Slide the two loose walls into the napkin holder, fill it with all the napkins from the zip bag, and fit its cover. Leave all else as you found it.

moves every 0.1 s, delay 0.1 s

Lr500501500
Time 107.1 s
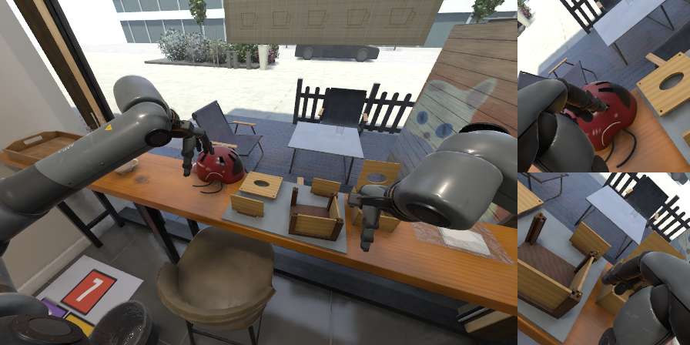C537 R560586316499600498529503596096t517487622i529606624m506607625r482607621e626558243 L457577360499600499472499404096t517513622i529394623m506393625r482393621e387564285 E516537

R503499498 L503501499t500497501i500502501m500501500r500502500
R507497496 L507503498t500490503i500506502m500503501r500505500
R515492492 L515506497500501500500t500496501i500504501m500505500r500505500
R523487487 L524510496t500495501i500505501m500505500r500505500
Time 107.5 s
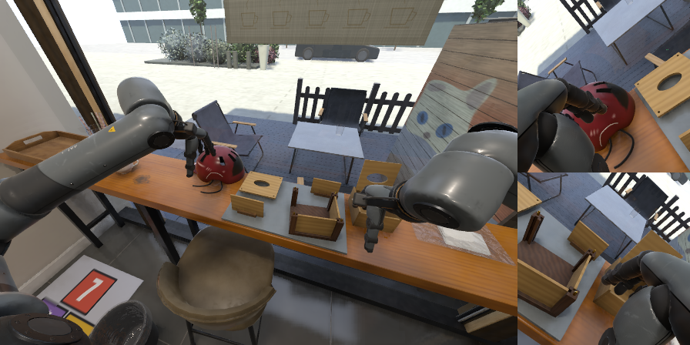C537 R562585315499600498529503596096t517487622i529606623m506607625r482607621e627557240 L459578359499600499472499404094t517507624i529398625m506395625r482397621e387564285 E516537

R531484484 L530512495500501500500t500496500i499508500m500509500r501509500
R537483481 L532512495t500495500i500504500m500511500r500505500
R533484483 L527511496501501500500t500491500i499507500m500511500r501508500
R522488488 L518507497t500490500i499510500m500510500r501510500
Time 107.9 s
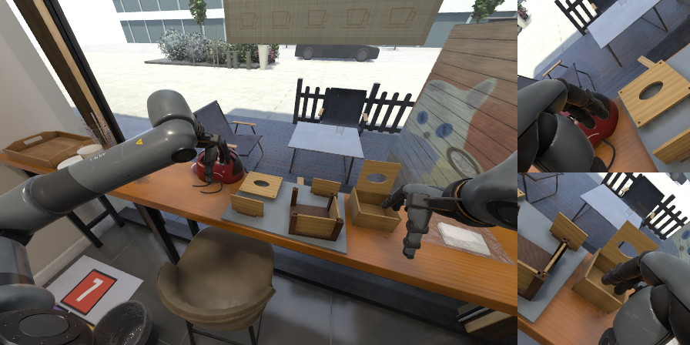C537 R576578308499600498529502596096t517487622i529606623m506607625r482607621e629547221 L472583358498600499471498404079t517501624i528405625m506407625r483405621e391564291 E516537

R515492493 L511506498500501499500m500505500r500505500
R512494494499499500500e475446467 L510506499t500497500i500502500m500504500r500505500
R512493493499500500500e465440468 L511505499t500501500m500501500
R517489492 L513505498t500492500i500503500m500503500r501506500
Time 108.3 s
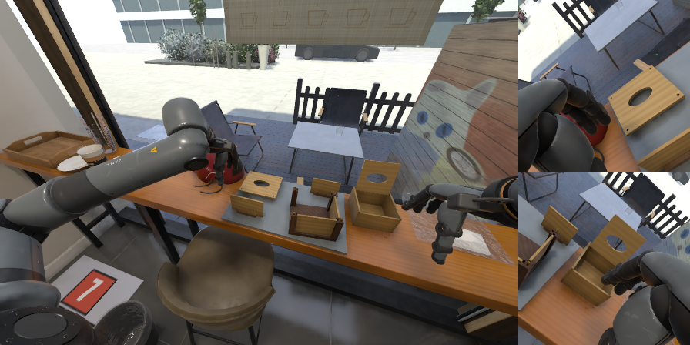C537 R583575304499600497528503596096t517487622i529606623m506607625r482607621e622528204 L478586357499600499470499405063t517493624i527413625m506414625r484413621e394566294 E516537

R523488489 L518509497500501500500t500499499i500501499m500503499r500503500
R527486489 L523511497t500495499i499506499m500509499r501507500
R521490491501501501500 L521513497500501500500t500492500i499509500m500505500
R512495494 L516516498t500488500i499512500m500507500r501508500
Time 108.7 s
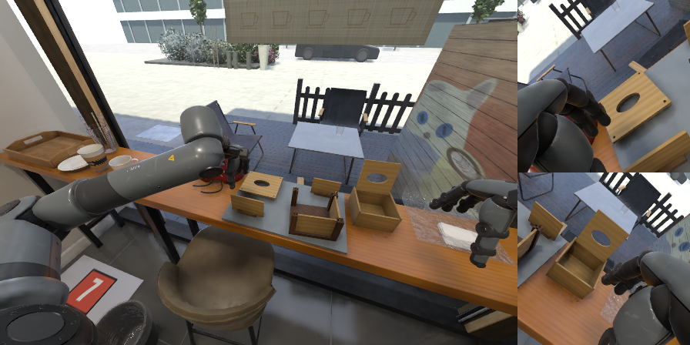C537 R592570301499600497529503596096t517487622i529606623m506607625r482607621e609513192 L485589356499600499469499405056t517490623i527416625m506418624r484418621e399569299 E516537

R504498497 L512522499t500489500i499511500
R500499500 L508525499t500492500i499506500m500508500r500505500
L504521499t500498500i500505500m500504500r500505500
L501513499t500497500m500504500r500505500
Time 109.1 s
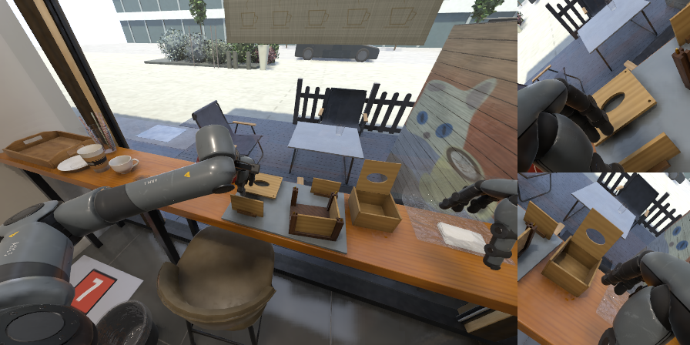C537 R595568299498600498530503595096t517487622i529606623m506607625r482607621e607513188 L491599355499600499468499405032t517476624i526430625m506428624r485427621e402574301 E516537

L500506499t500495499i500504499m500501500r500504500
Lt501487497i499508498m500504499
Lt499500500i500499500m500502500
R500500500 Lt500497500i500501500
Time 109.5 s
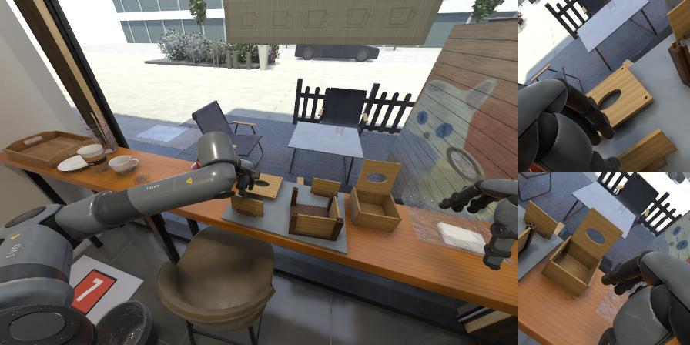C537 R595568299498600498530503595096t517487622i529606623m506607625r482607621e607513189 L491601355499600499468499405019t518468622i525436624m506431624r485431621e401575300 E516537

L500502500t499506502i500496501m500501501
L500506500t500504501
L500510500t500503500i500499500r500501500
L500516500t500501500m500501500
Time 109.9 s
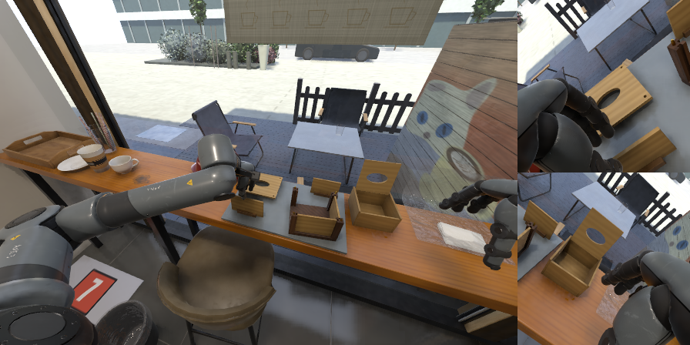C537 R595568299498600498530503595096t517487622i529606623m506607625r482607621e607513189 L491603355499600499468499405024t517473624i525433624m506432625r486432621e401576300 E516537

L500521500i500501500r500501500
L500522500t500499500m500501500r500501500
L499520500t500499500i500499500r500501500
L500516499t500495499i500501500m500502500
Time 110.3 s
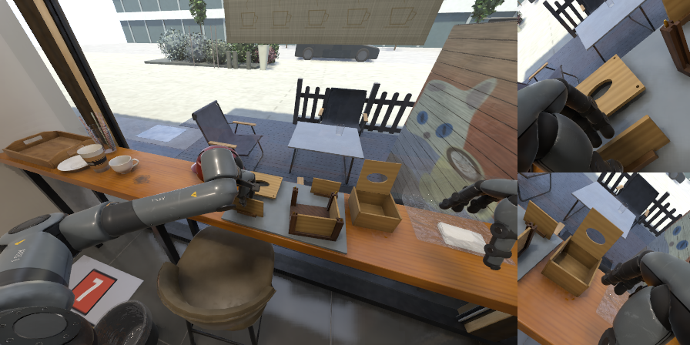C537 R595568299498600498530503595096t517487622i529606623m506607625r482607621e607513189 L491612355499600499468499405024t517473624i525433624m506433625r486433621e401579298 E516537

L500511499t500499500m500501500
L500505500i500501500
hold
Lt500501500
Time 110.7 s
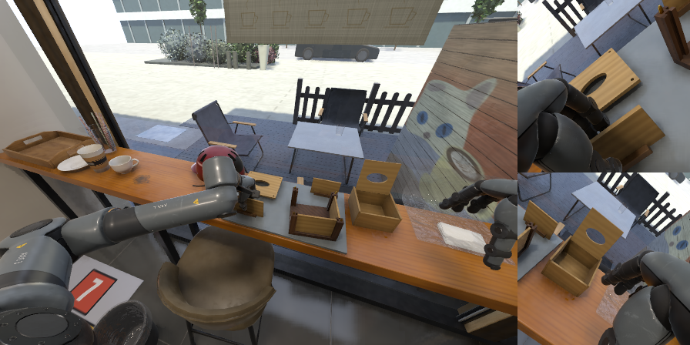C537 R595568299498600498530503595096t517487622i529606623m506607625r482607621e607513189 L491616355499600499468499405021t517472623i525434624m506434625r486433621e401581297 E516537

Lt500497500i500503500m500504500r500504500
Lt500496500i500504500m500505500r500505500
Lt500496500i500504500m500505500r500505500
Lt500496500i500504500m500505500r500505500
Lt500496500i500504500m500505500r500505500
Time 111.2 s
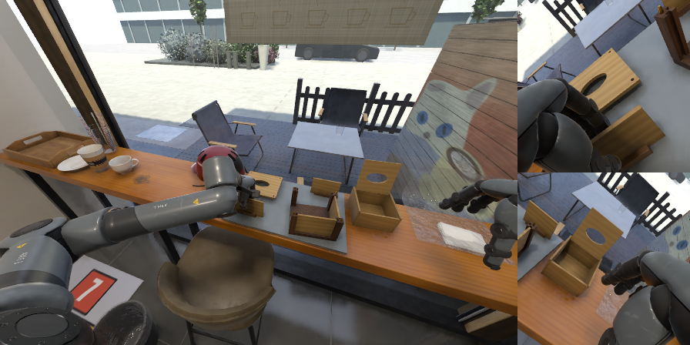C537 R595568299498600498530503595096t517487622i529606623m506607625r482607621e607513189 L491616355499600499468499405014t517468623i525438624m506439625r486438621e401581297 E516537

Lt500496500i500504500m500506500r500505500
Lt500496500i500504500m500506500r500505500
Lt500496500i500505500m500505500r500505500
L500499500t500501500i500505500m500500499r500505500
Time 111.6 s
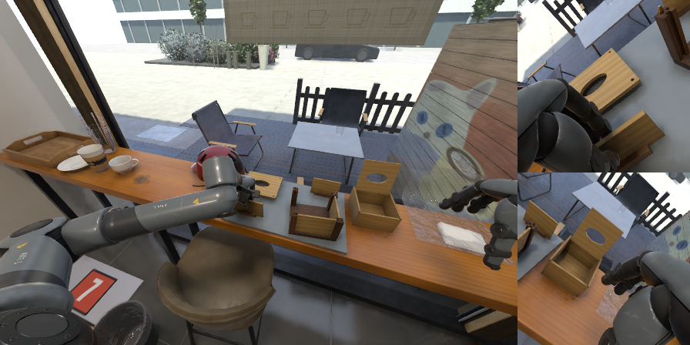C537 R595568299498600498530503595096t517487622i529606623m506607625r482607621e607513189 L491616355499600499468499405005t517464624i524442625m506445625r487444621e401581297 E516537

L500494500i500505500r500501500
L500488500t501491498i500502499m500505498r500502499
L500483499t502480494i500506497m500508498r500503499
L500478499t503473489i499511494m500509496r500504498e500489505
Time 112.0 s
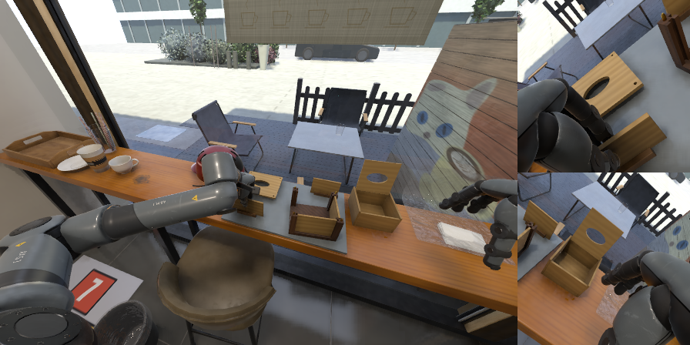C537 R595568299498600498530503595096t517487622i529606623m506607625r482607621e607513189 L491612355499600499468499405002t517464624i524446625m506446625r487447621e401580297 E516537

L500469499i499512494e502485508
L501462500i499515493m500510495
L501460501
L500463501i499515494
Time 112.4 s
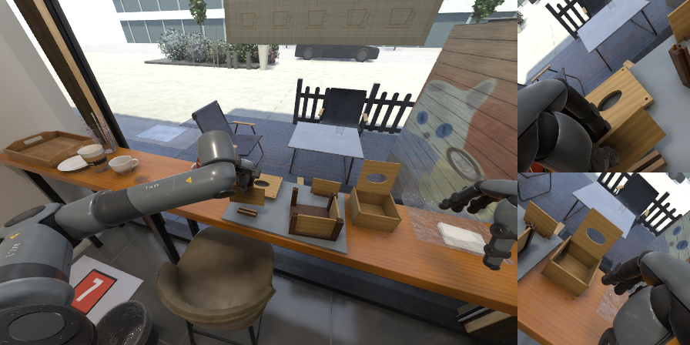C537 R595569299498600498530503595096t517487622i529606623m506607625r482607621e607513189 L491599355499600499468499405000t517461623i524445624m506447625r487449620e401575300 E516537

L499473500
L499484500
L499493500
hold
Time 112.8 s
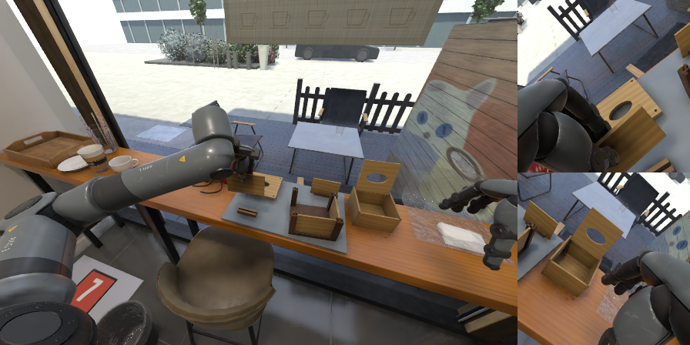C537 R595569299498600498530503595096t517487622i529606623m506607625r482607621e607513189 L491589355499600499468499405000t517461623i524445625m506447625r487449620e403571303 E516537

hold
L506499501m500510495r500501500
L513499501
L524499502
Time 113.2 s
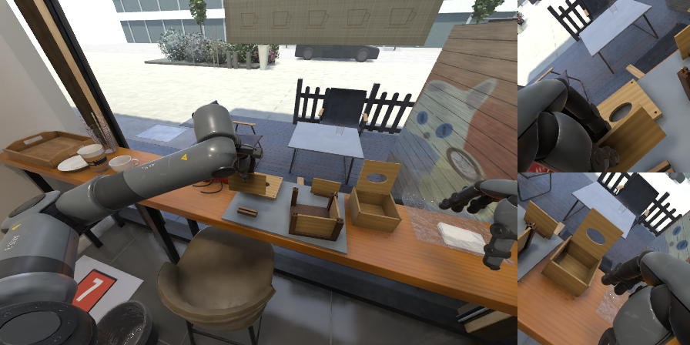C537 R595568299498600498530503595096t517487622i529606623m506607625r482607621e607513189 L493588355499600499468499405000t517461623i524445625m506447625r487448621e404571304 E516537

L535499503501500500500
L543497504
L547495504501500500500
L549494503
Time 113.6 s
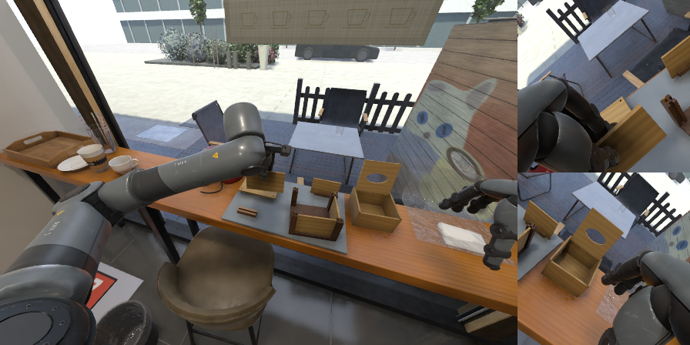C537 R595568299498600498530503595096t517487622i529606623m506607625r482607621e607513189 L506587357499600500468499405000t517461623i524445625m506447625r487448621e416572313 E516537

L548495503502500499500
L548495504
L547494503
L545495503501500499500e539489508
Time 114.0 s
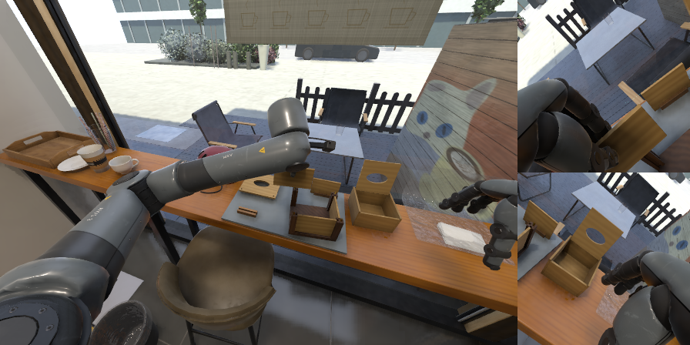C537 R595569299498600498530503595096t517487622i529606623m506607625r482607621e607513189 L530585359499600501468501405000t517461623i524445625m506447625r487448621e436570321 E516537

L541498502
L531503501501500499500
L521508501
L510512501501500499500t502477490m500511494
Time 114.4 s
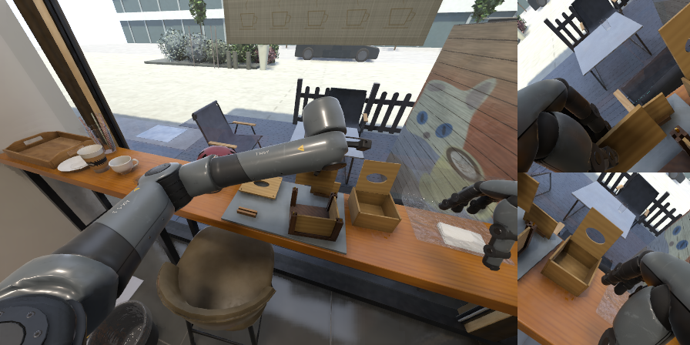C537 R595569299498600498530503595096t517487622i529606623m506607625r482607621e607513189 L546585359499600502468502405000t517461623i524445625m506447625r487448621e452567324 E516537

L503512500
L500507500
hold
hold
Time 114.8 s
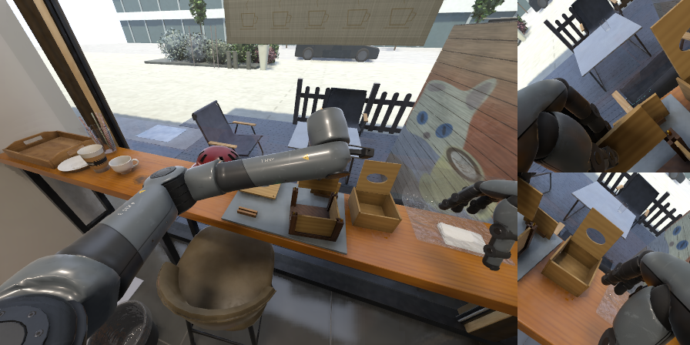C537 R595569299498600498530503595096t517487622i529606623m506607625r482607621e607513189 L548589360500600503469502405000t517462623i524445625m506447625r487448621e454568323 E516537

L499503500
L499505501
L499506501501500501500
L499505501
hold
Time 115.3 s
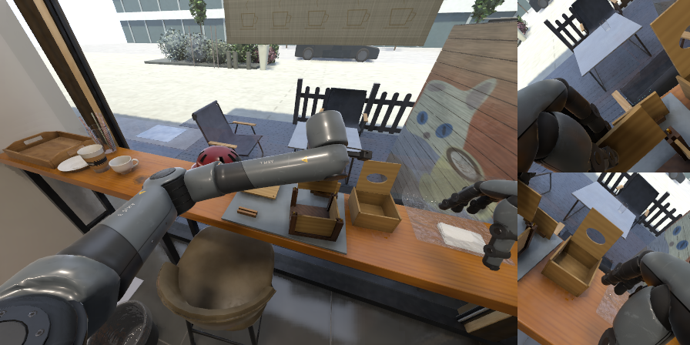C537 R595569299498600498530503595096t517487622i529606623m506607625r482607621e607513189 L548591360499600503469503405000t517462623i524445625m506447625r487448621e454569323 E516537

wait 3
L500500500
L500501499
L500502499
L500502499
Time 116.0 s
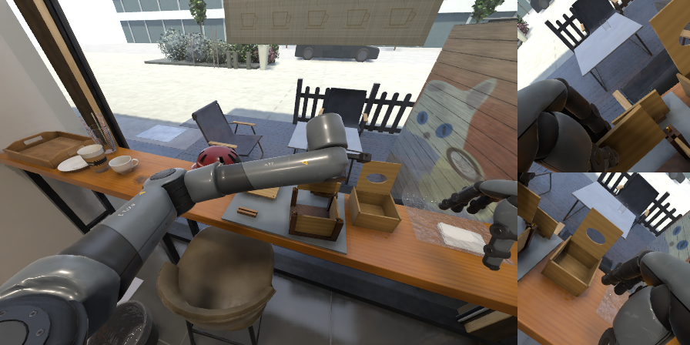C537 R595569299498600498530503595096t517487622i529606623m506607625r482607621e607513189 L548592360499600504469503405000t517462623i524445625m506447625r487448621e454570323 E516537

L499502500
L500502500
L501502500t501477491m500512494
L500502500
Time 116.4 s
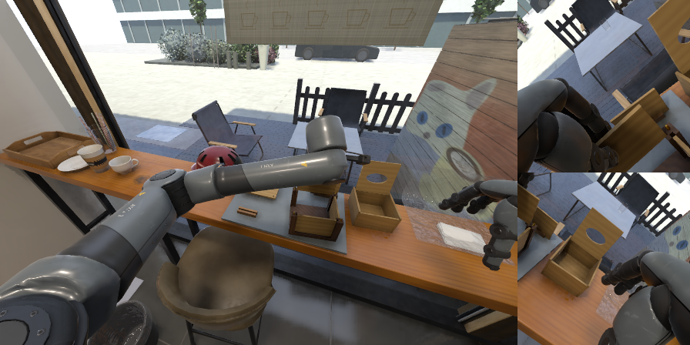C537 R595569299498600498530503595096t517487622i529606623m506607625r482607621e607513189 L547593360499600504468503405000t517462623i524445625m506447625r487448621e453570323 E516537

L499502500
L499502500
L500503500
L500504500
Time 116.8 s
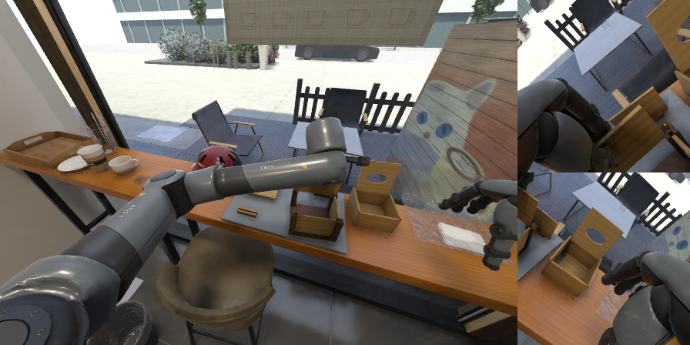C537 R595569299498600498530503595096t517487622i529606623m506607625r482607621e607513189 L547594360499600504468503405000t517462624i524445625m506448625r487449621e453571323 E516537

L500506500
L500509499
L500511499
L500513499
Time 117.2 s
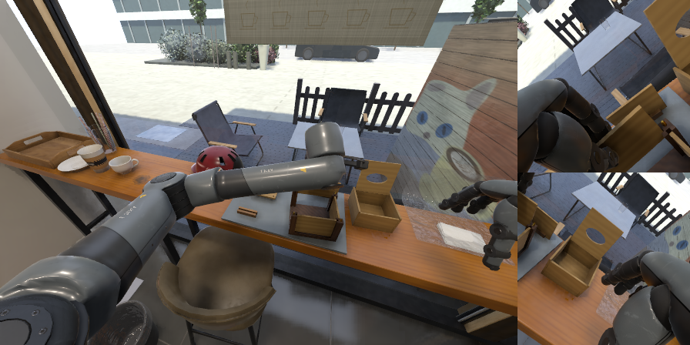C537 R595569299498600498530503595096t517487622i529606623m506607625r482607621e607513189 L547596360499600504469503405000t517462624i524445625m506448625r487449621e453572322 E516537

L499515499
L500517499
L501517500e498504499
L500516500t502477490m500512493
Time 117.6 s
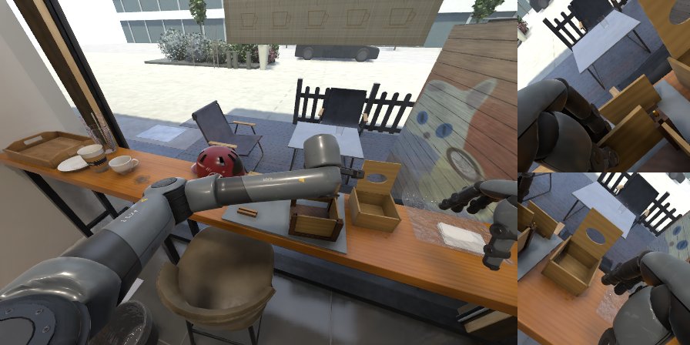C537 R595569299498600498530503595096t517487622i529606623m506607625r482607621e607513189 L547602360499600504468503405000t517462624i524445625m506448625r487449621e452575321 E516537

L500513500
L500511500
L500509500
L500506500
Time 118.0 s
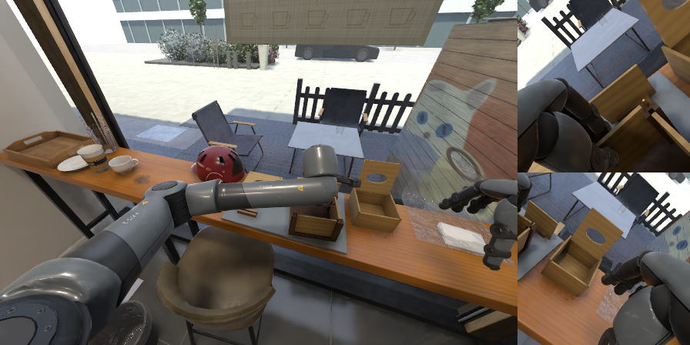C537 R595569299498600498530503595096t517487622i529606623m506607625r482607621e607513189 L548609360499600503469503405000t517462624i524446624m506448625r487449621e451577321 E516537

L500504500
L499502500
L499501500r500500501
hold
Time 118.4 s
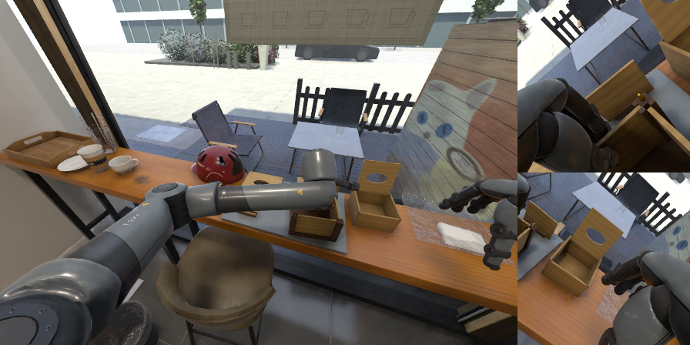C537 R595569299498600498530503595096t517487622i529606623m506607625r482607621e607513189 L548611360499600504468503405000t517462624i524446624m506448625r487449621e451578320 E516537

hold
Lt501488496i499507497m500506496r500501499
Lt500501500i500501500m500501500r500500499
Li500499500m500499500r500499500
Lt500501500i500498500m500498500r500498500
Lt500501500i500498500m500498500r500497500
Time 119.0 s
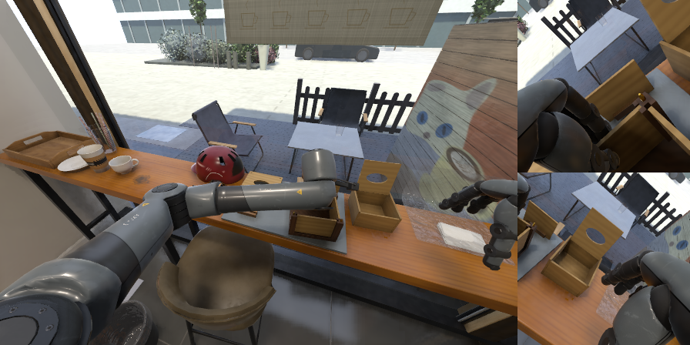C537 R595569299498600498530503595096t517487622i529606623m506607625r482607621e607513189 L548611360499600504468503405003t517464624i524444625m506446625r487448621e451578320 E516537

Lt500502500i500497500m500497500r500496500
Lt500505500i500495500m500493500r499492500
Lt500503500i500497500
Lt500501500m500496500
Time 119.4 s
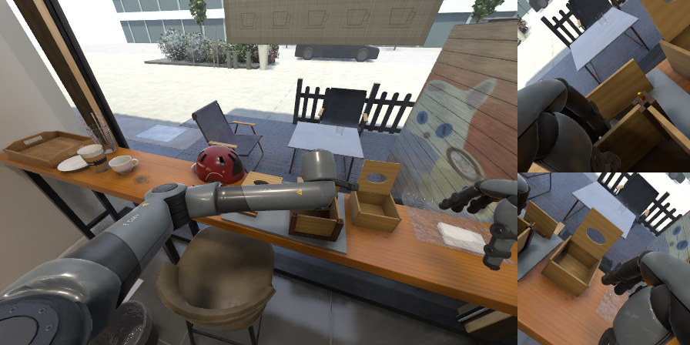C537 R595569299498600498530503595096t517487622i529606623m506607625r482607621e607513189 L548612360499600504468503405011t517468624i525440625m506441625r486441621e451578320 E516537

hold
Lt500503500i500496500m500496500r500495500
hold
Lr500497500
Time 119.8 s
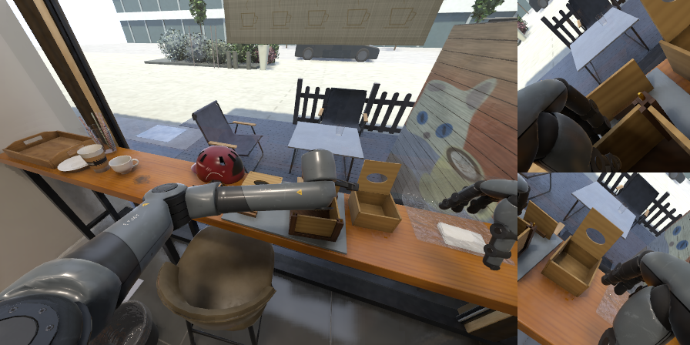C537 R595569299498600498530503595096t517487622i529606623m506607625r482607621e607513189 L548612360499600504468503405016t517469624i525437625m506437625r486436621e451578320 E516537

hold
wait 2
L500497500
L500492500
L500482500
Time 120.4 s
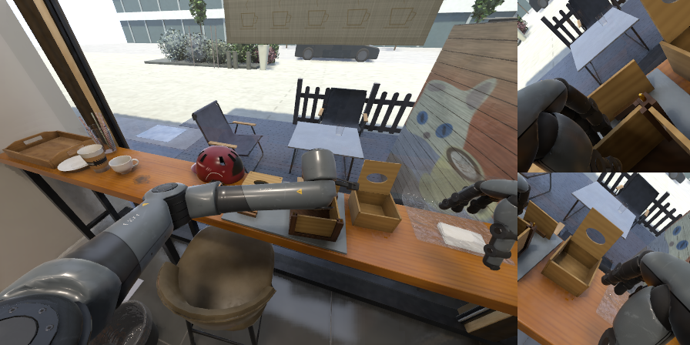C537 R595569299498600498530503595096t517487622i529606623m506607625r482607621e607513189 L548611360499600503469503405020t517471624i525435625m506435625r486435621e451578320 E516537

L500472500
L504469506499500500500t500502500i500498500m500499500r500499500
L513473516
L523481526498500500500t500504500i500496500m500496500r500496500
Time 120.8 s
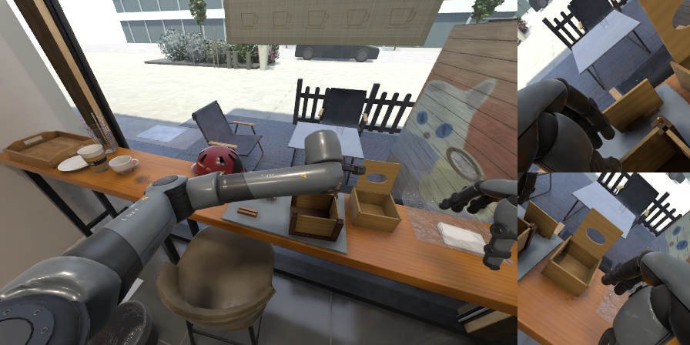C537 R595569299498600498530503595096t517487622i529606623m506607625r482607621e607513189 L548601361499600503469503405020t517471624i525435625m506435625r486435621e453574322 E516537

L530491533498500500500e537479501
L530500533498500500500r500498500
L525508526
L515513516t500499500i500501500m500501500r500501500
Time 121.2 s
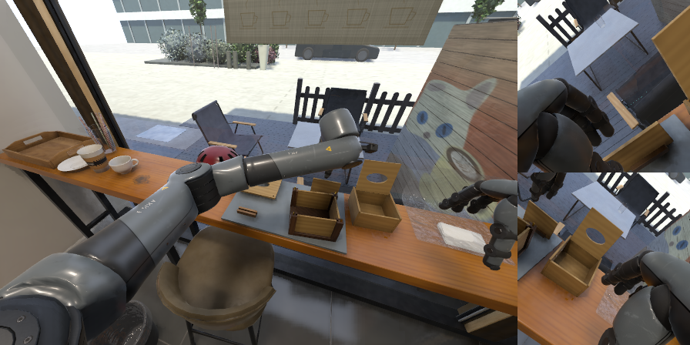C537 R595569299498600498530503595096t517487622i529606623m506607625r482607621e607513189 L561596375498600499469498405028t517475624i526431625m506431625r485431621e468565322 E516537

L506514507
L500510502
L499505500500501500500
hold
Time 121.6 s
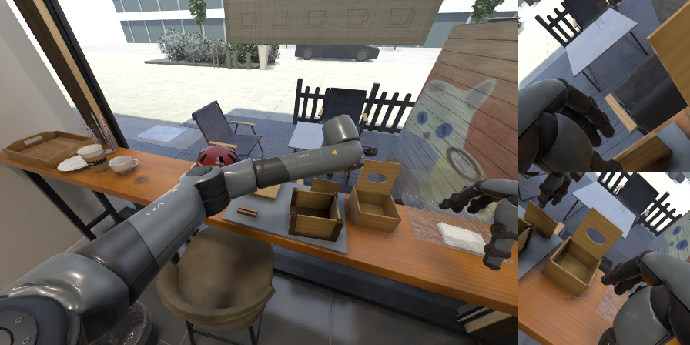C537 R595569299498600498530503595096t517487622i529606623m506607625r482607621e607513189 L564601378499600499468499405026t517474624i525432625m506432625r486432621e473566320 E516537

hold
hold
L500505501
L500510501i500501500m500501500r500501500
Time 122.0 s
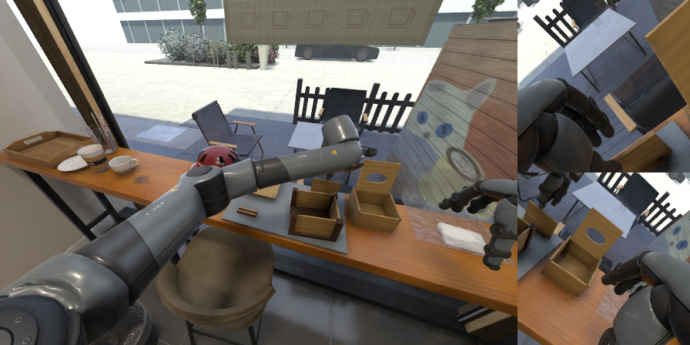C537 R595569299498600498530503595096t517487622i529606623m506607625r482607621e607513189 L564601378499600499468499405026t517474624i525432625m506432625r486432621e473566320 E516537

L500517500
L500521500t500499500r500501500
L500523500i500501500m500501500
L500522500t500498500r500501500
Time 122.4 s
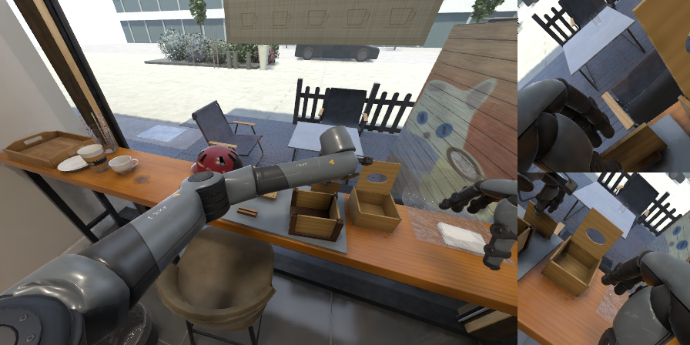C537 R595569299498600498530503595096t517487622i529606623m506607625r482607621e607513189 L564608378498600499468498405025t517474624i525433625m506433625r486433621e473569320 E516537

L500517500t500499500
L500512500
L500506500
hold
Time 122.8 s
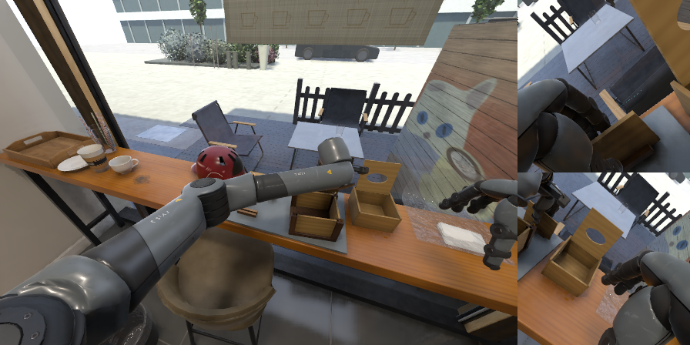C537 R595569299498600498530503595096t517487622i529606623m506607625r482607621e607513189 L564616378499600499468499405023t517473624i525434625m506433625r486434621e473573319 E516537

hold
Lt500497500i500503500m500504500r500503500
Lt500494500i499505500m500506500r500505500
Li499505500m500506500r500505500
Lt500495500i499506500m500506500r500505500
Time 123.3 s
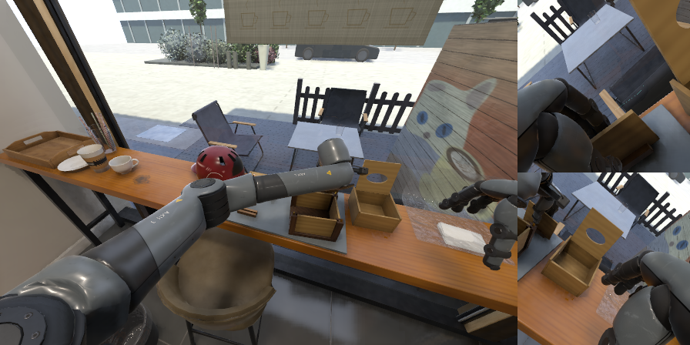C537 R595569299498600498530503595096t517487622i529606623m506607625r482607621e607513189 L564616378499600499468499405015t517469624i525437625m506438625r486437621e473573319 E516537

Lt500495500i499506500m500506500r500505500
Lt500495500i499506500m500506500r500505500
Lt500495500i499506500m500506500r500506500
Lt500498499i500503499m500502499r501506500
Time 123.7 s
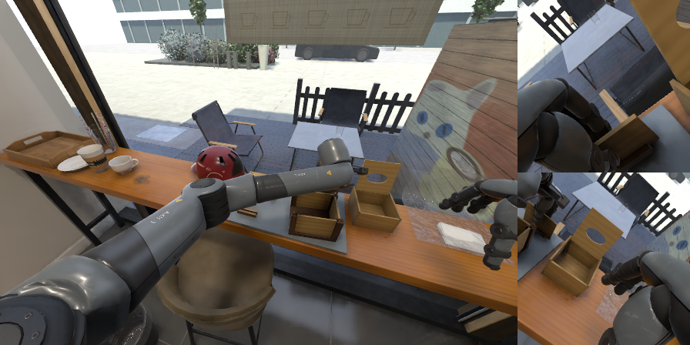C537 R595569299498600498530503595096t517487622i529606623m506607625r482607621e607513189 L564616378499600499468499405003t517464624i524444625m506444626r487443621e473573319 E516537

Lt501489496i500505497m500503497r501506500
Lt502480492i499509495m500505496r500503499
Lt503474489i499512495m500507497r500505498
Lr500506497
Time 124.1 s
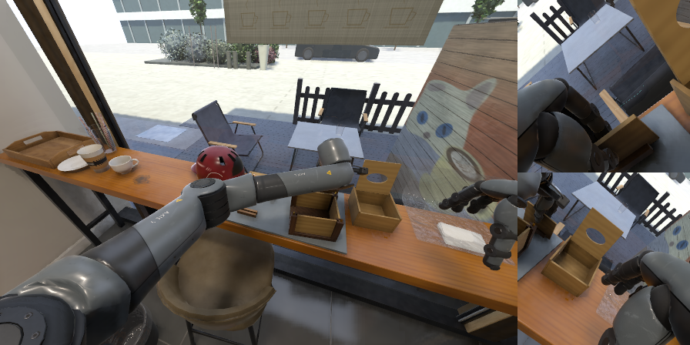C537 R595569299498600498530503595096t517487622i529606623m506607625r482607621e607513189 L564616378498600499468499405000t516462623i524446624m506446624r487446622e473573319 E516537

L500499500
L501494499t504476490
L501488499r500505498
L501482499e501489503
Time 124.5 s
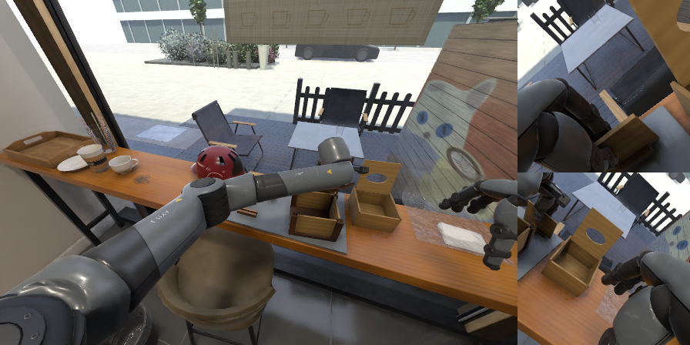C537 R595569299498600498530503595096t517487622i529606623m506607625r482607621e607513189 L564616378498600499468499405000t516462623i524446624m506446625r487447622e473573319 E516537

L501477499500499500500
L500470500
L500462501
L500457501
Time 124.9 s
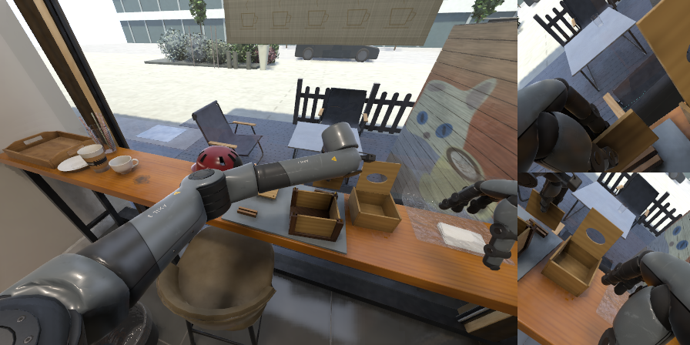C537 R595569299498600498530503595096t517487622i529606623m506607625r482607621e607513189 L564604378499600499468499405000t517462623i524445625m506446625r487448621e474568320 E516537

L500457501
L500467500
L500479500
L499490500
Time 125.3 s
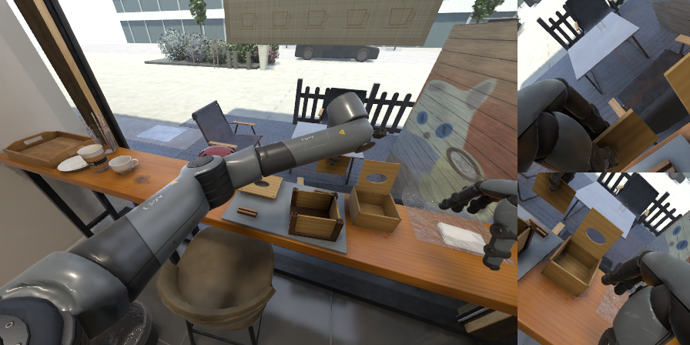C537 R595569299498600498530503595096t517487622i529606623m506607625r482607621e607513189 L564588378499600499468499405000t517462623i524445625m506446625r487448621e476560321 E516537

hold
hold
hold
L498500498500502500500
L496500497500505500500
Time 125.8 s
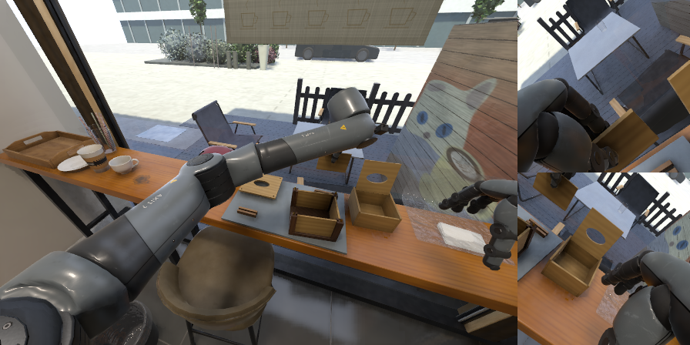C537 R595569299498600498530503595096t517487622i529606623m506607625r482607621e607513189 L564586378499600499468499405000t517462623i524445625m506446625r487448621e476559320 E516537

L492500495500509499500e482501506
L489499492500512499500e476504506
L486499489500515500500
L486498488500517500500
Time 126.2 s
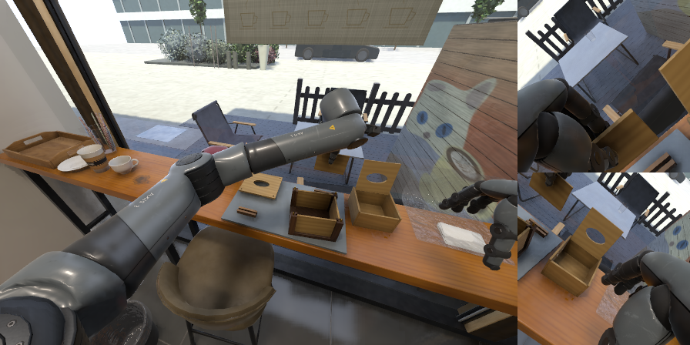C537 R595569299498600498530503595096t517487622i529606623m506607625r482607621e607513189 L561586376499600499457499410000t517462623i524445625m506446625r487448621e469560322 E516537

L486499488499518500500
L486499488499518500500
L486499488499518500500
L485499488499518500500
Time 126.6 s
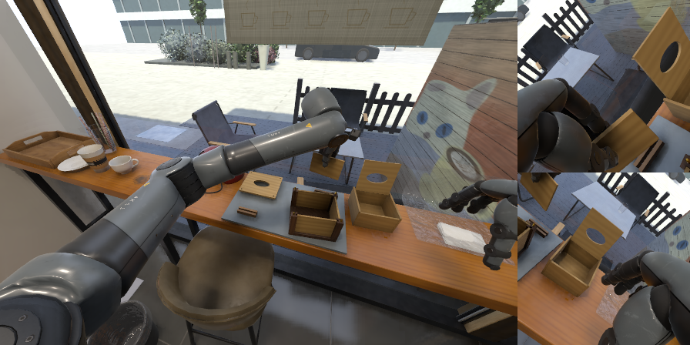C537 R595569299498600498530503595096t517487622i529606623m506607625r482607621e607513189 L556585372499600500437499423000t517462623i524445625m506446625r487448621e458563324 E516537

L485499488499518500500
L486499488500518500500
L486500489500517500500
L486499489499517500500
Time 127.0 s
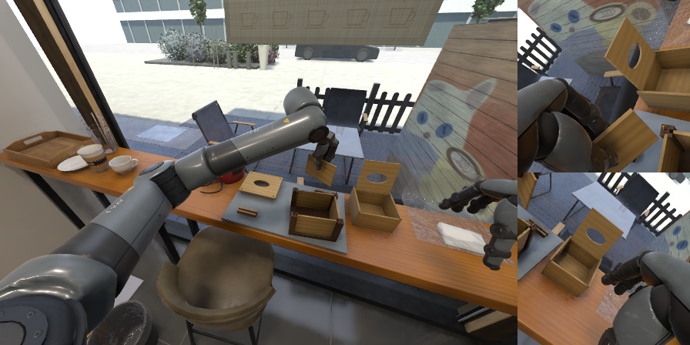C537 R595569299498600498530503595096t517487622i529606623m506607625r482607621e607513189 L548585366499600500416499446000t517462623i524445625m506446625r487448621e449566324 E516537

L486499488499518500500
L486499488499518500500
L486500489499518500500e488498499
L487500489499518500500e490498499
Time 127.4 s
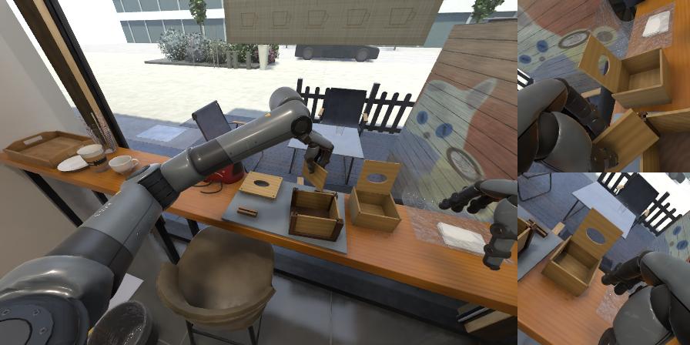C537 R595569299498600498530503595096t517487622i529606623m506607625r482607621e607513189 L542585361499600500404499470000t517462623i524445625m506446625r487448621e443567323 E516537

L487499489500517500500
L486500489500517500500
L486499489499518500500
L487499489499518500500
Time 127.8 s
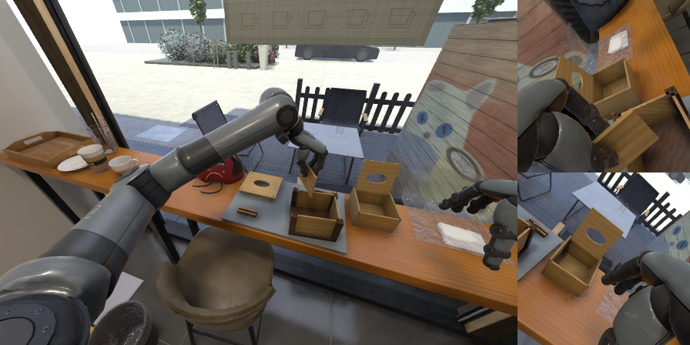C537 R595569299498600498530503595096t517487622i529606623m506607625r482607621e607513189 L536585357500600500400500497000t517462623i524445625m506446625r487448621e438568322 E516537

L489499490499517500500
L491501492500515501500
L492505493500511501500
L493509494499506500500
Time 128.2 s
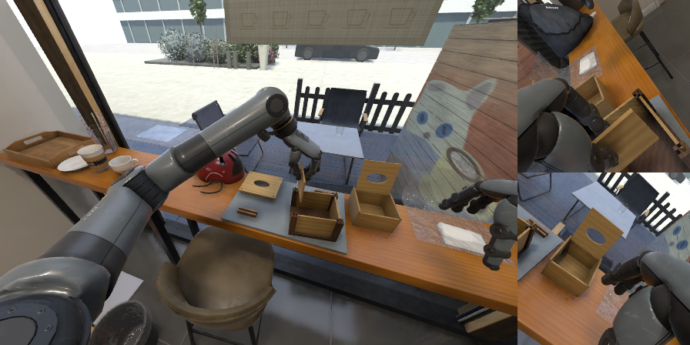C537 R595569299498600498530503595096t517487622i529606623m506607625r482607621e607513189 L531585353500600500403500523000t517462623i524445625m506446625r487448621e437568322 E516537

L495511496499503500500
L497512498t503477490i499513494m500505497r500504498
L500507500
hold
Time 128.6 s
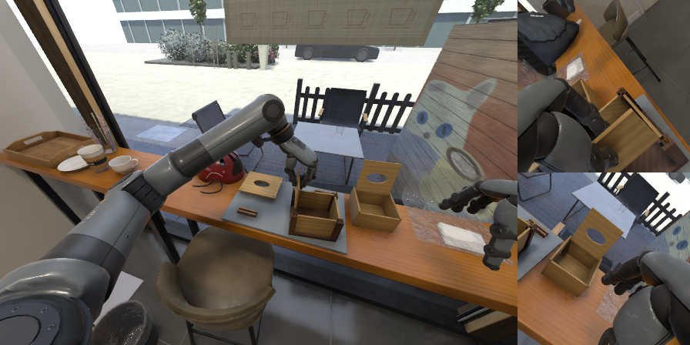C537 R595569299498600498530503595096t517487622i529606623m506607625r482607621e607513189 L529589351500600499404500529000t517462623i524445625m506446624r487448621e436571321 E516537

L500500500
hold
hold
hold
L500506500501501500500
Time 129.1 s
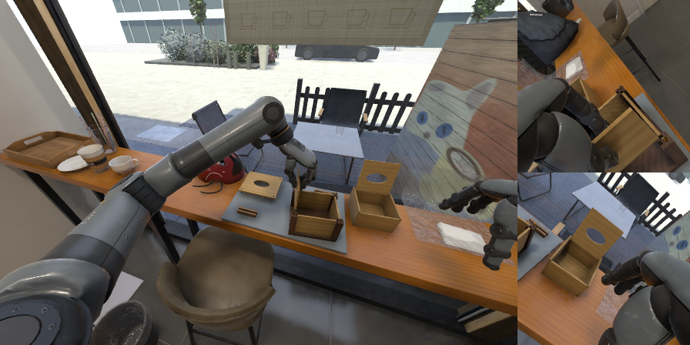C537 R595569299498600498530503595096t517487622i529606623m506607625r482607621e607513189 L529590351499600499404500529000t517461623i524445625m506446624r487449621e435571321 E516537

L500511501501502499500
L500509500
L500505500
L500503499
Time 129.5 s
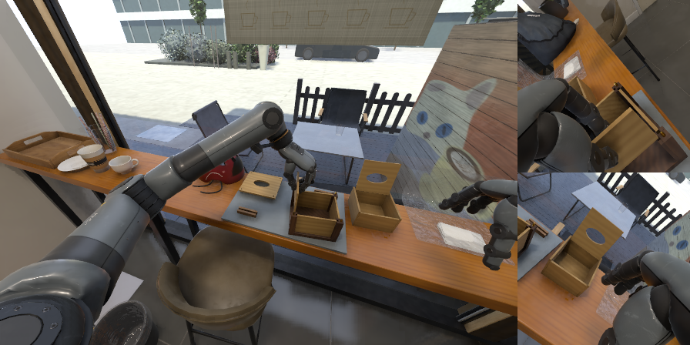C537 R595569299498600498530503595096t517487622i529606623m506607625r482607621e607513189 L529593351500600500405500531000t517461623i524445625m506446624r487449621e435573320 E516537

L500502499
L500501500
L500501501
L499502500
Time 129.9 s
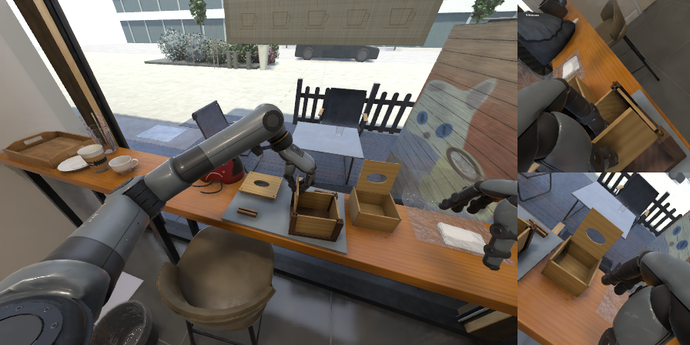C537 R595569299498600498530503595096t517487622i529606623m506607625r482607621e607513189 L529594351500600500405500531000t517461623i524445625m506446624r487449621e435573320 E516537

L499502499
L500502500
L500503500
L500505500
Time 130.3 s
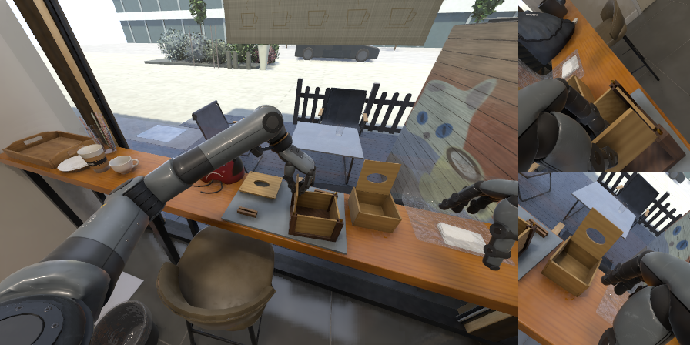C537 R595569299498600498530503595096t517487622i529606623m506607625r482607621e607513189 L529595351500600500405500531000t517461623i524445625m506446624r487449621e435574320 E516537

L500506500
L500508500
L499511500
L499514500
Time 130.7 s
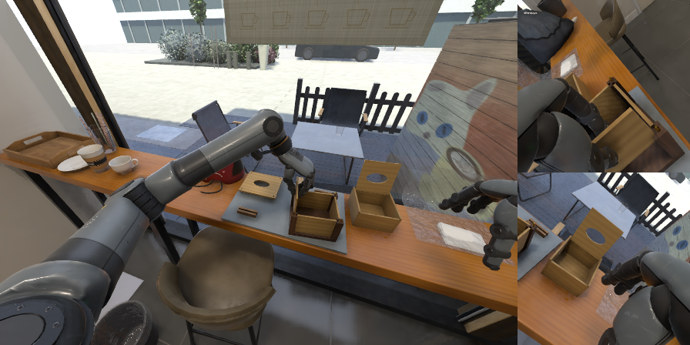C537 R595569299498600498530503595096t517487622i529606623m506607625r482607621e607513189 L529598351500600500405500531000t517461623i524445625m506446624r487449621e434575319 E516537

L500516500
L500517500
L500517500t502478491i499514494m500505498r500504498
L500515500
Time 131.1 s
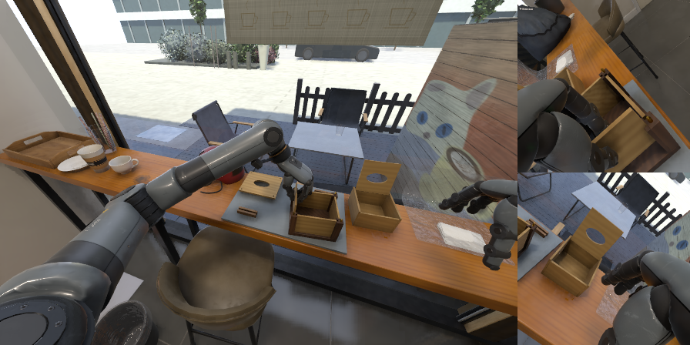C537 R595569299498600498530503595096t517487622i529606623m506607625r482607621e607513189 L529605351500600500405500531000t517461623i524445625m506446624r487449621e434578318 E516537

L501513500
L500511499
L500508499
L500506500
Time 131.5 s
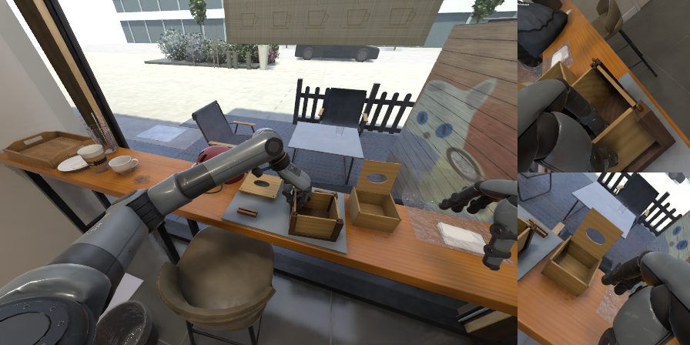C537 R595569299498600498530503595096t517487622i529606623m506607625r482607621e607513189 L529611351500600500405500531000t517461623i524445625m506446624r487449621e433581317 E516537

L500505500
hold
hold
hold
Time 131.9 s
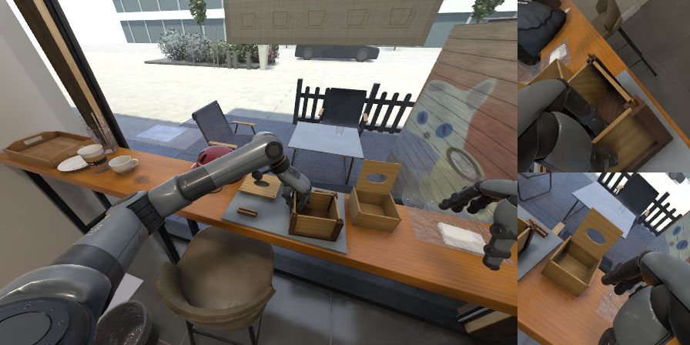C537 R595569299498600498530503595096t517487622i529606623m506607625r482607621e607513189 L529613351500600500405500531000t517461623i524445625m506446624r487449621e433582317 E516537

Lt501489496i499507497m500502499r500502499
Lt500499500i500501500m500501500r500501500
Lt500501500i500499500m500499500r500499500
Lt500501500i500498500m500498500r500498500
L500501500t500501500i500498500m500497500r500497500
Lt500502500i500497500m500497500r500497500
Lt500504500i500497500m500496500r500496500
Lt500503500m500496500r500496500
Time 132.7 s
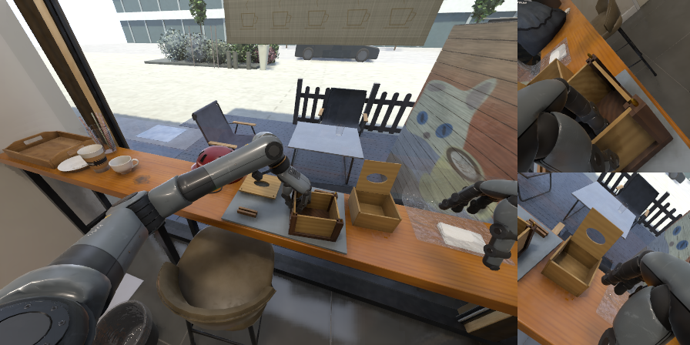C537 R595569299498600498530503595096t517487622i529606623m506607625r482607621e607513189 L529613351500600500405500531005t517464624i524442625m506443625r487446621e433582317 E516537

Lr499494500
hold
Lt500503500i500497500m500497500r499494500
Lm500497500
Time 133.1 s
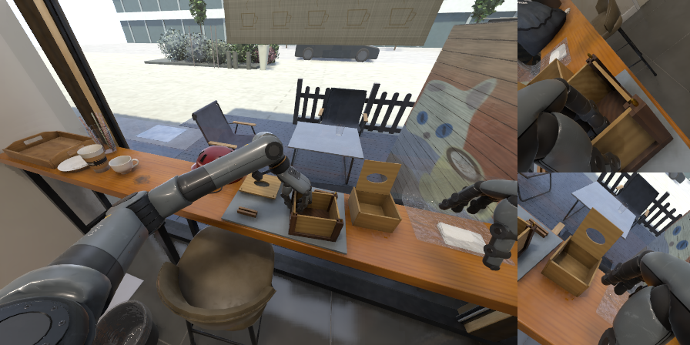C537 R595569299498600498530503595096t517487622i529606623m506607625r482607621e607513189 L529613351500600500405500531012t517467624i525439625m506439625r486439621e433582317 E516537

hold
hold
L500497500
L500492500
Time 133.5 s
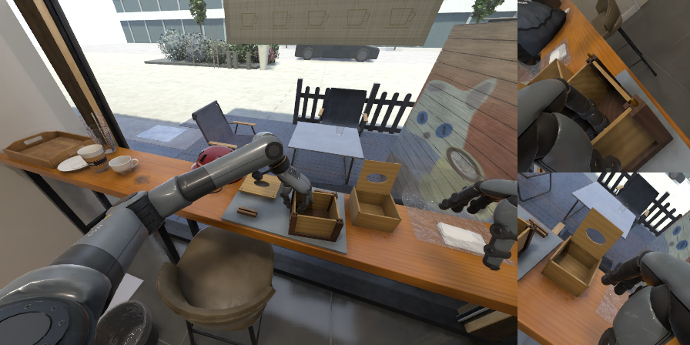C537 R595569299498600498530503595096t517487622i529606623m506607625r482607621e607513189 L529613351500600500405500531017t517470624i525437625m506436625r486435621e433582317 E516537

L500482500
L500472501
L501469499t500502500i500498500m500498500r500499500
L501473496e501486505
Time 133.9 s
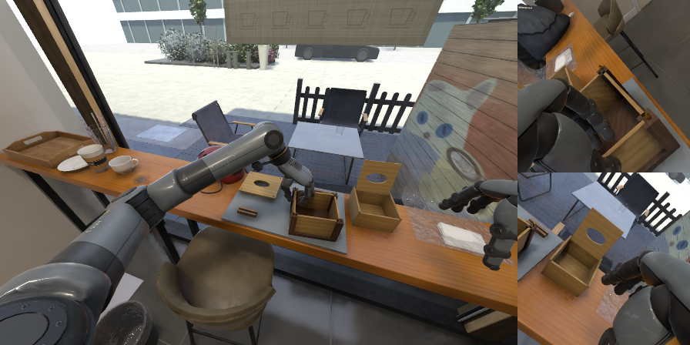C537 R595569299498600498530503595096t517487622i529606623m506607625r482607621e607513189 L529604351500600500405500531018t517470624i525436625m506436625r486435621e434579318 E516537

L501479494500499500500t500505500i500495500m500496500r500496500
L501484493500498500500t500508500i501492500m500493500r499492500
L501488492500498501500t500504500i500496500m500496500r500496500
L502488492500498501500t500507500i501493500m500493500r499493500
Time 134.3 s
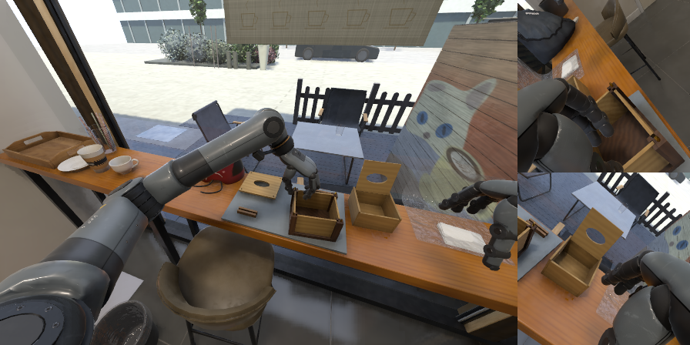C537 R595569299498600498530503595096t517487622i529606623m506607625r482607621e607513189 L529596348500600500404500529030t517476624i526430625m506430625r485429621e434574319 E516537

L502488491500498500500t500503500i500498500m500497500r500498500
L502489490500498500500t500508500i501493500m500492500r499493500
L502490490500498500500t500503500i500498500m500497500r500498500
L502491492t500507500i501493500m500493500r499493500
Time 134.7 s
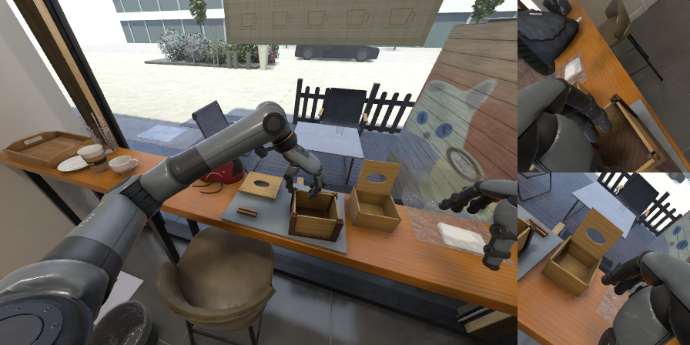C537 R595569299498600498530503595096t517487622i529606623m506607625r482607621e607513189 L530590344499600501403499526043t517483624i526424625m506423625r485424621e434573320 E516537

L502494495500499500500t500511500i501489500m500490500r499489500
Lt500513500i501487500m500487500r499486500
L500500499t500510500r499491500
hold
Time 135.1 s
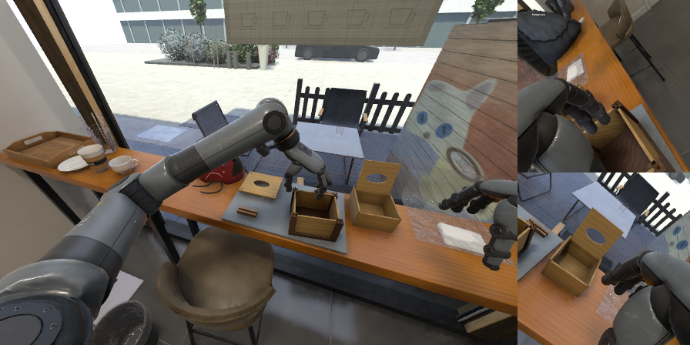C537 R595569299498600498530503595096t517487622i529606623m506607625r482607621e607513189 L531588343499600501403499524063t517493624i527413625m506413625r484413621e434572320 E516537

hold
R500497500 L500497500i500499500
R500491500e499491500 L500491500e500490501
R500483500e499483500 L500483500e500481500
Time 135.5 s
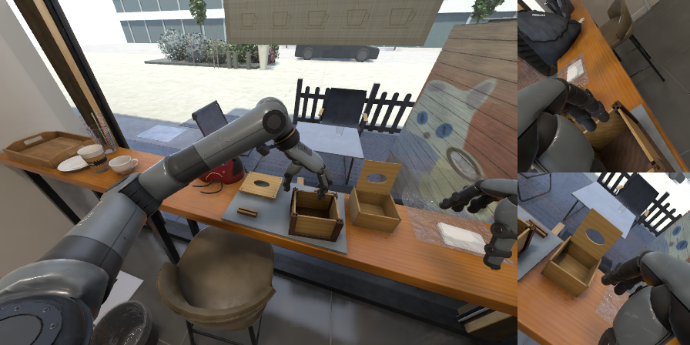C537 R595568299498600498530503595096t517487622i529606623m506607625r482607621e607513189 L531588342499600501403499525072t516498624i528410625m506409625r483409621e434572320 E516537

R500478499e500480500 L500477500e500478500
R499477499e500480499 L500477499e501479500
R500481500e500480500 L500481500e500480500
R501488500e500483501 L500488500e499485499
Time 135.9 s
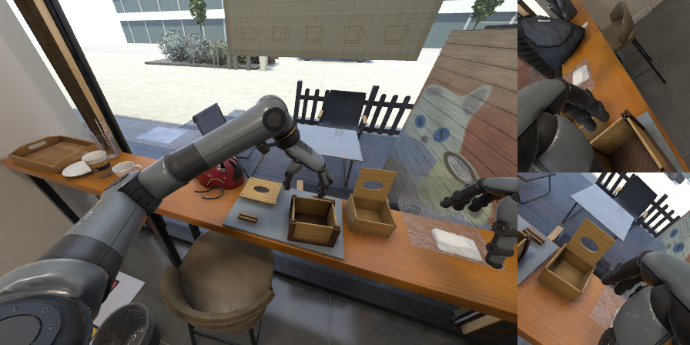C537 R594567299498600498530503595096t517487622i529606623m506607625r482607621e607514189 L531587342499600501403499525073t516498624i528409625m506409625r483409621e434572320 E516537

hold
hold
hold
hold
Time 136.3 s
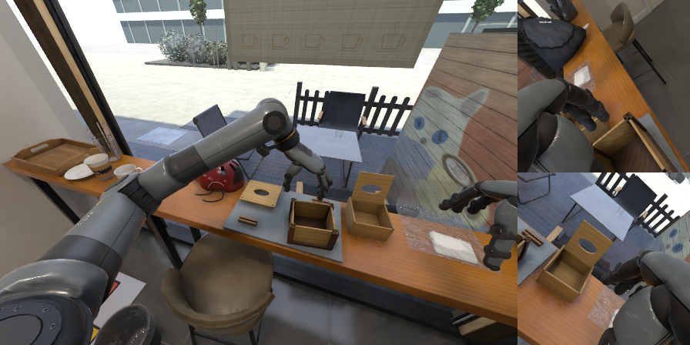C537 R595569299498600498530503595096t517487622i529606623m506607625r482607621e607513189 L531589342499600501403499525073t516498624i528409625m506409625r483409621e433571320 E516537

hold
B497500500
B486500500
L499499499 B471500500
L498497495501500500500 B459500500
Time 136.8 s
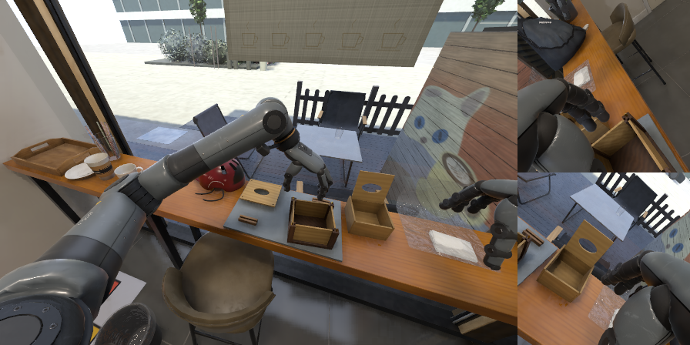C538 R595569299498600497530503595096t517487622i529606623m506607625r482607621e606512187 L531589342499600500403499525073t516498624i528409625m506409625r483409621e433571318 E516537

B453500500
B456500499
B468500500
B485500500
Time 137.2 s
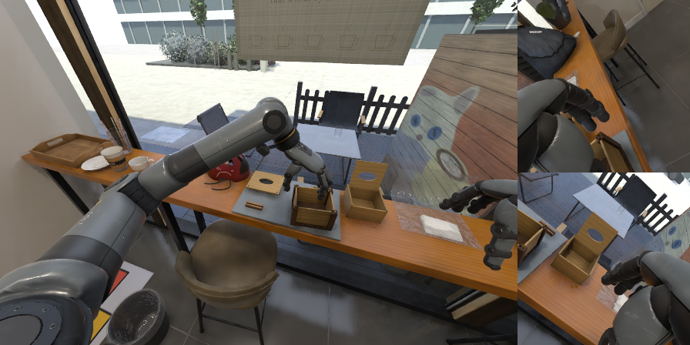C537 R595568299498600498530502595096t517487622i529606623m506607625r482607621e607513190 L531588343499600502403499525073t517498624i528409625m506409625r483409621e434571322 E516537

B497500497
B501500489
B501500479
B500500469
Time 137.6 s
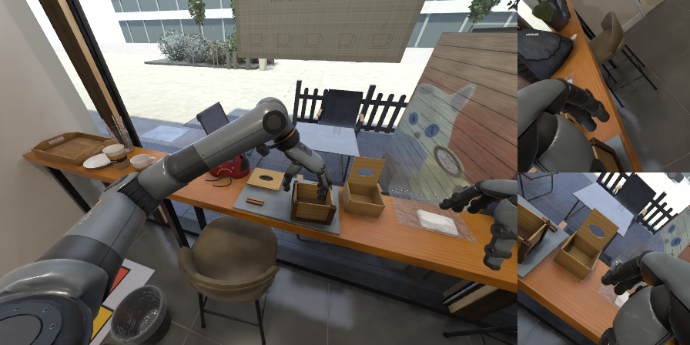C537 R595569299498600498530503595096t517487622i529606623m506607625r482607621e607512188 L531588342499600501403499524073t517498624i528409625m506409625r483409621e434571320 E516537

L501497495 B499500460
L502499498 B500500453
R501501501 B500500446
B500500440
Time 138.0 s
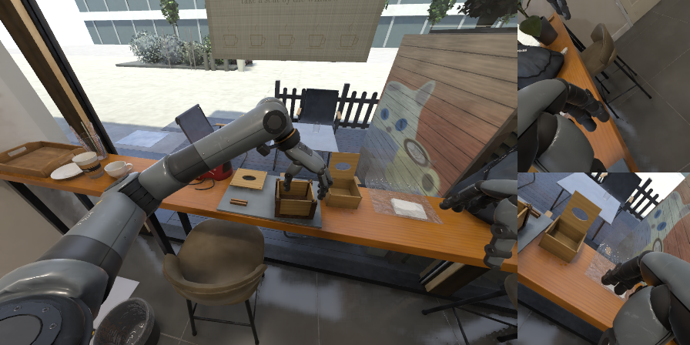C537 R595568299498600498530502595096t517487622i529606623m506607625r482607621e607513189 L531588343499600501403499525073t517498624i528409625m506409625r483409621e434571321 E516537

R500500499 B500500434
B500500429
L501499498 B500500425
L501499499 B500500422
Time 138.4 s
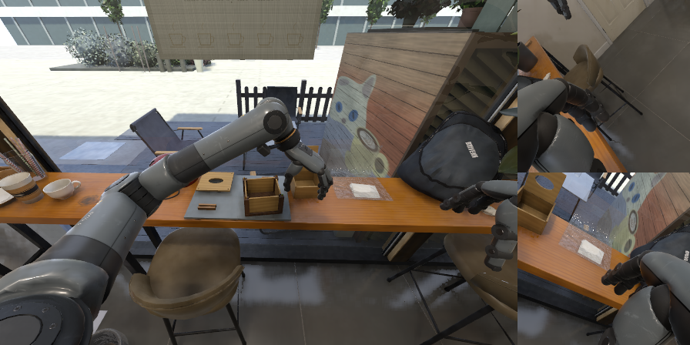C537 R595569299498600498530503595096t517487622i529606623m506607625r482607621e607512188 L531588342499600501403499525073t517498624i528409625m506409625r483409621e434571320 E516537

B500500419
R500499500 B500500418
B500500419
B500500421
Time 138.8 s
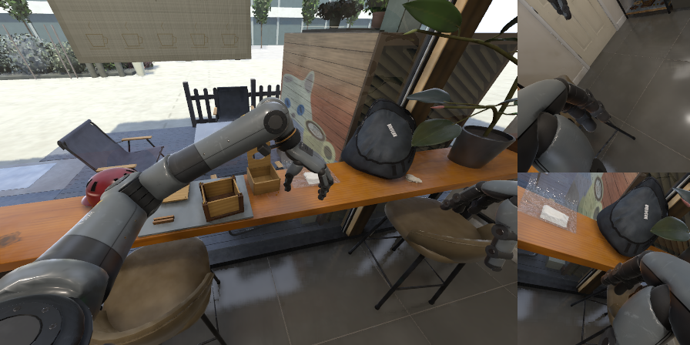C537 R595568299498600498530503595096t517487622i529606623m506607625r482607621e606512188 L531588342499600501403499525073t517498624i528409625m506409625r483409621e434571320 E516537

B500500423
B500500425
B500500430
B500500436
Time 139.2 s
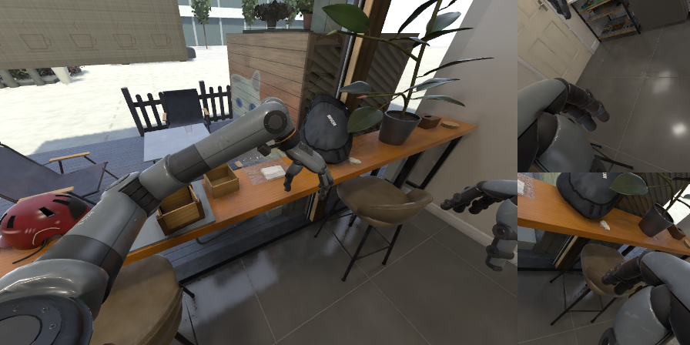C537 R595568299498600498530503595096t517487622i529606623m506607625r482607621e606512188 L531588342499600501403499525073t517498624i528409625m506409625r483409621e434571320 E516537

B500500443
R499500500 L499500500 B500500449
R499500501 B500500457
B500500465
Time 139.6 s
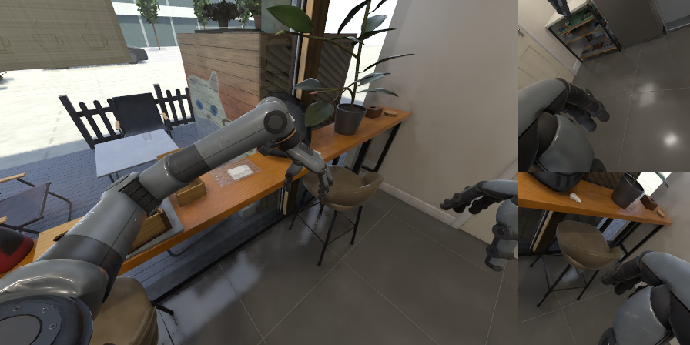C537 R595568299498600498530503595096t517487622i529606623m506607625r482607621e606512188 L531588342499600501403499525073t517498624i528409625m506409625r483409621e434571320 E516537

B500500474
L498500500 B500500483
R498500501 B500500492
B504500498
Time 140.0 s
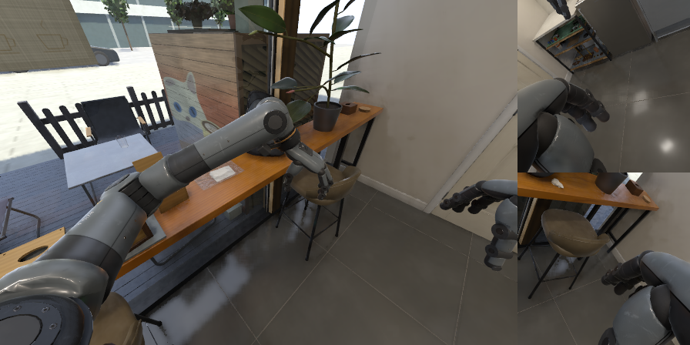C537 R595568299498600498530503595096t517487622i529606623m506607625r482607621e606512188 L531588342499600501403499525073t517498624i528409625m506409625r483409621e434571320 E516537

L499500501 B513500501
B525500501
B536500501
B546500500
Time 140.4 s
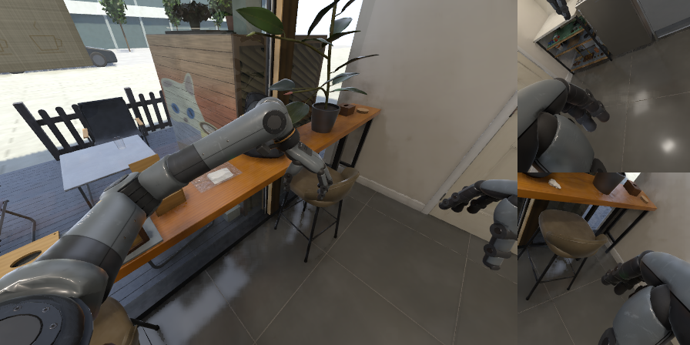C537 R595568300498600498530502595096t517487622i529606623m506607625r482607621e607513190 L531588343500600502403499525073t517498624i528409625m506409625r483409621e434571322 E516537

B554500500
B559500500
B563500500
B564500500
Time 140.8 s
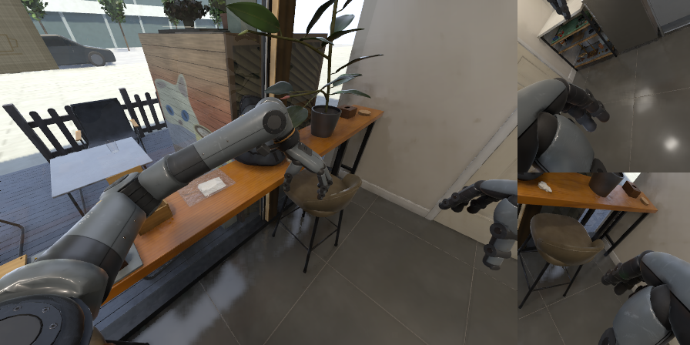C537 R595568299498600498530503595096t517487622i529606623m506607625r482607621e607513189 L531588343499600501403499525073t517498624i528409625m506409625r483409621e433571320 E516537

B563500500
B559500500
B553500500
B545500500
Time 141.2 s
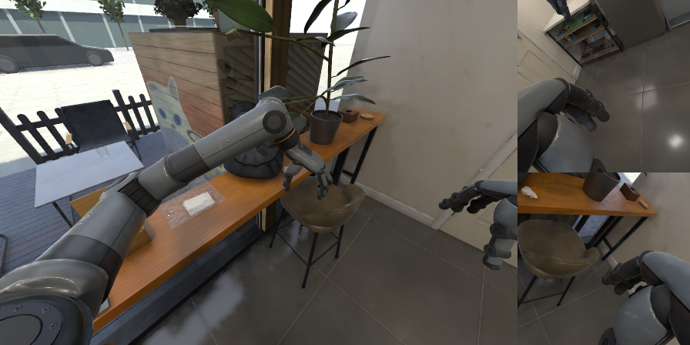C538 R595569299498600498530503595096t517487622i529606623m506607625r482607621e607512188 L531588342499600501403499525073t517498624i528409625m506409625r483409621e433571319 E516537

B536500499
B525500499
B514500500
B504500503
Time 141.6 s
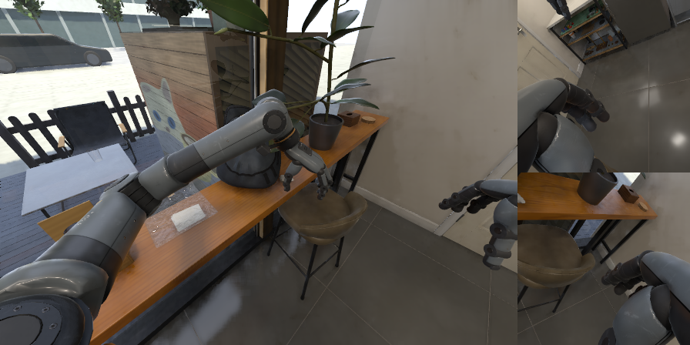C538 R595569299498600497530503595096t517487622i529606623m506607625r482607621e607512189 L531588342499600501403499525073t517498624i528409625m506409625r483409621e434571320 E516537

B499500510
B499500520
R499499500 B500500532
L498501503 B500500543
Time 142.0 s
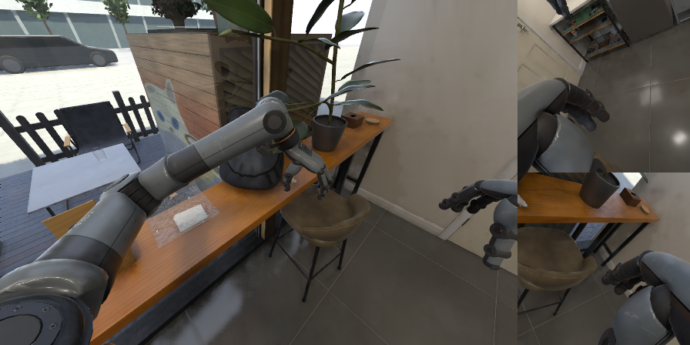C537 R595568299498600498530503595096t517487622i529606623m506607625r482607621e607513190 L531588343499600501403499525073t517498624i528409625m506409625r483409621e432571320 E516537

B500500551
R498500501 B500500558
R498499499500499499500 B500500565
B500500571
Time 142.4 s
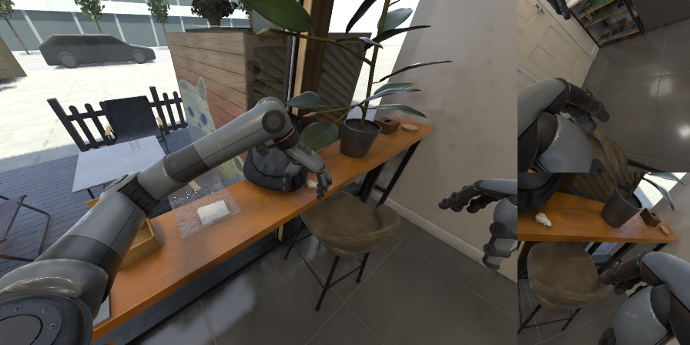C537 R594569299498600498530503595096t517487622i529606623m506607625r482607621e607513189 L531588342499600501403499525073t517498624i528409625m506409625r483409621e433571320 E516537

R499500500500500500500 L499500500 B500500575
B500500577
B500500579
B500500579
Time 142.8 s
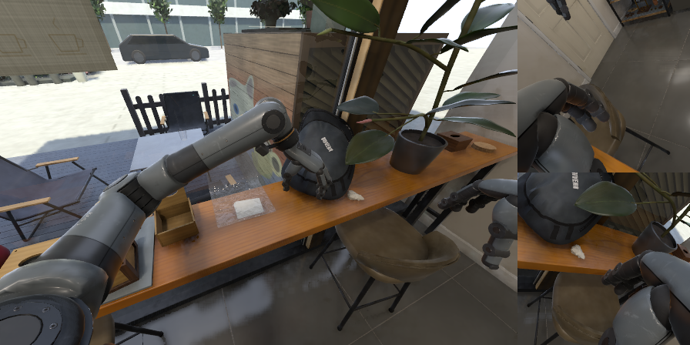C537 R594569299498600498529503596096t517487622i529606623m506607625r482607621e608513192 L530588343499600501403499525073t517498624i528409625m506409625r483409621e430571318 E516537

B500500578
B500500575
B500500570
B500500564
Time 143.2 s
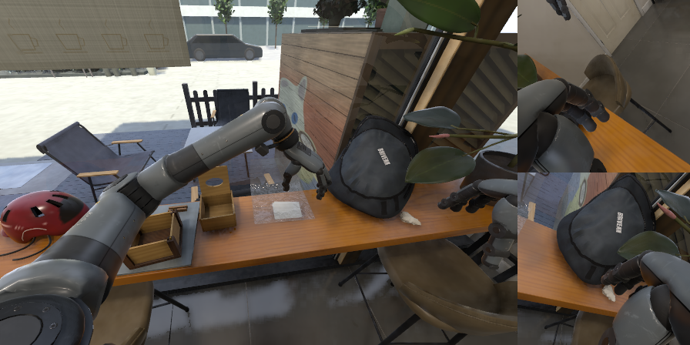C537 R594568299499600498529503596096t517487622i529606623m506607625r482607621e607513189 L530588343499600501403499525073t517498624i528409625m506409625r483409621e433571320 E516537

B500500556
L501500499 B500500548
B500500539
R501500499 B500500530
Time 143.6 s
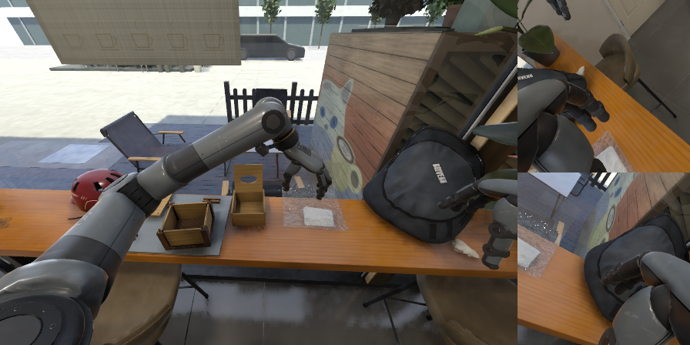C537 R594568299499600498529503596096t517487622i529606623m506607625r482607621e608513191 L530588342499600501403499525073t517498624i528409625m506409625r483409621e431571319 E516537

B500500519
R501500499 B500500508
L502499499
R501500499
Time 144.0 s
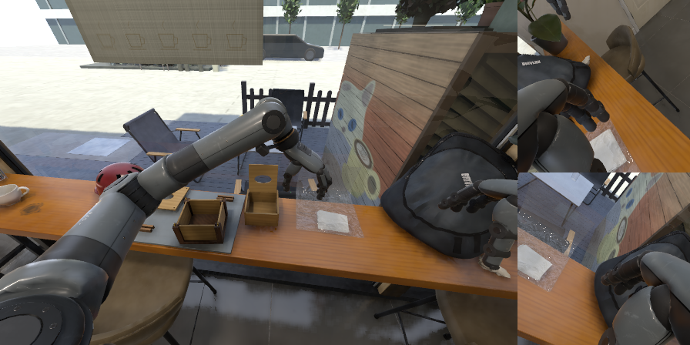C537 R594568299499600498529503596096t517487622i529606623m506607625r482607621e607513189 L531588342499600501403499525073t517498624i528409625m506409625r483409621e433571320 E516537

hold
hold
R500499500
hold
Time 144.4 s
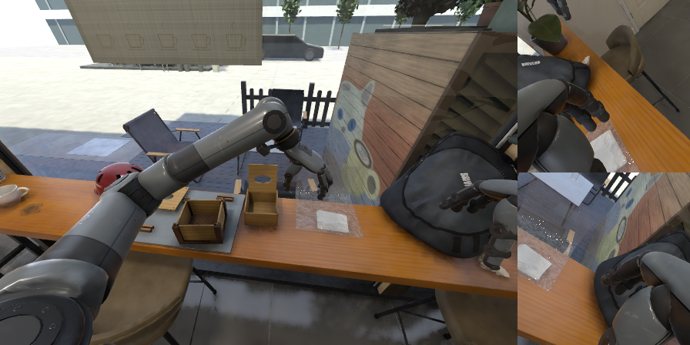C537 R594569299498600498529503596096t517487622i529606623m506607625r482607621e607513189 L531588342499600501403499525073t517498624i528409625m506409625r483409621e433571320 E516537

L500500500
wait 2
E499500
E486505
E459514
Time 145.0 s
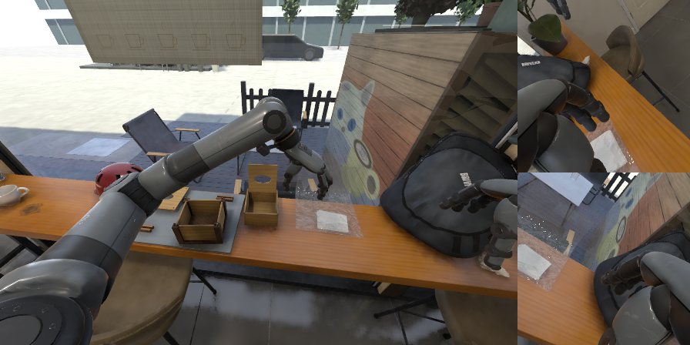C537 R595568299499600498529503596096t517487622i529606623m506607625r482607621e607513189 L531588342499600501403499524073t517498624i528409625m506409625r483409621e433571320 E516537

E430525
E413530
E419528
E445519
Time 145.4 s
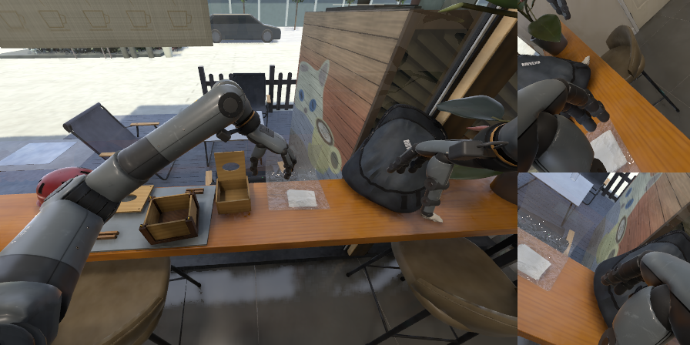C542 R575566320499600497505503600096t517487622i529606623m506607625r482607621e613511216 L502586347499600501400499501073t517498624i528409625m506409625r483409621e413569302 E502542

hold
hold
hold
hold
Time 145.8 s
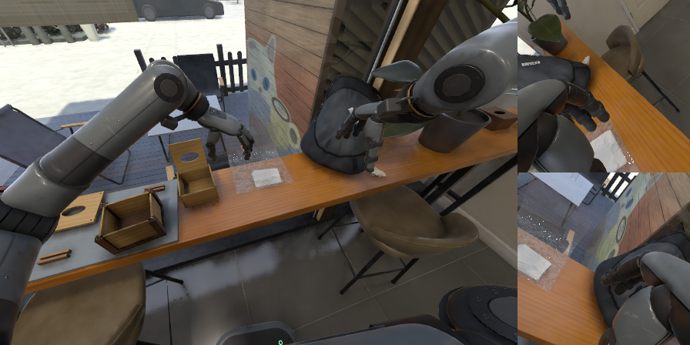C546 R556565333500600497487503599096t517487622i529606623m506607625r482607621e613509238 L480585346499600501402499482073t517498624i528409625m506409625r483409621e401568285 E492546

hold
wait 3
R498500500499501502500
R496501499498503504500
R495502499498505505500
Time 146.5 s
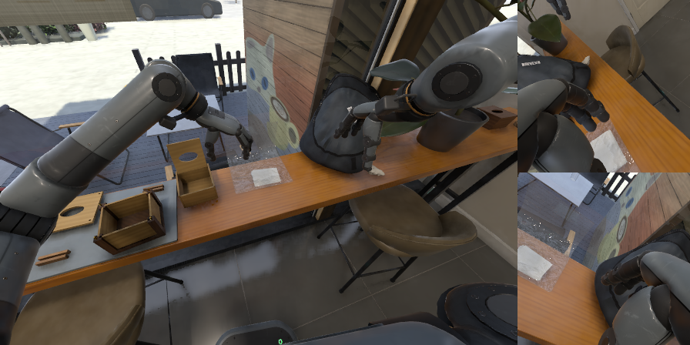C546 R555565333497600496488503599096t517487622i529606623m506607625r482607621e614509238 L480585346499600501402499481073t517498624i528409625m506409625r483409621e401568284 E491546

R493503499497507507500
R490503499496508509500
R489503498494510511500
R488503498493512513500
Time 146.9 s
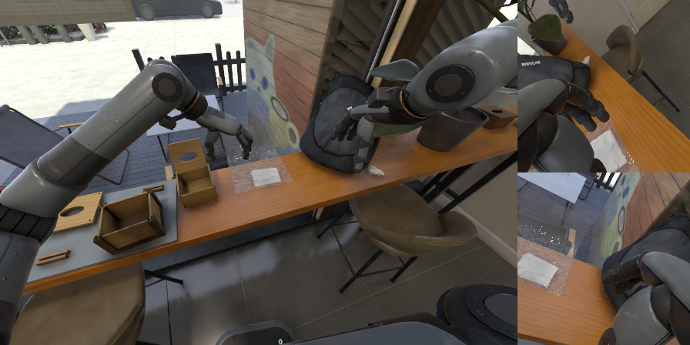C546 R551566333485599492498508600096t517487622i529606623m506607625r482607621e614510240 L480585346499600501402499481073t517498624i528409625m506409625r483409621e401568284 E491546

R486503499492514515500e500499506
R485503499491516516500
R484503499490517517500
R484503499488519518500
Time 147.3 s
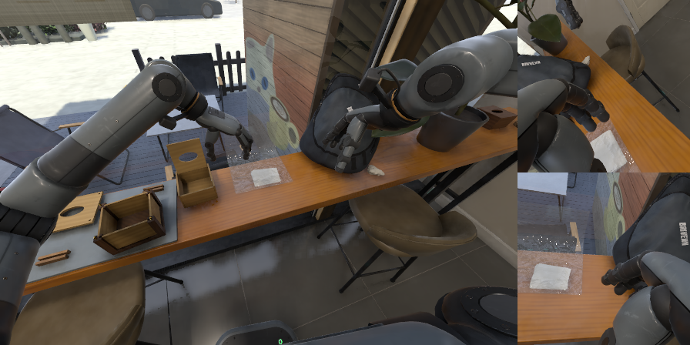C546 R544567332460591485517523596096t517487622i529606623m506607625r482607621e614510243 L480585346499600501402499481073t517498624i528409625m506409625r483409621e401568284 E491546

R484502500487521519500
R483502500485523520500
R484502501483525520500
R485502502481527520500
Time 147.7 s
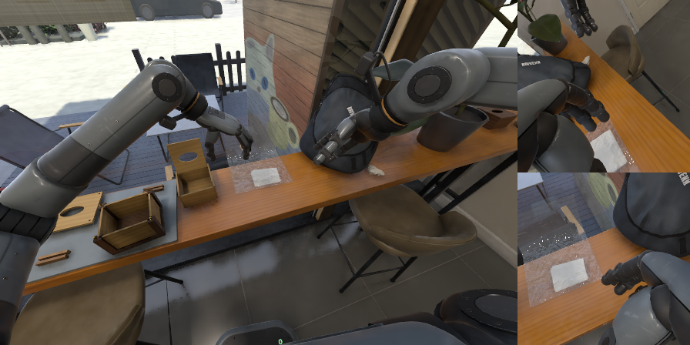C546 R537568332435574485534546582096t517487622i529606623m506607625r482607621e615511247 L480585346499600501402499481073t517498624i528409625m506409625r483409621e401568284 E491546

R486502502479528521500
R487502503478529521500
R489502503476531520500
R490503503473532520500
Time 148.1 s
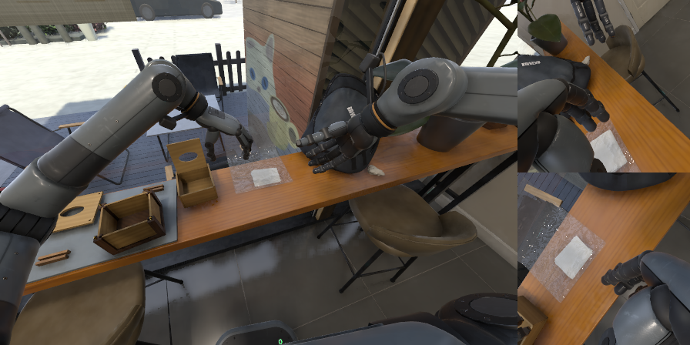C546 R530568334410543503541583538096t517487622i529606623m506607625r482607621e616514252 L480585346499600501402499481073t517498624i528409625m506409625r483409621e401568284 E491546

R492504504471533520500e504509510
R494505504469533519500e505511510
R496506504467533519500e504511508
R498507503465534518500e504512507
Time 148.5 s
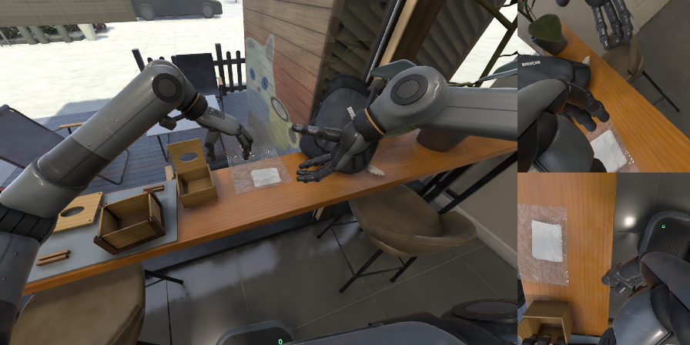C546 R527570337409524535518596479096t517487622i529606623m506607625r482607621e618517256 L480585346499600501402499481073t517498624i528409625m506409625r483409621e401568284 E491546

R499507502463534517500e505512506
R500507500461533517500e505512506
R501508499460532516500e505513505
R502508498459531515500e505513503
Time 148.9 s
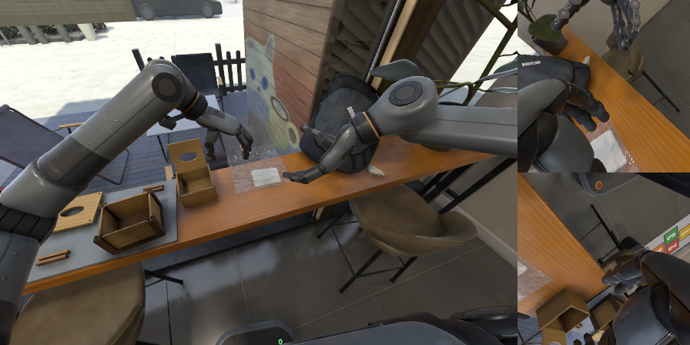C546 R528574338428532562471567432096t517487622i529606623m506607625r482607621e620522259 L480585346499600501402499481073t517498624i528409625m506409625r483409621e401568284 E491546

R502507497458530515500e505513502
R502506496457529515500e505514501
R503505495456528514500e505514500
R503503494455526514500e505513499
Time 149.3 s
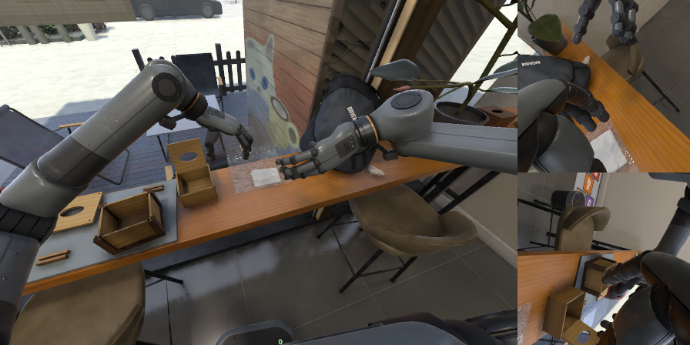C546 R529577336448560560428507431096t517487622i529606623m506607625r482607621e622527260 L480585346499600501402499481073t517498624i528409625m506409625r483409621e401568284 E491546

R503501494456524514500e505513498
R504500495456523514500e505513496
R504498496456521514500
R505496497457519514500
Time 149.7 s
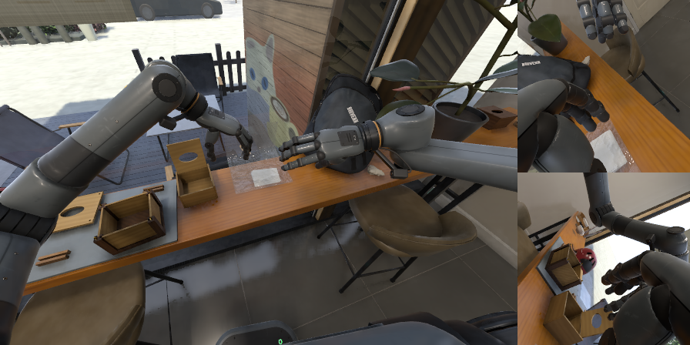C546 R530578332450580534414460468096t517487622i529606623m506607625r482607621e624533259 L480585346499600501402499481073t517498624i528409625m506409625r483409621e401568284 E491546

R506495498459517514500
R507494499460516514500
R508493501461515514500
R509493502463513513500
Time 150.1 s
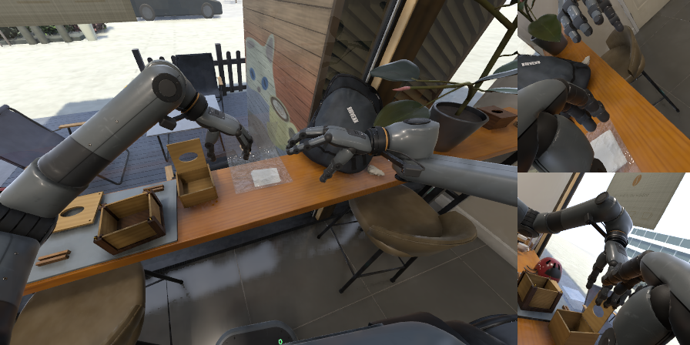C546 R532576330437578497424440525096t517487622i529606623m506607625r482607621e626538256 L480585346499600501402499481073t517498624i528409625m506409625r483409621e401568284 E491546

R510493503465512513500
R511493505467511513500
R512493506469510513500
R512494506472509513500
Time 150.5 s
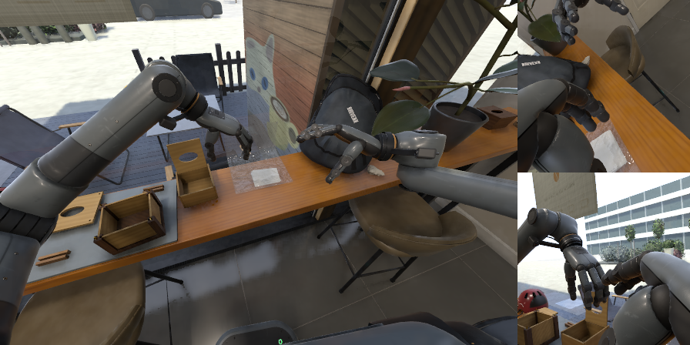C546 R537571332419551471447455572096t517487622i529606623m506607625r482607621e627542253 L480585346499600501402499481073t517498624i528409625m506409625r483409621e401568284 E491546

R512495506474508512500
R512495506477506511500
R511496506479506510500
R510497506482505509500
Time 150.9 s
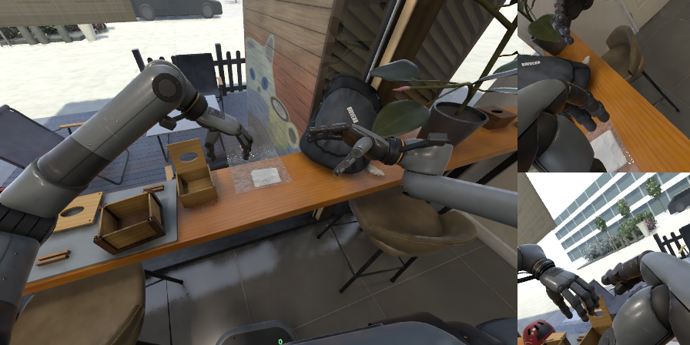C546 R542567335408523467462479590096t517487622i529606623m506607625r482607621e628544250 L480585346499600501402499481073t517498624i528409625m506409625r483409621e401568284 E491546

R509498505485504508500
R508498504487504507500
R507498503489503506500
R505499502492502504500
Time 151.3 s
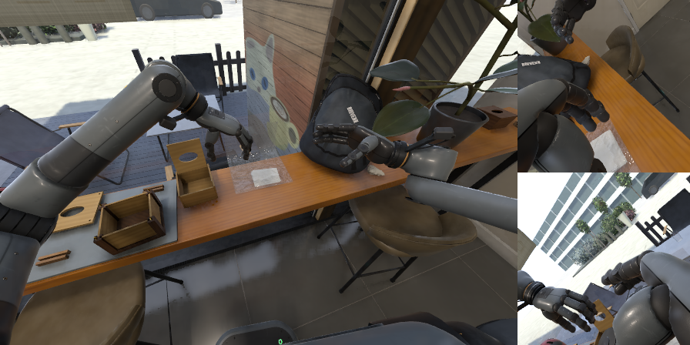C546 R546566337405504470470497595096t517487622i529606623m506607625r482607621e628545247 L480585346499600501402499481073t517498624i528409625m506409625r483409621e401568284 E491546

R503499502495501502500
R502500501
R501500500500500501500
hold
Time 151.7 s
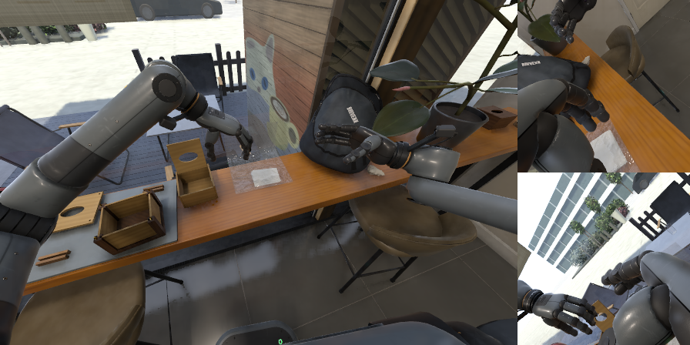C546 R548566338404500471471502596096t517487622i529606623m506607625r482607621e628545247 L480585346499600501402499481073t517498624i528409625m506409625r483409621e401568284 E491546

hold
L503504504
L507510509
L513518516500499500500
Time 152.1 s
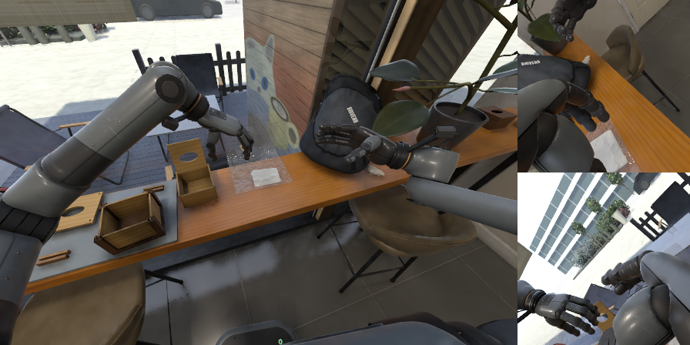C546 R548566338404499471471501596096t517487622i529606623m506607625r482607621e628545247 L481586347499600501402499482073t517498624i528409625m506409625r483409621e401568285 E491546

L519525523500498500500
L522531528500498499500
L524535531501498499500
L524536532501497500500
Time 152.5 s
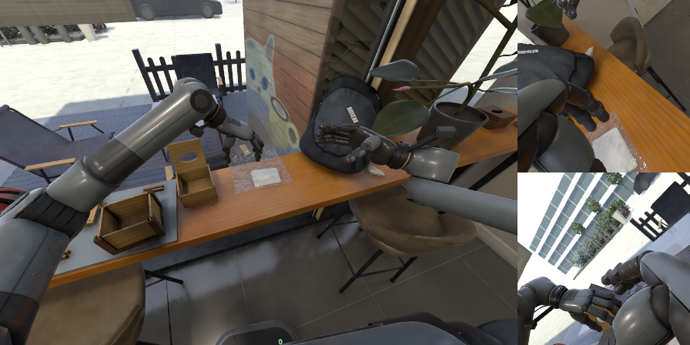C546 R548566338404499471471501596096t517487622i529606623m506607625r482607621e628545247 L489598357500600500402500479073t517498624i528409625m506409625r483409621e409571289 E491546

L524536532501497500500
L525535532
L525534531501498499500
R500500500 L523533528501497499500
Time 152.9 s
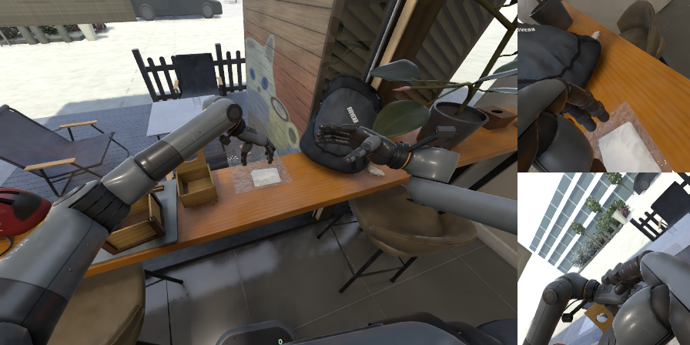C546 R548566338404499471471501596096t517487622i529606623m506607625r482607621e628545247 L500614371500600500403500476073t517498624i528409625m506409625r483409621e425573296 E491546

L520532523
L512533515502499500500
L504533507
L501529502
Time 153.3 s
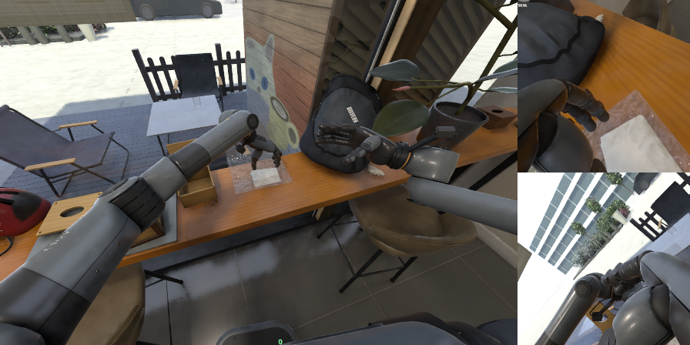C546 R547566338404499471471501596096t517487622i529606623m506607625r482607621e628545247 L507626379500600500403500474073t517498624i528409625m506409625r483409621e441574299 E491546

L500522500
L500515500
L500509499
L500504499
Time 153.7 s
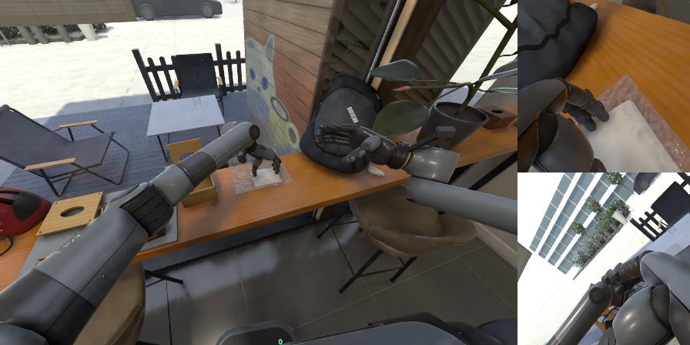C546 R548566338404499471471501596096t517487622i529606623m506607625r482607621e628545247 L507637380500600501404500474073t517498624i528409625m506409625r483409621e444577298 E491546

hold
L500503500t501498500i500502500m500503500r500503500
L500503500t500496500i500504500m500504500
Lt501500500i500499500m500501500r500504500
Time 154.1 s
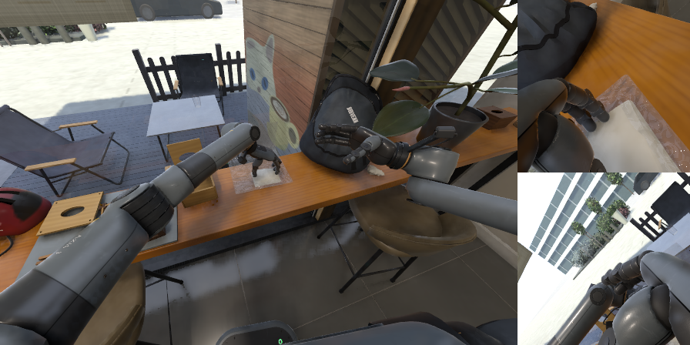C546 R548566338404499471471501596096t517487622i529606623m506607625r482607621e628545247 L507637380500600501404500474072t516498624i528409625m506409625r484410621e445577298 E491546

Lt501484500i499507500m500504499r500504500
Lt502468497i499516499m500509499
Lt503458493i498523498m500513499r500503500
Lt503462490i498523496m500515498r501506500
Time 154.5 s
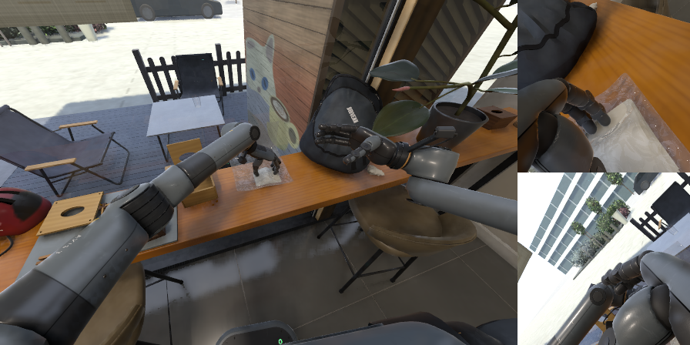C546 R548566338404499471471501596096t517487622i529606623m506607625r482607621e628545247 L507637380500600501404500474048t517482623i527419625m506416624r484415621e445577298 E491546

Lt503470489i498522495m500517497r501511500
Lt502486495i499516496m500514498r501515500
Lt500500501i499508499m500508500r501514500
Lt499508504i500502501m500504501r501511500
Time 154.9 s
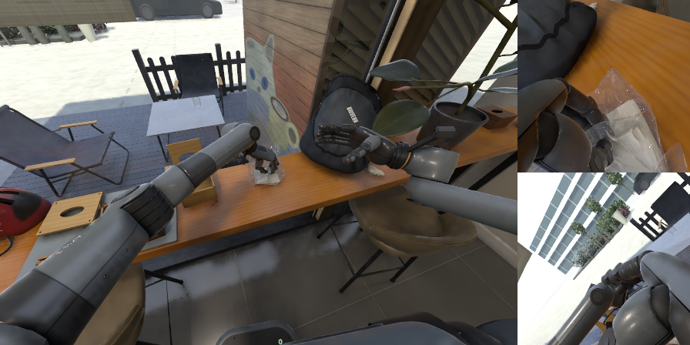C546 R547566338404499471471501596096t517487622i529606623m506607625r482607621e628545247 L507637380500600501404501474000t519453616i525439621m506434622r485428621e444577298 E491546

Lt499507504m500503501r501508500
Lt499506503i500500501m500502501r500506500
Lt500501501i500502500m500503500
Lt501490497i499507499m500506499r500503500
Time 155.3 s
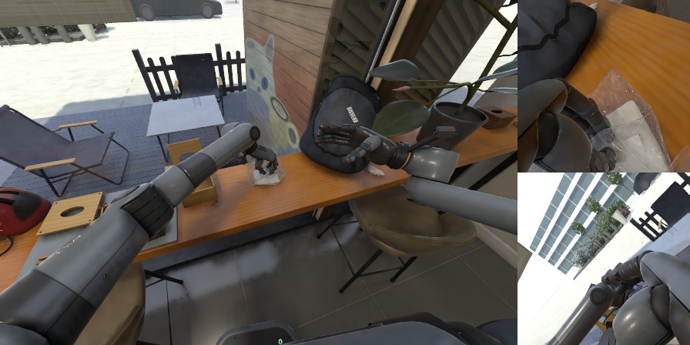C546 R547566338404499471471501596096t517487622i529606623m506607625r482607621e628545247 L507637380500600501404501474006t517461620i525440623m506436623r486438621e444577298 E491546

Lt503481492i499512496m500508498
Lt503477489i499514495m500509497r500502499
Lt504477488i499514494m500509497r500503499
Lt504477488i499515494r500503500
Lt504476488i499516494m500509497r500503500
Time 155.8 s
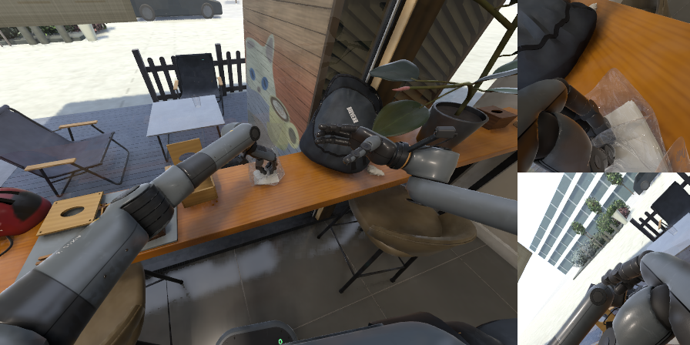C546 R548566338404499471471501596096t517487622i529606623m506607625r482607621e628545247 L507637380500600501403501474000t518457619i525442623m506441623r486441621e445577298 E491546

Li499517494r500503500
Lt504475487i499518493m500510497r500503500
Li498519492m500510496r500503500
Lt504474486m500511496r500503499
Lr500503499
hold
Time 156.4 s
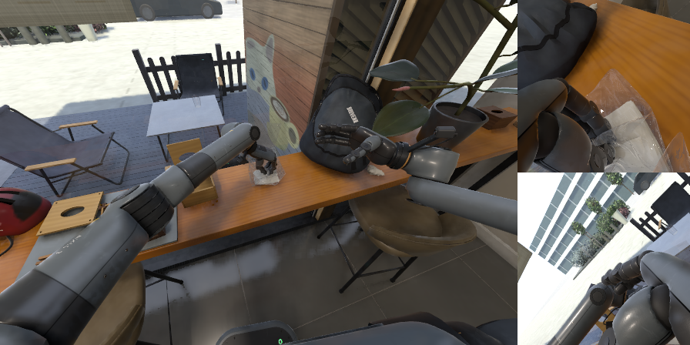C546 R547566338404499471471501596096t517487622i529606623m506607625r482607621e628545247 L507637380500600501403501474000t517456620i524443624m506442624r487445622e444577298 E491546

Lt504473486i498519492
Lr500502500
Li498520491m500511495
hold
Lt505472485r500502499
hold
Lm500512495
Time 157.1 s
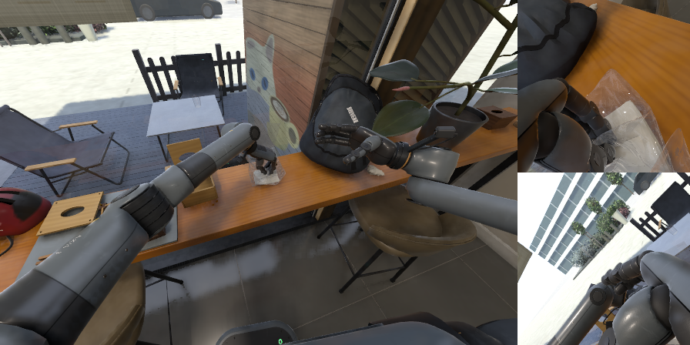C546 R547566338404499471471501596096t517487622i529606623m506607625r482607621e628545247 L507637380500600501403501474000t517456621i524443624m506443624r487447621e444577298 E491546

hold
Li498521491
Lr500502500
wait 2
Lt505471484
Li498521490r500502499
hold
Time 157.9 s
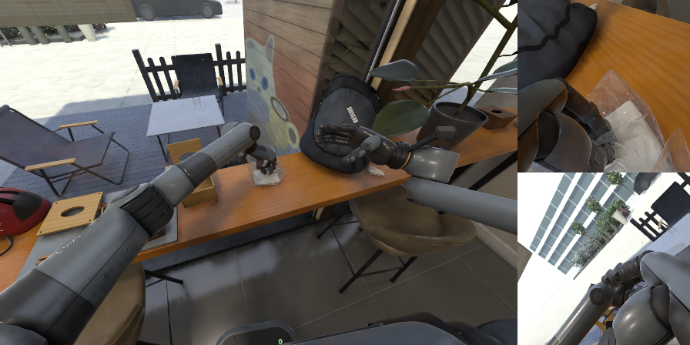C546 R548566338404499471471501596096t517487622i529606623m506607625r482607621e628545247 L507637380500600501403501474000t517457621i524443624m506443624r487447622e444577298 E491546

hold
hold
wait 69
L499497498
L498490496
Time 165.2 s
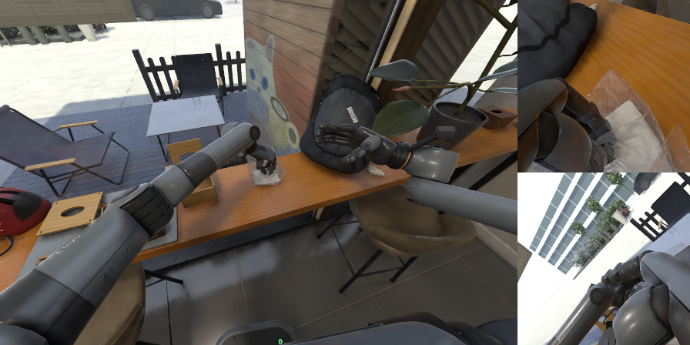C546 R548566338404499471471501596096t517487622i529606623m506607625r482607621e628545247 L507637380500600501403501474000t517457621i524443624m506443624r487448621e444577298 E491546

L498483495m500512494
L499476494e484494501
L499473492
L499473490
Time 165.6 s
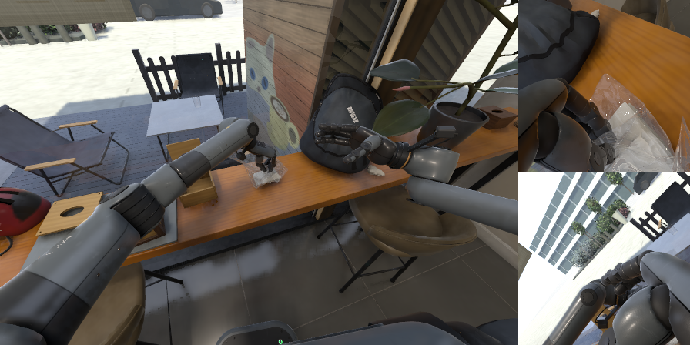C546 R548566338404499471471501596096t517487622i529606623m506607625r482607621e628545247 L507632378500600501404500474000t517457621i524443624m506444624r487448621e439577297 E491546

L499472489498498497500
L498470488496495494500
L496466486495493492500
L495461484494493491500
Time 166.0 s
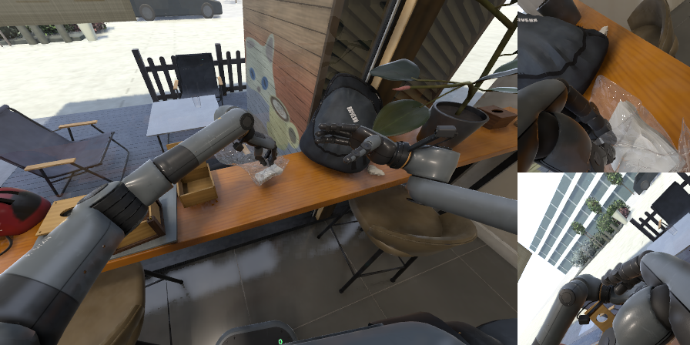C546 R547565338404499471471501596096t517487622i529606623m506607625r482607621e628545247 L507619374503600500404503471000t517457621i524443624m506444624r487449621e431575297 E491546

L495460482494493491500
L496460482494493491500
L496460481494493491500e479498492
L495459481494493491500e479496492
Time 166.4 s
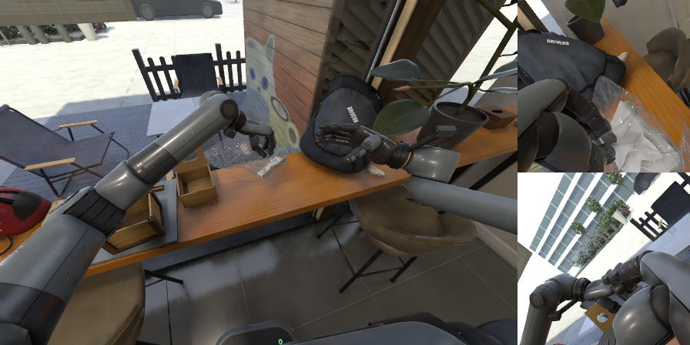C546 R548565338404499471471501596096t517487622i529606623m506607625r482607621e628545247 L506602366517598493409513460000t517457621i524443624m506444624r487449621e422576294 E491546

L495460481494493490500
L496462482494492490500
L496465485493491489500
L496469488492490487500
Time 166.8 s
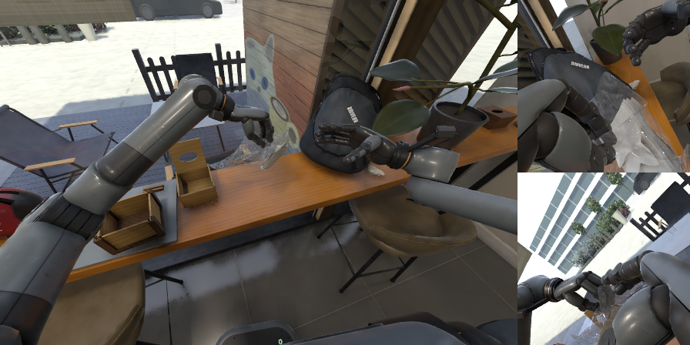C546 R548565338404499471471501596096t517487622i529606623m506607625r482607621e628545247 L505584357532594488417522449000t517457621i524443624m506444624r487449621e413575290 E491546

L496475492492490486500
L496480495492490487500
L497482495492489487500
L497482495492489486500
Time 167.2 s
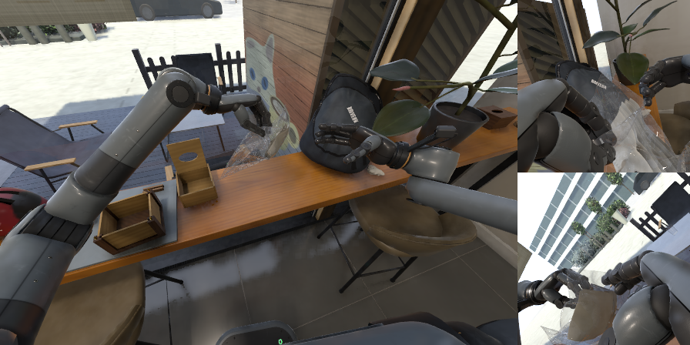C546 R548565338404499471471501596096t517487622i529606623m506607625r482607621e628545247 L505571352551584484431530434000t517457621i524443624m506444624r487449621e409579286 E491546

L497482495492489486500
L497482495492490487500
L498484497493490487500
L498488498493489487500
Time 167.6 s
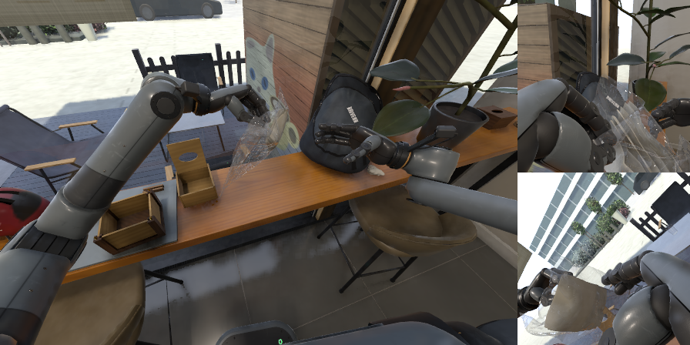C546 R548565338404499471471501596096t517487622i529606623m506607625r482607621e628545247 L505561349572568485452533419000t517457621i524443624m506444624r487449621e406584281 E491546

L498492499492489486500
L498495500492489486500
L498497501492489487500
L498499501492490487500
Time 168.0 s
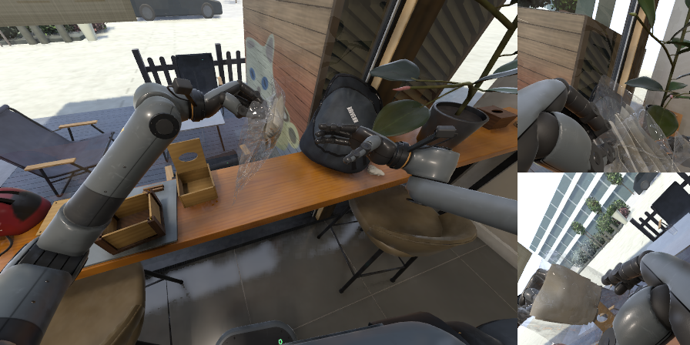C546 R548565338404499471471501596096t517487622i529606623m506607625r482607621e628545247 L505555349586550492473531409000t517457621i524443624m506444624r487449621e406590276 E491546

L499500501493490487500
L499500502493489487500
L499500502492489486500
L499500502492489486500
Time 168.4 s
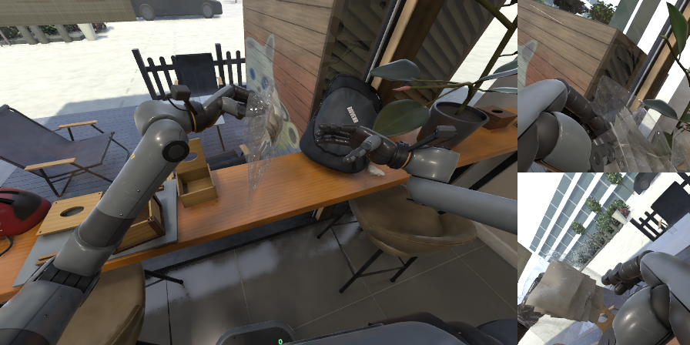C546 R548565338404499471471501596096t517487622i529606623m506607625r482607621e628545247 L505554351595531502494523403000t517457621i524443624m506444624r487449621e410600271 E491546

L500500502492489487500
L500500502492489487500
L500500502493490488500
L500500501494491489500m500511495
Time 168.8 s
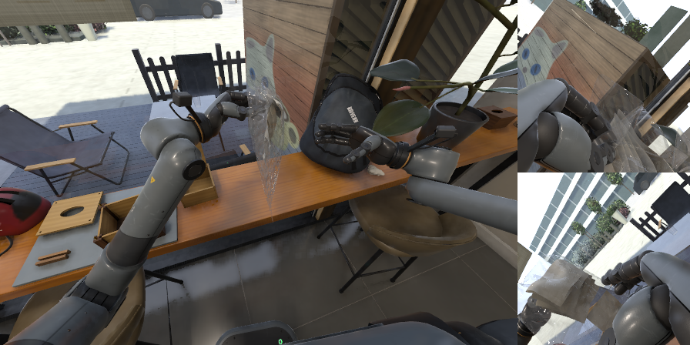C546 R548565338404499471471501596096t517487622i529606623m506607625r482607621e628545247 L505552353598512515514510401000t517457621i524443624m506444624r487449621e422611265 E491546

L500501501496493492500e518510491
L500501500497496495500
L499500500
Lr500501500
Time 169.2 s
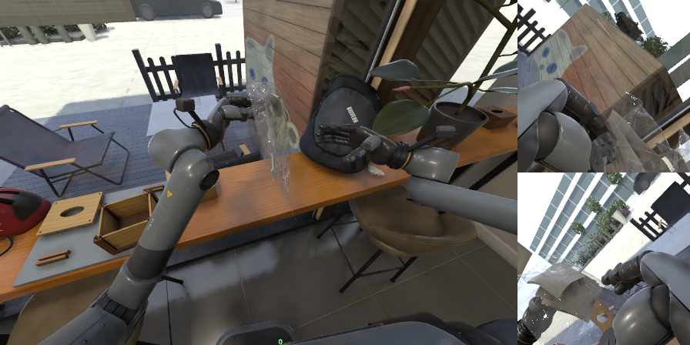C546 R547566338404499471471501596096t517487622i529606623m506607625r482607621e628545247 L505552354597502525525500403000t517457621i524443624m506445624r487449621e430615261 E491546

hold
hold
hold
hold
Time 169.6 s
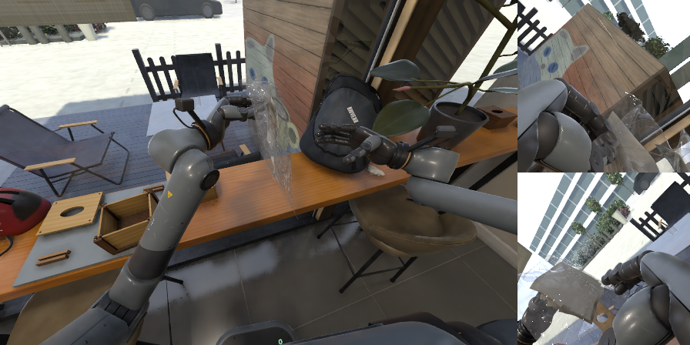C546 R548566338404499471471501596096t517487622i529606623m506607625r482607621e628545247 L505552354597501525525500403000t517457621i524443624m506445624r487450621e431616261 E491546

L500500500
hold
hold
hold
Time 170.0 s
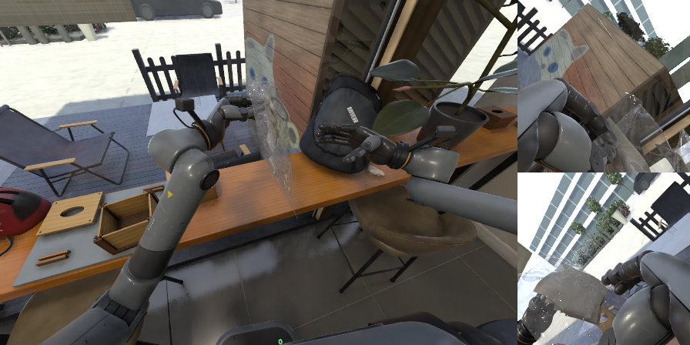C546 R548566338404499471471501596096t517487622i529606623m506607625r482607621e628545247 L505552354597501525525500403000t517457621i524443624m506445624r487450621e431616261 E491546

hold
hold
hold
hold
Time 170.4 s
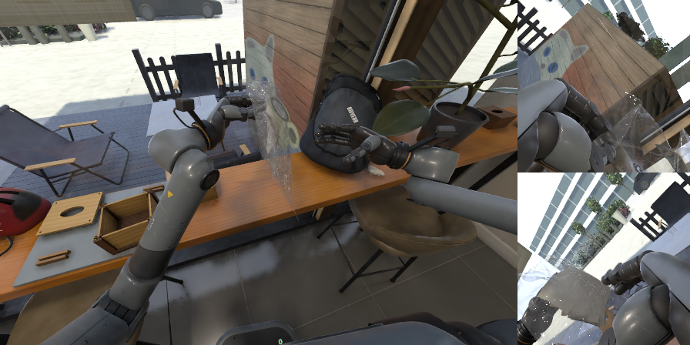C546 R548566338404499471471501596096t517487622i529606623m506607625r482607621e628545247 L505552354597501525525500403000t517457621i524443624m506445624r487450621e431616261 E491546

hold
hold
hold
hold
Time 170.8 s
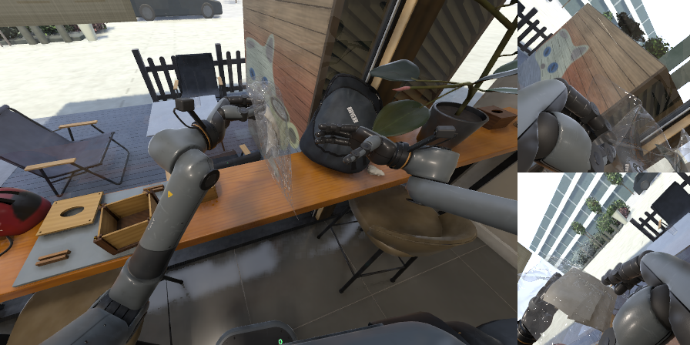C546 R548566338404499471471501596096t517487622i529606623m506607625r482607621e628545247 L505552354597501525525500403000t517457621i524443624m506445624r487450621e431616261 E491546

hold
hold
hold
hold
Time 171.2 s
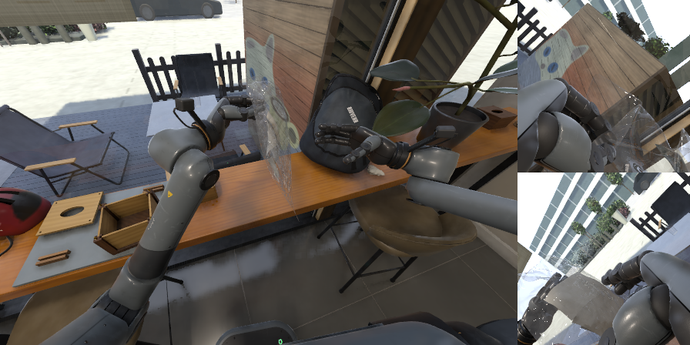C546 R548566338404499471471501596096t517487622i529606623m506607625r482607621e628545247 L505552354597501525525500403000t517457621i524443624m506445624r487450621e431616261 E491546

hold
hold
hold
hold
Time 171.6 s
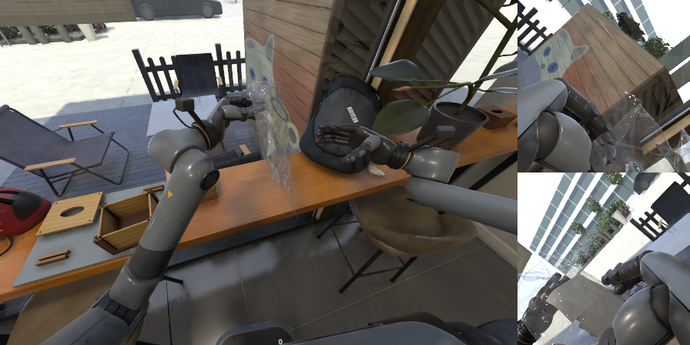C546 R548566338404499471471501596096t517487622i529606623m506607625r482607621e628545247 L505552354597501525525500403000t517457621i524443624m506445624r487450621e431616261 E491546

hold
hold
hold
hold
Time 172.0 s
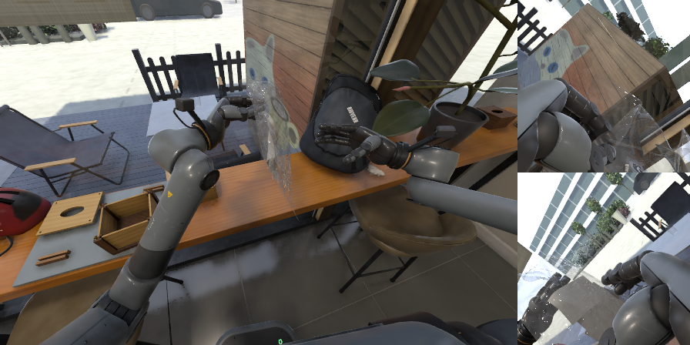C546 R548566338404499471471501596096t517487622i529606623m506607625r482607621e628545247 L505552354597501525525500403000t517457621i524443624m506445624r487450621e431616261 E491546

hold
hold
hold
hold
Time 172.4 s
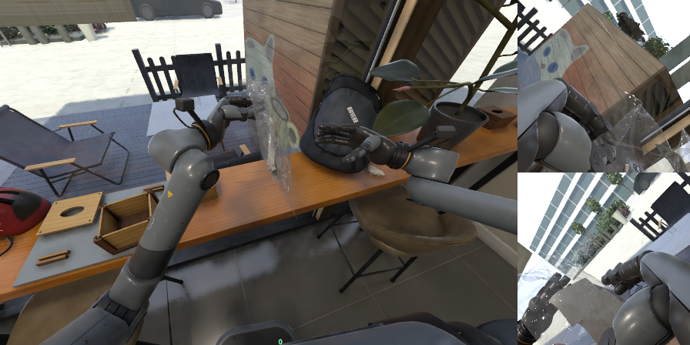C546 R548566338404499471471501596096t517487622i529606623m506607625r482607621e628545247 L505552354597501525525500403000t517457621i524443624m506445624r487450621e431616261 E491546

hold
hold
hold
hold
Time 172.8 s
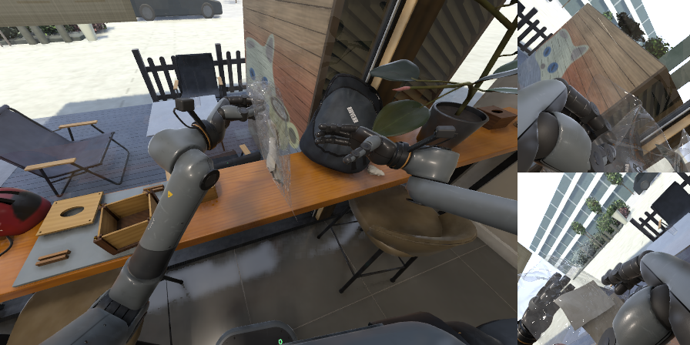C546 R548566338404499471471501596096t517487622i529606623m506607625r482607621e628545247 L505552354597501525525500403000t517457621i524443624m506445624r487450621e431616261 E491546

hold
hold
hold
hold
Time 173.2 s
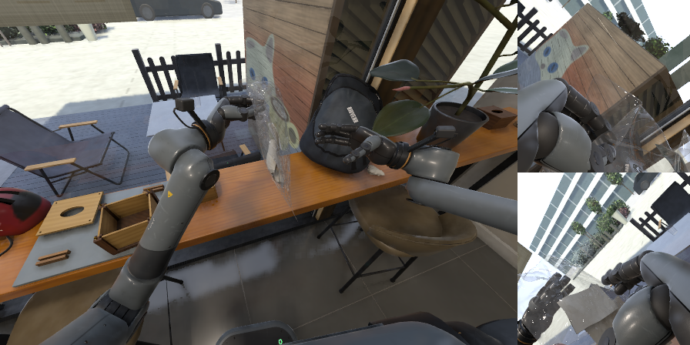C546 R548566338404499471471501596096t517487622i529606623m506607625r482607621e628545247 L505552354597501525525500403000t517457621i524443624m506445624r487450621e431616261 E491546

hold
hold
hold
hold
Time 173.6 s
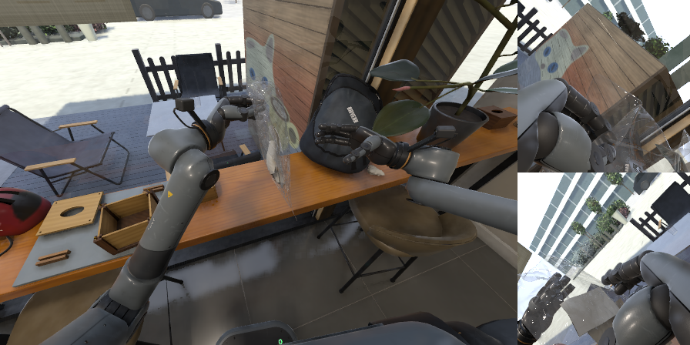C546 R548566338404499471471501596096t517487622i529606623m506607625r482607621e628545247 L505552354597501525525500403000t517457621i524443624m506445624r487450621e431616261 E491546

hold
hold
hold
hold
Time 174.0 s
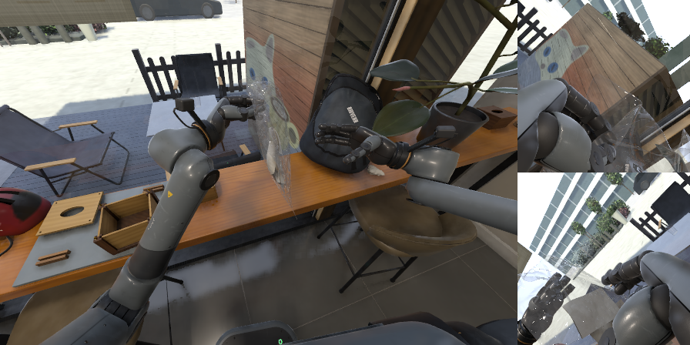C546 R548566338404499471471501596096t517487622i529606623m506607625r482607621e628545247 L505552354597501525525500403000t517457621i524443624m506445624r487450621e431616261 E491546

hold
hold
hold
hold
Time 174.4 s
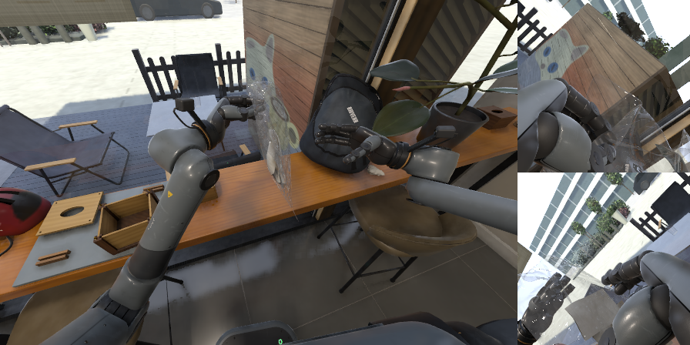C546 R548566338404499471471501596096t517487622i529606623m506607625r482607621e628545247 L505552354597501525525500403000t517457621i524443624m506445624r487450621e431616261 E491546

hold
hold
hold
hold
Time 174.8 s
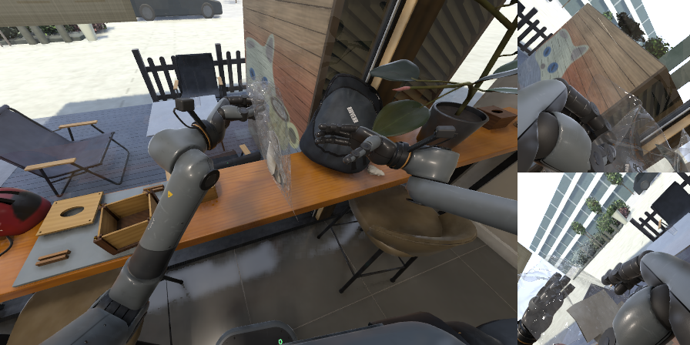C546 R548566338404499471471501596096t517487622i529606623m506607625r482607621e628545247 L505552354597501525525500403000t517457621i524443624m506445624r487450621e431616261 E491546

hold
hold
hold
hold
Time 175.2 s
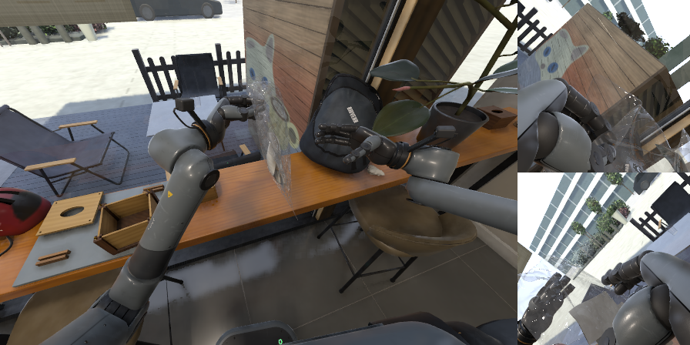C546 R548566338404499471471501596096t517487622i529606623m506607625r482607621e628545247 L505552354597501525525500403000t517457621i524443624m506445624r487450621e431616261 E491546

hold
hold
hold
hold
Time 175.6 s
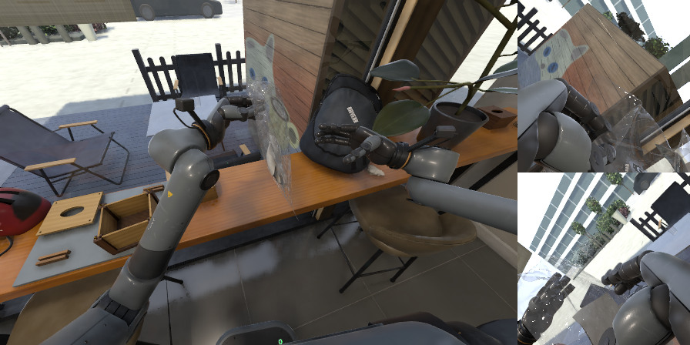C546 R548566338404499471471501596096t517487622i529606623m506607625r482607621e628545247 L505552354597501525525500403000t517457621i524443624m506445624r487450621e431616261 E491546

hold
hold
hold
hold
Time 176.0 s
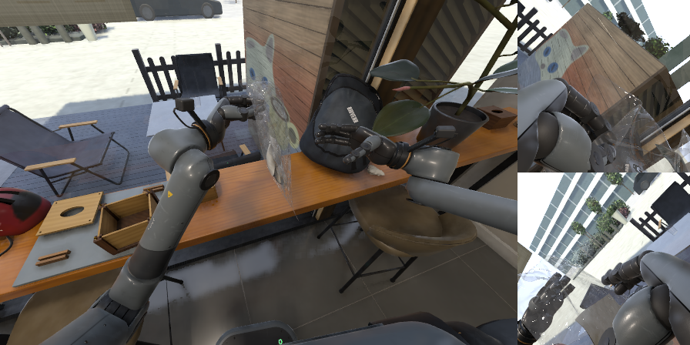C546 R548566338404499471471501596096t517487622i529606623m506607625r482607621e628545247 L505552354597501525525500403000t517457621i524443624m506445624r487450621e431616261 E491546

hold
hold
hold
hold
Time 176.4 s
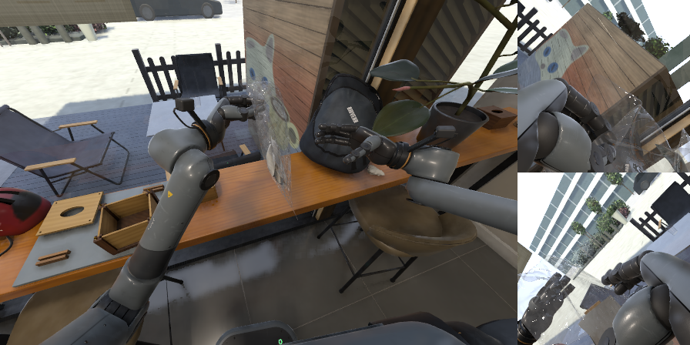C546 R548566338404499471471501596096t517487622i529606623m506607625r482607621e628545247 L505552354597501525525500403000t517457621i524443624m506445624r487450621e431616261 E491546

hold
hold
hold
hold
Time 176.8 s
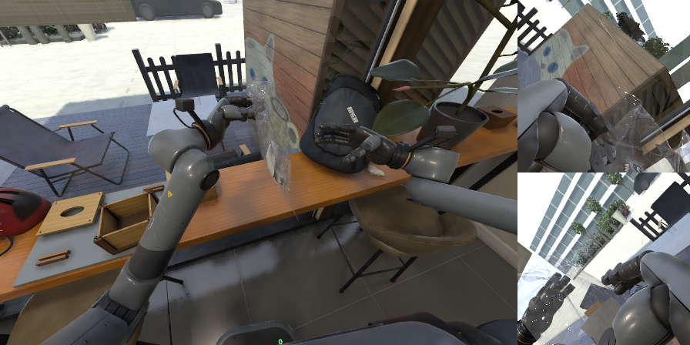C546 R548566338404499471471501596096t517487622i529606623m506607625r482607621e628545247 L505552354597501525525500403000t517457621i524443624m506445624r487450621e431616261 E491546

hold
hold
hold
hold
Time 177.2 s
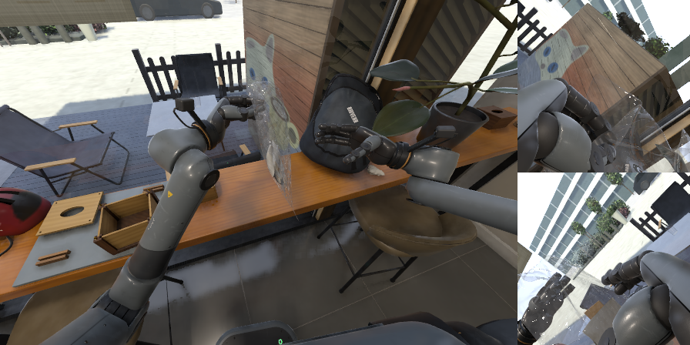C546 R548566338404499471471501596096t517487622i529606623m506607625r482607621e628545247 L505552354597501525525500403000t517457621i524443624m506445624r487450621e431616261 E491546

hold
hold
hold
hold
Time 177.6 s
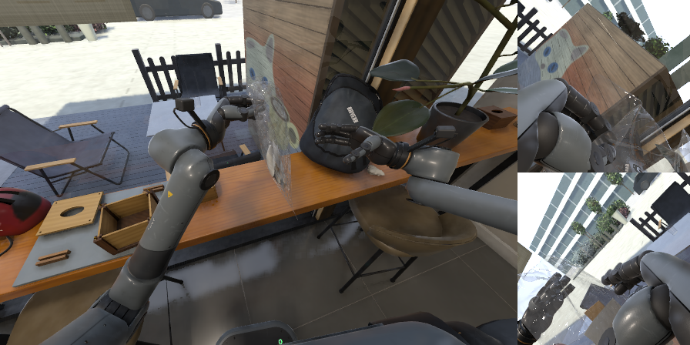C546 R548566338404499471471501596096t517487622i529606623m506607625r482607621e628545247 L505552354597501525525500403000t517457621i524443624m506445624r487450621e431616261 E491546

hold
hold
hold
hold
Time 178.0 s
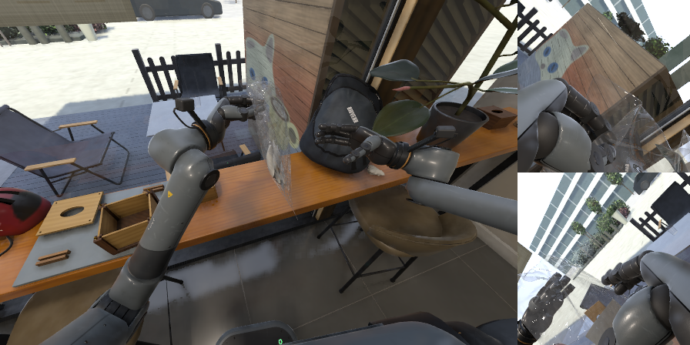C546 R548566338404499471471501596096t517487622i529606623m506607625r482607621e628545247 L505552354597501525525500403000t517457621i524443624m506445624r487450621e431616261 E491546

hold
hold
hold
hold
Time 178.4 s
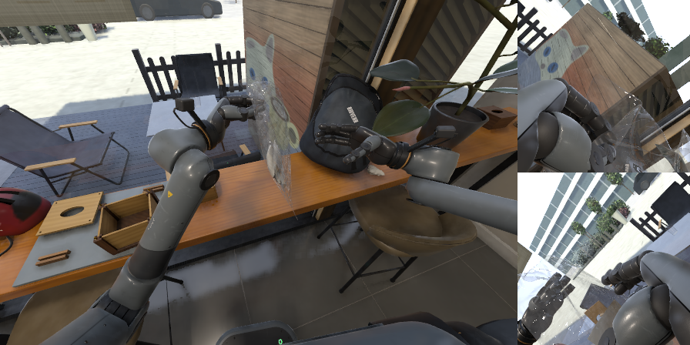C546 R548566338404499471471501596096t517487622i529606623m506607625r482607621e628545247 L505552354597501525525500403000t517457621i524443624m506445624r487450621e431616261 E491546

hold
hold
hold
hold
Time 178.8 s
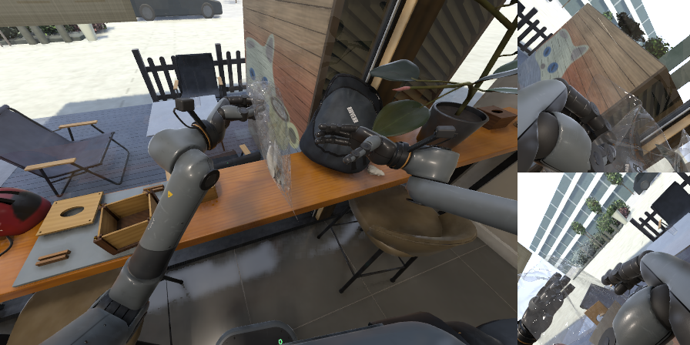C546 R548566338404499471471501596096t517487622i529606623m506607625r482607621e628545247 L505552354597501525525500403000t517457621i524443624m506445624r487450621e431616261 E491546

hold
hold
hold
hold
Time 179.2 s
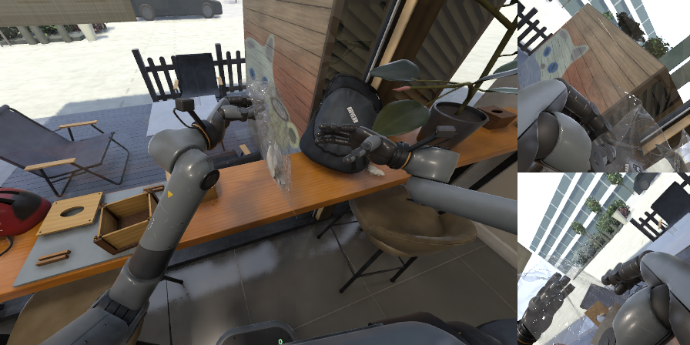C546 R548566338404499471471501596096t517487622i529606623m506607625r482607621e628545247 L505552354597501525525500403000t517457621i524443624m506445624r487450621e431616261 E491546

hold
hold
hold
hold
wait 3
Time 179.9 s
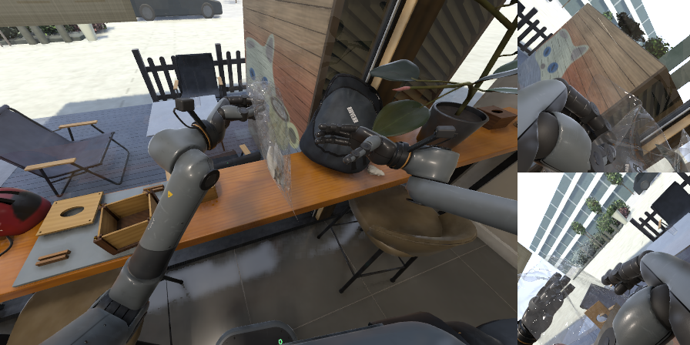C546 R548566338404499471471501596096t517487622i529606623m506607625r482607621e628545247 L505552354597501525525500403000t517457621i524443624m506445624r487450621e431616261 E491546

hold
hold
hold
hold
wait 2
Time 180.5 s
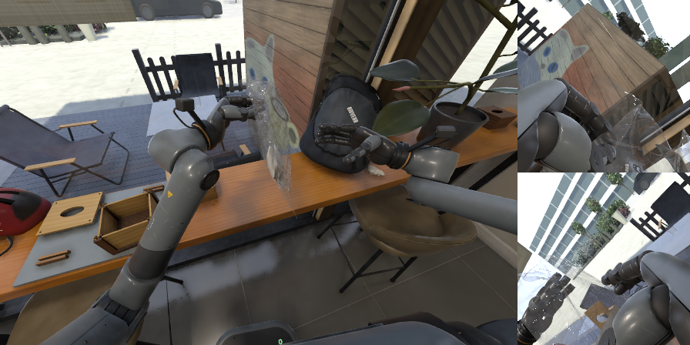C546 R548566338404499471471501596096t517487622i529606623m506607625r482607621e628545247 L505552354597501525525500403000t517457621i524443624m506445624r487450621e431616261 E491546

hold
hold
hold
hold
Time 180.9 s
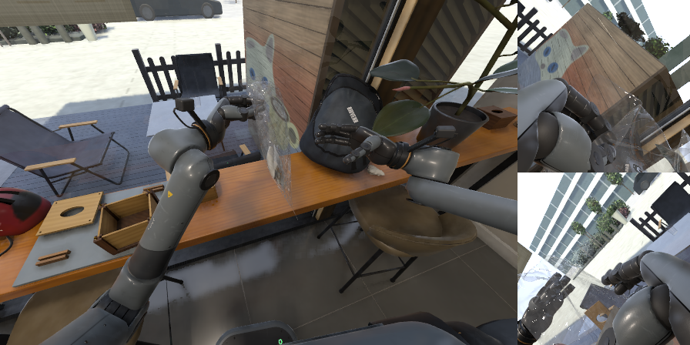C546 R548566338404499471471501596096t517487622i529606623m506607625r482607621e628545247 L505552354597501525525500403000t517457621i524443624m506445624r487450621e431616261 E491546

hold
hold
hold
hold
hold
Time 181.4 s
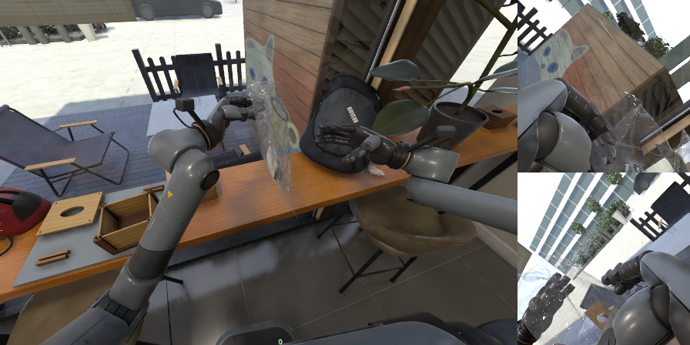C546 R548566338404499471471501596096t517487622i529606623m506607625r482607621e628545247 L505552354597501525525500403000t517457621i524443624m506445624r487450621e431616261 E491546

hold
hold
hold
hold
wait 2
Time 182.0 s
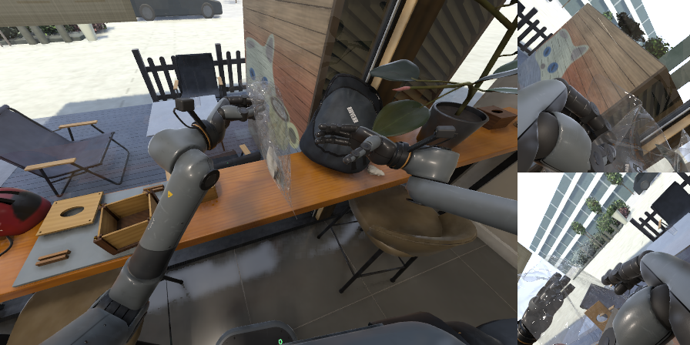C546 R548566338404499471471501596096t517487622i529606623m506607625r482607621e628545247 L505552354597501525525500403000t517457621i524443624m506445624r487450621e431616261 E491546

hold
hold
hold
hold
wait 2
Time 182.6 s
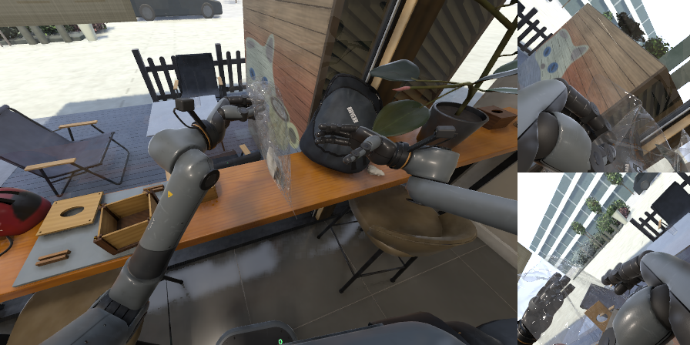C546 R548566338404499471471501596096t517487622i529606623m506607625r482607621e628545247 L505552354597501525525500403000t517457621i524443624m506445624r487450621e431616261 E491546

R505500499 L500502502500500502500
R511500499 L501506504499500504500
R522500498 L502511507498500509500e488492509
R532499496 L502515510497501513500i498521490
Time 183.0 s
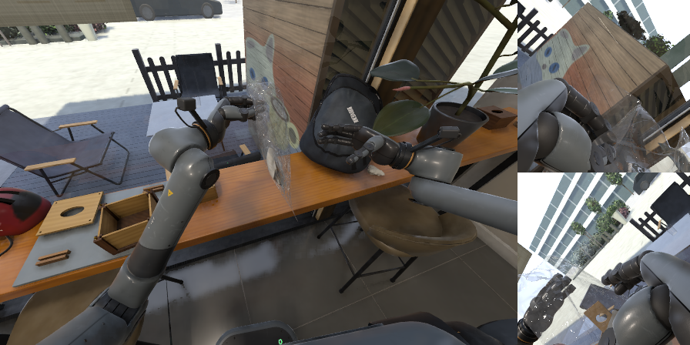C546 R550566338404499471471501596096t517487622i529606623m506607625r482607621e628546246 L505553355597504525525500403000t517457621i524443624m506445624r487450621e430615262 E491546

R540500496 L502519513497501516500t505470483
R543501497 L503521513497501517500
R541500497 L505523514496501518500
R535499497 L508524513496501518500
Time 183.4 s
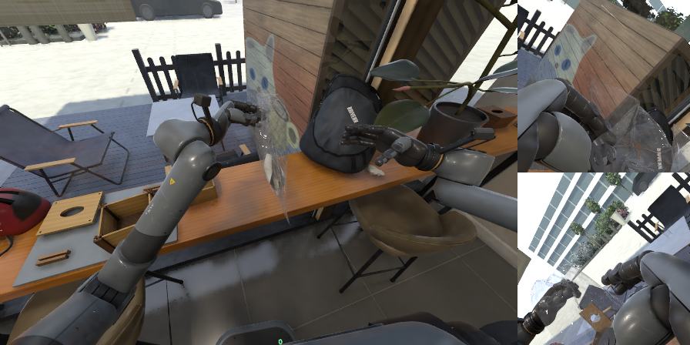C546 R566565336404499471471501596096t517487622i529606623m506607625r482607621e629547240 L506563360594527523523501403000t517457621i524444624m506445624r487450621e423609268 E491546

R525499497 L513524511496501518500
R515500498 L517524510496501518500
R507500499 L520525509497501519500
L522527508497501519500
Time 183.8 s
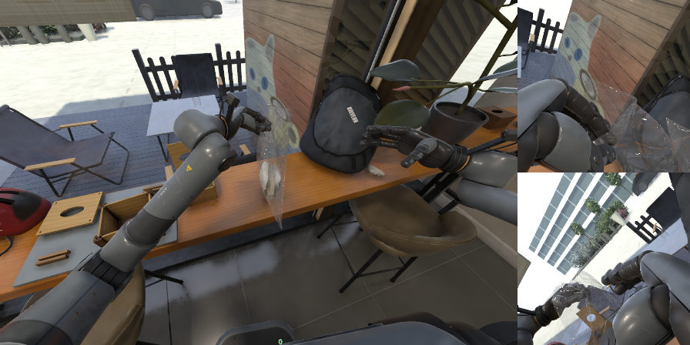C546 R578565335404499471471501596096t517487622i529606623m506607625r482607621e629548238 L511575365583553519521501402000t517457621i524444624m506445624r487450621e423602277 E491546

L524529508496501518500
R500500501 L524529507496501518500
L523529507496501518500
L522529507496501518500i498522490e519482518
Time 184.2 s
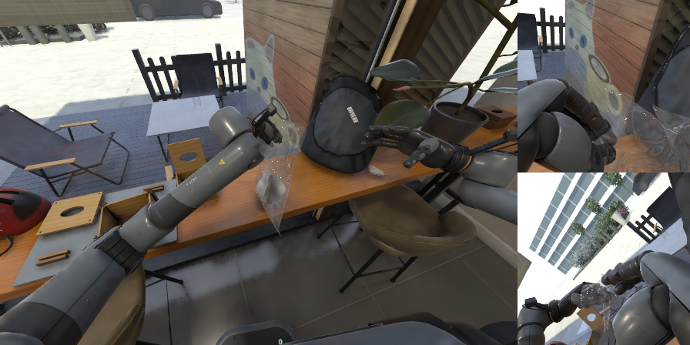C546 R578565335404499471471501596096t517487622i529606623m506607625r482607621e629548239 L520589368565575514519502402000t517457621i524443624m506445624r487450621e429595285 E491546

Re500496500 L520530507497501518500t505470483e520482516
L518530506497501518500m500511495e519479516
L516530505496501517500e519476516
L515530504496501517500r500501500e524479513
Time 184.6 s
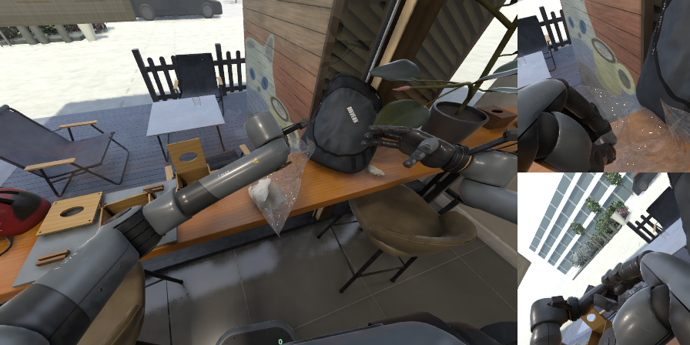C546 R578565335404499471471501596096t517487622i529606623m506607625r482607621e628547239 L527603370542590508517501401000t517457621i524443625m506446624r487450621e438587293 E491546

L515531504497501518500t505469483
L515531504497501518500
L513528503497501516500
L511524502497501514500i498522490e532486501
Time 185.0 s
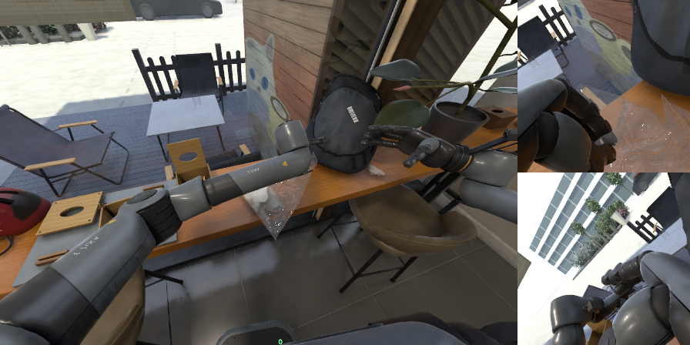C546 R578565335404499471471501596096t517487622i529606623m506607625r482607621e628547239 L532617372516599502515500401000t517457622i524444625m506446624r487451621e451579297 E491546

L507517501498501510500e524486502
L504510501499500506500t505468482e514490500
L502505500500500503500m500511494e507495500
Lr500501500
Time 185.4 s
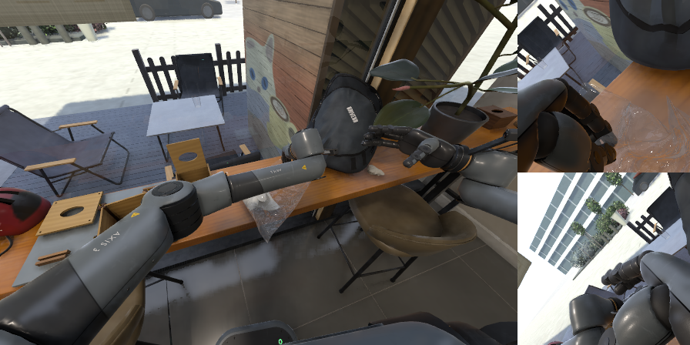C546 R578565335404499471471501596096t517487622i529606623m506607625r482607621e628547239 L535626372500600498515498401000t517457622i524445625m506446624r487451621e462574297 E491546

hold
hold
hold
hold
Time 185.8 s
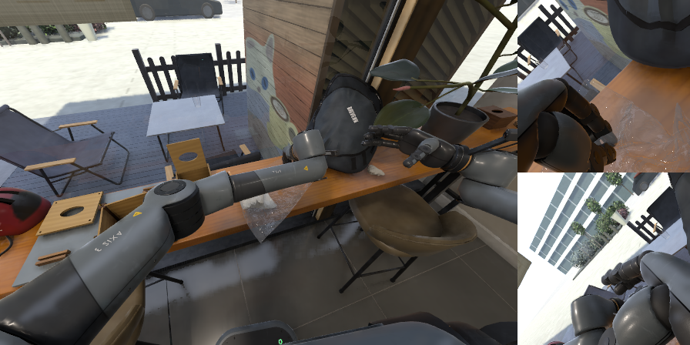C546 R578565335404499471471501596096t517487622i529606623m506607625r482607621e629547239 L535626372499600499514499401000t517457622i524444625m506447624r487451621e463573297 E491546

hold
hold
hold
hold
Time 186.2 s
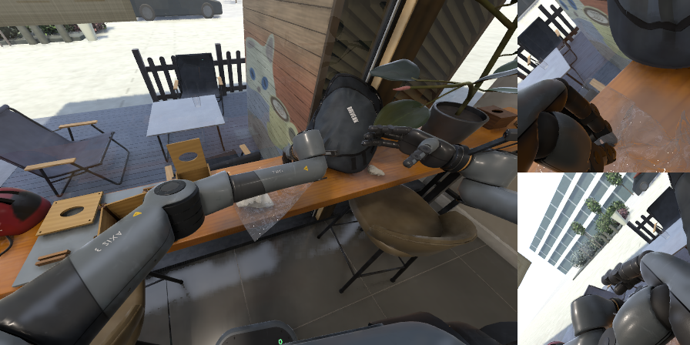C546 R578565335404499471471501596096t517487622i529606623m506607625r482607621e628547239 L535626372499600499514499401000t517457622i524444625m506447624r487452621e463573297 E491546

hold
hold
hold
hold
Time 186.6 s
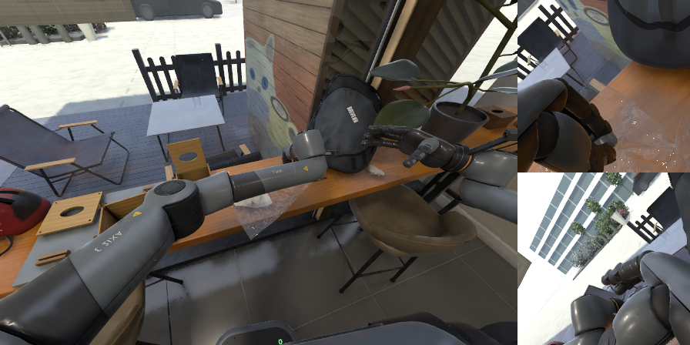C546 R578565335404499471471501596096t517487622i529606623m506607625r482607621e628547239 L535626372499600499514499401000t517457622i524444625m506447624r487452621e463573297 E491546

hold
hold
hold
hold
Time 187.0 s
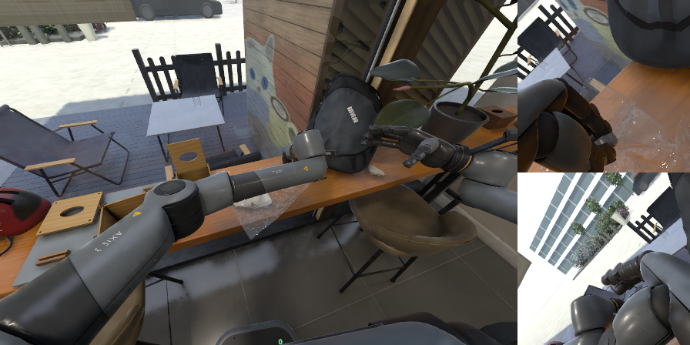C546 R578565335404499471471501596096t517487622i529606623m506607625r482607621e628547239 L535626372499600499514499401000t517457622i524444625m506447624r487452621e463573297 E491546

hold
hold
hold
hold
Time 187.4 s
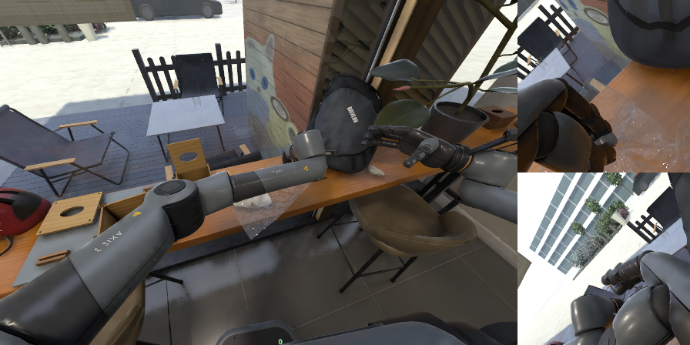C546 R578565335404499471471501596096t517487622i529606623m506607625r482607621e628547239 L535626372499600499514499401000t517457622i524444625m506447624r487452621e463573297 E491546

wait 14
L500502500t505468483
L500504500t504476489i499516493m500507497r500498500e499497501
L500504500t501496498i500503498m500497499r499490500e498494502
Lt500505501i500499500m500497500r499492500e498494502
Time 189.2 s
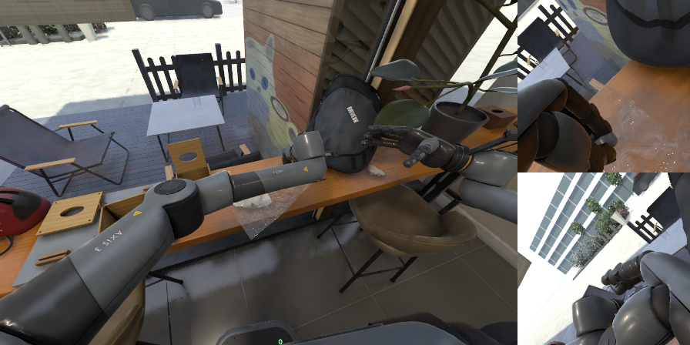C546 R578565335404499471471501596096t517487622i529606623m506607625r482607621e628547239 L535627372499600499514499401000t517458622i524444625m506446625r487450621e463573297 E491546

L499498500t500512501i501493500m500491500r499492499
L500494500t500510502i500496500m500496501r500496500e499493503
L500490500t500513501i501492500m500493501r499492500e498491503
L499487500t500508500i500495499m500498500r500496501
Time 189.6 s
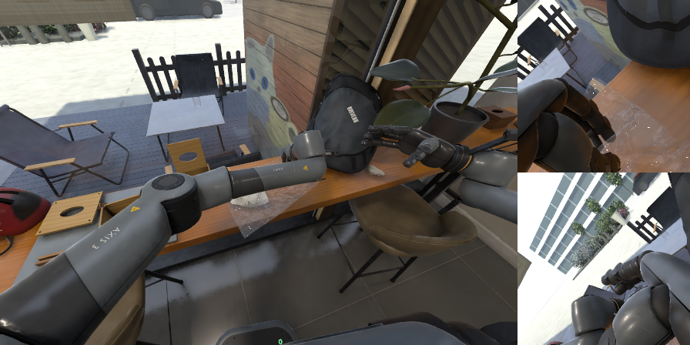C546 R578565335404499471471501596096t517487622i529606623m506607625r482607621e629547239 L535625372499600499514499401013t517468624i525438625m506439625r486441620e462570298 E491546

L497478498t500507500i501493500m500493500r499492500
L494470496t500499500i500499500m500498500r500497500
L483473490500496500500t500503500i500495501m500493500r499493500
L473482483500491500500t500501500i500498500m500497500r500497500
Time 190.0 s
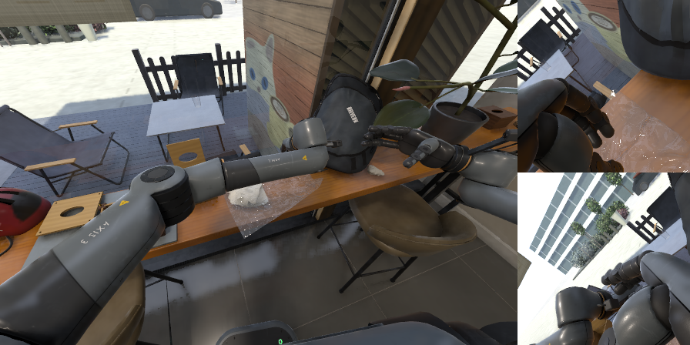C546 R578565335404499471471501596096t517487622i529606623m506607625r482607621e628547239 L534617372499600499514499401026t517475624i525432625m506433625r486434621e459567300 E491546

L464492477500489500500t500507500i501493500m500492500r499492500e464505502
L459499473500489501500t500501500i500499500m500499500r500499500e460508499
L457501472500489501500t500506500i500495500m500495500r500495500e462510496
L458500474499488501500t500502500i500499500m500499500r500499500e464512492
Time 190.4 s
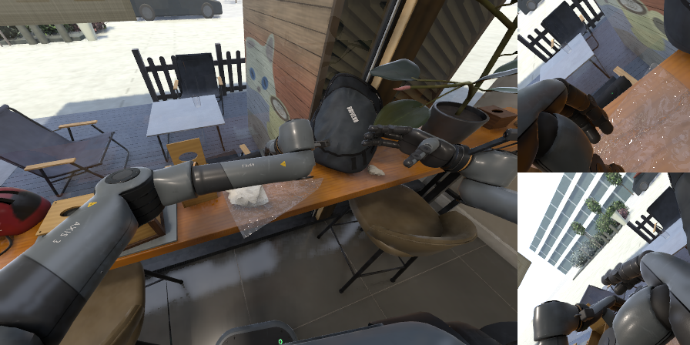C546 R578565335404499471471501596096t517487622i529606623m506607625r482607621e629547239 L520612362499600500529500404035t517479624i526427625m506427625r485427621e443569301 E491546

L457500474499488501500t500507500i501493500m500493500r499493500e466510491
L457499474499488501500t500501500i500499500m500499500r500499500e466510489
L461499476499489501500t500506500i501494500m500494500r499494500e470508489
L466500478500491501500t500501500i500499500m500499500r500499500e473501491
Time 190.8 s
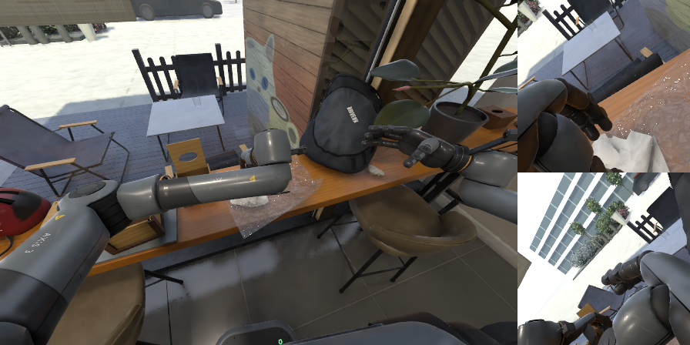C546 R578565335404499471471501596096t517487622i529606623m506607625r482607621e628547239 L501611351499600501545501411044t517483624i526423625m506423625r485423621e427574296 E491546

L476500484500493501500t500507500i501493500m500493500r499493500e479494494
L485500490499495500500t500511500i501490500m500490500r499490500e487493497
L493500495t500511500i501489500m500489500r499489500
hold
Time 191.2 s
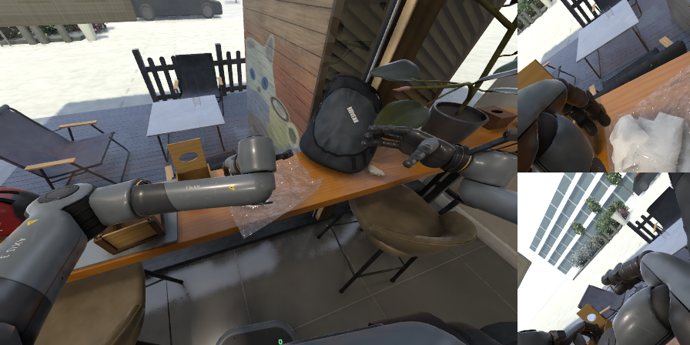C546 R578565335404499471471501596096t517487622i529606623m506607625r482607621e629547239 L490611344499600501555501416058t517490624i527416625m506416625r484416621e418573294 E491546

hold
hold
hold
hold
hold
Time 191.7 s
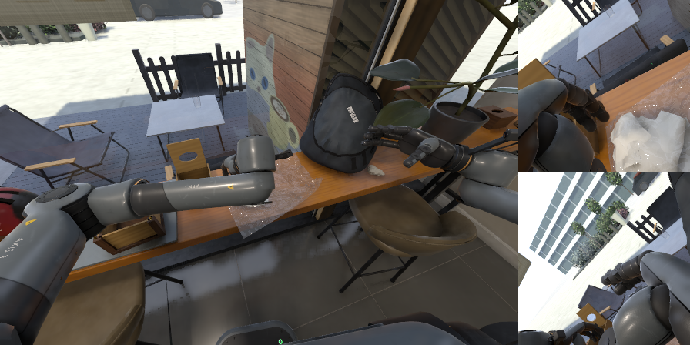C546 R578565335404499471471501596096t517487622i529606623m506607625r482607621e629547239 L490611343499600500555501416072t517497624i528409625m506409625r483409621e417572293 E491546

hold
hold
hold
hold
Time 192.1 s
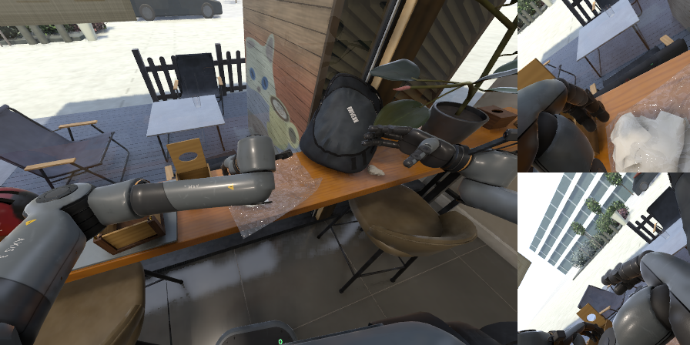C546 R578565335404499471471501596096t517487622i529606623m506607625r482607621e629547239 L490611343499600500555501416072t517497624i528409625m506409625r483409621e417572293 E491546

hold
hold
hold
hold
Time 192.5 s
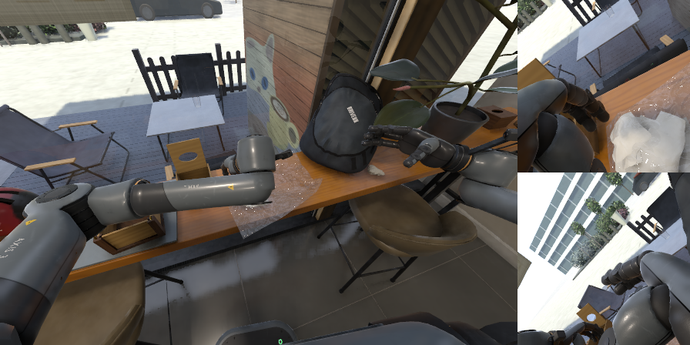C546 R578565335404499471471501596096t517487622i529606623m506607625r482607621e629547239 L490611343499600500555501416072t517497624i528409625m506409625r483409621e417572293 E491546

hold
hold
hold
hold
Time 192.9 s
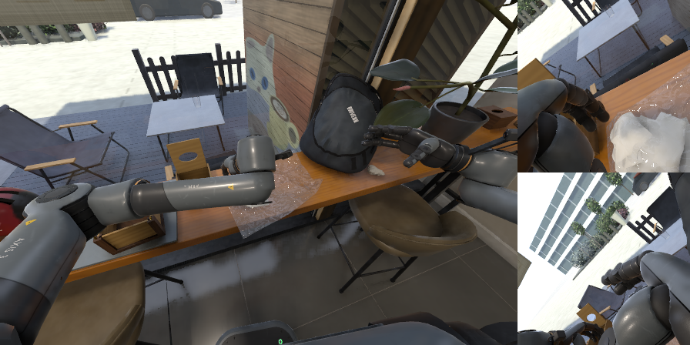C546 R578565335404499471471501596096t517487622i529606623m506607625r482607621e629547239 L490611343499600500555501416072t517497624i528409625m506409625r483409621e417572293 E491546

hold
hold
hold
hold
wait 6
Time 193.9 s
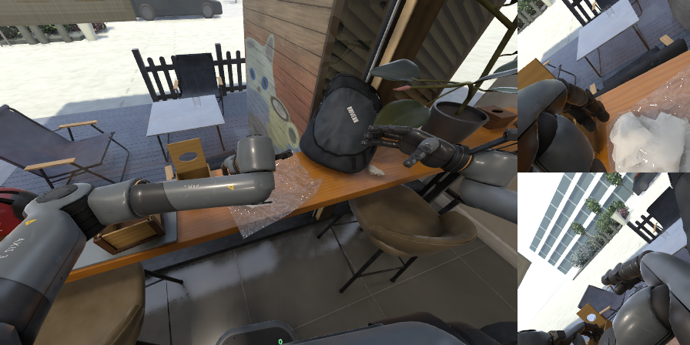C546 R578565335404499471471501596096t517487622i529606623m506607625r482607621e629547239 L490611343499600500555501416072t517497624i528409625m506409625r483409621e417572293 E491546

hold
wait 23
L499505501500501500500
L497511503500503500500
L494519506500504500500
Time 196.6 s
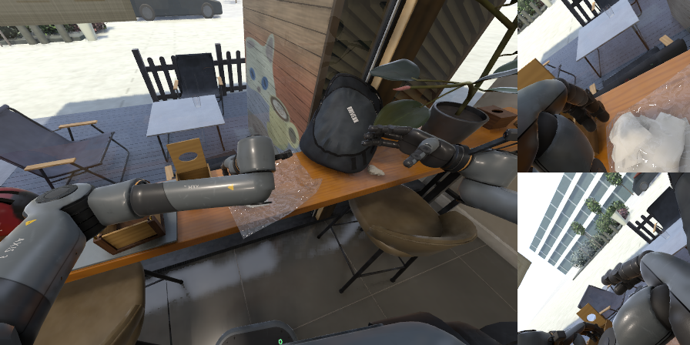C546 R578565335404499471471501596096t517487622i529606623m506607625r482607621e628547239 L490612344499600500554501416072t517497624i528409625m506409625r483409621e417573293 E491546

L493527509499506500500
L493531509499507500500
L493531509500506499500e491505493
L495529506
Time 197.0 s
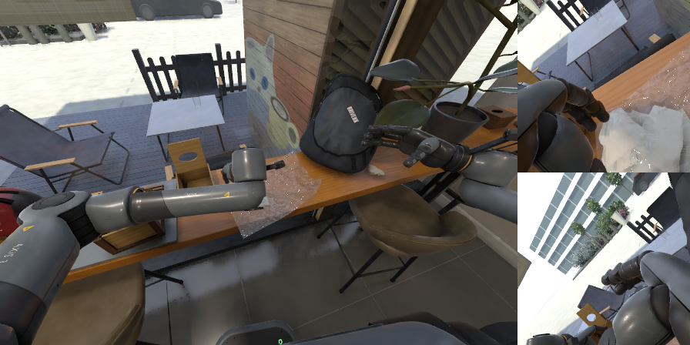C546 R578565335404499471471501596096t517487622i529606623m506607625r482607621e629547239 L487621346499600499548500412072t517497624i528409625m506409625r483409621e414575291 E491546

L498525502500501500500
L500520500
L500516499
L500511500
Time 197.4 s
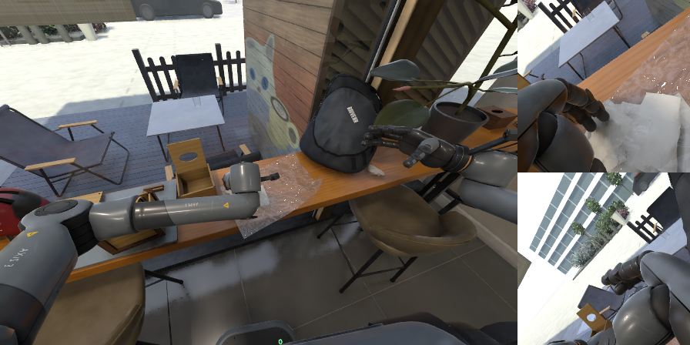C546 R578565335404499471471501596096t517487622i529606623m506607625r482607621e629547239 L486634348499600499544499410072t517497624i528409625m506409625r483409621e413578289 E491546

L500508500
L500505500
hold
hold
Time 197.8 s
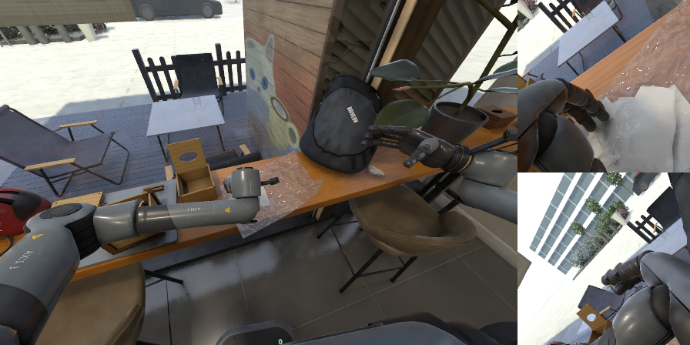C546 R578565335404499471471501596096t517487622i529606623m506607625r482607621e629547239 L486637349499600499544500410072t517497624i528409625m506409625r483409621e414580288 E491546

Lt500498500i500502500m500503500r500503500
Lt500494500i500503500m500502499r500505500
Lt501478499i499512500m500506499r500505500
Lt502464495i498521499m500511499r500504500
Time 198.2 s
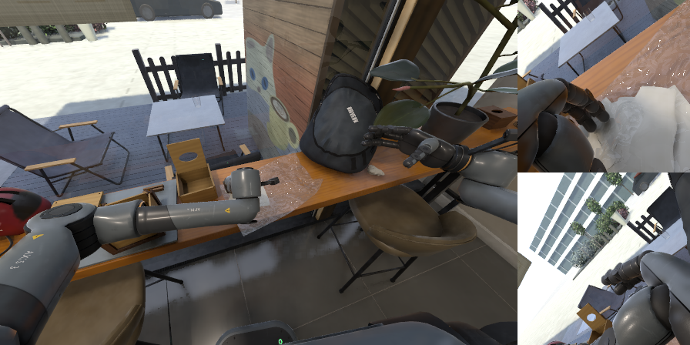C546 R578565335404499471471501596096t517487622i529606623m506607625r482607621e629547239 L486637349499600500544500410069t517495624i527410625m506410625r484412621e414580288 E491546

Lt503464492i498524498m500514499r501506500
Lt503473492i498522497m500514499r501510500
Lt502486495i499516497m500511499r501511500
Lt499500500i500505499m500505500r501506500
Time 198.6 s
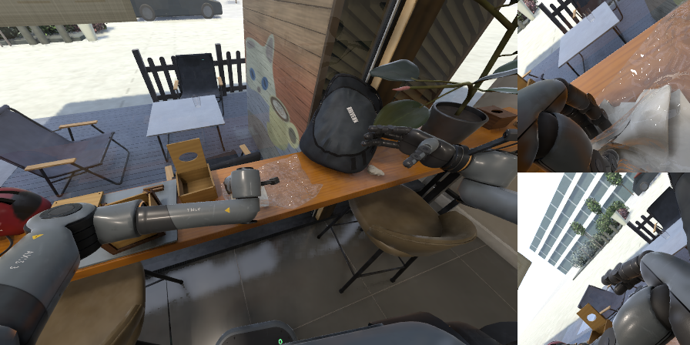C546 R578565335404499471471501596096t517487622i529606623m506607625r482607621e628547239 L486637349499600500544500410018t519461619i526430624m506425623r484419621e414580288 E491546

L499502499t498516505i501494501m500497501r500499500
Lt498525505i501487502m500492501r500496500
Lt499524504i501487502m500492501r500496500
Lt499519501i501489501m500494501
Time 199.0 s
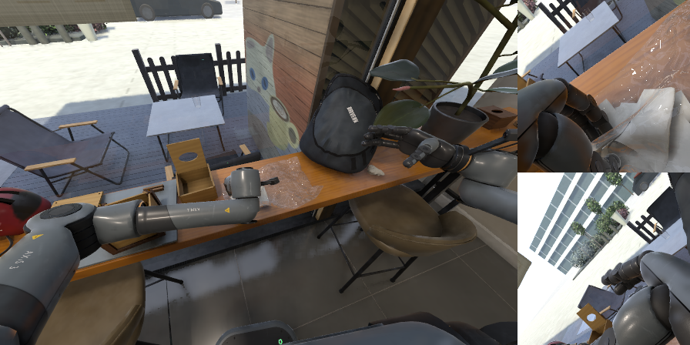C546 R578565335404499471471501596096t517487622i529606623m506607625r482607621e628547239 L486637349499600500544500410029t517472622i526429624m506425624r485423621e414580288 E491546

Lt499513500i501492500
Li501494500
Lt500497500i500501500m500502500r500503500
Lt501491500i500503500r500505500
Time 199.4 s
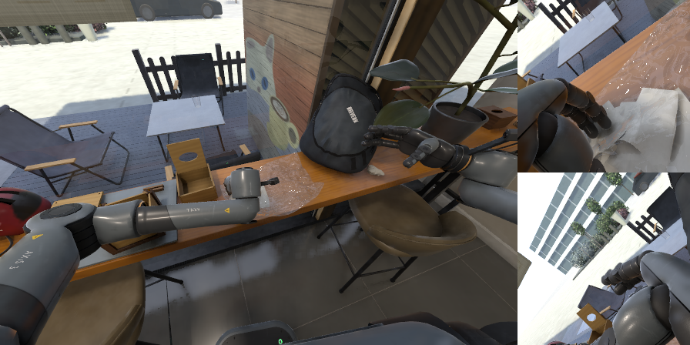C546 R578565335404499471471501596096t517487622i529606623m506607625r482607621e628547239 L486637349499600500544500410055t516491623i527420624m506419625r485421621e414580288 E491546

Lt502476497i499511499m500506499
Lt503464491i499519496m500510497
Lt503463488i498522495m500513497r500504500
Lt503473489i498519495m500512497r501506500
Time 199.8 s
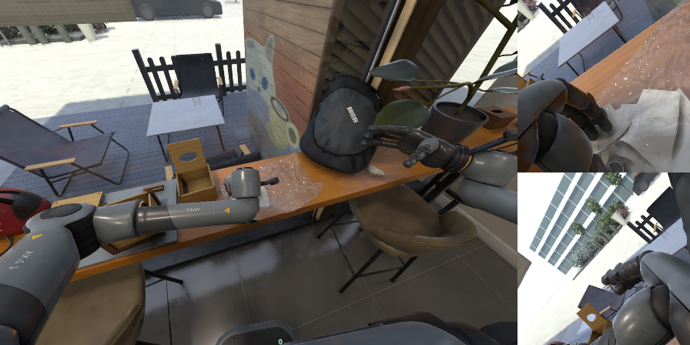C546 R578565335404499471471501596096t517487622i529606623m506607625r482607621e629547239 L486637349499600500544500410027t518470621i526429624m506425624r485426621e414580288 E491546

Lt502484494i499513497m500511499r501508500
Lt501490496i499511497m500508499r501508500
Lt502487495i499513497m500508499r501508500
Lt502485493i499515495m500508498r501506500
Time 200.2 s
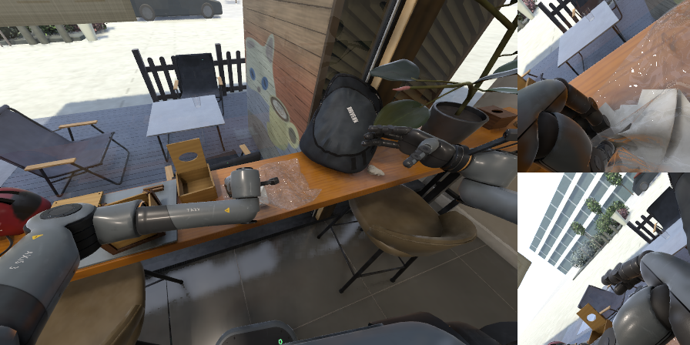C546 R578565335404499471471501596096t517487622i529606623m506607625r482607621e629547239 L486637349499600499544500410000t519455617i525439622m506436623r486434621e414580288 E491546

Lt502483493i499516495m500509498r500505500
Lt503481491i499517494m500509497r500504499
Lt503480490i498518493m500510497r500504499
Lt503479489i498519492m500510496r500504500
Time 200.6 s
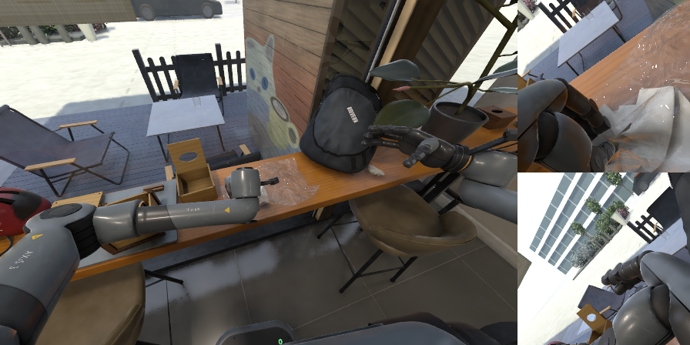C546 R578565335404499471471501596096t517487622i529606623m506607625r482607621e628547239 L486637349499600499544500410000t518455619i525440624m506439624r486440621e414580288 E491546

Li498520492m500510496
Lt503478489m500510496
Lr500502499
Lt503477488i498521492m500511496
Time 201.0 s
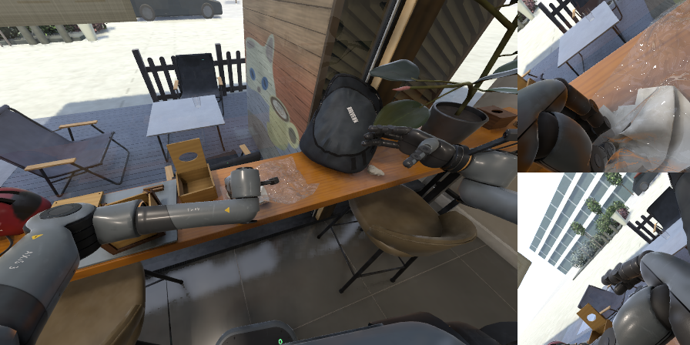C546 R578565335404499471471501596096t517487622i529606623m506607625r482607621e629547239 L486637349499600500544500410000t518455619i525440624m506440624r487443622e414580288 E491546

Lr500502500
Li498522491r500502500
Lt503476487m500511495
Lt503475487r500502500
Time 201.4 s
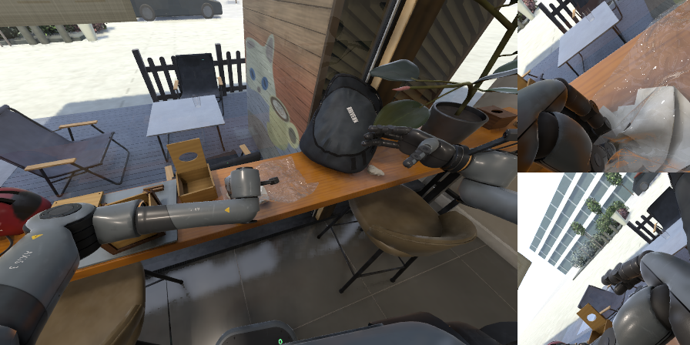C546 R578565335404499471471501596096t517487622i529606623m506607625r482607621e629547239 L486637349499600500544500410000t518455620i525440624m506441624r487444621e414580288 E491546

Li498522491m500511495
hold
Li498523490r500502499
Lt503474486m500512495
hold
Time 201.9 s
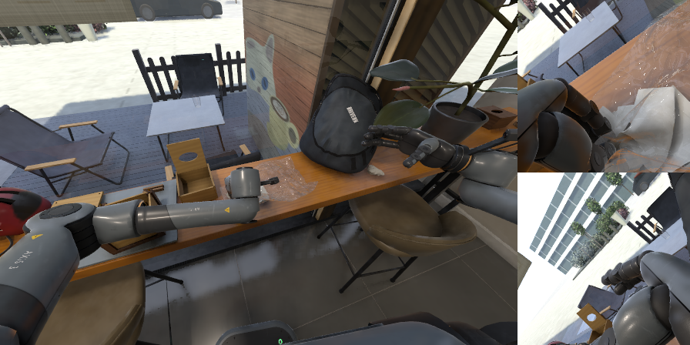C546 R578565335404499471471501596096t517487622i529606623m506607625r482607621e629547239 L486637349499600500544500410000t518455620i525440625m506441624r487445622e414580288 E491546

hold
Li498524490r500502500
hold
hold
Lt504473485m500512494
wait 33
L500497499
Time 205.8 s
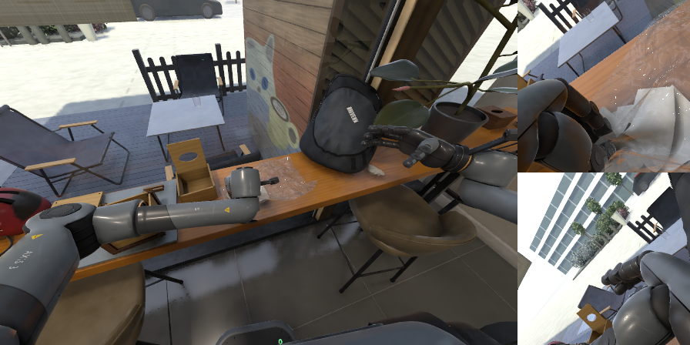C546 R578565335404499471471501596096t517487622i529606623m506607625r482607621e629547239 L486637349499600500544500410000t518456620i525440625m506442625r487447622e414580288 E491546

L500489499
L500480501e497490503
L500474501e497487504
L501474501500500499500e497489503
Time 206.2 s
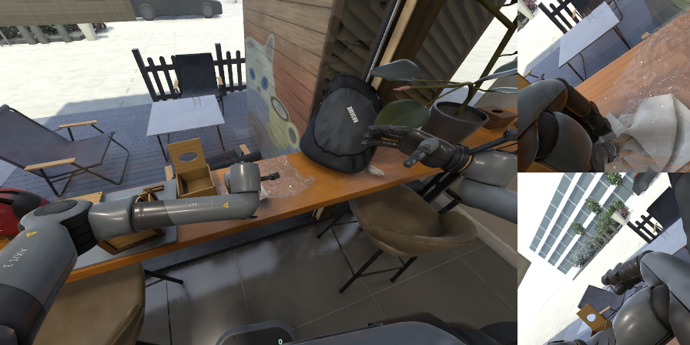C546 R578565335404499471471501596096t517487622i529606623m506607625r482607621e629547239 L486631348499600499544500410000t518455620i525440625m506442625r487448621e413578289 E491546

L503477501501501497500i498525489
L503477502502502492500r500501500
L503477502503503487500
L504474503504504483500
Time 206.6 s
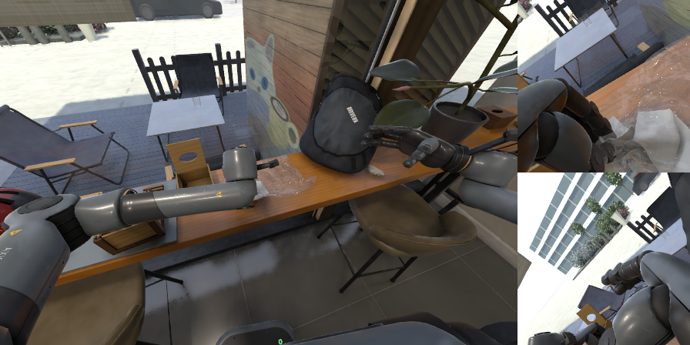C546 R578565335404499471471501596096t517487622i529606623m506607625r482607621e628547239 L487620349508600501542498409000t518456620i525440625m506442624r487448621e411575289 E491546

L506471503504504482500
L506469504504504482500e484498489
R499501500 L506469505504504482500e484497489
R495502503500502499500 L507470504504504482500
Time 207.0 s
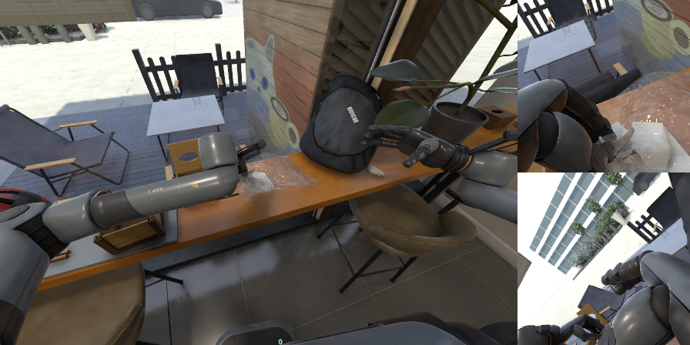C546 R578565335404499471471501596096t517487622i529606623m506607625r482607621e629547239 L492607351534594506535493407000t518456620i525440625m506443624r487449621e403574284 E491546

R489505507500503499500 L507472503504505482500
R480509513500505500500 L506477503505505481500
R471514520500508500500 L504482503504504481500
R464518526500510500500 L503486503504504482500m500511495
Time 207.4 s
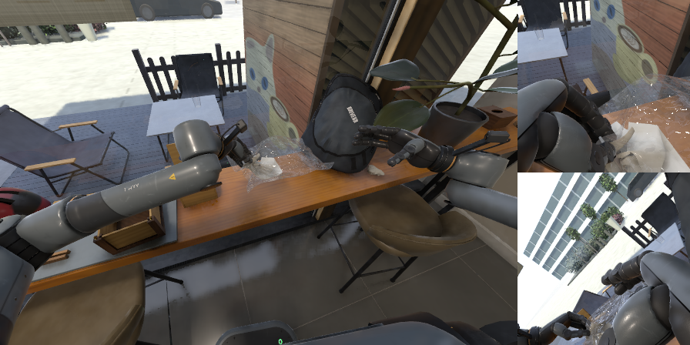C546 R572568340403499477477501597096t517487622i529606623m506607625r482607621e628547241 L496595353559580508526490404000t518456621i525440625m506443624r487449621e398576279 E491546

R461520528500510500500 L503489503504504482500
R463519526500510500500 L503492502504504481500
R467517522499510499500 L503493502504504481500t503472485
R474513515499508499500 L503493502505504482500m500511495e497515484
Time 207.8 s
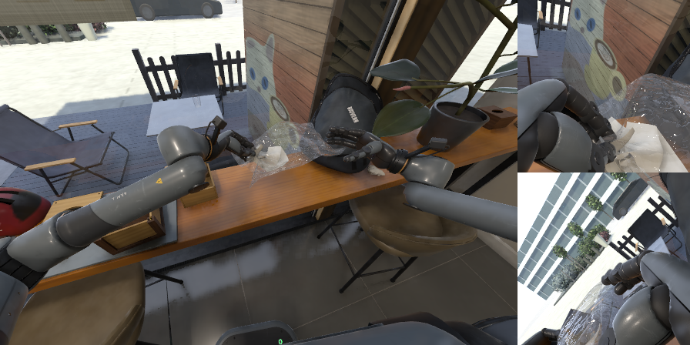C546 R556576352400499491491501600096t517487622i529606623m506607625r482607621e628550249 L499589354579560508517490402000t519456621i525440625m506443624r487449621e395582271 E491546

R483508509500505500500 L503493501505504482500
R492504504 L502494501504504482500m500512494
L503495501504504481500
L503495502504504481500t504472484i498526488
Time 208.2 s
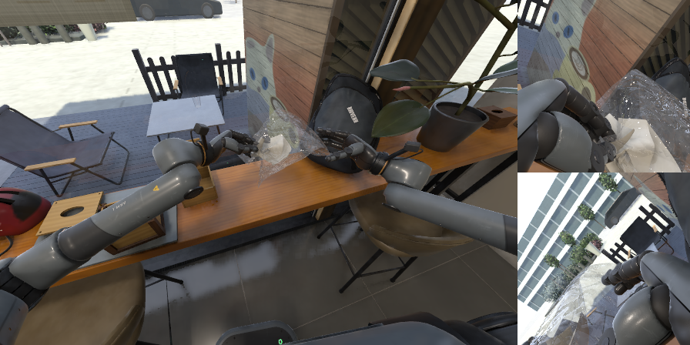C546 R549580355400499496496502600096t517487622i529606623m506607625r482607621e628558252 L501585355593536506509493401000t519455621i525440626m506443625r487449621e395589265 E491546

R500500500 L503496502504504482500r500501500
L503497501504504483500
L502498501503503485500
L501498501502502489500r500499500
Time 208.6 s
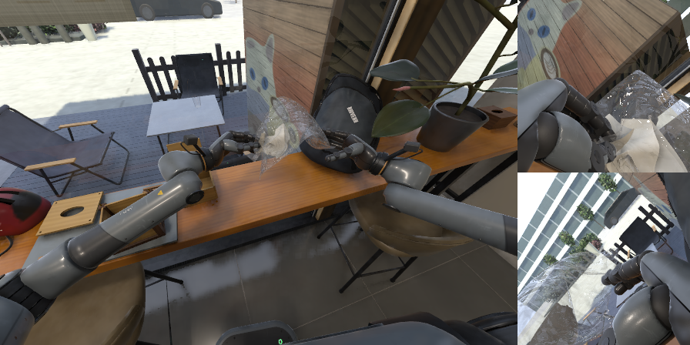C546 R550580355400499497497502600096t517487622i529606623m506607625r482607621e628558252 L503581355599510501501498400000t519456621i525440626m506443624r487450621e396594262 E491546

L501499500502501493500
hold
L500500500500500499500
hold
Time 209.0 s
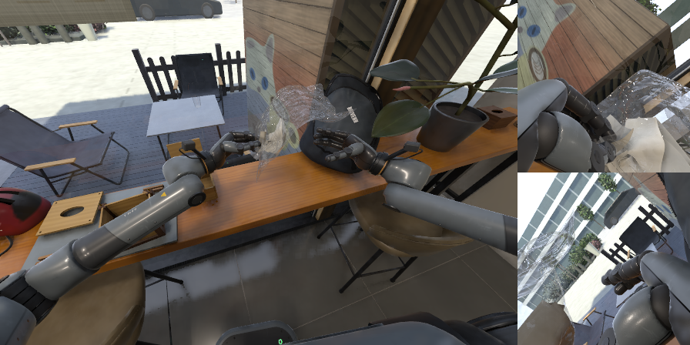C546 R550580355400499497497502600096t517487622i529606623m506607625r482607621e628558252 L503580355600501500500500400000t519456621i525440626m506443625r487450621e397595262 E491546

hold
hold
hold
hold
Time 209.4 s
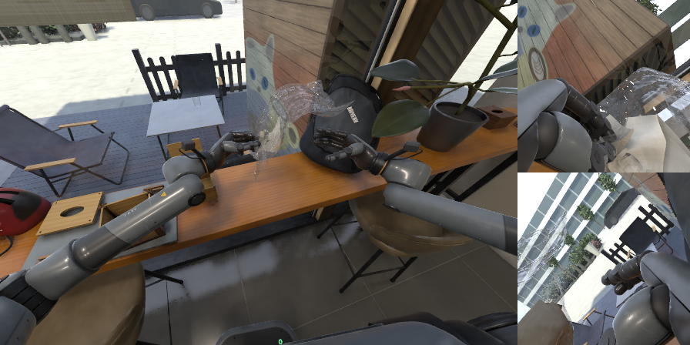C546 R550580355400499497497502600096t517487622i529606623m506607625r482607621e628558252 L503580355600501500500500400000t519456621i525440626m506443625r487450621e397595262 E491546

hold
hold
hold
hold
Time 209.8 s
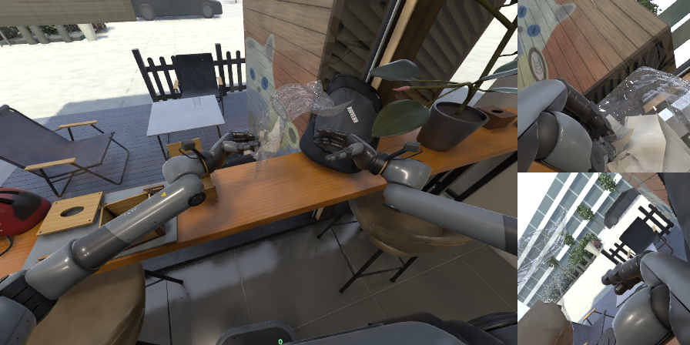C546 R550580355400499497497502600096t517487622i529606623m506607625r482607621e628558252 L503580355600501500500500400000t519456621i525440626m506443625r487450621e397595262 E491546

hold
hold
hold
hold
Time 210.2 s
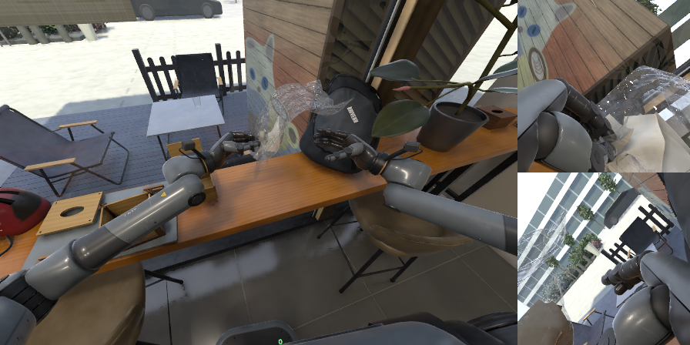C546 R550580355400499497497502600096t517487622i529606623m506607625r482607621e628558252 L503580355600501500500500400000t519456621i525440626m506443625r487450621e397595262 E491546

hold
hold
hold
hold
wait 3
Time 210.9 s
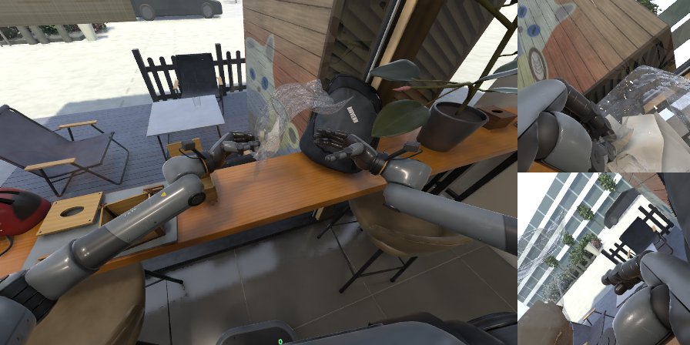C546 R550580355400499497497502600096t517487622i529606623m506607625r482607621e628558252 L503580355600501500500500400000t519456621i525440626m506443624r487450621e397595262 E491546

hold
hold
hold
hold
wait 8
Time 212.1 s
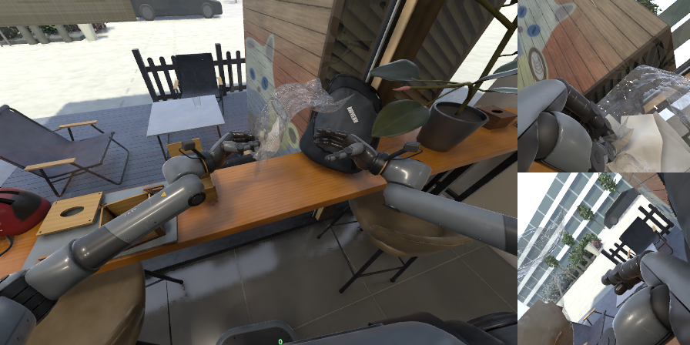C546 R550580355400499497497502600096t517487622i529606623m506607625r482607621e628558252 L503580355600501500500500400000t519456621i525440626m506443624r487450621e397595262 E491546

hold
hold
hold
hold
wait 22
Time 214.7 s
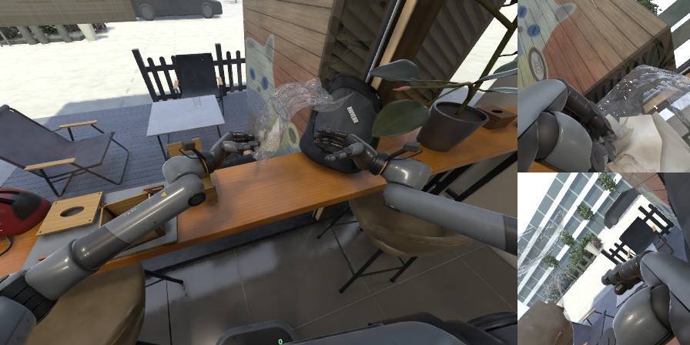C546 R550580355400499497497502600096t517487622i529606623m506607625r482607621e628558252 L503580355600501500500500400000t519456621i525440626m506443624r487450621e397595262 E491546

hold
hold
hold
hold
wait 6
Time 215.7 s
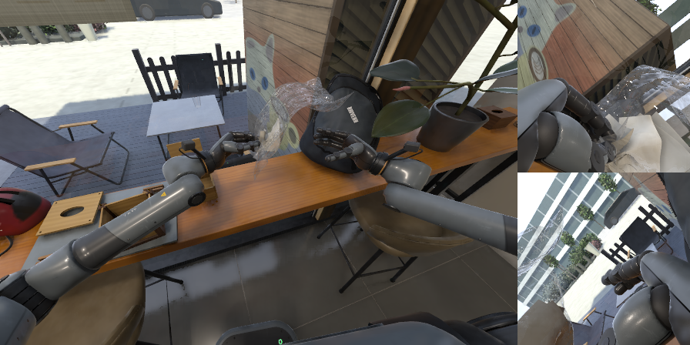C546 R550580355400499497497502600096t517487622i529606623m506607625r482607621e628558252 L503580355600501500500500400000t519456621i525440626m506443624r487450621e397595262 E491546

hold
hold
hold
hold
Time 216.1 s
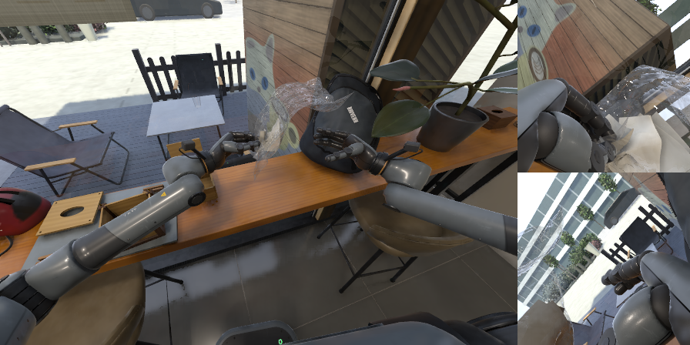C546 R550580355400499497497502600096t517487622i529606623m506607625r482607621e628558252 L503580355600501500500500400000t519456621i525440626m506443624r487450621e397595262 E491546

hold
hold
hold
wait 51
R494499500t500501500i500499500m500499500r500499500
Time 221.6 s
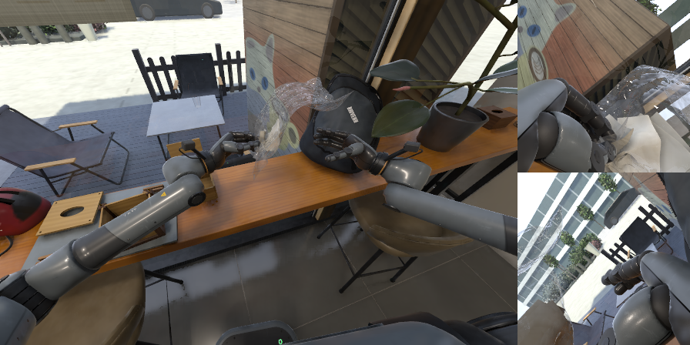C546 R550580355400499497497502600096t517487622i529606623m506607625r482607621e628558252 L503580355600501500500500400000t519456621i525440626m506443624r487450621e397595262 E491546

R486499500t500502501i500498501m500497500r500497500
R474500500t500505501i500497501r500497500
R464501501t500505501i500495501
R458501501t500505501i500497501r500496500
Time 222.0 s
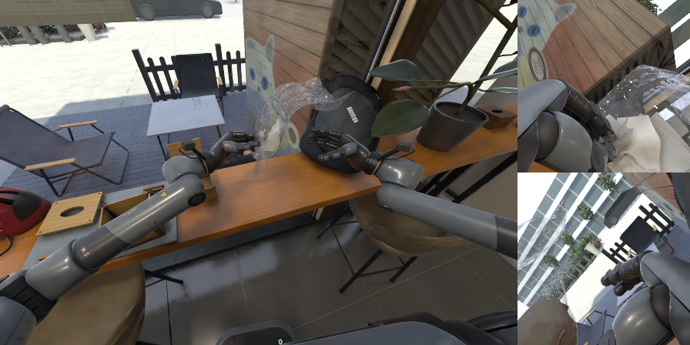C546 R545580356400499497497502600096t517489622i529605624m506605625r482605621e627562253 L503580355600501500500500400000t519456621i525440626m506443624r487450621e397595262 E491546

R457500501t500508502i500496501m500498500r500495500
R464500500t500501500i500498500r500499500
R472500499t499500500m500499500r500498500
R478501499t500505500i500499500m500498500
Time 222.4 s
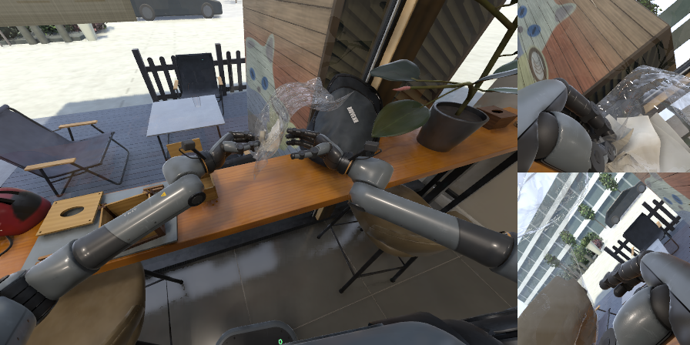C546 R526580356400499496496502600087t517497624i528599625m506603625r483600621e623576259 L503580355600501500500500400000t519456621i525440626m506443624r487450621e397595262 E491546

R481500500t500499500m500498500
R481500500t500501500m500499500
R481501500t500497499i500500499m500497500
R483501499
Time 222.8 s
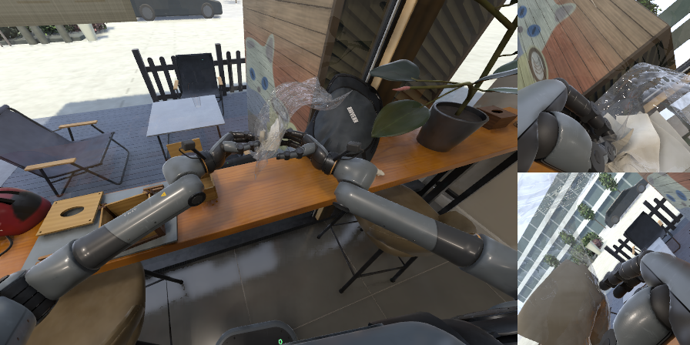C546 R516580356400499497496502600086t517497624i528598625m506601624r483599621e619584262 L503580355600501500500500400000t519456621i525440626m506443625r487450621e397595262 E491546

R486501499
Rt500499500
R498499500
hold
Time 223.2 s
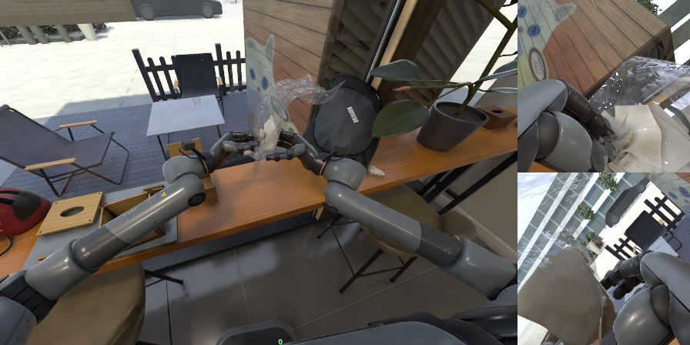C546 R511580356400499497497502600086t517495623i528598624m506599624r483599621e615590264 L503580355600501500500500400000t519456621i525440626m506443624r487450621e397595262 E491546

Rt500505500i499495500m500495500r500495500
hold
Rt500506500i499493500m500490500r501491500
Rt500506500i499493500m500495500r500495500
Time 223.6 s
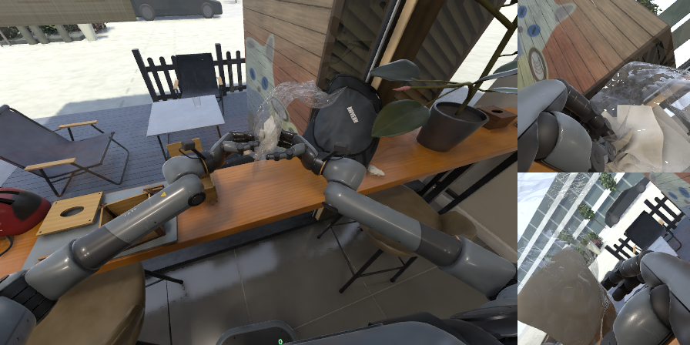C546 R510580356400499497497502600082t517497623i528595624m506596624r483596621e615590264 L503580355600501500500500400000t519455621i525440626m506443624r487449621e397595262 E491546

Rt500510500i499489500m500492500r501492500
Rt500507500i499493500
Rt500509500i499490500m500491500r501491500
Rt500512500i499494500m500489500r501489500
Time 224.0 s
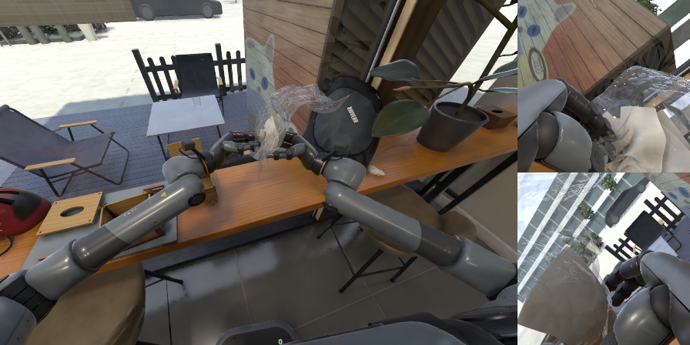C546 R510580356400499497497502600065t517505623i527586624m506587625r484587621e615590264 L503580355600501500500500400000t519456621i525440626m506444624r487449621e397595262 E491546

Rt500512500i499490500m500488500r501488500
Rt500511500i499488500m500488500r501489500
Rt500510500i499488500m500488500r501488500
Rt500509500i499488500m500495500r500495500
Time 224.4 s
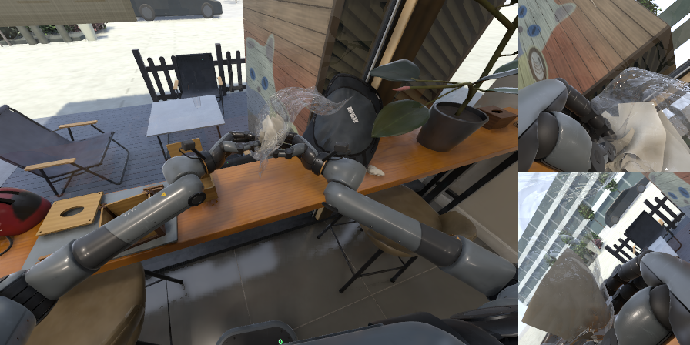C546 R510580356400499497497502600039t517518624i526575625m506573625r485572621e615590264 L503580355600501500500500400000t519456621i525440626m506444624r487449621e397595262 E491546

Rt500503500i500495500m500494500r500494500
Rt500504500i499494500m500495500r500495500
Rt501505500i499493500m500495500r500494500
Rt501506500m500494500r501494500
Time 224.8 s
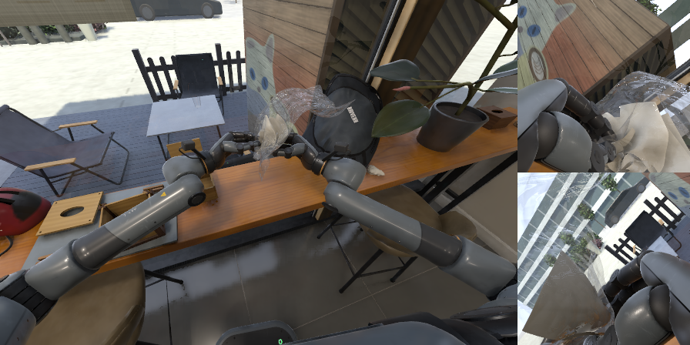C546 R510580356400499497497502600026t516523624i525567625m506564625r486564621e615590264 L503580355600501500500500400000t519456621i525440626m506444624r487449621e397595262 E491546

Rt501507499i499492499m500494499r501494500
Rt500507500i499491499m500494500r501494500
Rt500507500i499492499m500495500r501494500
Rt500507500i499492499m500495500r501494500
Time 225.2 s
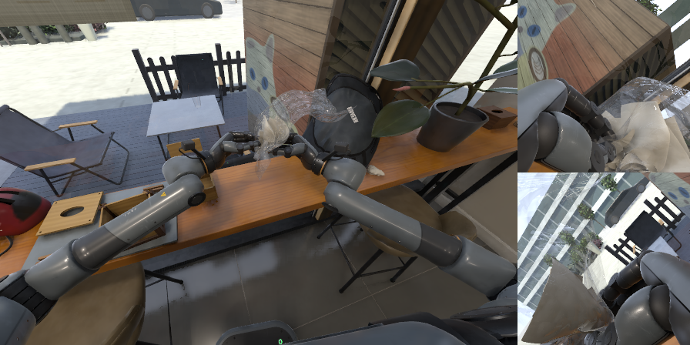C546 R511580356400499497497502600016t517528624i525562626m506558625r487557621e615590264 L503580355600501500500500400000t519456621i525440626m506444624r487449621e397595262 E491546

Rt500509499i499491499m500494500r501494499
Rt501509499i499491499m500494500r500495499
Ri500496498m500494499
Rt502520493i499487495m500494496
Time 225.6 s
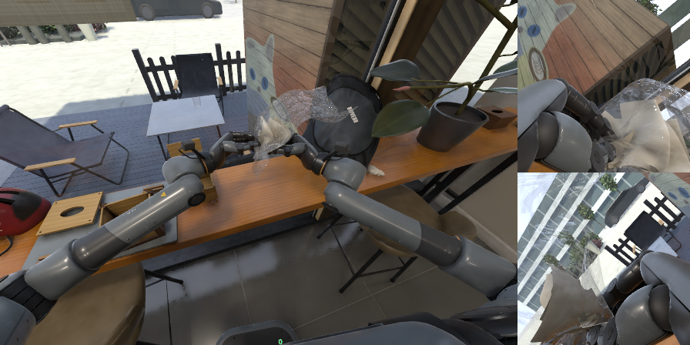C546 R511580356400499497497502600005t516533625i524555626m506552626r487549621e615590264 L503580355600501500500500400000t519456621i525440626m506444624r487449621e397595262 E491546

Rt504534486i498479491m500490494
Rt506542478i498474488m500487492
hold
hold
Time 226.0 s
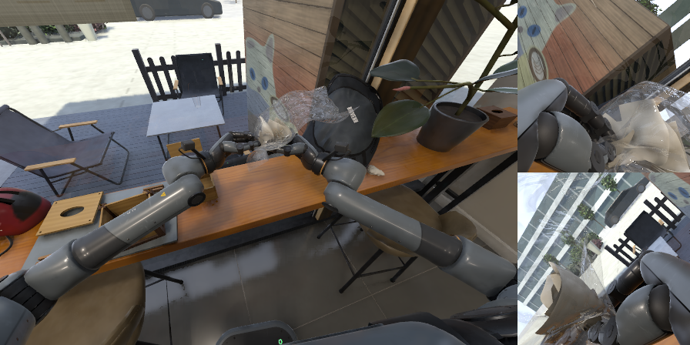C546 R511580356400499497497502600000t516536624i524551625m506552625r487548621e615590264 L503580355600501500500500400000t519456621i525440626m506444624r487449621e397595262 E491546

hold
Ri498476488
hold
hold
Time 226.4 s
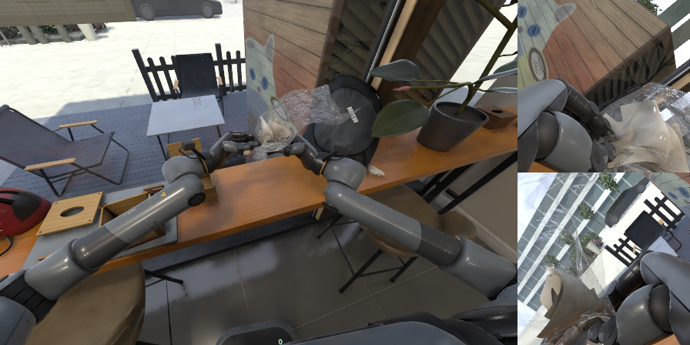C546 R510580356400499497497502600000t516536624i524551625m506552625r487548621e615590264 L503580355600501500500500400000t519456621i525440626m506444624r487449621e397595262 E491546

hold
hold
hold
hold
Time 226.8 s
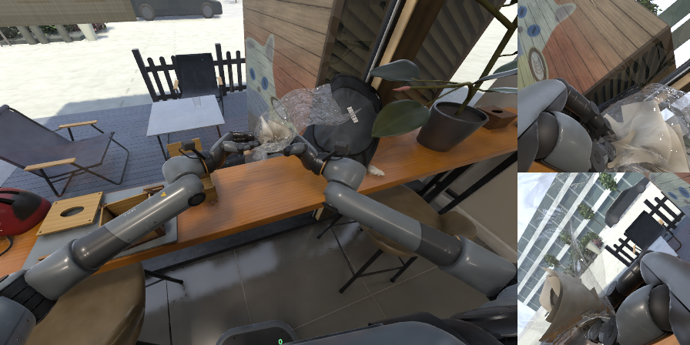C546 R510580356400499497497502600000t516536624i524551625m506552625r487548621e615590264 L503580355600501500500500400000t519456621i525440626m506444624r487449621e397595262 E491546

hold
hold
hold
hold
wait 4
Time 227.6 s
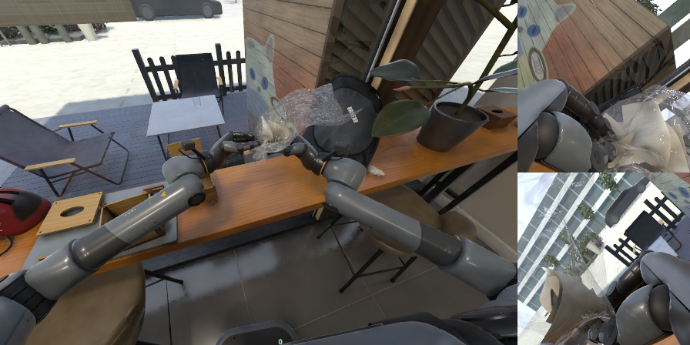C546 R511580356400499497497502600000t516536624i524551625m506552625r487548621e615590264 L503580355600501500500500400000t519456621i525440626m506444624r487449621e397595262 E491546

hold
hold
hold
hold
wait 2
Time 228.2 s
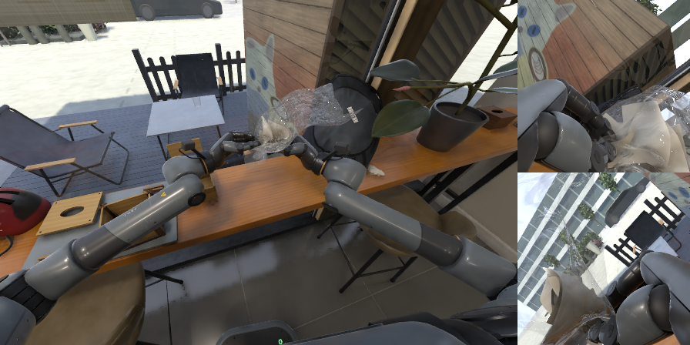C546 R511580356400499497497502600000t516536624i524551625m506552625r487548621e615590264 L503580355600501500500500400000t519456621i525440626m506444624r487449621e397595262 E491546

hold
hold
hold
hold
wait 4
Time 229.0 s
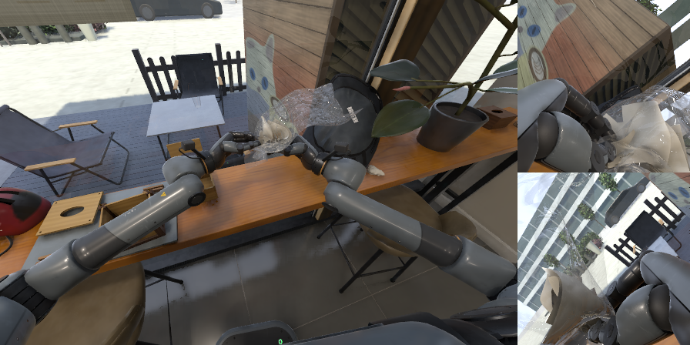C546 R510580356400499497497502600000t516536624i524551625m506552626r487548621e615590264 L503580355600501500500500400000t519456621i525440626m506444624r487449621e397595262 E491546

hold
hold
R505500500 L499500500
R511500500 L497500500
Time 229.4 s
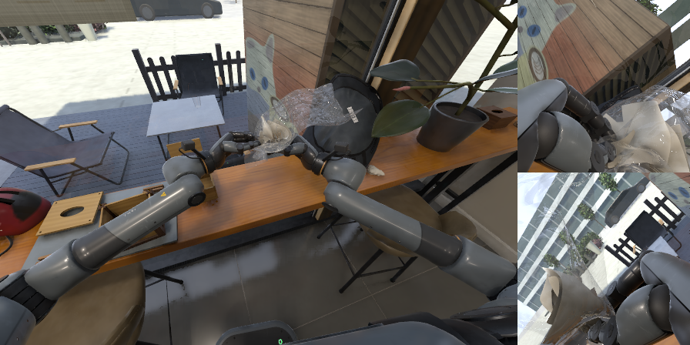C546 R511580356400499497497502600000t516536624i524551625m506552626r487548621e615590264 L503580355600501500500500400000t519456621i525440626m506444624r487449621e397595262 E491546

R514500500 L497500500
R514499500 L497499500
R514499501m500485492 L495499501
R514500501 L494500501
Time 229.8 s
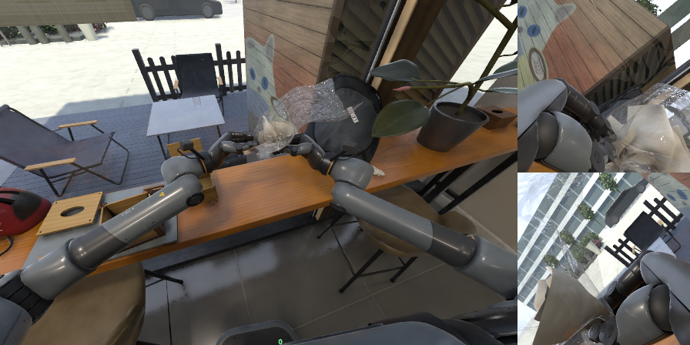C546 R515580356400499497497502600000t516537624i524552625m506552626r487548621e618585262 L502580355600501500500500400000t519456621i525440626m506444624r487449621e396594262 E491546

R514500500 L494500501t503471484
R515500500 L494500501500500500500
R518500500 L493499501r500501500
R523500501i498474487 L491499501
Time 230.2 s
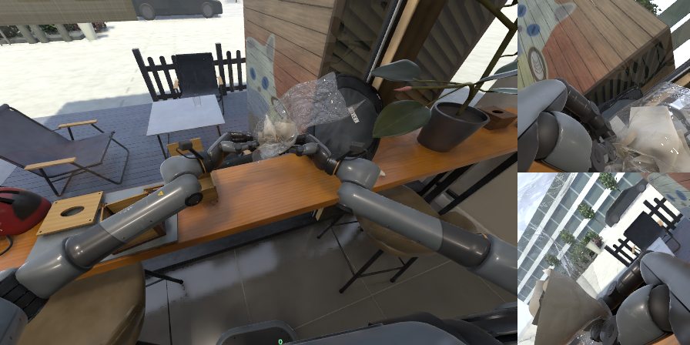C546 R520580355400499496496502600000t515538624i524553626m506554627r487548621e621581260 L502580355600500499499500400000t519456621i525440626m506444624r487449621e396592262 E491546

R528501501500501500500 L490499500t503470483m500511495
R532501501 L491500500500499501500i498526488
R528502502t508539479m500483490 Lm500512494
Lt504470482i498527488r500501500
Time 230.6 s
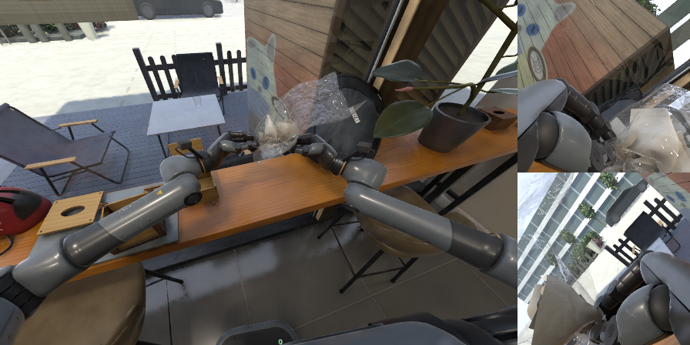C546 R524580355400499496496501600000t515538624i524556627m506551626r487548621e623578258 L501580355600500498498500400000t518456622i525440626m506444625r487450621e395591262 E491546

R517501502m500487493
L495500500t505469482
R502501501 L493501501
R499501502
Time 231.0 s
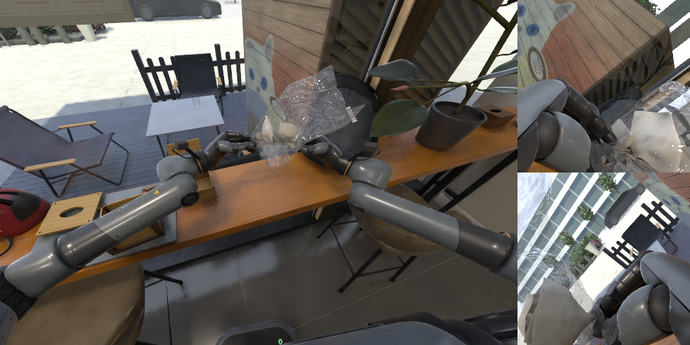C546 R527580356400499497497501600000t514542623i524553626m506548624r487548621e623575258 L499580355600501499499500400000t515456622i524444625m506444625r487451621e392589262 E491546

L493500501
Lm500513494
hold
L497501501
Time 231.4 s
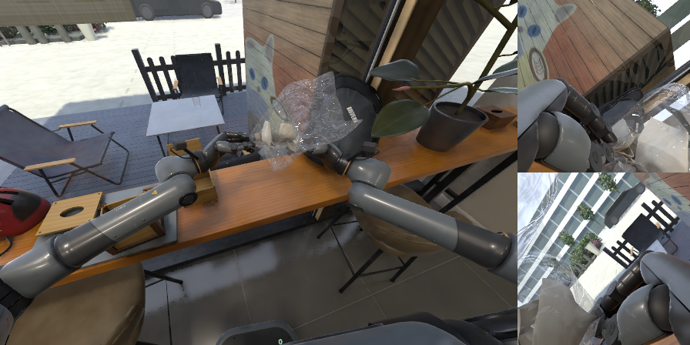C546 R526580356400499497497501600000t514542623i524553626m506548624r487548621e624575258 L498580355600501499499500400000t515456622i524444625m506444625r487451621e392588262 E491546

L497501501t507468482m500513493
R503501500 L498500501
hold
L497500501r500501500
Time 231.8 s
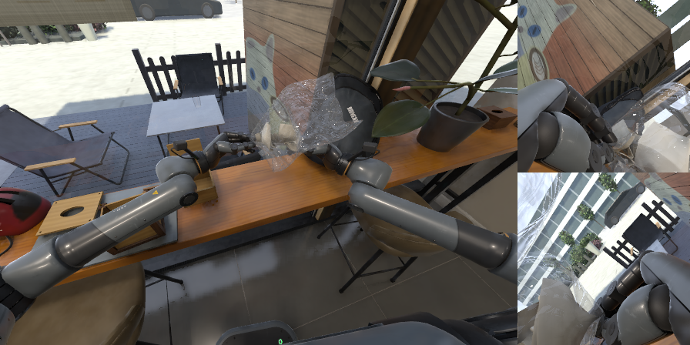C546 R527580356400499497497501600000t514542623i524553626m506548624r487548621e624575258 L499580355600501499499500400000t515456622i524444625m506444625r487451621e392589262 E491546

hold
Li498524489
hold
hold
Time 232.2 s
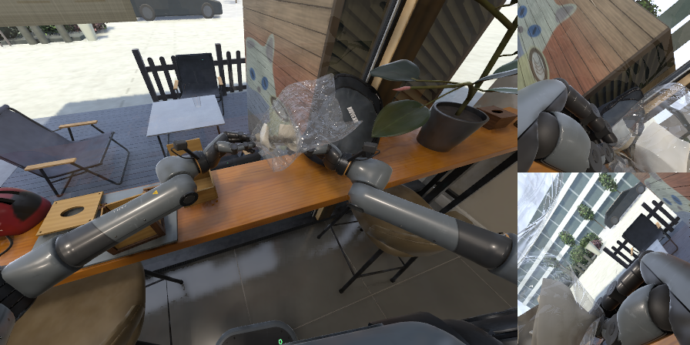C546 R526580356400499497497501600000t514542623i524553626m506548624r487548621e623575258 L499580355600501499499500400000t515456622i524444625m506444625r487452621e392589262 E491546

hold
hold
hold
hold
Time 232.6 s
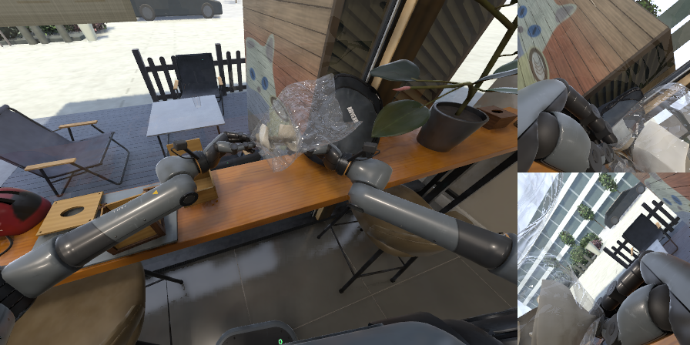C546 R526580356400499497497501600000t514542623i524553626m506548624r487548621e623575258 L499580355600501499499500400000t515456622i524445625m506445625r487452621e392589262 E491546

hold
hold
hold
hold
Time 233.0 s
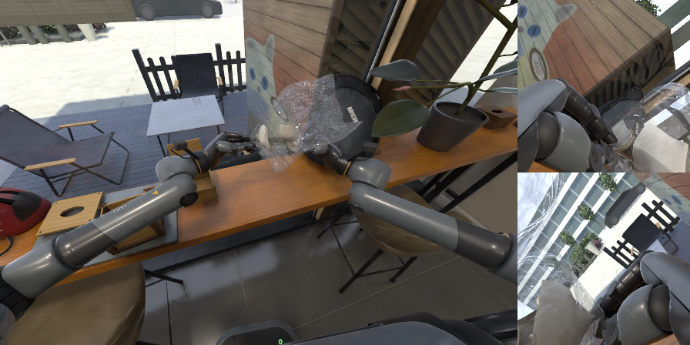C546 R526580356400499497497501600000t514542623i524553626m506548624r487548621e623575258 L499580355600501499499500400000t515456622i524445625m506445625r487452621e392589262 E491546

hold
hold
hold
hold
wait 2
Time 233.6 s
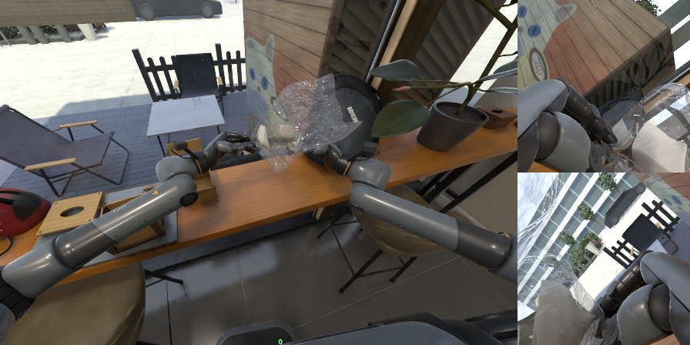C546 R526580356400499497497501600000t514542623i524553626m506548624r487548621e623575258 L499580355600501499499500400000t515456622i524445625m506445625r487452621e392589262 E491546

hold
hold
hold
hold
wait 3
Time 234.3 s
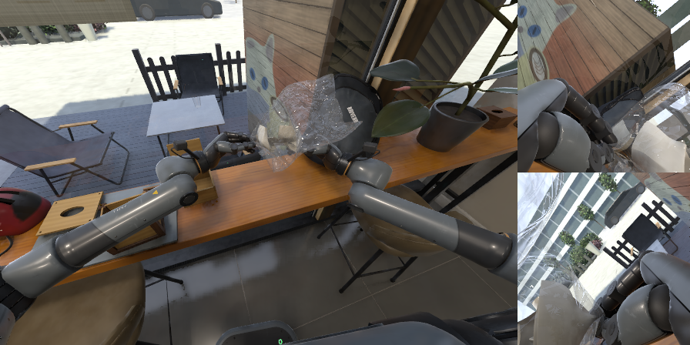C546 R526580356400499497497501600000t514542623i524553626m506548624r487548621e623575258 L499580355600501499499500400000t515456622i524445625m506445625r487452621e392589262 E491546

hold
hold
hold
hold
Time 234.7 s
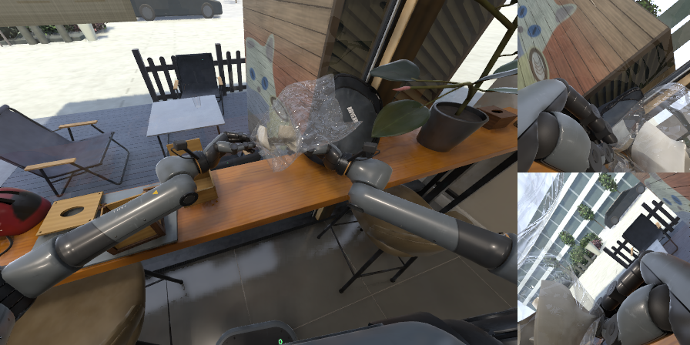C546 R526580356400499497497501600000t514542623i524553626m506548624r487548621e623575258 L499580355600501499499500400000t515456622i524445625m506445625r487452621e392589262 E491546

hold
hold
hold
hold
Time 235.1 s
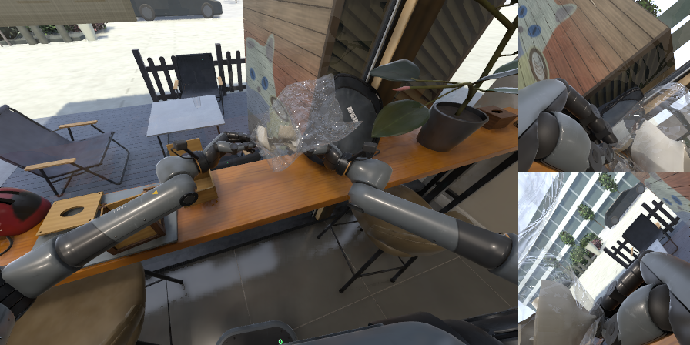C546 R526580356400499497497501600000t514542623i524553626m506548624r487548621e623575258 L499580355600501499499500400000t515456622i524445625m506445625r487452621e392589262 E491546

hold
hold
hold
hold
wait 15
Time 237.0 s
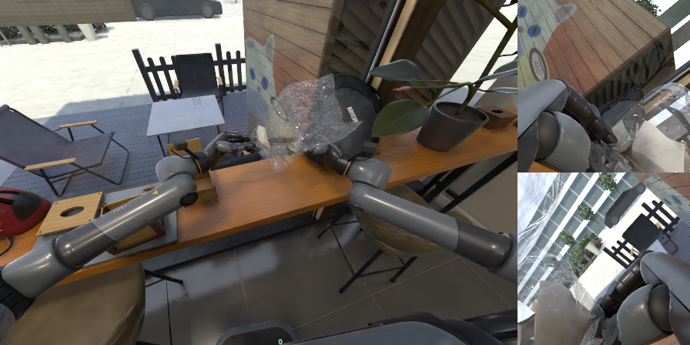C546 R526580356400499497497501600000t514542623i524553626m506548624r487548621e623575258 L499580355600501499499500400000t515456622i524445625m506445625r487452621e392589262 E491546

hold
hold
hold
hold
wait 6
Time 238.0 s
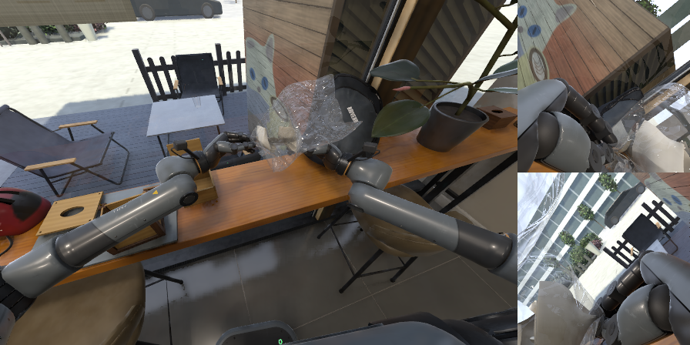C546 R526580356400499497497501600000t514542623i524553626m506548624r487548621e623575258 L499580355600501499499500400000t515456622i524445625m506445625r487452621e392589262 E491546

hold
hold
hold
hold
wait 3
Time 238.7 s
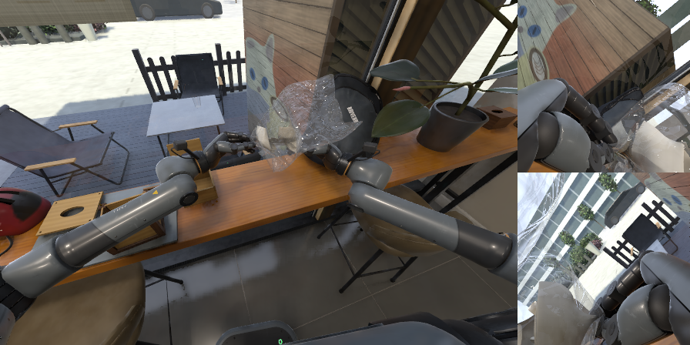C546 R526580356400499497497501600000t514542623i524553626m506548624r487548621e623575258 L499580355600501499499500400000t515456622i524445625m506445625r487452621e392589262 E491546

hold
hold
hold
hold
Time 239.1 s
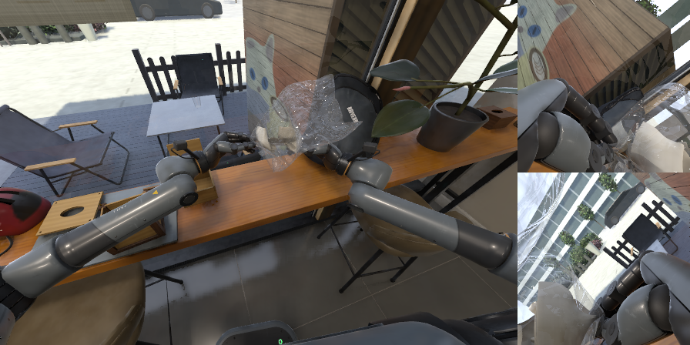C546 R526580356400499497497501600000t514542623i524553626m506548624r487548621e623575258 L499580355600501499499500400000t515456622i524445625m506445625r487452621e392589262 E491546

hold
hold
hold
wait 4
R505500501 L496500501
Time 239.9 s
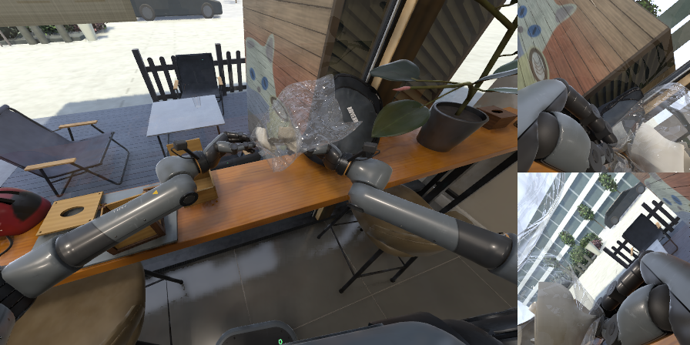C546 R526580356400499497497501600000t514542623i524553626m506548624r487548621e623575258 L499580355600501499499500400000t515456622i524445625m506445625r487452621e392589262 E491546

R507500500 L495500501
R508501500 L494500501
R509501500
R509500501 L494501501
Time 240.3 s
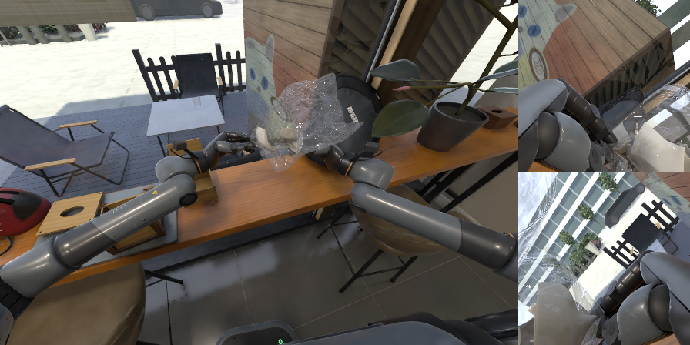C546 R528580355400499497497501600000t514542623i524553626m506548624r487548621e624574258 L498580355600500499499500400000t515456622i524445625m506445625r487452621e392588262 E491546

R509500501 L493501501
L493500502
R505500500
Lm500513493
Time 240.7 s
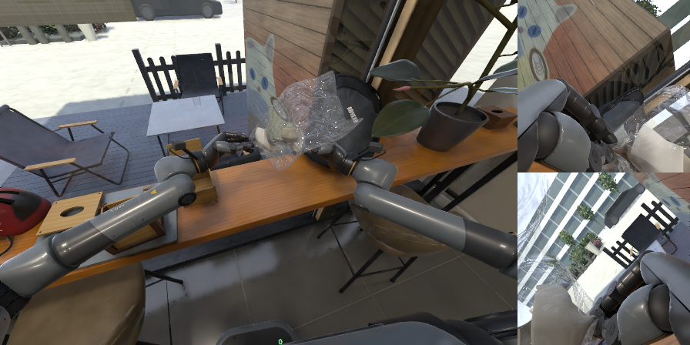C546 R530580356400499497497501600000t514542623i524553626m506548624r487548621e625572257 L498580355600501499499500400000t515456622i524445625m506445625r487452621e391587262 E491546

hold
hold
hold
hold
hold
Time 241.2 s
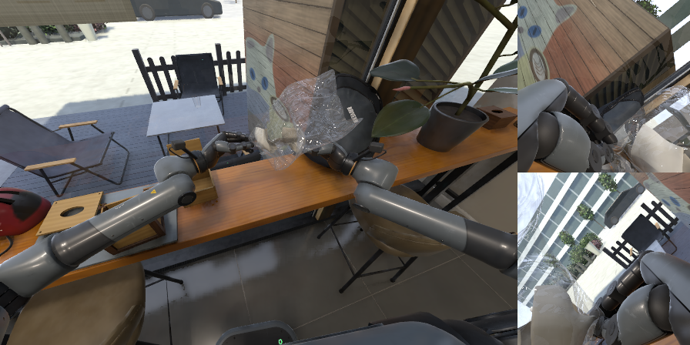C546 R530580355400499497497501600000t514542623i524553626m506548624r487548621e625572257 L498580355600501499499500400000t515456622i524445625m506445625r487452621e391587262 E491546

hold
hold
hold
hold
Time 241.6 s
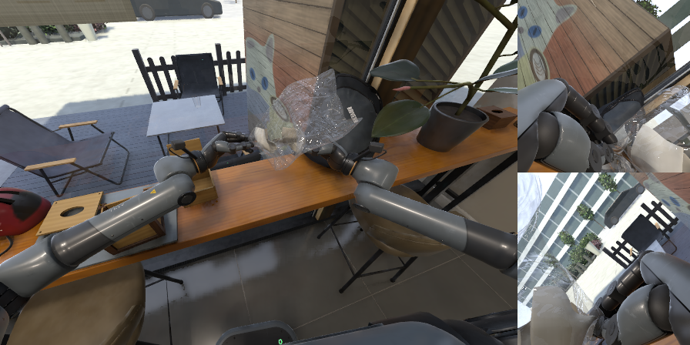C546 R530580355400499497497501600000t514542623i524553626m506548624r487548621e625572257 L497580355600501499499500400000t515456622i524445625m506445625r487452621e391587262 E491546

hold
hold
hold
hold
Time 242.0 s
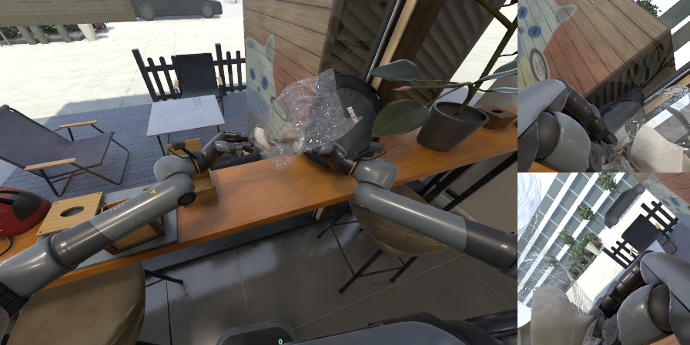C546 R530580355400499497497501600000t514542623i524553626m506548624r487548621e625572257 L497580355600501499499500400000t515456622i524445625m506445625r487452621e391587262 E491546

hold
hold
hold
hold
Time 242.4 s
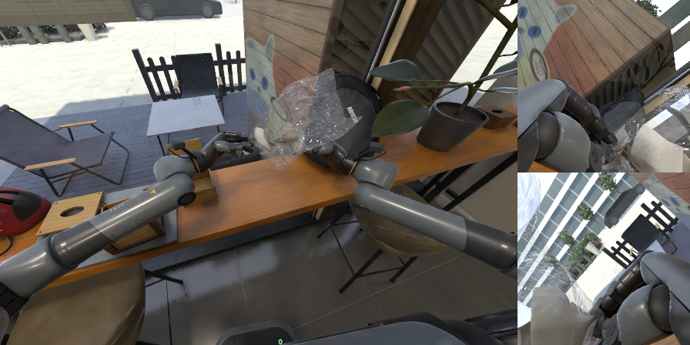C546 R530580355400499497497501600000t514542623i524553626m506548624r487548621e625572257 L497580355600501499499500400000t515456622i524445625m506445625r487452621e391587262 E491546

hold
hold
hold
hold
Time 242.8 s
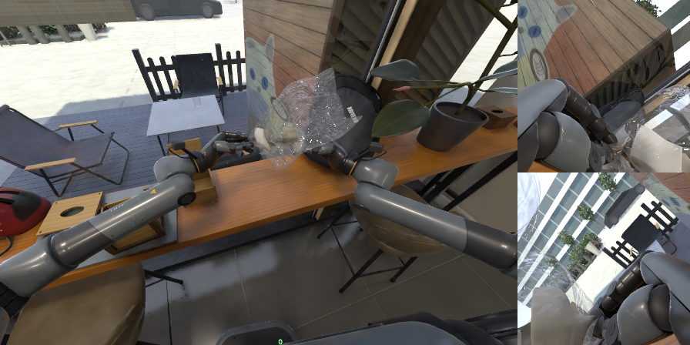C546 R530580355400499497497501600000t514542623i524553626m506548624r487548621e625572257 L497580355600501499499500400000t515456622i524445625m506445625r487452621e391587262 E491546

hold
hold
hold
hold
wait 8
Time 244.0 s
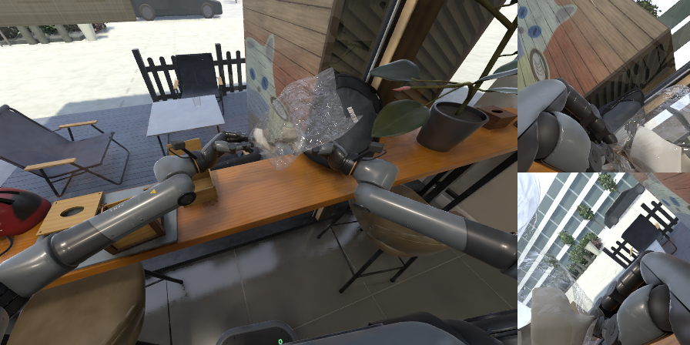C546 R530580355400499497497501600000t514542623i524553626m506548624r487548621e625572257 L497580355600501499499500400000t515456622i524445625m506445625r487452621e391587262 E491546

hold
hold
hold
hold
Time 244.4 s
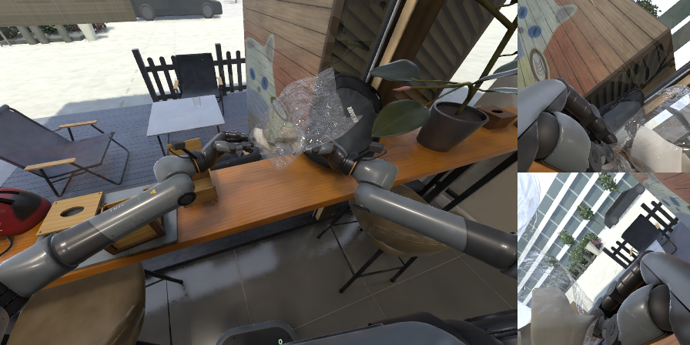C546 R530580355400499497497501600000t514542623i524553626m506548624r487548621e625572257 L497580355600501499499500400000t515456622i524445625m506445625r487452621e391587262 E491546

hold
hold
hold
hold
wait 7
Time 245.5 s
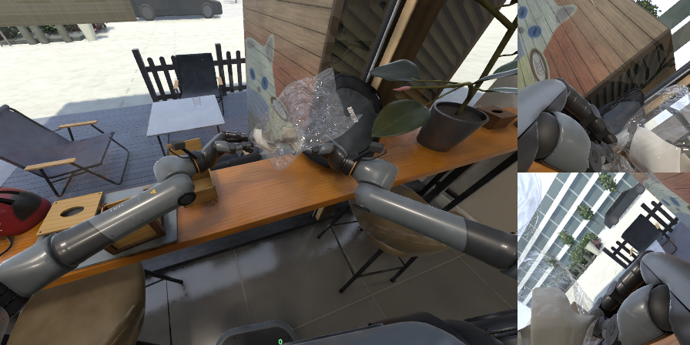C546 R530580355400499497497501600000t514542623i524553626m506548624r487548621e625572257 L497580355600501499499500400000t515456622i524445625m506445625r487452621e391587262 E491546

hold
R504500501
R506500501 L496501501
R507500500 L495501501
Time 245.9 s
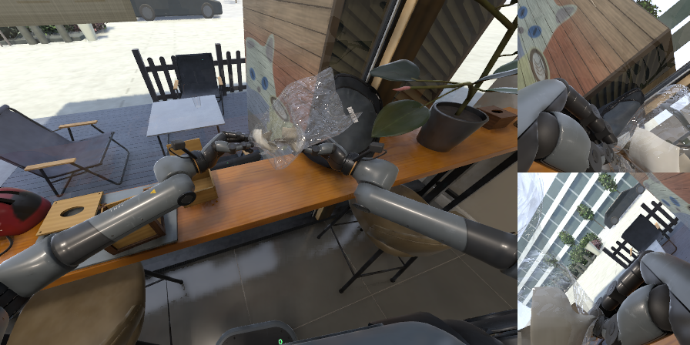C546 R530580356400499497497501600000t514542623i524553626m506548624r487548621e625572257 L497580355600501499499500400000t515456622i524445625m506445625r487452621e391587262 E491546

R508500500 L494500501
R508500501 L494500500
R508501501
L496501501
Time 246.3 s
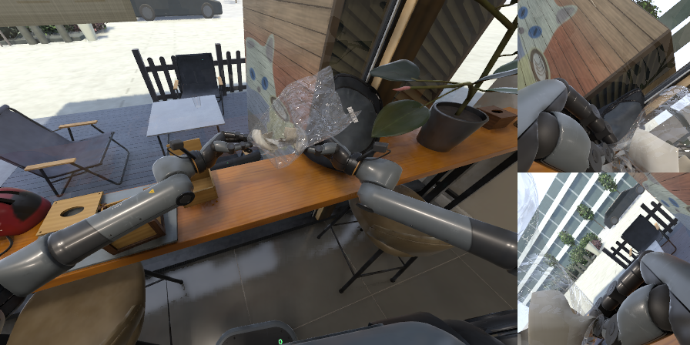C546 R532580356400499497497501600000t514542623i524553626m506548624r487548621e625570256 L496580355600501499499500400000t515456622i524445625m506445625r487452621e390586262 E491546

hold
R502500500
hold
hold
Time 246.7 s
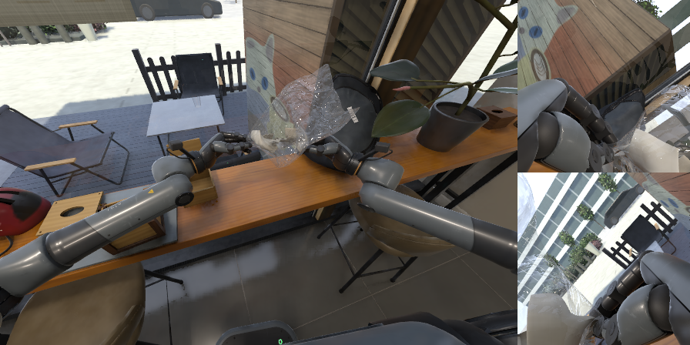C546 R533580356400499497497501600000t514542623i524553626m506548624r487548621e626569256 L496580355600501499499500400000t515456622i524445625m506445625r487452621e390585261 E491546

hold
hold
hold
hold
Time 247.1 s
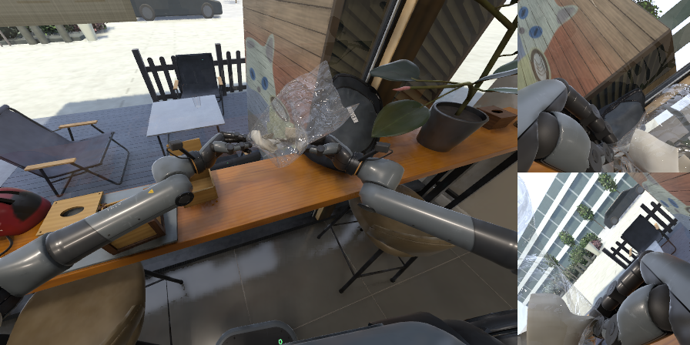C546 R533580356400499497497501600000t514542623i524553626m506548624r487548621e626569256 L496580355600501499499500400000t515456622i524445625m506445625r487452621e390585262 E491546

hold
hold
hold
hold
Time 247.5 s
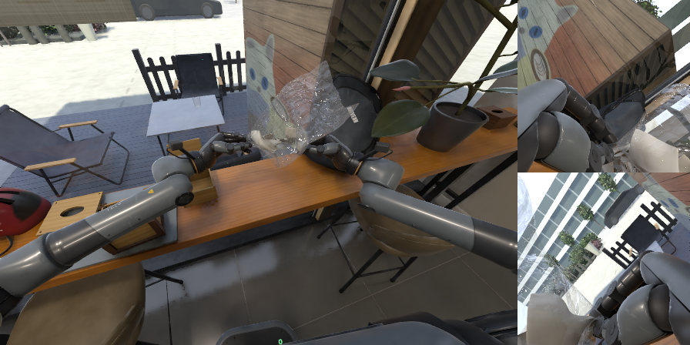C546 R533580356400499497497501600000t514542623i524553626m506548624r487548621e626569256 L496580355600501499499500400000t515456622i524445625m506445625r487452621e390585262 E491546

hold
R503500500 L497499500
R505500500 L496499500
R505500500
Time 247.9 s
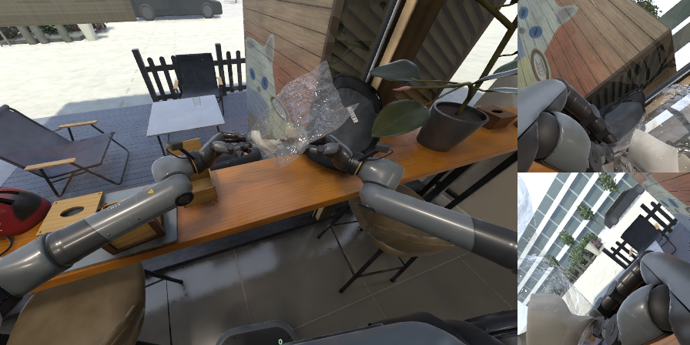C546 R534580355400499497497501600000t514542623i524553626m506548624r487548621e626569256 L496580355600501499499500400000t515456622i524445625m506445625r487452621e390585261 E491546

R506500501 L496500501
R506500501
R505500500 L496500501
R504500500
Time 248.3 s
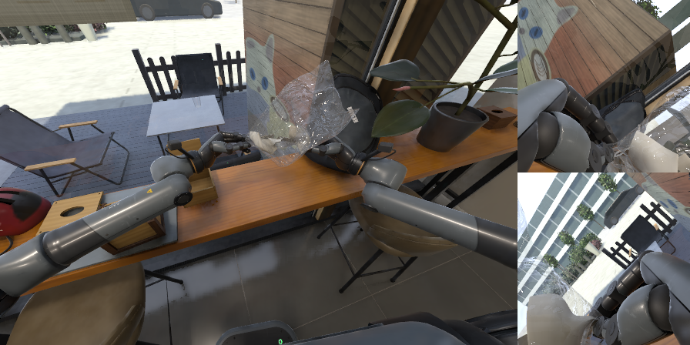C546 R535580356400499497497501600000t514542623i524553626m506548624r487548621e626567255 L495580355600501499499500400000t515456622i524445625m506445625r487452621e389584261 E491546

hold
hold
hold
hold
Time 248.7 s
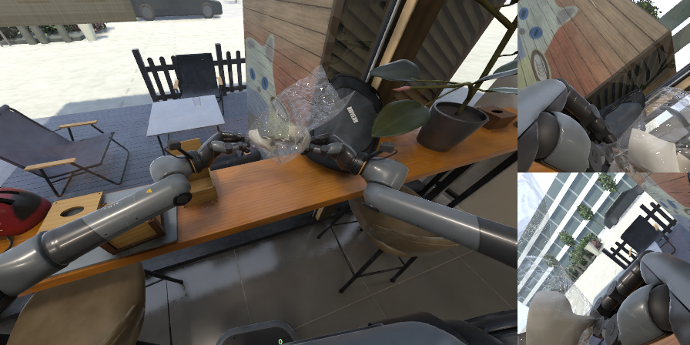C546 R536580356400499497497501600000t514542623i524553626m506548624r487548621e626567255 L495580355600501499499500400000t515456622i524445625m506445625r487452621e389583261 E491546

hold
hold
hold
hold
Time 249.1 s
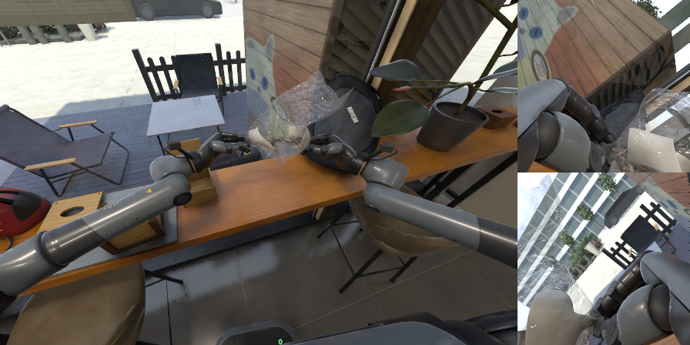C546 R536580356400499497497501600000t514542623i524553626m506548624r487548621e626567255 L495580355600501499499500400000t515456622i524445625m506445625r487452621e389583261 E491546

hold
hold
hold
hold
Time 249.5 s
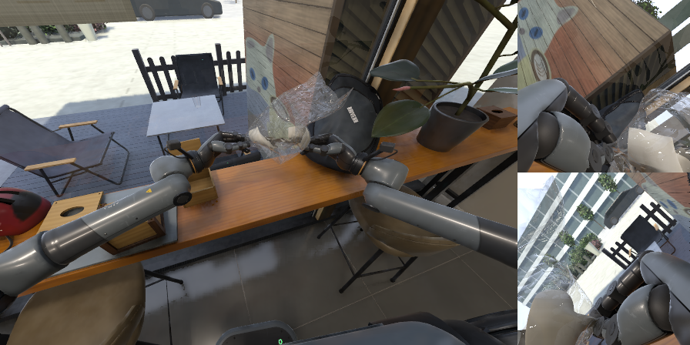C546 R536580356400499497497501600000t514542623i524553626m506548624r487548621e626567255 L495580355600501499499500400000t515456622i524445625m506445625r487452621e389583261 E491546

hold
hold
hold
hold
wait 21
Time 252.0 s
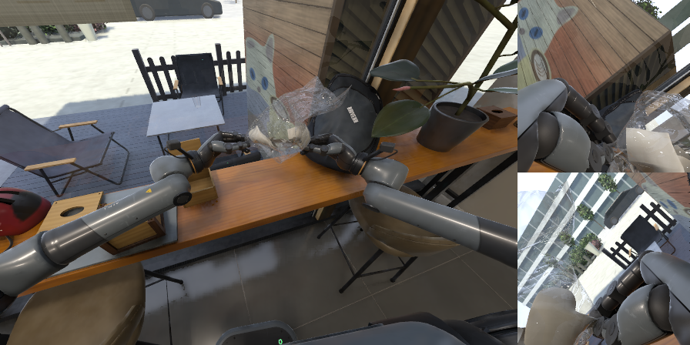C546 R536580356400499497497501600000t514542623i524553626m506548624r487548621e626567255 L495580355600501499499500400000t515456622i524445625m506445625r487452621e389583261 E491546

hold
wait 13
R503500500
R505500500 L497500501
R506500500 L496501501
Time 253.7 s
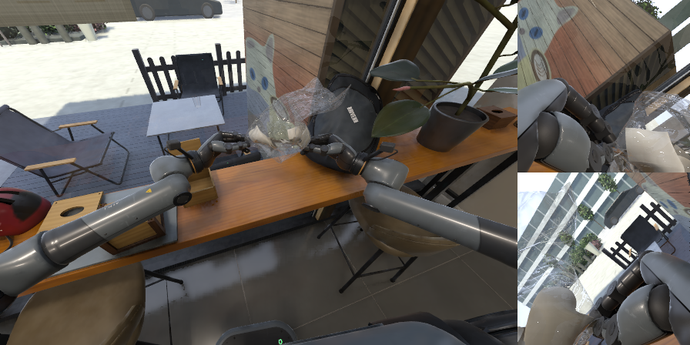C546 R536580356400499497497501600000t514542623i524553626m506548624r487548621e626567255 L495580355600501499499500400000t515456622i524445625m506445625r487452621e389583261 E491546

R506501500
R506501500 L496501500
R507500501 L495500500
R506500501
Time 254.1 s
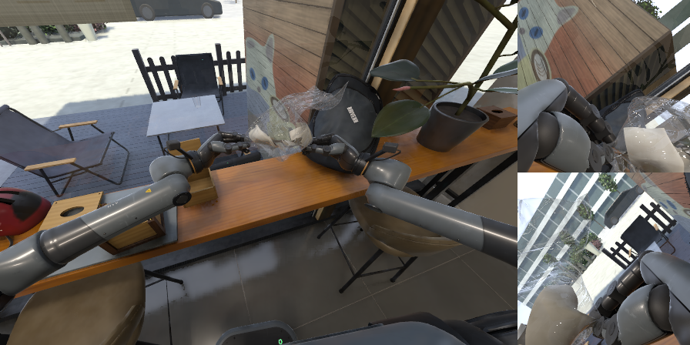C546 R538580355400500497497501600000t514542623i524553626m506548624r487548621e627565255 L495580355600501499499500400000t515456622i524445625m506445625r487452621e388583261 E491546

hold
L497500501
hold
hold
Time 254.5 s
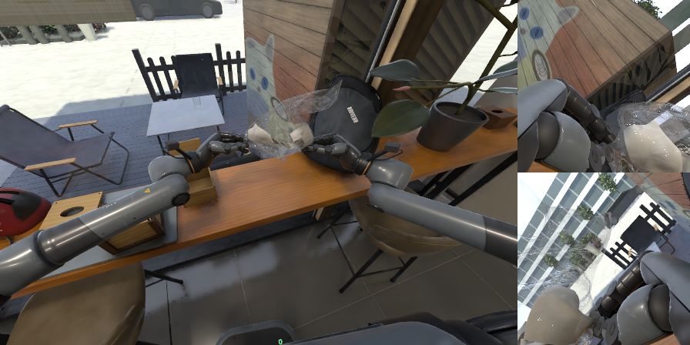C546 R539580356400499497497501600000t514542623i524553626m506548624r487548621e627565255 L494580355600501499499500400000t515456622i524445625m506445625r487452621e388582261 E491546

hold
hold
hold
hold
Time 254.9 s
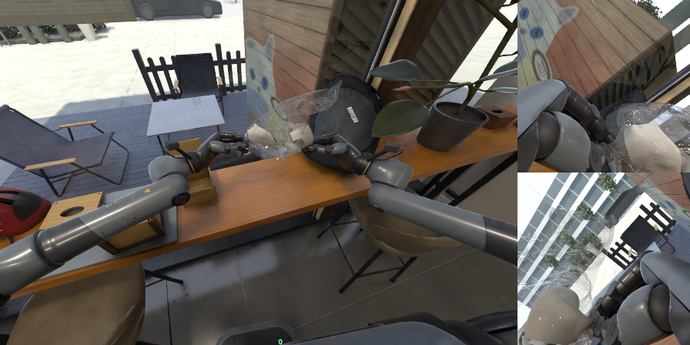C546 R539580356400499497497501600000t514542623i524553626m506548624r487548621e627564255 L494580355600501499499500400000t515456622i524445625m506445625r487452621e388582261 E491546

hold
hold
hold
hold
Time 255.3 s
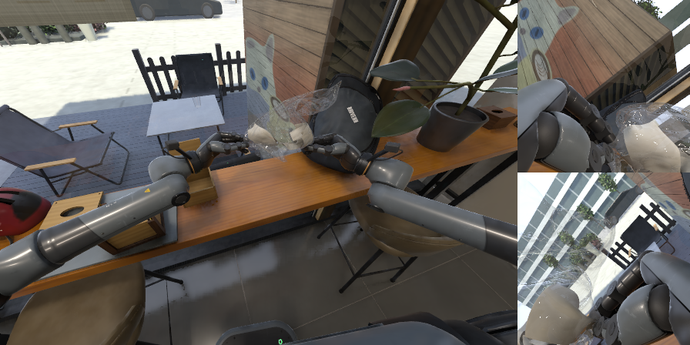C546 R539580356400499497497501600000t514542623i524553626m506548624r487548621e627564255 L494580355600501499499500400000t515456622i524445625m506445625r487452621e388582261 E491546

hold
hold
hold
hold
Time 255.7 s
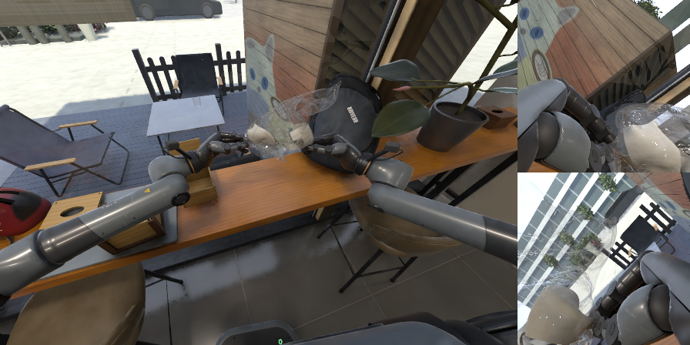C546 R539580356400499497497501600000t514542623i524553626m506548624r487548621e627564255 L494580355600501499499500400000t515456622i524445625m506445625r487452621e388582261 E491546

hold
hold
hold
hold
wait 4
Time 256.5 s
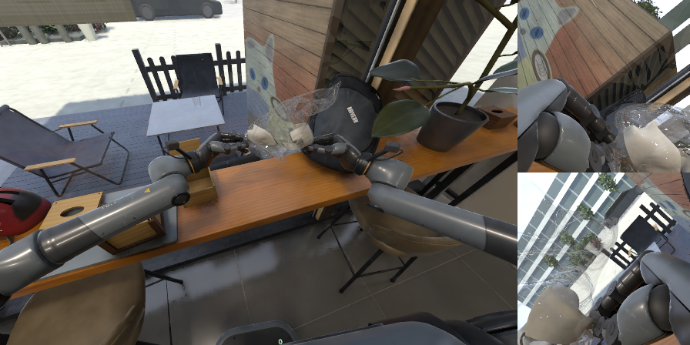C546 R539580356400499497497501600000t514542623i524553626m506548624r487548621e627564255 L494580355600501499499500400000t515456622i524445625m506445625r487452621e388582261 E491546

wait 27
R499503502500500498500 L499503502500500502500
R496507504500500495500 L500507504500500505500
R492512507500500492500 L502512507500500508500
R489517510500500489500 L505517509500499510500
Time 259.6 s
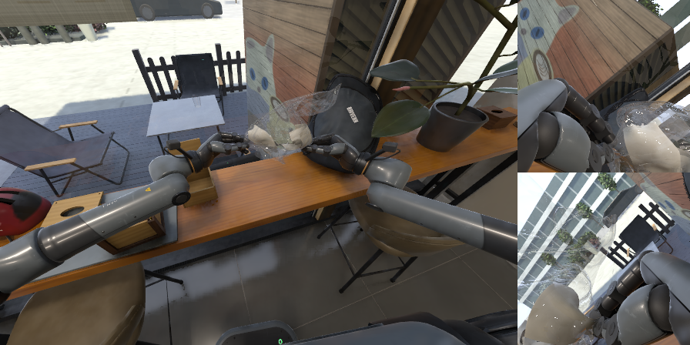C546 R538582356400503497497501600000t514542623i524553626m506548624r487548621e626564256 L494582356600504499499500400000t515456622i524445625m506445625r487452621e388581263 E491546

R488518511500500488500 L507519510500500512500
R488518511500500488500 L506520511500500513500
R488518512500500488500 L505518510500500513500
R488516511500501488500 L505519509500500512500
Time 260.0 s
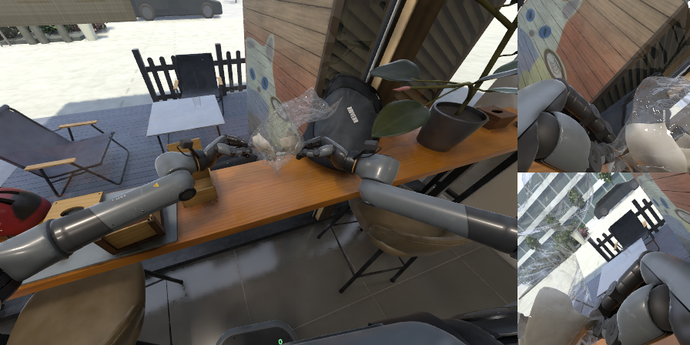C546 R533590361402520496497502600000t514542623i524553626m506548624r487548621e625564263 L496591360598521499499500400000t515456622i524445625m506445625r487452621e390580267 E491546

R491512508500501491500 L504514507500499509500
R494508505500500494500 L503509504500499506500
R497503502 L502504501500500503500
R499500500
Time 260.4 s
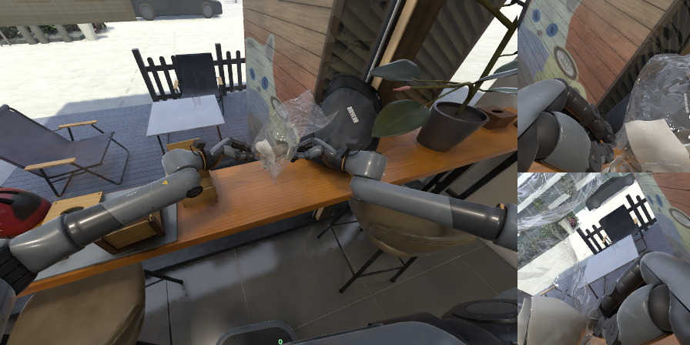C546 R529596365406533497497502600000t514542623i524553626m506548624r487548621e623563269 L498598363594534499500499400000t515456622i524445625m506445625r487452621e393581270 E491546

Rt508535481
hold
hold
hold
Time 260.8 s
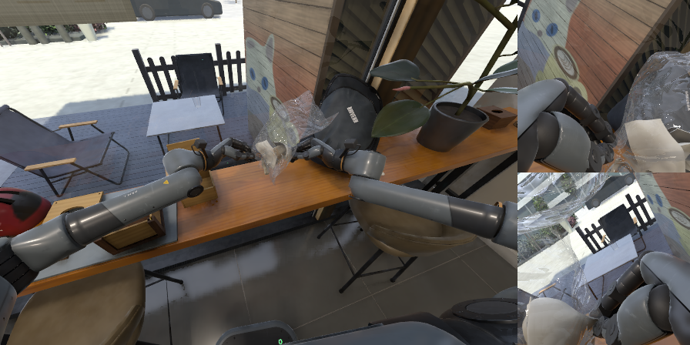C546 R529596365406533497498502600000t514542623i524553626m506548624r487548621e623563269 L498599363594535499499500400000t515456622i524445625m506445625r487452621e393581270 E491546

hold
hold
hold
hold
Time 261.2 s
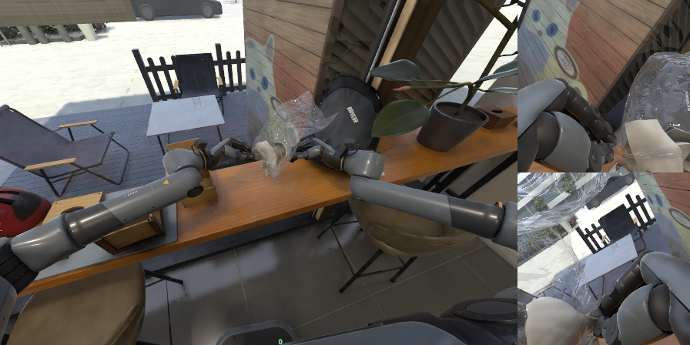C546 R529596365406533497498502600000t514542623i524553626m506548625r487548621e623563269 L498599363594535499499500400000t515456622i524445625m506445625r487452621e393581270 E491546

hold
hold
hold
hold
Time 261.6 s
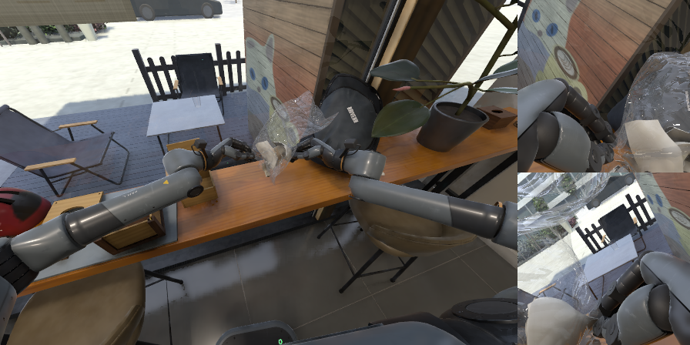C546 R529596365406533497498502600000t514542623i524553626m506548625r487548621e623563269 L498599363594535499499500400000t515456622i524445625m506445625r487452621e393581270 E491546

hold
hold
hold
hold
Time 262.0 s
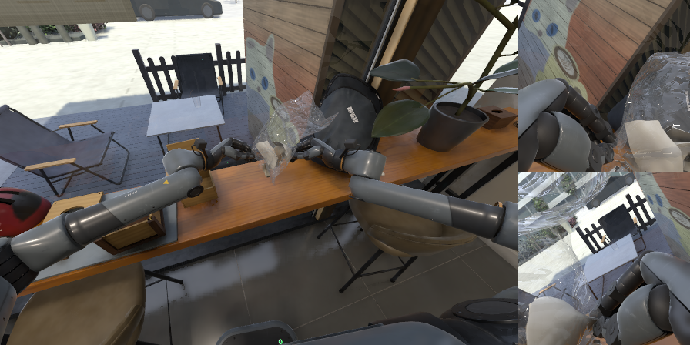C546 R529596365406533497498502600000t514542623i524553626m506548625r487548621e623563269 L498599363594535499499500400000t515456622i524445625m506445625r487452621e393581270 E491546

hold
hold
hold
hold
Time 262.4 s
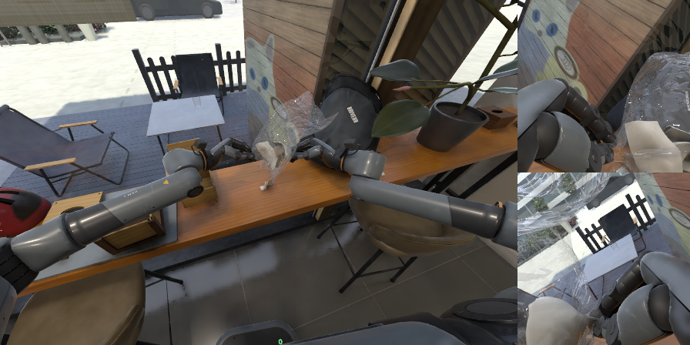C546 R529596365406533497498502600000t514542623i524553626m506548625r487548621e623563269 L498599363594535499499500400000t515456622i524445625m506445625r487452621e393581270 E491546

hold
hold
hold
hold
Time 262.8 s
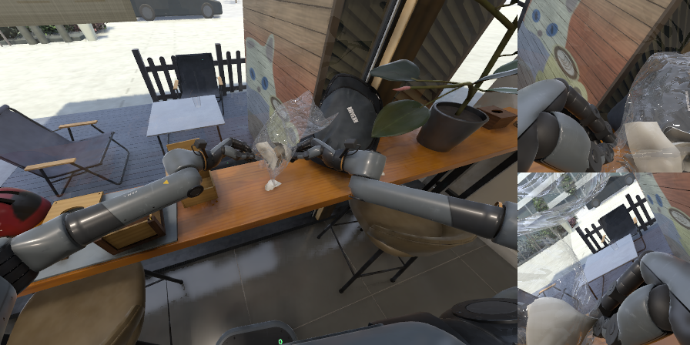C546 R529596365406533497498502600000t514542623i524553626m506548625r487548621e623563269 L498599363594535499499500400000t515456622i524445625m506445625r487452621e393581270 E491546

hold
hold
hold
hold
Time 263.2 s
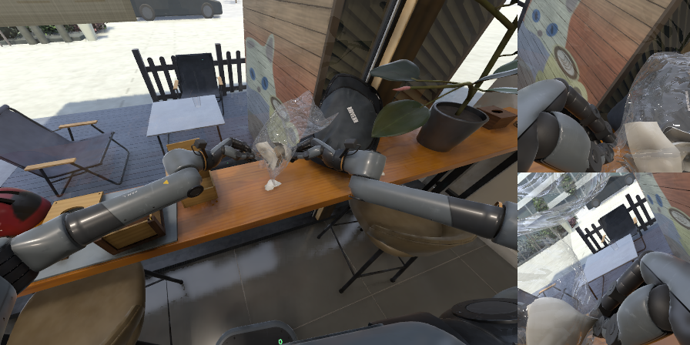C546 R529596365406533497498502600000t514542623i524553626m506548625r487548621e623563269 L498599363594535499499500400000t515456622i524445625m506445625r487452621e393581270 E491546

hold
hold
hold
hold
hold
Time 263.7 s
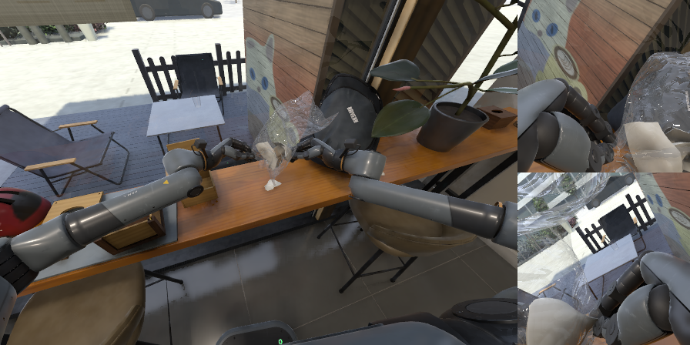C546 R529596365406533497498502600000t514542623i524553626m506548625r487548621e623563269 L498599363594535499499500400000t515456622i524445625m506445625r487452621e393581270 E491546

hold
hold
hold
hold
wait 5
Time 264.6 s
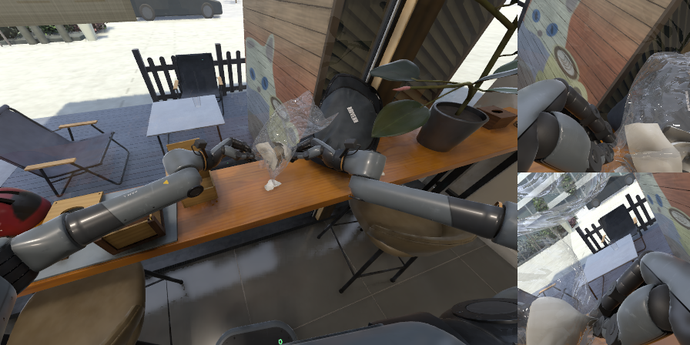C546 R529596365406533497498502600000t514542623i524553626m506548625r487548621e623563269 L498599363594535499499500400000t515456622i524445625m506445625r487452621e393581270 E491546

hold
hold
hold
hold
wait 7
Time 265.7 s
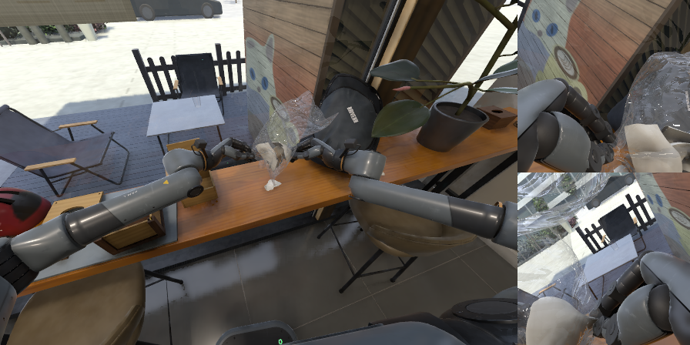C546 R529596365406533497498502600000t514542623i524553626m506548625r487548621e623563269 L498599363594535499499500400000t515456622i524445625m506445625r487452621e393581270 E491546

hold
hold
hold
hold
hold
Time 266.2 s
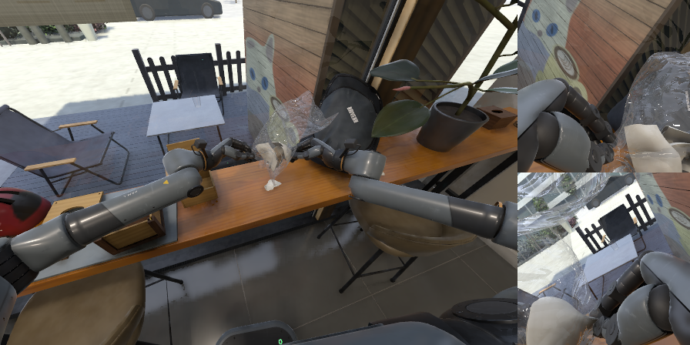C546 R529596365406533497498502600000t514542623i524553626m506548625r487548621e623563269 L498599363594535499499500400000t515456622i524445625m506445625r487452621e393581270 E491546

hold
hold
hold
hold
hold
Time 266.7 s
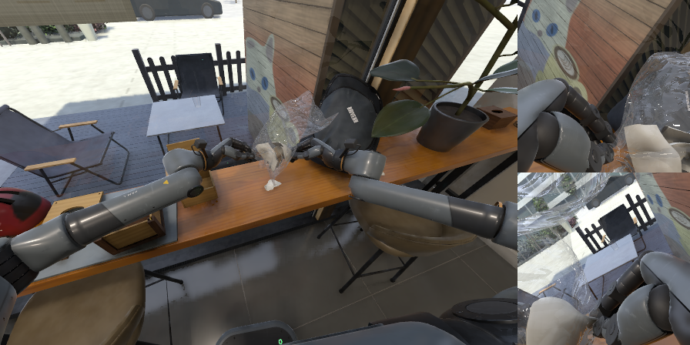C546 R529596365406533497498502600000t514542623i524553626m506548625r487548621e623563269 L498599363594535499499500400000t515456622i524445625m506445625r487452621e393581270 E491546

hold
hold
hold
hold
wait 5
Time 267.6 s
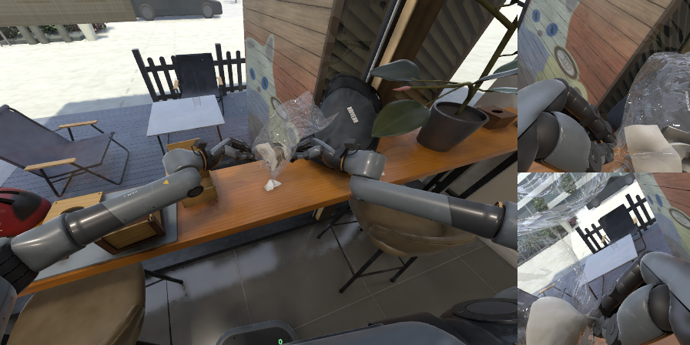C546 R529596365406533497498502600000t514542623i524553626m506548625r487548621e623563269 L498599363594535499499500400000t515456622i524445625m506445625r487452621e393581270 E491546

hold
hold
hold
hold
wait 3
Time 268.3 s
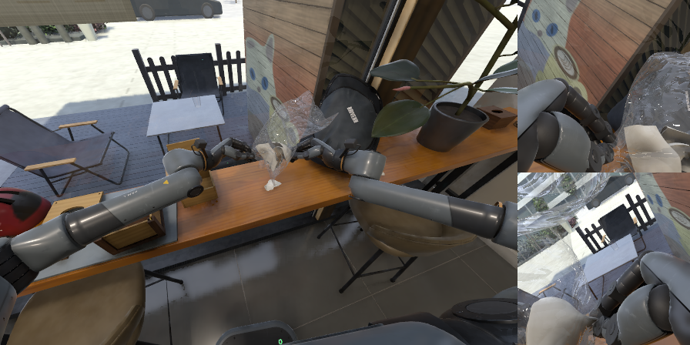C546 R529596365406533497498502600000t514542623i524553626m506548625r487548621e623563269 L498599363594535499499500400000t515456622i524445625m506445625r487452621e393581270 E491546

hold
hold
hold
hold
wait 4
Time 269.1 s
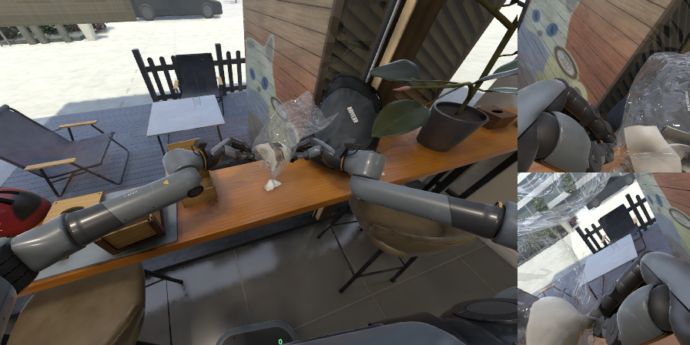C546 R529596365406533497498502600000t514542623i524553626m506548625r487548621e623563269 L498599363594535499499500400000t515456622i524445625m506445625r487452621e393581270 E491546

hold
hold
hold
hold
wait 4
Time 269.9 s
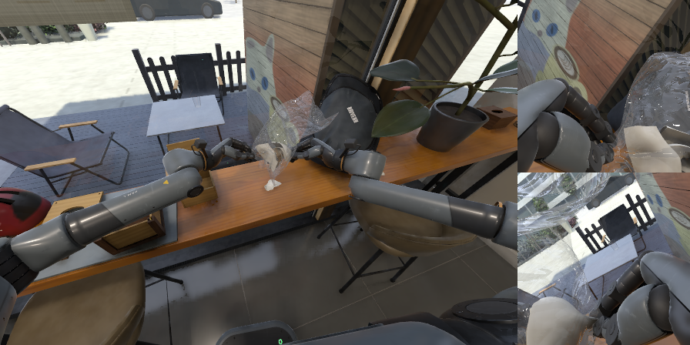C546 R529596365406533497498502600000t514542623i524553626m506548625r487548621e623563269 L498599363594535499499500400000t515456622i524445625m506445625r487452621e393581270 E491546

hold
hold
hold
hold
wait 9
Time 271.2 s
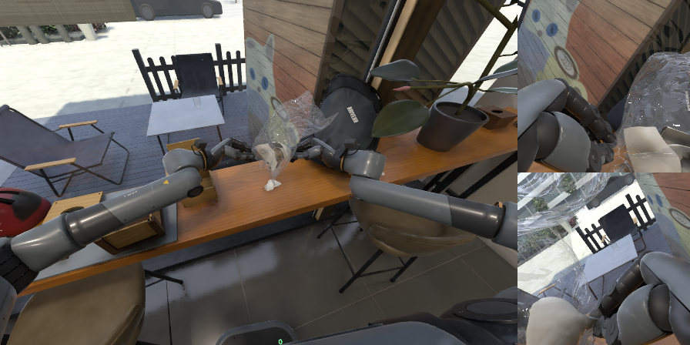C546 R529596365406533497498502600000t514542623i524553626m506548625r487548621e623563269 L498599363594535499499500400000t515456622i524445625m506445625r487452621e393581270 E491546

hold
Re500493503
hold
Re500491503
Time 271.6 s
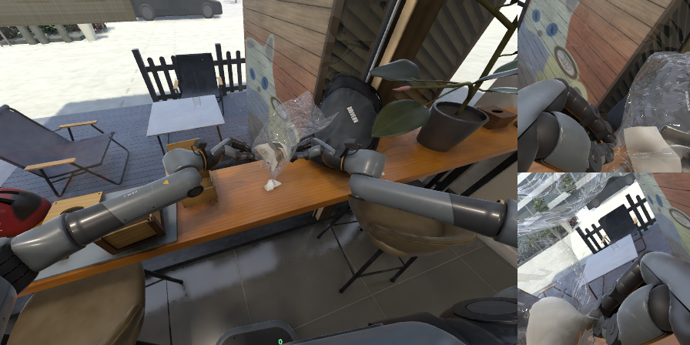C546 R528596365406533497497502600000t514542623i524553626m506548625r487548621e623562269 L498599363594535499499500400000t515456622i524445625m506445625r487452621e393581270 E491546

Re500490503
Re500489503
Re500490503 Le499497501
R500500500500500499500e500488503
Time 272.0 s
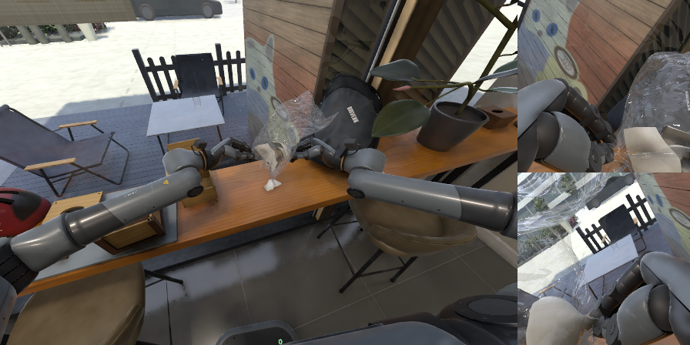C546 R528596365406533497497502600000t514542623i524553626m506548625r487548621e623558271 L498598363594535499499500400000t515456622i524445625m506445625r487452621e393580270 E491546

R500500500e499487504 Le500500500
R500498500500500498500e499493501 L500499500500500501500
R500496499500500496500e501503496 L500496499500500503500e500498501
R498493497499500493500e503518490 L500492498500500507500e497490503
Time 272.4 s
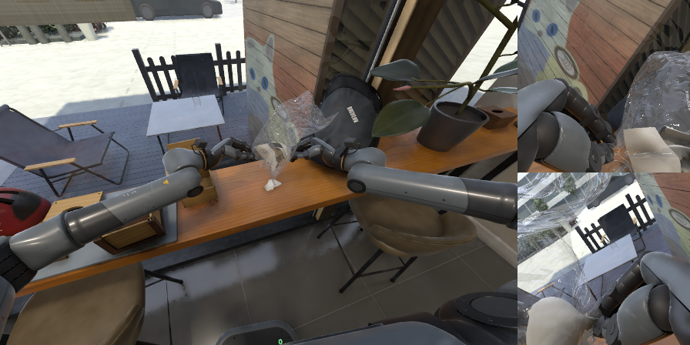C546 R529596365407535497497502600000t514542623i524553626m506548625r487548621e623553272 L498598363593536499499500400000t515456622i524445625m506445625r487452621e393580271 E491546

R500487496500500489500e503520488 L500487496500500511500
R502484497497500489500e502501494 L501484496497500511500
R502485498491500493500 L500485498490500508500
R502486500485500497500 L500487499485501504500
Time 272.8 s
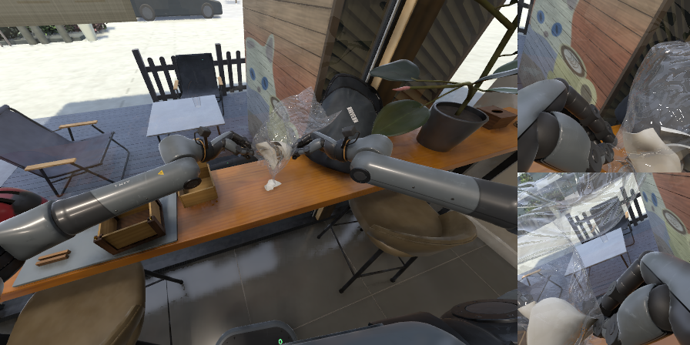C546 R529591364412548495498507600000t514542623i524553626m506548625r487548621e624558268 L498594362587549498500496400000t515456622i524445625m506445625r487452621e391574273 E491546

R502487500482500498500 L499487500483500501500
R501485500482500499500 L499486500482500500500
R501484499482500500500 L499484499482500501500
R501483498482500500500 L500483499482500501500
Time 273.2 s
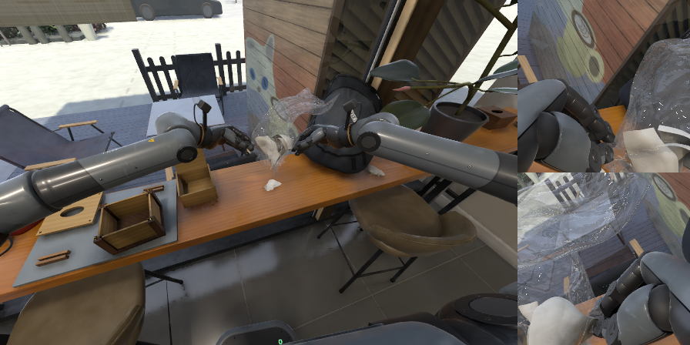C546 R529585363413546483499533594000t515542623i524553626m506548625r487548621e623551271 L498588361587548484500470405000t515456622i524445625m506445625r487452621e392561277 E491546

R501484499482500500500 L500484499482500500500
R502484500482499500500 L500485499482501500500
R502484500482499500500 L500484499482501501500
R502485499482501500500 L499484499482499500500
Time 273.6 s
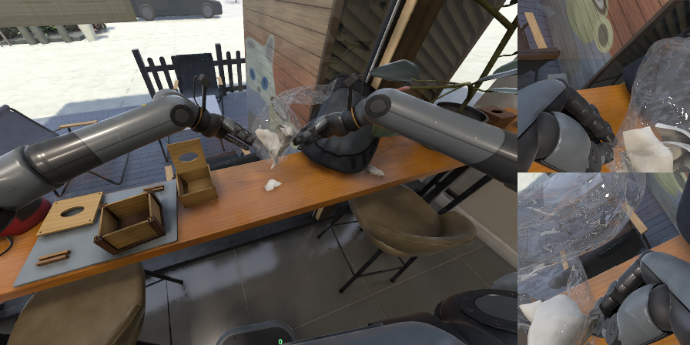C546 R530578363413539470498558582000t515542623i524553626m506548625r487548621e621552276 L498580360586542472499445417000t515456622i524445625m506445625r487452621e395555282 E491546

R502487498483503501500 L499485499482497499500
R502487498483504502500 L498487498483496498500
R501487498483504502500 L498487498483496497500
R501488499483505502500 L499488499483495497500
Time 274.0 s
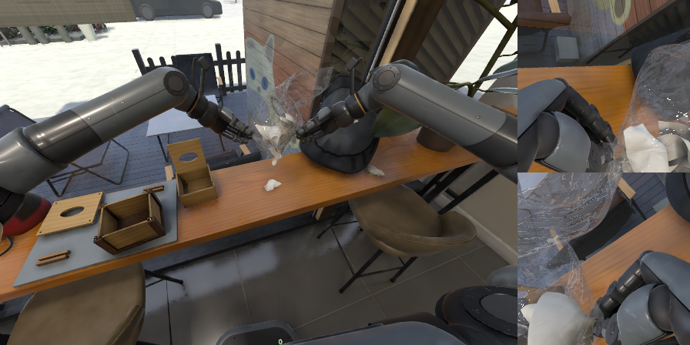C546 R531573362411530465500575566000t515542623i524553626m506548625r487548621e618552281 L497573359588532466501427432000t515455622i524445625m506445625r487452621e399552285 E491546

R501489500483505502500 L499488500483495498500
R502488500483505503500 L499488499483495498500
R502487499483505503500 L500488498483495497500
R502488499483505503500 L500488498483495497500
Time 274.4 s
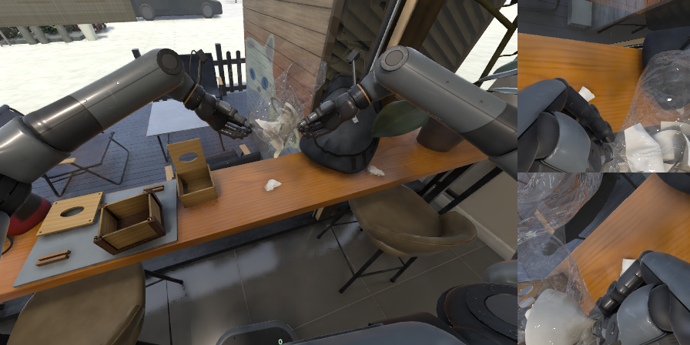C546 R531567362407517466501590544000t515542623i524553626m506548625r487548621e616551284 L497567359592520466502411454000t515455622i524445625m506445625r487452621e401550288 E491546

R501488499483505503500 L499488499483495498500
R501489499484505502500e498500504 L498489499484495498500e505491503
R501489499486504502500e496495505 L499490499485496497500
R501491499488503502500 L499491499488497498500
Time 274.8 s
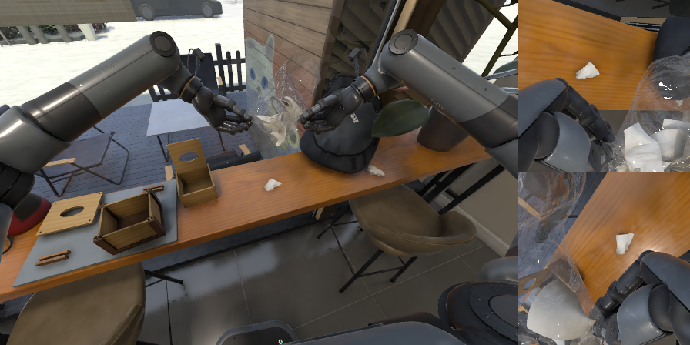C546 R532562362404506471500598520000t515542623i524553626m506548625r487548621e615551287 L497561359595508470501402478000t515455622i524445625m506445625r487452621e404547289 E491546

R501493499492502501500 L500494499492498499500
R500497499496501501500 L500496499496498499500
hold
R500500500
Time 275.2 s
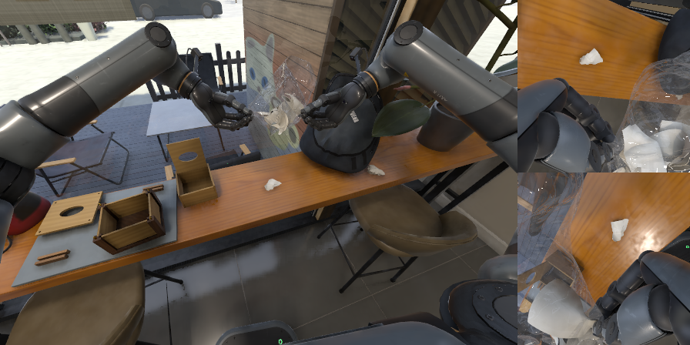C546 R532558362403500474498600506000t515542623i524553626m506548625r487548621e614549288 L497557359597501474499400492000t514455622i524445625m506445625r487452621e404546290 E491546

hold
hold
hold
hold
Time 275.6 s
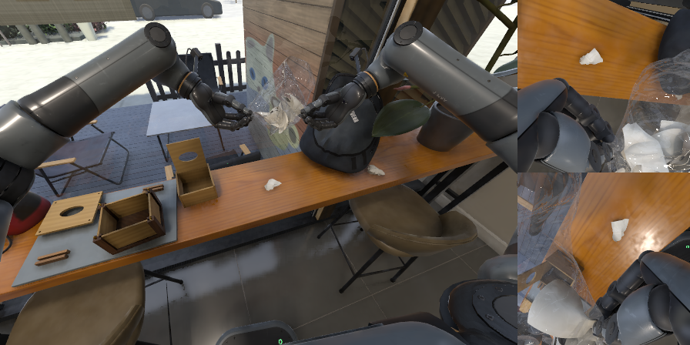C546 R532558362403500474498600507000t515542623i524553626m506548625r487548621e614549288 L497557359597501474499400491000t514455622i524445625m506445625r487452621e404546290 E491546

hold
hold
hold
hold
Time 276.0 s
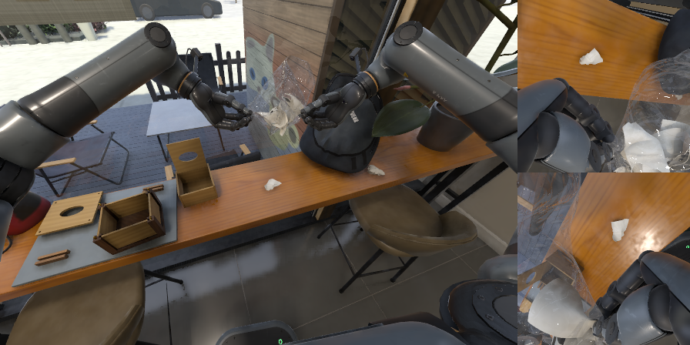C546 R532558362403500474498600507000t515542623i524553626m506548625r487548621e614549288 L497557359597501474499400491000t514455622i524445625m506445625r487452621e404546290 E491546

hold
hold
hold
hold
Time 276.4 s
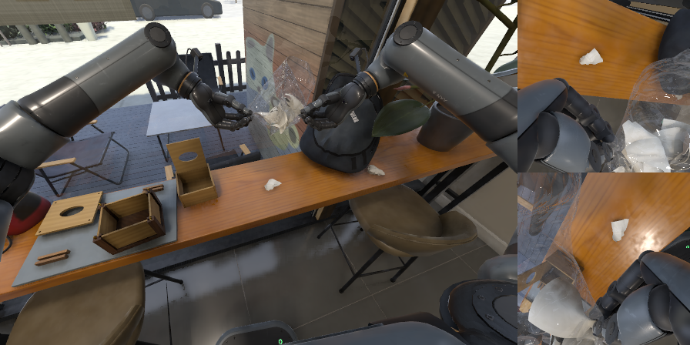C546 R532558362403500474498600507000t515542623i524553626m506548625r487548621e614549288 L497557359597501474499400491000t514455622i524445625m506445625r487452621e404546290 E491546

hold
hold
hold
hold
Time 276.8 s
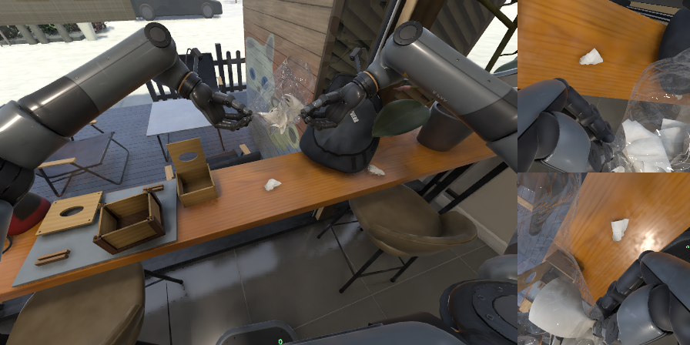C546 R532558362403500474498600507000t515542623i524553626m506548625r487548621e614549288 L497557359597501474499400491000t514455622i524445625m506445625r487452621e404546290 E491546

hold
hold
hold
hold
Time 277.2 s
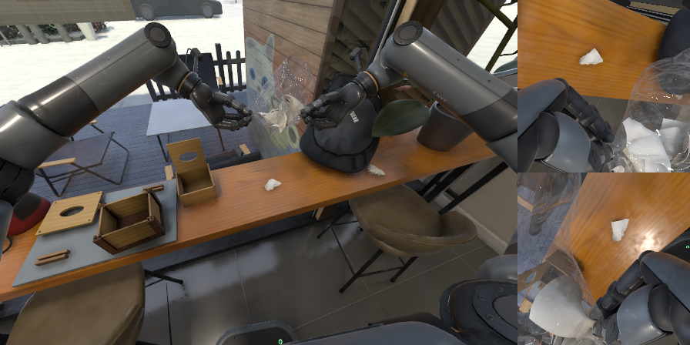C546 R532558362403500474498600507000t515542623i524553626m506548625r487548621e614549288 L497557359597501474499400491000t514455622i524445625m506445625r487452621e404546290 E491546

hold
hold
hold
hold
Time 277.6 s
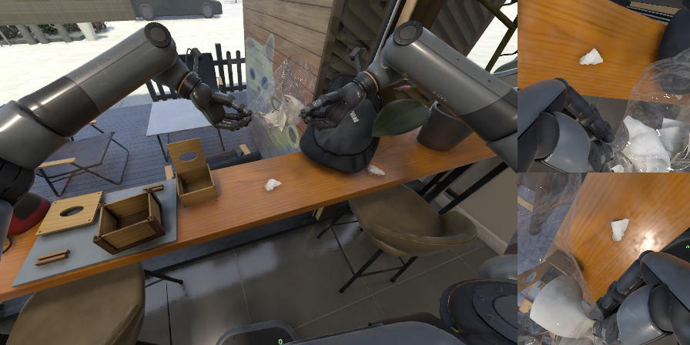C546 R532558362403500474498600507000t515542623i524553626m506548625r487548621e614549288 L497557359597501474499400491000t514455622i524445625m506445625r487452621e404546290 E491546

hold
hold
hold
hold
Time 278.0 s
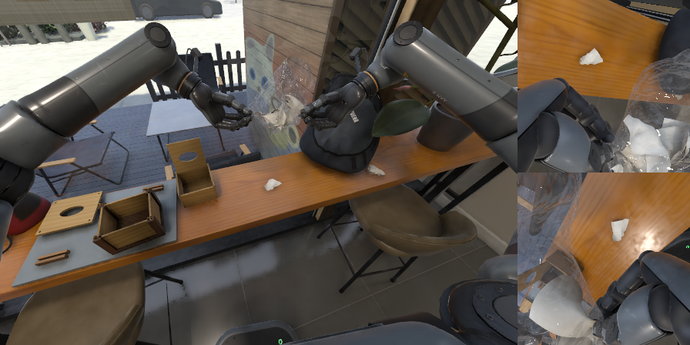C546 R532558362403500474498600507000t515542623i524553626m506548625r487548621e614549288 L497557359597501474499400491000t514455622i524445625m506445625r487452621e404546290 E491546

hold
hold
hold
hold
hold
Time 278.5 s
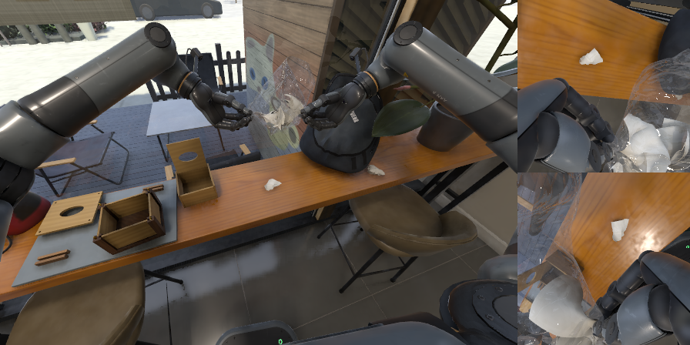C546 R532558362403500474498600507000t515542623i524553626m506548625r487548621e614549288 L497557359597501474499400491000t514455622i524445625m506445625r487452621e404546290 E491546

hold
hold
hold
hold
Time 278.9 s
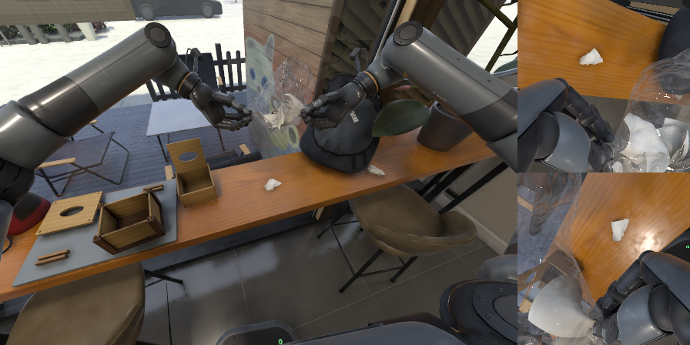C546 R532558362403500474498600507000t515542623i524553626m506548625r487548621e614549288 L497557359597501474499400491000t514455622i524445625m506445625r487452621e404546290 E491546

hold
hold
hold
hold
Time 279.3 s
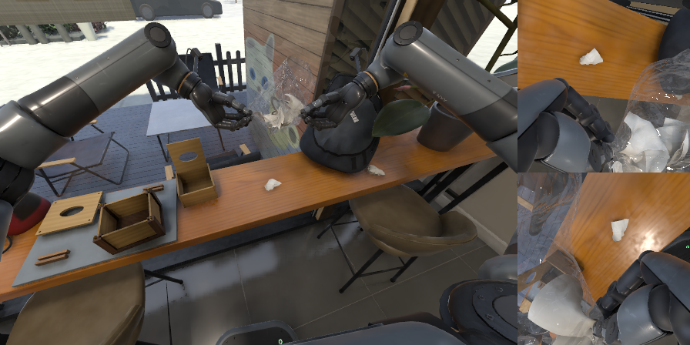C546 R532558362403500474498600507000t515542623i524553626m506548625r487548621e614549288 L497557359597501474499400491000t514455622i524445625m506445625r487452621e404546290 E491546

hold
hold
hold
hold
hold
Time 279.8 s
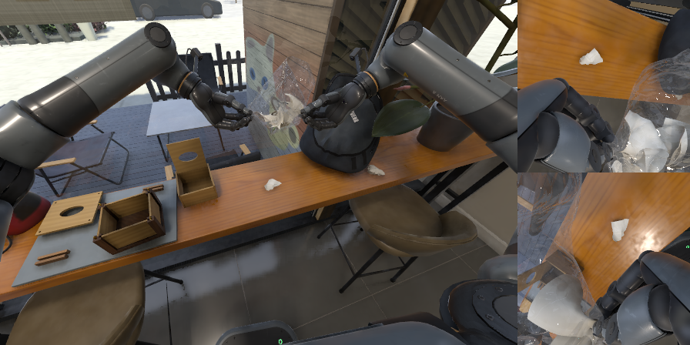C546 R532558362403500474498600507000t515542623i524553626m506548625r487548621e614549288 L497557359597501474499400491000t514455622i524445625m506445625r487452621e404546290 E491546

hold
hold
hold
hold
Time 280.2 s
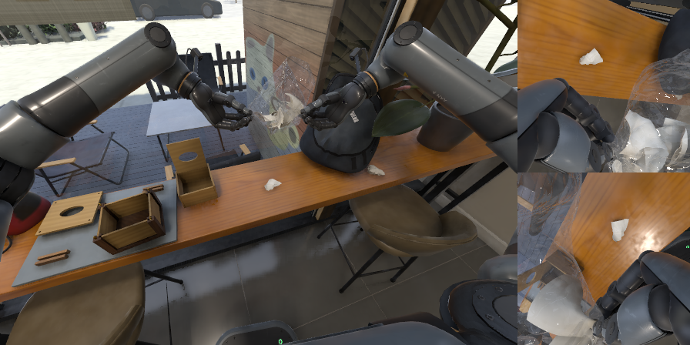C546 R532558362403500474498600507000t515542623i524553626m506548625r487548621e614549288 L497557359597501474499400491000t514455622i524445625m506445625r487452621e404546290 E491546

hold
hold
hold
hold
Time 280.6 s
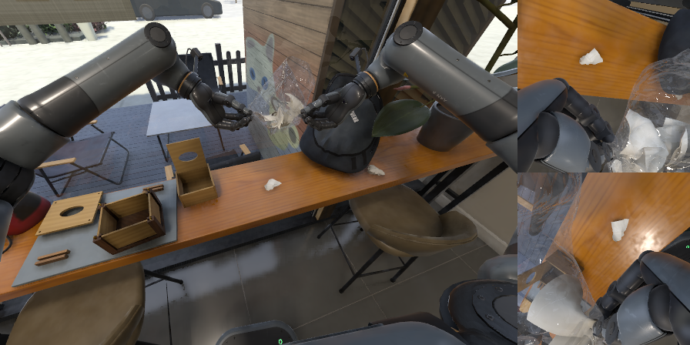C546 R532558362403500474498600507000t515542623i524553626m506548625r487548621e614549288 L497557359597501474499400491000t514455622i524445625m506445625r487452621e404546290 E491546

hold
hold
hold
hold
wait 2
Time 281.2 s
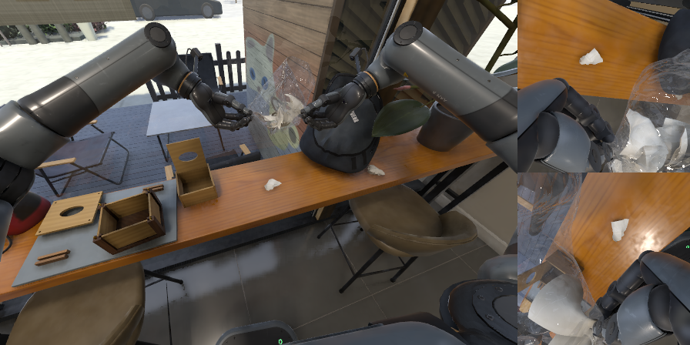C546 R532558362403500474498600507000t515542623i524553626m506548625r487548621e614549288 L497557359597501474499400491000t514455622i524445625m506445625r487452621e404546290 E491546

hold
hold
hold
hold
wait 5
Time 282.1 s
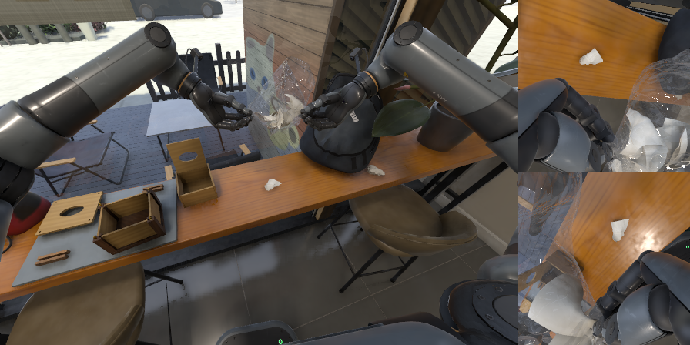C546 R532558362403500474498600507000t515542623i524553626m506548625r487548621e614549288 L497557359597501474499400491000t514455622i524445625m506445625r487452621e404546290 E491546

hold
hold
hold
hold
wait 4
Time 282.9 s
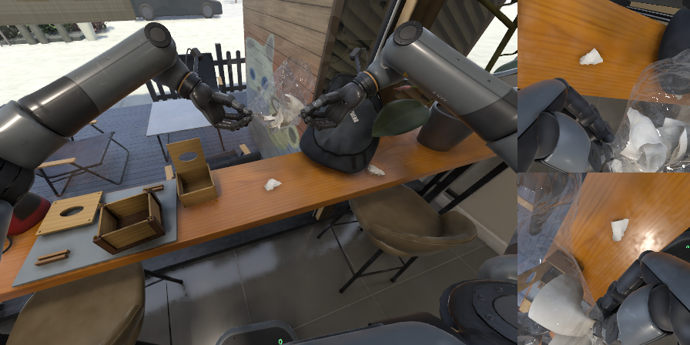C546 R532558362403500474498600507000t515542623i524553626m506548625r487548621e614549288 L497557359597501474499400491000t514455622i524445625m506445625r487452621e404546290 E491546

hold
hold
hold
hold
hold
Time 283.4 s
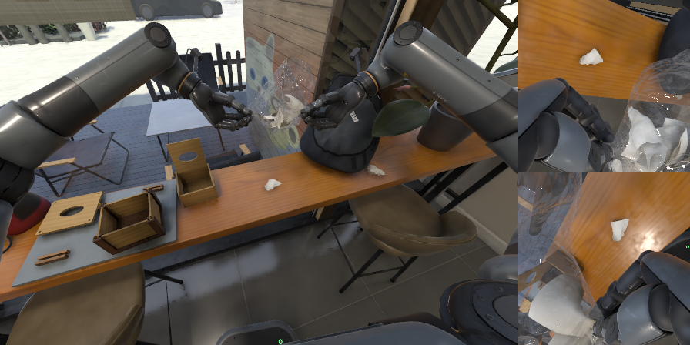C546 R532558362403500474498600507000t515542623i524553626m506548625r487548621e614549288 L497557359597501474499400491000t514455622i524445625m506445625r487452621e404546290 E491546

hold
hold
hold
hold
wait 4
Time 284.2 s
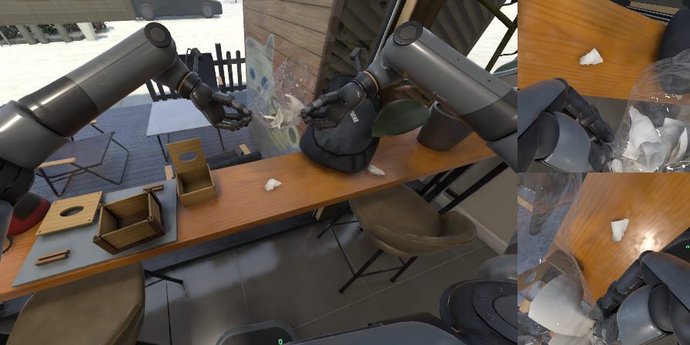C546 R532558362403500474498600507000t515542623i524553626m506548625r487548621e614549288 L497557359597501474499400491000t514455622i524445625m506445625r487452621e404546290 E491546

hold
hold
hold
hold
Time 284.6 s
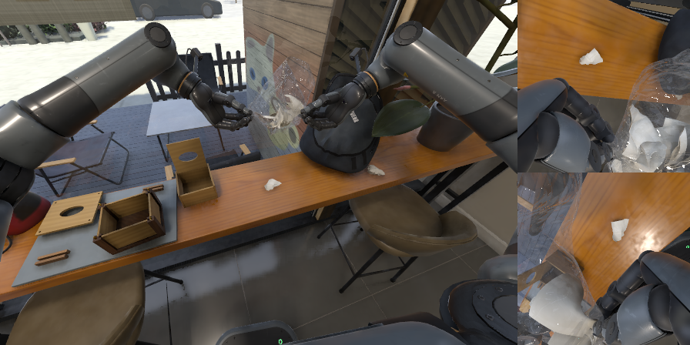C546 R532558362403500474498600507000t515542623i524553626m506548625r487548621e614549288 L497557359597501474499400491000t514455622i524445625m506445625r487452621e404546290 E491546

hold
hold
R500501500502500500500 L500501501501501501500
R500504501504498499500 L500504501504502501500
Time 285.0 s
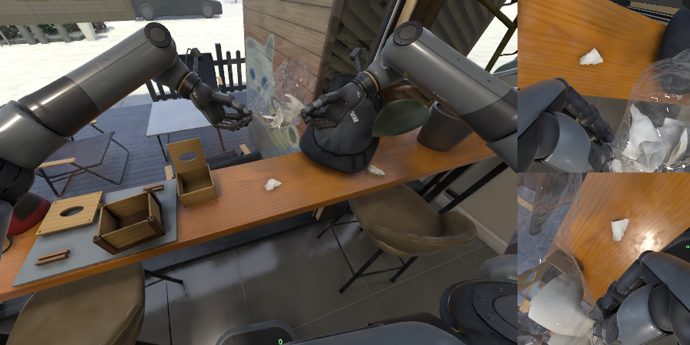C546 R532558362403500474498600507000t515542623i524553626m506548625r487548621e614549288 L497557359597501474499400491000t514455622i524445625m506445625r487452621e404546290 E491546

R499507503508496498500 L500508502508504502500
R498510504511495497500 L499511504511505502500
R497514505514494497500 L499513506514506503500
R497515505516493497500 L500514506515507504500
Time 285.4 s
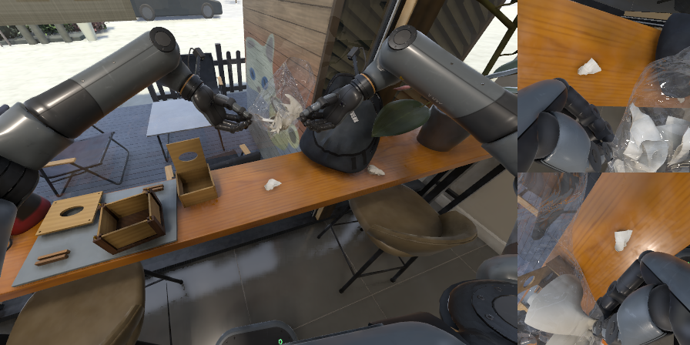C546 R532561363405506469500598518000t515542623i524553626m506548625r487548621e613550289 L497561360595507469501402480000t514455622i524445625m506445625r487452621e405547290 E491546

R498515505516492496500 L500514505516508504500
R498514505516492496500 L500514505516508503500
R497514504516493497500 L500514505516507503500e498502500
R497514504516493497500 L499514504516507504500
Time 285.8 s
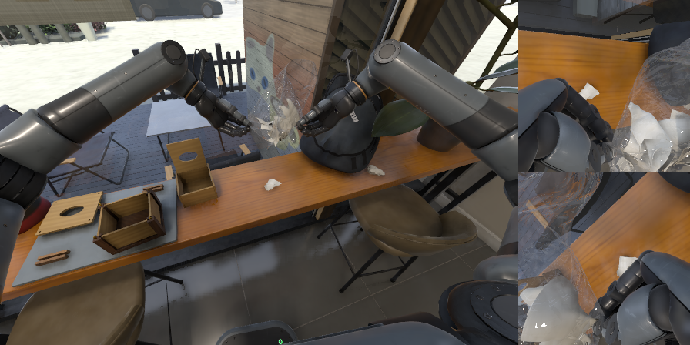C546 R531568365410519461501591541000t515542623i524553626m506548625r487548621e613553290 L496568362590520461502410457000t514455622i524445625m506445625r487452621e406549291 E491546

R498514505516493496500 L499514504516507504500
R498515506516493496500 L499515504516507504500
R498515505516493496500 L500516504516506504500
R498515503516494495500 L500516504515505505500
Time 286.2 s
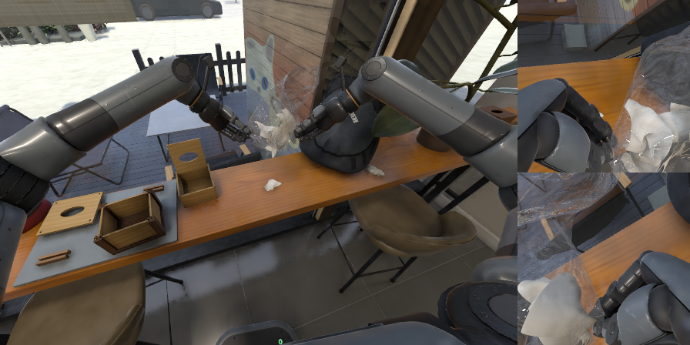C546 R530576367416534458500578563000t515543623i524553626m506548625r487548621e613555290 L496576363584536458501423436000t514455622i524445625m506445625r487452621e405551291 E491546

R498515501516495493500 L500516501515504508500
R499516500515496492500 L500516499515503509500
R499516500515496492500 L501516499515503509500
R499517500515496492500 L500517500515502509500
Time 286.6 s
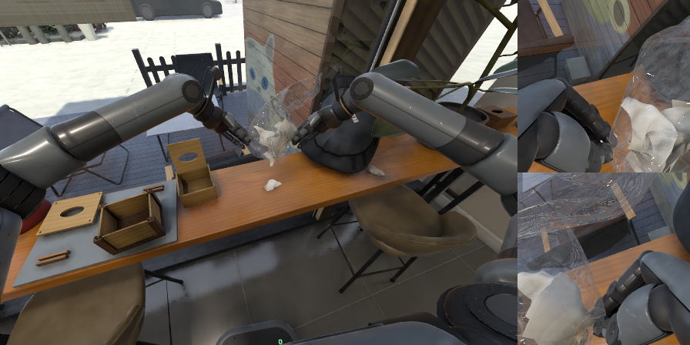C546 R529583368424552461501561579000t514543623i524553626m506548625r487548621e614556288 L495585364576553463503440420000t514455622i524445625m506445625r487452621e403552289 E491546

R499518500515496491500e503499496 L500518499515502509500e494497495
R499519500516496491500 L501517498515503510500
R499517500516495492500 L501516499515503510500
R498516499515495492500 L502517498515502509500
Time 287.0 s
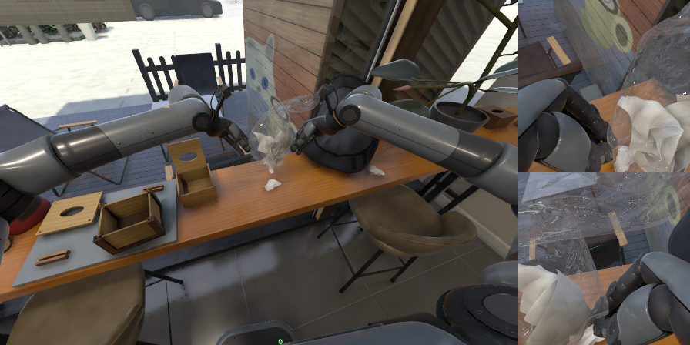C546 R529591368434570471502540592000t514543623i524553626m506548625r487548621e616556285 L495594364566571475507461408000t514455622i524445625m506445625r487452621e401551287 E491546

R499517500515496492500 L501518498515502509500
R499518500515496492500 L501518498515503509500
R499517499514496492500 L501516498514503508500
R498514499513496494500 L501515498512502507500
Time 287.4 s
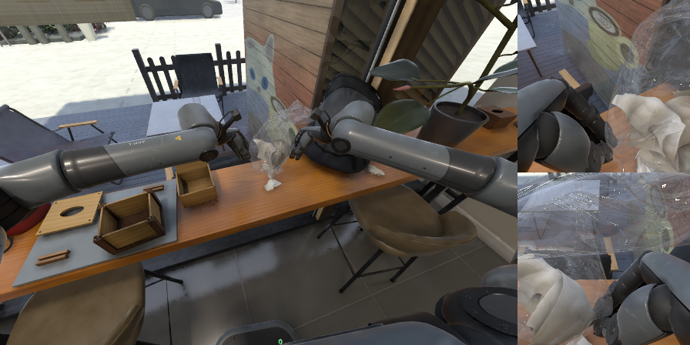C546 R529598368444581482499521598000t514543622i524553626m506548625r487548621e617558282 L495601365555583488507481402000t514455622i524445625m506445625r487452621e399554286 E491546

R499510499509497496500 L500511498509501505500
R499506500505499497500 L500507498505501503500
L500502500503500502500
R500501500501500500500 L500501500501500501500
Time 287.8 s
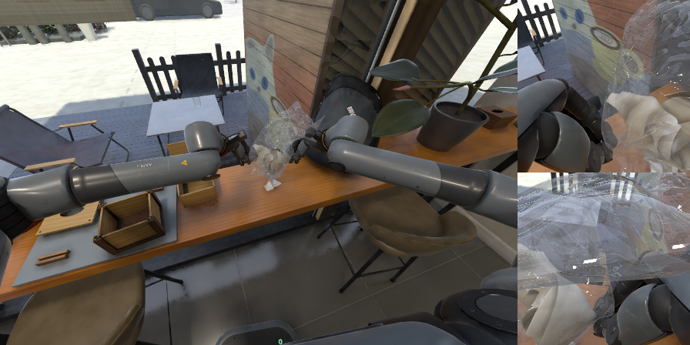C546 R528604368452587493495505600000t514543622i524553626m506548625r487548621e618561281 L494608365547588500505497400000t514455621i524445625m506444625r487452621e399558285 E491546

hold
hold
hold
hold
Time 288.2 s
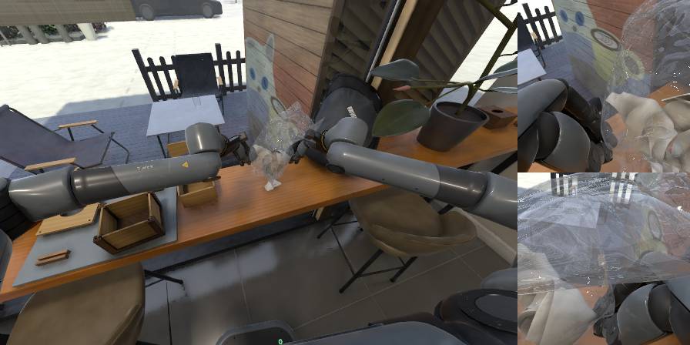C546 R528604368452588495495503600000t514543622i524553626m506548625r487548621e618561281 L494608365546589501505499400000t514455621i524445625m506444625r487452621e399559285 E491546

hold
hold
hold
hold
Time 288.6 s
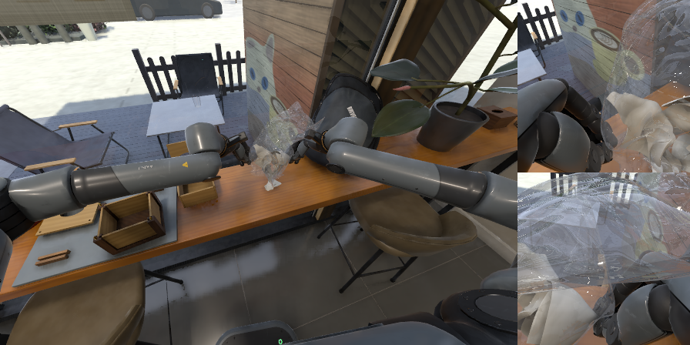C546 R528604368452588495495503600000t514543622i524553626m506548625r487548621e618561281 L494608365546589501505499400000t514455621i524445625m506444625r487452621e399559285 E491546

hold
hold
hold
hold
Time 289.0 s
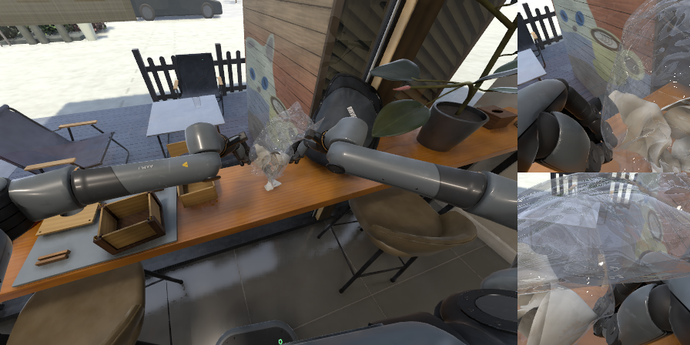C546 R528604368452588495495503600000t514543622i524553626m506548625r487548621e618561281 L494608365546589501505499400000t514455621i524445625m506444625r487452621e399559285 E491546

hold
hold
hold
hold
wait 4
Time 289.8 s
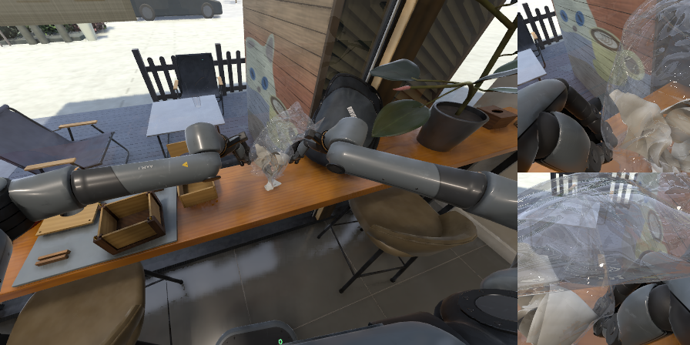C546 R528604368452588495495503600000t514543622i524553626m506548625r487548621e618561281 L494608365546589501505499400000t514455621i524445625m506444625r487452621e399559285 E491546

hold
hold
hold
hold
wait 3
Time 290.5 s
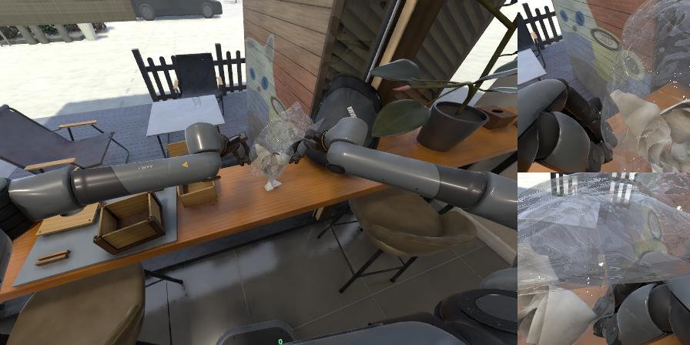C546 R528604368452588495495503600000t514543622i524553626m506548625r487548621e618561281 L494608365546589501505499400000t514455621i524445625m506444625r487452621e399559285 E491546

hold
hold
hold
hold
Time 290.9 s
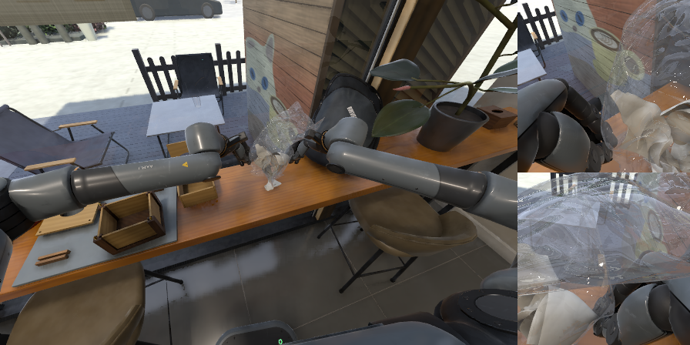C546 R528604368452588495495503600000t514543622i524553626m506548625r487548621e618561281 L494608365546589501505499400000t514455621i524445625m506444625r487452621e399559285 E491546

hold
hold
hold
hold
hold
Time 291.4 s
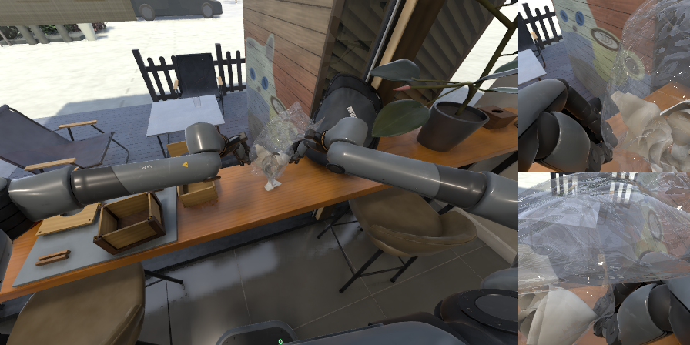C546 R528604368452588495495503600000t514543622i524553626m506548625r487548621e618561281 L494608365546589501505499400000t514455621i524445625m506444625r487452621e399559285 E491546

hold
hold
hold
hold
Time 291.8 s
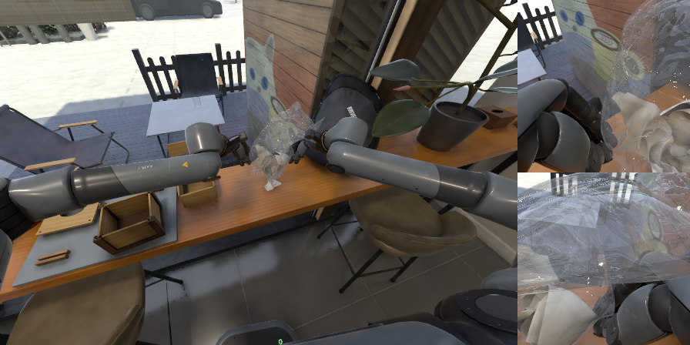C546 R528604368452588495495503600000t514543622i524553626m506548625r487548621e618561281 L494608365546589501505499400000t514455621i524445625m506444625r487452621e399559285 E491546

hold
hold
hold
hold
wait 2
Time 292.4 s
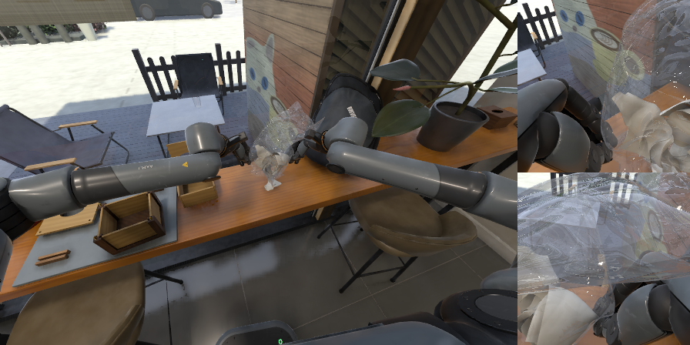C546 R528604368452588495495503600000t514543622i524553626m506548625r487548621e618561281 L494608365546589501505499400000t514455621i524445625m506444625r487452621e399559285 E491546

hold
hold
hold
hold
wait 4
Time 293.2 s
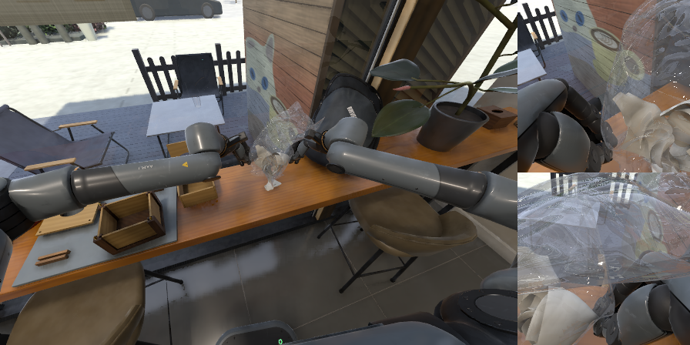C546 R528604368452588495495503600000t514543622i524553626m506548625r487548621e618561281 L494608365546589501505499400000t514455621i524445625m506444625r487452621e399559285 E491546

hold
hold
hold
hold
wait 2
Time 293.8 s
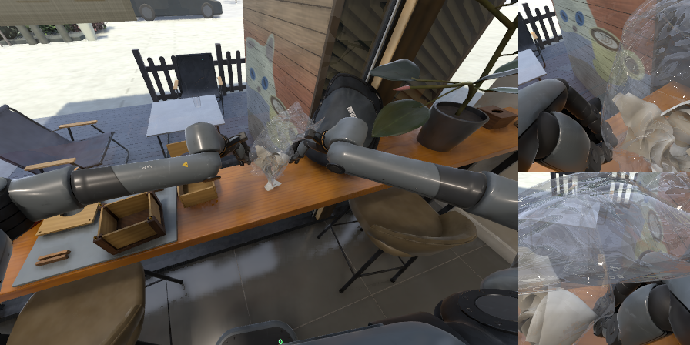C546 R528604368452588495495503600000t514543622i524553626m506548625r487548621e618561281 L494608365546589501505499400000t514455621i524445625m506444625r487452621e399559285 E491546

hold
hold
hold
hold
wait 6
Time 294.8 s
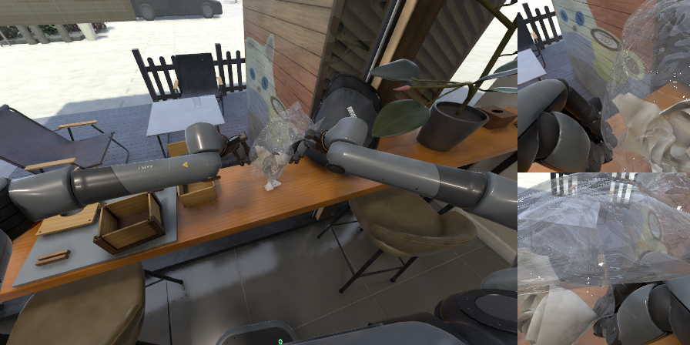C546 R528604368452588495495503600000t514543622i524553626m506548625r487548621e618561281 L494608365546589501505499400000t514455621i524445625m506444625r487452621e399559285 E491546

hold
hold
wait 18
R500499500500500502500 L500499500500500498500
R500498500500500504500 L500498500500500495500
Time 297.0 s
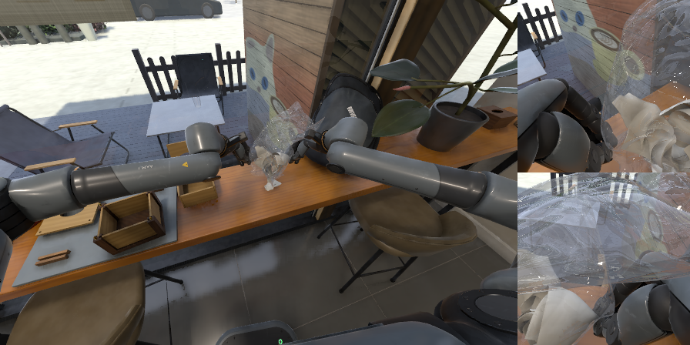C546 R528604368452588495495503600000t514543622i524553626m506548625r487548621e618561281 L494608365546589501505499400000t514455621i524445625m506444625r487452621e399559285 E491546

R500497500500500509500 L500497500501500491500
R499496500499500513500 L500496500501500487500e491508490
R499496500499500516500 L501496499501500484500e491513488
R499495500499500518500 L502495500501500482500e492518487
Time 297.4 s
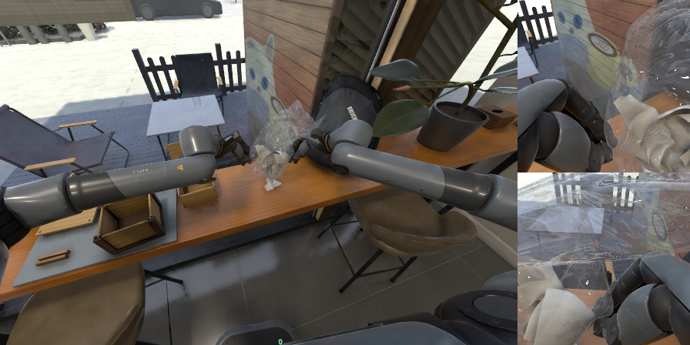C546 R528603368444582494494503600000t514543622i524553626m506548625r487548621e619561278 L495607365555584502505499400000t514455621i524446625m506444625r487452621e396561282 E491546

R499495499499500519500 L501496500501500481500e493519487
R499496499499500518500 L501497500501500481500e495521487
R499496500499500518500i498473487 L502496500501500481500
R498496500499500519500 L502496500501500481500
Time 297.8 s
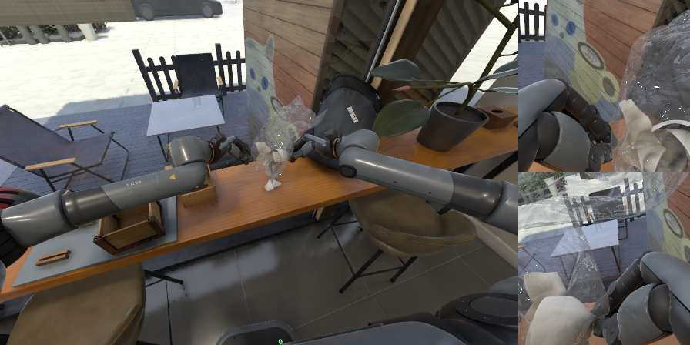C546 R527601368422562493493503600000t514543623i524553626m506548625r487548621e621561275 L497604365578563503504499400000t514455621i524446625m506444625r487452621e393570277 E491546

R498497500499500518500 L501496500501499482500
R498496500499500518500 L502496500501499482500
R498496499499500517500t508535480 L503497500501500483500m500514493
R499497499499500515500 L502497500501500485500
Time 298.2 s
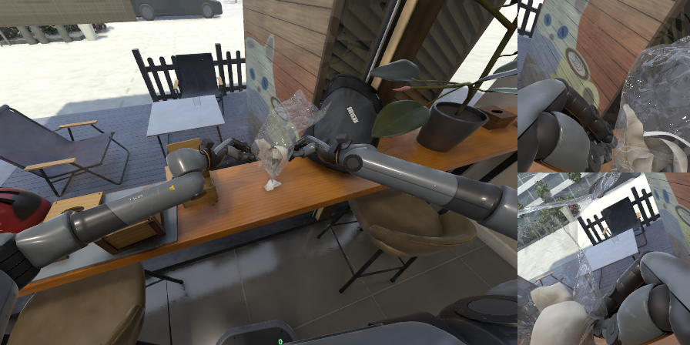C546 R526598368408538492492502600000t514542623i524552625m506548625r487548621e621566273 L499600365592539504505499400000t513455621i524446625m506444626r487452621e394581271 E491546

R499498500499500511500 L501498500501500489500
R499498500500500507500t508534481 L501499500501500493500
R499499500500500503500t506525488i499483492m500495496r500504501 L500500500500500496500
Rt504505497i500500499m500508501r499508500
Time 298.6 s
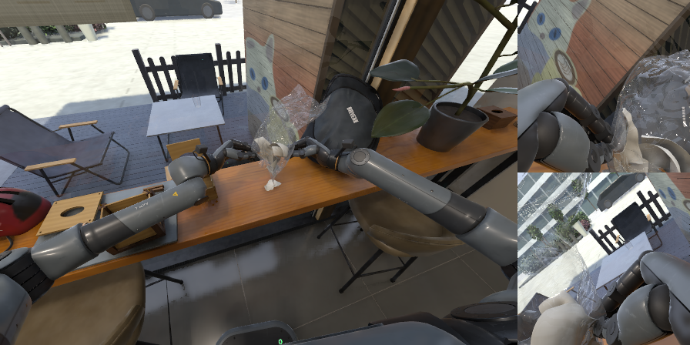C546 R526597368403521492492502600000t514542623i524552625m506548625r487548621e618580269 L500598365597523504505500400000t513455621i524446625m506444626r487452621e396588269 E491546

Rt503490501i501507499m500512500r499513501 Li498522489
Rt503487501i501510499r499508500
Rt502486502i501510499m500508500r499507500
Rt500494501i500505500m500504500
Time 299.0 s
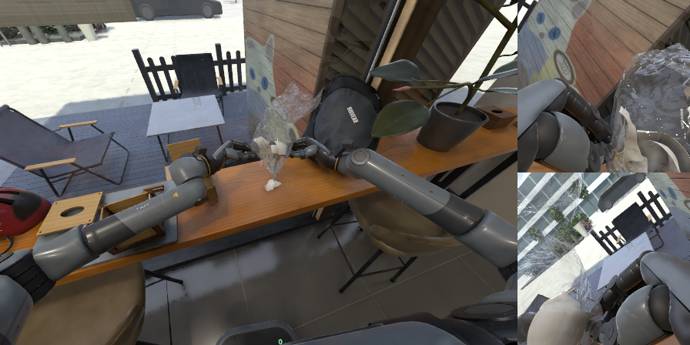C546 R525597368402520492492502600001t516539623i524556625m506557625r486558621e618581269 L500598365597522504504500400000t513455621i524446625m506444626r487452621e396588269 E491546

Rt500499500
Rt500499500i500501500m500503500r500504500
R503499500t500494500i501506500m500508500r499508500
R507498500t500498500i500502500m500503500r500503500
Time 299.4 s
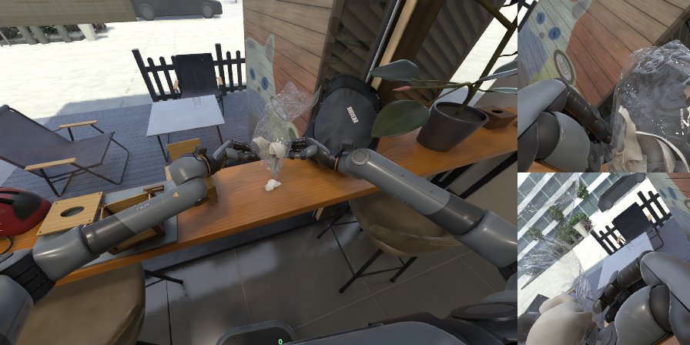C546 R525597368402520492492502600017t517530624i525564624m506563625r486563621e618580269 L500598365597522504504499400000t513455621i524446625m506444626r487452621e396588269 E491546

R512497500t500494500i501506500m500506500r499506500
R516496501t500498500i500502500m500501500r500502500
R519496501t500493500i501507500m500507500r499507500
R521496501t500498500i500501500m500501500r500501500
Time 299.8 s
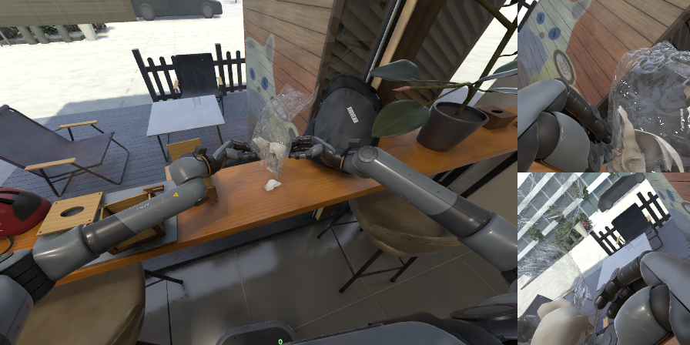C546 R530595368402520492492502600029t517524624i526570624m506570625r485570621e619581267 L500598365597522504504499400000t513455621i524446625m506444626r487452621e396588269 E491546

R518496501t500494500i501506500m500506500r499506500
R514496501t500490500i501510500m500510500r499510500
R508498500t500488500i501512500m500512500r499512500
R502499500t500491500
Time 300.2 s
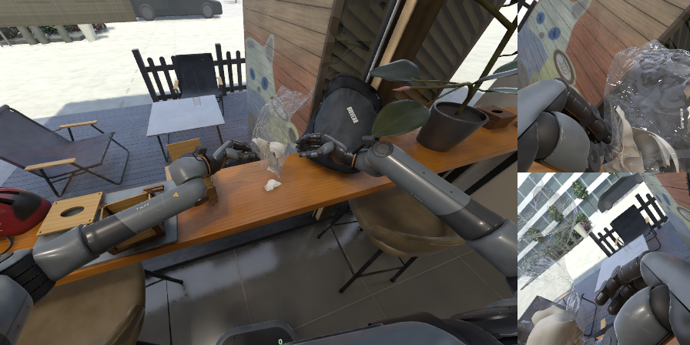C546 R538594369402520492492502600043t517518624i526577625m506577625r485577621e619583264 L500598365597522504504500400000t513455621i524446625m506444626r487452621e396588269 E491546

hold
hold
hold
hold
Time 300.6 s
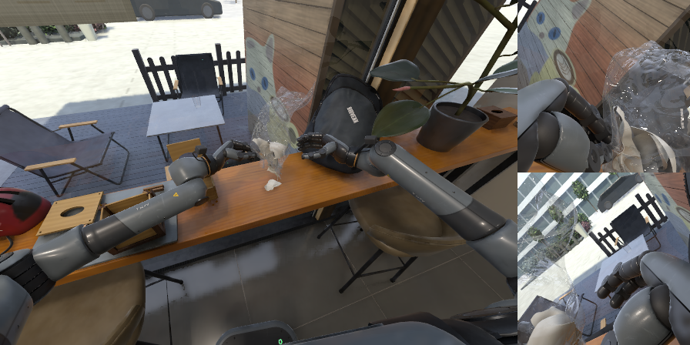C546 R539594369402520492492502600059t517509624i527584625m506584625r484585621e619583263 L500598365597522504504499400000t513455621i524446625m506444626r487452621e396588269 E491546

hold
hold
hold
hold
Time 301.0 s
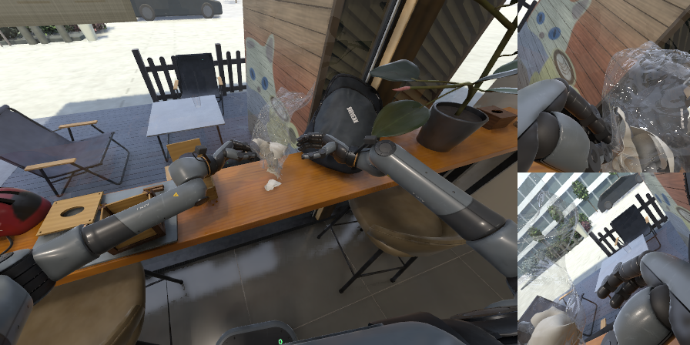C546 R539594369402520492492502600059t517509624i527584625m506584625r484585621e619583263 L500598365597522504504499400000t513455621i524446625m506444626r487452621e396588269 E491546

hold
hold
hold
hold
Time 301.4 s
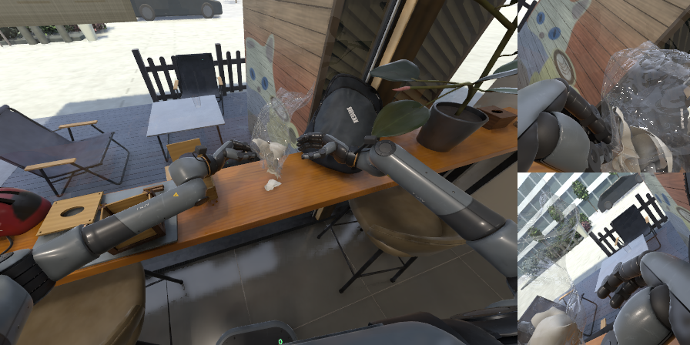C546 R539594369402520492492502600059t517509624i527584625m506584625r484585621e619583263 L500598365597522504504499400000t513455621i524446625m506444626r487452621e396588269 E491546

hold
hold
hold
hold
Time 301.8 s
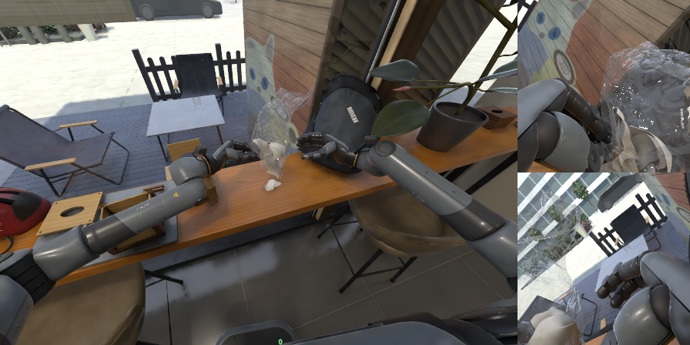C546 R539594369402520492492502600059t517509624i527584625m506584625r484585621e619583263 L500598365597522504504499400000t513455621i524446625m506444626r487452621e396588269 E491546

hold
hold
hold
hold
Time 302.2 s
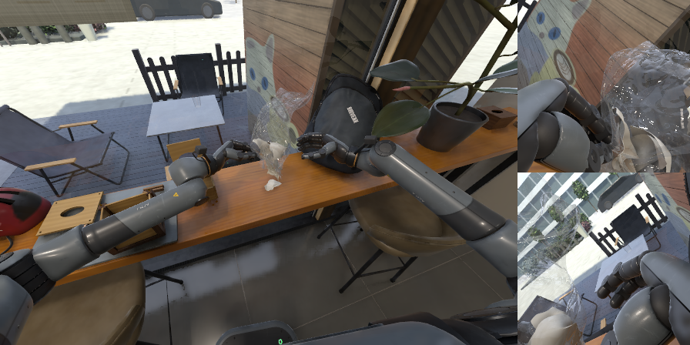C546 R539594369402520492492502600059t517509624i527584625m506584625r484585621e619583263 L500598365597522504504499400000t513455621i524446625m506444626r487452621e396588269 E491546

hold
hold
hold
hold
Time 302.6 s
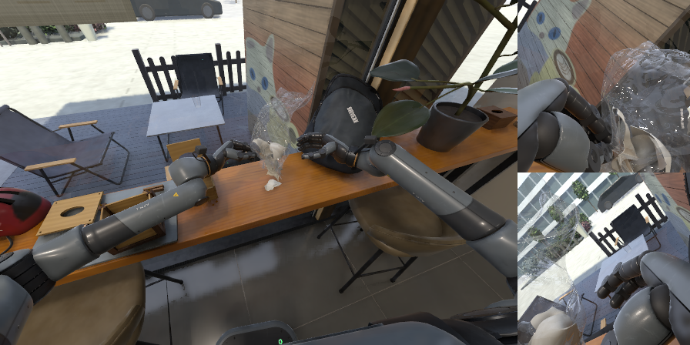C546 R539594369402520492492502600059t517509624i527584625m506584625r484585621e619583263 L500598365597522504504499400000t513455621i524446625m506444626r487452621e396588269 E491546

hold
hold
hold
hold
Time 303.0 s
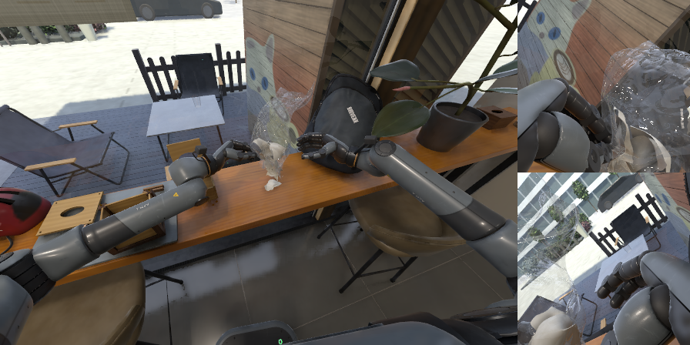C546 R539594369402520492492502600059t517509624i527584625m506584625r484585621e619583263 L500598365597522504504499400000t513455621i524446625m506444626r487452621e396588269 E491546

hold
hold
hold
hold
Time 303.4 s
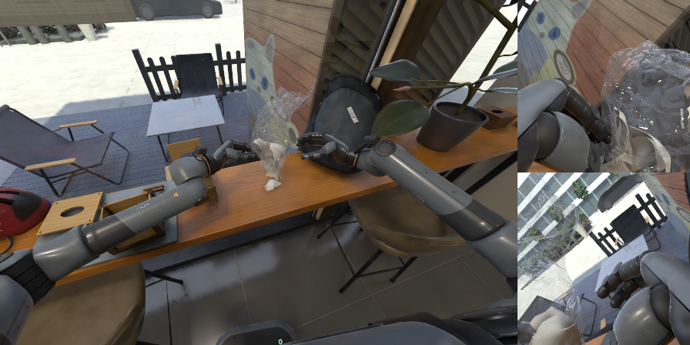C546 R539594369402520492492502600059t517509624i527584625m506584625r484585621e619583263 L500598365597522504504499400000t513455621i524446625m506444626r487452621e396588269 E491546

hold
hold
hold
hold
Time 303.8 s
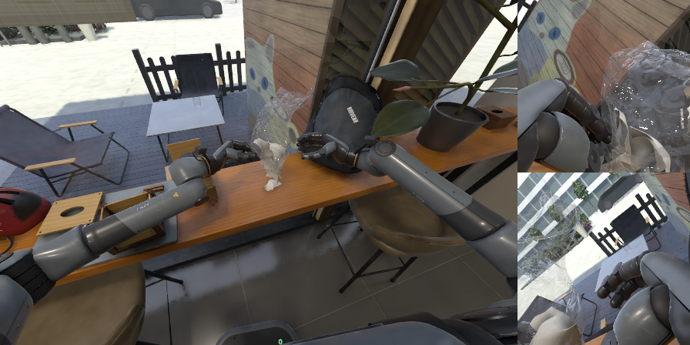C546 R539594369402520492492502600059t517509624i527584625m506584625r484585621e619583263 L500598365597522504504499400000t513455621i524446625m506444626r487452621e396588269 E491546

hold
hold
hold
hold
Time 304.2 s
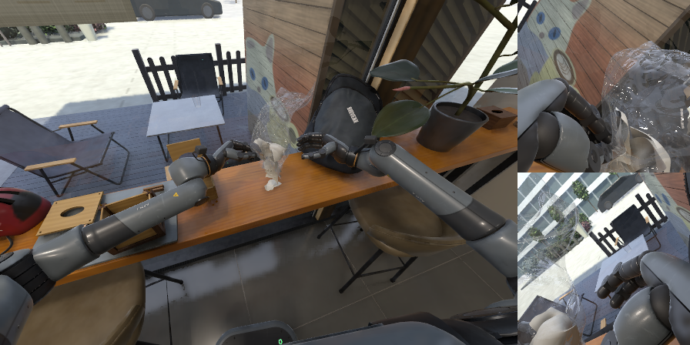C546 R539594369402520492492502600059t517509624i527584625m506584625r484585621e619583263 L500598365597522504504499400000t513455621i524446625m506444626r487452621e396588269 E491546

hold
hold
hold
hold
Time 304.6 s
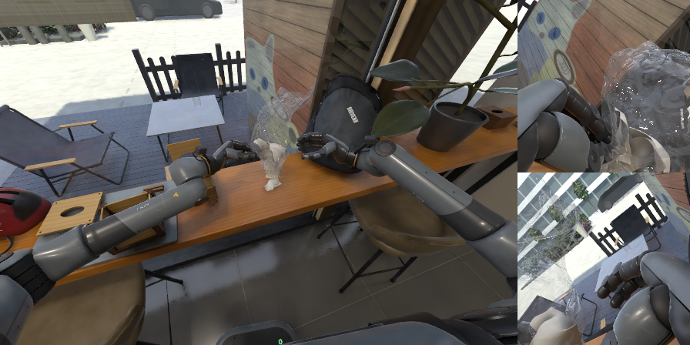C546 R539594369402520492492502600059t517509624i527584625m506584625r484585621e619583263 L500598365597522504504499400000t513455621i524446625m506444626r487452621e396588269 E491546

hold
hold
hold
hold
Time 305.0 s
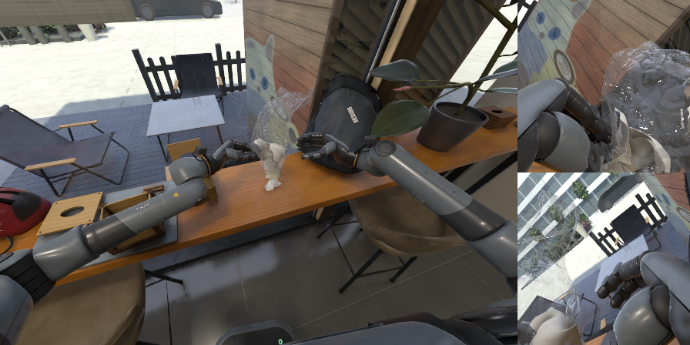C546 R539594369402520492492502600059t517509624i527584625m506584625r484585621e619583263 L500598365597522504504499400000t513455621i524446625m506444626r487452621e396588269 E491546

hold
hold
hold
hold
hold
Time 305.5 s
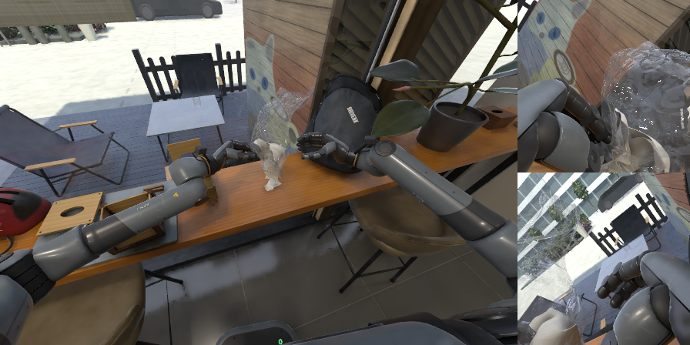C546 R539594369402520492492502600059t517509624i527584625m506584625r484585621e619583263 L500598365597522504504499400000t513455621i524446625m506444626r487452621e396588269 E491546

hold
hold
hold
hold
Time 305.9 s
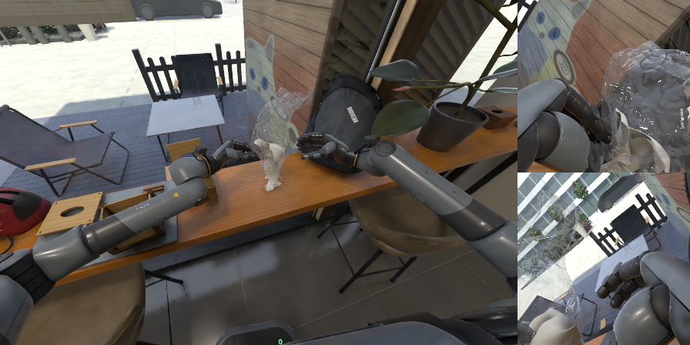C546 R539594369402520492492502600059t517509624i527584625m506584625r484585621e619583263 L500598365597522504504499400000t513455621i524446625m506444626r487452621e396588269 E491546

hold
hold
hold
hold
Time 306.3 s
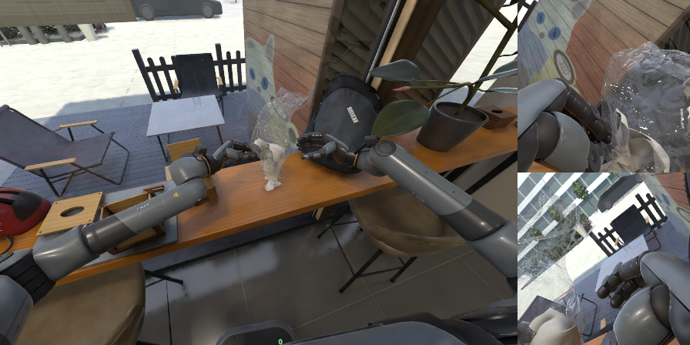C546 R539594369402520492492502600059t517509624i527584625m506584625r484585621e619583263 L500598365597522504504499400000t513455621i524446625m506444626r487452621e396588269 E491546

hold
hold
hold
hold
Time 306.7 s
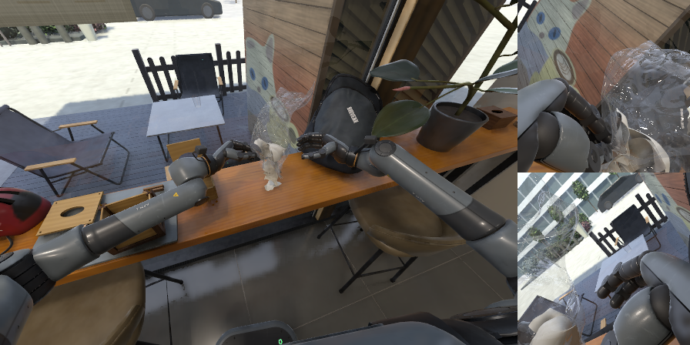C546 R539594369402520492492502600059t517509624i527584625m506584625r484585621e619583263 L500598365597522504504499400000t513455621i524446625m506444626r487452621e396588269 E491546

hold
hold
hold
hold
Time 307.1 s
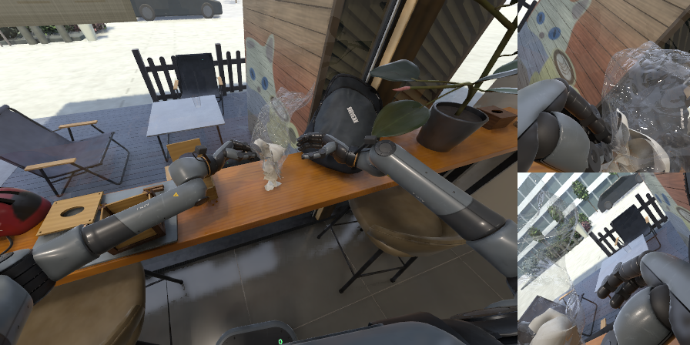C546 R539594369402520492492502600059t517509624i527584625m506584625r484585621e619583263 L500598365597522504504499400000t513455621i524446625m506444626r487452621e396588269 E491546

hold
hold
hold
hold
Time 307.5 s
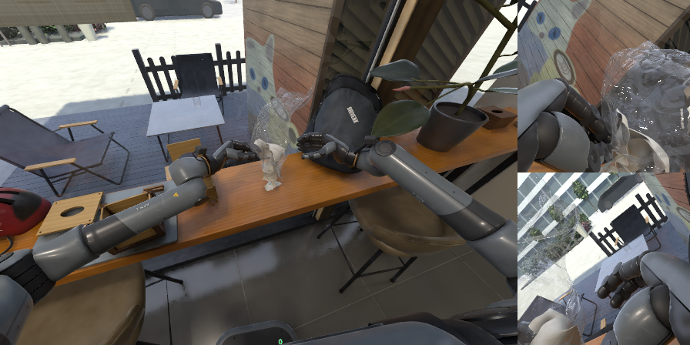C546 R539594369402520492492502600059t517509624i527584625m506584625r484585621e619583263 L500598365597522504504499400000t513455621i524446625m506444626r487452621e396588269 E491546

hold
hold
hold
hold
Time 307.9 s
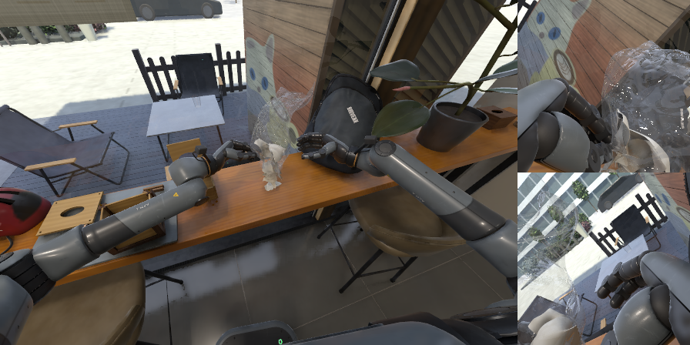C546 R539594369402520492492502600059t517509624i527584625m506584625r484585621e619583263 L500598365597522504504499400000t513455621i524446625m506444626r487452621e396588269 E491546

hold
hold
hold
hold
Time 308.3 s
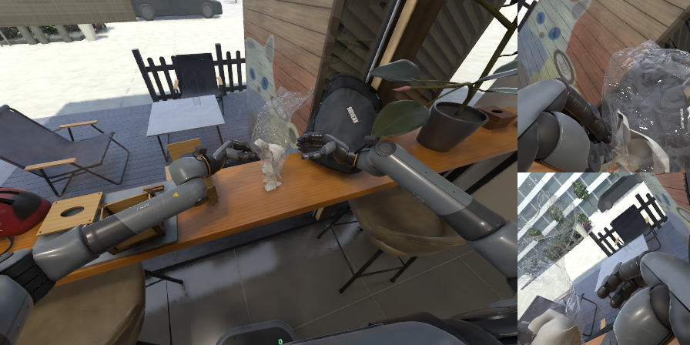C546 R539594369402520492492502600059t517509624i527584625m506584625r484585621e619583263 L500598365597522504504499400000t513455621i524446625m506444626r487452621e396588269 E491546

hold
hold
hold
hold
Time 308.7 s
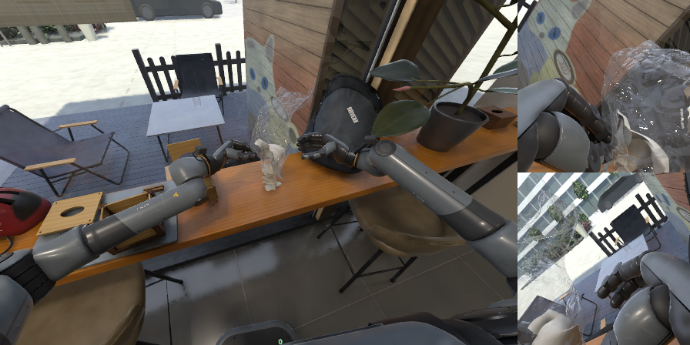C546 R539594369402520492492502600059t517509624i527584625m506584625r484585621e619583263 L500598365597522504504499400000t513455621i524446625m506444626r487452621e396588269 E491546

hold
hold
hold
L500480500
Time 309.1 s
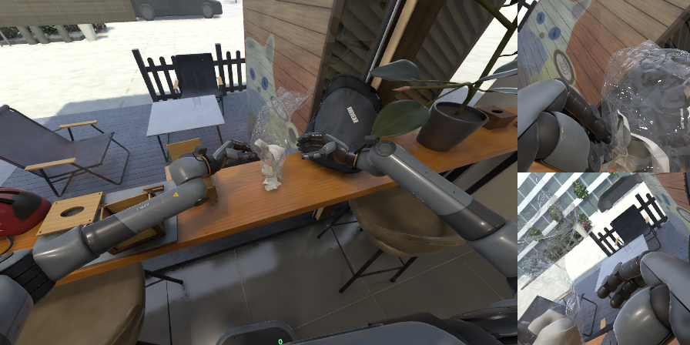C546 R539594369402520492492502600059t517509624i527584625m506584625r484585621e619583263 L500598365597522504504499400000t513455621i524446625m506444626r487452621e396588269 E491546

L499467500
L499492500
L499520500
L500503500
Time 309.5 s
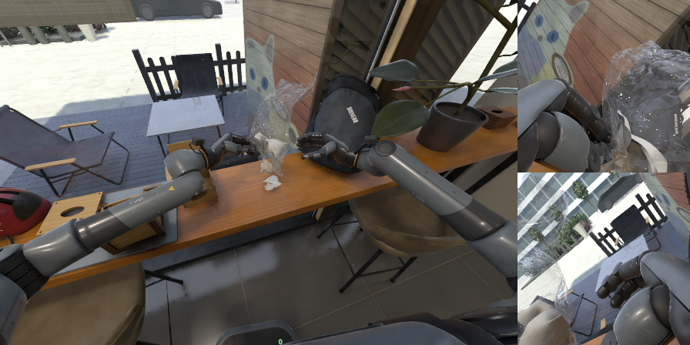C546 R539593369402520492492502600059t517509624i527584625m506584625r484585621e619583264 L500594365597522504504499400000t513455621i524446625m506444626r487452621e395585270 E491546

L500476500
L500495499
L499526498
L499507499
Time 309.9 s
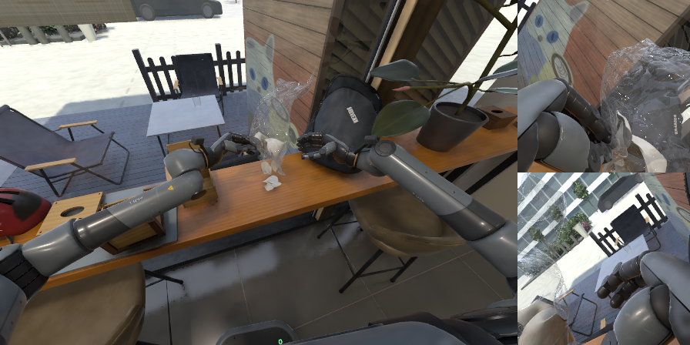C546 R539593369402520492492502600059t517509624i527584625m506584625r484585621e619583264 L500593365597522504504499400000t513455621i524446625m506444626r487452621e395585270 E491546

L500477500
L501494500
L502524500
L502506500
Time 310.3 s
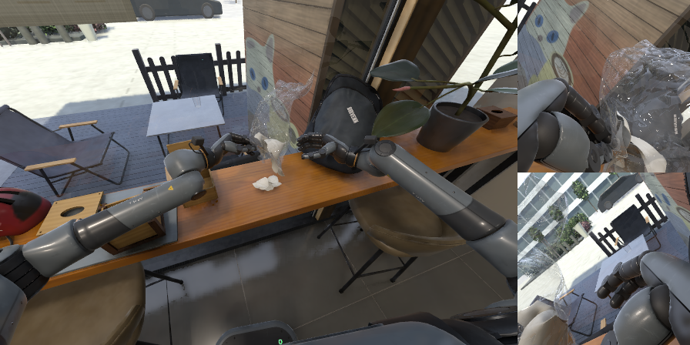C546 R539593369402520492492502600059t517509624i527584625m506584625r484585621e619583264 L500593365597522504504499400000t513455621i524446625m506444626r487452621e395585269 E491546

L501476500e495488504
L500495499e498496501
L499528499e504513495
Re501497501 L499528499e505514495
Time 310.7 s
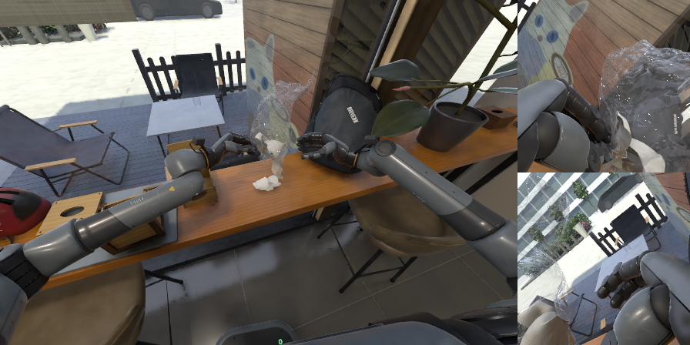C546 R539593369402520492492502600059t517509624i527584625m506584625r484585621e619583264 L500594365597522504504499400000t513455621i524446625m506444626r487452621e395585270 E491546

L499511500e502505498
Le501501500
hold
hold
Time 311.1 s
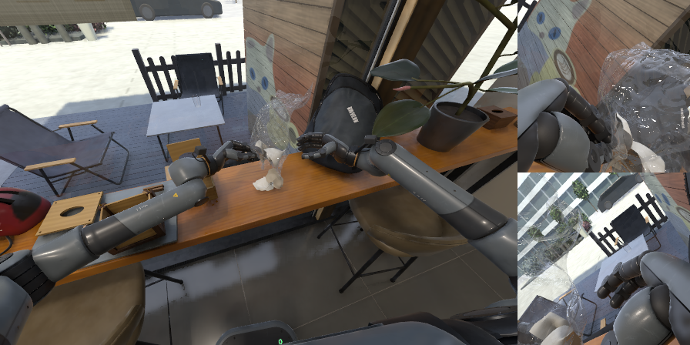C546 R539593369402521492492502600059t517509624i527584625m506584625r484585621e619582264 L500599365597522504504500400000t513455621i524446625m506444626r487452621e396588268 E491546

hold
hold
hold
hold
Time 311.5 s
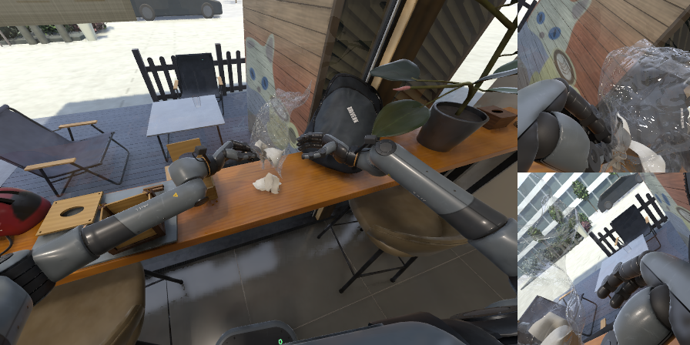C546 R539593369402520492492502600059t517509624i527584625m506584625r484585621e619582264 L500598365597522504504499400000t513455621i524446625m506444626r487452621e396588268 E491546

hold
hold
hold
hold
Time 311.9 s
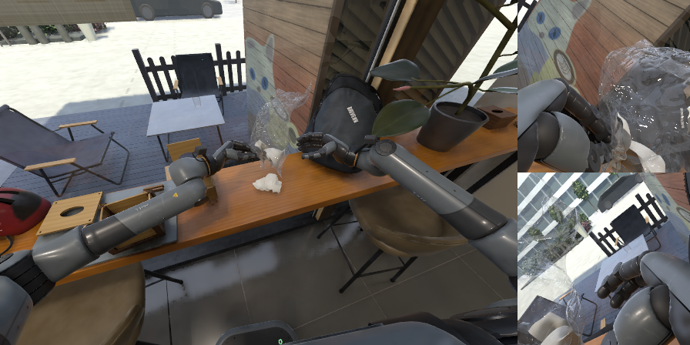C546 R539593369402520492492502600059t517509624i527584625m506584625r484585621e619582264 L500598365597522504504499400000t513455621i524446625m506444626r487452621e396588268 E491546

hold
hold
hold
hold
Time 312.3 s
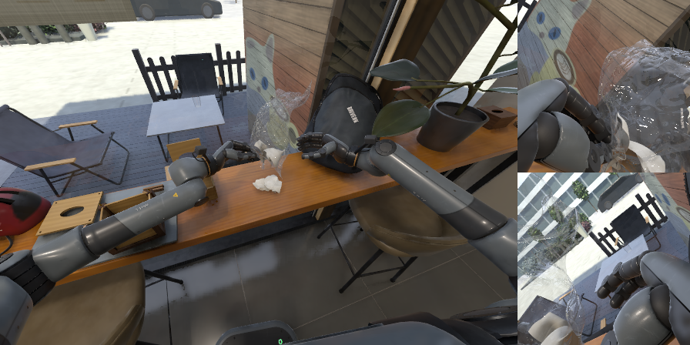C546 R539593369402520492492502600059t517509624i527584625m506584625r484585621e619582264 L500598365597522504504499400000t513455621i524446625m506444626r487452621e396588268 E491546

hold
hold
hold
hold
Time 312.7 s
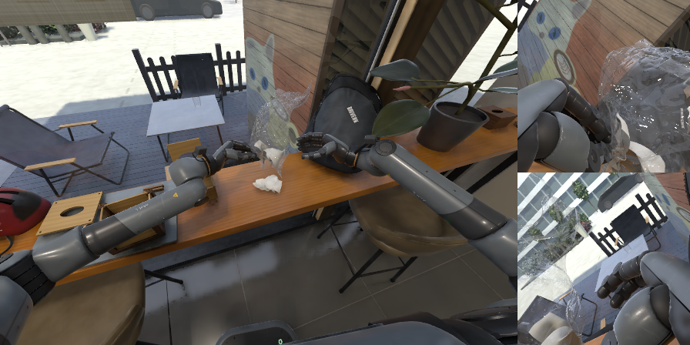C546 R539593369402520492492502600059t517509624i527584625m506584625r484585621e619582264 L500598365597522504504499400000t513455621i524446625m506444626r487452621e396588268 E491546

hold
hold
L500476500
L499460500
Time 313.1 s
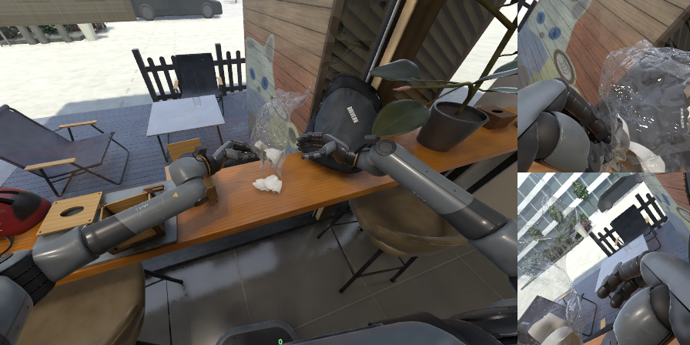C546 R539593369402520492492502600059t517509624i527584625m506584625r484585621e619582264 L500598365597522504505499400000t513455621i524446625m506444626r487452621e396588268 E491546

L500491500
L501526500
L500506501
L500474502e495485506
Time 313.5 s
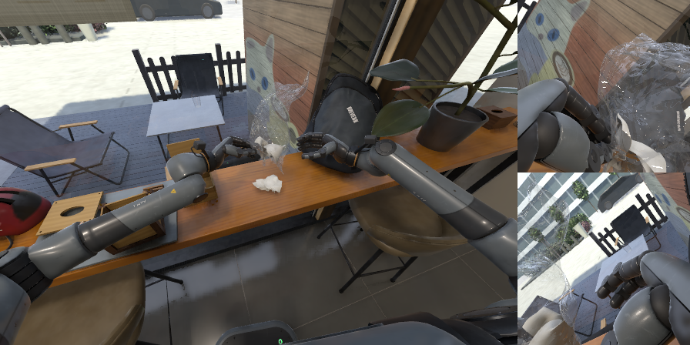C546 R539593369402520492492502600059t517509624i527584625m506584625r484585621e619582264 L500595365597522504504500400000t513455621i524446625m506444626r487452621e396587269 E491546

L500493500e498494502
L499526498e504511496
L499507499
L500476500
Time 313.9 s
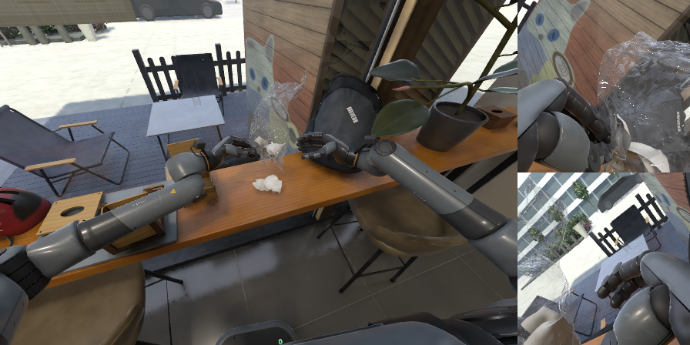C546 R539593369402520492492502600059t517509624i527584625m506584625r484585621e619582264 L500595365597522504504499400000t513455621i524446625m506444626r487452621e395586269 E491546

L500495500
L500527499
L500507500
L500475501
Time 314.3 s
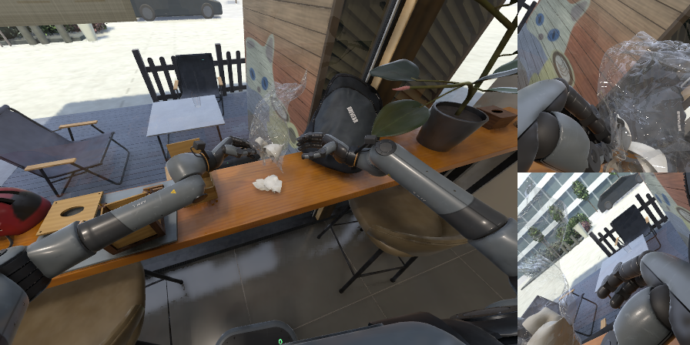C546 R539593369402520492492502600059t517509624i527584625m506584625r484585621e619582264 L500596365597522504504499400000t513455621i524446625m506444626r487452621e395586269 E491546

L501493502
L502525501
L501505500
L499474500
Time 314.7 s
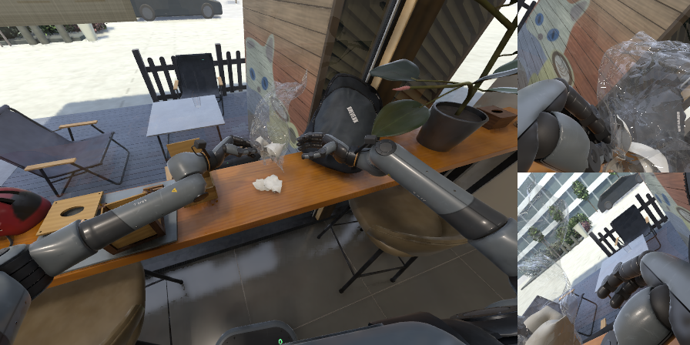C546 R539593369402520492492502600059t517509624i527584625m506584625r484585621e619582264 L500595366597522504504499400000t513455621i524446625m506444626r487452621e396586270 E491546

L499493499
L500529498
L501530499
hold
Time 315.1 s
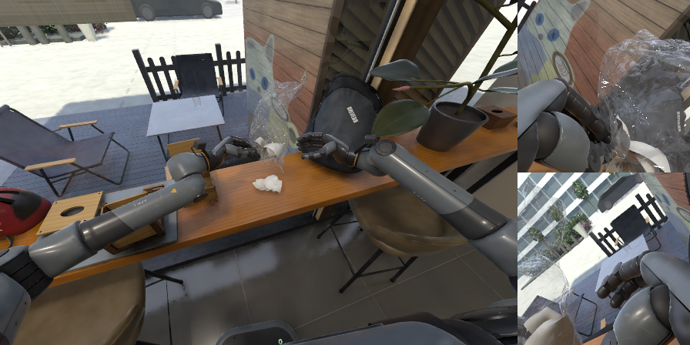C546 R539593369402520492492502600059t517509624i527584625m506584625r484585621e619582264 L500597366597522504504499400000t513455621i524446625m506444626r487452621e396586270 E491546

L500501500
hold
hold
hold
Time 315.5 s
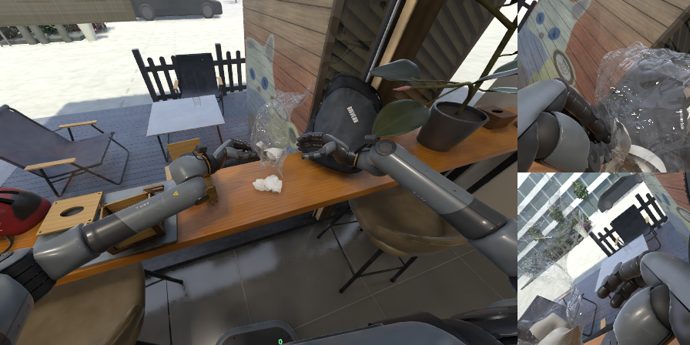C546 R539593369402520492492502600059t517509624i527584625m506584625r484585621e619582264 L500598366597522504504500400000t513455621i524446625m506444626r487452621e397588269 E491546

hold
hold
hold
hold
hold
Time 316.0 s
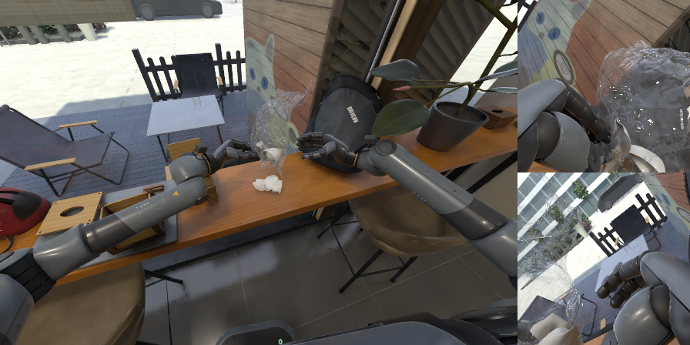C546 R539593369402520492492502600059t517509624i527584625m506584625r484585621e619582264 L500598365597522504504499400000t513455621i524446625m506444626r487452621e397588269 E491546

hold
hold
L500500500
hold
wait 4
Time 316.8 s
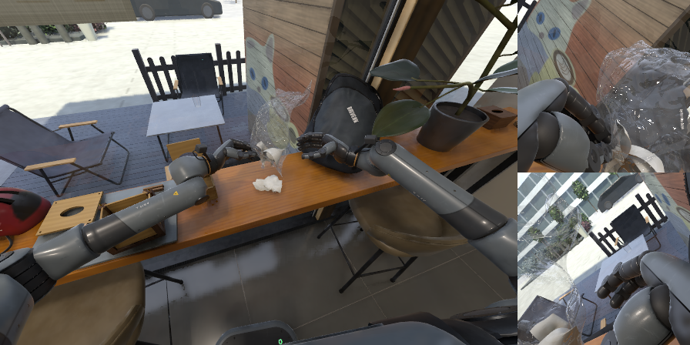C546 R539593369402520492492502600059t517509624i527584625m506584625r484585621e619582264 L500598366597522504504499400000t513455621i524446625m506444626r487452621e397588269 E491546

hold
hold
hold
hold
L501447498e489475507
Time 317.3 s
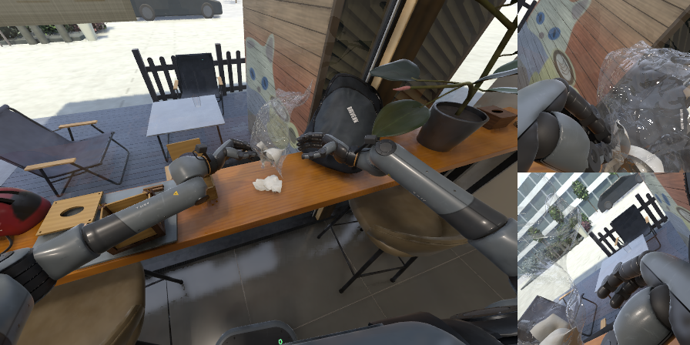C546 R539593369402520492492502600059t517509624i527584625m506584625r484585621e619582264 L500598366597522504504499400000t513455621i524446625m506444626r487452621e397588269 E491546

L501412496e483456512
L501479496e495490501
L499556498e509529490
L498515502e502506498
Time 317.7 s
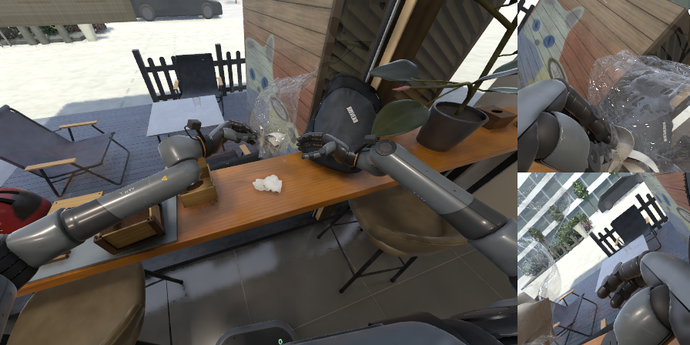C546 R539593369402520492492502600059t517509624i527584625m506584625r484585621e619582264 L500580365597522504505500400000t513455621i524446625m506444626r487452621e393579272 E491546

L498446504e491467511
L500488501e498492503
L501558497e510532490
L501517499e503510497
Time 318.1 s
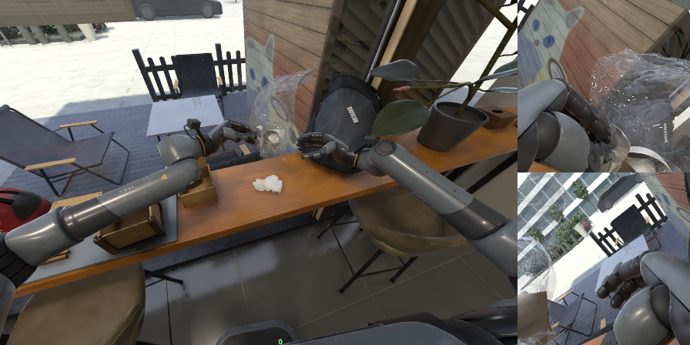C546 R539593369402520492492502600059t517509624i527584625m506584625r484585621e619582264 L500585365597522504504499400000t513455621i524446625m506444626r487452621e393578272 E491546

L500449503e492471510
L501489503e500494504
L502558501e512530493
L500514500e502507498
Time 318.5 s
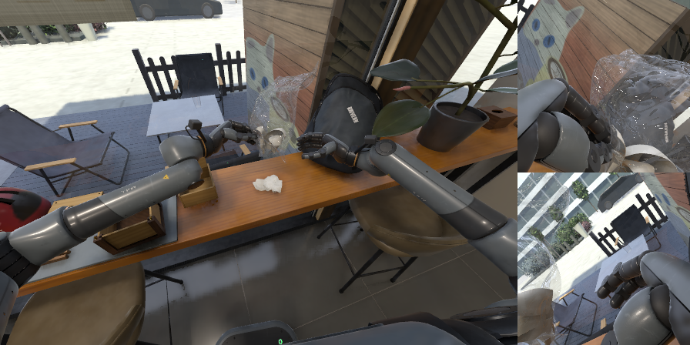C546 R539593369402520492492502600059t517509624i527584625m506584625r484585621e619582264 L500581366597522504504500400000t513455621i524446625m506444626r487452621e394579272 E491546

L498444499e489469507
L498486498e496492501
L499564498e510533489
L500565500e512534489
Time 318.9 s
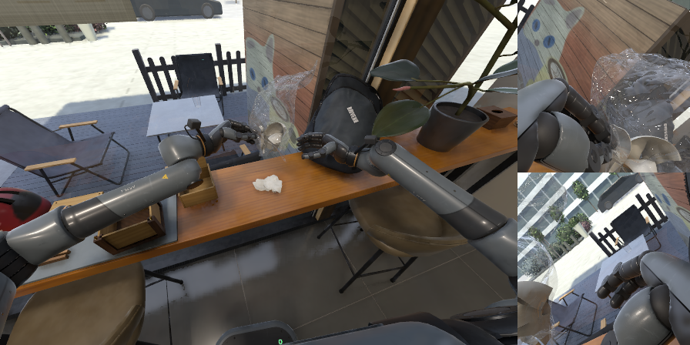C546 R539593369402520492492502600059t517509624i527584625m506584625r484585621e619582264 L500580366597522504504500400000t513455621i524446625m506444626r487452621e393578272 E491546

L500526500e505513495
hold
hold
hold
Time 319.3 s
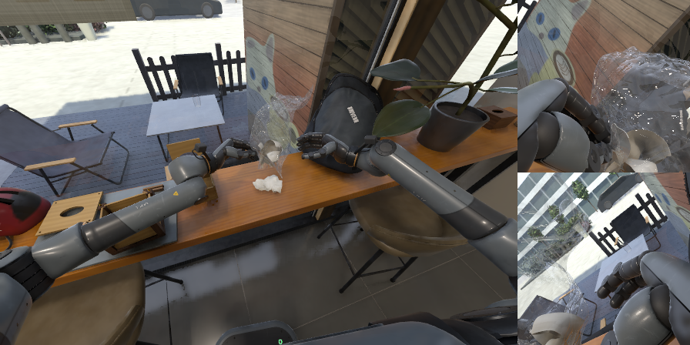C546 R539593369402520492492502600059t517509624i527584625m506584625r484585621e619582263 L500597366598522504504500400000t513455621i524446625m506444626r487452621e396587269 E491546

hold
hold
hold
L500500500
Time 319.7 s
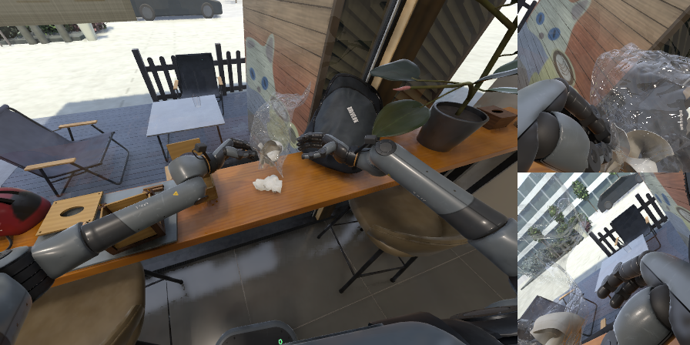C546 R539593369402520492492502600059t517509624i527584625m506584625r484585621e619582264 L500597366597522504504500400000t513455621i524446625m506444626r487452621e396587269 E491546

hold
hold
hold
hold
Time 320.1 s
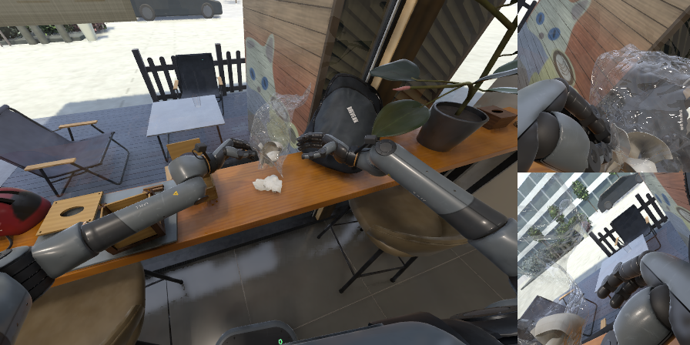C546 R539593369402520492492502600059t517509624i527584625m506584625r484585621e619582264 L500597366597522504504499400000t513455621i524446625m506444626r487452621e396587269 E491546

hold
hold
hold
hold
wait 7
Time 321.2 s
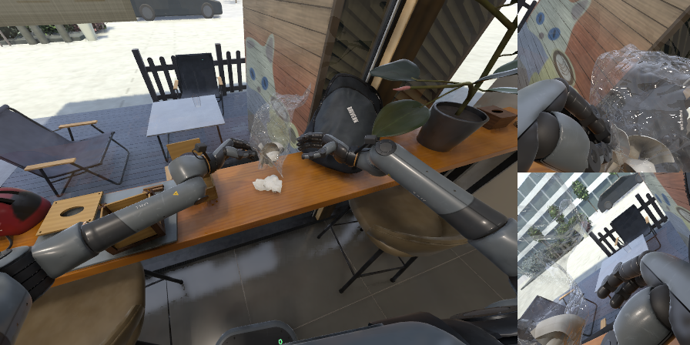C546 R539593369402520492492502600059t517509624i527584625m506584625r484585621e619582264 L500597366597522504504499400000t513455621i524446625m506444626r487452621e396587269 E491546

hold
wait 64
L501457501
L502421501
L501438498
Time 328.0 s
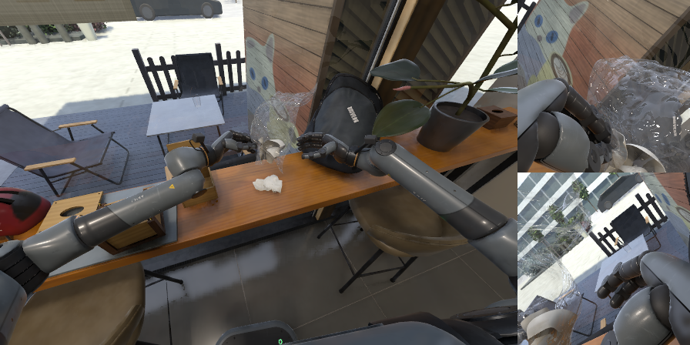C546 R539593369402520492492502600059t517509624i527584625m506584625r484585621e620582263 L501584366598521504504500400000t513455621i524446625m506444626r487452621e395584270 E491546

L499475497
L498504499
L499522501
L499534501
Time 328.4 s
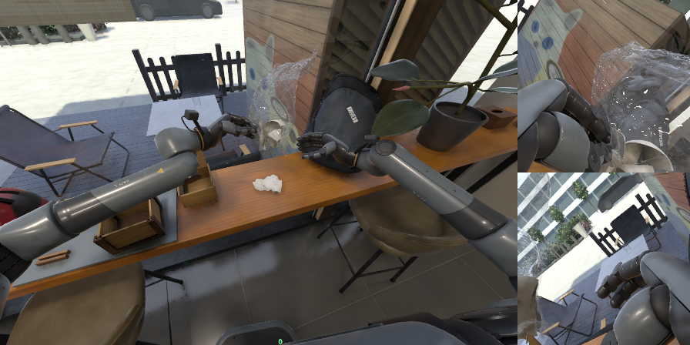C546 R539593369402520492492502600059t517509624i527584625m506584625r484585621e619582264 L500575365597522504505500400000t513455621i524446625m506444626r487452621e392575273 E491546

L499540499
L500544499
L501534499
L501481499
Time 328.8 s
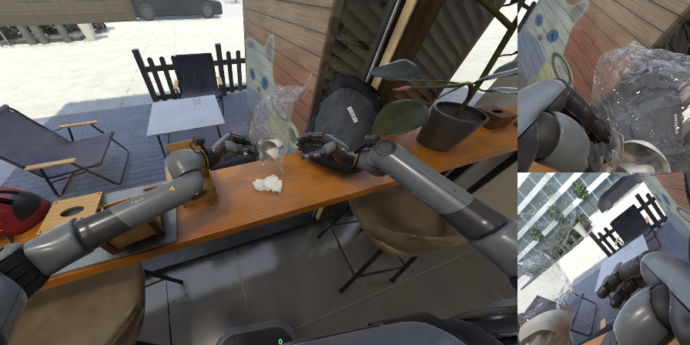C546 R539593369402520492492502600059t517509624i527584625m506584625r484585621e619582264 L500594365597522504504499400000t513455621i524447625m506444626r487452621e395585270 E491546

L501431498e487465510
L501438496e488464510
L500473498e495483504
L500504500e501503499
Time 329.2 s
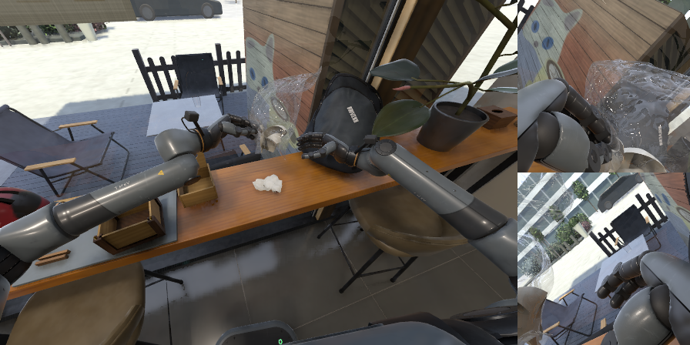C546 R539593369402520492492502600059t517509624i527584625m506584625r484585621e619582264 L500574365597522504505500400000t513455621i524446625m506444626r487452621e392576272 E491546

L499523501e503513496
L499534501e505519494
L500538500e507522494
L500542500e508523493
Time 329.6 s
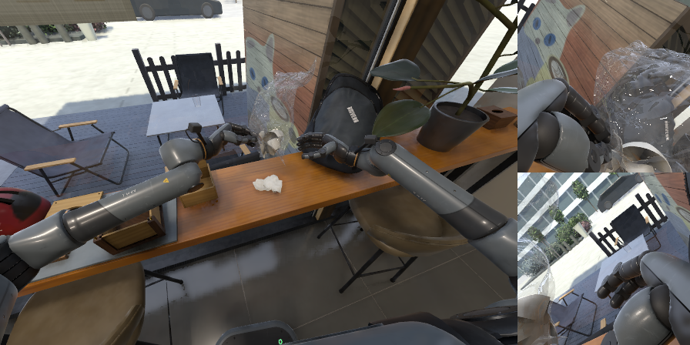C546 R539593369402520492492502600059t517509624i527584625m506584625r484585621e619582263 L500585365597522504504499400000t513455621i524447625m506444626r487452621e393580271 E491546

L500534501e507517495
L499481502e497489504
L498431503e487460512
L499437500e488461511
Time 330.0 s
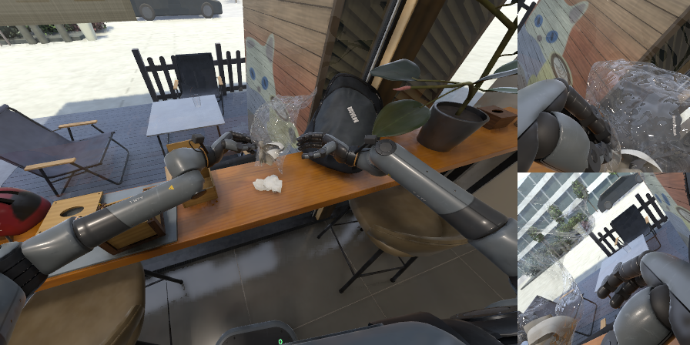C546 R539593369402520492492502600059t517509624i527584625m506584625r484585621e620582263 L500585365598521504504500400000t513455621i524447625m506444626r487452621e395584270 E491546

L500473498
L500504500
L500522501
L499534500
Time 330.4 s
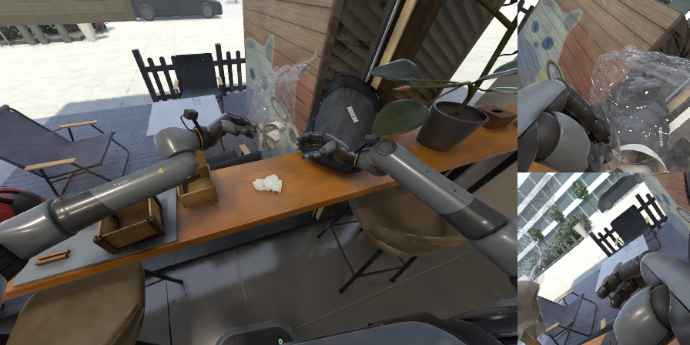C546 R539593369402520492492502600059t517509624i527584625m506584625r484585621e619582264 L500576366597522504504499400000t513455621i524447625m506444626r487452621e392574273 E491546

L499538499
L500542498
L500535499
L500483500
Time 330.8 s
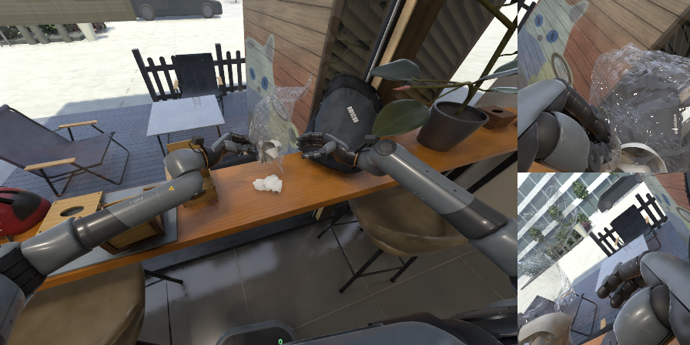C546 R539593369402520492492502600059t517509624i527584625m506584625r484585621e619582264 L500593365597522504504499400000t513455621i524447625m506444626r487452621e395584270 E491546

L501432500
L501437498
L501473498e495482504
L500504500
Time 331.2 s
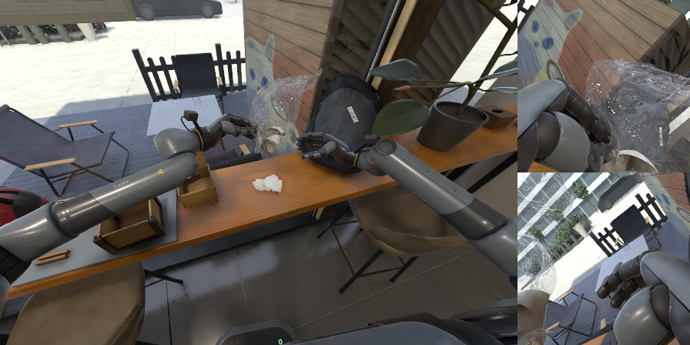C546 R539593369402520492492502600059t517509624i527584625m506584625r484585621e619582264 L500575365597522504505500400000t513455621i524447625m506444626r487452621e392576272 E491546

L499524501
L500534500
L500537499
L500541498
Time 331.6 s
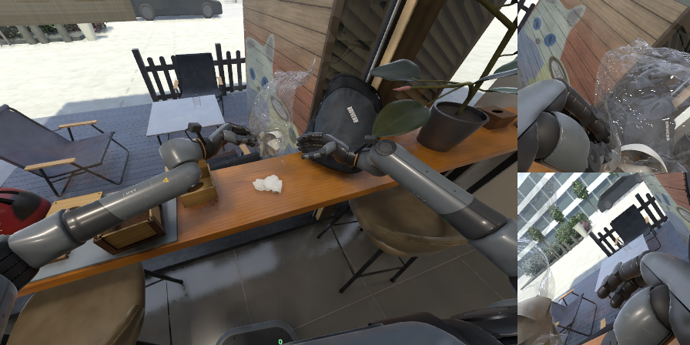C546 R539593369402520492492502600059t517509624i527584625m506584625r484585621e619582263 L500585365597522504504499400000t513455621i524447625m506444626r487452621e393580271 E491546

L499541498
L499526499
hold
hold
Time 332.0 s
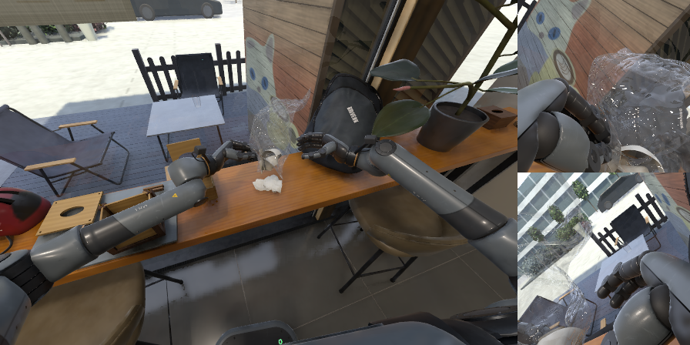C546 R539593369402520492492502600059t517509624i527584625m506584625r484585621e619582264 L500598364598522504504500400000t513455621i524447625m506444626r487452621e396588268 E491546

hold
hold
hold
hold
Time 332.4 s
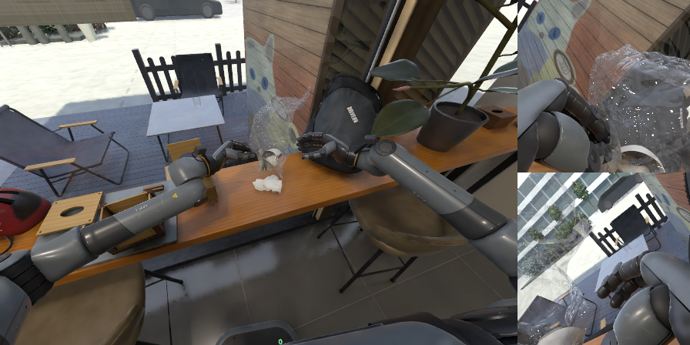C546 R539593369402520492492502600059t517509624i527584625m506584625r484585621e619582264 L500598365597522504504500400000t513455621i524447625m506444626r487452621e396588268 E491546

L500500500
hold
L500500500
hold
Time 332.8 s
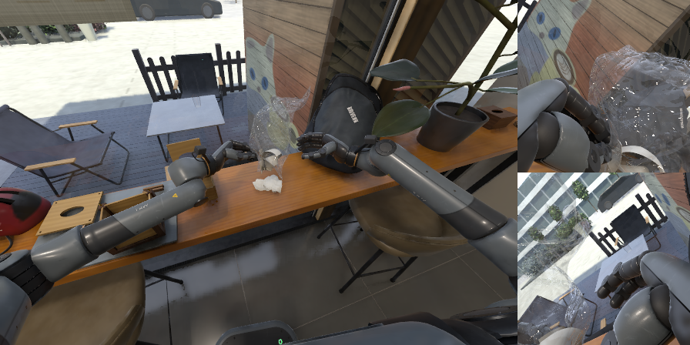C546 R539593369402520492492502600059t517509624i527584625m506584625r484585621e619582264 L500598365597522504504500400000t513455621i524447625m506444626r487452621e396588268 E491546

hold
hold
hold
hold
hold
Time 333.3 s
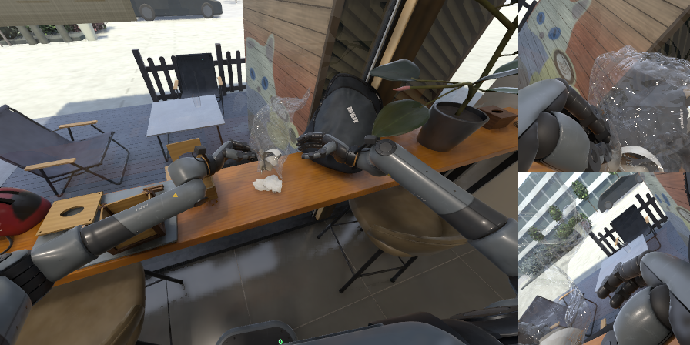C546 R539593369402520492492502600059t517509624i527584625m506584625r484585621e619582264 L500598365597522504504499400000t513455621i524447625m506444626r487452621e396588268 E491546

hold
hold
hold
hold
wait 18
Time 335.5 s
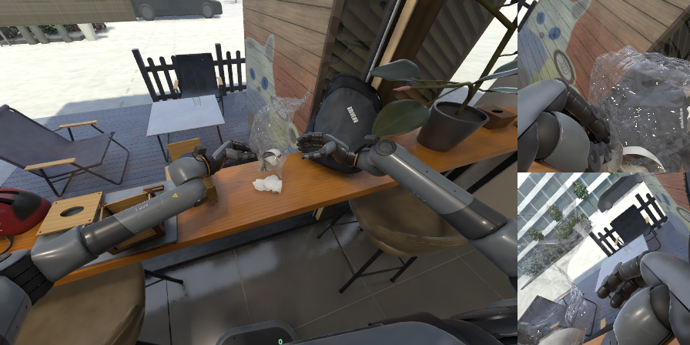C546 R539593369402520492492502600059t517509624i527584625m506584625r484585621e619582264 L500598365597522504504499400000t513455621i524447625m506444626r487452621e396588268 E491546

hold
hold
hold
hold
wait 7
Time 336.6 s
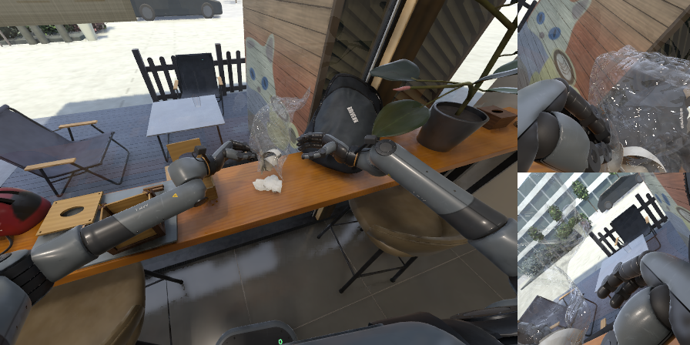C546 R539593369402520492492502600059t517509624i527584625m506584625r484585621e619582264 L500598365597522504504499400000t513455621i524447625m506444626r487452621e396588268 E491546

hold
hold
hold
hold
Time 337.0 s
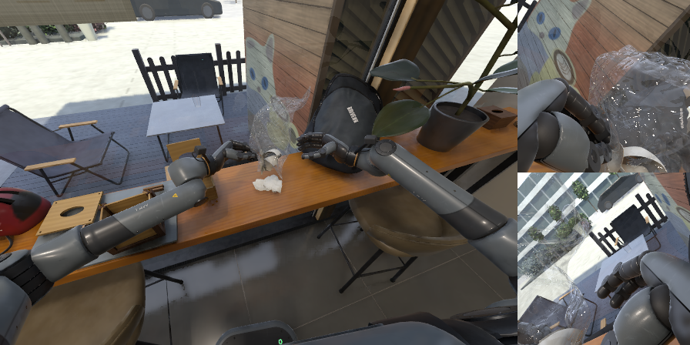C546 R539593369402520492492502600059t517509624i527584625m506584625r484585621e619582264 L500598365597522504504499400000t513455621i524447625m506444626r487452621e396588268 E491546

L499493500500500501500
L497458499500500507500
L495427498500500513500e477430516
L497439497499500516500
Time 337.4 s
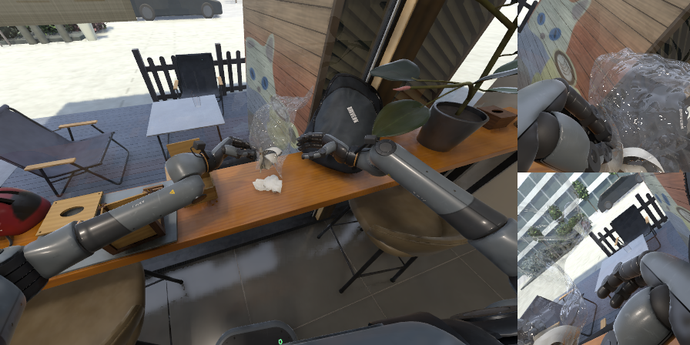C546 R539593369402520492492502600059t517509624i527584625m506584625r484585621e619582264 L499595365597524504504499400000t513455621i524447625m506444626r487452621e394582270 E491546

L499473498499500515500
L500502499499500509500
L499521501
L498532501
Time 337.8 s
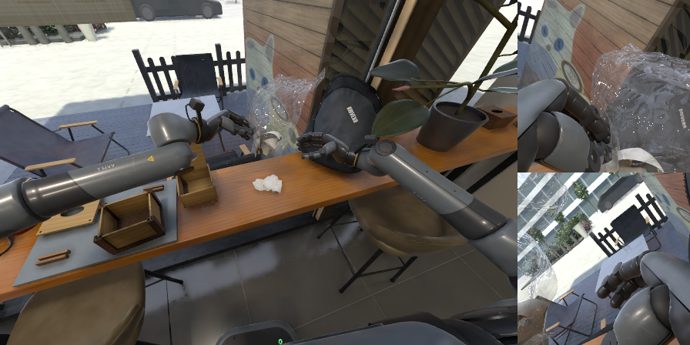C546 R539593369402520492492502600059t517509624i527584625m506584625r484585621e619582264 L498577364589544504505499400000t513455621i524446625m506444626r487452621e389560275 E491546

L499538500
L500542500
L501534501
L501483500e497487502
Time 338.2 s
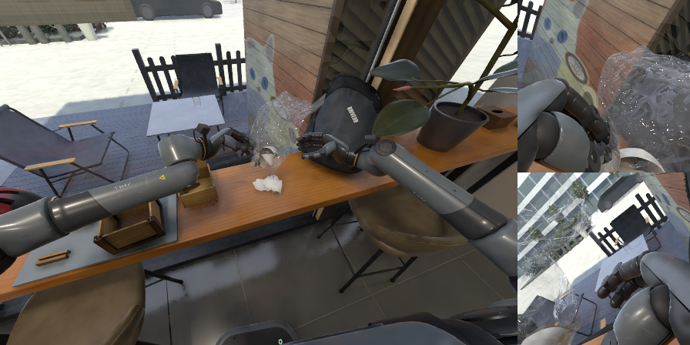C546 R539593369402520492492502600059t517509624i527584625m506584625r484585621e619582264 L498593364589545504505499400000t513455621i524446625m506444626r487452621e391572273 E491546

L499434499e490451506
L500438498e493453506
L501472498e498478503
L500503500
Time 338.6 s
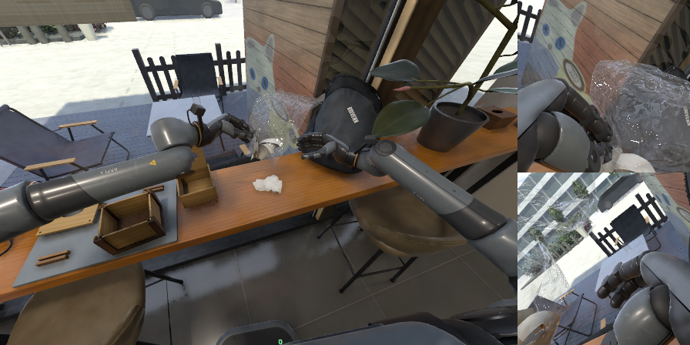C546 R539594369402520492492502600059t517509624i527584625m506584625r484585621e619582263 L498579364590544504505500400000t513455621i524446625m506444626r487452621e389560274 E491546

L499522502
L499533502
L499537500
L500541499
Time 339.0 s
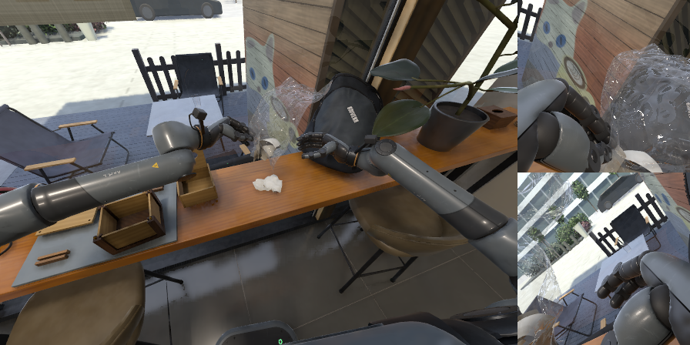C546 R539593369402520492492502600059t517509624i527584625m506584625r484585621e619582263 L498584364589545504505499400000t513455621i524446625m506444626r487452621e390564274 E491546

L501533499
L501481500
L501431500e492450508
L501437498
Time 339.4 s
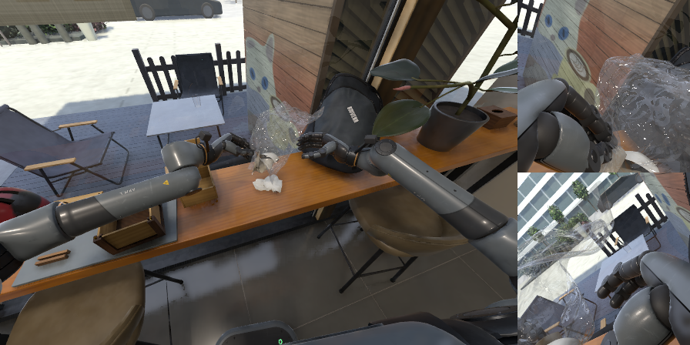C546 R539593369402521492492502600059t517509624i527584625m506584625r484585621e620582263 L498591364590544504505499400000t513455621i524446625m506444626r487452621e391570273 E491546

L501473498
L500504500
L499523501
L499535501
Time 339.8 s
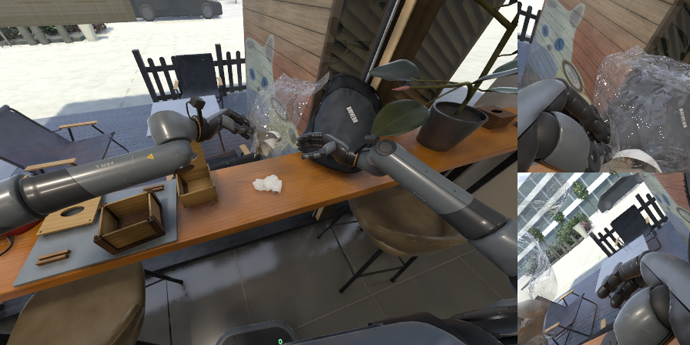C546 R539593369402520492492502600059t517509624i527584625m506584625r484585621e619582264 L498576364589545504505499400000t513455621i524446625m506444626r487452621e389559275 E491546

L500539501
L500543500
L501535499
L501481500e497487502
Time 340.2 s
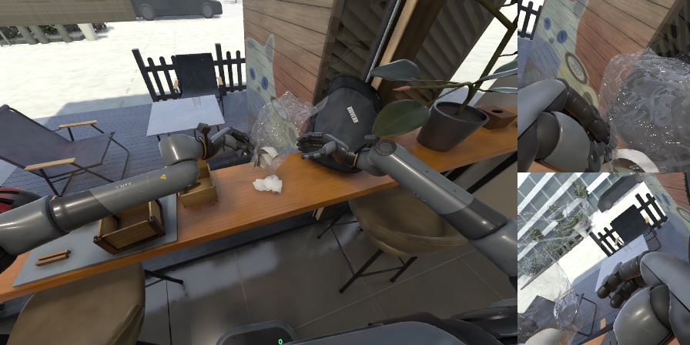C546 R539593369402520492492502600059t517509624i527584625m506584625r484585621e619582264 L498593364589545504505499400000t513455621i524446625m506444626r487452621e391571273 E491546

L500430501e491448508
L500436499e493452506
L500472498e497479501
L500504500e500501500
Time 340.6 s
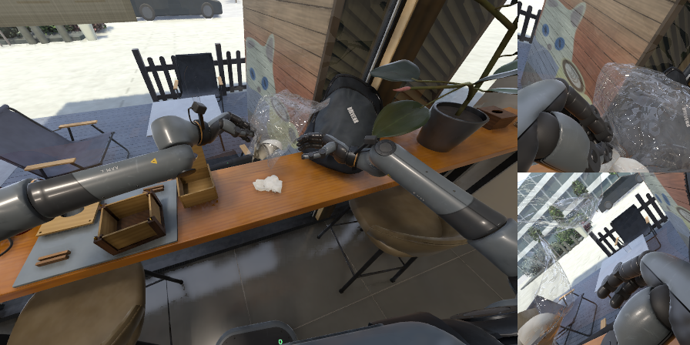C546 R539594369402520492492502600059t517509624i527584625m506584625r484585621e619582264 L498577364589545504505499400000t513455621i524446625m506444626r487452621e389559275 E491546

L499522501
L499534500
L500539499
L501543499
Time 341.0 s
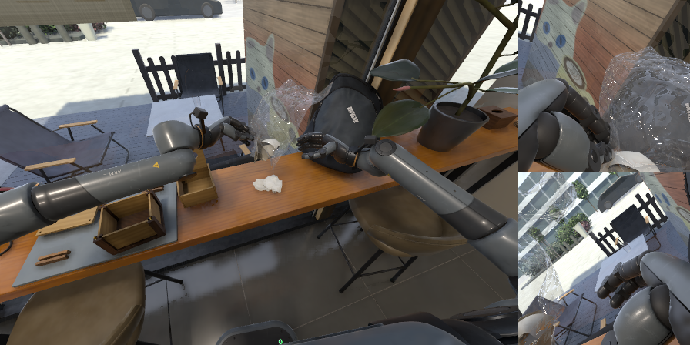C546 R539593369402520492492502600059t517509624i527584625m506584625r484585621e619582263 L498582364589545504505499400000t513455621i524447625m506444626r487452621e390564274 E491546

L501542499
L500526499
L500508500
L500500500
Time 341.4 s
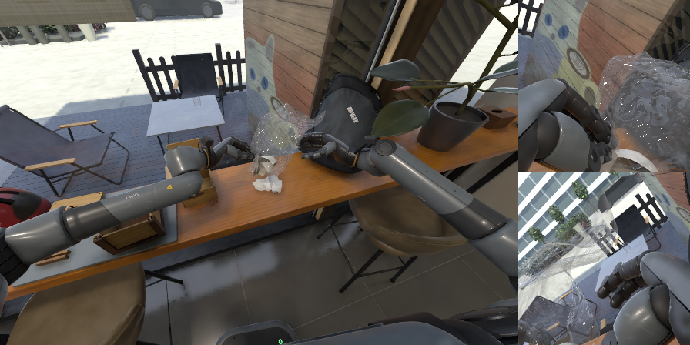C546 R539593369402520492492502600059t517509624i527584625m506584625r484585621e619582264 L498600364589545504505499400000t513455621i524447625m506444626r487452621e392576272 E491546

hold
hold
hold
hold
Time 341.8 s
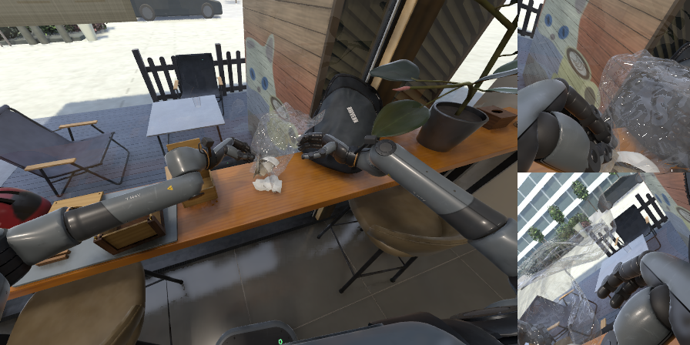C546 R539593369402520492492502600059t517509624i527584625m506584625r484585621e619582264 L498600364589545504505499400000t513455621i524447625m506444626r487452621e392576272 E491546

hold
hold
hold
hold
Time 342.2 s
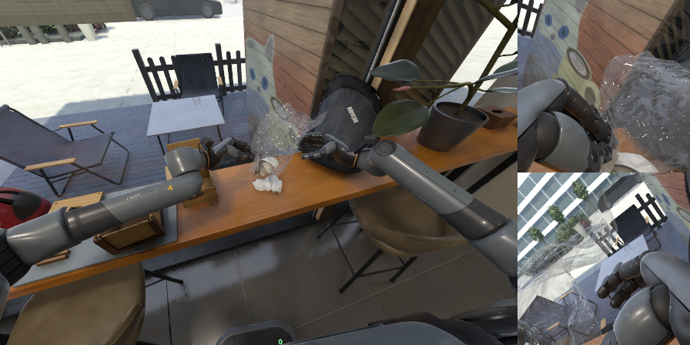C546 R539593369402520492492502600059t517509624i527584625m506584625r484585621e619582264 L498600364589545504505499400000t513455621i524447625m506444626r487452621e392576272 E491546

hold
hold
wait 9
L509458500
L518422500e498453518
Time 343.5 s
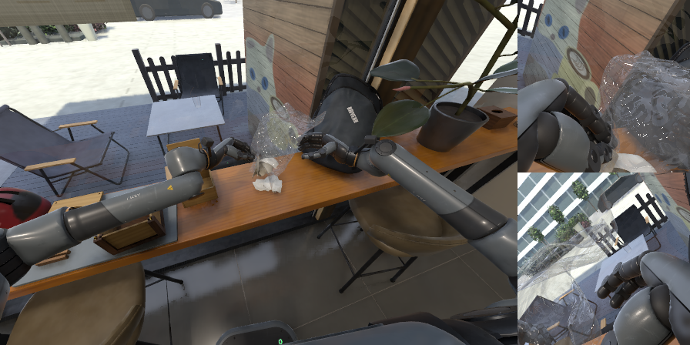C546 R539593369402520492492502600059t517509624i527584625m506584625r484585621e619582264 L499598364589545504505498400000t513455621i524447625m506444626r487452621e393576272 E491546

L515434498e499458514
L505469499
L499499501
L497520502
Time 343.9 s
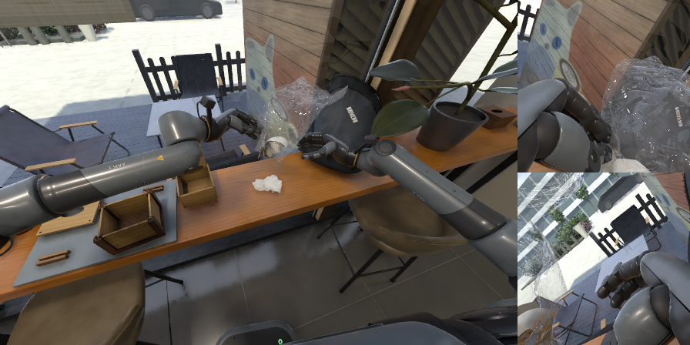C546 R539593369402520492492502600059t517509624i527584625m506584625r484585621e619582264 L503575364589545504505499400000t513455621i524447625m506444626r487452621e391561278 E491546

L498533501
L500538500
L500542500
L500535499
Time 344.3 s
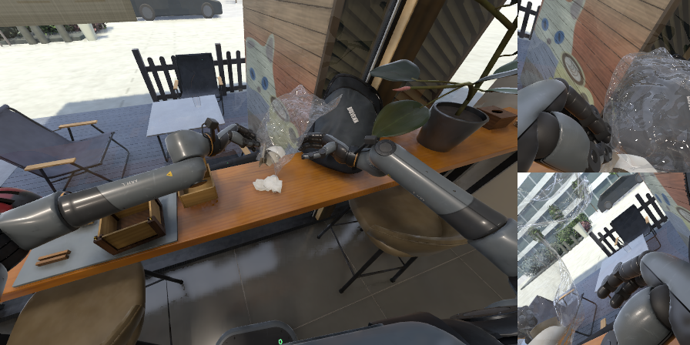C546 R539594369402520492492502600059t517509624i527584625m506584625r484585621e619582264 L503590364589545504505499400000t513455621i524447625m506444626r487452621e393570276 E491546

L500485500e497489502
L501435501e492454510
L501438499e493454508
L500469498
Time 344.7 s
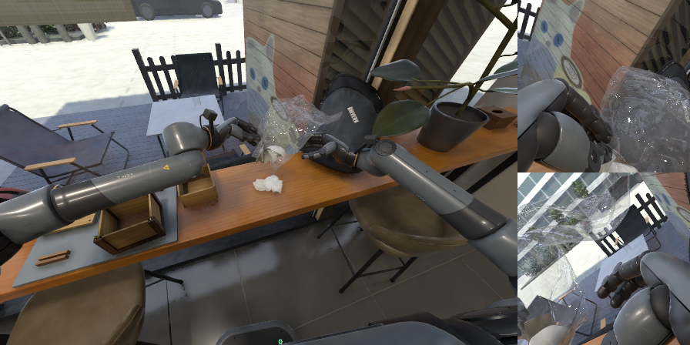C546 R539594369402520492492502600059t517509624i527584625m506584625r484585621e620582263 L503579365590544504505499400000t513455621i524447625m506444626r487452621e393567277 E491546

L500500500
L499521501
L499533501
L500538501
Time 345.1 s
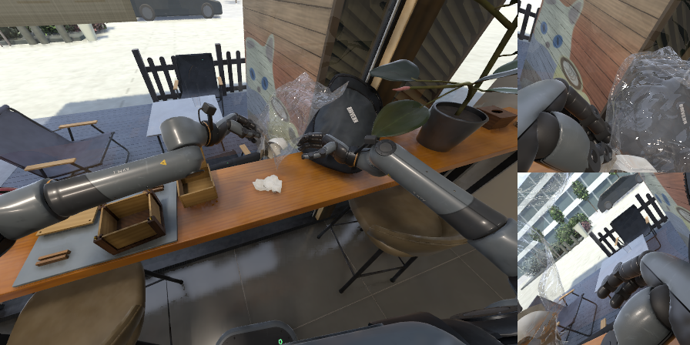C546 R539593369402520492492502600059t517509624i527584625m506584625r484585621e619582264 L503581364589545504505499400000t513455621i524447625m506444626r487452621e392564277 E491546

L501542500
L501535499
L499486500e497488502
L499436500e490453508
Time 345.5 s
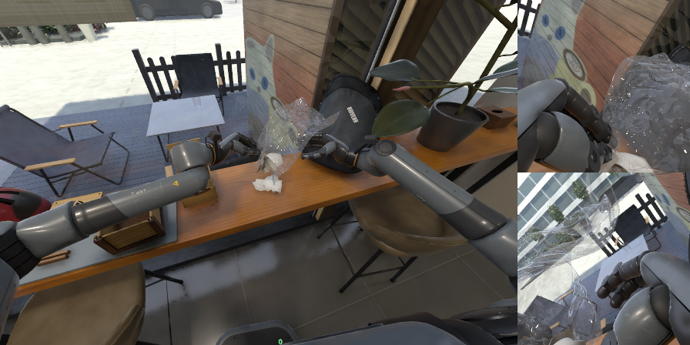C546 R539593369402520492492502600059t517509624i527584625m506584625r484585621e619582264 L503596364589545504505498400000t513455621i524447625m506444626r487452621e395576275 E491546

L500438497
L501469497
L500500499
L499521502
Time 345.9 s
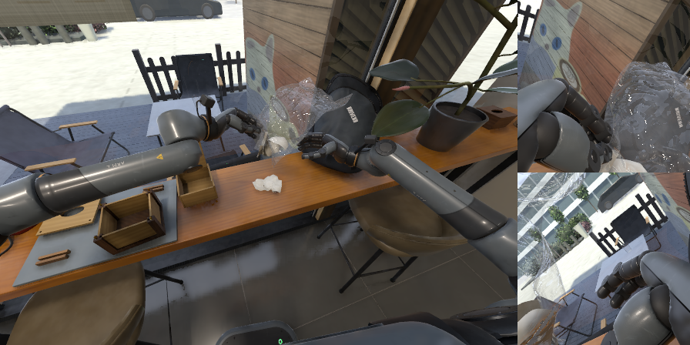C546 R539593369402520492492502600059t517509624i527584625m506584625r484585621e619582264 L503575364589545504505499400000t513455621i524447625m506444626r487452621e392561278 E491546

L499533502
L499538501
L500541499
L501533499
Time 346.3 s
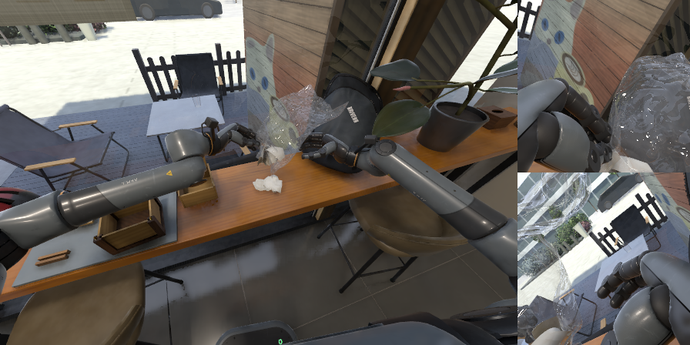C546 R539593369402520492492502600059t517509624i527584625m506584625r484585621e619582264 L503590365589545504505499400000t513455621i524447625m506444626r487452621e393569276 E491546

L499485500e497487502
L498437500e490451508
L499440499
L501470498
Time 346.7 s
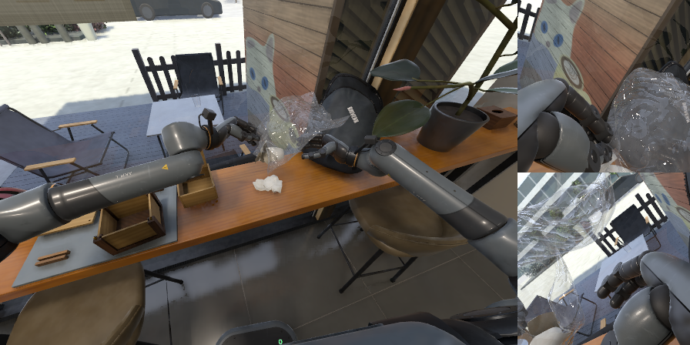C546 R539593369402521492492502600059t517509624i527584625m506584625r484585621e620582263 L503582365590544504505499400000t513455621i524447625m506444626r487452621e393565277 E491546

L501500499
L500521501
L500533501
L500538500
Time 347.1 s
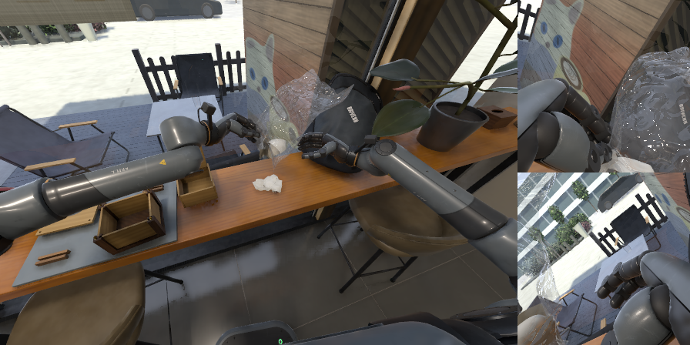C546 R539593369402520492492502600059t517509624i527584625m506584625r484585621e619582264 L503579365589545504505499400000t513454621i524447625m506444626r487452621e392563277 E491546

L501541499
L501540499
L500525500
L499508500
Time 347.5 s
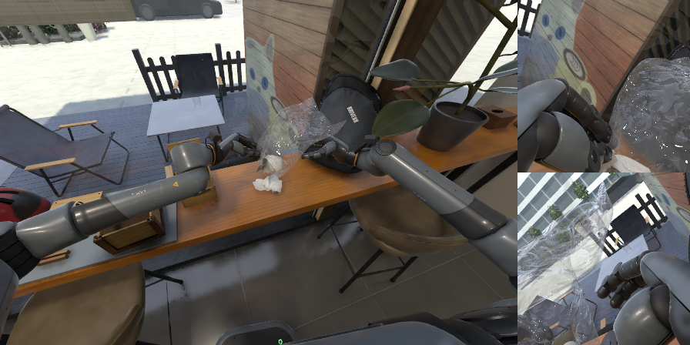C546 R539593369402520492492502600059t517509624i527584625m506584625r484585621e619582264 L503598364589545504505499400000t513454621i524447625m506444626r487452621e395576275 E491546

hold
hold
hold
L500500500
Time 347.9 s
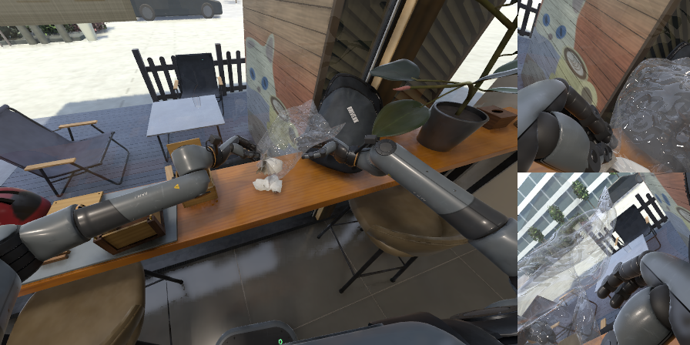C546 R539593369402520492492502600059t517509624i527584625m506584625r484585621e619582264 L503598364589545504505499400000t513454621i524447625m506444626r487452621e395577275 E491546

hold
hold
hold
hold
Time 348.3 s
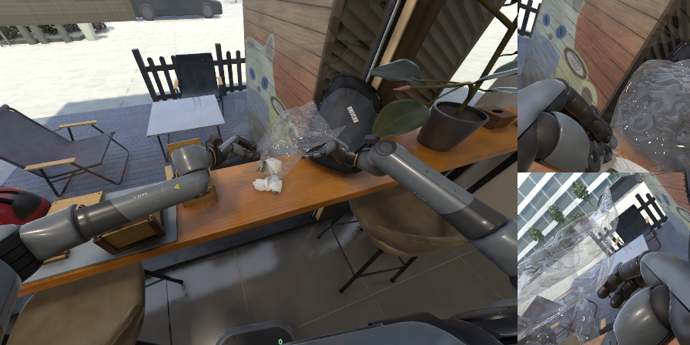C546 R539593369402520492492502600059t517509624i527584625m506584625r484585621e619582264 L503598364589545504505499400000t513454621i524447625m506444626r487452621e395577275 E491546

hold
hold
hold
hold
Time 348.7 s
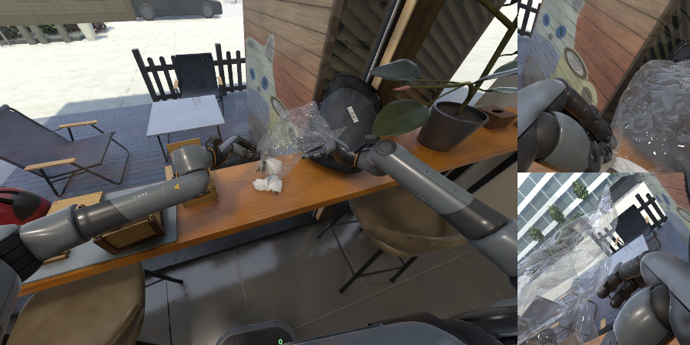C546 R539593369402520492492502600059t517509624i527584625m506584625r484585621e619582264 L503598364589545504505499400000t513454621i524447625m506444626r487452621e395577275 E491546

hold
hold
hold
hold
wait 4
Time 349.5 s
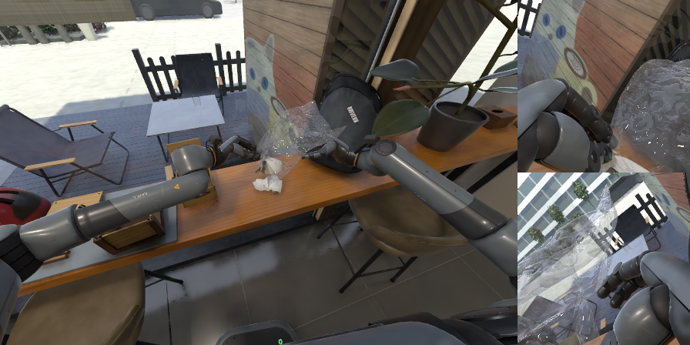C546 R539593369402520492492502600059t517509624i527584625m506584625r484585621e619582264 L503598364589545504505499400000t513454621i524447625m506444626r487452621e395577275 E491546

hold
hold
hold
hold
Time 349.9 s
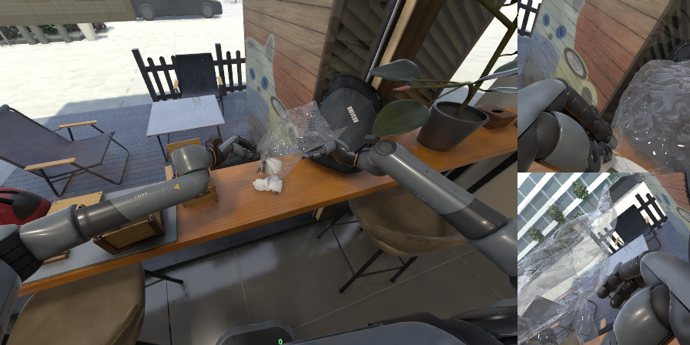C546 R539593369402520492492502600059t517509624i527584625m506584625r484585621e619582264 L503598364589545504505499400000t513454621i524447625m506444626r487452621e395577275 E491546

hold
hold
hold
hold
hold
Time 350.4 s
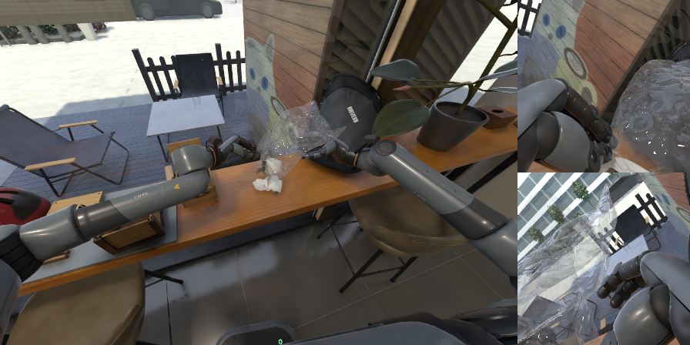C546 R539593369402520492492502600059t517509624i527584625m506584625r484585621e619582264 L503598364589545504505499400000t513454621i524447625m506444626r487452621e395577275 E491546

hold
hold
hold
hold
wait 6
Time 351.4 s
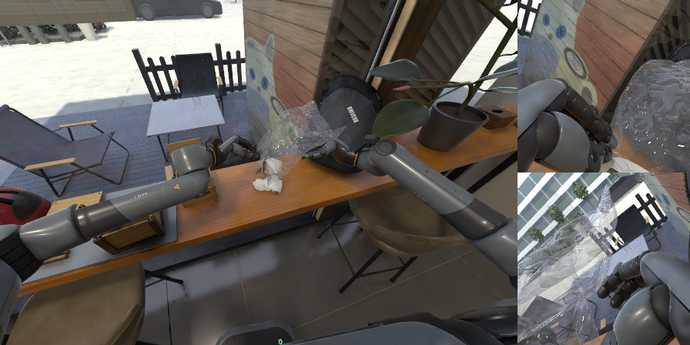C546 R539593369402520492492502600059t517509624i527584625m506584625r484585621e619582264 L503598364589545504505499400000t513454621i524447625m506444626r487452621e395577275 E491546

hold
hold
hold
hold
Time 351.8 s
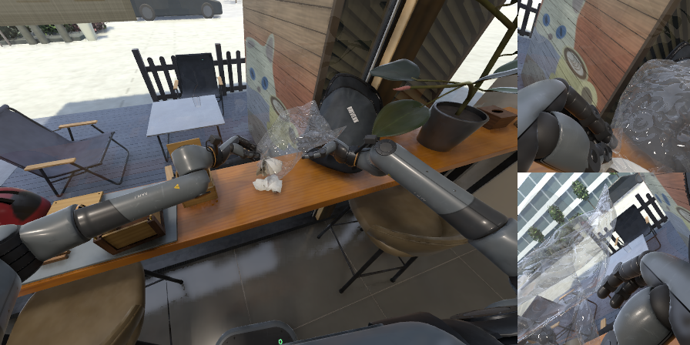C546 R539593369402520492492502600059t517509624i527584625m506584625r484585621e619582264 L503598364589545504505499400000t513454621i524447625m506444626r487452621e395577275 E491546

hold
hold
hold
hold
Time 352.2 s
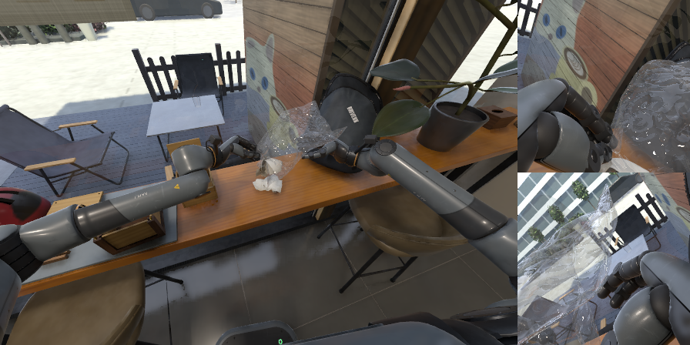C546 R539593369402520492492502600059t517509624i527584625m506584625r484585621e619582264 L503598364589545504505499400000t513454621i524447625m506444626r487452621e395577275 E491546

hold
hold
hold
hold
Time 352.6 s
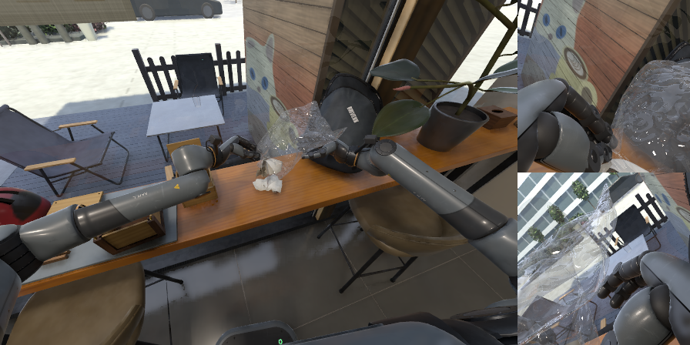C546 R539593369402520492492502600059t517509624i527584625m506584625r484585621e619582264 L503598364589545504505499400000t513454621i524447625m506444626r487452621e395577275 E491546

hold
L500499500501500498500
L499497500501500496500
L498494499500500492500
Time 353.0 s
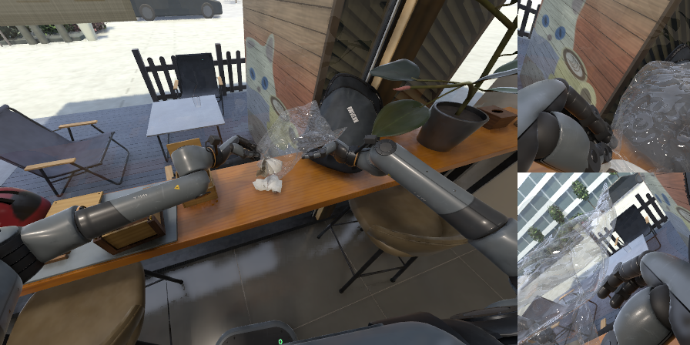C546 R539593369402520492492502600059t517509624i527584625m506584625r484585621e619582264 L503598364590543504505500400000t513454621i524447625m506444626r487452621e395578274 E491546

L497492498500500488500
L497490498501500485500
L497489499501500484500
L497489499501500483500
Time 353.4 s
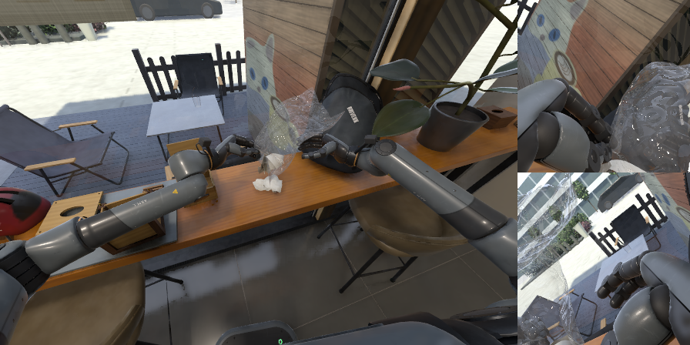C546 R539593369402520492492502600059t517509624i527584625m506584625r484585621e619582264 L502593364597525504505500400000t513454621i524447625m506444626r487452621e395584271 E491546

L497489498501500483500
L497490498501500485500
L498492499501500487500
L499495499500500490500
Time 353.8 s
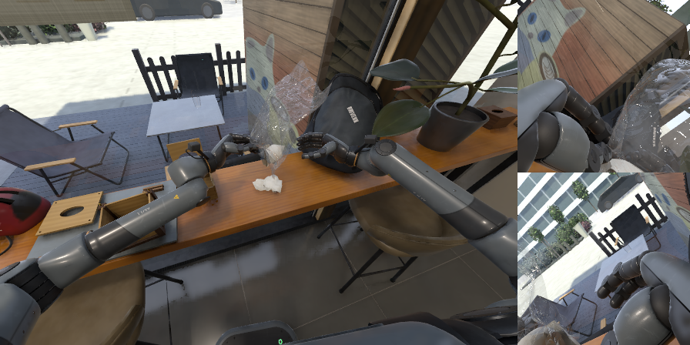C546 R539593369402520492492502600059t517509624i527584625m506584625r484585621e619582264 L501587363600502504504500400000t513454621i524447625m506444626r487452621e398592266 E491546

L500498500500500494500
L500507500500500497500
L500509499
L500473500
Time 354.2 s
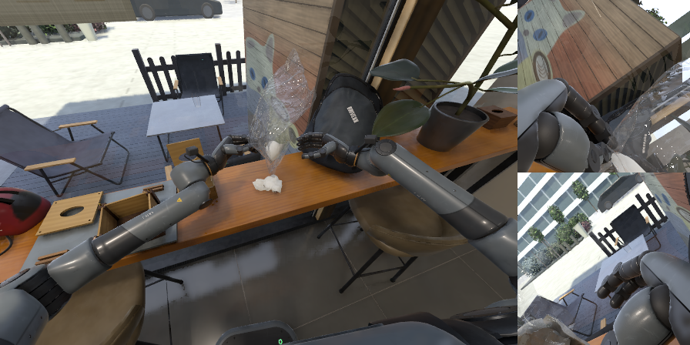C546 R539593369402520492492502600059t517509624i527584625m506584625r484585621e619582264 L501587363600494504504500400000t513454621i524447624m506444626r487452621e400596265 E491546

L500435501
L500441500
L500470499
L500500499
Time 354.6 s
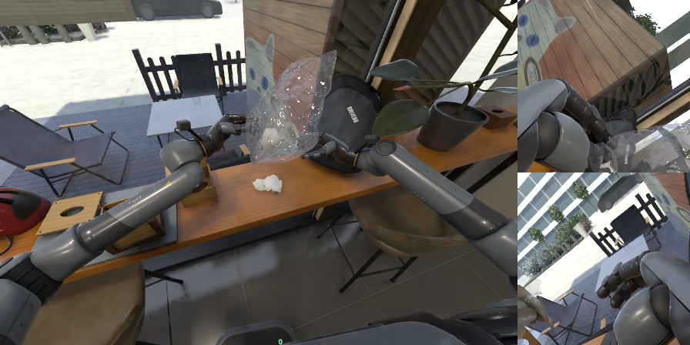C546 R539593369402520492492502600059t517509624i527584625m506584625r484585621e619582264 L501568363600494504504500400000t513454621i524447624m506444626r487452621e398590268 E491546

L500519500
L499532499
L499537499
L500541499
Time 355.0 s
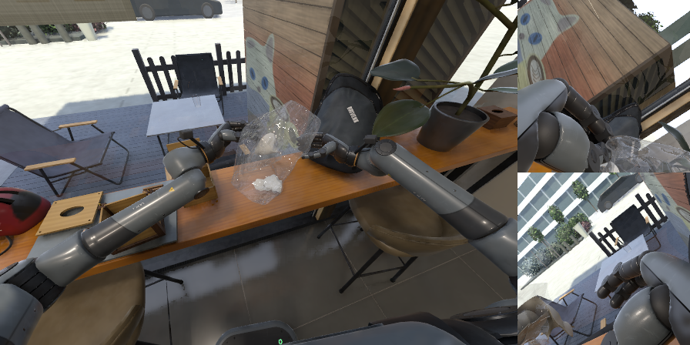C546 R539593369402520492492502600059t517509624i527584625m506584625r484585621e619582264 L501576363600494504504500400000t513454621i524448624m506444626r487452621e399593266 E491546

L500533500
L500484502
L500436502
L501439499
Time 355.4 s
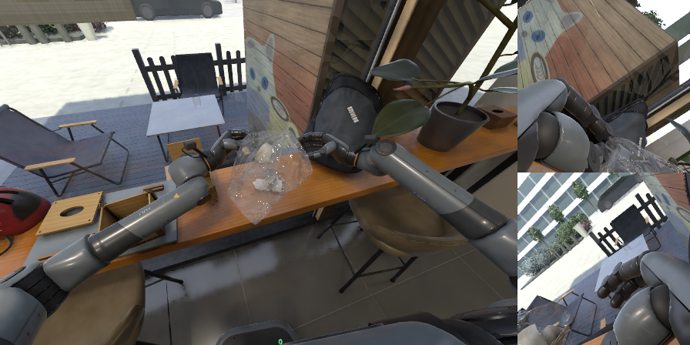C546 R539593369402520492492502600059t517509624i527584625m506584625r484585621e619582263 L501582363600493504504500400000t513454621i524448624m506444626r487452621e400595265 E491546

L501471498e496488507
L500501500e500499500
L499521500e503509495
L499533499e505514491
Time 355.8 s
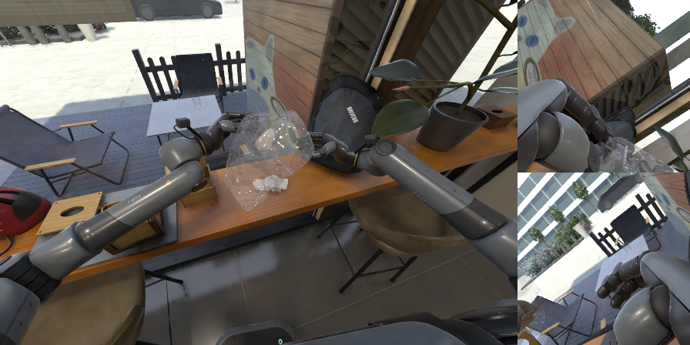C546 R539593369402520492492502600059t517509624i527584625m506584625r484585621e619582264 L501569363600494504504500400000t513454621i524448624m506444626r487452621e398590268 E491546

L500538499e506515491
L500542499e507514491
L500536499e506512494
L500486500
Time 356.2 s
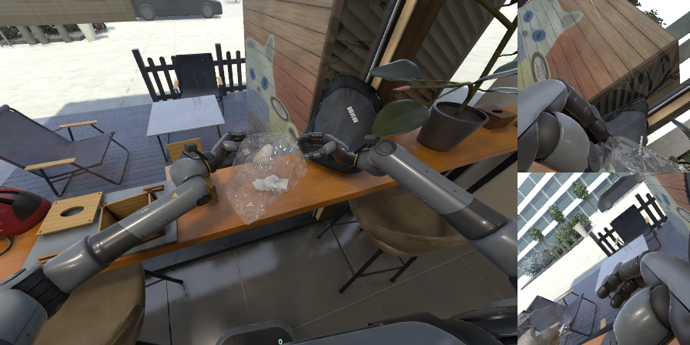C546 R539593369402520492492502600059t517509624i527584625m506584625r484585621e619582264 L501583363600494504504500400000t513454621i524448624m506444626r487452621e400596265 E491546

L502439500
L501440500
L500470499
L499499500
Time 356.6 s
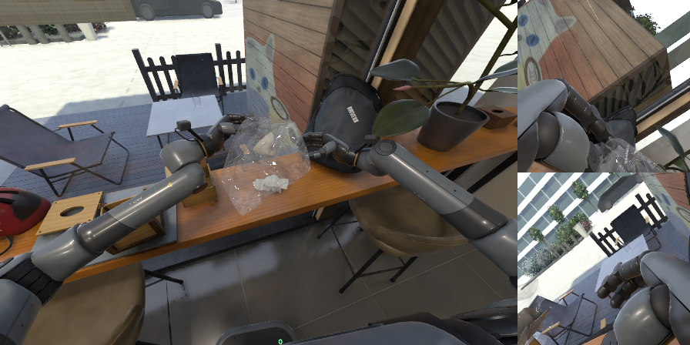C546 R539593369402520492492502600059t517509624i527584625m506584625r484585621e619582264 L501568363600494504504500400000t513454621i524448624m506444626r487452621e398590268 E491546

L499520501
L499533500
L500538499
L500542499
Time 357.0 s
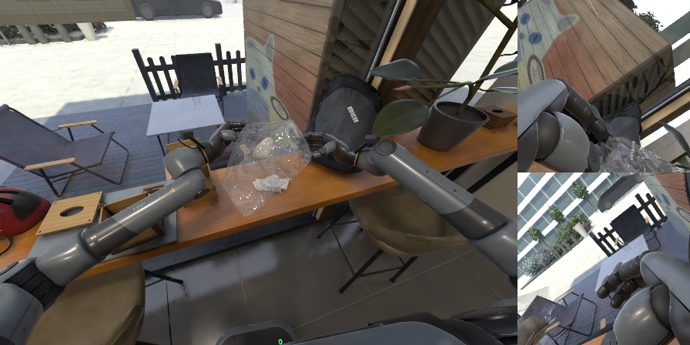C546 R539593369402520492492502600059t517509624i527584625m506584625r484585621e619582264 L501577363600494504504500400000t513454621i524448624m506444626r487452621e399593266 E491546

L500541499
L500525499
L500509499
L500500500
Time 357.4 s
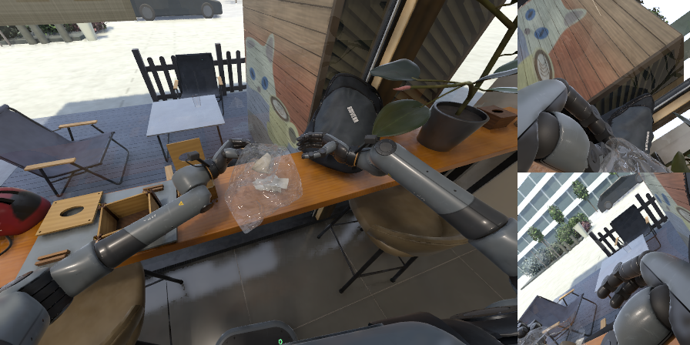C546 R539593369402520492492502600059t517509624i527584625m506584625r484585621e619582264 L501590363600494504504500400000t513454621i524448624m506444626r487452621e401598264 E491546

hold
hold
hold
hold
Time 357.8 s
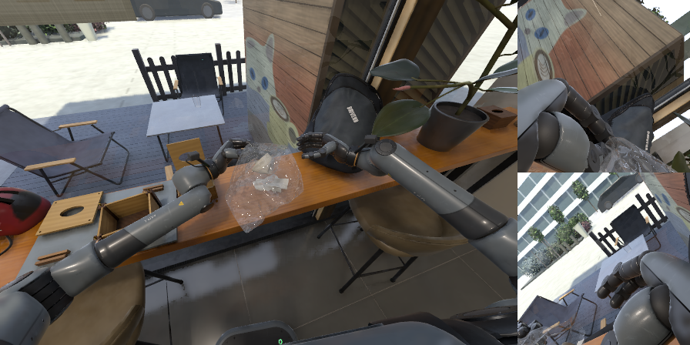C546 R539593369402520492492502600059t517509624i527584625m506584625r484585621e619582264 L501590363600494504504500400000t513454621i524448624m506444626r487452621e401598264 E491546

hold
hold
hold
hold
hold
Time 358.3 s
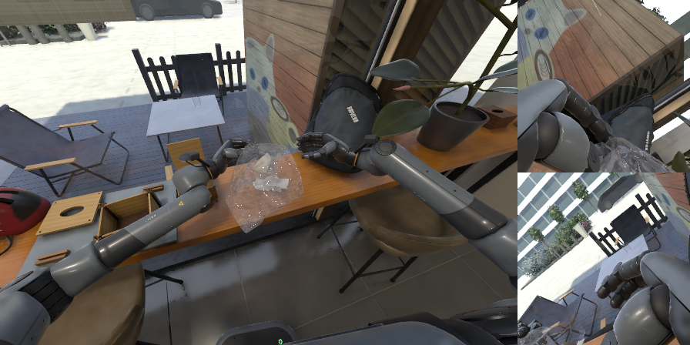C546 R539593369402520492492502600059t517509624i527584625m506584625r484585621e619582264 L501590363600494504504500400000t513454621i524448624m506444626r487452621e401598264 E491546

hold
hold
hold
hold
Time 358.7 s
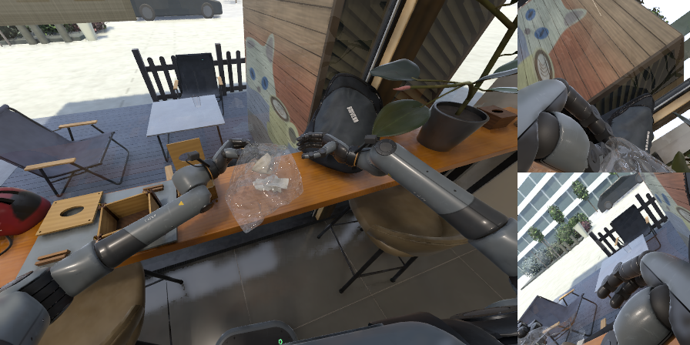C546 R539593369402520492492502600059t517509624i527584625m506584625r484585621e619582264 L501590363600494504504500400000t513454621i524448624m506444626r487452621e401598264 E491546

hold
hold
hold
hold
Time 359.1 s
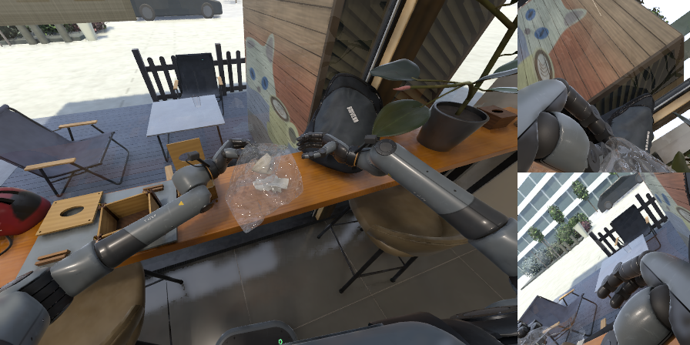C546 R539593369402520492492502600059t517509624i527584625m506584625r484585621e619582264 L501590363600494504504500400000t513454621i524448624m506444626r487452621e401598264 E491546

hold
hold
hold
hold
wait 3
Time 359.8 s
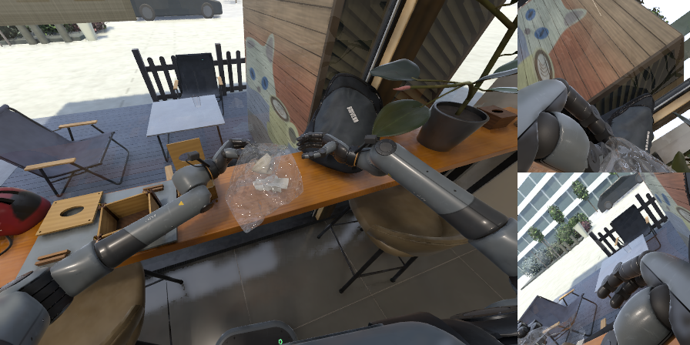C546 R539593369402520492492502600059t517509624i527584625m506584625r484585621e619582264 L501590363600494504504500400000t513454621i524448624m506444626r487452621e401598264 E491546

hold
hold
hold
hold
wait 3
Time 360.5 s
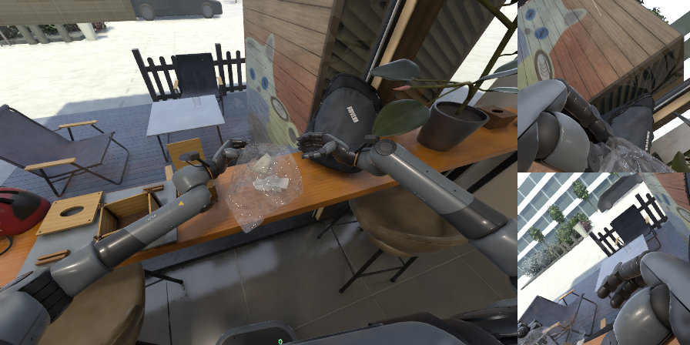C546 R539593369402520492492502600059t517509624i527584625m506584625r484585621e619582264 L501590363600494504504500400000t513454621i524448624m506444626r487452621e401598264 E491546

hold
hold
hold
hold
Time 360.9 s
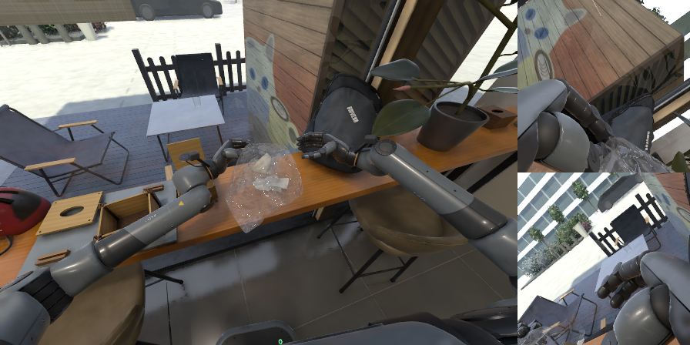C546 R539593369402520492492502600059t517509624i527584625m506584625r484585621e619582264 L501590363600494504504500400000t513454621i524448624m506444626r487452621e401598264 E491546

hold
hold
hold
hold
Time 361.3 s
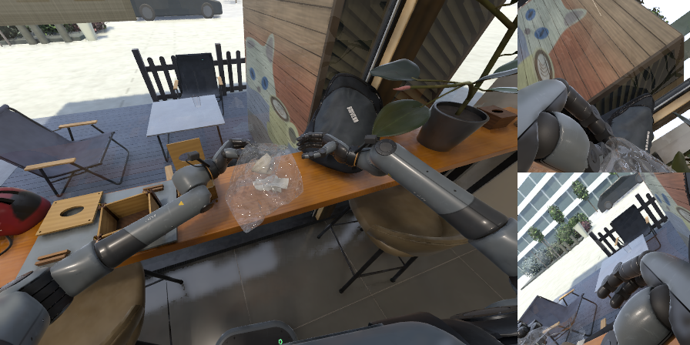C546 R539593369402520492492502600059t517509624i527584625m506584625r484585621e619582264 L501590363600494504504500400000t513454621i524448624m506444626r487452621e401598264 E491546

hold
hold
hold
hold
hold
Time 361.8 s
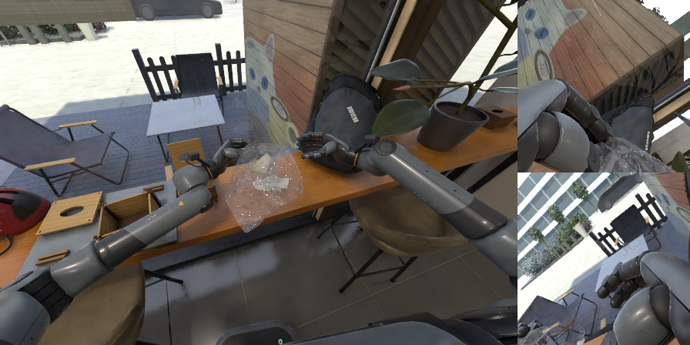C546 R539593369402520492492502600059t517509624i527584625m506584625r484585621e619582264 L501590363600494504504500400000t513454621i524448624m506444626r487452621e401598264 E491546

hold
hold
hold
hold
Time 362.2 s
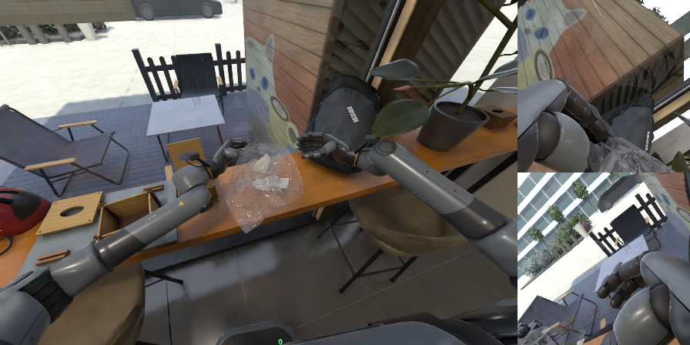C546 R539593369402520492492502600059t517509624i527584625m506584625r484585621e619582264 L501590363600494504504500400000t513454621i524448624m506444626r487452621e401598264 E491546

hold
hold
hold
hold
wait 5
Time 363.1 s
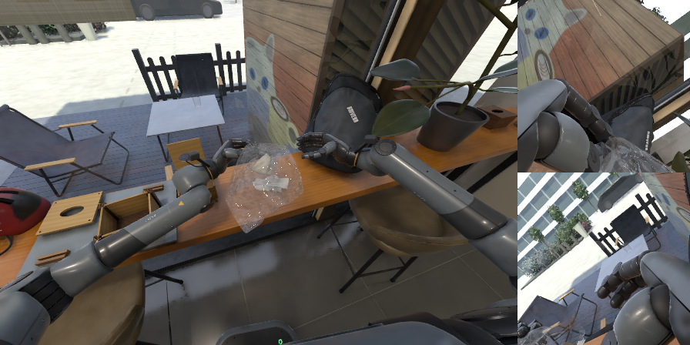C546 R539593369402520492492502600059t517509624i527584625m506584625r484585621e619582264 L501590363600494504504500400000t513454621i524448624m506444626r487452621e401598264 E491546

hold
hold
hold
hold
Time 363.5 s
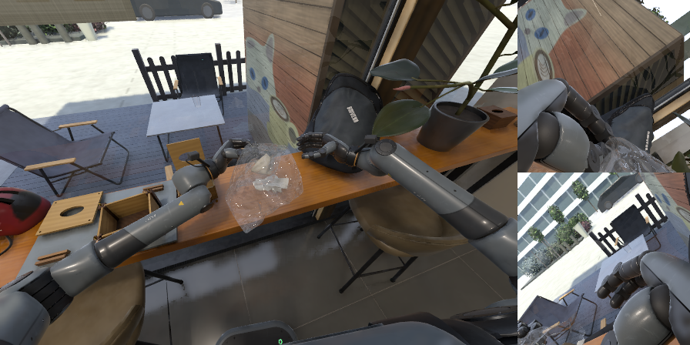C546 R539593369402520492492502600059t517509624i527584625m506584625r484585621e619582264 L501590363600494504504500400000t513454621i524448624m506444626r487452621e401598264 E491546

hold
hold
hold
hold
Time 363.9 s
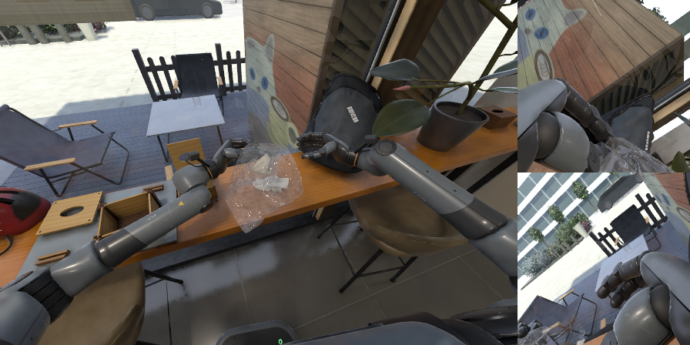C546 R539593369402520492492502600059t517509624i527584625m506584625r484585621e619582264 L501590363600494504504500400000t513454621i524448624m506444626r487452621e401598264 E491546

hold
hold
hold
hold
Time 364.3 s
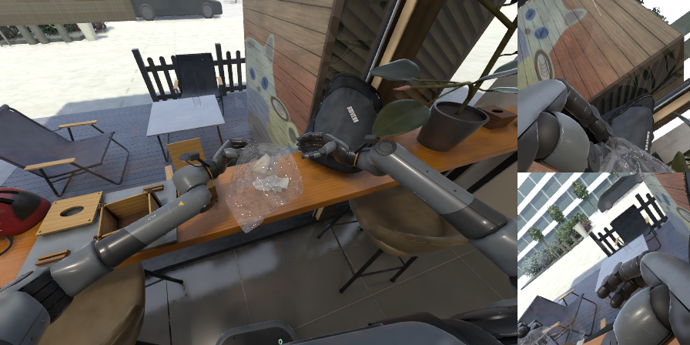C546 R539593369402520492492502600059t517509624i527584625m506584625r484585621e619582264 L501590363600494504504500400000t513454621i524448624m506444626r487452621e401598264 E491546

hold
hold
hold
hold
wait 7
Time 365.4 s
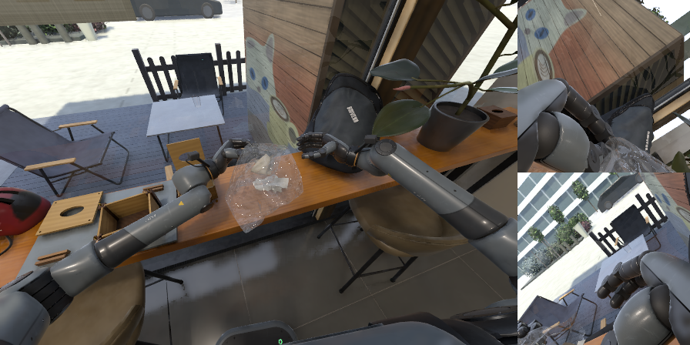C546 R539593369402520492492502600059t517509624i527584625m506584625r484585621e619582264 L501590363600494504504500400000t513454621i524448624m506444626r487452621e401598264 E491546

hold
hold
hold
hold
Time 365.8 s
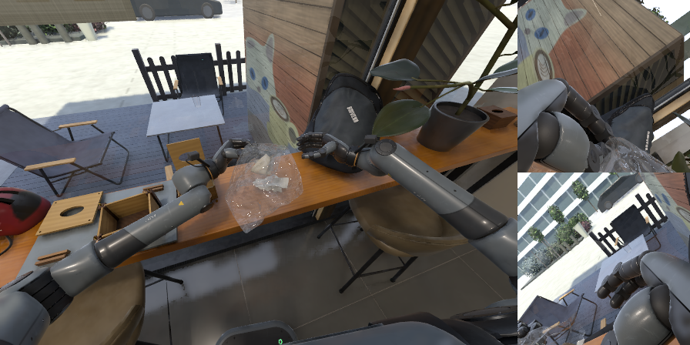C546 R539593369402520492492502600059t517509624i527584625m506584625r484585621e619582264 L501590363600494504504500400000t513454621i524448624m506444626r487452621e401598264 E491546

hold
hold
hold
hold
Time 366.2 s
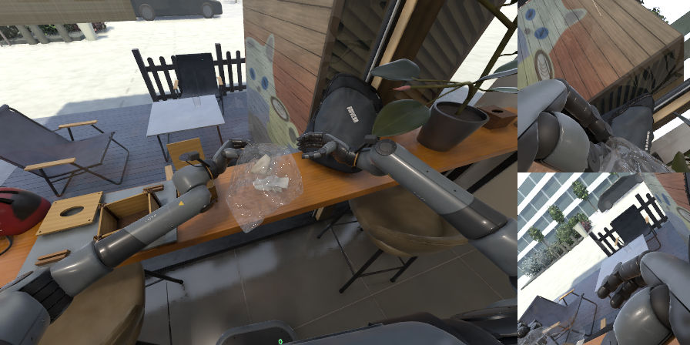C546 R539593369402520492492502600059t517509624i527584625m506584625r484585621e619582264 L501590363600494504504500400000t513454621i524448624m506444626r487452621e401598264 E491546

hold
hold
hold
hold
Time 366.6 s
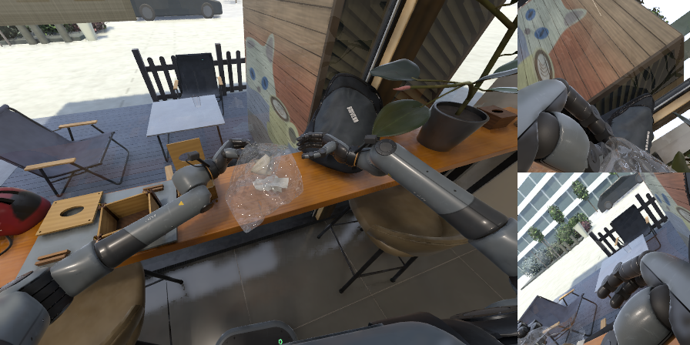C546 R539593369402520492492502600059t517509624i527584625m506584625r484585621e619582264 L501590363600494504504500400000t513454621i524448624m506444626r487452621e401598264 E491546

hold
hold
hold
hold
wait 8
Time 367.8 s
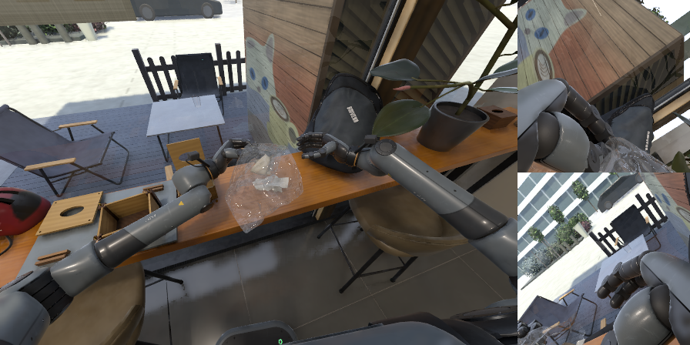C546 R539593369402520492492502600059t517509624i527584625m506584625r484585621e619582264 L501590363600494504504500400000t513454621i524448624m506444626r487452621e401598264 E491546

hold
hold
hold
hold
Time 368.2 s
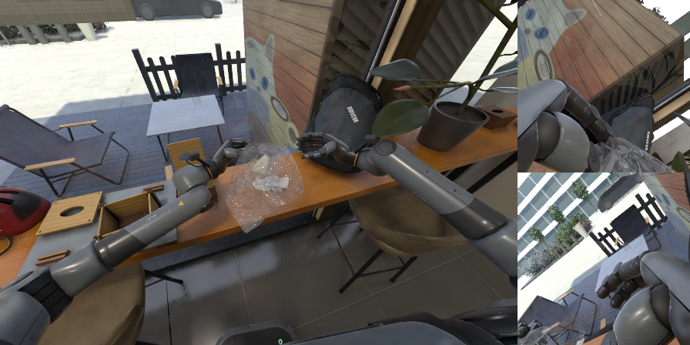C546 R539593369402520492492502600059t517509624i527584625m506584625r484585621e619582264 L501590363600494504504500400000t513454621i524448624m506444626r487452621e401598264 E491546

hold
hold
hold
hold
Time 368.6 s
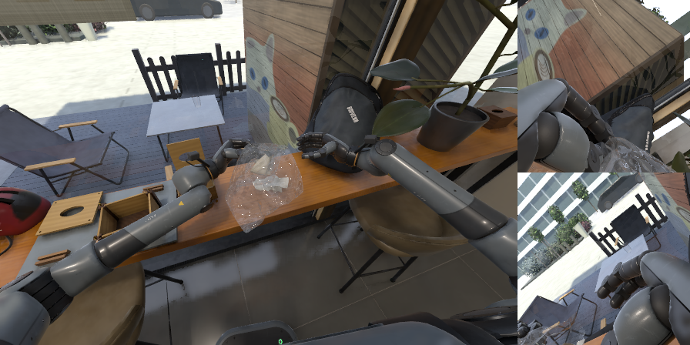C546 R539593369402520492492502600059t517509624i527584625m506584625r484585621e619582264 L501590363600494504504500400000t513454621i524448624m506444626r487452621e401598264 E491546

hold
hold
hold
hold
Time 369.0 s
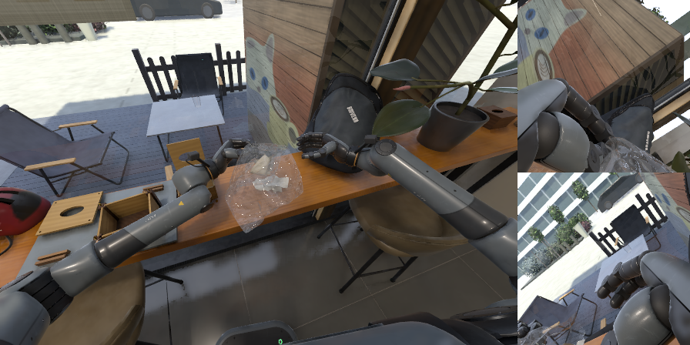C546 R539593369402520492492502600059t517509624i527584625m506584625r484585621e619582264 L501590363600494504504500400000t513454621i524448624m506444626r487452621e401598264 E491546

hold
hold
hold
hold
hold
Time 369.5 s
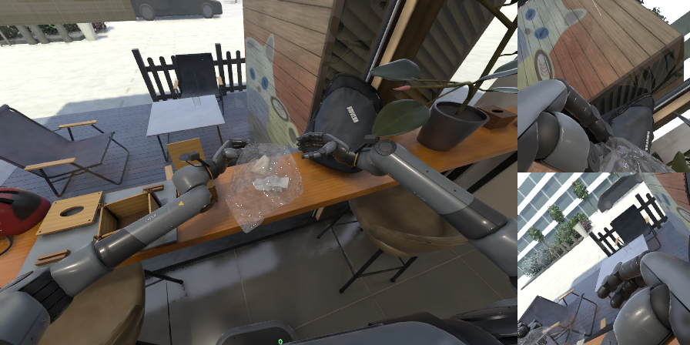C546 R539593369402520492492502600059t517509624i527584625m506584625r484585621e619582264 L501590363600494504504500400000t513454621i524448624m506444626r487452621e401598264 E491546

hold
hold
R506499498498499500500t500499500i500501500m500502500r500501500
R514499495495499500500t500498500i500502500m500503500r500502500
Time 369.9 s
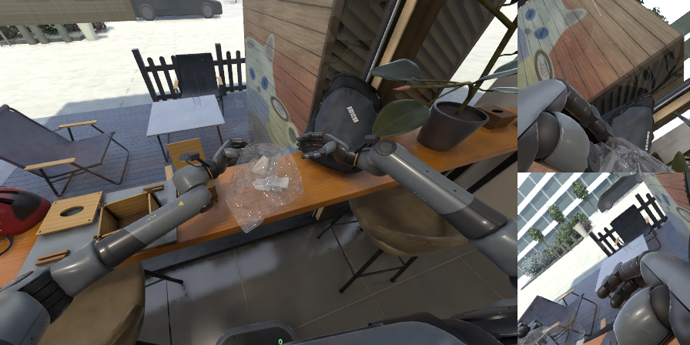C546 R539593369402520492492503600059t517509624i527584625m506585625r484585621e619582264 L501590363600494504504500400000t513454621i524448624m506444626r487452621e401598264 E491546

R526500491491498499500t500492500i501508500m500508500r499508500
R535500488487497499500t500497500i500503500m500502500r500503500
R530502486484497499500t500494500i501506500m500506500r499506500
R520503485482498498500i500503500m500503500r500503500e509475494
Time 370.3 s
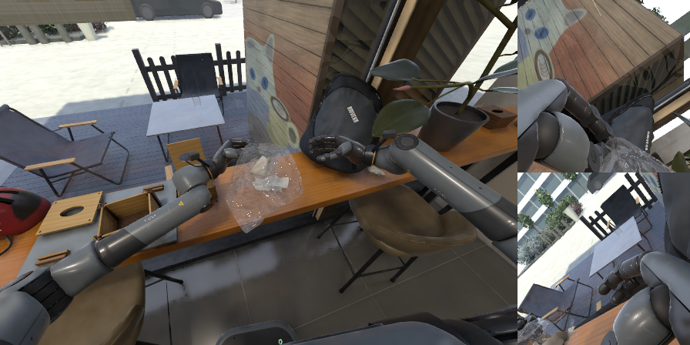C546 R551593365403520486489518598070t517504624i527590625m506590625r484590621e622578260 L501590363600494504504500400000t513454621i524448624m506444626r487452621e401598264 E491546

R513504484482498497500t500492500i501508500m500508500r499508500e508472497
R510505482482497497500t500497500i500503500m500503500r500503500e506475498
R509506480482497498500t500494500i501507500m500507500r499507500e505478496
R510507479482497498500i500503500m500504500r500503500
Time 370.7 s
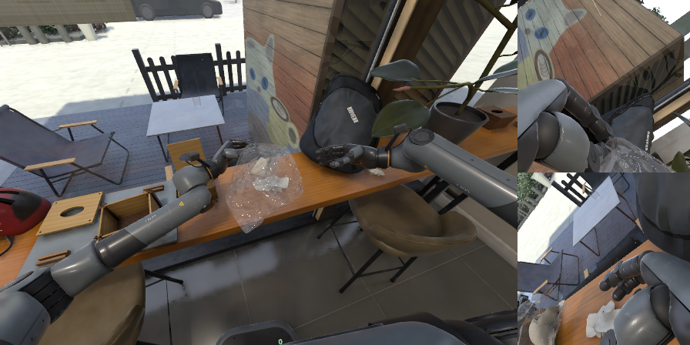C546 R556595358404518478488542590083t517497624i528596625m506596625r483597621e626567257 L501590363600494504504500400000t513454621i524448624m506444626r487452621e401598264 E491546

R510507479482497497500t500493499i500504500m500507500r499507500
R510507481482498497500t500497499i500503500m500503499r500503500
R508506482483498498500t500496499i501505499m500505500r500505500
R506505484485497498500
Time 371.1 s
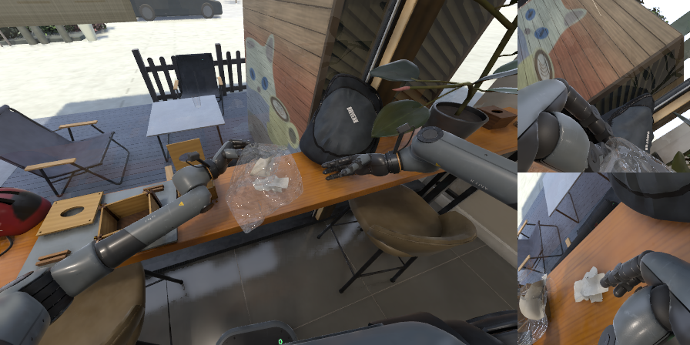C546 R561599348406514470487568572096t516490623i529603625m506603625r482603621e627558256 L501590363600494504504500400000t513454621i524448624m506444626r487452621e401598264 E491546

R505504488489498498500t501497499i500502499m500503500r500503500
R503503492494499499500
R501501496497499500500
Rm500501500
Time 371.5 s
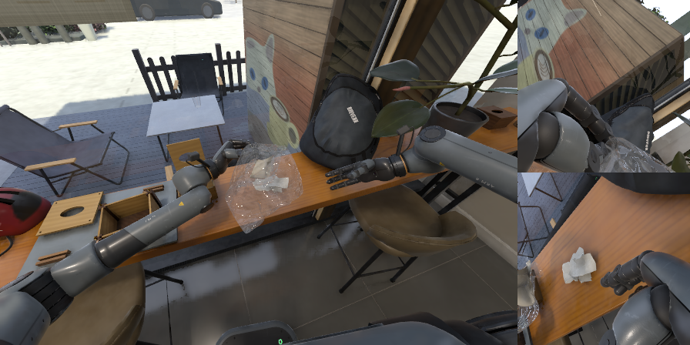C546 R563600343407511466487578561096t517487622i529602625m506606625r482607621e627555255 L501590363600494504504500400000t513454621i524448624m506444626r487452621e401598264 E491546

R500500500
hold
hold
hold
hold
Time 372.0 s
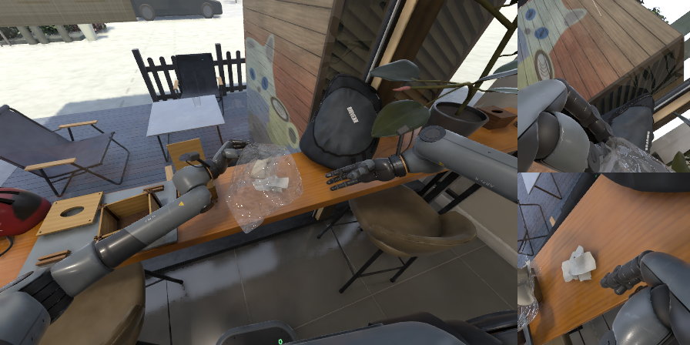C546 R563600343407511466486578561096t517487622i529602625m506607625r482607621e627555256 L501590363600494504504500400000t513454621i524448624m506444626r487452621e401598264 E491546

hold
hold
hold
hold
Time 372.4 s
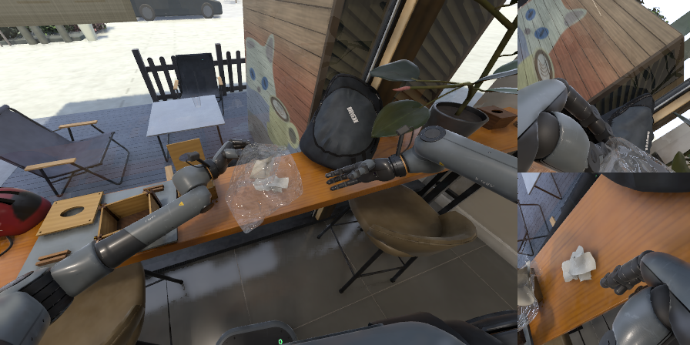C546 R563600343407511466486578561096t517487622i529602625m506607625r482607621e627555256 L501590363600494504504500400000t513454621i524448624m506444626r487452621e401598264 E491546

hold
hold
hold
hold
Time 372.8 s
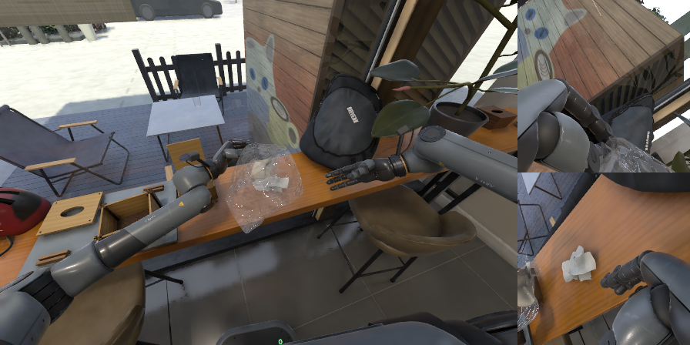C546 R563600343407511466486578561096t517487622i529602625m506607625r482607621e627555256 L501590363600494504504500400000t513454621i524448624m506444626r487452621e401598264 E491546

hold
hold
hold
hold
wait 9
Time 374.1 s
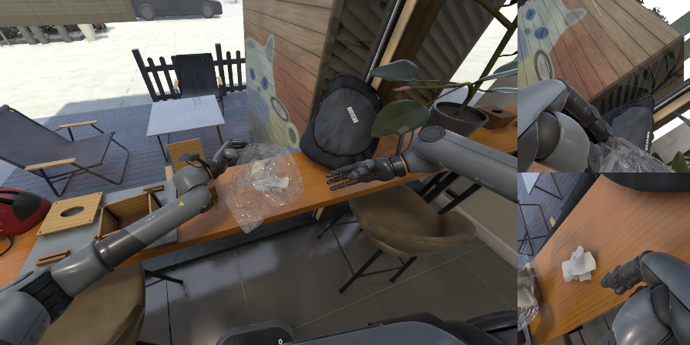C546 R563600343407511466486578561096t517487622i529602625m506607625r482607621e627555256 L501590363600494504504500400000t513454621i524448624m506444626r487452621e401598264 E491546

hold
hold
hold
hold
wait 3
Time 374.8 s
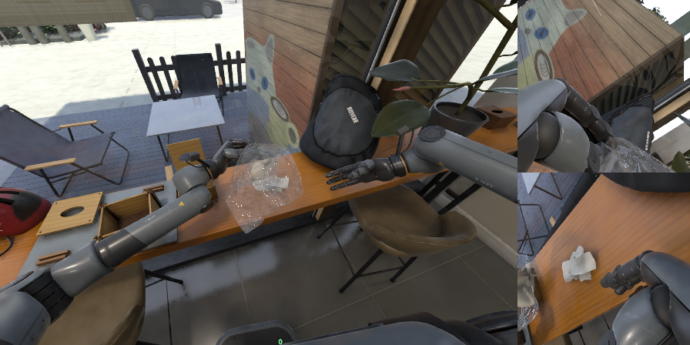C546 R563600343407511466486578561096t517487622i529602625m506607625r482607621e627555256 L501590363600494504504500400000t513454621i524448624m506444626r487452621e401598264 E491546

hold
hold
hold
hold
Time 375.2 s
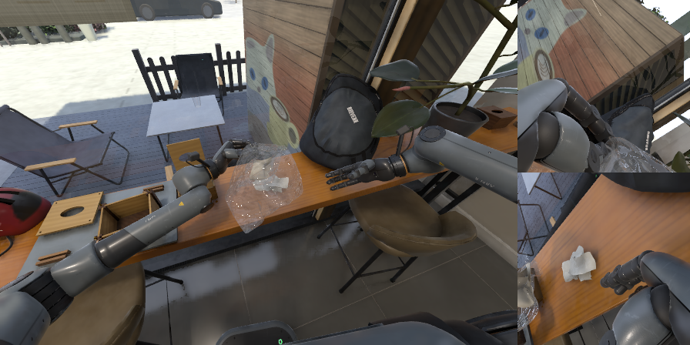C546 R563600343407511466486578561096t517487622i529602625m506607625r482607621e627555256 L501590363600494504504500400000t513454621i524448624m506444626r487452621e401598264 E491546

hold
hold
hold
hold
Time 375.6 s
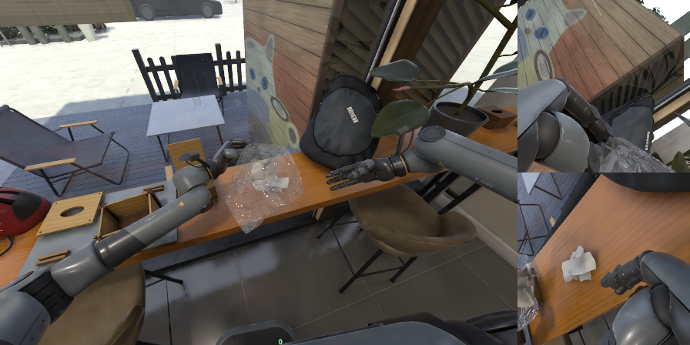C546 R563600343407511466486578561096t517487622i529602625m506607625r482607621e627555256 L501590363600494504504500400000t513454621i524448624m506444626r487452621e401598264 E491546

hold
hold
hold
hold
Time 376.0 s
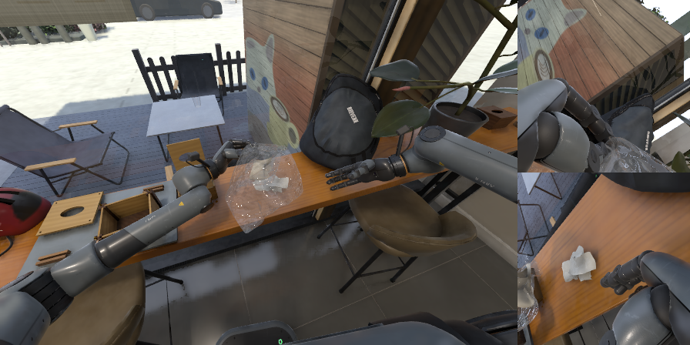C546 R563600343407511466486578561096t517487622i529602625m506607625r482607621e627555256 L501590363600494504504500400000t513454621i524448624m506444626r487452621e401598264 E491546

hold
hold
hold
hold
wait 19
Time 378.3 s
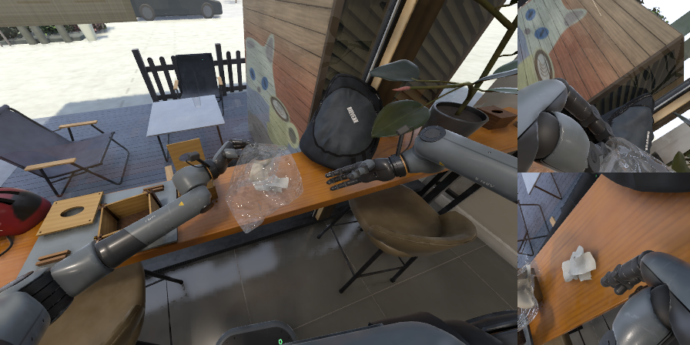C546 R563600343407511466486578561096t517487622i529603624m506607625r482607621e627555256 L501590363600494504504500400000t513454621i524448624m506444626r487452621e401598264 E491546

hold
hold
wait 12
R497496497498501500500
R492492493496503500500e501491494
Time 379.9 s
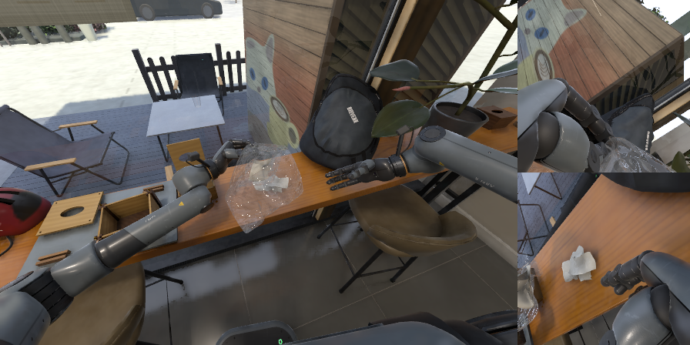C546 R563600343407511466486578561096t517487622i529604624m506607625r482607621e627555256 L501590363600494504504500400000t513454621i524448624m506444626r487452621e401598264 E491546

R484486487492506501500i500502499e502493487
R477480481488508501500e503495481 Le500500500
R475477479487509501500e502493480
R476478480488509502500
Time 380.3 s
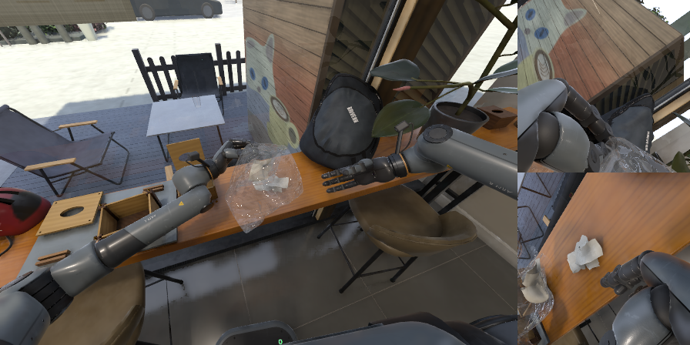C546 R555593337404506474492586550096t517487622i529602625m506607625r482607621e628552250 L501590363600494504504500400000t513454621i524448624m506444626r487452621e401598264 E491546

R482484486491507502500
R489491492494504501500
R495496497
R499499499
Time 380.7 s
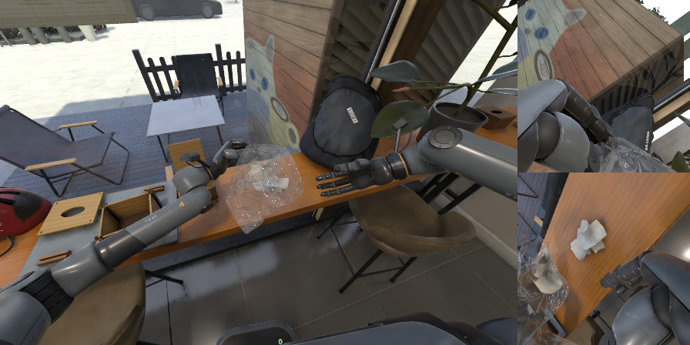C546 R548587332401501483494591540096t517487622i529602625m506607625r482607621e629550244 L501591363600494504504500400000t513454621i524448624m506444626r487452621e401598264 E491546

hold
hold
hold
hold
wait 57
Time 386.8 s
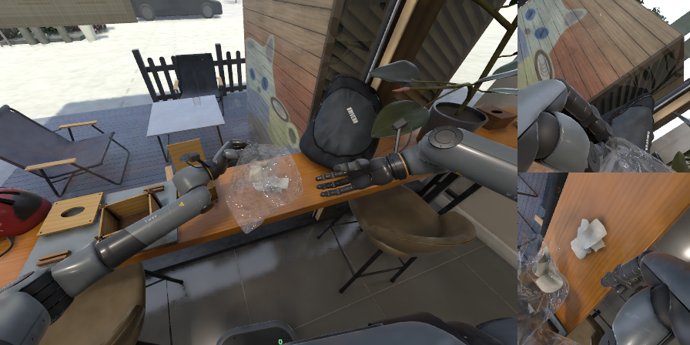C546 R548587332402501483494591540096t517487622i529603624m506607625r482607621e629550244 L501591363600494504504500400000t513454621i524448624m506444626r487452621e401598264 E491546

hold
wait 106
R498497498498499498500
R496493496497499497500
R491488493495498494500
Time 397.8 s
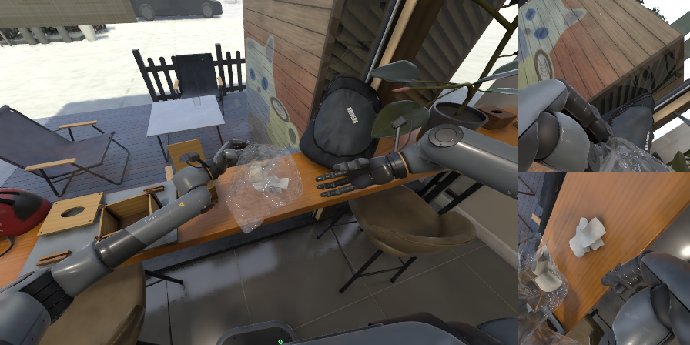C546 R548586332402503482495592539096t517487622i529604624m506607625r482607621e628549244 L501591363600494504504500400000t513454621i524448624m506444626r487452621e401598264 E491546

R487484490493497491500
R484481489491497489500
R482481488491497489500t500502501i500499500m500497500r500498500
R478488488493497492500
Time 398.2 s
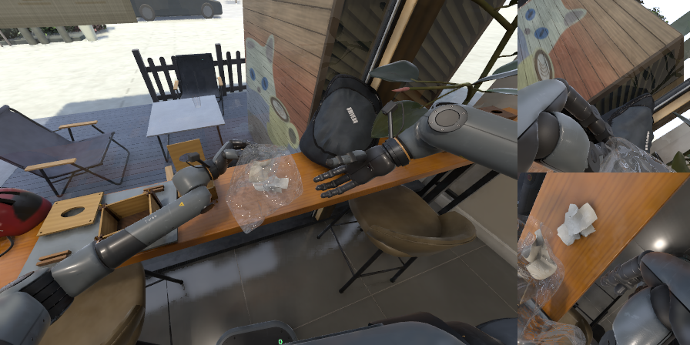C546 R542580327404514477507596528096t517487622i529604624m506607625r482607621e628543247 L501591363600494504504500400000t513454621i524448624m506444626r487452621e401598264 E491546

R475498488496498496500t500505502i500499501r500498500
R473504489i500501500m500497500r500497500
R472506490t500501500i500499499m500498500r500498500
R472507491t499503501i500497500m500495500r500496500
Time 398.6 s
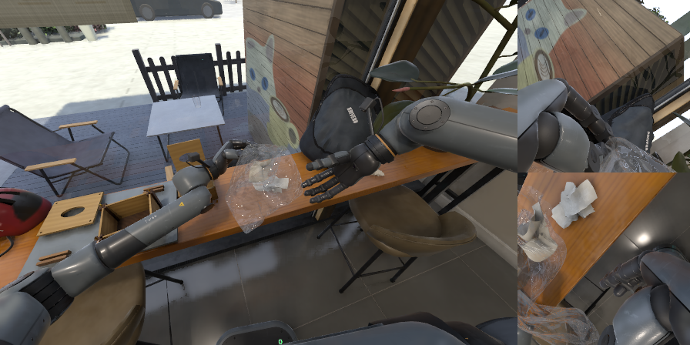C546 R530579322405518474512596523094t517492623i529601625m506603625r482603621e626536253 L501591363600494504504500400000t513454621i524448624m506444626r487452621e401598264 E491546

R473507492t499505501m500498500r500495500
R479506494t500518503i499492501m500495500
R486504496t500502500i500499500m500500499
R493502498t500509501i500495501m500496500r500495500
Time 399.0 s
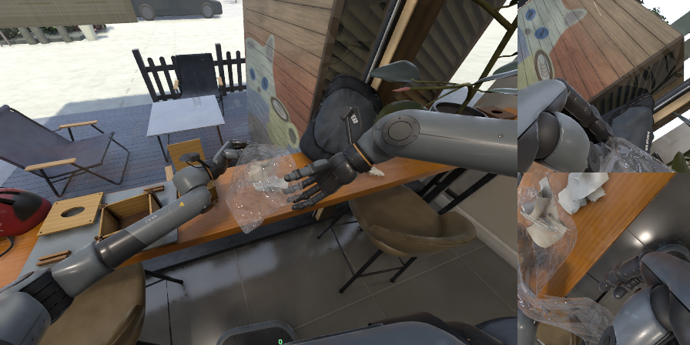C546 R520582319405518474512597523078t517502625i528595626m506599625r483598621e623529258 L501591363600494504504500400000t513454621i524448624m506444626r487452621e401598264 E491546

Rt500493498i500503499m500499500r500499500
Rt500502500i500498500m500497500r500496500
Rt500495498i500502499m500498500r500499500
Rt500501499i500497499m500495500r500496500
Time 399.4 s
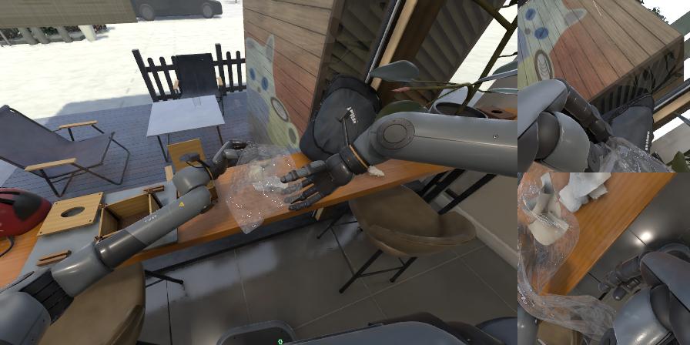C546 R519583319405518474512597523078t517501625i528594625m506596624r483594621e621527259 L501591363600494504504500400000t513454621i524448624m506444626r487452621e401598264 E491546

Rt500501499m500495500r500496500
Rt500504500i500495500m500495500r500496500
Rt500505500i499494500m500495500r500496500
Rt500505500i499494500m500495500r500496500
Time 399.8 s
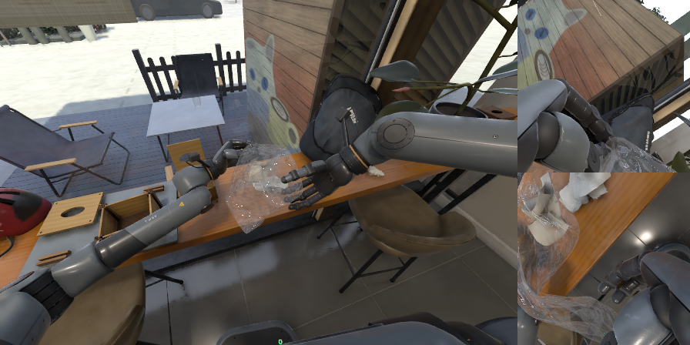C546 R519583319405518474512597523072t517503624i528590625m506591624r484590621e621527259 L501591363600494504504500400000t513454621i524448624m506444626r487452621e401598264 E491546

Rt500505500i499494500m500495500r500496500
Rt500504500i499494500m500495500r500495500
Rt500504500i499495500m500495500r500495500
Rt500504500i499495500m500495500r500495500
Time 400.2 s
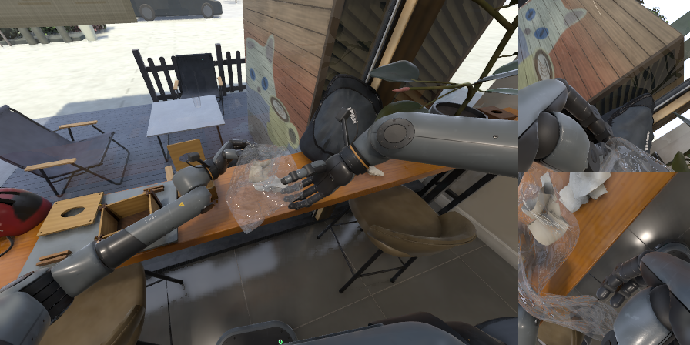C546 R519583319405518474512597523060t517508624i527583625m506585624r484585621e621527259 L501591363600494504504500400000t513454621i524448624m506444626r487452621e401598264 E491546

Rt500504500i500495500m500495500r500495500
Rt500504500i500495500m500495500r500495500
Rt500504500i500495500m500495500r500495500
Rt500504500i500495500m500495500r500495500
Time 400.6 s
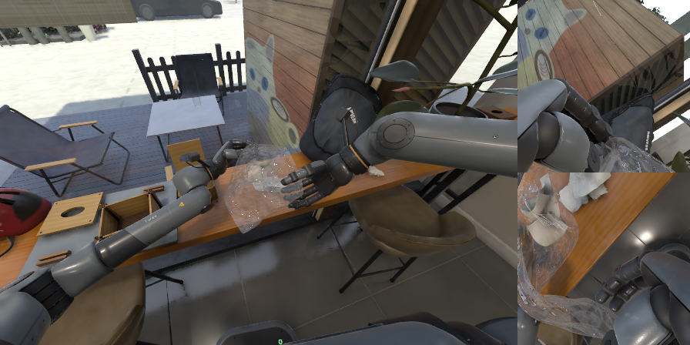C546 R519583319405518474512597523048t517513624i526576625m506578624r485578621e621527259 L501591363600494504504500400000t513454621i524448624m506444626r487452621e401598264 E491546

Rt500504500i500495500m500495500r500495500
Rt500504500i500496500m500495500r500495500
Rt500504500i500496500m500495500r501494500
Rt500505500i500496500m500495500r501494500
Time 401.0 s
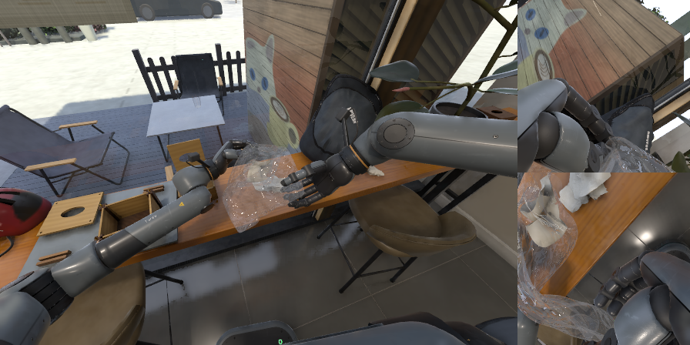C546 R519583319405518474512597523037t517517624i526571625m506572625r485572621e621527259 L501591363600494504504500400000t513454621i524448624m506444626r487452621e401598264 E491546

Rt500505500i500496500m500495500r501494500
Rt500505500i500496500m500495500r501494500
Rt500505500i500495500m500495500r501494500
Rt500505500i500495500m500495500r501494500
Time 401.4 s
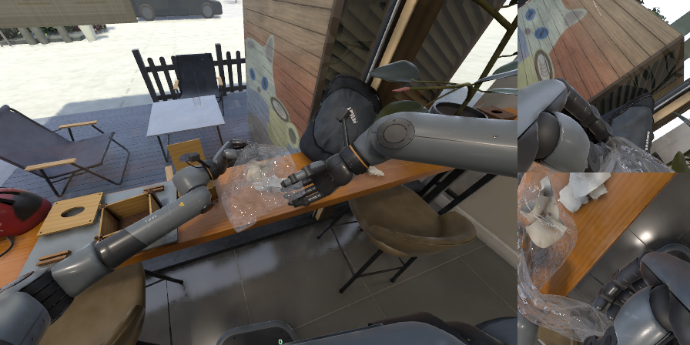C546 R519583319405518474512597523027t517523624i525566625m506566625r486564621e621527259 L501591363600494504504500400000t513454621i524448624m506444626r487452621e401598264 E491546

Rt500505500i500495500m500495500r501494500
Rt500505500i500495500m500495500r501494500
Rt500505500i500495500m500495500r501494499
Rt500506500i499495500m500495500r501494499
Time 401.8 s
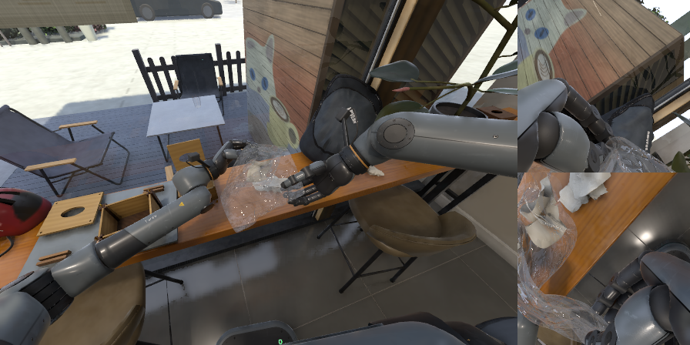C546 R519583319405518474512597523015t517528624i525560625m506560625r487557621e621527259 L501591363600494504504500400000t513454621i524448624m506444626r487452621e401598264 E491546

Rt500506500i499495500m500494500r501494500
Rt500506500i499494500m500494500
Rt500506500i499494500m500494500r500496500
Rt500506500i499493499m500494500
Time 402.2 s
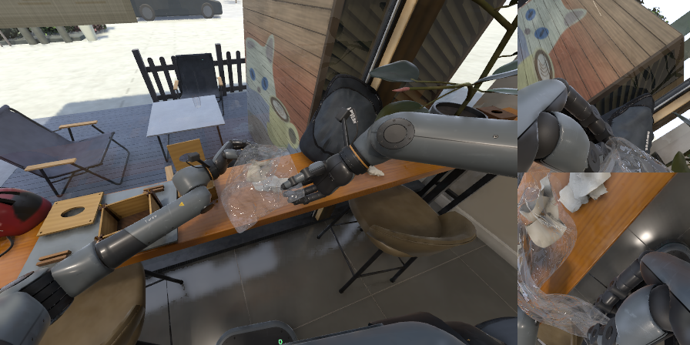C546 R519583319405518474512597523002t517535624i524554625m506553625r487550621e621527259 L501591363600494504504500400000t513454621i524448624m506444626r487452621e401598264 E491546

Rt500507499m500495499
Rt500508499r500499500
Rt502518494i499489496m500494497
Rt504531486i498481491m500489494
Rt506542477i498474487m500486492
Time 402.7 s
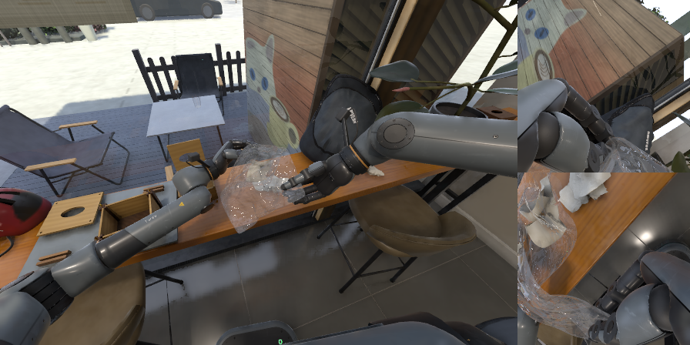C546 R519583319405518474512597523000t516537625i524552625m506550626r487548621e621527259 L501591363600494504504500400000t513454621i524448624m506444626r487452621e401598264 E491546

hold
Rt507540479
hold
hold
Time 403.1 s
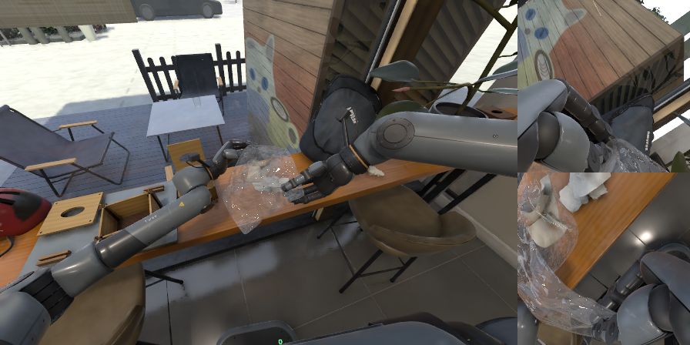C546 R519583319405518474512597523000t514539624i524550625m506551626r487548621e621527259 L501591363600494504504500400000t513454621i524448624m506444626r487452621e401598264 E491546

hold
hold
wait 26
Re501504500
hold
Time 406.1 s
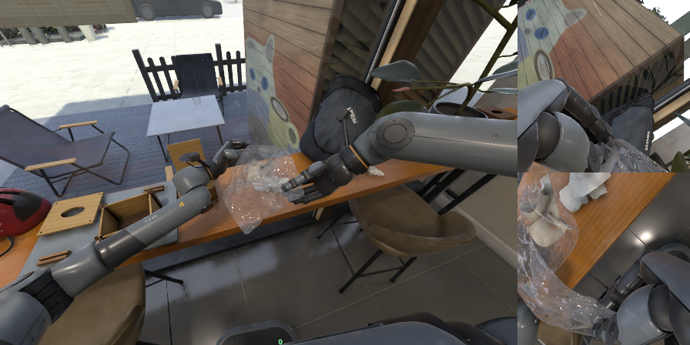C546 R519583319405518474512597523000t514539624i524550625m506551626r487548621e621527259 L501591363600494504504500400000t513454621i524448624m506444626r487452621e401598264 E491546

hold
hold
Re502505500
Re504510501
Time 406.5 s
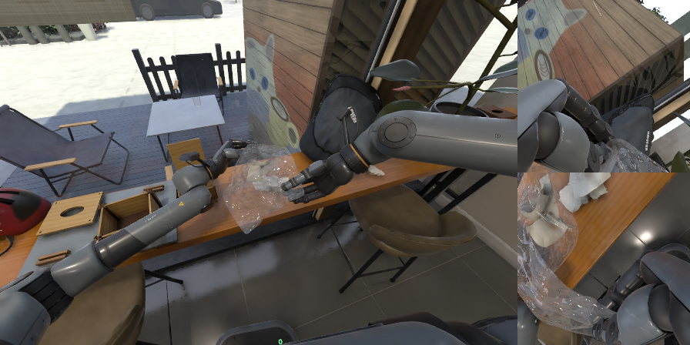C546 R519582319405518474512597523000t514539624i524550625m506551626r487548621e622528259 L501590363600494504504500400000t513454621i524448624m506444626r487452621e401598264 E491546

Re505515501 L500500500
Re507520500
Re508529501
Re507534502
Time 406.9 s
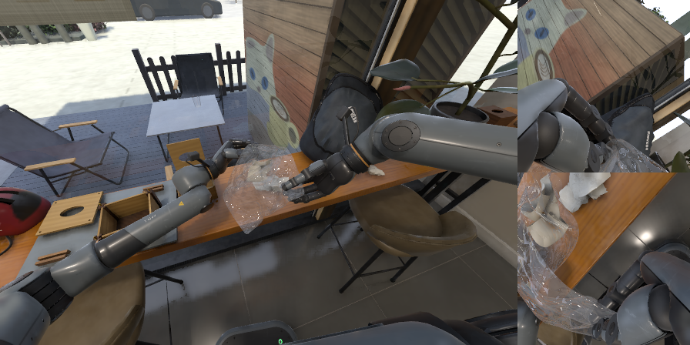C546 R519582319405518474512597523000t514539624i524550625m506551626r487548621e624534259 L501590363600494504504500400000t513454621i524448624m506444626r487452621e401598264 E491546

R500496502e504527503
R500489505
R500478510
R499466515
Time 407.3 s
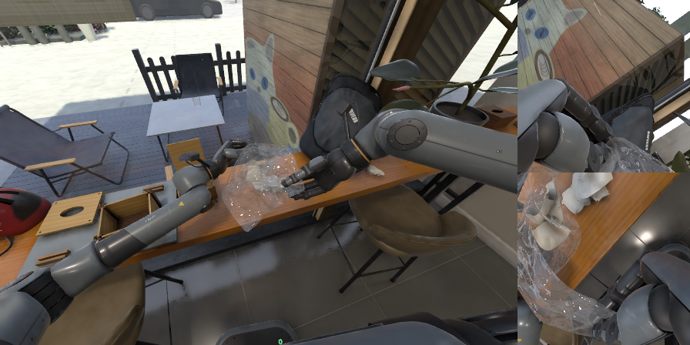C546 R519580320405518474512597523000t514539624i524550625m506551626r487548621e626544260 L501590363600494504504500400000t513454621i524448624m506444626r487452621e401598264 E491546

R499458519
R499454521
R499455525500501500500
R498459529499502499500
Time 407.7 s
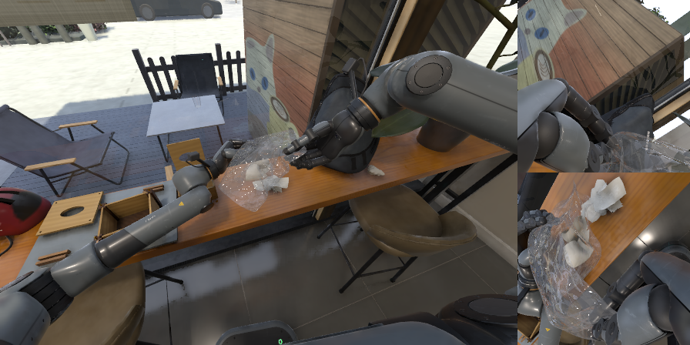C546 R519563328405518474512596523000t514539624i524550625m506551626r487548621e624543268 L501590363600494504504500400000t513454621i524448624m506444626r487452621e401598264 E491546

R497465532498505496500
R496471534496511493500
R496475537495515491500
R495478540495516491500
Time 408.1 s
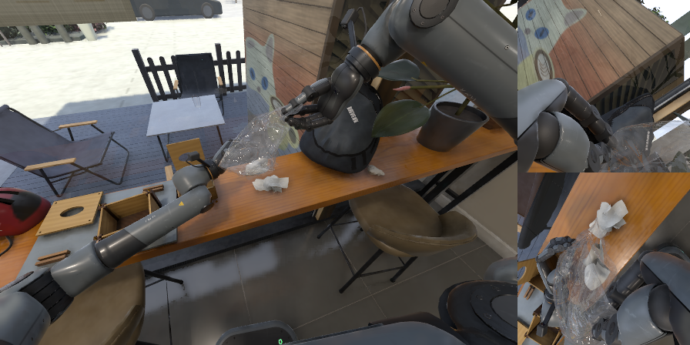C546 R518546344405525484523596516000t514540624i524550625m506551626r487548621e616546284 L501590363600494504504500400000t513454621i524448624m506444626r487452621e401598264 E491546

R493478542496516491500
R493478544496516490500
R493479542496516491500
R494481539496515492500 Lt509470483
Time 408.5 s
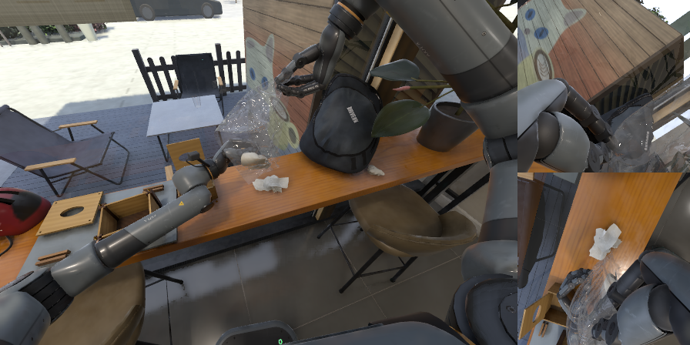C546 R515538363408539503539592501000t514540624i524550625m506551626r487547621e602541300 L501590363600494504504500400000t513454621i524448624m506444626r487452621e401598264 E491546

R496484531497512493500e472475514
R499487521499508495500e482479506
R501491510500505498500e491490503
R502495504501502500500
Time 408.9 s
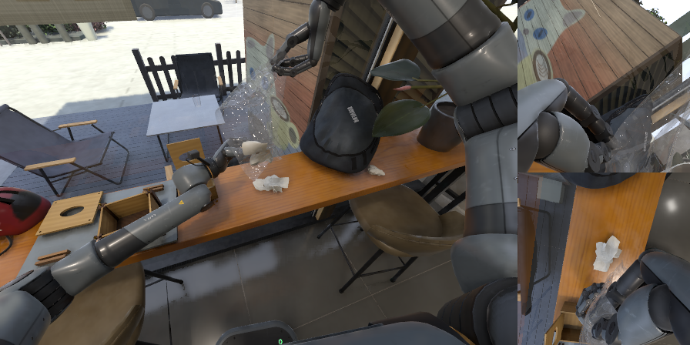C546 R514533375414548514547588490000t514540624i524551625m506551626r487547621e590532308 L502589363600493504504500400000t513454621i524447624m506444626r487452621e401597264 E491546

hold
hold
R502496500
hold
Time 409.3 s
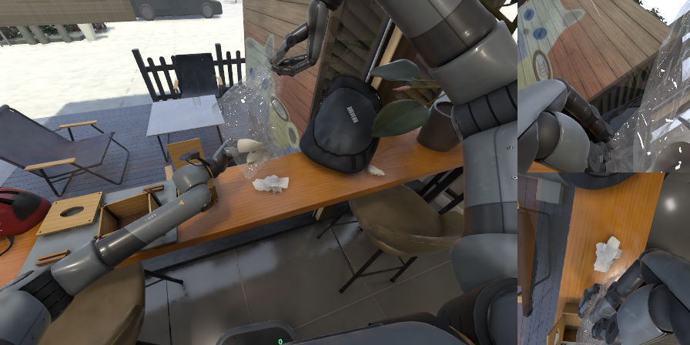C546 R513533376414548515547588489000t514540624i524551625m506551626r487547621e588532309 L501589363600493504504500400000t513454621i524447624m506444626r487452621e401597264 E491546

hold
hold
hold
hold
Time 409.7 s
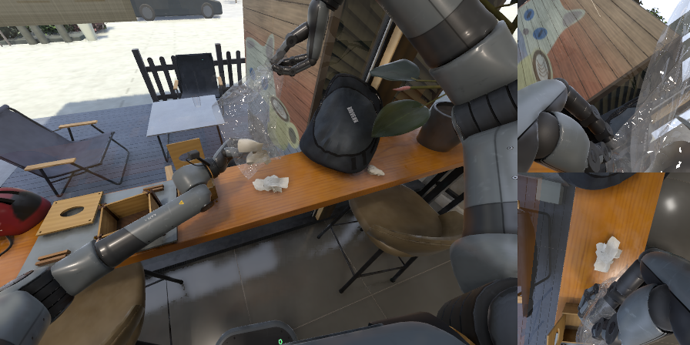C546 R513533376414548515547588489000t514540624i524551625m506551626r487547621e589532309 L501589363600493504504500400000t513454621i524447624m506444626r487452621e401597264 E491546

hold
hold
hold
hold
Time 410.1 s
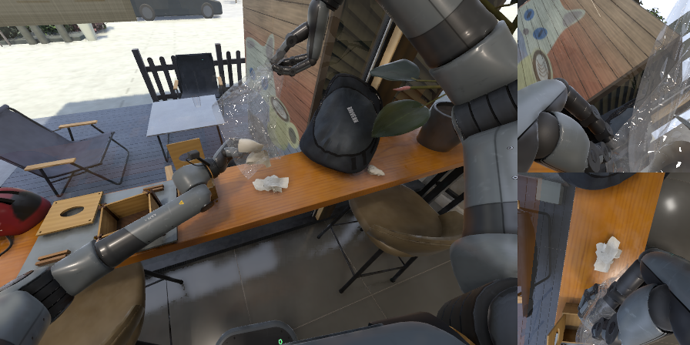C546 R513533376414548515547588489000t514540624i524551625m506551626r487547621e589532309 L501589363600493504504500400000t513454621i524447624m506444626r487452621e401597264 E491546

hold
hold
hold
hold
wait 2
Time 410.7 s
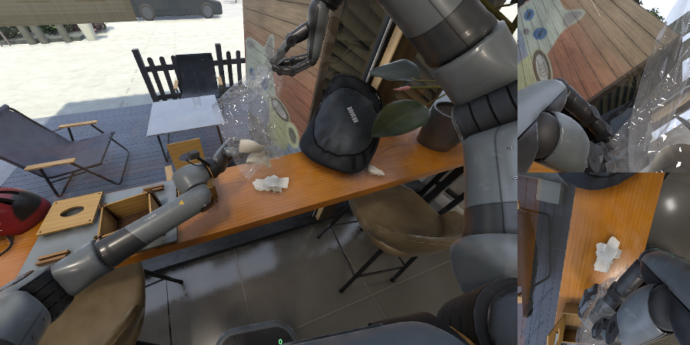C546 R513533376414548515547588489000t514540624i524551625m506551626r487547621e589532309 L501589363600493504504500400000t513454621i524447624m506444626r487452621e401597264 E491546

hold
hold
hold
hold
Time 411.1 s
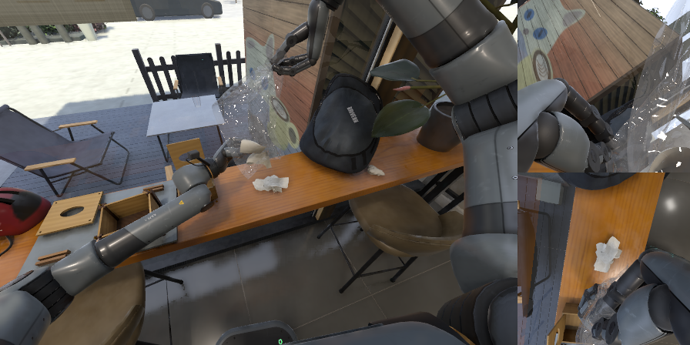C546 R513533376414548515547588489000t514540624i524551625m506551626r487547621e589532309 L501589363600493504504500400000t513454621i524447624m506444626r487452621e401597264 E491546

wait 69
R504501510 L499505517
R506502519 L499502532
R504484516e488485502 L498484525
R501469507e487475499 L499470509
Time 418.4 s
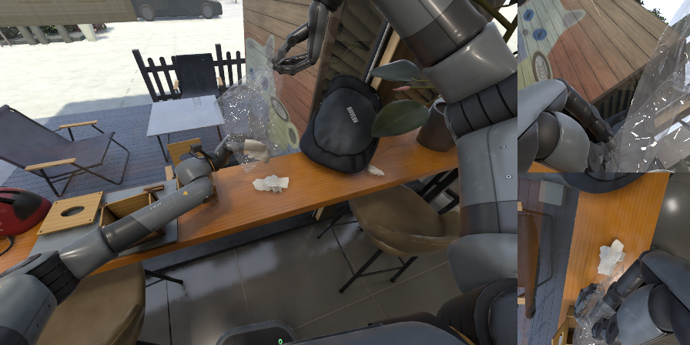C546 R515533381414548515547588490000t514540624i524551625m506551626r487547621e587532310 L501588371600494504504500400000t513454621i524447624m506444626r487452621e403594270 E491546

R499491498e499491498 L498493499
R500521495 L498522496
R503505500 L500507500
R504477504 L502479503
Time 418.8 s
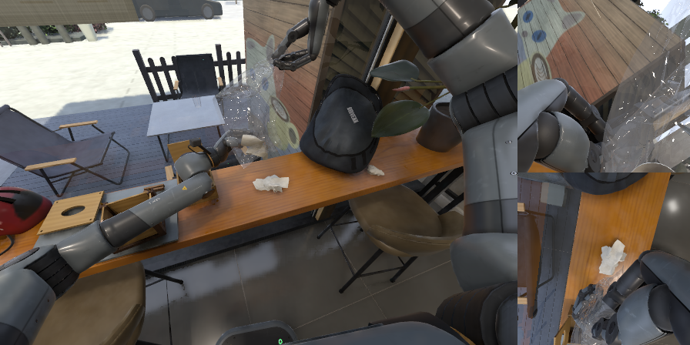C546 R515532381414548515547588490000t514540624i524551625m506551626r487547621e586528310 L501587372600494504504500400000t513454621i524447624m506444626r487452621e403591273 E491546

R501495502 L499496501
R499523498 L497524499
R500505499 L498507500
R501476501 L500478501
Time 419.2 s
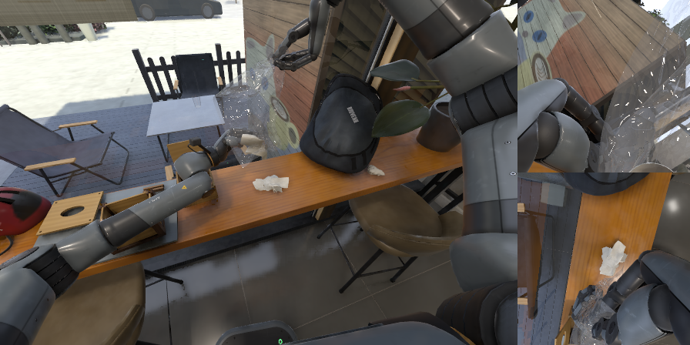C546 R515532382414548515547588490000t514540624i524551625m506551626r487547621e586529309 L501587372600494504504500400000t513454621i524447624m506444626r487452621e403591273 E491546

R500494501 L499497500
R499523499 L498527498
R500504501 L499510499
R502474502 L501480500
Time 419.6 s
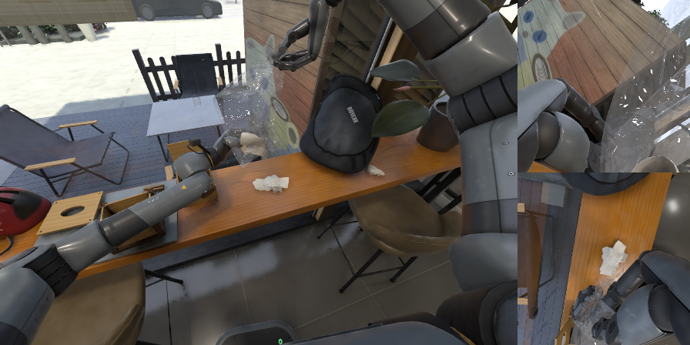C546 R515532382414548515547588490000t514540624i524551625m506551626r487547621e586529310 L501587372600494504504500400000t513454621i524447624m506444626r487452621e402591273 E491546

R501491500e498493499 L500497498
R499520498 L499525496
R501504500 L500508499
R503476501 L501481502
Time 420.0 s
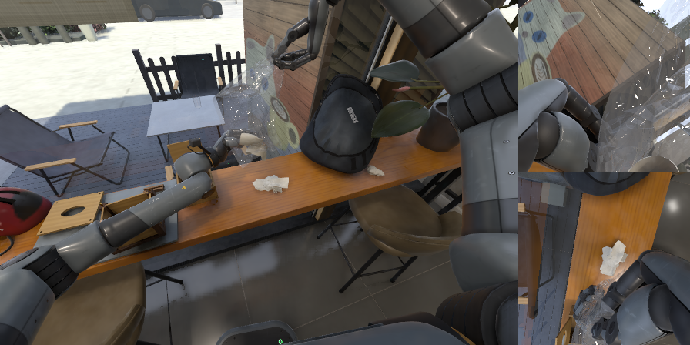C546 R515532382414548515547588490000t514540624i524551625m506551626r487547621e585528310 L501587372600494504504500400000t513454621i524447624m506444626r487452621e402591272 E491546

R502493500 L499499501
R500526499 L498531499e507513496
R501527500 L499532500e507514495
L500516501e503506497
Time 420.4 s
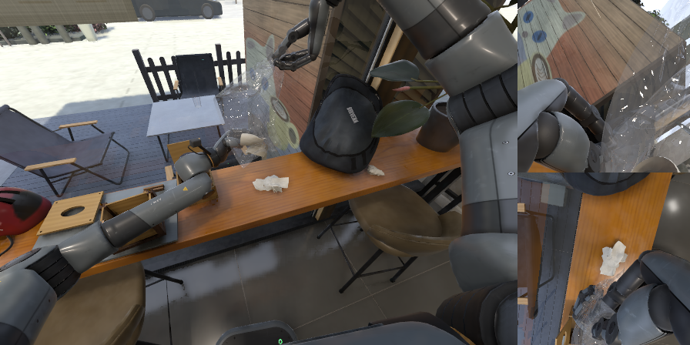C546 R515532382414548515547588490000t514540624i524551625m506551626r487547621e586529310 L501587373600494504504500400000t513454621i524447624m506444626r487452621e403592273 E491546

Le500501499
hold
hold
hold
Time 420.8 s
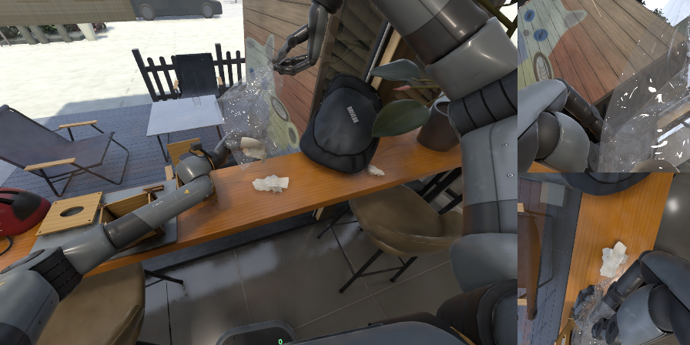C546 R515534382413548515547588490000t514540624i524551625m506551626r487547621e587530309 L501590372600494504504500400000t513454621i524447624m506444626r487452621e403593272 E491546

L500504500
hold
hold
hold
hold
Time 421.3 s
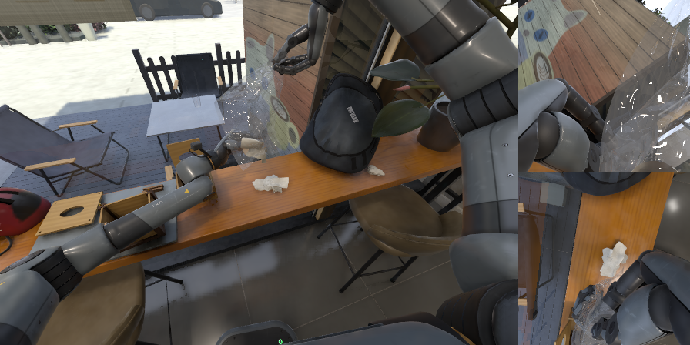C546 R515534382413548515547588490000t514540624i524551625m506551626r487547621e586530309 L501590372600494504504500400000t513454621i524447624m506444626r487452621e403593272 E491546

hold
hold
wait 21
Lt507481491i499513494m500509495r500496501
Lt505501499i500499498m500500497r499489501
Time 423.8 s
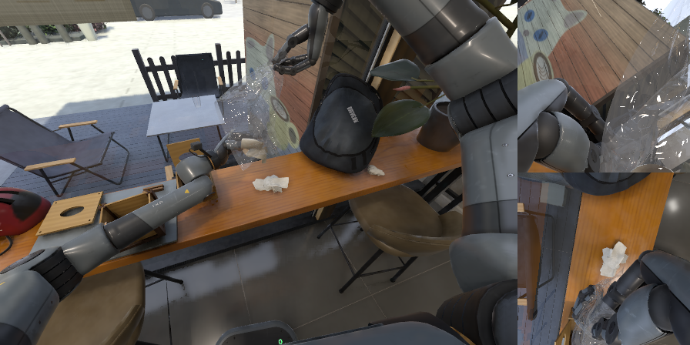C546 R515534382413548515547588490000t514540624i524551625m506551626r487547621e587530309 L501589372600494504504500400000t513454621i524447624m506444626r487452621e403593272 E491546

Lt504514502i501491500m500495498r499491499
Lt504516503i501490500m500495498r499489500
Lt502516503i501493500m500494500r499493500
Lt500507501i500497500m500498500
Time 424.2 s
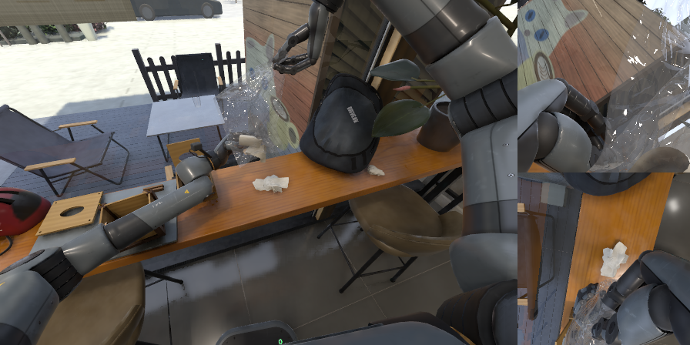C546 R515534382413547516547588490000t514540624i524550625m506551626r487547621e587530309 L501590372600494504504500400009t517464623i525439624m506439624r486442621e403593271 E491546

Lt500501500i500500501
R500501500 L500500499t500502500i500498501m500497501r500496500
L496500499t500506500i501494500m500493501r499493500
L492499499t500502500i500498499m500497500r500497500
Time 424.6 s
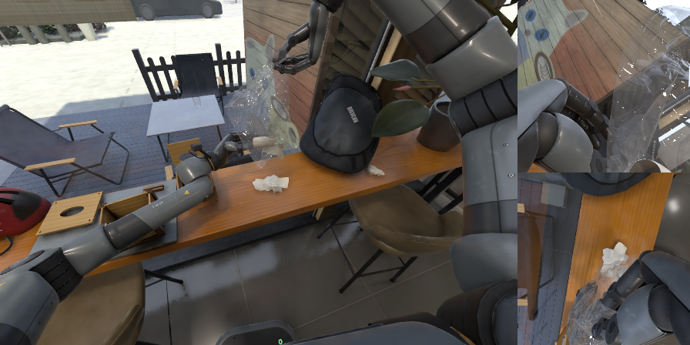C546 R515534382413548516547588491000t514540624i524550625m506551626r487547621e587530309 L501591372600494504504500400018t517471624i525436625m506437624r486436621e403593271 E491546

L489497499t500506500i501494500m500494500r499494500
R500499499 L484495498t500502500i500498500m500498500r500498500
R500495497501499501500 L473493494t500507500i501493500m500493500r499493500
R501490494501498502500 L464489488500500501500t500502500i500498500m500498500r500499500
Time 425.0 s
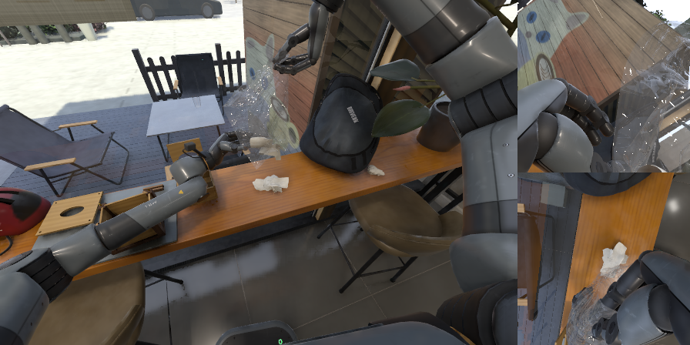C546 R515534382413548515547588490000t514540624i524550625m506551626r487547621e587530309 L496589372600494504504500400030t517476624i526430625m506430625r485429621e400590270 E491546

R502483490502497504500 L463483476500499506500t500507500i501494500m500494500r499494500
R502477487503496505500 L468479466500498511500t500502500i500498500m500498500r500498500
R502474485504496505500 L475479463499498512500t500507500i501493500m500493500r499493500
R502474486504496506500 L480482466499499510500t500502500i500498500m500498500r500498500
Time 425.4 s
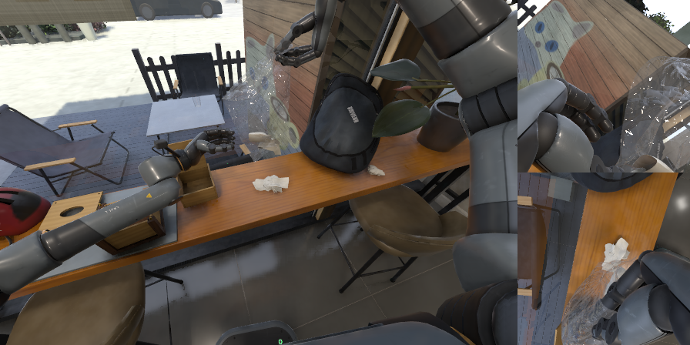C546 R516529379411543514543590494000t514540624i524550625m506551626r487547621e589529307 L482584364600500506506500400040t517481624i526425625m506425625r485425621e386580258 E491546

R502476487503496506500 L486487475500500507500t500507500i501494500m500494500r499494500
R503478489503496505500e507493493 L491493486500500504500t500510500i501490500m500490500r499490500
R502483492502496504500 L496497494t500511500i501489500m500489500r499489500
R501489494501498503500 L499499498500501501500
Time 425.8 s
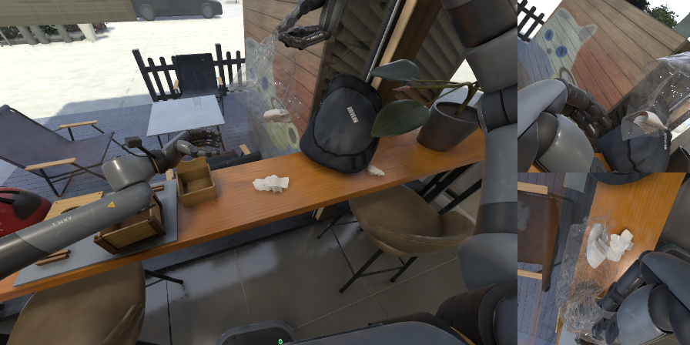C546 R517516373407534510535594502000t514540624i524550625m506551626r487547621e592527305 L473578351599514508509500400055t517489624i527417625m506417625r484417621e378569248 E491546

R500495497501499502500
L500500501500500500500
hold
hold
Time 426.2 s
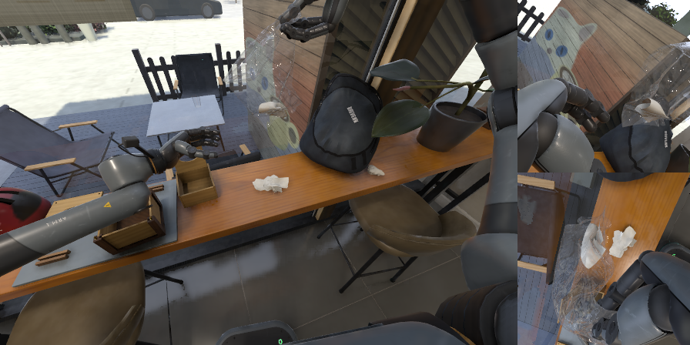C546 R517513371405531508532595505000t514540624i524550625m506551626r487547621e593526304 L473578351599515508508500400070t517496624i527410625m506410625r484410621e377568248 E491546

hold
hold
hold
hold
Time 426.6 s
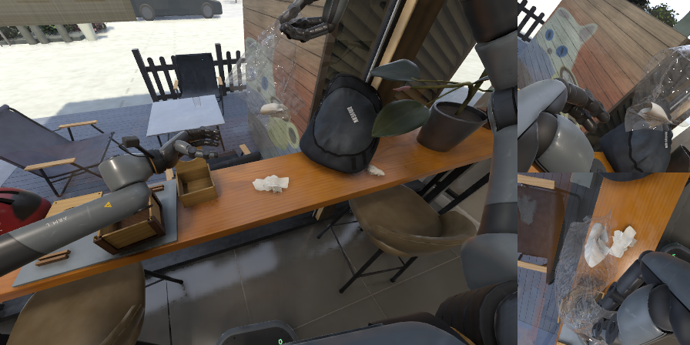C546 R517513371405531508532595505000t514540624i524550625m506551626r487547621e593526304 L473578351599515508508500400070t517496624i527410625m506410625r484410621e377568248 E491546

hold
hold
hold
hold
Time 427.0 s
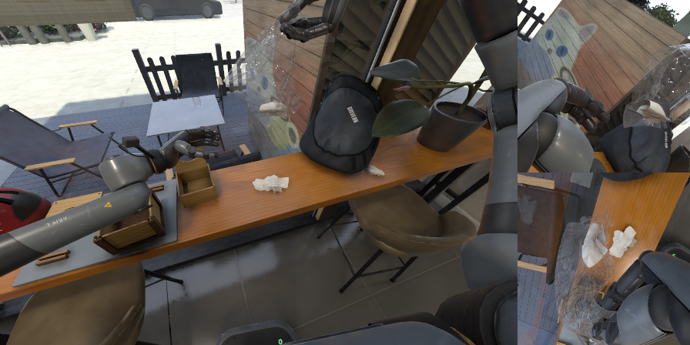C546 R517513371405531508532595505000t514540624i524550625m506551626r487547621e593526304 L473578351599515508508500400070t517496624i527410625m506410625r484410621e377568248 E491546

hold
hold
hold
hold
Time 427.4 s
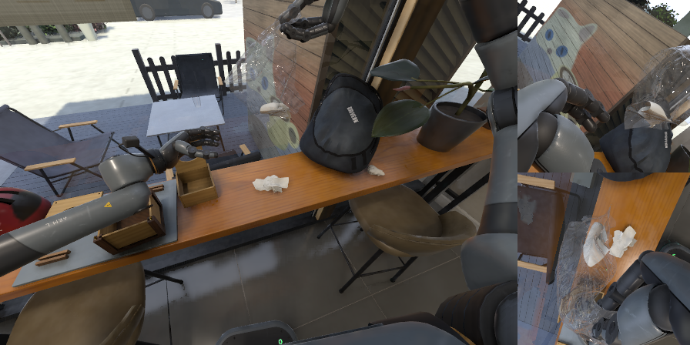C546 R517513371405531508532595505000t514540624i524550625m506551626r487547621e593526304 L473578351599515508508500400070t517496624i527410625m506410625r484410621e377568248 E491546

hold
hold
hold
hold
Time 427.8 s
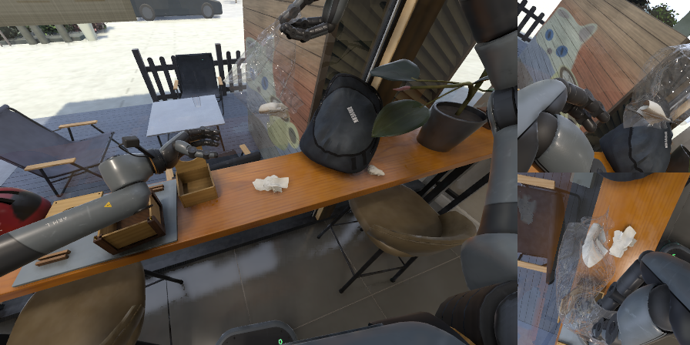C546 R517513371405531508532595505000t514540624i524550625m506551626r487547621e593526304 L473578351599515508508500400070t517496624i527410625m506410625r484410621e377568248 E491546

hold
hold
hold
hold
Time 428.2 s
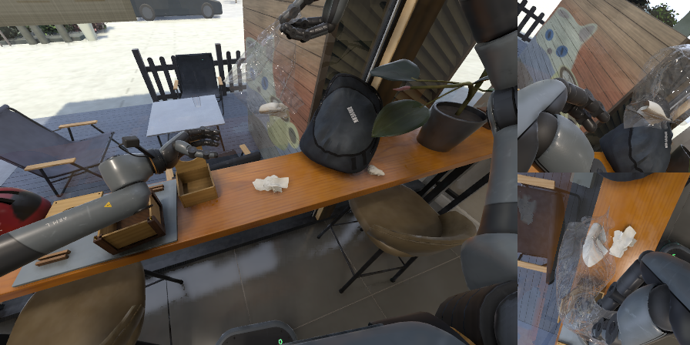C546 R517513371405531508532595505000t514540624i524550625m506551626r487547621e593526304 L473578351599515508508500400070t517496624i527410625m506410625r484410621e377568248 E491546

hold
hold
hold
hold
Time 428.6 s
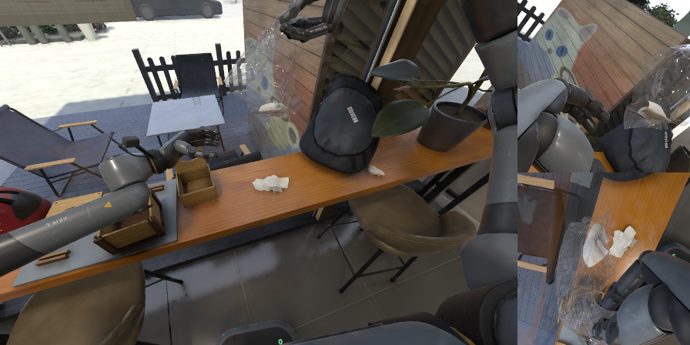C546 R517513371405531508532595505000t514540624i524550625m506551626r487547621e593526304 L473578351599515508508500400070t517496624i527410625m506410625r484410621e377568248 E491546

hold
hold
hold
hold
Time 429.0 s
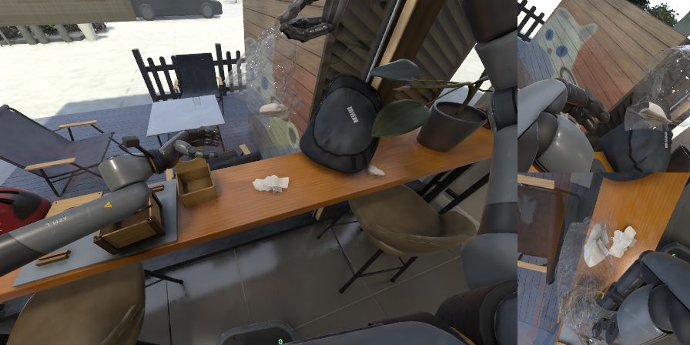C546 R517513371405531508532595505000t514540624i524550625m506551626r487547621e593526304 L473578351599515508508500400070t517496624i527410625m506410625r484410621e377568248 E491546

hold
hold
hold
hold
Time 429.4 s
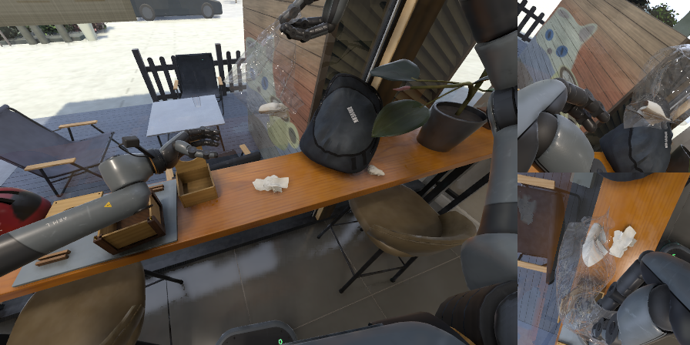C546 R517513371405531508532595505000t514540624i524550625m506551626r487547621e593526304 L473578351599515508508500400070t517496624i527410625m506410625r484410621e377568248 E491546

hold
hold
hold
hold
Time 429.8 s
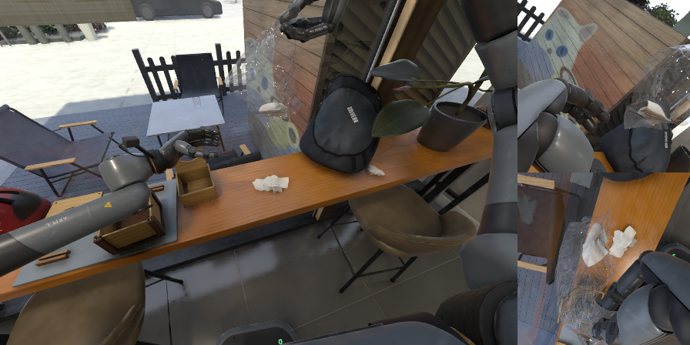C546 R517513371405531508532595505000t514540624i524550625m506551626r487547621e593526304 L473578351599515508508500400070t517496624i527410625m506410625r484410621e377568248 E491546

hold
hold
hold
hold
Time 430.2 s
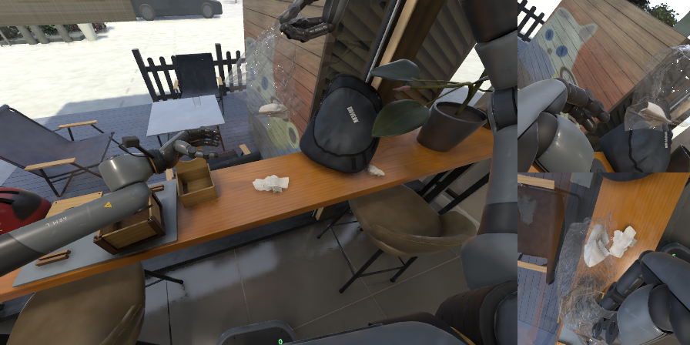C546 R517513371405531508532595505000t514540624i524550625m506551626r487547621e593526304 L473578351599515508508500400070t517496624i527410625m506410625r484410621e377568248 E491546

hold
hold
hold
hold
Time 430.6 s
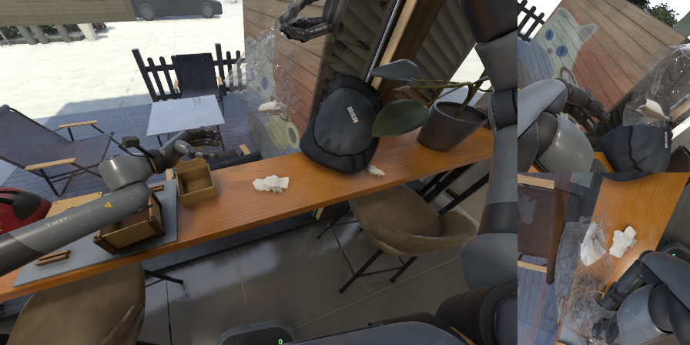C546 R517513371405531508532595505000t514540624i524550625m506551626r487547621e593526304 L473578351599515508508500400070t517496624i527410625m506410625r484410621e377568248 E491546

hold
hold
hold
hold
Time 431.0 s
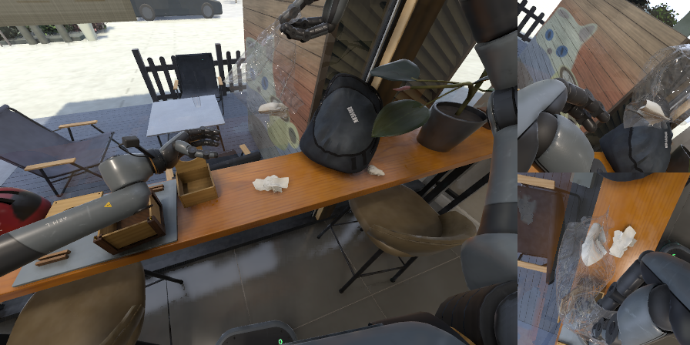C546 R517513371405531508532595505000t514540624i524550625m506551626r487547621e593526304 L473578351599515508508500400070t517496624i527410625m506410625r484410621e377568248 E491546

R501503496
R502507492
R504510488 L501500499
R506513485
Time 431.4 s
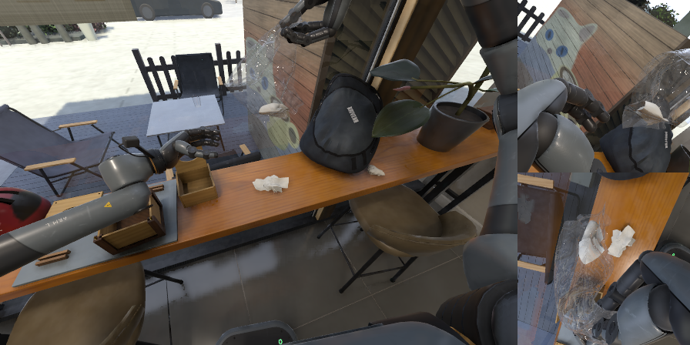C546 R517515369405531508532595505000t514540624i524550625m506551626r487547621e595527303 L473578351599515508508500400070t517496624i527410625m506410625r484410621e377568248 E491546

R506514483
R504515483
R503512486
R502509490
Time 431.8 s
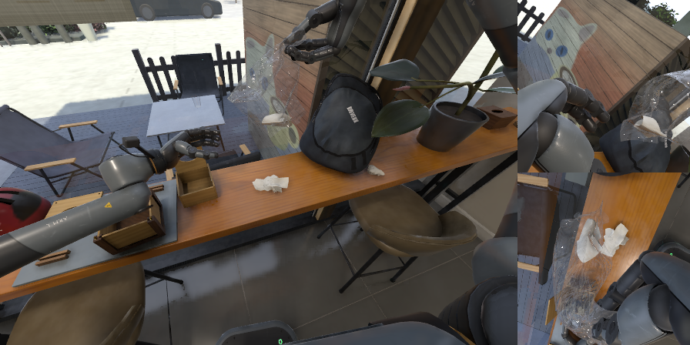C546 R519522362405531509532595505000t514540624i524550625m506551626r487547621e603530297 L473578351599515508508500400070t517496624i527410625m506410625r484410621e377568248 E491546

R501505495
hold
hold
hold
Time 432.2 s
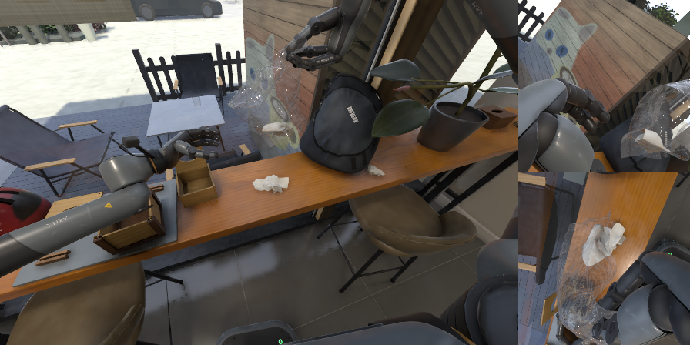C546 R520523360405531508532595505000t514540624i524550625m506551626r487547621e605531295 L473578351599515508508500400070t517496624i527410625m506410625r484410621e377568248 E491546

hold
hold
hold
hold
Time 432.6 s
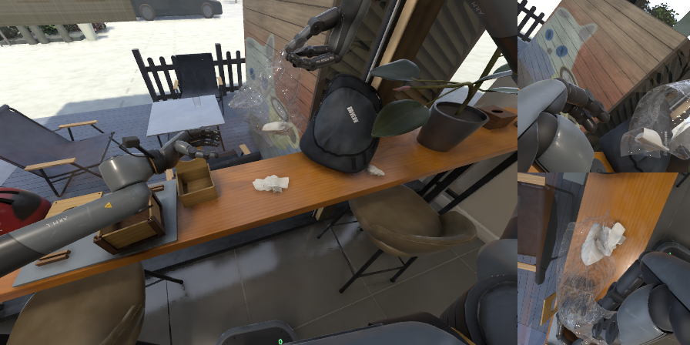C546 R520523360405531508532595505000t514540624i524550625m506551626r487547621e605531295 L473578351599515508508500400070t517496624i527410625m506410625r484410621e377568248 E491546

hold
hold
hold
hold
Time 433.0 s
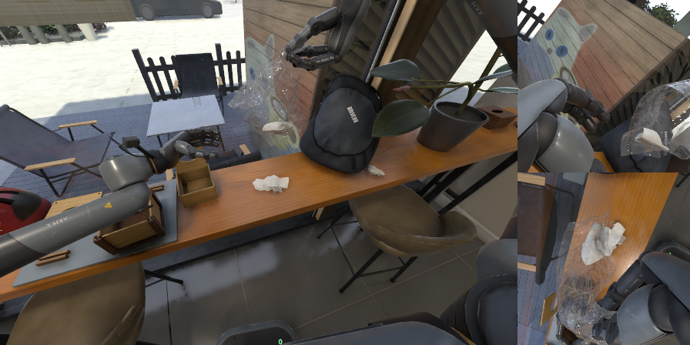C546 R520523360405531508532595505000t514540624i524550625m506551626r487547621e605531295 L473578351599515508508500400070t517496624i527410625m506410625r484410621e377568248 E491546

hold
hold
hold
hold
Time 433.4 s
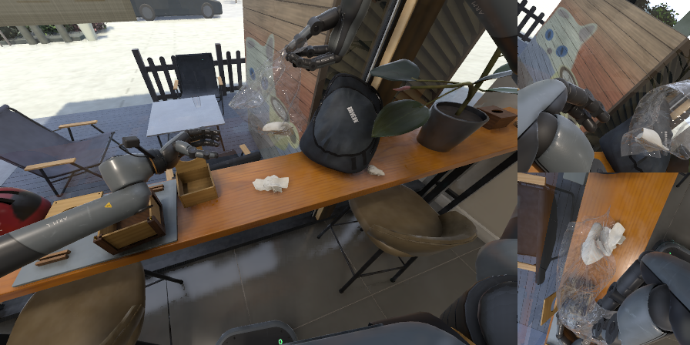C546 R520523360405531508532595505000t514540624i524550625m506551626r487547621e605531295 L473578351599515508508500400070t517496624i527410625m506410625r484410621e377568248 E491546

hold
hold
hold
hold
hold
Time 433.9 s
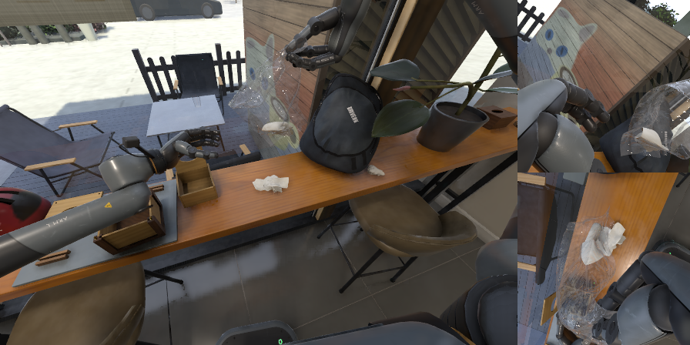C546 R520523360405531508532595505000t514540624i524550625m506551626r487547621e605531295 L473578351599515508508500400070t517496624i527410625m506410625r484410621e377568248 E491546

hold
hold
hold
hold
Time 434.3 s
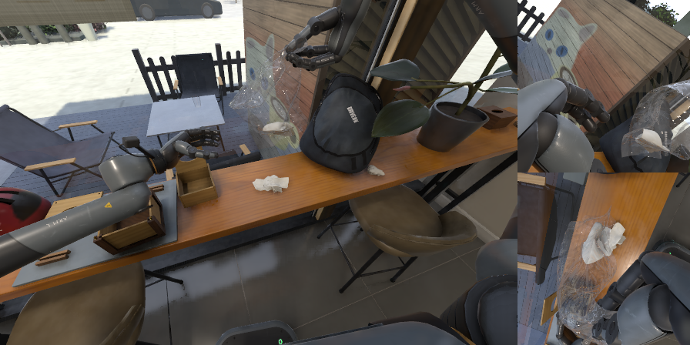C546 R520523360405531508532595505000t514540624i524550625m506551626r487547621e605531295 L473578351599515508508500400070t517496624i527410625m506410625r484410621e377568248 E491546

hold
hold
hold
hold
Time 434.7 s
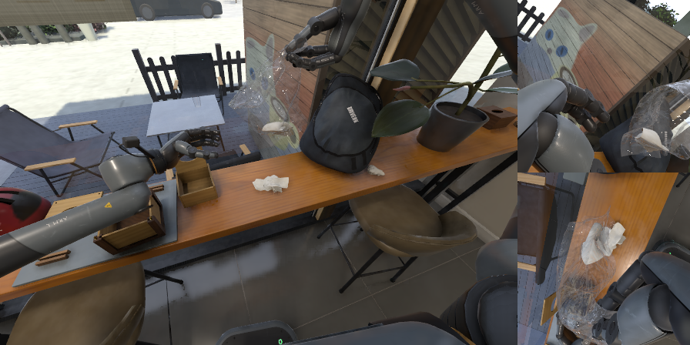C546 R520523360405531508532595505000t514540624i524550625m506551626r487547621e605531295 L473578351599515508508500400070t517496624i527410625m506410625r484410621e377568248 E491546

hold
hold
hold
hold
hold
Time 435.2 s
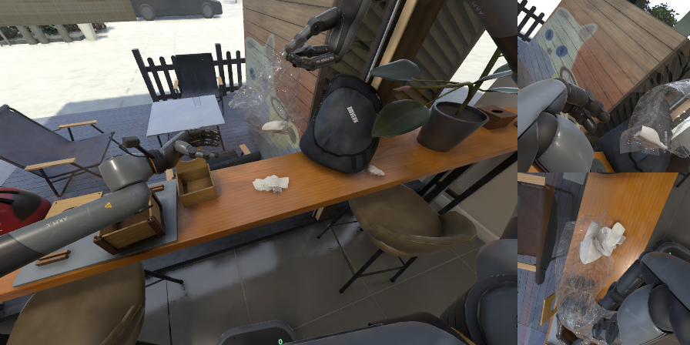C546 R520523360405531508532595505000t514540624i524550625m506551626r487547621e605531295 L473578351599515508508500400070t517496624i527410625m506410625r484410621e377568248 E491546

hold
hold
hold
hold
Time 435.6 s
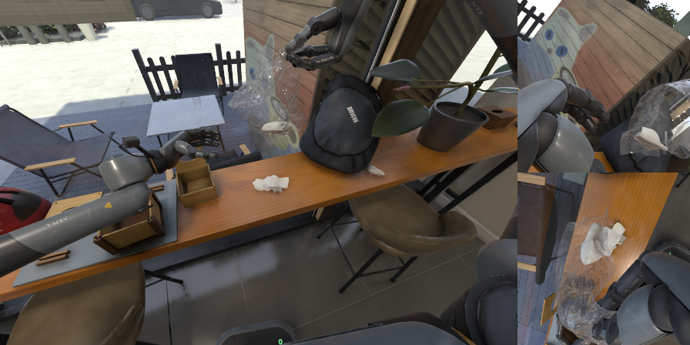C546 R520523360405531508532595505000t514540624i524550625m506551626r487547621e605531295 L473578351599515508508500400070t517496624i527410625m506410625r484410621e377568248 E491546

hold
hold
hold
hold
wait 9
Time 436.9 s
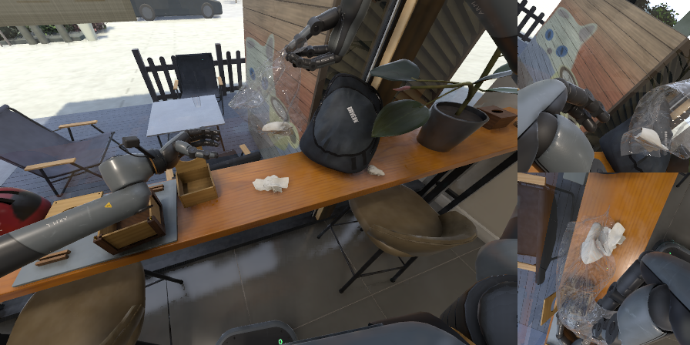C546 R520523360405531508532595505000t514540624i524550625m506551626r487547621e605531295 L473578351599515508508500400070t517496624i527410625m506410625r484410621e377568248 E491546

hold
hold
hold
hold
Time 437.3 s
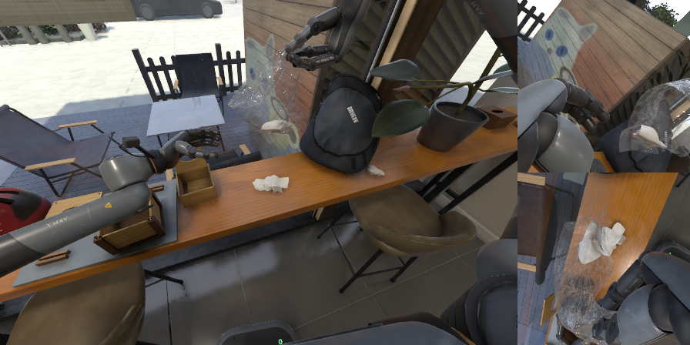C546 R520523360405531508532595505000t514540624i524550625m506551626r487547621e605531295 L473578351599515508508500400070t517496624i527410625m506410625r484410621e377568248 E491546

hold
hold
hold
hold
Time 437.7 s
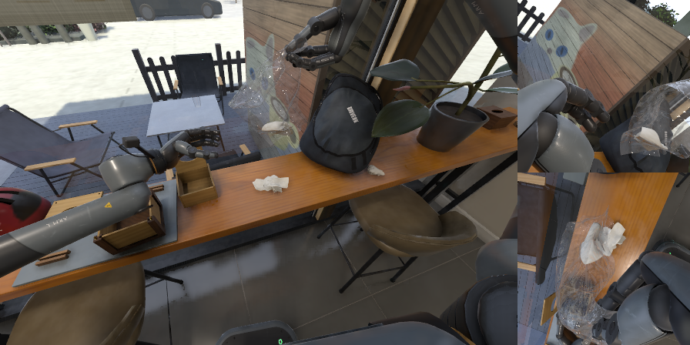C546 R520523360405531508532595505000t514540624i524550625m506551626r487547621e605531295 L473578351599515508508500400070t517496624i527410625m506410625r484410621e377568248 E491546

hold
hold
hold
hold
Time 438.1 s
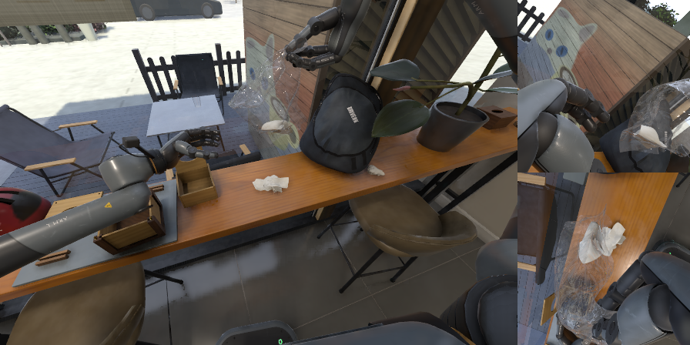C546 R520523360405531508532595505000t514540624i524550625m506551626r487547621e605531295 L473578351599515508508500400070t517496624i527410625m506410625r484410621e377568248 E491546

hold
hold
hold
hold
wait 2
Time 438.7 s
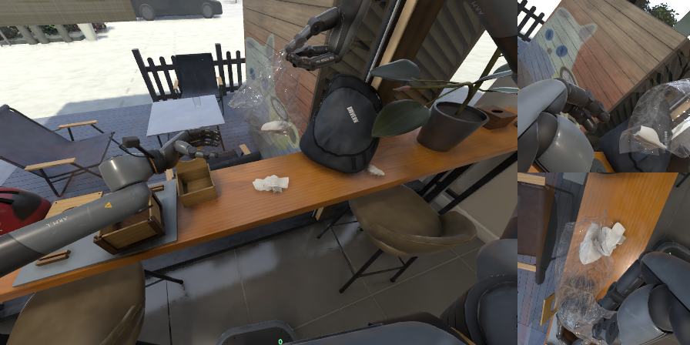C546 R520523360405531508532595505000t514540624i524550625m506551626r487547621e605531295 L473578351599515508508500400070t517496624i527410625m506410625r484410621e377568248 E491546

hold
hold
hold
hold
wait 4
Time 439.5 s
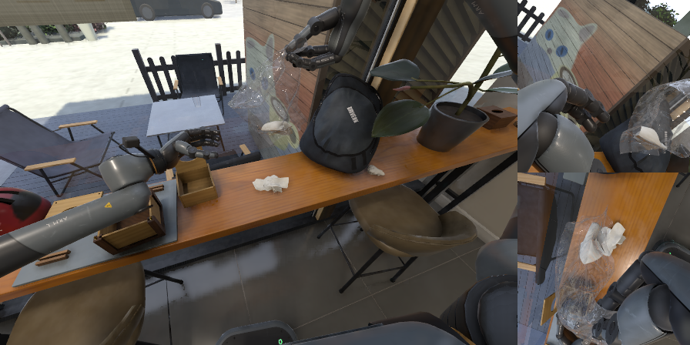C546 R520523360405531508532595505000t514540624i524550625m506551626r487547621e605531295 L473578351599515508508500400070t517496624i527410625m506410625r484410621e377568248 E491546

hold
hold
hold
hold
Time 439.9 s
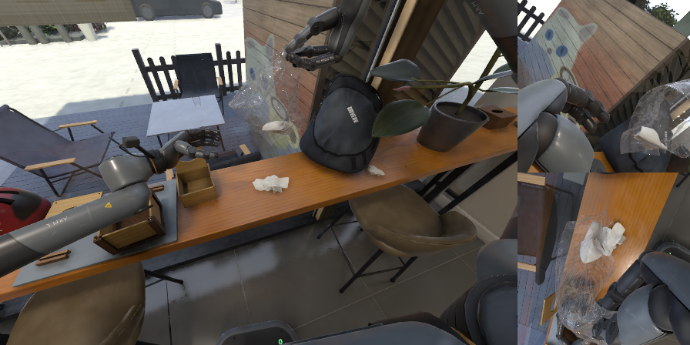C546 R520523360405531508532595505000t514540624i524550625m506551626r487547621e605531295 L473578351599515508508500400070t517496624i527410625m506410625r484410621e377568248 E491546

hold
hold
hold
hold
hold
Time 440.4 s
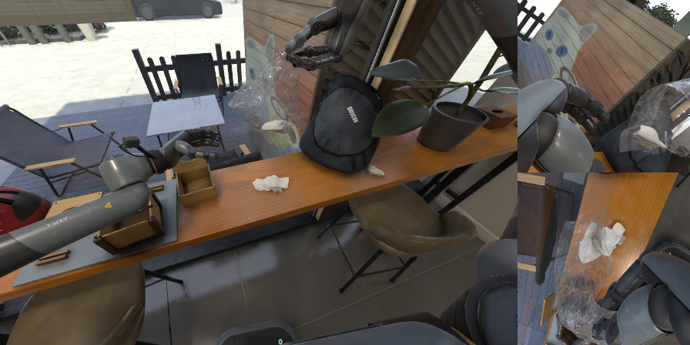C546 R520523360405531508532595505000t514540624i524550625m506551626r487547621e605531295 L473578351599515508508500400070t517496624i527410625m506410625r484410621e377568248 E491546

hold
hold
hold
hold
hold
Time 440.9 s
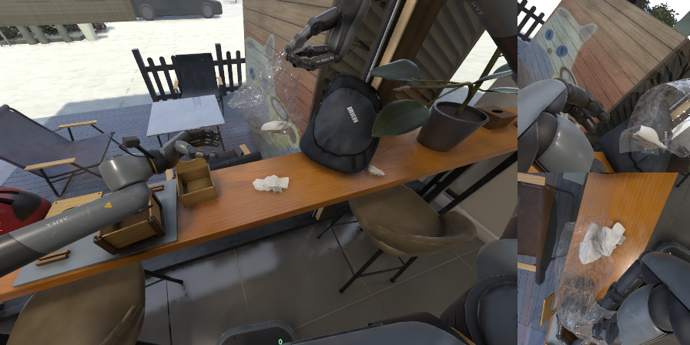C546 R520523360405531508532595505000t514540624i524550625m506551626r487547621e605531295 L473578351599515508508500400070t517496624i527410625m506410625r484410621e377568248 E491546

hold
hold
hold
L502497503500500498500t500502500i500498500m500498500r500498500
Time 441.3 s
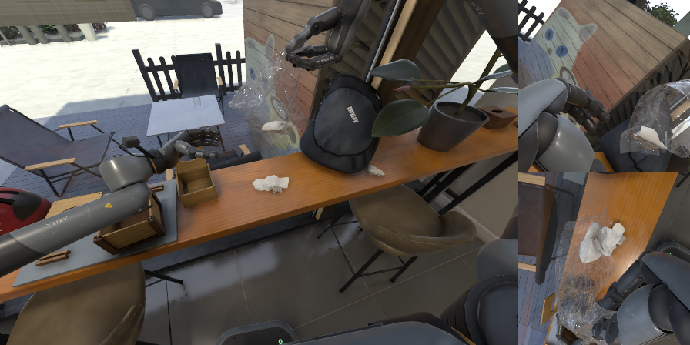C546 R520523360405531508532595505000t514540624i524550625m506551626r487547621e605531295 L473578351599515508508500400070t517496624i527410625m506410625r484410621e377568248 E491546

L505494507501499496500t500503500i500497500m500497500r500497500
L510490513501497492500t500508500i501493500m500493500r499493500
L514487518501496489500t500503500i500497500m500497500r500497500
L517484521502496487500t500506500i501494500m500494500r499494500
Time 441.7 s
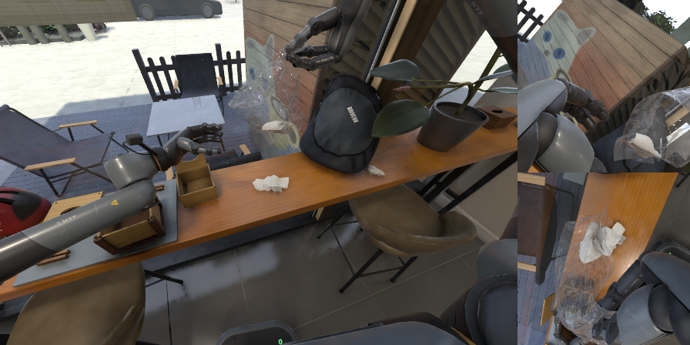C546 R520523360405531508532595505000t514540624i524550625m506551626r487547621e605531295 L476575354599508510510500400077t517500624i528407625m506406625r483406621e380575250 E491546

L519484521502496487500t500503500i500497500r500497500
L521486518501496490500t500508499i500496501m500492500r499492500
L523490515501497493500t500501500i500499500m500498500r500498500
L526494511
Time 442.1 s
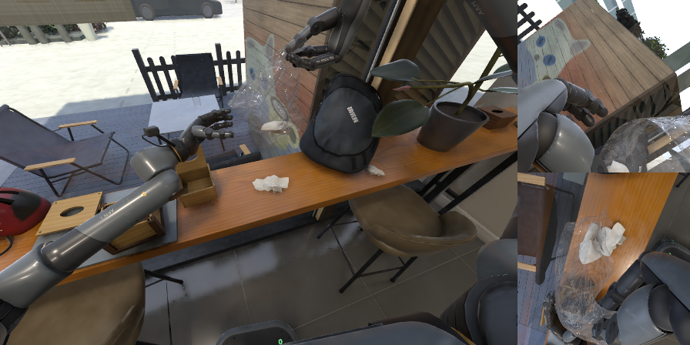C546 R520523360405531508532595505000t514540624i524550625m506551626r487547621e605531295 L484567363598490515515500401090t516506624i528401625m506400625r483400622e392592257 E491546

L528496508t500496501i500502500
L528497506t500495500i500504500m500504500r500504500
L528497507i500504500
L529496507t500497500i500503500m500504500r500504500
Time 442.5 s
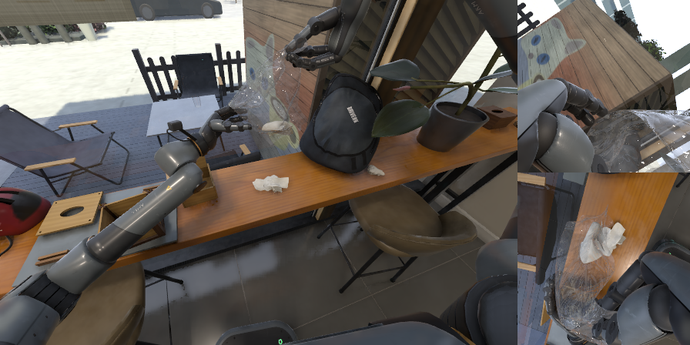C546 R520523360405531508532595505000t514540624i524550625m506551626r487547621e605531295 L496565368598487516516500401086t517504624i528403625m506400625r483400621e404600264 E491546

L528496507t500497500i500503500m500504500r500504500
L522497506t500496500i500504500m500504500r500504500
L515498504m500504500r500504500
L507499501t500497500i500503500m500504500r500504500
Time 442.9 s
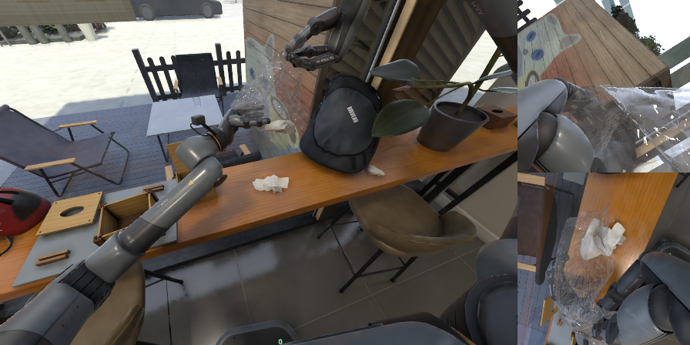C546 R520523360405531508532595505000t514540624i524550625m506551626r487547621e605531295 L507564371598487516516500401078t517500624i528407625m506405625r483405621e415604270 E491546

Lt500487500i500507500m500504499r500506500
Lt501472498i499515500m500508499
L500500500t502462494i498521499m500512499r500505500
Lt503465490i498522496m500516498r501508500
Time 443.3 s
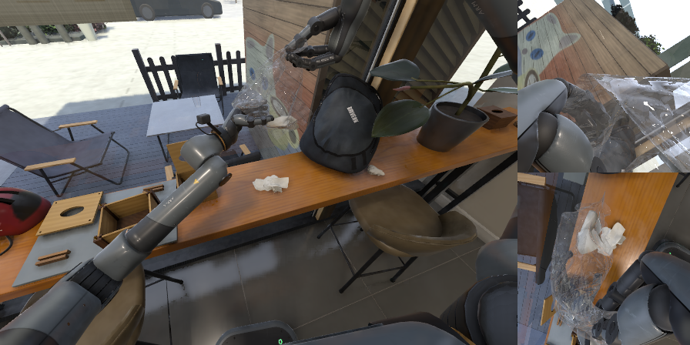C546 R520523360405531508532595505000t514540624i524550625m506551626r487547621e605531295 L509563371598487516516500401055t517485624i527416625m506412624r484412621e417604271 E491546

Lt502479493i499518496m500516498r501513500
Lt501493498m500512499r501513500
Lt499506503i500501500m500505500r501508500
Lt498518506i501492502m500497502r500501500
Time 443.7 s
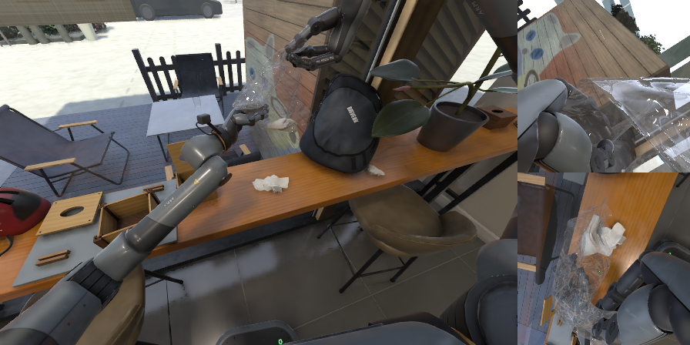C546 R520523360405531508532595505000t514540624i524550625m506551626r487547621e605531295 L509564371598487516516500401003t519454616i525439622m506431622r485425621e417604271 E491546

Lt498525506i501487503m500493502r500498500
Lt499521504i501489502
hold
hold
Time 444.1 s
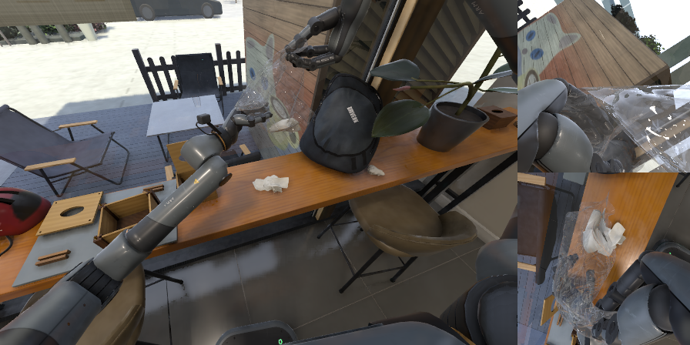C546 R520523360405531508532595505000t514540624i524550625m506551626r487547621e605531295 L509564371598487516516500401029t517474623i526429624m506427624r485426621e417604271 E491546

Li500499500
Lt500495500i500502500m500502500r500504499
Li500504500m500505500r501506499
Lt500493500i499507500m500507500r501508500
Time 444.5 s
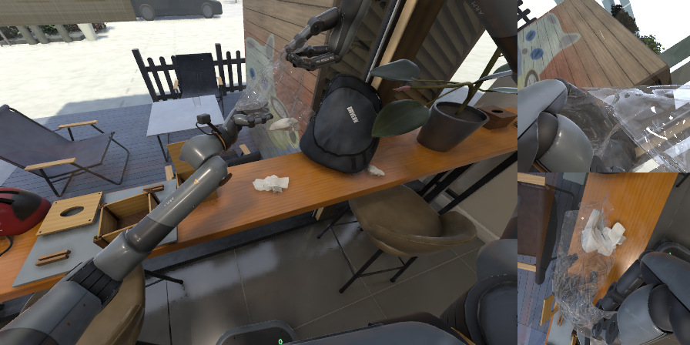C546 R520523360405531508532595505000t514540624i524550625m506551626r487547621e605531295 L509564371598487516516500401040t517481623i526425624m506425624r485425621e417604271 E491546

Lt500491500i499511500m500510500r500505500
Lt501487497i500506499m500503499r500503500
Lt502473491i499513496m500507498r500504500
Lt504465484i498519493m500510496r501506500
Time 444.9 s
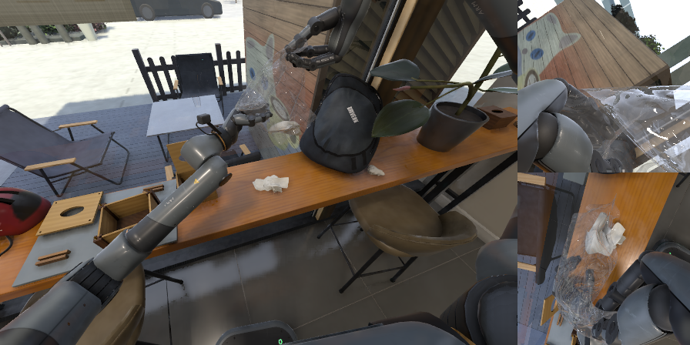C546 R520523360405531508532595505000t514540624i524550625m506551626r487547621e605531295 L509564371598487516516500401021t517472624i525435625m506434624r486433621e417604271 E491546

Lt503474487i499516494
Lt503482491i499514495m500507498r500504500
Lt503487494i499513496m500505499r500503500
Lt502491497i499511497m500504500r500503500
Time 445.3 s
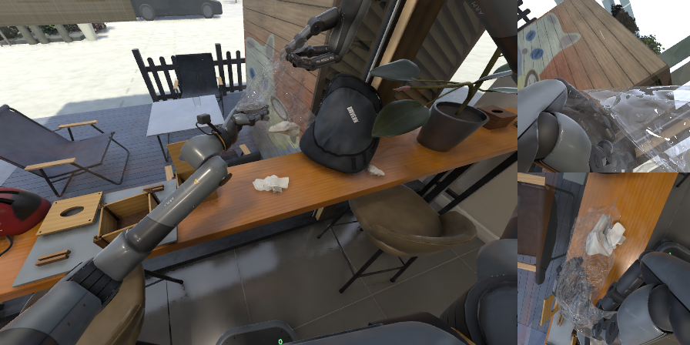C546 R520523360405531508532595505000t514540624i524550625m506551626r487547621e605531295 L509564371598487516516500401000t517453618i525440623m506441622r486439621e417604271 E491546

Lt501495499i499508498m500503500r500503500
Lt501499501i500506499m500502500r500503500
Lt501502502i500504499m500501500r500503500
Lt500503502r500503500
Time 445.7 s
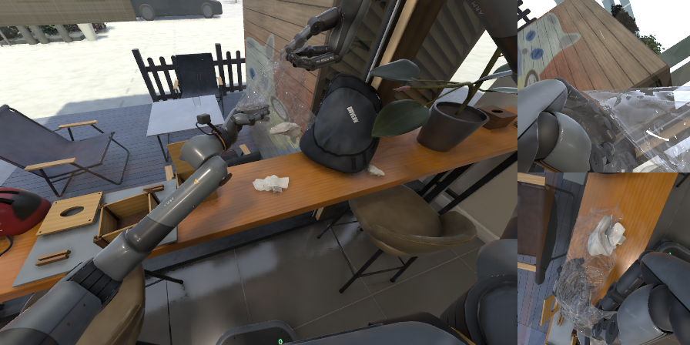C546 R520523360405531508532595505000t514540624i524550625m506551626r487547621e605531295 L509564371598487516516500401000t517454620i525441624m506442624r487443621e417604271 E491546

Lt500504502i500502500
Lt500504501i500501500
Lt500503501m500500501r500501500
Lt500502501r500501500
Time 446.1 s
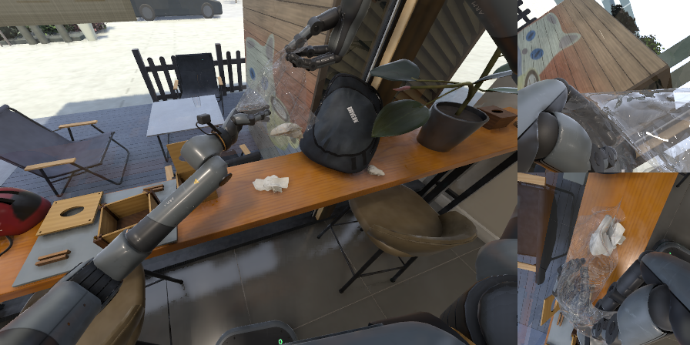C546 R520523360405531508532595505000t514540624i524550625m506551626r487547621e605531295 L509564371598487516516500401001t517460622i524443624m506442623r487445621e417604271 E491546

Lt500502501i500499501
Lr500501499
Lr500502499
hold
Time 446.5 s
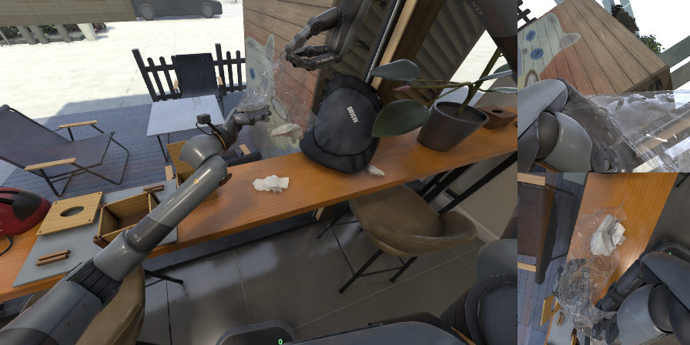C546 R520523360405531508532595505000t514540624i524550625m506551626r487547621e605531295 L509564371598487516516500401004t517462623i524442625m506442624r487446621e417604271 E491546

hold
Lr500501500
hold
hold
hold
hold
Lt500501500
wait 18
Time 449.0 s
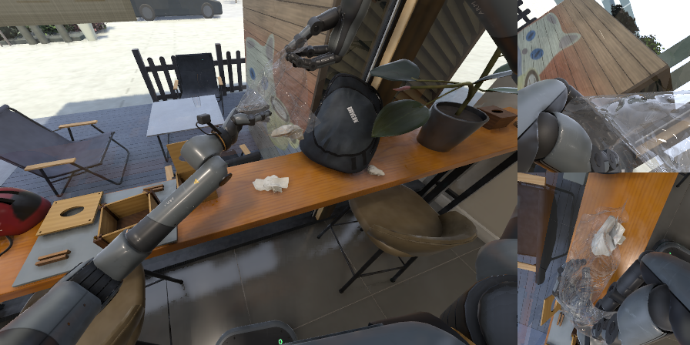C546 R520523360405531508532595505000t514540624i524550625m506551626r487547621e605531295 L509564371598487516516500401005t517463623i524442625m506442624r487447621e417604271 E491546

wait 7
R500499500 L504504501
R500497501 L508509503
R500495501 L512515504t500501500i500499500m500499500r500498500
R500495501 L515518505t500503500i500498500m500497500r499494500
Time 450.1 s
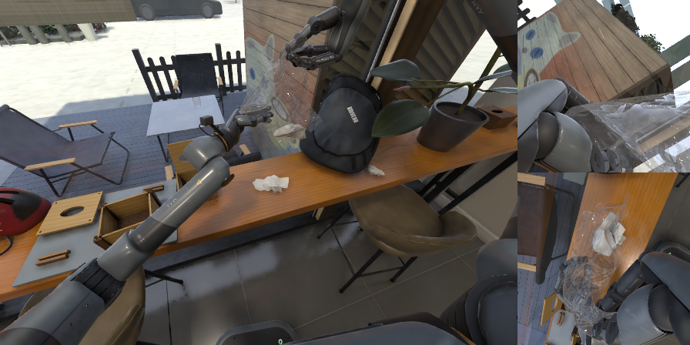C546 R520523360405531508532595505000t514540624i524550625m506551626r487547621e605531296 L511565372598487516516500401005t517463623i524442625m506442624r487447621e419605271 E491546

R500494502 L517520506t500505500i500497500m500496500r499491500
R500493502 L517520506t500503500m500498500
R499494502 L517521505t500502500m500499500
R499494502 L517521505
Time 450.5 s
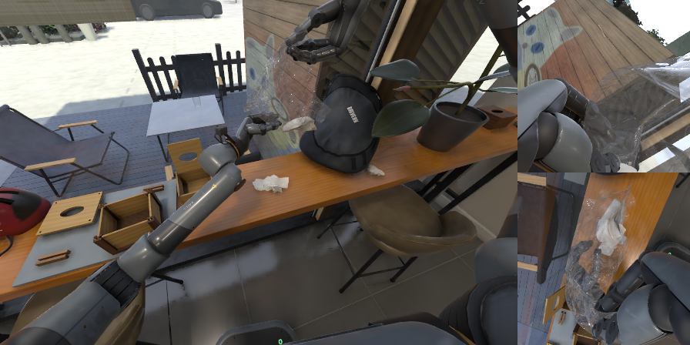C546 R520520361405531508532595505000t514540624i524550625m506551626r487547621e603530297 L518574375598487516516500401012t517467623i525439625m506439624r486439621e427608271 E491546

R499494502 L517520505
R499494502 L516520505
R499494502 L516521504
R499495501 L517521504
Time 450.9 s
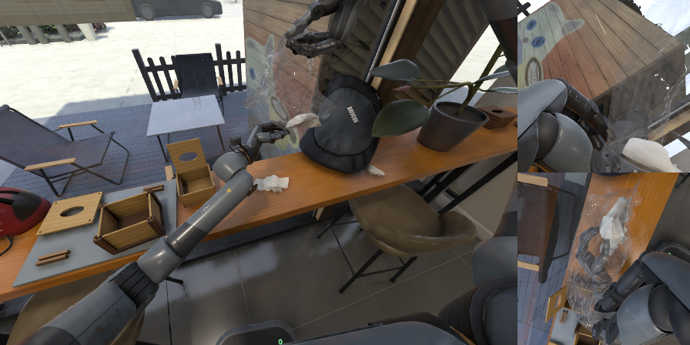C546 R519518362405531508532595505000t514540624i524550625m506551626r487547621e602529298 L526583377598487516516500401013t517468623i525439625m506439624r486438621e435610271 E491546

L516522504
R500499500 L514522503
L511518502
L507513502
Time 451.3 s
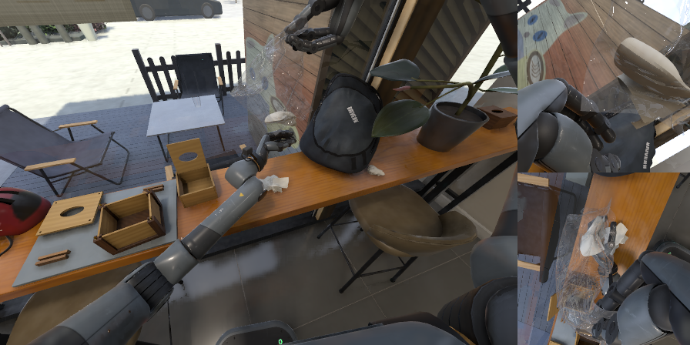C546 R519516362405531508532595505000t514540624i524550625m506551626r487547621e601529299 L533593379598487516516500401013t517468623i525439625m506439624r486438621e443611271 E491546

L503506501
hold
L500500500
hold
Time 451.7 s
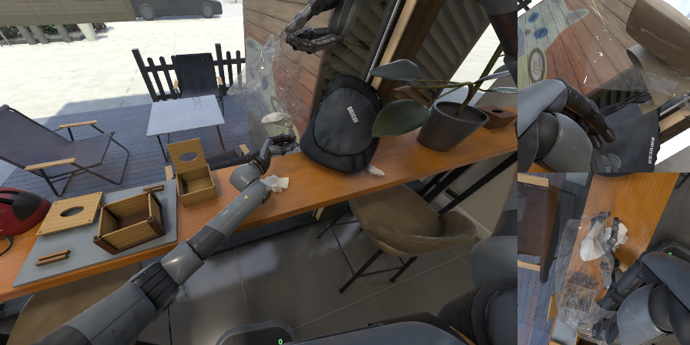C546 R519516362405531508532595505000t514540624i524550625m506551626r487547621e601529299 L535596379598487516516500401013t517468623i525439625m506439624r486438621e445611271 E491546

hold
hold
hold
hold
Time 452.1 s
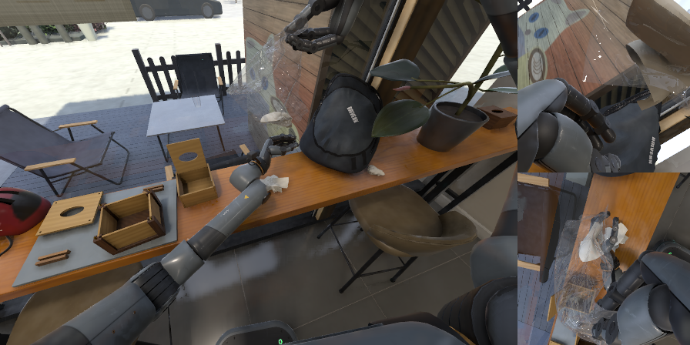C546 R519516362405531508532595505000t514540624i524550625m506551626r487547621e601529299 L535596379598487516516500401013t517468623i525439625m506439624r486438621e445611271 E491546

hold
hold
hold
hold
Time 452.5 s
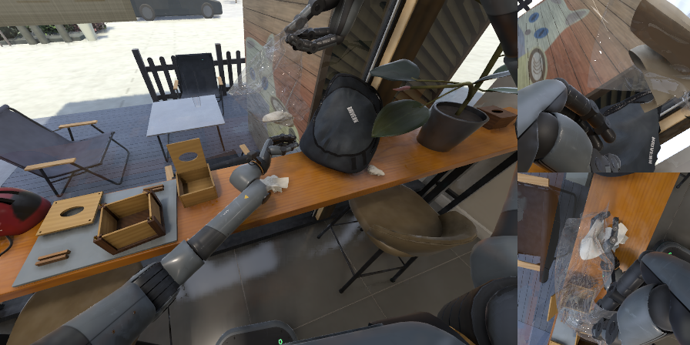C546 R519516362405531508532595505000t514540624i524550625m506551626r487547621e601529299 L535596379598487516516500401013t517468623i525439625m506439624r486438621e445611271 E491546

hold
hold
hold
hold
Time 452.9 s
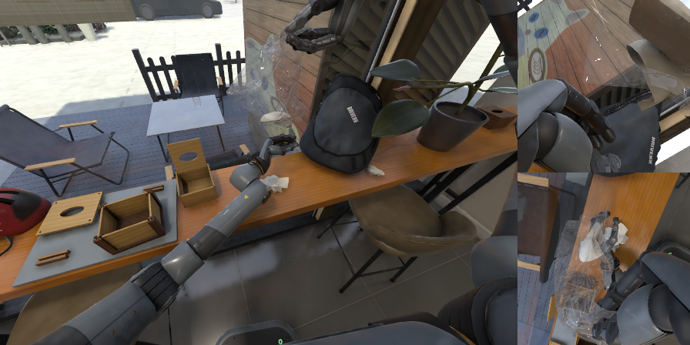C546 R519516362405531508532595505000t514540624i524550625m506551626r487547621e601529299 L535596379598487516516500401013t517468623i525439625m506439624r486438621e445611271 E491546

hold
hold
hold
hold
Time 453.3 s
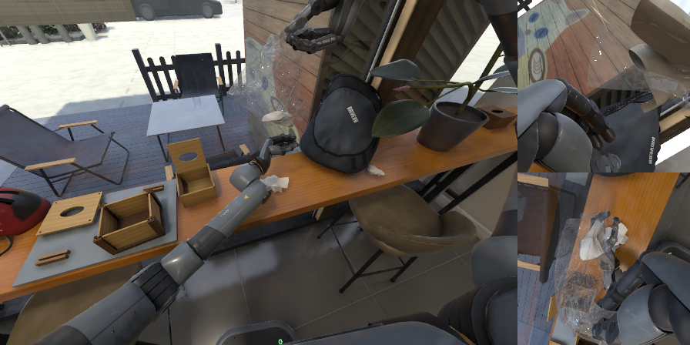C546 R519516362405531508532595505000t514540624i524550625m506551626r487547621e601529299 L535596379598487516516500401013t517468623i525439625m506439624r486438621e445611271 E491546

hold
hold
hold
hold
hold
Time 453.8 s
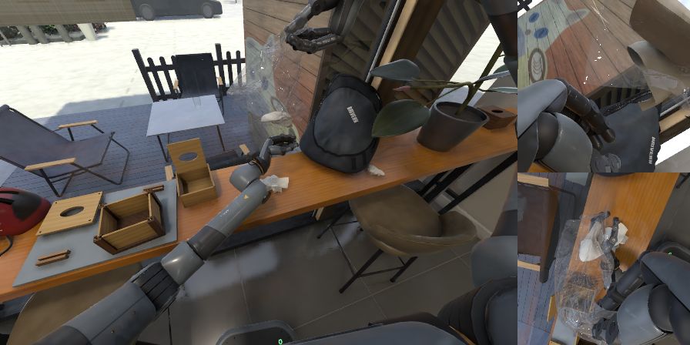C546 R519516362405531508532595505000t514540624i524550625m506551626r487547621e601529299 L535596379598487516516500401013t517468623i525439625m506439624r486438621e445611271 E491546

hold
hold
L498498500500500497500t500502500i500498500m500498500r500499500
L497495500501500495500t500503500i500497500m500497500r500497500
L494491500502500491500t500507500i501493500m500493500r499493500
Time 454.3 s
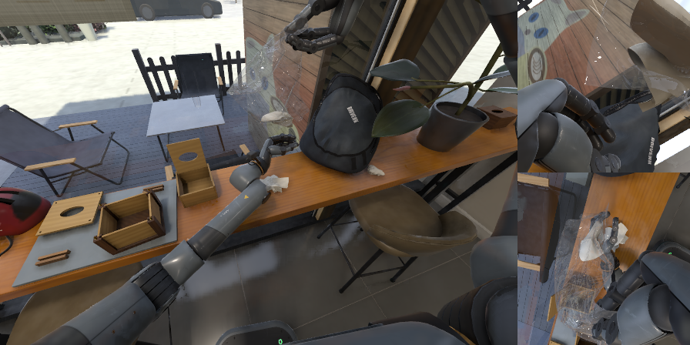C546 R519516362405531508532595505000t514540624i524550625m506551626r487547621e601529299 L534596379598486516516500401014t517468623i525438625m506438624r486438621e445611271 E491546

L492488501502500487500t500503500i500497500m500497500r500497500
L492487501502500485500t500507500i501494500m500494500r499494500
L492486501503500486500t500503500i500498500m500498500r500498500e510501498
L493487501502500490500t500508500i501493500m500493500r499493500e508501498
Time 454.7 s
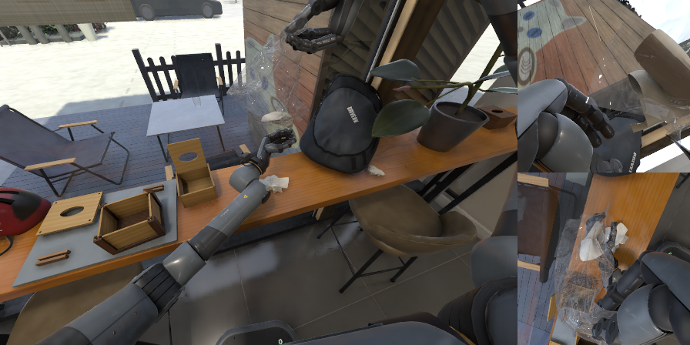C546 R519516362405531508532595505000t514540624i524550625m506551626r487547621e601529299 L531590380594468515516500401025t517474623i525433625m506432624r486432621e447612270 E491546

L496488500501500494500t500502500i500498500m500498500r500498500e503500499
L497487500t500505500i501495500m500495500r500495500
L498486499t500502500i500498500m500498500r500498500
L499486499t500502500i500497500m500498500r500498500
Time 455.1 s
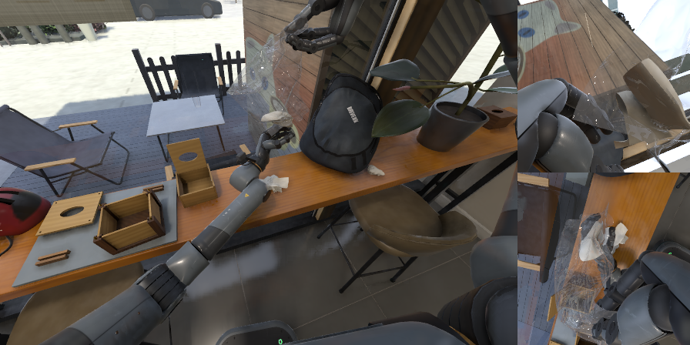C546 R519516362405531508532595505000t514540624i524550625m506551626r487547621e601529299 L529584380590459515517501401035t517479623i526428625m506427624r485427621e449612270 E491546

L499489499i500499500m500499500r500499500
L500493499
hold
hold
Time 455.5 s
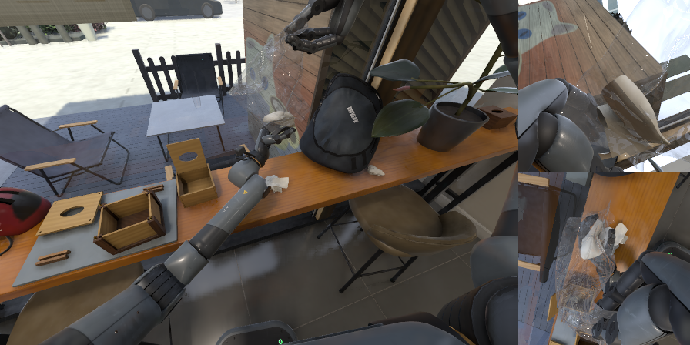C546 R519516362405531508532595505000t514540624i524550625m506551626r487547621e601529299 L528579380590459515517501401039t517481623i526425625m506425625r485425621e448612270 E491546

Lt500498501i500503500m500503500r500503500
Lt500496501i499506500m500505500r500505500
Lt500495500m500505500
Lt500499500i500501500m500501500r500505500
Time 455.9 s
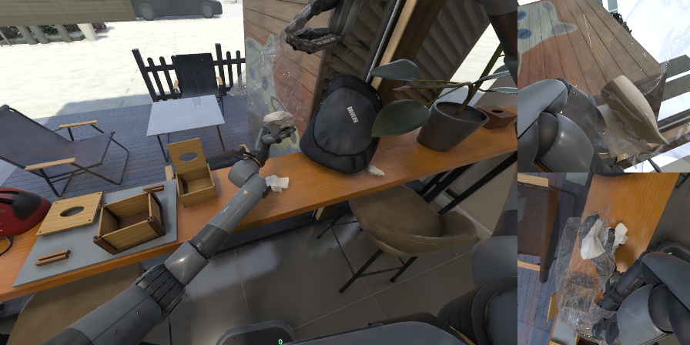C546 R519516362405531508532595505000t514540624i524550625m506551626r487547621e601529299 L528579379590459515517501401033t517478624i526429625m506429625r485428621e449612270 E491546

Lt501491498i500505499m500503499r501507500
Lt500498500i500502500m500502500r500502500
Lt500494499i500504499m500502500r500504500
Lt501488497i499508498m500504499r500503500
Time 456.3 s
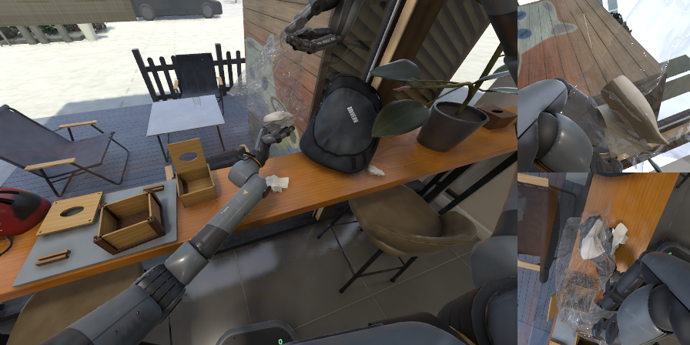C546 R519516362405531508532595505000t514540624i524550625m506551626r487547621e601529299 L528579379590459515517501401025t517473623i525433625m506431624r486434621e448612270 E491546

Lt500500501i500502500m500502500
Lt500500501i500502501m500504500r500503500
Lt499501502i500501501m500503501
Lm500504500
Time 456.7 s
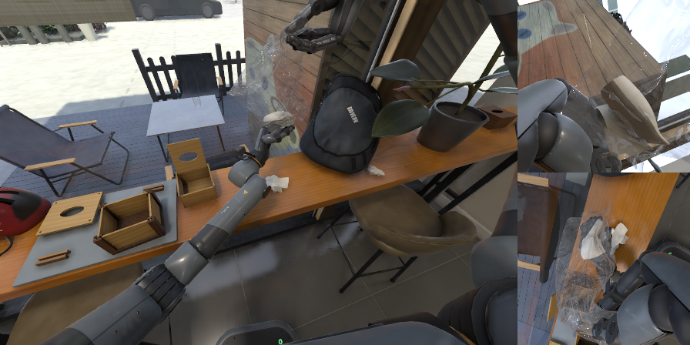C546 R519516362405531508532595505000t514540624i524550625m506551626r487547621e601529299 L528579379590459515517501401017t517470623i525437625m506435624r486438621e448612270 E491546

Lt500497499m500501500r500504500
Lt501489497i499506498m500503499r500505500
Lt500497500i500502500m500502500r500502500
Lt500499501i500503501m500504501r500505500
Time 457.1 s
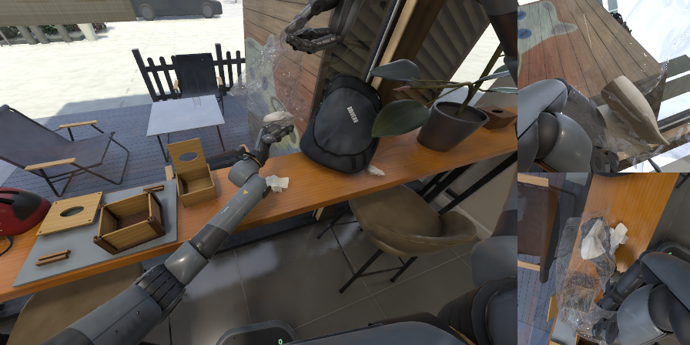C546 R519516362405531508532595505000t514540624i524550625m506551626r487547621e601529299 L528579379590459515517501401006t517462622i525442624m506438624r486442621e448612270 E491546

Lt500500501m500504500r500505500
Lt500497500i500504500m500505500r500505500
Lt500496500i499506500m500505500r500506500
Lt500496500i499506500m500505500r500505500
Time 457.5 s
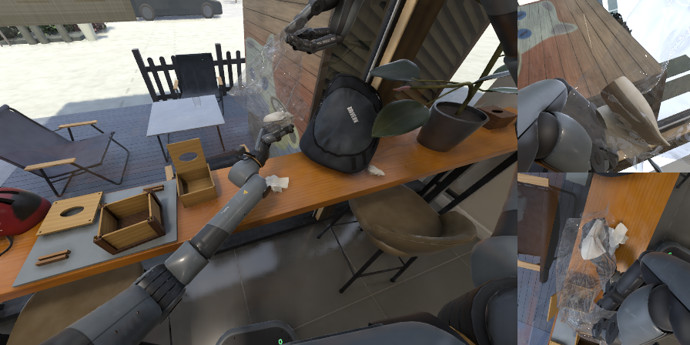C546 R519516362405531508532595505000t514540624i524550625m506551626r487547621e601529299 L528579379590459515517501401002t517462623i524444625m506443625r487447621e448612270 E491546

Lt500496500i499506499m500505500r500505500
Lt500495500i499507498m500506500
Lt500498499m500506499
Lt501488496i499508497m500504497
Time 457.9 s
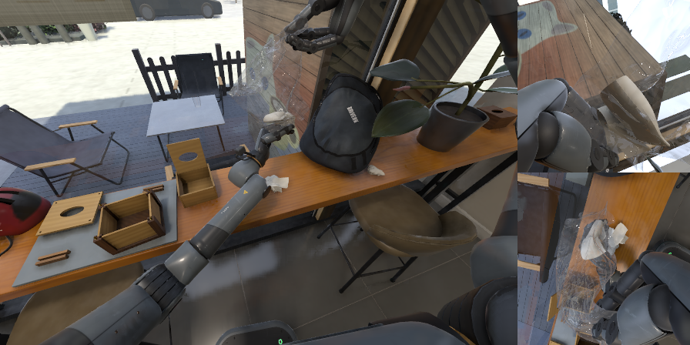C546 R519516362405531508532595505000t514540624i524550625m506551626r487547621e601529299 L528579379590459515517501401000t516462625i524447625m506448626r487453621e448612270 E491546

Lt503472489i499516493m500508495
Lt506460480i498523489m500511493
Lt507459478i498525488m500512494
hold
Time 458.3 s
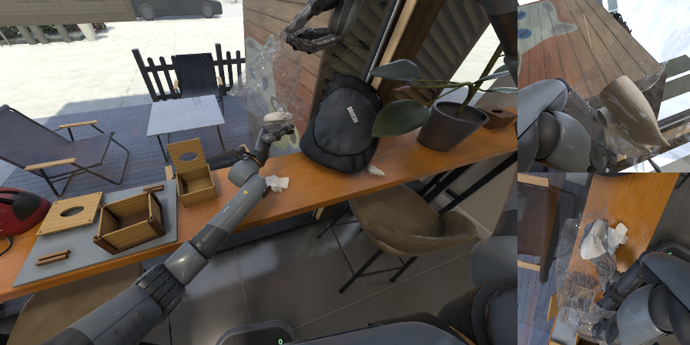C546 R519516362405531508532595505000t514540624i524550625m506551626r487547621e601529299 L528579379590459515517501401000t515460624i524448625m506449625r487453621e448612270 E491546

hold
Lm500512493
hold
hold
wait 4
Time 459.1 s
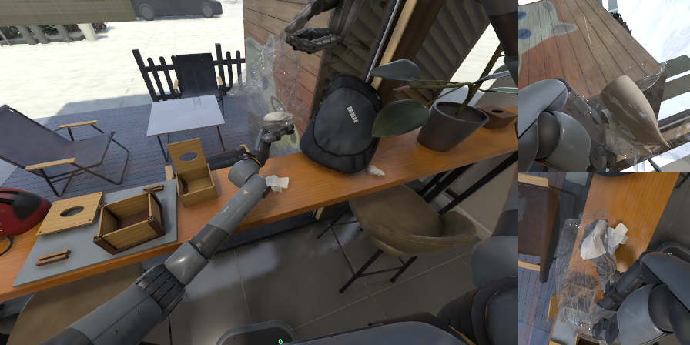C546 R519516362405531508532595505000t514540624i524550625m506551626r487547621e601529299 L528579379590459515517501401000t515460624i524448625m506449625r487453621e448612270 E491546

hold
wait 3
L500505500
L501511500
L503516500
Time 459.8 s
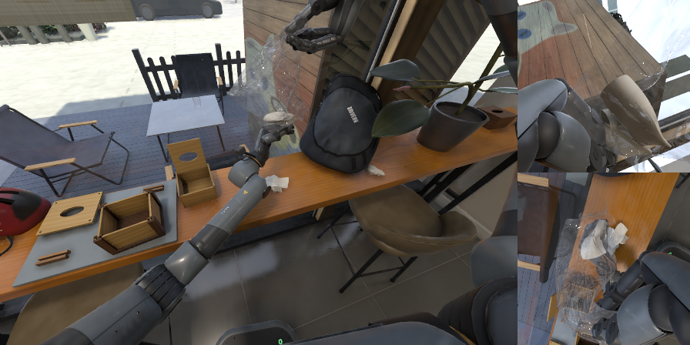C546 R519516362405531508532595505000t514540624i524550625m506551626r487547621e601529299 L528580379590459515517501401000t515460624i524448625m506449625r487453621e449612270 E491546

L504518500
L503519500
L503518499
L503515499
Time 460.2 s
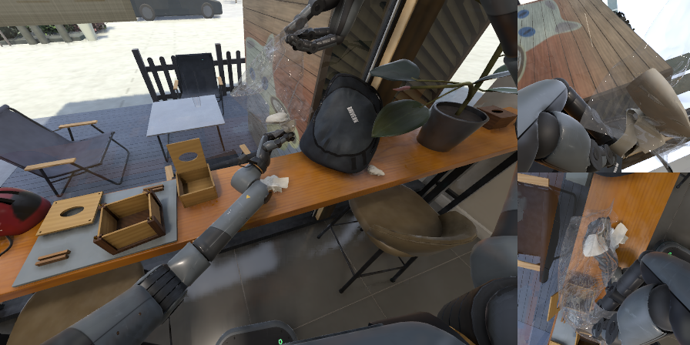C546 R519516362405531508532595505000t514540624i524550625m506551626r487547621e601529299 L530588380590459515517501401000t515460624i524448625m506449625r487453621e450612270 E491546

L503512500
L502507500
hold
hold
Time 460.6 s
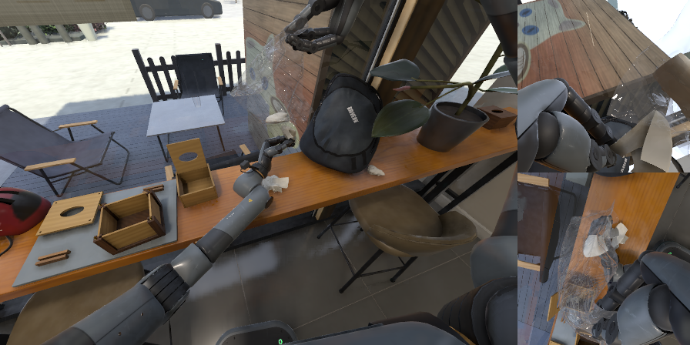C546 R519516362405531508532595505000t514540624i524550625m506551626r487547621e601529299 L531593379590459515517501401000t515460624i524448625m506449625r487453621e451612270 E491546

hold
hold
hold
hold
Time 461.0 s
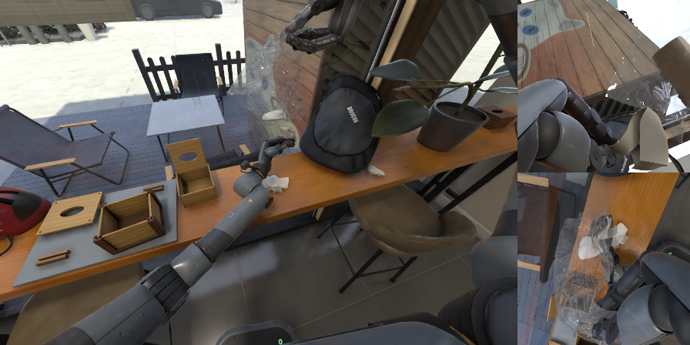C546 R519516362405531508532595505000t514540624i524550625m506551626r487547621e601529299 L531593379590459515517501401000t515460624i524448625m506449625r487453621e451612270 E491546

hold
hold
hold
hold
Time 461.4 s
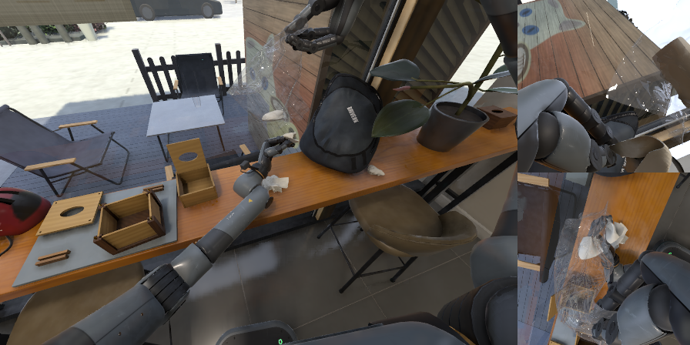C546 R519516362405531508532595505000t514540624i524550625m506551626r487547621e601529299 L531593379590459515517501401000t515460624i524448625m506449625r487453621e451612270 E491546

hold
hold
hold
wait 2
L500499499499500502500
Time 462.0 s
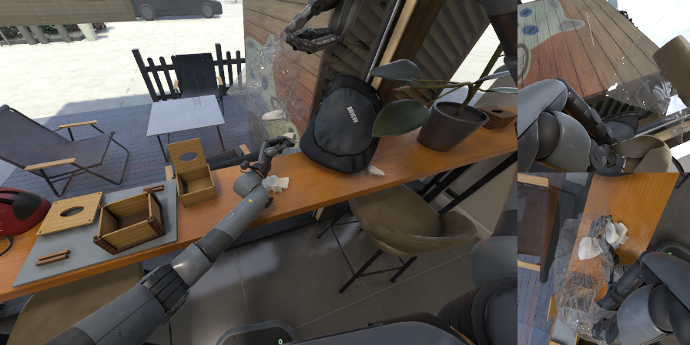C546 R519516362405531508532595505000t514540624i524550625m506551626r487547621e601529299 L531593379590459515517501401000t515460624i524448625m506449625r487453621e451612270 E491546

L500499498499500505500
L500500498498500510500
L500500497498500514500
L500499496498500516500
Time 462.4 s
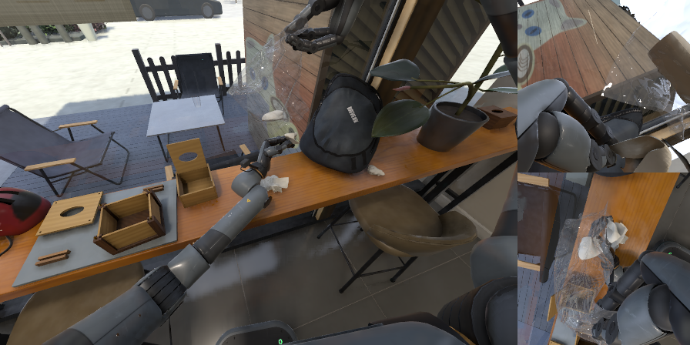C546 R519516362405531508532595505000t514540624i524550625m506551626r487547621e601529299 L531593379593467516517500401000t515460624i524448625m506449625r487453621e448612269 E491546

L500500496497500518500
L501500496496500518500
L502500496497500518500m500511494
L502499496497500519500
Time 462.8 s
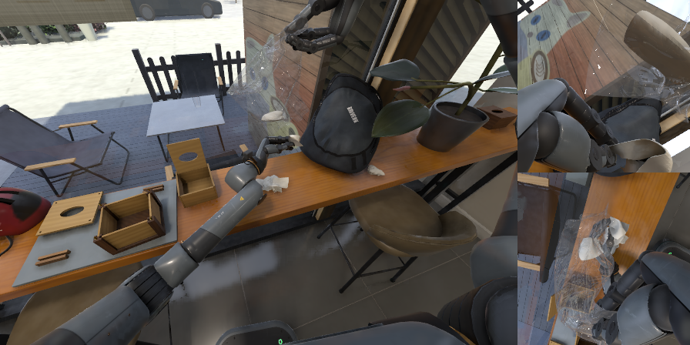C546 R519516362405531508532595505000t514540624i524550625m506551626r487547621e601529299 L532595378598489517517500401000t515460624i524448625m506450624r487453621e441612270 E491546

L501500496496500519500
L500499496497500518500
L500499496497501519500
L500499496496501519500
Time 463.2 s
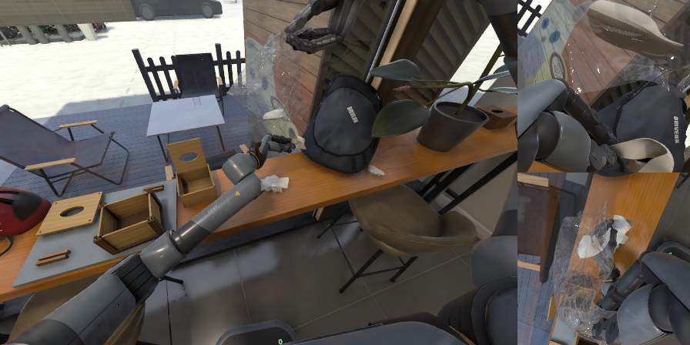C546 R519516362405531508532595505000t514540624i524550625m506551626r487547621e601529299 L532597376597518517517500402000t515460624i524448625m506450624r487453621e433607275 E491546

L498499495497501518500
L490496491500504517500
R500502499 L480493487503508515500
R499511499 L471492483505511513500
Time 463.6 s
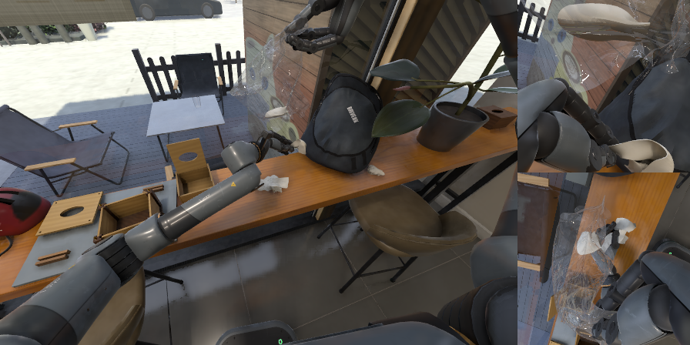C546 R519516362405531508532595505000t514540624i524550625m506551626r487547621e601529298 L530598373587547513515501401000t515460624i524448625m506450624r487453621e425597282 E491546

R499521500 L464491481505513512500
R499527500 L462491480505514512500
R500519499 L462490479506514512500e454454491
R500472499 L463490478506515512500
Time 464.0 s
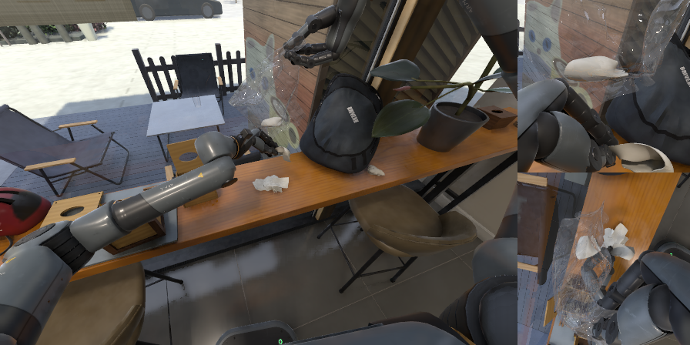C546 R519524362405531508532595505000t514540624i524550625m506551626r487547621e604532297 L515596364578562503496510401000t514460624i524448625m506449624r487453621e406584281 E491546

R499428499 L462489478506515512500
R497438497500500499500 L461488478506514511500
R496472497 L462488478506514511500
R499506500 L464488479506514512500
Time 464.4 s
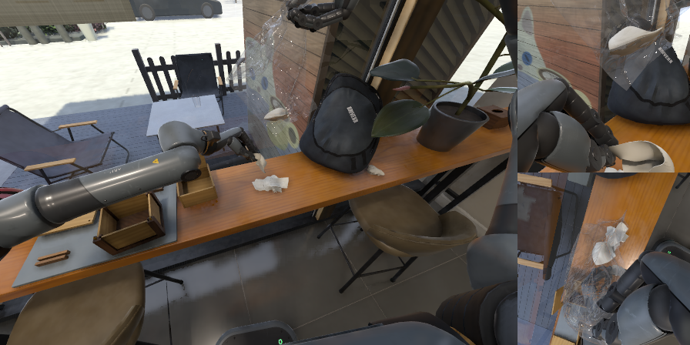C546 R519506362406532508532595504000t514540624i524550625m506551626r487548621e596524301 L497593354565576495473516405000t514459624i524448625m506449625r487453621e389563274 E491546

R503530501e516511492 L466489481505514512500
R504542500 L466489481505514512500
R503544498 L464490480506514512500
R500539498 L461492480506514512500
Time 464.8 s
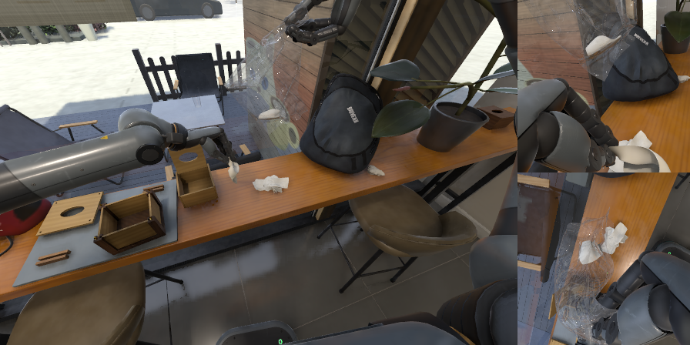C546 R519513362406532509532594505000t514540624i524550625m506551626r487548621e601528299 L481589346551585490454517413000t514459624i524448625m506449625r487453621e381549263 E491546

R499524500 L459494480505513511500
R499472502 L455497481504512509500
R499426502 L453500482504511509500
R497436500e471469512 L450503482504510509500
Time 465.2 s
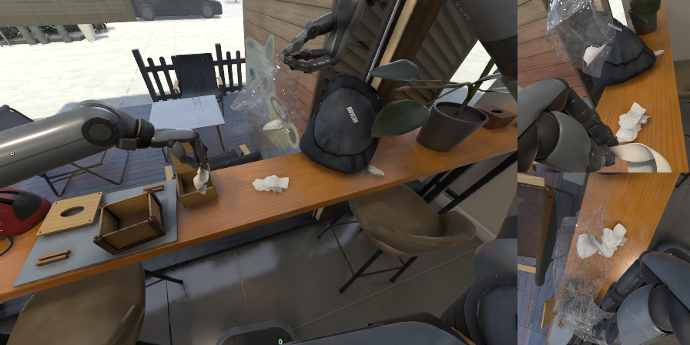C546 R519525362406532508532595504000t514540624i524550625m506551626r487548621e603530298 L463587337534594490436515425000t514459624i524448625m506448625r487453621e377543251 E491546

R497472499e488481501 L450504481504510508500
R500507500e506497494 L452504481504510508500
R504530501e517509490 L453504482504510509500
R505542501 L453505483504510509500
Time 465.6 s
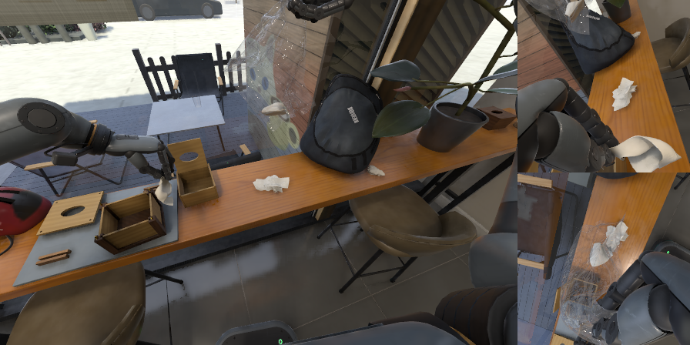C546 R519506362406532508533594505000t514540624i524550625m506552626r487548621e597522300 L438589328518598493422510438000t514458623i524448625m506448625r487453621e376537238 E491546

R503543500 L452505483504510509500
R500539499 L452505484504510508500
R499525498 L456504485504508507500
R499474500 L468502489503506506500
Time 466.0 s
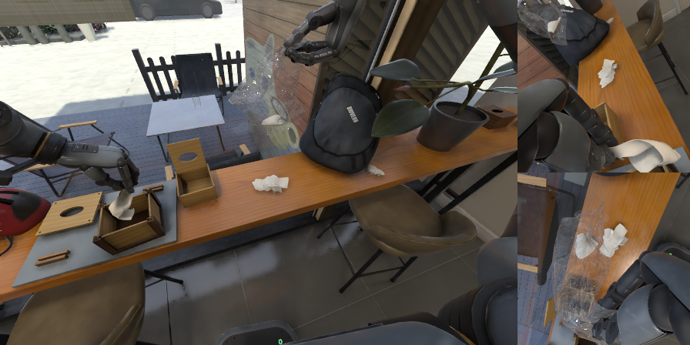C546 R519522362406532508532595504000t514540624i524550625m506552626r487548621e604529295 L418591321506600497414503449000t514458623i524448625m506448625r487453621e376530227 E491546

R500428501 L481501494501504504500
R498438500 L490501498
R497474499
R499508500
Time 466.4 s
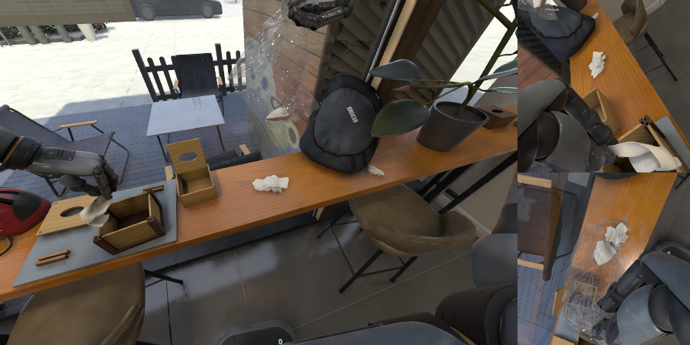C546 R519505362406532508532595505000t514540623i524550625m506552626r487548621e596522300 L406592317499600500410499457000t514458623i524448625m506448625r487453621e377527223 E491546

R502531500
R503542501e519515490
R501541501e518514489
R500530500e512509492
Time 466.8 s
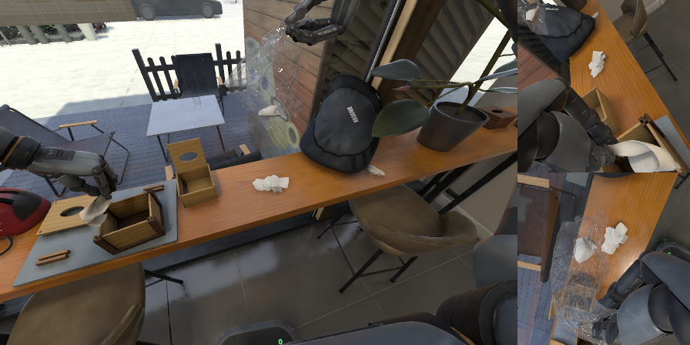C546 R519515362406532509532595504000t514540623i524550625m506552626r487548621e601526298 L406592317499600500410499457000t514458623i524448625m506448625r487453621e377527223 E491546

R499516499
R500506499
hold
R501500500
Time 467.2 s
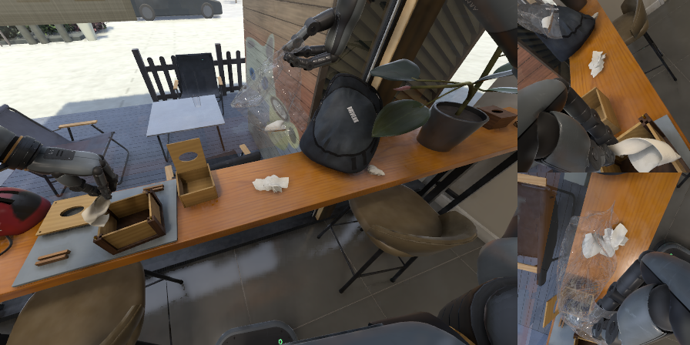C546 R519524362406532508532595504000t514540623i524550625m506552626r487548621e605528295 L406592317499600500410499457000t514458623i524448625m506448625r487453621e378527224 E491546

hold
hold
hold
hold
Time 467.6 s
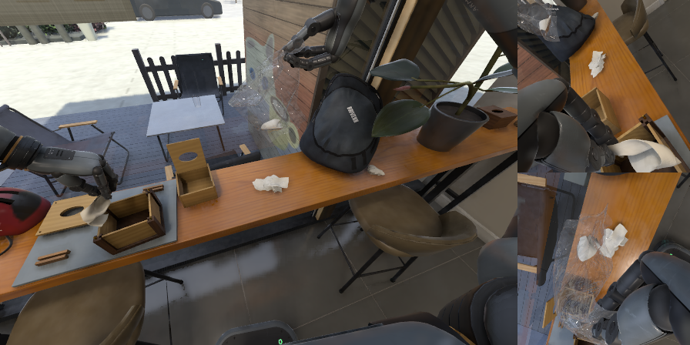C546 R519524362406532508532595504000t514540623i524550625m506552626r487548621e604528295 L406592317499600500410499456000t514458623i524448625m506448625r487453621e377527223 E491546

hold
hold
hold
hold
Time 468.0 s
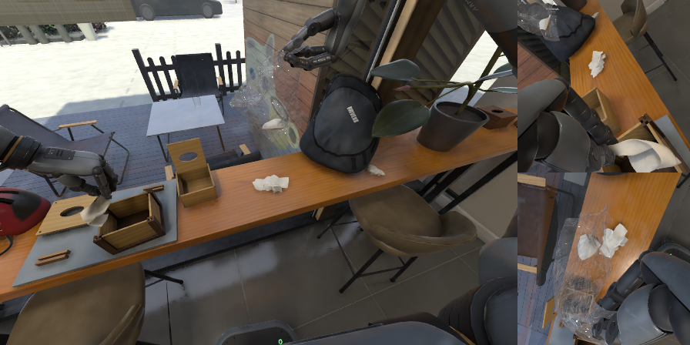C546 R519524362406532508532595504000t514540623i524550625m506552626r487548621e604528295 L406592317499600500410499456000t514458623i524448625m506448625r487453621e377527224 E491546

hold
hold
hold
hold
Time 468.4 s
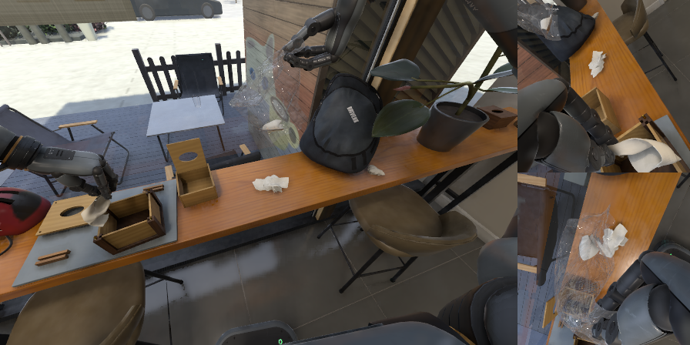C546 R519524362406532508532595504000t514540623i524550625m506552626r487548621e604528295 L406592317499600500410499456000t514458623i524448625m506448625r487453621e377527223 E491546

hold
hold
hold
hold
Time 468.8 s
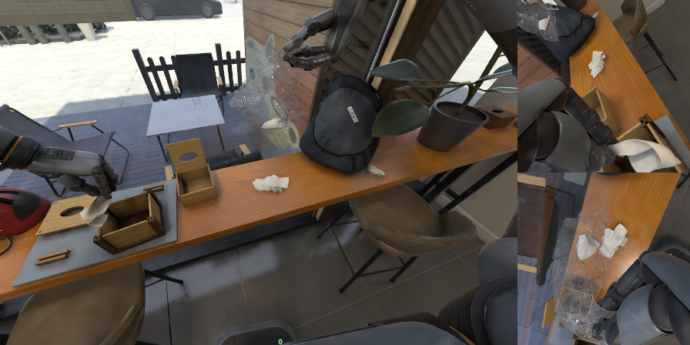C546 R519524362406532508532595504000t514540623i524550625m506552626r487548621e604528295 L406592317499600500410499456000t514458623i524448625m506448625r487453621e377527224 E491546

hold
hold
hold
hold
hold
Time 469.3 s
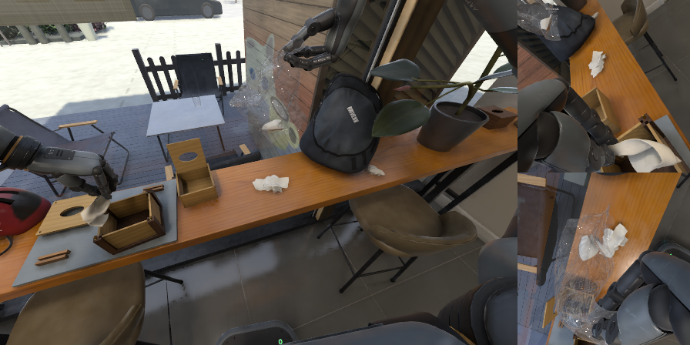C546 R519524362406532508532595504000t514540623i524550625m506552626r487548621e604528295 L406592317499600500410499456000t514458623i524448625m506448625r487453621e377527224 E491546

hold
hold
hold
hold
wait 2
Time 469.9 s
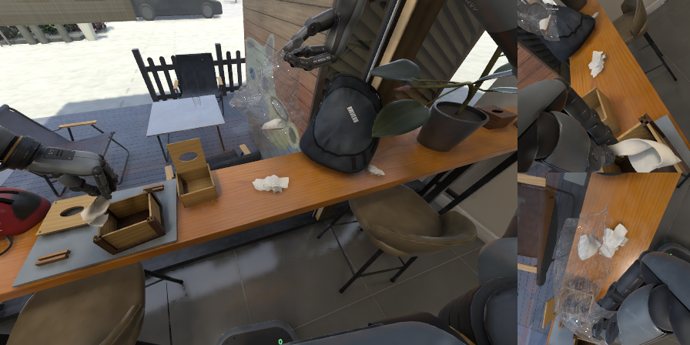C546 R519524362406532508532595504000t514540623i524550625m506552626r487548621e604528295 L406592317499600500410499456000t514458623i524448625m506448625r487453621e377527224 E491546

hold
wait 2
L500504503
L501509507
L501517514
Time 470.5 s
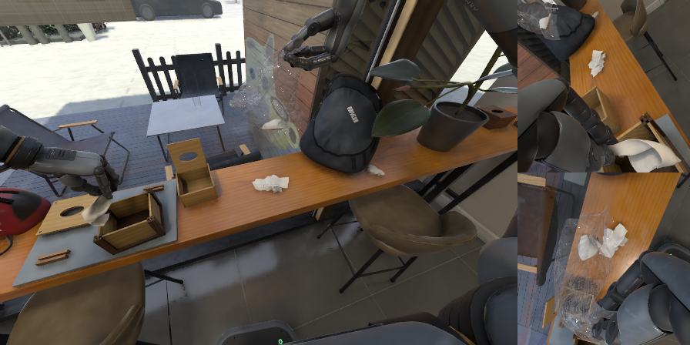C546 R519524362406532508532595504000t514540623i524550625m506552626r487548621e604528295 L406593318499600500410499457000t514458623i524448625m506448625r487453621e377528224 E491546

L500524518
L500528514
L499528506
L499527499
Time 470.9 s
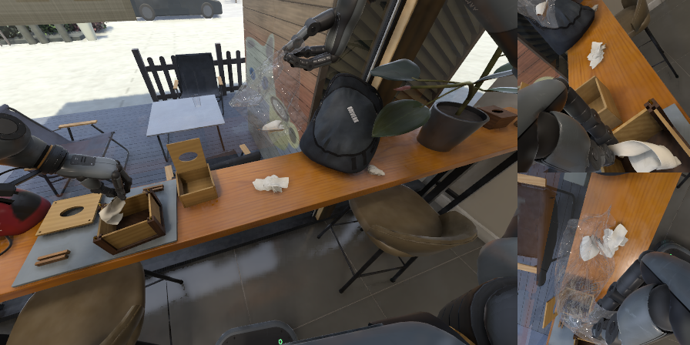C546 R519524362406532508532595504000t514540623i524550625m506552626r487548621e604528295 L406604324499600499410499457000t514458623i524448625m506448625r487453621e375535230 E491546

L499526495e500500501
L499523493e500499498
L500519493
L501516493
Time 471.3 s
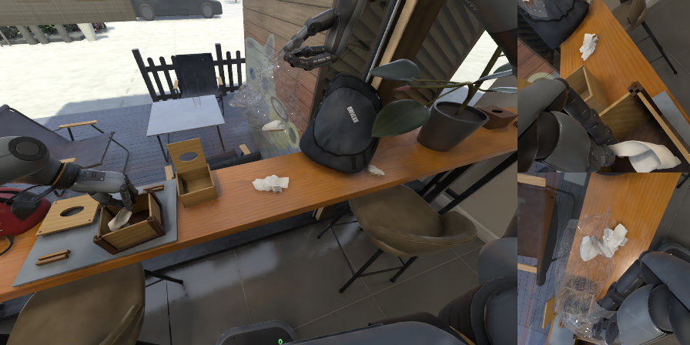C546 R519524362406532508532595504000t514540623i524550625m506552626r487548621e604529295 L405615322499600500410499456000t514458623i524448625m506448625r487453621e374537232 E491546

L501511495
Lt507473487i499517492m500507496r500496500
Lt504493496i500502497m500498498r499492500
L500500500t503509500i501490500m500491499r499489500
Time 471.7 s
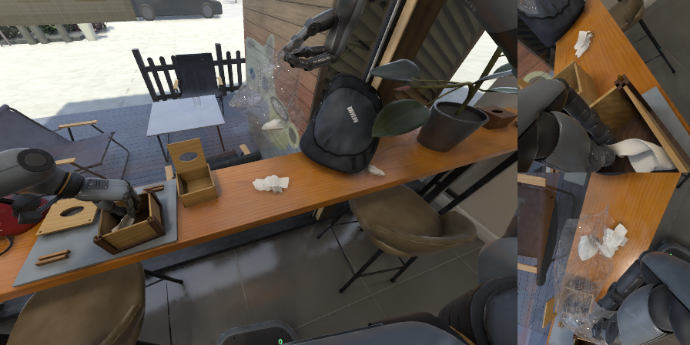C546 R519524362406532508532595504000t514540623i524550625m506552626r487548621e604529295 L406619320499600500410499456000t514458623i524447626m506447625r487451621e374538231 E491546

Lt503512501i501488500m500491500
Lt503513502i501491500m500493501r499492500
Lt500506501i500498500
Lt500501500m500499500
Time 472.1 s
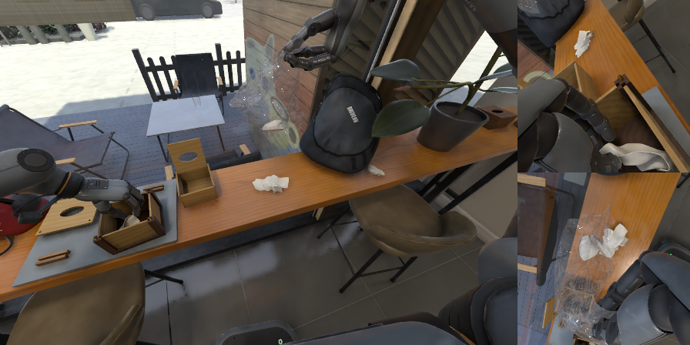C546 R519524362406532508532595504000t514540623i524550625m506552626r487548621e604529295 L406619320499600500410499457016t517469624i525436625m506438625r486440621e374538231 E491546

Lt499501500i500499500m500498500r500497500
Lt500505500i500495500m500495500r499494500
hold
hold
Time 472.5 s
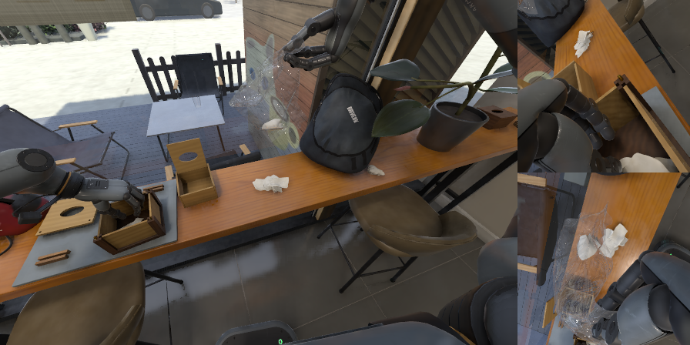C546 R519524362406532508532595504000t514540623i524550625m506552626r487548621e604529295 L406619320499600500410499457022t517472624i525434625m506434625r486434621e374538231 E491546

hold
hold
Lm500499500
L501495500
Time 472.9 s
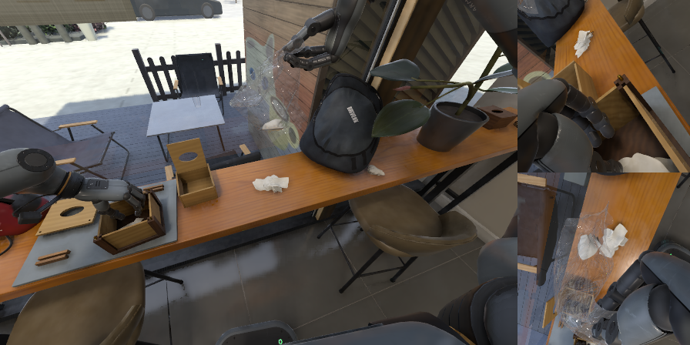C546 R519524362406532508532595504000t514540623i524550625m506552626r487548621e604529295 L406619320499600500410499457026t517474624i525432625m506432625r486432621e374538231 E491546

L501489500t500501500i500499500m500499500r500499500
L500480499m500499500
L499472499t500502500i500498500m500499500r500498500
L499466499t500502500m500498500r500498500
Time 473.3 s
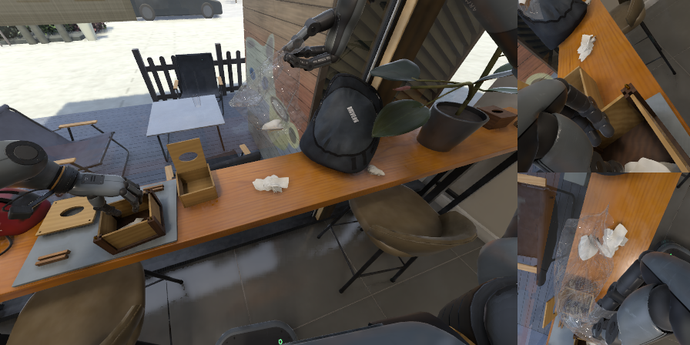C546 R519524362406532508532595504000t514540623i524550625m506552626r487548621e604529295 L406612320499600500410499457028t517475624i525431625m506431625r485431621e375536230 E491546

L500464498
L499466499t500502500i500498500m500498500r500498500
L498470500500500500500
L499477500
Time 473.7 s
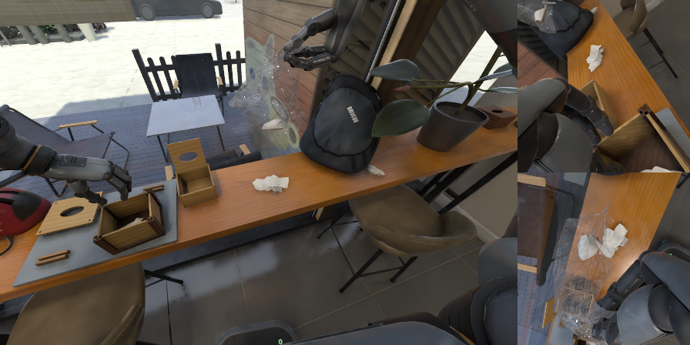C546 R519524362406532508532595504000t514540623i524550625m506552626r487548621e604529295 L405599320498600500410499456031t517477624i526430625m506429625r485429621e376531227 E491546

L500486499
L501494500
hold
L500500500
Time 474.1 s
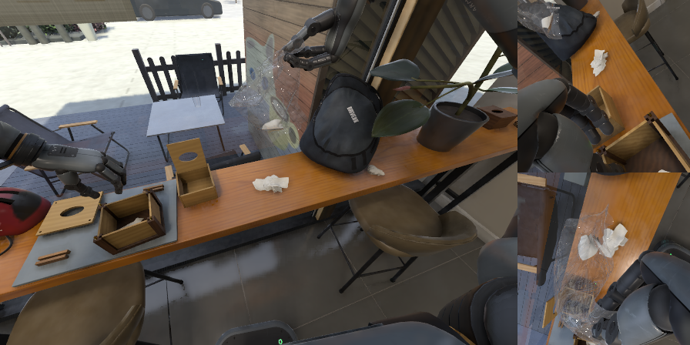C546 R519524362406532508532595504000t514540623i524550625m506552626r487548621e604529295 L405592320499600500410499457033t517478624i526428625m506428625r485428621e377529226 E491546

hold
L500500500t500501500m500499500
L503500502499499499500
L508499505498497496500t500502500i500499500m500499500r500499500
L515499509497495493500t500501500
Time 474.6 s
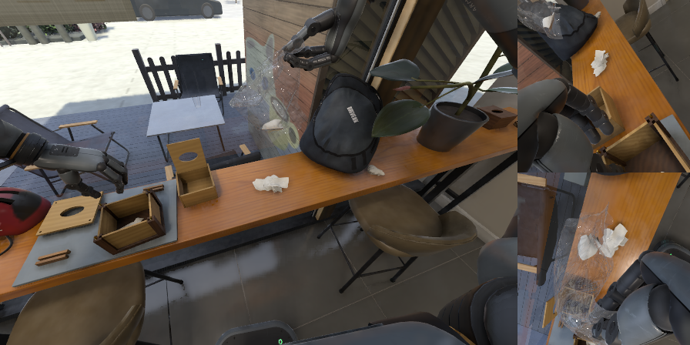C546 R519524362406532508532595504000t514540623i524550625m506552626r487548621e604529295 L406592320500600499410500456034t517479624i526428625m506428625r485428621e376530226 E491546

L520498513495493490500t500501500i500498500m500499500r500498500
L524497515494491488500t500501500
L527497516493490487500m500499500
L529496516493489486500t500502500i500499500m500498500r500499500
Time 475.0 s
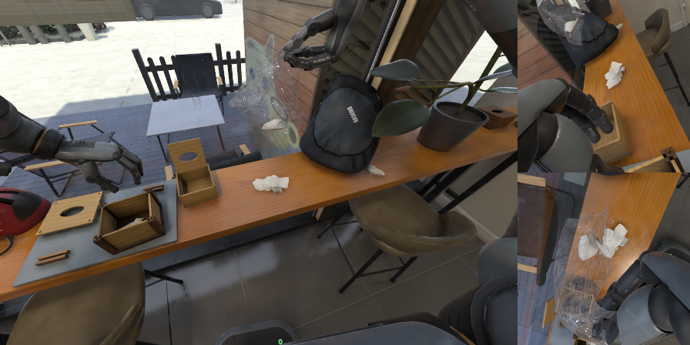C546 R519524362406532508532595504000t514540623i524550625m506552626r487548621e604529295 L417591325516598492417509445037t517480624i526426625m506427625r485426621e375534232 E491546

L529496517494489486500r500499500
L528497516494490486500t500502500i500498500m500498500r500498500
L527497516493490486500e501507515
L527497517493489487500t500502500i500498500m500499500r500498500e501507514
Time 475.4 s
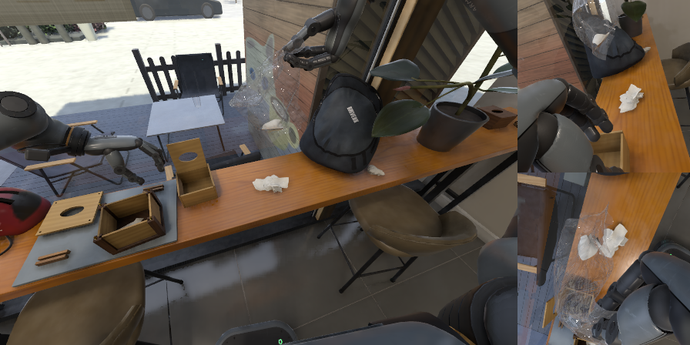C546 R519524362406532508532595504000t514540623i524550625m506552626r487548621e604528295 L430589331536592487428518433040t517481624i526425625m506425625r485425621e375540239 E491546

L528498517494489487500m500499500e501509514
L529500516494490486500t500502500i500498500m500498500r500498500
L529501516493490486500
L528502517493489486500
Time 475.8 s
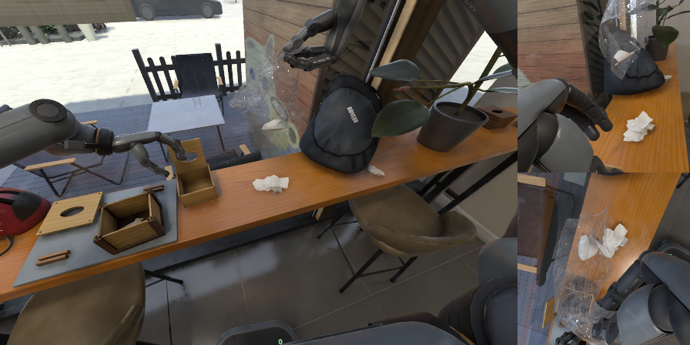C546 R519524362406532508532595504000t514540623i524550625m506552626r487548621e604529295 L445588340559580484446524419044t517483624i526423625m506423625r485423621e375544245 E491546

L527504517494489486500t500501500
L527505516494489487500
L526505516493489487500t500501500m500499500r500499500
L526506517493489486500i500499500
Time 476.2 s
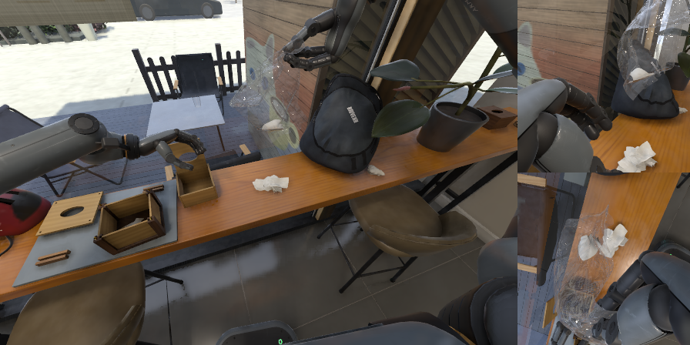C546 R519524362406532508532595504000t514540624i524550625m506552626r487548621e604529295 L459589347576564488465523409046t516484624i526422625m506422625r485422621e376550251 E491546

L526507518494489486500
L527507517494489487500
L528506517494489487500t500501500r500499500
L528505517494490486500
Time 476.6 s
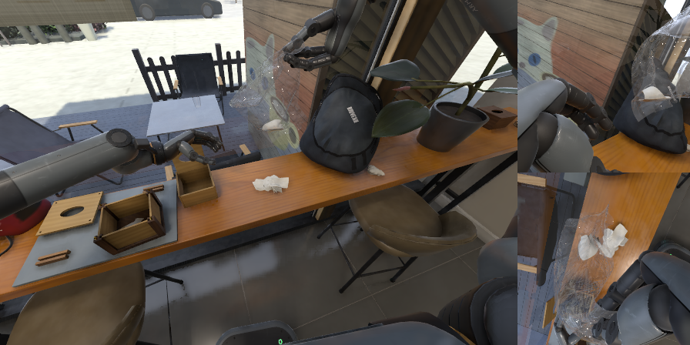C546 R519524362406532508532594504000t514540624i524550625m506552626r487548621e604529295 L472590356589546495485519403047t516485624i526422625m506421625r485421621e379556258 E491546

L528506518493489486500i500499500m500499500
L529507518493489487500
L529507517493489487500t501501500
L526506516494490488500
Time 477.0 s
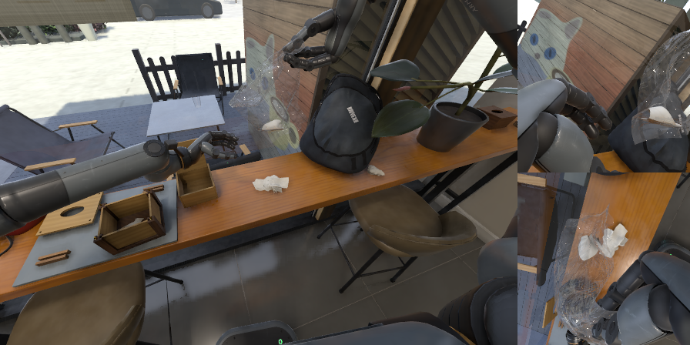C546 R519524362406532508532594504000t514540624i524550625m506552626r487548621e604529295 L485591364596526506503509400049t516485624i526421625m506420625r484420621e385559268 E491546

L523505514495491489500t500501500e516502521
L516504510496493492500
L510503506498496495500
L504502502499498498500
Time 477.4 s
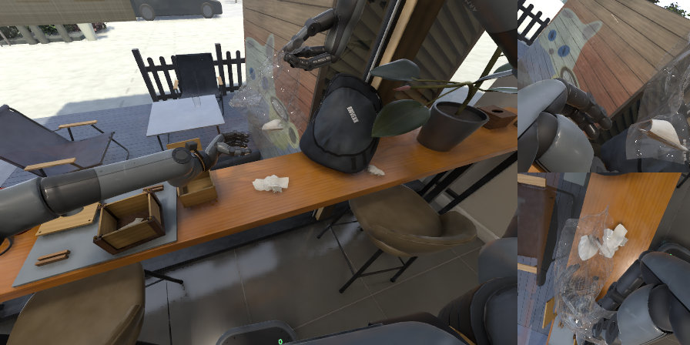C546 R519524362406532508532595504000t514540624i524550625m506552626r487548621e604528295 L494592370598513515515501401050t517486624i526421625m506420625r484420621e391561276 E491546

L501500500
hold
hold
L504500502
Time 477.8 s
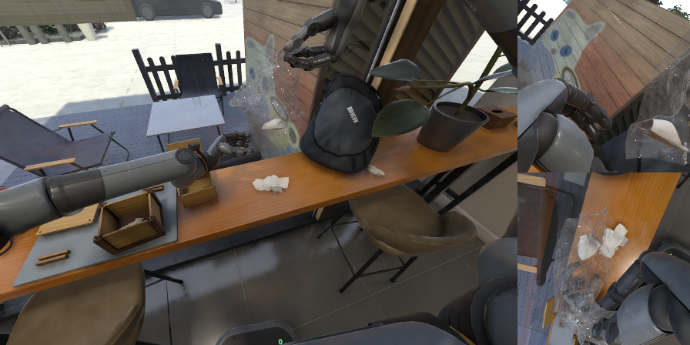C546 R519524362406532508532595504000t514540624i524550625m506552626r487548621e604529295 L495592371598511517517500401050t517486624i526421625m506420625r484420621e392561278 E491546

L509500503t500499500i500501500m500501500r500501500
L515500505t500495499i500504499m500502499
L520501507t500498500i500502500m500503500r500502500
L522500509t500496500i500503500m500502500r500502500
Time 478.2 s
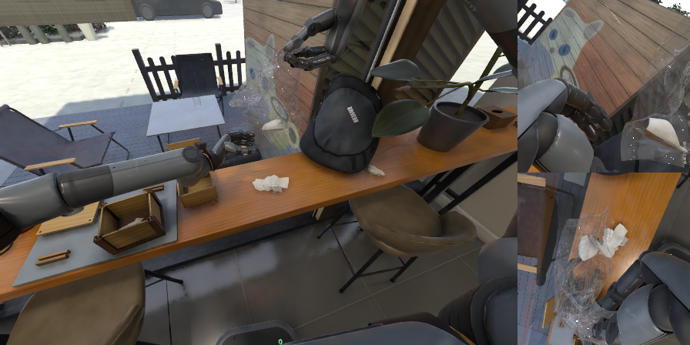C546 R519524362406532508532595504000t514540624i524550625m506552626r487548621e604529295 L500592373598511516517500401045t517484623i526423625m506422624r485421621e395561281 E491546

L522501509t501491499i500506499m500503499r500503500
L522500509t500498500i500502500m500501500
L522499508t500494499i500504499m500503499r501508500
L518499506t500503500i500498500m500501500r500501500
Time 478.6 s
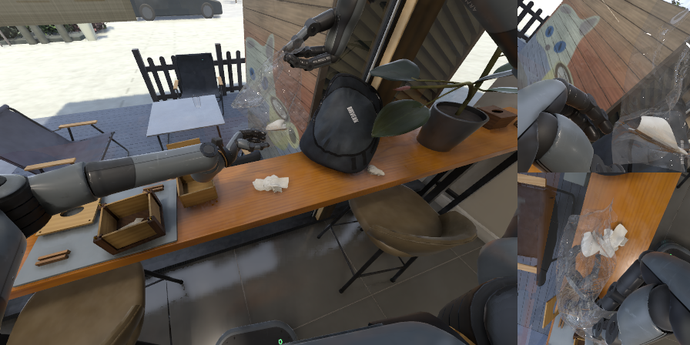C546 R519524362406532508532595504000t514540624i524550625m506552626r487548621e604529295 L510593377598511516516500401037t517479623i526427625m506424624r485424621e402560287 E491546

L512499505
Lt500504501
L501500500
hold
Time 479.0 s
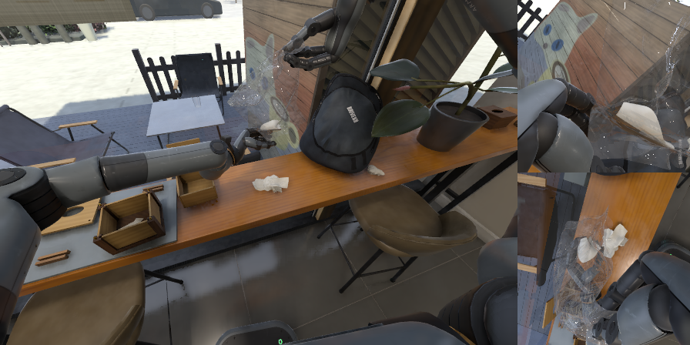C546 R519524362406532508532595504000t514540624i524550625m506552626r487548621e604528295 L514593379598511516517500401040t517481623i526426624m506425624r485425621e407559291 E491546

Lt500497500i500502500m500502500r500503500
Lt500494500i500504501m500504501r500506500
Lt500494500
Li500505500m500505500r500504500
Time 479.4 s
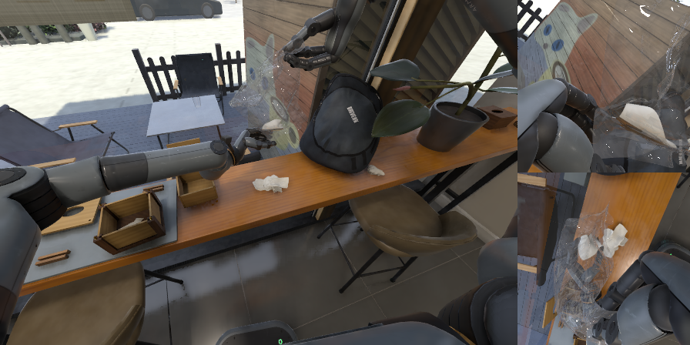C546 R519524362406532508532595504000t514540624i524550625m506552626r487548621e604529295 L514593378598511517517500401034t517478624i526428625m506428625r485429621e407559291 E491546

Lt500496499m500502499r500505500
Lt501488497i499507498m500504499r500501500
Lt500497499i500503499m500501500r500502500
Lt501489497i499507498m500504499r500504500
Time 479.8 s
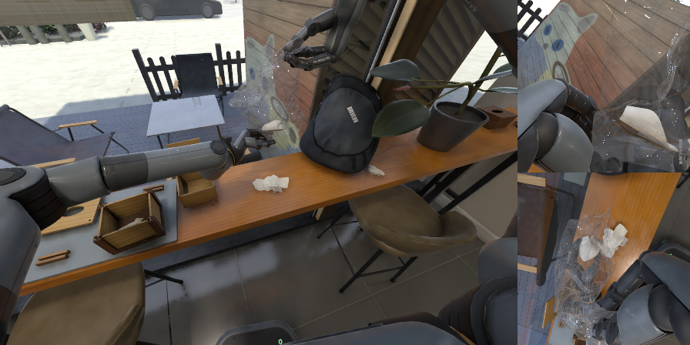C546 R519524362406532508532595504000t514540624i524550625m506552626r487548621e604529295 L514593378598511517517500401019t518469622i525434624m506432624r486433621e407559291 E491546

Lt499502502i500502501m500503501r501506500
Lt499502502m500504501
Lt499502502i500501501m500504501
Lt500493498i500504499m500503499r500503500
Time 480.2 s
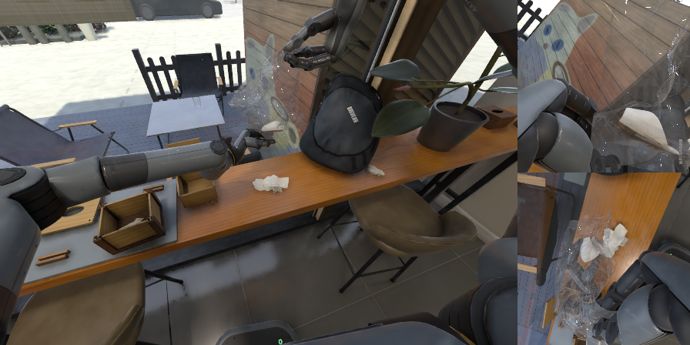C546 R519524362406532508532595504000t514540624i524550625m506552626r487548621e604529295 L514593378598511517517500401016t517469623i525437624m506435625r486438621e407559291 E491546

Lt502479493i499512496m500506497r500504500
Lt500497500i500501500m500502500r500502500
Lt500498500i500501500m500502500r500503500
Lt501496499i500503500m500502500
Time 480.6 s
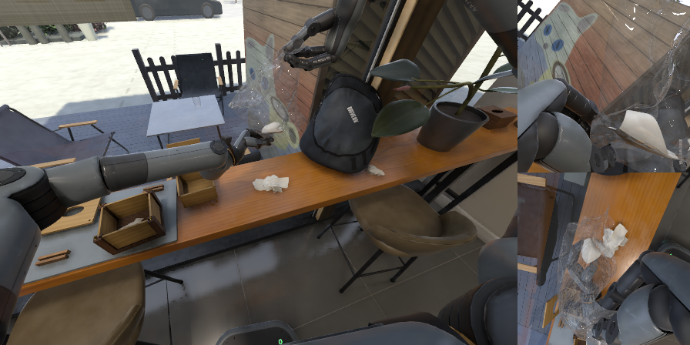C546 R519524362406532508532595504000t514540624i524550625m506552626r487548621e604529295 L514593378598511517517500401000t517458621i524443623m506441623r486442621e407559291 E491546

Lt501491497i500506499m500504499r500503500
Lt503481491i499511495m500507497
Lt504472485i499517492m500510496r500502500
Li499518492r500502500
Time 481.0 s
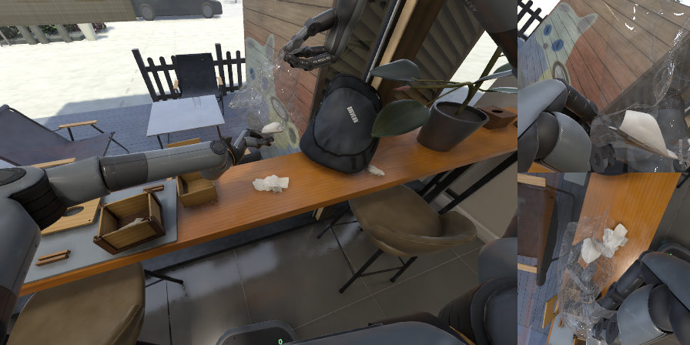C546 R519524362406532508532595504000t514540624i524550625m506552626r487548621e604529295 L514593378598511517517500401000t517457621i524443623m506444623r487445621e407559291 E491546

hold
Lt505473485m500509496r500502500
Lt505472485i498519492
Lt505472484m500510496
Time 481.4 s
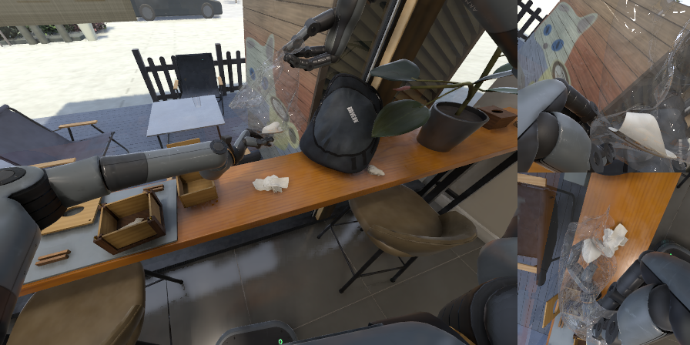C546 R519524362406532508532595504000t514540624i524550625m506552626r487548621e604529295 L514593378598511516517500401000t517456621i524444624m506444623r487447621e407559291 E491546

Lr500501500
Lt505471484i498520491m500511496
hold
Lm500511495r500501500
Lm500511495
Lt506470483r500501499
hold
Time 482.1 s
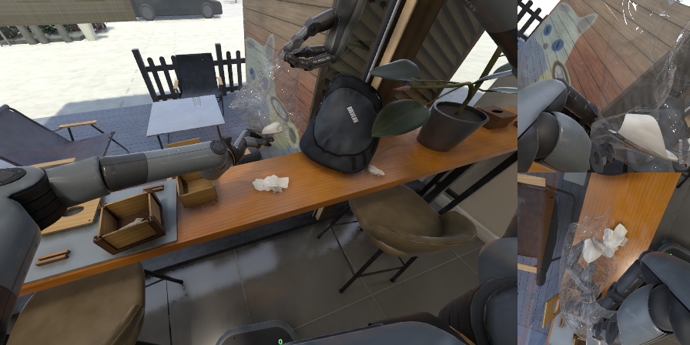C546 R519524362406532508532595504000t514540624i524550625m506552626r487548621e604529295 L514593378598511517517500401000t516457621i524444624m506444624r487449621e407559291 E491546

hold
hold
hold
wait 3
R504503501 L498499499500500502500
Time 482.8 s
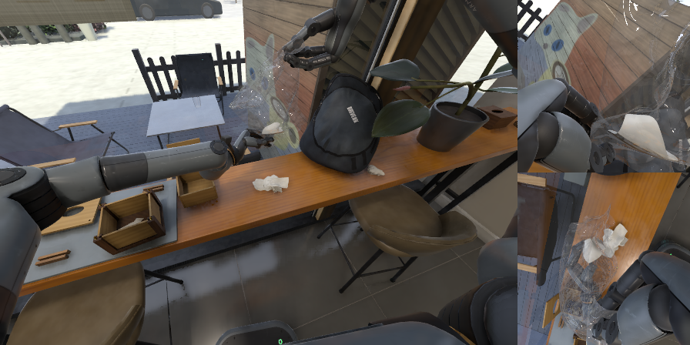C546 R519524362406532508532595504000t514540624i524550625m506552626r487548621e604529295 L514593378598511517517500401000t516457621i524445624m506444624r487449620e407559291 E491546

R509507502 L495499497499500505500
R513510502 L491497495499501509500
R516512503 L488497492498502513500e501451501
R517512504 L484496491498502516500e506438499
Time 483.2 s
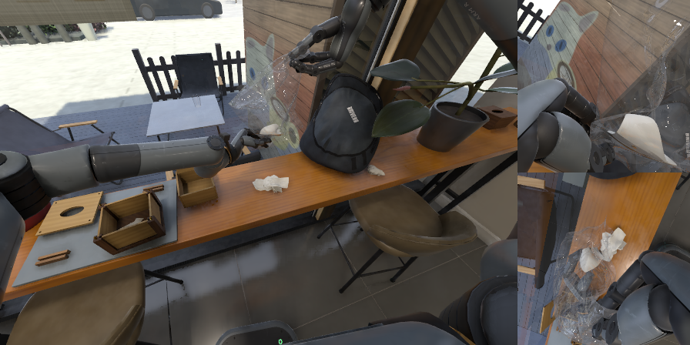C546 R522527363406532508532595504000t514540624i524550625m506552626r487548621e606530293 L512593377597519516516500401000t516457621i524445624m506444624r487449620e406552291 E491546

R517512505 L481495491498501517500e511437496
R517512504 L481496491497501518500e519436493
R517512504 L482496491497502518500e527437491
R517512504 L482496491497502518500e533441489
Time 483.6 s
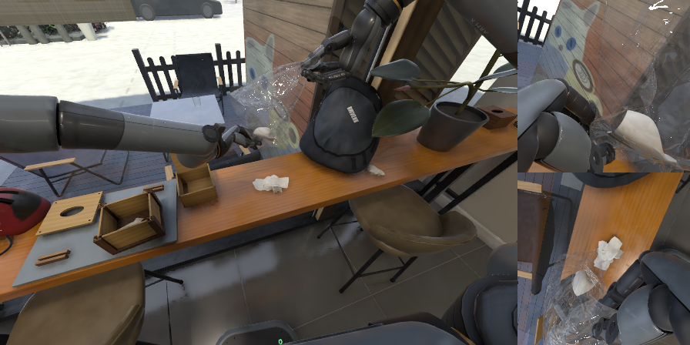C546 R530532365406532508532595505000t514540624i524550625m506552626r487548621e610531290 L504593373590542513514501401000t516456621i524445624m506444624r487449620e411525289 E491546

R517512504 L482497490497501519500e535448487
R516513505 L481496491498501519500i498520490e536455485
R516512505 L481495491498502519500e536461484
R516512505 L481496490497502519500e536467483
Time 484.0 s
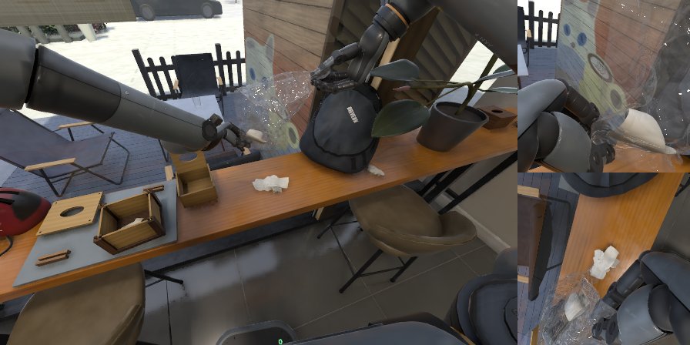C546 R537538367406532508532595505000t514540624i524550625m506552626r487548621e612532287 L494593369575565509512501401000t516456621i524445624m506444624r487449620e424503284 E491546

R516512504m500484491 L482497490497501518500e536472483
R514510503 L484497491498501517500e534478485
R511507503 L486497492498501515500e530484487
R506504502 L489499494498501511500e521490490
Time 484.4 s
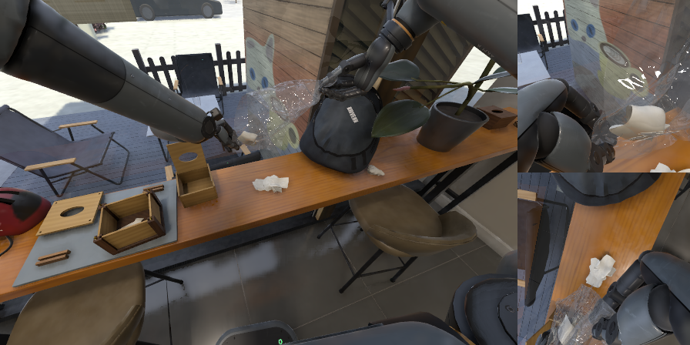C546 R544544369405532508532595504000t514540623i524550625m506552626r487548621e614533284 L484592364553584505510500400000t516456621i524444624m506444624r487449620e438491277 E491546

L492497496498501506500
L495480498499500503500
L497468500
L500494500
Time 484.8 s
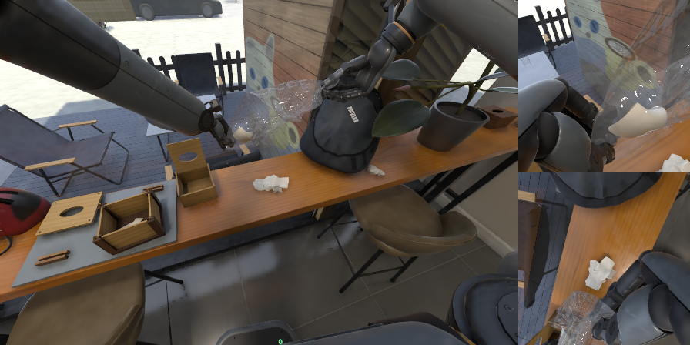C546 R545544370406532508532595504000t514540623i524550625m506552626r487548621e615534284 L481586362546589503509499400000t517456621i524444624m506444624r487449620e444486271 E491546

L501524499
L501507501
L500478502
L500494501
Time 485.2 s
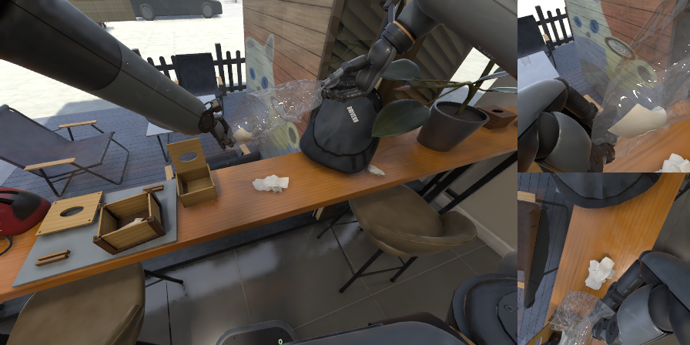C546 R545544369406532508532595504000t514540623i524550625m506552626r487548621e614534283 L481586363546589503509499400000t516456621i524444624m506444624r487449620e444486271 E491546

L500522499
L501505500
L501477502
L501494500
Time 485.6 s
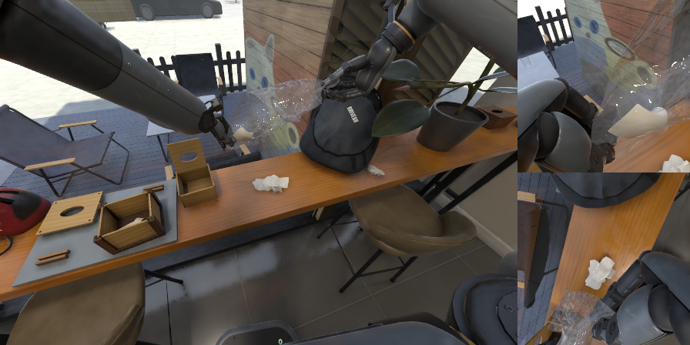C546 R545544369406532508532595504000t514540623i524550625m506552626r487548621e615534284 L481586363546589503509499400000t516456621i524444624m506444624r487449620e444486271 E491546

L500523496
L500506498
L500478501
R501499500 L500495501
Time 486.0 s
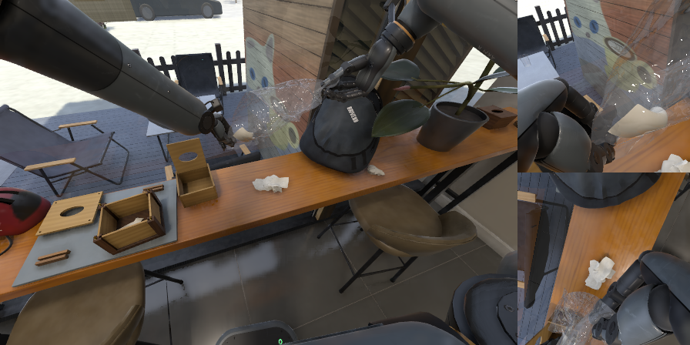C546 R545544369406532508532595504000t514540623i524550625m506552626r487548621e615534284 L482586363546589503509499400000t516456621i524444624m506444624r487449620e444486271 E491546

L500528499
L500529500
hold
L499503500
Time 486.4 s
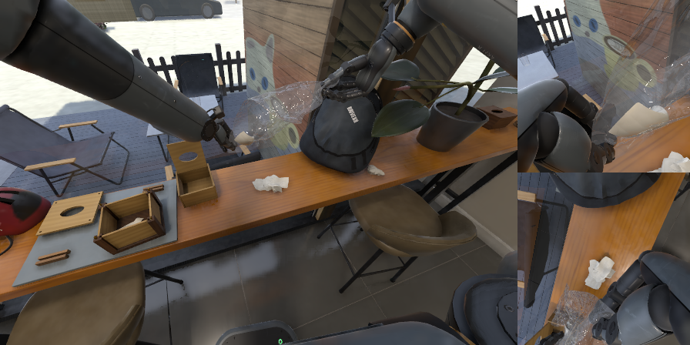C546 R545544369406532508532595504000t514540623i524550625m506552626r487548621e615534284 L482592363546589503509499400000t517456621i524444624m506444624r487449620e446488274 E491546

hold
hold
hold
hold
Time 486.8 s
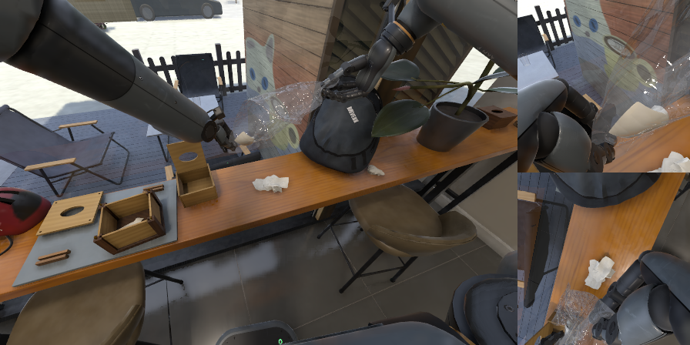C546 R545544369406532508532595504000t514540623i524550625m506552626r487548621e615534284 L482592363546589503509499400000t517456621i524444624m506444624r487449620e446488274 E491546

hold
hold
hold
hold
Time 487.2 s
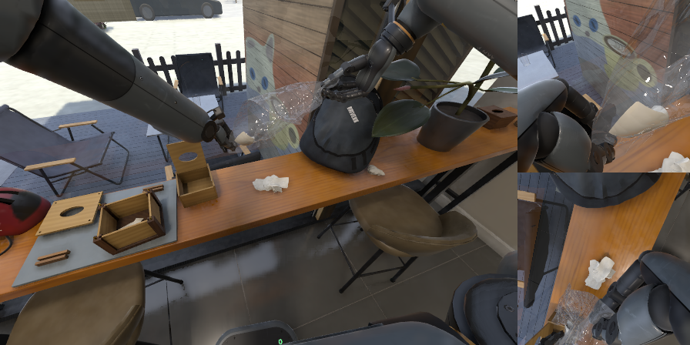C546 R545544369406532508532595504000t514540623i524550625m506552626r487548621e614534284 L482592363546589503509499400000t517456621i524444624m506444624r487449620e446488274 E491546

hold
hold
hold
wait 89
L497496498500501501500
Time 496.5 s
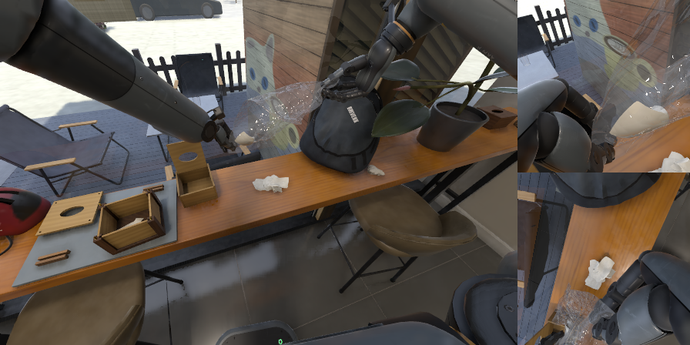C546 R545544369406532508532595504000t514540623i524550625m506552626r487548621e615534284 L482592363546589503509499400000t517456621i524444624m506444624r487449620e446488274 E491546

L495489497500502501500
L494482496500504501500
L493476496500505502500
L492473496500504502500
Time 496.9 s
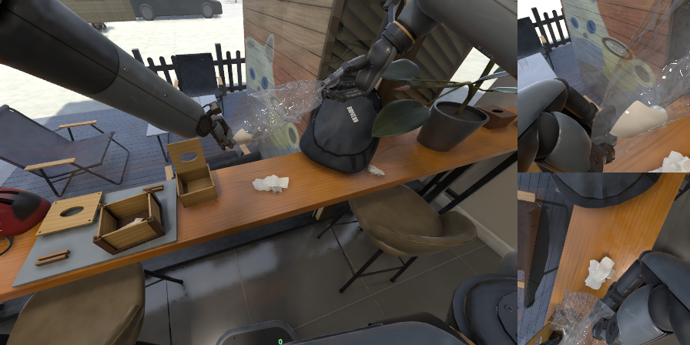C546 R545544369406532508532595504000t514540623i524550625m506552626r487548621e614534284 L480588362545589502506499400000t516456621i524444624m506444624r487449620e441486271 E491546

L493474496500504502500
L494475496499505502500e469499487
L494475496499505502500e464503488
L493475496500505501500e465506488
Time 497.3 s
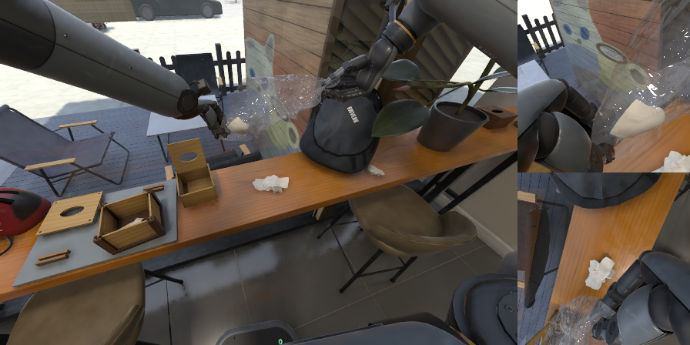C546 R545544370406532508532595504000t514540623i524550625m506552626r487548621e614534284 L477576360542591499499499400000t516456621i524444624m506444624r487449620e431484265 E491546

L493475496500505501500e468508490
L494480497500504501500e474508493
L496486498500502501500e482506495
L499493499
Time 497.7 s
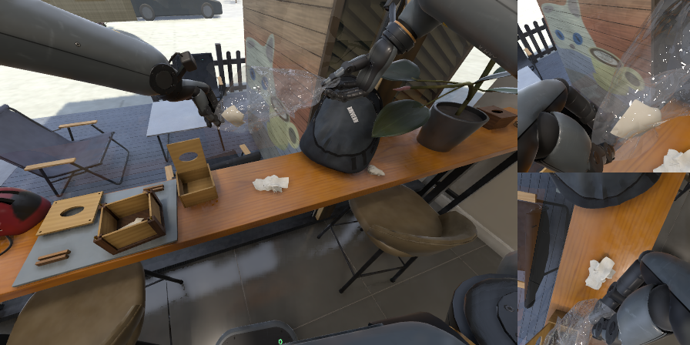C546 R545544370406532508532595505000t514540623i524550625m506552626r487548621e615534284 L474566358540592496492499400000t516456621i524444624m506444624r487449620e418487261 E491546

hold
hold
hold
hold
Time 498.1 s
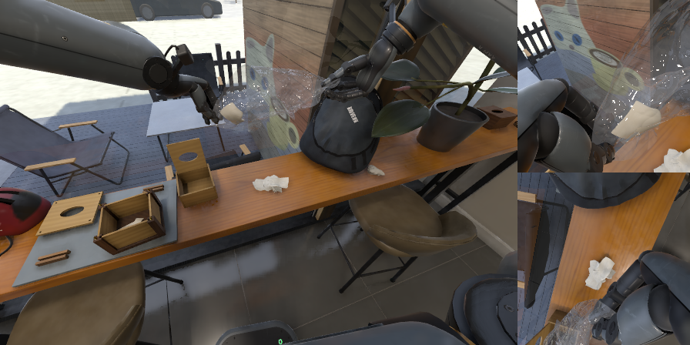C546 R545544370406532508532595504000t514540623i524550625m506552626r487548621e615534284 L474565358540592495492499400000t516456621i524444624m506444624r487449620e416487260 E491546

hold
hold
hold
hold
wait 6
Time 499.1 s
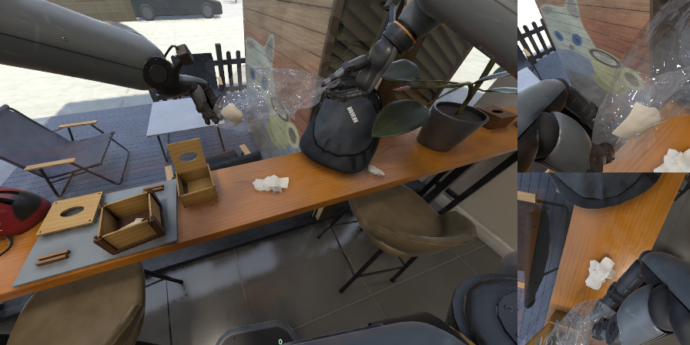C546 R545544370406532508532595504000t514540623i524550625m506552626r487548621e615534284 L474565358540592495492499400000t516456621i524444624m506444624r487449620e416487260 E491546

hold
hold
hold
hold
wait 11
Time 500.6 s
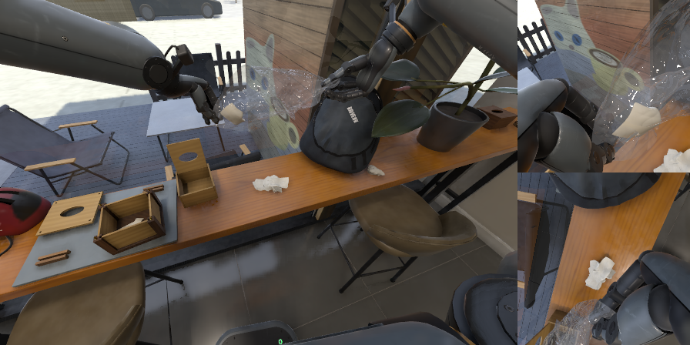C546 R545544370406532508532595504000t514540623i524550625m506552626r487548621e615534284 L474565358540592495492499400000t516456621i524444624m506444624r487449620e416487260 E491546

hold
hold
hold
hold
hold
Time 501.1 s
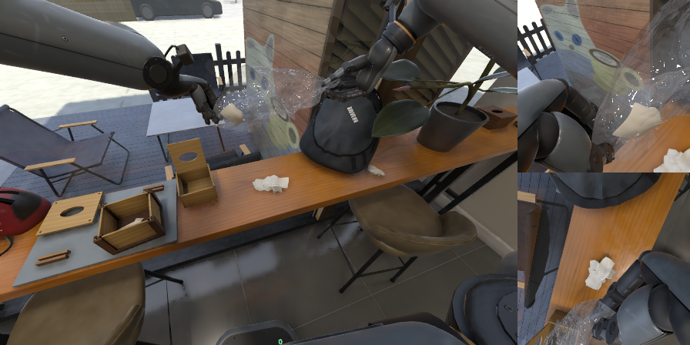C546 R545544370406532508532595504000t514540623i524550625m506552626r487548621e615534284 L474565358540592495492499400000t516456621i524444624m506444624r487449620e416487260 E491546

hold
hold
hold
hold
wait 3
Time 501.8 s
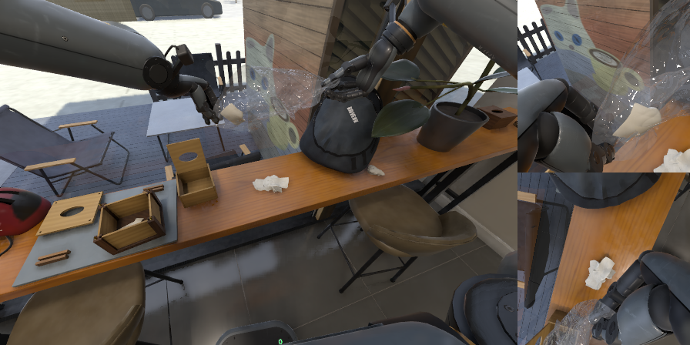C546 R545544370406532508532595504000t514540623i524550625m506552626r487548621e615534284 L474565358540592495492499400000t516456621i524444624m506444624r487449620e416487260 E491546

hold
hold
hold
hold
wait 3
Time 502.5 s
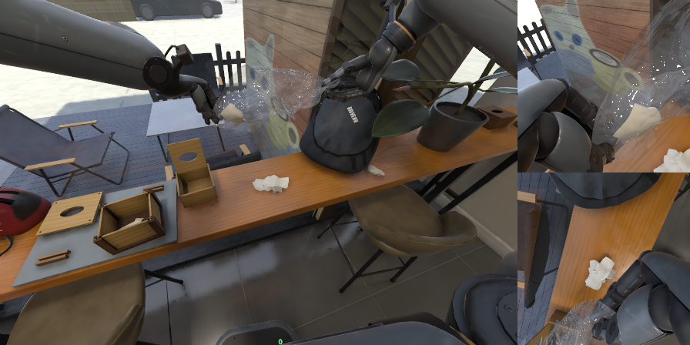C546 R545544370406532508532595504000t514540623i524550625m506552626r487548621e615534284 L474565358540592495492499400000t516456621i524444624m506444624r487449620e416487260 E491546

hold
hold
hold
hold
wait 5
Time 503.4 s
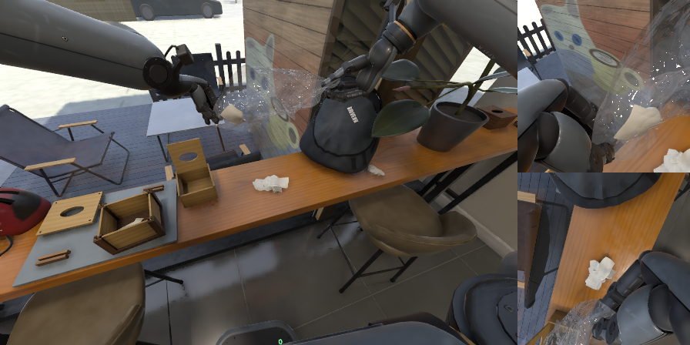C546 R545544370406532508532595504000t514540623i524550625m506552626r487548621e615534284 L474565358540592495492499400000t516456621i524444624m506444624r487449620e416487260 E491546

hold
hold
hold
hold
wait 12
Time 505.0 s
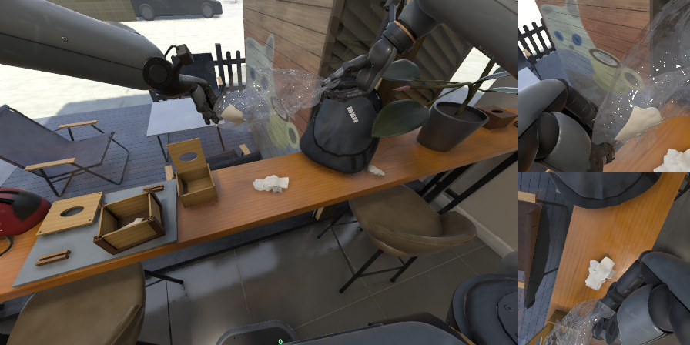C546 R545544370406532508532595504000t514540623i524550625m506552626r487548621e615534284 L474565358540592495492499400000t516456621i524444624m506444624r487449620e416487260 E491546

hold
hold
hold
hold
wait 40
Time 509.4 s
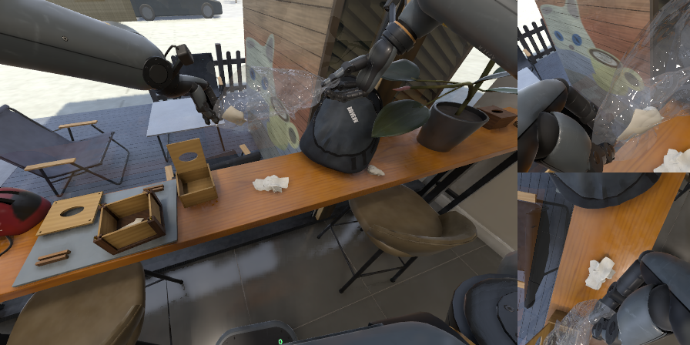C546 R545544370406532508532595504000t514540623i524550625m506552626r487548621e615534284 L474565358540592495492499400000t516456621i524444624m506444624r487449620e416487260 E491546

hold
hold
hold
hold
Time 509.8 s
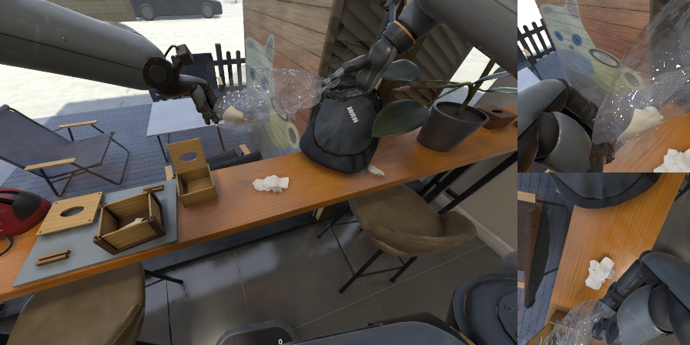C546 R545544370406532508532595504000t514540623i524550625m506552626r487548621e615534284 L474565358540592495492499400000t516456621i524444624m506444624r487449620e416487260 E491546

hold
hold
hold
hold
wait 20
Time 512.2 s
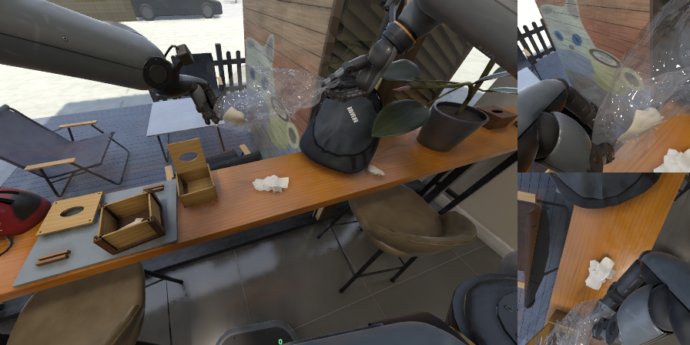C546 R545544370406532508532595504000t514540623i524550625m506552626r487548621e615534284 L474565358540592495492499400000t516456621i524444624m506444624r487449620e416487260 E491546

hold
hold
hold
hold
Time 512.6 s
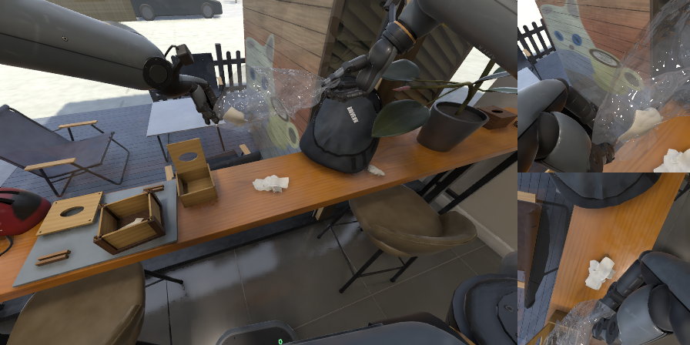C546 R545544370406532508532595504000t514540623i524550625m506552626r487548621e615534284 L474565358540592495492499400000t516456621i524444624m506444624r487449620e416487260 E491546

hold
hold
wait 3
R500500500498501500500
R499500500495502500500
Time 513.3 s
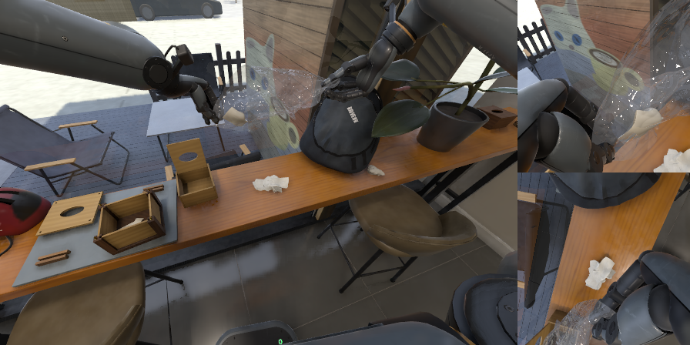C546 R545544370406532508532595504000t514540623i524550625m506552626r487548621e615534284 L474565358540592495492499400000t516456621i524444624m506444624r487449620e416487260 E491546

R498500499492503501500
R497501499490503501500
R496501499487504501500
R495500498485506501500
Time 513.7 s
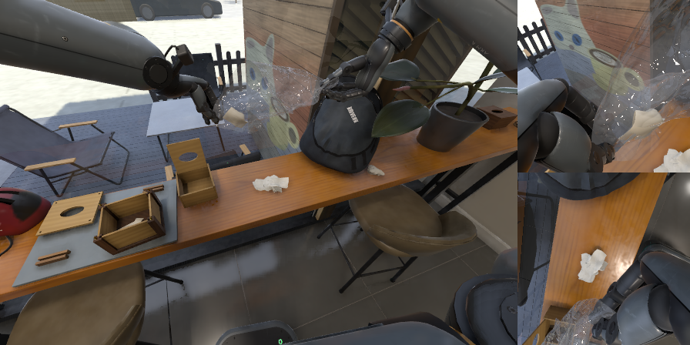C546 R545545369406532509531595490000t514540624i524550625m506552626r487548621e613534287 L474565358540592495492499400000t516456621i524444624m506444624r487449620e416487260 E491546

R495500498485506501500
R496500499484505501500
R496500499484506501500
R495501499484506501500
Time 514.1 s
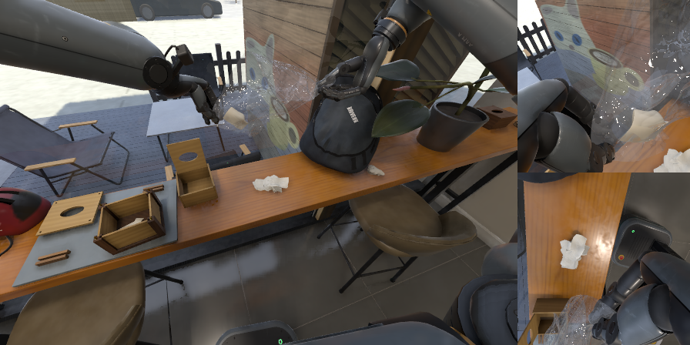C546 R543545369406532509527590465000t514540623i524550625m506552626r487548621e609534292 L474565358540592495492499400000t516456621i524444624m506444624r487449620e416487260 E491546

R495500499484505502500
R495499499485505502500
R496500499486505501500
R497500499488504501500
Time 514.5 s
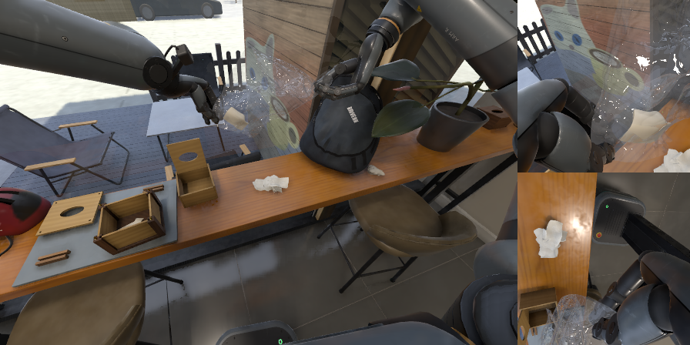C546 R541545368406533510522579443000t514540623i524550625m506552626r487548621e605535296 L474565358540592495492499400000t516456621i524444624m506444624r487449620e416487260 E491546

R497499499492503501500
R498500499495502500500
R499500499497501500500
hold
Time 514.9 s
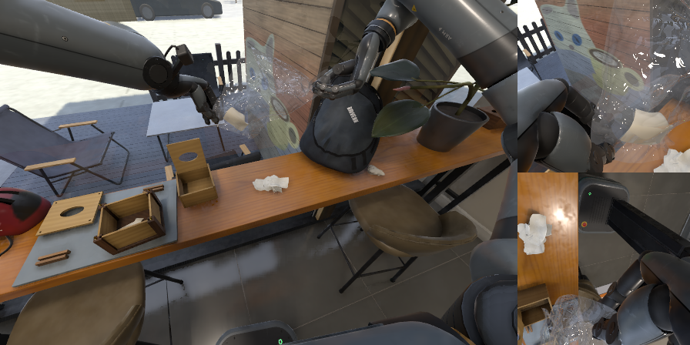C546 R540545368406533510518572433000t514540623i524550625m506552626r487548621e603535298 L474565358540592495492499400000t516456621i524444624m506444624r487449620e416487260 E491546

hold
hold
hold
hold
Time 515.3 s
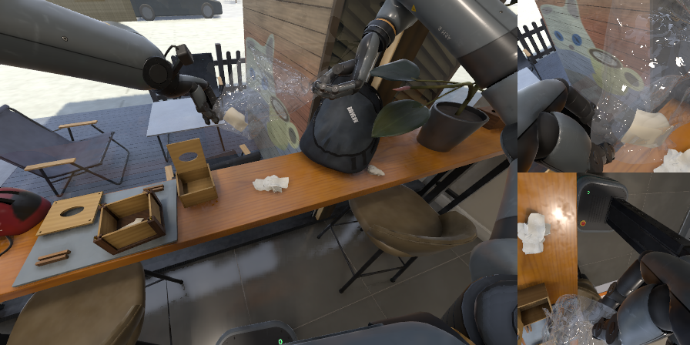C546 R540545368406533510518572433000t514540623i524550625m506552626r487548621e603535299 L474565358540592495492499400000t516456621i524444624m506444624r487449620e416487260 E491546

hold
hold
L491470498e474512491
L482443496e462517483
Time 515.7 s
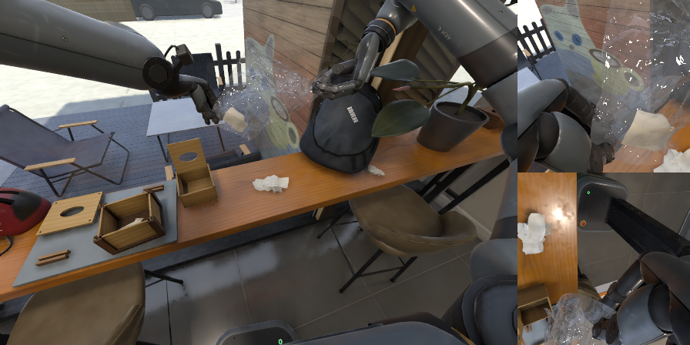C546 R540545368406533510518572433000t514540623i524550625m506552626r487548621e603535299 L474563358539592495491498400000t516456621i524444624m506444624r487449620e415487260 E491546

L481454495e476510486
L491481496
L502504500e496504502
L508518502e497506506
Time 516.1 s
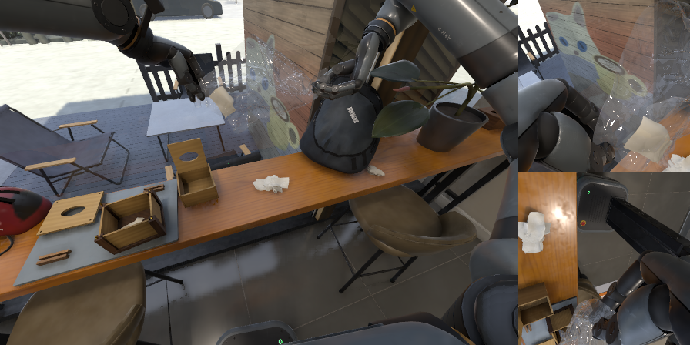C546 R540545368406533510518572433000t514540623i524550625m506552626r487548621e604535299 L469548357540592496492499400000t516456621i524444624m506444624r487449620e406492255 E491546

L510526502
L509527502
L508528502
L506521501
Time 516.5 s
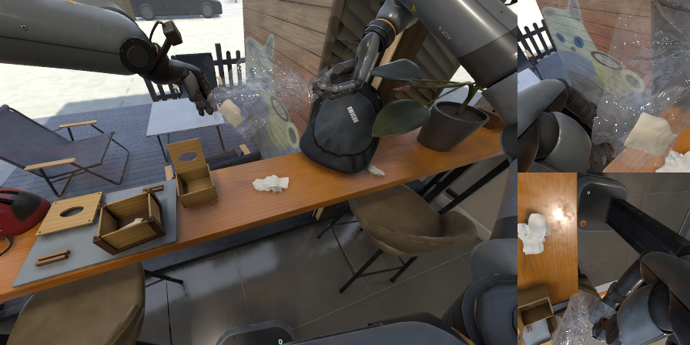C546 R540545368406533510518572433000t514540623i524550625m506552626r487548621e603535299 L472559357539592495492498400000t516456621i524444624m506444624r487449620e406493258 E491546

L495487498
L483454495e485502482
L484457494
L492480496
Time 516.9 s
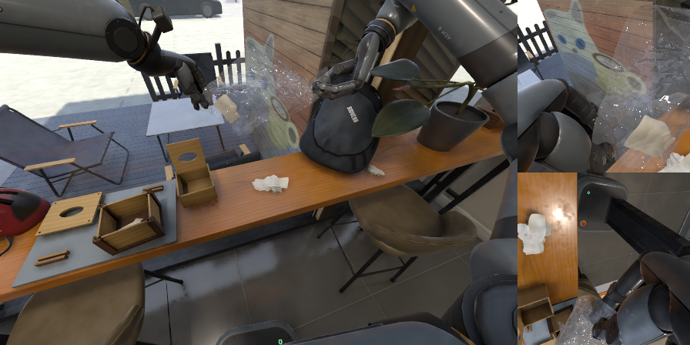C546 R540545368406533510518572433000t514540623i524550625m506552626r487548621e603535298 L469551356540592496492499400000t516456621i524444624m506444624r487449620e404494256 E491546

L501503500
L507517503
L510525503
L510526503
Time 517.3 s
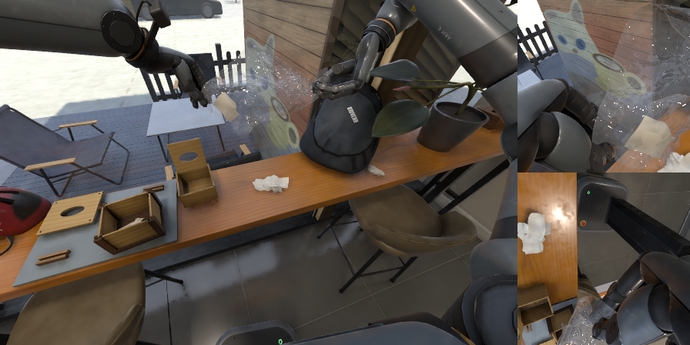C546 R540545368406533510518572433000t514540623i524550625m506552626r487548621e603535299 L470553357539592495492499400000t516456621i524444624m506444624r487449620e404494256 E491546

L509526502e511497509
L506519501e509496507
L495485499e495500495
L484454496e485503484
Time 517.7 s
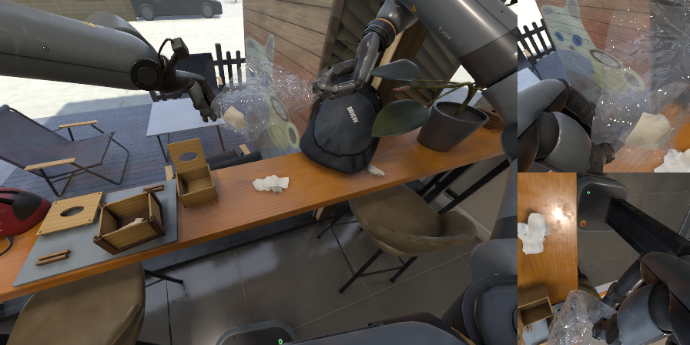C546 R540545368406533510518572433000t514540623i524550625m506552626r487548621e603535299 L473562357540592495492499400000t516456621i524444624m506444624r487449620e407493260 E491546

L485458495e489503486
L493481497
L501503501
L506517504
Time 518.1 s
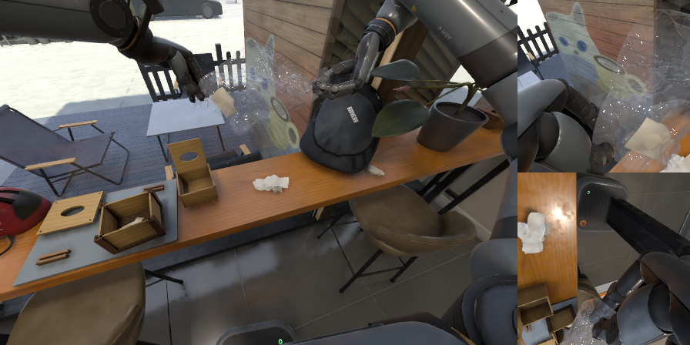C546 R540545368406533510518572433000t514540623i524550625m506552626r487548621e603535299 L468548357540592496492499400000t516456621i524444624m506444624r487449620e404494256 E491546

L508525504
L509527503
L509527502e510497510
L507526502e511496509
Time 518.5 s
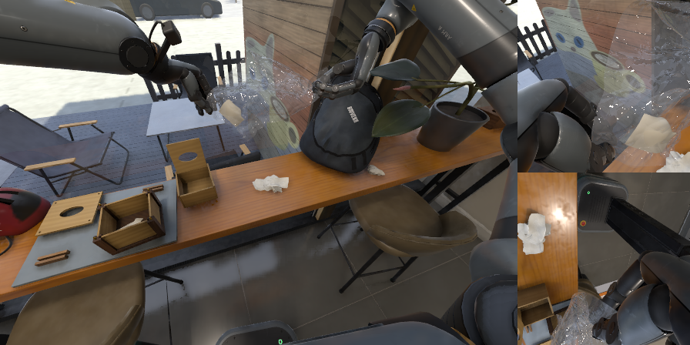C546 R540545368406533510518572433000t514540623i524550625m506552626r487548621e603535299 L472559358540592495492498400000t516456621i524444624m506444624r487449620e405494258 E491546

L505516501
hold
hold
hold
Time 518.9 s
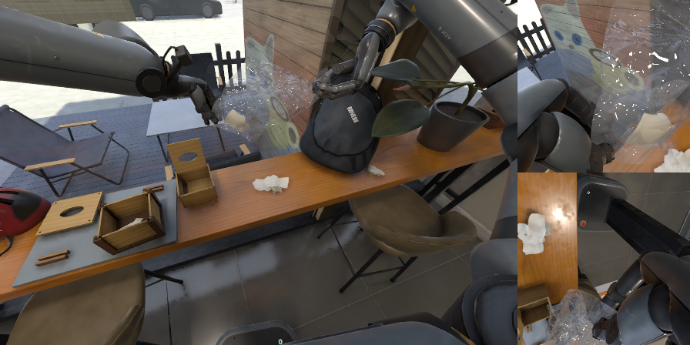C546 R540545368406533510518572433000t514540623i524550625m506552626r487548621e603535298 L473565358540592495492498400000t516456621i524444624m506444624r487449620e408493261 E491546

hold
hold
hold
hold
hold
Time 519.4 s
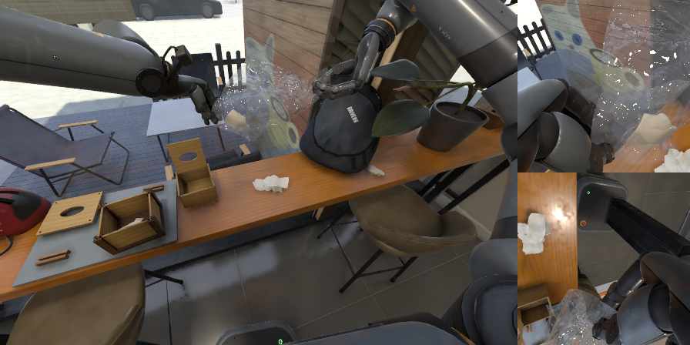C546 R540545368406533510518572433000t514540623i524550625m506552626r487548621e603535299 L473565358540592495492499400000t516456621i524444624m506444624r487449620e408493261 E491546

hold
hold
hold
hold
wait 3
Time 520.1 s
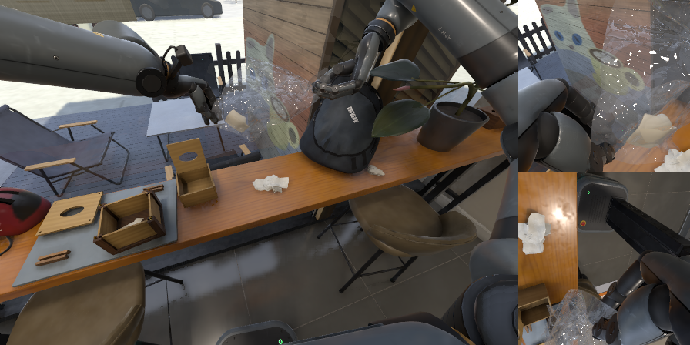C546 R540545368406533510518572433000t514540623i524550625m506552626r487548621e603535299 L473565358540592495492499400000t516456621i524444624m506444624r487449620e408493261 E491546

hold
hold
hold
hold
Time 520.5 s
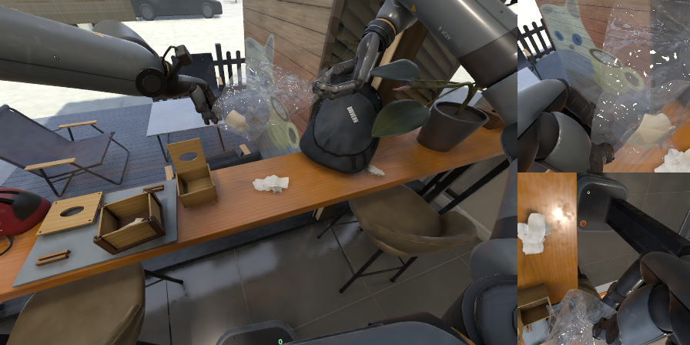C546 R540545368406533510518572433000t514540623i524550625m506552626r487548621e603535299 L473565358540592495492499400000t516456621i524444624m506444624r487449620e408493261 E491546

hold
hold
hold
hold
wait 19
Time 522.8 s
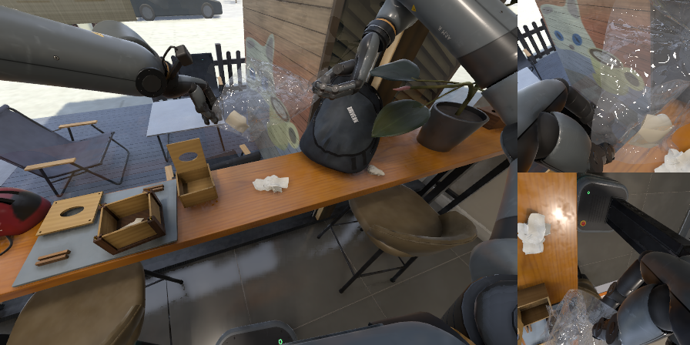C546 R540545368406533510518572433000t514540623i524550625m506552626r487548621e603535299 L473565358540592495492499400000t516456621i524444624m506444624r487449620e408493261 E491546

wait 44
L505509501
L511520503
L515526504
L512519502e522492509
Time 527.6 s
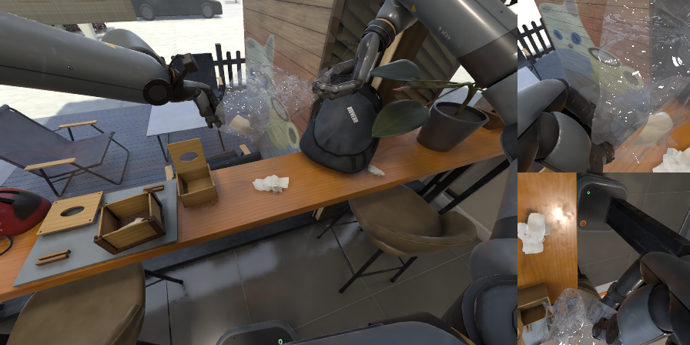C546 R540545368406533510518572433000t514540623i524550625m506552626r487548621e603535299 L476569359540592495491499400000t516456621i524444624m506444624r487449620e411492264 E491546

L490480497e489499488
L465438490501500500500e458510468
L457427486e458513465
L469452489e477508479
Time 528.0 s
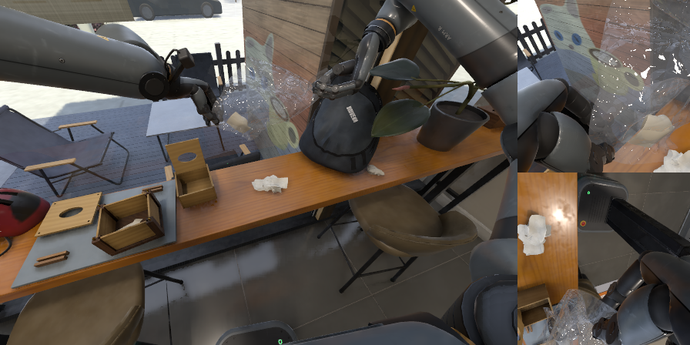C546 R540546368406533510518572433000t514540623i524550625m506552626r487548621e602535298 L474566358539592496492499400000t516456621i524444624m506444624r487449620e406493258 E491546

L489484497
L510514505
L523533508
L526543507e521494520
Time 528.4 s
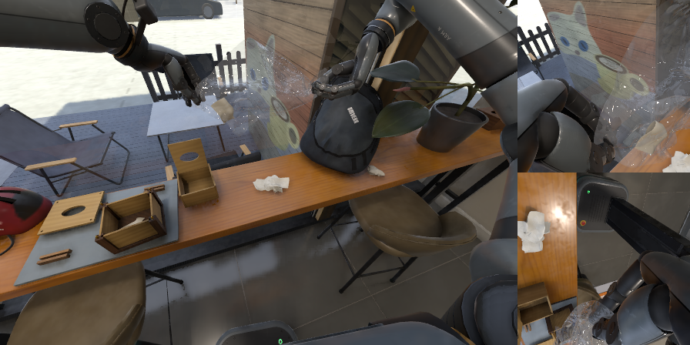C546 R539545368406533510518572433000t514540623i524550625m506552626r487548621e603535299 L466552356540592496491499400000t516456621i524444624m506444624r487449620e403495255 E491546

L525544506e529491522
L524542505e534490522
L515525503e523493513
L489480497e484504488
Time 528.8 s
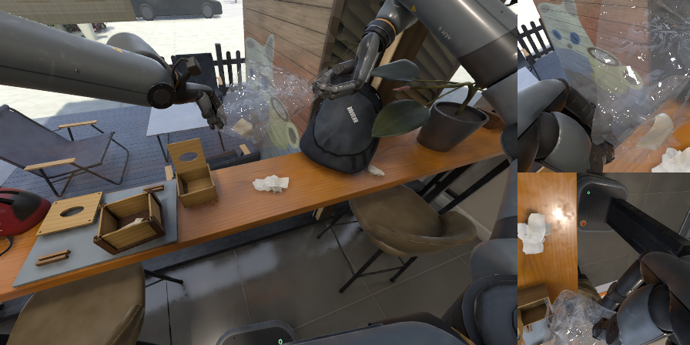C546 R540545368406533510518572433000t514540623i524550625m506552626r487548621e603535299 L477571359539592495491499400000t516456621i524444624m506444624r487449620e414491265 E491546

L465440490e457511468
L457430486e460512466
L469452489e478508479
hold
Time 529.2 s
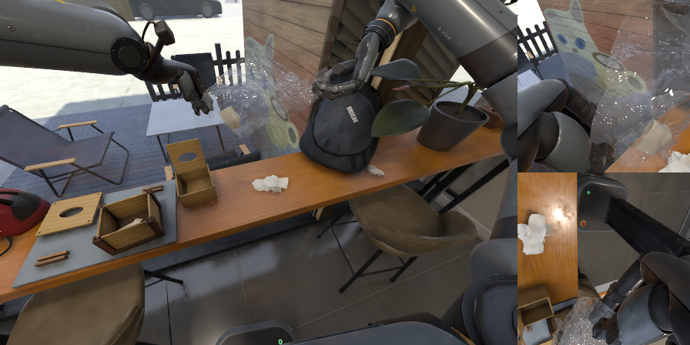C546 R540545368406533510518572433000t514540623i524550625m506552626r487548621e603535299 L467554356540592496492500400000t516456621i524444624m506444624r487449620e402494255 E491546

L510513504
L523534508
L525543507e520493519
L523543504e526491520
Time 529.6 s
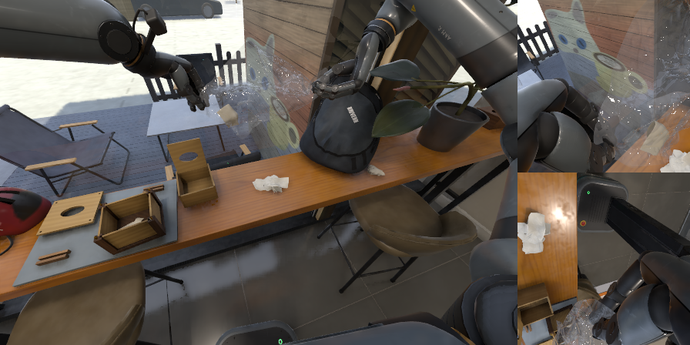C546 R540545368406533510518572433000t514540623i524550625m506552626r487548621e603535299 L469556356539592495491499400000t516456621i524444624m506444624r487449620e403495257 E491546

L523542503e532490521
L517528503e526492516
L493484498e488503492
L467442492e459512469
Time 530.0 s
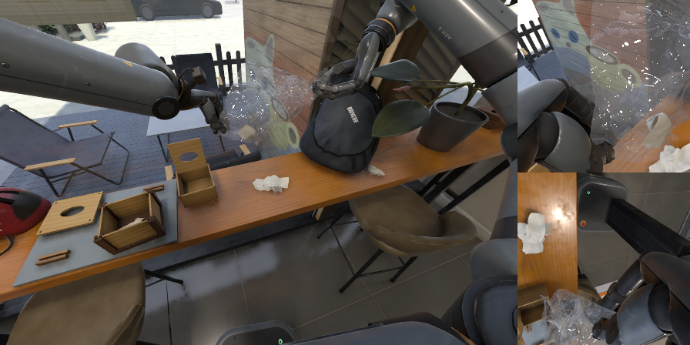C546 R540545368406533510518572433000t514540623i524550625m506552626r487548621e603535299 L478572358539592495491498400000t516456621i524444624m506444624r487449620e415491265 E491546

L457430487e460513466
L469451489e478508479
L488481496
L508512504
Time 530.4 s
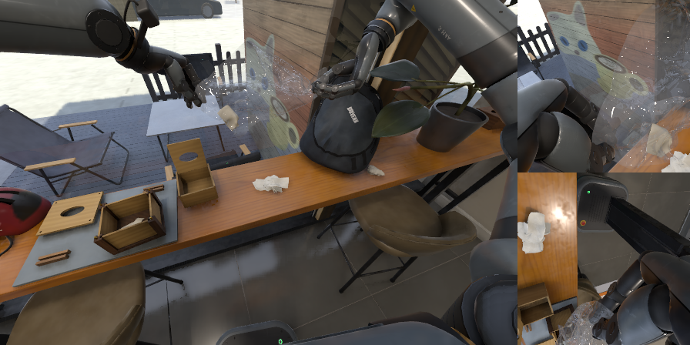C546 R540545368406533510518572433000t514540623i524550625m506552626r487548621e603535299 L466551355540592497492500400000t516456621i524444624m506444624r487449620e401495254 E491546

L520533509
L524543508e519494520
L524543506e526491522
L524542504e532490522
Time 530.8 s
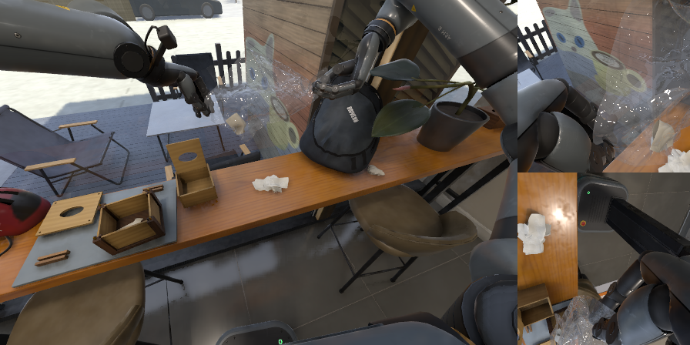C546 R540545368406533510518572433000t514540623i524550625m506552626r487548621e603535298 L471561357539592495491499400000t516456621i524444624m506444624r487449620e404494258 E491546

L518530503e527492516
L494486498e490502492
L470446492e462510471
L471453490
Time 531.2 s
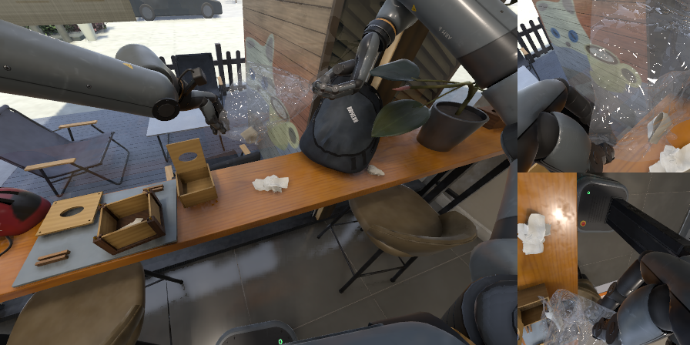C546 R540545368406533510518572433000t514540623i524550625m506552626r487548621e602535298 L476570358539592495491499400000t516456621i524445624m506444624r487449620e410492263 E491546

hold
L506508502
L519524508
L516520507
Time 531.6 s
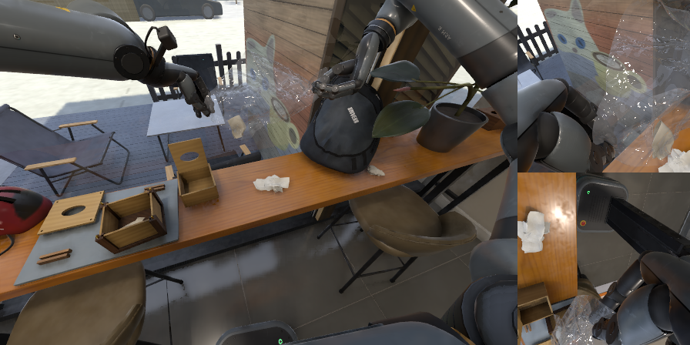C546 R540545368406533510518572433000t514540623i524550625m506552626r487548621e604535300 L471560357540592496491500400000t516456621i524445624m506444624r487449620e405494259 E491546

L505507502
hold
hold
hold
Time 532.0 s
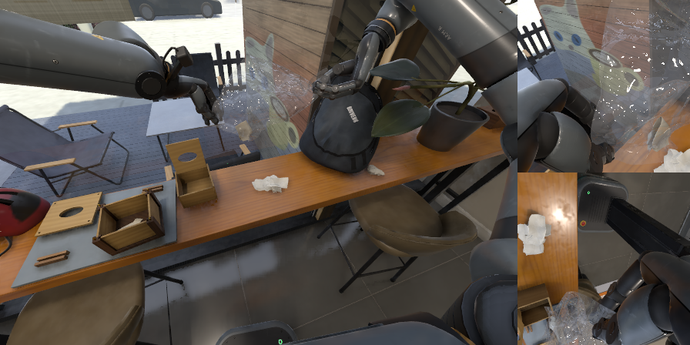C546 R540545368406533510518572433000t514540623i524550625m506552626r487548621e603535298 L474565358539592496491499400000t516456621i524445624m506444624r487449620e407494261 E491546

hold
hold
L502500501
hold
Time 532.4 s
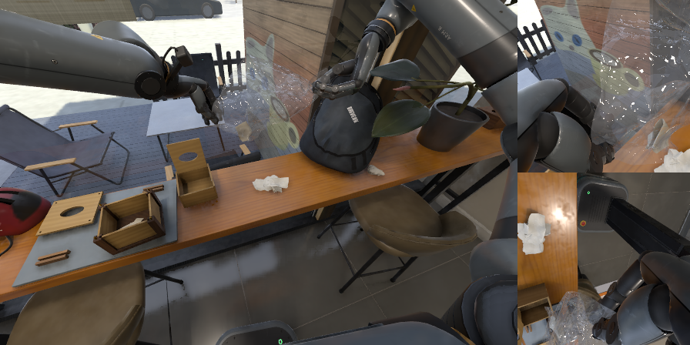C546 R540545368406533510518572433000t514540623i524550625m506552626r487548621e603535298 L474565358539592496491499400000t516456621i524445624m506444624r487449620e407494261 E491546

hold
hold
hold
hold
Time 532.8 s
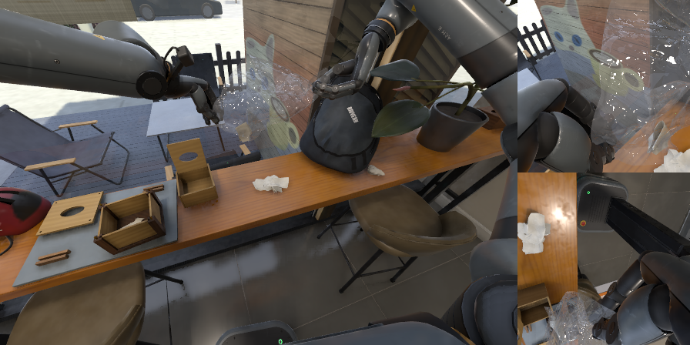C546 R540545368406533510518572433000t514540623i524550625m506552626r487548621e603535299 L474565358540592496491499400000t516456621i524445624m506444624r487449620e408494261 E491546

L500500500
hold
hold
hold
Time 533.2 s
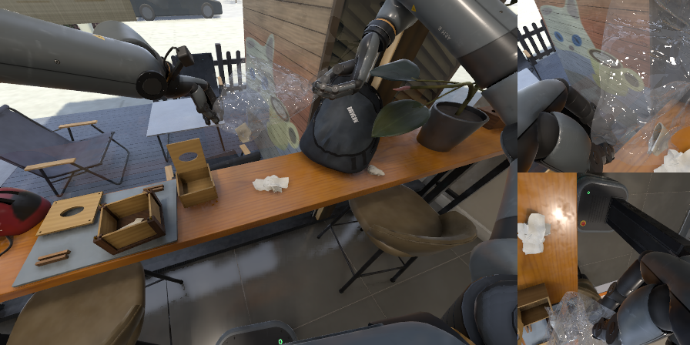C546 R540545368406533510518572433000t514540623i524550625m506552626r487548621e603535299 L474565358540592496491499400000t516456621i524445624m506444624r487449620e408494261 E491546

hold
hold
hold
hold
hold
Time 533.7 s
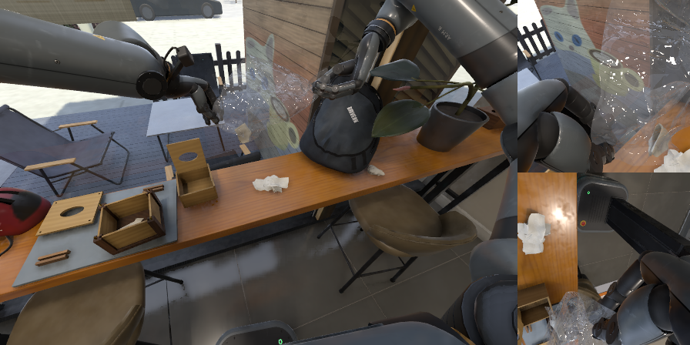C546 R540545368406533510518572433000t514540623i524550625m506552626r487548621e603535299 L474565358540592496491499400000t516456621i524445624m506444624r487449620e408494261 E491546

hold
hold
hold
hold
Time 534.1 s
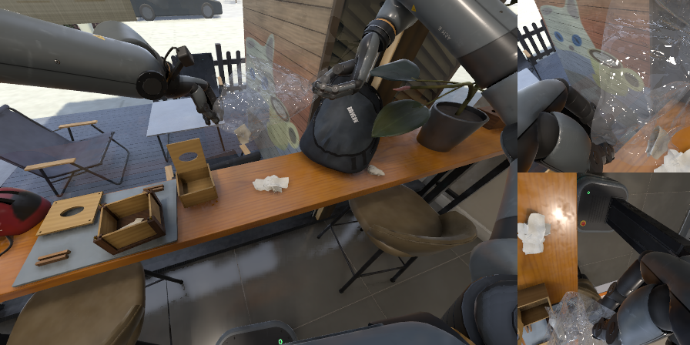C546 R540545368406533510518572433000t514540623i524550625m506552626r487548621e603535299 L474565358539592496491499400000t516456621i524445624m506444624r487449620e408494261 E491546

hold
hold
hold
hold
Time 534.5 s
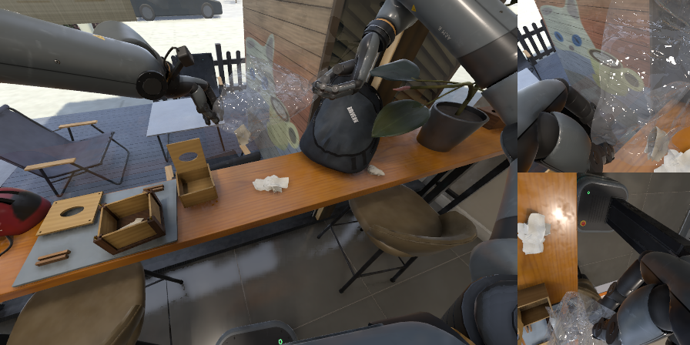C546 R540545368406533510518572433000t514540623i524550625m506552626r487548621e603535299 L474565358539592496491499400000t516456621i524445624m506444624r487449620e408494261 E491546

hold
hold
hold
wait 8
L503513501
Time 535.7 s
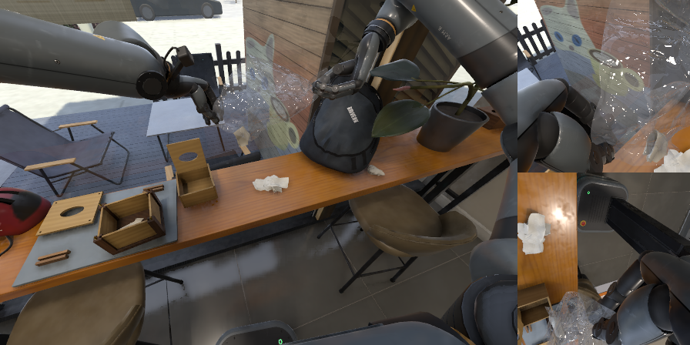C546 R540545368406533510518572433000t514540623i524550625m506552626r487548621e603535299 L474565358540592496491499400000t516456621i524445624m506444624r487449620e408494261 E491546

L506526502
L508531502e508504514
L506522502e500508511
L495481500
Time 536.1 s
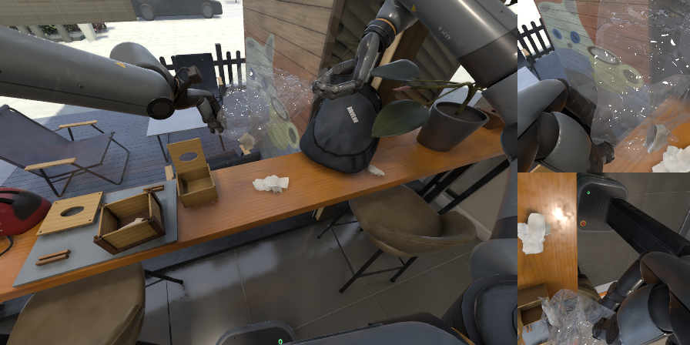C546 R540545368406533510518572433000t514540623i524550625m506552626r487548621e603535299 L476574359539592496491499400000t516456621i524445624m506444624r487449620e410494265 E491546

L484441496
L486448493
L495479495
L504511501e505498504
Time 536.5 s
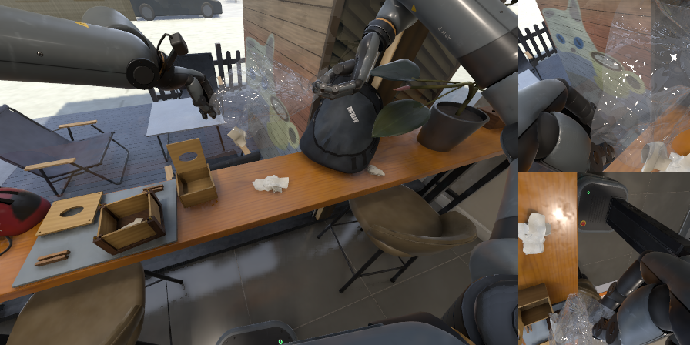C546 R540545368406533510518572433000t514540623i524550625m506552626r487548621e603535299 L473559358540592496492499400000t516456621i524445624m506444624r487449620e403497261 E491546

L511532505e511497512
L513544506e515499517
L510539503e510504517
L497493498
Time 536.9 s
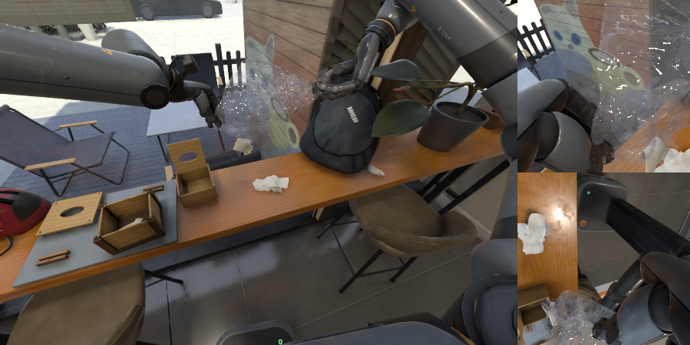C546 R540545368406533510518572433000t514540623i524550625m506552626r487548621e603535298 L475568359539592496491499400000t516456621i524445624m506444624r487449620e407497265 E491546

L484446494
L485450493
hold
L503511502
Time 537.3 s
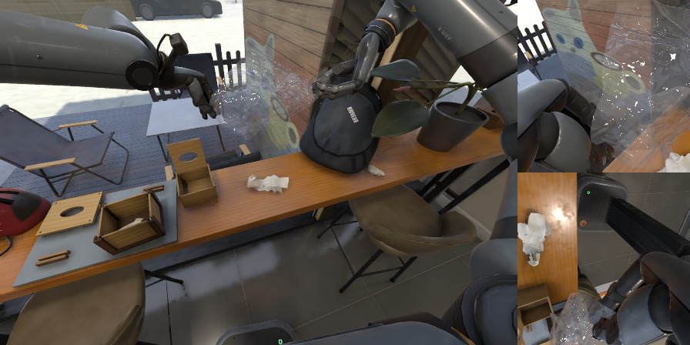C546 R540545368406533510518572433000t514540623i524550625m506552626r487548621e603535299 L473560358540592496492499400000t516456621i524445624m506444624r487449620e402499261 E491546

L509532505e509499511
L511545506
L511543503e509506518
L504516498e499507507
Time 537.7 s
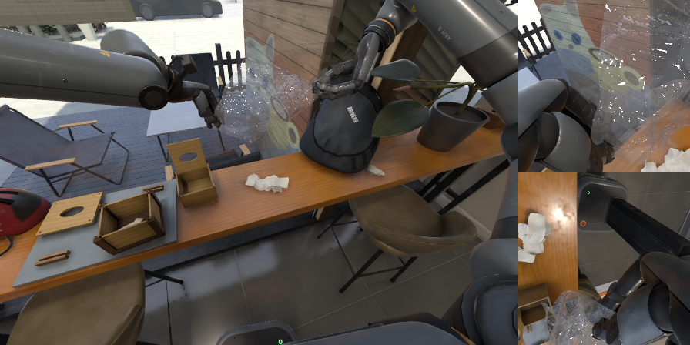C546 R540545368406533510518572433000t514540623i524550625m506552626r487548621e603535298 L475571359539592496491499400000t516456621i524445624m506444624r487449620e405498265 E491546

L496487496e493502494
L496482496
hold
L500499500
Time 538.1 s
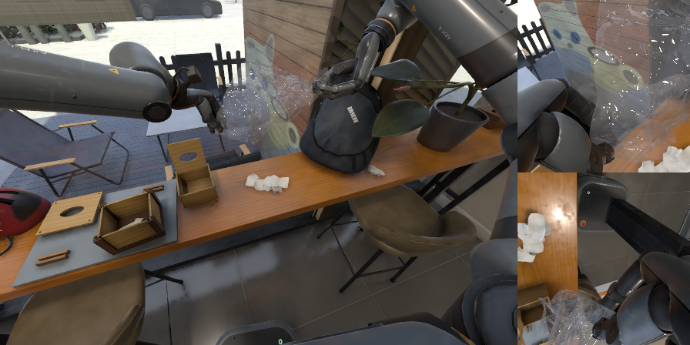C546 R540545368406533510518572433000t514540623i524550625m506552626r487548621e603535299 L476571359540592496491499400000t516456621i524445624m506444624r487449620e404500265 E491546

hold
hold
hold
hold
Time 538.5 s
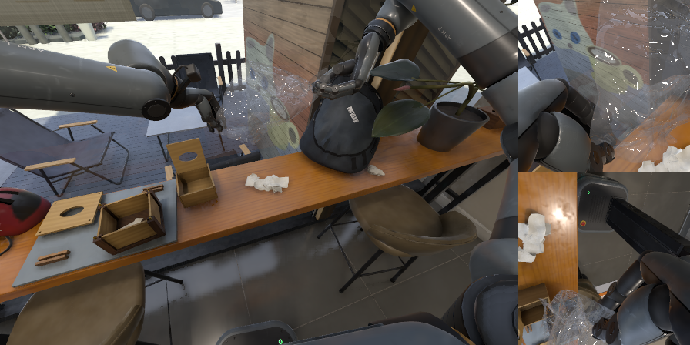C546 R540545368406533510518572433000t514540623i524550625m506552626r487548621e603535298 L475571358539592496491499400000t516456621i524445624m506444624r487449620e403500265 E491546

hold
L500500500
L499500499
hold
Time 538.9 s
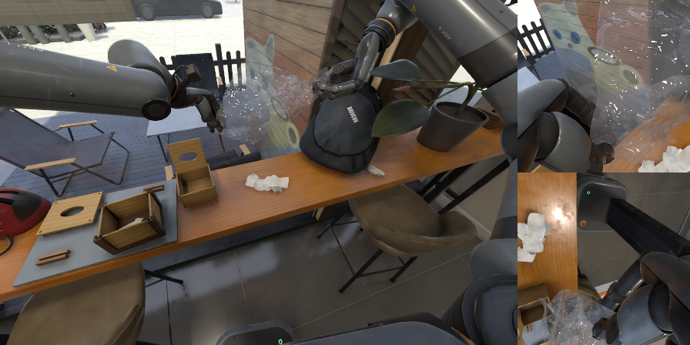C546 R540545368406533510518572433000t514540623i524550625m506552626r487548621e603535299 L475571358540592496491499400000t516456621i524445624m506444624r487449620e403500265 E491546

hold
hold
hold
hold
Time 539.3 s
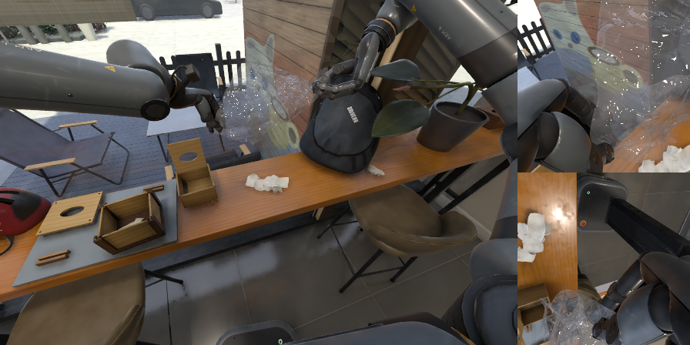C546 R540545368406533510518572433000t514540623i524550625m506552626r487548621e603535299 L475571358540592496491499400000t516456621i524445624m506444624r487449620e403500265 E491546

hold
hold
hold
hold
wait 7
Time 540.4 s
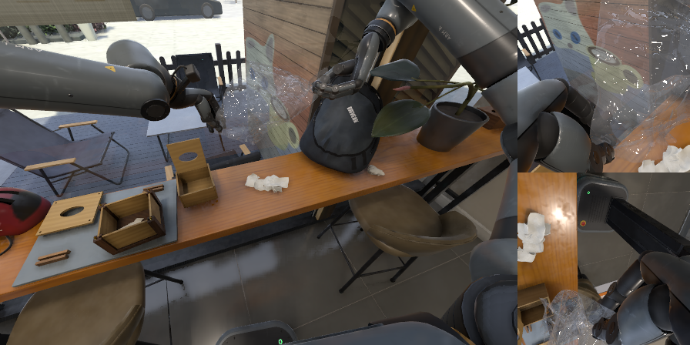C546 R540545368406533510518572433000t514540623i524550625m506552626r487548621e603535299 L475571358540592496491499400000t516456621i524445624m506444624r487449620e403500265 E491546

hold
hold
hold
hold
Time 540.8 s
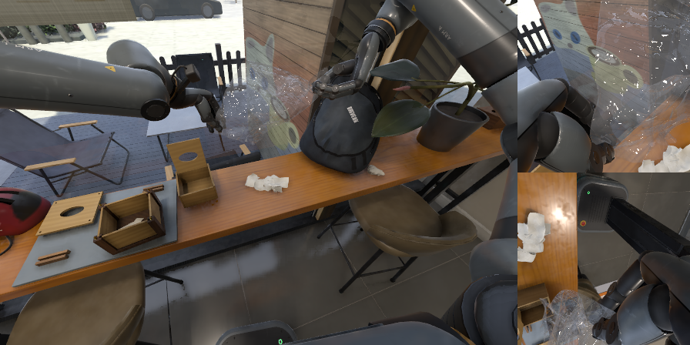C546 R540545368406533510518572433000t514540623i524550625m506552626r487548621e603535299 L475571358540592496491499400000t516456621i524445624m506444624r487449620e403500265 E491546

hold
hold
hold
hold
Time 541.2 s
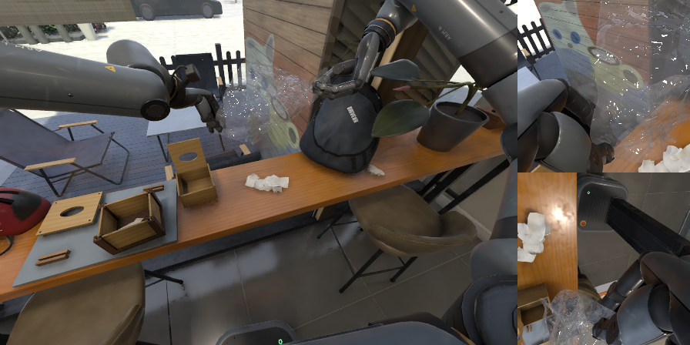C546 R540545368406533510518572433000t514540623i524550625m506552626r487548621e603535299 L475571358540592496491499400000t516456621i524445624m506444624r487449620e403500265 E491546

hold
hold
hold
hold
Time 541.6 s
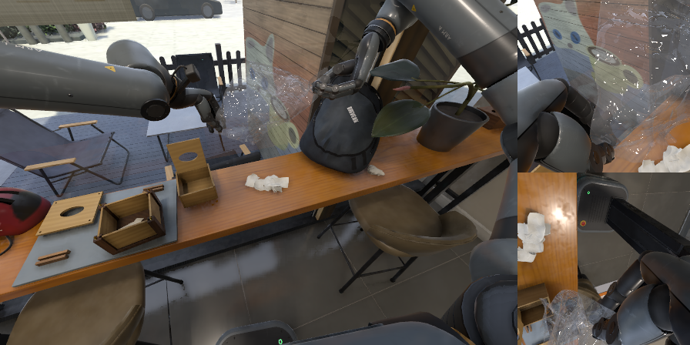C546 R540545368406533510518572433000t514540623i524550625m506552626r487548621e603535299 L475571358540592496491499400000t516456621i524445624m506444624r487449620e403500265 E491546

hold
hold
hold
hold
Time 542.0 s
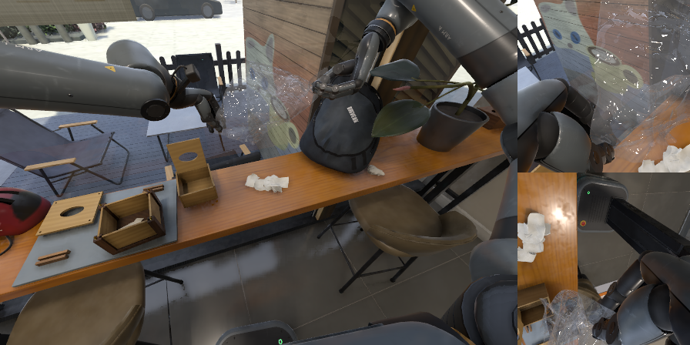C546 R540545368406533510518572433000t514540623i524550625m506552626r487548621e603535299 L475571358540592496491499400000t516456621i524445624m506444624r487449620e403500265 E491546

hold
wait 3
Lt505472485i498519491m500510495r500500501
Lt503486493i499509495m500503497r499494501
Lt501507501i501495500m500493500r499488500
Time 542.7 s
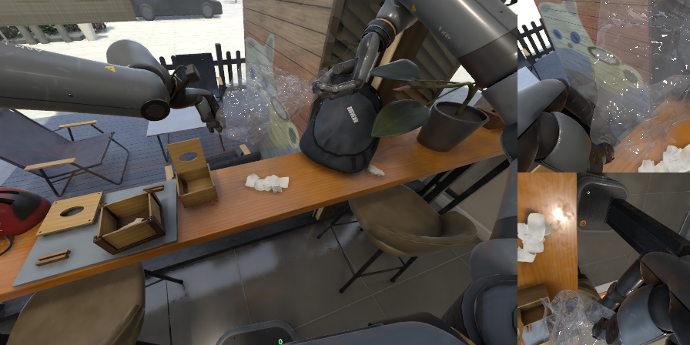C546 R540545368406533510518572433000t514540623i524550625m506552626r487548621e603535299 L475571358540592496491499400000t516456621i524444624m506444624r487449621e403500265 E491546

Lt501518502i501489500m500489500r499484500
Lt501521503i501488501m500489501r499489500
Lt500514502i501492501m500494501
Lt500505500
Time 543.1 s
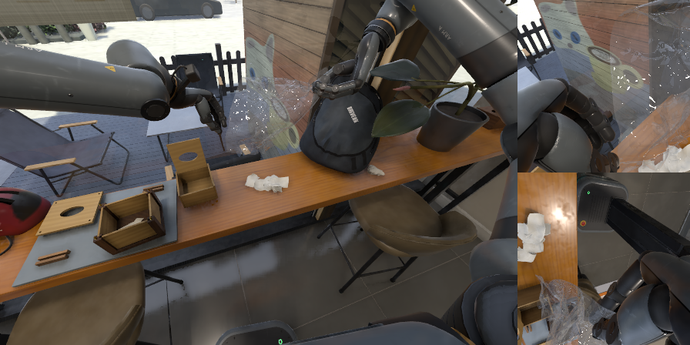C546 R540545368406533510518572433000t514540623i524550625m506552626r487548621e603535299 L475571358540592496491499400019t517470623i525435624m506434624r486434621e403500265 E491546

hold
L499497500t500503500i500497500m500497500r500496500
L496492500
L494486500t500504501i500496500m500496500r500495500
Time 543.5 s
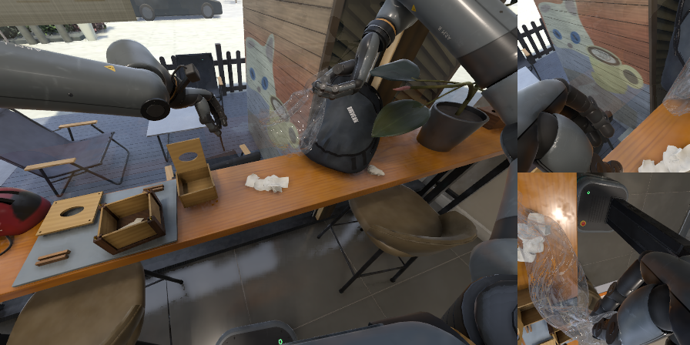C546 R540545368406533510518572433000t514540623i524550625m506552626r487548621e603535299 L475571358539592496491499400028t517475623i525431625m506431625r486432621e403500264 E491546

L493483500t500508500i501492500m500492500r499492500
L494484500500500501500t500504500i500497500m500497500r500497500
R501499499501498499500 L499492500500500503500t500507500i501493500m500493500r499493500
R503499499503495498500 L505501500500499506500t500502500i500498500m500498500r500498500
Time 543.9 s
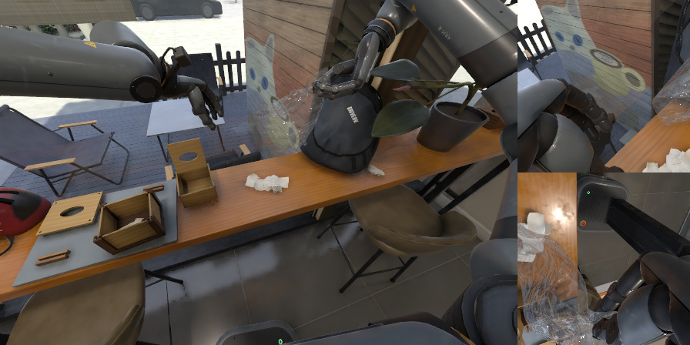C546 R540545368406533510518572433000t514540623i524550625m506552626r487548621e603535299 L472564358539592496492499400042t517482624i526424625m506424625r485424621e401500262 E491546

R505499499505492496500 L513509499500498509500t500507500i501493500m500493500r499493500e520486506
R506498498507490495500e496490501 L518514498500497512500t500502500i500498500m500498500r500498500
R507497497508488494500e496486499 L520517497501497514500t500507500i501493500m500493500r499493500
R509497497509487493500e496486499 L520518497501497514500t500503500i500498500m500498500r500498500
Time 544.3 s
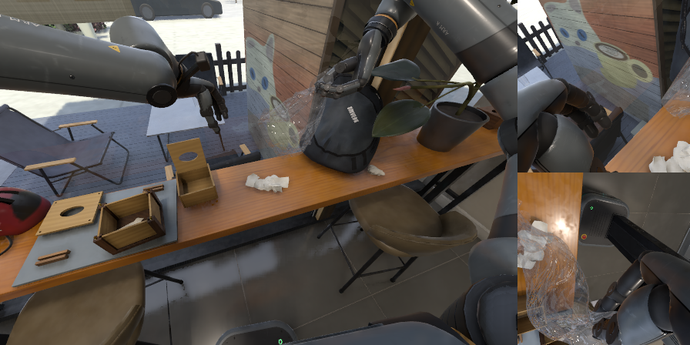C546 R541544367407538502529575441000t514540623i524550625m506552626r487548621e602533299 L476568358527596497494498400052t517487624i527419625m506419625r484419621e409495265 E491546

R508498497509486493500e496487499 L520518497501497513500t500507500i501493500m500493500r499493500
R507498497509486493500e497486498 L520518499501498512500t500503500i500498500m500497500r500498500
R507498497509486493500e498485496 L520518500501498511500t500507500i501493500m500493500r499493500
R507497497510486493500e499485494 L520517500501498509500t500503500i500497500m500497500r500497500
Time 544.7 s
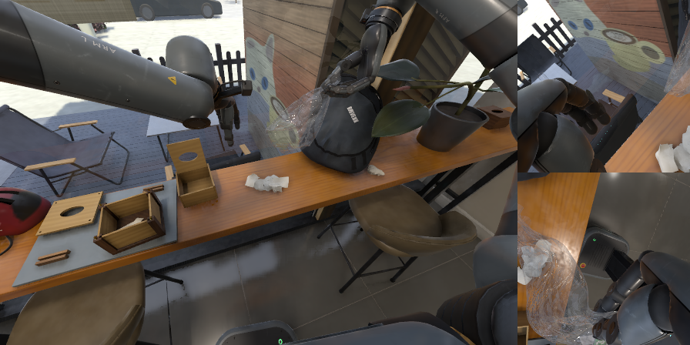C546 R545544365413547489548578460000t514540623i524549625m506552626r487548621e600527299 L484576357507600498499499400064t517493624i527413625m506413625r484413621e423491271 E491546

R507497496510487493500e500487494 L520519501t500508500i501493500m500493500r499492500
R507497496509487492500e500490494 L519520503500499501500t500504500i500497500m500496500r500496500
R506498496509486492500e501492495 L518520505t500508500i501493500m500493500r499493500
R506498496509486493500 L518520506501499499500t500504500i500496500r500496500
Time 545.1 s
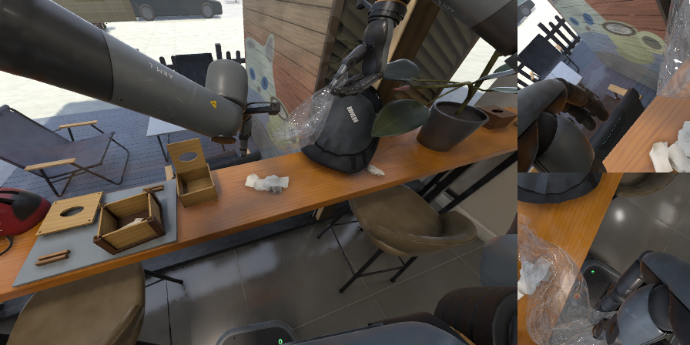C546 R548543364421557480561577480000t513540623i524549624m506552626r487548621e600521296 L491583358499600499501499400076t516499624i528407625m506407625r483407622e434492277 E491546

R507498496509487493500 L519521506t500505500i501495500m500495500r500495500
R507497495509487493500e504494493 L520520505t500504500i500496500m500496500r500496499
R507497495509486493500 L519520504500499500500
R506498495509486493500 L518520504t501503499i500497499m500497499r500497500
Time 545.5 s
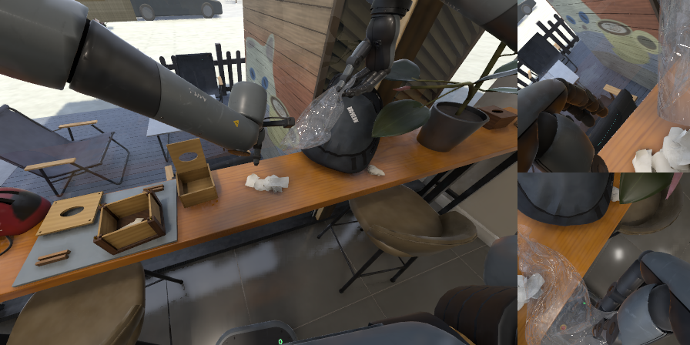C546 R552542362434570473571570507000t513540623i524549624m506552626r487548621e601519293 L501594361499600499502499400091t516507624i528400625m506400625r483400621e442497283 E491546

R506498496509486493500 L517521505501499500500
R507498496509486493500 L518521506t500503499i500497499m500497499r500497500
R507498496509486493500 L519520506501499500500e519515510
R507498495509487493500 L519520506m500498500r500498500e520516509
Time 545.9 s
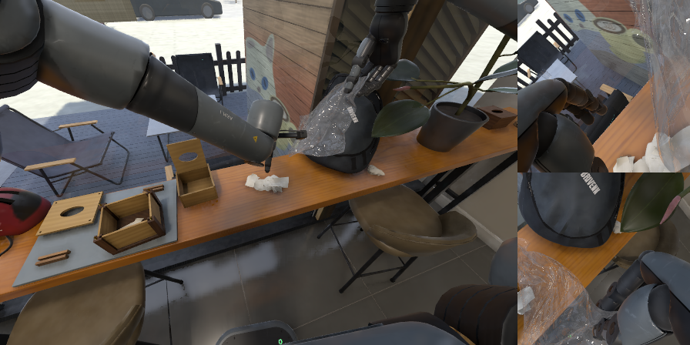C546 R555542360449581470574559532000t513540623i524548624m506552626r487548621e604519290 L509603363499600500504500400096t517510623i529397624m506397624r482397621e450504289 E491546

R506498495509487493500 L519520505t500502500i500499500m500497501r500498500e518518508
R506498496509486493500 L516519504501499499500t500501500m500499500r500499500e516517507
R507497496509486493500 L512515504t500501500i500499500m500498500r500499500
R507498495509486494500 L508510504m500499500r500499500
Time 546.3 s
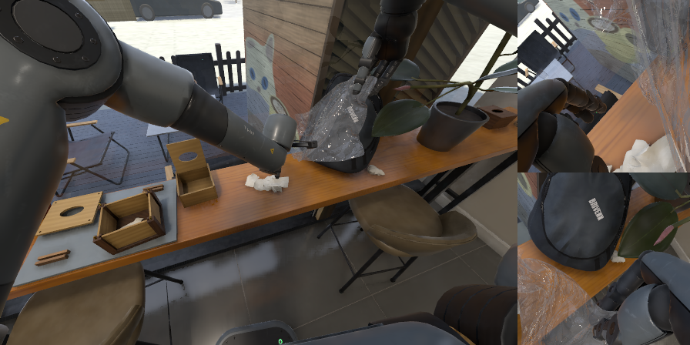C546 R558541358464589473571545555000t513540623i524548624m506552626r487548621e608519286 L517612365499600500505500400096t517512622i529395624m506394625r482394621e458511293 E491546

R507498494509486494500 L504504502500500500500
R507498493509487493500
R506498494509487493500
R506498494509486493500
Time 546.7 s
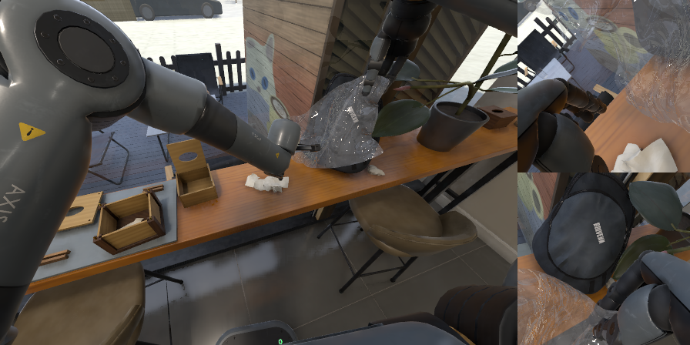C546 R562540356477595479562531572000t513540623i524548624m506552626r487548621e612520279 L519615367499600500506500400096t517512622i529395624m506393625r482393621e460514294 E491546

R507499495509486493500
R507499495509487494500
R506499495508488495500
R505499495507490495500
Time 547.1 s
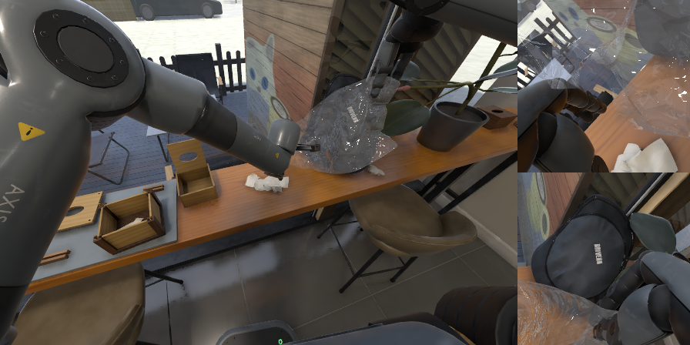C546 R565540354492599490546512588000t513540623i524548624m506552627r487548621e617522271 L519615367499600500505500400096t517512622i529395624m506393625r482393621e460514294 E491546

R504499497505493496500
R502499499502496498500
hold
R500500500
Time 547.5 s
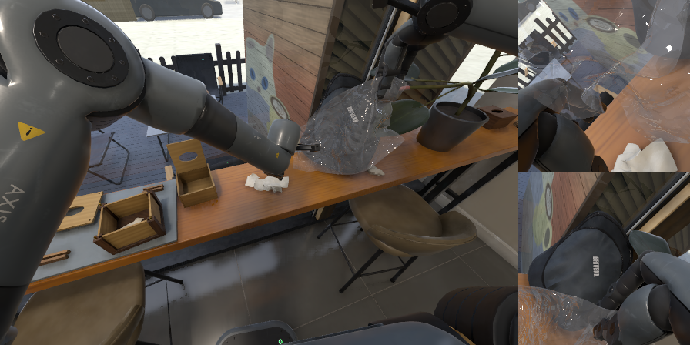C546 R567539353499600497535503593000t513540623i524548624m506552627r487548621e619522266 L519614367499600500505501400096t517512622i529395624m506393625r482393621e460514294 E491546

hold
hold
hold
hold
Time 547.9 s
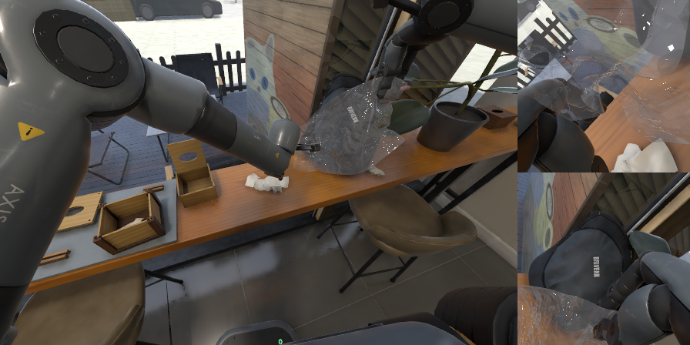C546 R567539352499600497535503593000t513540623i524548624m506552627r487548621e619522266 L519614367499600500505501400096t517512622i529395624m506393625r482393621e460514294 E491546

hold
hold
hold
hold
hold
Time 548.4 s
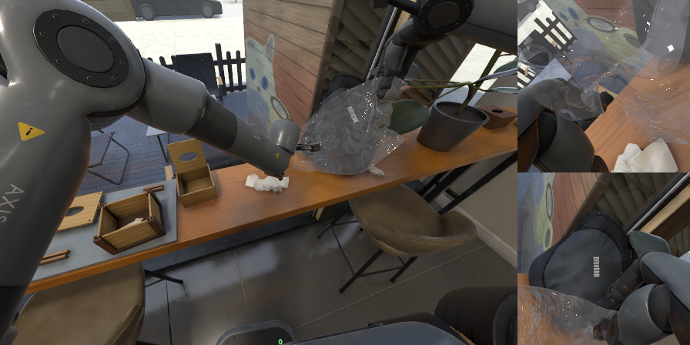C546 R567539352499600497535503593000t513540623i524548624m506552627r487548621e619522266 L519614367499600500505501400096t517512622i529395624m506393625r482393621e460514294 E491546

hold
hold
hold
hold
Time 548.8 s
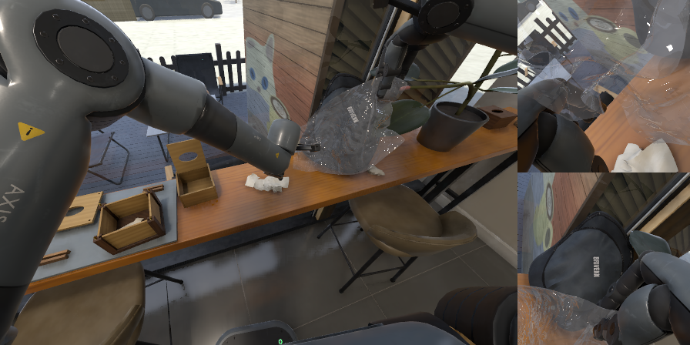C546 R567539352499600497535503593000t513540623i524548624m506552627r487548621e619522266 L519614367499600500505501400096t517512622i529395624m506393625r482393621e460514294 E491546

hold
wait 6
R505498500t509537480i498479489 L500507499500498500500e497507504
R510496501t509535481i498480489m500484491 L500514499500497500500e493517509
R518495503t509534482i498481490m500484492 L499524499500495500500e492527513
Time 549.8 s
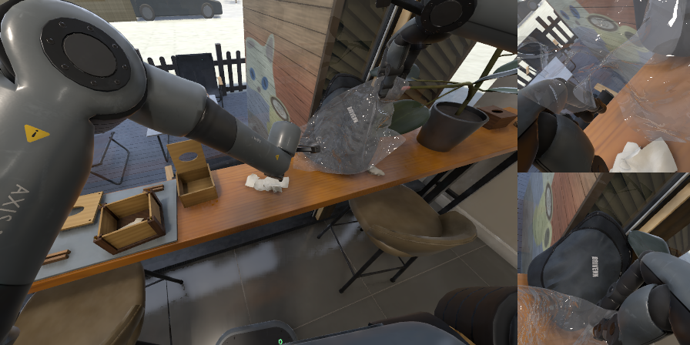C546 R569539353499600497536503593000t513540623i524547624m506552627r487548621e619522265 L519617366499600500507500400096t517513622i529395624m506393625r482393621e460515295 E491546

R524494504 L498531500500494500500e492534514
R527493503t509534483m500485492 L499532500500494500500e493534511
R525493502t508533483 L499528499500495500500e496532509
R519494501501500500500i499482491 L499522499500496500500e495526506
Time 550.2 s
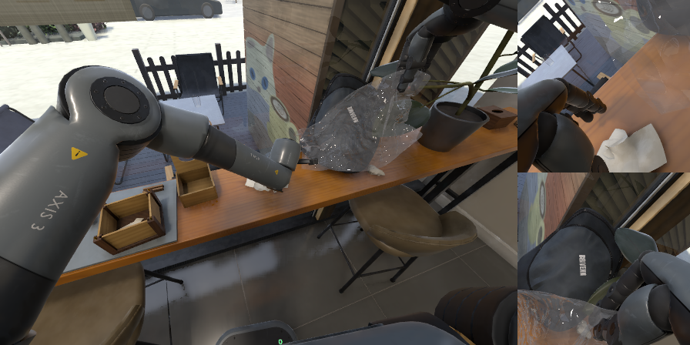C546 R579536354499600497535503593000t513540623i524547624m506552627r487548621e620523261 L519629366499600500516500401096t517513622i529395624m506393625r482393621e456529300 E491546

R512495500 L499518500
R506497500t508533484 L499515500
L500512500
hold
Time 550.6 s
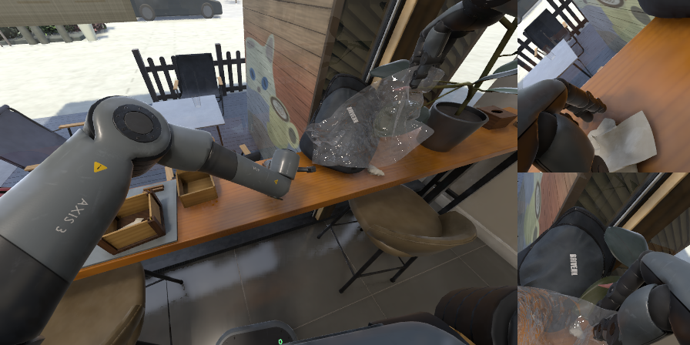C546 R584535354499600498535503593000t513540623i524548624m506552627r487548621e621523259 L518637366499600500518500402096t517513622i529395624m506393625r482393621e456538302 E491546

L500502500
hold
Lt500498501i500503501m500503500r500503500
Lt500497501i500502501m500501500r500505500
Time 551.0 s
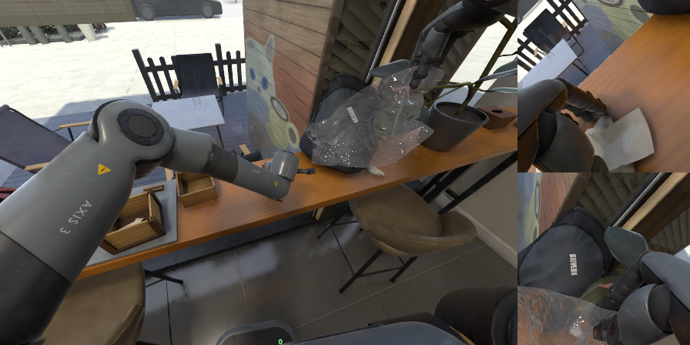C546 R584535354499600498535503593000t513540623i524548624m506552627r487548621e621523259 L518638366499600500518500402096t517512622i529395624m506393625r482393621e456539302 E491546

L500499500t500486503i500507502m500504500
Lt501474504i499515503m500509501
Lt501473504i499515503m500511501
Lt500510498i501494498m500500499
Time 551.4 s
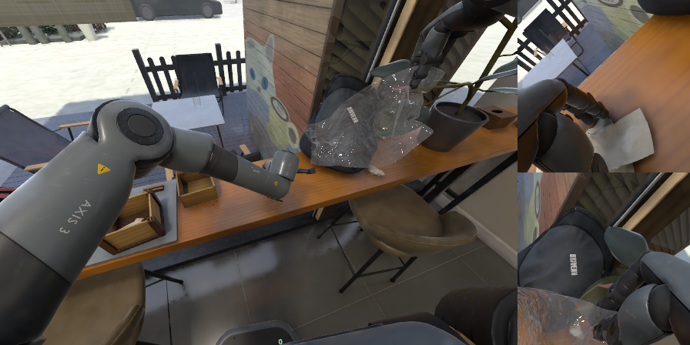C546 R584535354499600498535503593000t513540623i524548624m506552627r487548621e621523259 L519638366499600500518500402076t517496626i528408627m506400625r482398621e456539302 E491546

Lt500519496m500496499
Lt500516496i501492497m500501499r500503500
Lt500501499i500502499m500504500r500505500
L500499499i500501500m500501500r501507500
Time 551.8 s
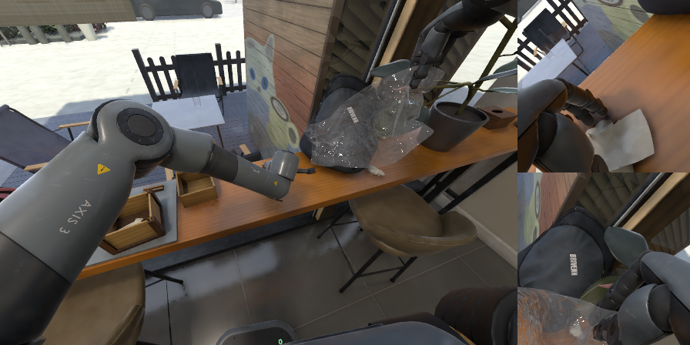C546 R584535354499600498535503593000t513540623i524548624m506552627r487548621e621523259 L518638366499600500518500402090t517507623i528401625m506402624r483400621e456539302 E491546

Lt500485502i499507501m500504500r501507500
Lt500497500i500502500m500501500r500501500
Lt500491501i500507501m500504500r500504500
Lt501482500i499511500m500507500r500504500
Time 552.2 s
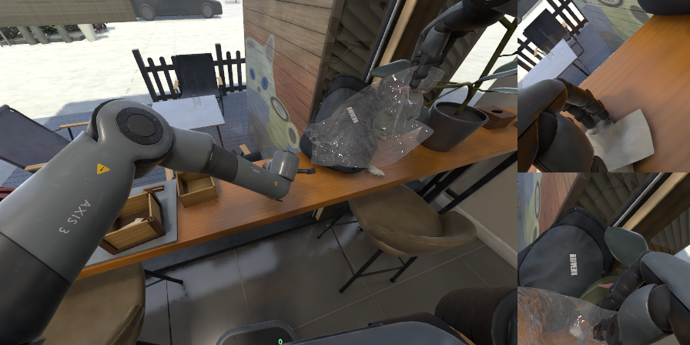C546 R584535354499600498535503593000t513540623i524548624m506552627r487548621e621523259 L518638366499600500518500402077t517498624i528406625m506405624r483406621e456539302 E491546

Lt501469498i499518500m500511500r500505500
Lt502471496i499516499m500510499r500504500
L499501500t500514498i501493499m500499500r500499500
Lt499519500i501493499m500501500r500505500
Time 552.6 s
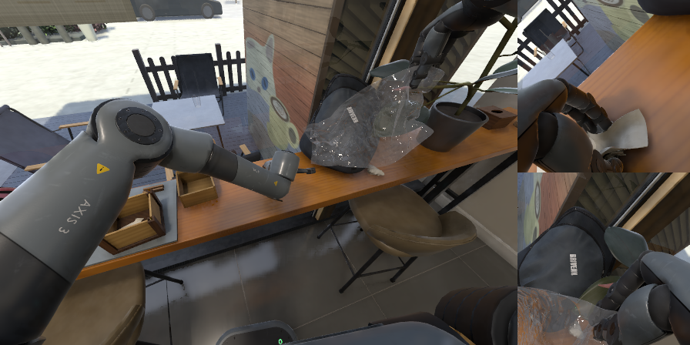C546 R584535354499600498535503593000t513540623i524548624m506552627r487548621e621523259 L518638366499600500518500402034t518470623i526424625m506416624r484411621e456539302 E491546

Li501493500
hold
Li500501500
Lt500494500i500504500m500505500r500505500
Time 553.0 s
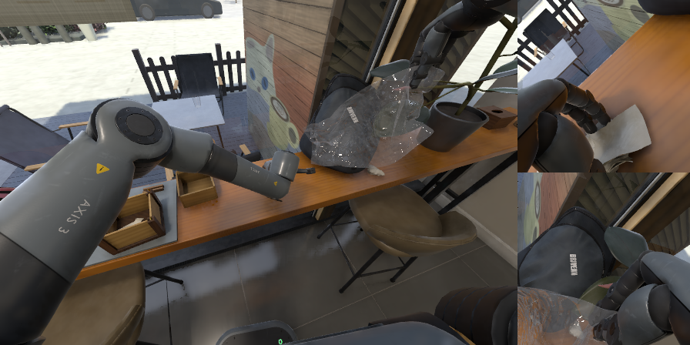C546 R584535354499600498535503593000t513540623i524548624m506552627r487548621e621523259 L518638366499600500518500402059t517491623i527415625m506415624r484416621e456539302 E491546

Li500505500
Li500505500m500505500r500505500
Lt500497500i500502500m500501500r500505500
Lt501487499i499507500m500503500r500505500
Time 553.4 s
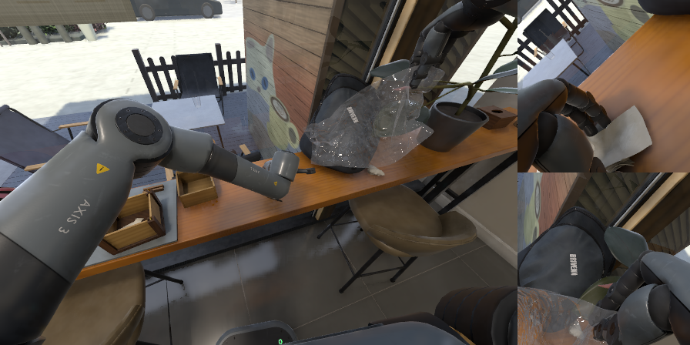C546 R584535354499600498535503593000t513540623i524548624m506552627r487548621e621523259 L518638366499600500518500402049t517485623i527420625m506421624r485421621e456539302 E491546

Lt501478496i499512498m500506499
Lt501479496i499512498m500507499r500504500
Lt502475492i499516496m500511498r501506500
Lt499512503i500497501m500500501r500502500
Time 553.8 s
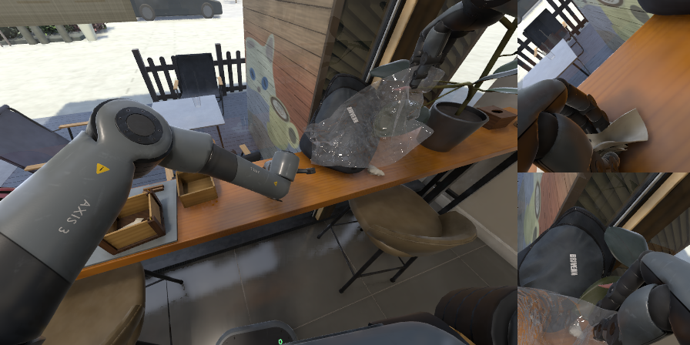C546 R584535354499600498535503593000t513540623i524548624m506552627r487548621e621523259 L518638366499600500518500402018t518464620i525433623m506427623r485426621e456539302 E491546

Lt499513504i500495502m500498501r500503500
Lt499505503i500499502m500500501r500505500
Lt501483495i499510498m500506499
Lt503471489i499516495m500509498r500504500
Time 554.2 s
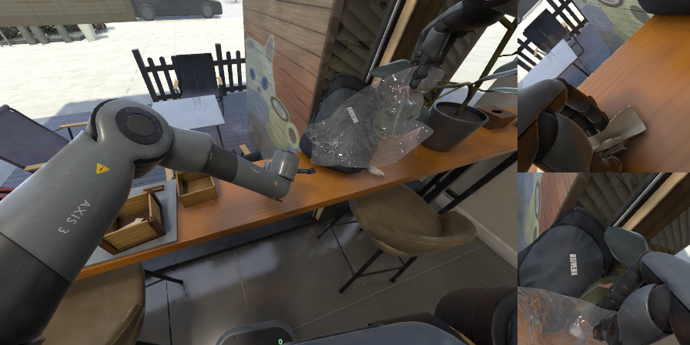C546 R584535354499600498535503593000t513540623i524548624m506552627r487548621e621523259 L518638366499600500518500402025t517471623i525432624m506428624r485431621e456539302 E491546

Lt503478491i499513496m500508498r500504500
Lt502486494i499510497m500506499r500504500
Lt502486494i499512496m500505499
Lt502485493i499514495m500506498r500503500
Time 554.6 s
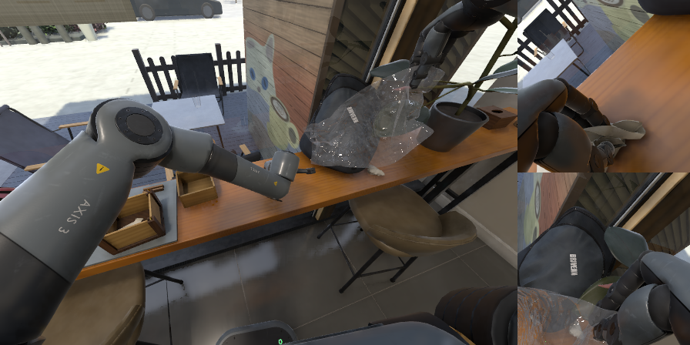C546 R584535354499600498535503593000t513540623i524548624m506552627r487548621e621523259 L518638366499600500518500402001t518454618i525439623m506436623r486436621e456539302 E491546

Lt502484493i499515495m500506498r500503500
Lm500507498
Lr500502500
L500498500t503483492i499517494m500507498r500502500
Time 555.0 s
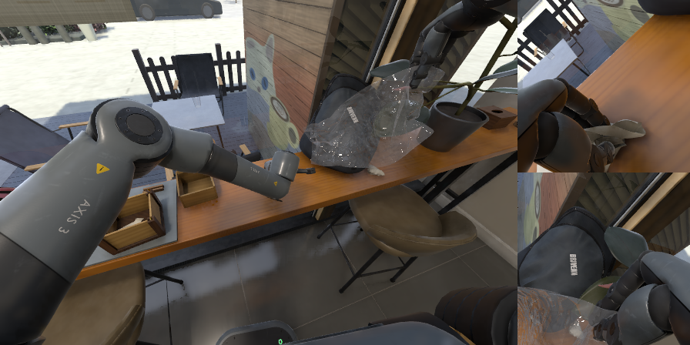C546 R584535354499600498535503593000t513540623i524548624m506552627r487548621e621523259 L518638366499600500518500402000t518454619i525438624m506437623r486439621e456539302 E491546

L500495500m500507498r500502500
L500491500
L499489500t502482491i499518493m500508497r500502500
L500486501t499507503i500501500m500499500
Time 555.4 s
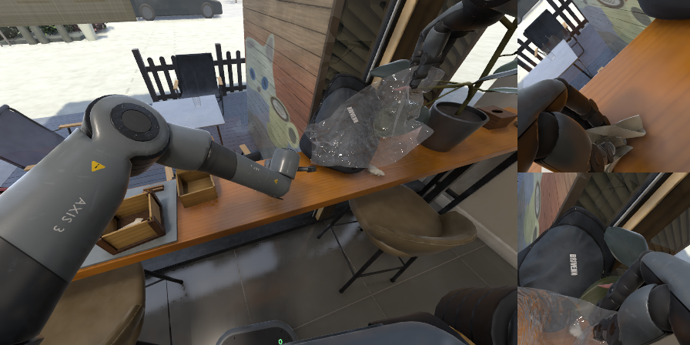C546 R584535354499600498535503593000t513540623i524548624m506552627r487548621e621523259 L518635366499600500518500402000t518455619i525438624m506437624r486441621e455537302 E491546

L501480501t500496499i499507498m500503499
L500476500t502485493i499513495m500506498e495484497
L498475499t503477489i499516494m500508497e496481496
L499474499t503478489e496482496
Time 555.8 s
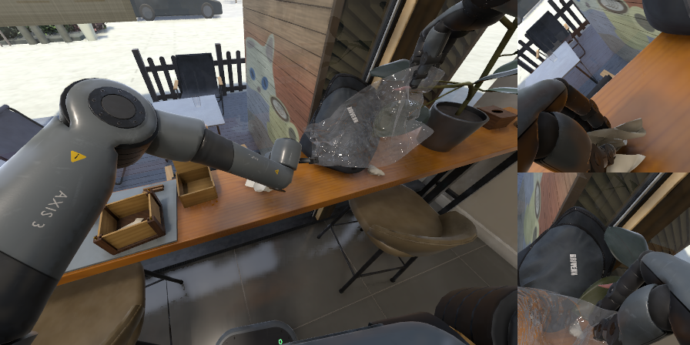C546 R584535354499600498535503593000t513540623i524548624m506552627r487548621e621523259 L518626366499600500518500402001t518456620i525440624m506438624r486442621e454532301 E491546

L500474500e495484496
L500478500t500499500i500505499m500501500r500501499e496488497
L501484499t501488495i499511496m500505498e497491497
L500491499t500499500i500505499m500501500r500501500e499495498
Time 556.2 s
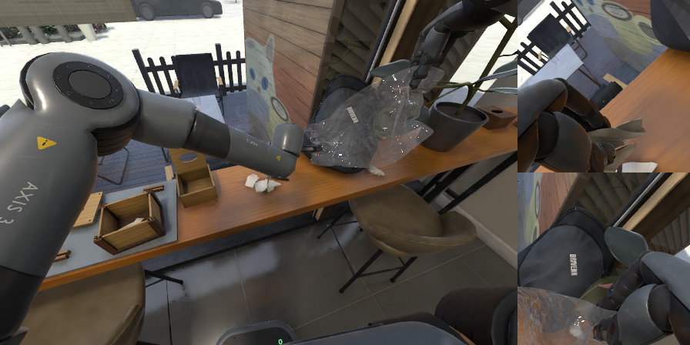C546 R584535354499600498535503593000t513540623i524548624m506552627r487548621e621523259 L518617366499600500518500402001t518456621i525439625m506438624r486442621e452526300 E491546

L500496500t502487495i499511496m500505498e499498499
Lt503476488i499517493m500508497r500501500e499500500
hold
Lt503477488
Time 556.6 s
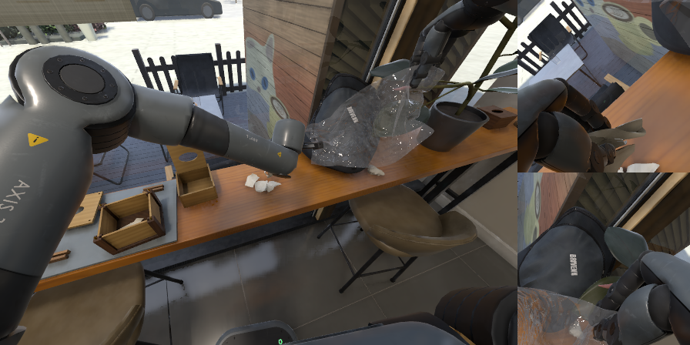C546 R584535354499600498535503593000t513540623i524548624m506552627r487548621e621523259 L518614366499600500518500402000t518456621i525439625m506438624r487443621e451524299 E491546

L500500500t500497499i499506498m500502499
Lt502486494i499513495m500506498r500501500
Lt503477488i498519493m500509497
hold
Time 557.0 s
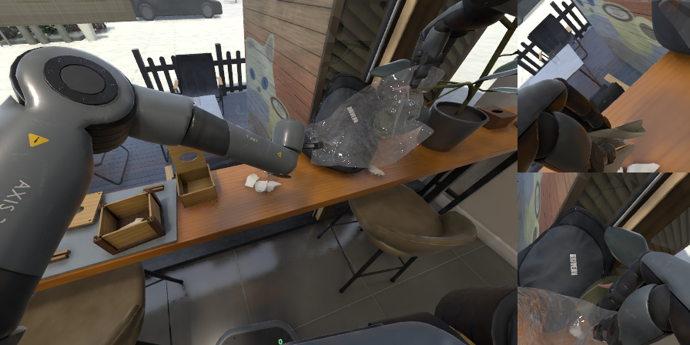C546 R584535354499600498535503593000t513540623i524548624m506552627r487548621e621523259 L518614366499600500518500402001t518456621i525439625m506438624r487443621e451524299 E491546

hold
Lt500499500i500505498m500502499r500501500
Lt501487495i499512496m500506498
Lt500502501i500504499m500501500r500501500
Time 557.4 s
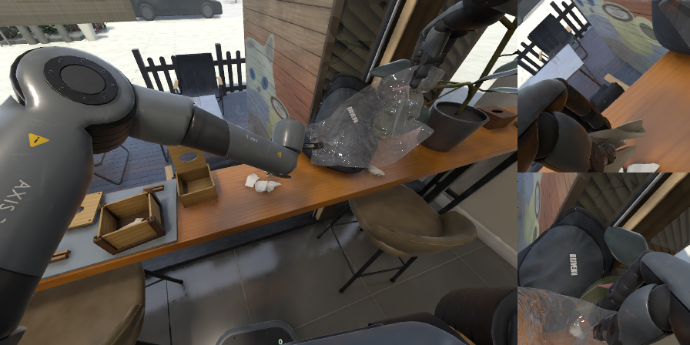C546 R584535354499600498535503593000t513540623i524548624m506552627r487548621e621523259 L518614366499600500518500402001t518457622i525440625m506439624r487444621e451524299 E491546

Lt501490496i499510496m500505498r500501500
Lt503479490i499517494m500508497
Lt503474487i498519492m500509496
Lm500509496
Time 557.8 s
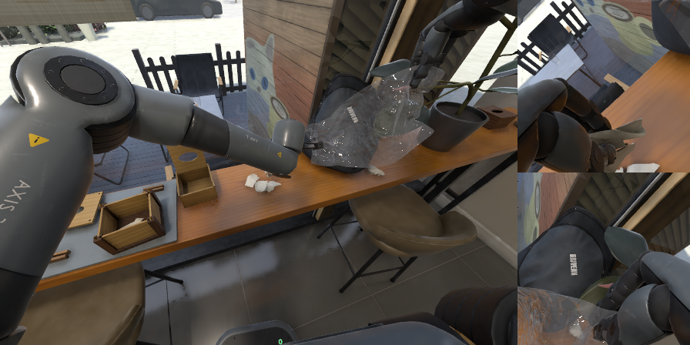C546 R584535354499600498535503593000t513540623i524548624m506552627r487548621e621523259 L518614366499600500518500402000t518456622i525440625m506439625r487445621e451524299 E491546

Lm500509496r500501500
Lt500497499i499507498m500503499
Lt502485493i499514495m500506497
Lt503475487i498520492m500510496
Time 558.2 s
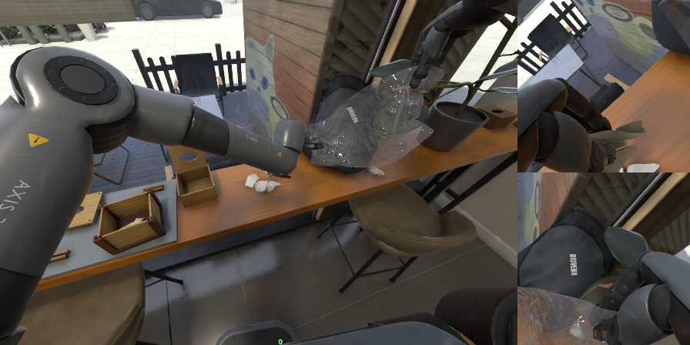C546 R584535354499600498535503593000t513540623i524548624m506552627r487548621e621523259 L518614366499600500518500402001t518457622i525440625m506439625r487445621e451524299 E491546

hold
hold
hold
hold
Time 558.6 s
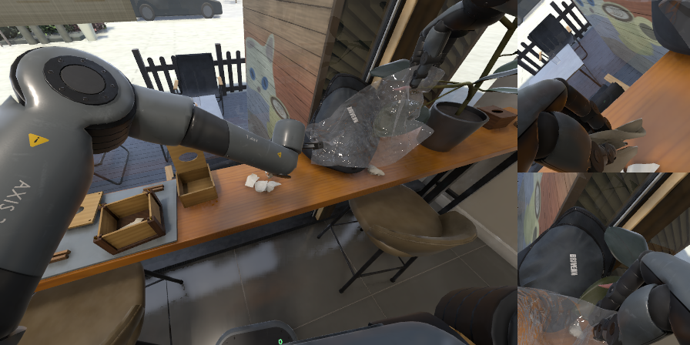C546 R584535354499600498535503593000t513540623i524548624m506552627r487548621e621523259 L518614366499600500518500402000t518456622i525440625m506440625r487445621e451524299 E491546

hold
Lr500501499
hold
Lr500501500
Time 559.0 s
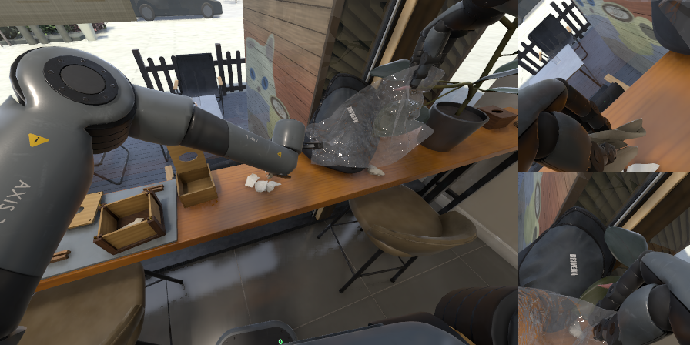C546 R584535354499600498535503593000t513540623i524548624m506552627r487548621e621523259 L518614366499600500518500402000t518456622i525440625m506440625r487446621e451524299 E491546

hold
hold
hold
hold
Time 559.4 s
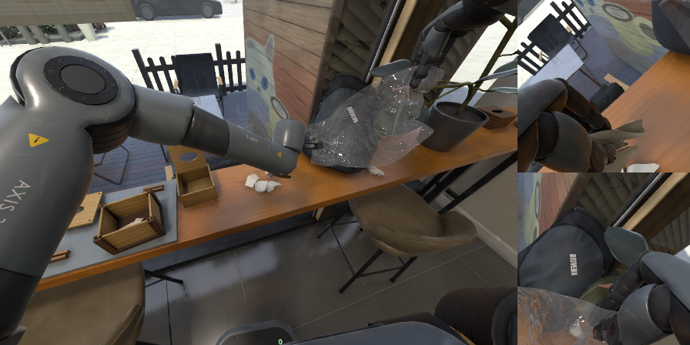C546 R584535354499600498535503593000t513540623i524548624m506552627r487548621e621523259 L518614366499600500518500402000t518456622i525440625m506440625r487446621e451524299 E491546

hold
hold
hold
hold
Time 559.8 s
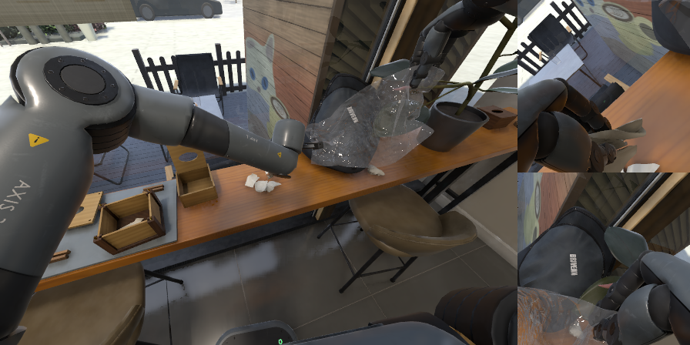C546 R584535354499600498535503593000t513540623i524548624m506552627r487548621e621523259 L518614366499600500518500402000t518456622i525440625m506440625r487446621e451524299 E491546

hold
hold
hold
hold
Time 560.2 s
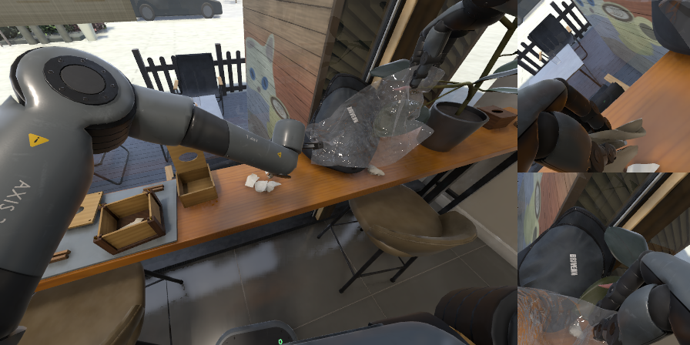C546 R584535354499600498535503593000t513540623i524548624m506552627r487548621e621523259 L518614366499600500518500402000t518456622i525440625m506440625r487446621e451524299 E491546

hold
hold
hold
hold
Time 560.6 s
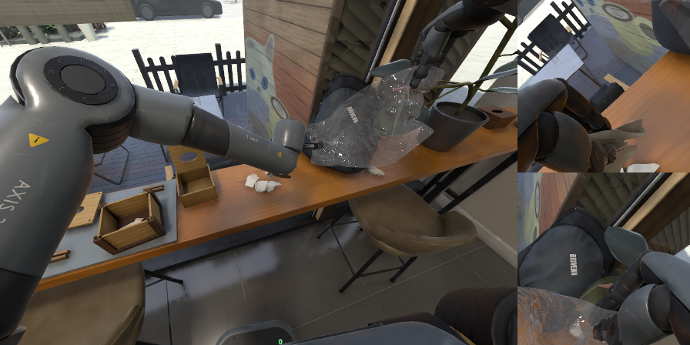C546 R584535354499600498535503593000t513540623i524548624m506552627r487548621e621523259 L518614366499600500518500402000t518456622i525440625m506440625r487446621e451524299 E491546

hold
hold
hold
hold
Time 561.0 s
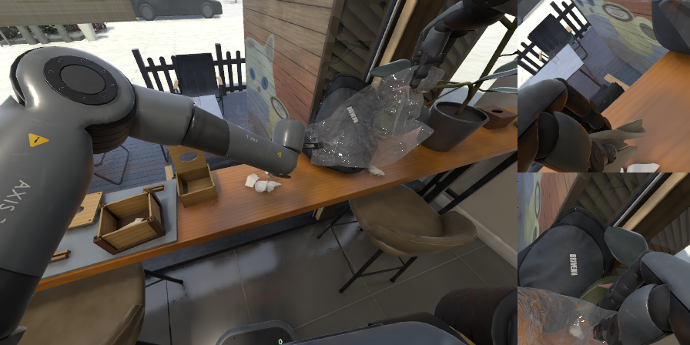C546 R584535354499600498535503593000t513540623i524548624m506552627r487548621e621523259 L518614366499600500518500402000t518456622i525440625m506440625r487446621e451524299 E491546

hold
hold
hold
hold
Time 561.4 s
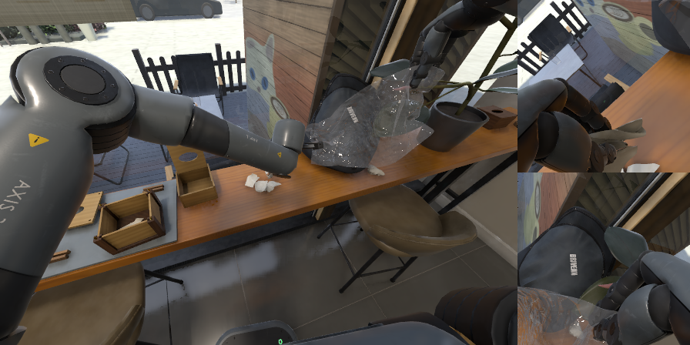C546 R584535354499600498535503593000t513540623i524548624m506552627r487548621e621523259 L518614366499600500518500402000t518456622i525440625m506440625r487446621e451524299 E491546

hold
hold
hold
hold
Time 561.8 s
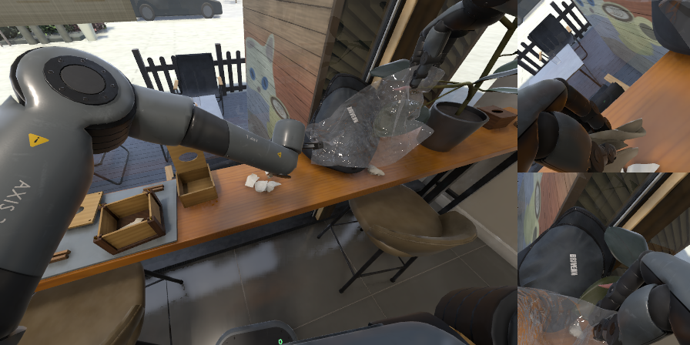C546 R584535354499600498535503593000t513540623i524548624m506552627r487548621e621523259 L518614366499600500518500402000t518456622i525440625m506440625r487446621e451524299 E491546

hold
hold
hold
hold
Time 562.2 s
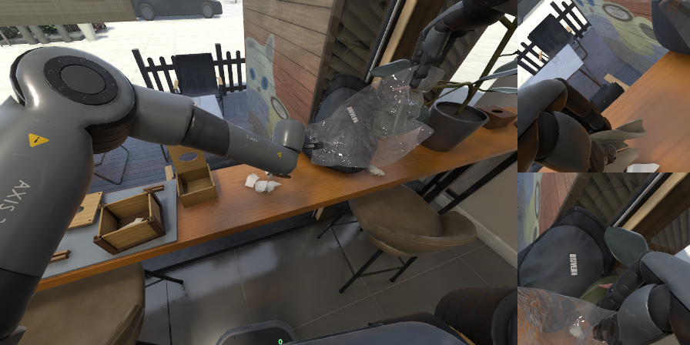C546 R584535354499600498535503593000t513540623i524548624m506552627r487548621e621523259 L518614366499600500518500402000t518456622i525440625m506440625r487446621e451524299 E491546

hold
hold
hold
hold
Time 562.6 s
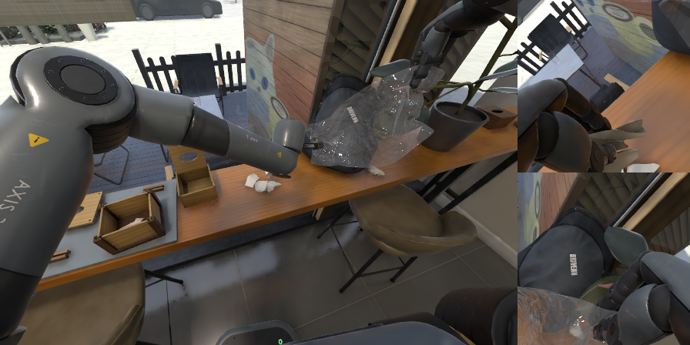C546 R584535354499600498535503593000t513540623i524548624m506552627r487548621e621523259 L518614366499600500518500402000t518456622i525440625m506440625r487446621e451524299 E491546

hold
hold
hold
hold
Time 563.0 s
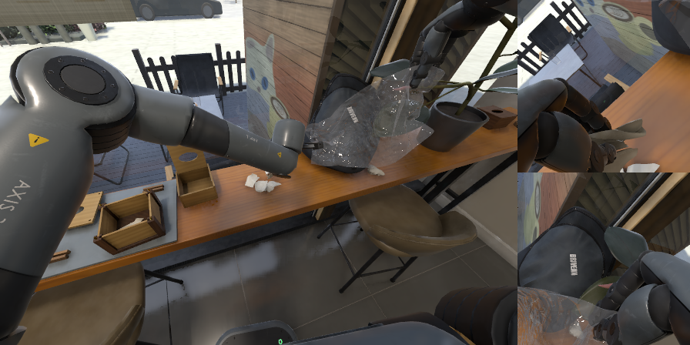C546 R584535354499600498535503593000t513540623i524548624m506552627r487548621e621523259 L518614366499600500518500402000t518456622i525440625m506440625r487446621e451524299 E491546

hold
hold
hold
hold
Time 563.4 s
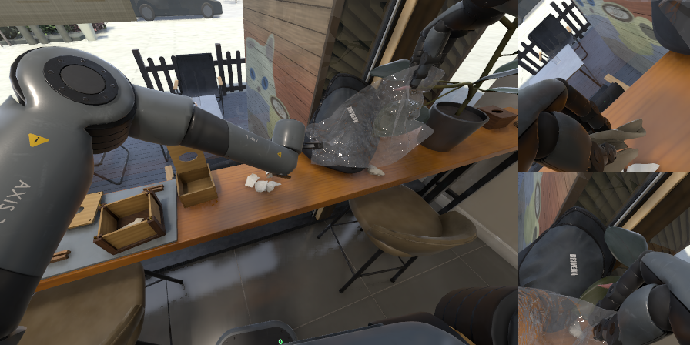C546 R584535354499600498535503593000t513540623i524548624m506552627r487548621e621523259 L518614366499600500518500402000t518456622i525440625m506440625r487446621e451524299 E491546

hold
hold
hold
hold
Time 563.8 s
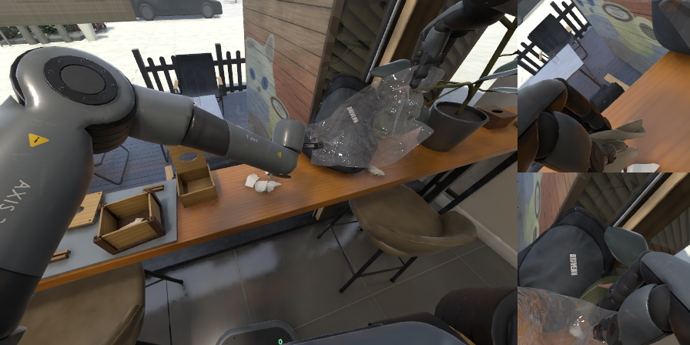C546 R584535354499600498535503593000t513540623i524548624m506552627r487548621e621523259 L518614366499600500518500402000t518456622i525440625m506440625r487446621e451524299 E491546

hold
hold
hold
hold
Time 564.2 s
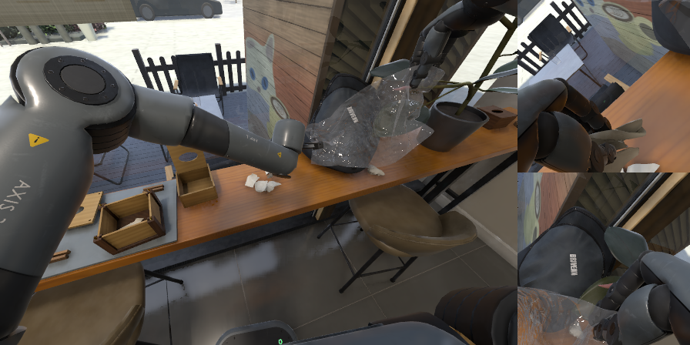C546 R584535354499600498535503593000t513540623i524548624m506552627r487548621e621523259 L518614366499600500518500402000t518456622i525440625m506440625r487446621e451524299 E491546

L500500500e491510503
Le483524507
Le479534508
Le481540507
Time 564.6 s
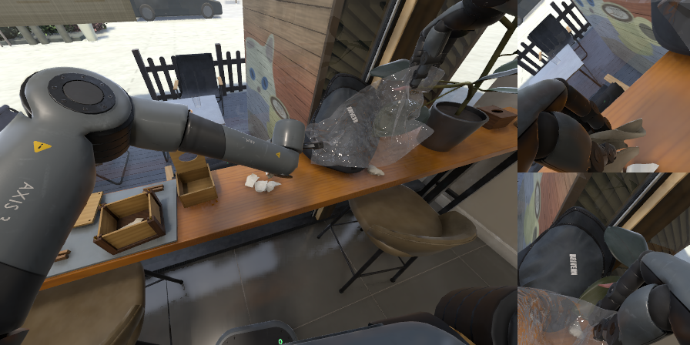C546 R584535354499600498535503593000t513540623i524548624m506552627r487548621e621523259 L518614366499600500518500402000t518456622i525440625m506440625r487446621e448529301 E491546

Le484539504
Le488540503
Le492542500
Le496541498
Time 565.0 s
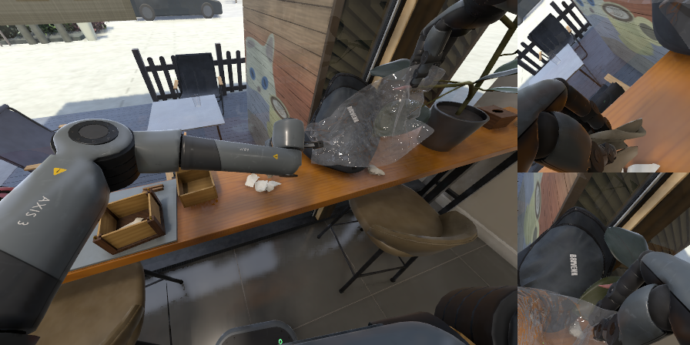C546 R584534354499600498535503594000t513540623i524548624m506552627r487548621e621523259 L518614366499600500518500402000t518456622i525440625m506440625r487446621e441546303 E491546

Lt503475487e500541496
Le501540493
L497499496e498527494
L493496492
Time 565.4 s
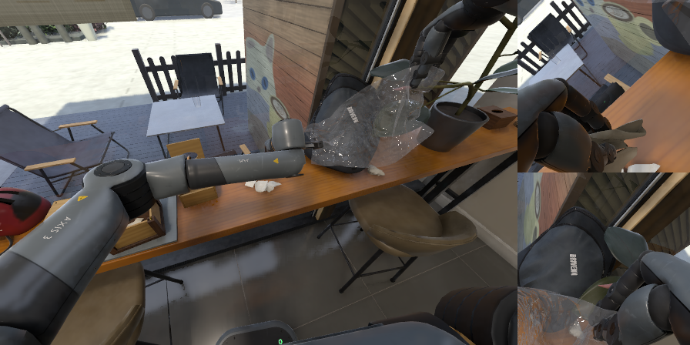C546 R584535354499600498535503593000t513540623i524548624m506552627r487548621e621523259 L518614366499600500518500402000t518456622i525440625m506440625r487446621e440564301 E491546

L485490485
L478486477e471495497
L473484474e465491495
L471483473
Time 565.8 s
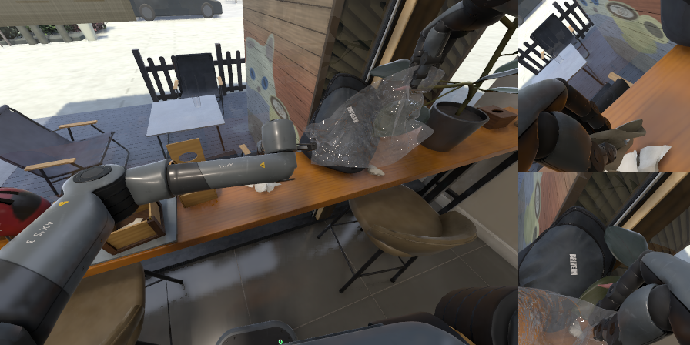C546 R584535354499600498535503593000t513540623i524548624m506552627r487548621e621523259 L510609359499600501518501402000t518456622i525440625m506440625r487446621e432566300 E491546

L470483473499500500500
L469485475
L466488477
L464491478499499500500e465496482
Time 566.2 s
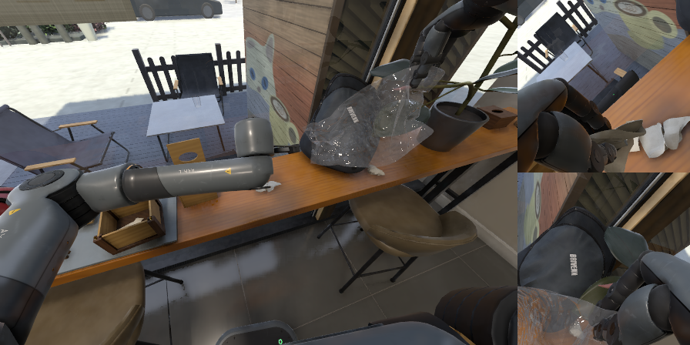C546 R584535354499600498535503593000t513540623i524548624m506552627r487548621e621523259 L499603349499600501518501402000t518456622i525440625m506440625r487446621e417565295 E491546

L460493480499497500500
L456495482499496501500
L455498484499496501500
L455498487499496500500
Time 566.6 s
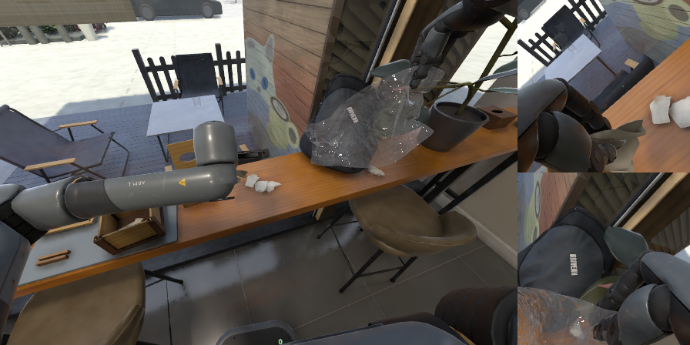C546 R584535354499600498535503593000t513540623i524548624m506552627r487548621e621523259 L481600340499600500522501402000t518456622i525440625m506440625r487446621e401564285 E491546

L455498488499496500500
L456499488499496500500
L456500488499496500500
L456500487499496501500
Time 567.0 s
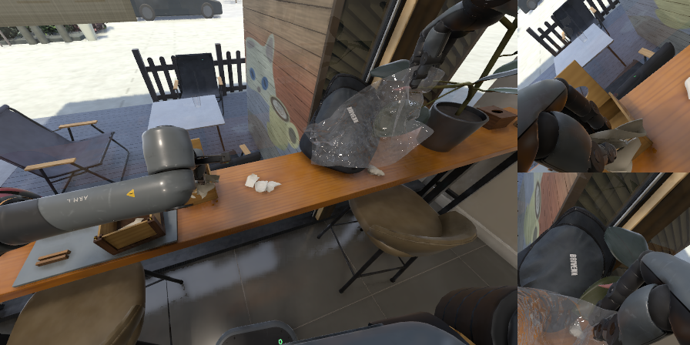C546 R584535354499600498535503593000t513540623i524548624m506552627r487548621e621523259 L459600333500600499528499404000t518456622i525440625m506440625r487446621e387562270 E491546

L460500488500496501500
L467501490500497500500e486500466
L471501492500498500500e493527470
L467501491499497500500e501549471
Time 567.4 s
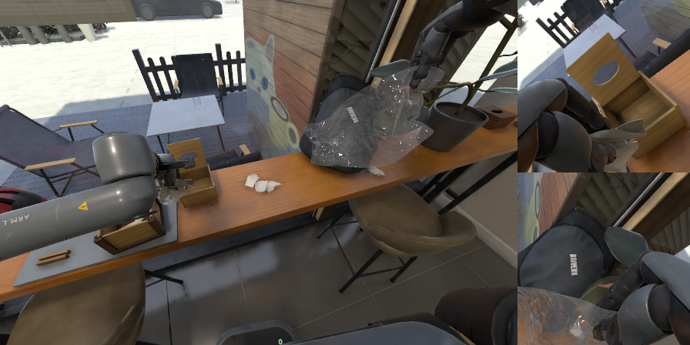C546 R584535354499600498535503593000t513540623i524548624m506552627r487548621e621523259 L443599329500600500533500406000t518456622i525440625m506440625r487446621e377559253 E491546

L462500489499496500500e506556467
L458501488500496501500e507545464
L455501487500496501500e503524462
L455500487500496501500
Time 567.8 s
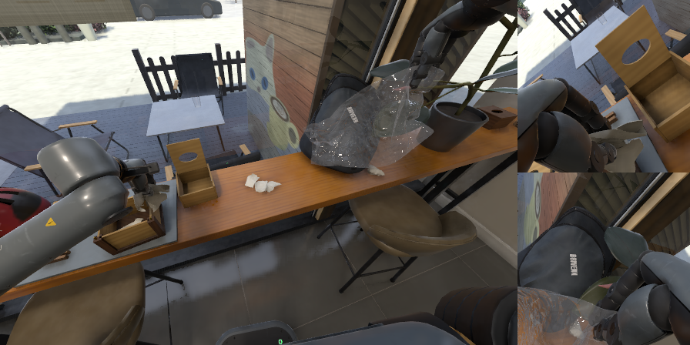C546 R584535354499600498535503593000t513540623i524548624m506552627r487548621e621523259 L426600324500600499538499407000t518456622i525440625m506440625r487446621e379579238 E491546

L457501488499496501500
L464501491499496501500
L476501494
L487500497
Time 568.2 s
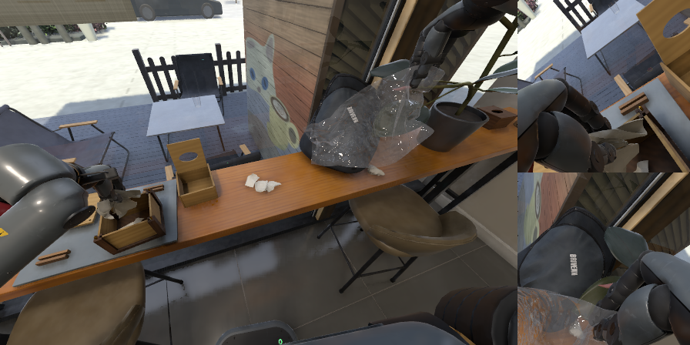C546 R584535354499600498535503593000t513540623i524548624m506552627r487548621e621523259 L409600319500600498543499410000t518456622i525440625m506440625r487446621e379581223 E491546

L495500499
L499500500500499500500
hold
hold
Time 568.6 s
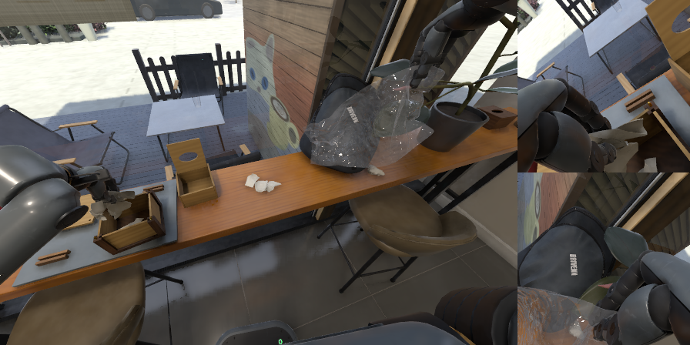C546 R584535354499600498535503593000t513540623i524548624m506552627r487548621e621523259 L407600318500600498543499410000t518456622i525440625m506440625r487446621e379582221 E491546

hold
hold
hold
hold
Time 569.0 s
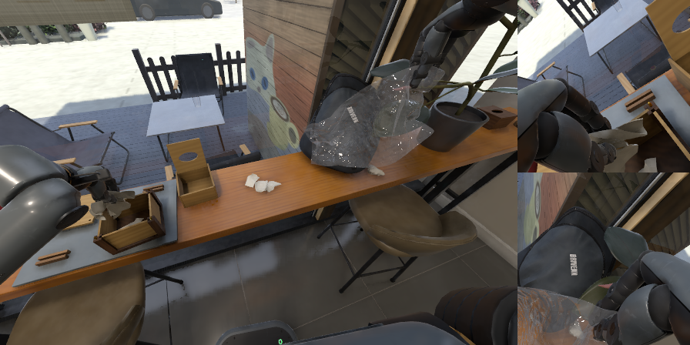C546 R584535354499600498535503593000t513540623i524548624m506552627r487548621e621523259 L407600318500600498543499410000t518456622i525440625m506440625r487446621e379582221 E491546

hold
hold
hold
hold
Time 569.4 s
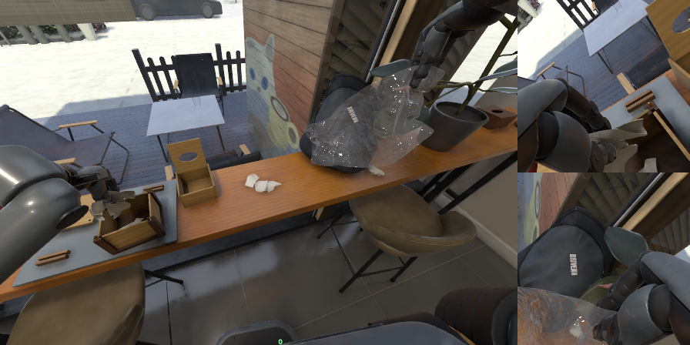C546 R584535354499600498535503593000t513540623i524548624m506552627r487548621e621523259 L407600318500600498543499410000t518456622i525440625m506440625r487446621e379582221 E491546

hold
hold
hold
hold
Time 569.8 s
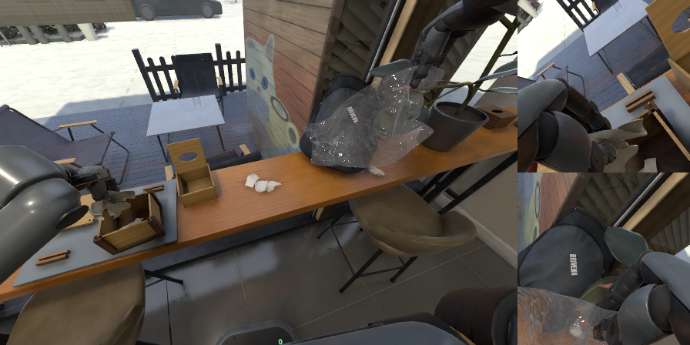C546 R584535354499600498535503593000t513540623i524548624m506552627r487548621e621523259 L407600318500600498543499410000t518456622i525440625m506440625r487446621e379582221 E491546

hold
hold
hold
hold
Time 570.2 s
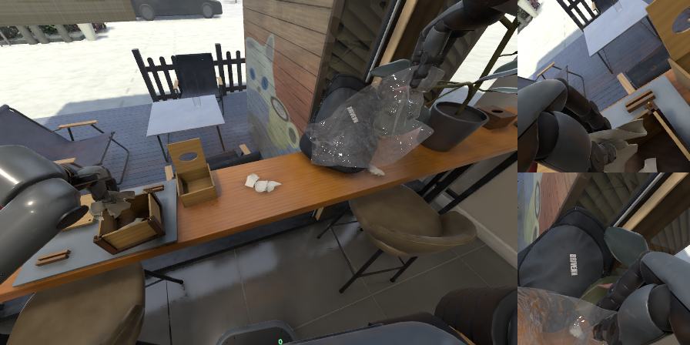C546 R584535354499600498535503593000t513540623i524548624m506552627r487548621e621523259 L407600318500600498543499410000t518456622i525440625m506440625r487446621e379582221 E491546

hold
hold
hold
hold
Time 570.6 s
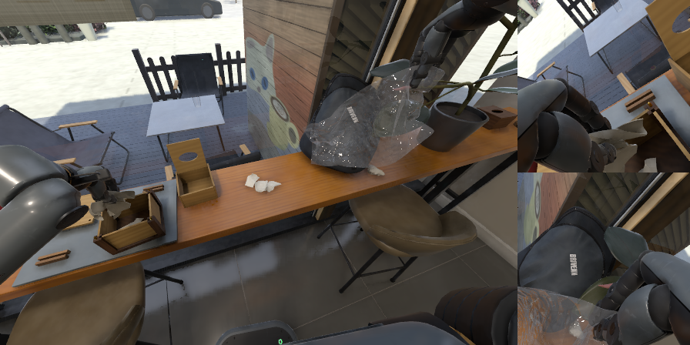C546 R584535354499600498535503593000t513540623i524548624m506552627r487548621e621523259 L407600318500600498543499410000t518456622i525440625m506440625r487446621e379582221 E491546

hold
hold
hold
hold
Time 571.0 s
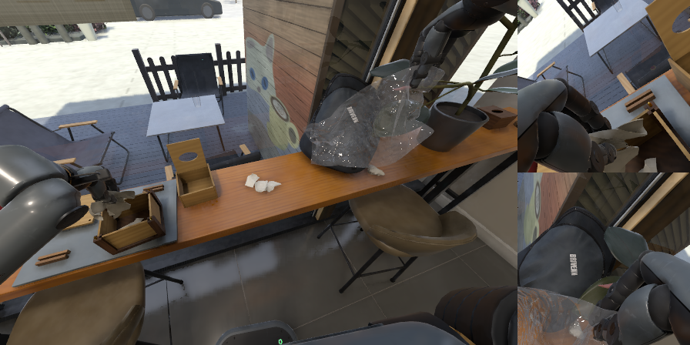C546 R584535354499600498535503593000t513540623i524548624m506552627r487548621e621523259 L407600318500600498543499410000t518456622i525440625m506440625r487446621e379582221 E491546

hold
hold
hold
hold
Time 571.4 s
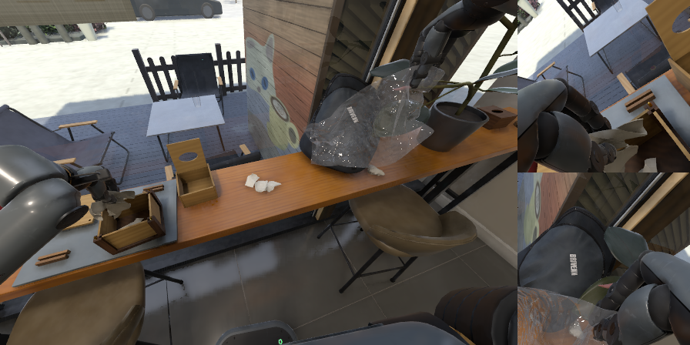C546 R584535354499600498535503593000t513540623i524548624m506552627r487548621e621523259 L407600318500600498543499410000t518456622i525440625m506440625r487446621e379582221 E491546

hold
hold
hold
hold
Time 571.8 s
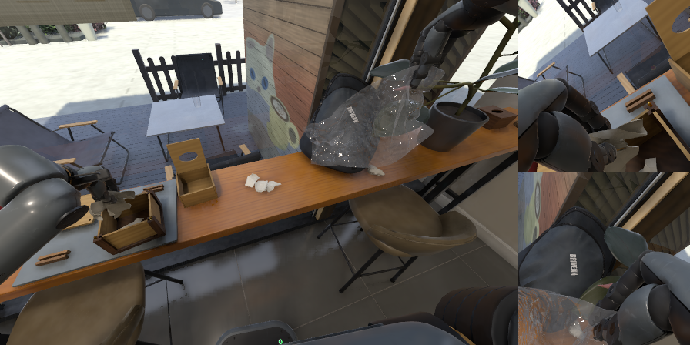C546 R584535354499600498535503593000t513540623i524548624m506552627r487548621e621523259 L407600318500600498543499410000t518456622i525440625m506440625r487446621e379582221 E491546

hold
hold
hold
hold
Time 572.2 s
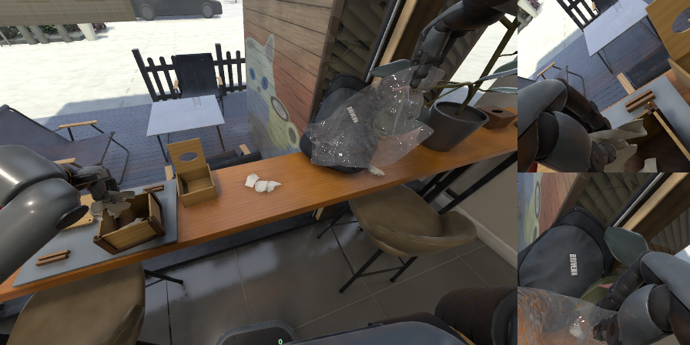C546 R584535354499600498535503593000t513540623i524548624m506552627r487548621e621523259 L407600318500600498543499410000t518456622i525440625m506440625r487446621e379582221 E491546

hold
hold
hold
hold
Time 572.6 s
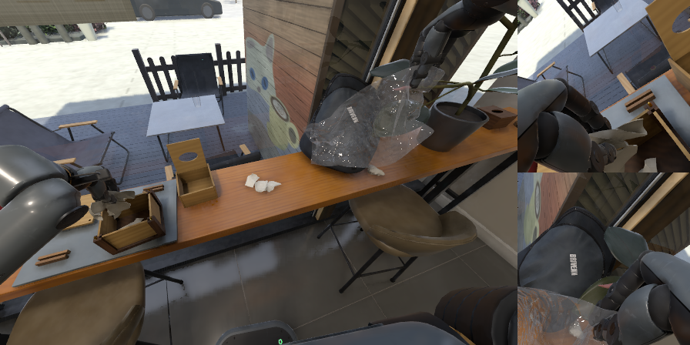C546 R584535354499600498535503593000t513540623i524548624m506552627r487548621e621523259 L407600318500600498543499410000t518456622i525440625m506440625r487446621e379582221 E491546

hold
hold
hold
hold
hold
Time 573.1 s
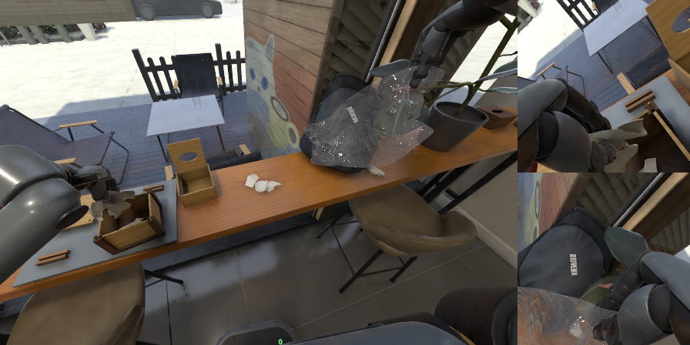C546 R584535354499600498535503593000t513540623i524548624m506552627r487548621e621523259 L407600318500600498543499410000t518456622i525440625m506440625r487446621e379582221 E491546

hold
hold
hold
hold
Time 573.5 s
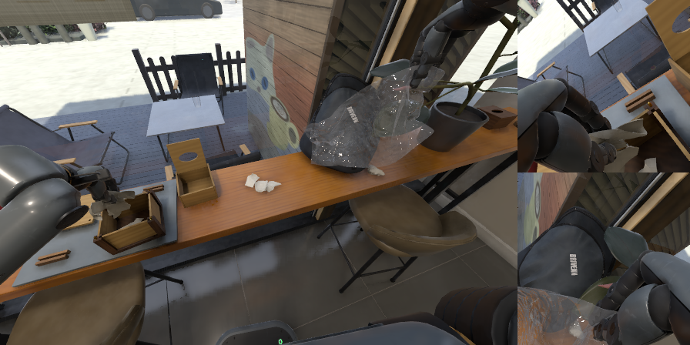C546 R584535354499600498535503593000t513540623i524548624m506552627r487548621e621523259 L407600318500600498543499410000t518456622i525440625m506440625r487446621e379582221 E491546

hold
hold
hold
hold
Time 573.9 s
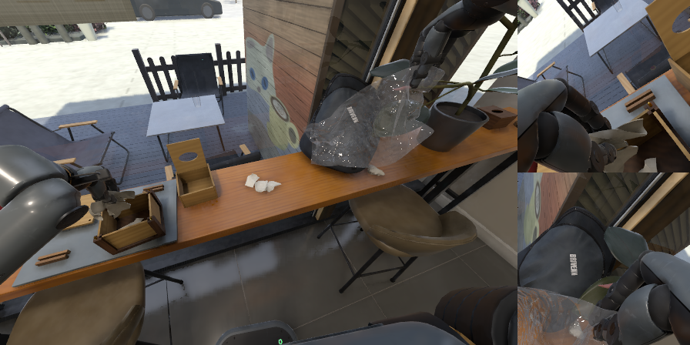C546 R584535354499600498535503593000t513540623i524548624m506552627r487548621e621523259 L407600318500600498543499410000t518456622i525440625m506440625r487446621e379582221 E491546

hold
hold
hold
hold
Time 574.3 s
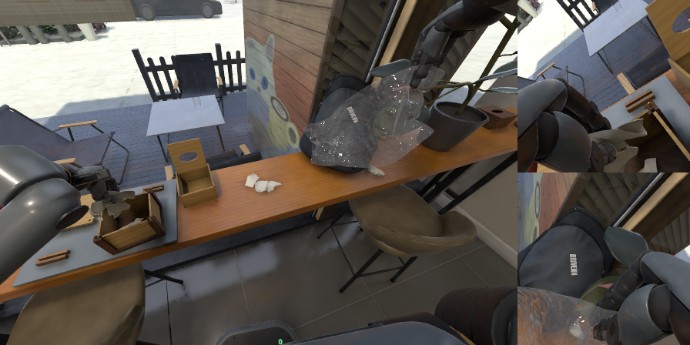C546 R584535354499600498535503593000t513540623i524548624m506552627r487548621e621523259 L407600318500600498543499410000t518456622i525440625m506440625r487446621e379582221 E491546

hold
hold
hold
hold
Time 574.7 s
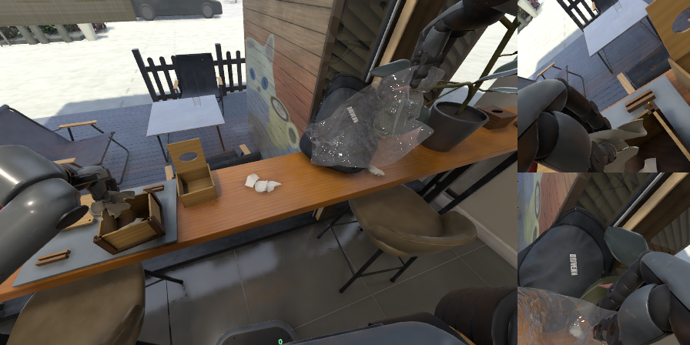C546 R584535354499600498535503593000t513540623i524548624m506552627r487548621e621523259 L407600318500600498543499410000t518456622i525440625m506440625r487446621e379582221 E491546

hold
hold
hold
hold
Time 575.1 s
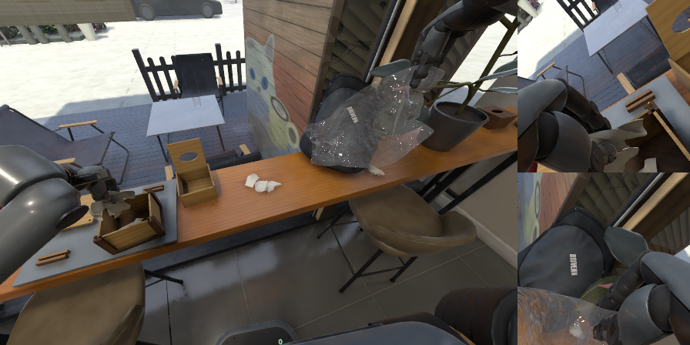C546 R584535354499600498535503593000t513540623i524548624m506552627r487548621e621523259 L407600318500600498543499410000t518456622i525440625m506440625r487446621e379582221 E491546

hold
hold
hold
hold
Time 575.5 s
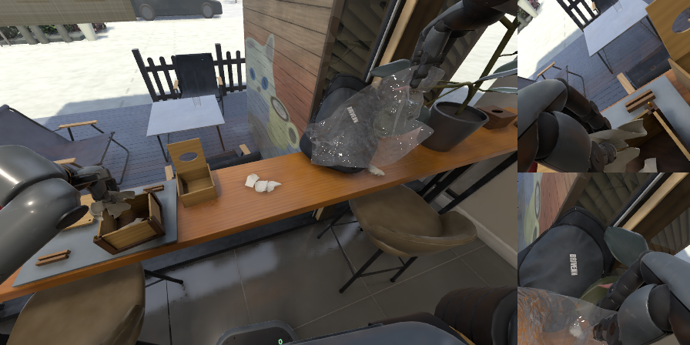C546 R584535354499600498535503593000t513540623i524548624m506552627r487548621e621523259 L407600318500600498543499410000t518456622i525440625m506440625r487446621e379582221 E491546

hold
hold
hold
hold
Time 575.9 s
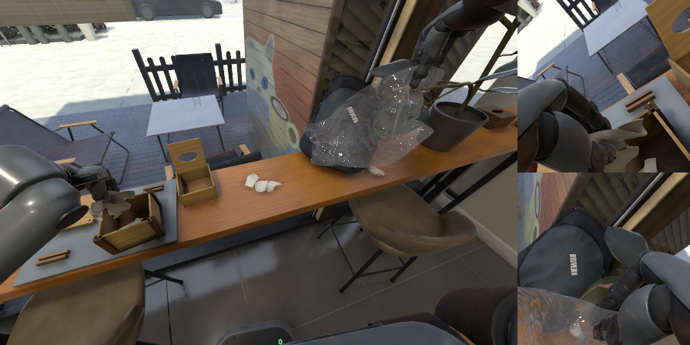C546 R584535354499600498535503593000t513540623i524548624m506552627r487548621e621523259 L407600318500600498543499410000t518456622i525440625m506440625r487446621e379582221 E491546

hold
hold
hold
L500506500
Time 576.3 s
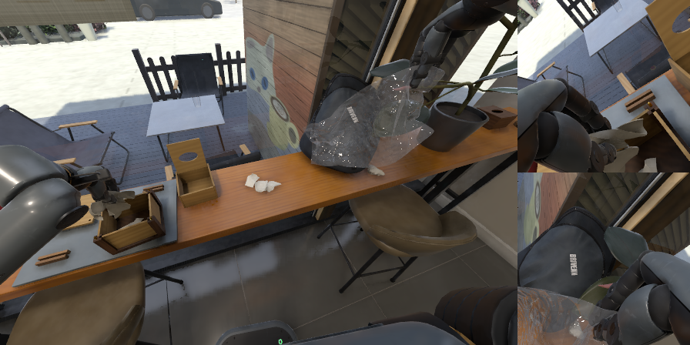C546 R584535354499600498535503593000t513540623i524548624m506552627r487548621e621523259 L407600318500600498543499410000t518456622i525440625m506440625r487446621e379582221 E491546

L500513500
L499521501
L498526502
L499525502
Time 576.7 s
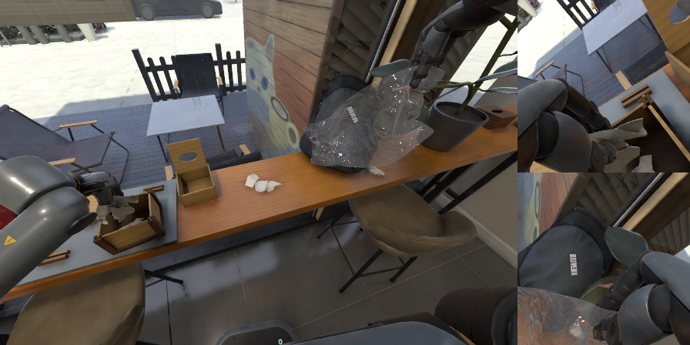C546 R584535354499600498535503593000t513540623i524548624m506552627r487548621e621523259 L406607319500600498543499410000t518456622i525440625m506440625r487446621e380583219 E491546

L500522501
L500520500
L500518499
L500516498
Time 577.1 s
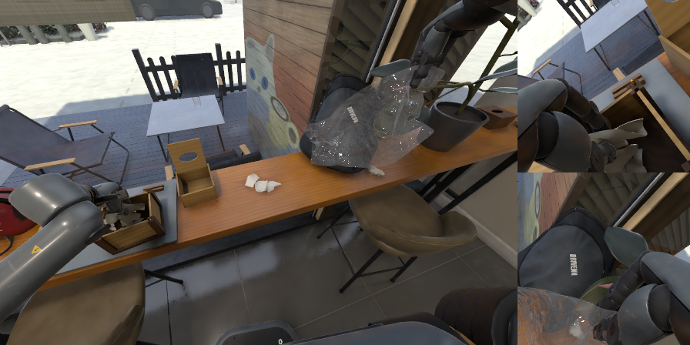C546 R584535354499600498535503593000t513540623i524548624m506552627r487548621e621523259 L406616319500600498543499410000t518456622i525440625m506440625r487446621e381585217 E491546

L500513498
L500507499t502483492i499515494m500507497r500498500
Lt500500499i500505498m500501499r499494500
Lt499512502i500498500m500498500r499492500
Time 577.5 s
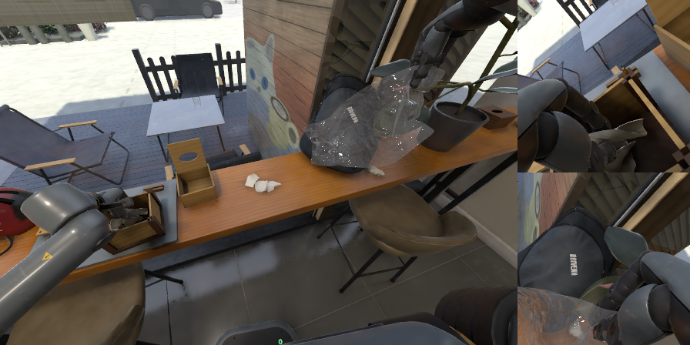C546 R584535354499600498535503593000t513540623i524548624m506552627r487548621e621523259 L406621319500600498543499410000t518456622i525440625m506440625r487445621e382587215 E491546

Lt499514502i500497500m500497500r499493500
Lt499513502i500495500
Lt499505501i500498500r500498500
hold
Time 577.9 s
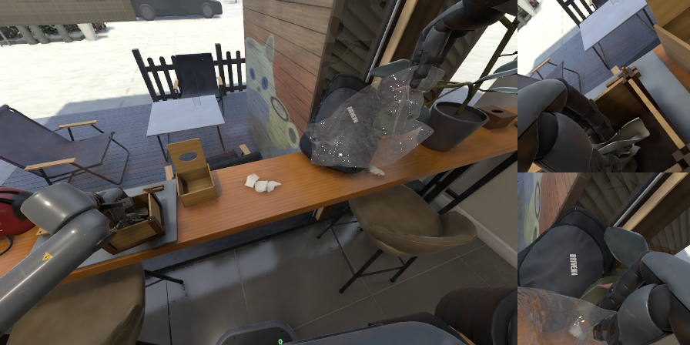C546 R584535354499600498535503593000t513540623i524548624m506552627r487548621e621523259 L406621319500600498543499410017t517470624i525437625m506437625r486437621e382587215 E491546

Lt500501500i500498500m500498500r500497500
Lt500505500i501494500m500494500r499494500
hold
hold
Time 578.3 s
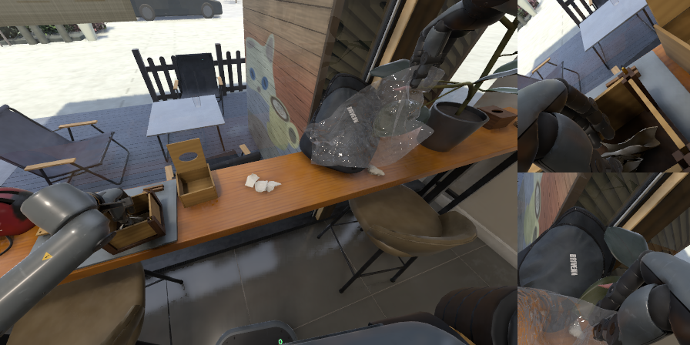C546 R584535354499600498535503593000t513540623i524548624m506552627r487548621e621523259 L406621319500600498543499410024t516473624i525433625m506433625r486433621e382587215 E491546

Li500499500m500499500
hold
hold
hold
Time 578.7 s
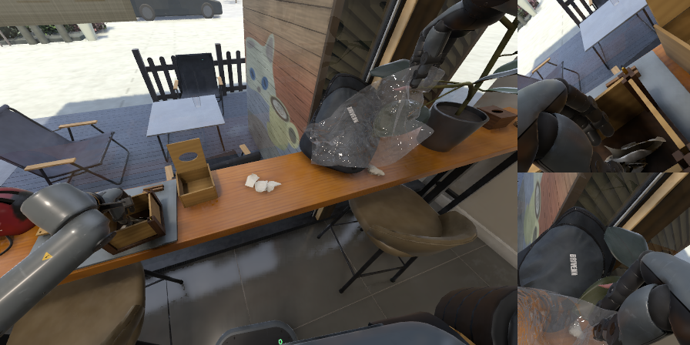C546 R584535354499600498535503593000t513540623i524548624m506552627r487548621e621523259 L406621319500600498543499410028t516475624i526431625m506431625r485431621e382587215 E491546

hold
hold
hold
hold
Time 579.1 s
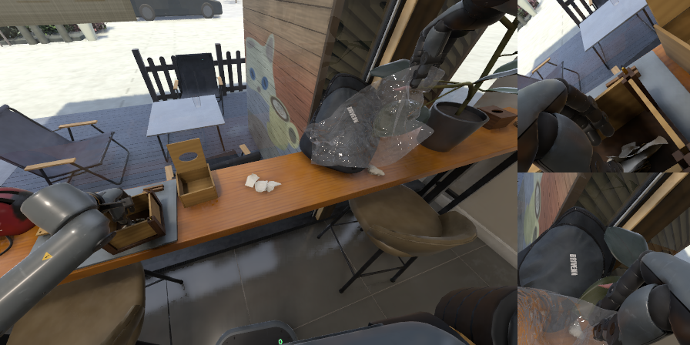C546 R584535354499600498535503593000t513540623i524548624m506552627r487548621e621523259 L406621319500600498543499410028t516476624i526431625m506431625r485431621e382587215 E491546

hold
hold
hold
L500494500
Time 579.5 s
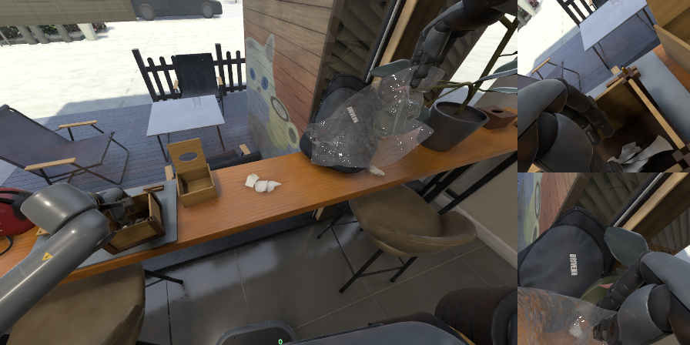C546 R584535354499600498535503593000t513540623i524548624m506552627r487548621e621523259 L406621319500600498543499410028t516476624i526431625m506431625r485431621e382587215 E491546

L500487500
L500480500
L501475500t500502500i500499500m500499500r500498500
L501472499i500498500m500498500e495491507
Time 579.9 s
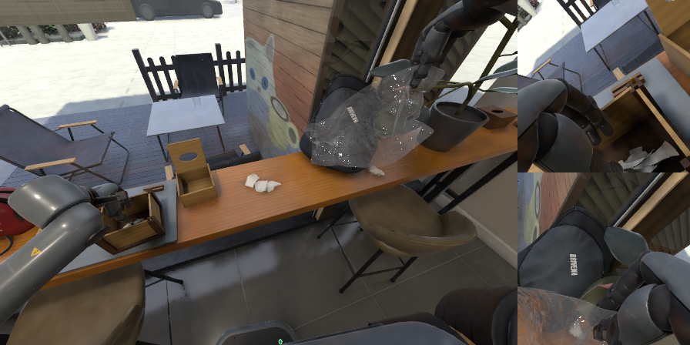C546 R584535354499600498535503593000t513540623i524548624m506552627r487548621e621523259 L406616319500600498544499410028t516476624i526431625m506431625r485431621e382586216 E491546

L500470499i500499500m500499500e494490508
L505465501t500505500i500495500m500495500r500495500
L511464503500502500500t501501500i500499500m500499500r500499500
L515475505500507500500t501506500i501494500m500494500r499494500
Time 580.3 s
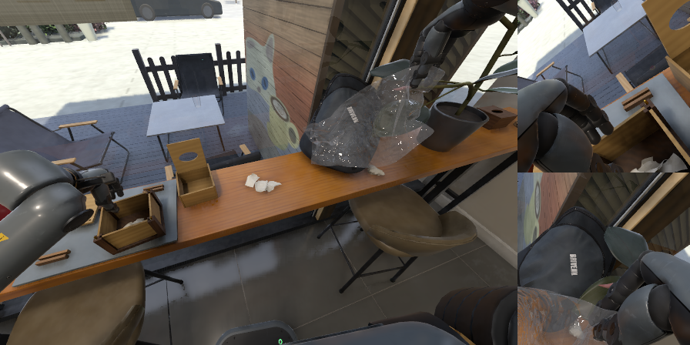C546 R584535354499600498535503593000t513540623i524548624m506552627r487548621e621523259 L408600319500600499543499410036t516479624i526427625m506427625r485427621e379582221 E491546

L519488506500514500500t500501500i500499500m500499500r500499500
L525495508500517500500t500506500i501494500m500494500r499494500
L530498510500518500500t500501500i500499500m500499500r500499500
L532498511500519500500t500506500i501494500m500494500r499494500
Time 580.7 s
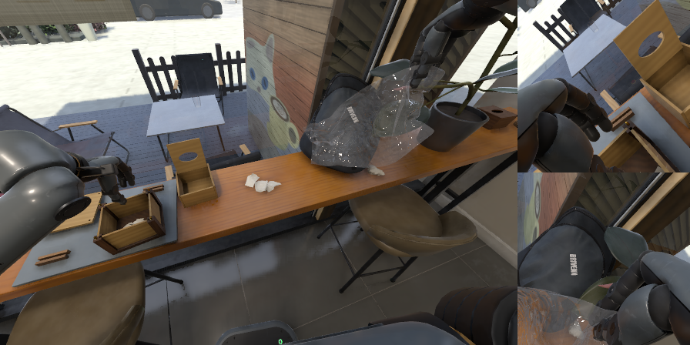C546 R584535354499600498535502593000t513540623i524548624m506552627r487548621e621523259 L417595322499600499523499403044t517483624i526423625m506423625r485423621e378580227 E491546

L534498511500519499500t500501500i500499500m500499500r500499500
L535499511500518499500t500506500i501494500m500494500r499494500
L535499511500518499500t500502500i500499500m500499500r500499500
L535498511500519499500t500507500i501494500m500494500r499494500
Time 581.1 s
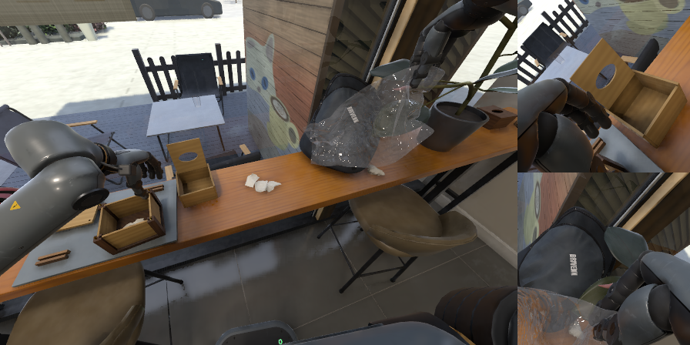C546 R584535354499600498535502593000t513540623i524548624m506552627r487548621e621523259 L432594327498600498495498400053t517487624i527418625m506419625r484418621e378579237 E491546

L534498511501519499500t500502500i500498500m500498500r500498500
L533498511501518499500t500507500i501493500m500493500r499493500
L533499510500518500500t500503500i500497500m500497500r500497500
L534498510500518500500t500508500i501493500m500492500r499493500
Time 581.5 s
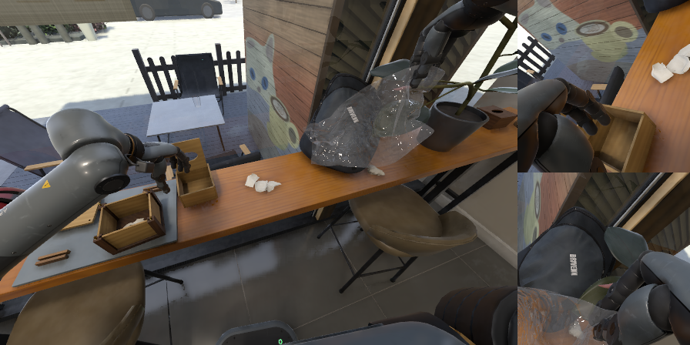C546 R584535354499600498535502593000t513540623i524548624m506552627r487548621e621523259 L445593331499600499470499404061t517491624i527415625m506415625r484414621e381580249 E491546

L534497511500518499500t500504500i500496500m500496500r500496500
L533497512500518499500t500508500i501493500m500492500r499492500
L531499511501518499500t500505500m500496500r500496500
L528501510501519499500t500507499i501494499m500494499r499494499
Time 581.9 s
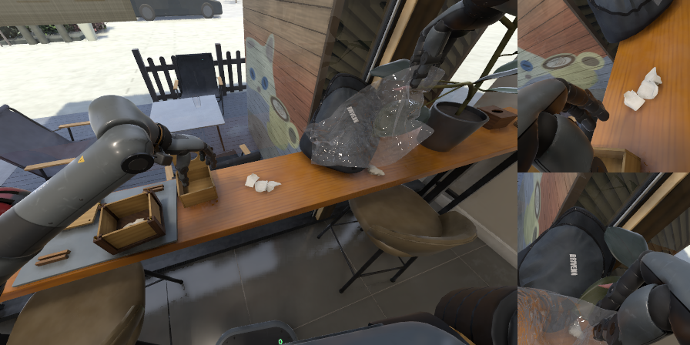C546 R584535354499600498535502593000t513540623i524548624m506552627r487548621e621523259 L461593337498600499442498419078t516501624i528406625m506406625r483405622e387580262 E491546

L527503511500519500500m500495499r500496499
L527506513500518500500t500505500i500496500m500495500r500495500
L528510515500518499500
L528513517500518499500t500503500i500497500m500498500r500497500
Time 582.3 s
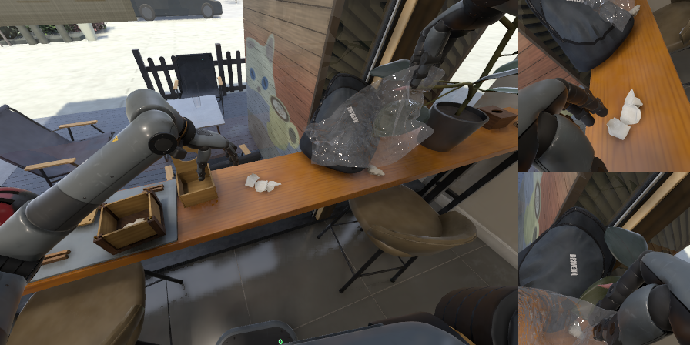C546 R584535354499600498535502593000t513540623i524548624m506552627r487548621e621523259 L473595343498600499421498439090t516506623i528400625m506400625r483400621e394580272 E491546

L527515519501518499500m500498500
L524517519501518499500t500502500i500498500m500498500r500498500
L522518519501518500500m500498500
L522519519501518500500t501502500i500499500m500498500r500498500
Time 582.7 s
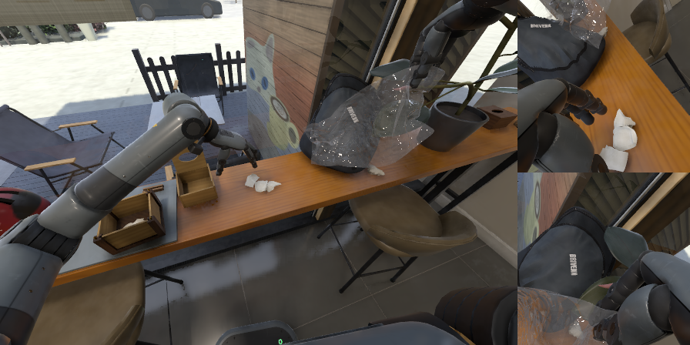C546 R584535354499600498535502593000t513540623i524548624m506552627r487548621e621523259 L484602351499600500407499463096t516509623i529397624m506397625r482397621e404580282 E491546

L522519519500518499500t501502499i500498499m500497500r500498500
L521519520500518499500r500498500
L521519520501518500500t500501500m500498500r500498500
L520517518501517500500t500501500i500496499
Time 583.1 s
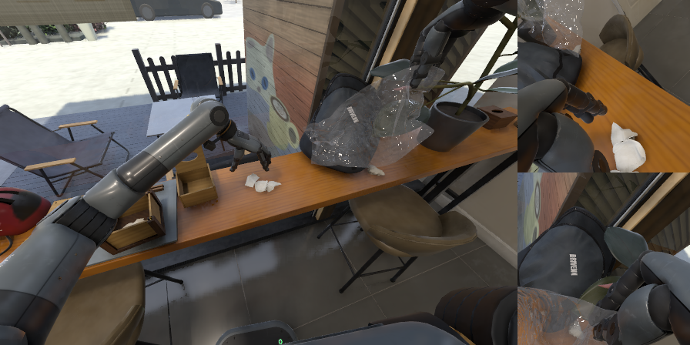C546 R584535354499600498535502593000t513540623i524548624m506552627r487548621e621523259 L494611360499600500400499491096t517512622i529398625m506394625r482395621e418579291 E491546

L518515515501515499500m500499500r500499500
L513510511501510499500
L507506507500506500500
L502503503
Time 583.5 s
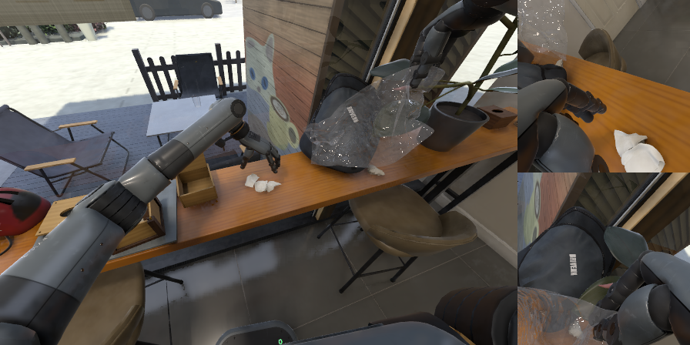C546 R584535354499600498535503593000t513540623i524548624m506552627r487548621e621523259 L501616367500600500401500510096t517512622i529396624m506393625r482393621e431575297 E491546

hold
L499500500501500500500
hold
L500500500
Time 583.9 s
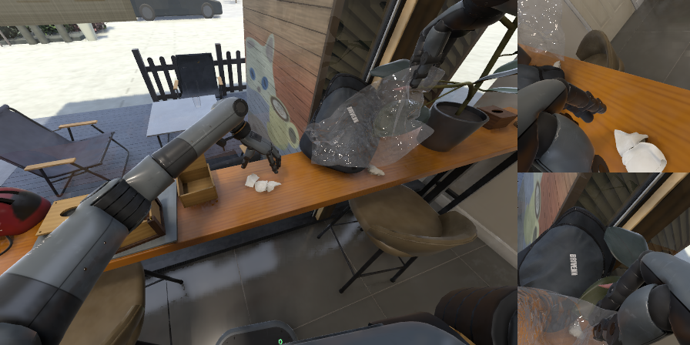C546 R584535354499600498535503593000t513540623i524548624m506552627r487548621e621523259 L501617367500600501401500512096t517513622i529395624m506393625r482393621e434574298 E491546

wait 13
L500501500
L500506499
L499512499
L499521499
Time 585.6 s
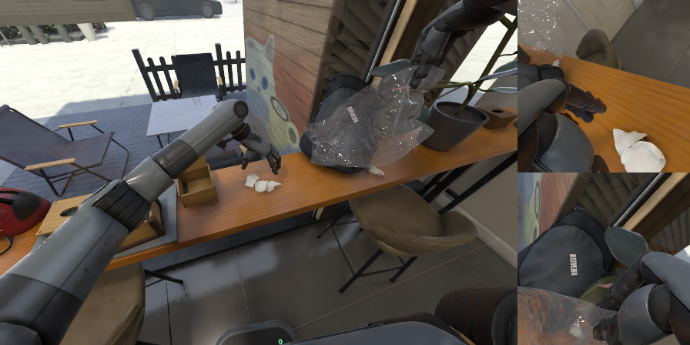C546 R584535354499600498535503593000t513540623i524548624m506552627r487548621e621523259 L501619367500600501401500512096t517513622i529395624m506393625r482393621e434575298 E491546

L500528499
L501529498
L501525499
L500520500
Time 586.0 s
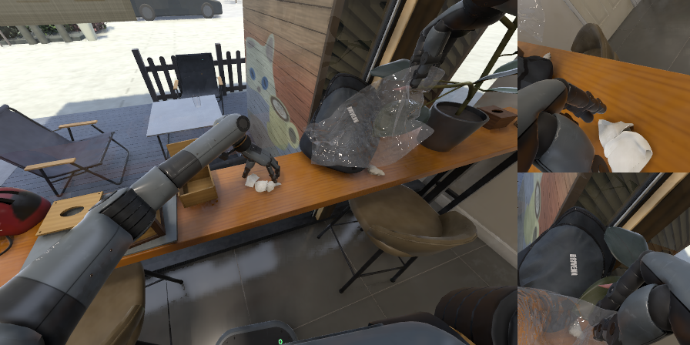C546 R584535354499600498535503593000t513540623i524548624m506552627r487548621e621523259 L501630367500600501401500512096t517513622i529395624m506393625r482393621e435579296 E491546

L500516499
L499513499
L499510500
L500506500
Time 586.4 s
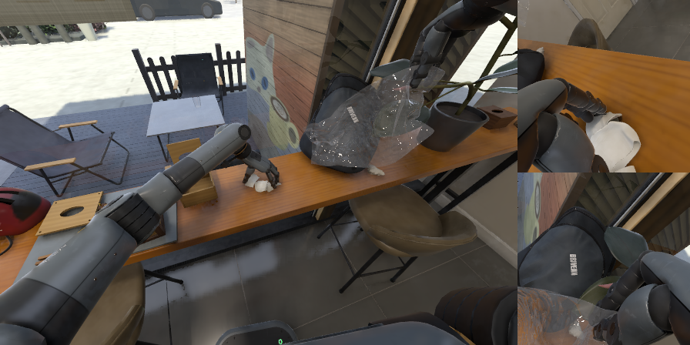C546 R584535354499600498535503593000t513540623i524548624m506552627r487548621e621523259 L501637367500600501401500512096t517513622i529395624m506393625r482393621e437582295 E491546

hold
hold
L499501500t500497501i500503501m500503500r500503500
Lt500496501i500502501m500501500r501507500
L500500500t500486504i500507502m500505501
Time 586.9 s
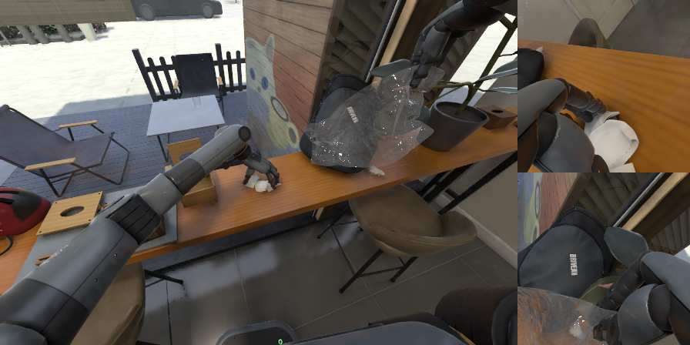C546 R584535354499600498535503593000t513540623i524548624m506552627r487548621e621523259 L501638367501600501401500512096t517511622i529397625m506394624r482395621e437582295 E491546

Lt500498500i500502500m500503500r500502500
Lt500501500i500499500m500504500r500499500
Lt500504499m500503500
Lt500496500i500504499m500505500r500505500
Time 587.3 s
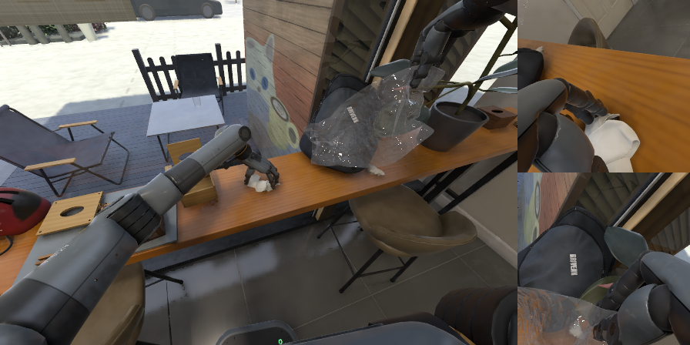C546 R584535354499600498535503593000t513540623i524548624m506552627r487548621e621523259 L501638367500600501401500512094t517508623i529399625m506397624r483399621e437582295 E491546

L499500500i500505500m500506500
Lm500506500
Lt500496500i500501500m500502500r500505500
Lt500489501i500506501m500504501r500505500
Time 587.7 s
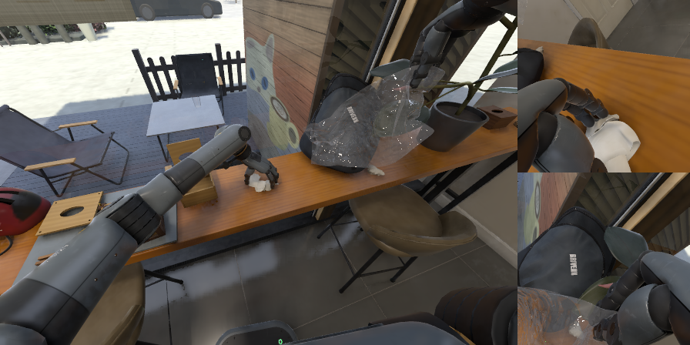C546 R584535354499600498535503593000t513540623i524548624m506552627r487548621e621523259 L501638367500600501401500512083t517503624i528403625m506402624r483404621e437582295 E491546

L500500500t500496500i500504500m500506500
Lt500497500i500503500r500503500
L500500500i500502499m500505500
Lt500495500i500502500m500502500r500504500
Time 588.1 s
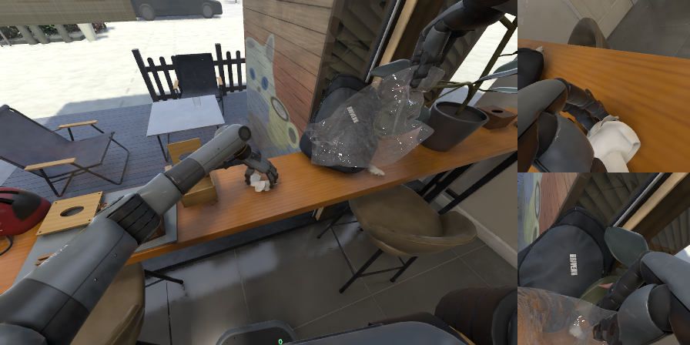C546 R584535354499600498535503593000t513540623i524548624m506552627r487548621e621523259 L501638367500600501401500512073t517497624i528408625m506408624r483409621e437582295 E491546

Lt500483499i499508500m500505500r500504500
Lt501480499i499510501m500506500r500504500
Lt501473496i499515499m500510499r500504500
Lt502475495i499517498m500513499r501508500
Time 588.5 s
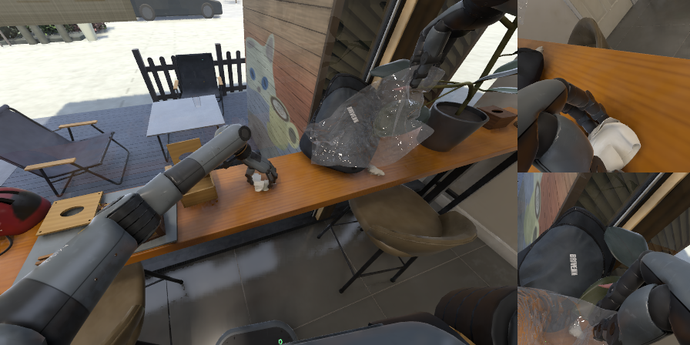C546 R584535354499600498535503593000t513540623i524548624m506552627r487548621e621523259 L501638367500600501401500512049t517480623i527417625m506413624r484414621e437582295 E491546

Lt499514501i500496500m500501501r500502500
Lt499523503m500496501
hold
hold
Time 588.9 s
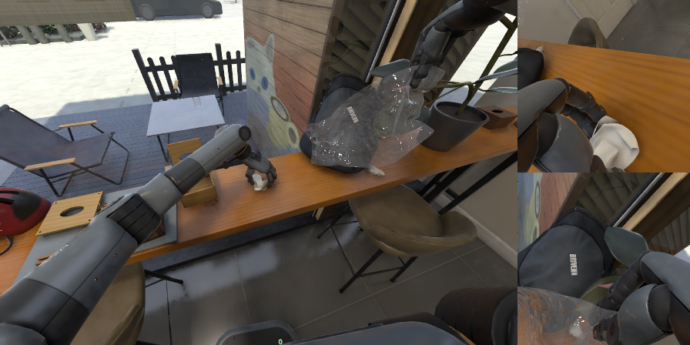C546 R584535354499600498535503593000t513540623i524548624m506552627r487548621e621523259 L501638367500600501401500512051t517485624i527418625m506417625r484417621e437582295 E491546

Lt500504500
Lt500496500i500501500m500503500r500503500
Lt500495500i500503500m500505500r500505500
Lm500505500
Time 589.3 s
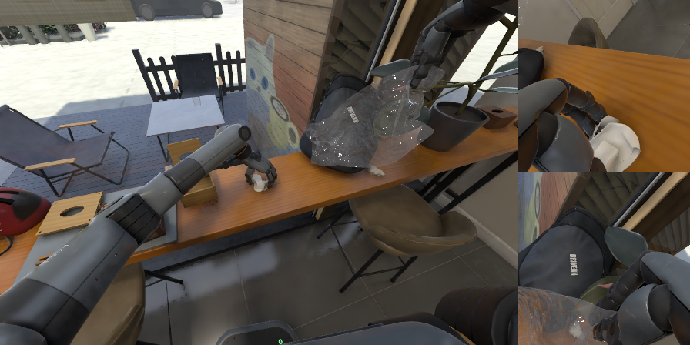C546 R584535354499600498535503593000t513540623i524548624m506552627r487548621e621523259 L501638367500600501401500512055t517489624i527417625m506417625r484418621e437582295 E491546

Li500504500r500503500
Li500501500m500501500r500504500
Lt500488498i500506499m500503499r500505500
Lt501480497i499510498m500506499
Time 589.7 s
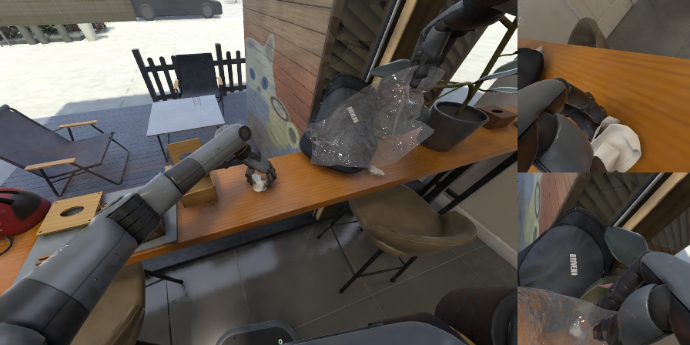C546 R584535354499600498535503593000t513540623i524548624m506552627r487548621e621523259 L501638367500600501401500512049t517486624i527420625m506421625r485422621e437582295 E491546

Lt502473493i499516497m500509498r500504500
Lt502474492i499517497m500511498r500505500
Lt499511503i500497501m500500501r500501500
Lt499512505i500496502m500498502r500503500
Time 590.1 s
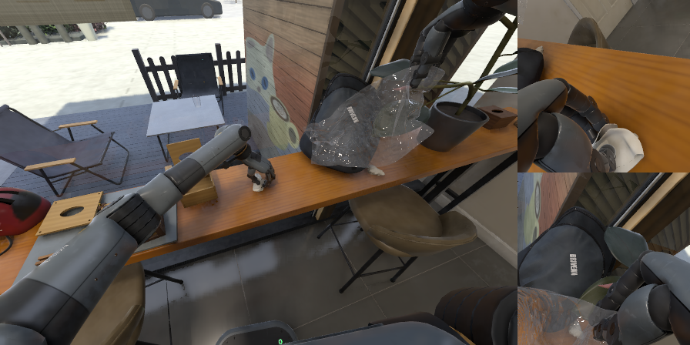C546 R584535354499600498535503593000t513540623i524548624m506552627r487548621e621523259 L501638367500600501401500512005t519456617i525438622m506432622r485429621e437582295 E491546

Lt500502502i500502501m500501501r501507500
Lt499504502i500502501m500504501r500505500
Lt499504501m500504500
Lt500496499i500503499r500504500
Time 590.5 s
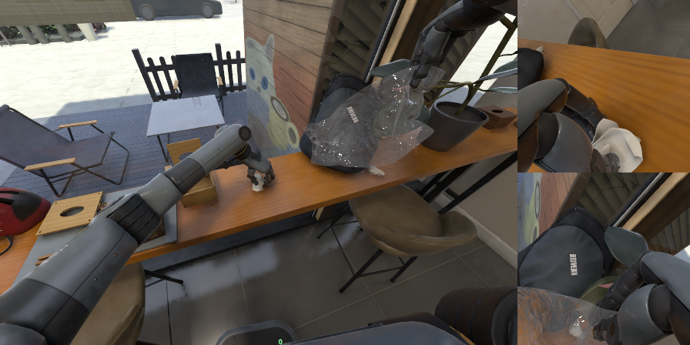C546 R584535354499600498535503593000t513540623i524548624m506552627r487548621e621523259 L501638367500600501401500512018t517468623i525435625m506432625r486434621e437582295 E491546

Lt502482494i499510497m500504498
Lt503472489i499515495m500507497r500504500
Lt503477490i499513495m500507497
Lt499513504i500494502m500502502r500502500
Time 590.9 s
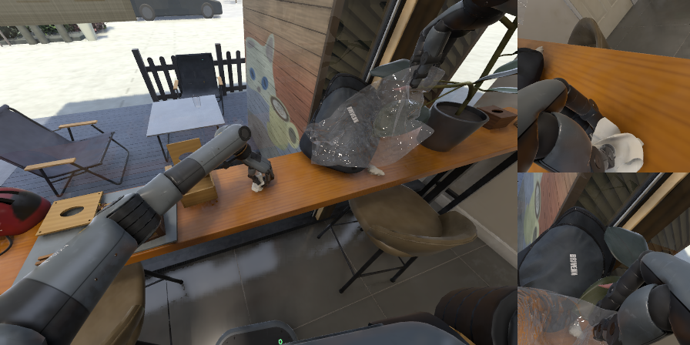C546 R584535354499600498535503593000t513540623i524548624m506552627r487548621e621523259 L501638367500600501401500512002t518457619i525441623m506436623r486438621e437582295 E491546

hold
Lm500502502r500504500
Lm500504501r501506500
Lm500504500r501506499
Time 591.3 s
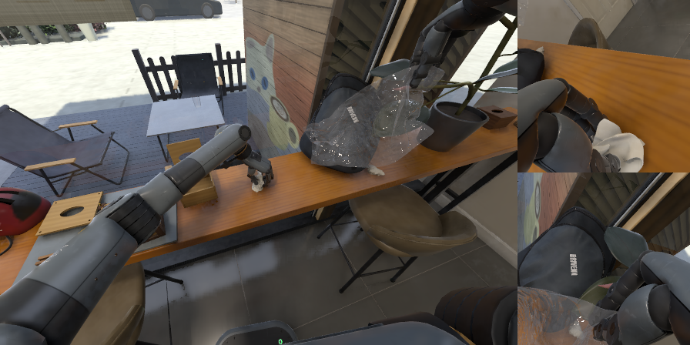C546 R584535354499600498535503593000t513540623i524548624m506552627r487548621e621523259 L501637367500600501401500512015t517469623i525436625m506439624r486440622e437582295 E491546

Lm500505500r501507499
Lt501490498i500506499m500502499r500502499
Lt502478493i499512496m500505497
Lt500497501i500504500m500501500r500503499
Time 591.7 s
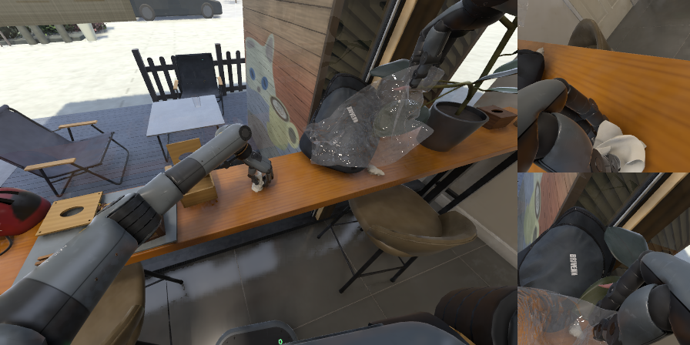C546 R584535354499600498535503593000t513540623i524548624m506552627r487548621e621523259 L502637367500600501401500512013t517468623i525437625m506441625r486442622e437582295 E491546

Lt499503502i500501501m500499500r500502499
Lt500498500i500501500m500502500r500502499
Lt502482493i499510497m500507498r500503499
Lt500501501i500501501m500501501r500502500
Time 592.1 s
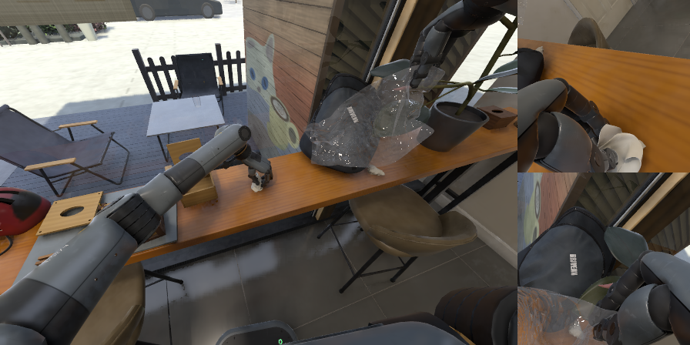C546 R584535354499600498535503593000t513540623i524548624m506552627r487548621e621523259 L501638367500600501401500512002t517460622i524442624m506442624r487445621e437582295 E491546

Lt500504502i500498501m500502501r500504500
Lt501491497i500505498m500504499r500502500
Lt503477491i499513495m500508497r500502500
Lt504469485i499517493m500509495
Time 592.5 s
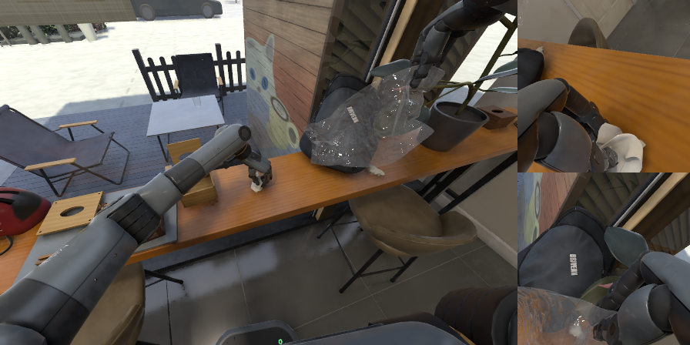C546 R584535354499600498535503593000t513540623i524548624m506552627r487548621e621523259 L501638367500600501401500512001t517461623i524443624m506444625r487448621e437582295 E491546

Lt504470485
L500500500i499517492m500510495
L500497499
L500493499
L500490500
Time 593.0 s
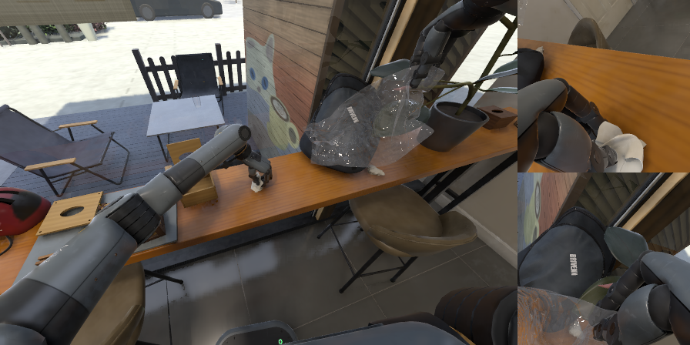C546 R584535354499600498535503593000t513540623i524548624m506552627r487548621e621523259 L501637366500600501401500512000t517460623i524443624m506444625r487448621e437582295 E491546

L501487500
L501483500
L501478500r500501500
L501475499
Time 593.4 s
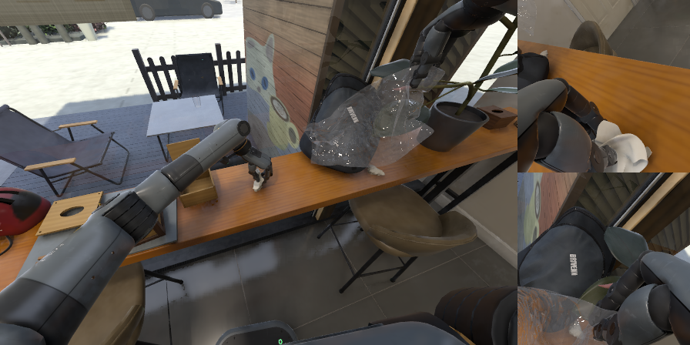C546 R584535354499600498535503593000t513540623i524548624m506552627r487548621e621523259 L501633366500600501401500512000t517460623i524443624m506444625r487448621e436581295 E491546

L500474499e495488505
L499474500
L499475501
L499481500
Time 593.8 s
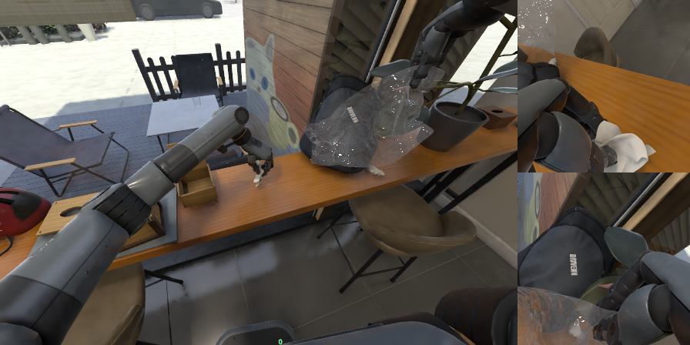C546 R584535354499600498535503593000t513540623i524548624m506552627r487548621e621523259 L501620366500600501401500512000t517460623i524443624m506444625r487448621e433576297 E491546

L499487500
L500493500
hold
hold
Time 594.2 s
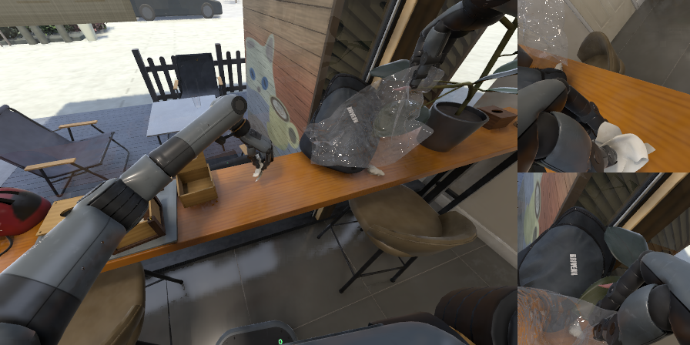C546 R584535354499600498535503593000t513540623i524548624m506552627r487548621e621523259 L501614367500600501401500512000t517460623i524443624m506444625r487448621e433574298 E491546

hold
hold
hold
hold
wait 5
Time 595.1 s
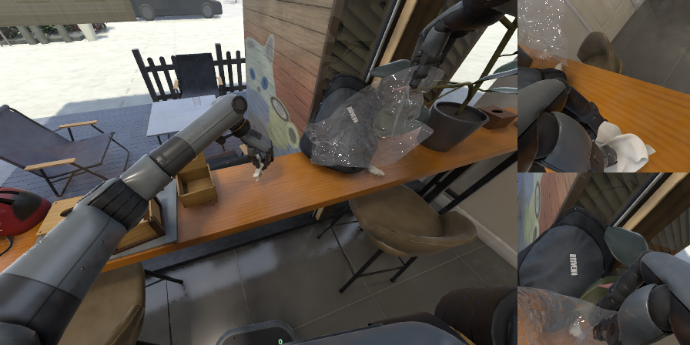C546 R584535354499600498535503593000t513540623i524548624m506552627r487548621e621523259 L501614367500600501401500512000t517460623i524443624m506443625r487448621e433574298 E491546

hold
hold
hold
hold
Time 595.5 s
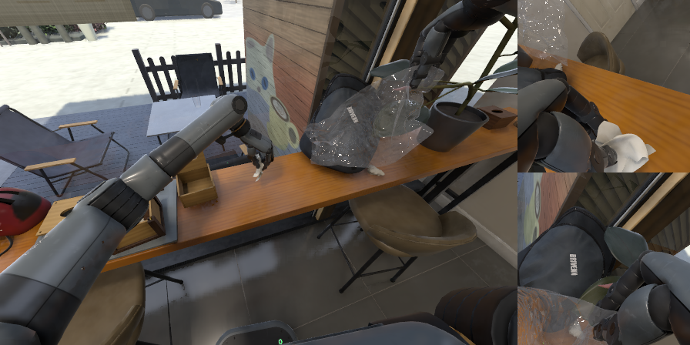C546 R584535354499600498535503593000t513540623i524548624m506552627r487548621e621523259 L501614367500600501401500512000t517460623i524443624m506443625r487448621e433574298 E491546

hold
hold
hold
hold
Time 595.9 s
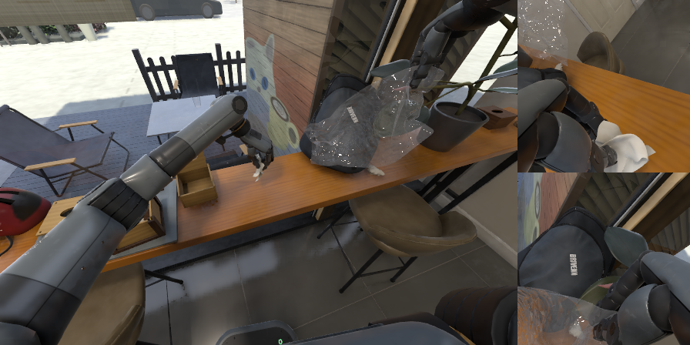C546 R584535354499600498535503593000t513540623i524548624m506552627r487548621e621523259 L501614367500600501401500512000t517460623i524443624m506443625r487448621e433574298 E491546

hold
hold
hold
hold
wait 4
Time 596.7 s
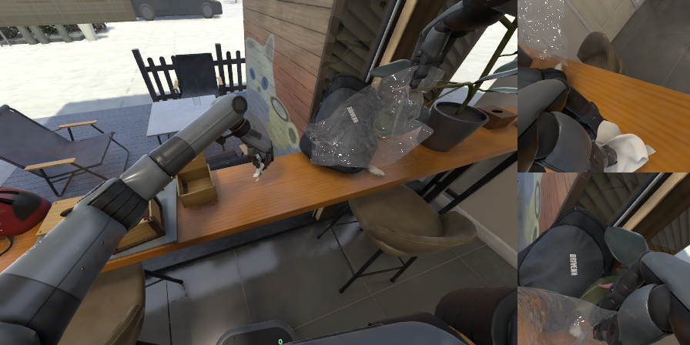C546 R584535354499600498535503593000t513540623i524548624m506552627r487548621e621523259 L501614367500600501401500512000t517460623i524443624m506443625r487448621e433574298 E491546

hold
hold
hold
hold
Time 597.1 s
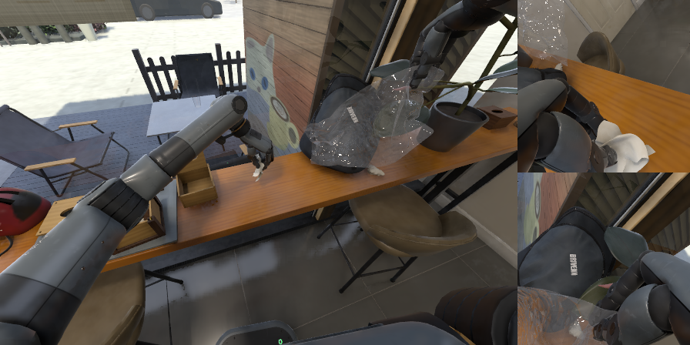C546 R584535354499600498535503593000t513540623i524548624m506552627r487548621e621523259 L501614367500600501401500512000t517460623i524443624m506443625r487448621e433574298 E491546

hold
hold
hold
hold
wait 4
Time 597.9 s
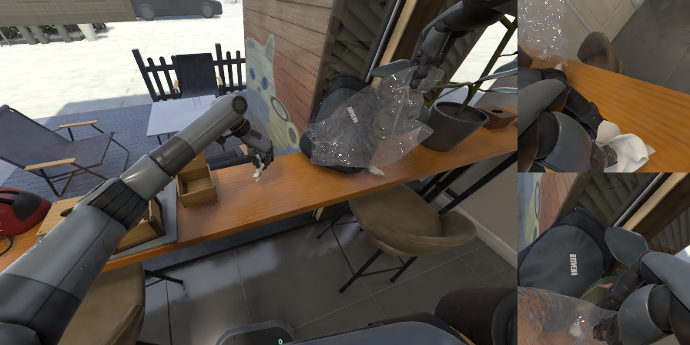C546 R584535354499600498535503593000t513540623i524548624m506552627r487548621e621523259 L501614367500600501401500512000t517460623i524443624m506443625r487448621e433574298 E491546

hold
hold
hold
hold
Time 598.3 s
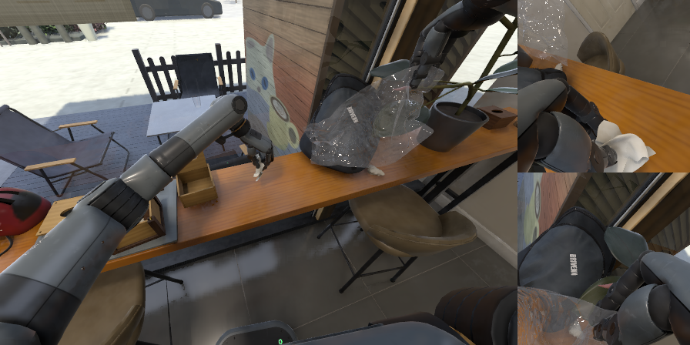C546 R584535354499600498535503593000t513540623i524548624m506552627r487548621e621523259 L501614367500600501401500512000t517460623i524443624m506443625r487448621e433574298 E491546

hold
hold
hold
hold
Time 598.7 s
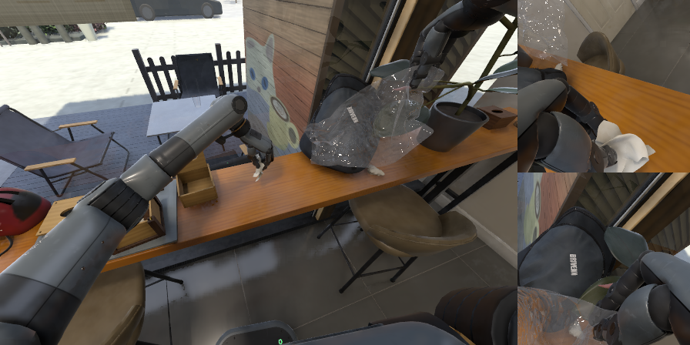C546 R584535354499600498535503593000t513540623i524548624m506552627r487548621e621523259 L501614367500600501401500512000t517460623i524443624m506443625r487448621e433574298 E491546

hold
hold
hold
hold
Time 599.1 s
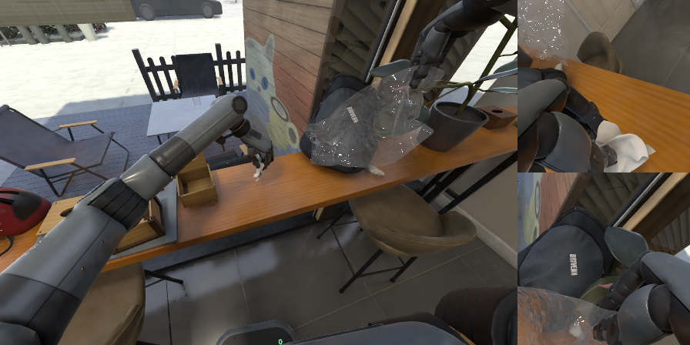C546 R584535354499600498535503593000t513540623i524548624m506552627r487548621e621523259 L501614367500600501401500512000t517460623i524443624m506443625r487448621e433574298 E491546

hold
hold
hold
hold
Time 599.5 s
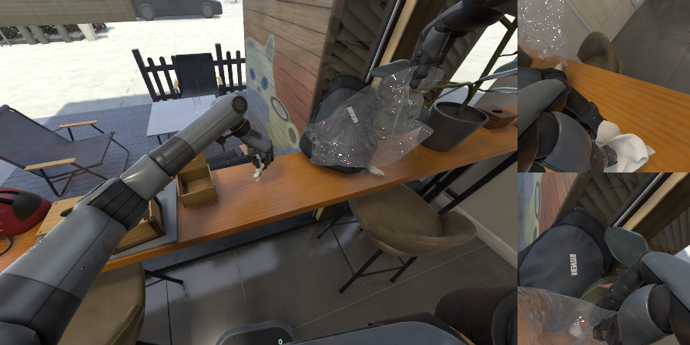C546 R584535354499600498535503593000t513540623i524548624m506552627r487548621e621523259 L501614367500600501401500512000t517460623i524443624m506443625r487448621e433574298 E491546

hold
hold
hold
hold
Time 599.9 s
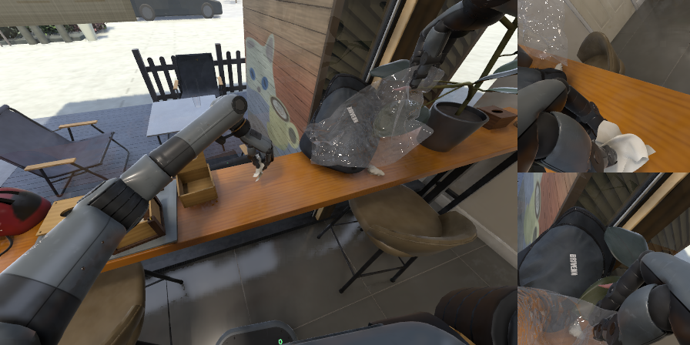C546 R584535354499600498535503593000t513540623i524548624m506552627r487548621e621523259 L501614367500600501401500512000t517460623i524443624m506443625r487448621e433574298 E491546

hold
hold
hold
hold
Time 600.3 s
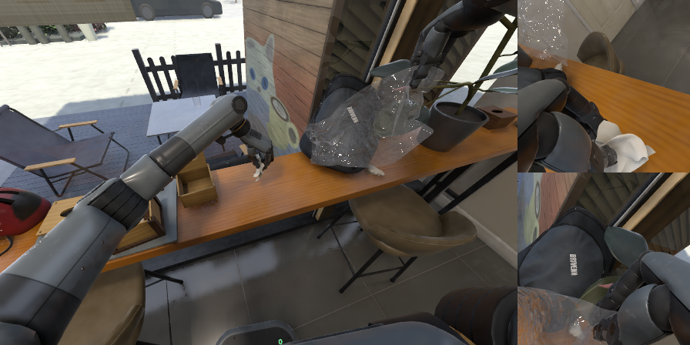C546 R584535354499600498535503593000t513540623i524548624m506552627r487548621e621523259 L501614367500600501401500512000t517460623i524443624m506443625r487448621e433574298 E491546

hold
hold
hold
hold
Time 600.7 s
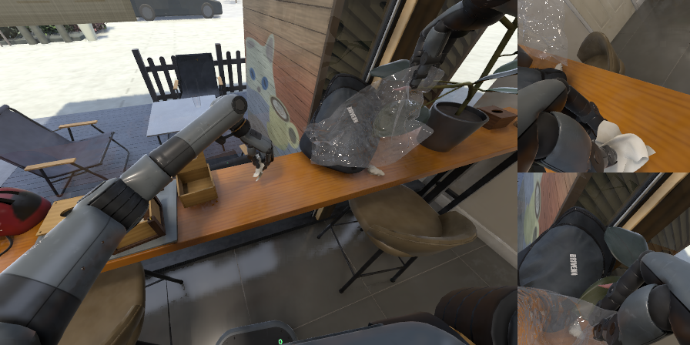C546 R584535354499600498535503593000t513540623i524548624m506552627r487548621e621523259 L501614367500600501401500512000t517460623i524443624m506443625r487448621e433574298 E491546

hold
hold
hold
hold
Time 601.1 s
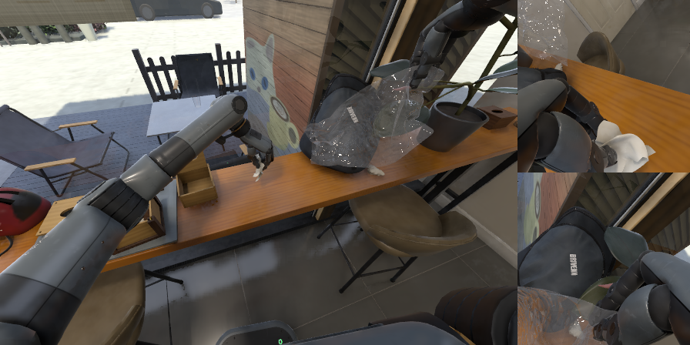C546 R584535354499600498535503593000t513540623i524548624m506552627r487548621e621523259 L501614367500600501401500512000t517460623i524443624m506443625r487448621e433574298 E491546

hold
hold
hold
hold
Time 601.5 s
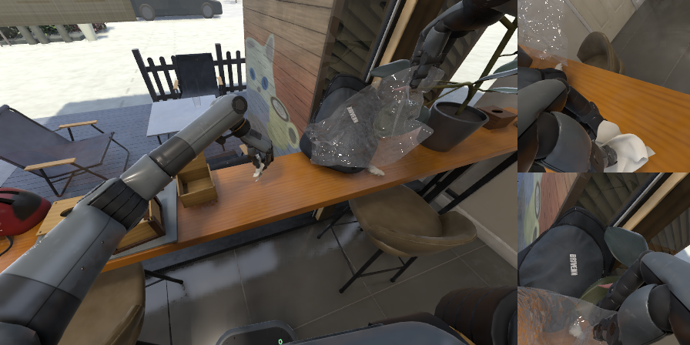C546 R584535354499600498535503593000t513540623i524548624m506552627r487548621e621523259 L501614367500600501401500512000t517460623i524443624m506443625r487448621e433574298 E491546

hold
hold
hold
hold
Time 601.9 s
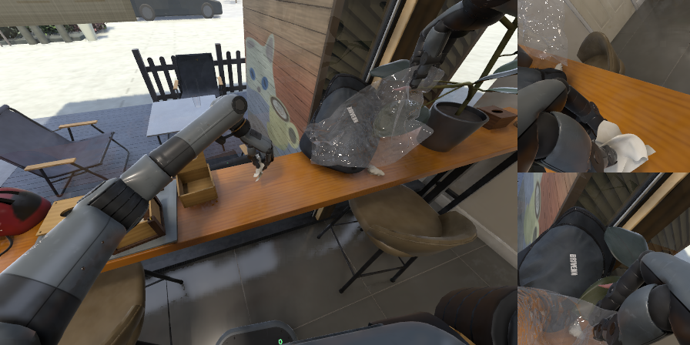C546 R584535354499600498535503593000t513540623i524548624m506552627r487548621e621523259 L501614367500600501401500512000t517460623i524443624m506443625r487448621e433574298 E491546

hold
hold
hold
hold
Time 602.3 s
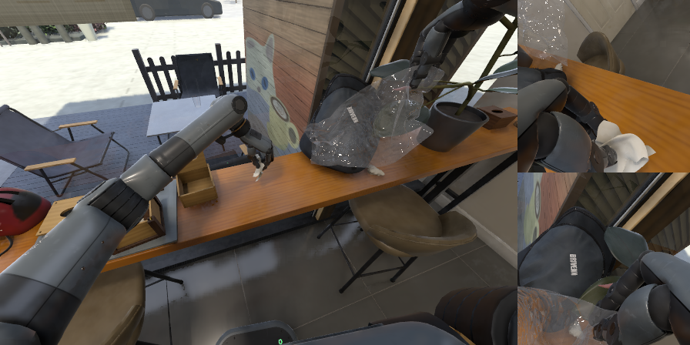C546 R584535354499600498535503593000t513540623i524548624m506552627r487548621e621523259 L501614367500600501401500512000t517460623i524443624m506443625r487448621e433574298 E491546

hold
hold
hold
hold
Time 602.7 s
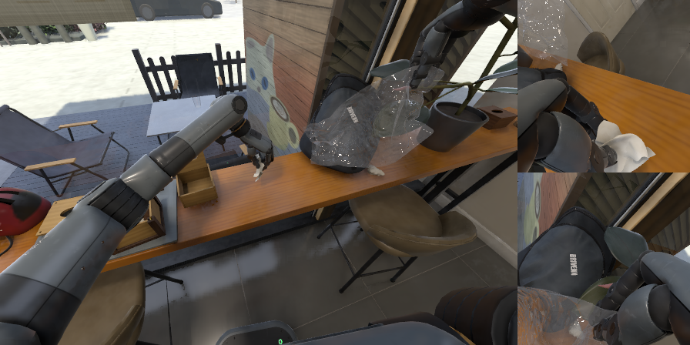C546 R584535354499600498535503593000t513540623i524548624m506552627r487548621e621523259 L501614367500600501401500512000t517460623i524443624m506443625r487448621e433574298 E491546

hold
hold
hold
hold
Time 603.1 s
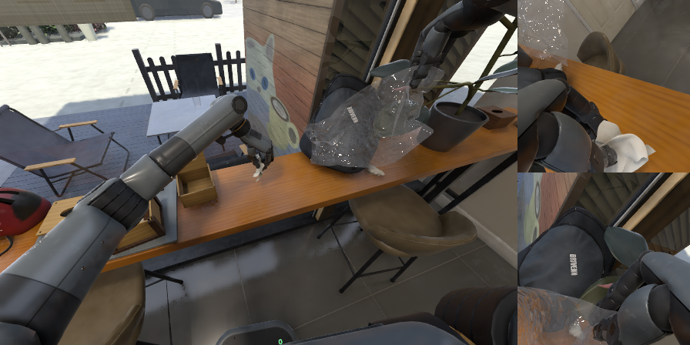C546 R584535354499600498535503593000t513540623i524548624m506552627r487548621e621523259 L501614367500600501401500512000t517460623i524443624m506443625r487448621e433574298 E491546

hold
hold
hold
hold
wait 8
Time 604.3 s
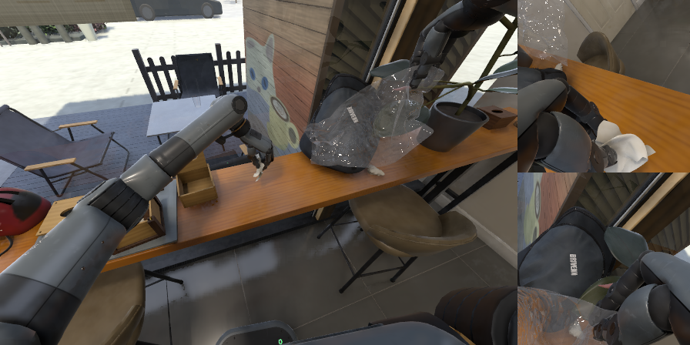C546 R584535354499600498535503593000t513540623i524548624m506552627r487548621e621523259 L501614367500600501401500512000t517460623i524443624m506443625r487448621e433574298 E491546

hold
hold
hold
hold
hold
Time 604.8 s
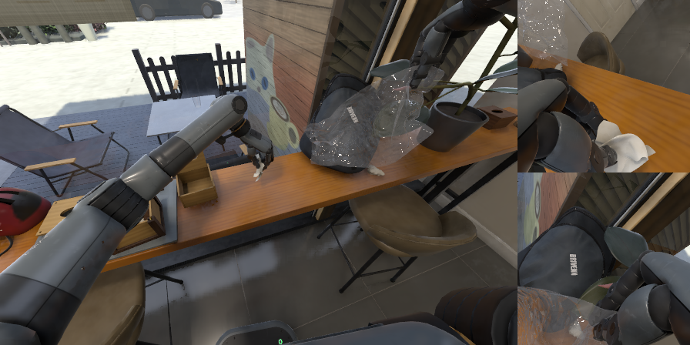C546 R584535354499600498535503593000t513540623i524548624m506552627r487548621e621523259 L501614367500600501401500512000t517460623i524443624m506443625r487448621e433574298 E491546

hold
hold
hold
hold
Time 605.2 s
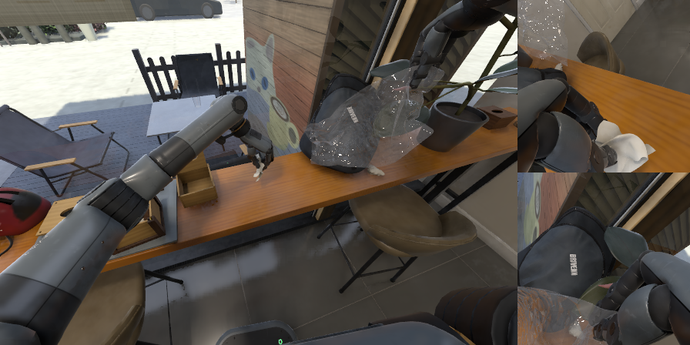C546 R584535354499600498535503593000t513540623i524548624m506552627r487548621e621523259 L501614367500600501401500512000t517460623i524443624m506443625r487448621e433574298 E491546

hold
hold
hold
hold
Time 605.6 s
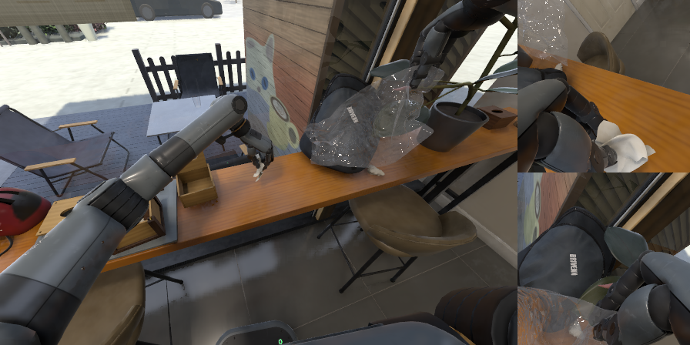C546 R584535354499600498535503593000t513540623i524548624m506552627r487548621e621523259 L501614367500600501401500512000t517460623i524443624m506443625r487448621e433574298 E491546

hold
hold
hold
hold
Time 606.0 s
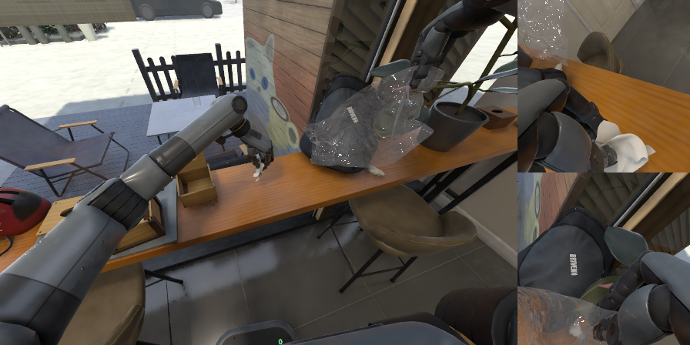C546 R584535354499600498535503593000t513540623i524548624m506552627r487548621e621523259 L501614367500600501401500512000t517460623i524443624m506443625r487448621e433574298 E491546

hold
hold
hold
hold
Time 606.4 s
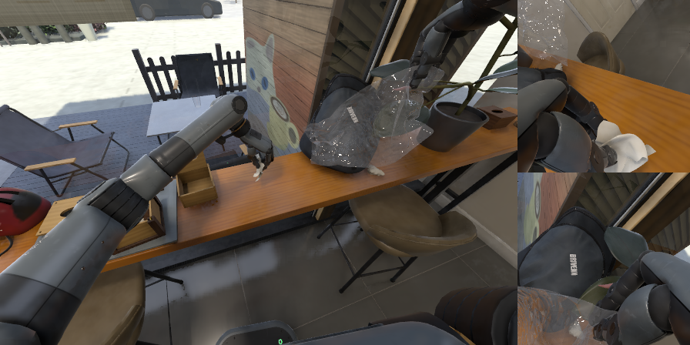C546 R584535354499600498535503593000t513540623i524548624m506552627r487548621e621523259 L501614367500600501401500512000t517460623i524443624m506443625r487448621e433574298 E491546

hold
hold
hold
hold
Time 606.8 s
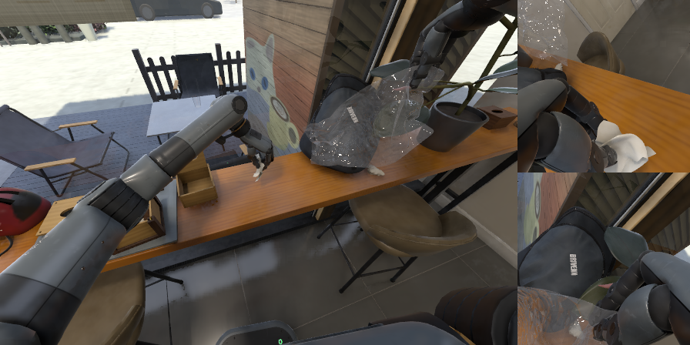C546 R584535354499600498535503593000t513540623i524548624m506552627r487548621e621523259 L501614367500600501401500512000t517460623i524443624m506443625r487448621e433574298 E491546

hold
hold
hold
hold
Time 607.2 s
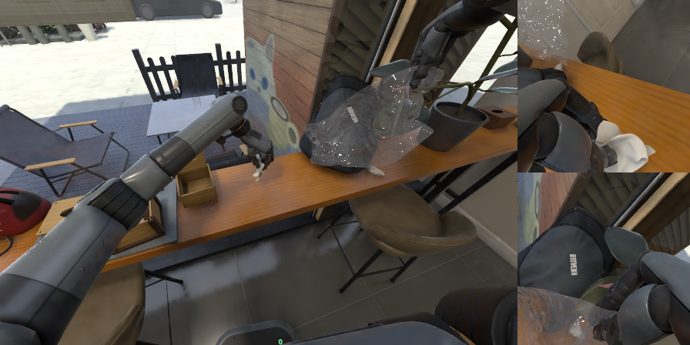C546 R584535354499600498535503593000t513540623i524548624m506552627r487548621e621523259 L501614367500600501401500512000t517460623i524443624m506443625r487448621e433574298 E491546

hold
hold
hold
hold
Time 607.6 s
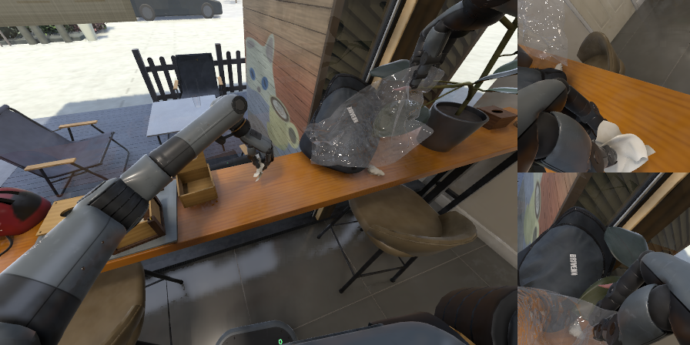C546 R584535354499600498535503593000t513540623i524548624m506552627r487548621e621523259 L501614367500600501401500512000t517460623i524443624m506443625r487448621e433574298 E491546

hold
hold
hold
hold
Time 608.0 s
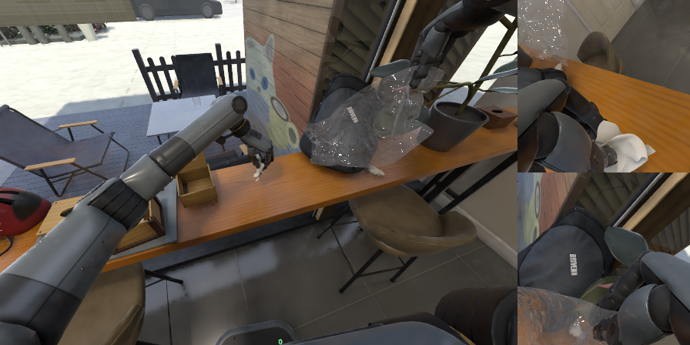C546 R584535354499600498535503593000t513540623i524548624m506552627r487548621e621523259 L501614367500600501401500512000t517460623i524443624m506443625r487448621e433574298 E491546

hold
L498498497500498500500
L495495494500495500500
L491491488500490500500
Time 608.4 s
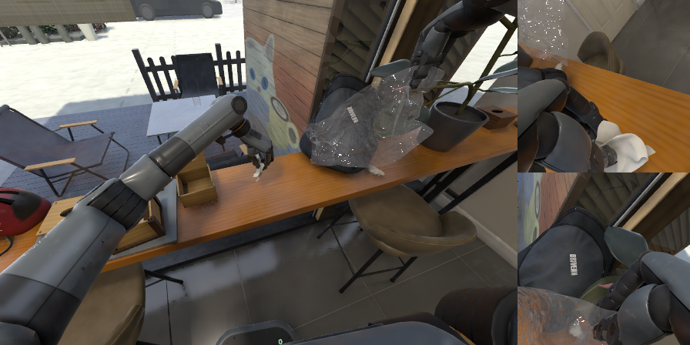C546 R584535354499600498535503593000t513540623i524548624m506552627r487548621e621523259 L501614366500600501401500511000t517460623i524443624m506443625r487448621e432574297 E491546

L487486482500487500500
L484484477500484500500
L483482476500482500500
L483483476499482501500
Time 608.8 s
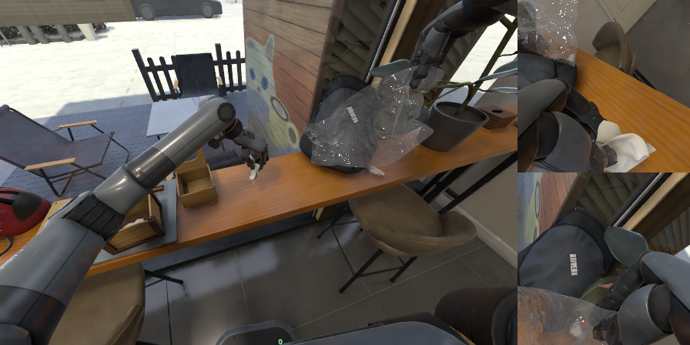C546 R584535354499600498535503593000t513540623i524548624m506552627r487548621e621523259 L497609360500600501400500495000t517460623i524443624m506443625r487448621e419579292 E491546

L482483476499482500500
L479484476499482500500
L476485477499482501500
L472486477499483501500r501509496
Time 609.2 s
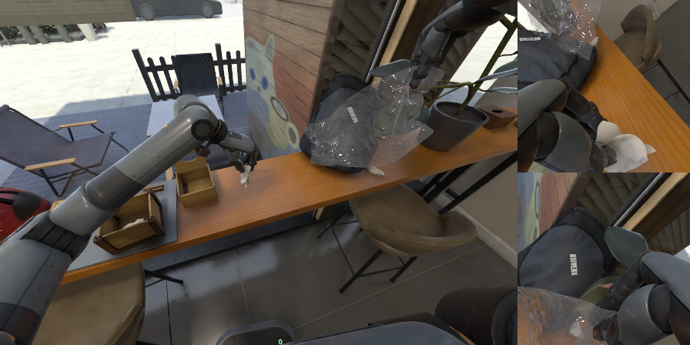C546 R584535354499600498535503593000t513540623i524548624m506552627r487548621e621523259 L489602349499600501406500467000t517459623i524443624m506443625r487448621e406581283 E491546

R499500497 L466485473499482501500t504482490
R496495494 L500498498501499499500 B500500499
R499496497 L504503504i498525491m500518492
R503501501 L505503504500501500500
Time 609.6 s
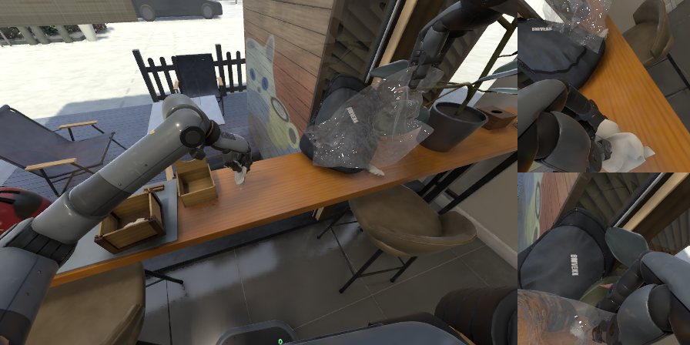C546 R583534354499600498535502594000t513538624i523546623m506551626r487548621e621523260 L485599346499600501410500456000t517450619i525436626m506437628r487452619e404581281 E491546

L503501502
hold
R498498498 L498499498i498524490
R497498499
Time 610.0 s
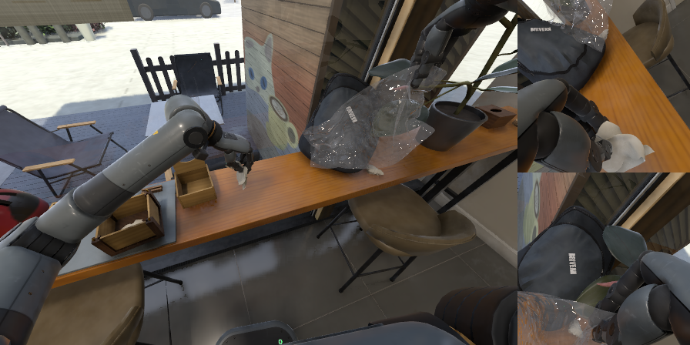C546 R583534353499600498535503593000t513538624i523546623m506551626r487548621e621523258 L486600346499600501410499457000t516451619i525437626m506437628r487453619e403581280 E491546

R498500501 L498500500500499500500
hold
hold
L500500500
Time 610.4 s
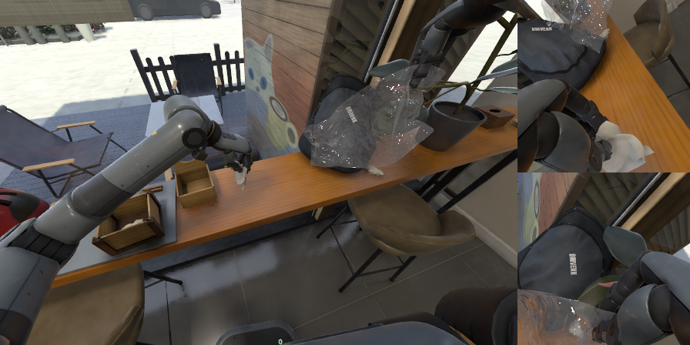C546 R583534354499600498535503593000t513538624i523546623m506551626r487548621e621523259 L486600346499600501410500456000t516451619i525437626m506437628r487453619e403581280 E491546

hold
hold
hold
hold
hold
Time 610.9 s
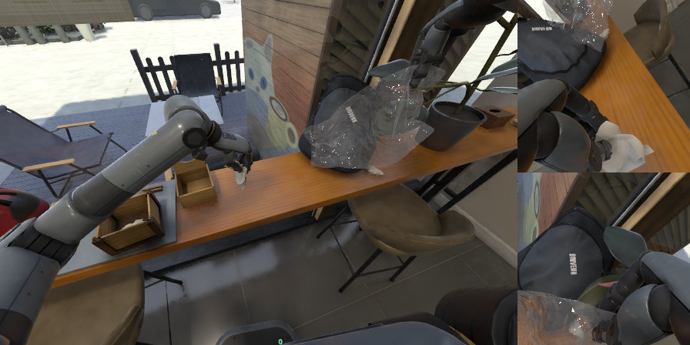C546 R583534354499600498535503593000t513538624i523546623m506551626r487548621e621523259 L486600346499600501410499456000t516451619i525437626m506437628r487453619e403581280 E491546

R500499500
hold
hold
hold
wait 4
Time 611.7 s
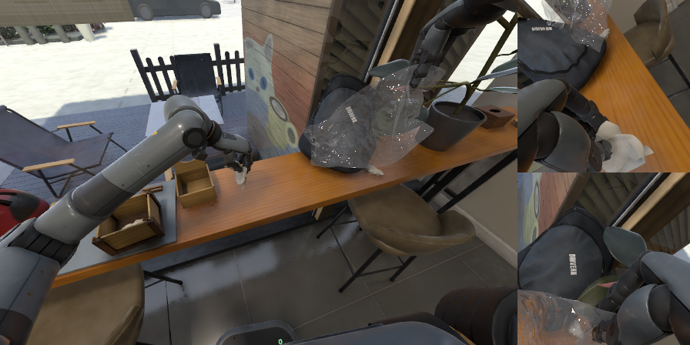C546 R583534354499600498535503593000t513538624i523546623m506551626r487548621e621523259 L486600346499600501410499456000t516451619i525437626m506437628r487453619e403581281 E491546

hold
hold
hold
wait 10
Le492486501
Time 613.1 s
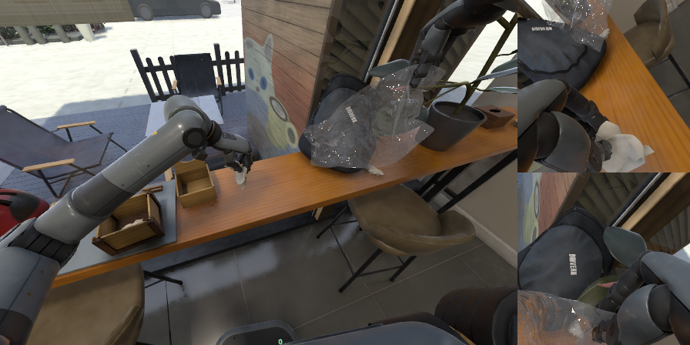C546 R583534354499600498535503593000t513538624i523546623m506551626r487548621e621523259 L486600346499600501410499456000t516451619i525437626m506437628r487453619e403581281 E491546

Le484469502
Le483462502
Le485461501
Le489462501
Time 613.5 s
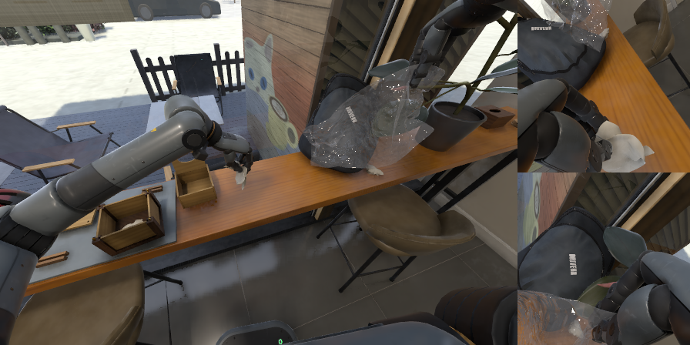C546 R583534354499600498535503593000t513538624i523546623m506551626r487548621e621523259 L486600346499600501410499456000t516451619i525437626m506437628r487453619e398571281 E491546

Le493463501
Le496474500
hold
hold
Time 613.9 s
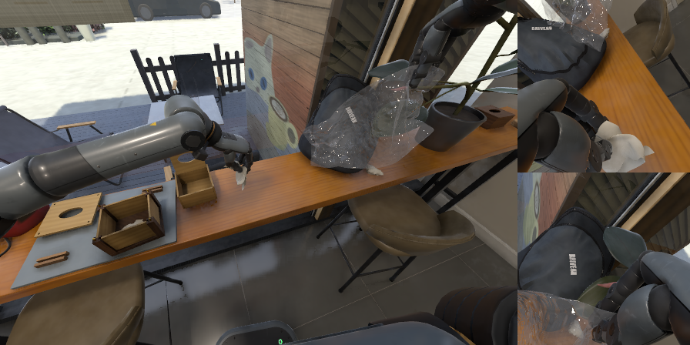C546 R583534354499600498535503594000t513538624i523546623m506551626r487548621e621523259 L486600346499600501410499456000t516451619i525437626m506437628r487453619e395556281 E491546

hold
hold
hold
hold
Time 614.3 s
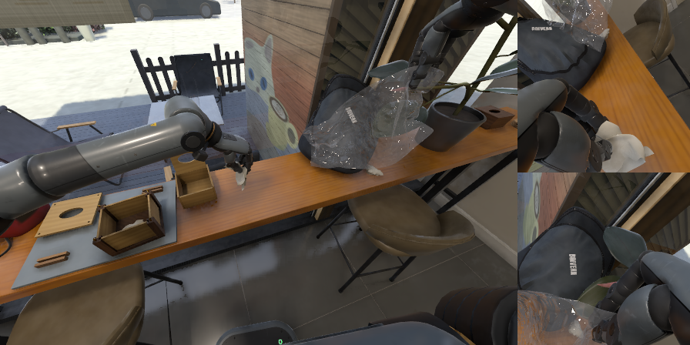C546 R583535354499600498535503593000t513538624i523546623m506551626r487548621e621523259 L486601346499600501410499456000t516451619i525437626m506437628r487453619e395556281 E491546

hold
hold
hold
hold
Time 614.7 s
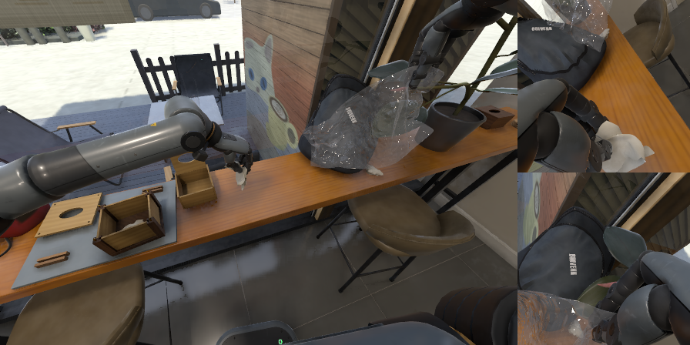C546 R583535354499600498535503593000t513538624i523546623m506551626r487548621e621523259 L486601346499600501410499456000t516451619i525437626m506437628r487453619e395556281 E491546

hold
hold
hold
hold
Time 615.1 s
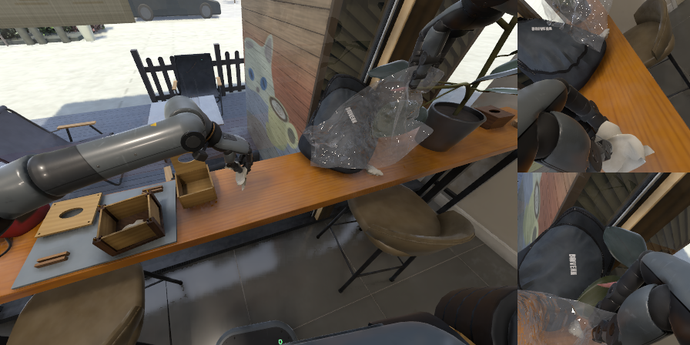C546 R583535354499600498535503593000t513538624i523546623m506551626r487548621e621523259 L486601346499600501410499456000t516451619i525437626m506437628r487453619e395556281 E491546

L497499499500498500500
L494498497500495500500
L488496494500491500500
L483495491500487500500
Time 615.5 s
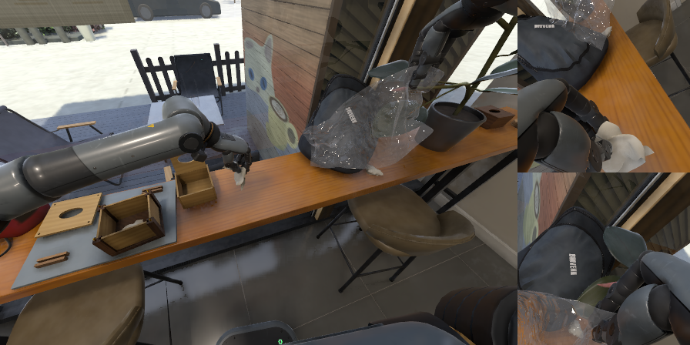C546 R583535354499600498535503593000t513538624i523546623m506551626r487548621e621523259 L484600345499600501412499453000t516451619i525437626m506437628r487453619e393556280 E491546

L478494489500484500500
L476493489499482500500e481489476
Re500503500 L476492489499482500500
L476493489500484500500
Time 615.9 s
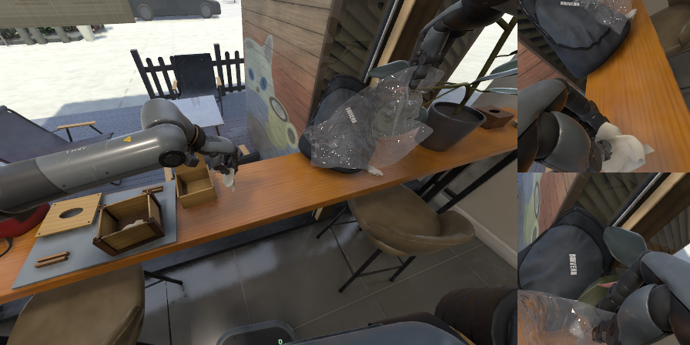C546 R583535354499600498535503594000t513538624i523546623m506551626r487548621e621523259 L476598341499600500425499434000t516451619i525437626m506437628r487453619e386553271 E491546

L475495489500485500500
L474496490499486500500
L474498491499486500500
L475500491500484500500
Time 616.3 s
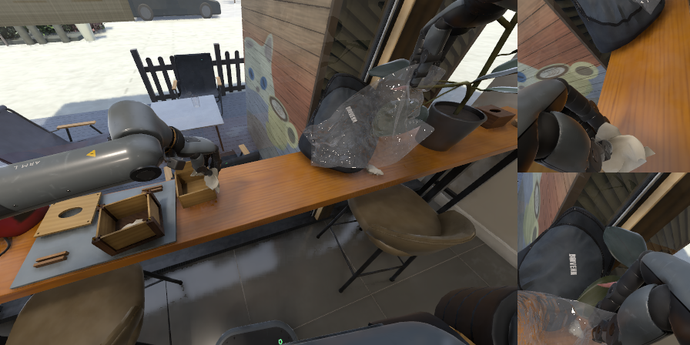C546 R583534354499600498535503593000t513538624i523546623m506551626r487548621e621523259 L465594336499600500443500418000t516451619i525437626m506437628r487453619e380548261 E491546

L473501491500483501500e491488475
L469502490499484501500e492485472
L467502490499484500500
L468502490500484500500
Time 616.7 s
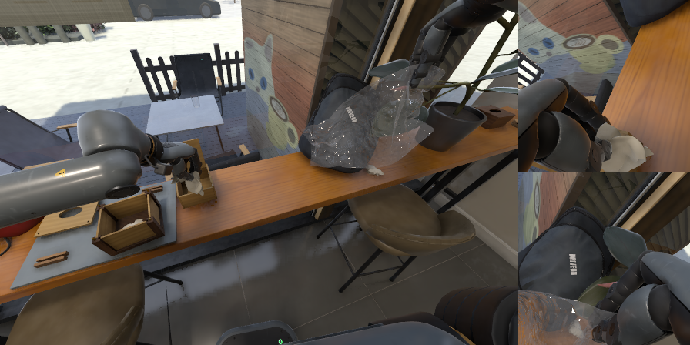C546 R583534354499600498535503594000t513538624i523546623m506551626r487548621e621523259 L452595332499600499465499406000t516451619i525437626m506437628r487453619e376543249 E491546

L472502492500486500500e495507477
L471503493499488502500e494524481
R496499499501499500500 L474502492500489500500e496530484
R496498499e501500499 L472502493500487500500e498539485
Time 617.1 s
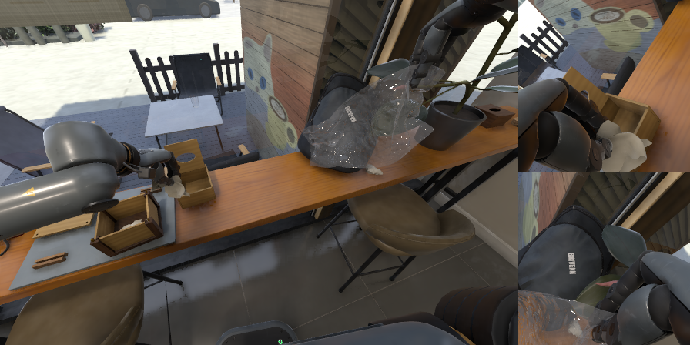C546 R583534354498600498535503593000t513538624i523546623m506550626r487548621e620523259 L440596328499600499485499401000t517449619i525435626m506437628r487453619e373545238 E491546

R500500500500500500500 L470503493500485501500e500543484
R503501500 L467504492499483502500e501531482
R503501499t508536483 L455504491498481502500e500512477
R495498498500500499500 L496500498500500499500 B500500500
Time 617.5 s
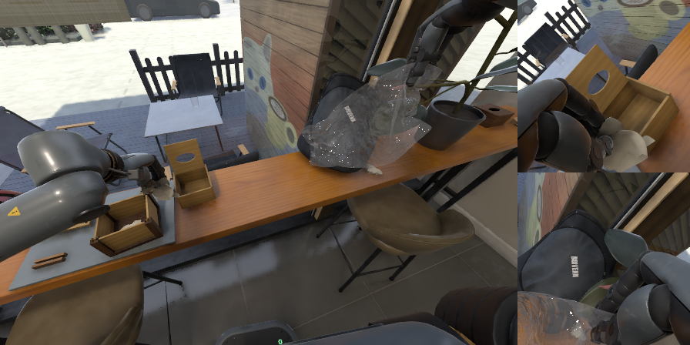C546 R580534354497600499534502594000t514537624i523546623m506549625r487548621e619523259 L433596325502600500502500400000t519448618i525434627m506436628r487453619e372561232 E491546

hold
hold
hold
hold
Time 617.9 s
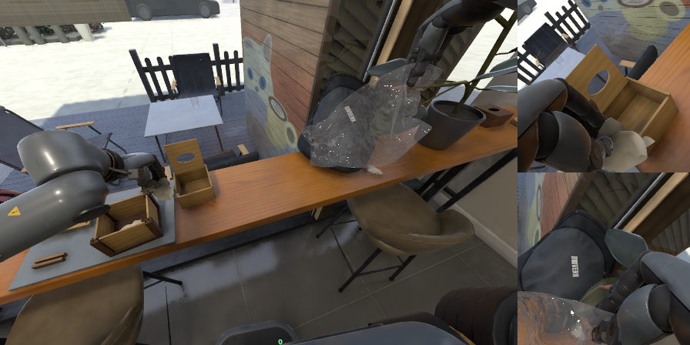C546 R581534354498600499534502594000t513537624i523546623m506550626r487548621e620523259 L434596325503600500502500400000t519448619i525434627m506437628r487453619e373561233 E491546

hold
hold
hold
R503500500 L502500501e503520503
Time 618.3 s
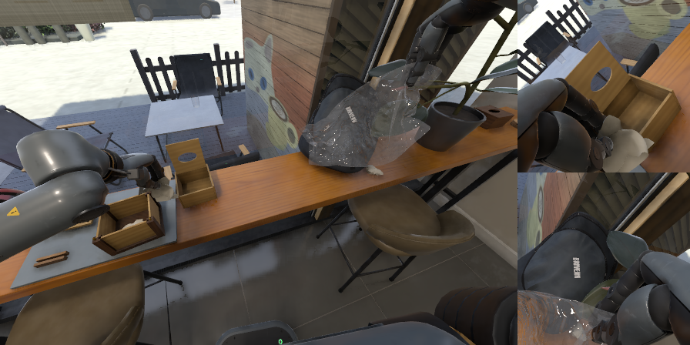C546 R581533354498600499534502594000t513537624i523546623m506550626r487548621e621523260 L434596325503600500502500400000t519448619i525435627m506437628r487453619e374561233 E491546

Le508540507
L501500501e512546509
Le515544509
Le518542509
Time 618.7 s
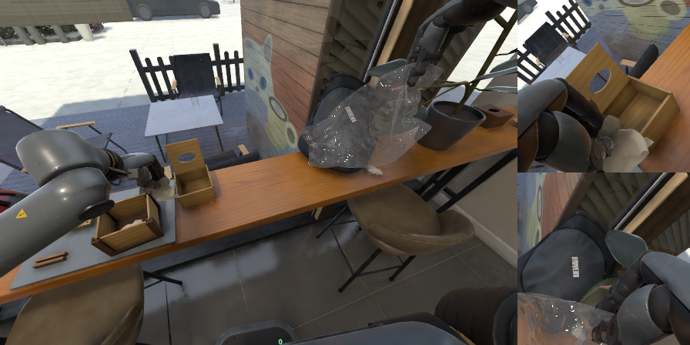C546 R581533354498600499534502594000t513537624i523546623m506550626r487548621e621523259 L434596325503600500502500400000t519448619i525435627m506437628r487453619e377575235 E491546

R500501500 L500501499
R500501501 L500501499e493487496
R499500500 Le488476494
hold
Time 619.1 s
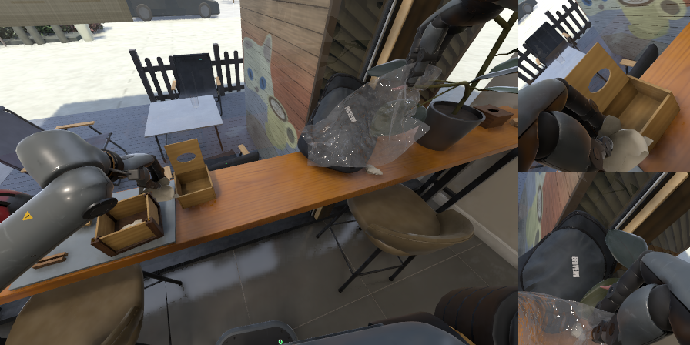C546 R581533354498600499534502594000t513537624i523546623m506550626r487548621e621523260 L433596325502600500502500400000t519448619i525435627m506437628r487453619e380582236 E491546

hold
hold
hold
hold
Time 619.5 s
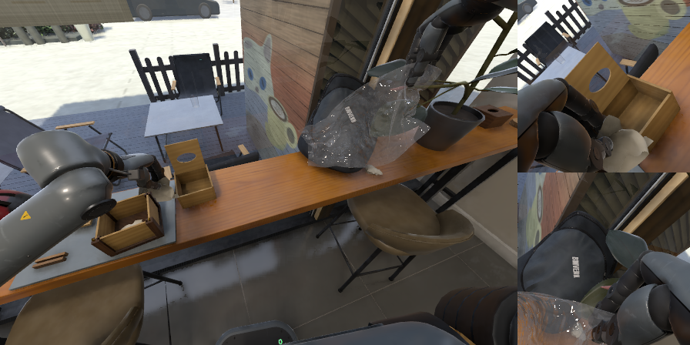C546 R581533354498600499534502594000t513537624i523546623m506550626r487548621e621523260 L434597325502600500502500400000t519448619i525435627m506437628r487453619e379580236 E491546

hold
hold
hold
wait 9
L497500499500502500500
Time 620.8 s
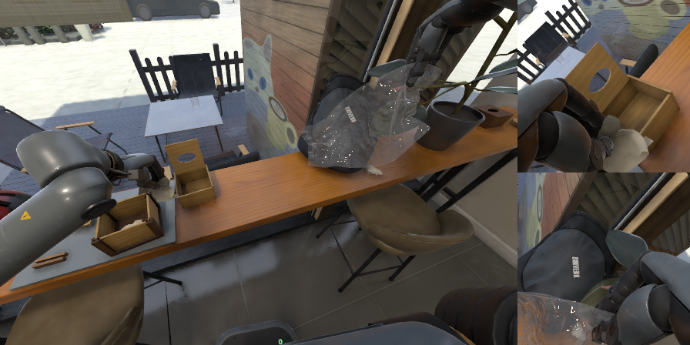C546 R581533354498600499534502594000t513537624i523546623m506550626r487548621e621523260 L434597325502600500502500400000t519448619i525435627m506437628r487453619e379580236 E491546

L494500498500504500500
L491501496500508500500
L487501494500511501500
L484501493500513501500
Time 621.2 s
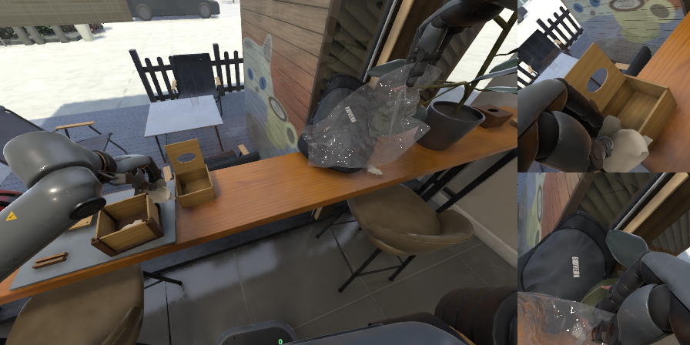C546 R581533354498600499534502594000t513537624i523546623m506550626r487548621e621523260 L430597324502600500493500400000t519448619i525435627m506437628r487453619e378580232 E491546

L483502493500513500500
L483502494500513500500
L482501494500514501500
L482501493500514501500
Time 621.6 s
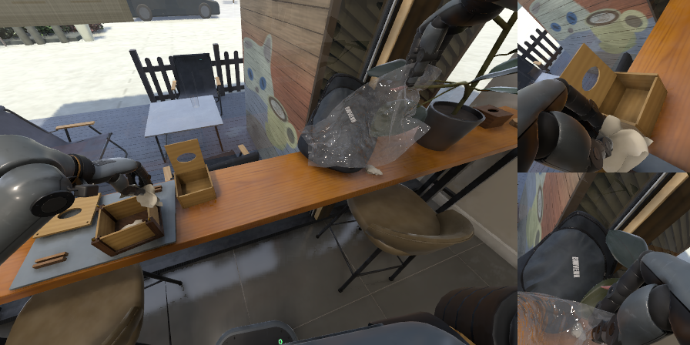C546 R581533354498600499534502594000t513537624i523546623m506550626r487548621e621523260 L423598321501600500473500404000t519448619i525435627m506437628r487453619e378581224 E491546

L481501493500514501500
L482501493500514501500
L483502493500513501500
L483502493499513501500
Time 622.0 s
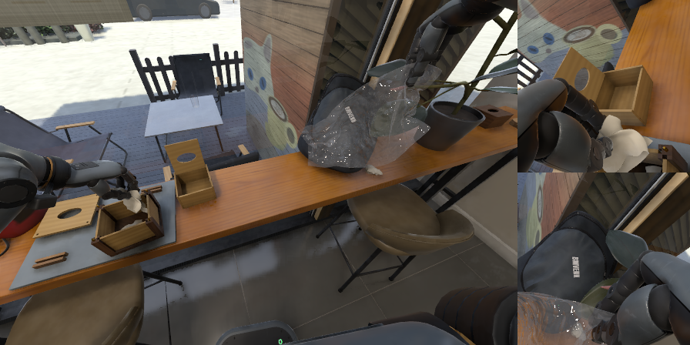C546 R581533354498600499534502594000t513537624i523546623m506550626r487548621e621523260 L415598319500600500455500411000t519448619i525435627m506437628r487453619e379582220 E491546

L483502494499514501500
L484501494500513501500
L485501494500512500500
L488501495499509500500
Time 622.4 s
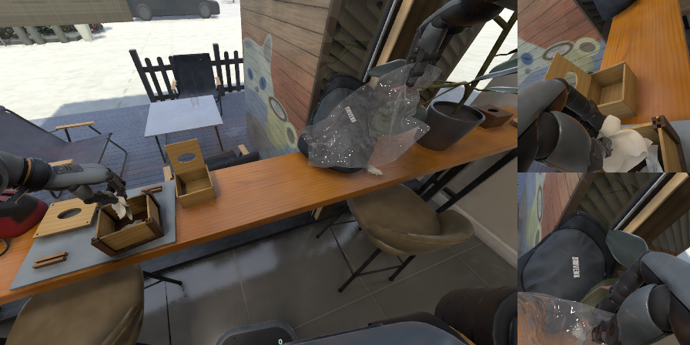C546 R581533354498600499534502594000t513537624i523546623m506550626r487548621e621523260 L408599316499600500438499422000t519448619i525435627m506437628r487453619e380582218 E491546

L493501497499506501500
L497500498500503501500
hold
L500500500
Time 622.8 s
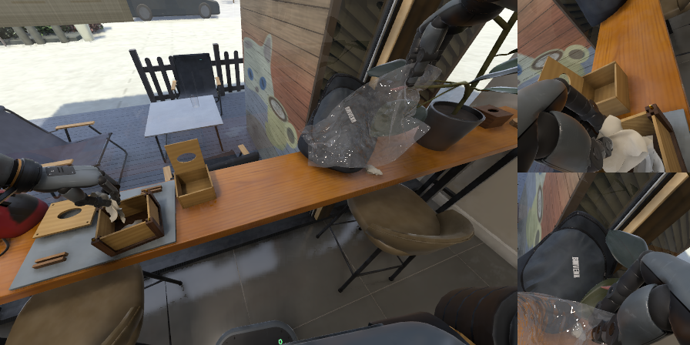C546 R581533354498600499534502594000t513537624i523546623m506550626r487548621e621523260 L404599314498600500430499428000t519448619i525435627m506437628r487453619e380582218 E491546

hold
hold
hold
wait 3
R494501499501500500500 L499505500
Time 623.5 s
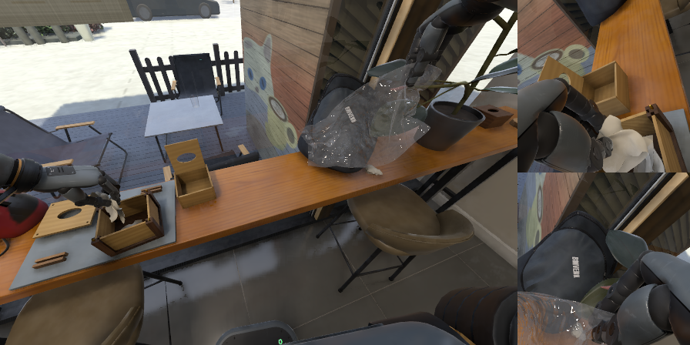C546 R581533354498600499534502594000t513537624i523546623m506550626r487548621e621523260 L404599314498600500430499428000t519448619i525435627m506437628r487453619e380582218 E491546

R487503498503499500500 L498512501
R478504497505499499500 L498518502
R471505496506499498500 L498521502
R469506495506499498500 L498521502
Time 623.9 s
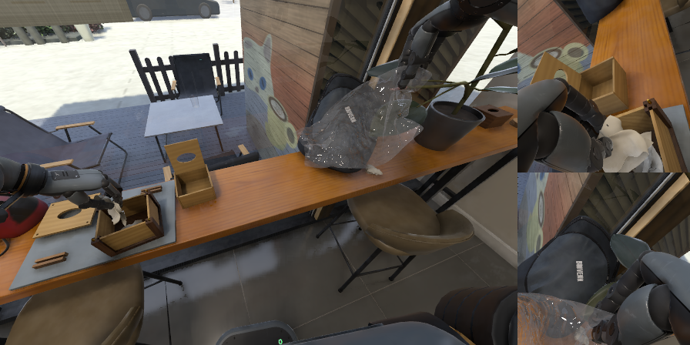C546 R577534353498600502533499594000t513537624i523546623m506550626r487548621e621523260 L403603315498600500430499428000t519448619i525435627m506437628r487453619e380584218 E491546

R469507495506499499500 L499518502
R468507496506498499500 L500516501
R468507496506498498500 L500516500
R468507496506499498500 L500517500
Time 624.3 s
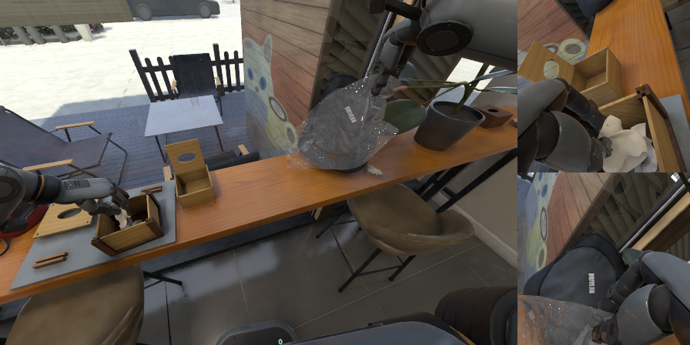C546 R561537351501599513531488594000t513537624i523546623m506550626r487548621e620523263 L403612316498600500430499428000t519448619i525435627m506437628r487453619e382586216 E491546

R469506496506499499500 L500517500
R469506495506498499500 L500514500
R469506494506498498500 L500511500t502484491
R470506495506499498500 L501506499t501492496i498521493m500513494r500496501
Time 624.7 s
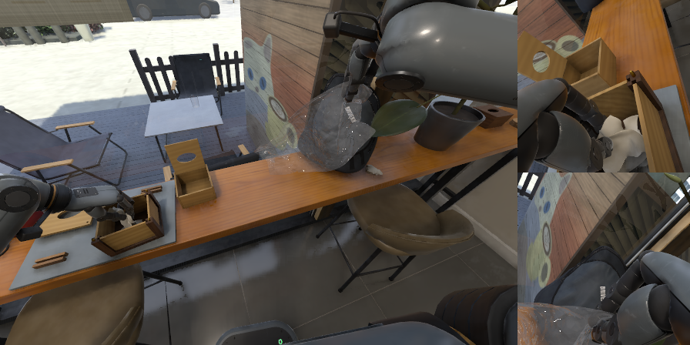C546 R547540350503598522528478593000t513537624i523546623m506550626r487548621e618522270 L403619316498600500430499428000t519448619i525435627m506437628r487453619e383588215 E491546

R470507496506499499500 Lt499505502i499513496m500508495r499492502
R471507497506498498500e487512532 L500500500t498520505i500502498m500499497r499486501
R473506497506498498500e484526540 Lt499527504i501493498m500491497r499484501
R475508497506499499500e479539545 Lt499525502i501487499m500487499r499489500
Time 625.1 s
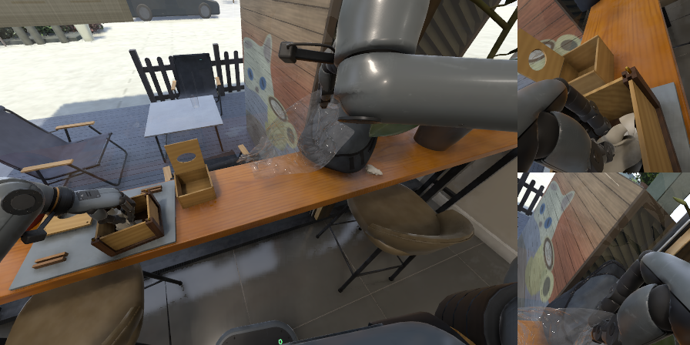C546 R534543348506595531525468591000t513537624i523546623m506550626r487548621e612524283 L403621316498600500430499428000t517457621i525441625m506441625r487445621e383589215 E491546

R475511497506499499500e475545544 Lt500512500i501492500m500493500r499491500
R477514498505499499500e476537534 L500497500t500502500i500498501
R481517499 L500493500
R485521501501500499500 L500488500
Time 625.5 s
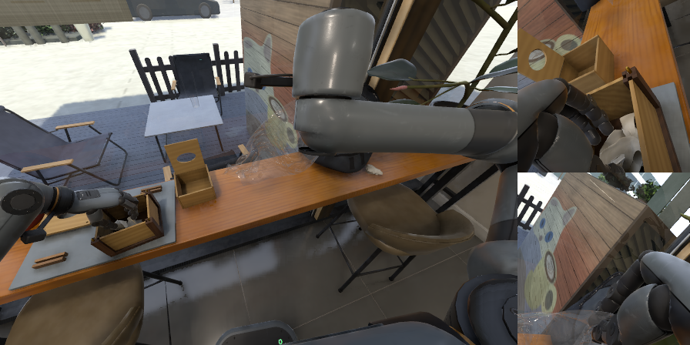C546 R523547347507592539523460589000t513537624i523546623m506550626r487548621e603541300 L403621315498600500430499428032t517478623i526429624m506430624r485431621e383588214 E491546

R489523503 L500483499
R492524504 L500479499r500499500
R493524505 L500479500
R494521505 L501478500t500504500i500496500m500496500r500495500
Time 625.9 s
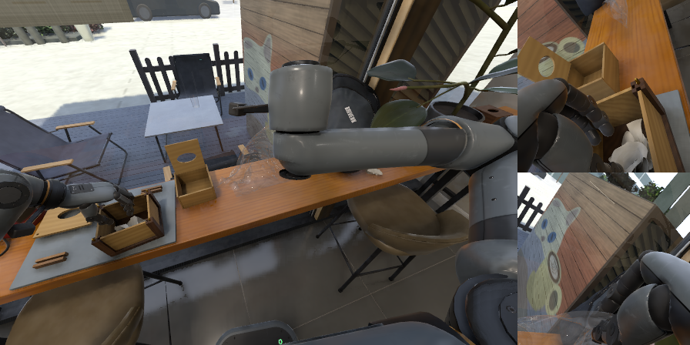C546 R518557348508591540523459588000t513537624i523546623m506550626r487548621e598546305 L403614316498600500430499428031t517477624i526430625m506430624r485430621e382587216 E491546

R495517504 L501475500
R497511502 L501472500t500505500i500495500m500495500r500496500
R499505501 L500472500t500506500i501495500m500495500r500495500
L499476500t500504500
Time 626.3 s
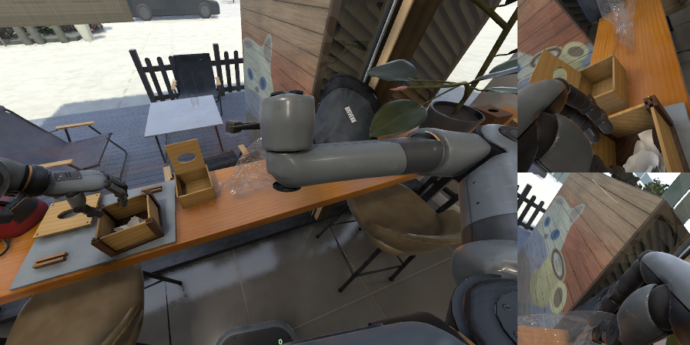C546 R516564350508591540523460589000t513537624i523546623m506550626r487548621e597550306 L403604316498600500430499428037t517480624i526426625m506426624r485426621e380583218 E491546

L500483500t500504500i500496500m500496500r500496500
L500490500t500503500
hold
hold
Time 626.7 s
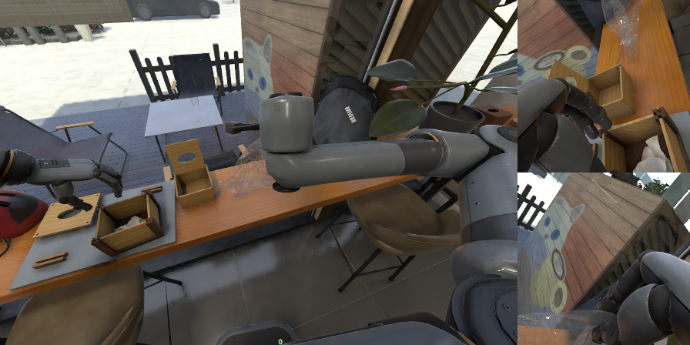C546 R516565350507591540523459588000t513537624i523546623m506550626r487548621e597550306 L403595316498600500430499428049t517486624i526421625m506421624r484421621e379581221 E491546

hold
hold
hold
hold
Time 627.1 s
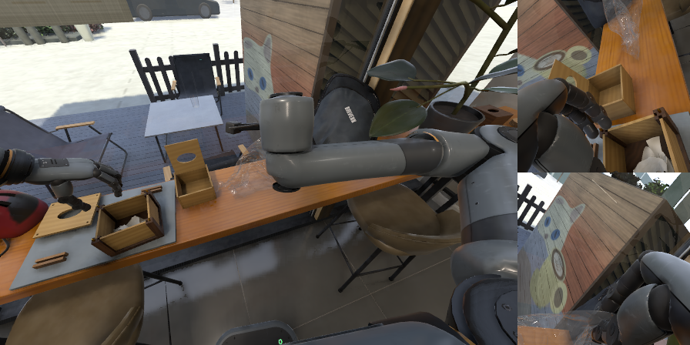C546 R516565350507591540523459589000t513537624i523546623m506550626r487548621e597550306 L403595316498600500430499428050t517487624i527420625m506420624r484420621e379581221 E491546

hold
hold
hold
hold
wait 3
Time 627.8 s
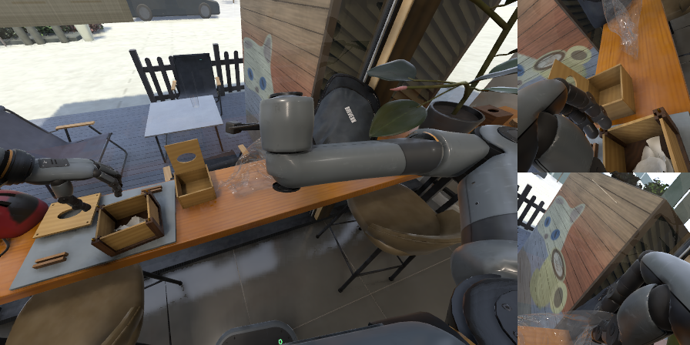C546 R516565350507591540523459588000t513537624i523546623m506550626r487548621e597550306 L403595316498600500430499428050t517487624i527420625m506420624r484420621e379581221 E491546

hold
hold
hold
hold
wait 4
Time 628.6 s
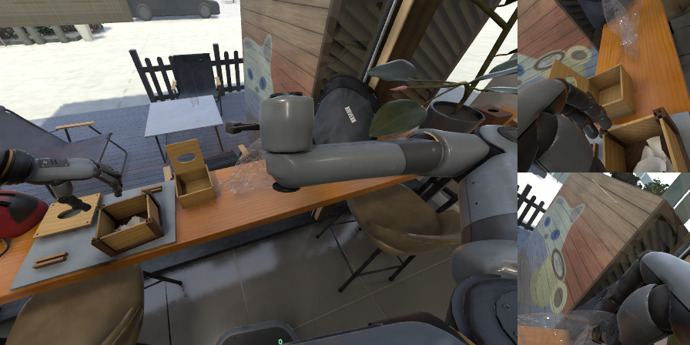C546 R516565350507591540523459588000t513537624i523546623m506550626r487548621e597550306 L403595316498600500430499428050t517487624i527420625m506420624r484420621e379581221 E491546

hold
hold
hold
hold
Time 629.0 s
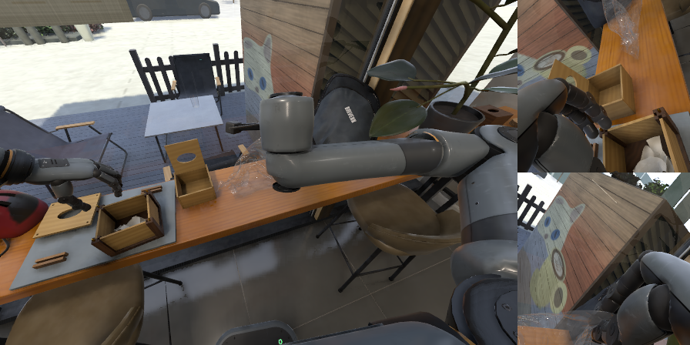C546 R516565350507591540523459588000t513537624i523546623m506550626r487548621e597550306 L403595316498600500430499428050t517487624i527420625m506420624r484420621e379581221 E491546

hold
hold
hold
hold
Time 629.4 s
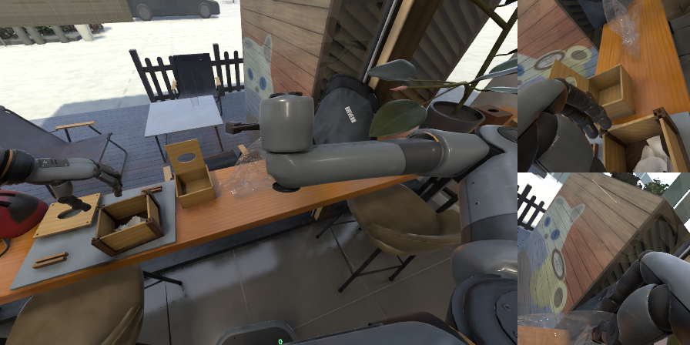C546 R516565350507591540523459588000t513537624i523546623m506550626r487548621e597550306 L403595316498600500430499428050t517487624i527420625m506420624r484420621e379581221 E491546

hold
hold
hold
hold
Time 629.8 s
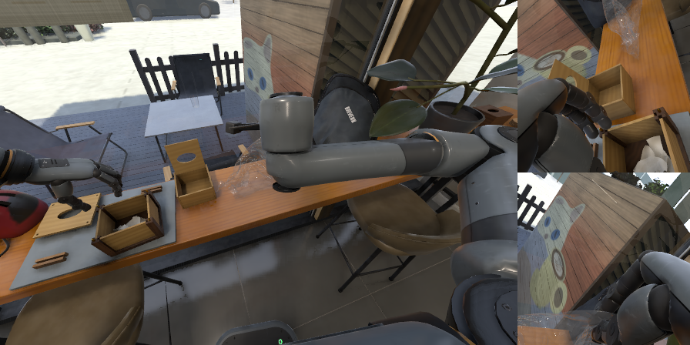C546 R516565350507591540523459588000t513537624i523546623m506550626r487548621e597550306 L403595316498600500430499428050t517487624i527420625m506420624r484420621e379581221 E491546

hold
hold
hold
hold
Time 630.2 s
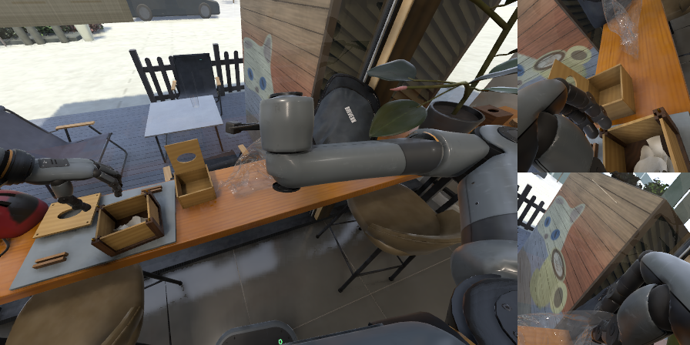C546 R516565350507591540523459588000t513537624i523546623m506550626r487548621e597550306 L403595316498600500430499428050t517487624i527420625m506420624r484420621e379581221 E491546

hold
hold
hold
hold
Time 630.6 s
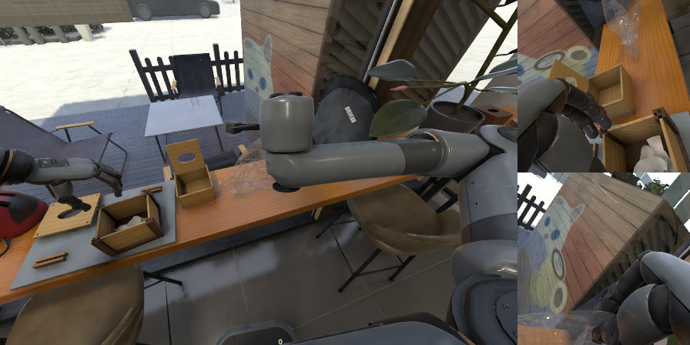C546 R516565350507591540523459588000t513537624i523546623m506550626r487548621e597550306 L403595316498600500430499428050t517487624i527420625m506420624r484420621e379581221 E491546

hold
hold
hold
hold
hold
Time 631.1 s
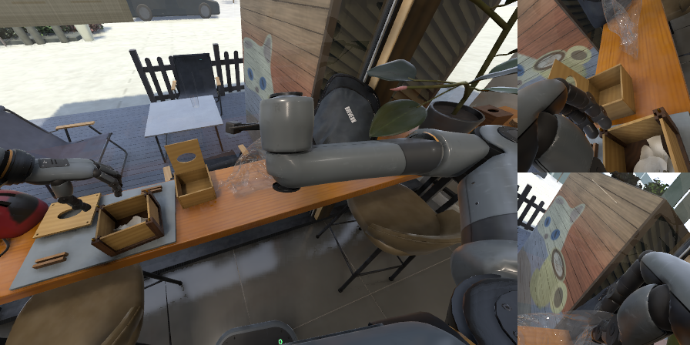C546 R516565350507591540523459588000t513537624i523546623m506550626r487548621e597550306 L403595316498600500430499428050t517487624i527420625m506420624r484420621e379581221 E491546

hold
hold
hold
hold
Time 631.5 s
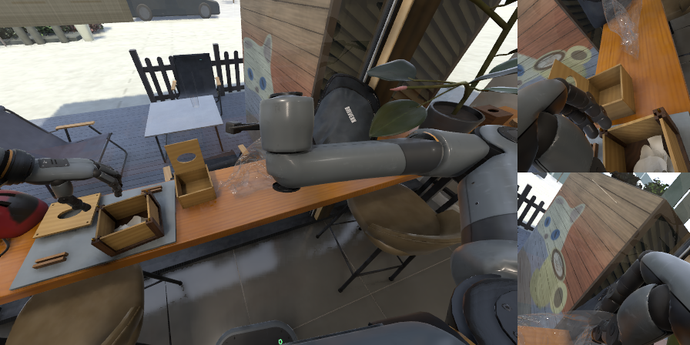C546 R516565350507591540523459588000t513537624i523546623m506550626r487548621e597550306 L403595316498600500430499428050t517487624i527420625m506420624r484420621e379581221 E491546

hold
hold
hold
hold
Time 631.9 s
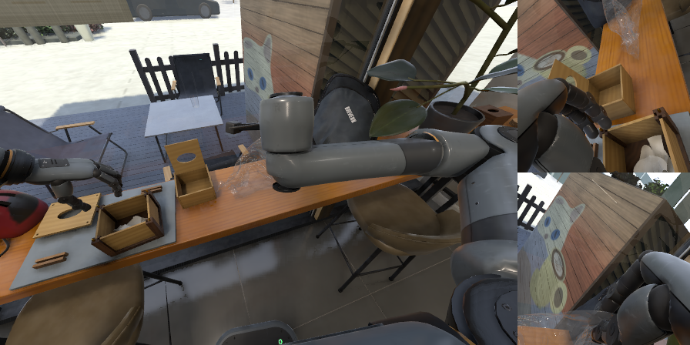C546 R516565350507591540523459588000t513537624i523546623m506550626r487548621e597550306 L403595316498600500430499428050t517487624i527420625m506420624r484420621e379581221 E491546

hold
hold
hold
hold
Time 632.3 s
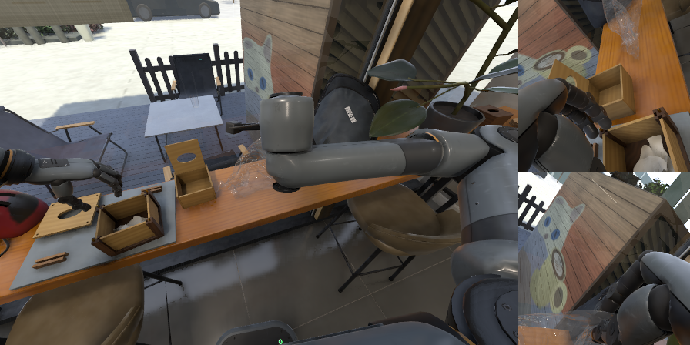C546 R516565350507591540523459588000t513537624i523546623m506550626r487548621e597550306 L403595316498600500430499428050t517487624i527420625m506420624r484420621e379581221 E491546

hold
hold
hold
hold
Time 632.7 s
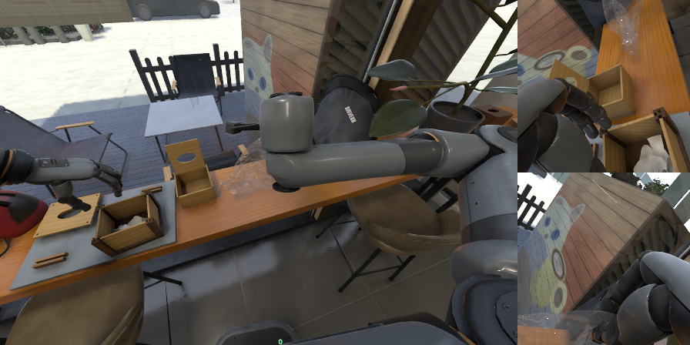C546 R516565350507591540523459588000t513537624i523546623m506550626r487548621e597550306 L403595316498600500430499428050t517487624i527420625m506420624r484420621e379581221 E491546

hold
hold
hold
hold
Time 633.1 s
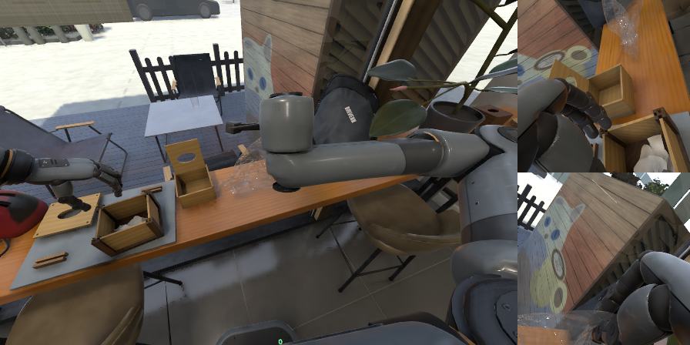C546 R516565350507591540523459588000t513537624i523546623m506550626r487548621e597550306 L403595316498600500430499428050t517487624i527420625m506420624r484420621e379581221 E491546

hold
hold
hold
hold
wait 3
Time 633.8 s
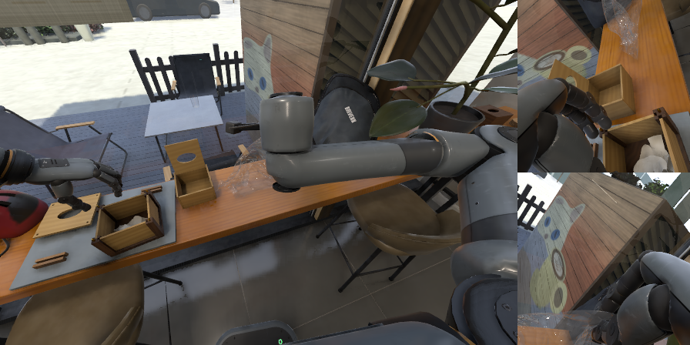C546 R516565350507591540523459588000t513537624i523546623m506550626r487548621e597550306 L403595316498600500430499428050t517487624i527420625m506420624r484420621e379581221 E491546

hold
hold
hold
hold
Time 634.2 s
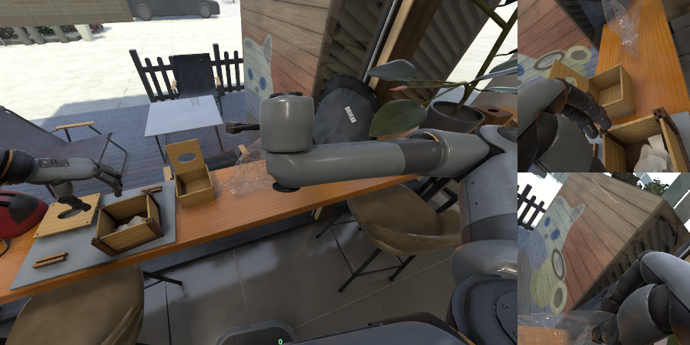C546 R516565350507591540523459588000t513537624i523546623m506550626r487548621e597550306 L403595316498600500430499428050t517487624i527420625m506420624r484420621e379581221 E491546

hold
hold
hold
hold
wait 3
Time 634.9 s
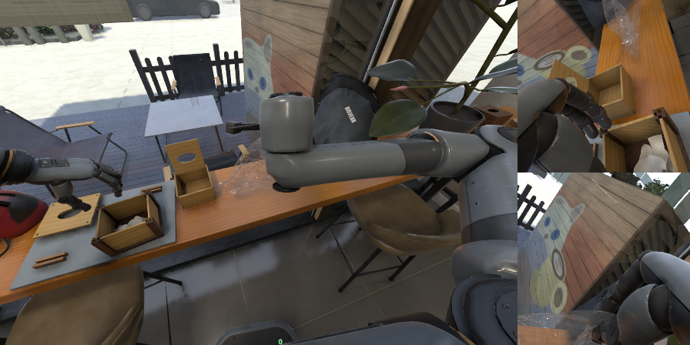C546 R516565350507591540523459588000t513537624i523546623m506550626r487548621e597550306 L403595316498600500430499428050t517487624i527420625m506420624r484420621e379581221 E491546

hold
hold
hold
hold
hold
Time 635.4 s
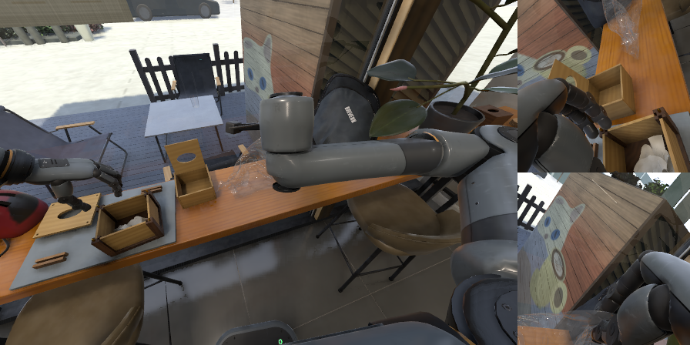C546 R516565350507591540523459588000t513537624i523546623m506550626r487548621e597550306 L403595316498600500430499428050t517487624i527420625m506420624r484420621e379581221 E491546

hold
hold
hold
hold
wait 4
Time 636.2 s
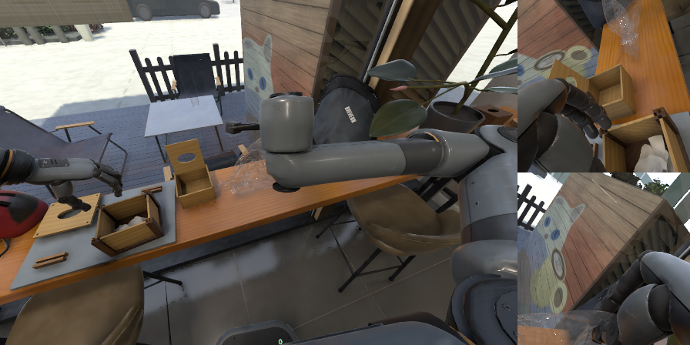C546 R516565350507591540523459588000t513537624i523546623m506550626r487548621e597550306 L403595316498600500430499428050t517487624i527420625m506420624r484420621e379581221 E491546

hold
hold
hold
hold
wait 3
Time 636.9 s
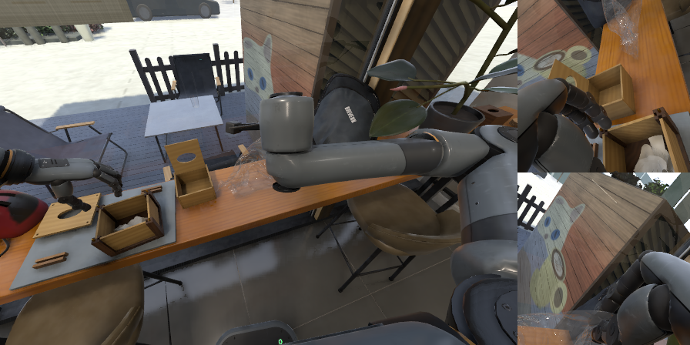C546 R516565350507591540523459588000t513537624i523546623m506550626r487548621e597550306 L403595316498600500430499428050t517487624i527420625m506420624r484420621e379581221 E491546

hold
hold
hold
hold
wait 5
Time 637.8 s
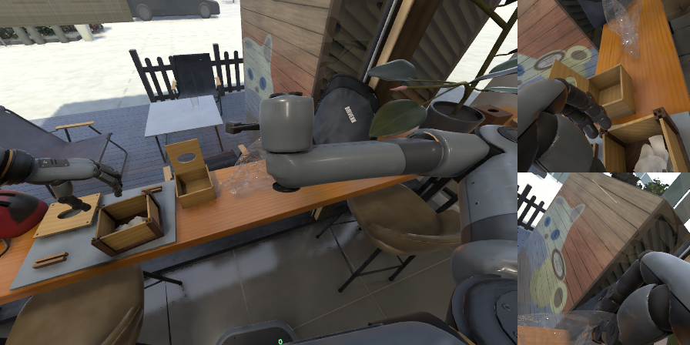C546 R516565350507591540523459588000t513537624i523546623m506550626r487548621e597550306 L403595316498600500430499428050t517487624i527420625m506420624r484420621e379581221 E491546

hold
hold
hold
hold
hold
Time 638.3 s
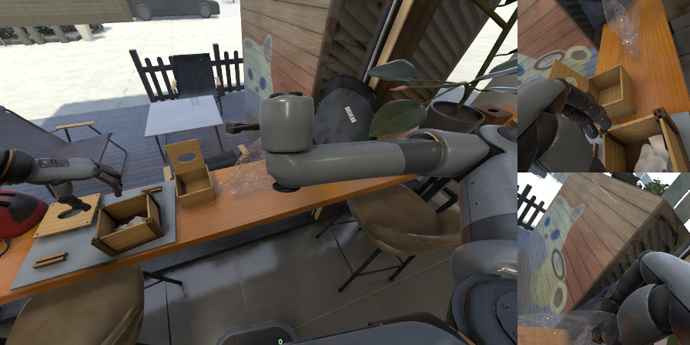C546 R516565350507591540523459588000t513537624i523546623m506550626r487548621e597550306 L403595316498600500430499428050t517487624i527420625m506420624r484420621e379581221 E491546

hold
hold
hold
hold
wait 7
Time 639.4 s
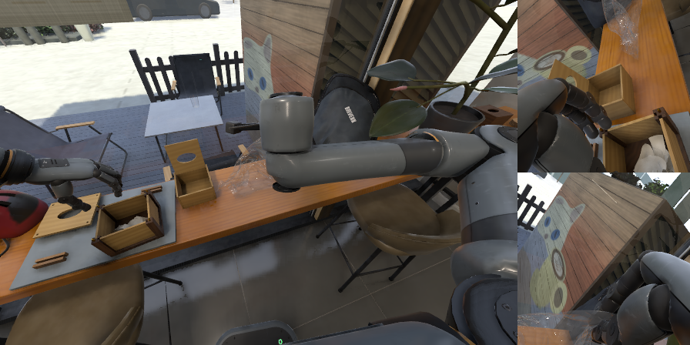C546 R516565350507591540523459588000t513537624i523546623m506550626r487548621e597550306 L403595316498600500430499428050t517487624i527420625m506420624r484420621e379581221 E491546

hold
hold
hold
hold
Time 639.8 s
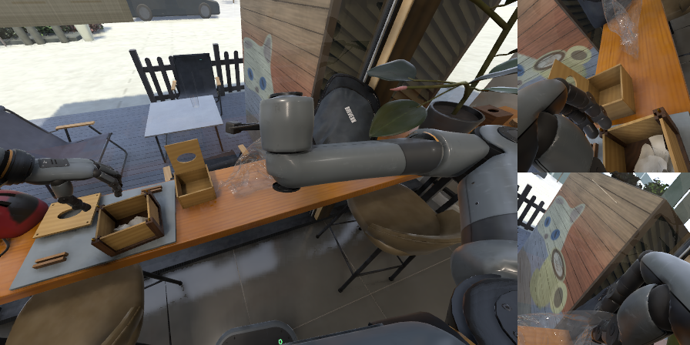C546 R516565350507591540523459588000t513537624i523546623m506550626r487548621e597550306 L403595316498600500430499428050t517487624i527420625m506420624r484420621e379581221 E491546

hold
hold
hold
hold
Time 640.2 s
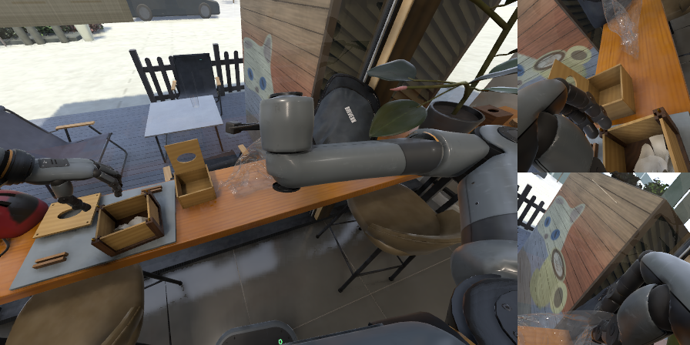C546 R516565350507591540523459588000t513537624i523546623m506550626r487548621e597550306 L403595316498600500430499428050t517487624i527420625m506420624r484420621e379581221 E491546

hold
hold
hold
hold
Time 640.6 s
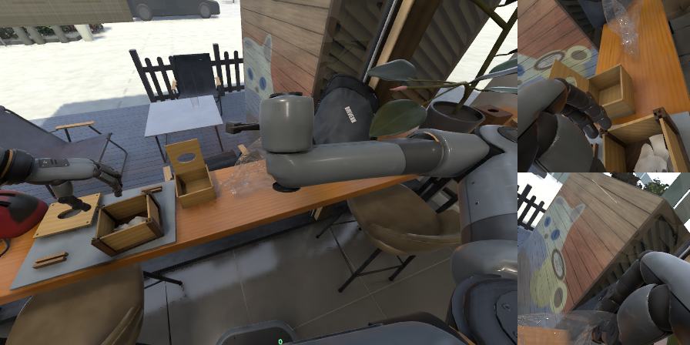C546 R516565350507591540523459588000t513537624i523546623m506550626r487548621e597550306 L403595316498600500430499428050t517487624i527420625m506420624r484420621e379581221 E491546

hold
hold
hold
hold
hold
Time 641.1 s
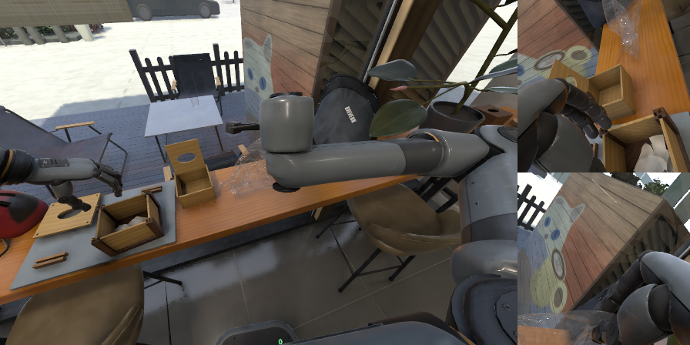C546 R516565350507591540523459588000t513537624i523546623m506550626r487548621e597550306 L403595316498600500430499428050t517487624i527420625m506420624r484420621e379581221 E491546

hold
hold
hold
hold
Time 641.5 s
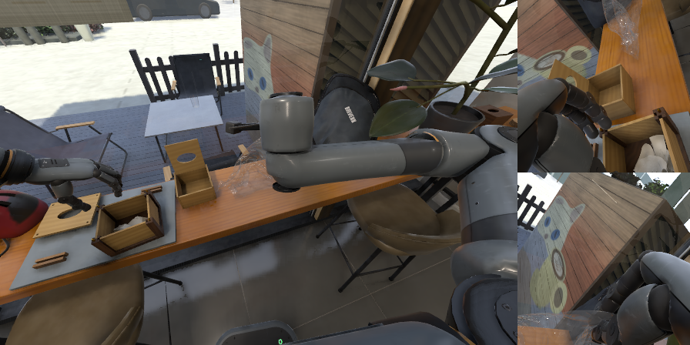C546 R516565350507591540523459588000t513537624i523546623m506550626r487548621e597550306 L403595316498600500430499428050t517487624i527420625m506420624r484420621e379581221 E491546

hold
hold
hold
hold
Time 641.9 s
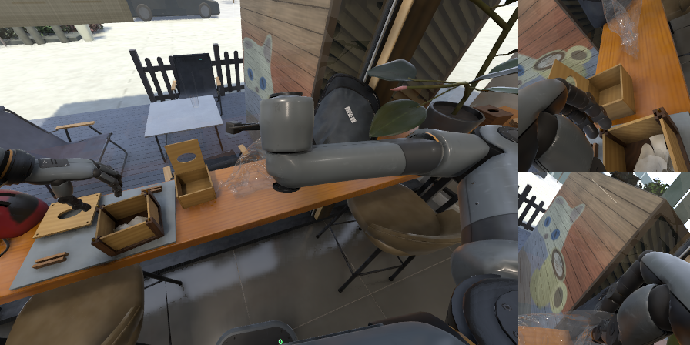C546 R516565350507591540523459588000t513537624i523546623m506550626r487548621e597550306 L403595316498600500430499428050t517487624i527420625m506420624r484420621e379581221 E491546

hold
hold
hold
hold
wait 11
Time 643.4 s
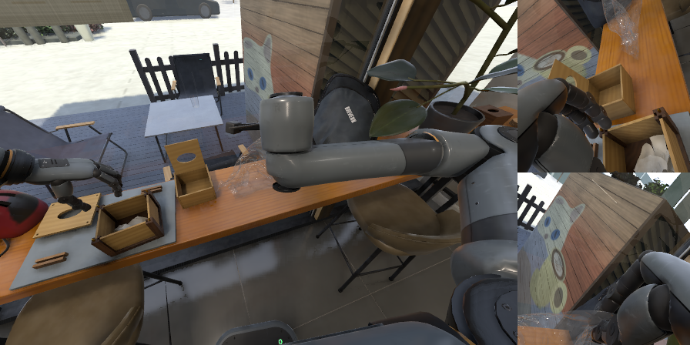C546 R516565350507591540523459588000t513537624i523546623m506550626r487548621e597550306 L403595316498600500430499428050t517487624i527420625m506420624r484420621e379581221 E491546

hold
hold
hold
hold
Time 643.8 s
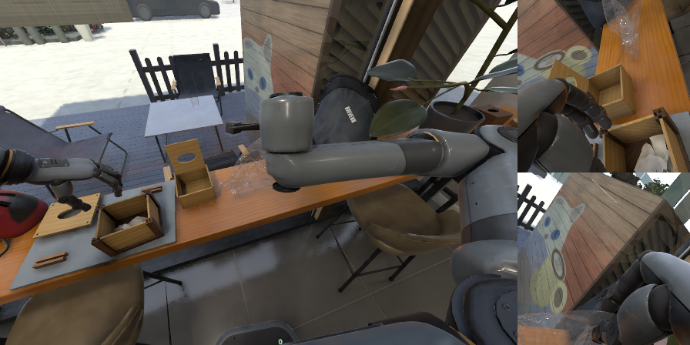C546 R516565350507591540523459588000t513537624i523546623m506550626r487548621e597550306 L403595316498600500430499428050t517487624i527420625m506420624r484420621e379581221 E491546

hold
hold
hold
hold
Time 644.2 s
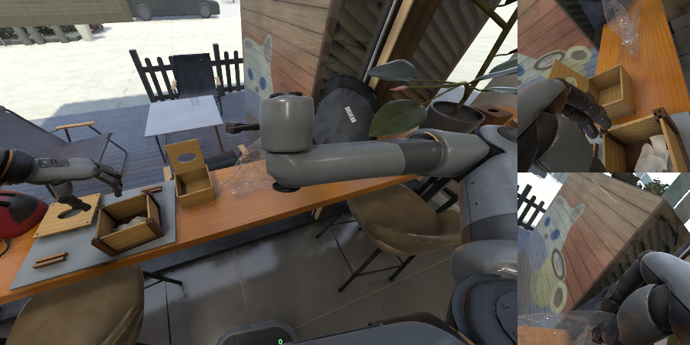C546 R516565350507591540523459588000t513537624i523546623m506550626r487548621e597550306 L403595316498600500430499428050t517487624i527420625m506420624r484420621e379581221 E491546

hold
hold
hold
hold
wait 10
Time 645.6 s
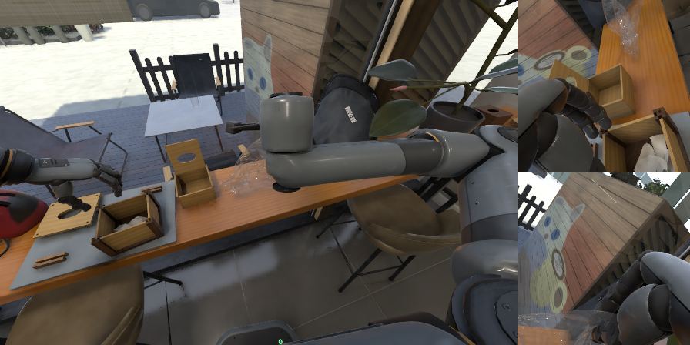C546 R516565350507591540523459588000t513537624i523546623m506550626r487548621e597550306 L403595316498600500430499428050t517487624i527420625m506420624r484420621e379581221 E491546

hold
hold
hold
hold
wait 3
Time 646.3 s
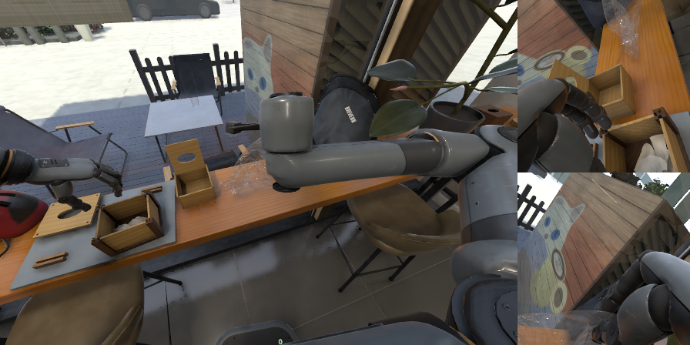C546 R516565350507591540523459588000t513537624i523546623m506550626r487548621e597550306 L403595316498600500430499428050t517487624i527420625m506420624r484420621e379581221 E491546

hold
hold
hold
hold
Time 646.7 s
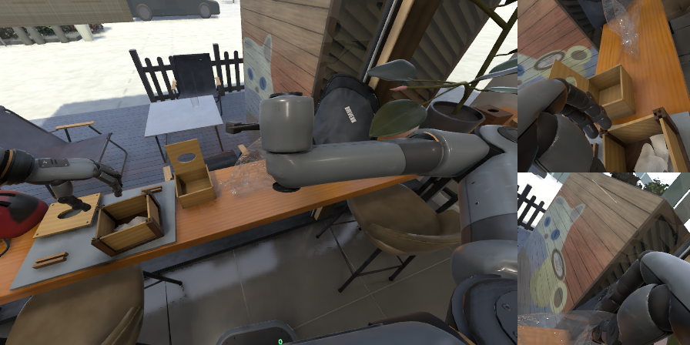C546 R516565350507591540523459588000t513537624i523546623m506550626r487548621e597550306 L403595316498600500430499428050t517487624i527420625m506420624r484420621e379581221 E491546

hold
hold
hold
hold
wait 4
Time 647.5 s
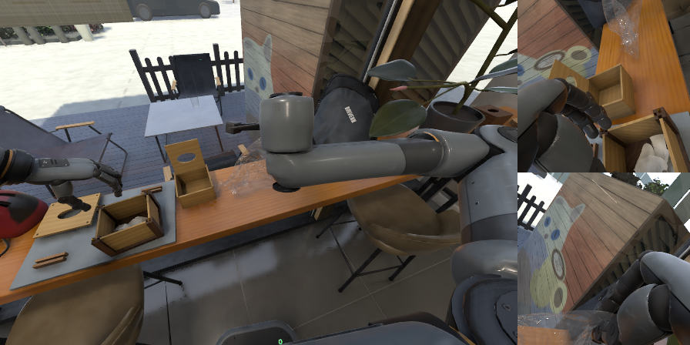C546 R516565350507591540523459588000t513537624i523546623m506550626r487548621e597550306 L403595316498600500430499428050t517487624i527420625m506420624r484420621e379581221 E491546

hold
R501503501498499500500 L495501501500498500500
R503508503496498501500 L490502503500495500500i500499500m500499500r500499500
R506515506493496501500e513501491 L482504507500491500500
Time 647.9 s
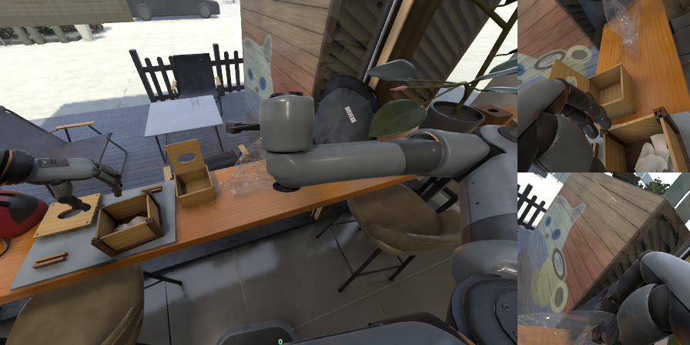C546 R516566350507592539522461589000t513537624i523546623m506550626r487548621e597550305 L402595316498600500431499428050t517487624i527420625m506420624r484420621e379581221 E491546

R509521509490494501500e517501486 L475506511500487500500t500501500
R510523510489494502500e517502485 L470508513500484500500
R509523511489494502500e514502488 L468508513500483500500i500499500r500499500
R509524512490494501500e512501490 L467508512500483500500
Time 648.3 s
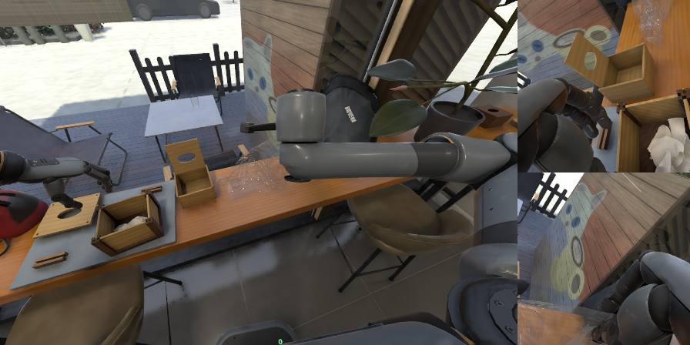C546 R519572353504596528517471594000t513537624i523546623m506550626r487548621e604551300 L394597319499600499443499418051t517487624i527420625m506419624r484420621e379581221 E491546

R509523514492493500500 L466509513501482500500t500501500m500499500
R508523517494493500500 L466509514501482501500
R507523520494493501500 L467508514500483501500i500499500r500499500
R508523521494493501500 L466508513500483501500
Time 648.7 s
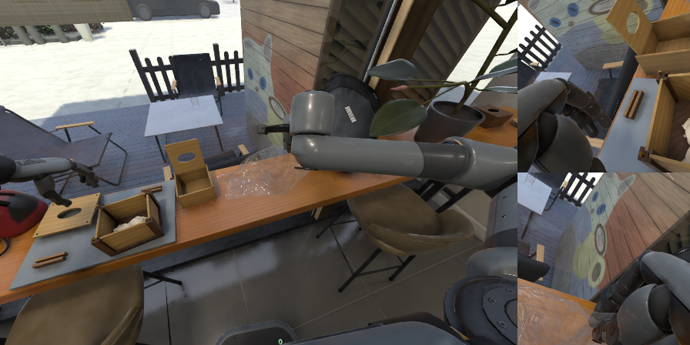C546 R523584359501599514506486599000t513538624i523546623m506550626r487548621e608552296 L377601326499600499470499405053t517488624i527419625m506419624r484419621e378580221 E491546

R509522522494493500500 L465508513501482500500t500501500m500499500
R508522521495493500500 L466508513501482500500
R507523520495494500500 L467508513500483501500r500499500
R507523519494494500500 L466508513500483501500
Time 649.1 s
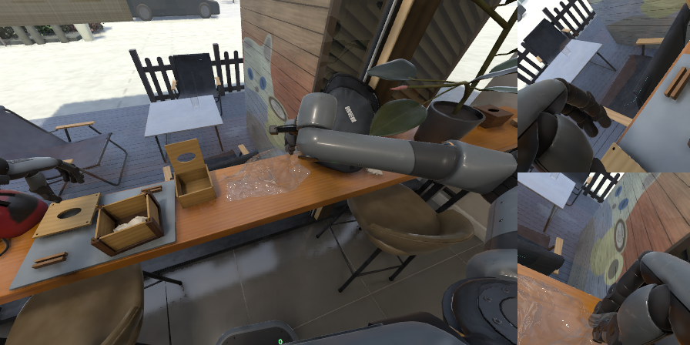C546 R526594368500600504496496600000t512538624i523546623m506551626r487548621e608554295 L362605331500600499497499400054t517488624i527418625m506418624r484418621e378579225 E491546

R506523518494493500500 L467508512500482501500t500501500i500499500m500499500
R504523515496494500500 L475507509500483500500
R504523513497496500500 L482507507501485500500
R503523512497497499500 L486512505501490501500
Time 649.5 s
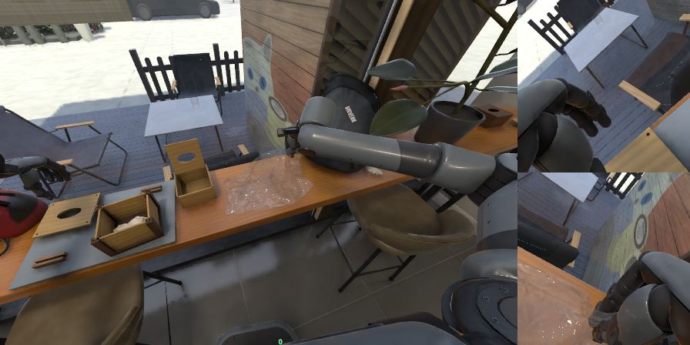C546 R528603375500600496487504599000t512538624i523546623m506551626r487548621e606558297 L350608335500600498520498402055t517489624i527418625m506417624r484417621e378579231 E491546

R502524512497497499500 L488518505
R502524512497496499500e492507506 L490523504
R502525512496496499500t509535483e491505507 L494526501
R502524512497496500500 L498522499
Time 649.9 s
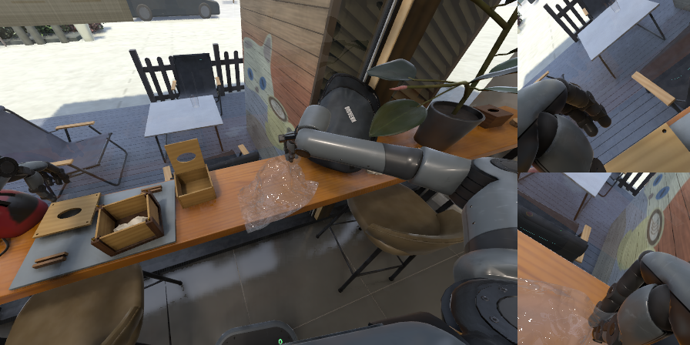C546 R530615381502599490481510598000t512538624i523546623m506551626r487548621e603562300 L344616338500600499531499405056t516489624i527417625m506417624r484417621e379581233 E491546

R502523511497496500500 L500515499
R502519510497497499500 L500507500
R501515508498498499500
R500508505
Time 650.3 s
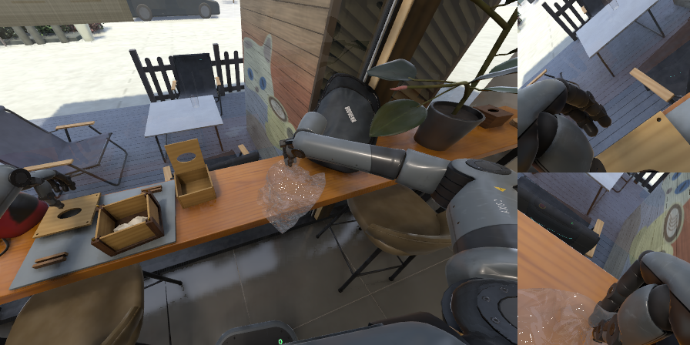C546 R530625386503599484476516596000t512538624i523546623m506551626r487548621e598565303 L343623338500600499531499405056t516489624i527417625m506417624r484417621e380584233 E491546

hold
hold
hold
hold
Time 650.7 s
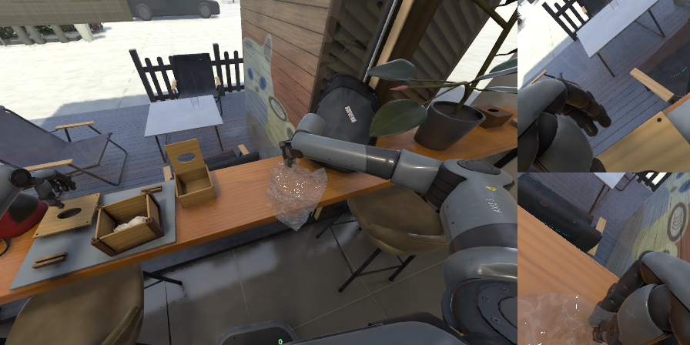C546 R531627387504599484475517595000t512538624i523546623m506551626r487548621e597566303 L343623338500600499531499405056t516489624i527417625m506417624r484417621e380584233 E491546

hold
hold
hold
hold
hold
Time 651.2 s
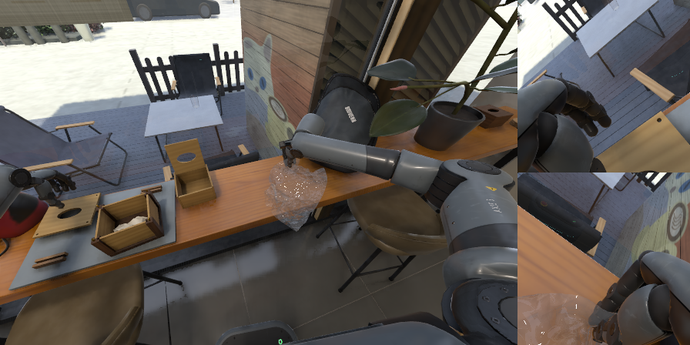C546 R531627387504599484475516595000t512538624i523546623m506551626r487548621e597566304 L343623338500600499531499405056t516489624i527417625m506417624r484417621e380584233 E491546

hold
hold
hold
hold
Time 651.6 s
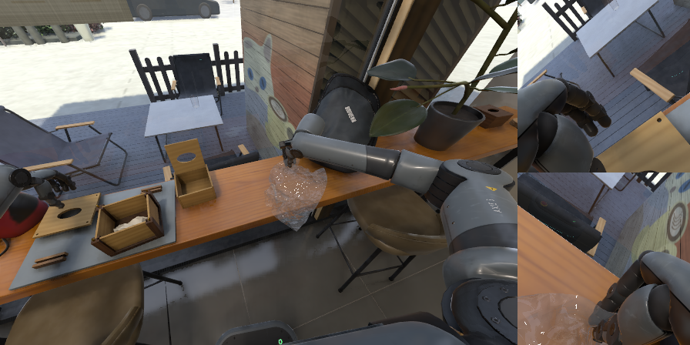C546 R531627387504599484475516595000t512538624i523546623m506551626r487548621e597566303 L343623338500600499531499405056t516489624i527417625m506417624r484417621e380584233 E491546

hold
hold
hold
hold
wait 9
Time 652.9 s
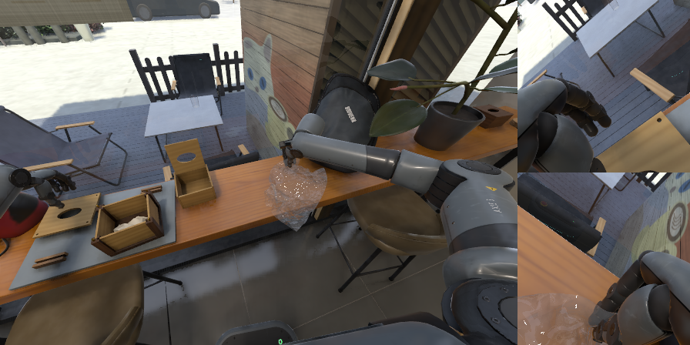C546 R531627387504599484475516595000t512538624i523546623m506551626r487548621e597566303 L343623338500600499531499405056t516489624i527417625m506417624r484417621e380584233 E491546

hold
hold
hold
hold
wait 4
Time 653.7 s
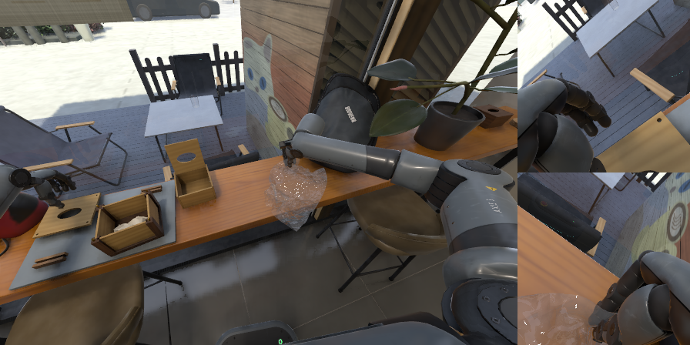C546 R531627387504599484475516595000t512538624i523546623m506551626r487548621e597566303 L343623338500600499531499405056t516489624i527417625m506417624r484417621e380584233 E491546

hold
hold
hold
hold
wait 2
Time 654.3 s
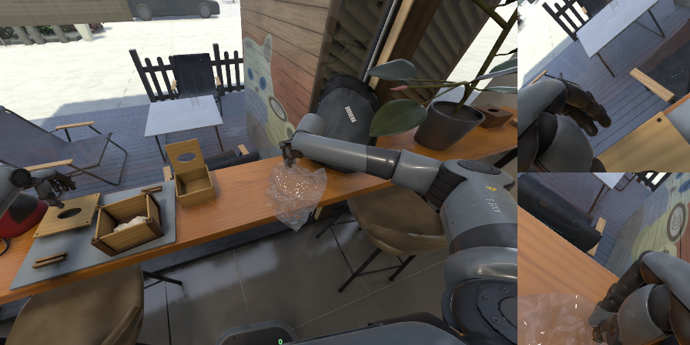C546 R531627387504599484475516595000t512538624i523546623m506551626r487548621e597566303 L343623338500600499531499405056t516489624i527417625m506417624r484417621e380584233 E491546

hold
hold
hold
hold
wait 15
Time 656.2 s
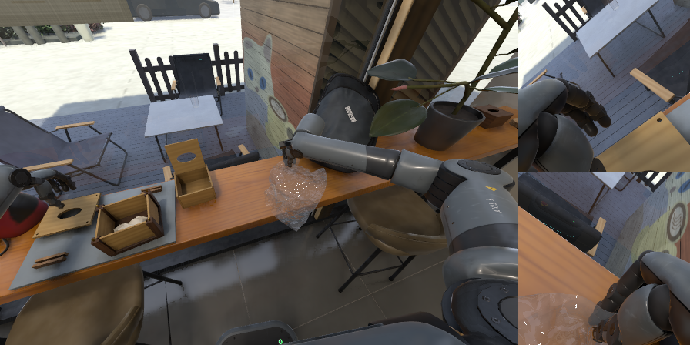C546 R531627387504599484475516595000t512538624i523546623m506551626r487548621e597566303 L343623338500600499531499405056t516489624i527417625m506417624r484417621e380584233 E491546

hold
hold
hold
hold
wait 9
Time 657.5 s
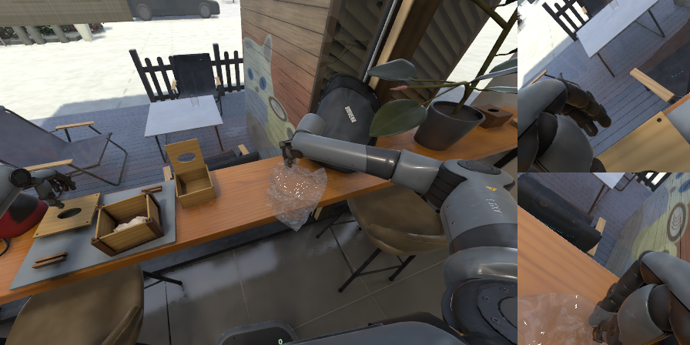C546 R531627387504599484475516595000t512538624i523546623m506551626r487548621e597566303 L343623338500600499531499405056t516489624i527417625m506417624r484417621e380584233 E491546

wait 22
R495500500500498501500
R489500501501496501500
R482499503501493500500
R477499503501490500500 L500501500
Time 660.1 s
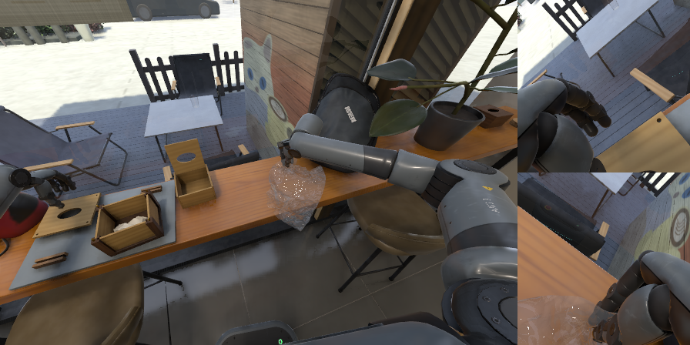C546 R527627388504599485471516594000t512538624i523546623m506551626r487548621e596567304 L343623338500600499531499405056t516489624i527417625m506417624r484417621e380584233 E491546

R474499502502490501500
R475499502502490501500
R474499502502489501500
R473499502502489501500
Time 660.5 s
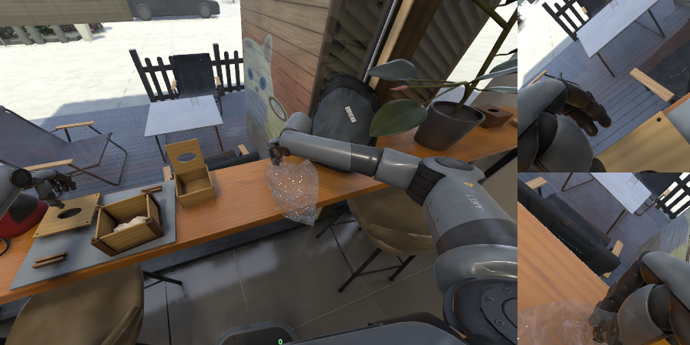C546 R516627389505599488456513589000t512539624i523546623m506551626r487548621e590568308 L343623338500600499531499405056t516489624i527417625m506417624r484417621e380584233 E491546

R474500500501490501500e486500507
R475501498502490501500e488499506
R475502497502488502500
R476502496502487502500
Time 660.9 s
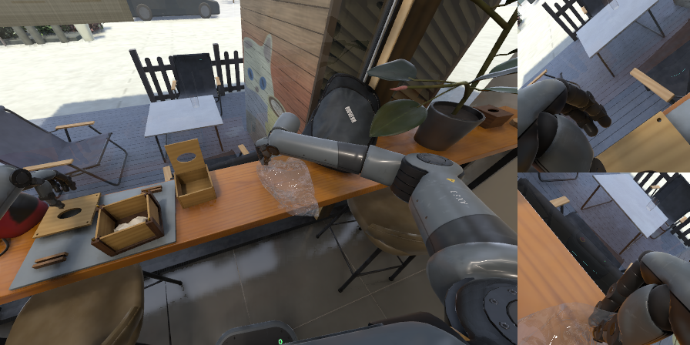C546 R505628388506599491442511581000t512539624i523546623m506552626r487548621e584568311 L343623338500600499531499405056t516489624i527417625m506417624r484417621e380584233 E491546

R475501495502487502500
R474502494501487502500
R474502493502487502500
R474502492502487502500
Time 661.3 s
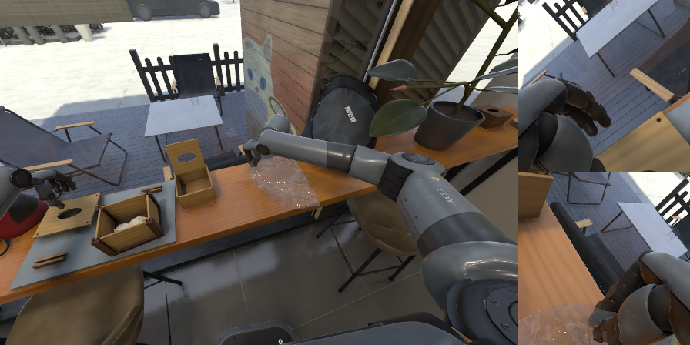C546 R495628387505600494428507569000t512539624i523546623m506552626r487548621e578569313 L343623338500600499531499405056t516489624i527417625m506417624r484417621e380584233 E491546

R475502493501487502500
R478501494501488502500
R484500495501492502500
R490500497501495501500
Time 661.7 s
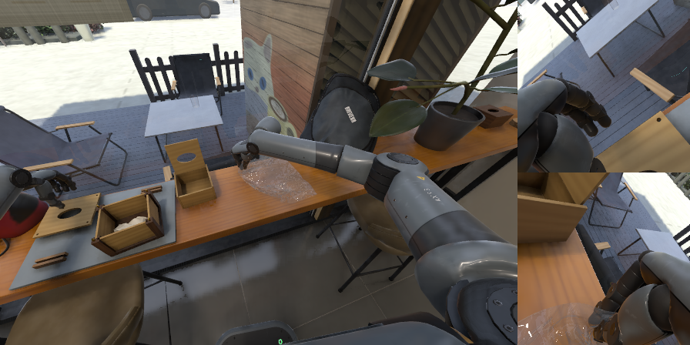C546 R483629383503600498415503553000t512539624i523546623m506552626r487548621e572571314 L343623338500600499531499405056t516489624i527417625m506417624r484417621e380584233 E491546

R496500499
hold
hold
hold
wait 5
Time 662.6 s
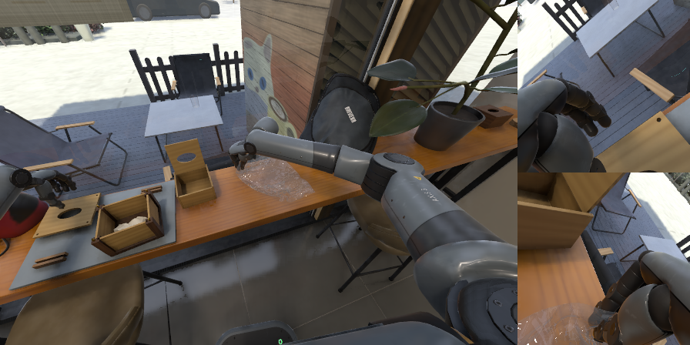C546 R481629383502600498414503551000t512539624i523546623m506552626r487548621e571571314 L343623338500600499531499405056t516489624i527417625m506417624r484417621e380584233 E491546

hold
hold
hold
hold
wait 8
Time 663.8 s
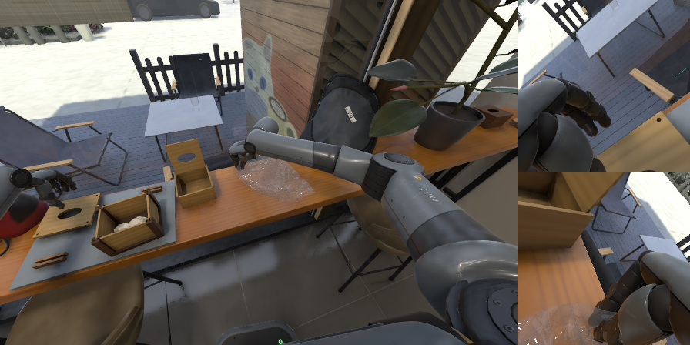C546 R481629383502600498414503551000t512539624i523546623m506552626r487548621e571571314 L343623338500600499531499405056t516489624i527417625m506417624r484417621e380584233 E491546

hold
hold
hold
hold
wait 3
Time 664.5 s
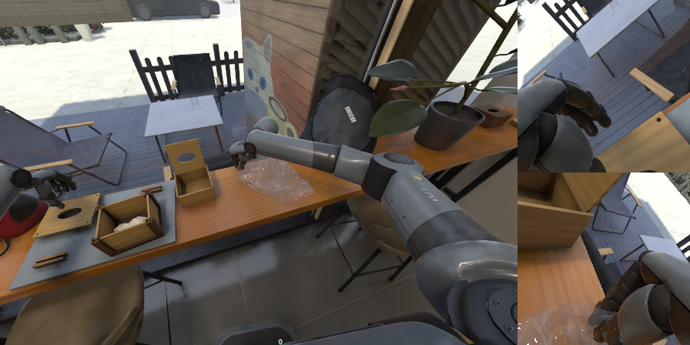C546 R481629383502600498414503551000t512539624i523546623m506552626r487548621e571571314 L343623338500600499531499405056t516489624i527417625m506417624r484417621e380584233 E491546

hold
hold
hold
hold
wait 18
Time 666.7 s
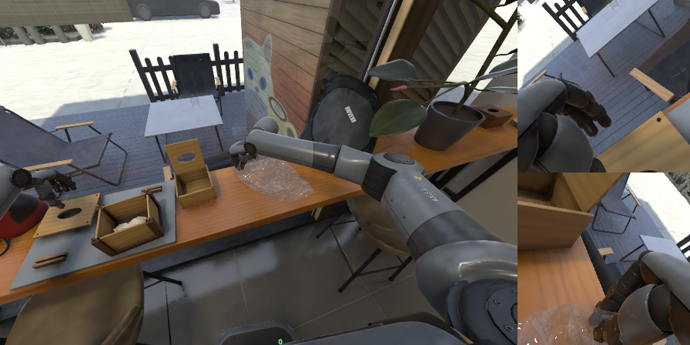C546 R481629383502600498414503551000t512539624i523546623m506552626r487548621e571571314 L343623338500600499531499405056t516489624i527417625m506417624r484417621e380584233 E491546

hold
hold
hold
hold
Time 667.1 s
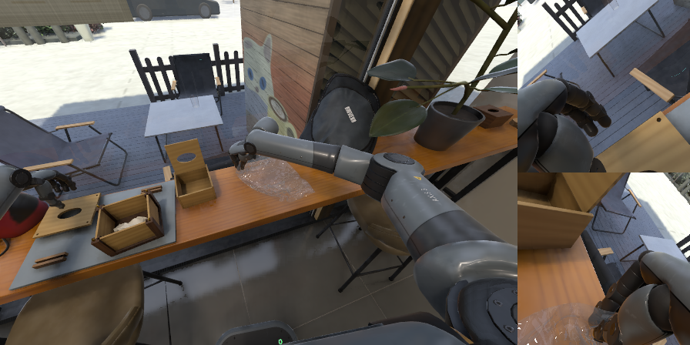C546 R481629383502600498414503551000t512539624i523546623m506552626r487548621e571571314 L343623338500600499531499405056t516489624i527417625m506417624r484417621e380584233 E491546

hold
hold
hold
hold
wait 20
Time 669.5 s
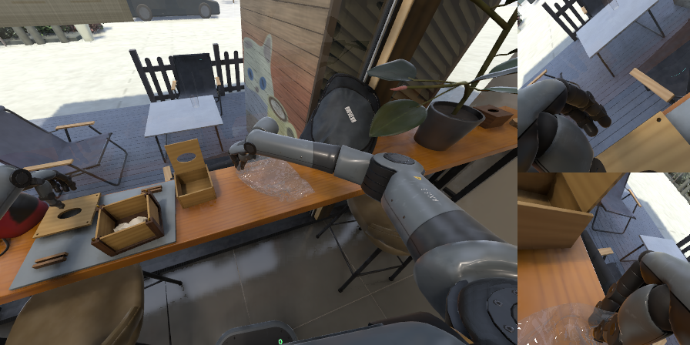C546 R481629383502600498414503551000t512539624i523546623m506552626r487548621e571571314 L343623338500600499531499405056t516489624i527417625m506417624r484417621e380584233 E491546

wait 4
L500504500
Rt508530487i499487494m500488494r500501500 L499509500
Rt506515494i500499498m500497496r499506500 L499514500
R500499500t505505499i500505501m500499498r500505500 L499516500
R500494499t505497500i501508500m500506499r499508500 L500515500
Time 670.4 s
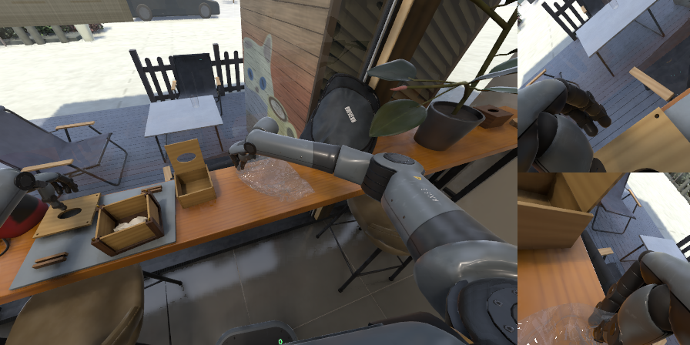C546 R481629383502600498414503551000t511539624i523546623m506552626r487549621e571571314 L343627338500600499531499405056t516489624i527417625m506417624r484417621e381585233 E491546

R500487499t507501500i501513502m500502499r500502500 L501513500
R501477499t506495500i501515499m500507499r499506500e505487502 L501511500
R501469499t504498500i501511499m500502500r500502500e505484503 L500509500t500497500i500502500m500503500r500503500
R500466499t500493500i501506500m500506501r499507500e504484503 L500505499t500495500i500504500m500505500r500505500
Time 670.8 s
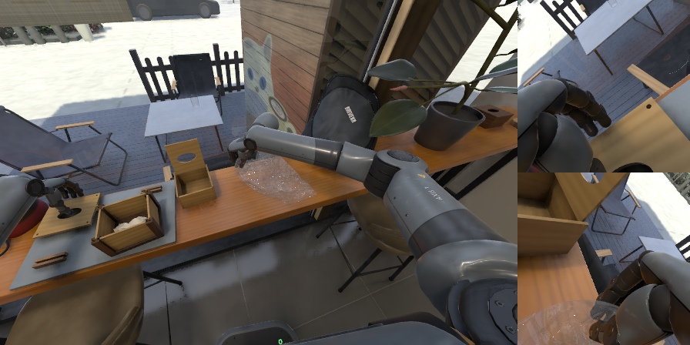C546 R481623382502600498414503551004t517537624i525558625m506557624r487556621e572568315 L343633338500600499531499405056t516489624i527417625m506417624r484417621e382587233 E491546

R500467499t498496500i500501501m500503500 Lt500492500i499507500m500507500r501507500
R501466500t498491500i500504501m500508500r499509500 Lt500489500i499511500m500510500r501510500
R502466500t499497500i500501500m500503500r500503500 Lt501496500i500502500m500501500r500505500
R507468498t500493500i501505500m500507500r499507500 Lt501489498i500504499m500501499r500501500
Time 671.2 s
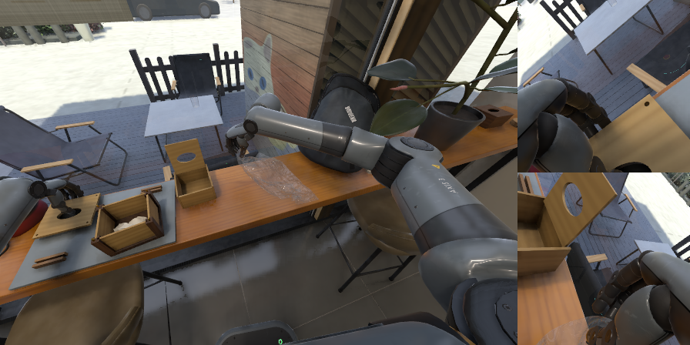C546 R482608382502600499414502551017t517530624i525564625m506563624r486563621e574561316 L343634338500600499531499405044t516484624i526423625m506424625r485424621e382588233 E491546

R512470495500501500500t500490500i501510500m500510500r499510500 L500499500t502480496i500507498m500502499r500501500
R520475492500505500500t500485500i501515500m500515500r499512500 L501494500t501480496i499509498m500504499
R528480491500508500500t500486500i501513500m500513500r499513500 L501488500t501480496i499513498m500507499
R533485490499509500500t500491500e531488487 L501482499r500503499
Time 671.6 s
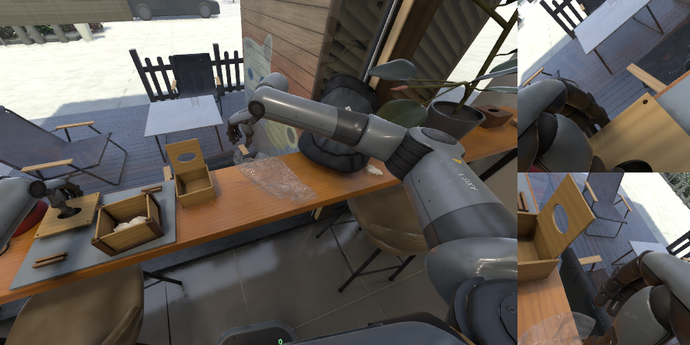C546 R486596381502600499415502552034t517522624i526572625m506572625r485572621e580556315 L343634338500600499531499405043t517482623i526423625m506423624r485424621e382588233 E491546

R534486490499509500500 L500476500
R535487489500509500500 L499469500t501480496i499512498
R535487489500509500500 L499464500
R535487489499509500500 L500462499e493483501
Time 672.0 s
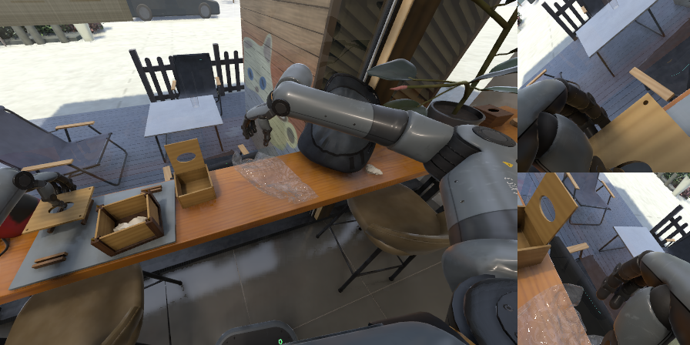C546 R499589376501600498423502563055t517511624i527582625m506583625r484583621e593552308 L343625338500600499531499405042t517482623i526424625m506424625r485424621e380584233 E491546

R534487489499509500500 L501464499e494484501
R534487490499509500500 L501473500e496488502
R533486491500508500500 L500482500
R534487491500508499500 L500492500
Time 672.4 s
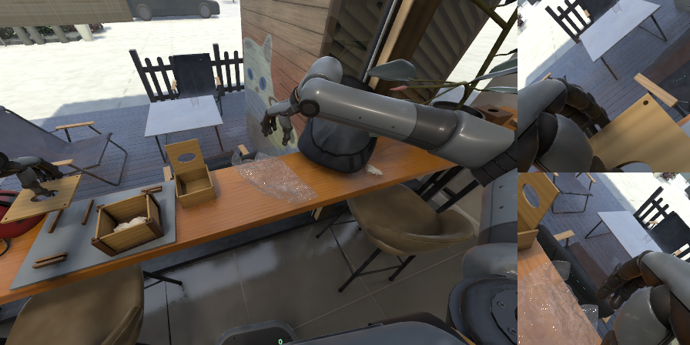C546 R517583371501600498434502575056t517510624i527583625m506583625r484583621e605547299 L343609338500600499531499405042t517482623i526424625m506424625r485424621e378578234 E491546

R534488490499509499500 L500497500
R534488490499509500500
R531488491499508500500
R524490493500506500500
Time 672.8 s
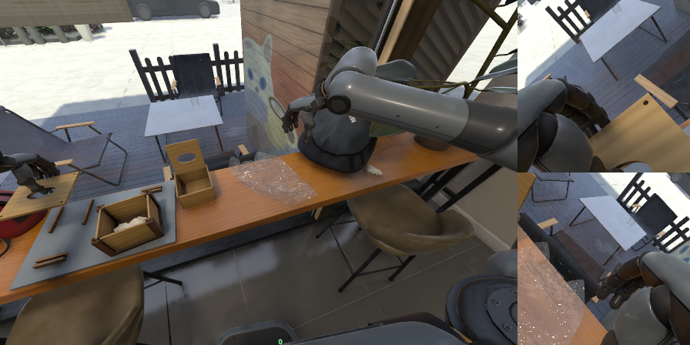C546 R530579368501600498443502582056t517510624i527583625m506583625r484583621e614542288 L343607338500600499531499405042t517482623i526424625m506424625r485424621e378577234 E491546

R516494495500504500500
R508497498
R502499500
hold
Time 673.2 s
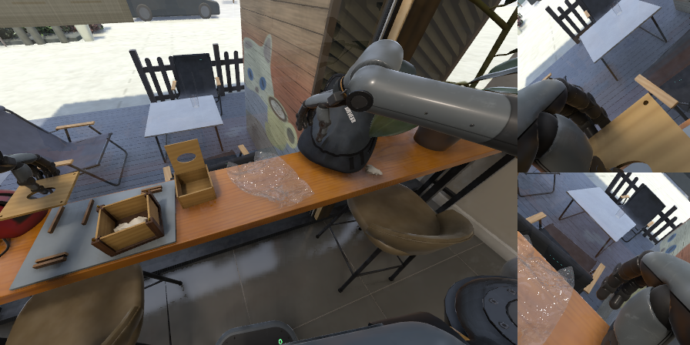C546 R539575365500600498450502587056t517510624i527583625m506583625r484583621e617538281 L343607338500600499531499405042t517482623i526424625m506424625r485424621e377577234 E491546

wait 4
L500500500
hold
hold
hold
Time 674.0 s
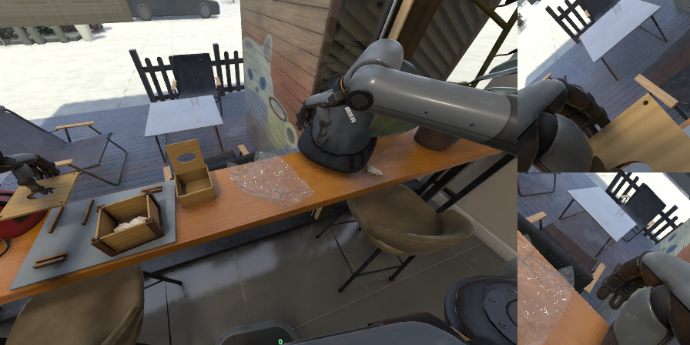C546 R539575365500600498450502587056t517510624i527583625m506583625r484583621e617538281 L343607338500600499531499405042t517482623i526424625m506424625r485424621e378577234 E491546

hold
hold
hold
hold
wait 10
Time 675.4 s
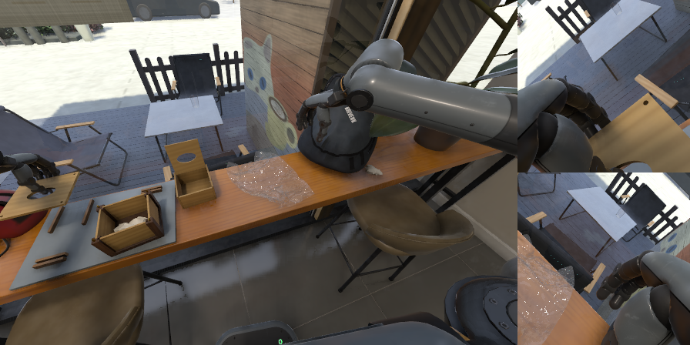C546 R539575365500600498450502587056t517510624i527583625m506583625r484583621e617538281 L343607338500600499531499405042t517482623i526424625m506424625r485424621e378577234 E491546

hold
Lt500480496
hold
hold
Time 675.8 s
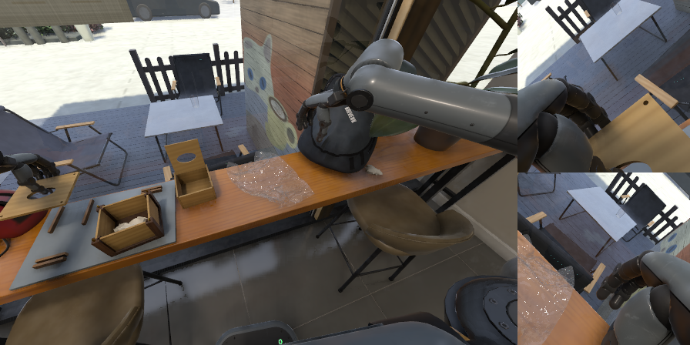C546 R539575365500600498450502587056t517510624i527583625m506583625r484583621e617538281 L343607338500600499531499405042t516482623i526424625m506424625r485424621e378577234 E491546

hold
hold
hold
hold
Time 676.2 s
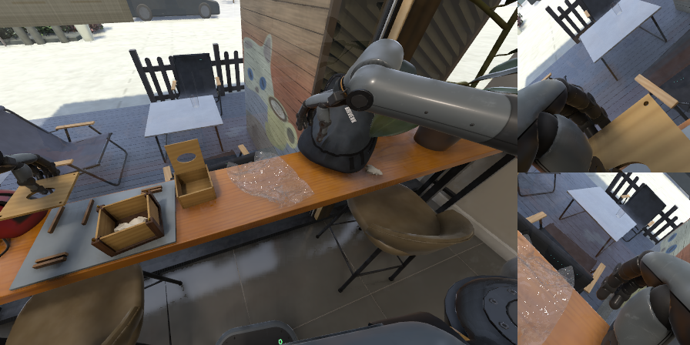C546 R539575365500600498450502587056t517510624i527583625m506583625r484583621e617538281 L343607338500600499531499405042t516482623i526424625m506424625r485424621e378577234 E491546

hold
hold
hold
hold
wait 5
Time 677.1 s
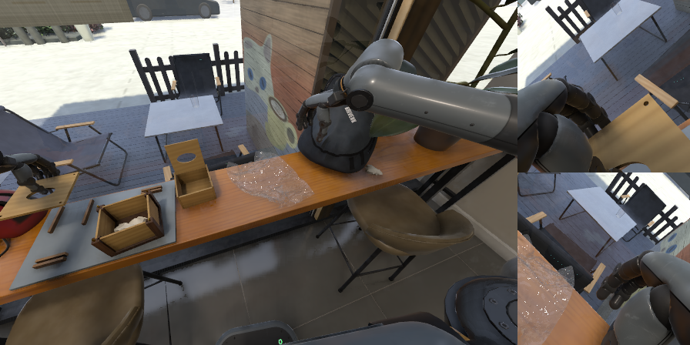C546 R539575365500600498450502587056t517510624i527583625m506583625r484583621e617538281 L343607338500600499531499405042t516482623i526424625m506424625r485424621e378577234 E491546

Lt502480496m500507498
hold
hold
hold
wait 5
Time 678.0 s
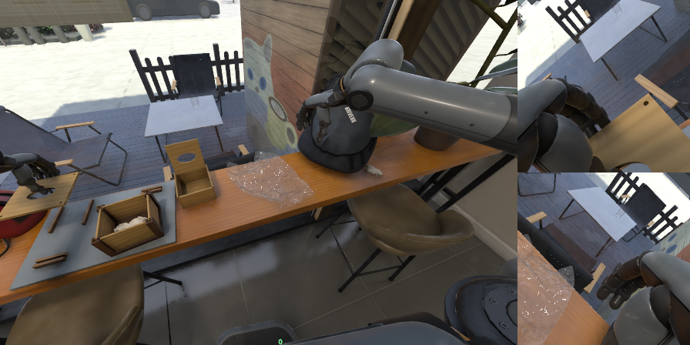C546 R539575365500600498450502587056t517510624i527583625m506583625r484583621e617538281 L343607338500600499531499405042t516482623i526424625m506424624r485424621e378577234 E491546

hold
L506499499500499500500
L514499498
L523500496500499500500
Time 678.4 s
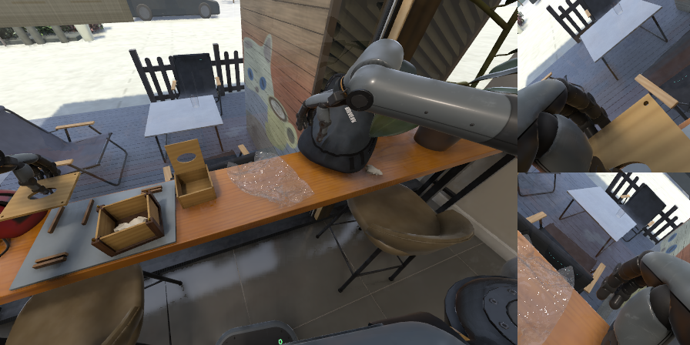C546 R539575365500600498450502587056t517510624i527583625m506583625r484583621e617538281 L345607338500600499532499405042t516482623i526424625m506424624r485424621e378578233 E491546

L530500493499499500500
L533499492499498500500
L534499492
L535500493500498500500
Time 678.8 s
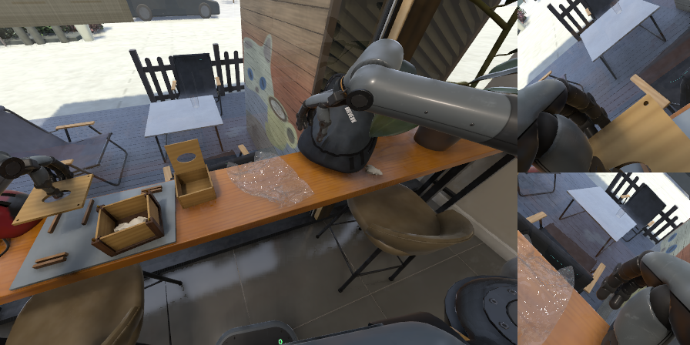C546 R539575365500600498450502587056t517510624i527583625m506583625r484583621e617538281 L356607336499600498534499406042t516482623i526424625m506424624r485424621e378580228 E491546

L535500494
L534499494499499499500
L534498495499498499500
L533499494t503480496i500511498r500503500
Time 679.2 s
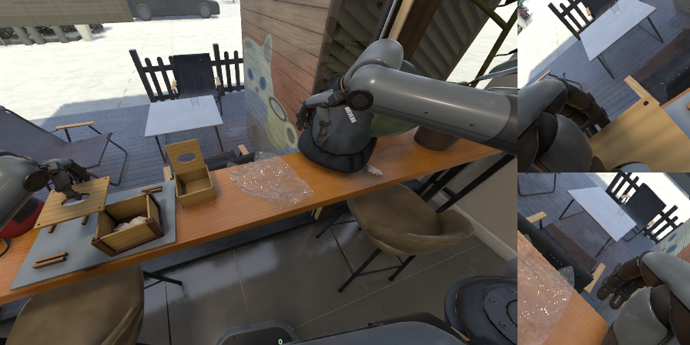C546 R539575365500600498450502587056t517510624i527583625m506583625r484583621e617538281 L371607333499600499536499407042t516482623i526424625m506424624r485424621e379582225 E491546

L533500493499499500500
L533499493500498500500
L533499493500498500500
L533499493499499500500
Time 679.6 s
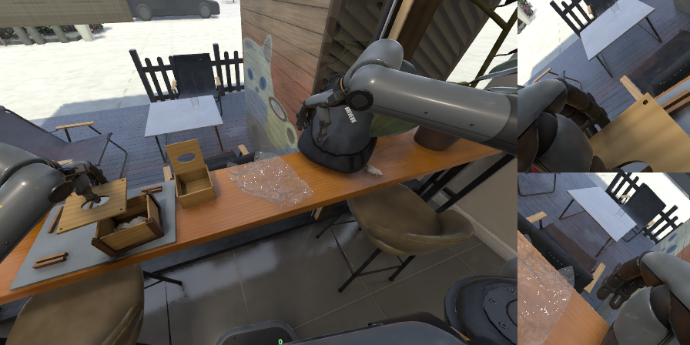C546 R539575365500600498450502587056t517510624i527583625m506583625r484583621e617538281 L388607329499600498540499408042t517482624i526424625m506424624r485424621e380584224 E491546

L532499494499499500500
L525502495
L517506497500499499500
L509510498
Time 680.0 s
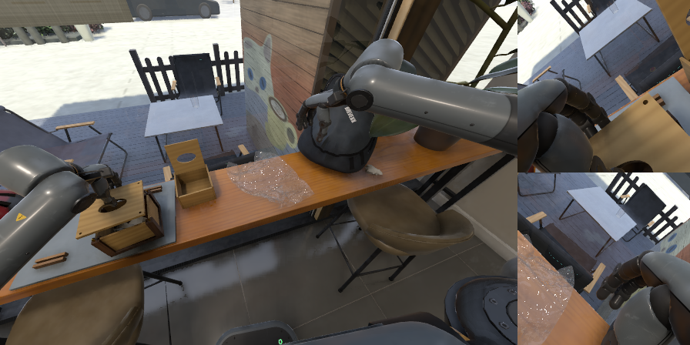C546 R539575365500600498450502587056t517510624i527583625m506583625r484583621e617538281 L399607327499600498541499409042t517482624i526424625m506424624r485424621e380585225 E491546

L503510498
L501507499
hold
hold
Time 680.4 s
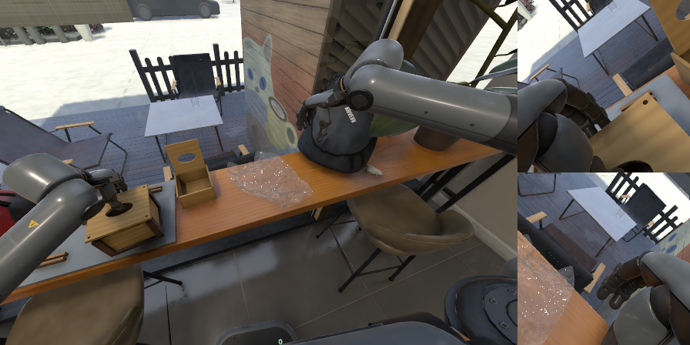C546 R539575365500600498450502587056t517510624i527583625m506583625r484583621e617538281 L402611327500600498542498409042t517482624i526424625m506424624r485424621e381587224 E491546

Lt500480496r500503499
hold
hold
hold
hold
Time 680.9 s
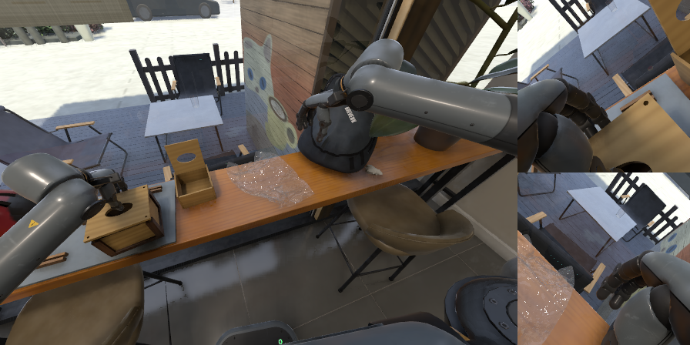C546 R539575365500600498450502587056t517510624i527583625m506583625r484583621e617538281 L402611327500600498541498409042t516482624i526424625m506424624r485424621e381587224 E491546

hold
hold
hold
hold
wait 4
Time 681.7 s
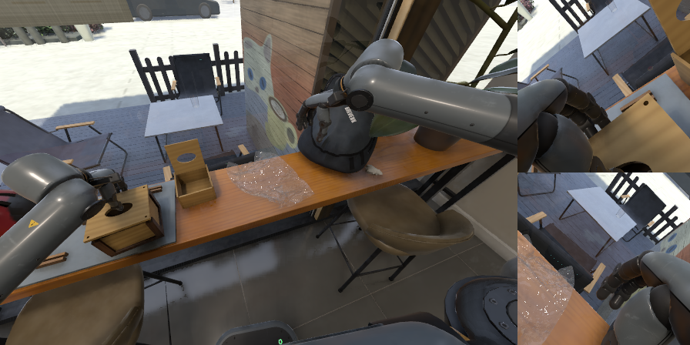C546 R539575365500600498450502587056t517510624i527583625m506583625r484583621e617538281 L402611327500600498541498409042t516482624i526424625m506424624r485424621e381587224 E491546

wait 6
L499503501499500500500
L499505501
L499503501
hold
hold
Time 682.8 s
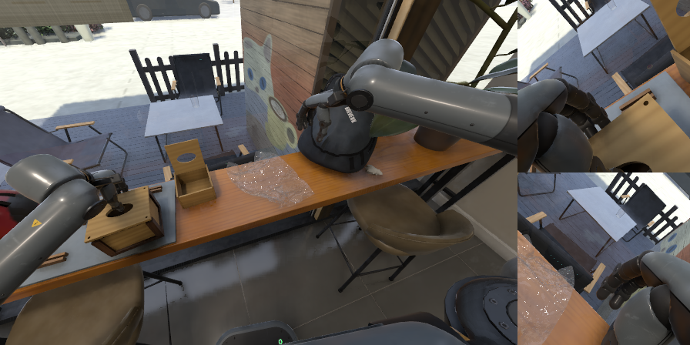C546 R539575365500600498450502587056t517510624i527583625m506583625r484583621e617538281 L401612327500600497541497409042t516482624i526424625m506424624r485424620e381587224 E491546

hold
hold
hold
hold
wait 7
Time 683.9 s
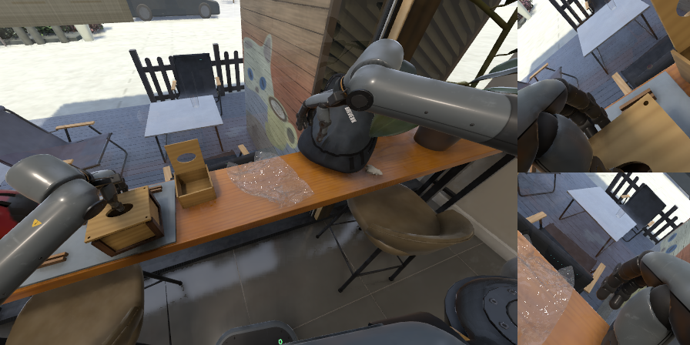C546 R539575365500600498450502587056t517510624i527583625m506583625r484583621e617538281 L401612327500600497541497409042t516482624i526424625m506424624r485424621e381587224 E491546

hold
hold
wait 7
L501500501
hold
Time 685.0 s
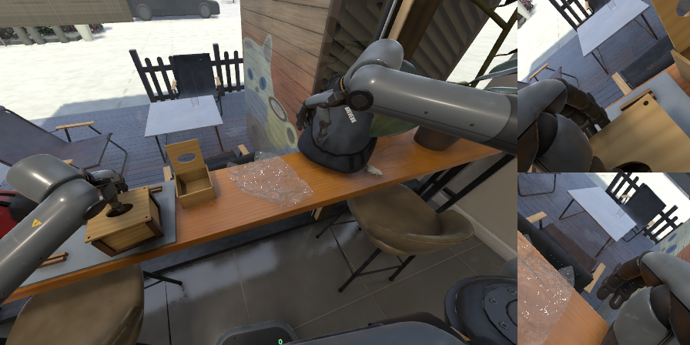C546 R539575365500600498450502587056t517510624i527583625m506583625r484583621e617538281 L401612327500600497541497409042t516482624i526424625m506424624r485424620e381587224 E491546

L500501501
L500502500
hold
L500501499e498497499
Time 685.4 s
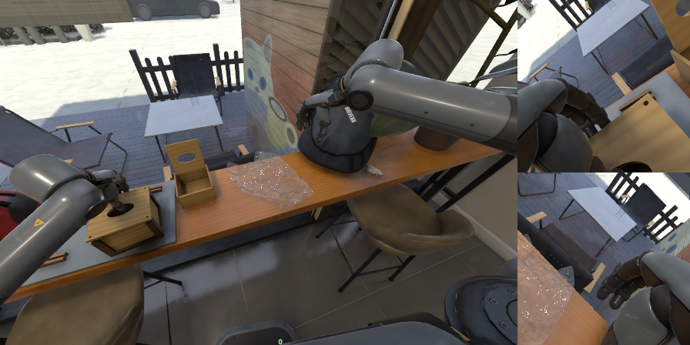C546 R539575365500600498450502587056t517510624i527583625m506583625r484583621e617538281 L401613327500600497541497409042t516482624i526424625m506424624r485424620e382587225 E491546

L500502500
L500503500t502480496i500510499r499502500
L500503501
L500503501
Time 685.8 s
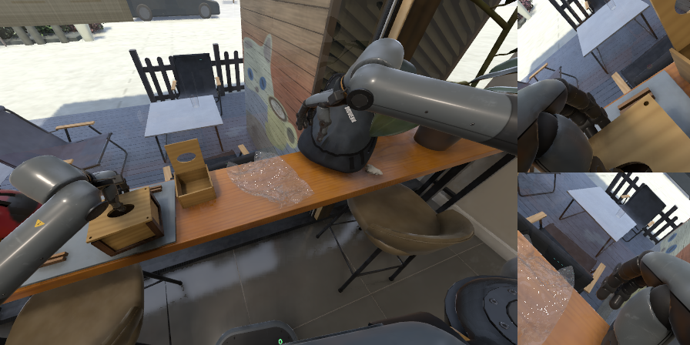C546 R539574365500600498450502587056t517510624i527583625m506583625r484583621e617538281 L401613327500600497541497409042t516483624i526424625m506424624r485424620e381587224 E491546

L500503500
L500503500
L500503500
hold
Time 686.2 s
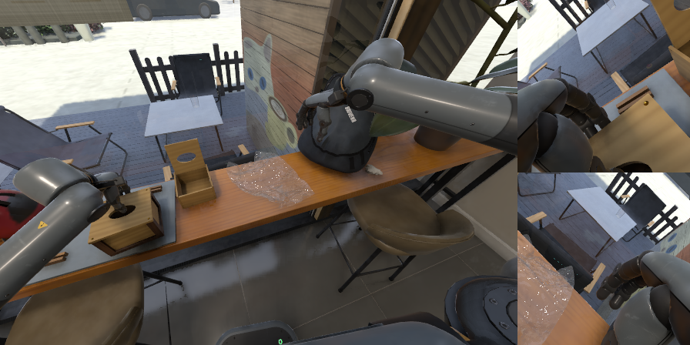C546 R539574365500600498450502587056t517510624i527583625m506583625r484583621e617538281 L401615327500600497541497409043t517483624i526424625m506424624r485424621e381587224 E491546

L500502499
hold
hold
hold
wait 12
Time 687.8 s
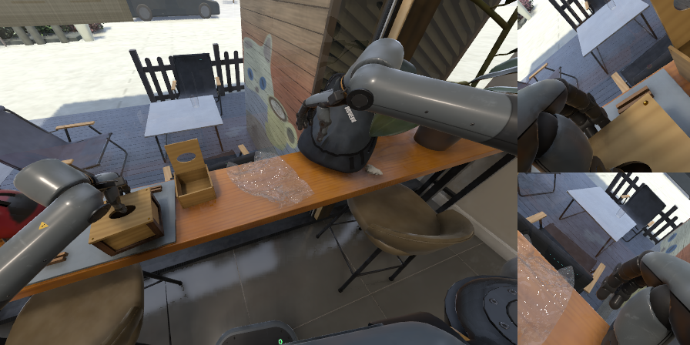C546 R539574365500600498450502587056t517510624i527583625m506583625r484583621e617538281 L401615328500600497541498409043t517482624i526424625m506424624r485424621e381587224 E491546

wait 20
Li500510498m500506499r499503499
hold
hold
Lt501480496i500510499r499502500
hold
hold
Li500511498r499503500
Li500511498r499503500
Li500510498r499503500
Li500510499r499503499
Li500510499r499503499
Li500510499r499503499
Li500511498r499502500
Li500511498r499502500
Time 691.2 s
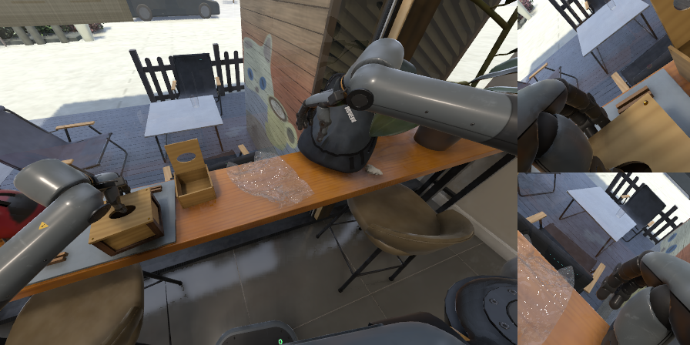C546 R539574365500600498450502587056t517510624i527583625m506583625r484583621e617538281 L401615328500600497541498409043t516482624i526423625m506424624r485424620e381587224 E491546

Li500510498r499502500
Li500510499r499502500
L500501500t501482497i500509499r499502500
Lt501492499i500504500m500503500r500501500
Lt500501500i500500499m500499500r500500499
Lt500501500i500499500r500499500
Lt500501500i500498500m500498500r500498500
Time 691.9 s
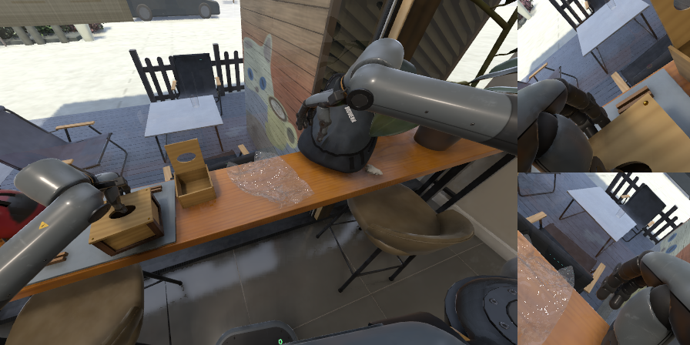C546 R539574365500600498450502587056t517510624i527583625m506583625r484583621e617538281 L401615328500600497541498409044t516484624i526423625m506423625r485424620e381587224 E491546

Lt500502500i500498500m500498500r500497500
Lt500504500i500497500m500496500r500496500
Lt500505500i500496500m500496500r500496500
Lr500497501
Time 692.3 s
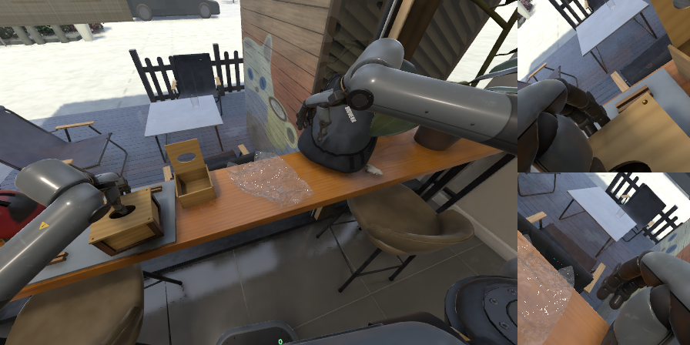C546 R539574365500600498450502587056t517510624i527583625m506583625r484583621e617538281 L401615327500600497541497409051t516487624i527420625m506419625r484420620e381587224 E491546

hold
Lm500499500r500499500
L500495500
L500489500
L498479499
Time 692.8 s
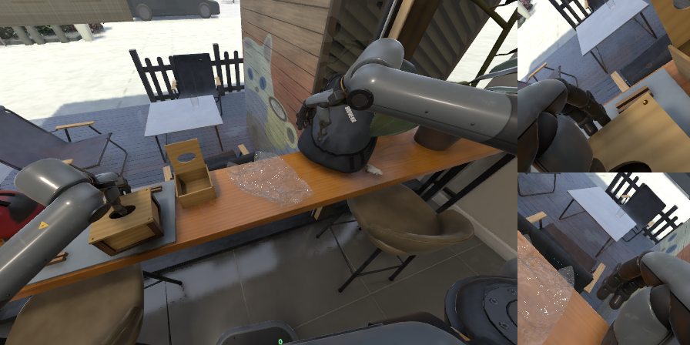C546 R539574365500600498450502587056t517510624i527583625m506583625r484583621e617538281 L401615327500600497542497409056t516490624i527417625m506417624r484417621e381587224 E491546

L496468499
L489466499
L479471499
L472476499
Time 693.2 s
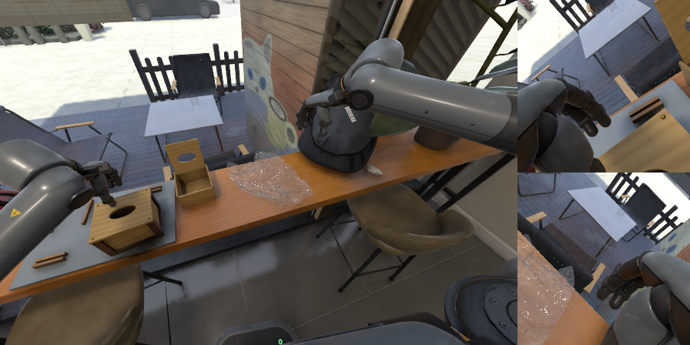C546 R539574365500600498450502587056t517510624i527583625m506583625r484583621e617538281 L400604327500600497541498409057t516490624i527417625m506417624r484417621e380584226 E491546

L470479498
L469481498
L469481498
L469481498
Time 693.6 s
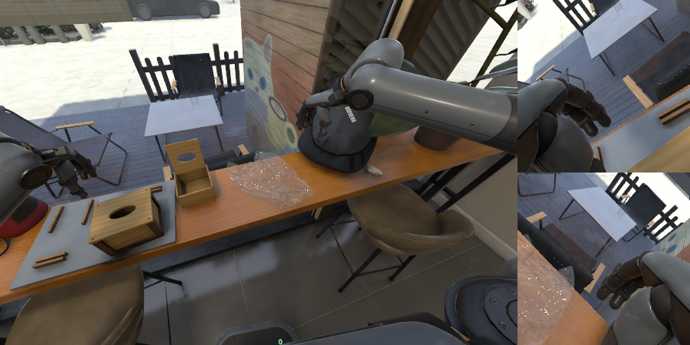C546 R539574365500600498450502587056t517510624i527583625m506583625r484583621e617538281 L386593326500600497541497409057t516490624i527417625m506417624r484417621e378581226 E491546

L469481497
L469481497
L470481497
L477484498
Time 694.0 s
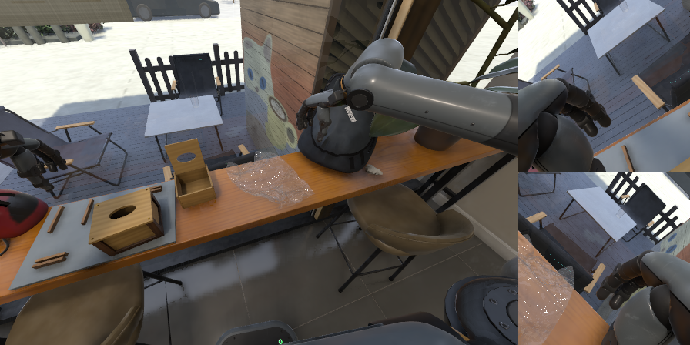C546 R539574365500600498450502587056t517510624i527583625m506583625r484583621e617538281 L372584325500600497541497409057t516490624i527417625m506417624r484417621e377577226 E491546

L484489499
L491495499
hold
hold
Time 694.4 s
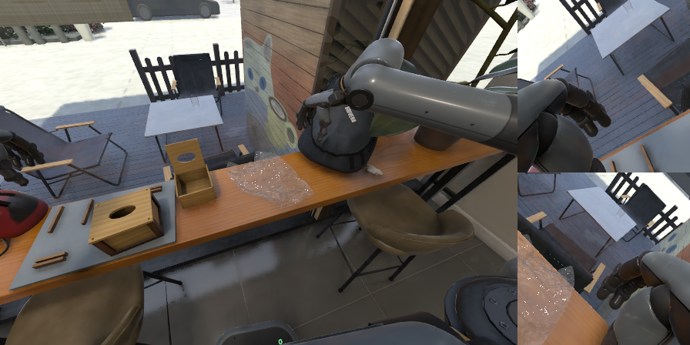C546 R539574365500600498450502587056t517510624i527583625m506583625r484583621e617538281 L365580325500600497541497409057t516490624i527417625m506417624r484417621e376575227 E491546

L500500500
hold
hold
hold
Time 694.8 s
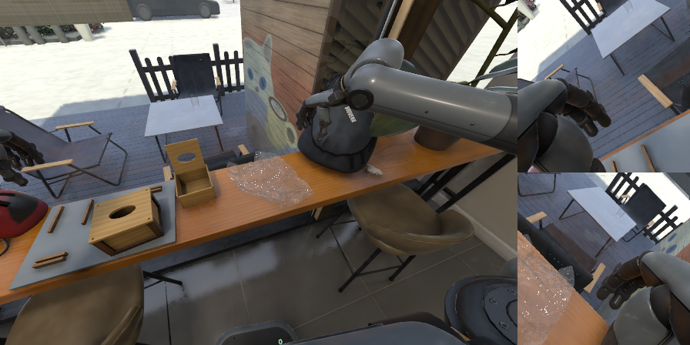C546 R539574365500600498450502587056t517510624i527583625m506583625r484583621e617538281 L364580325500600497541497409057t516490624i527417625m506417624r484417621e376575227 E491546

hold
hold
hold
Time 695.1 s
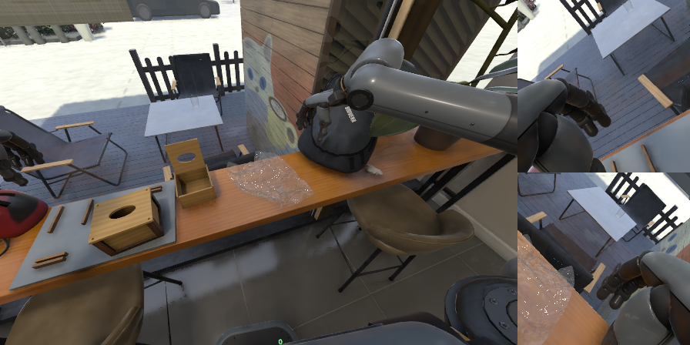C546 R539574365500600498450502587056t517510624i527583625m506583625r484583621e617538281 L364580325500600497541497409057t516490624i527417625m506417624r484417621e376575227 E491546

hold
hold
hold
hold
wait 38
done
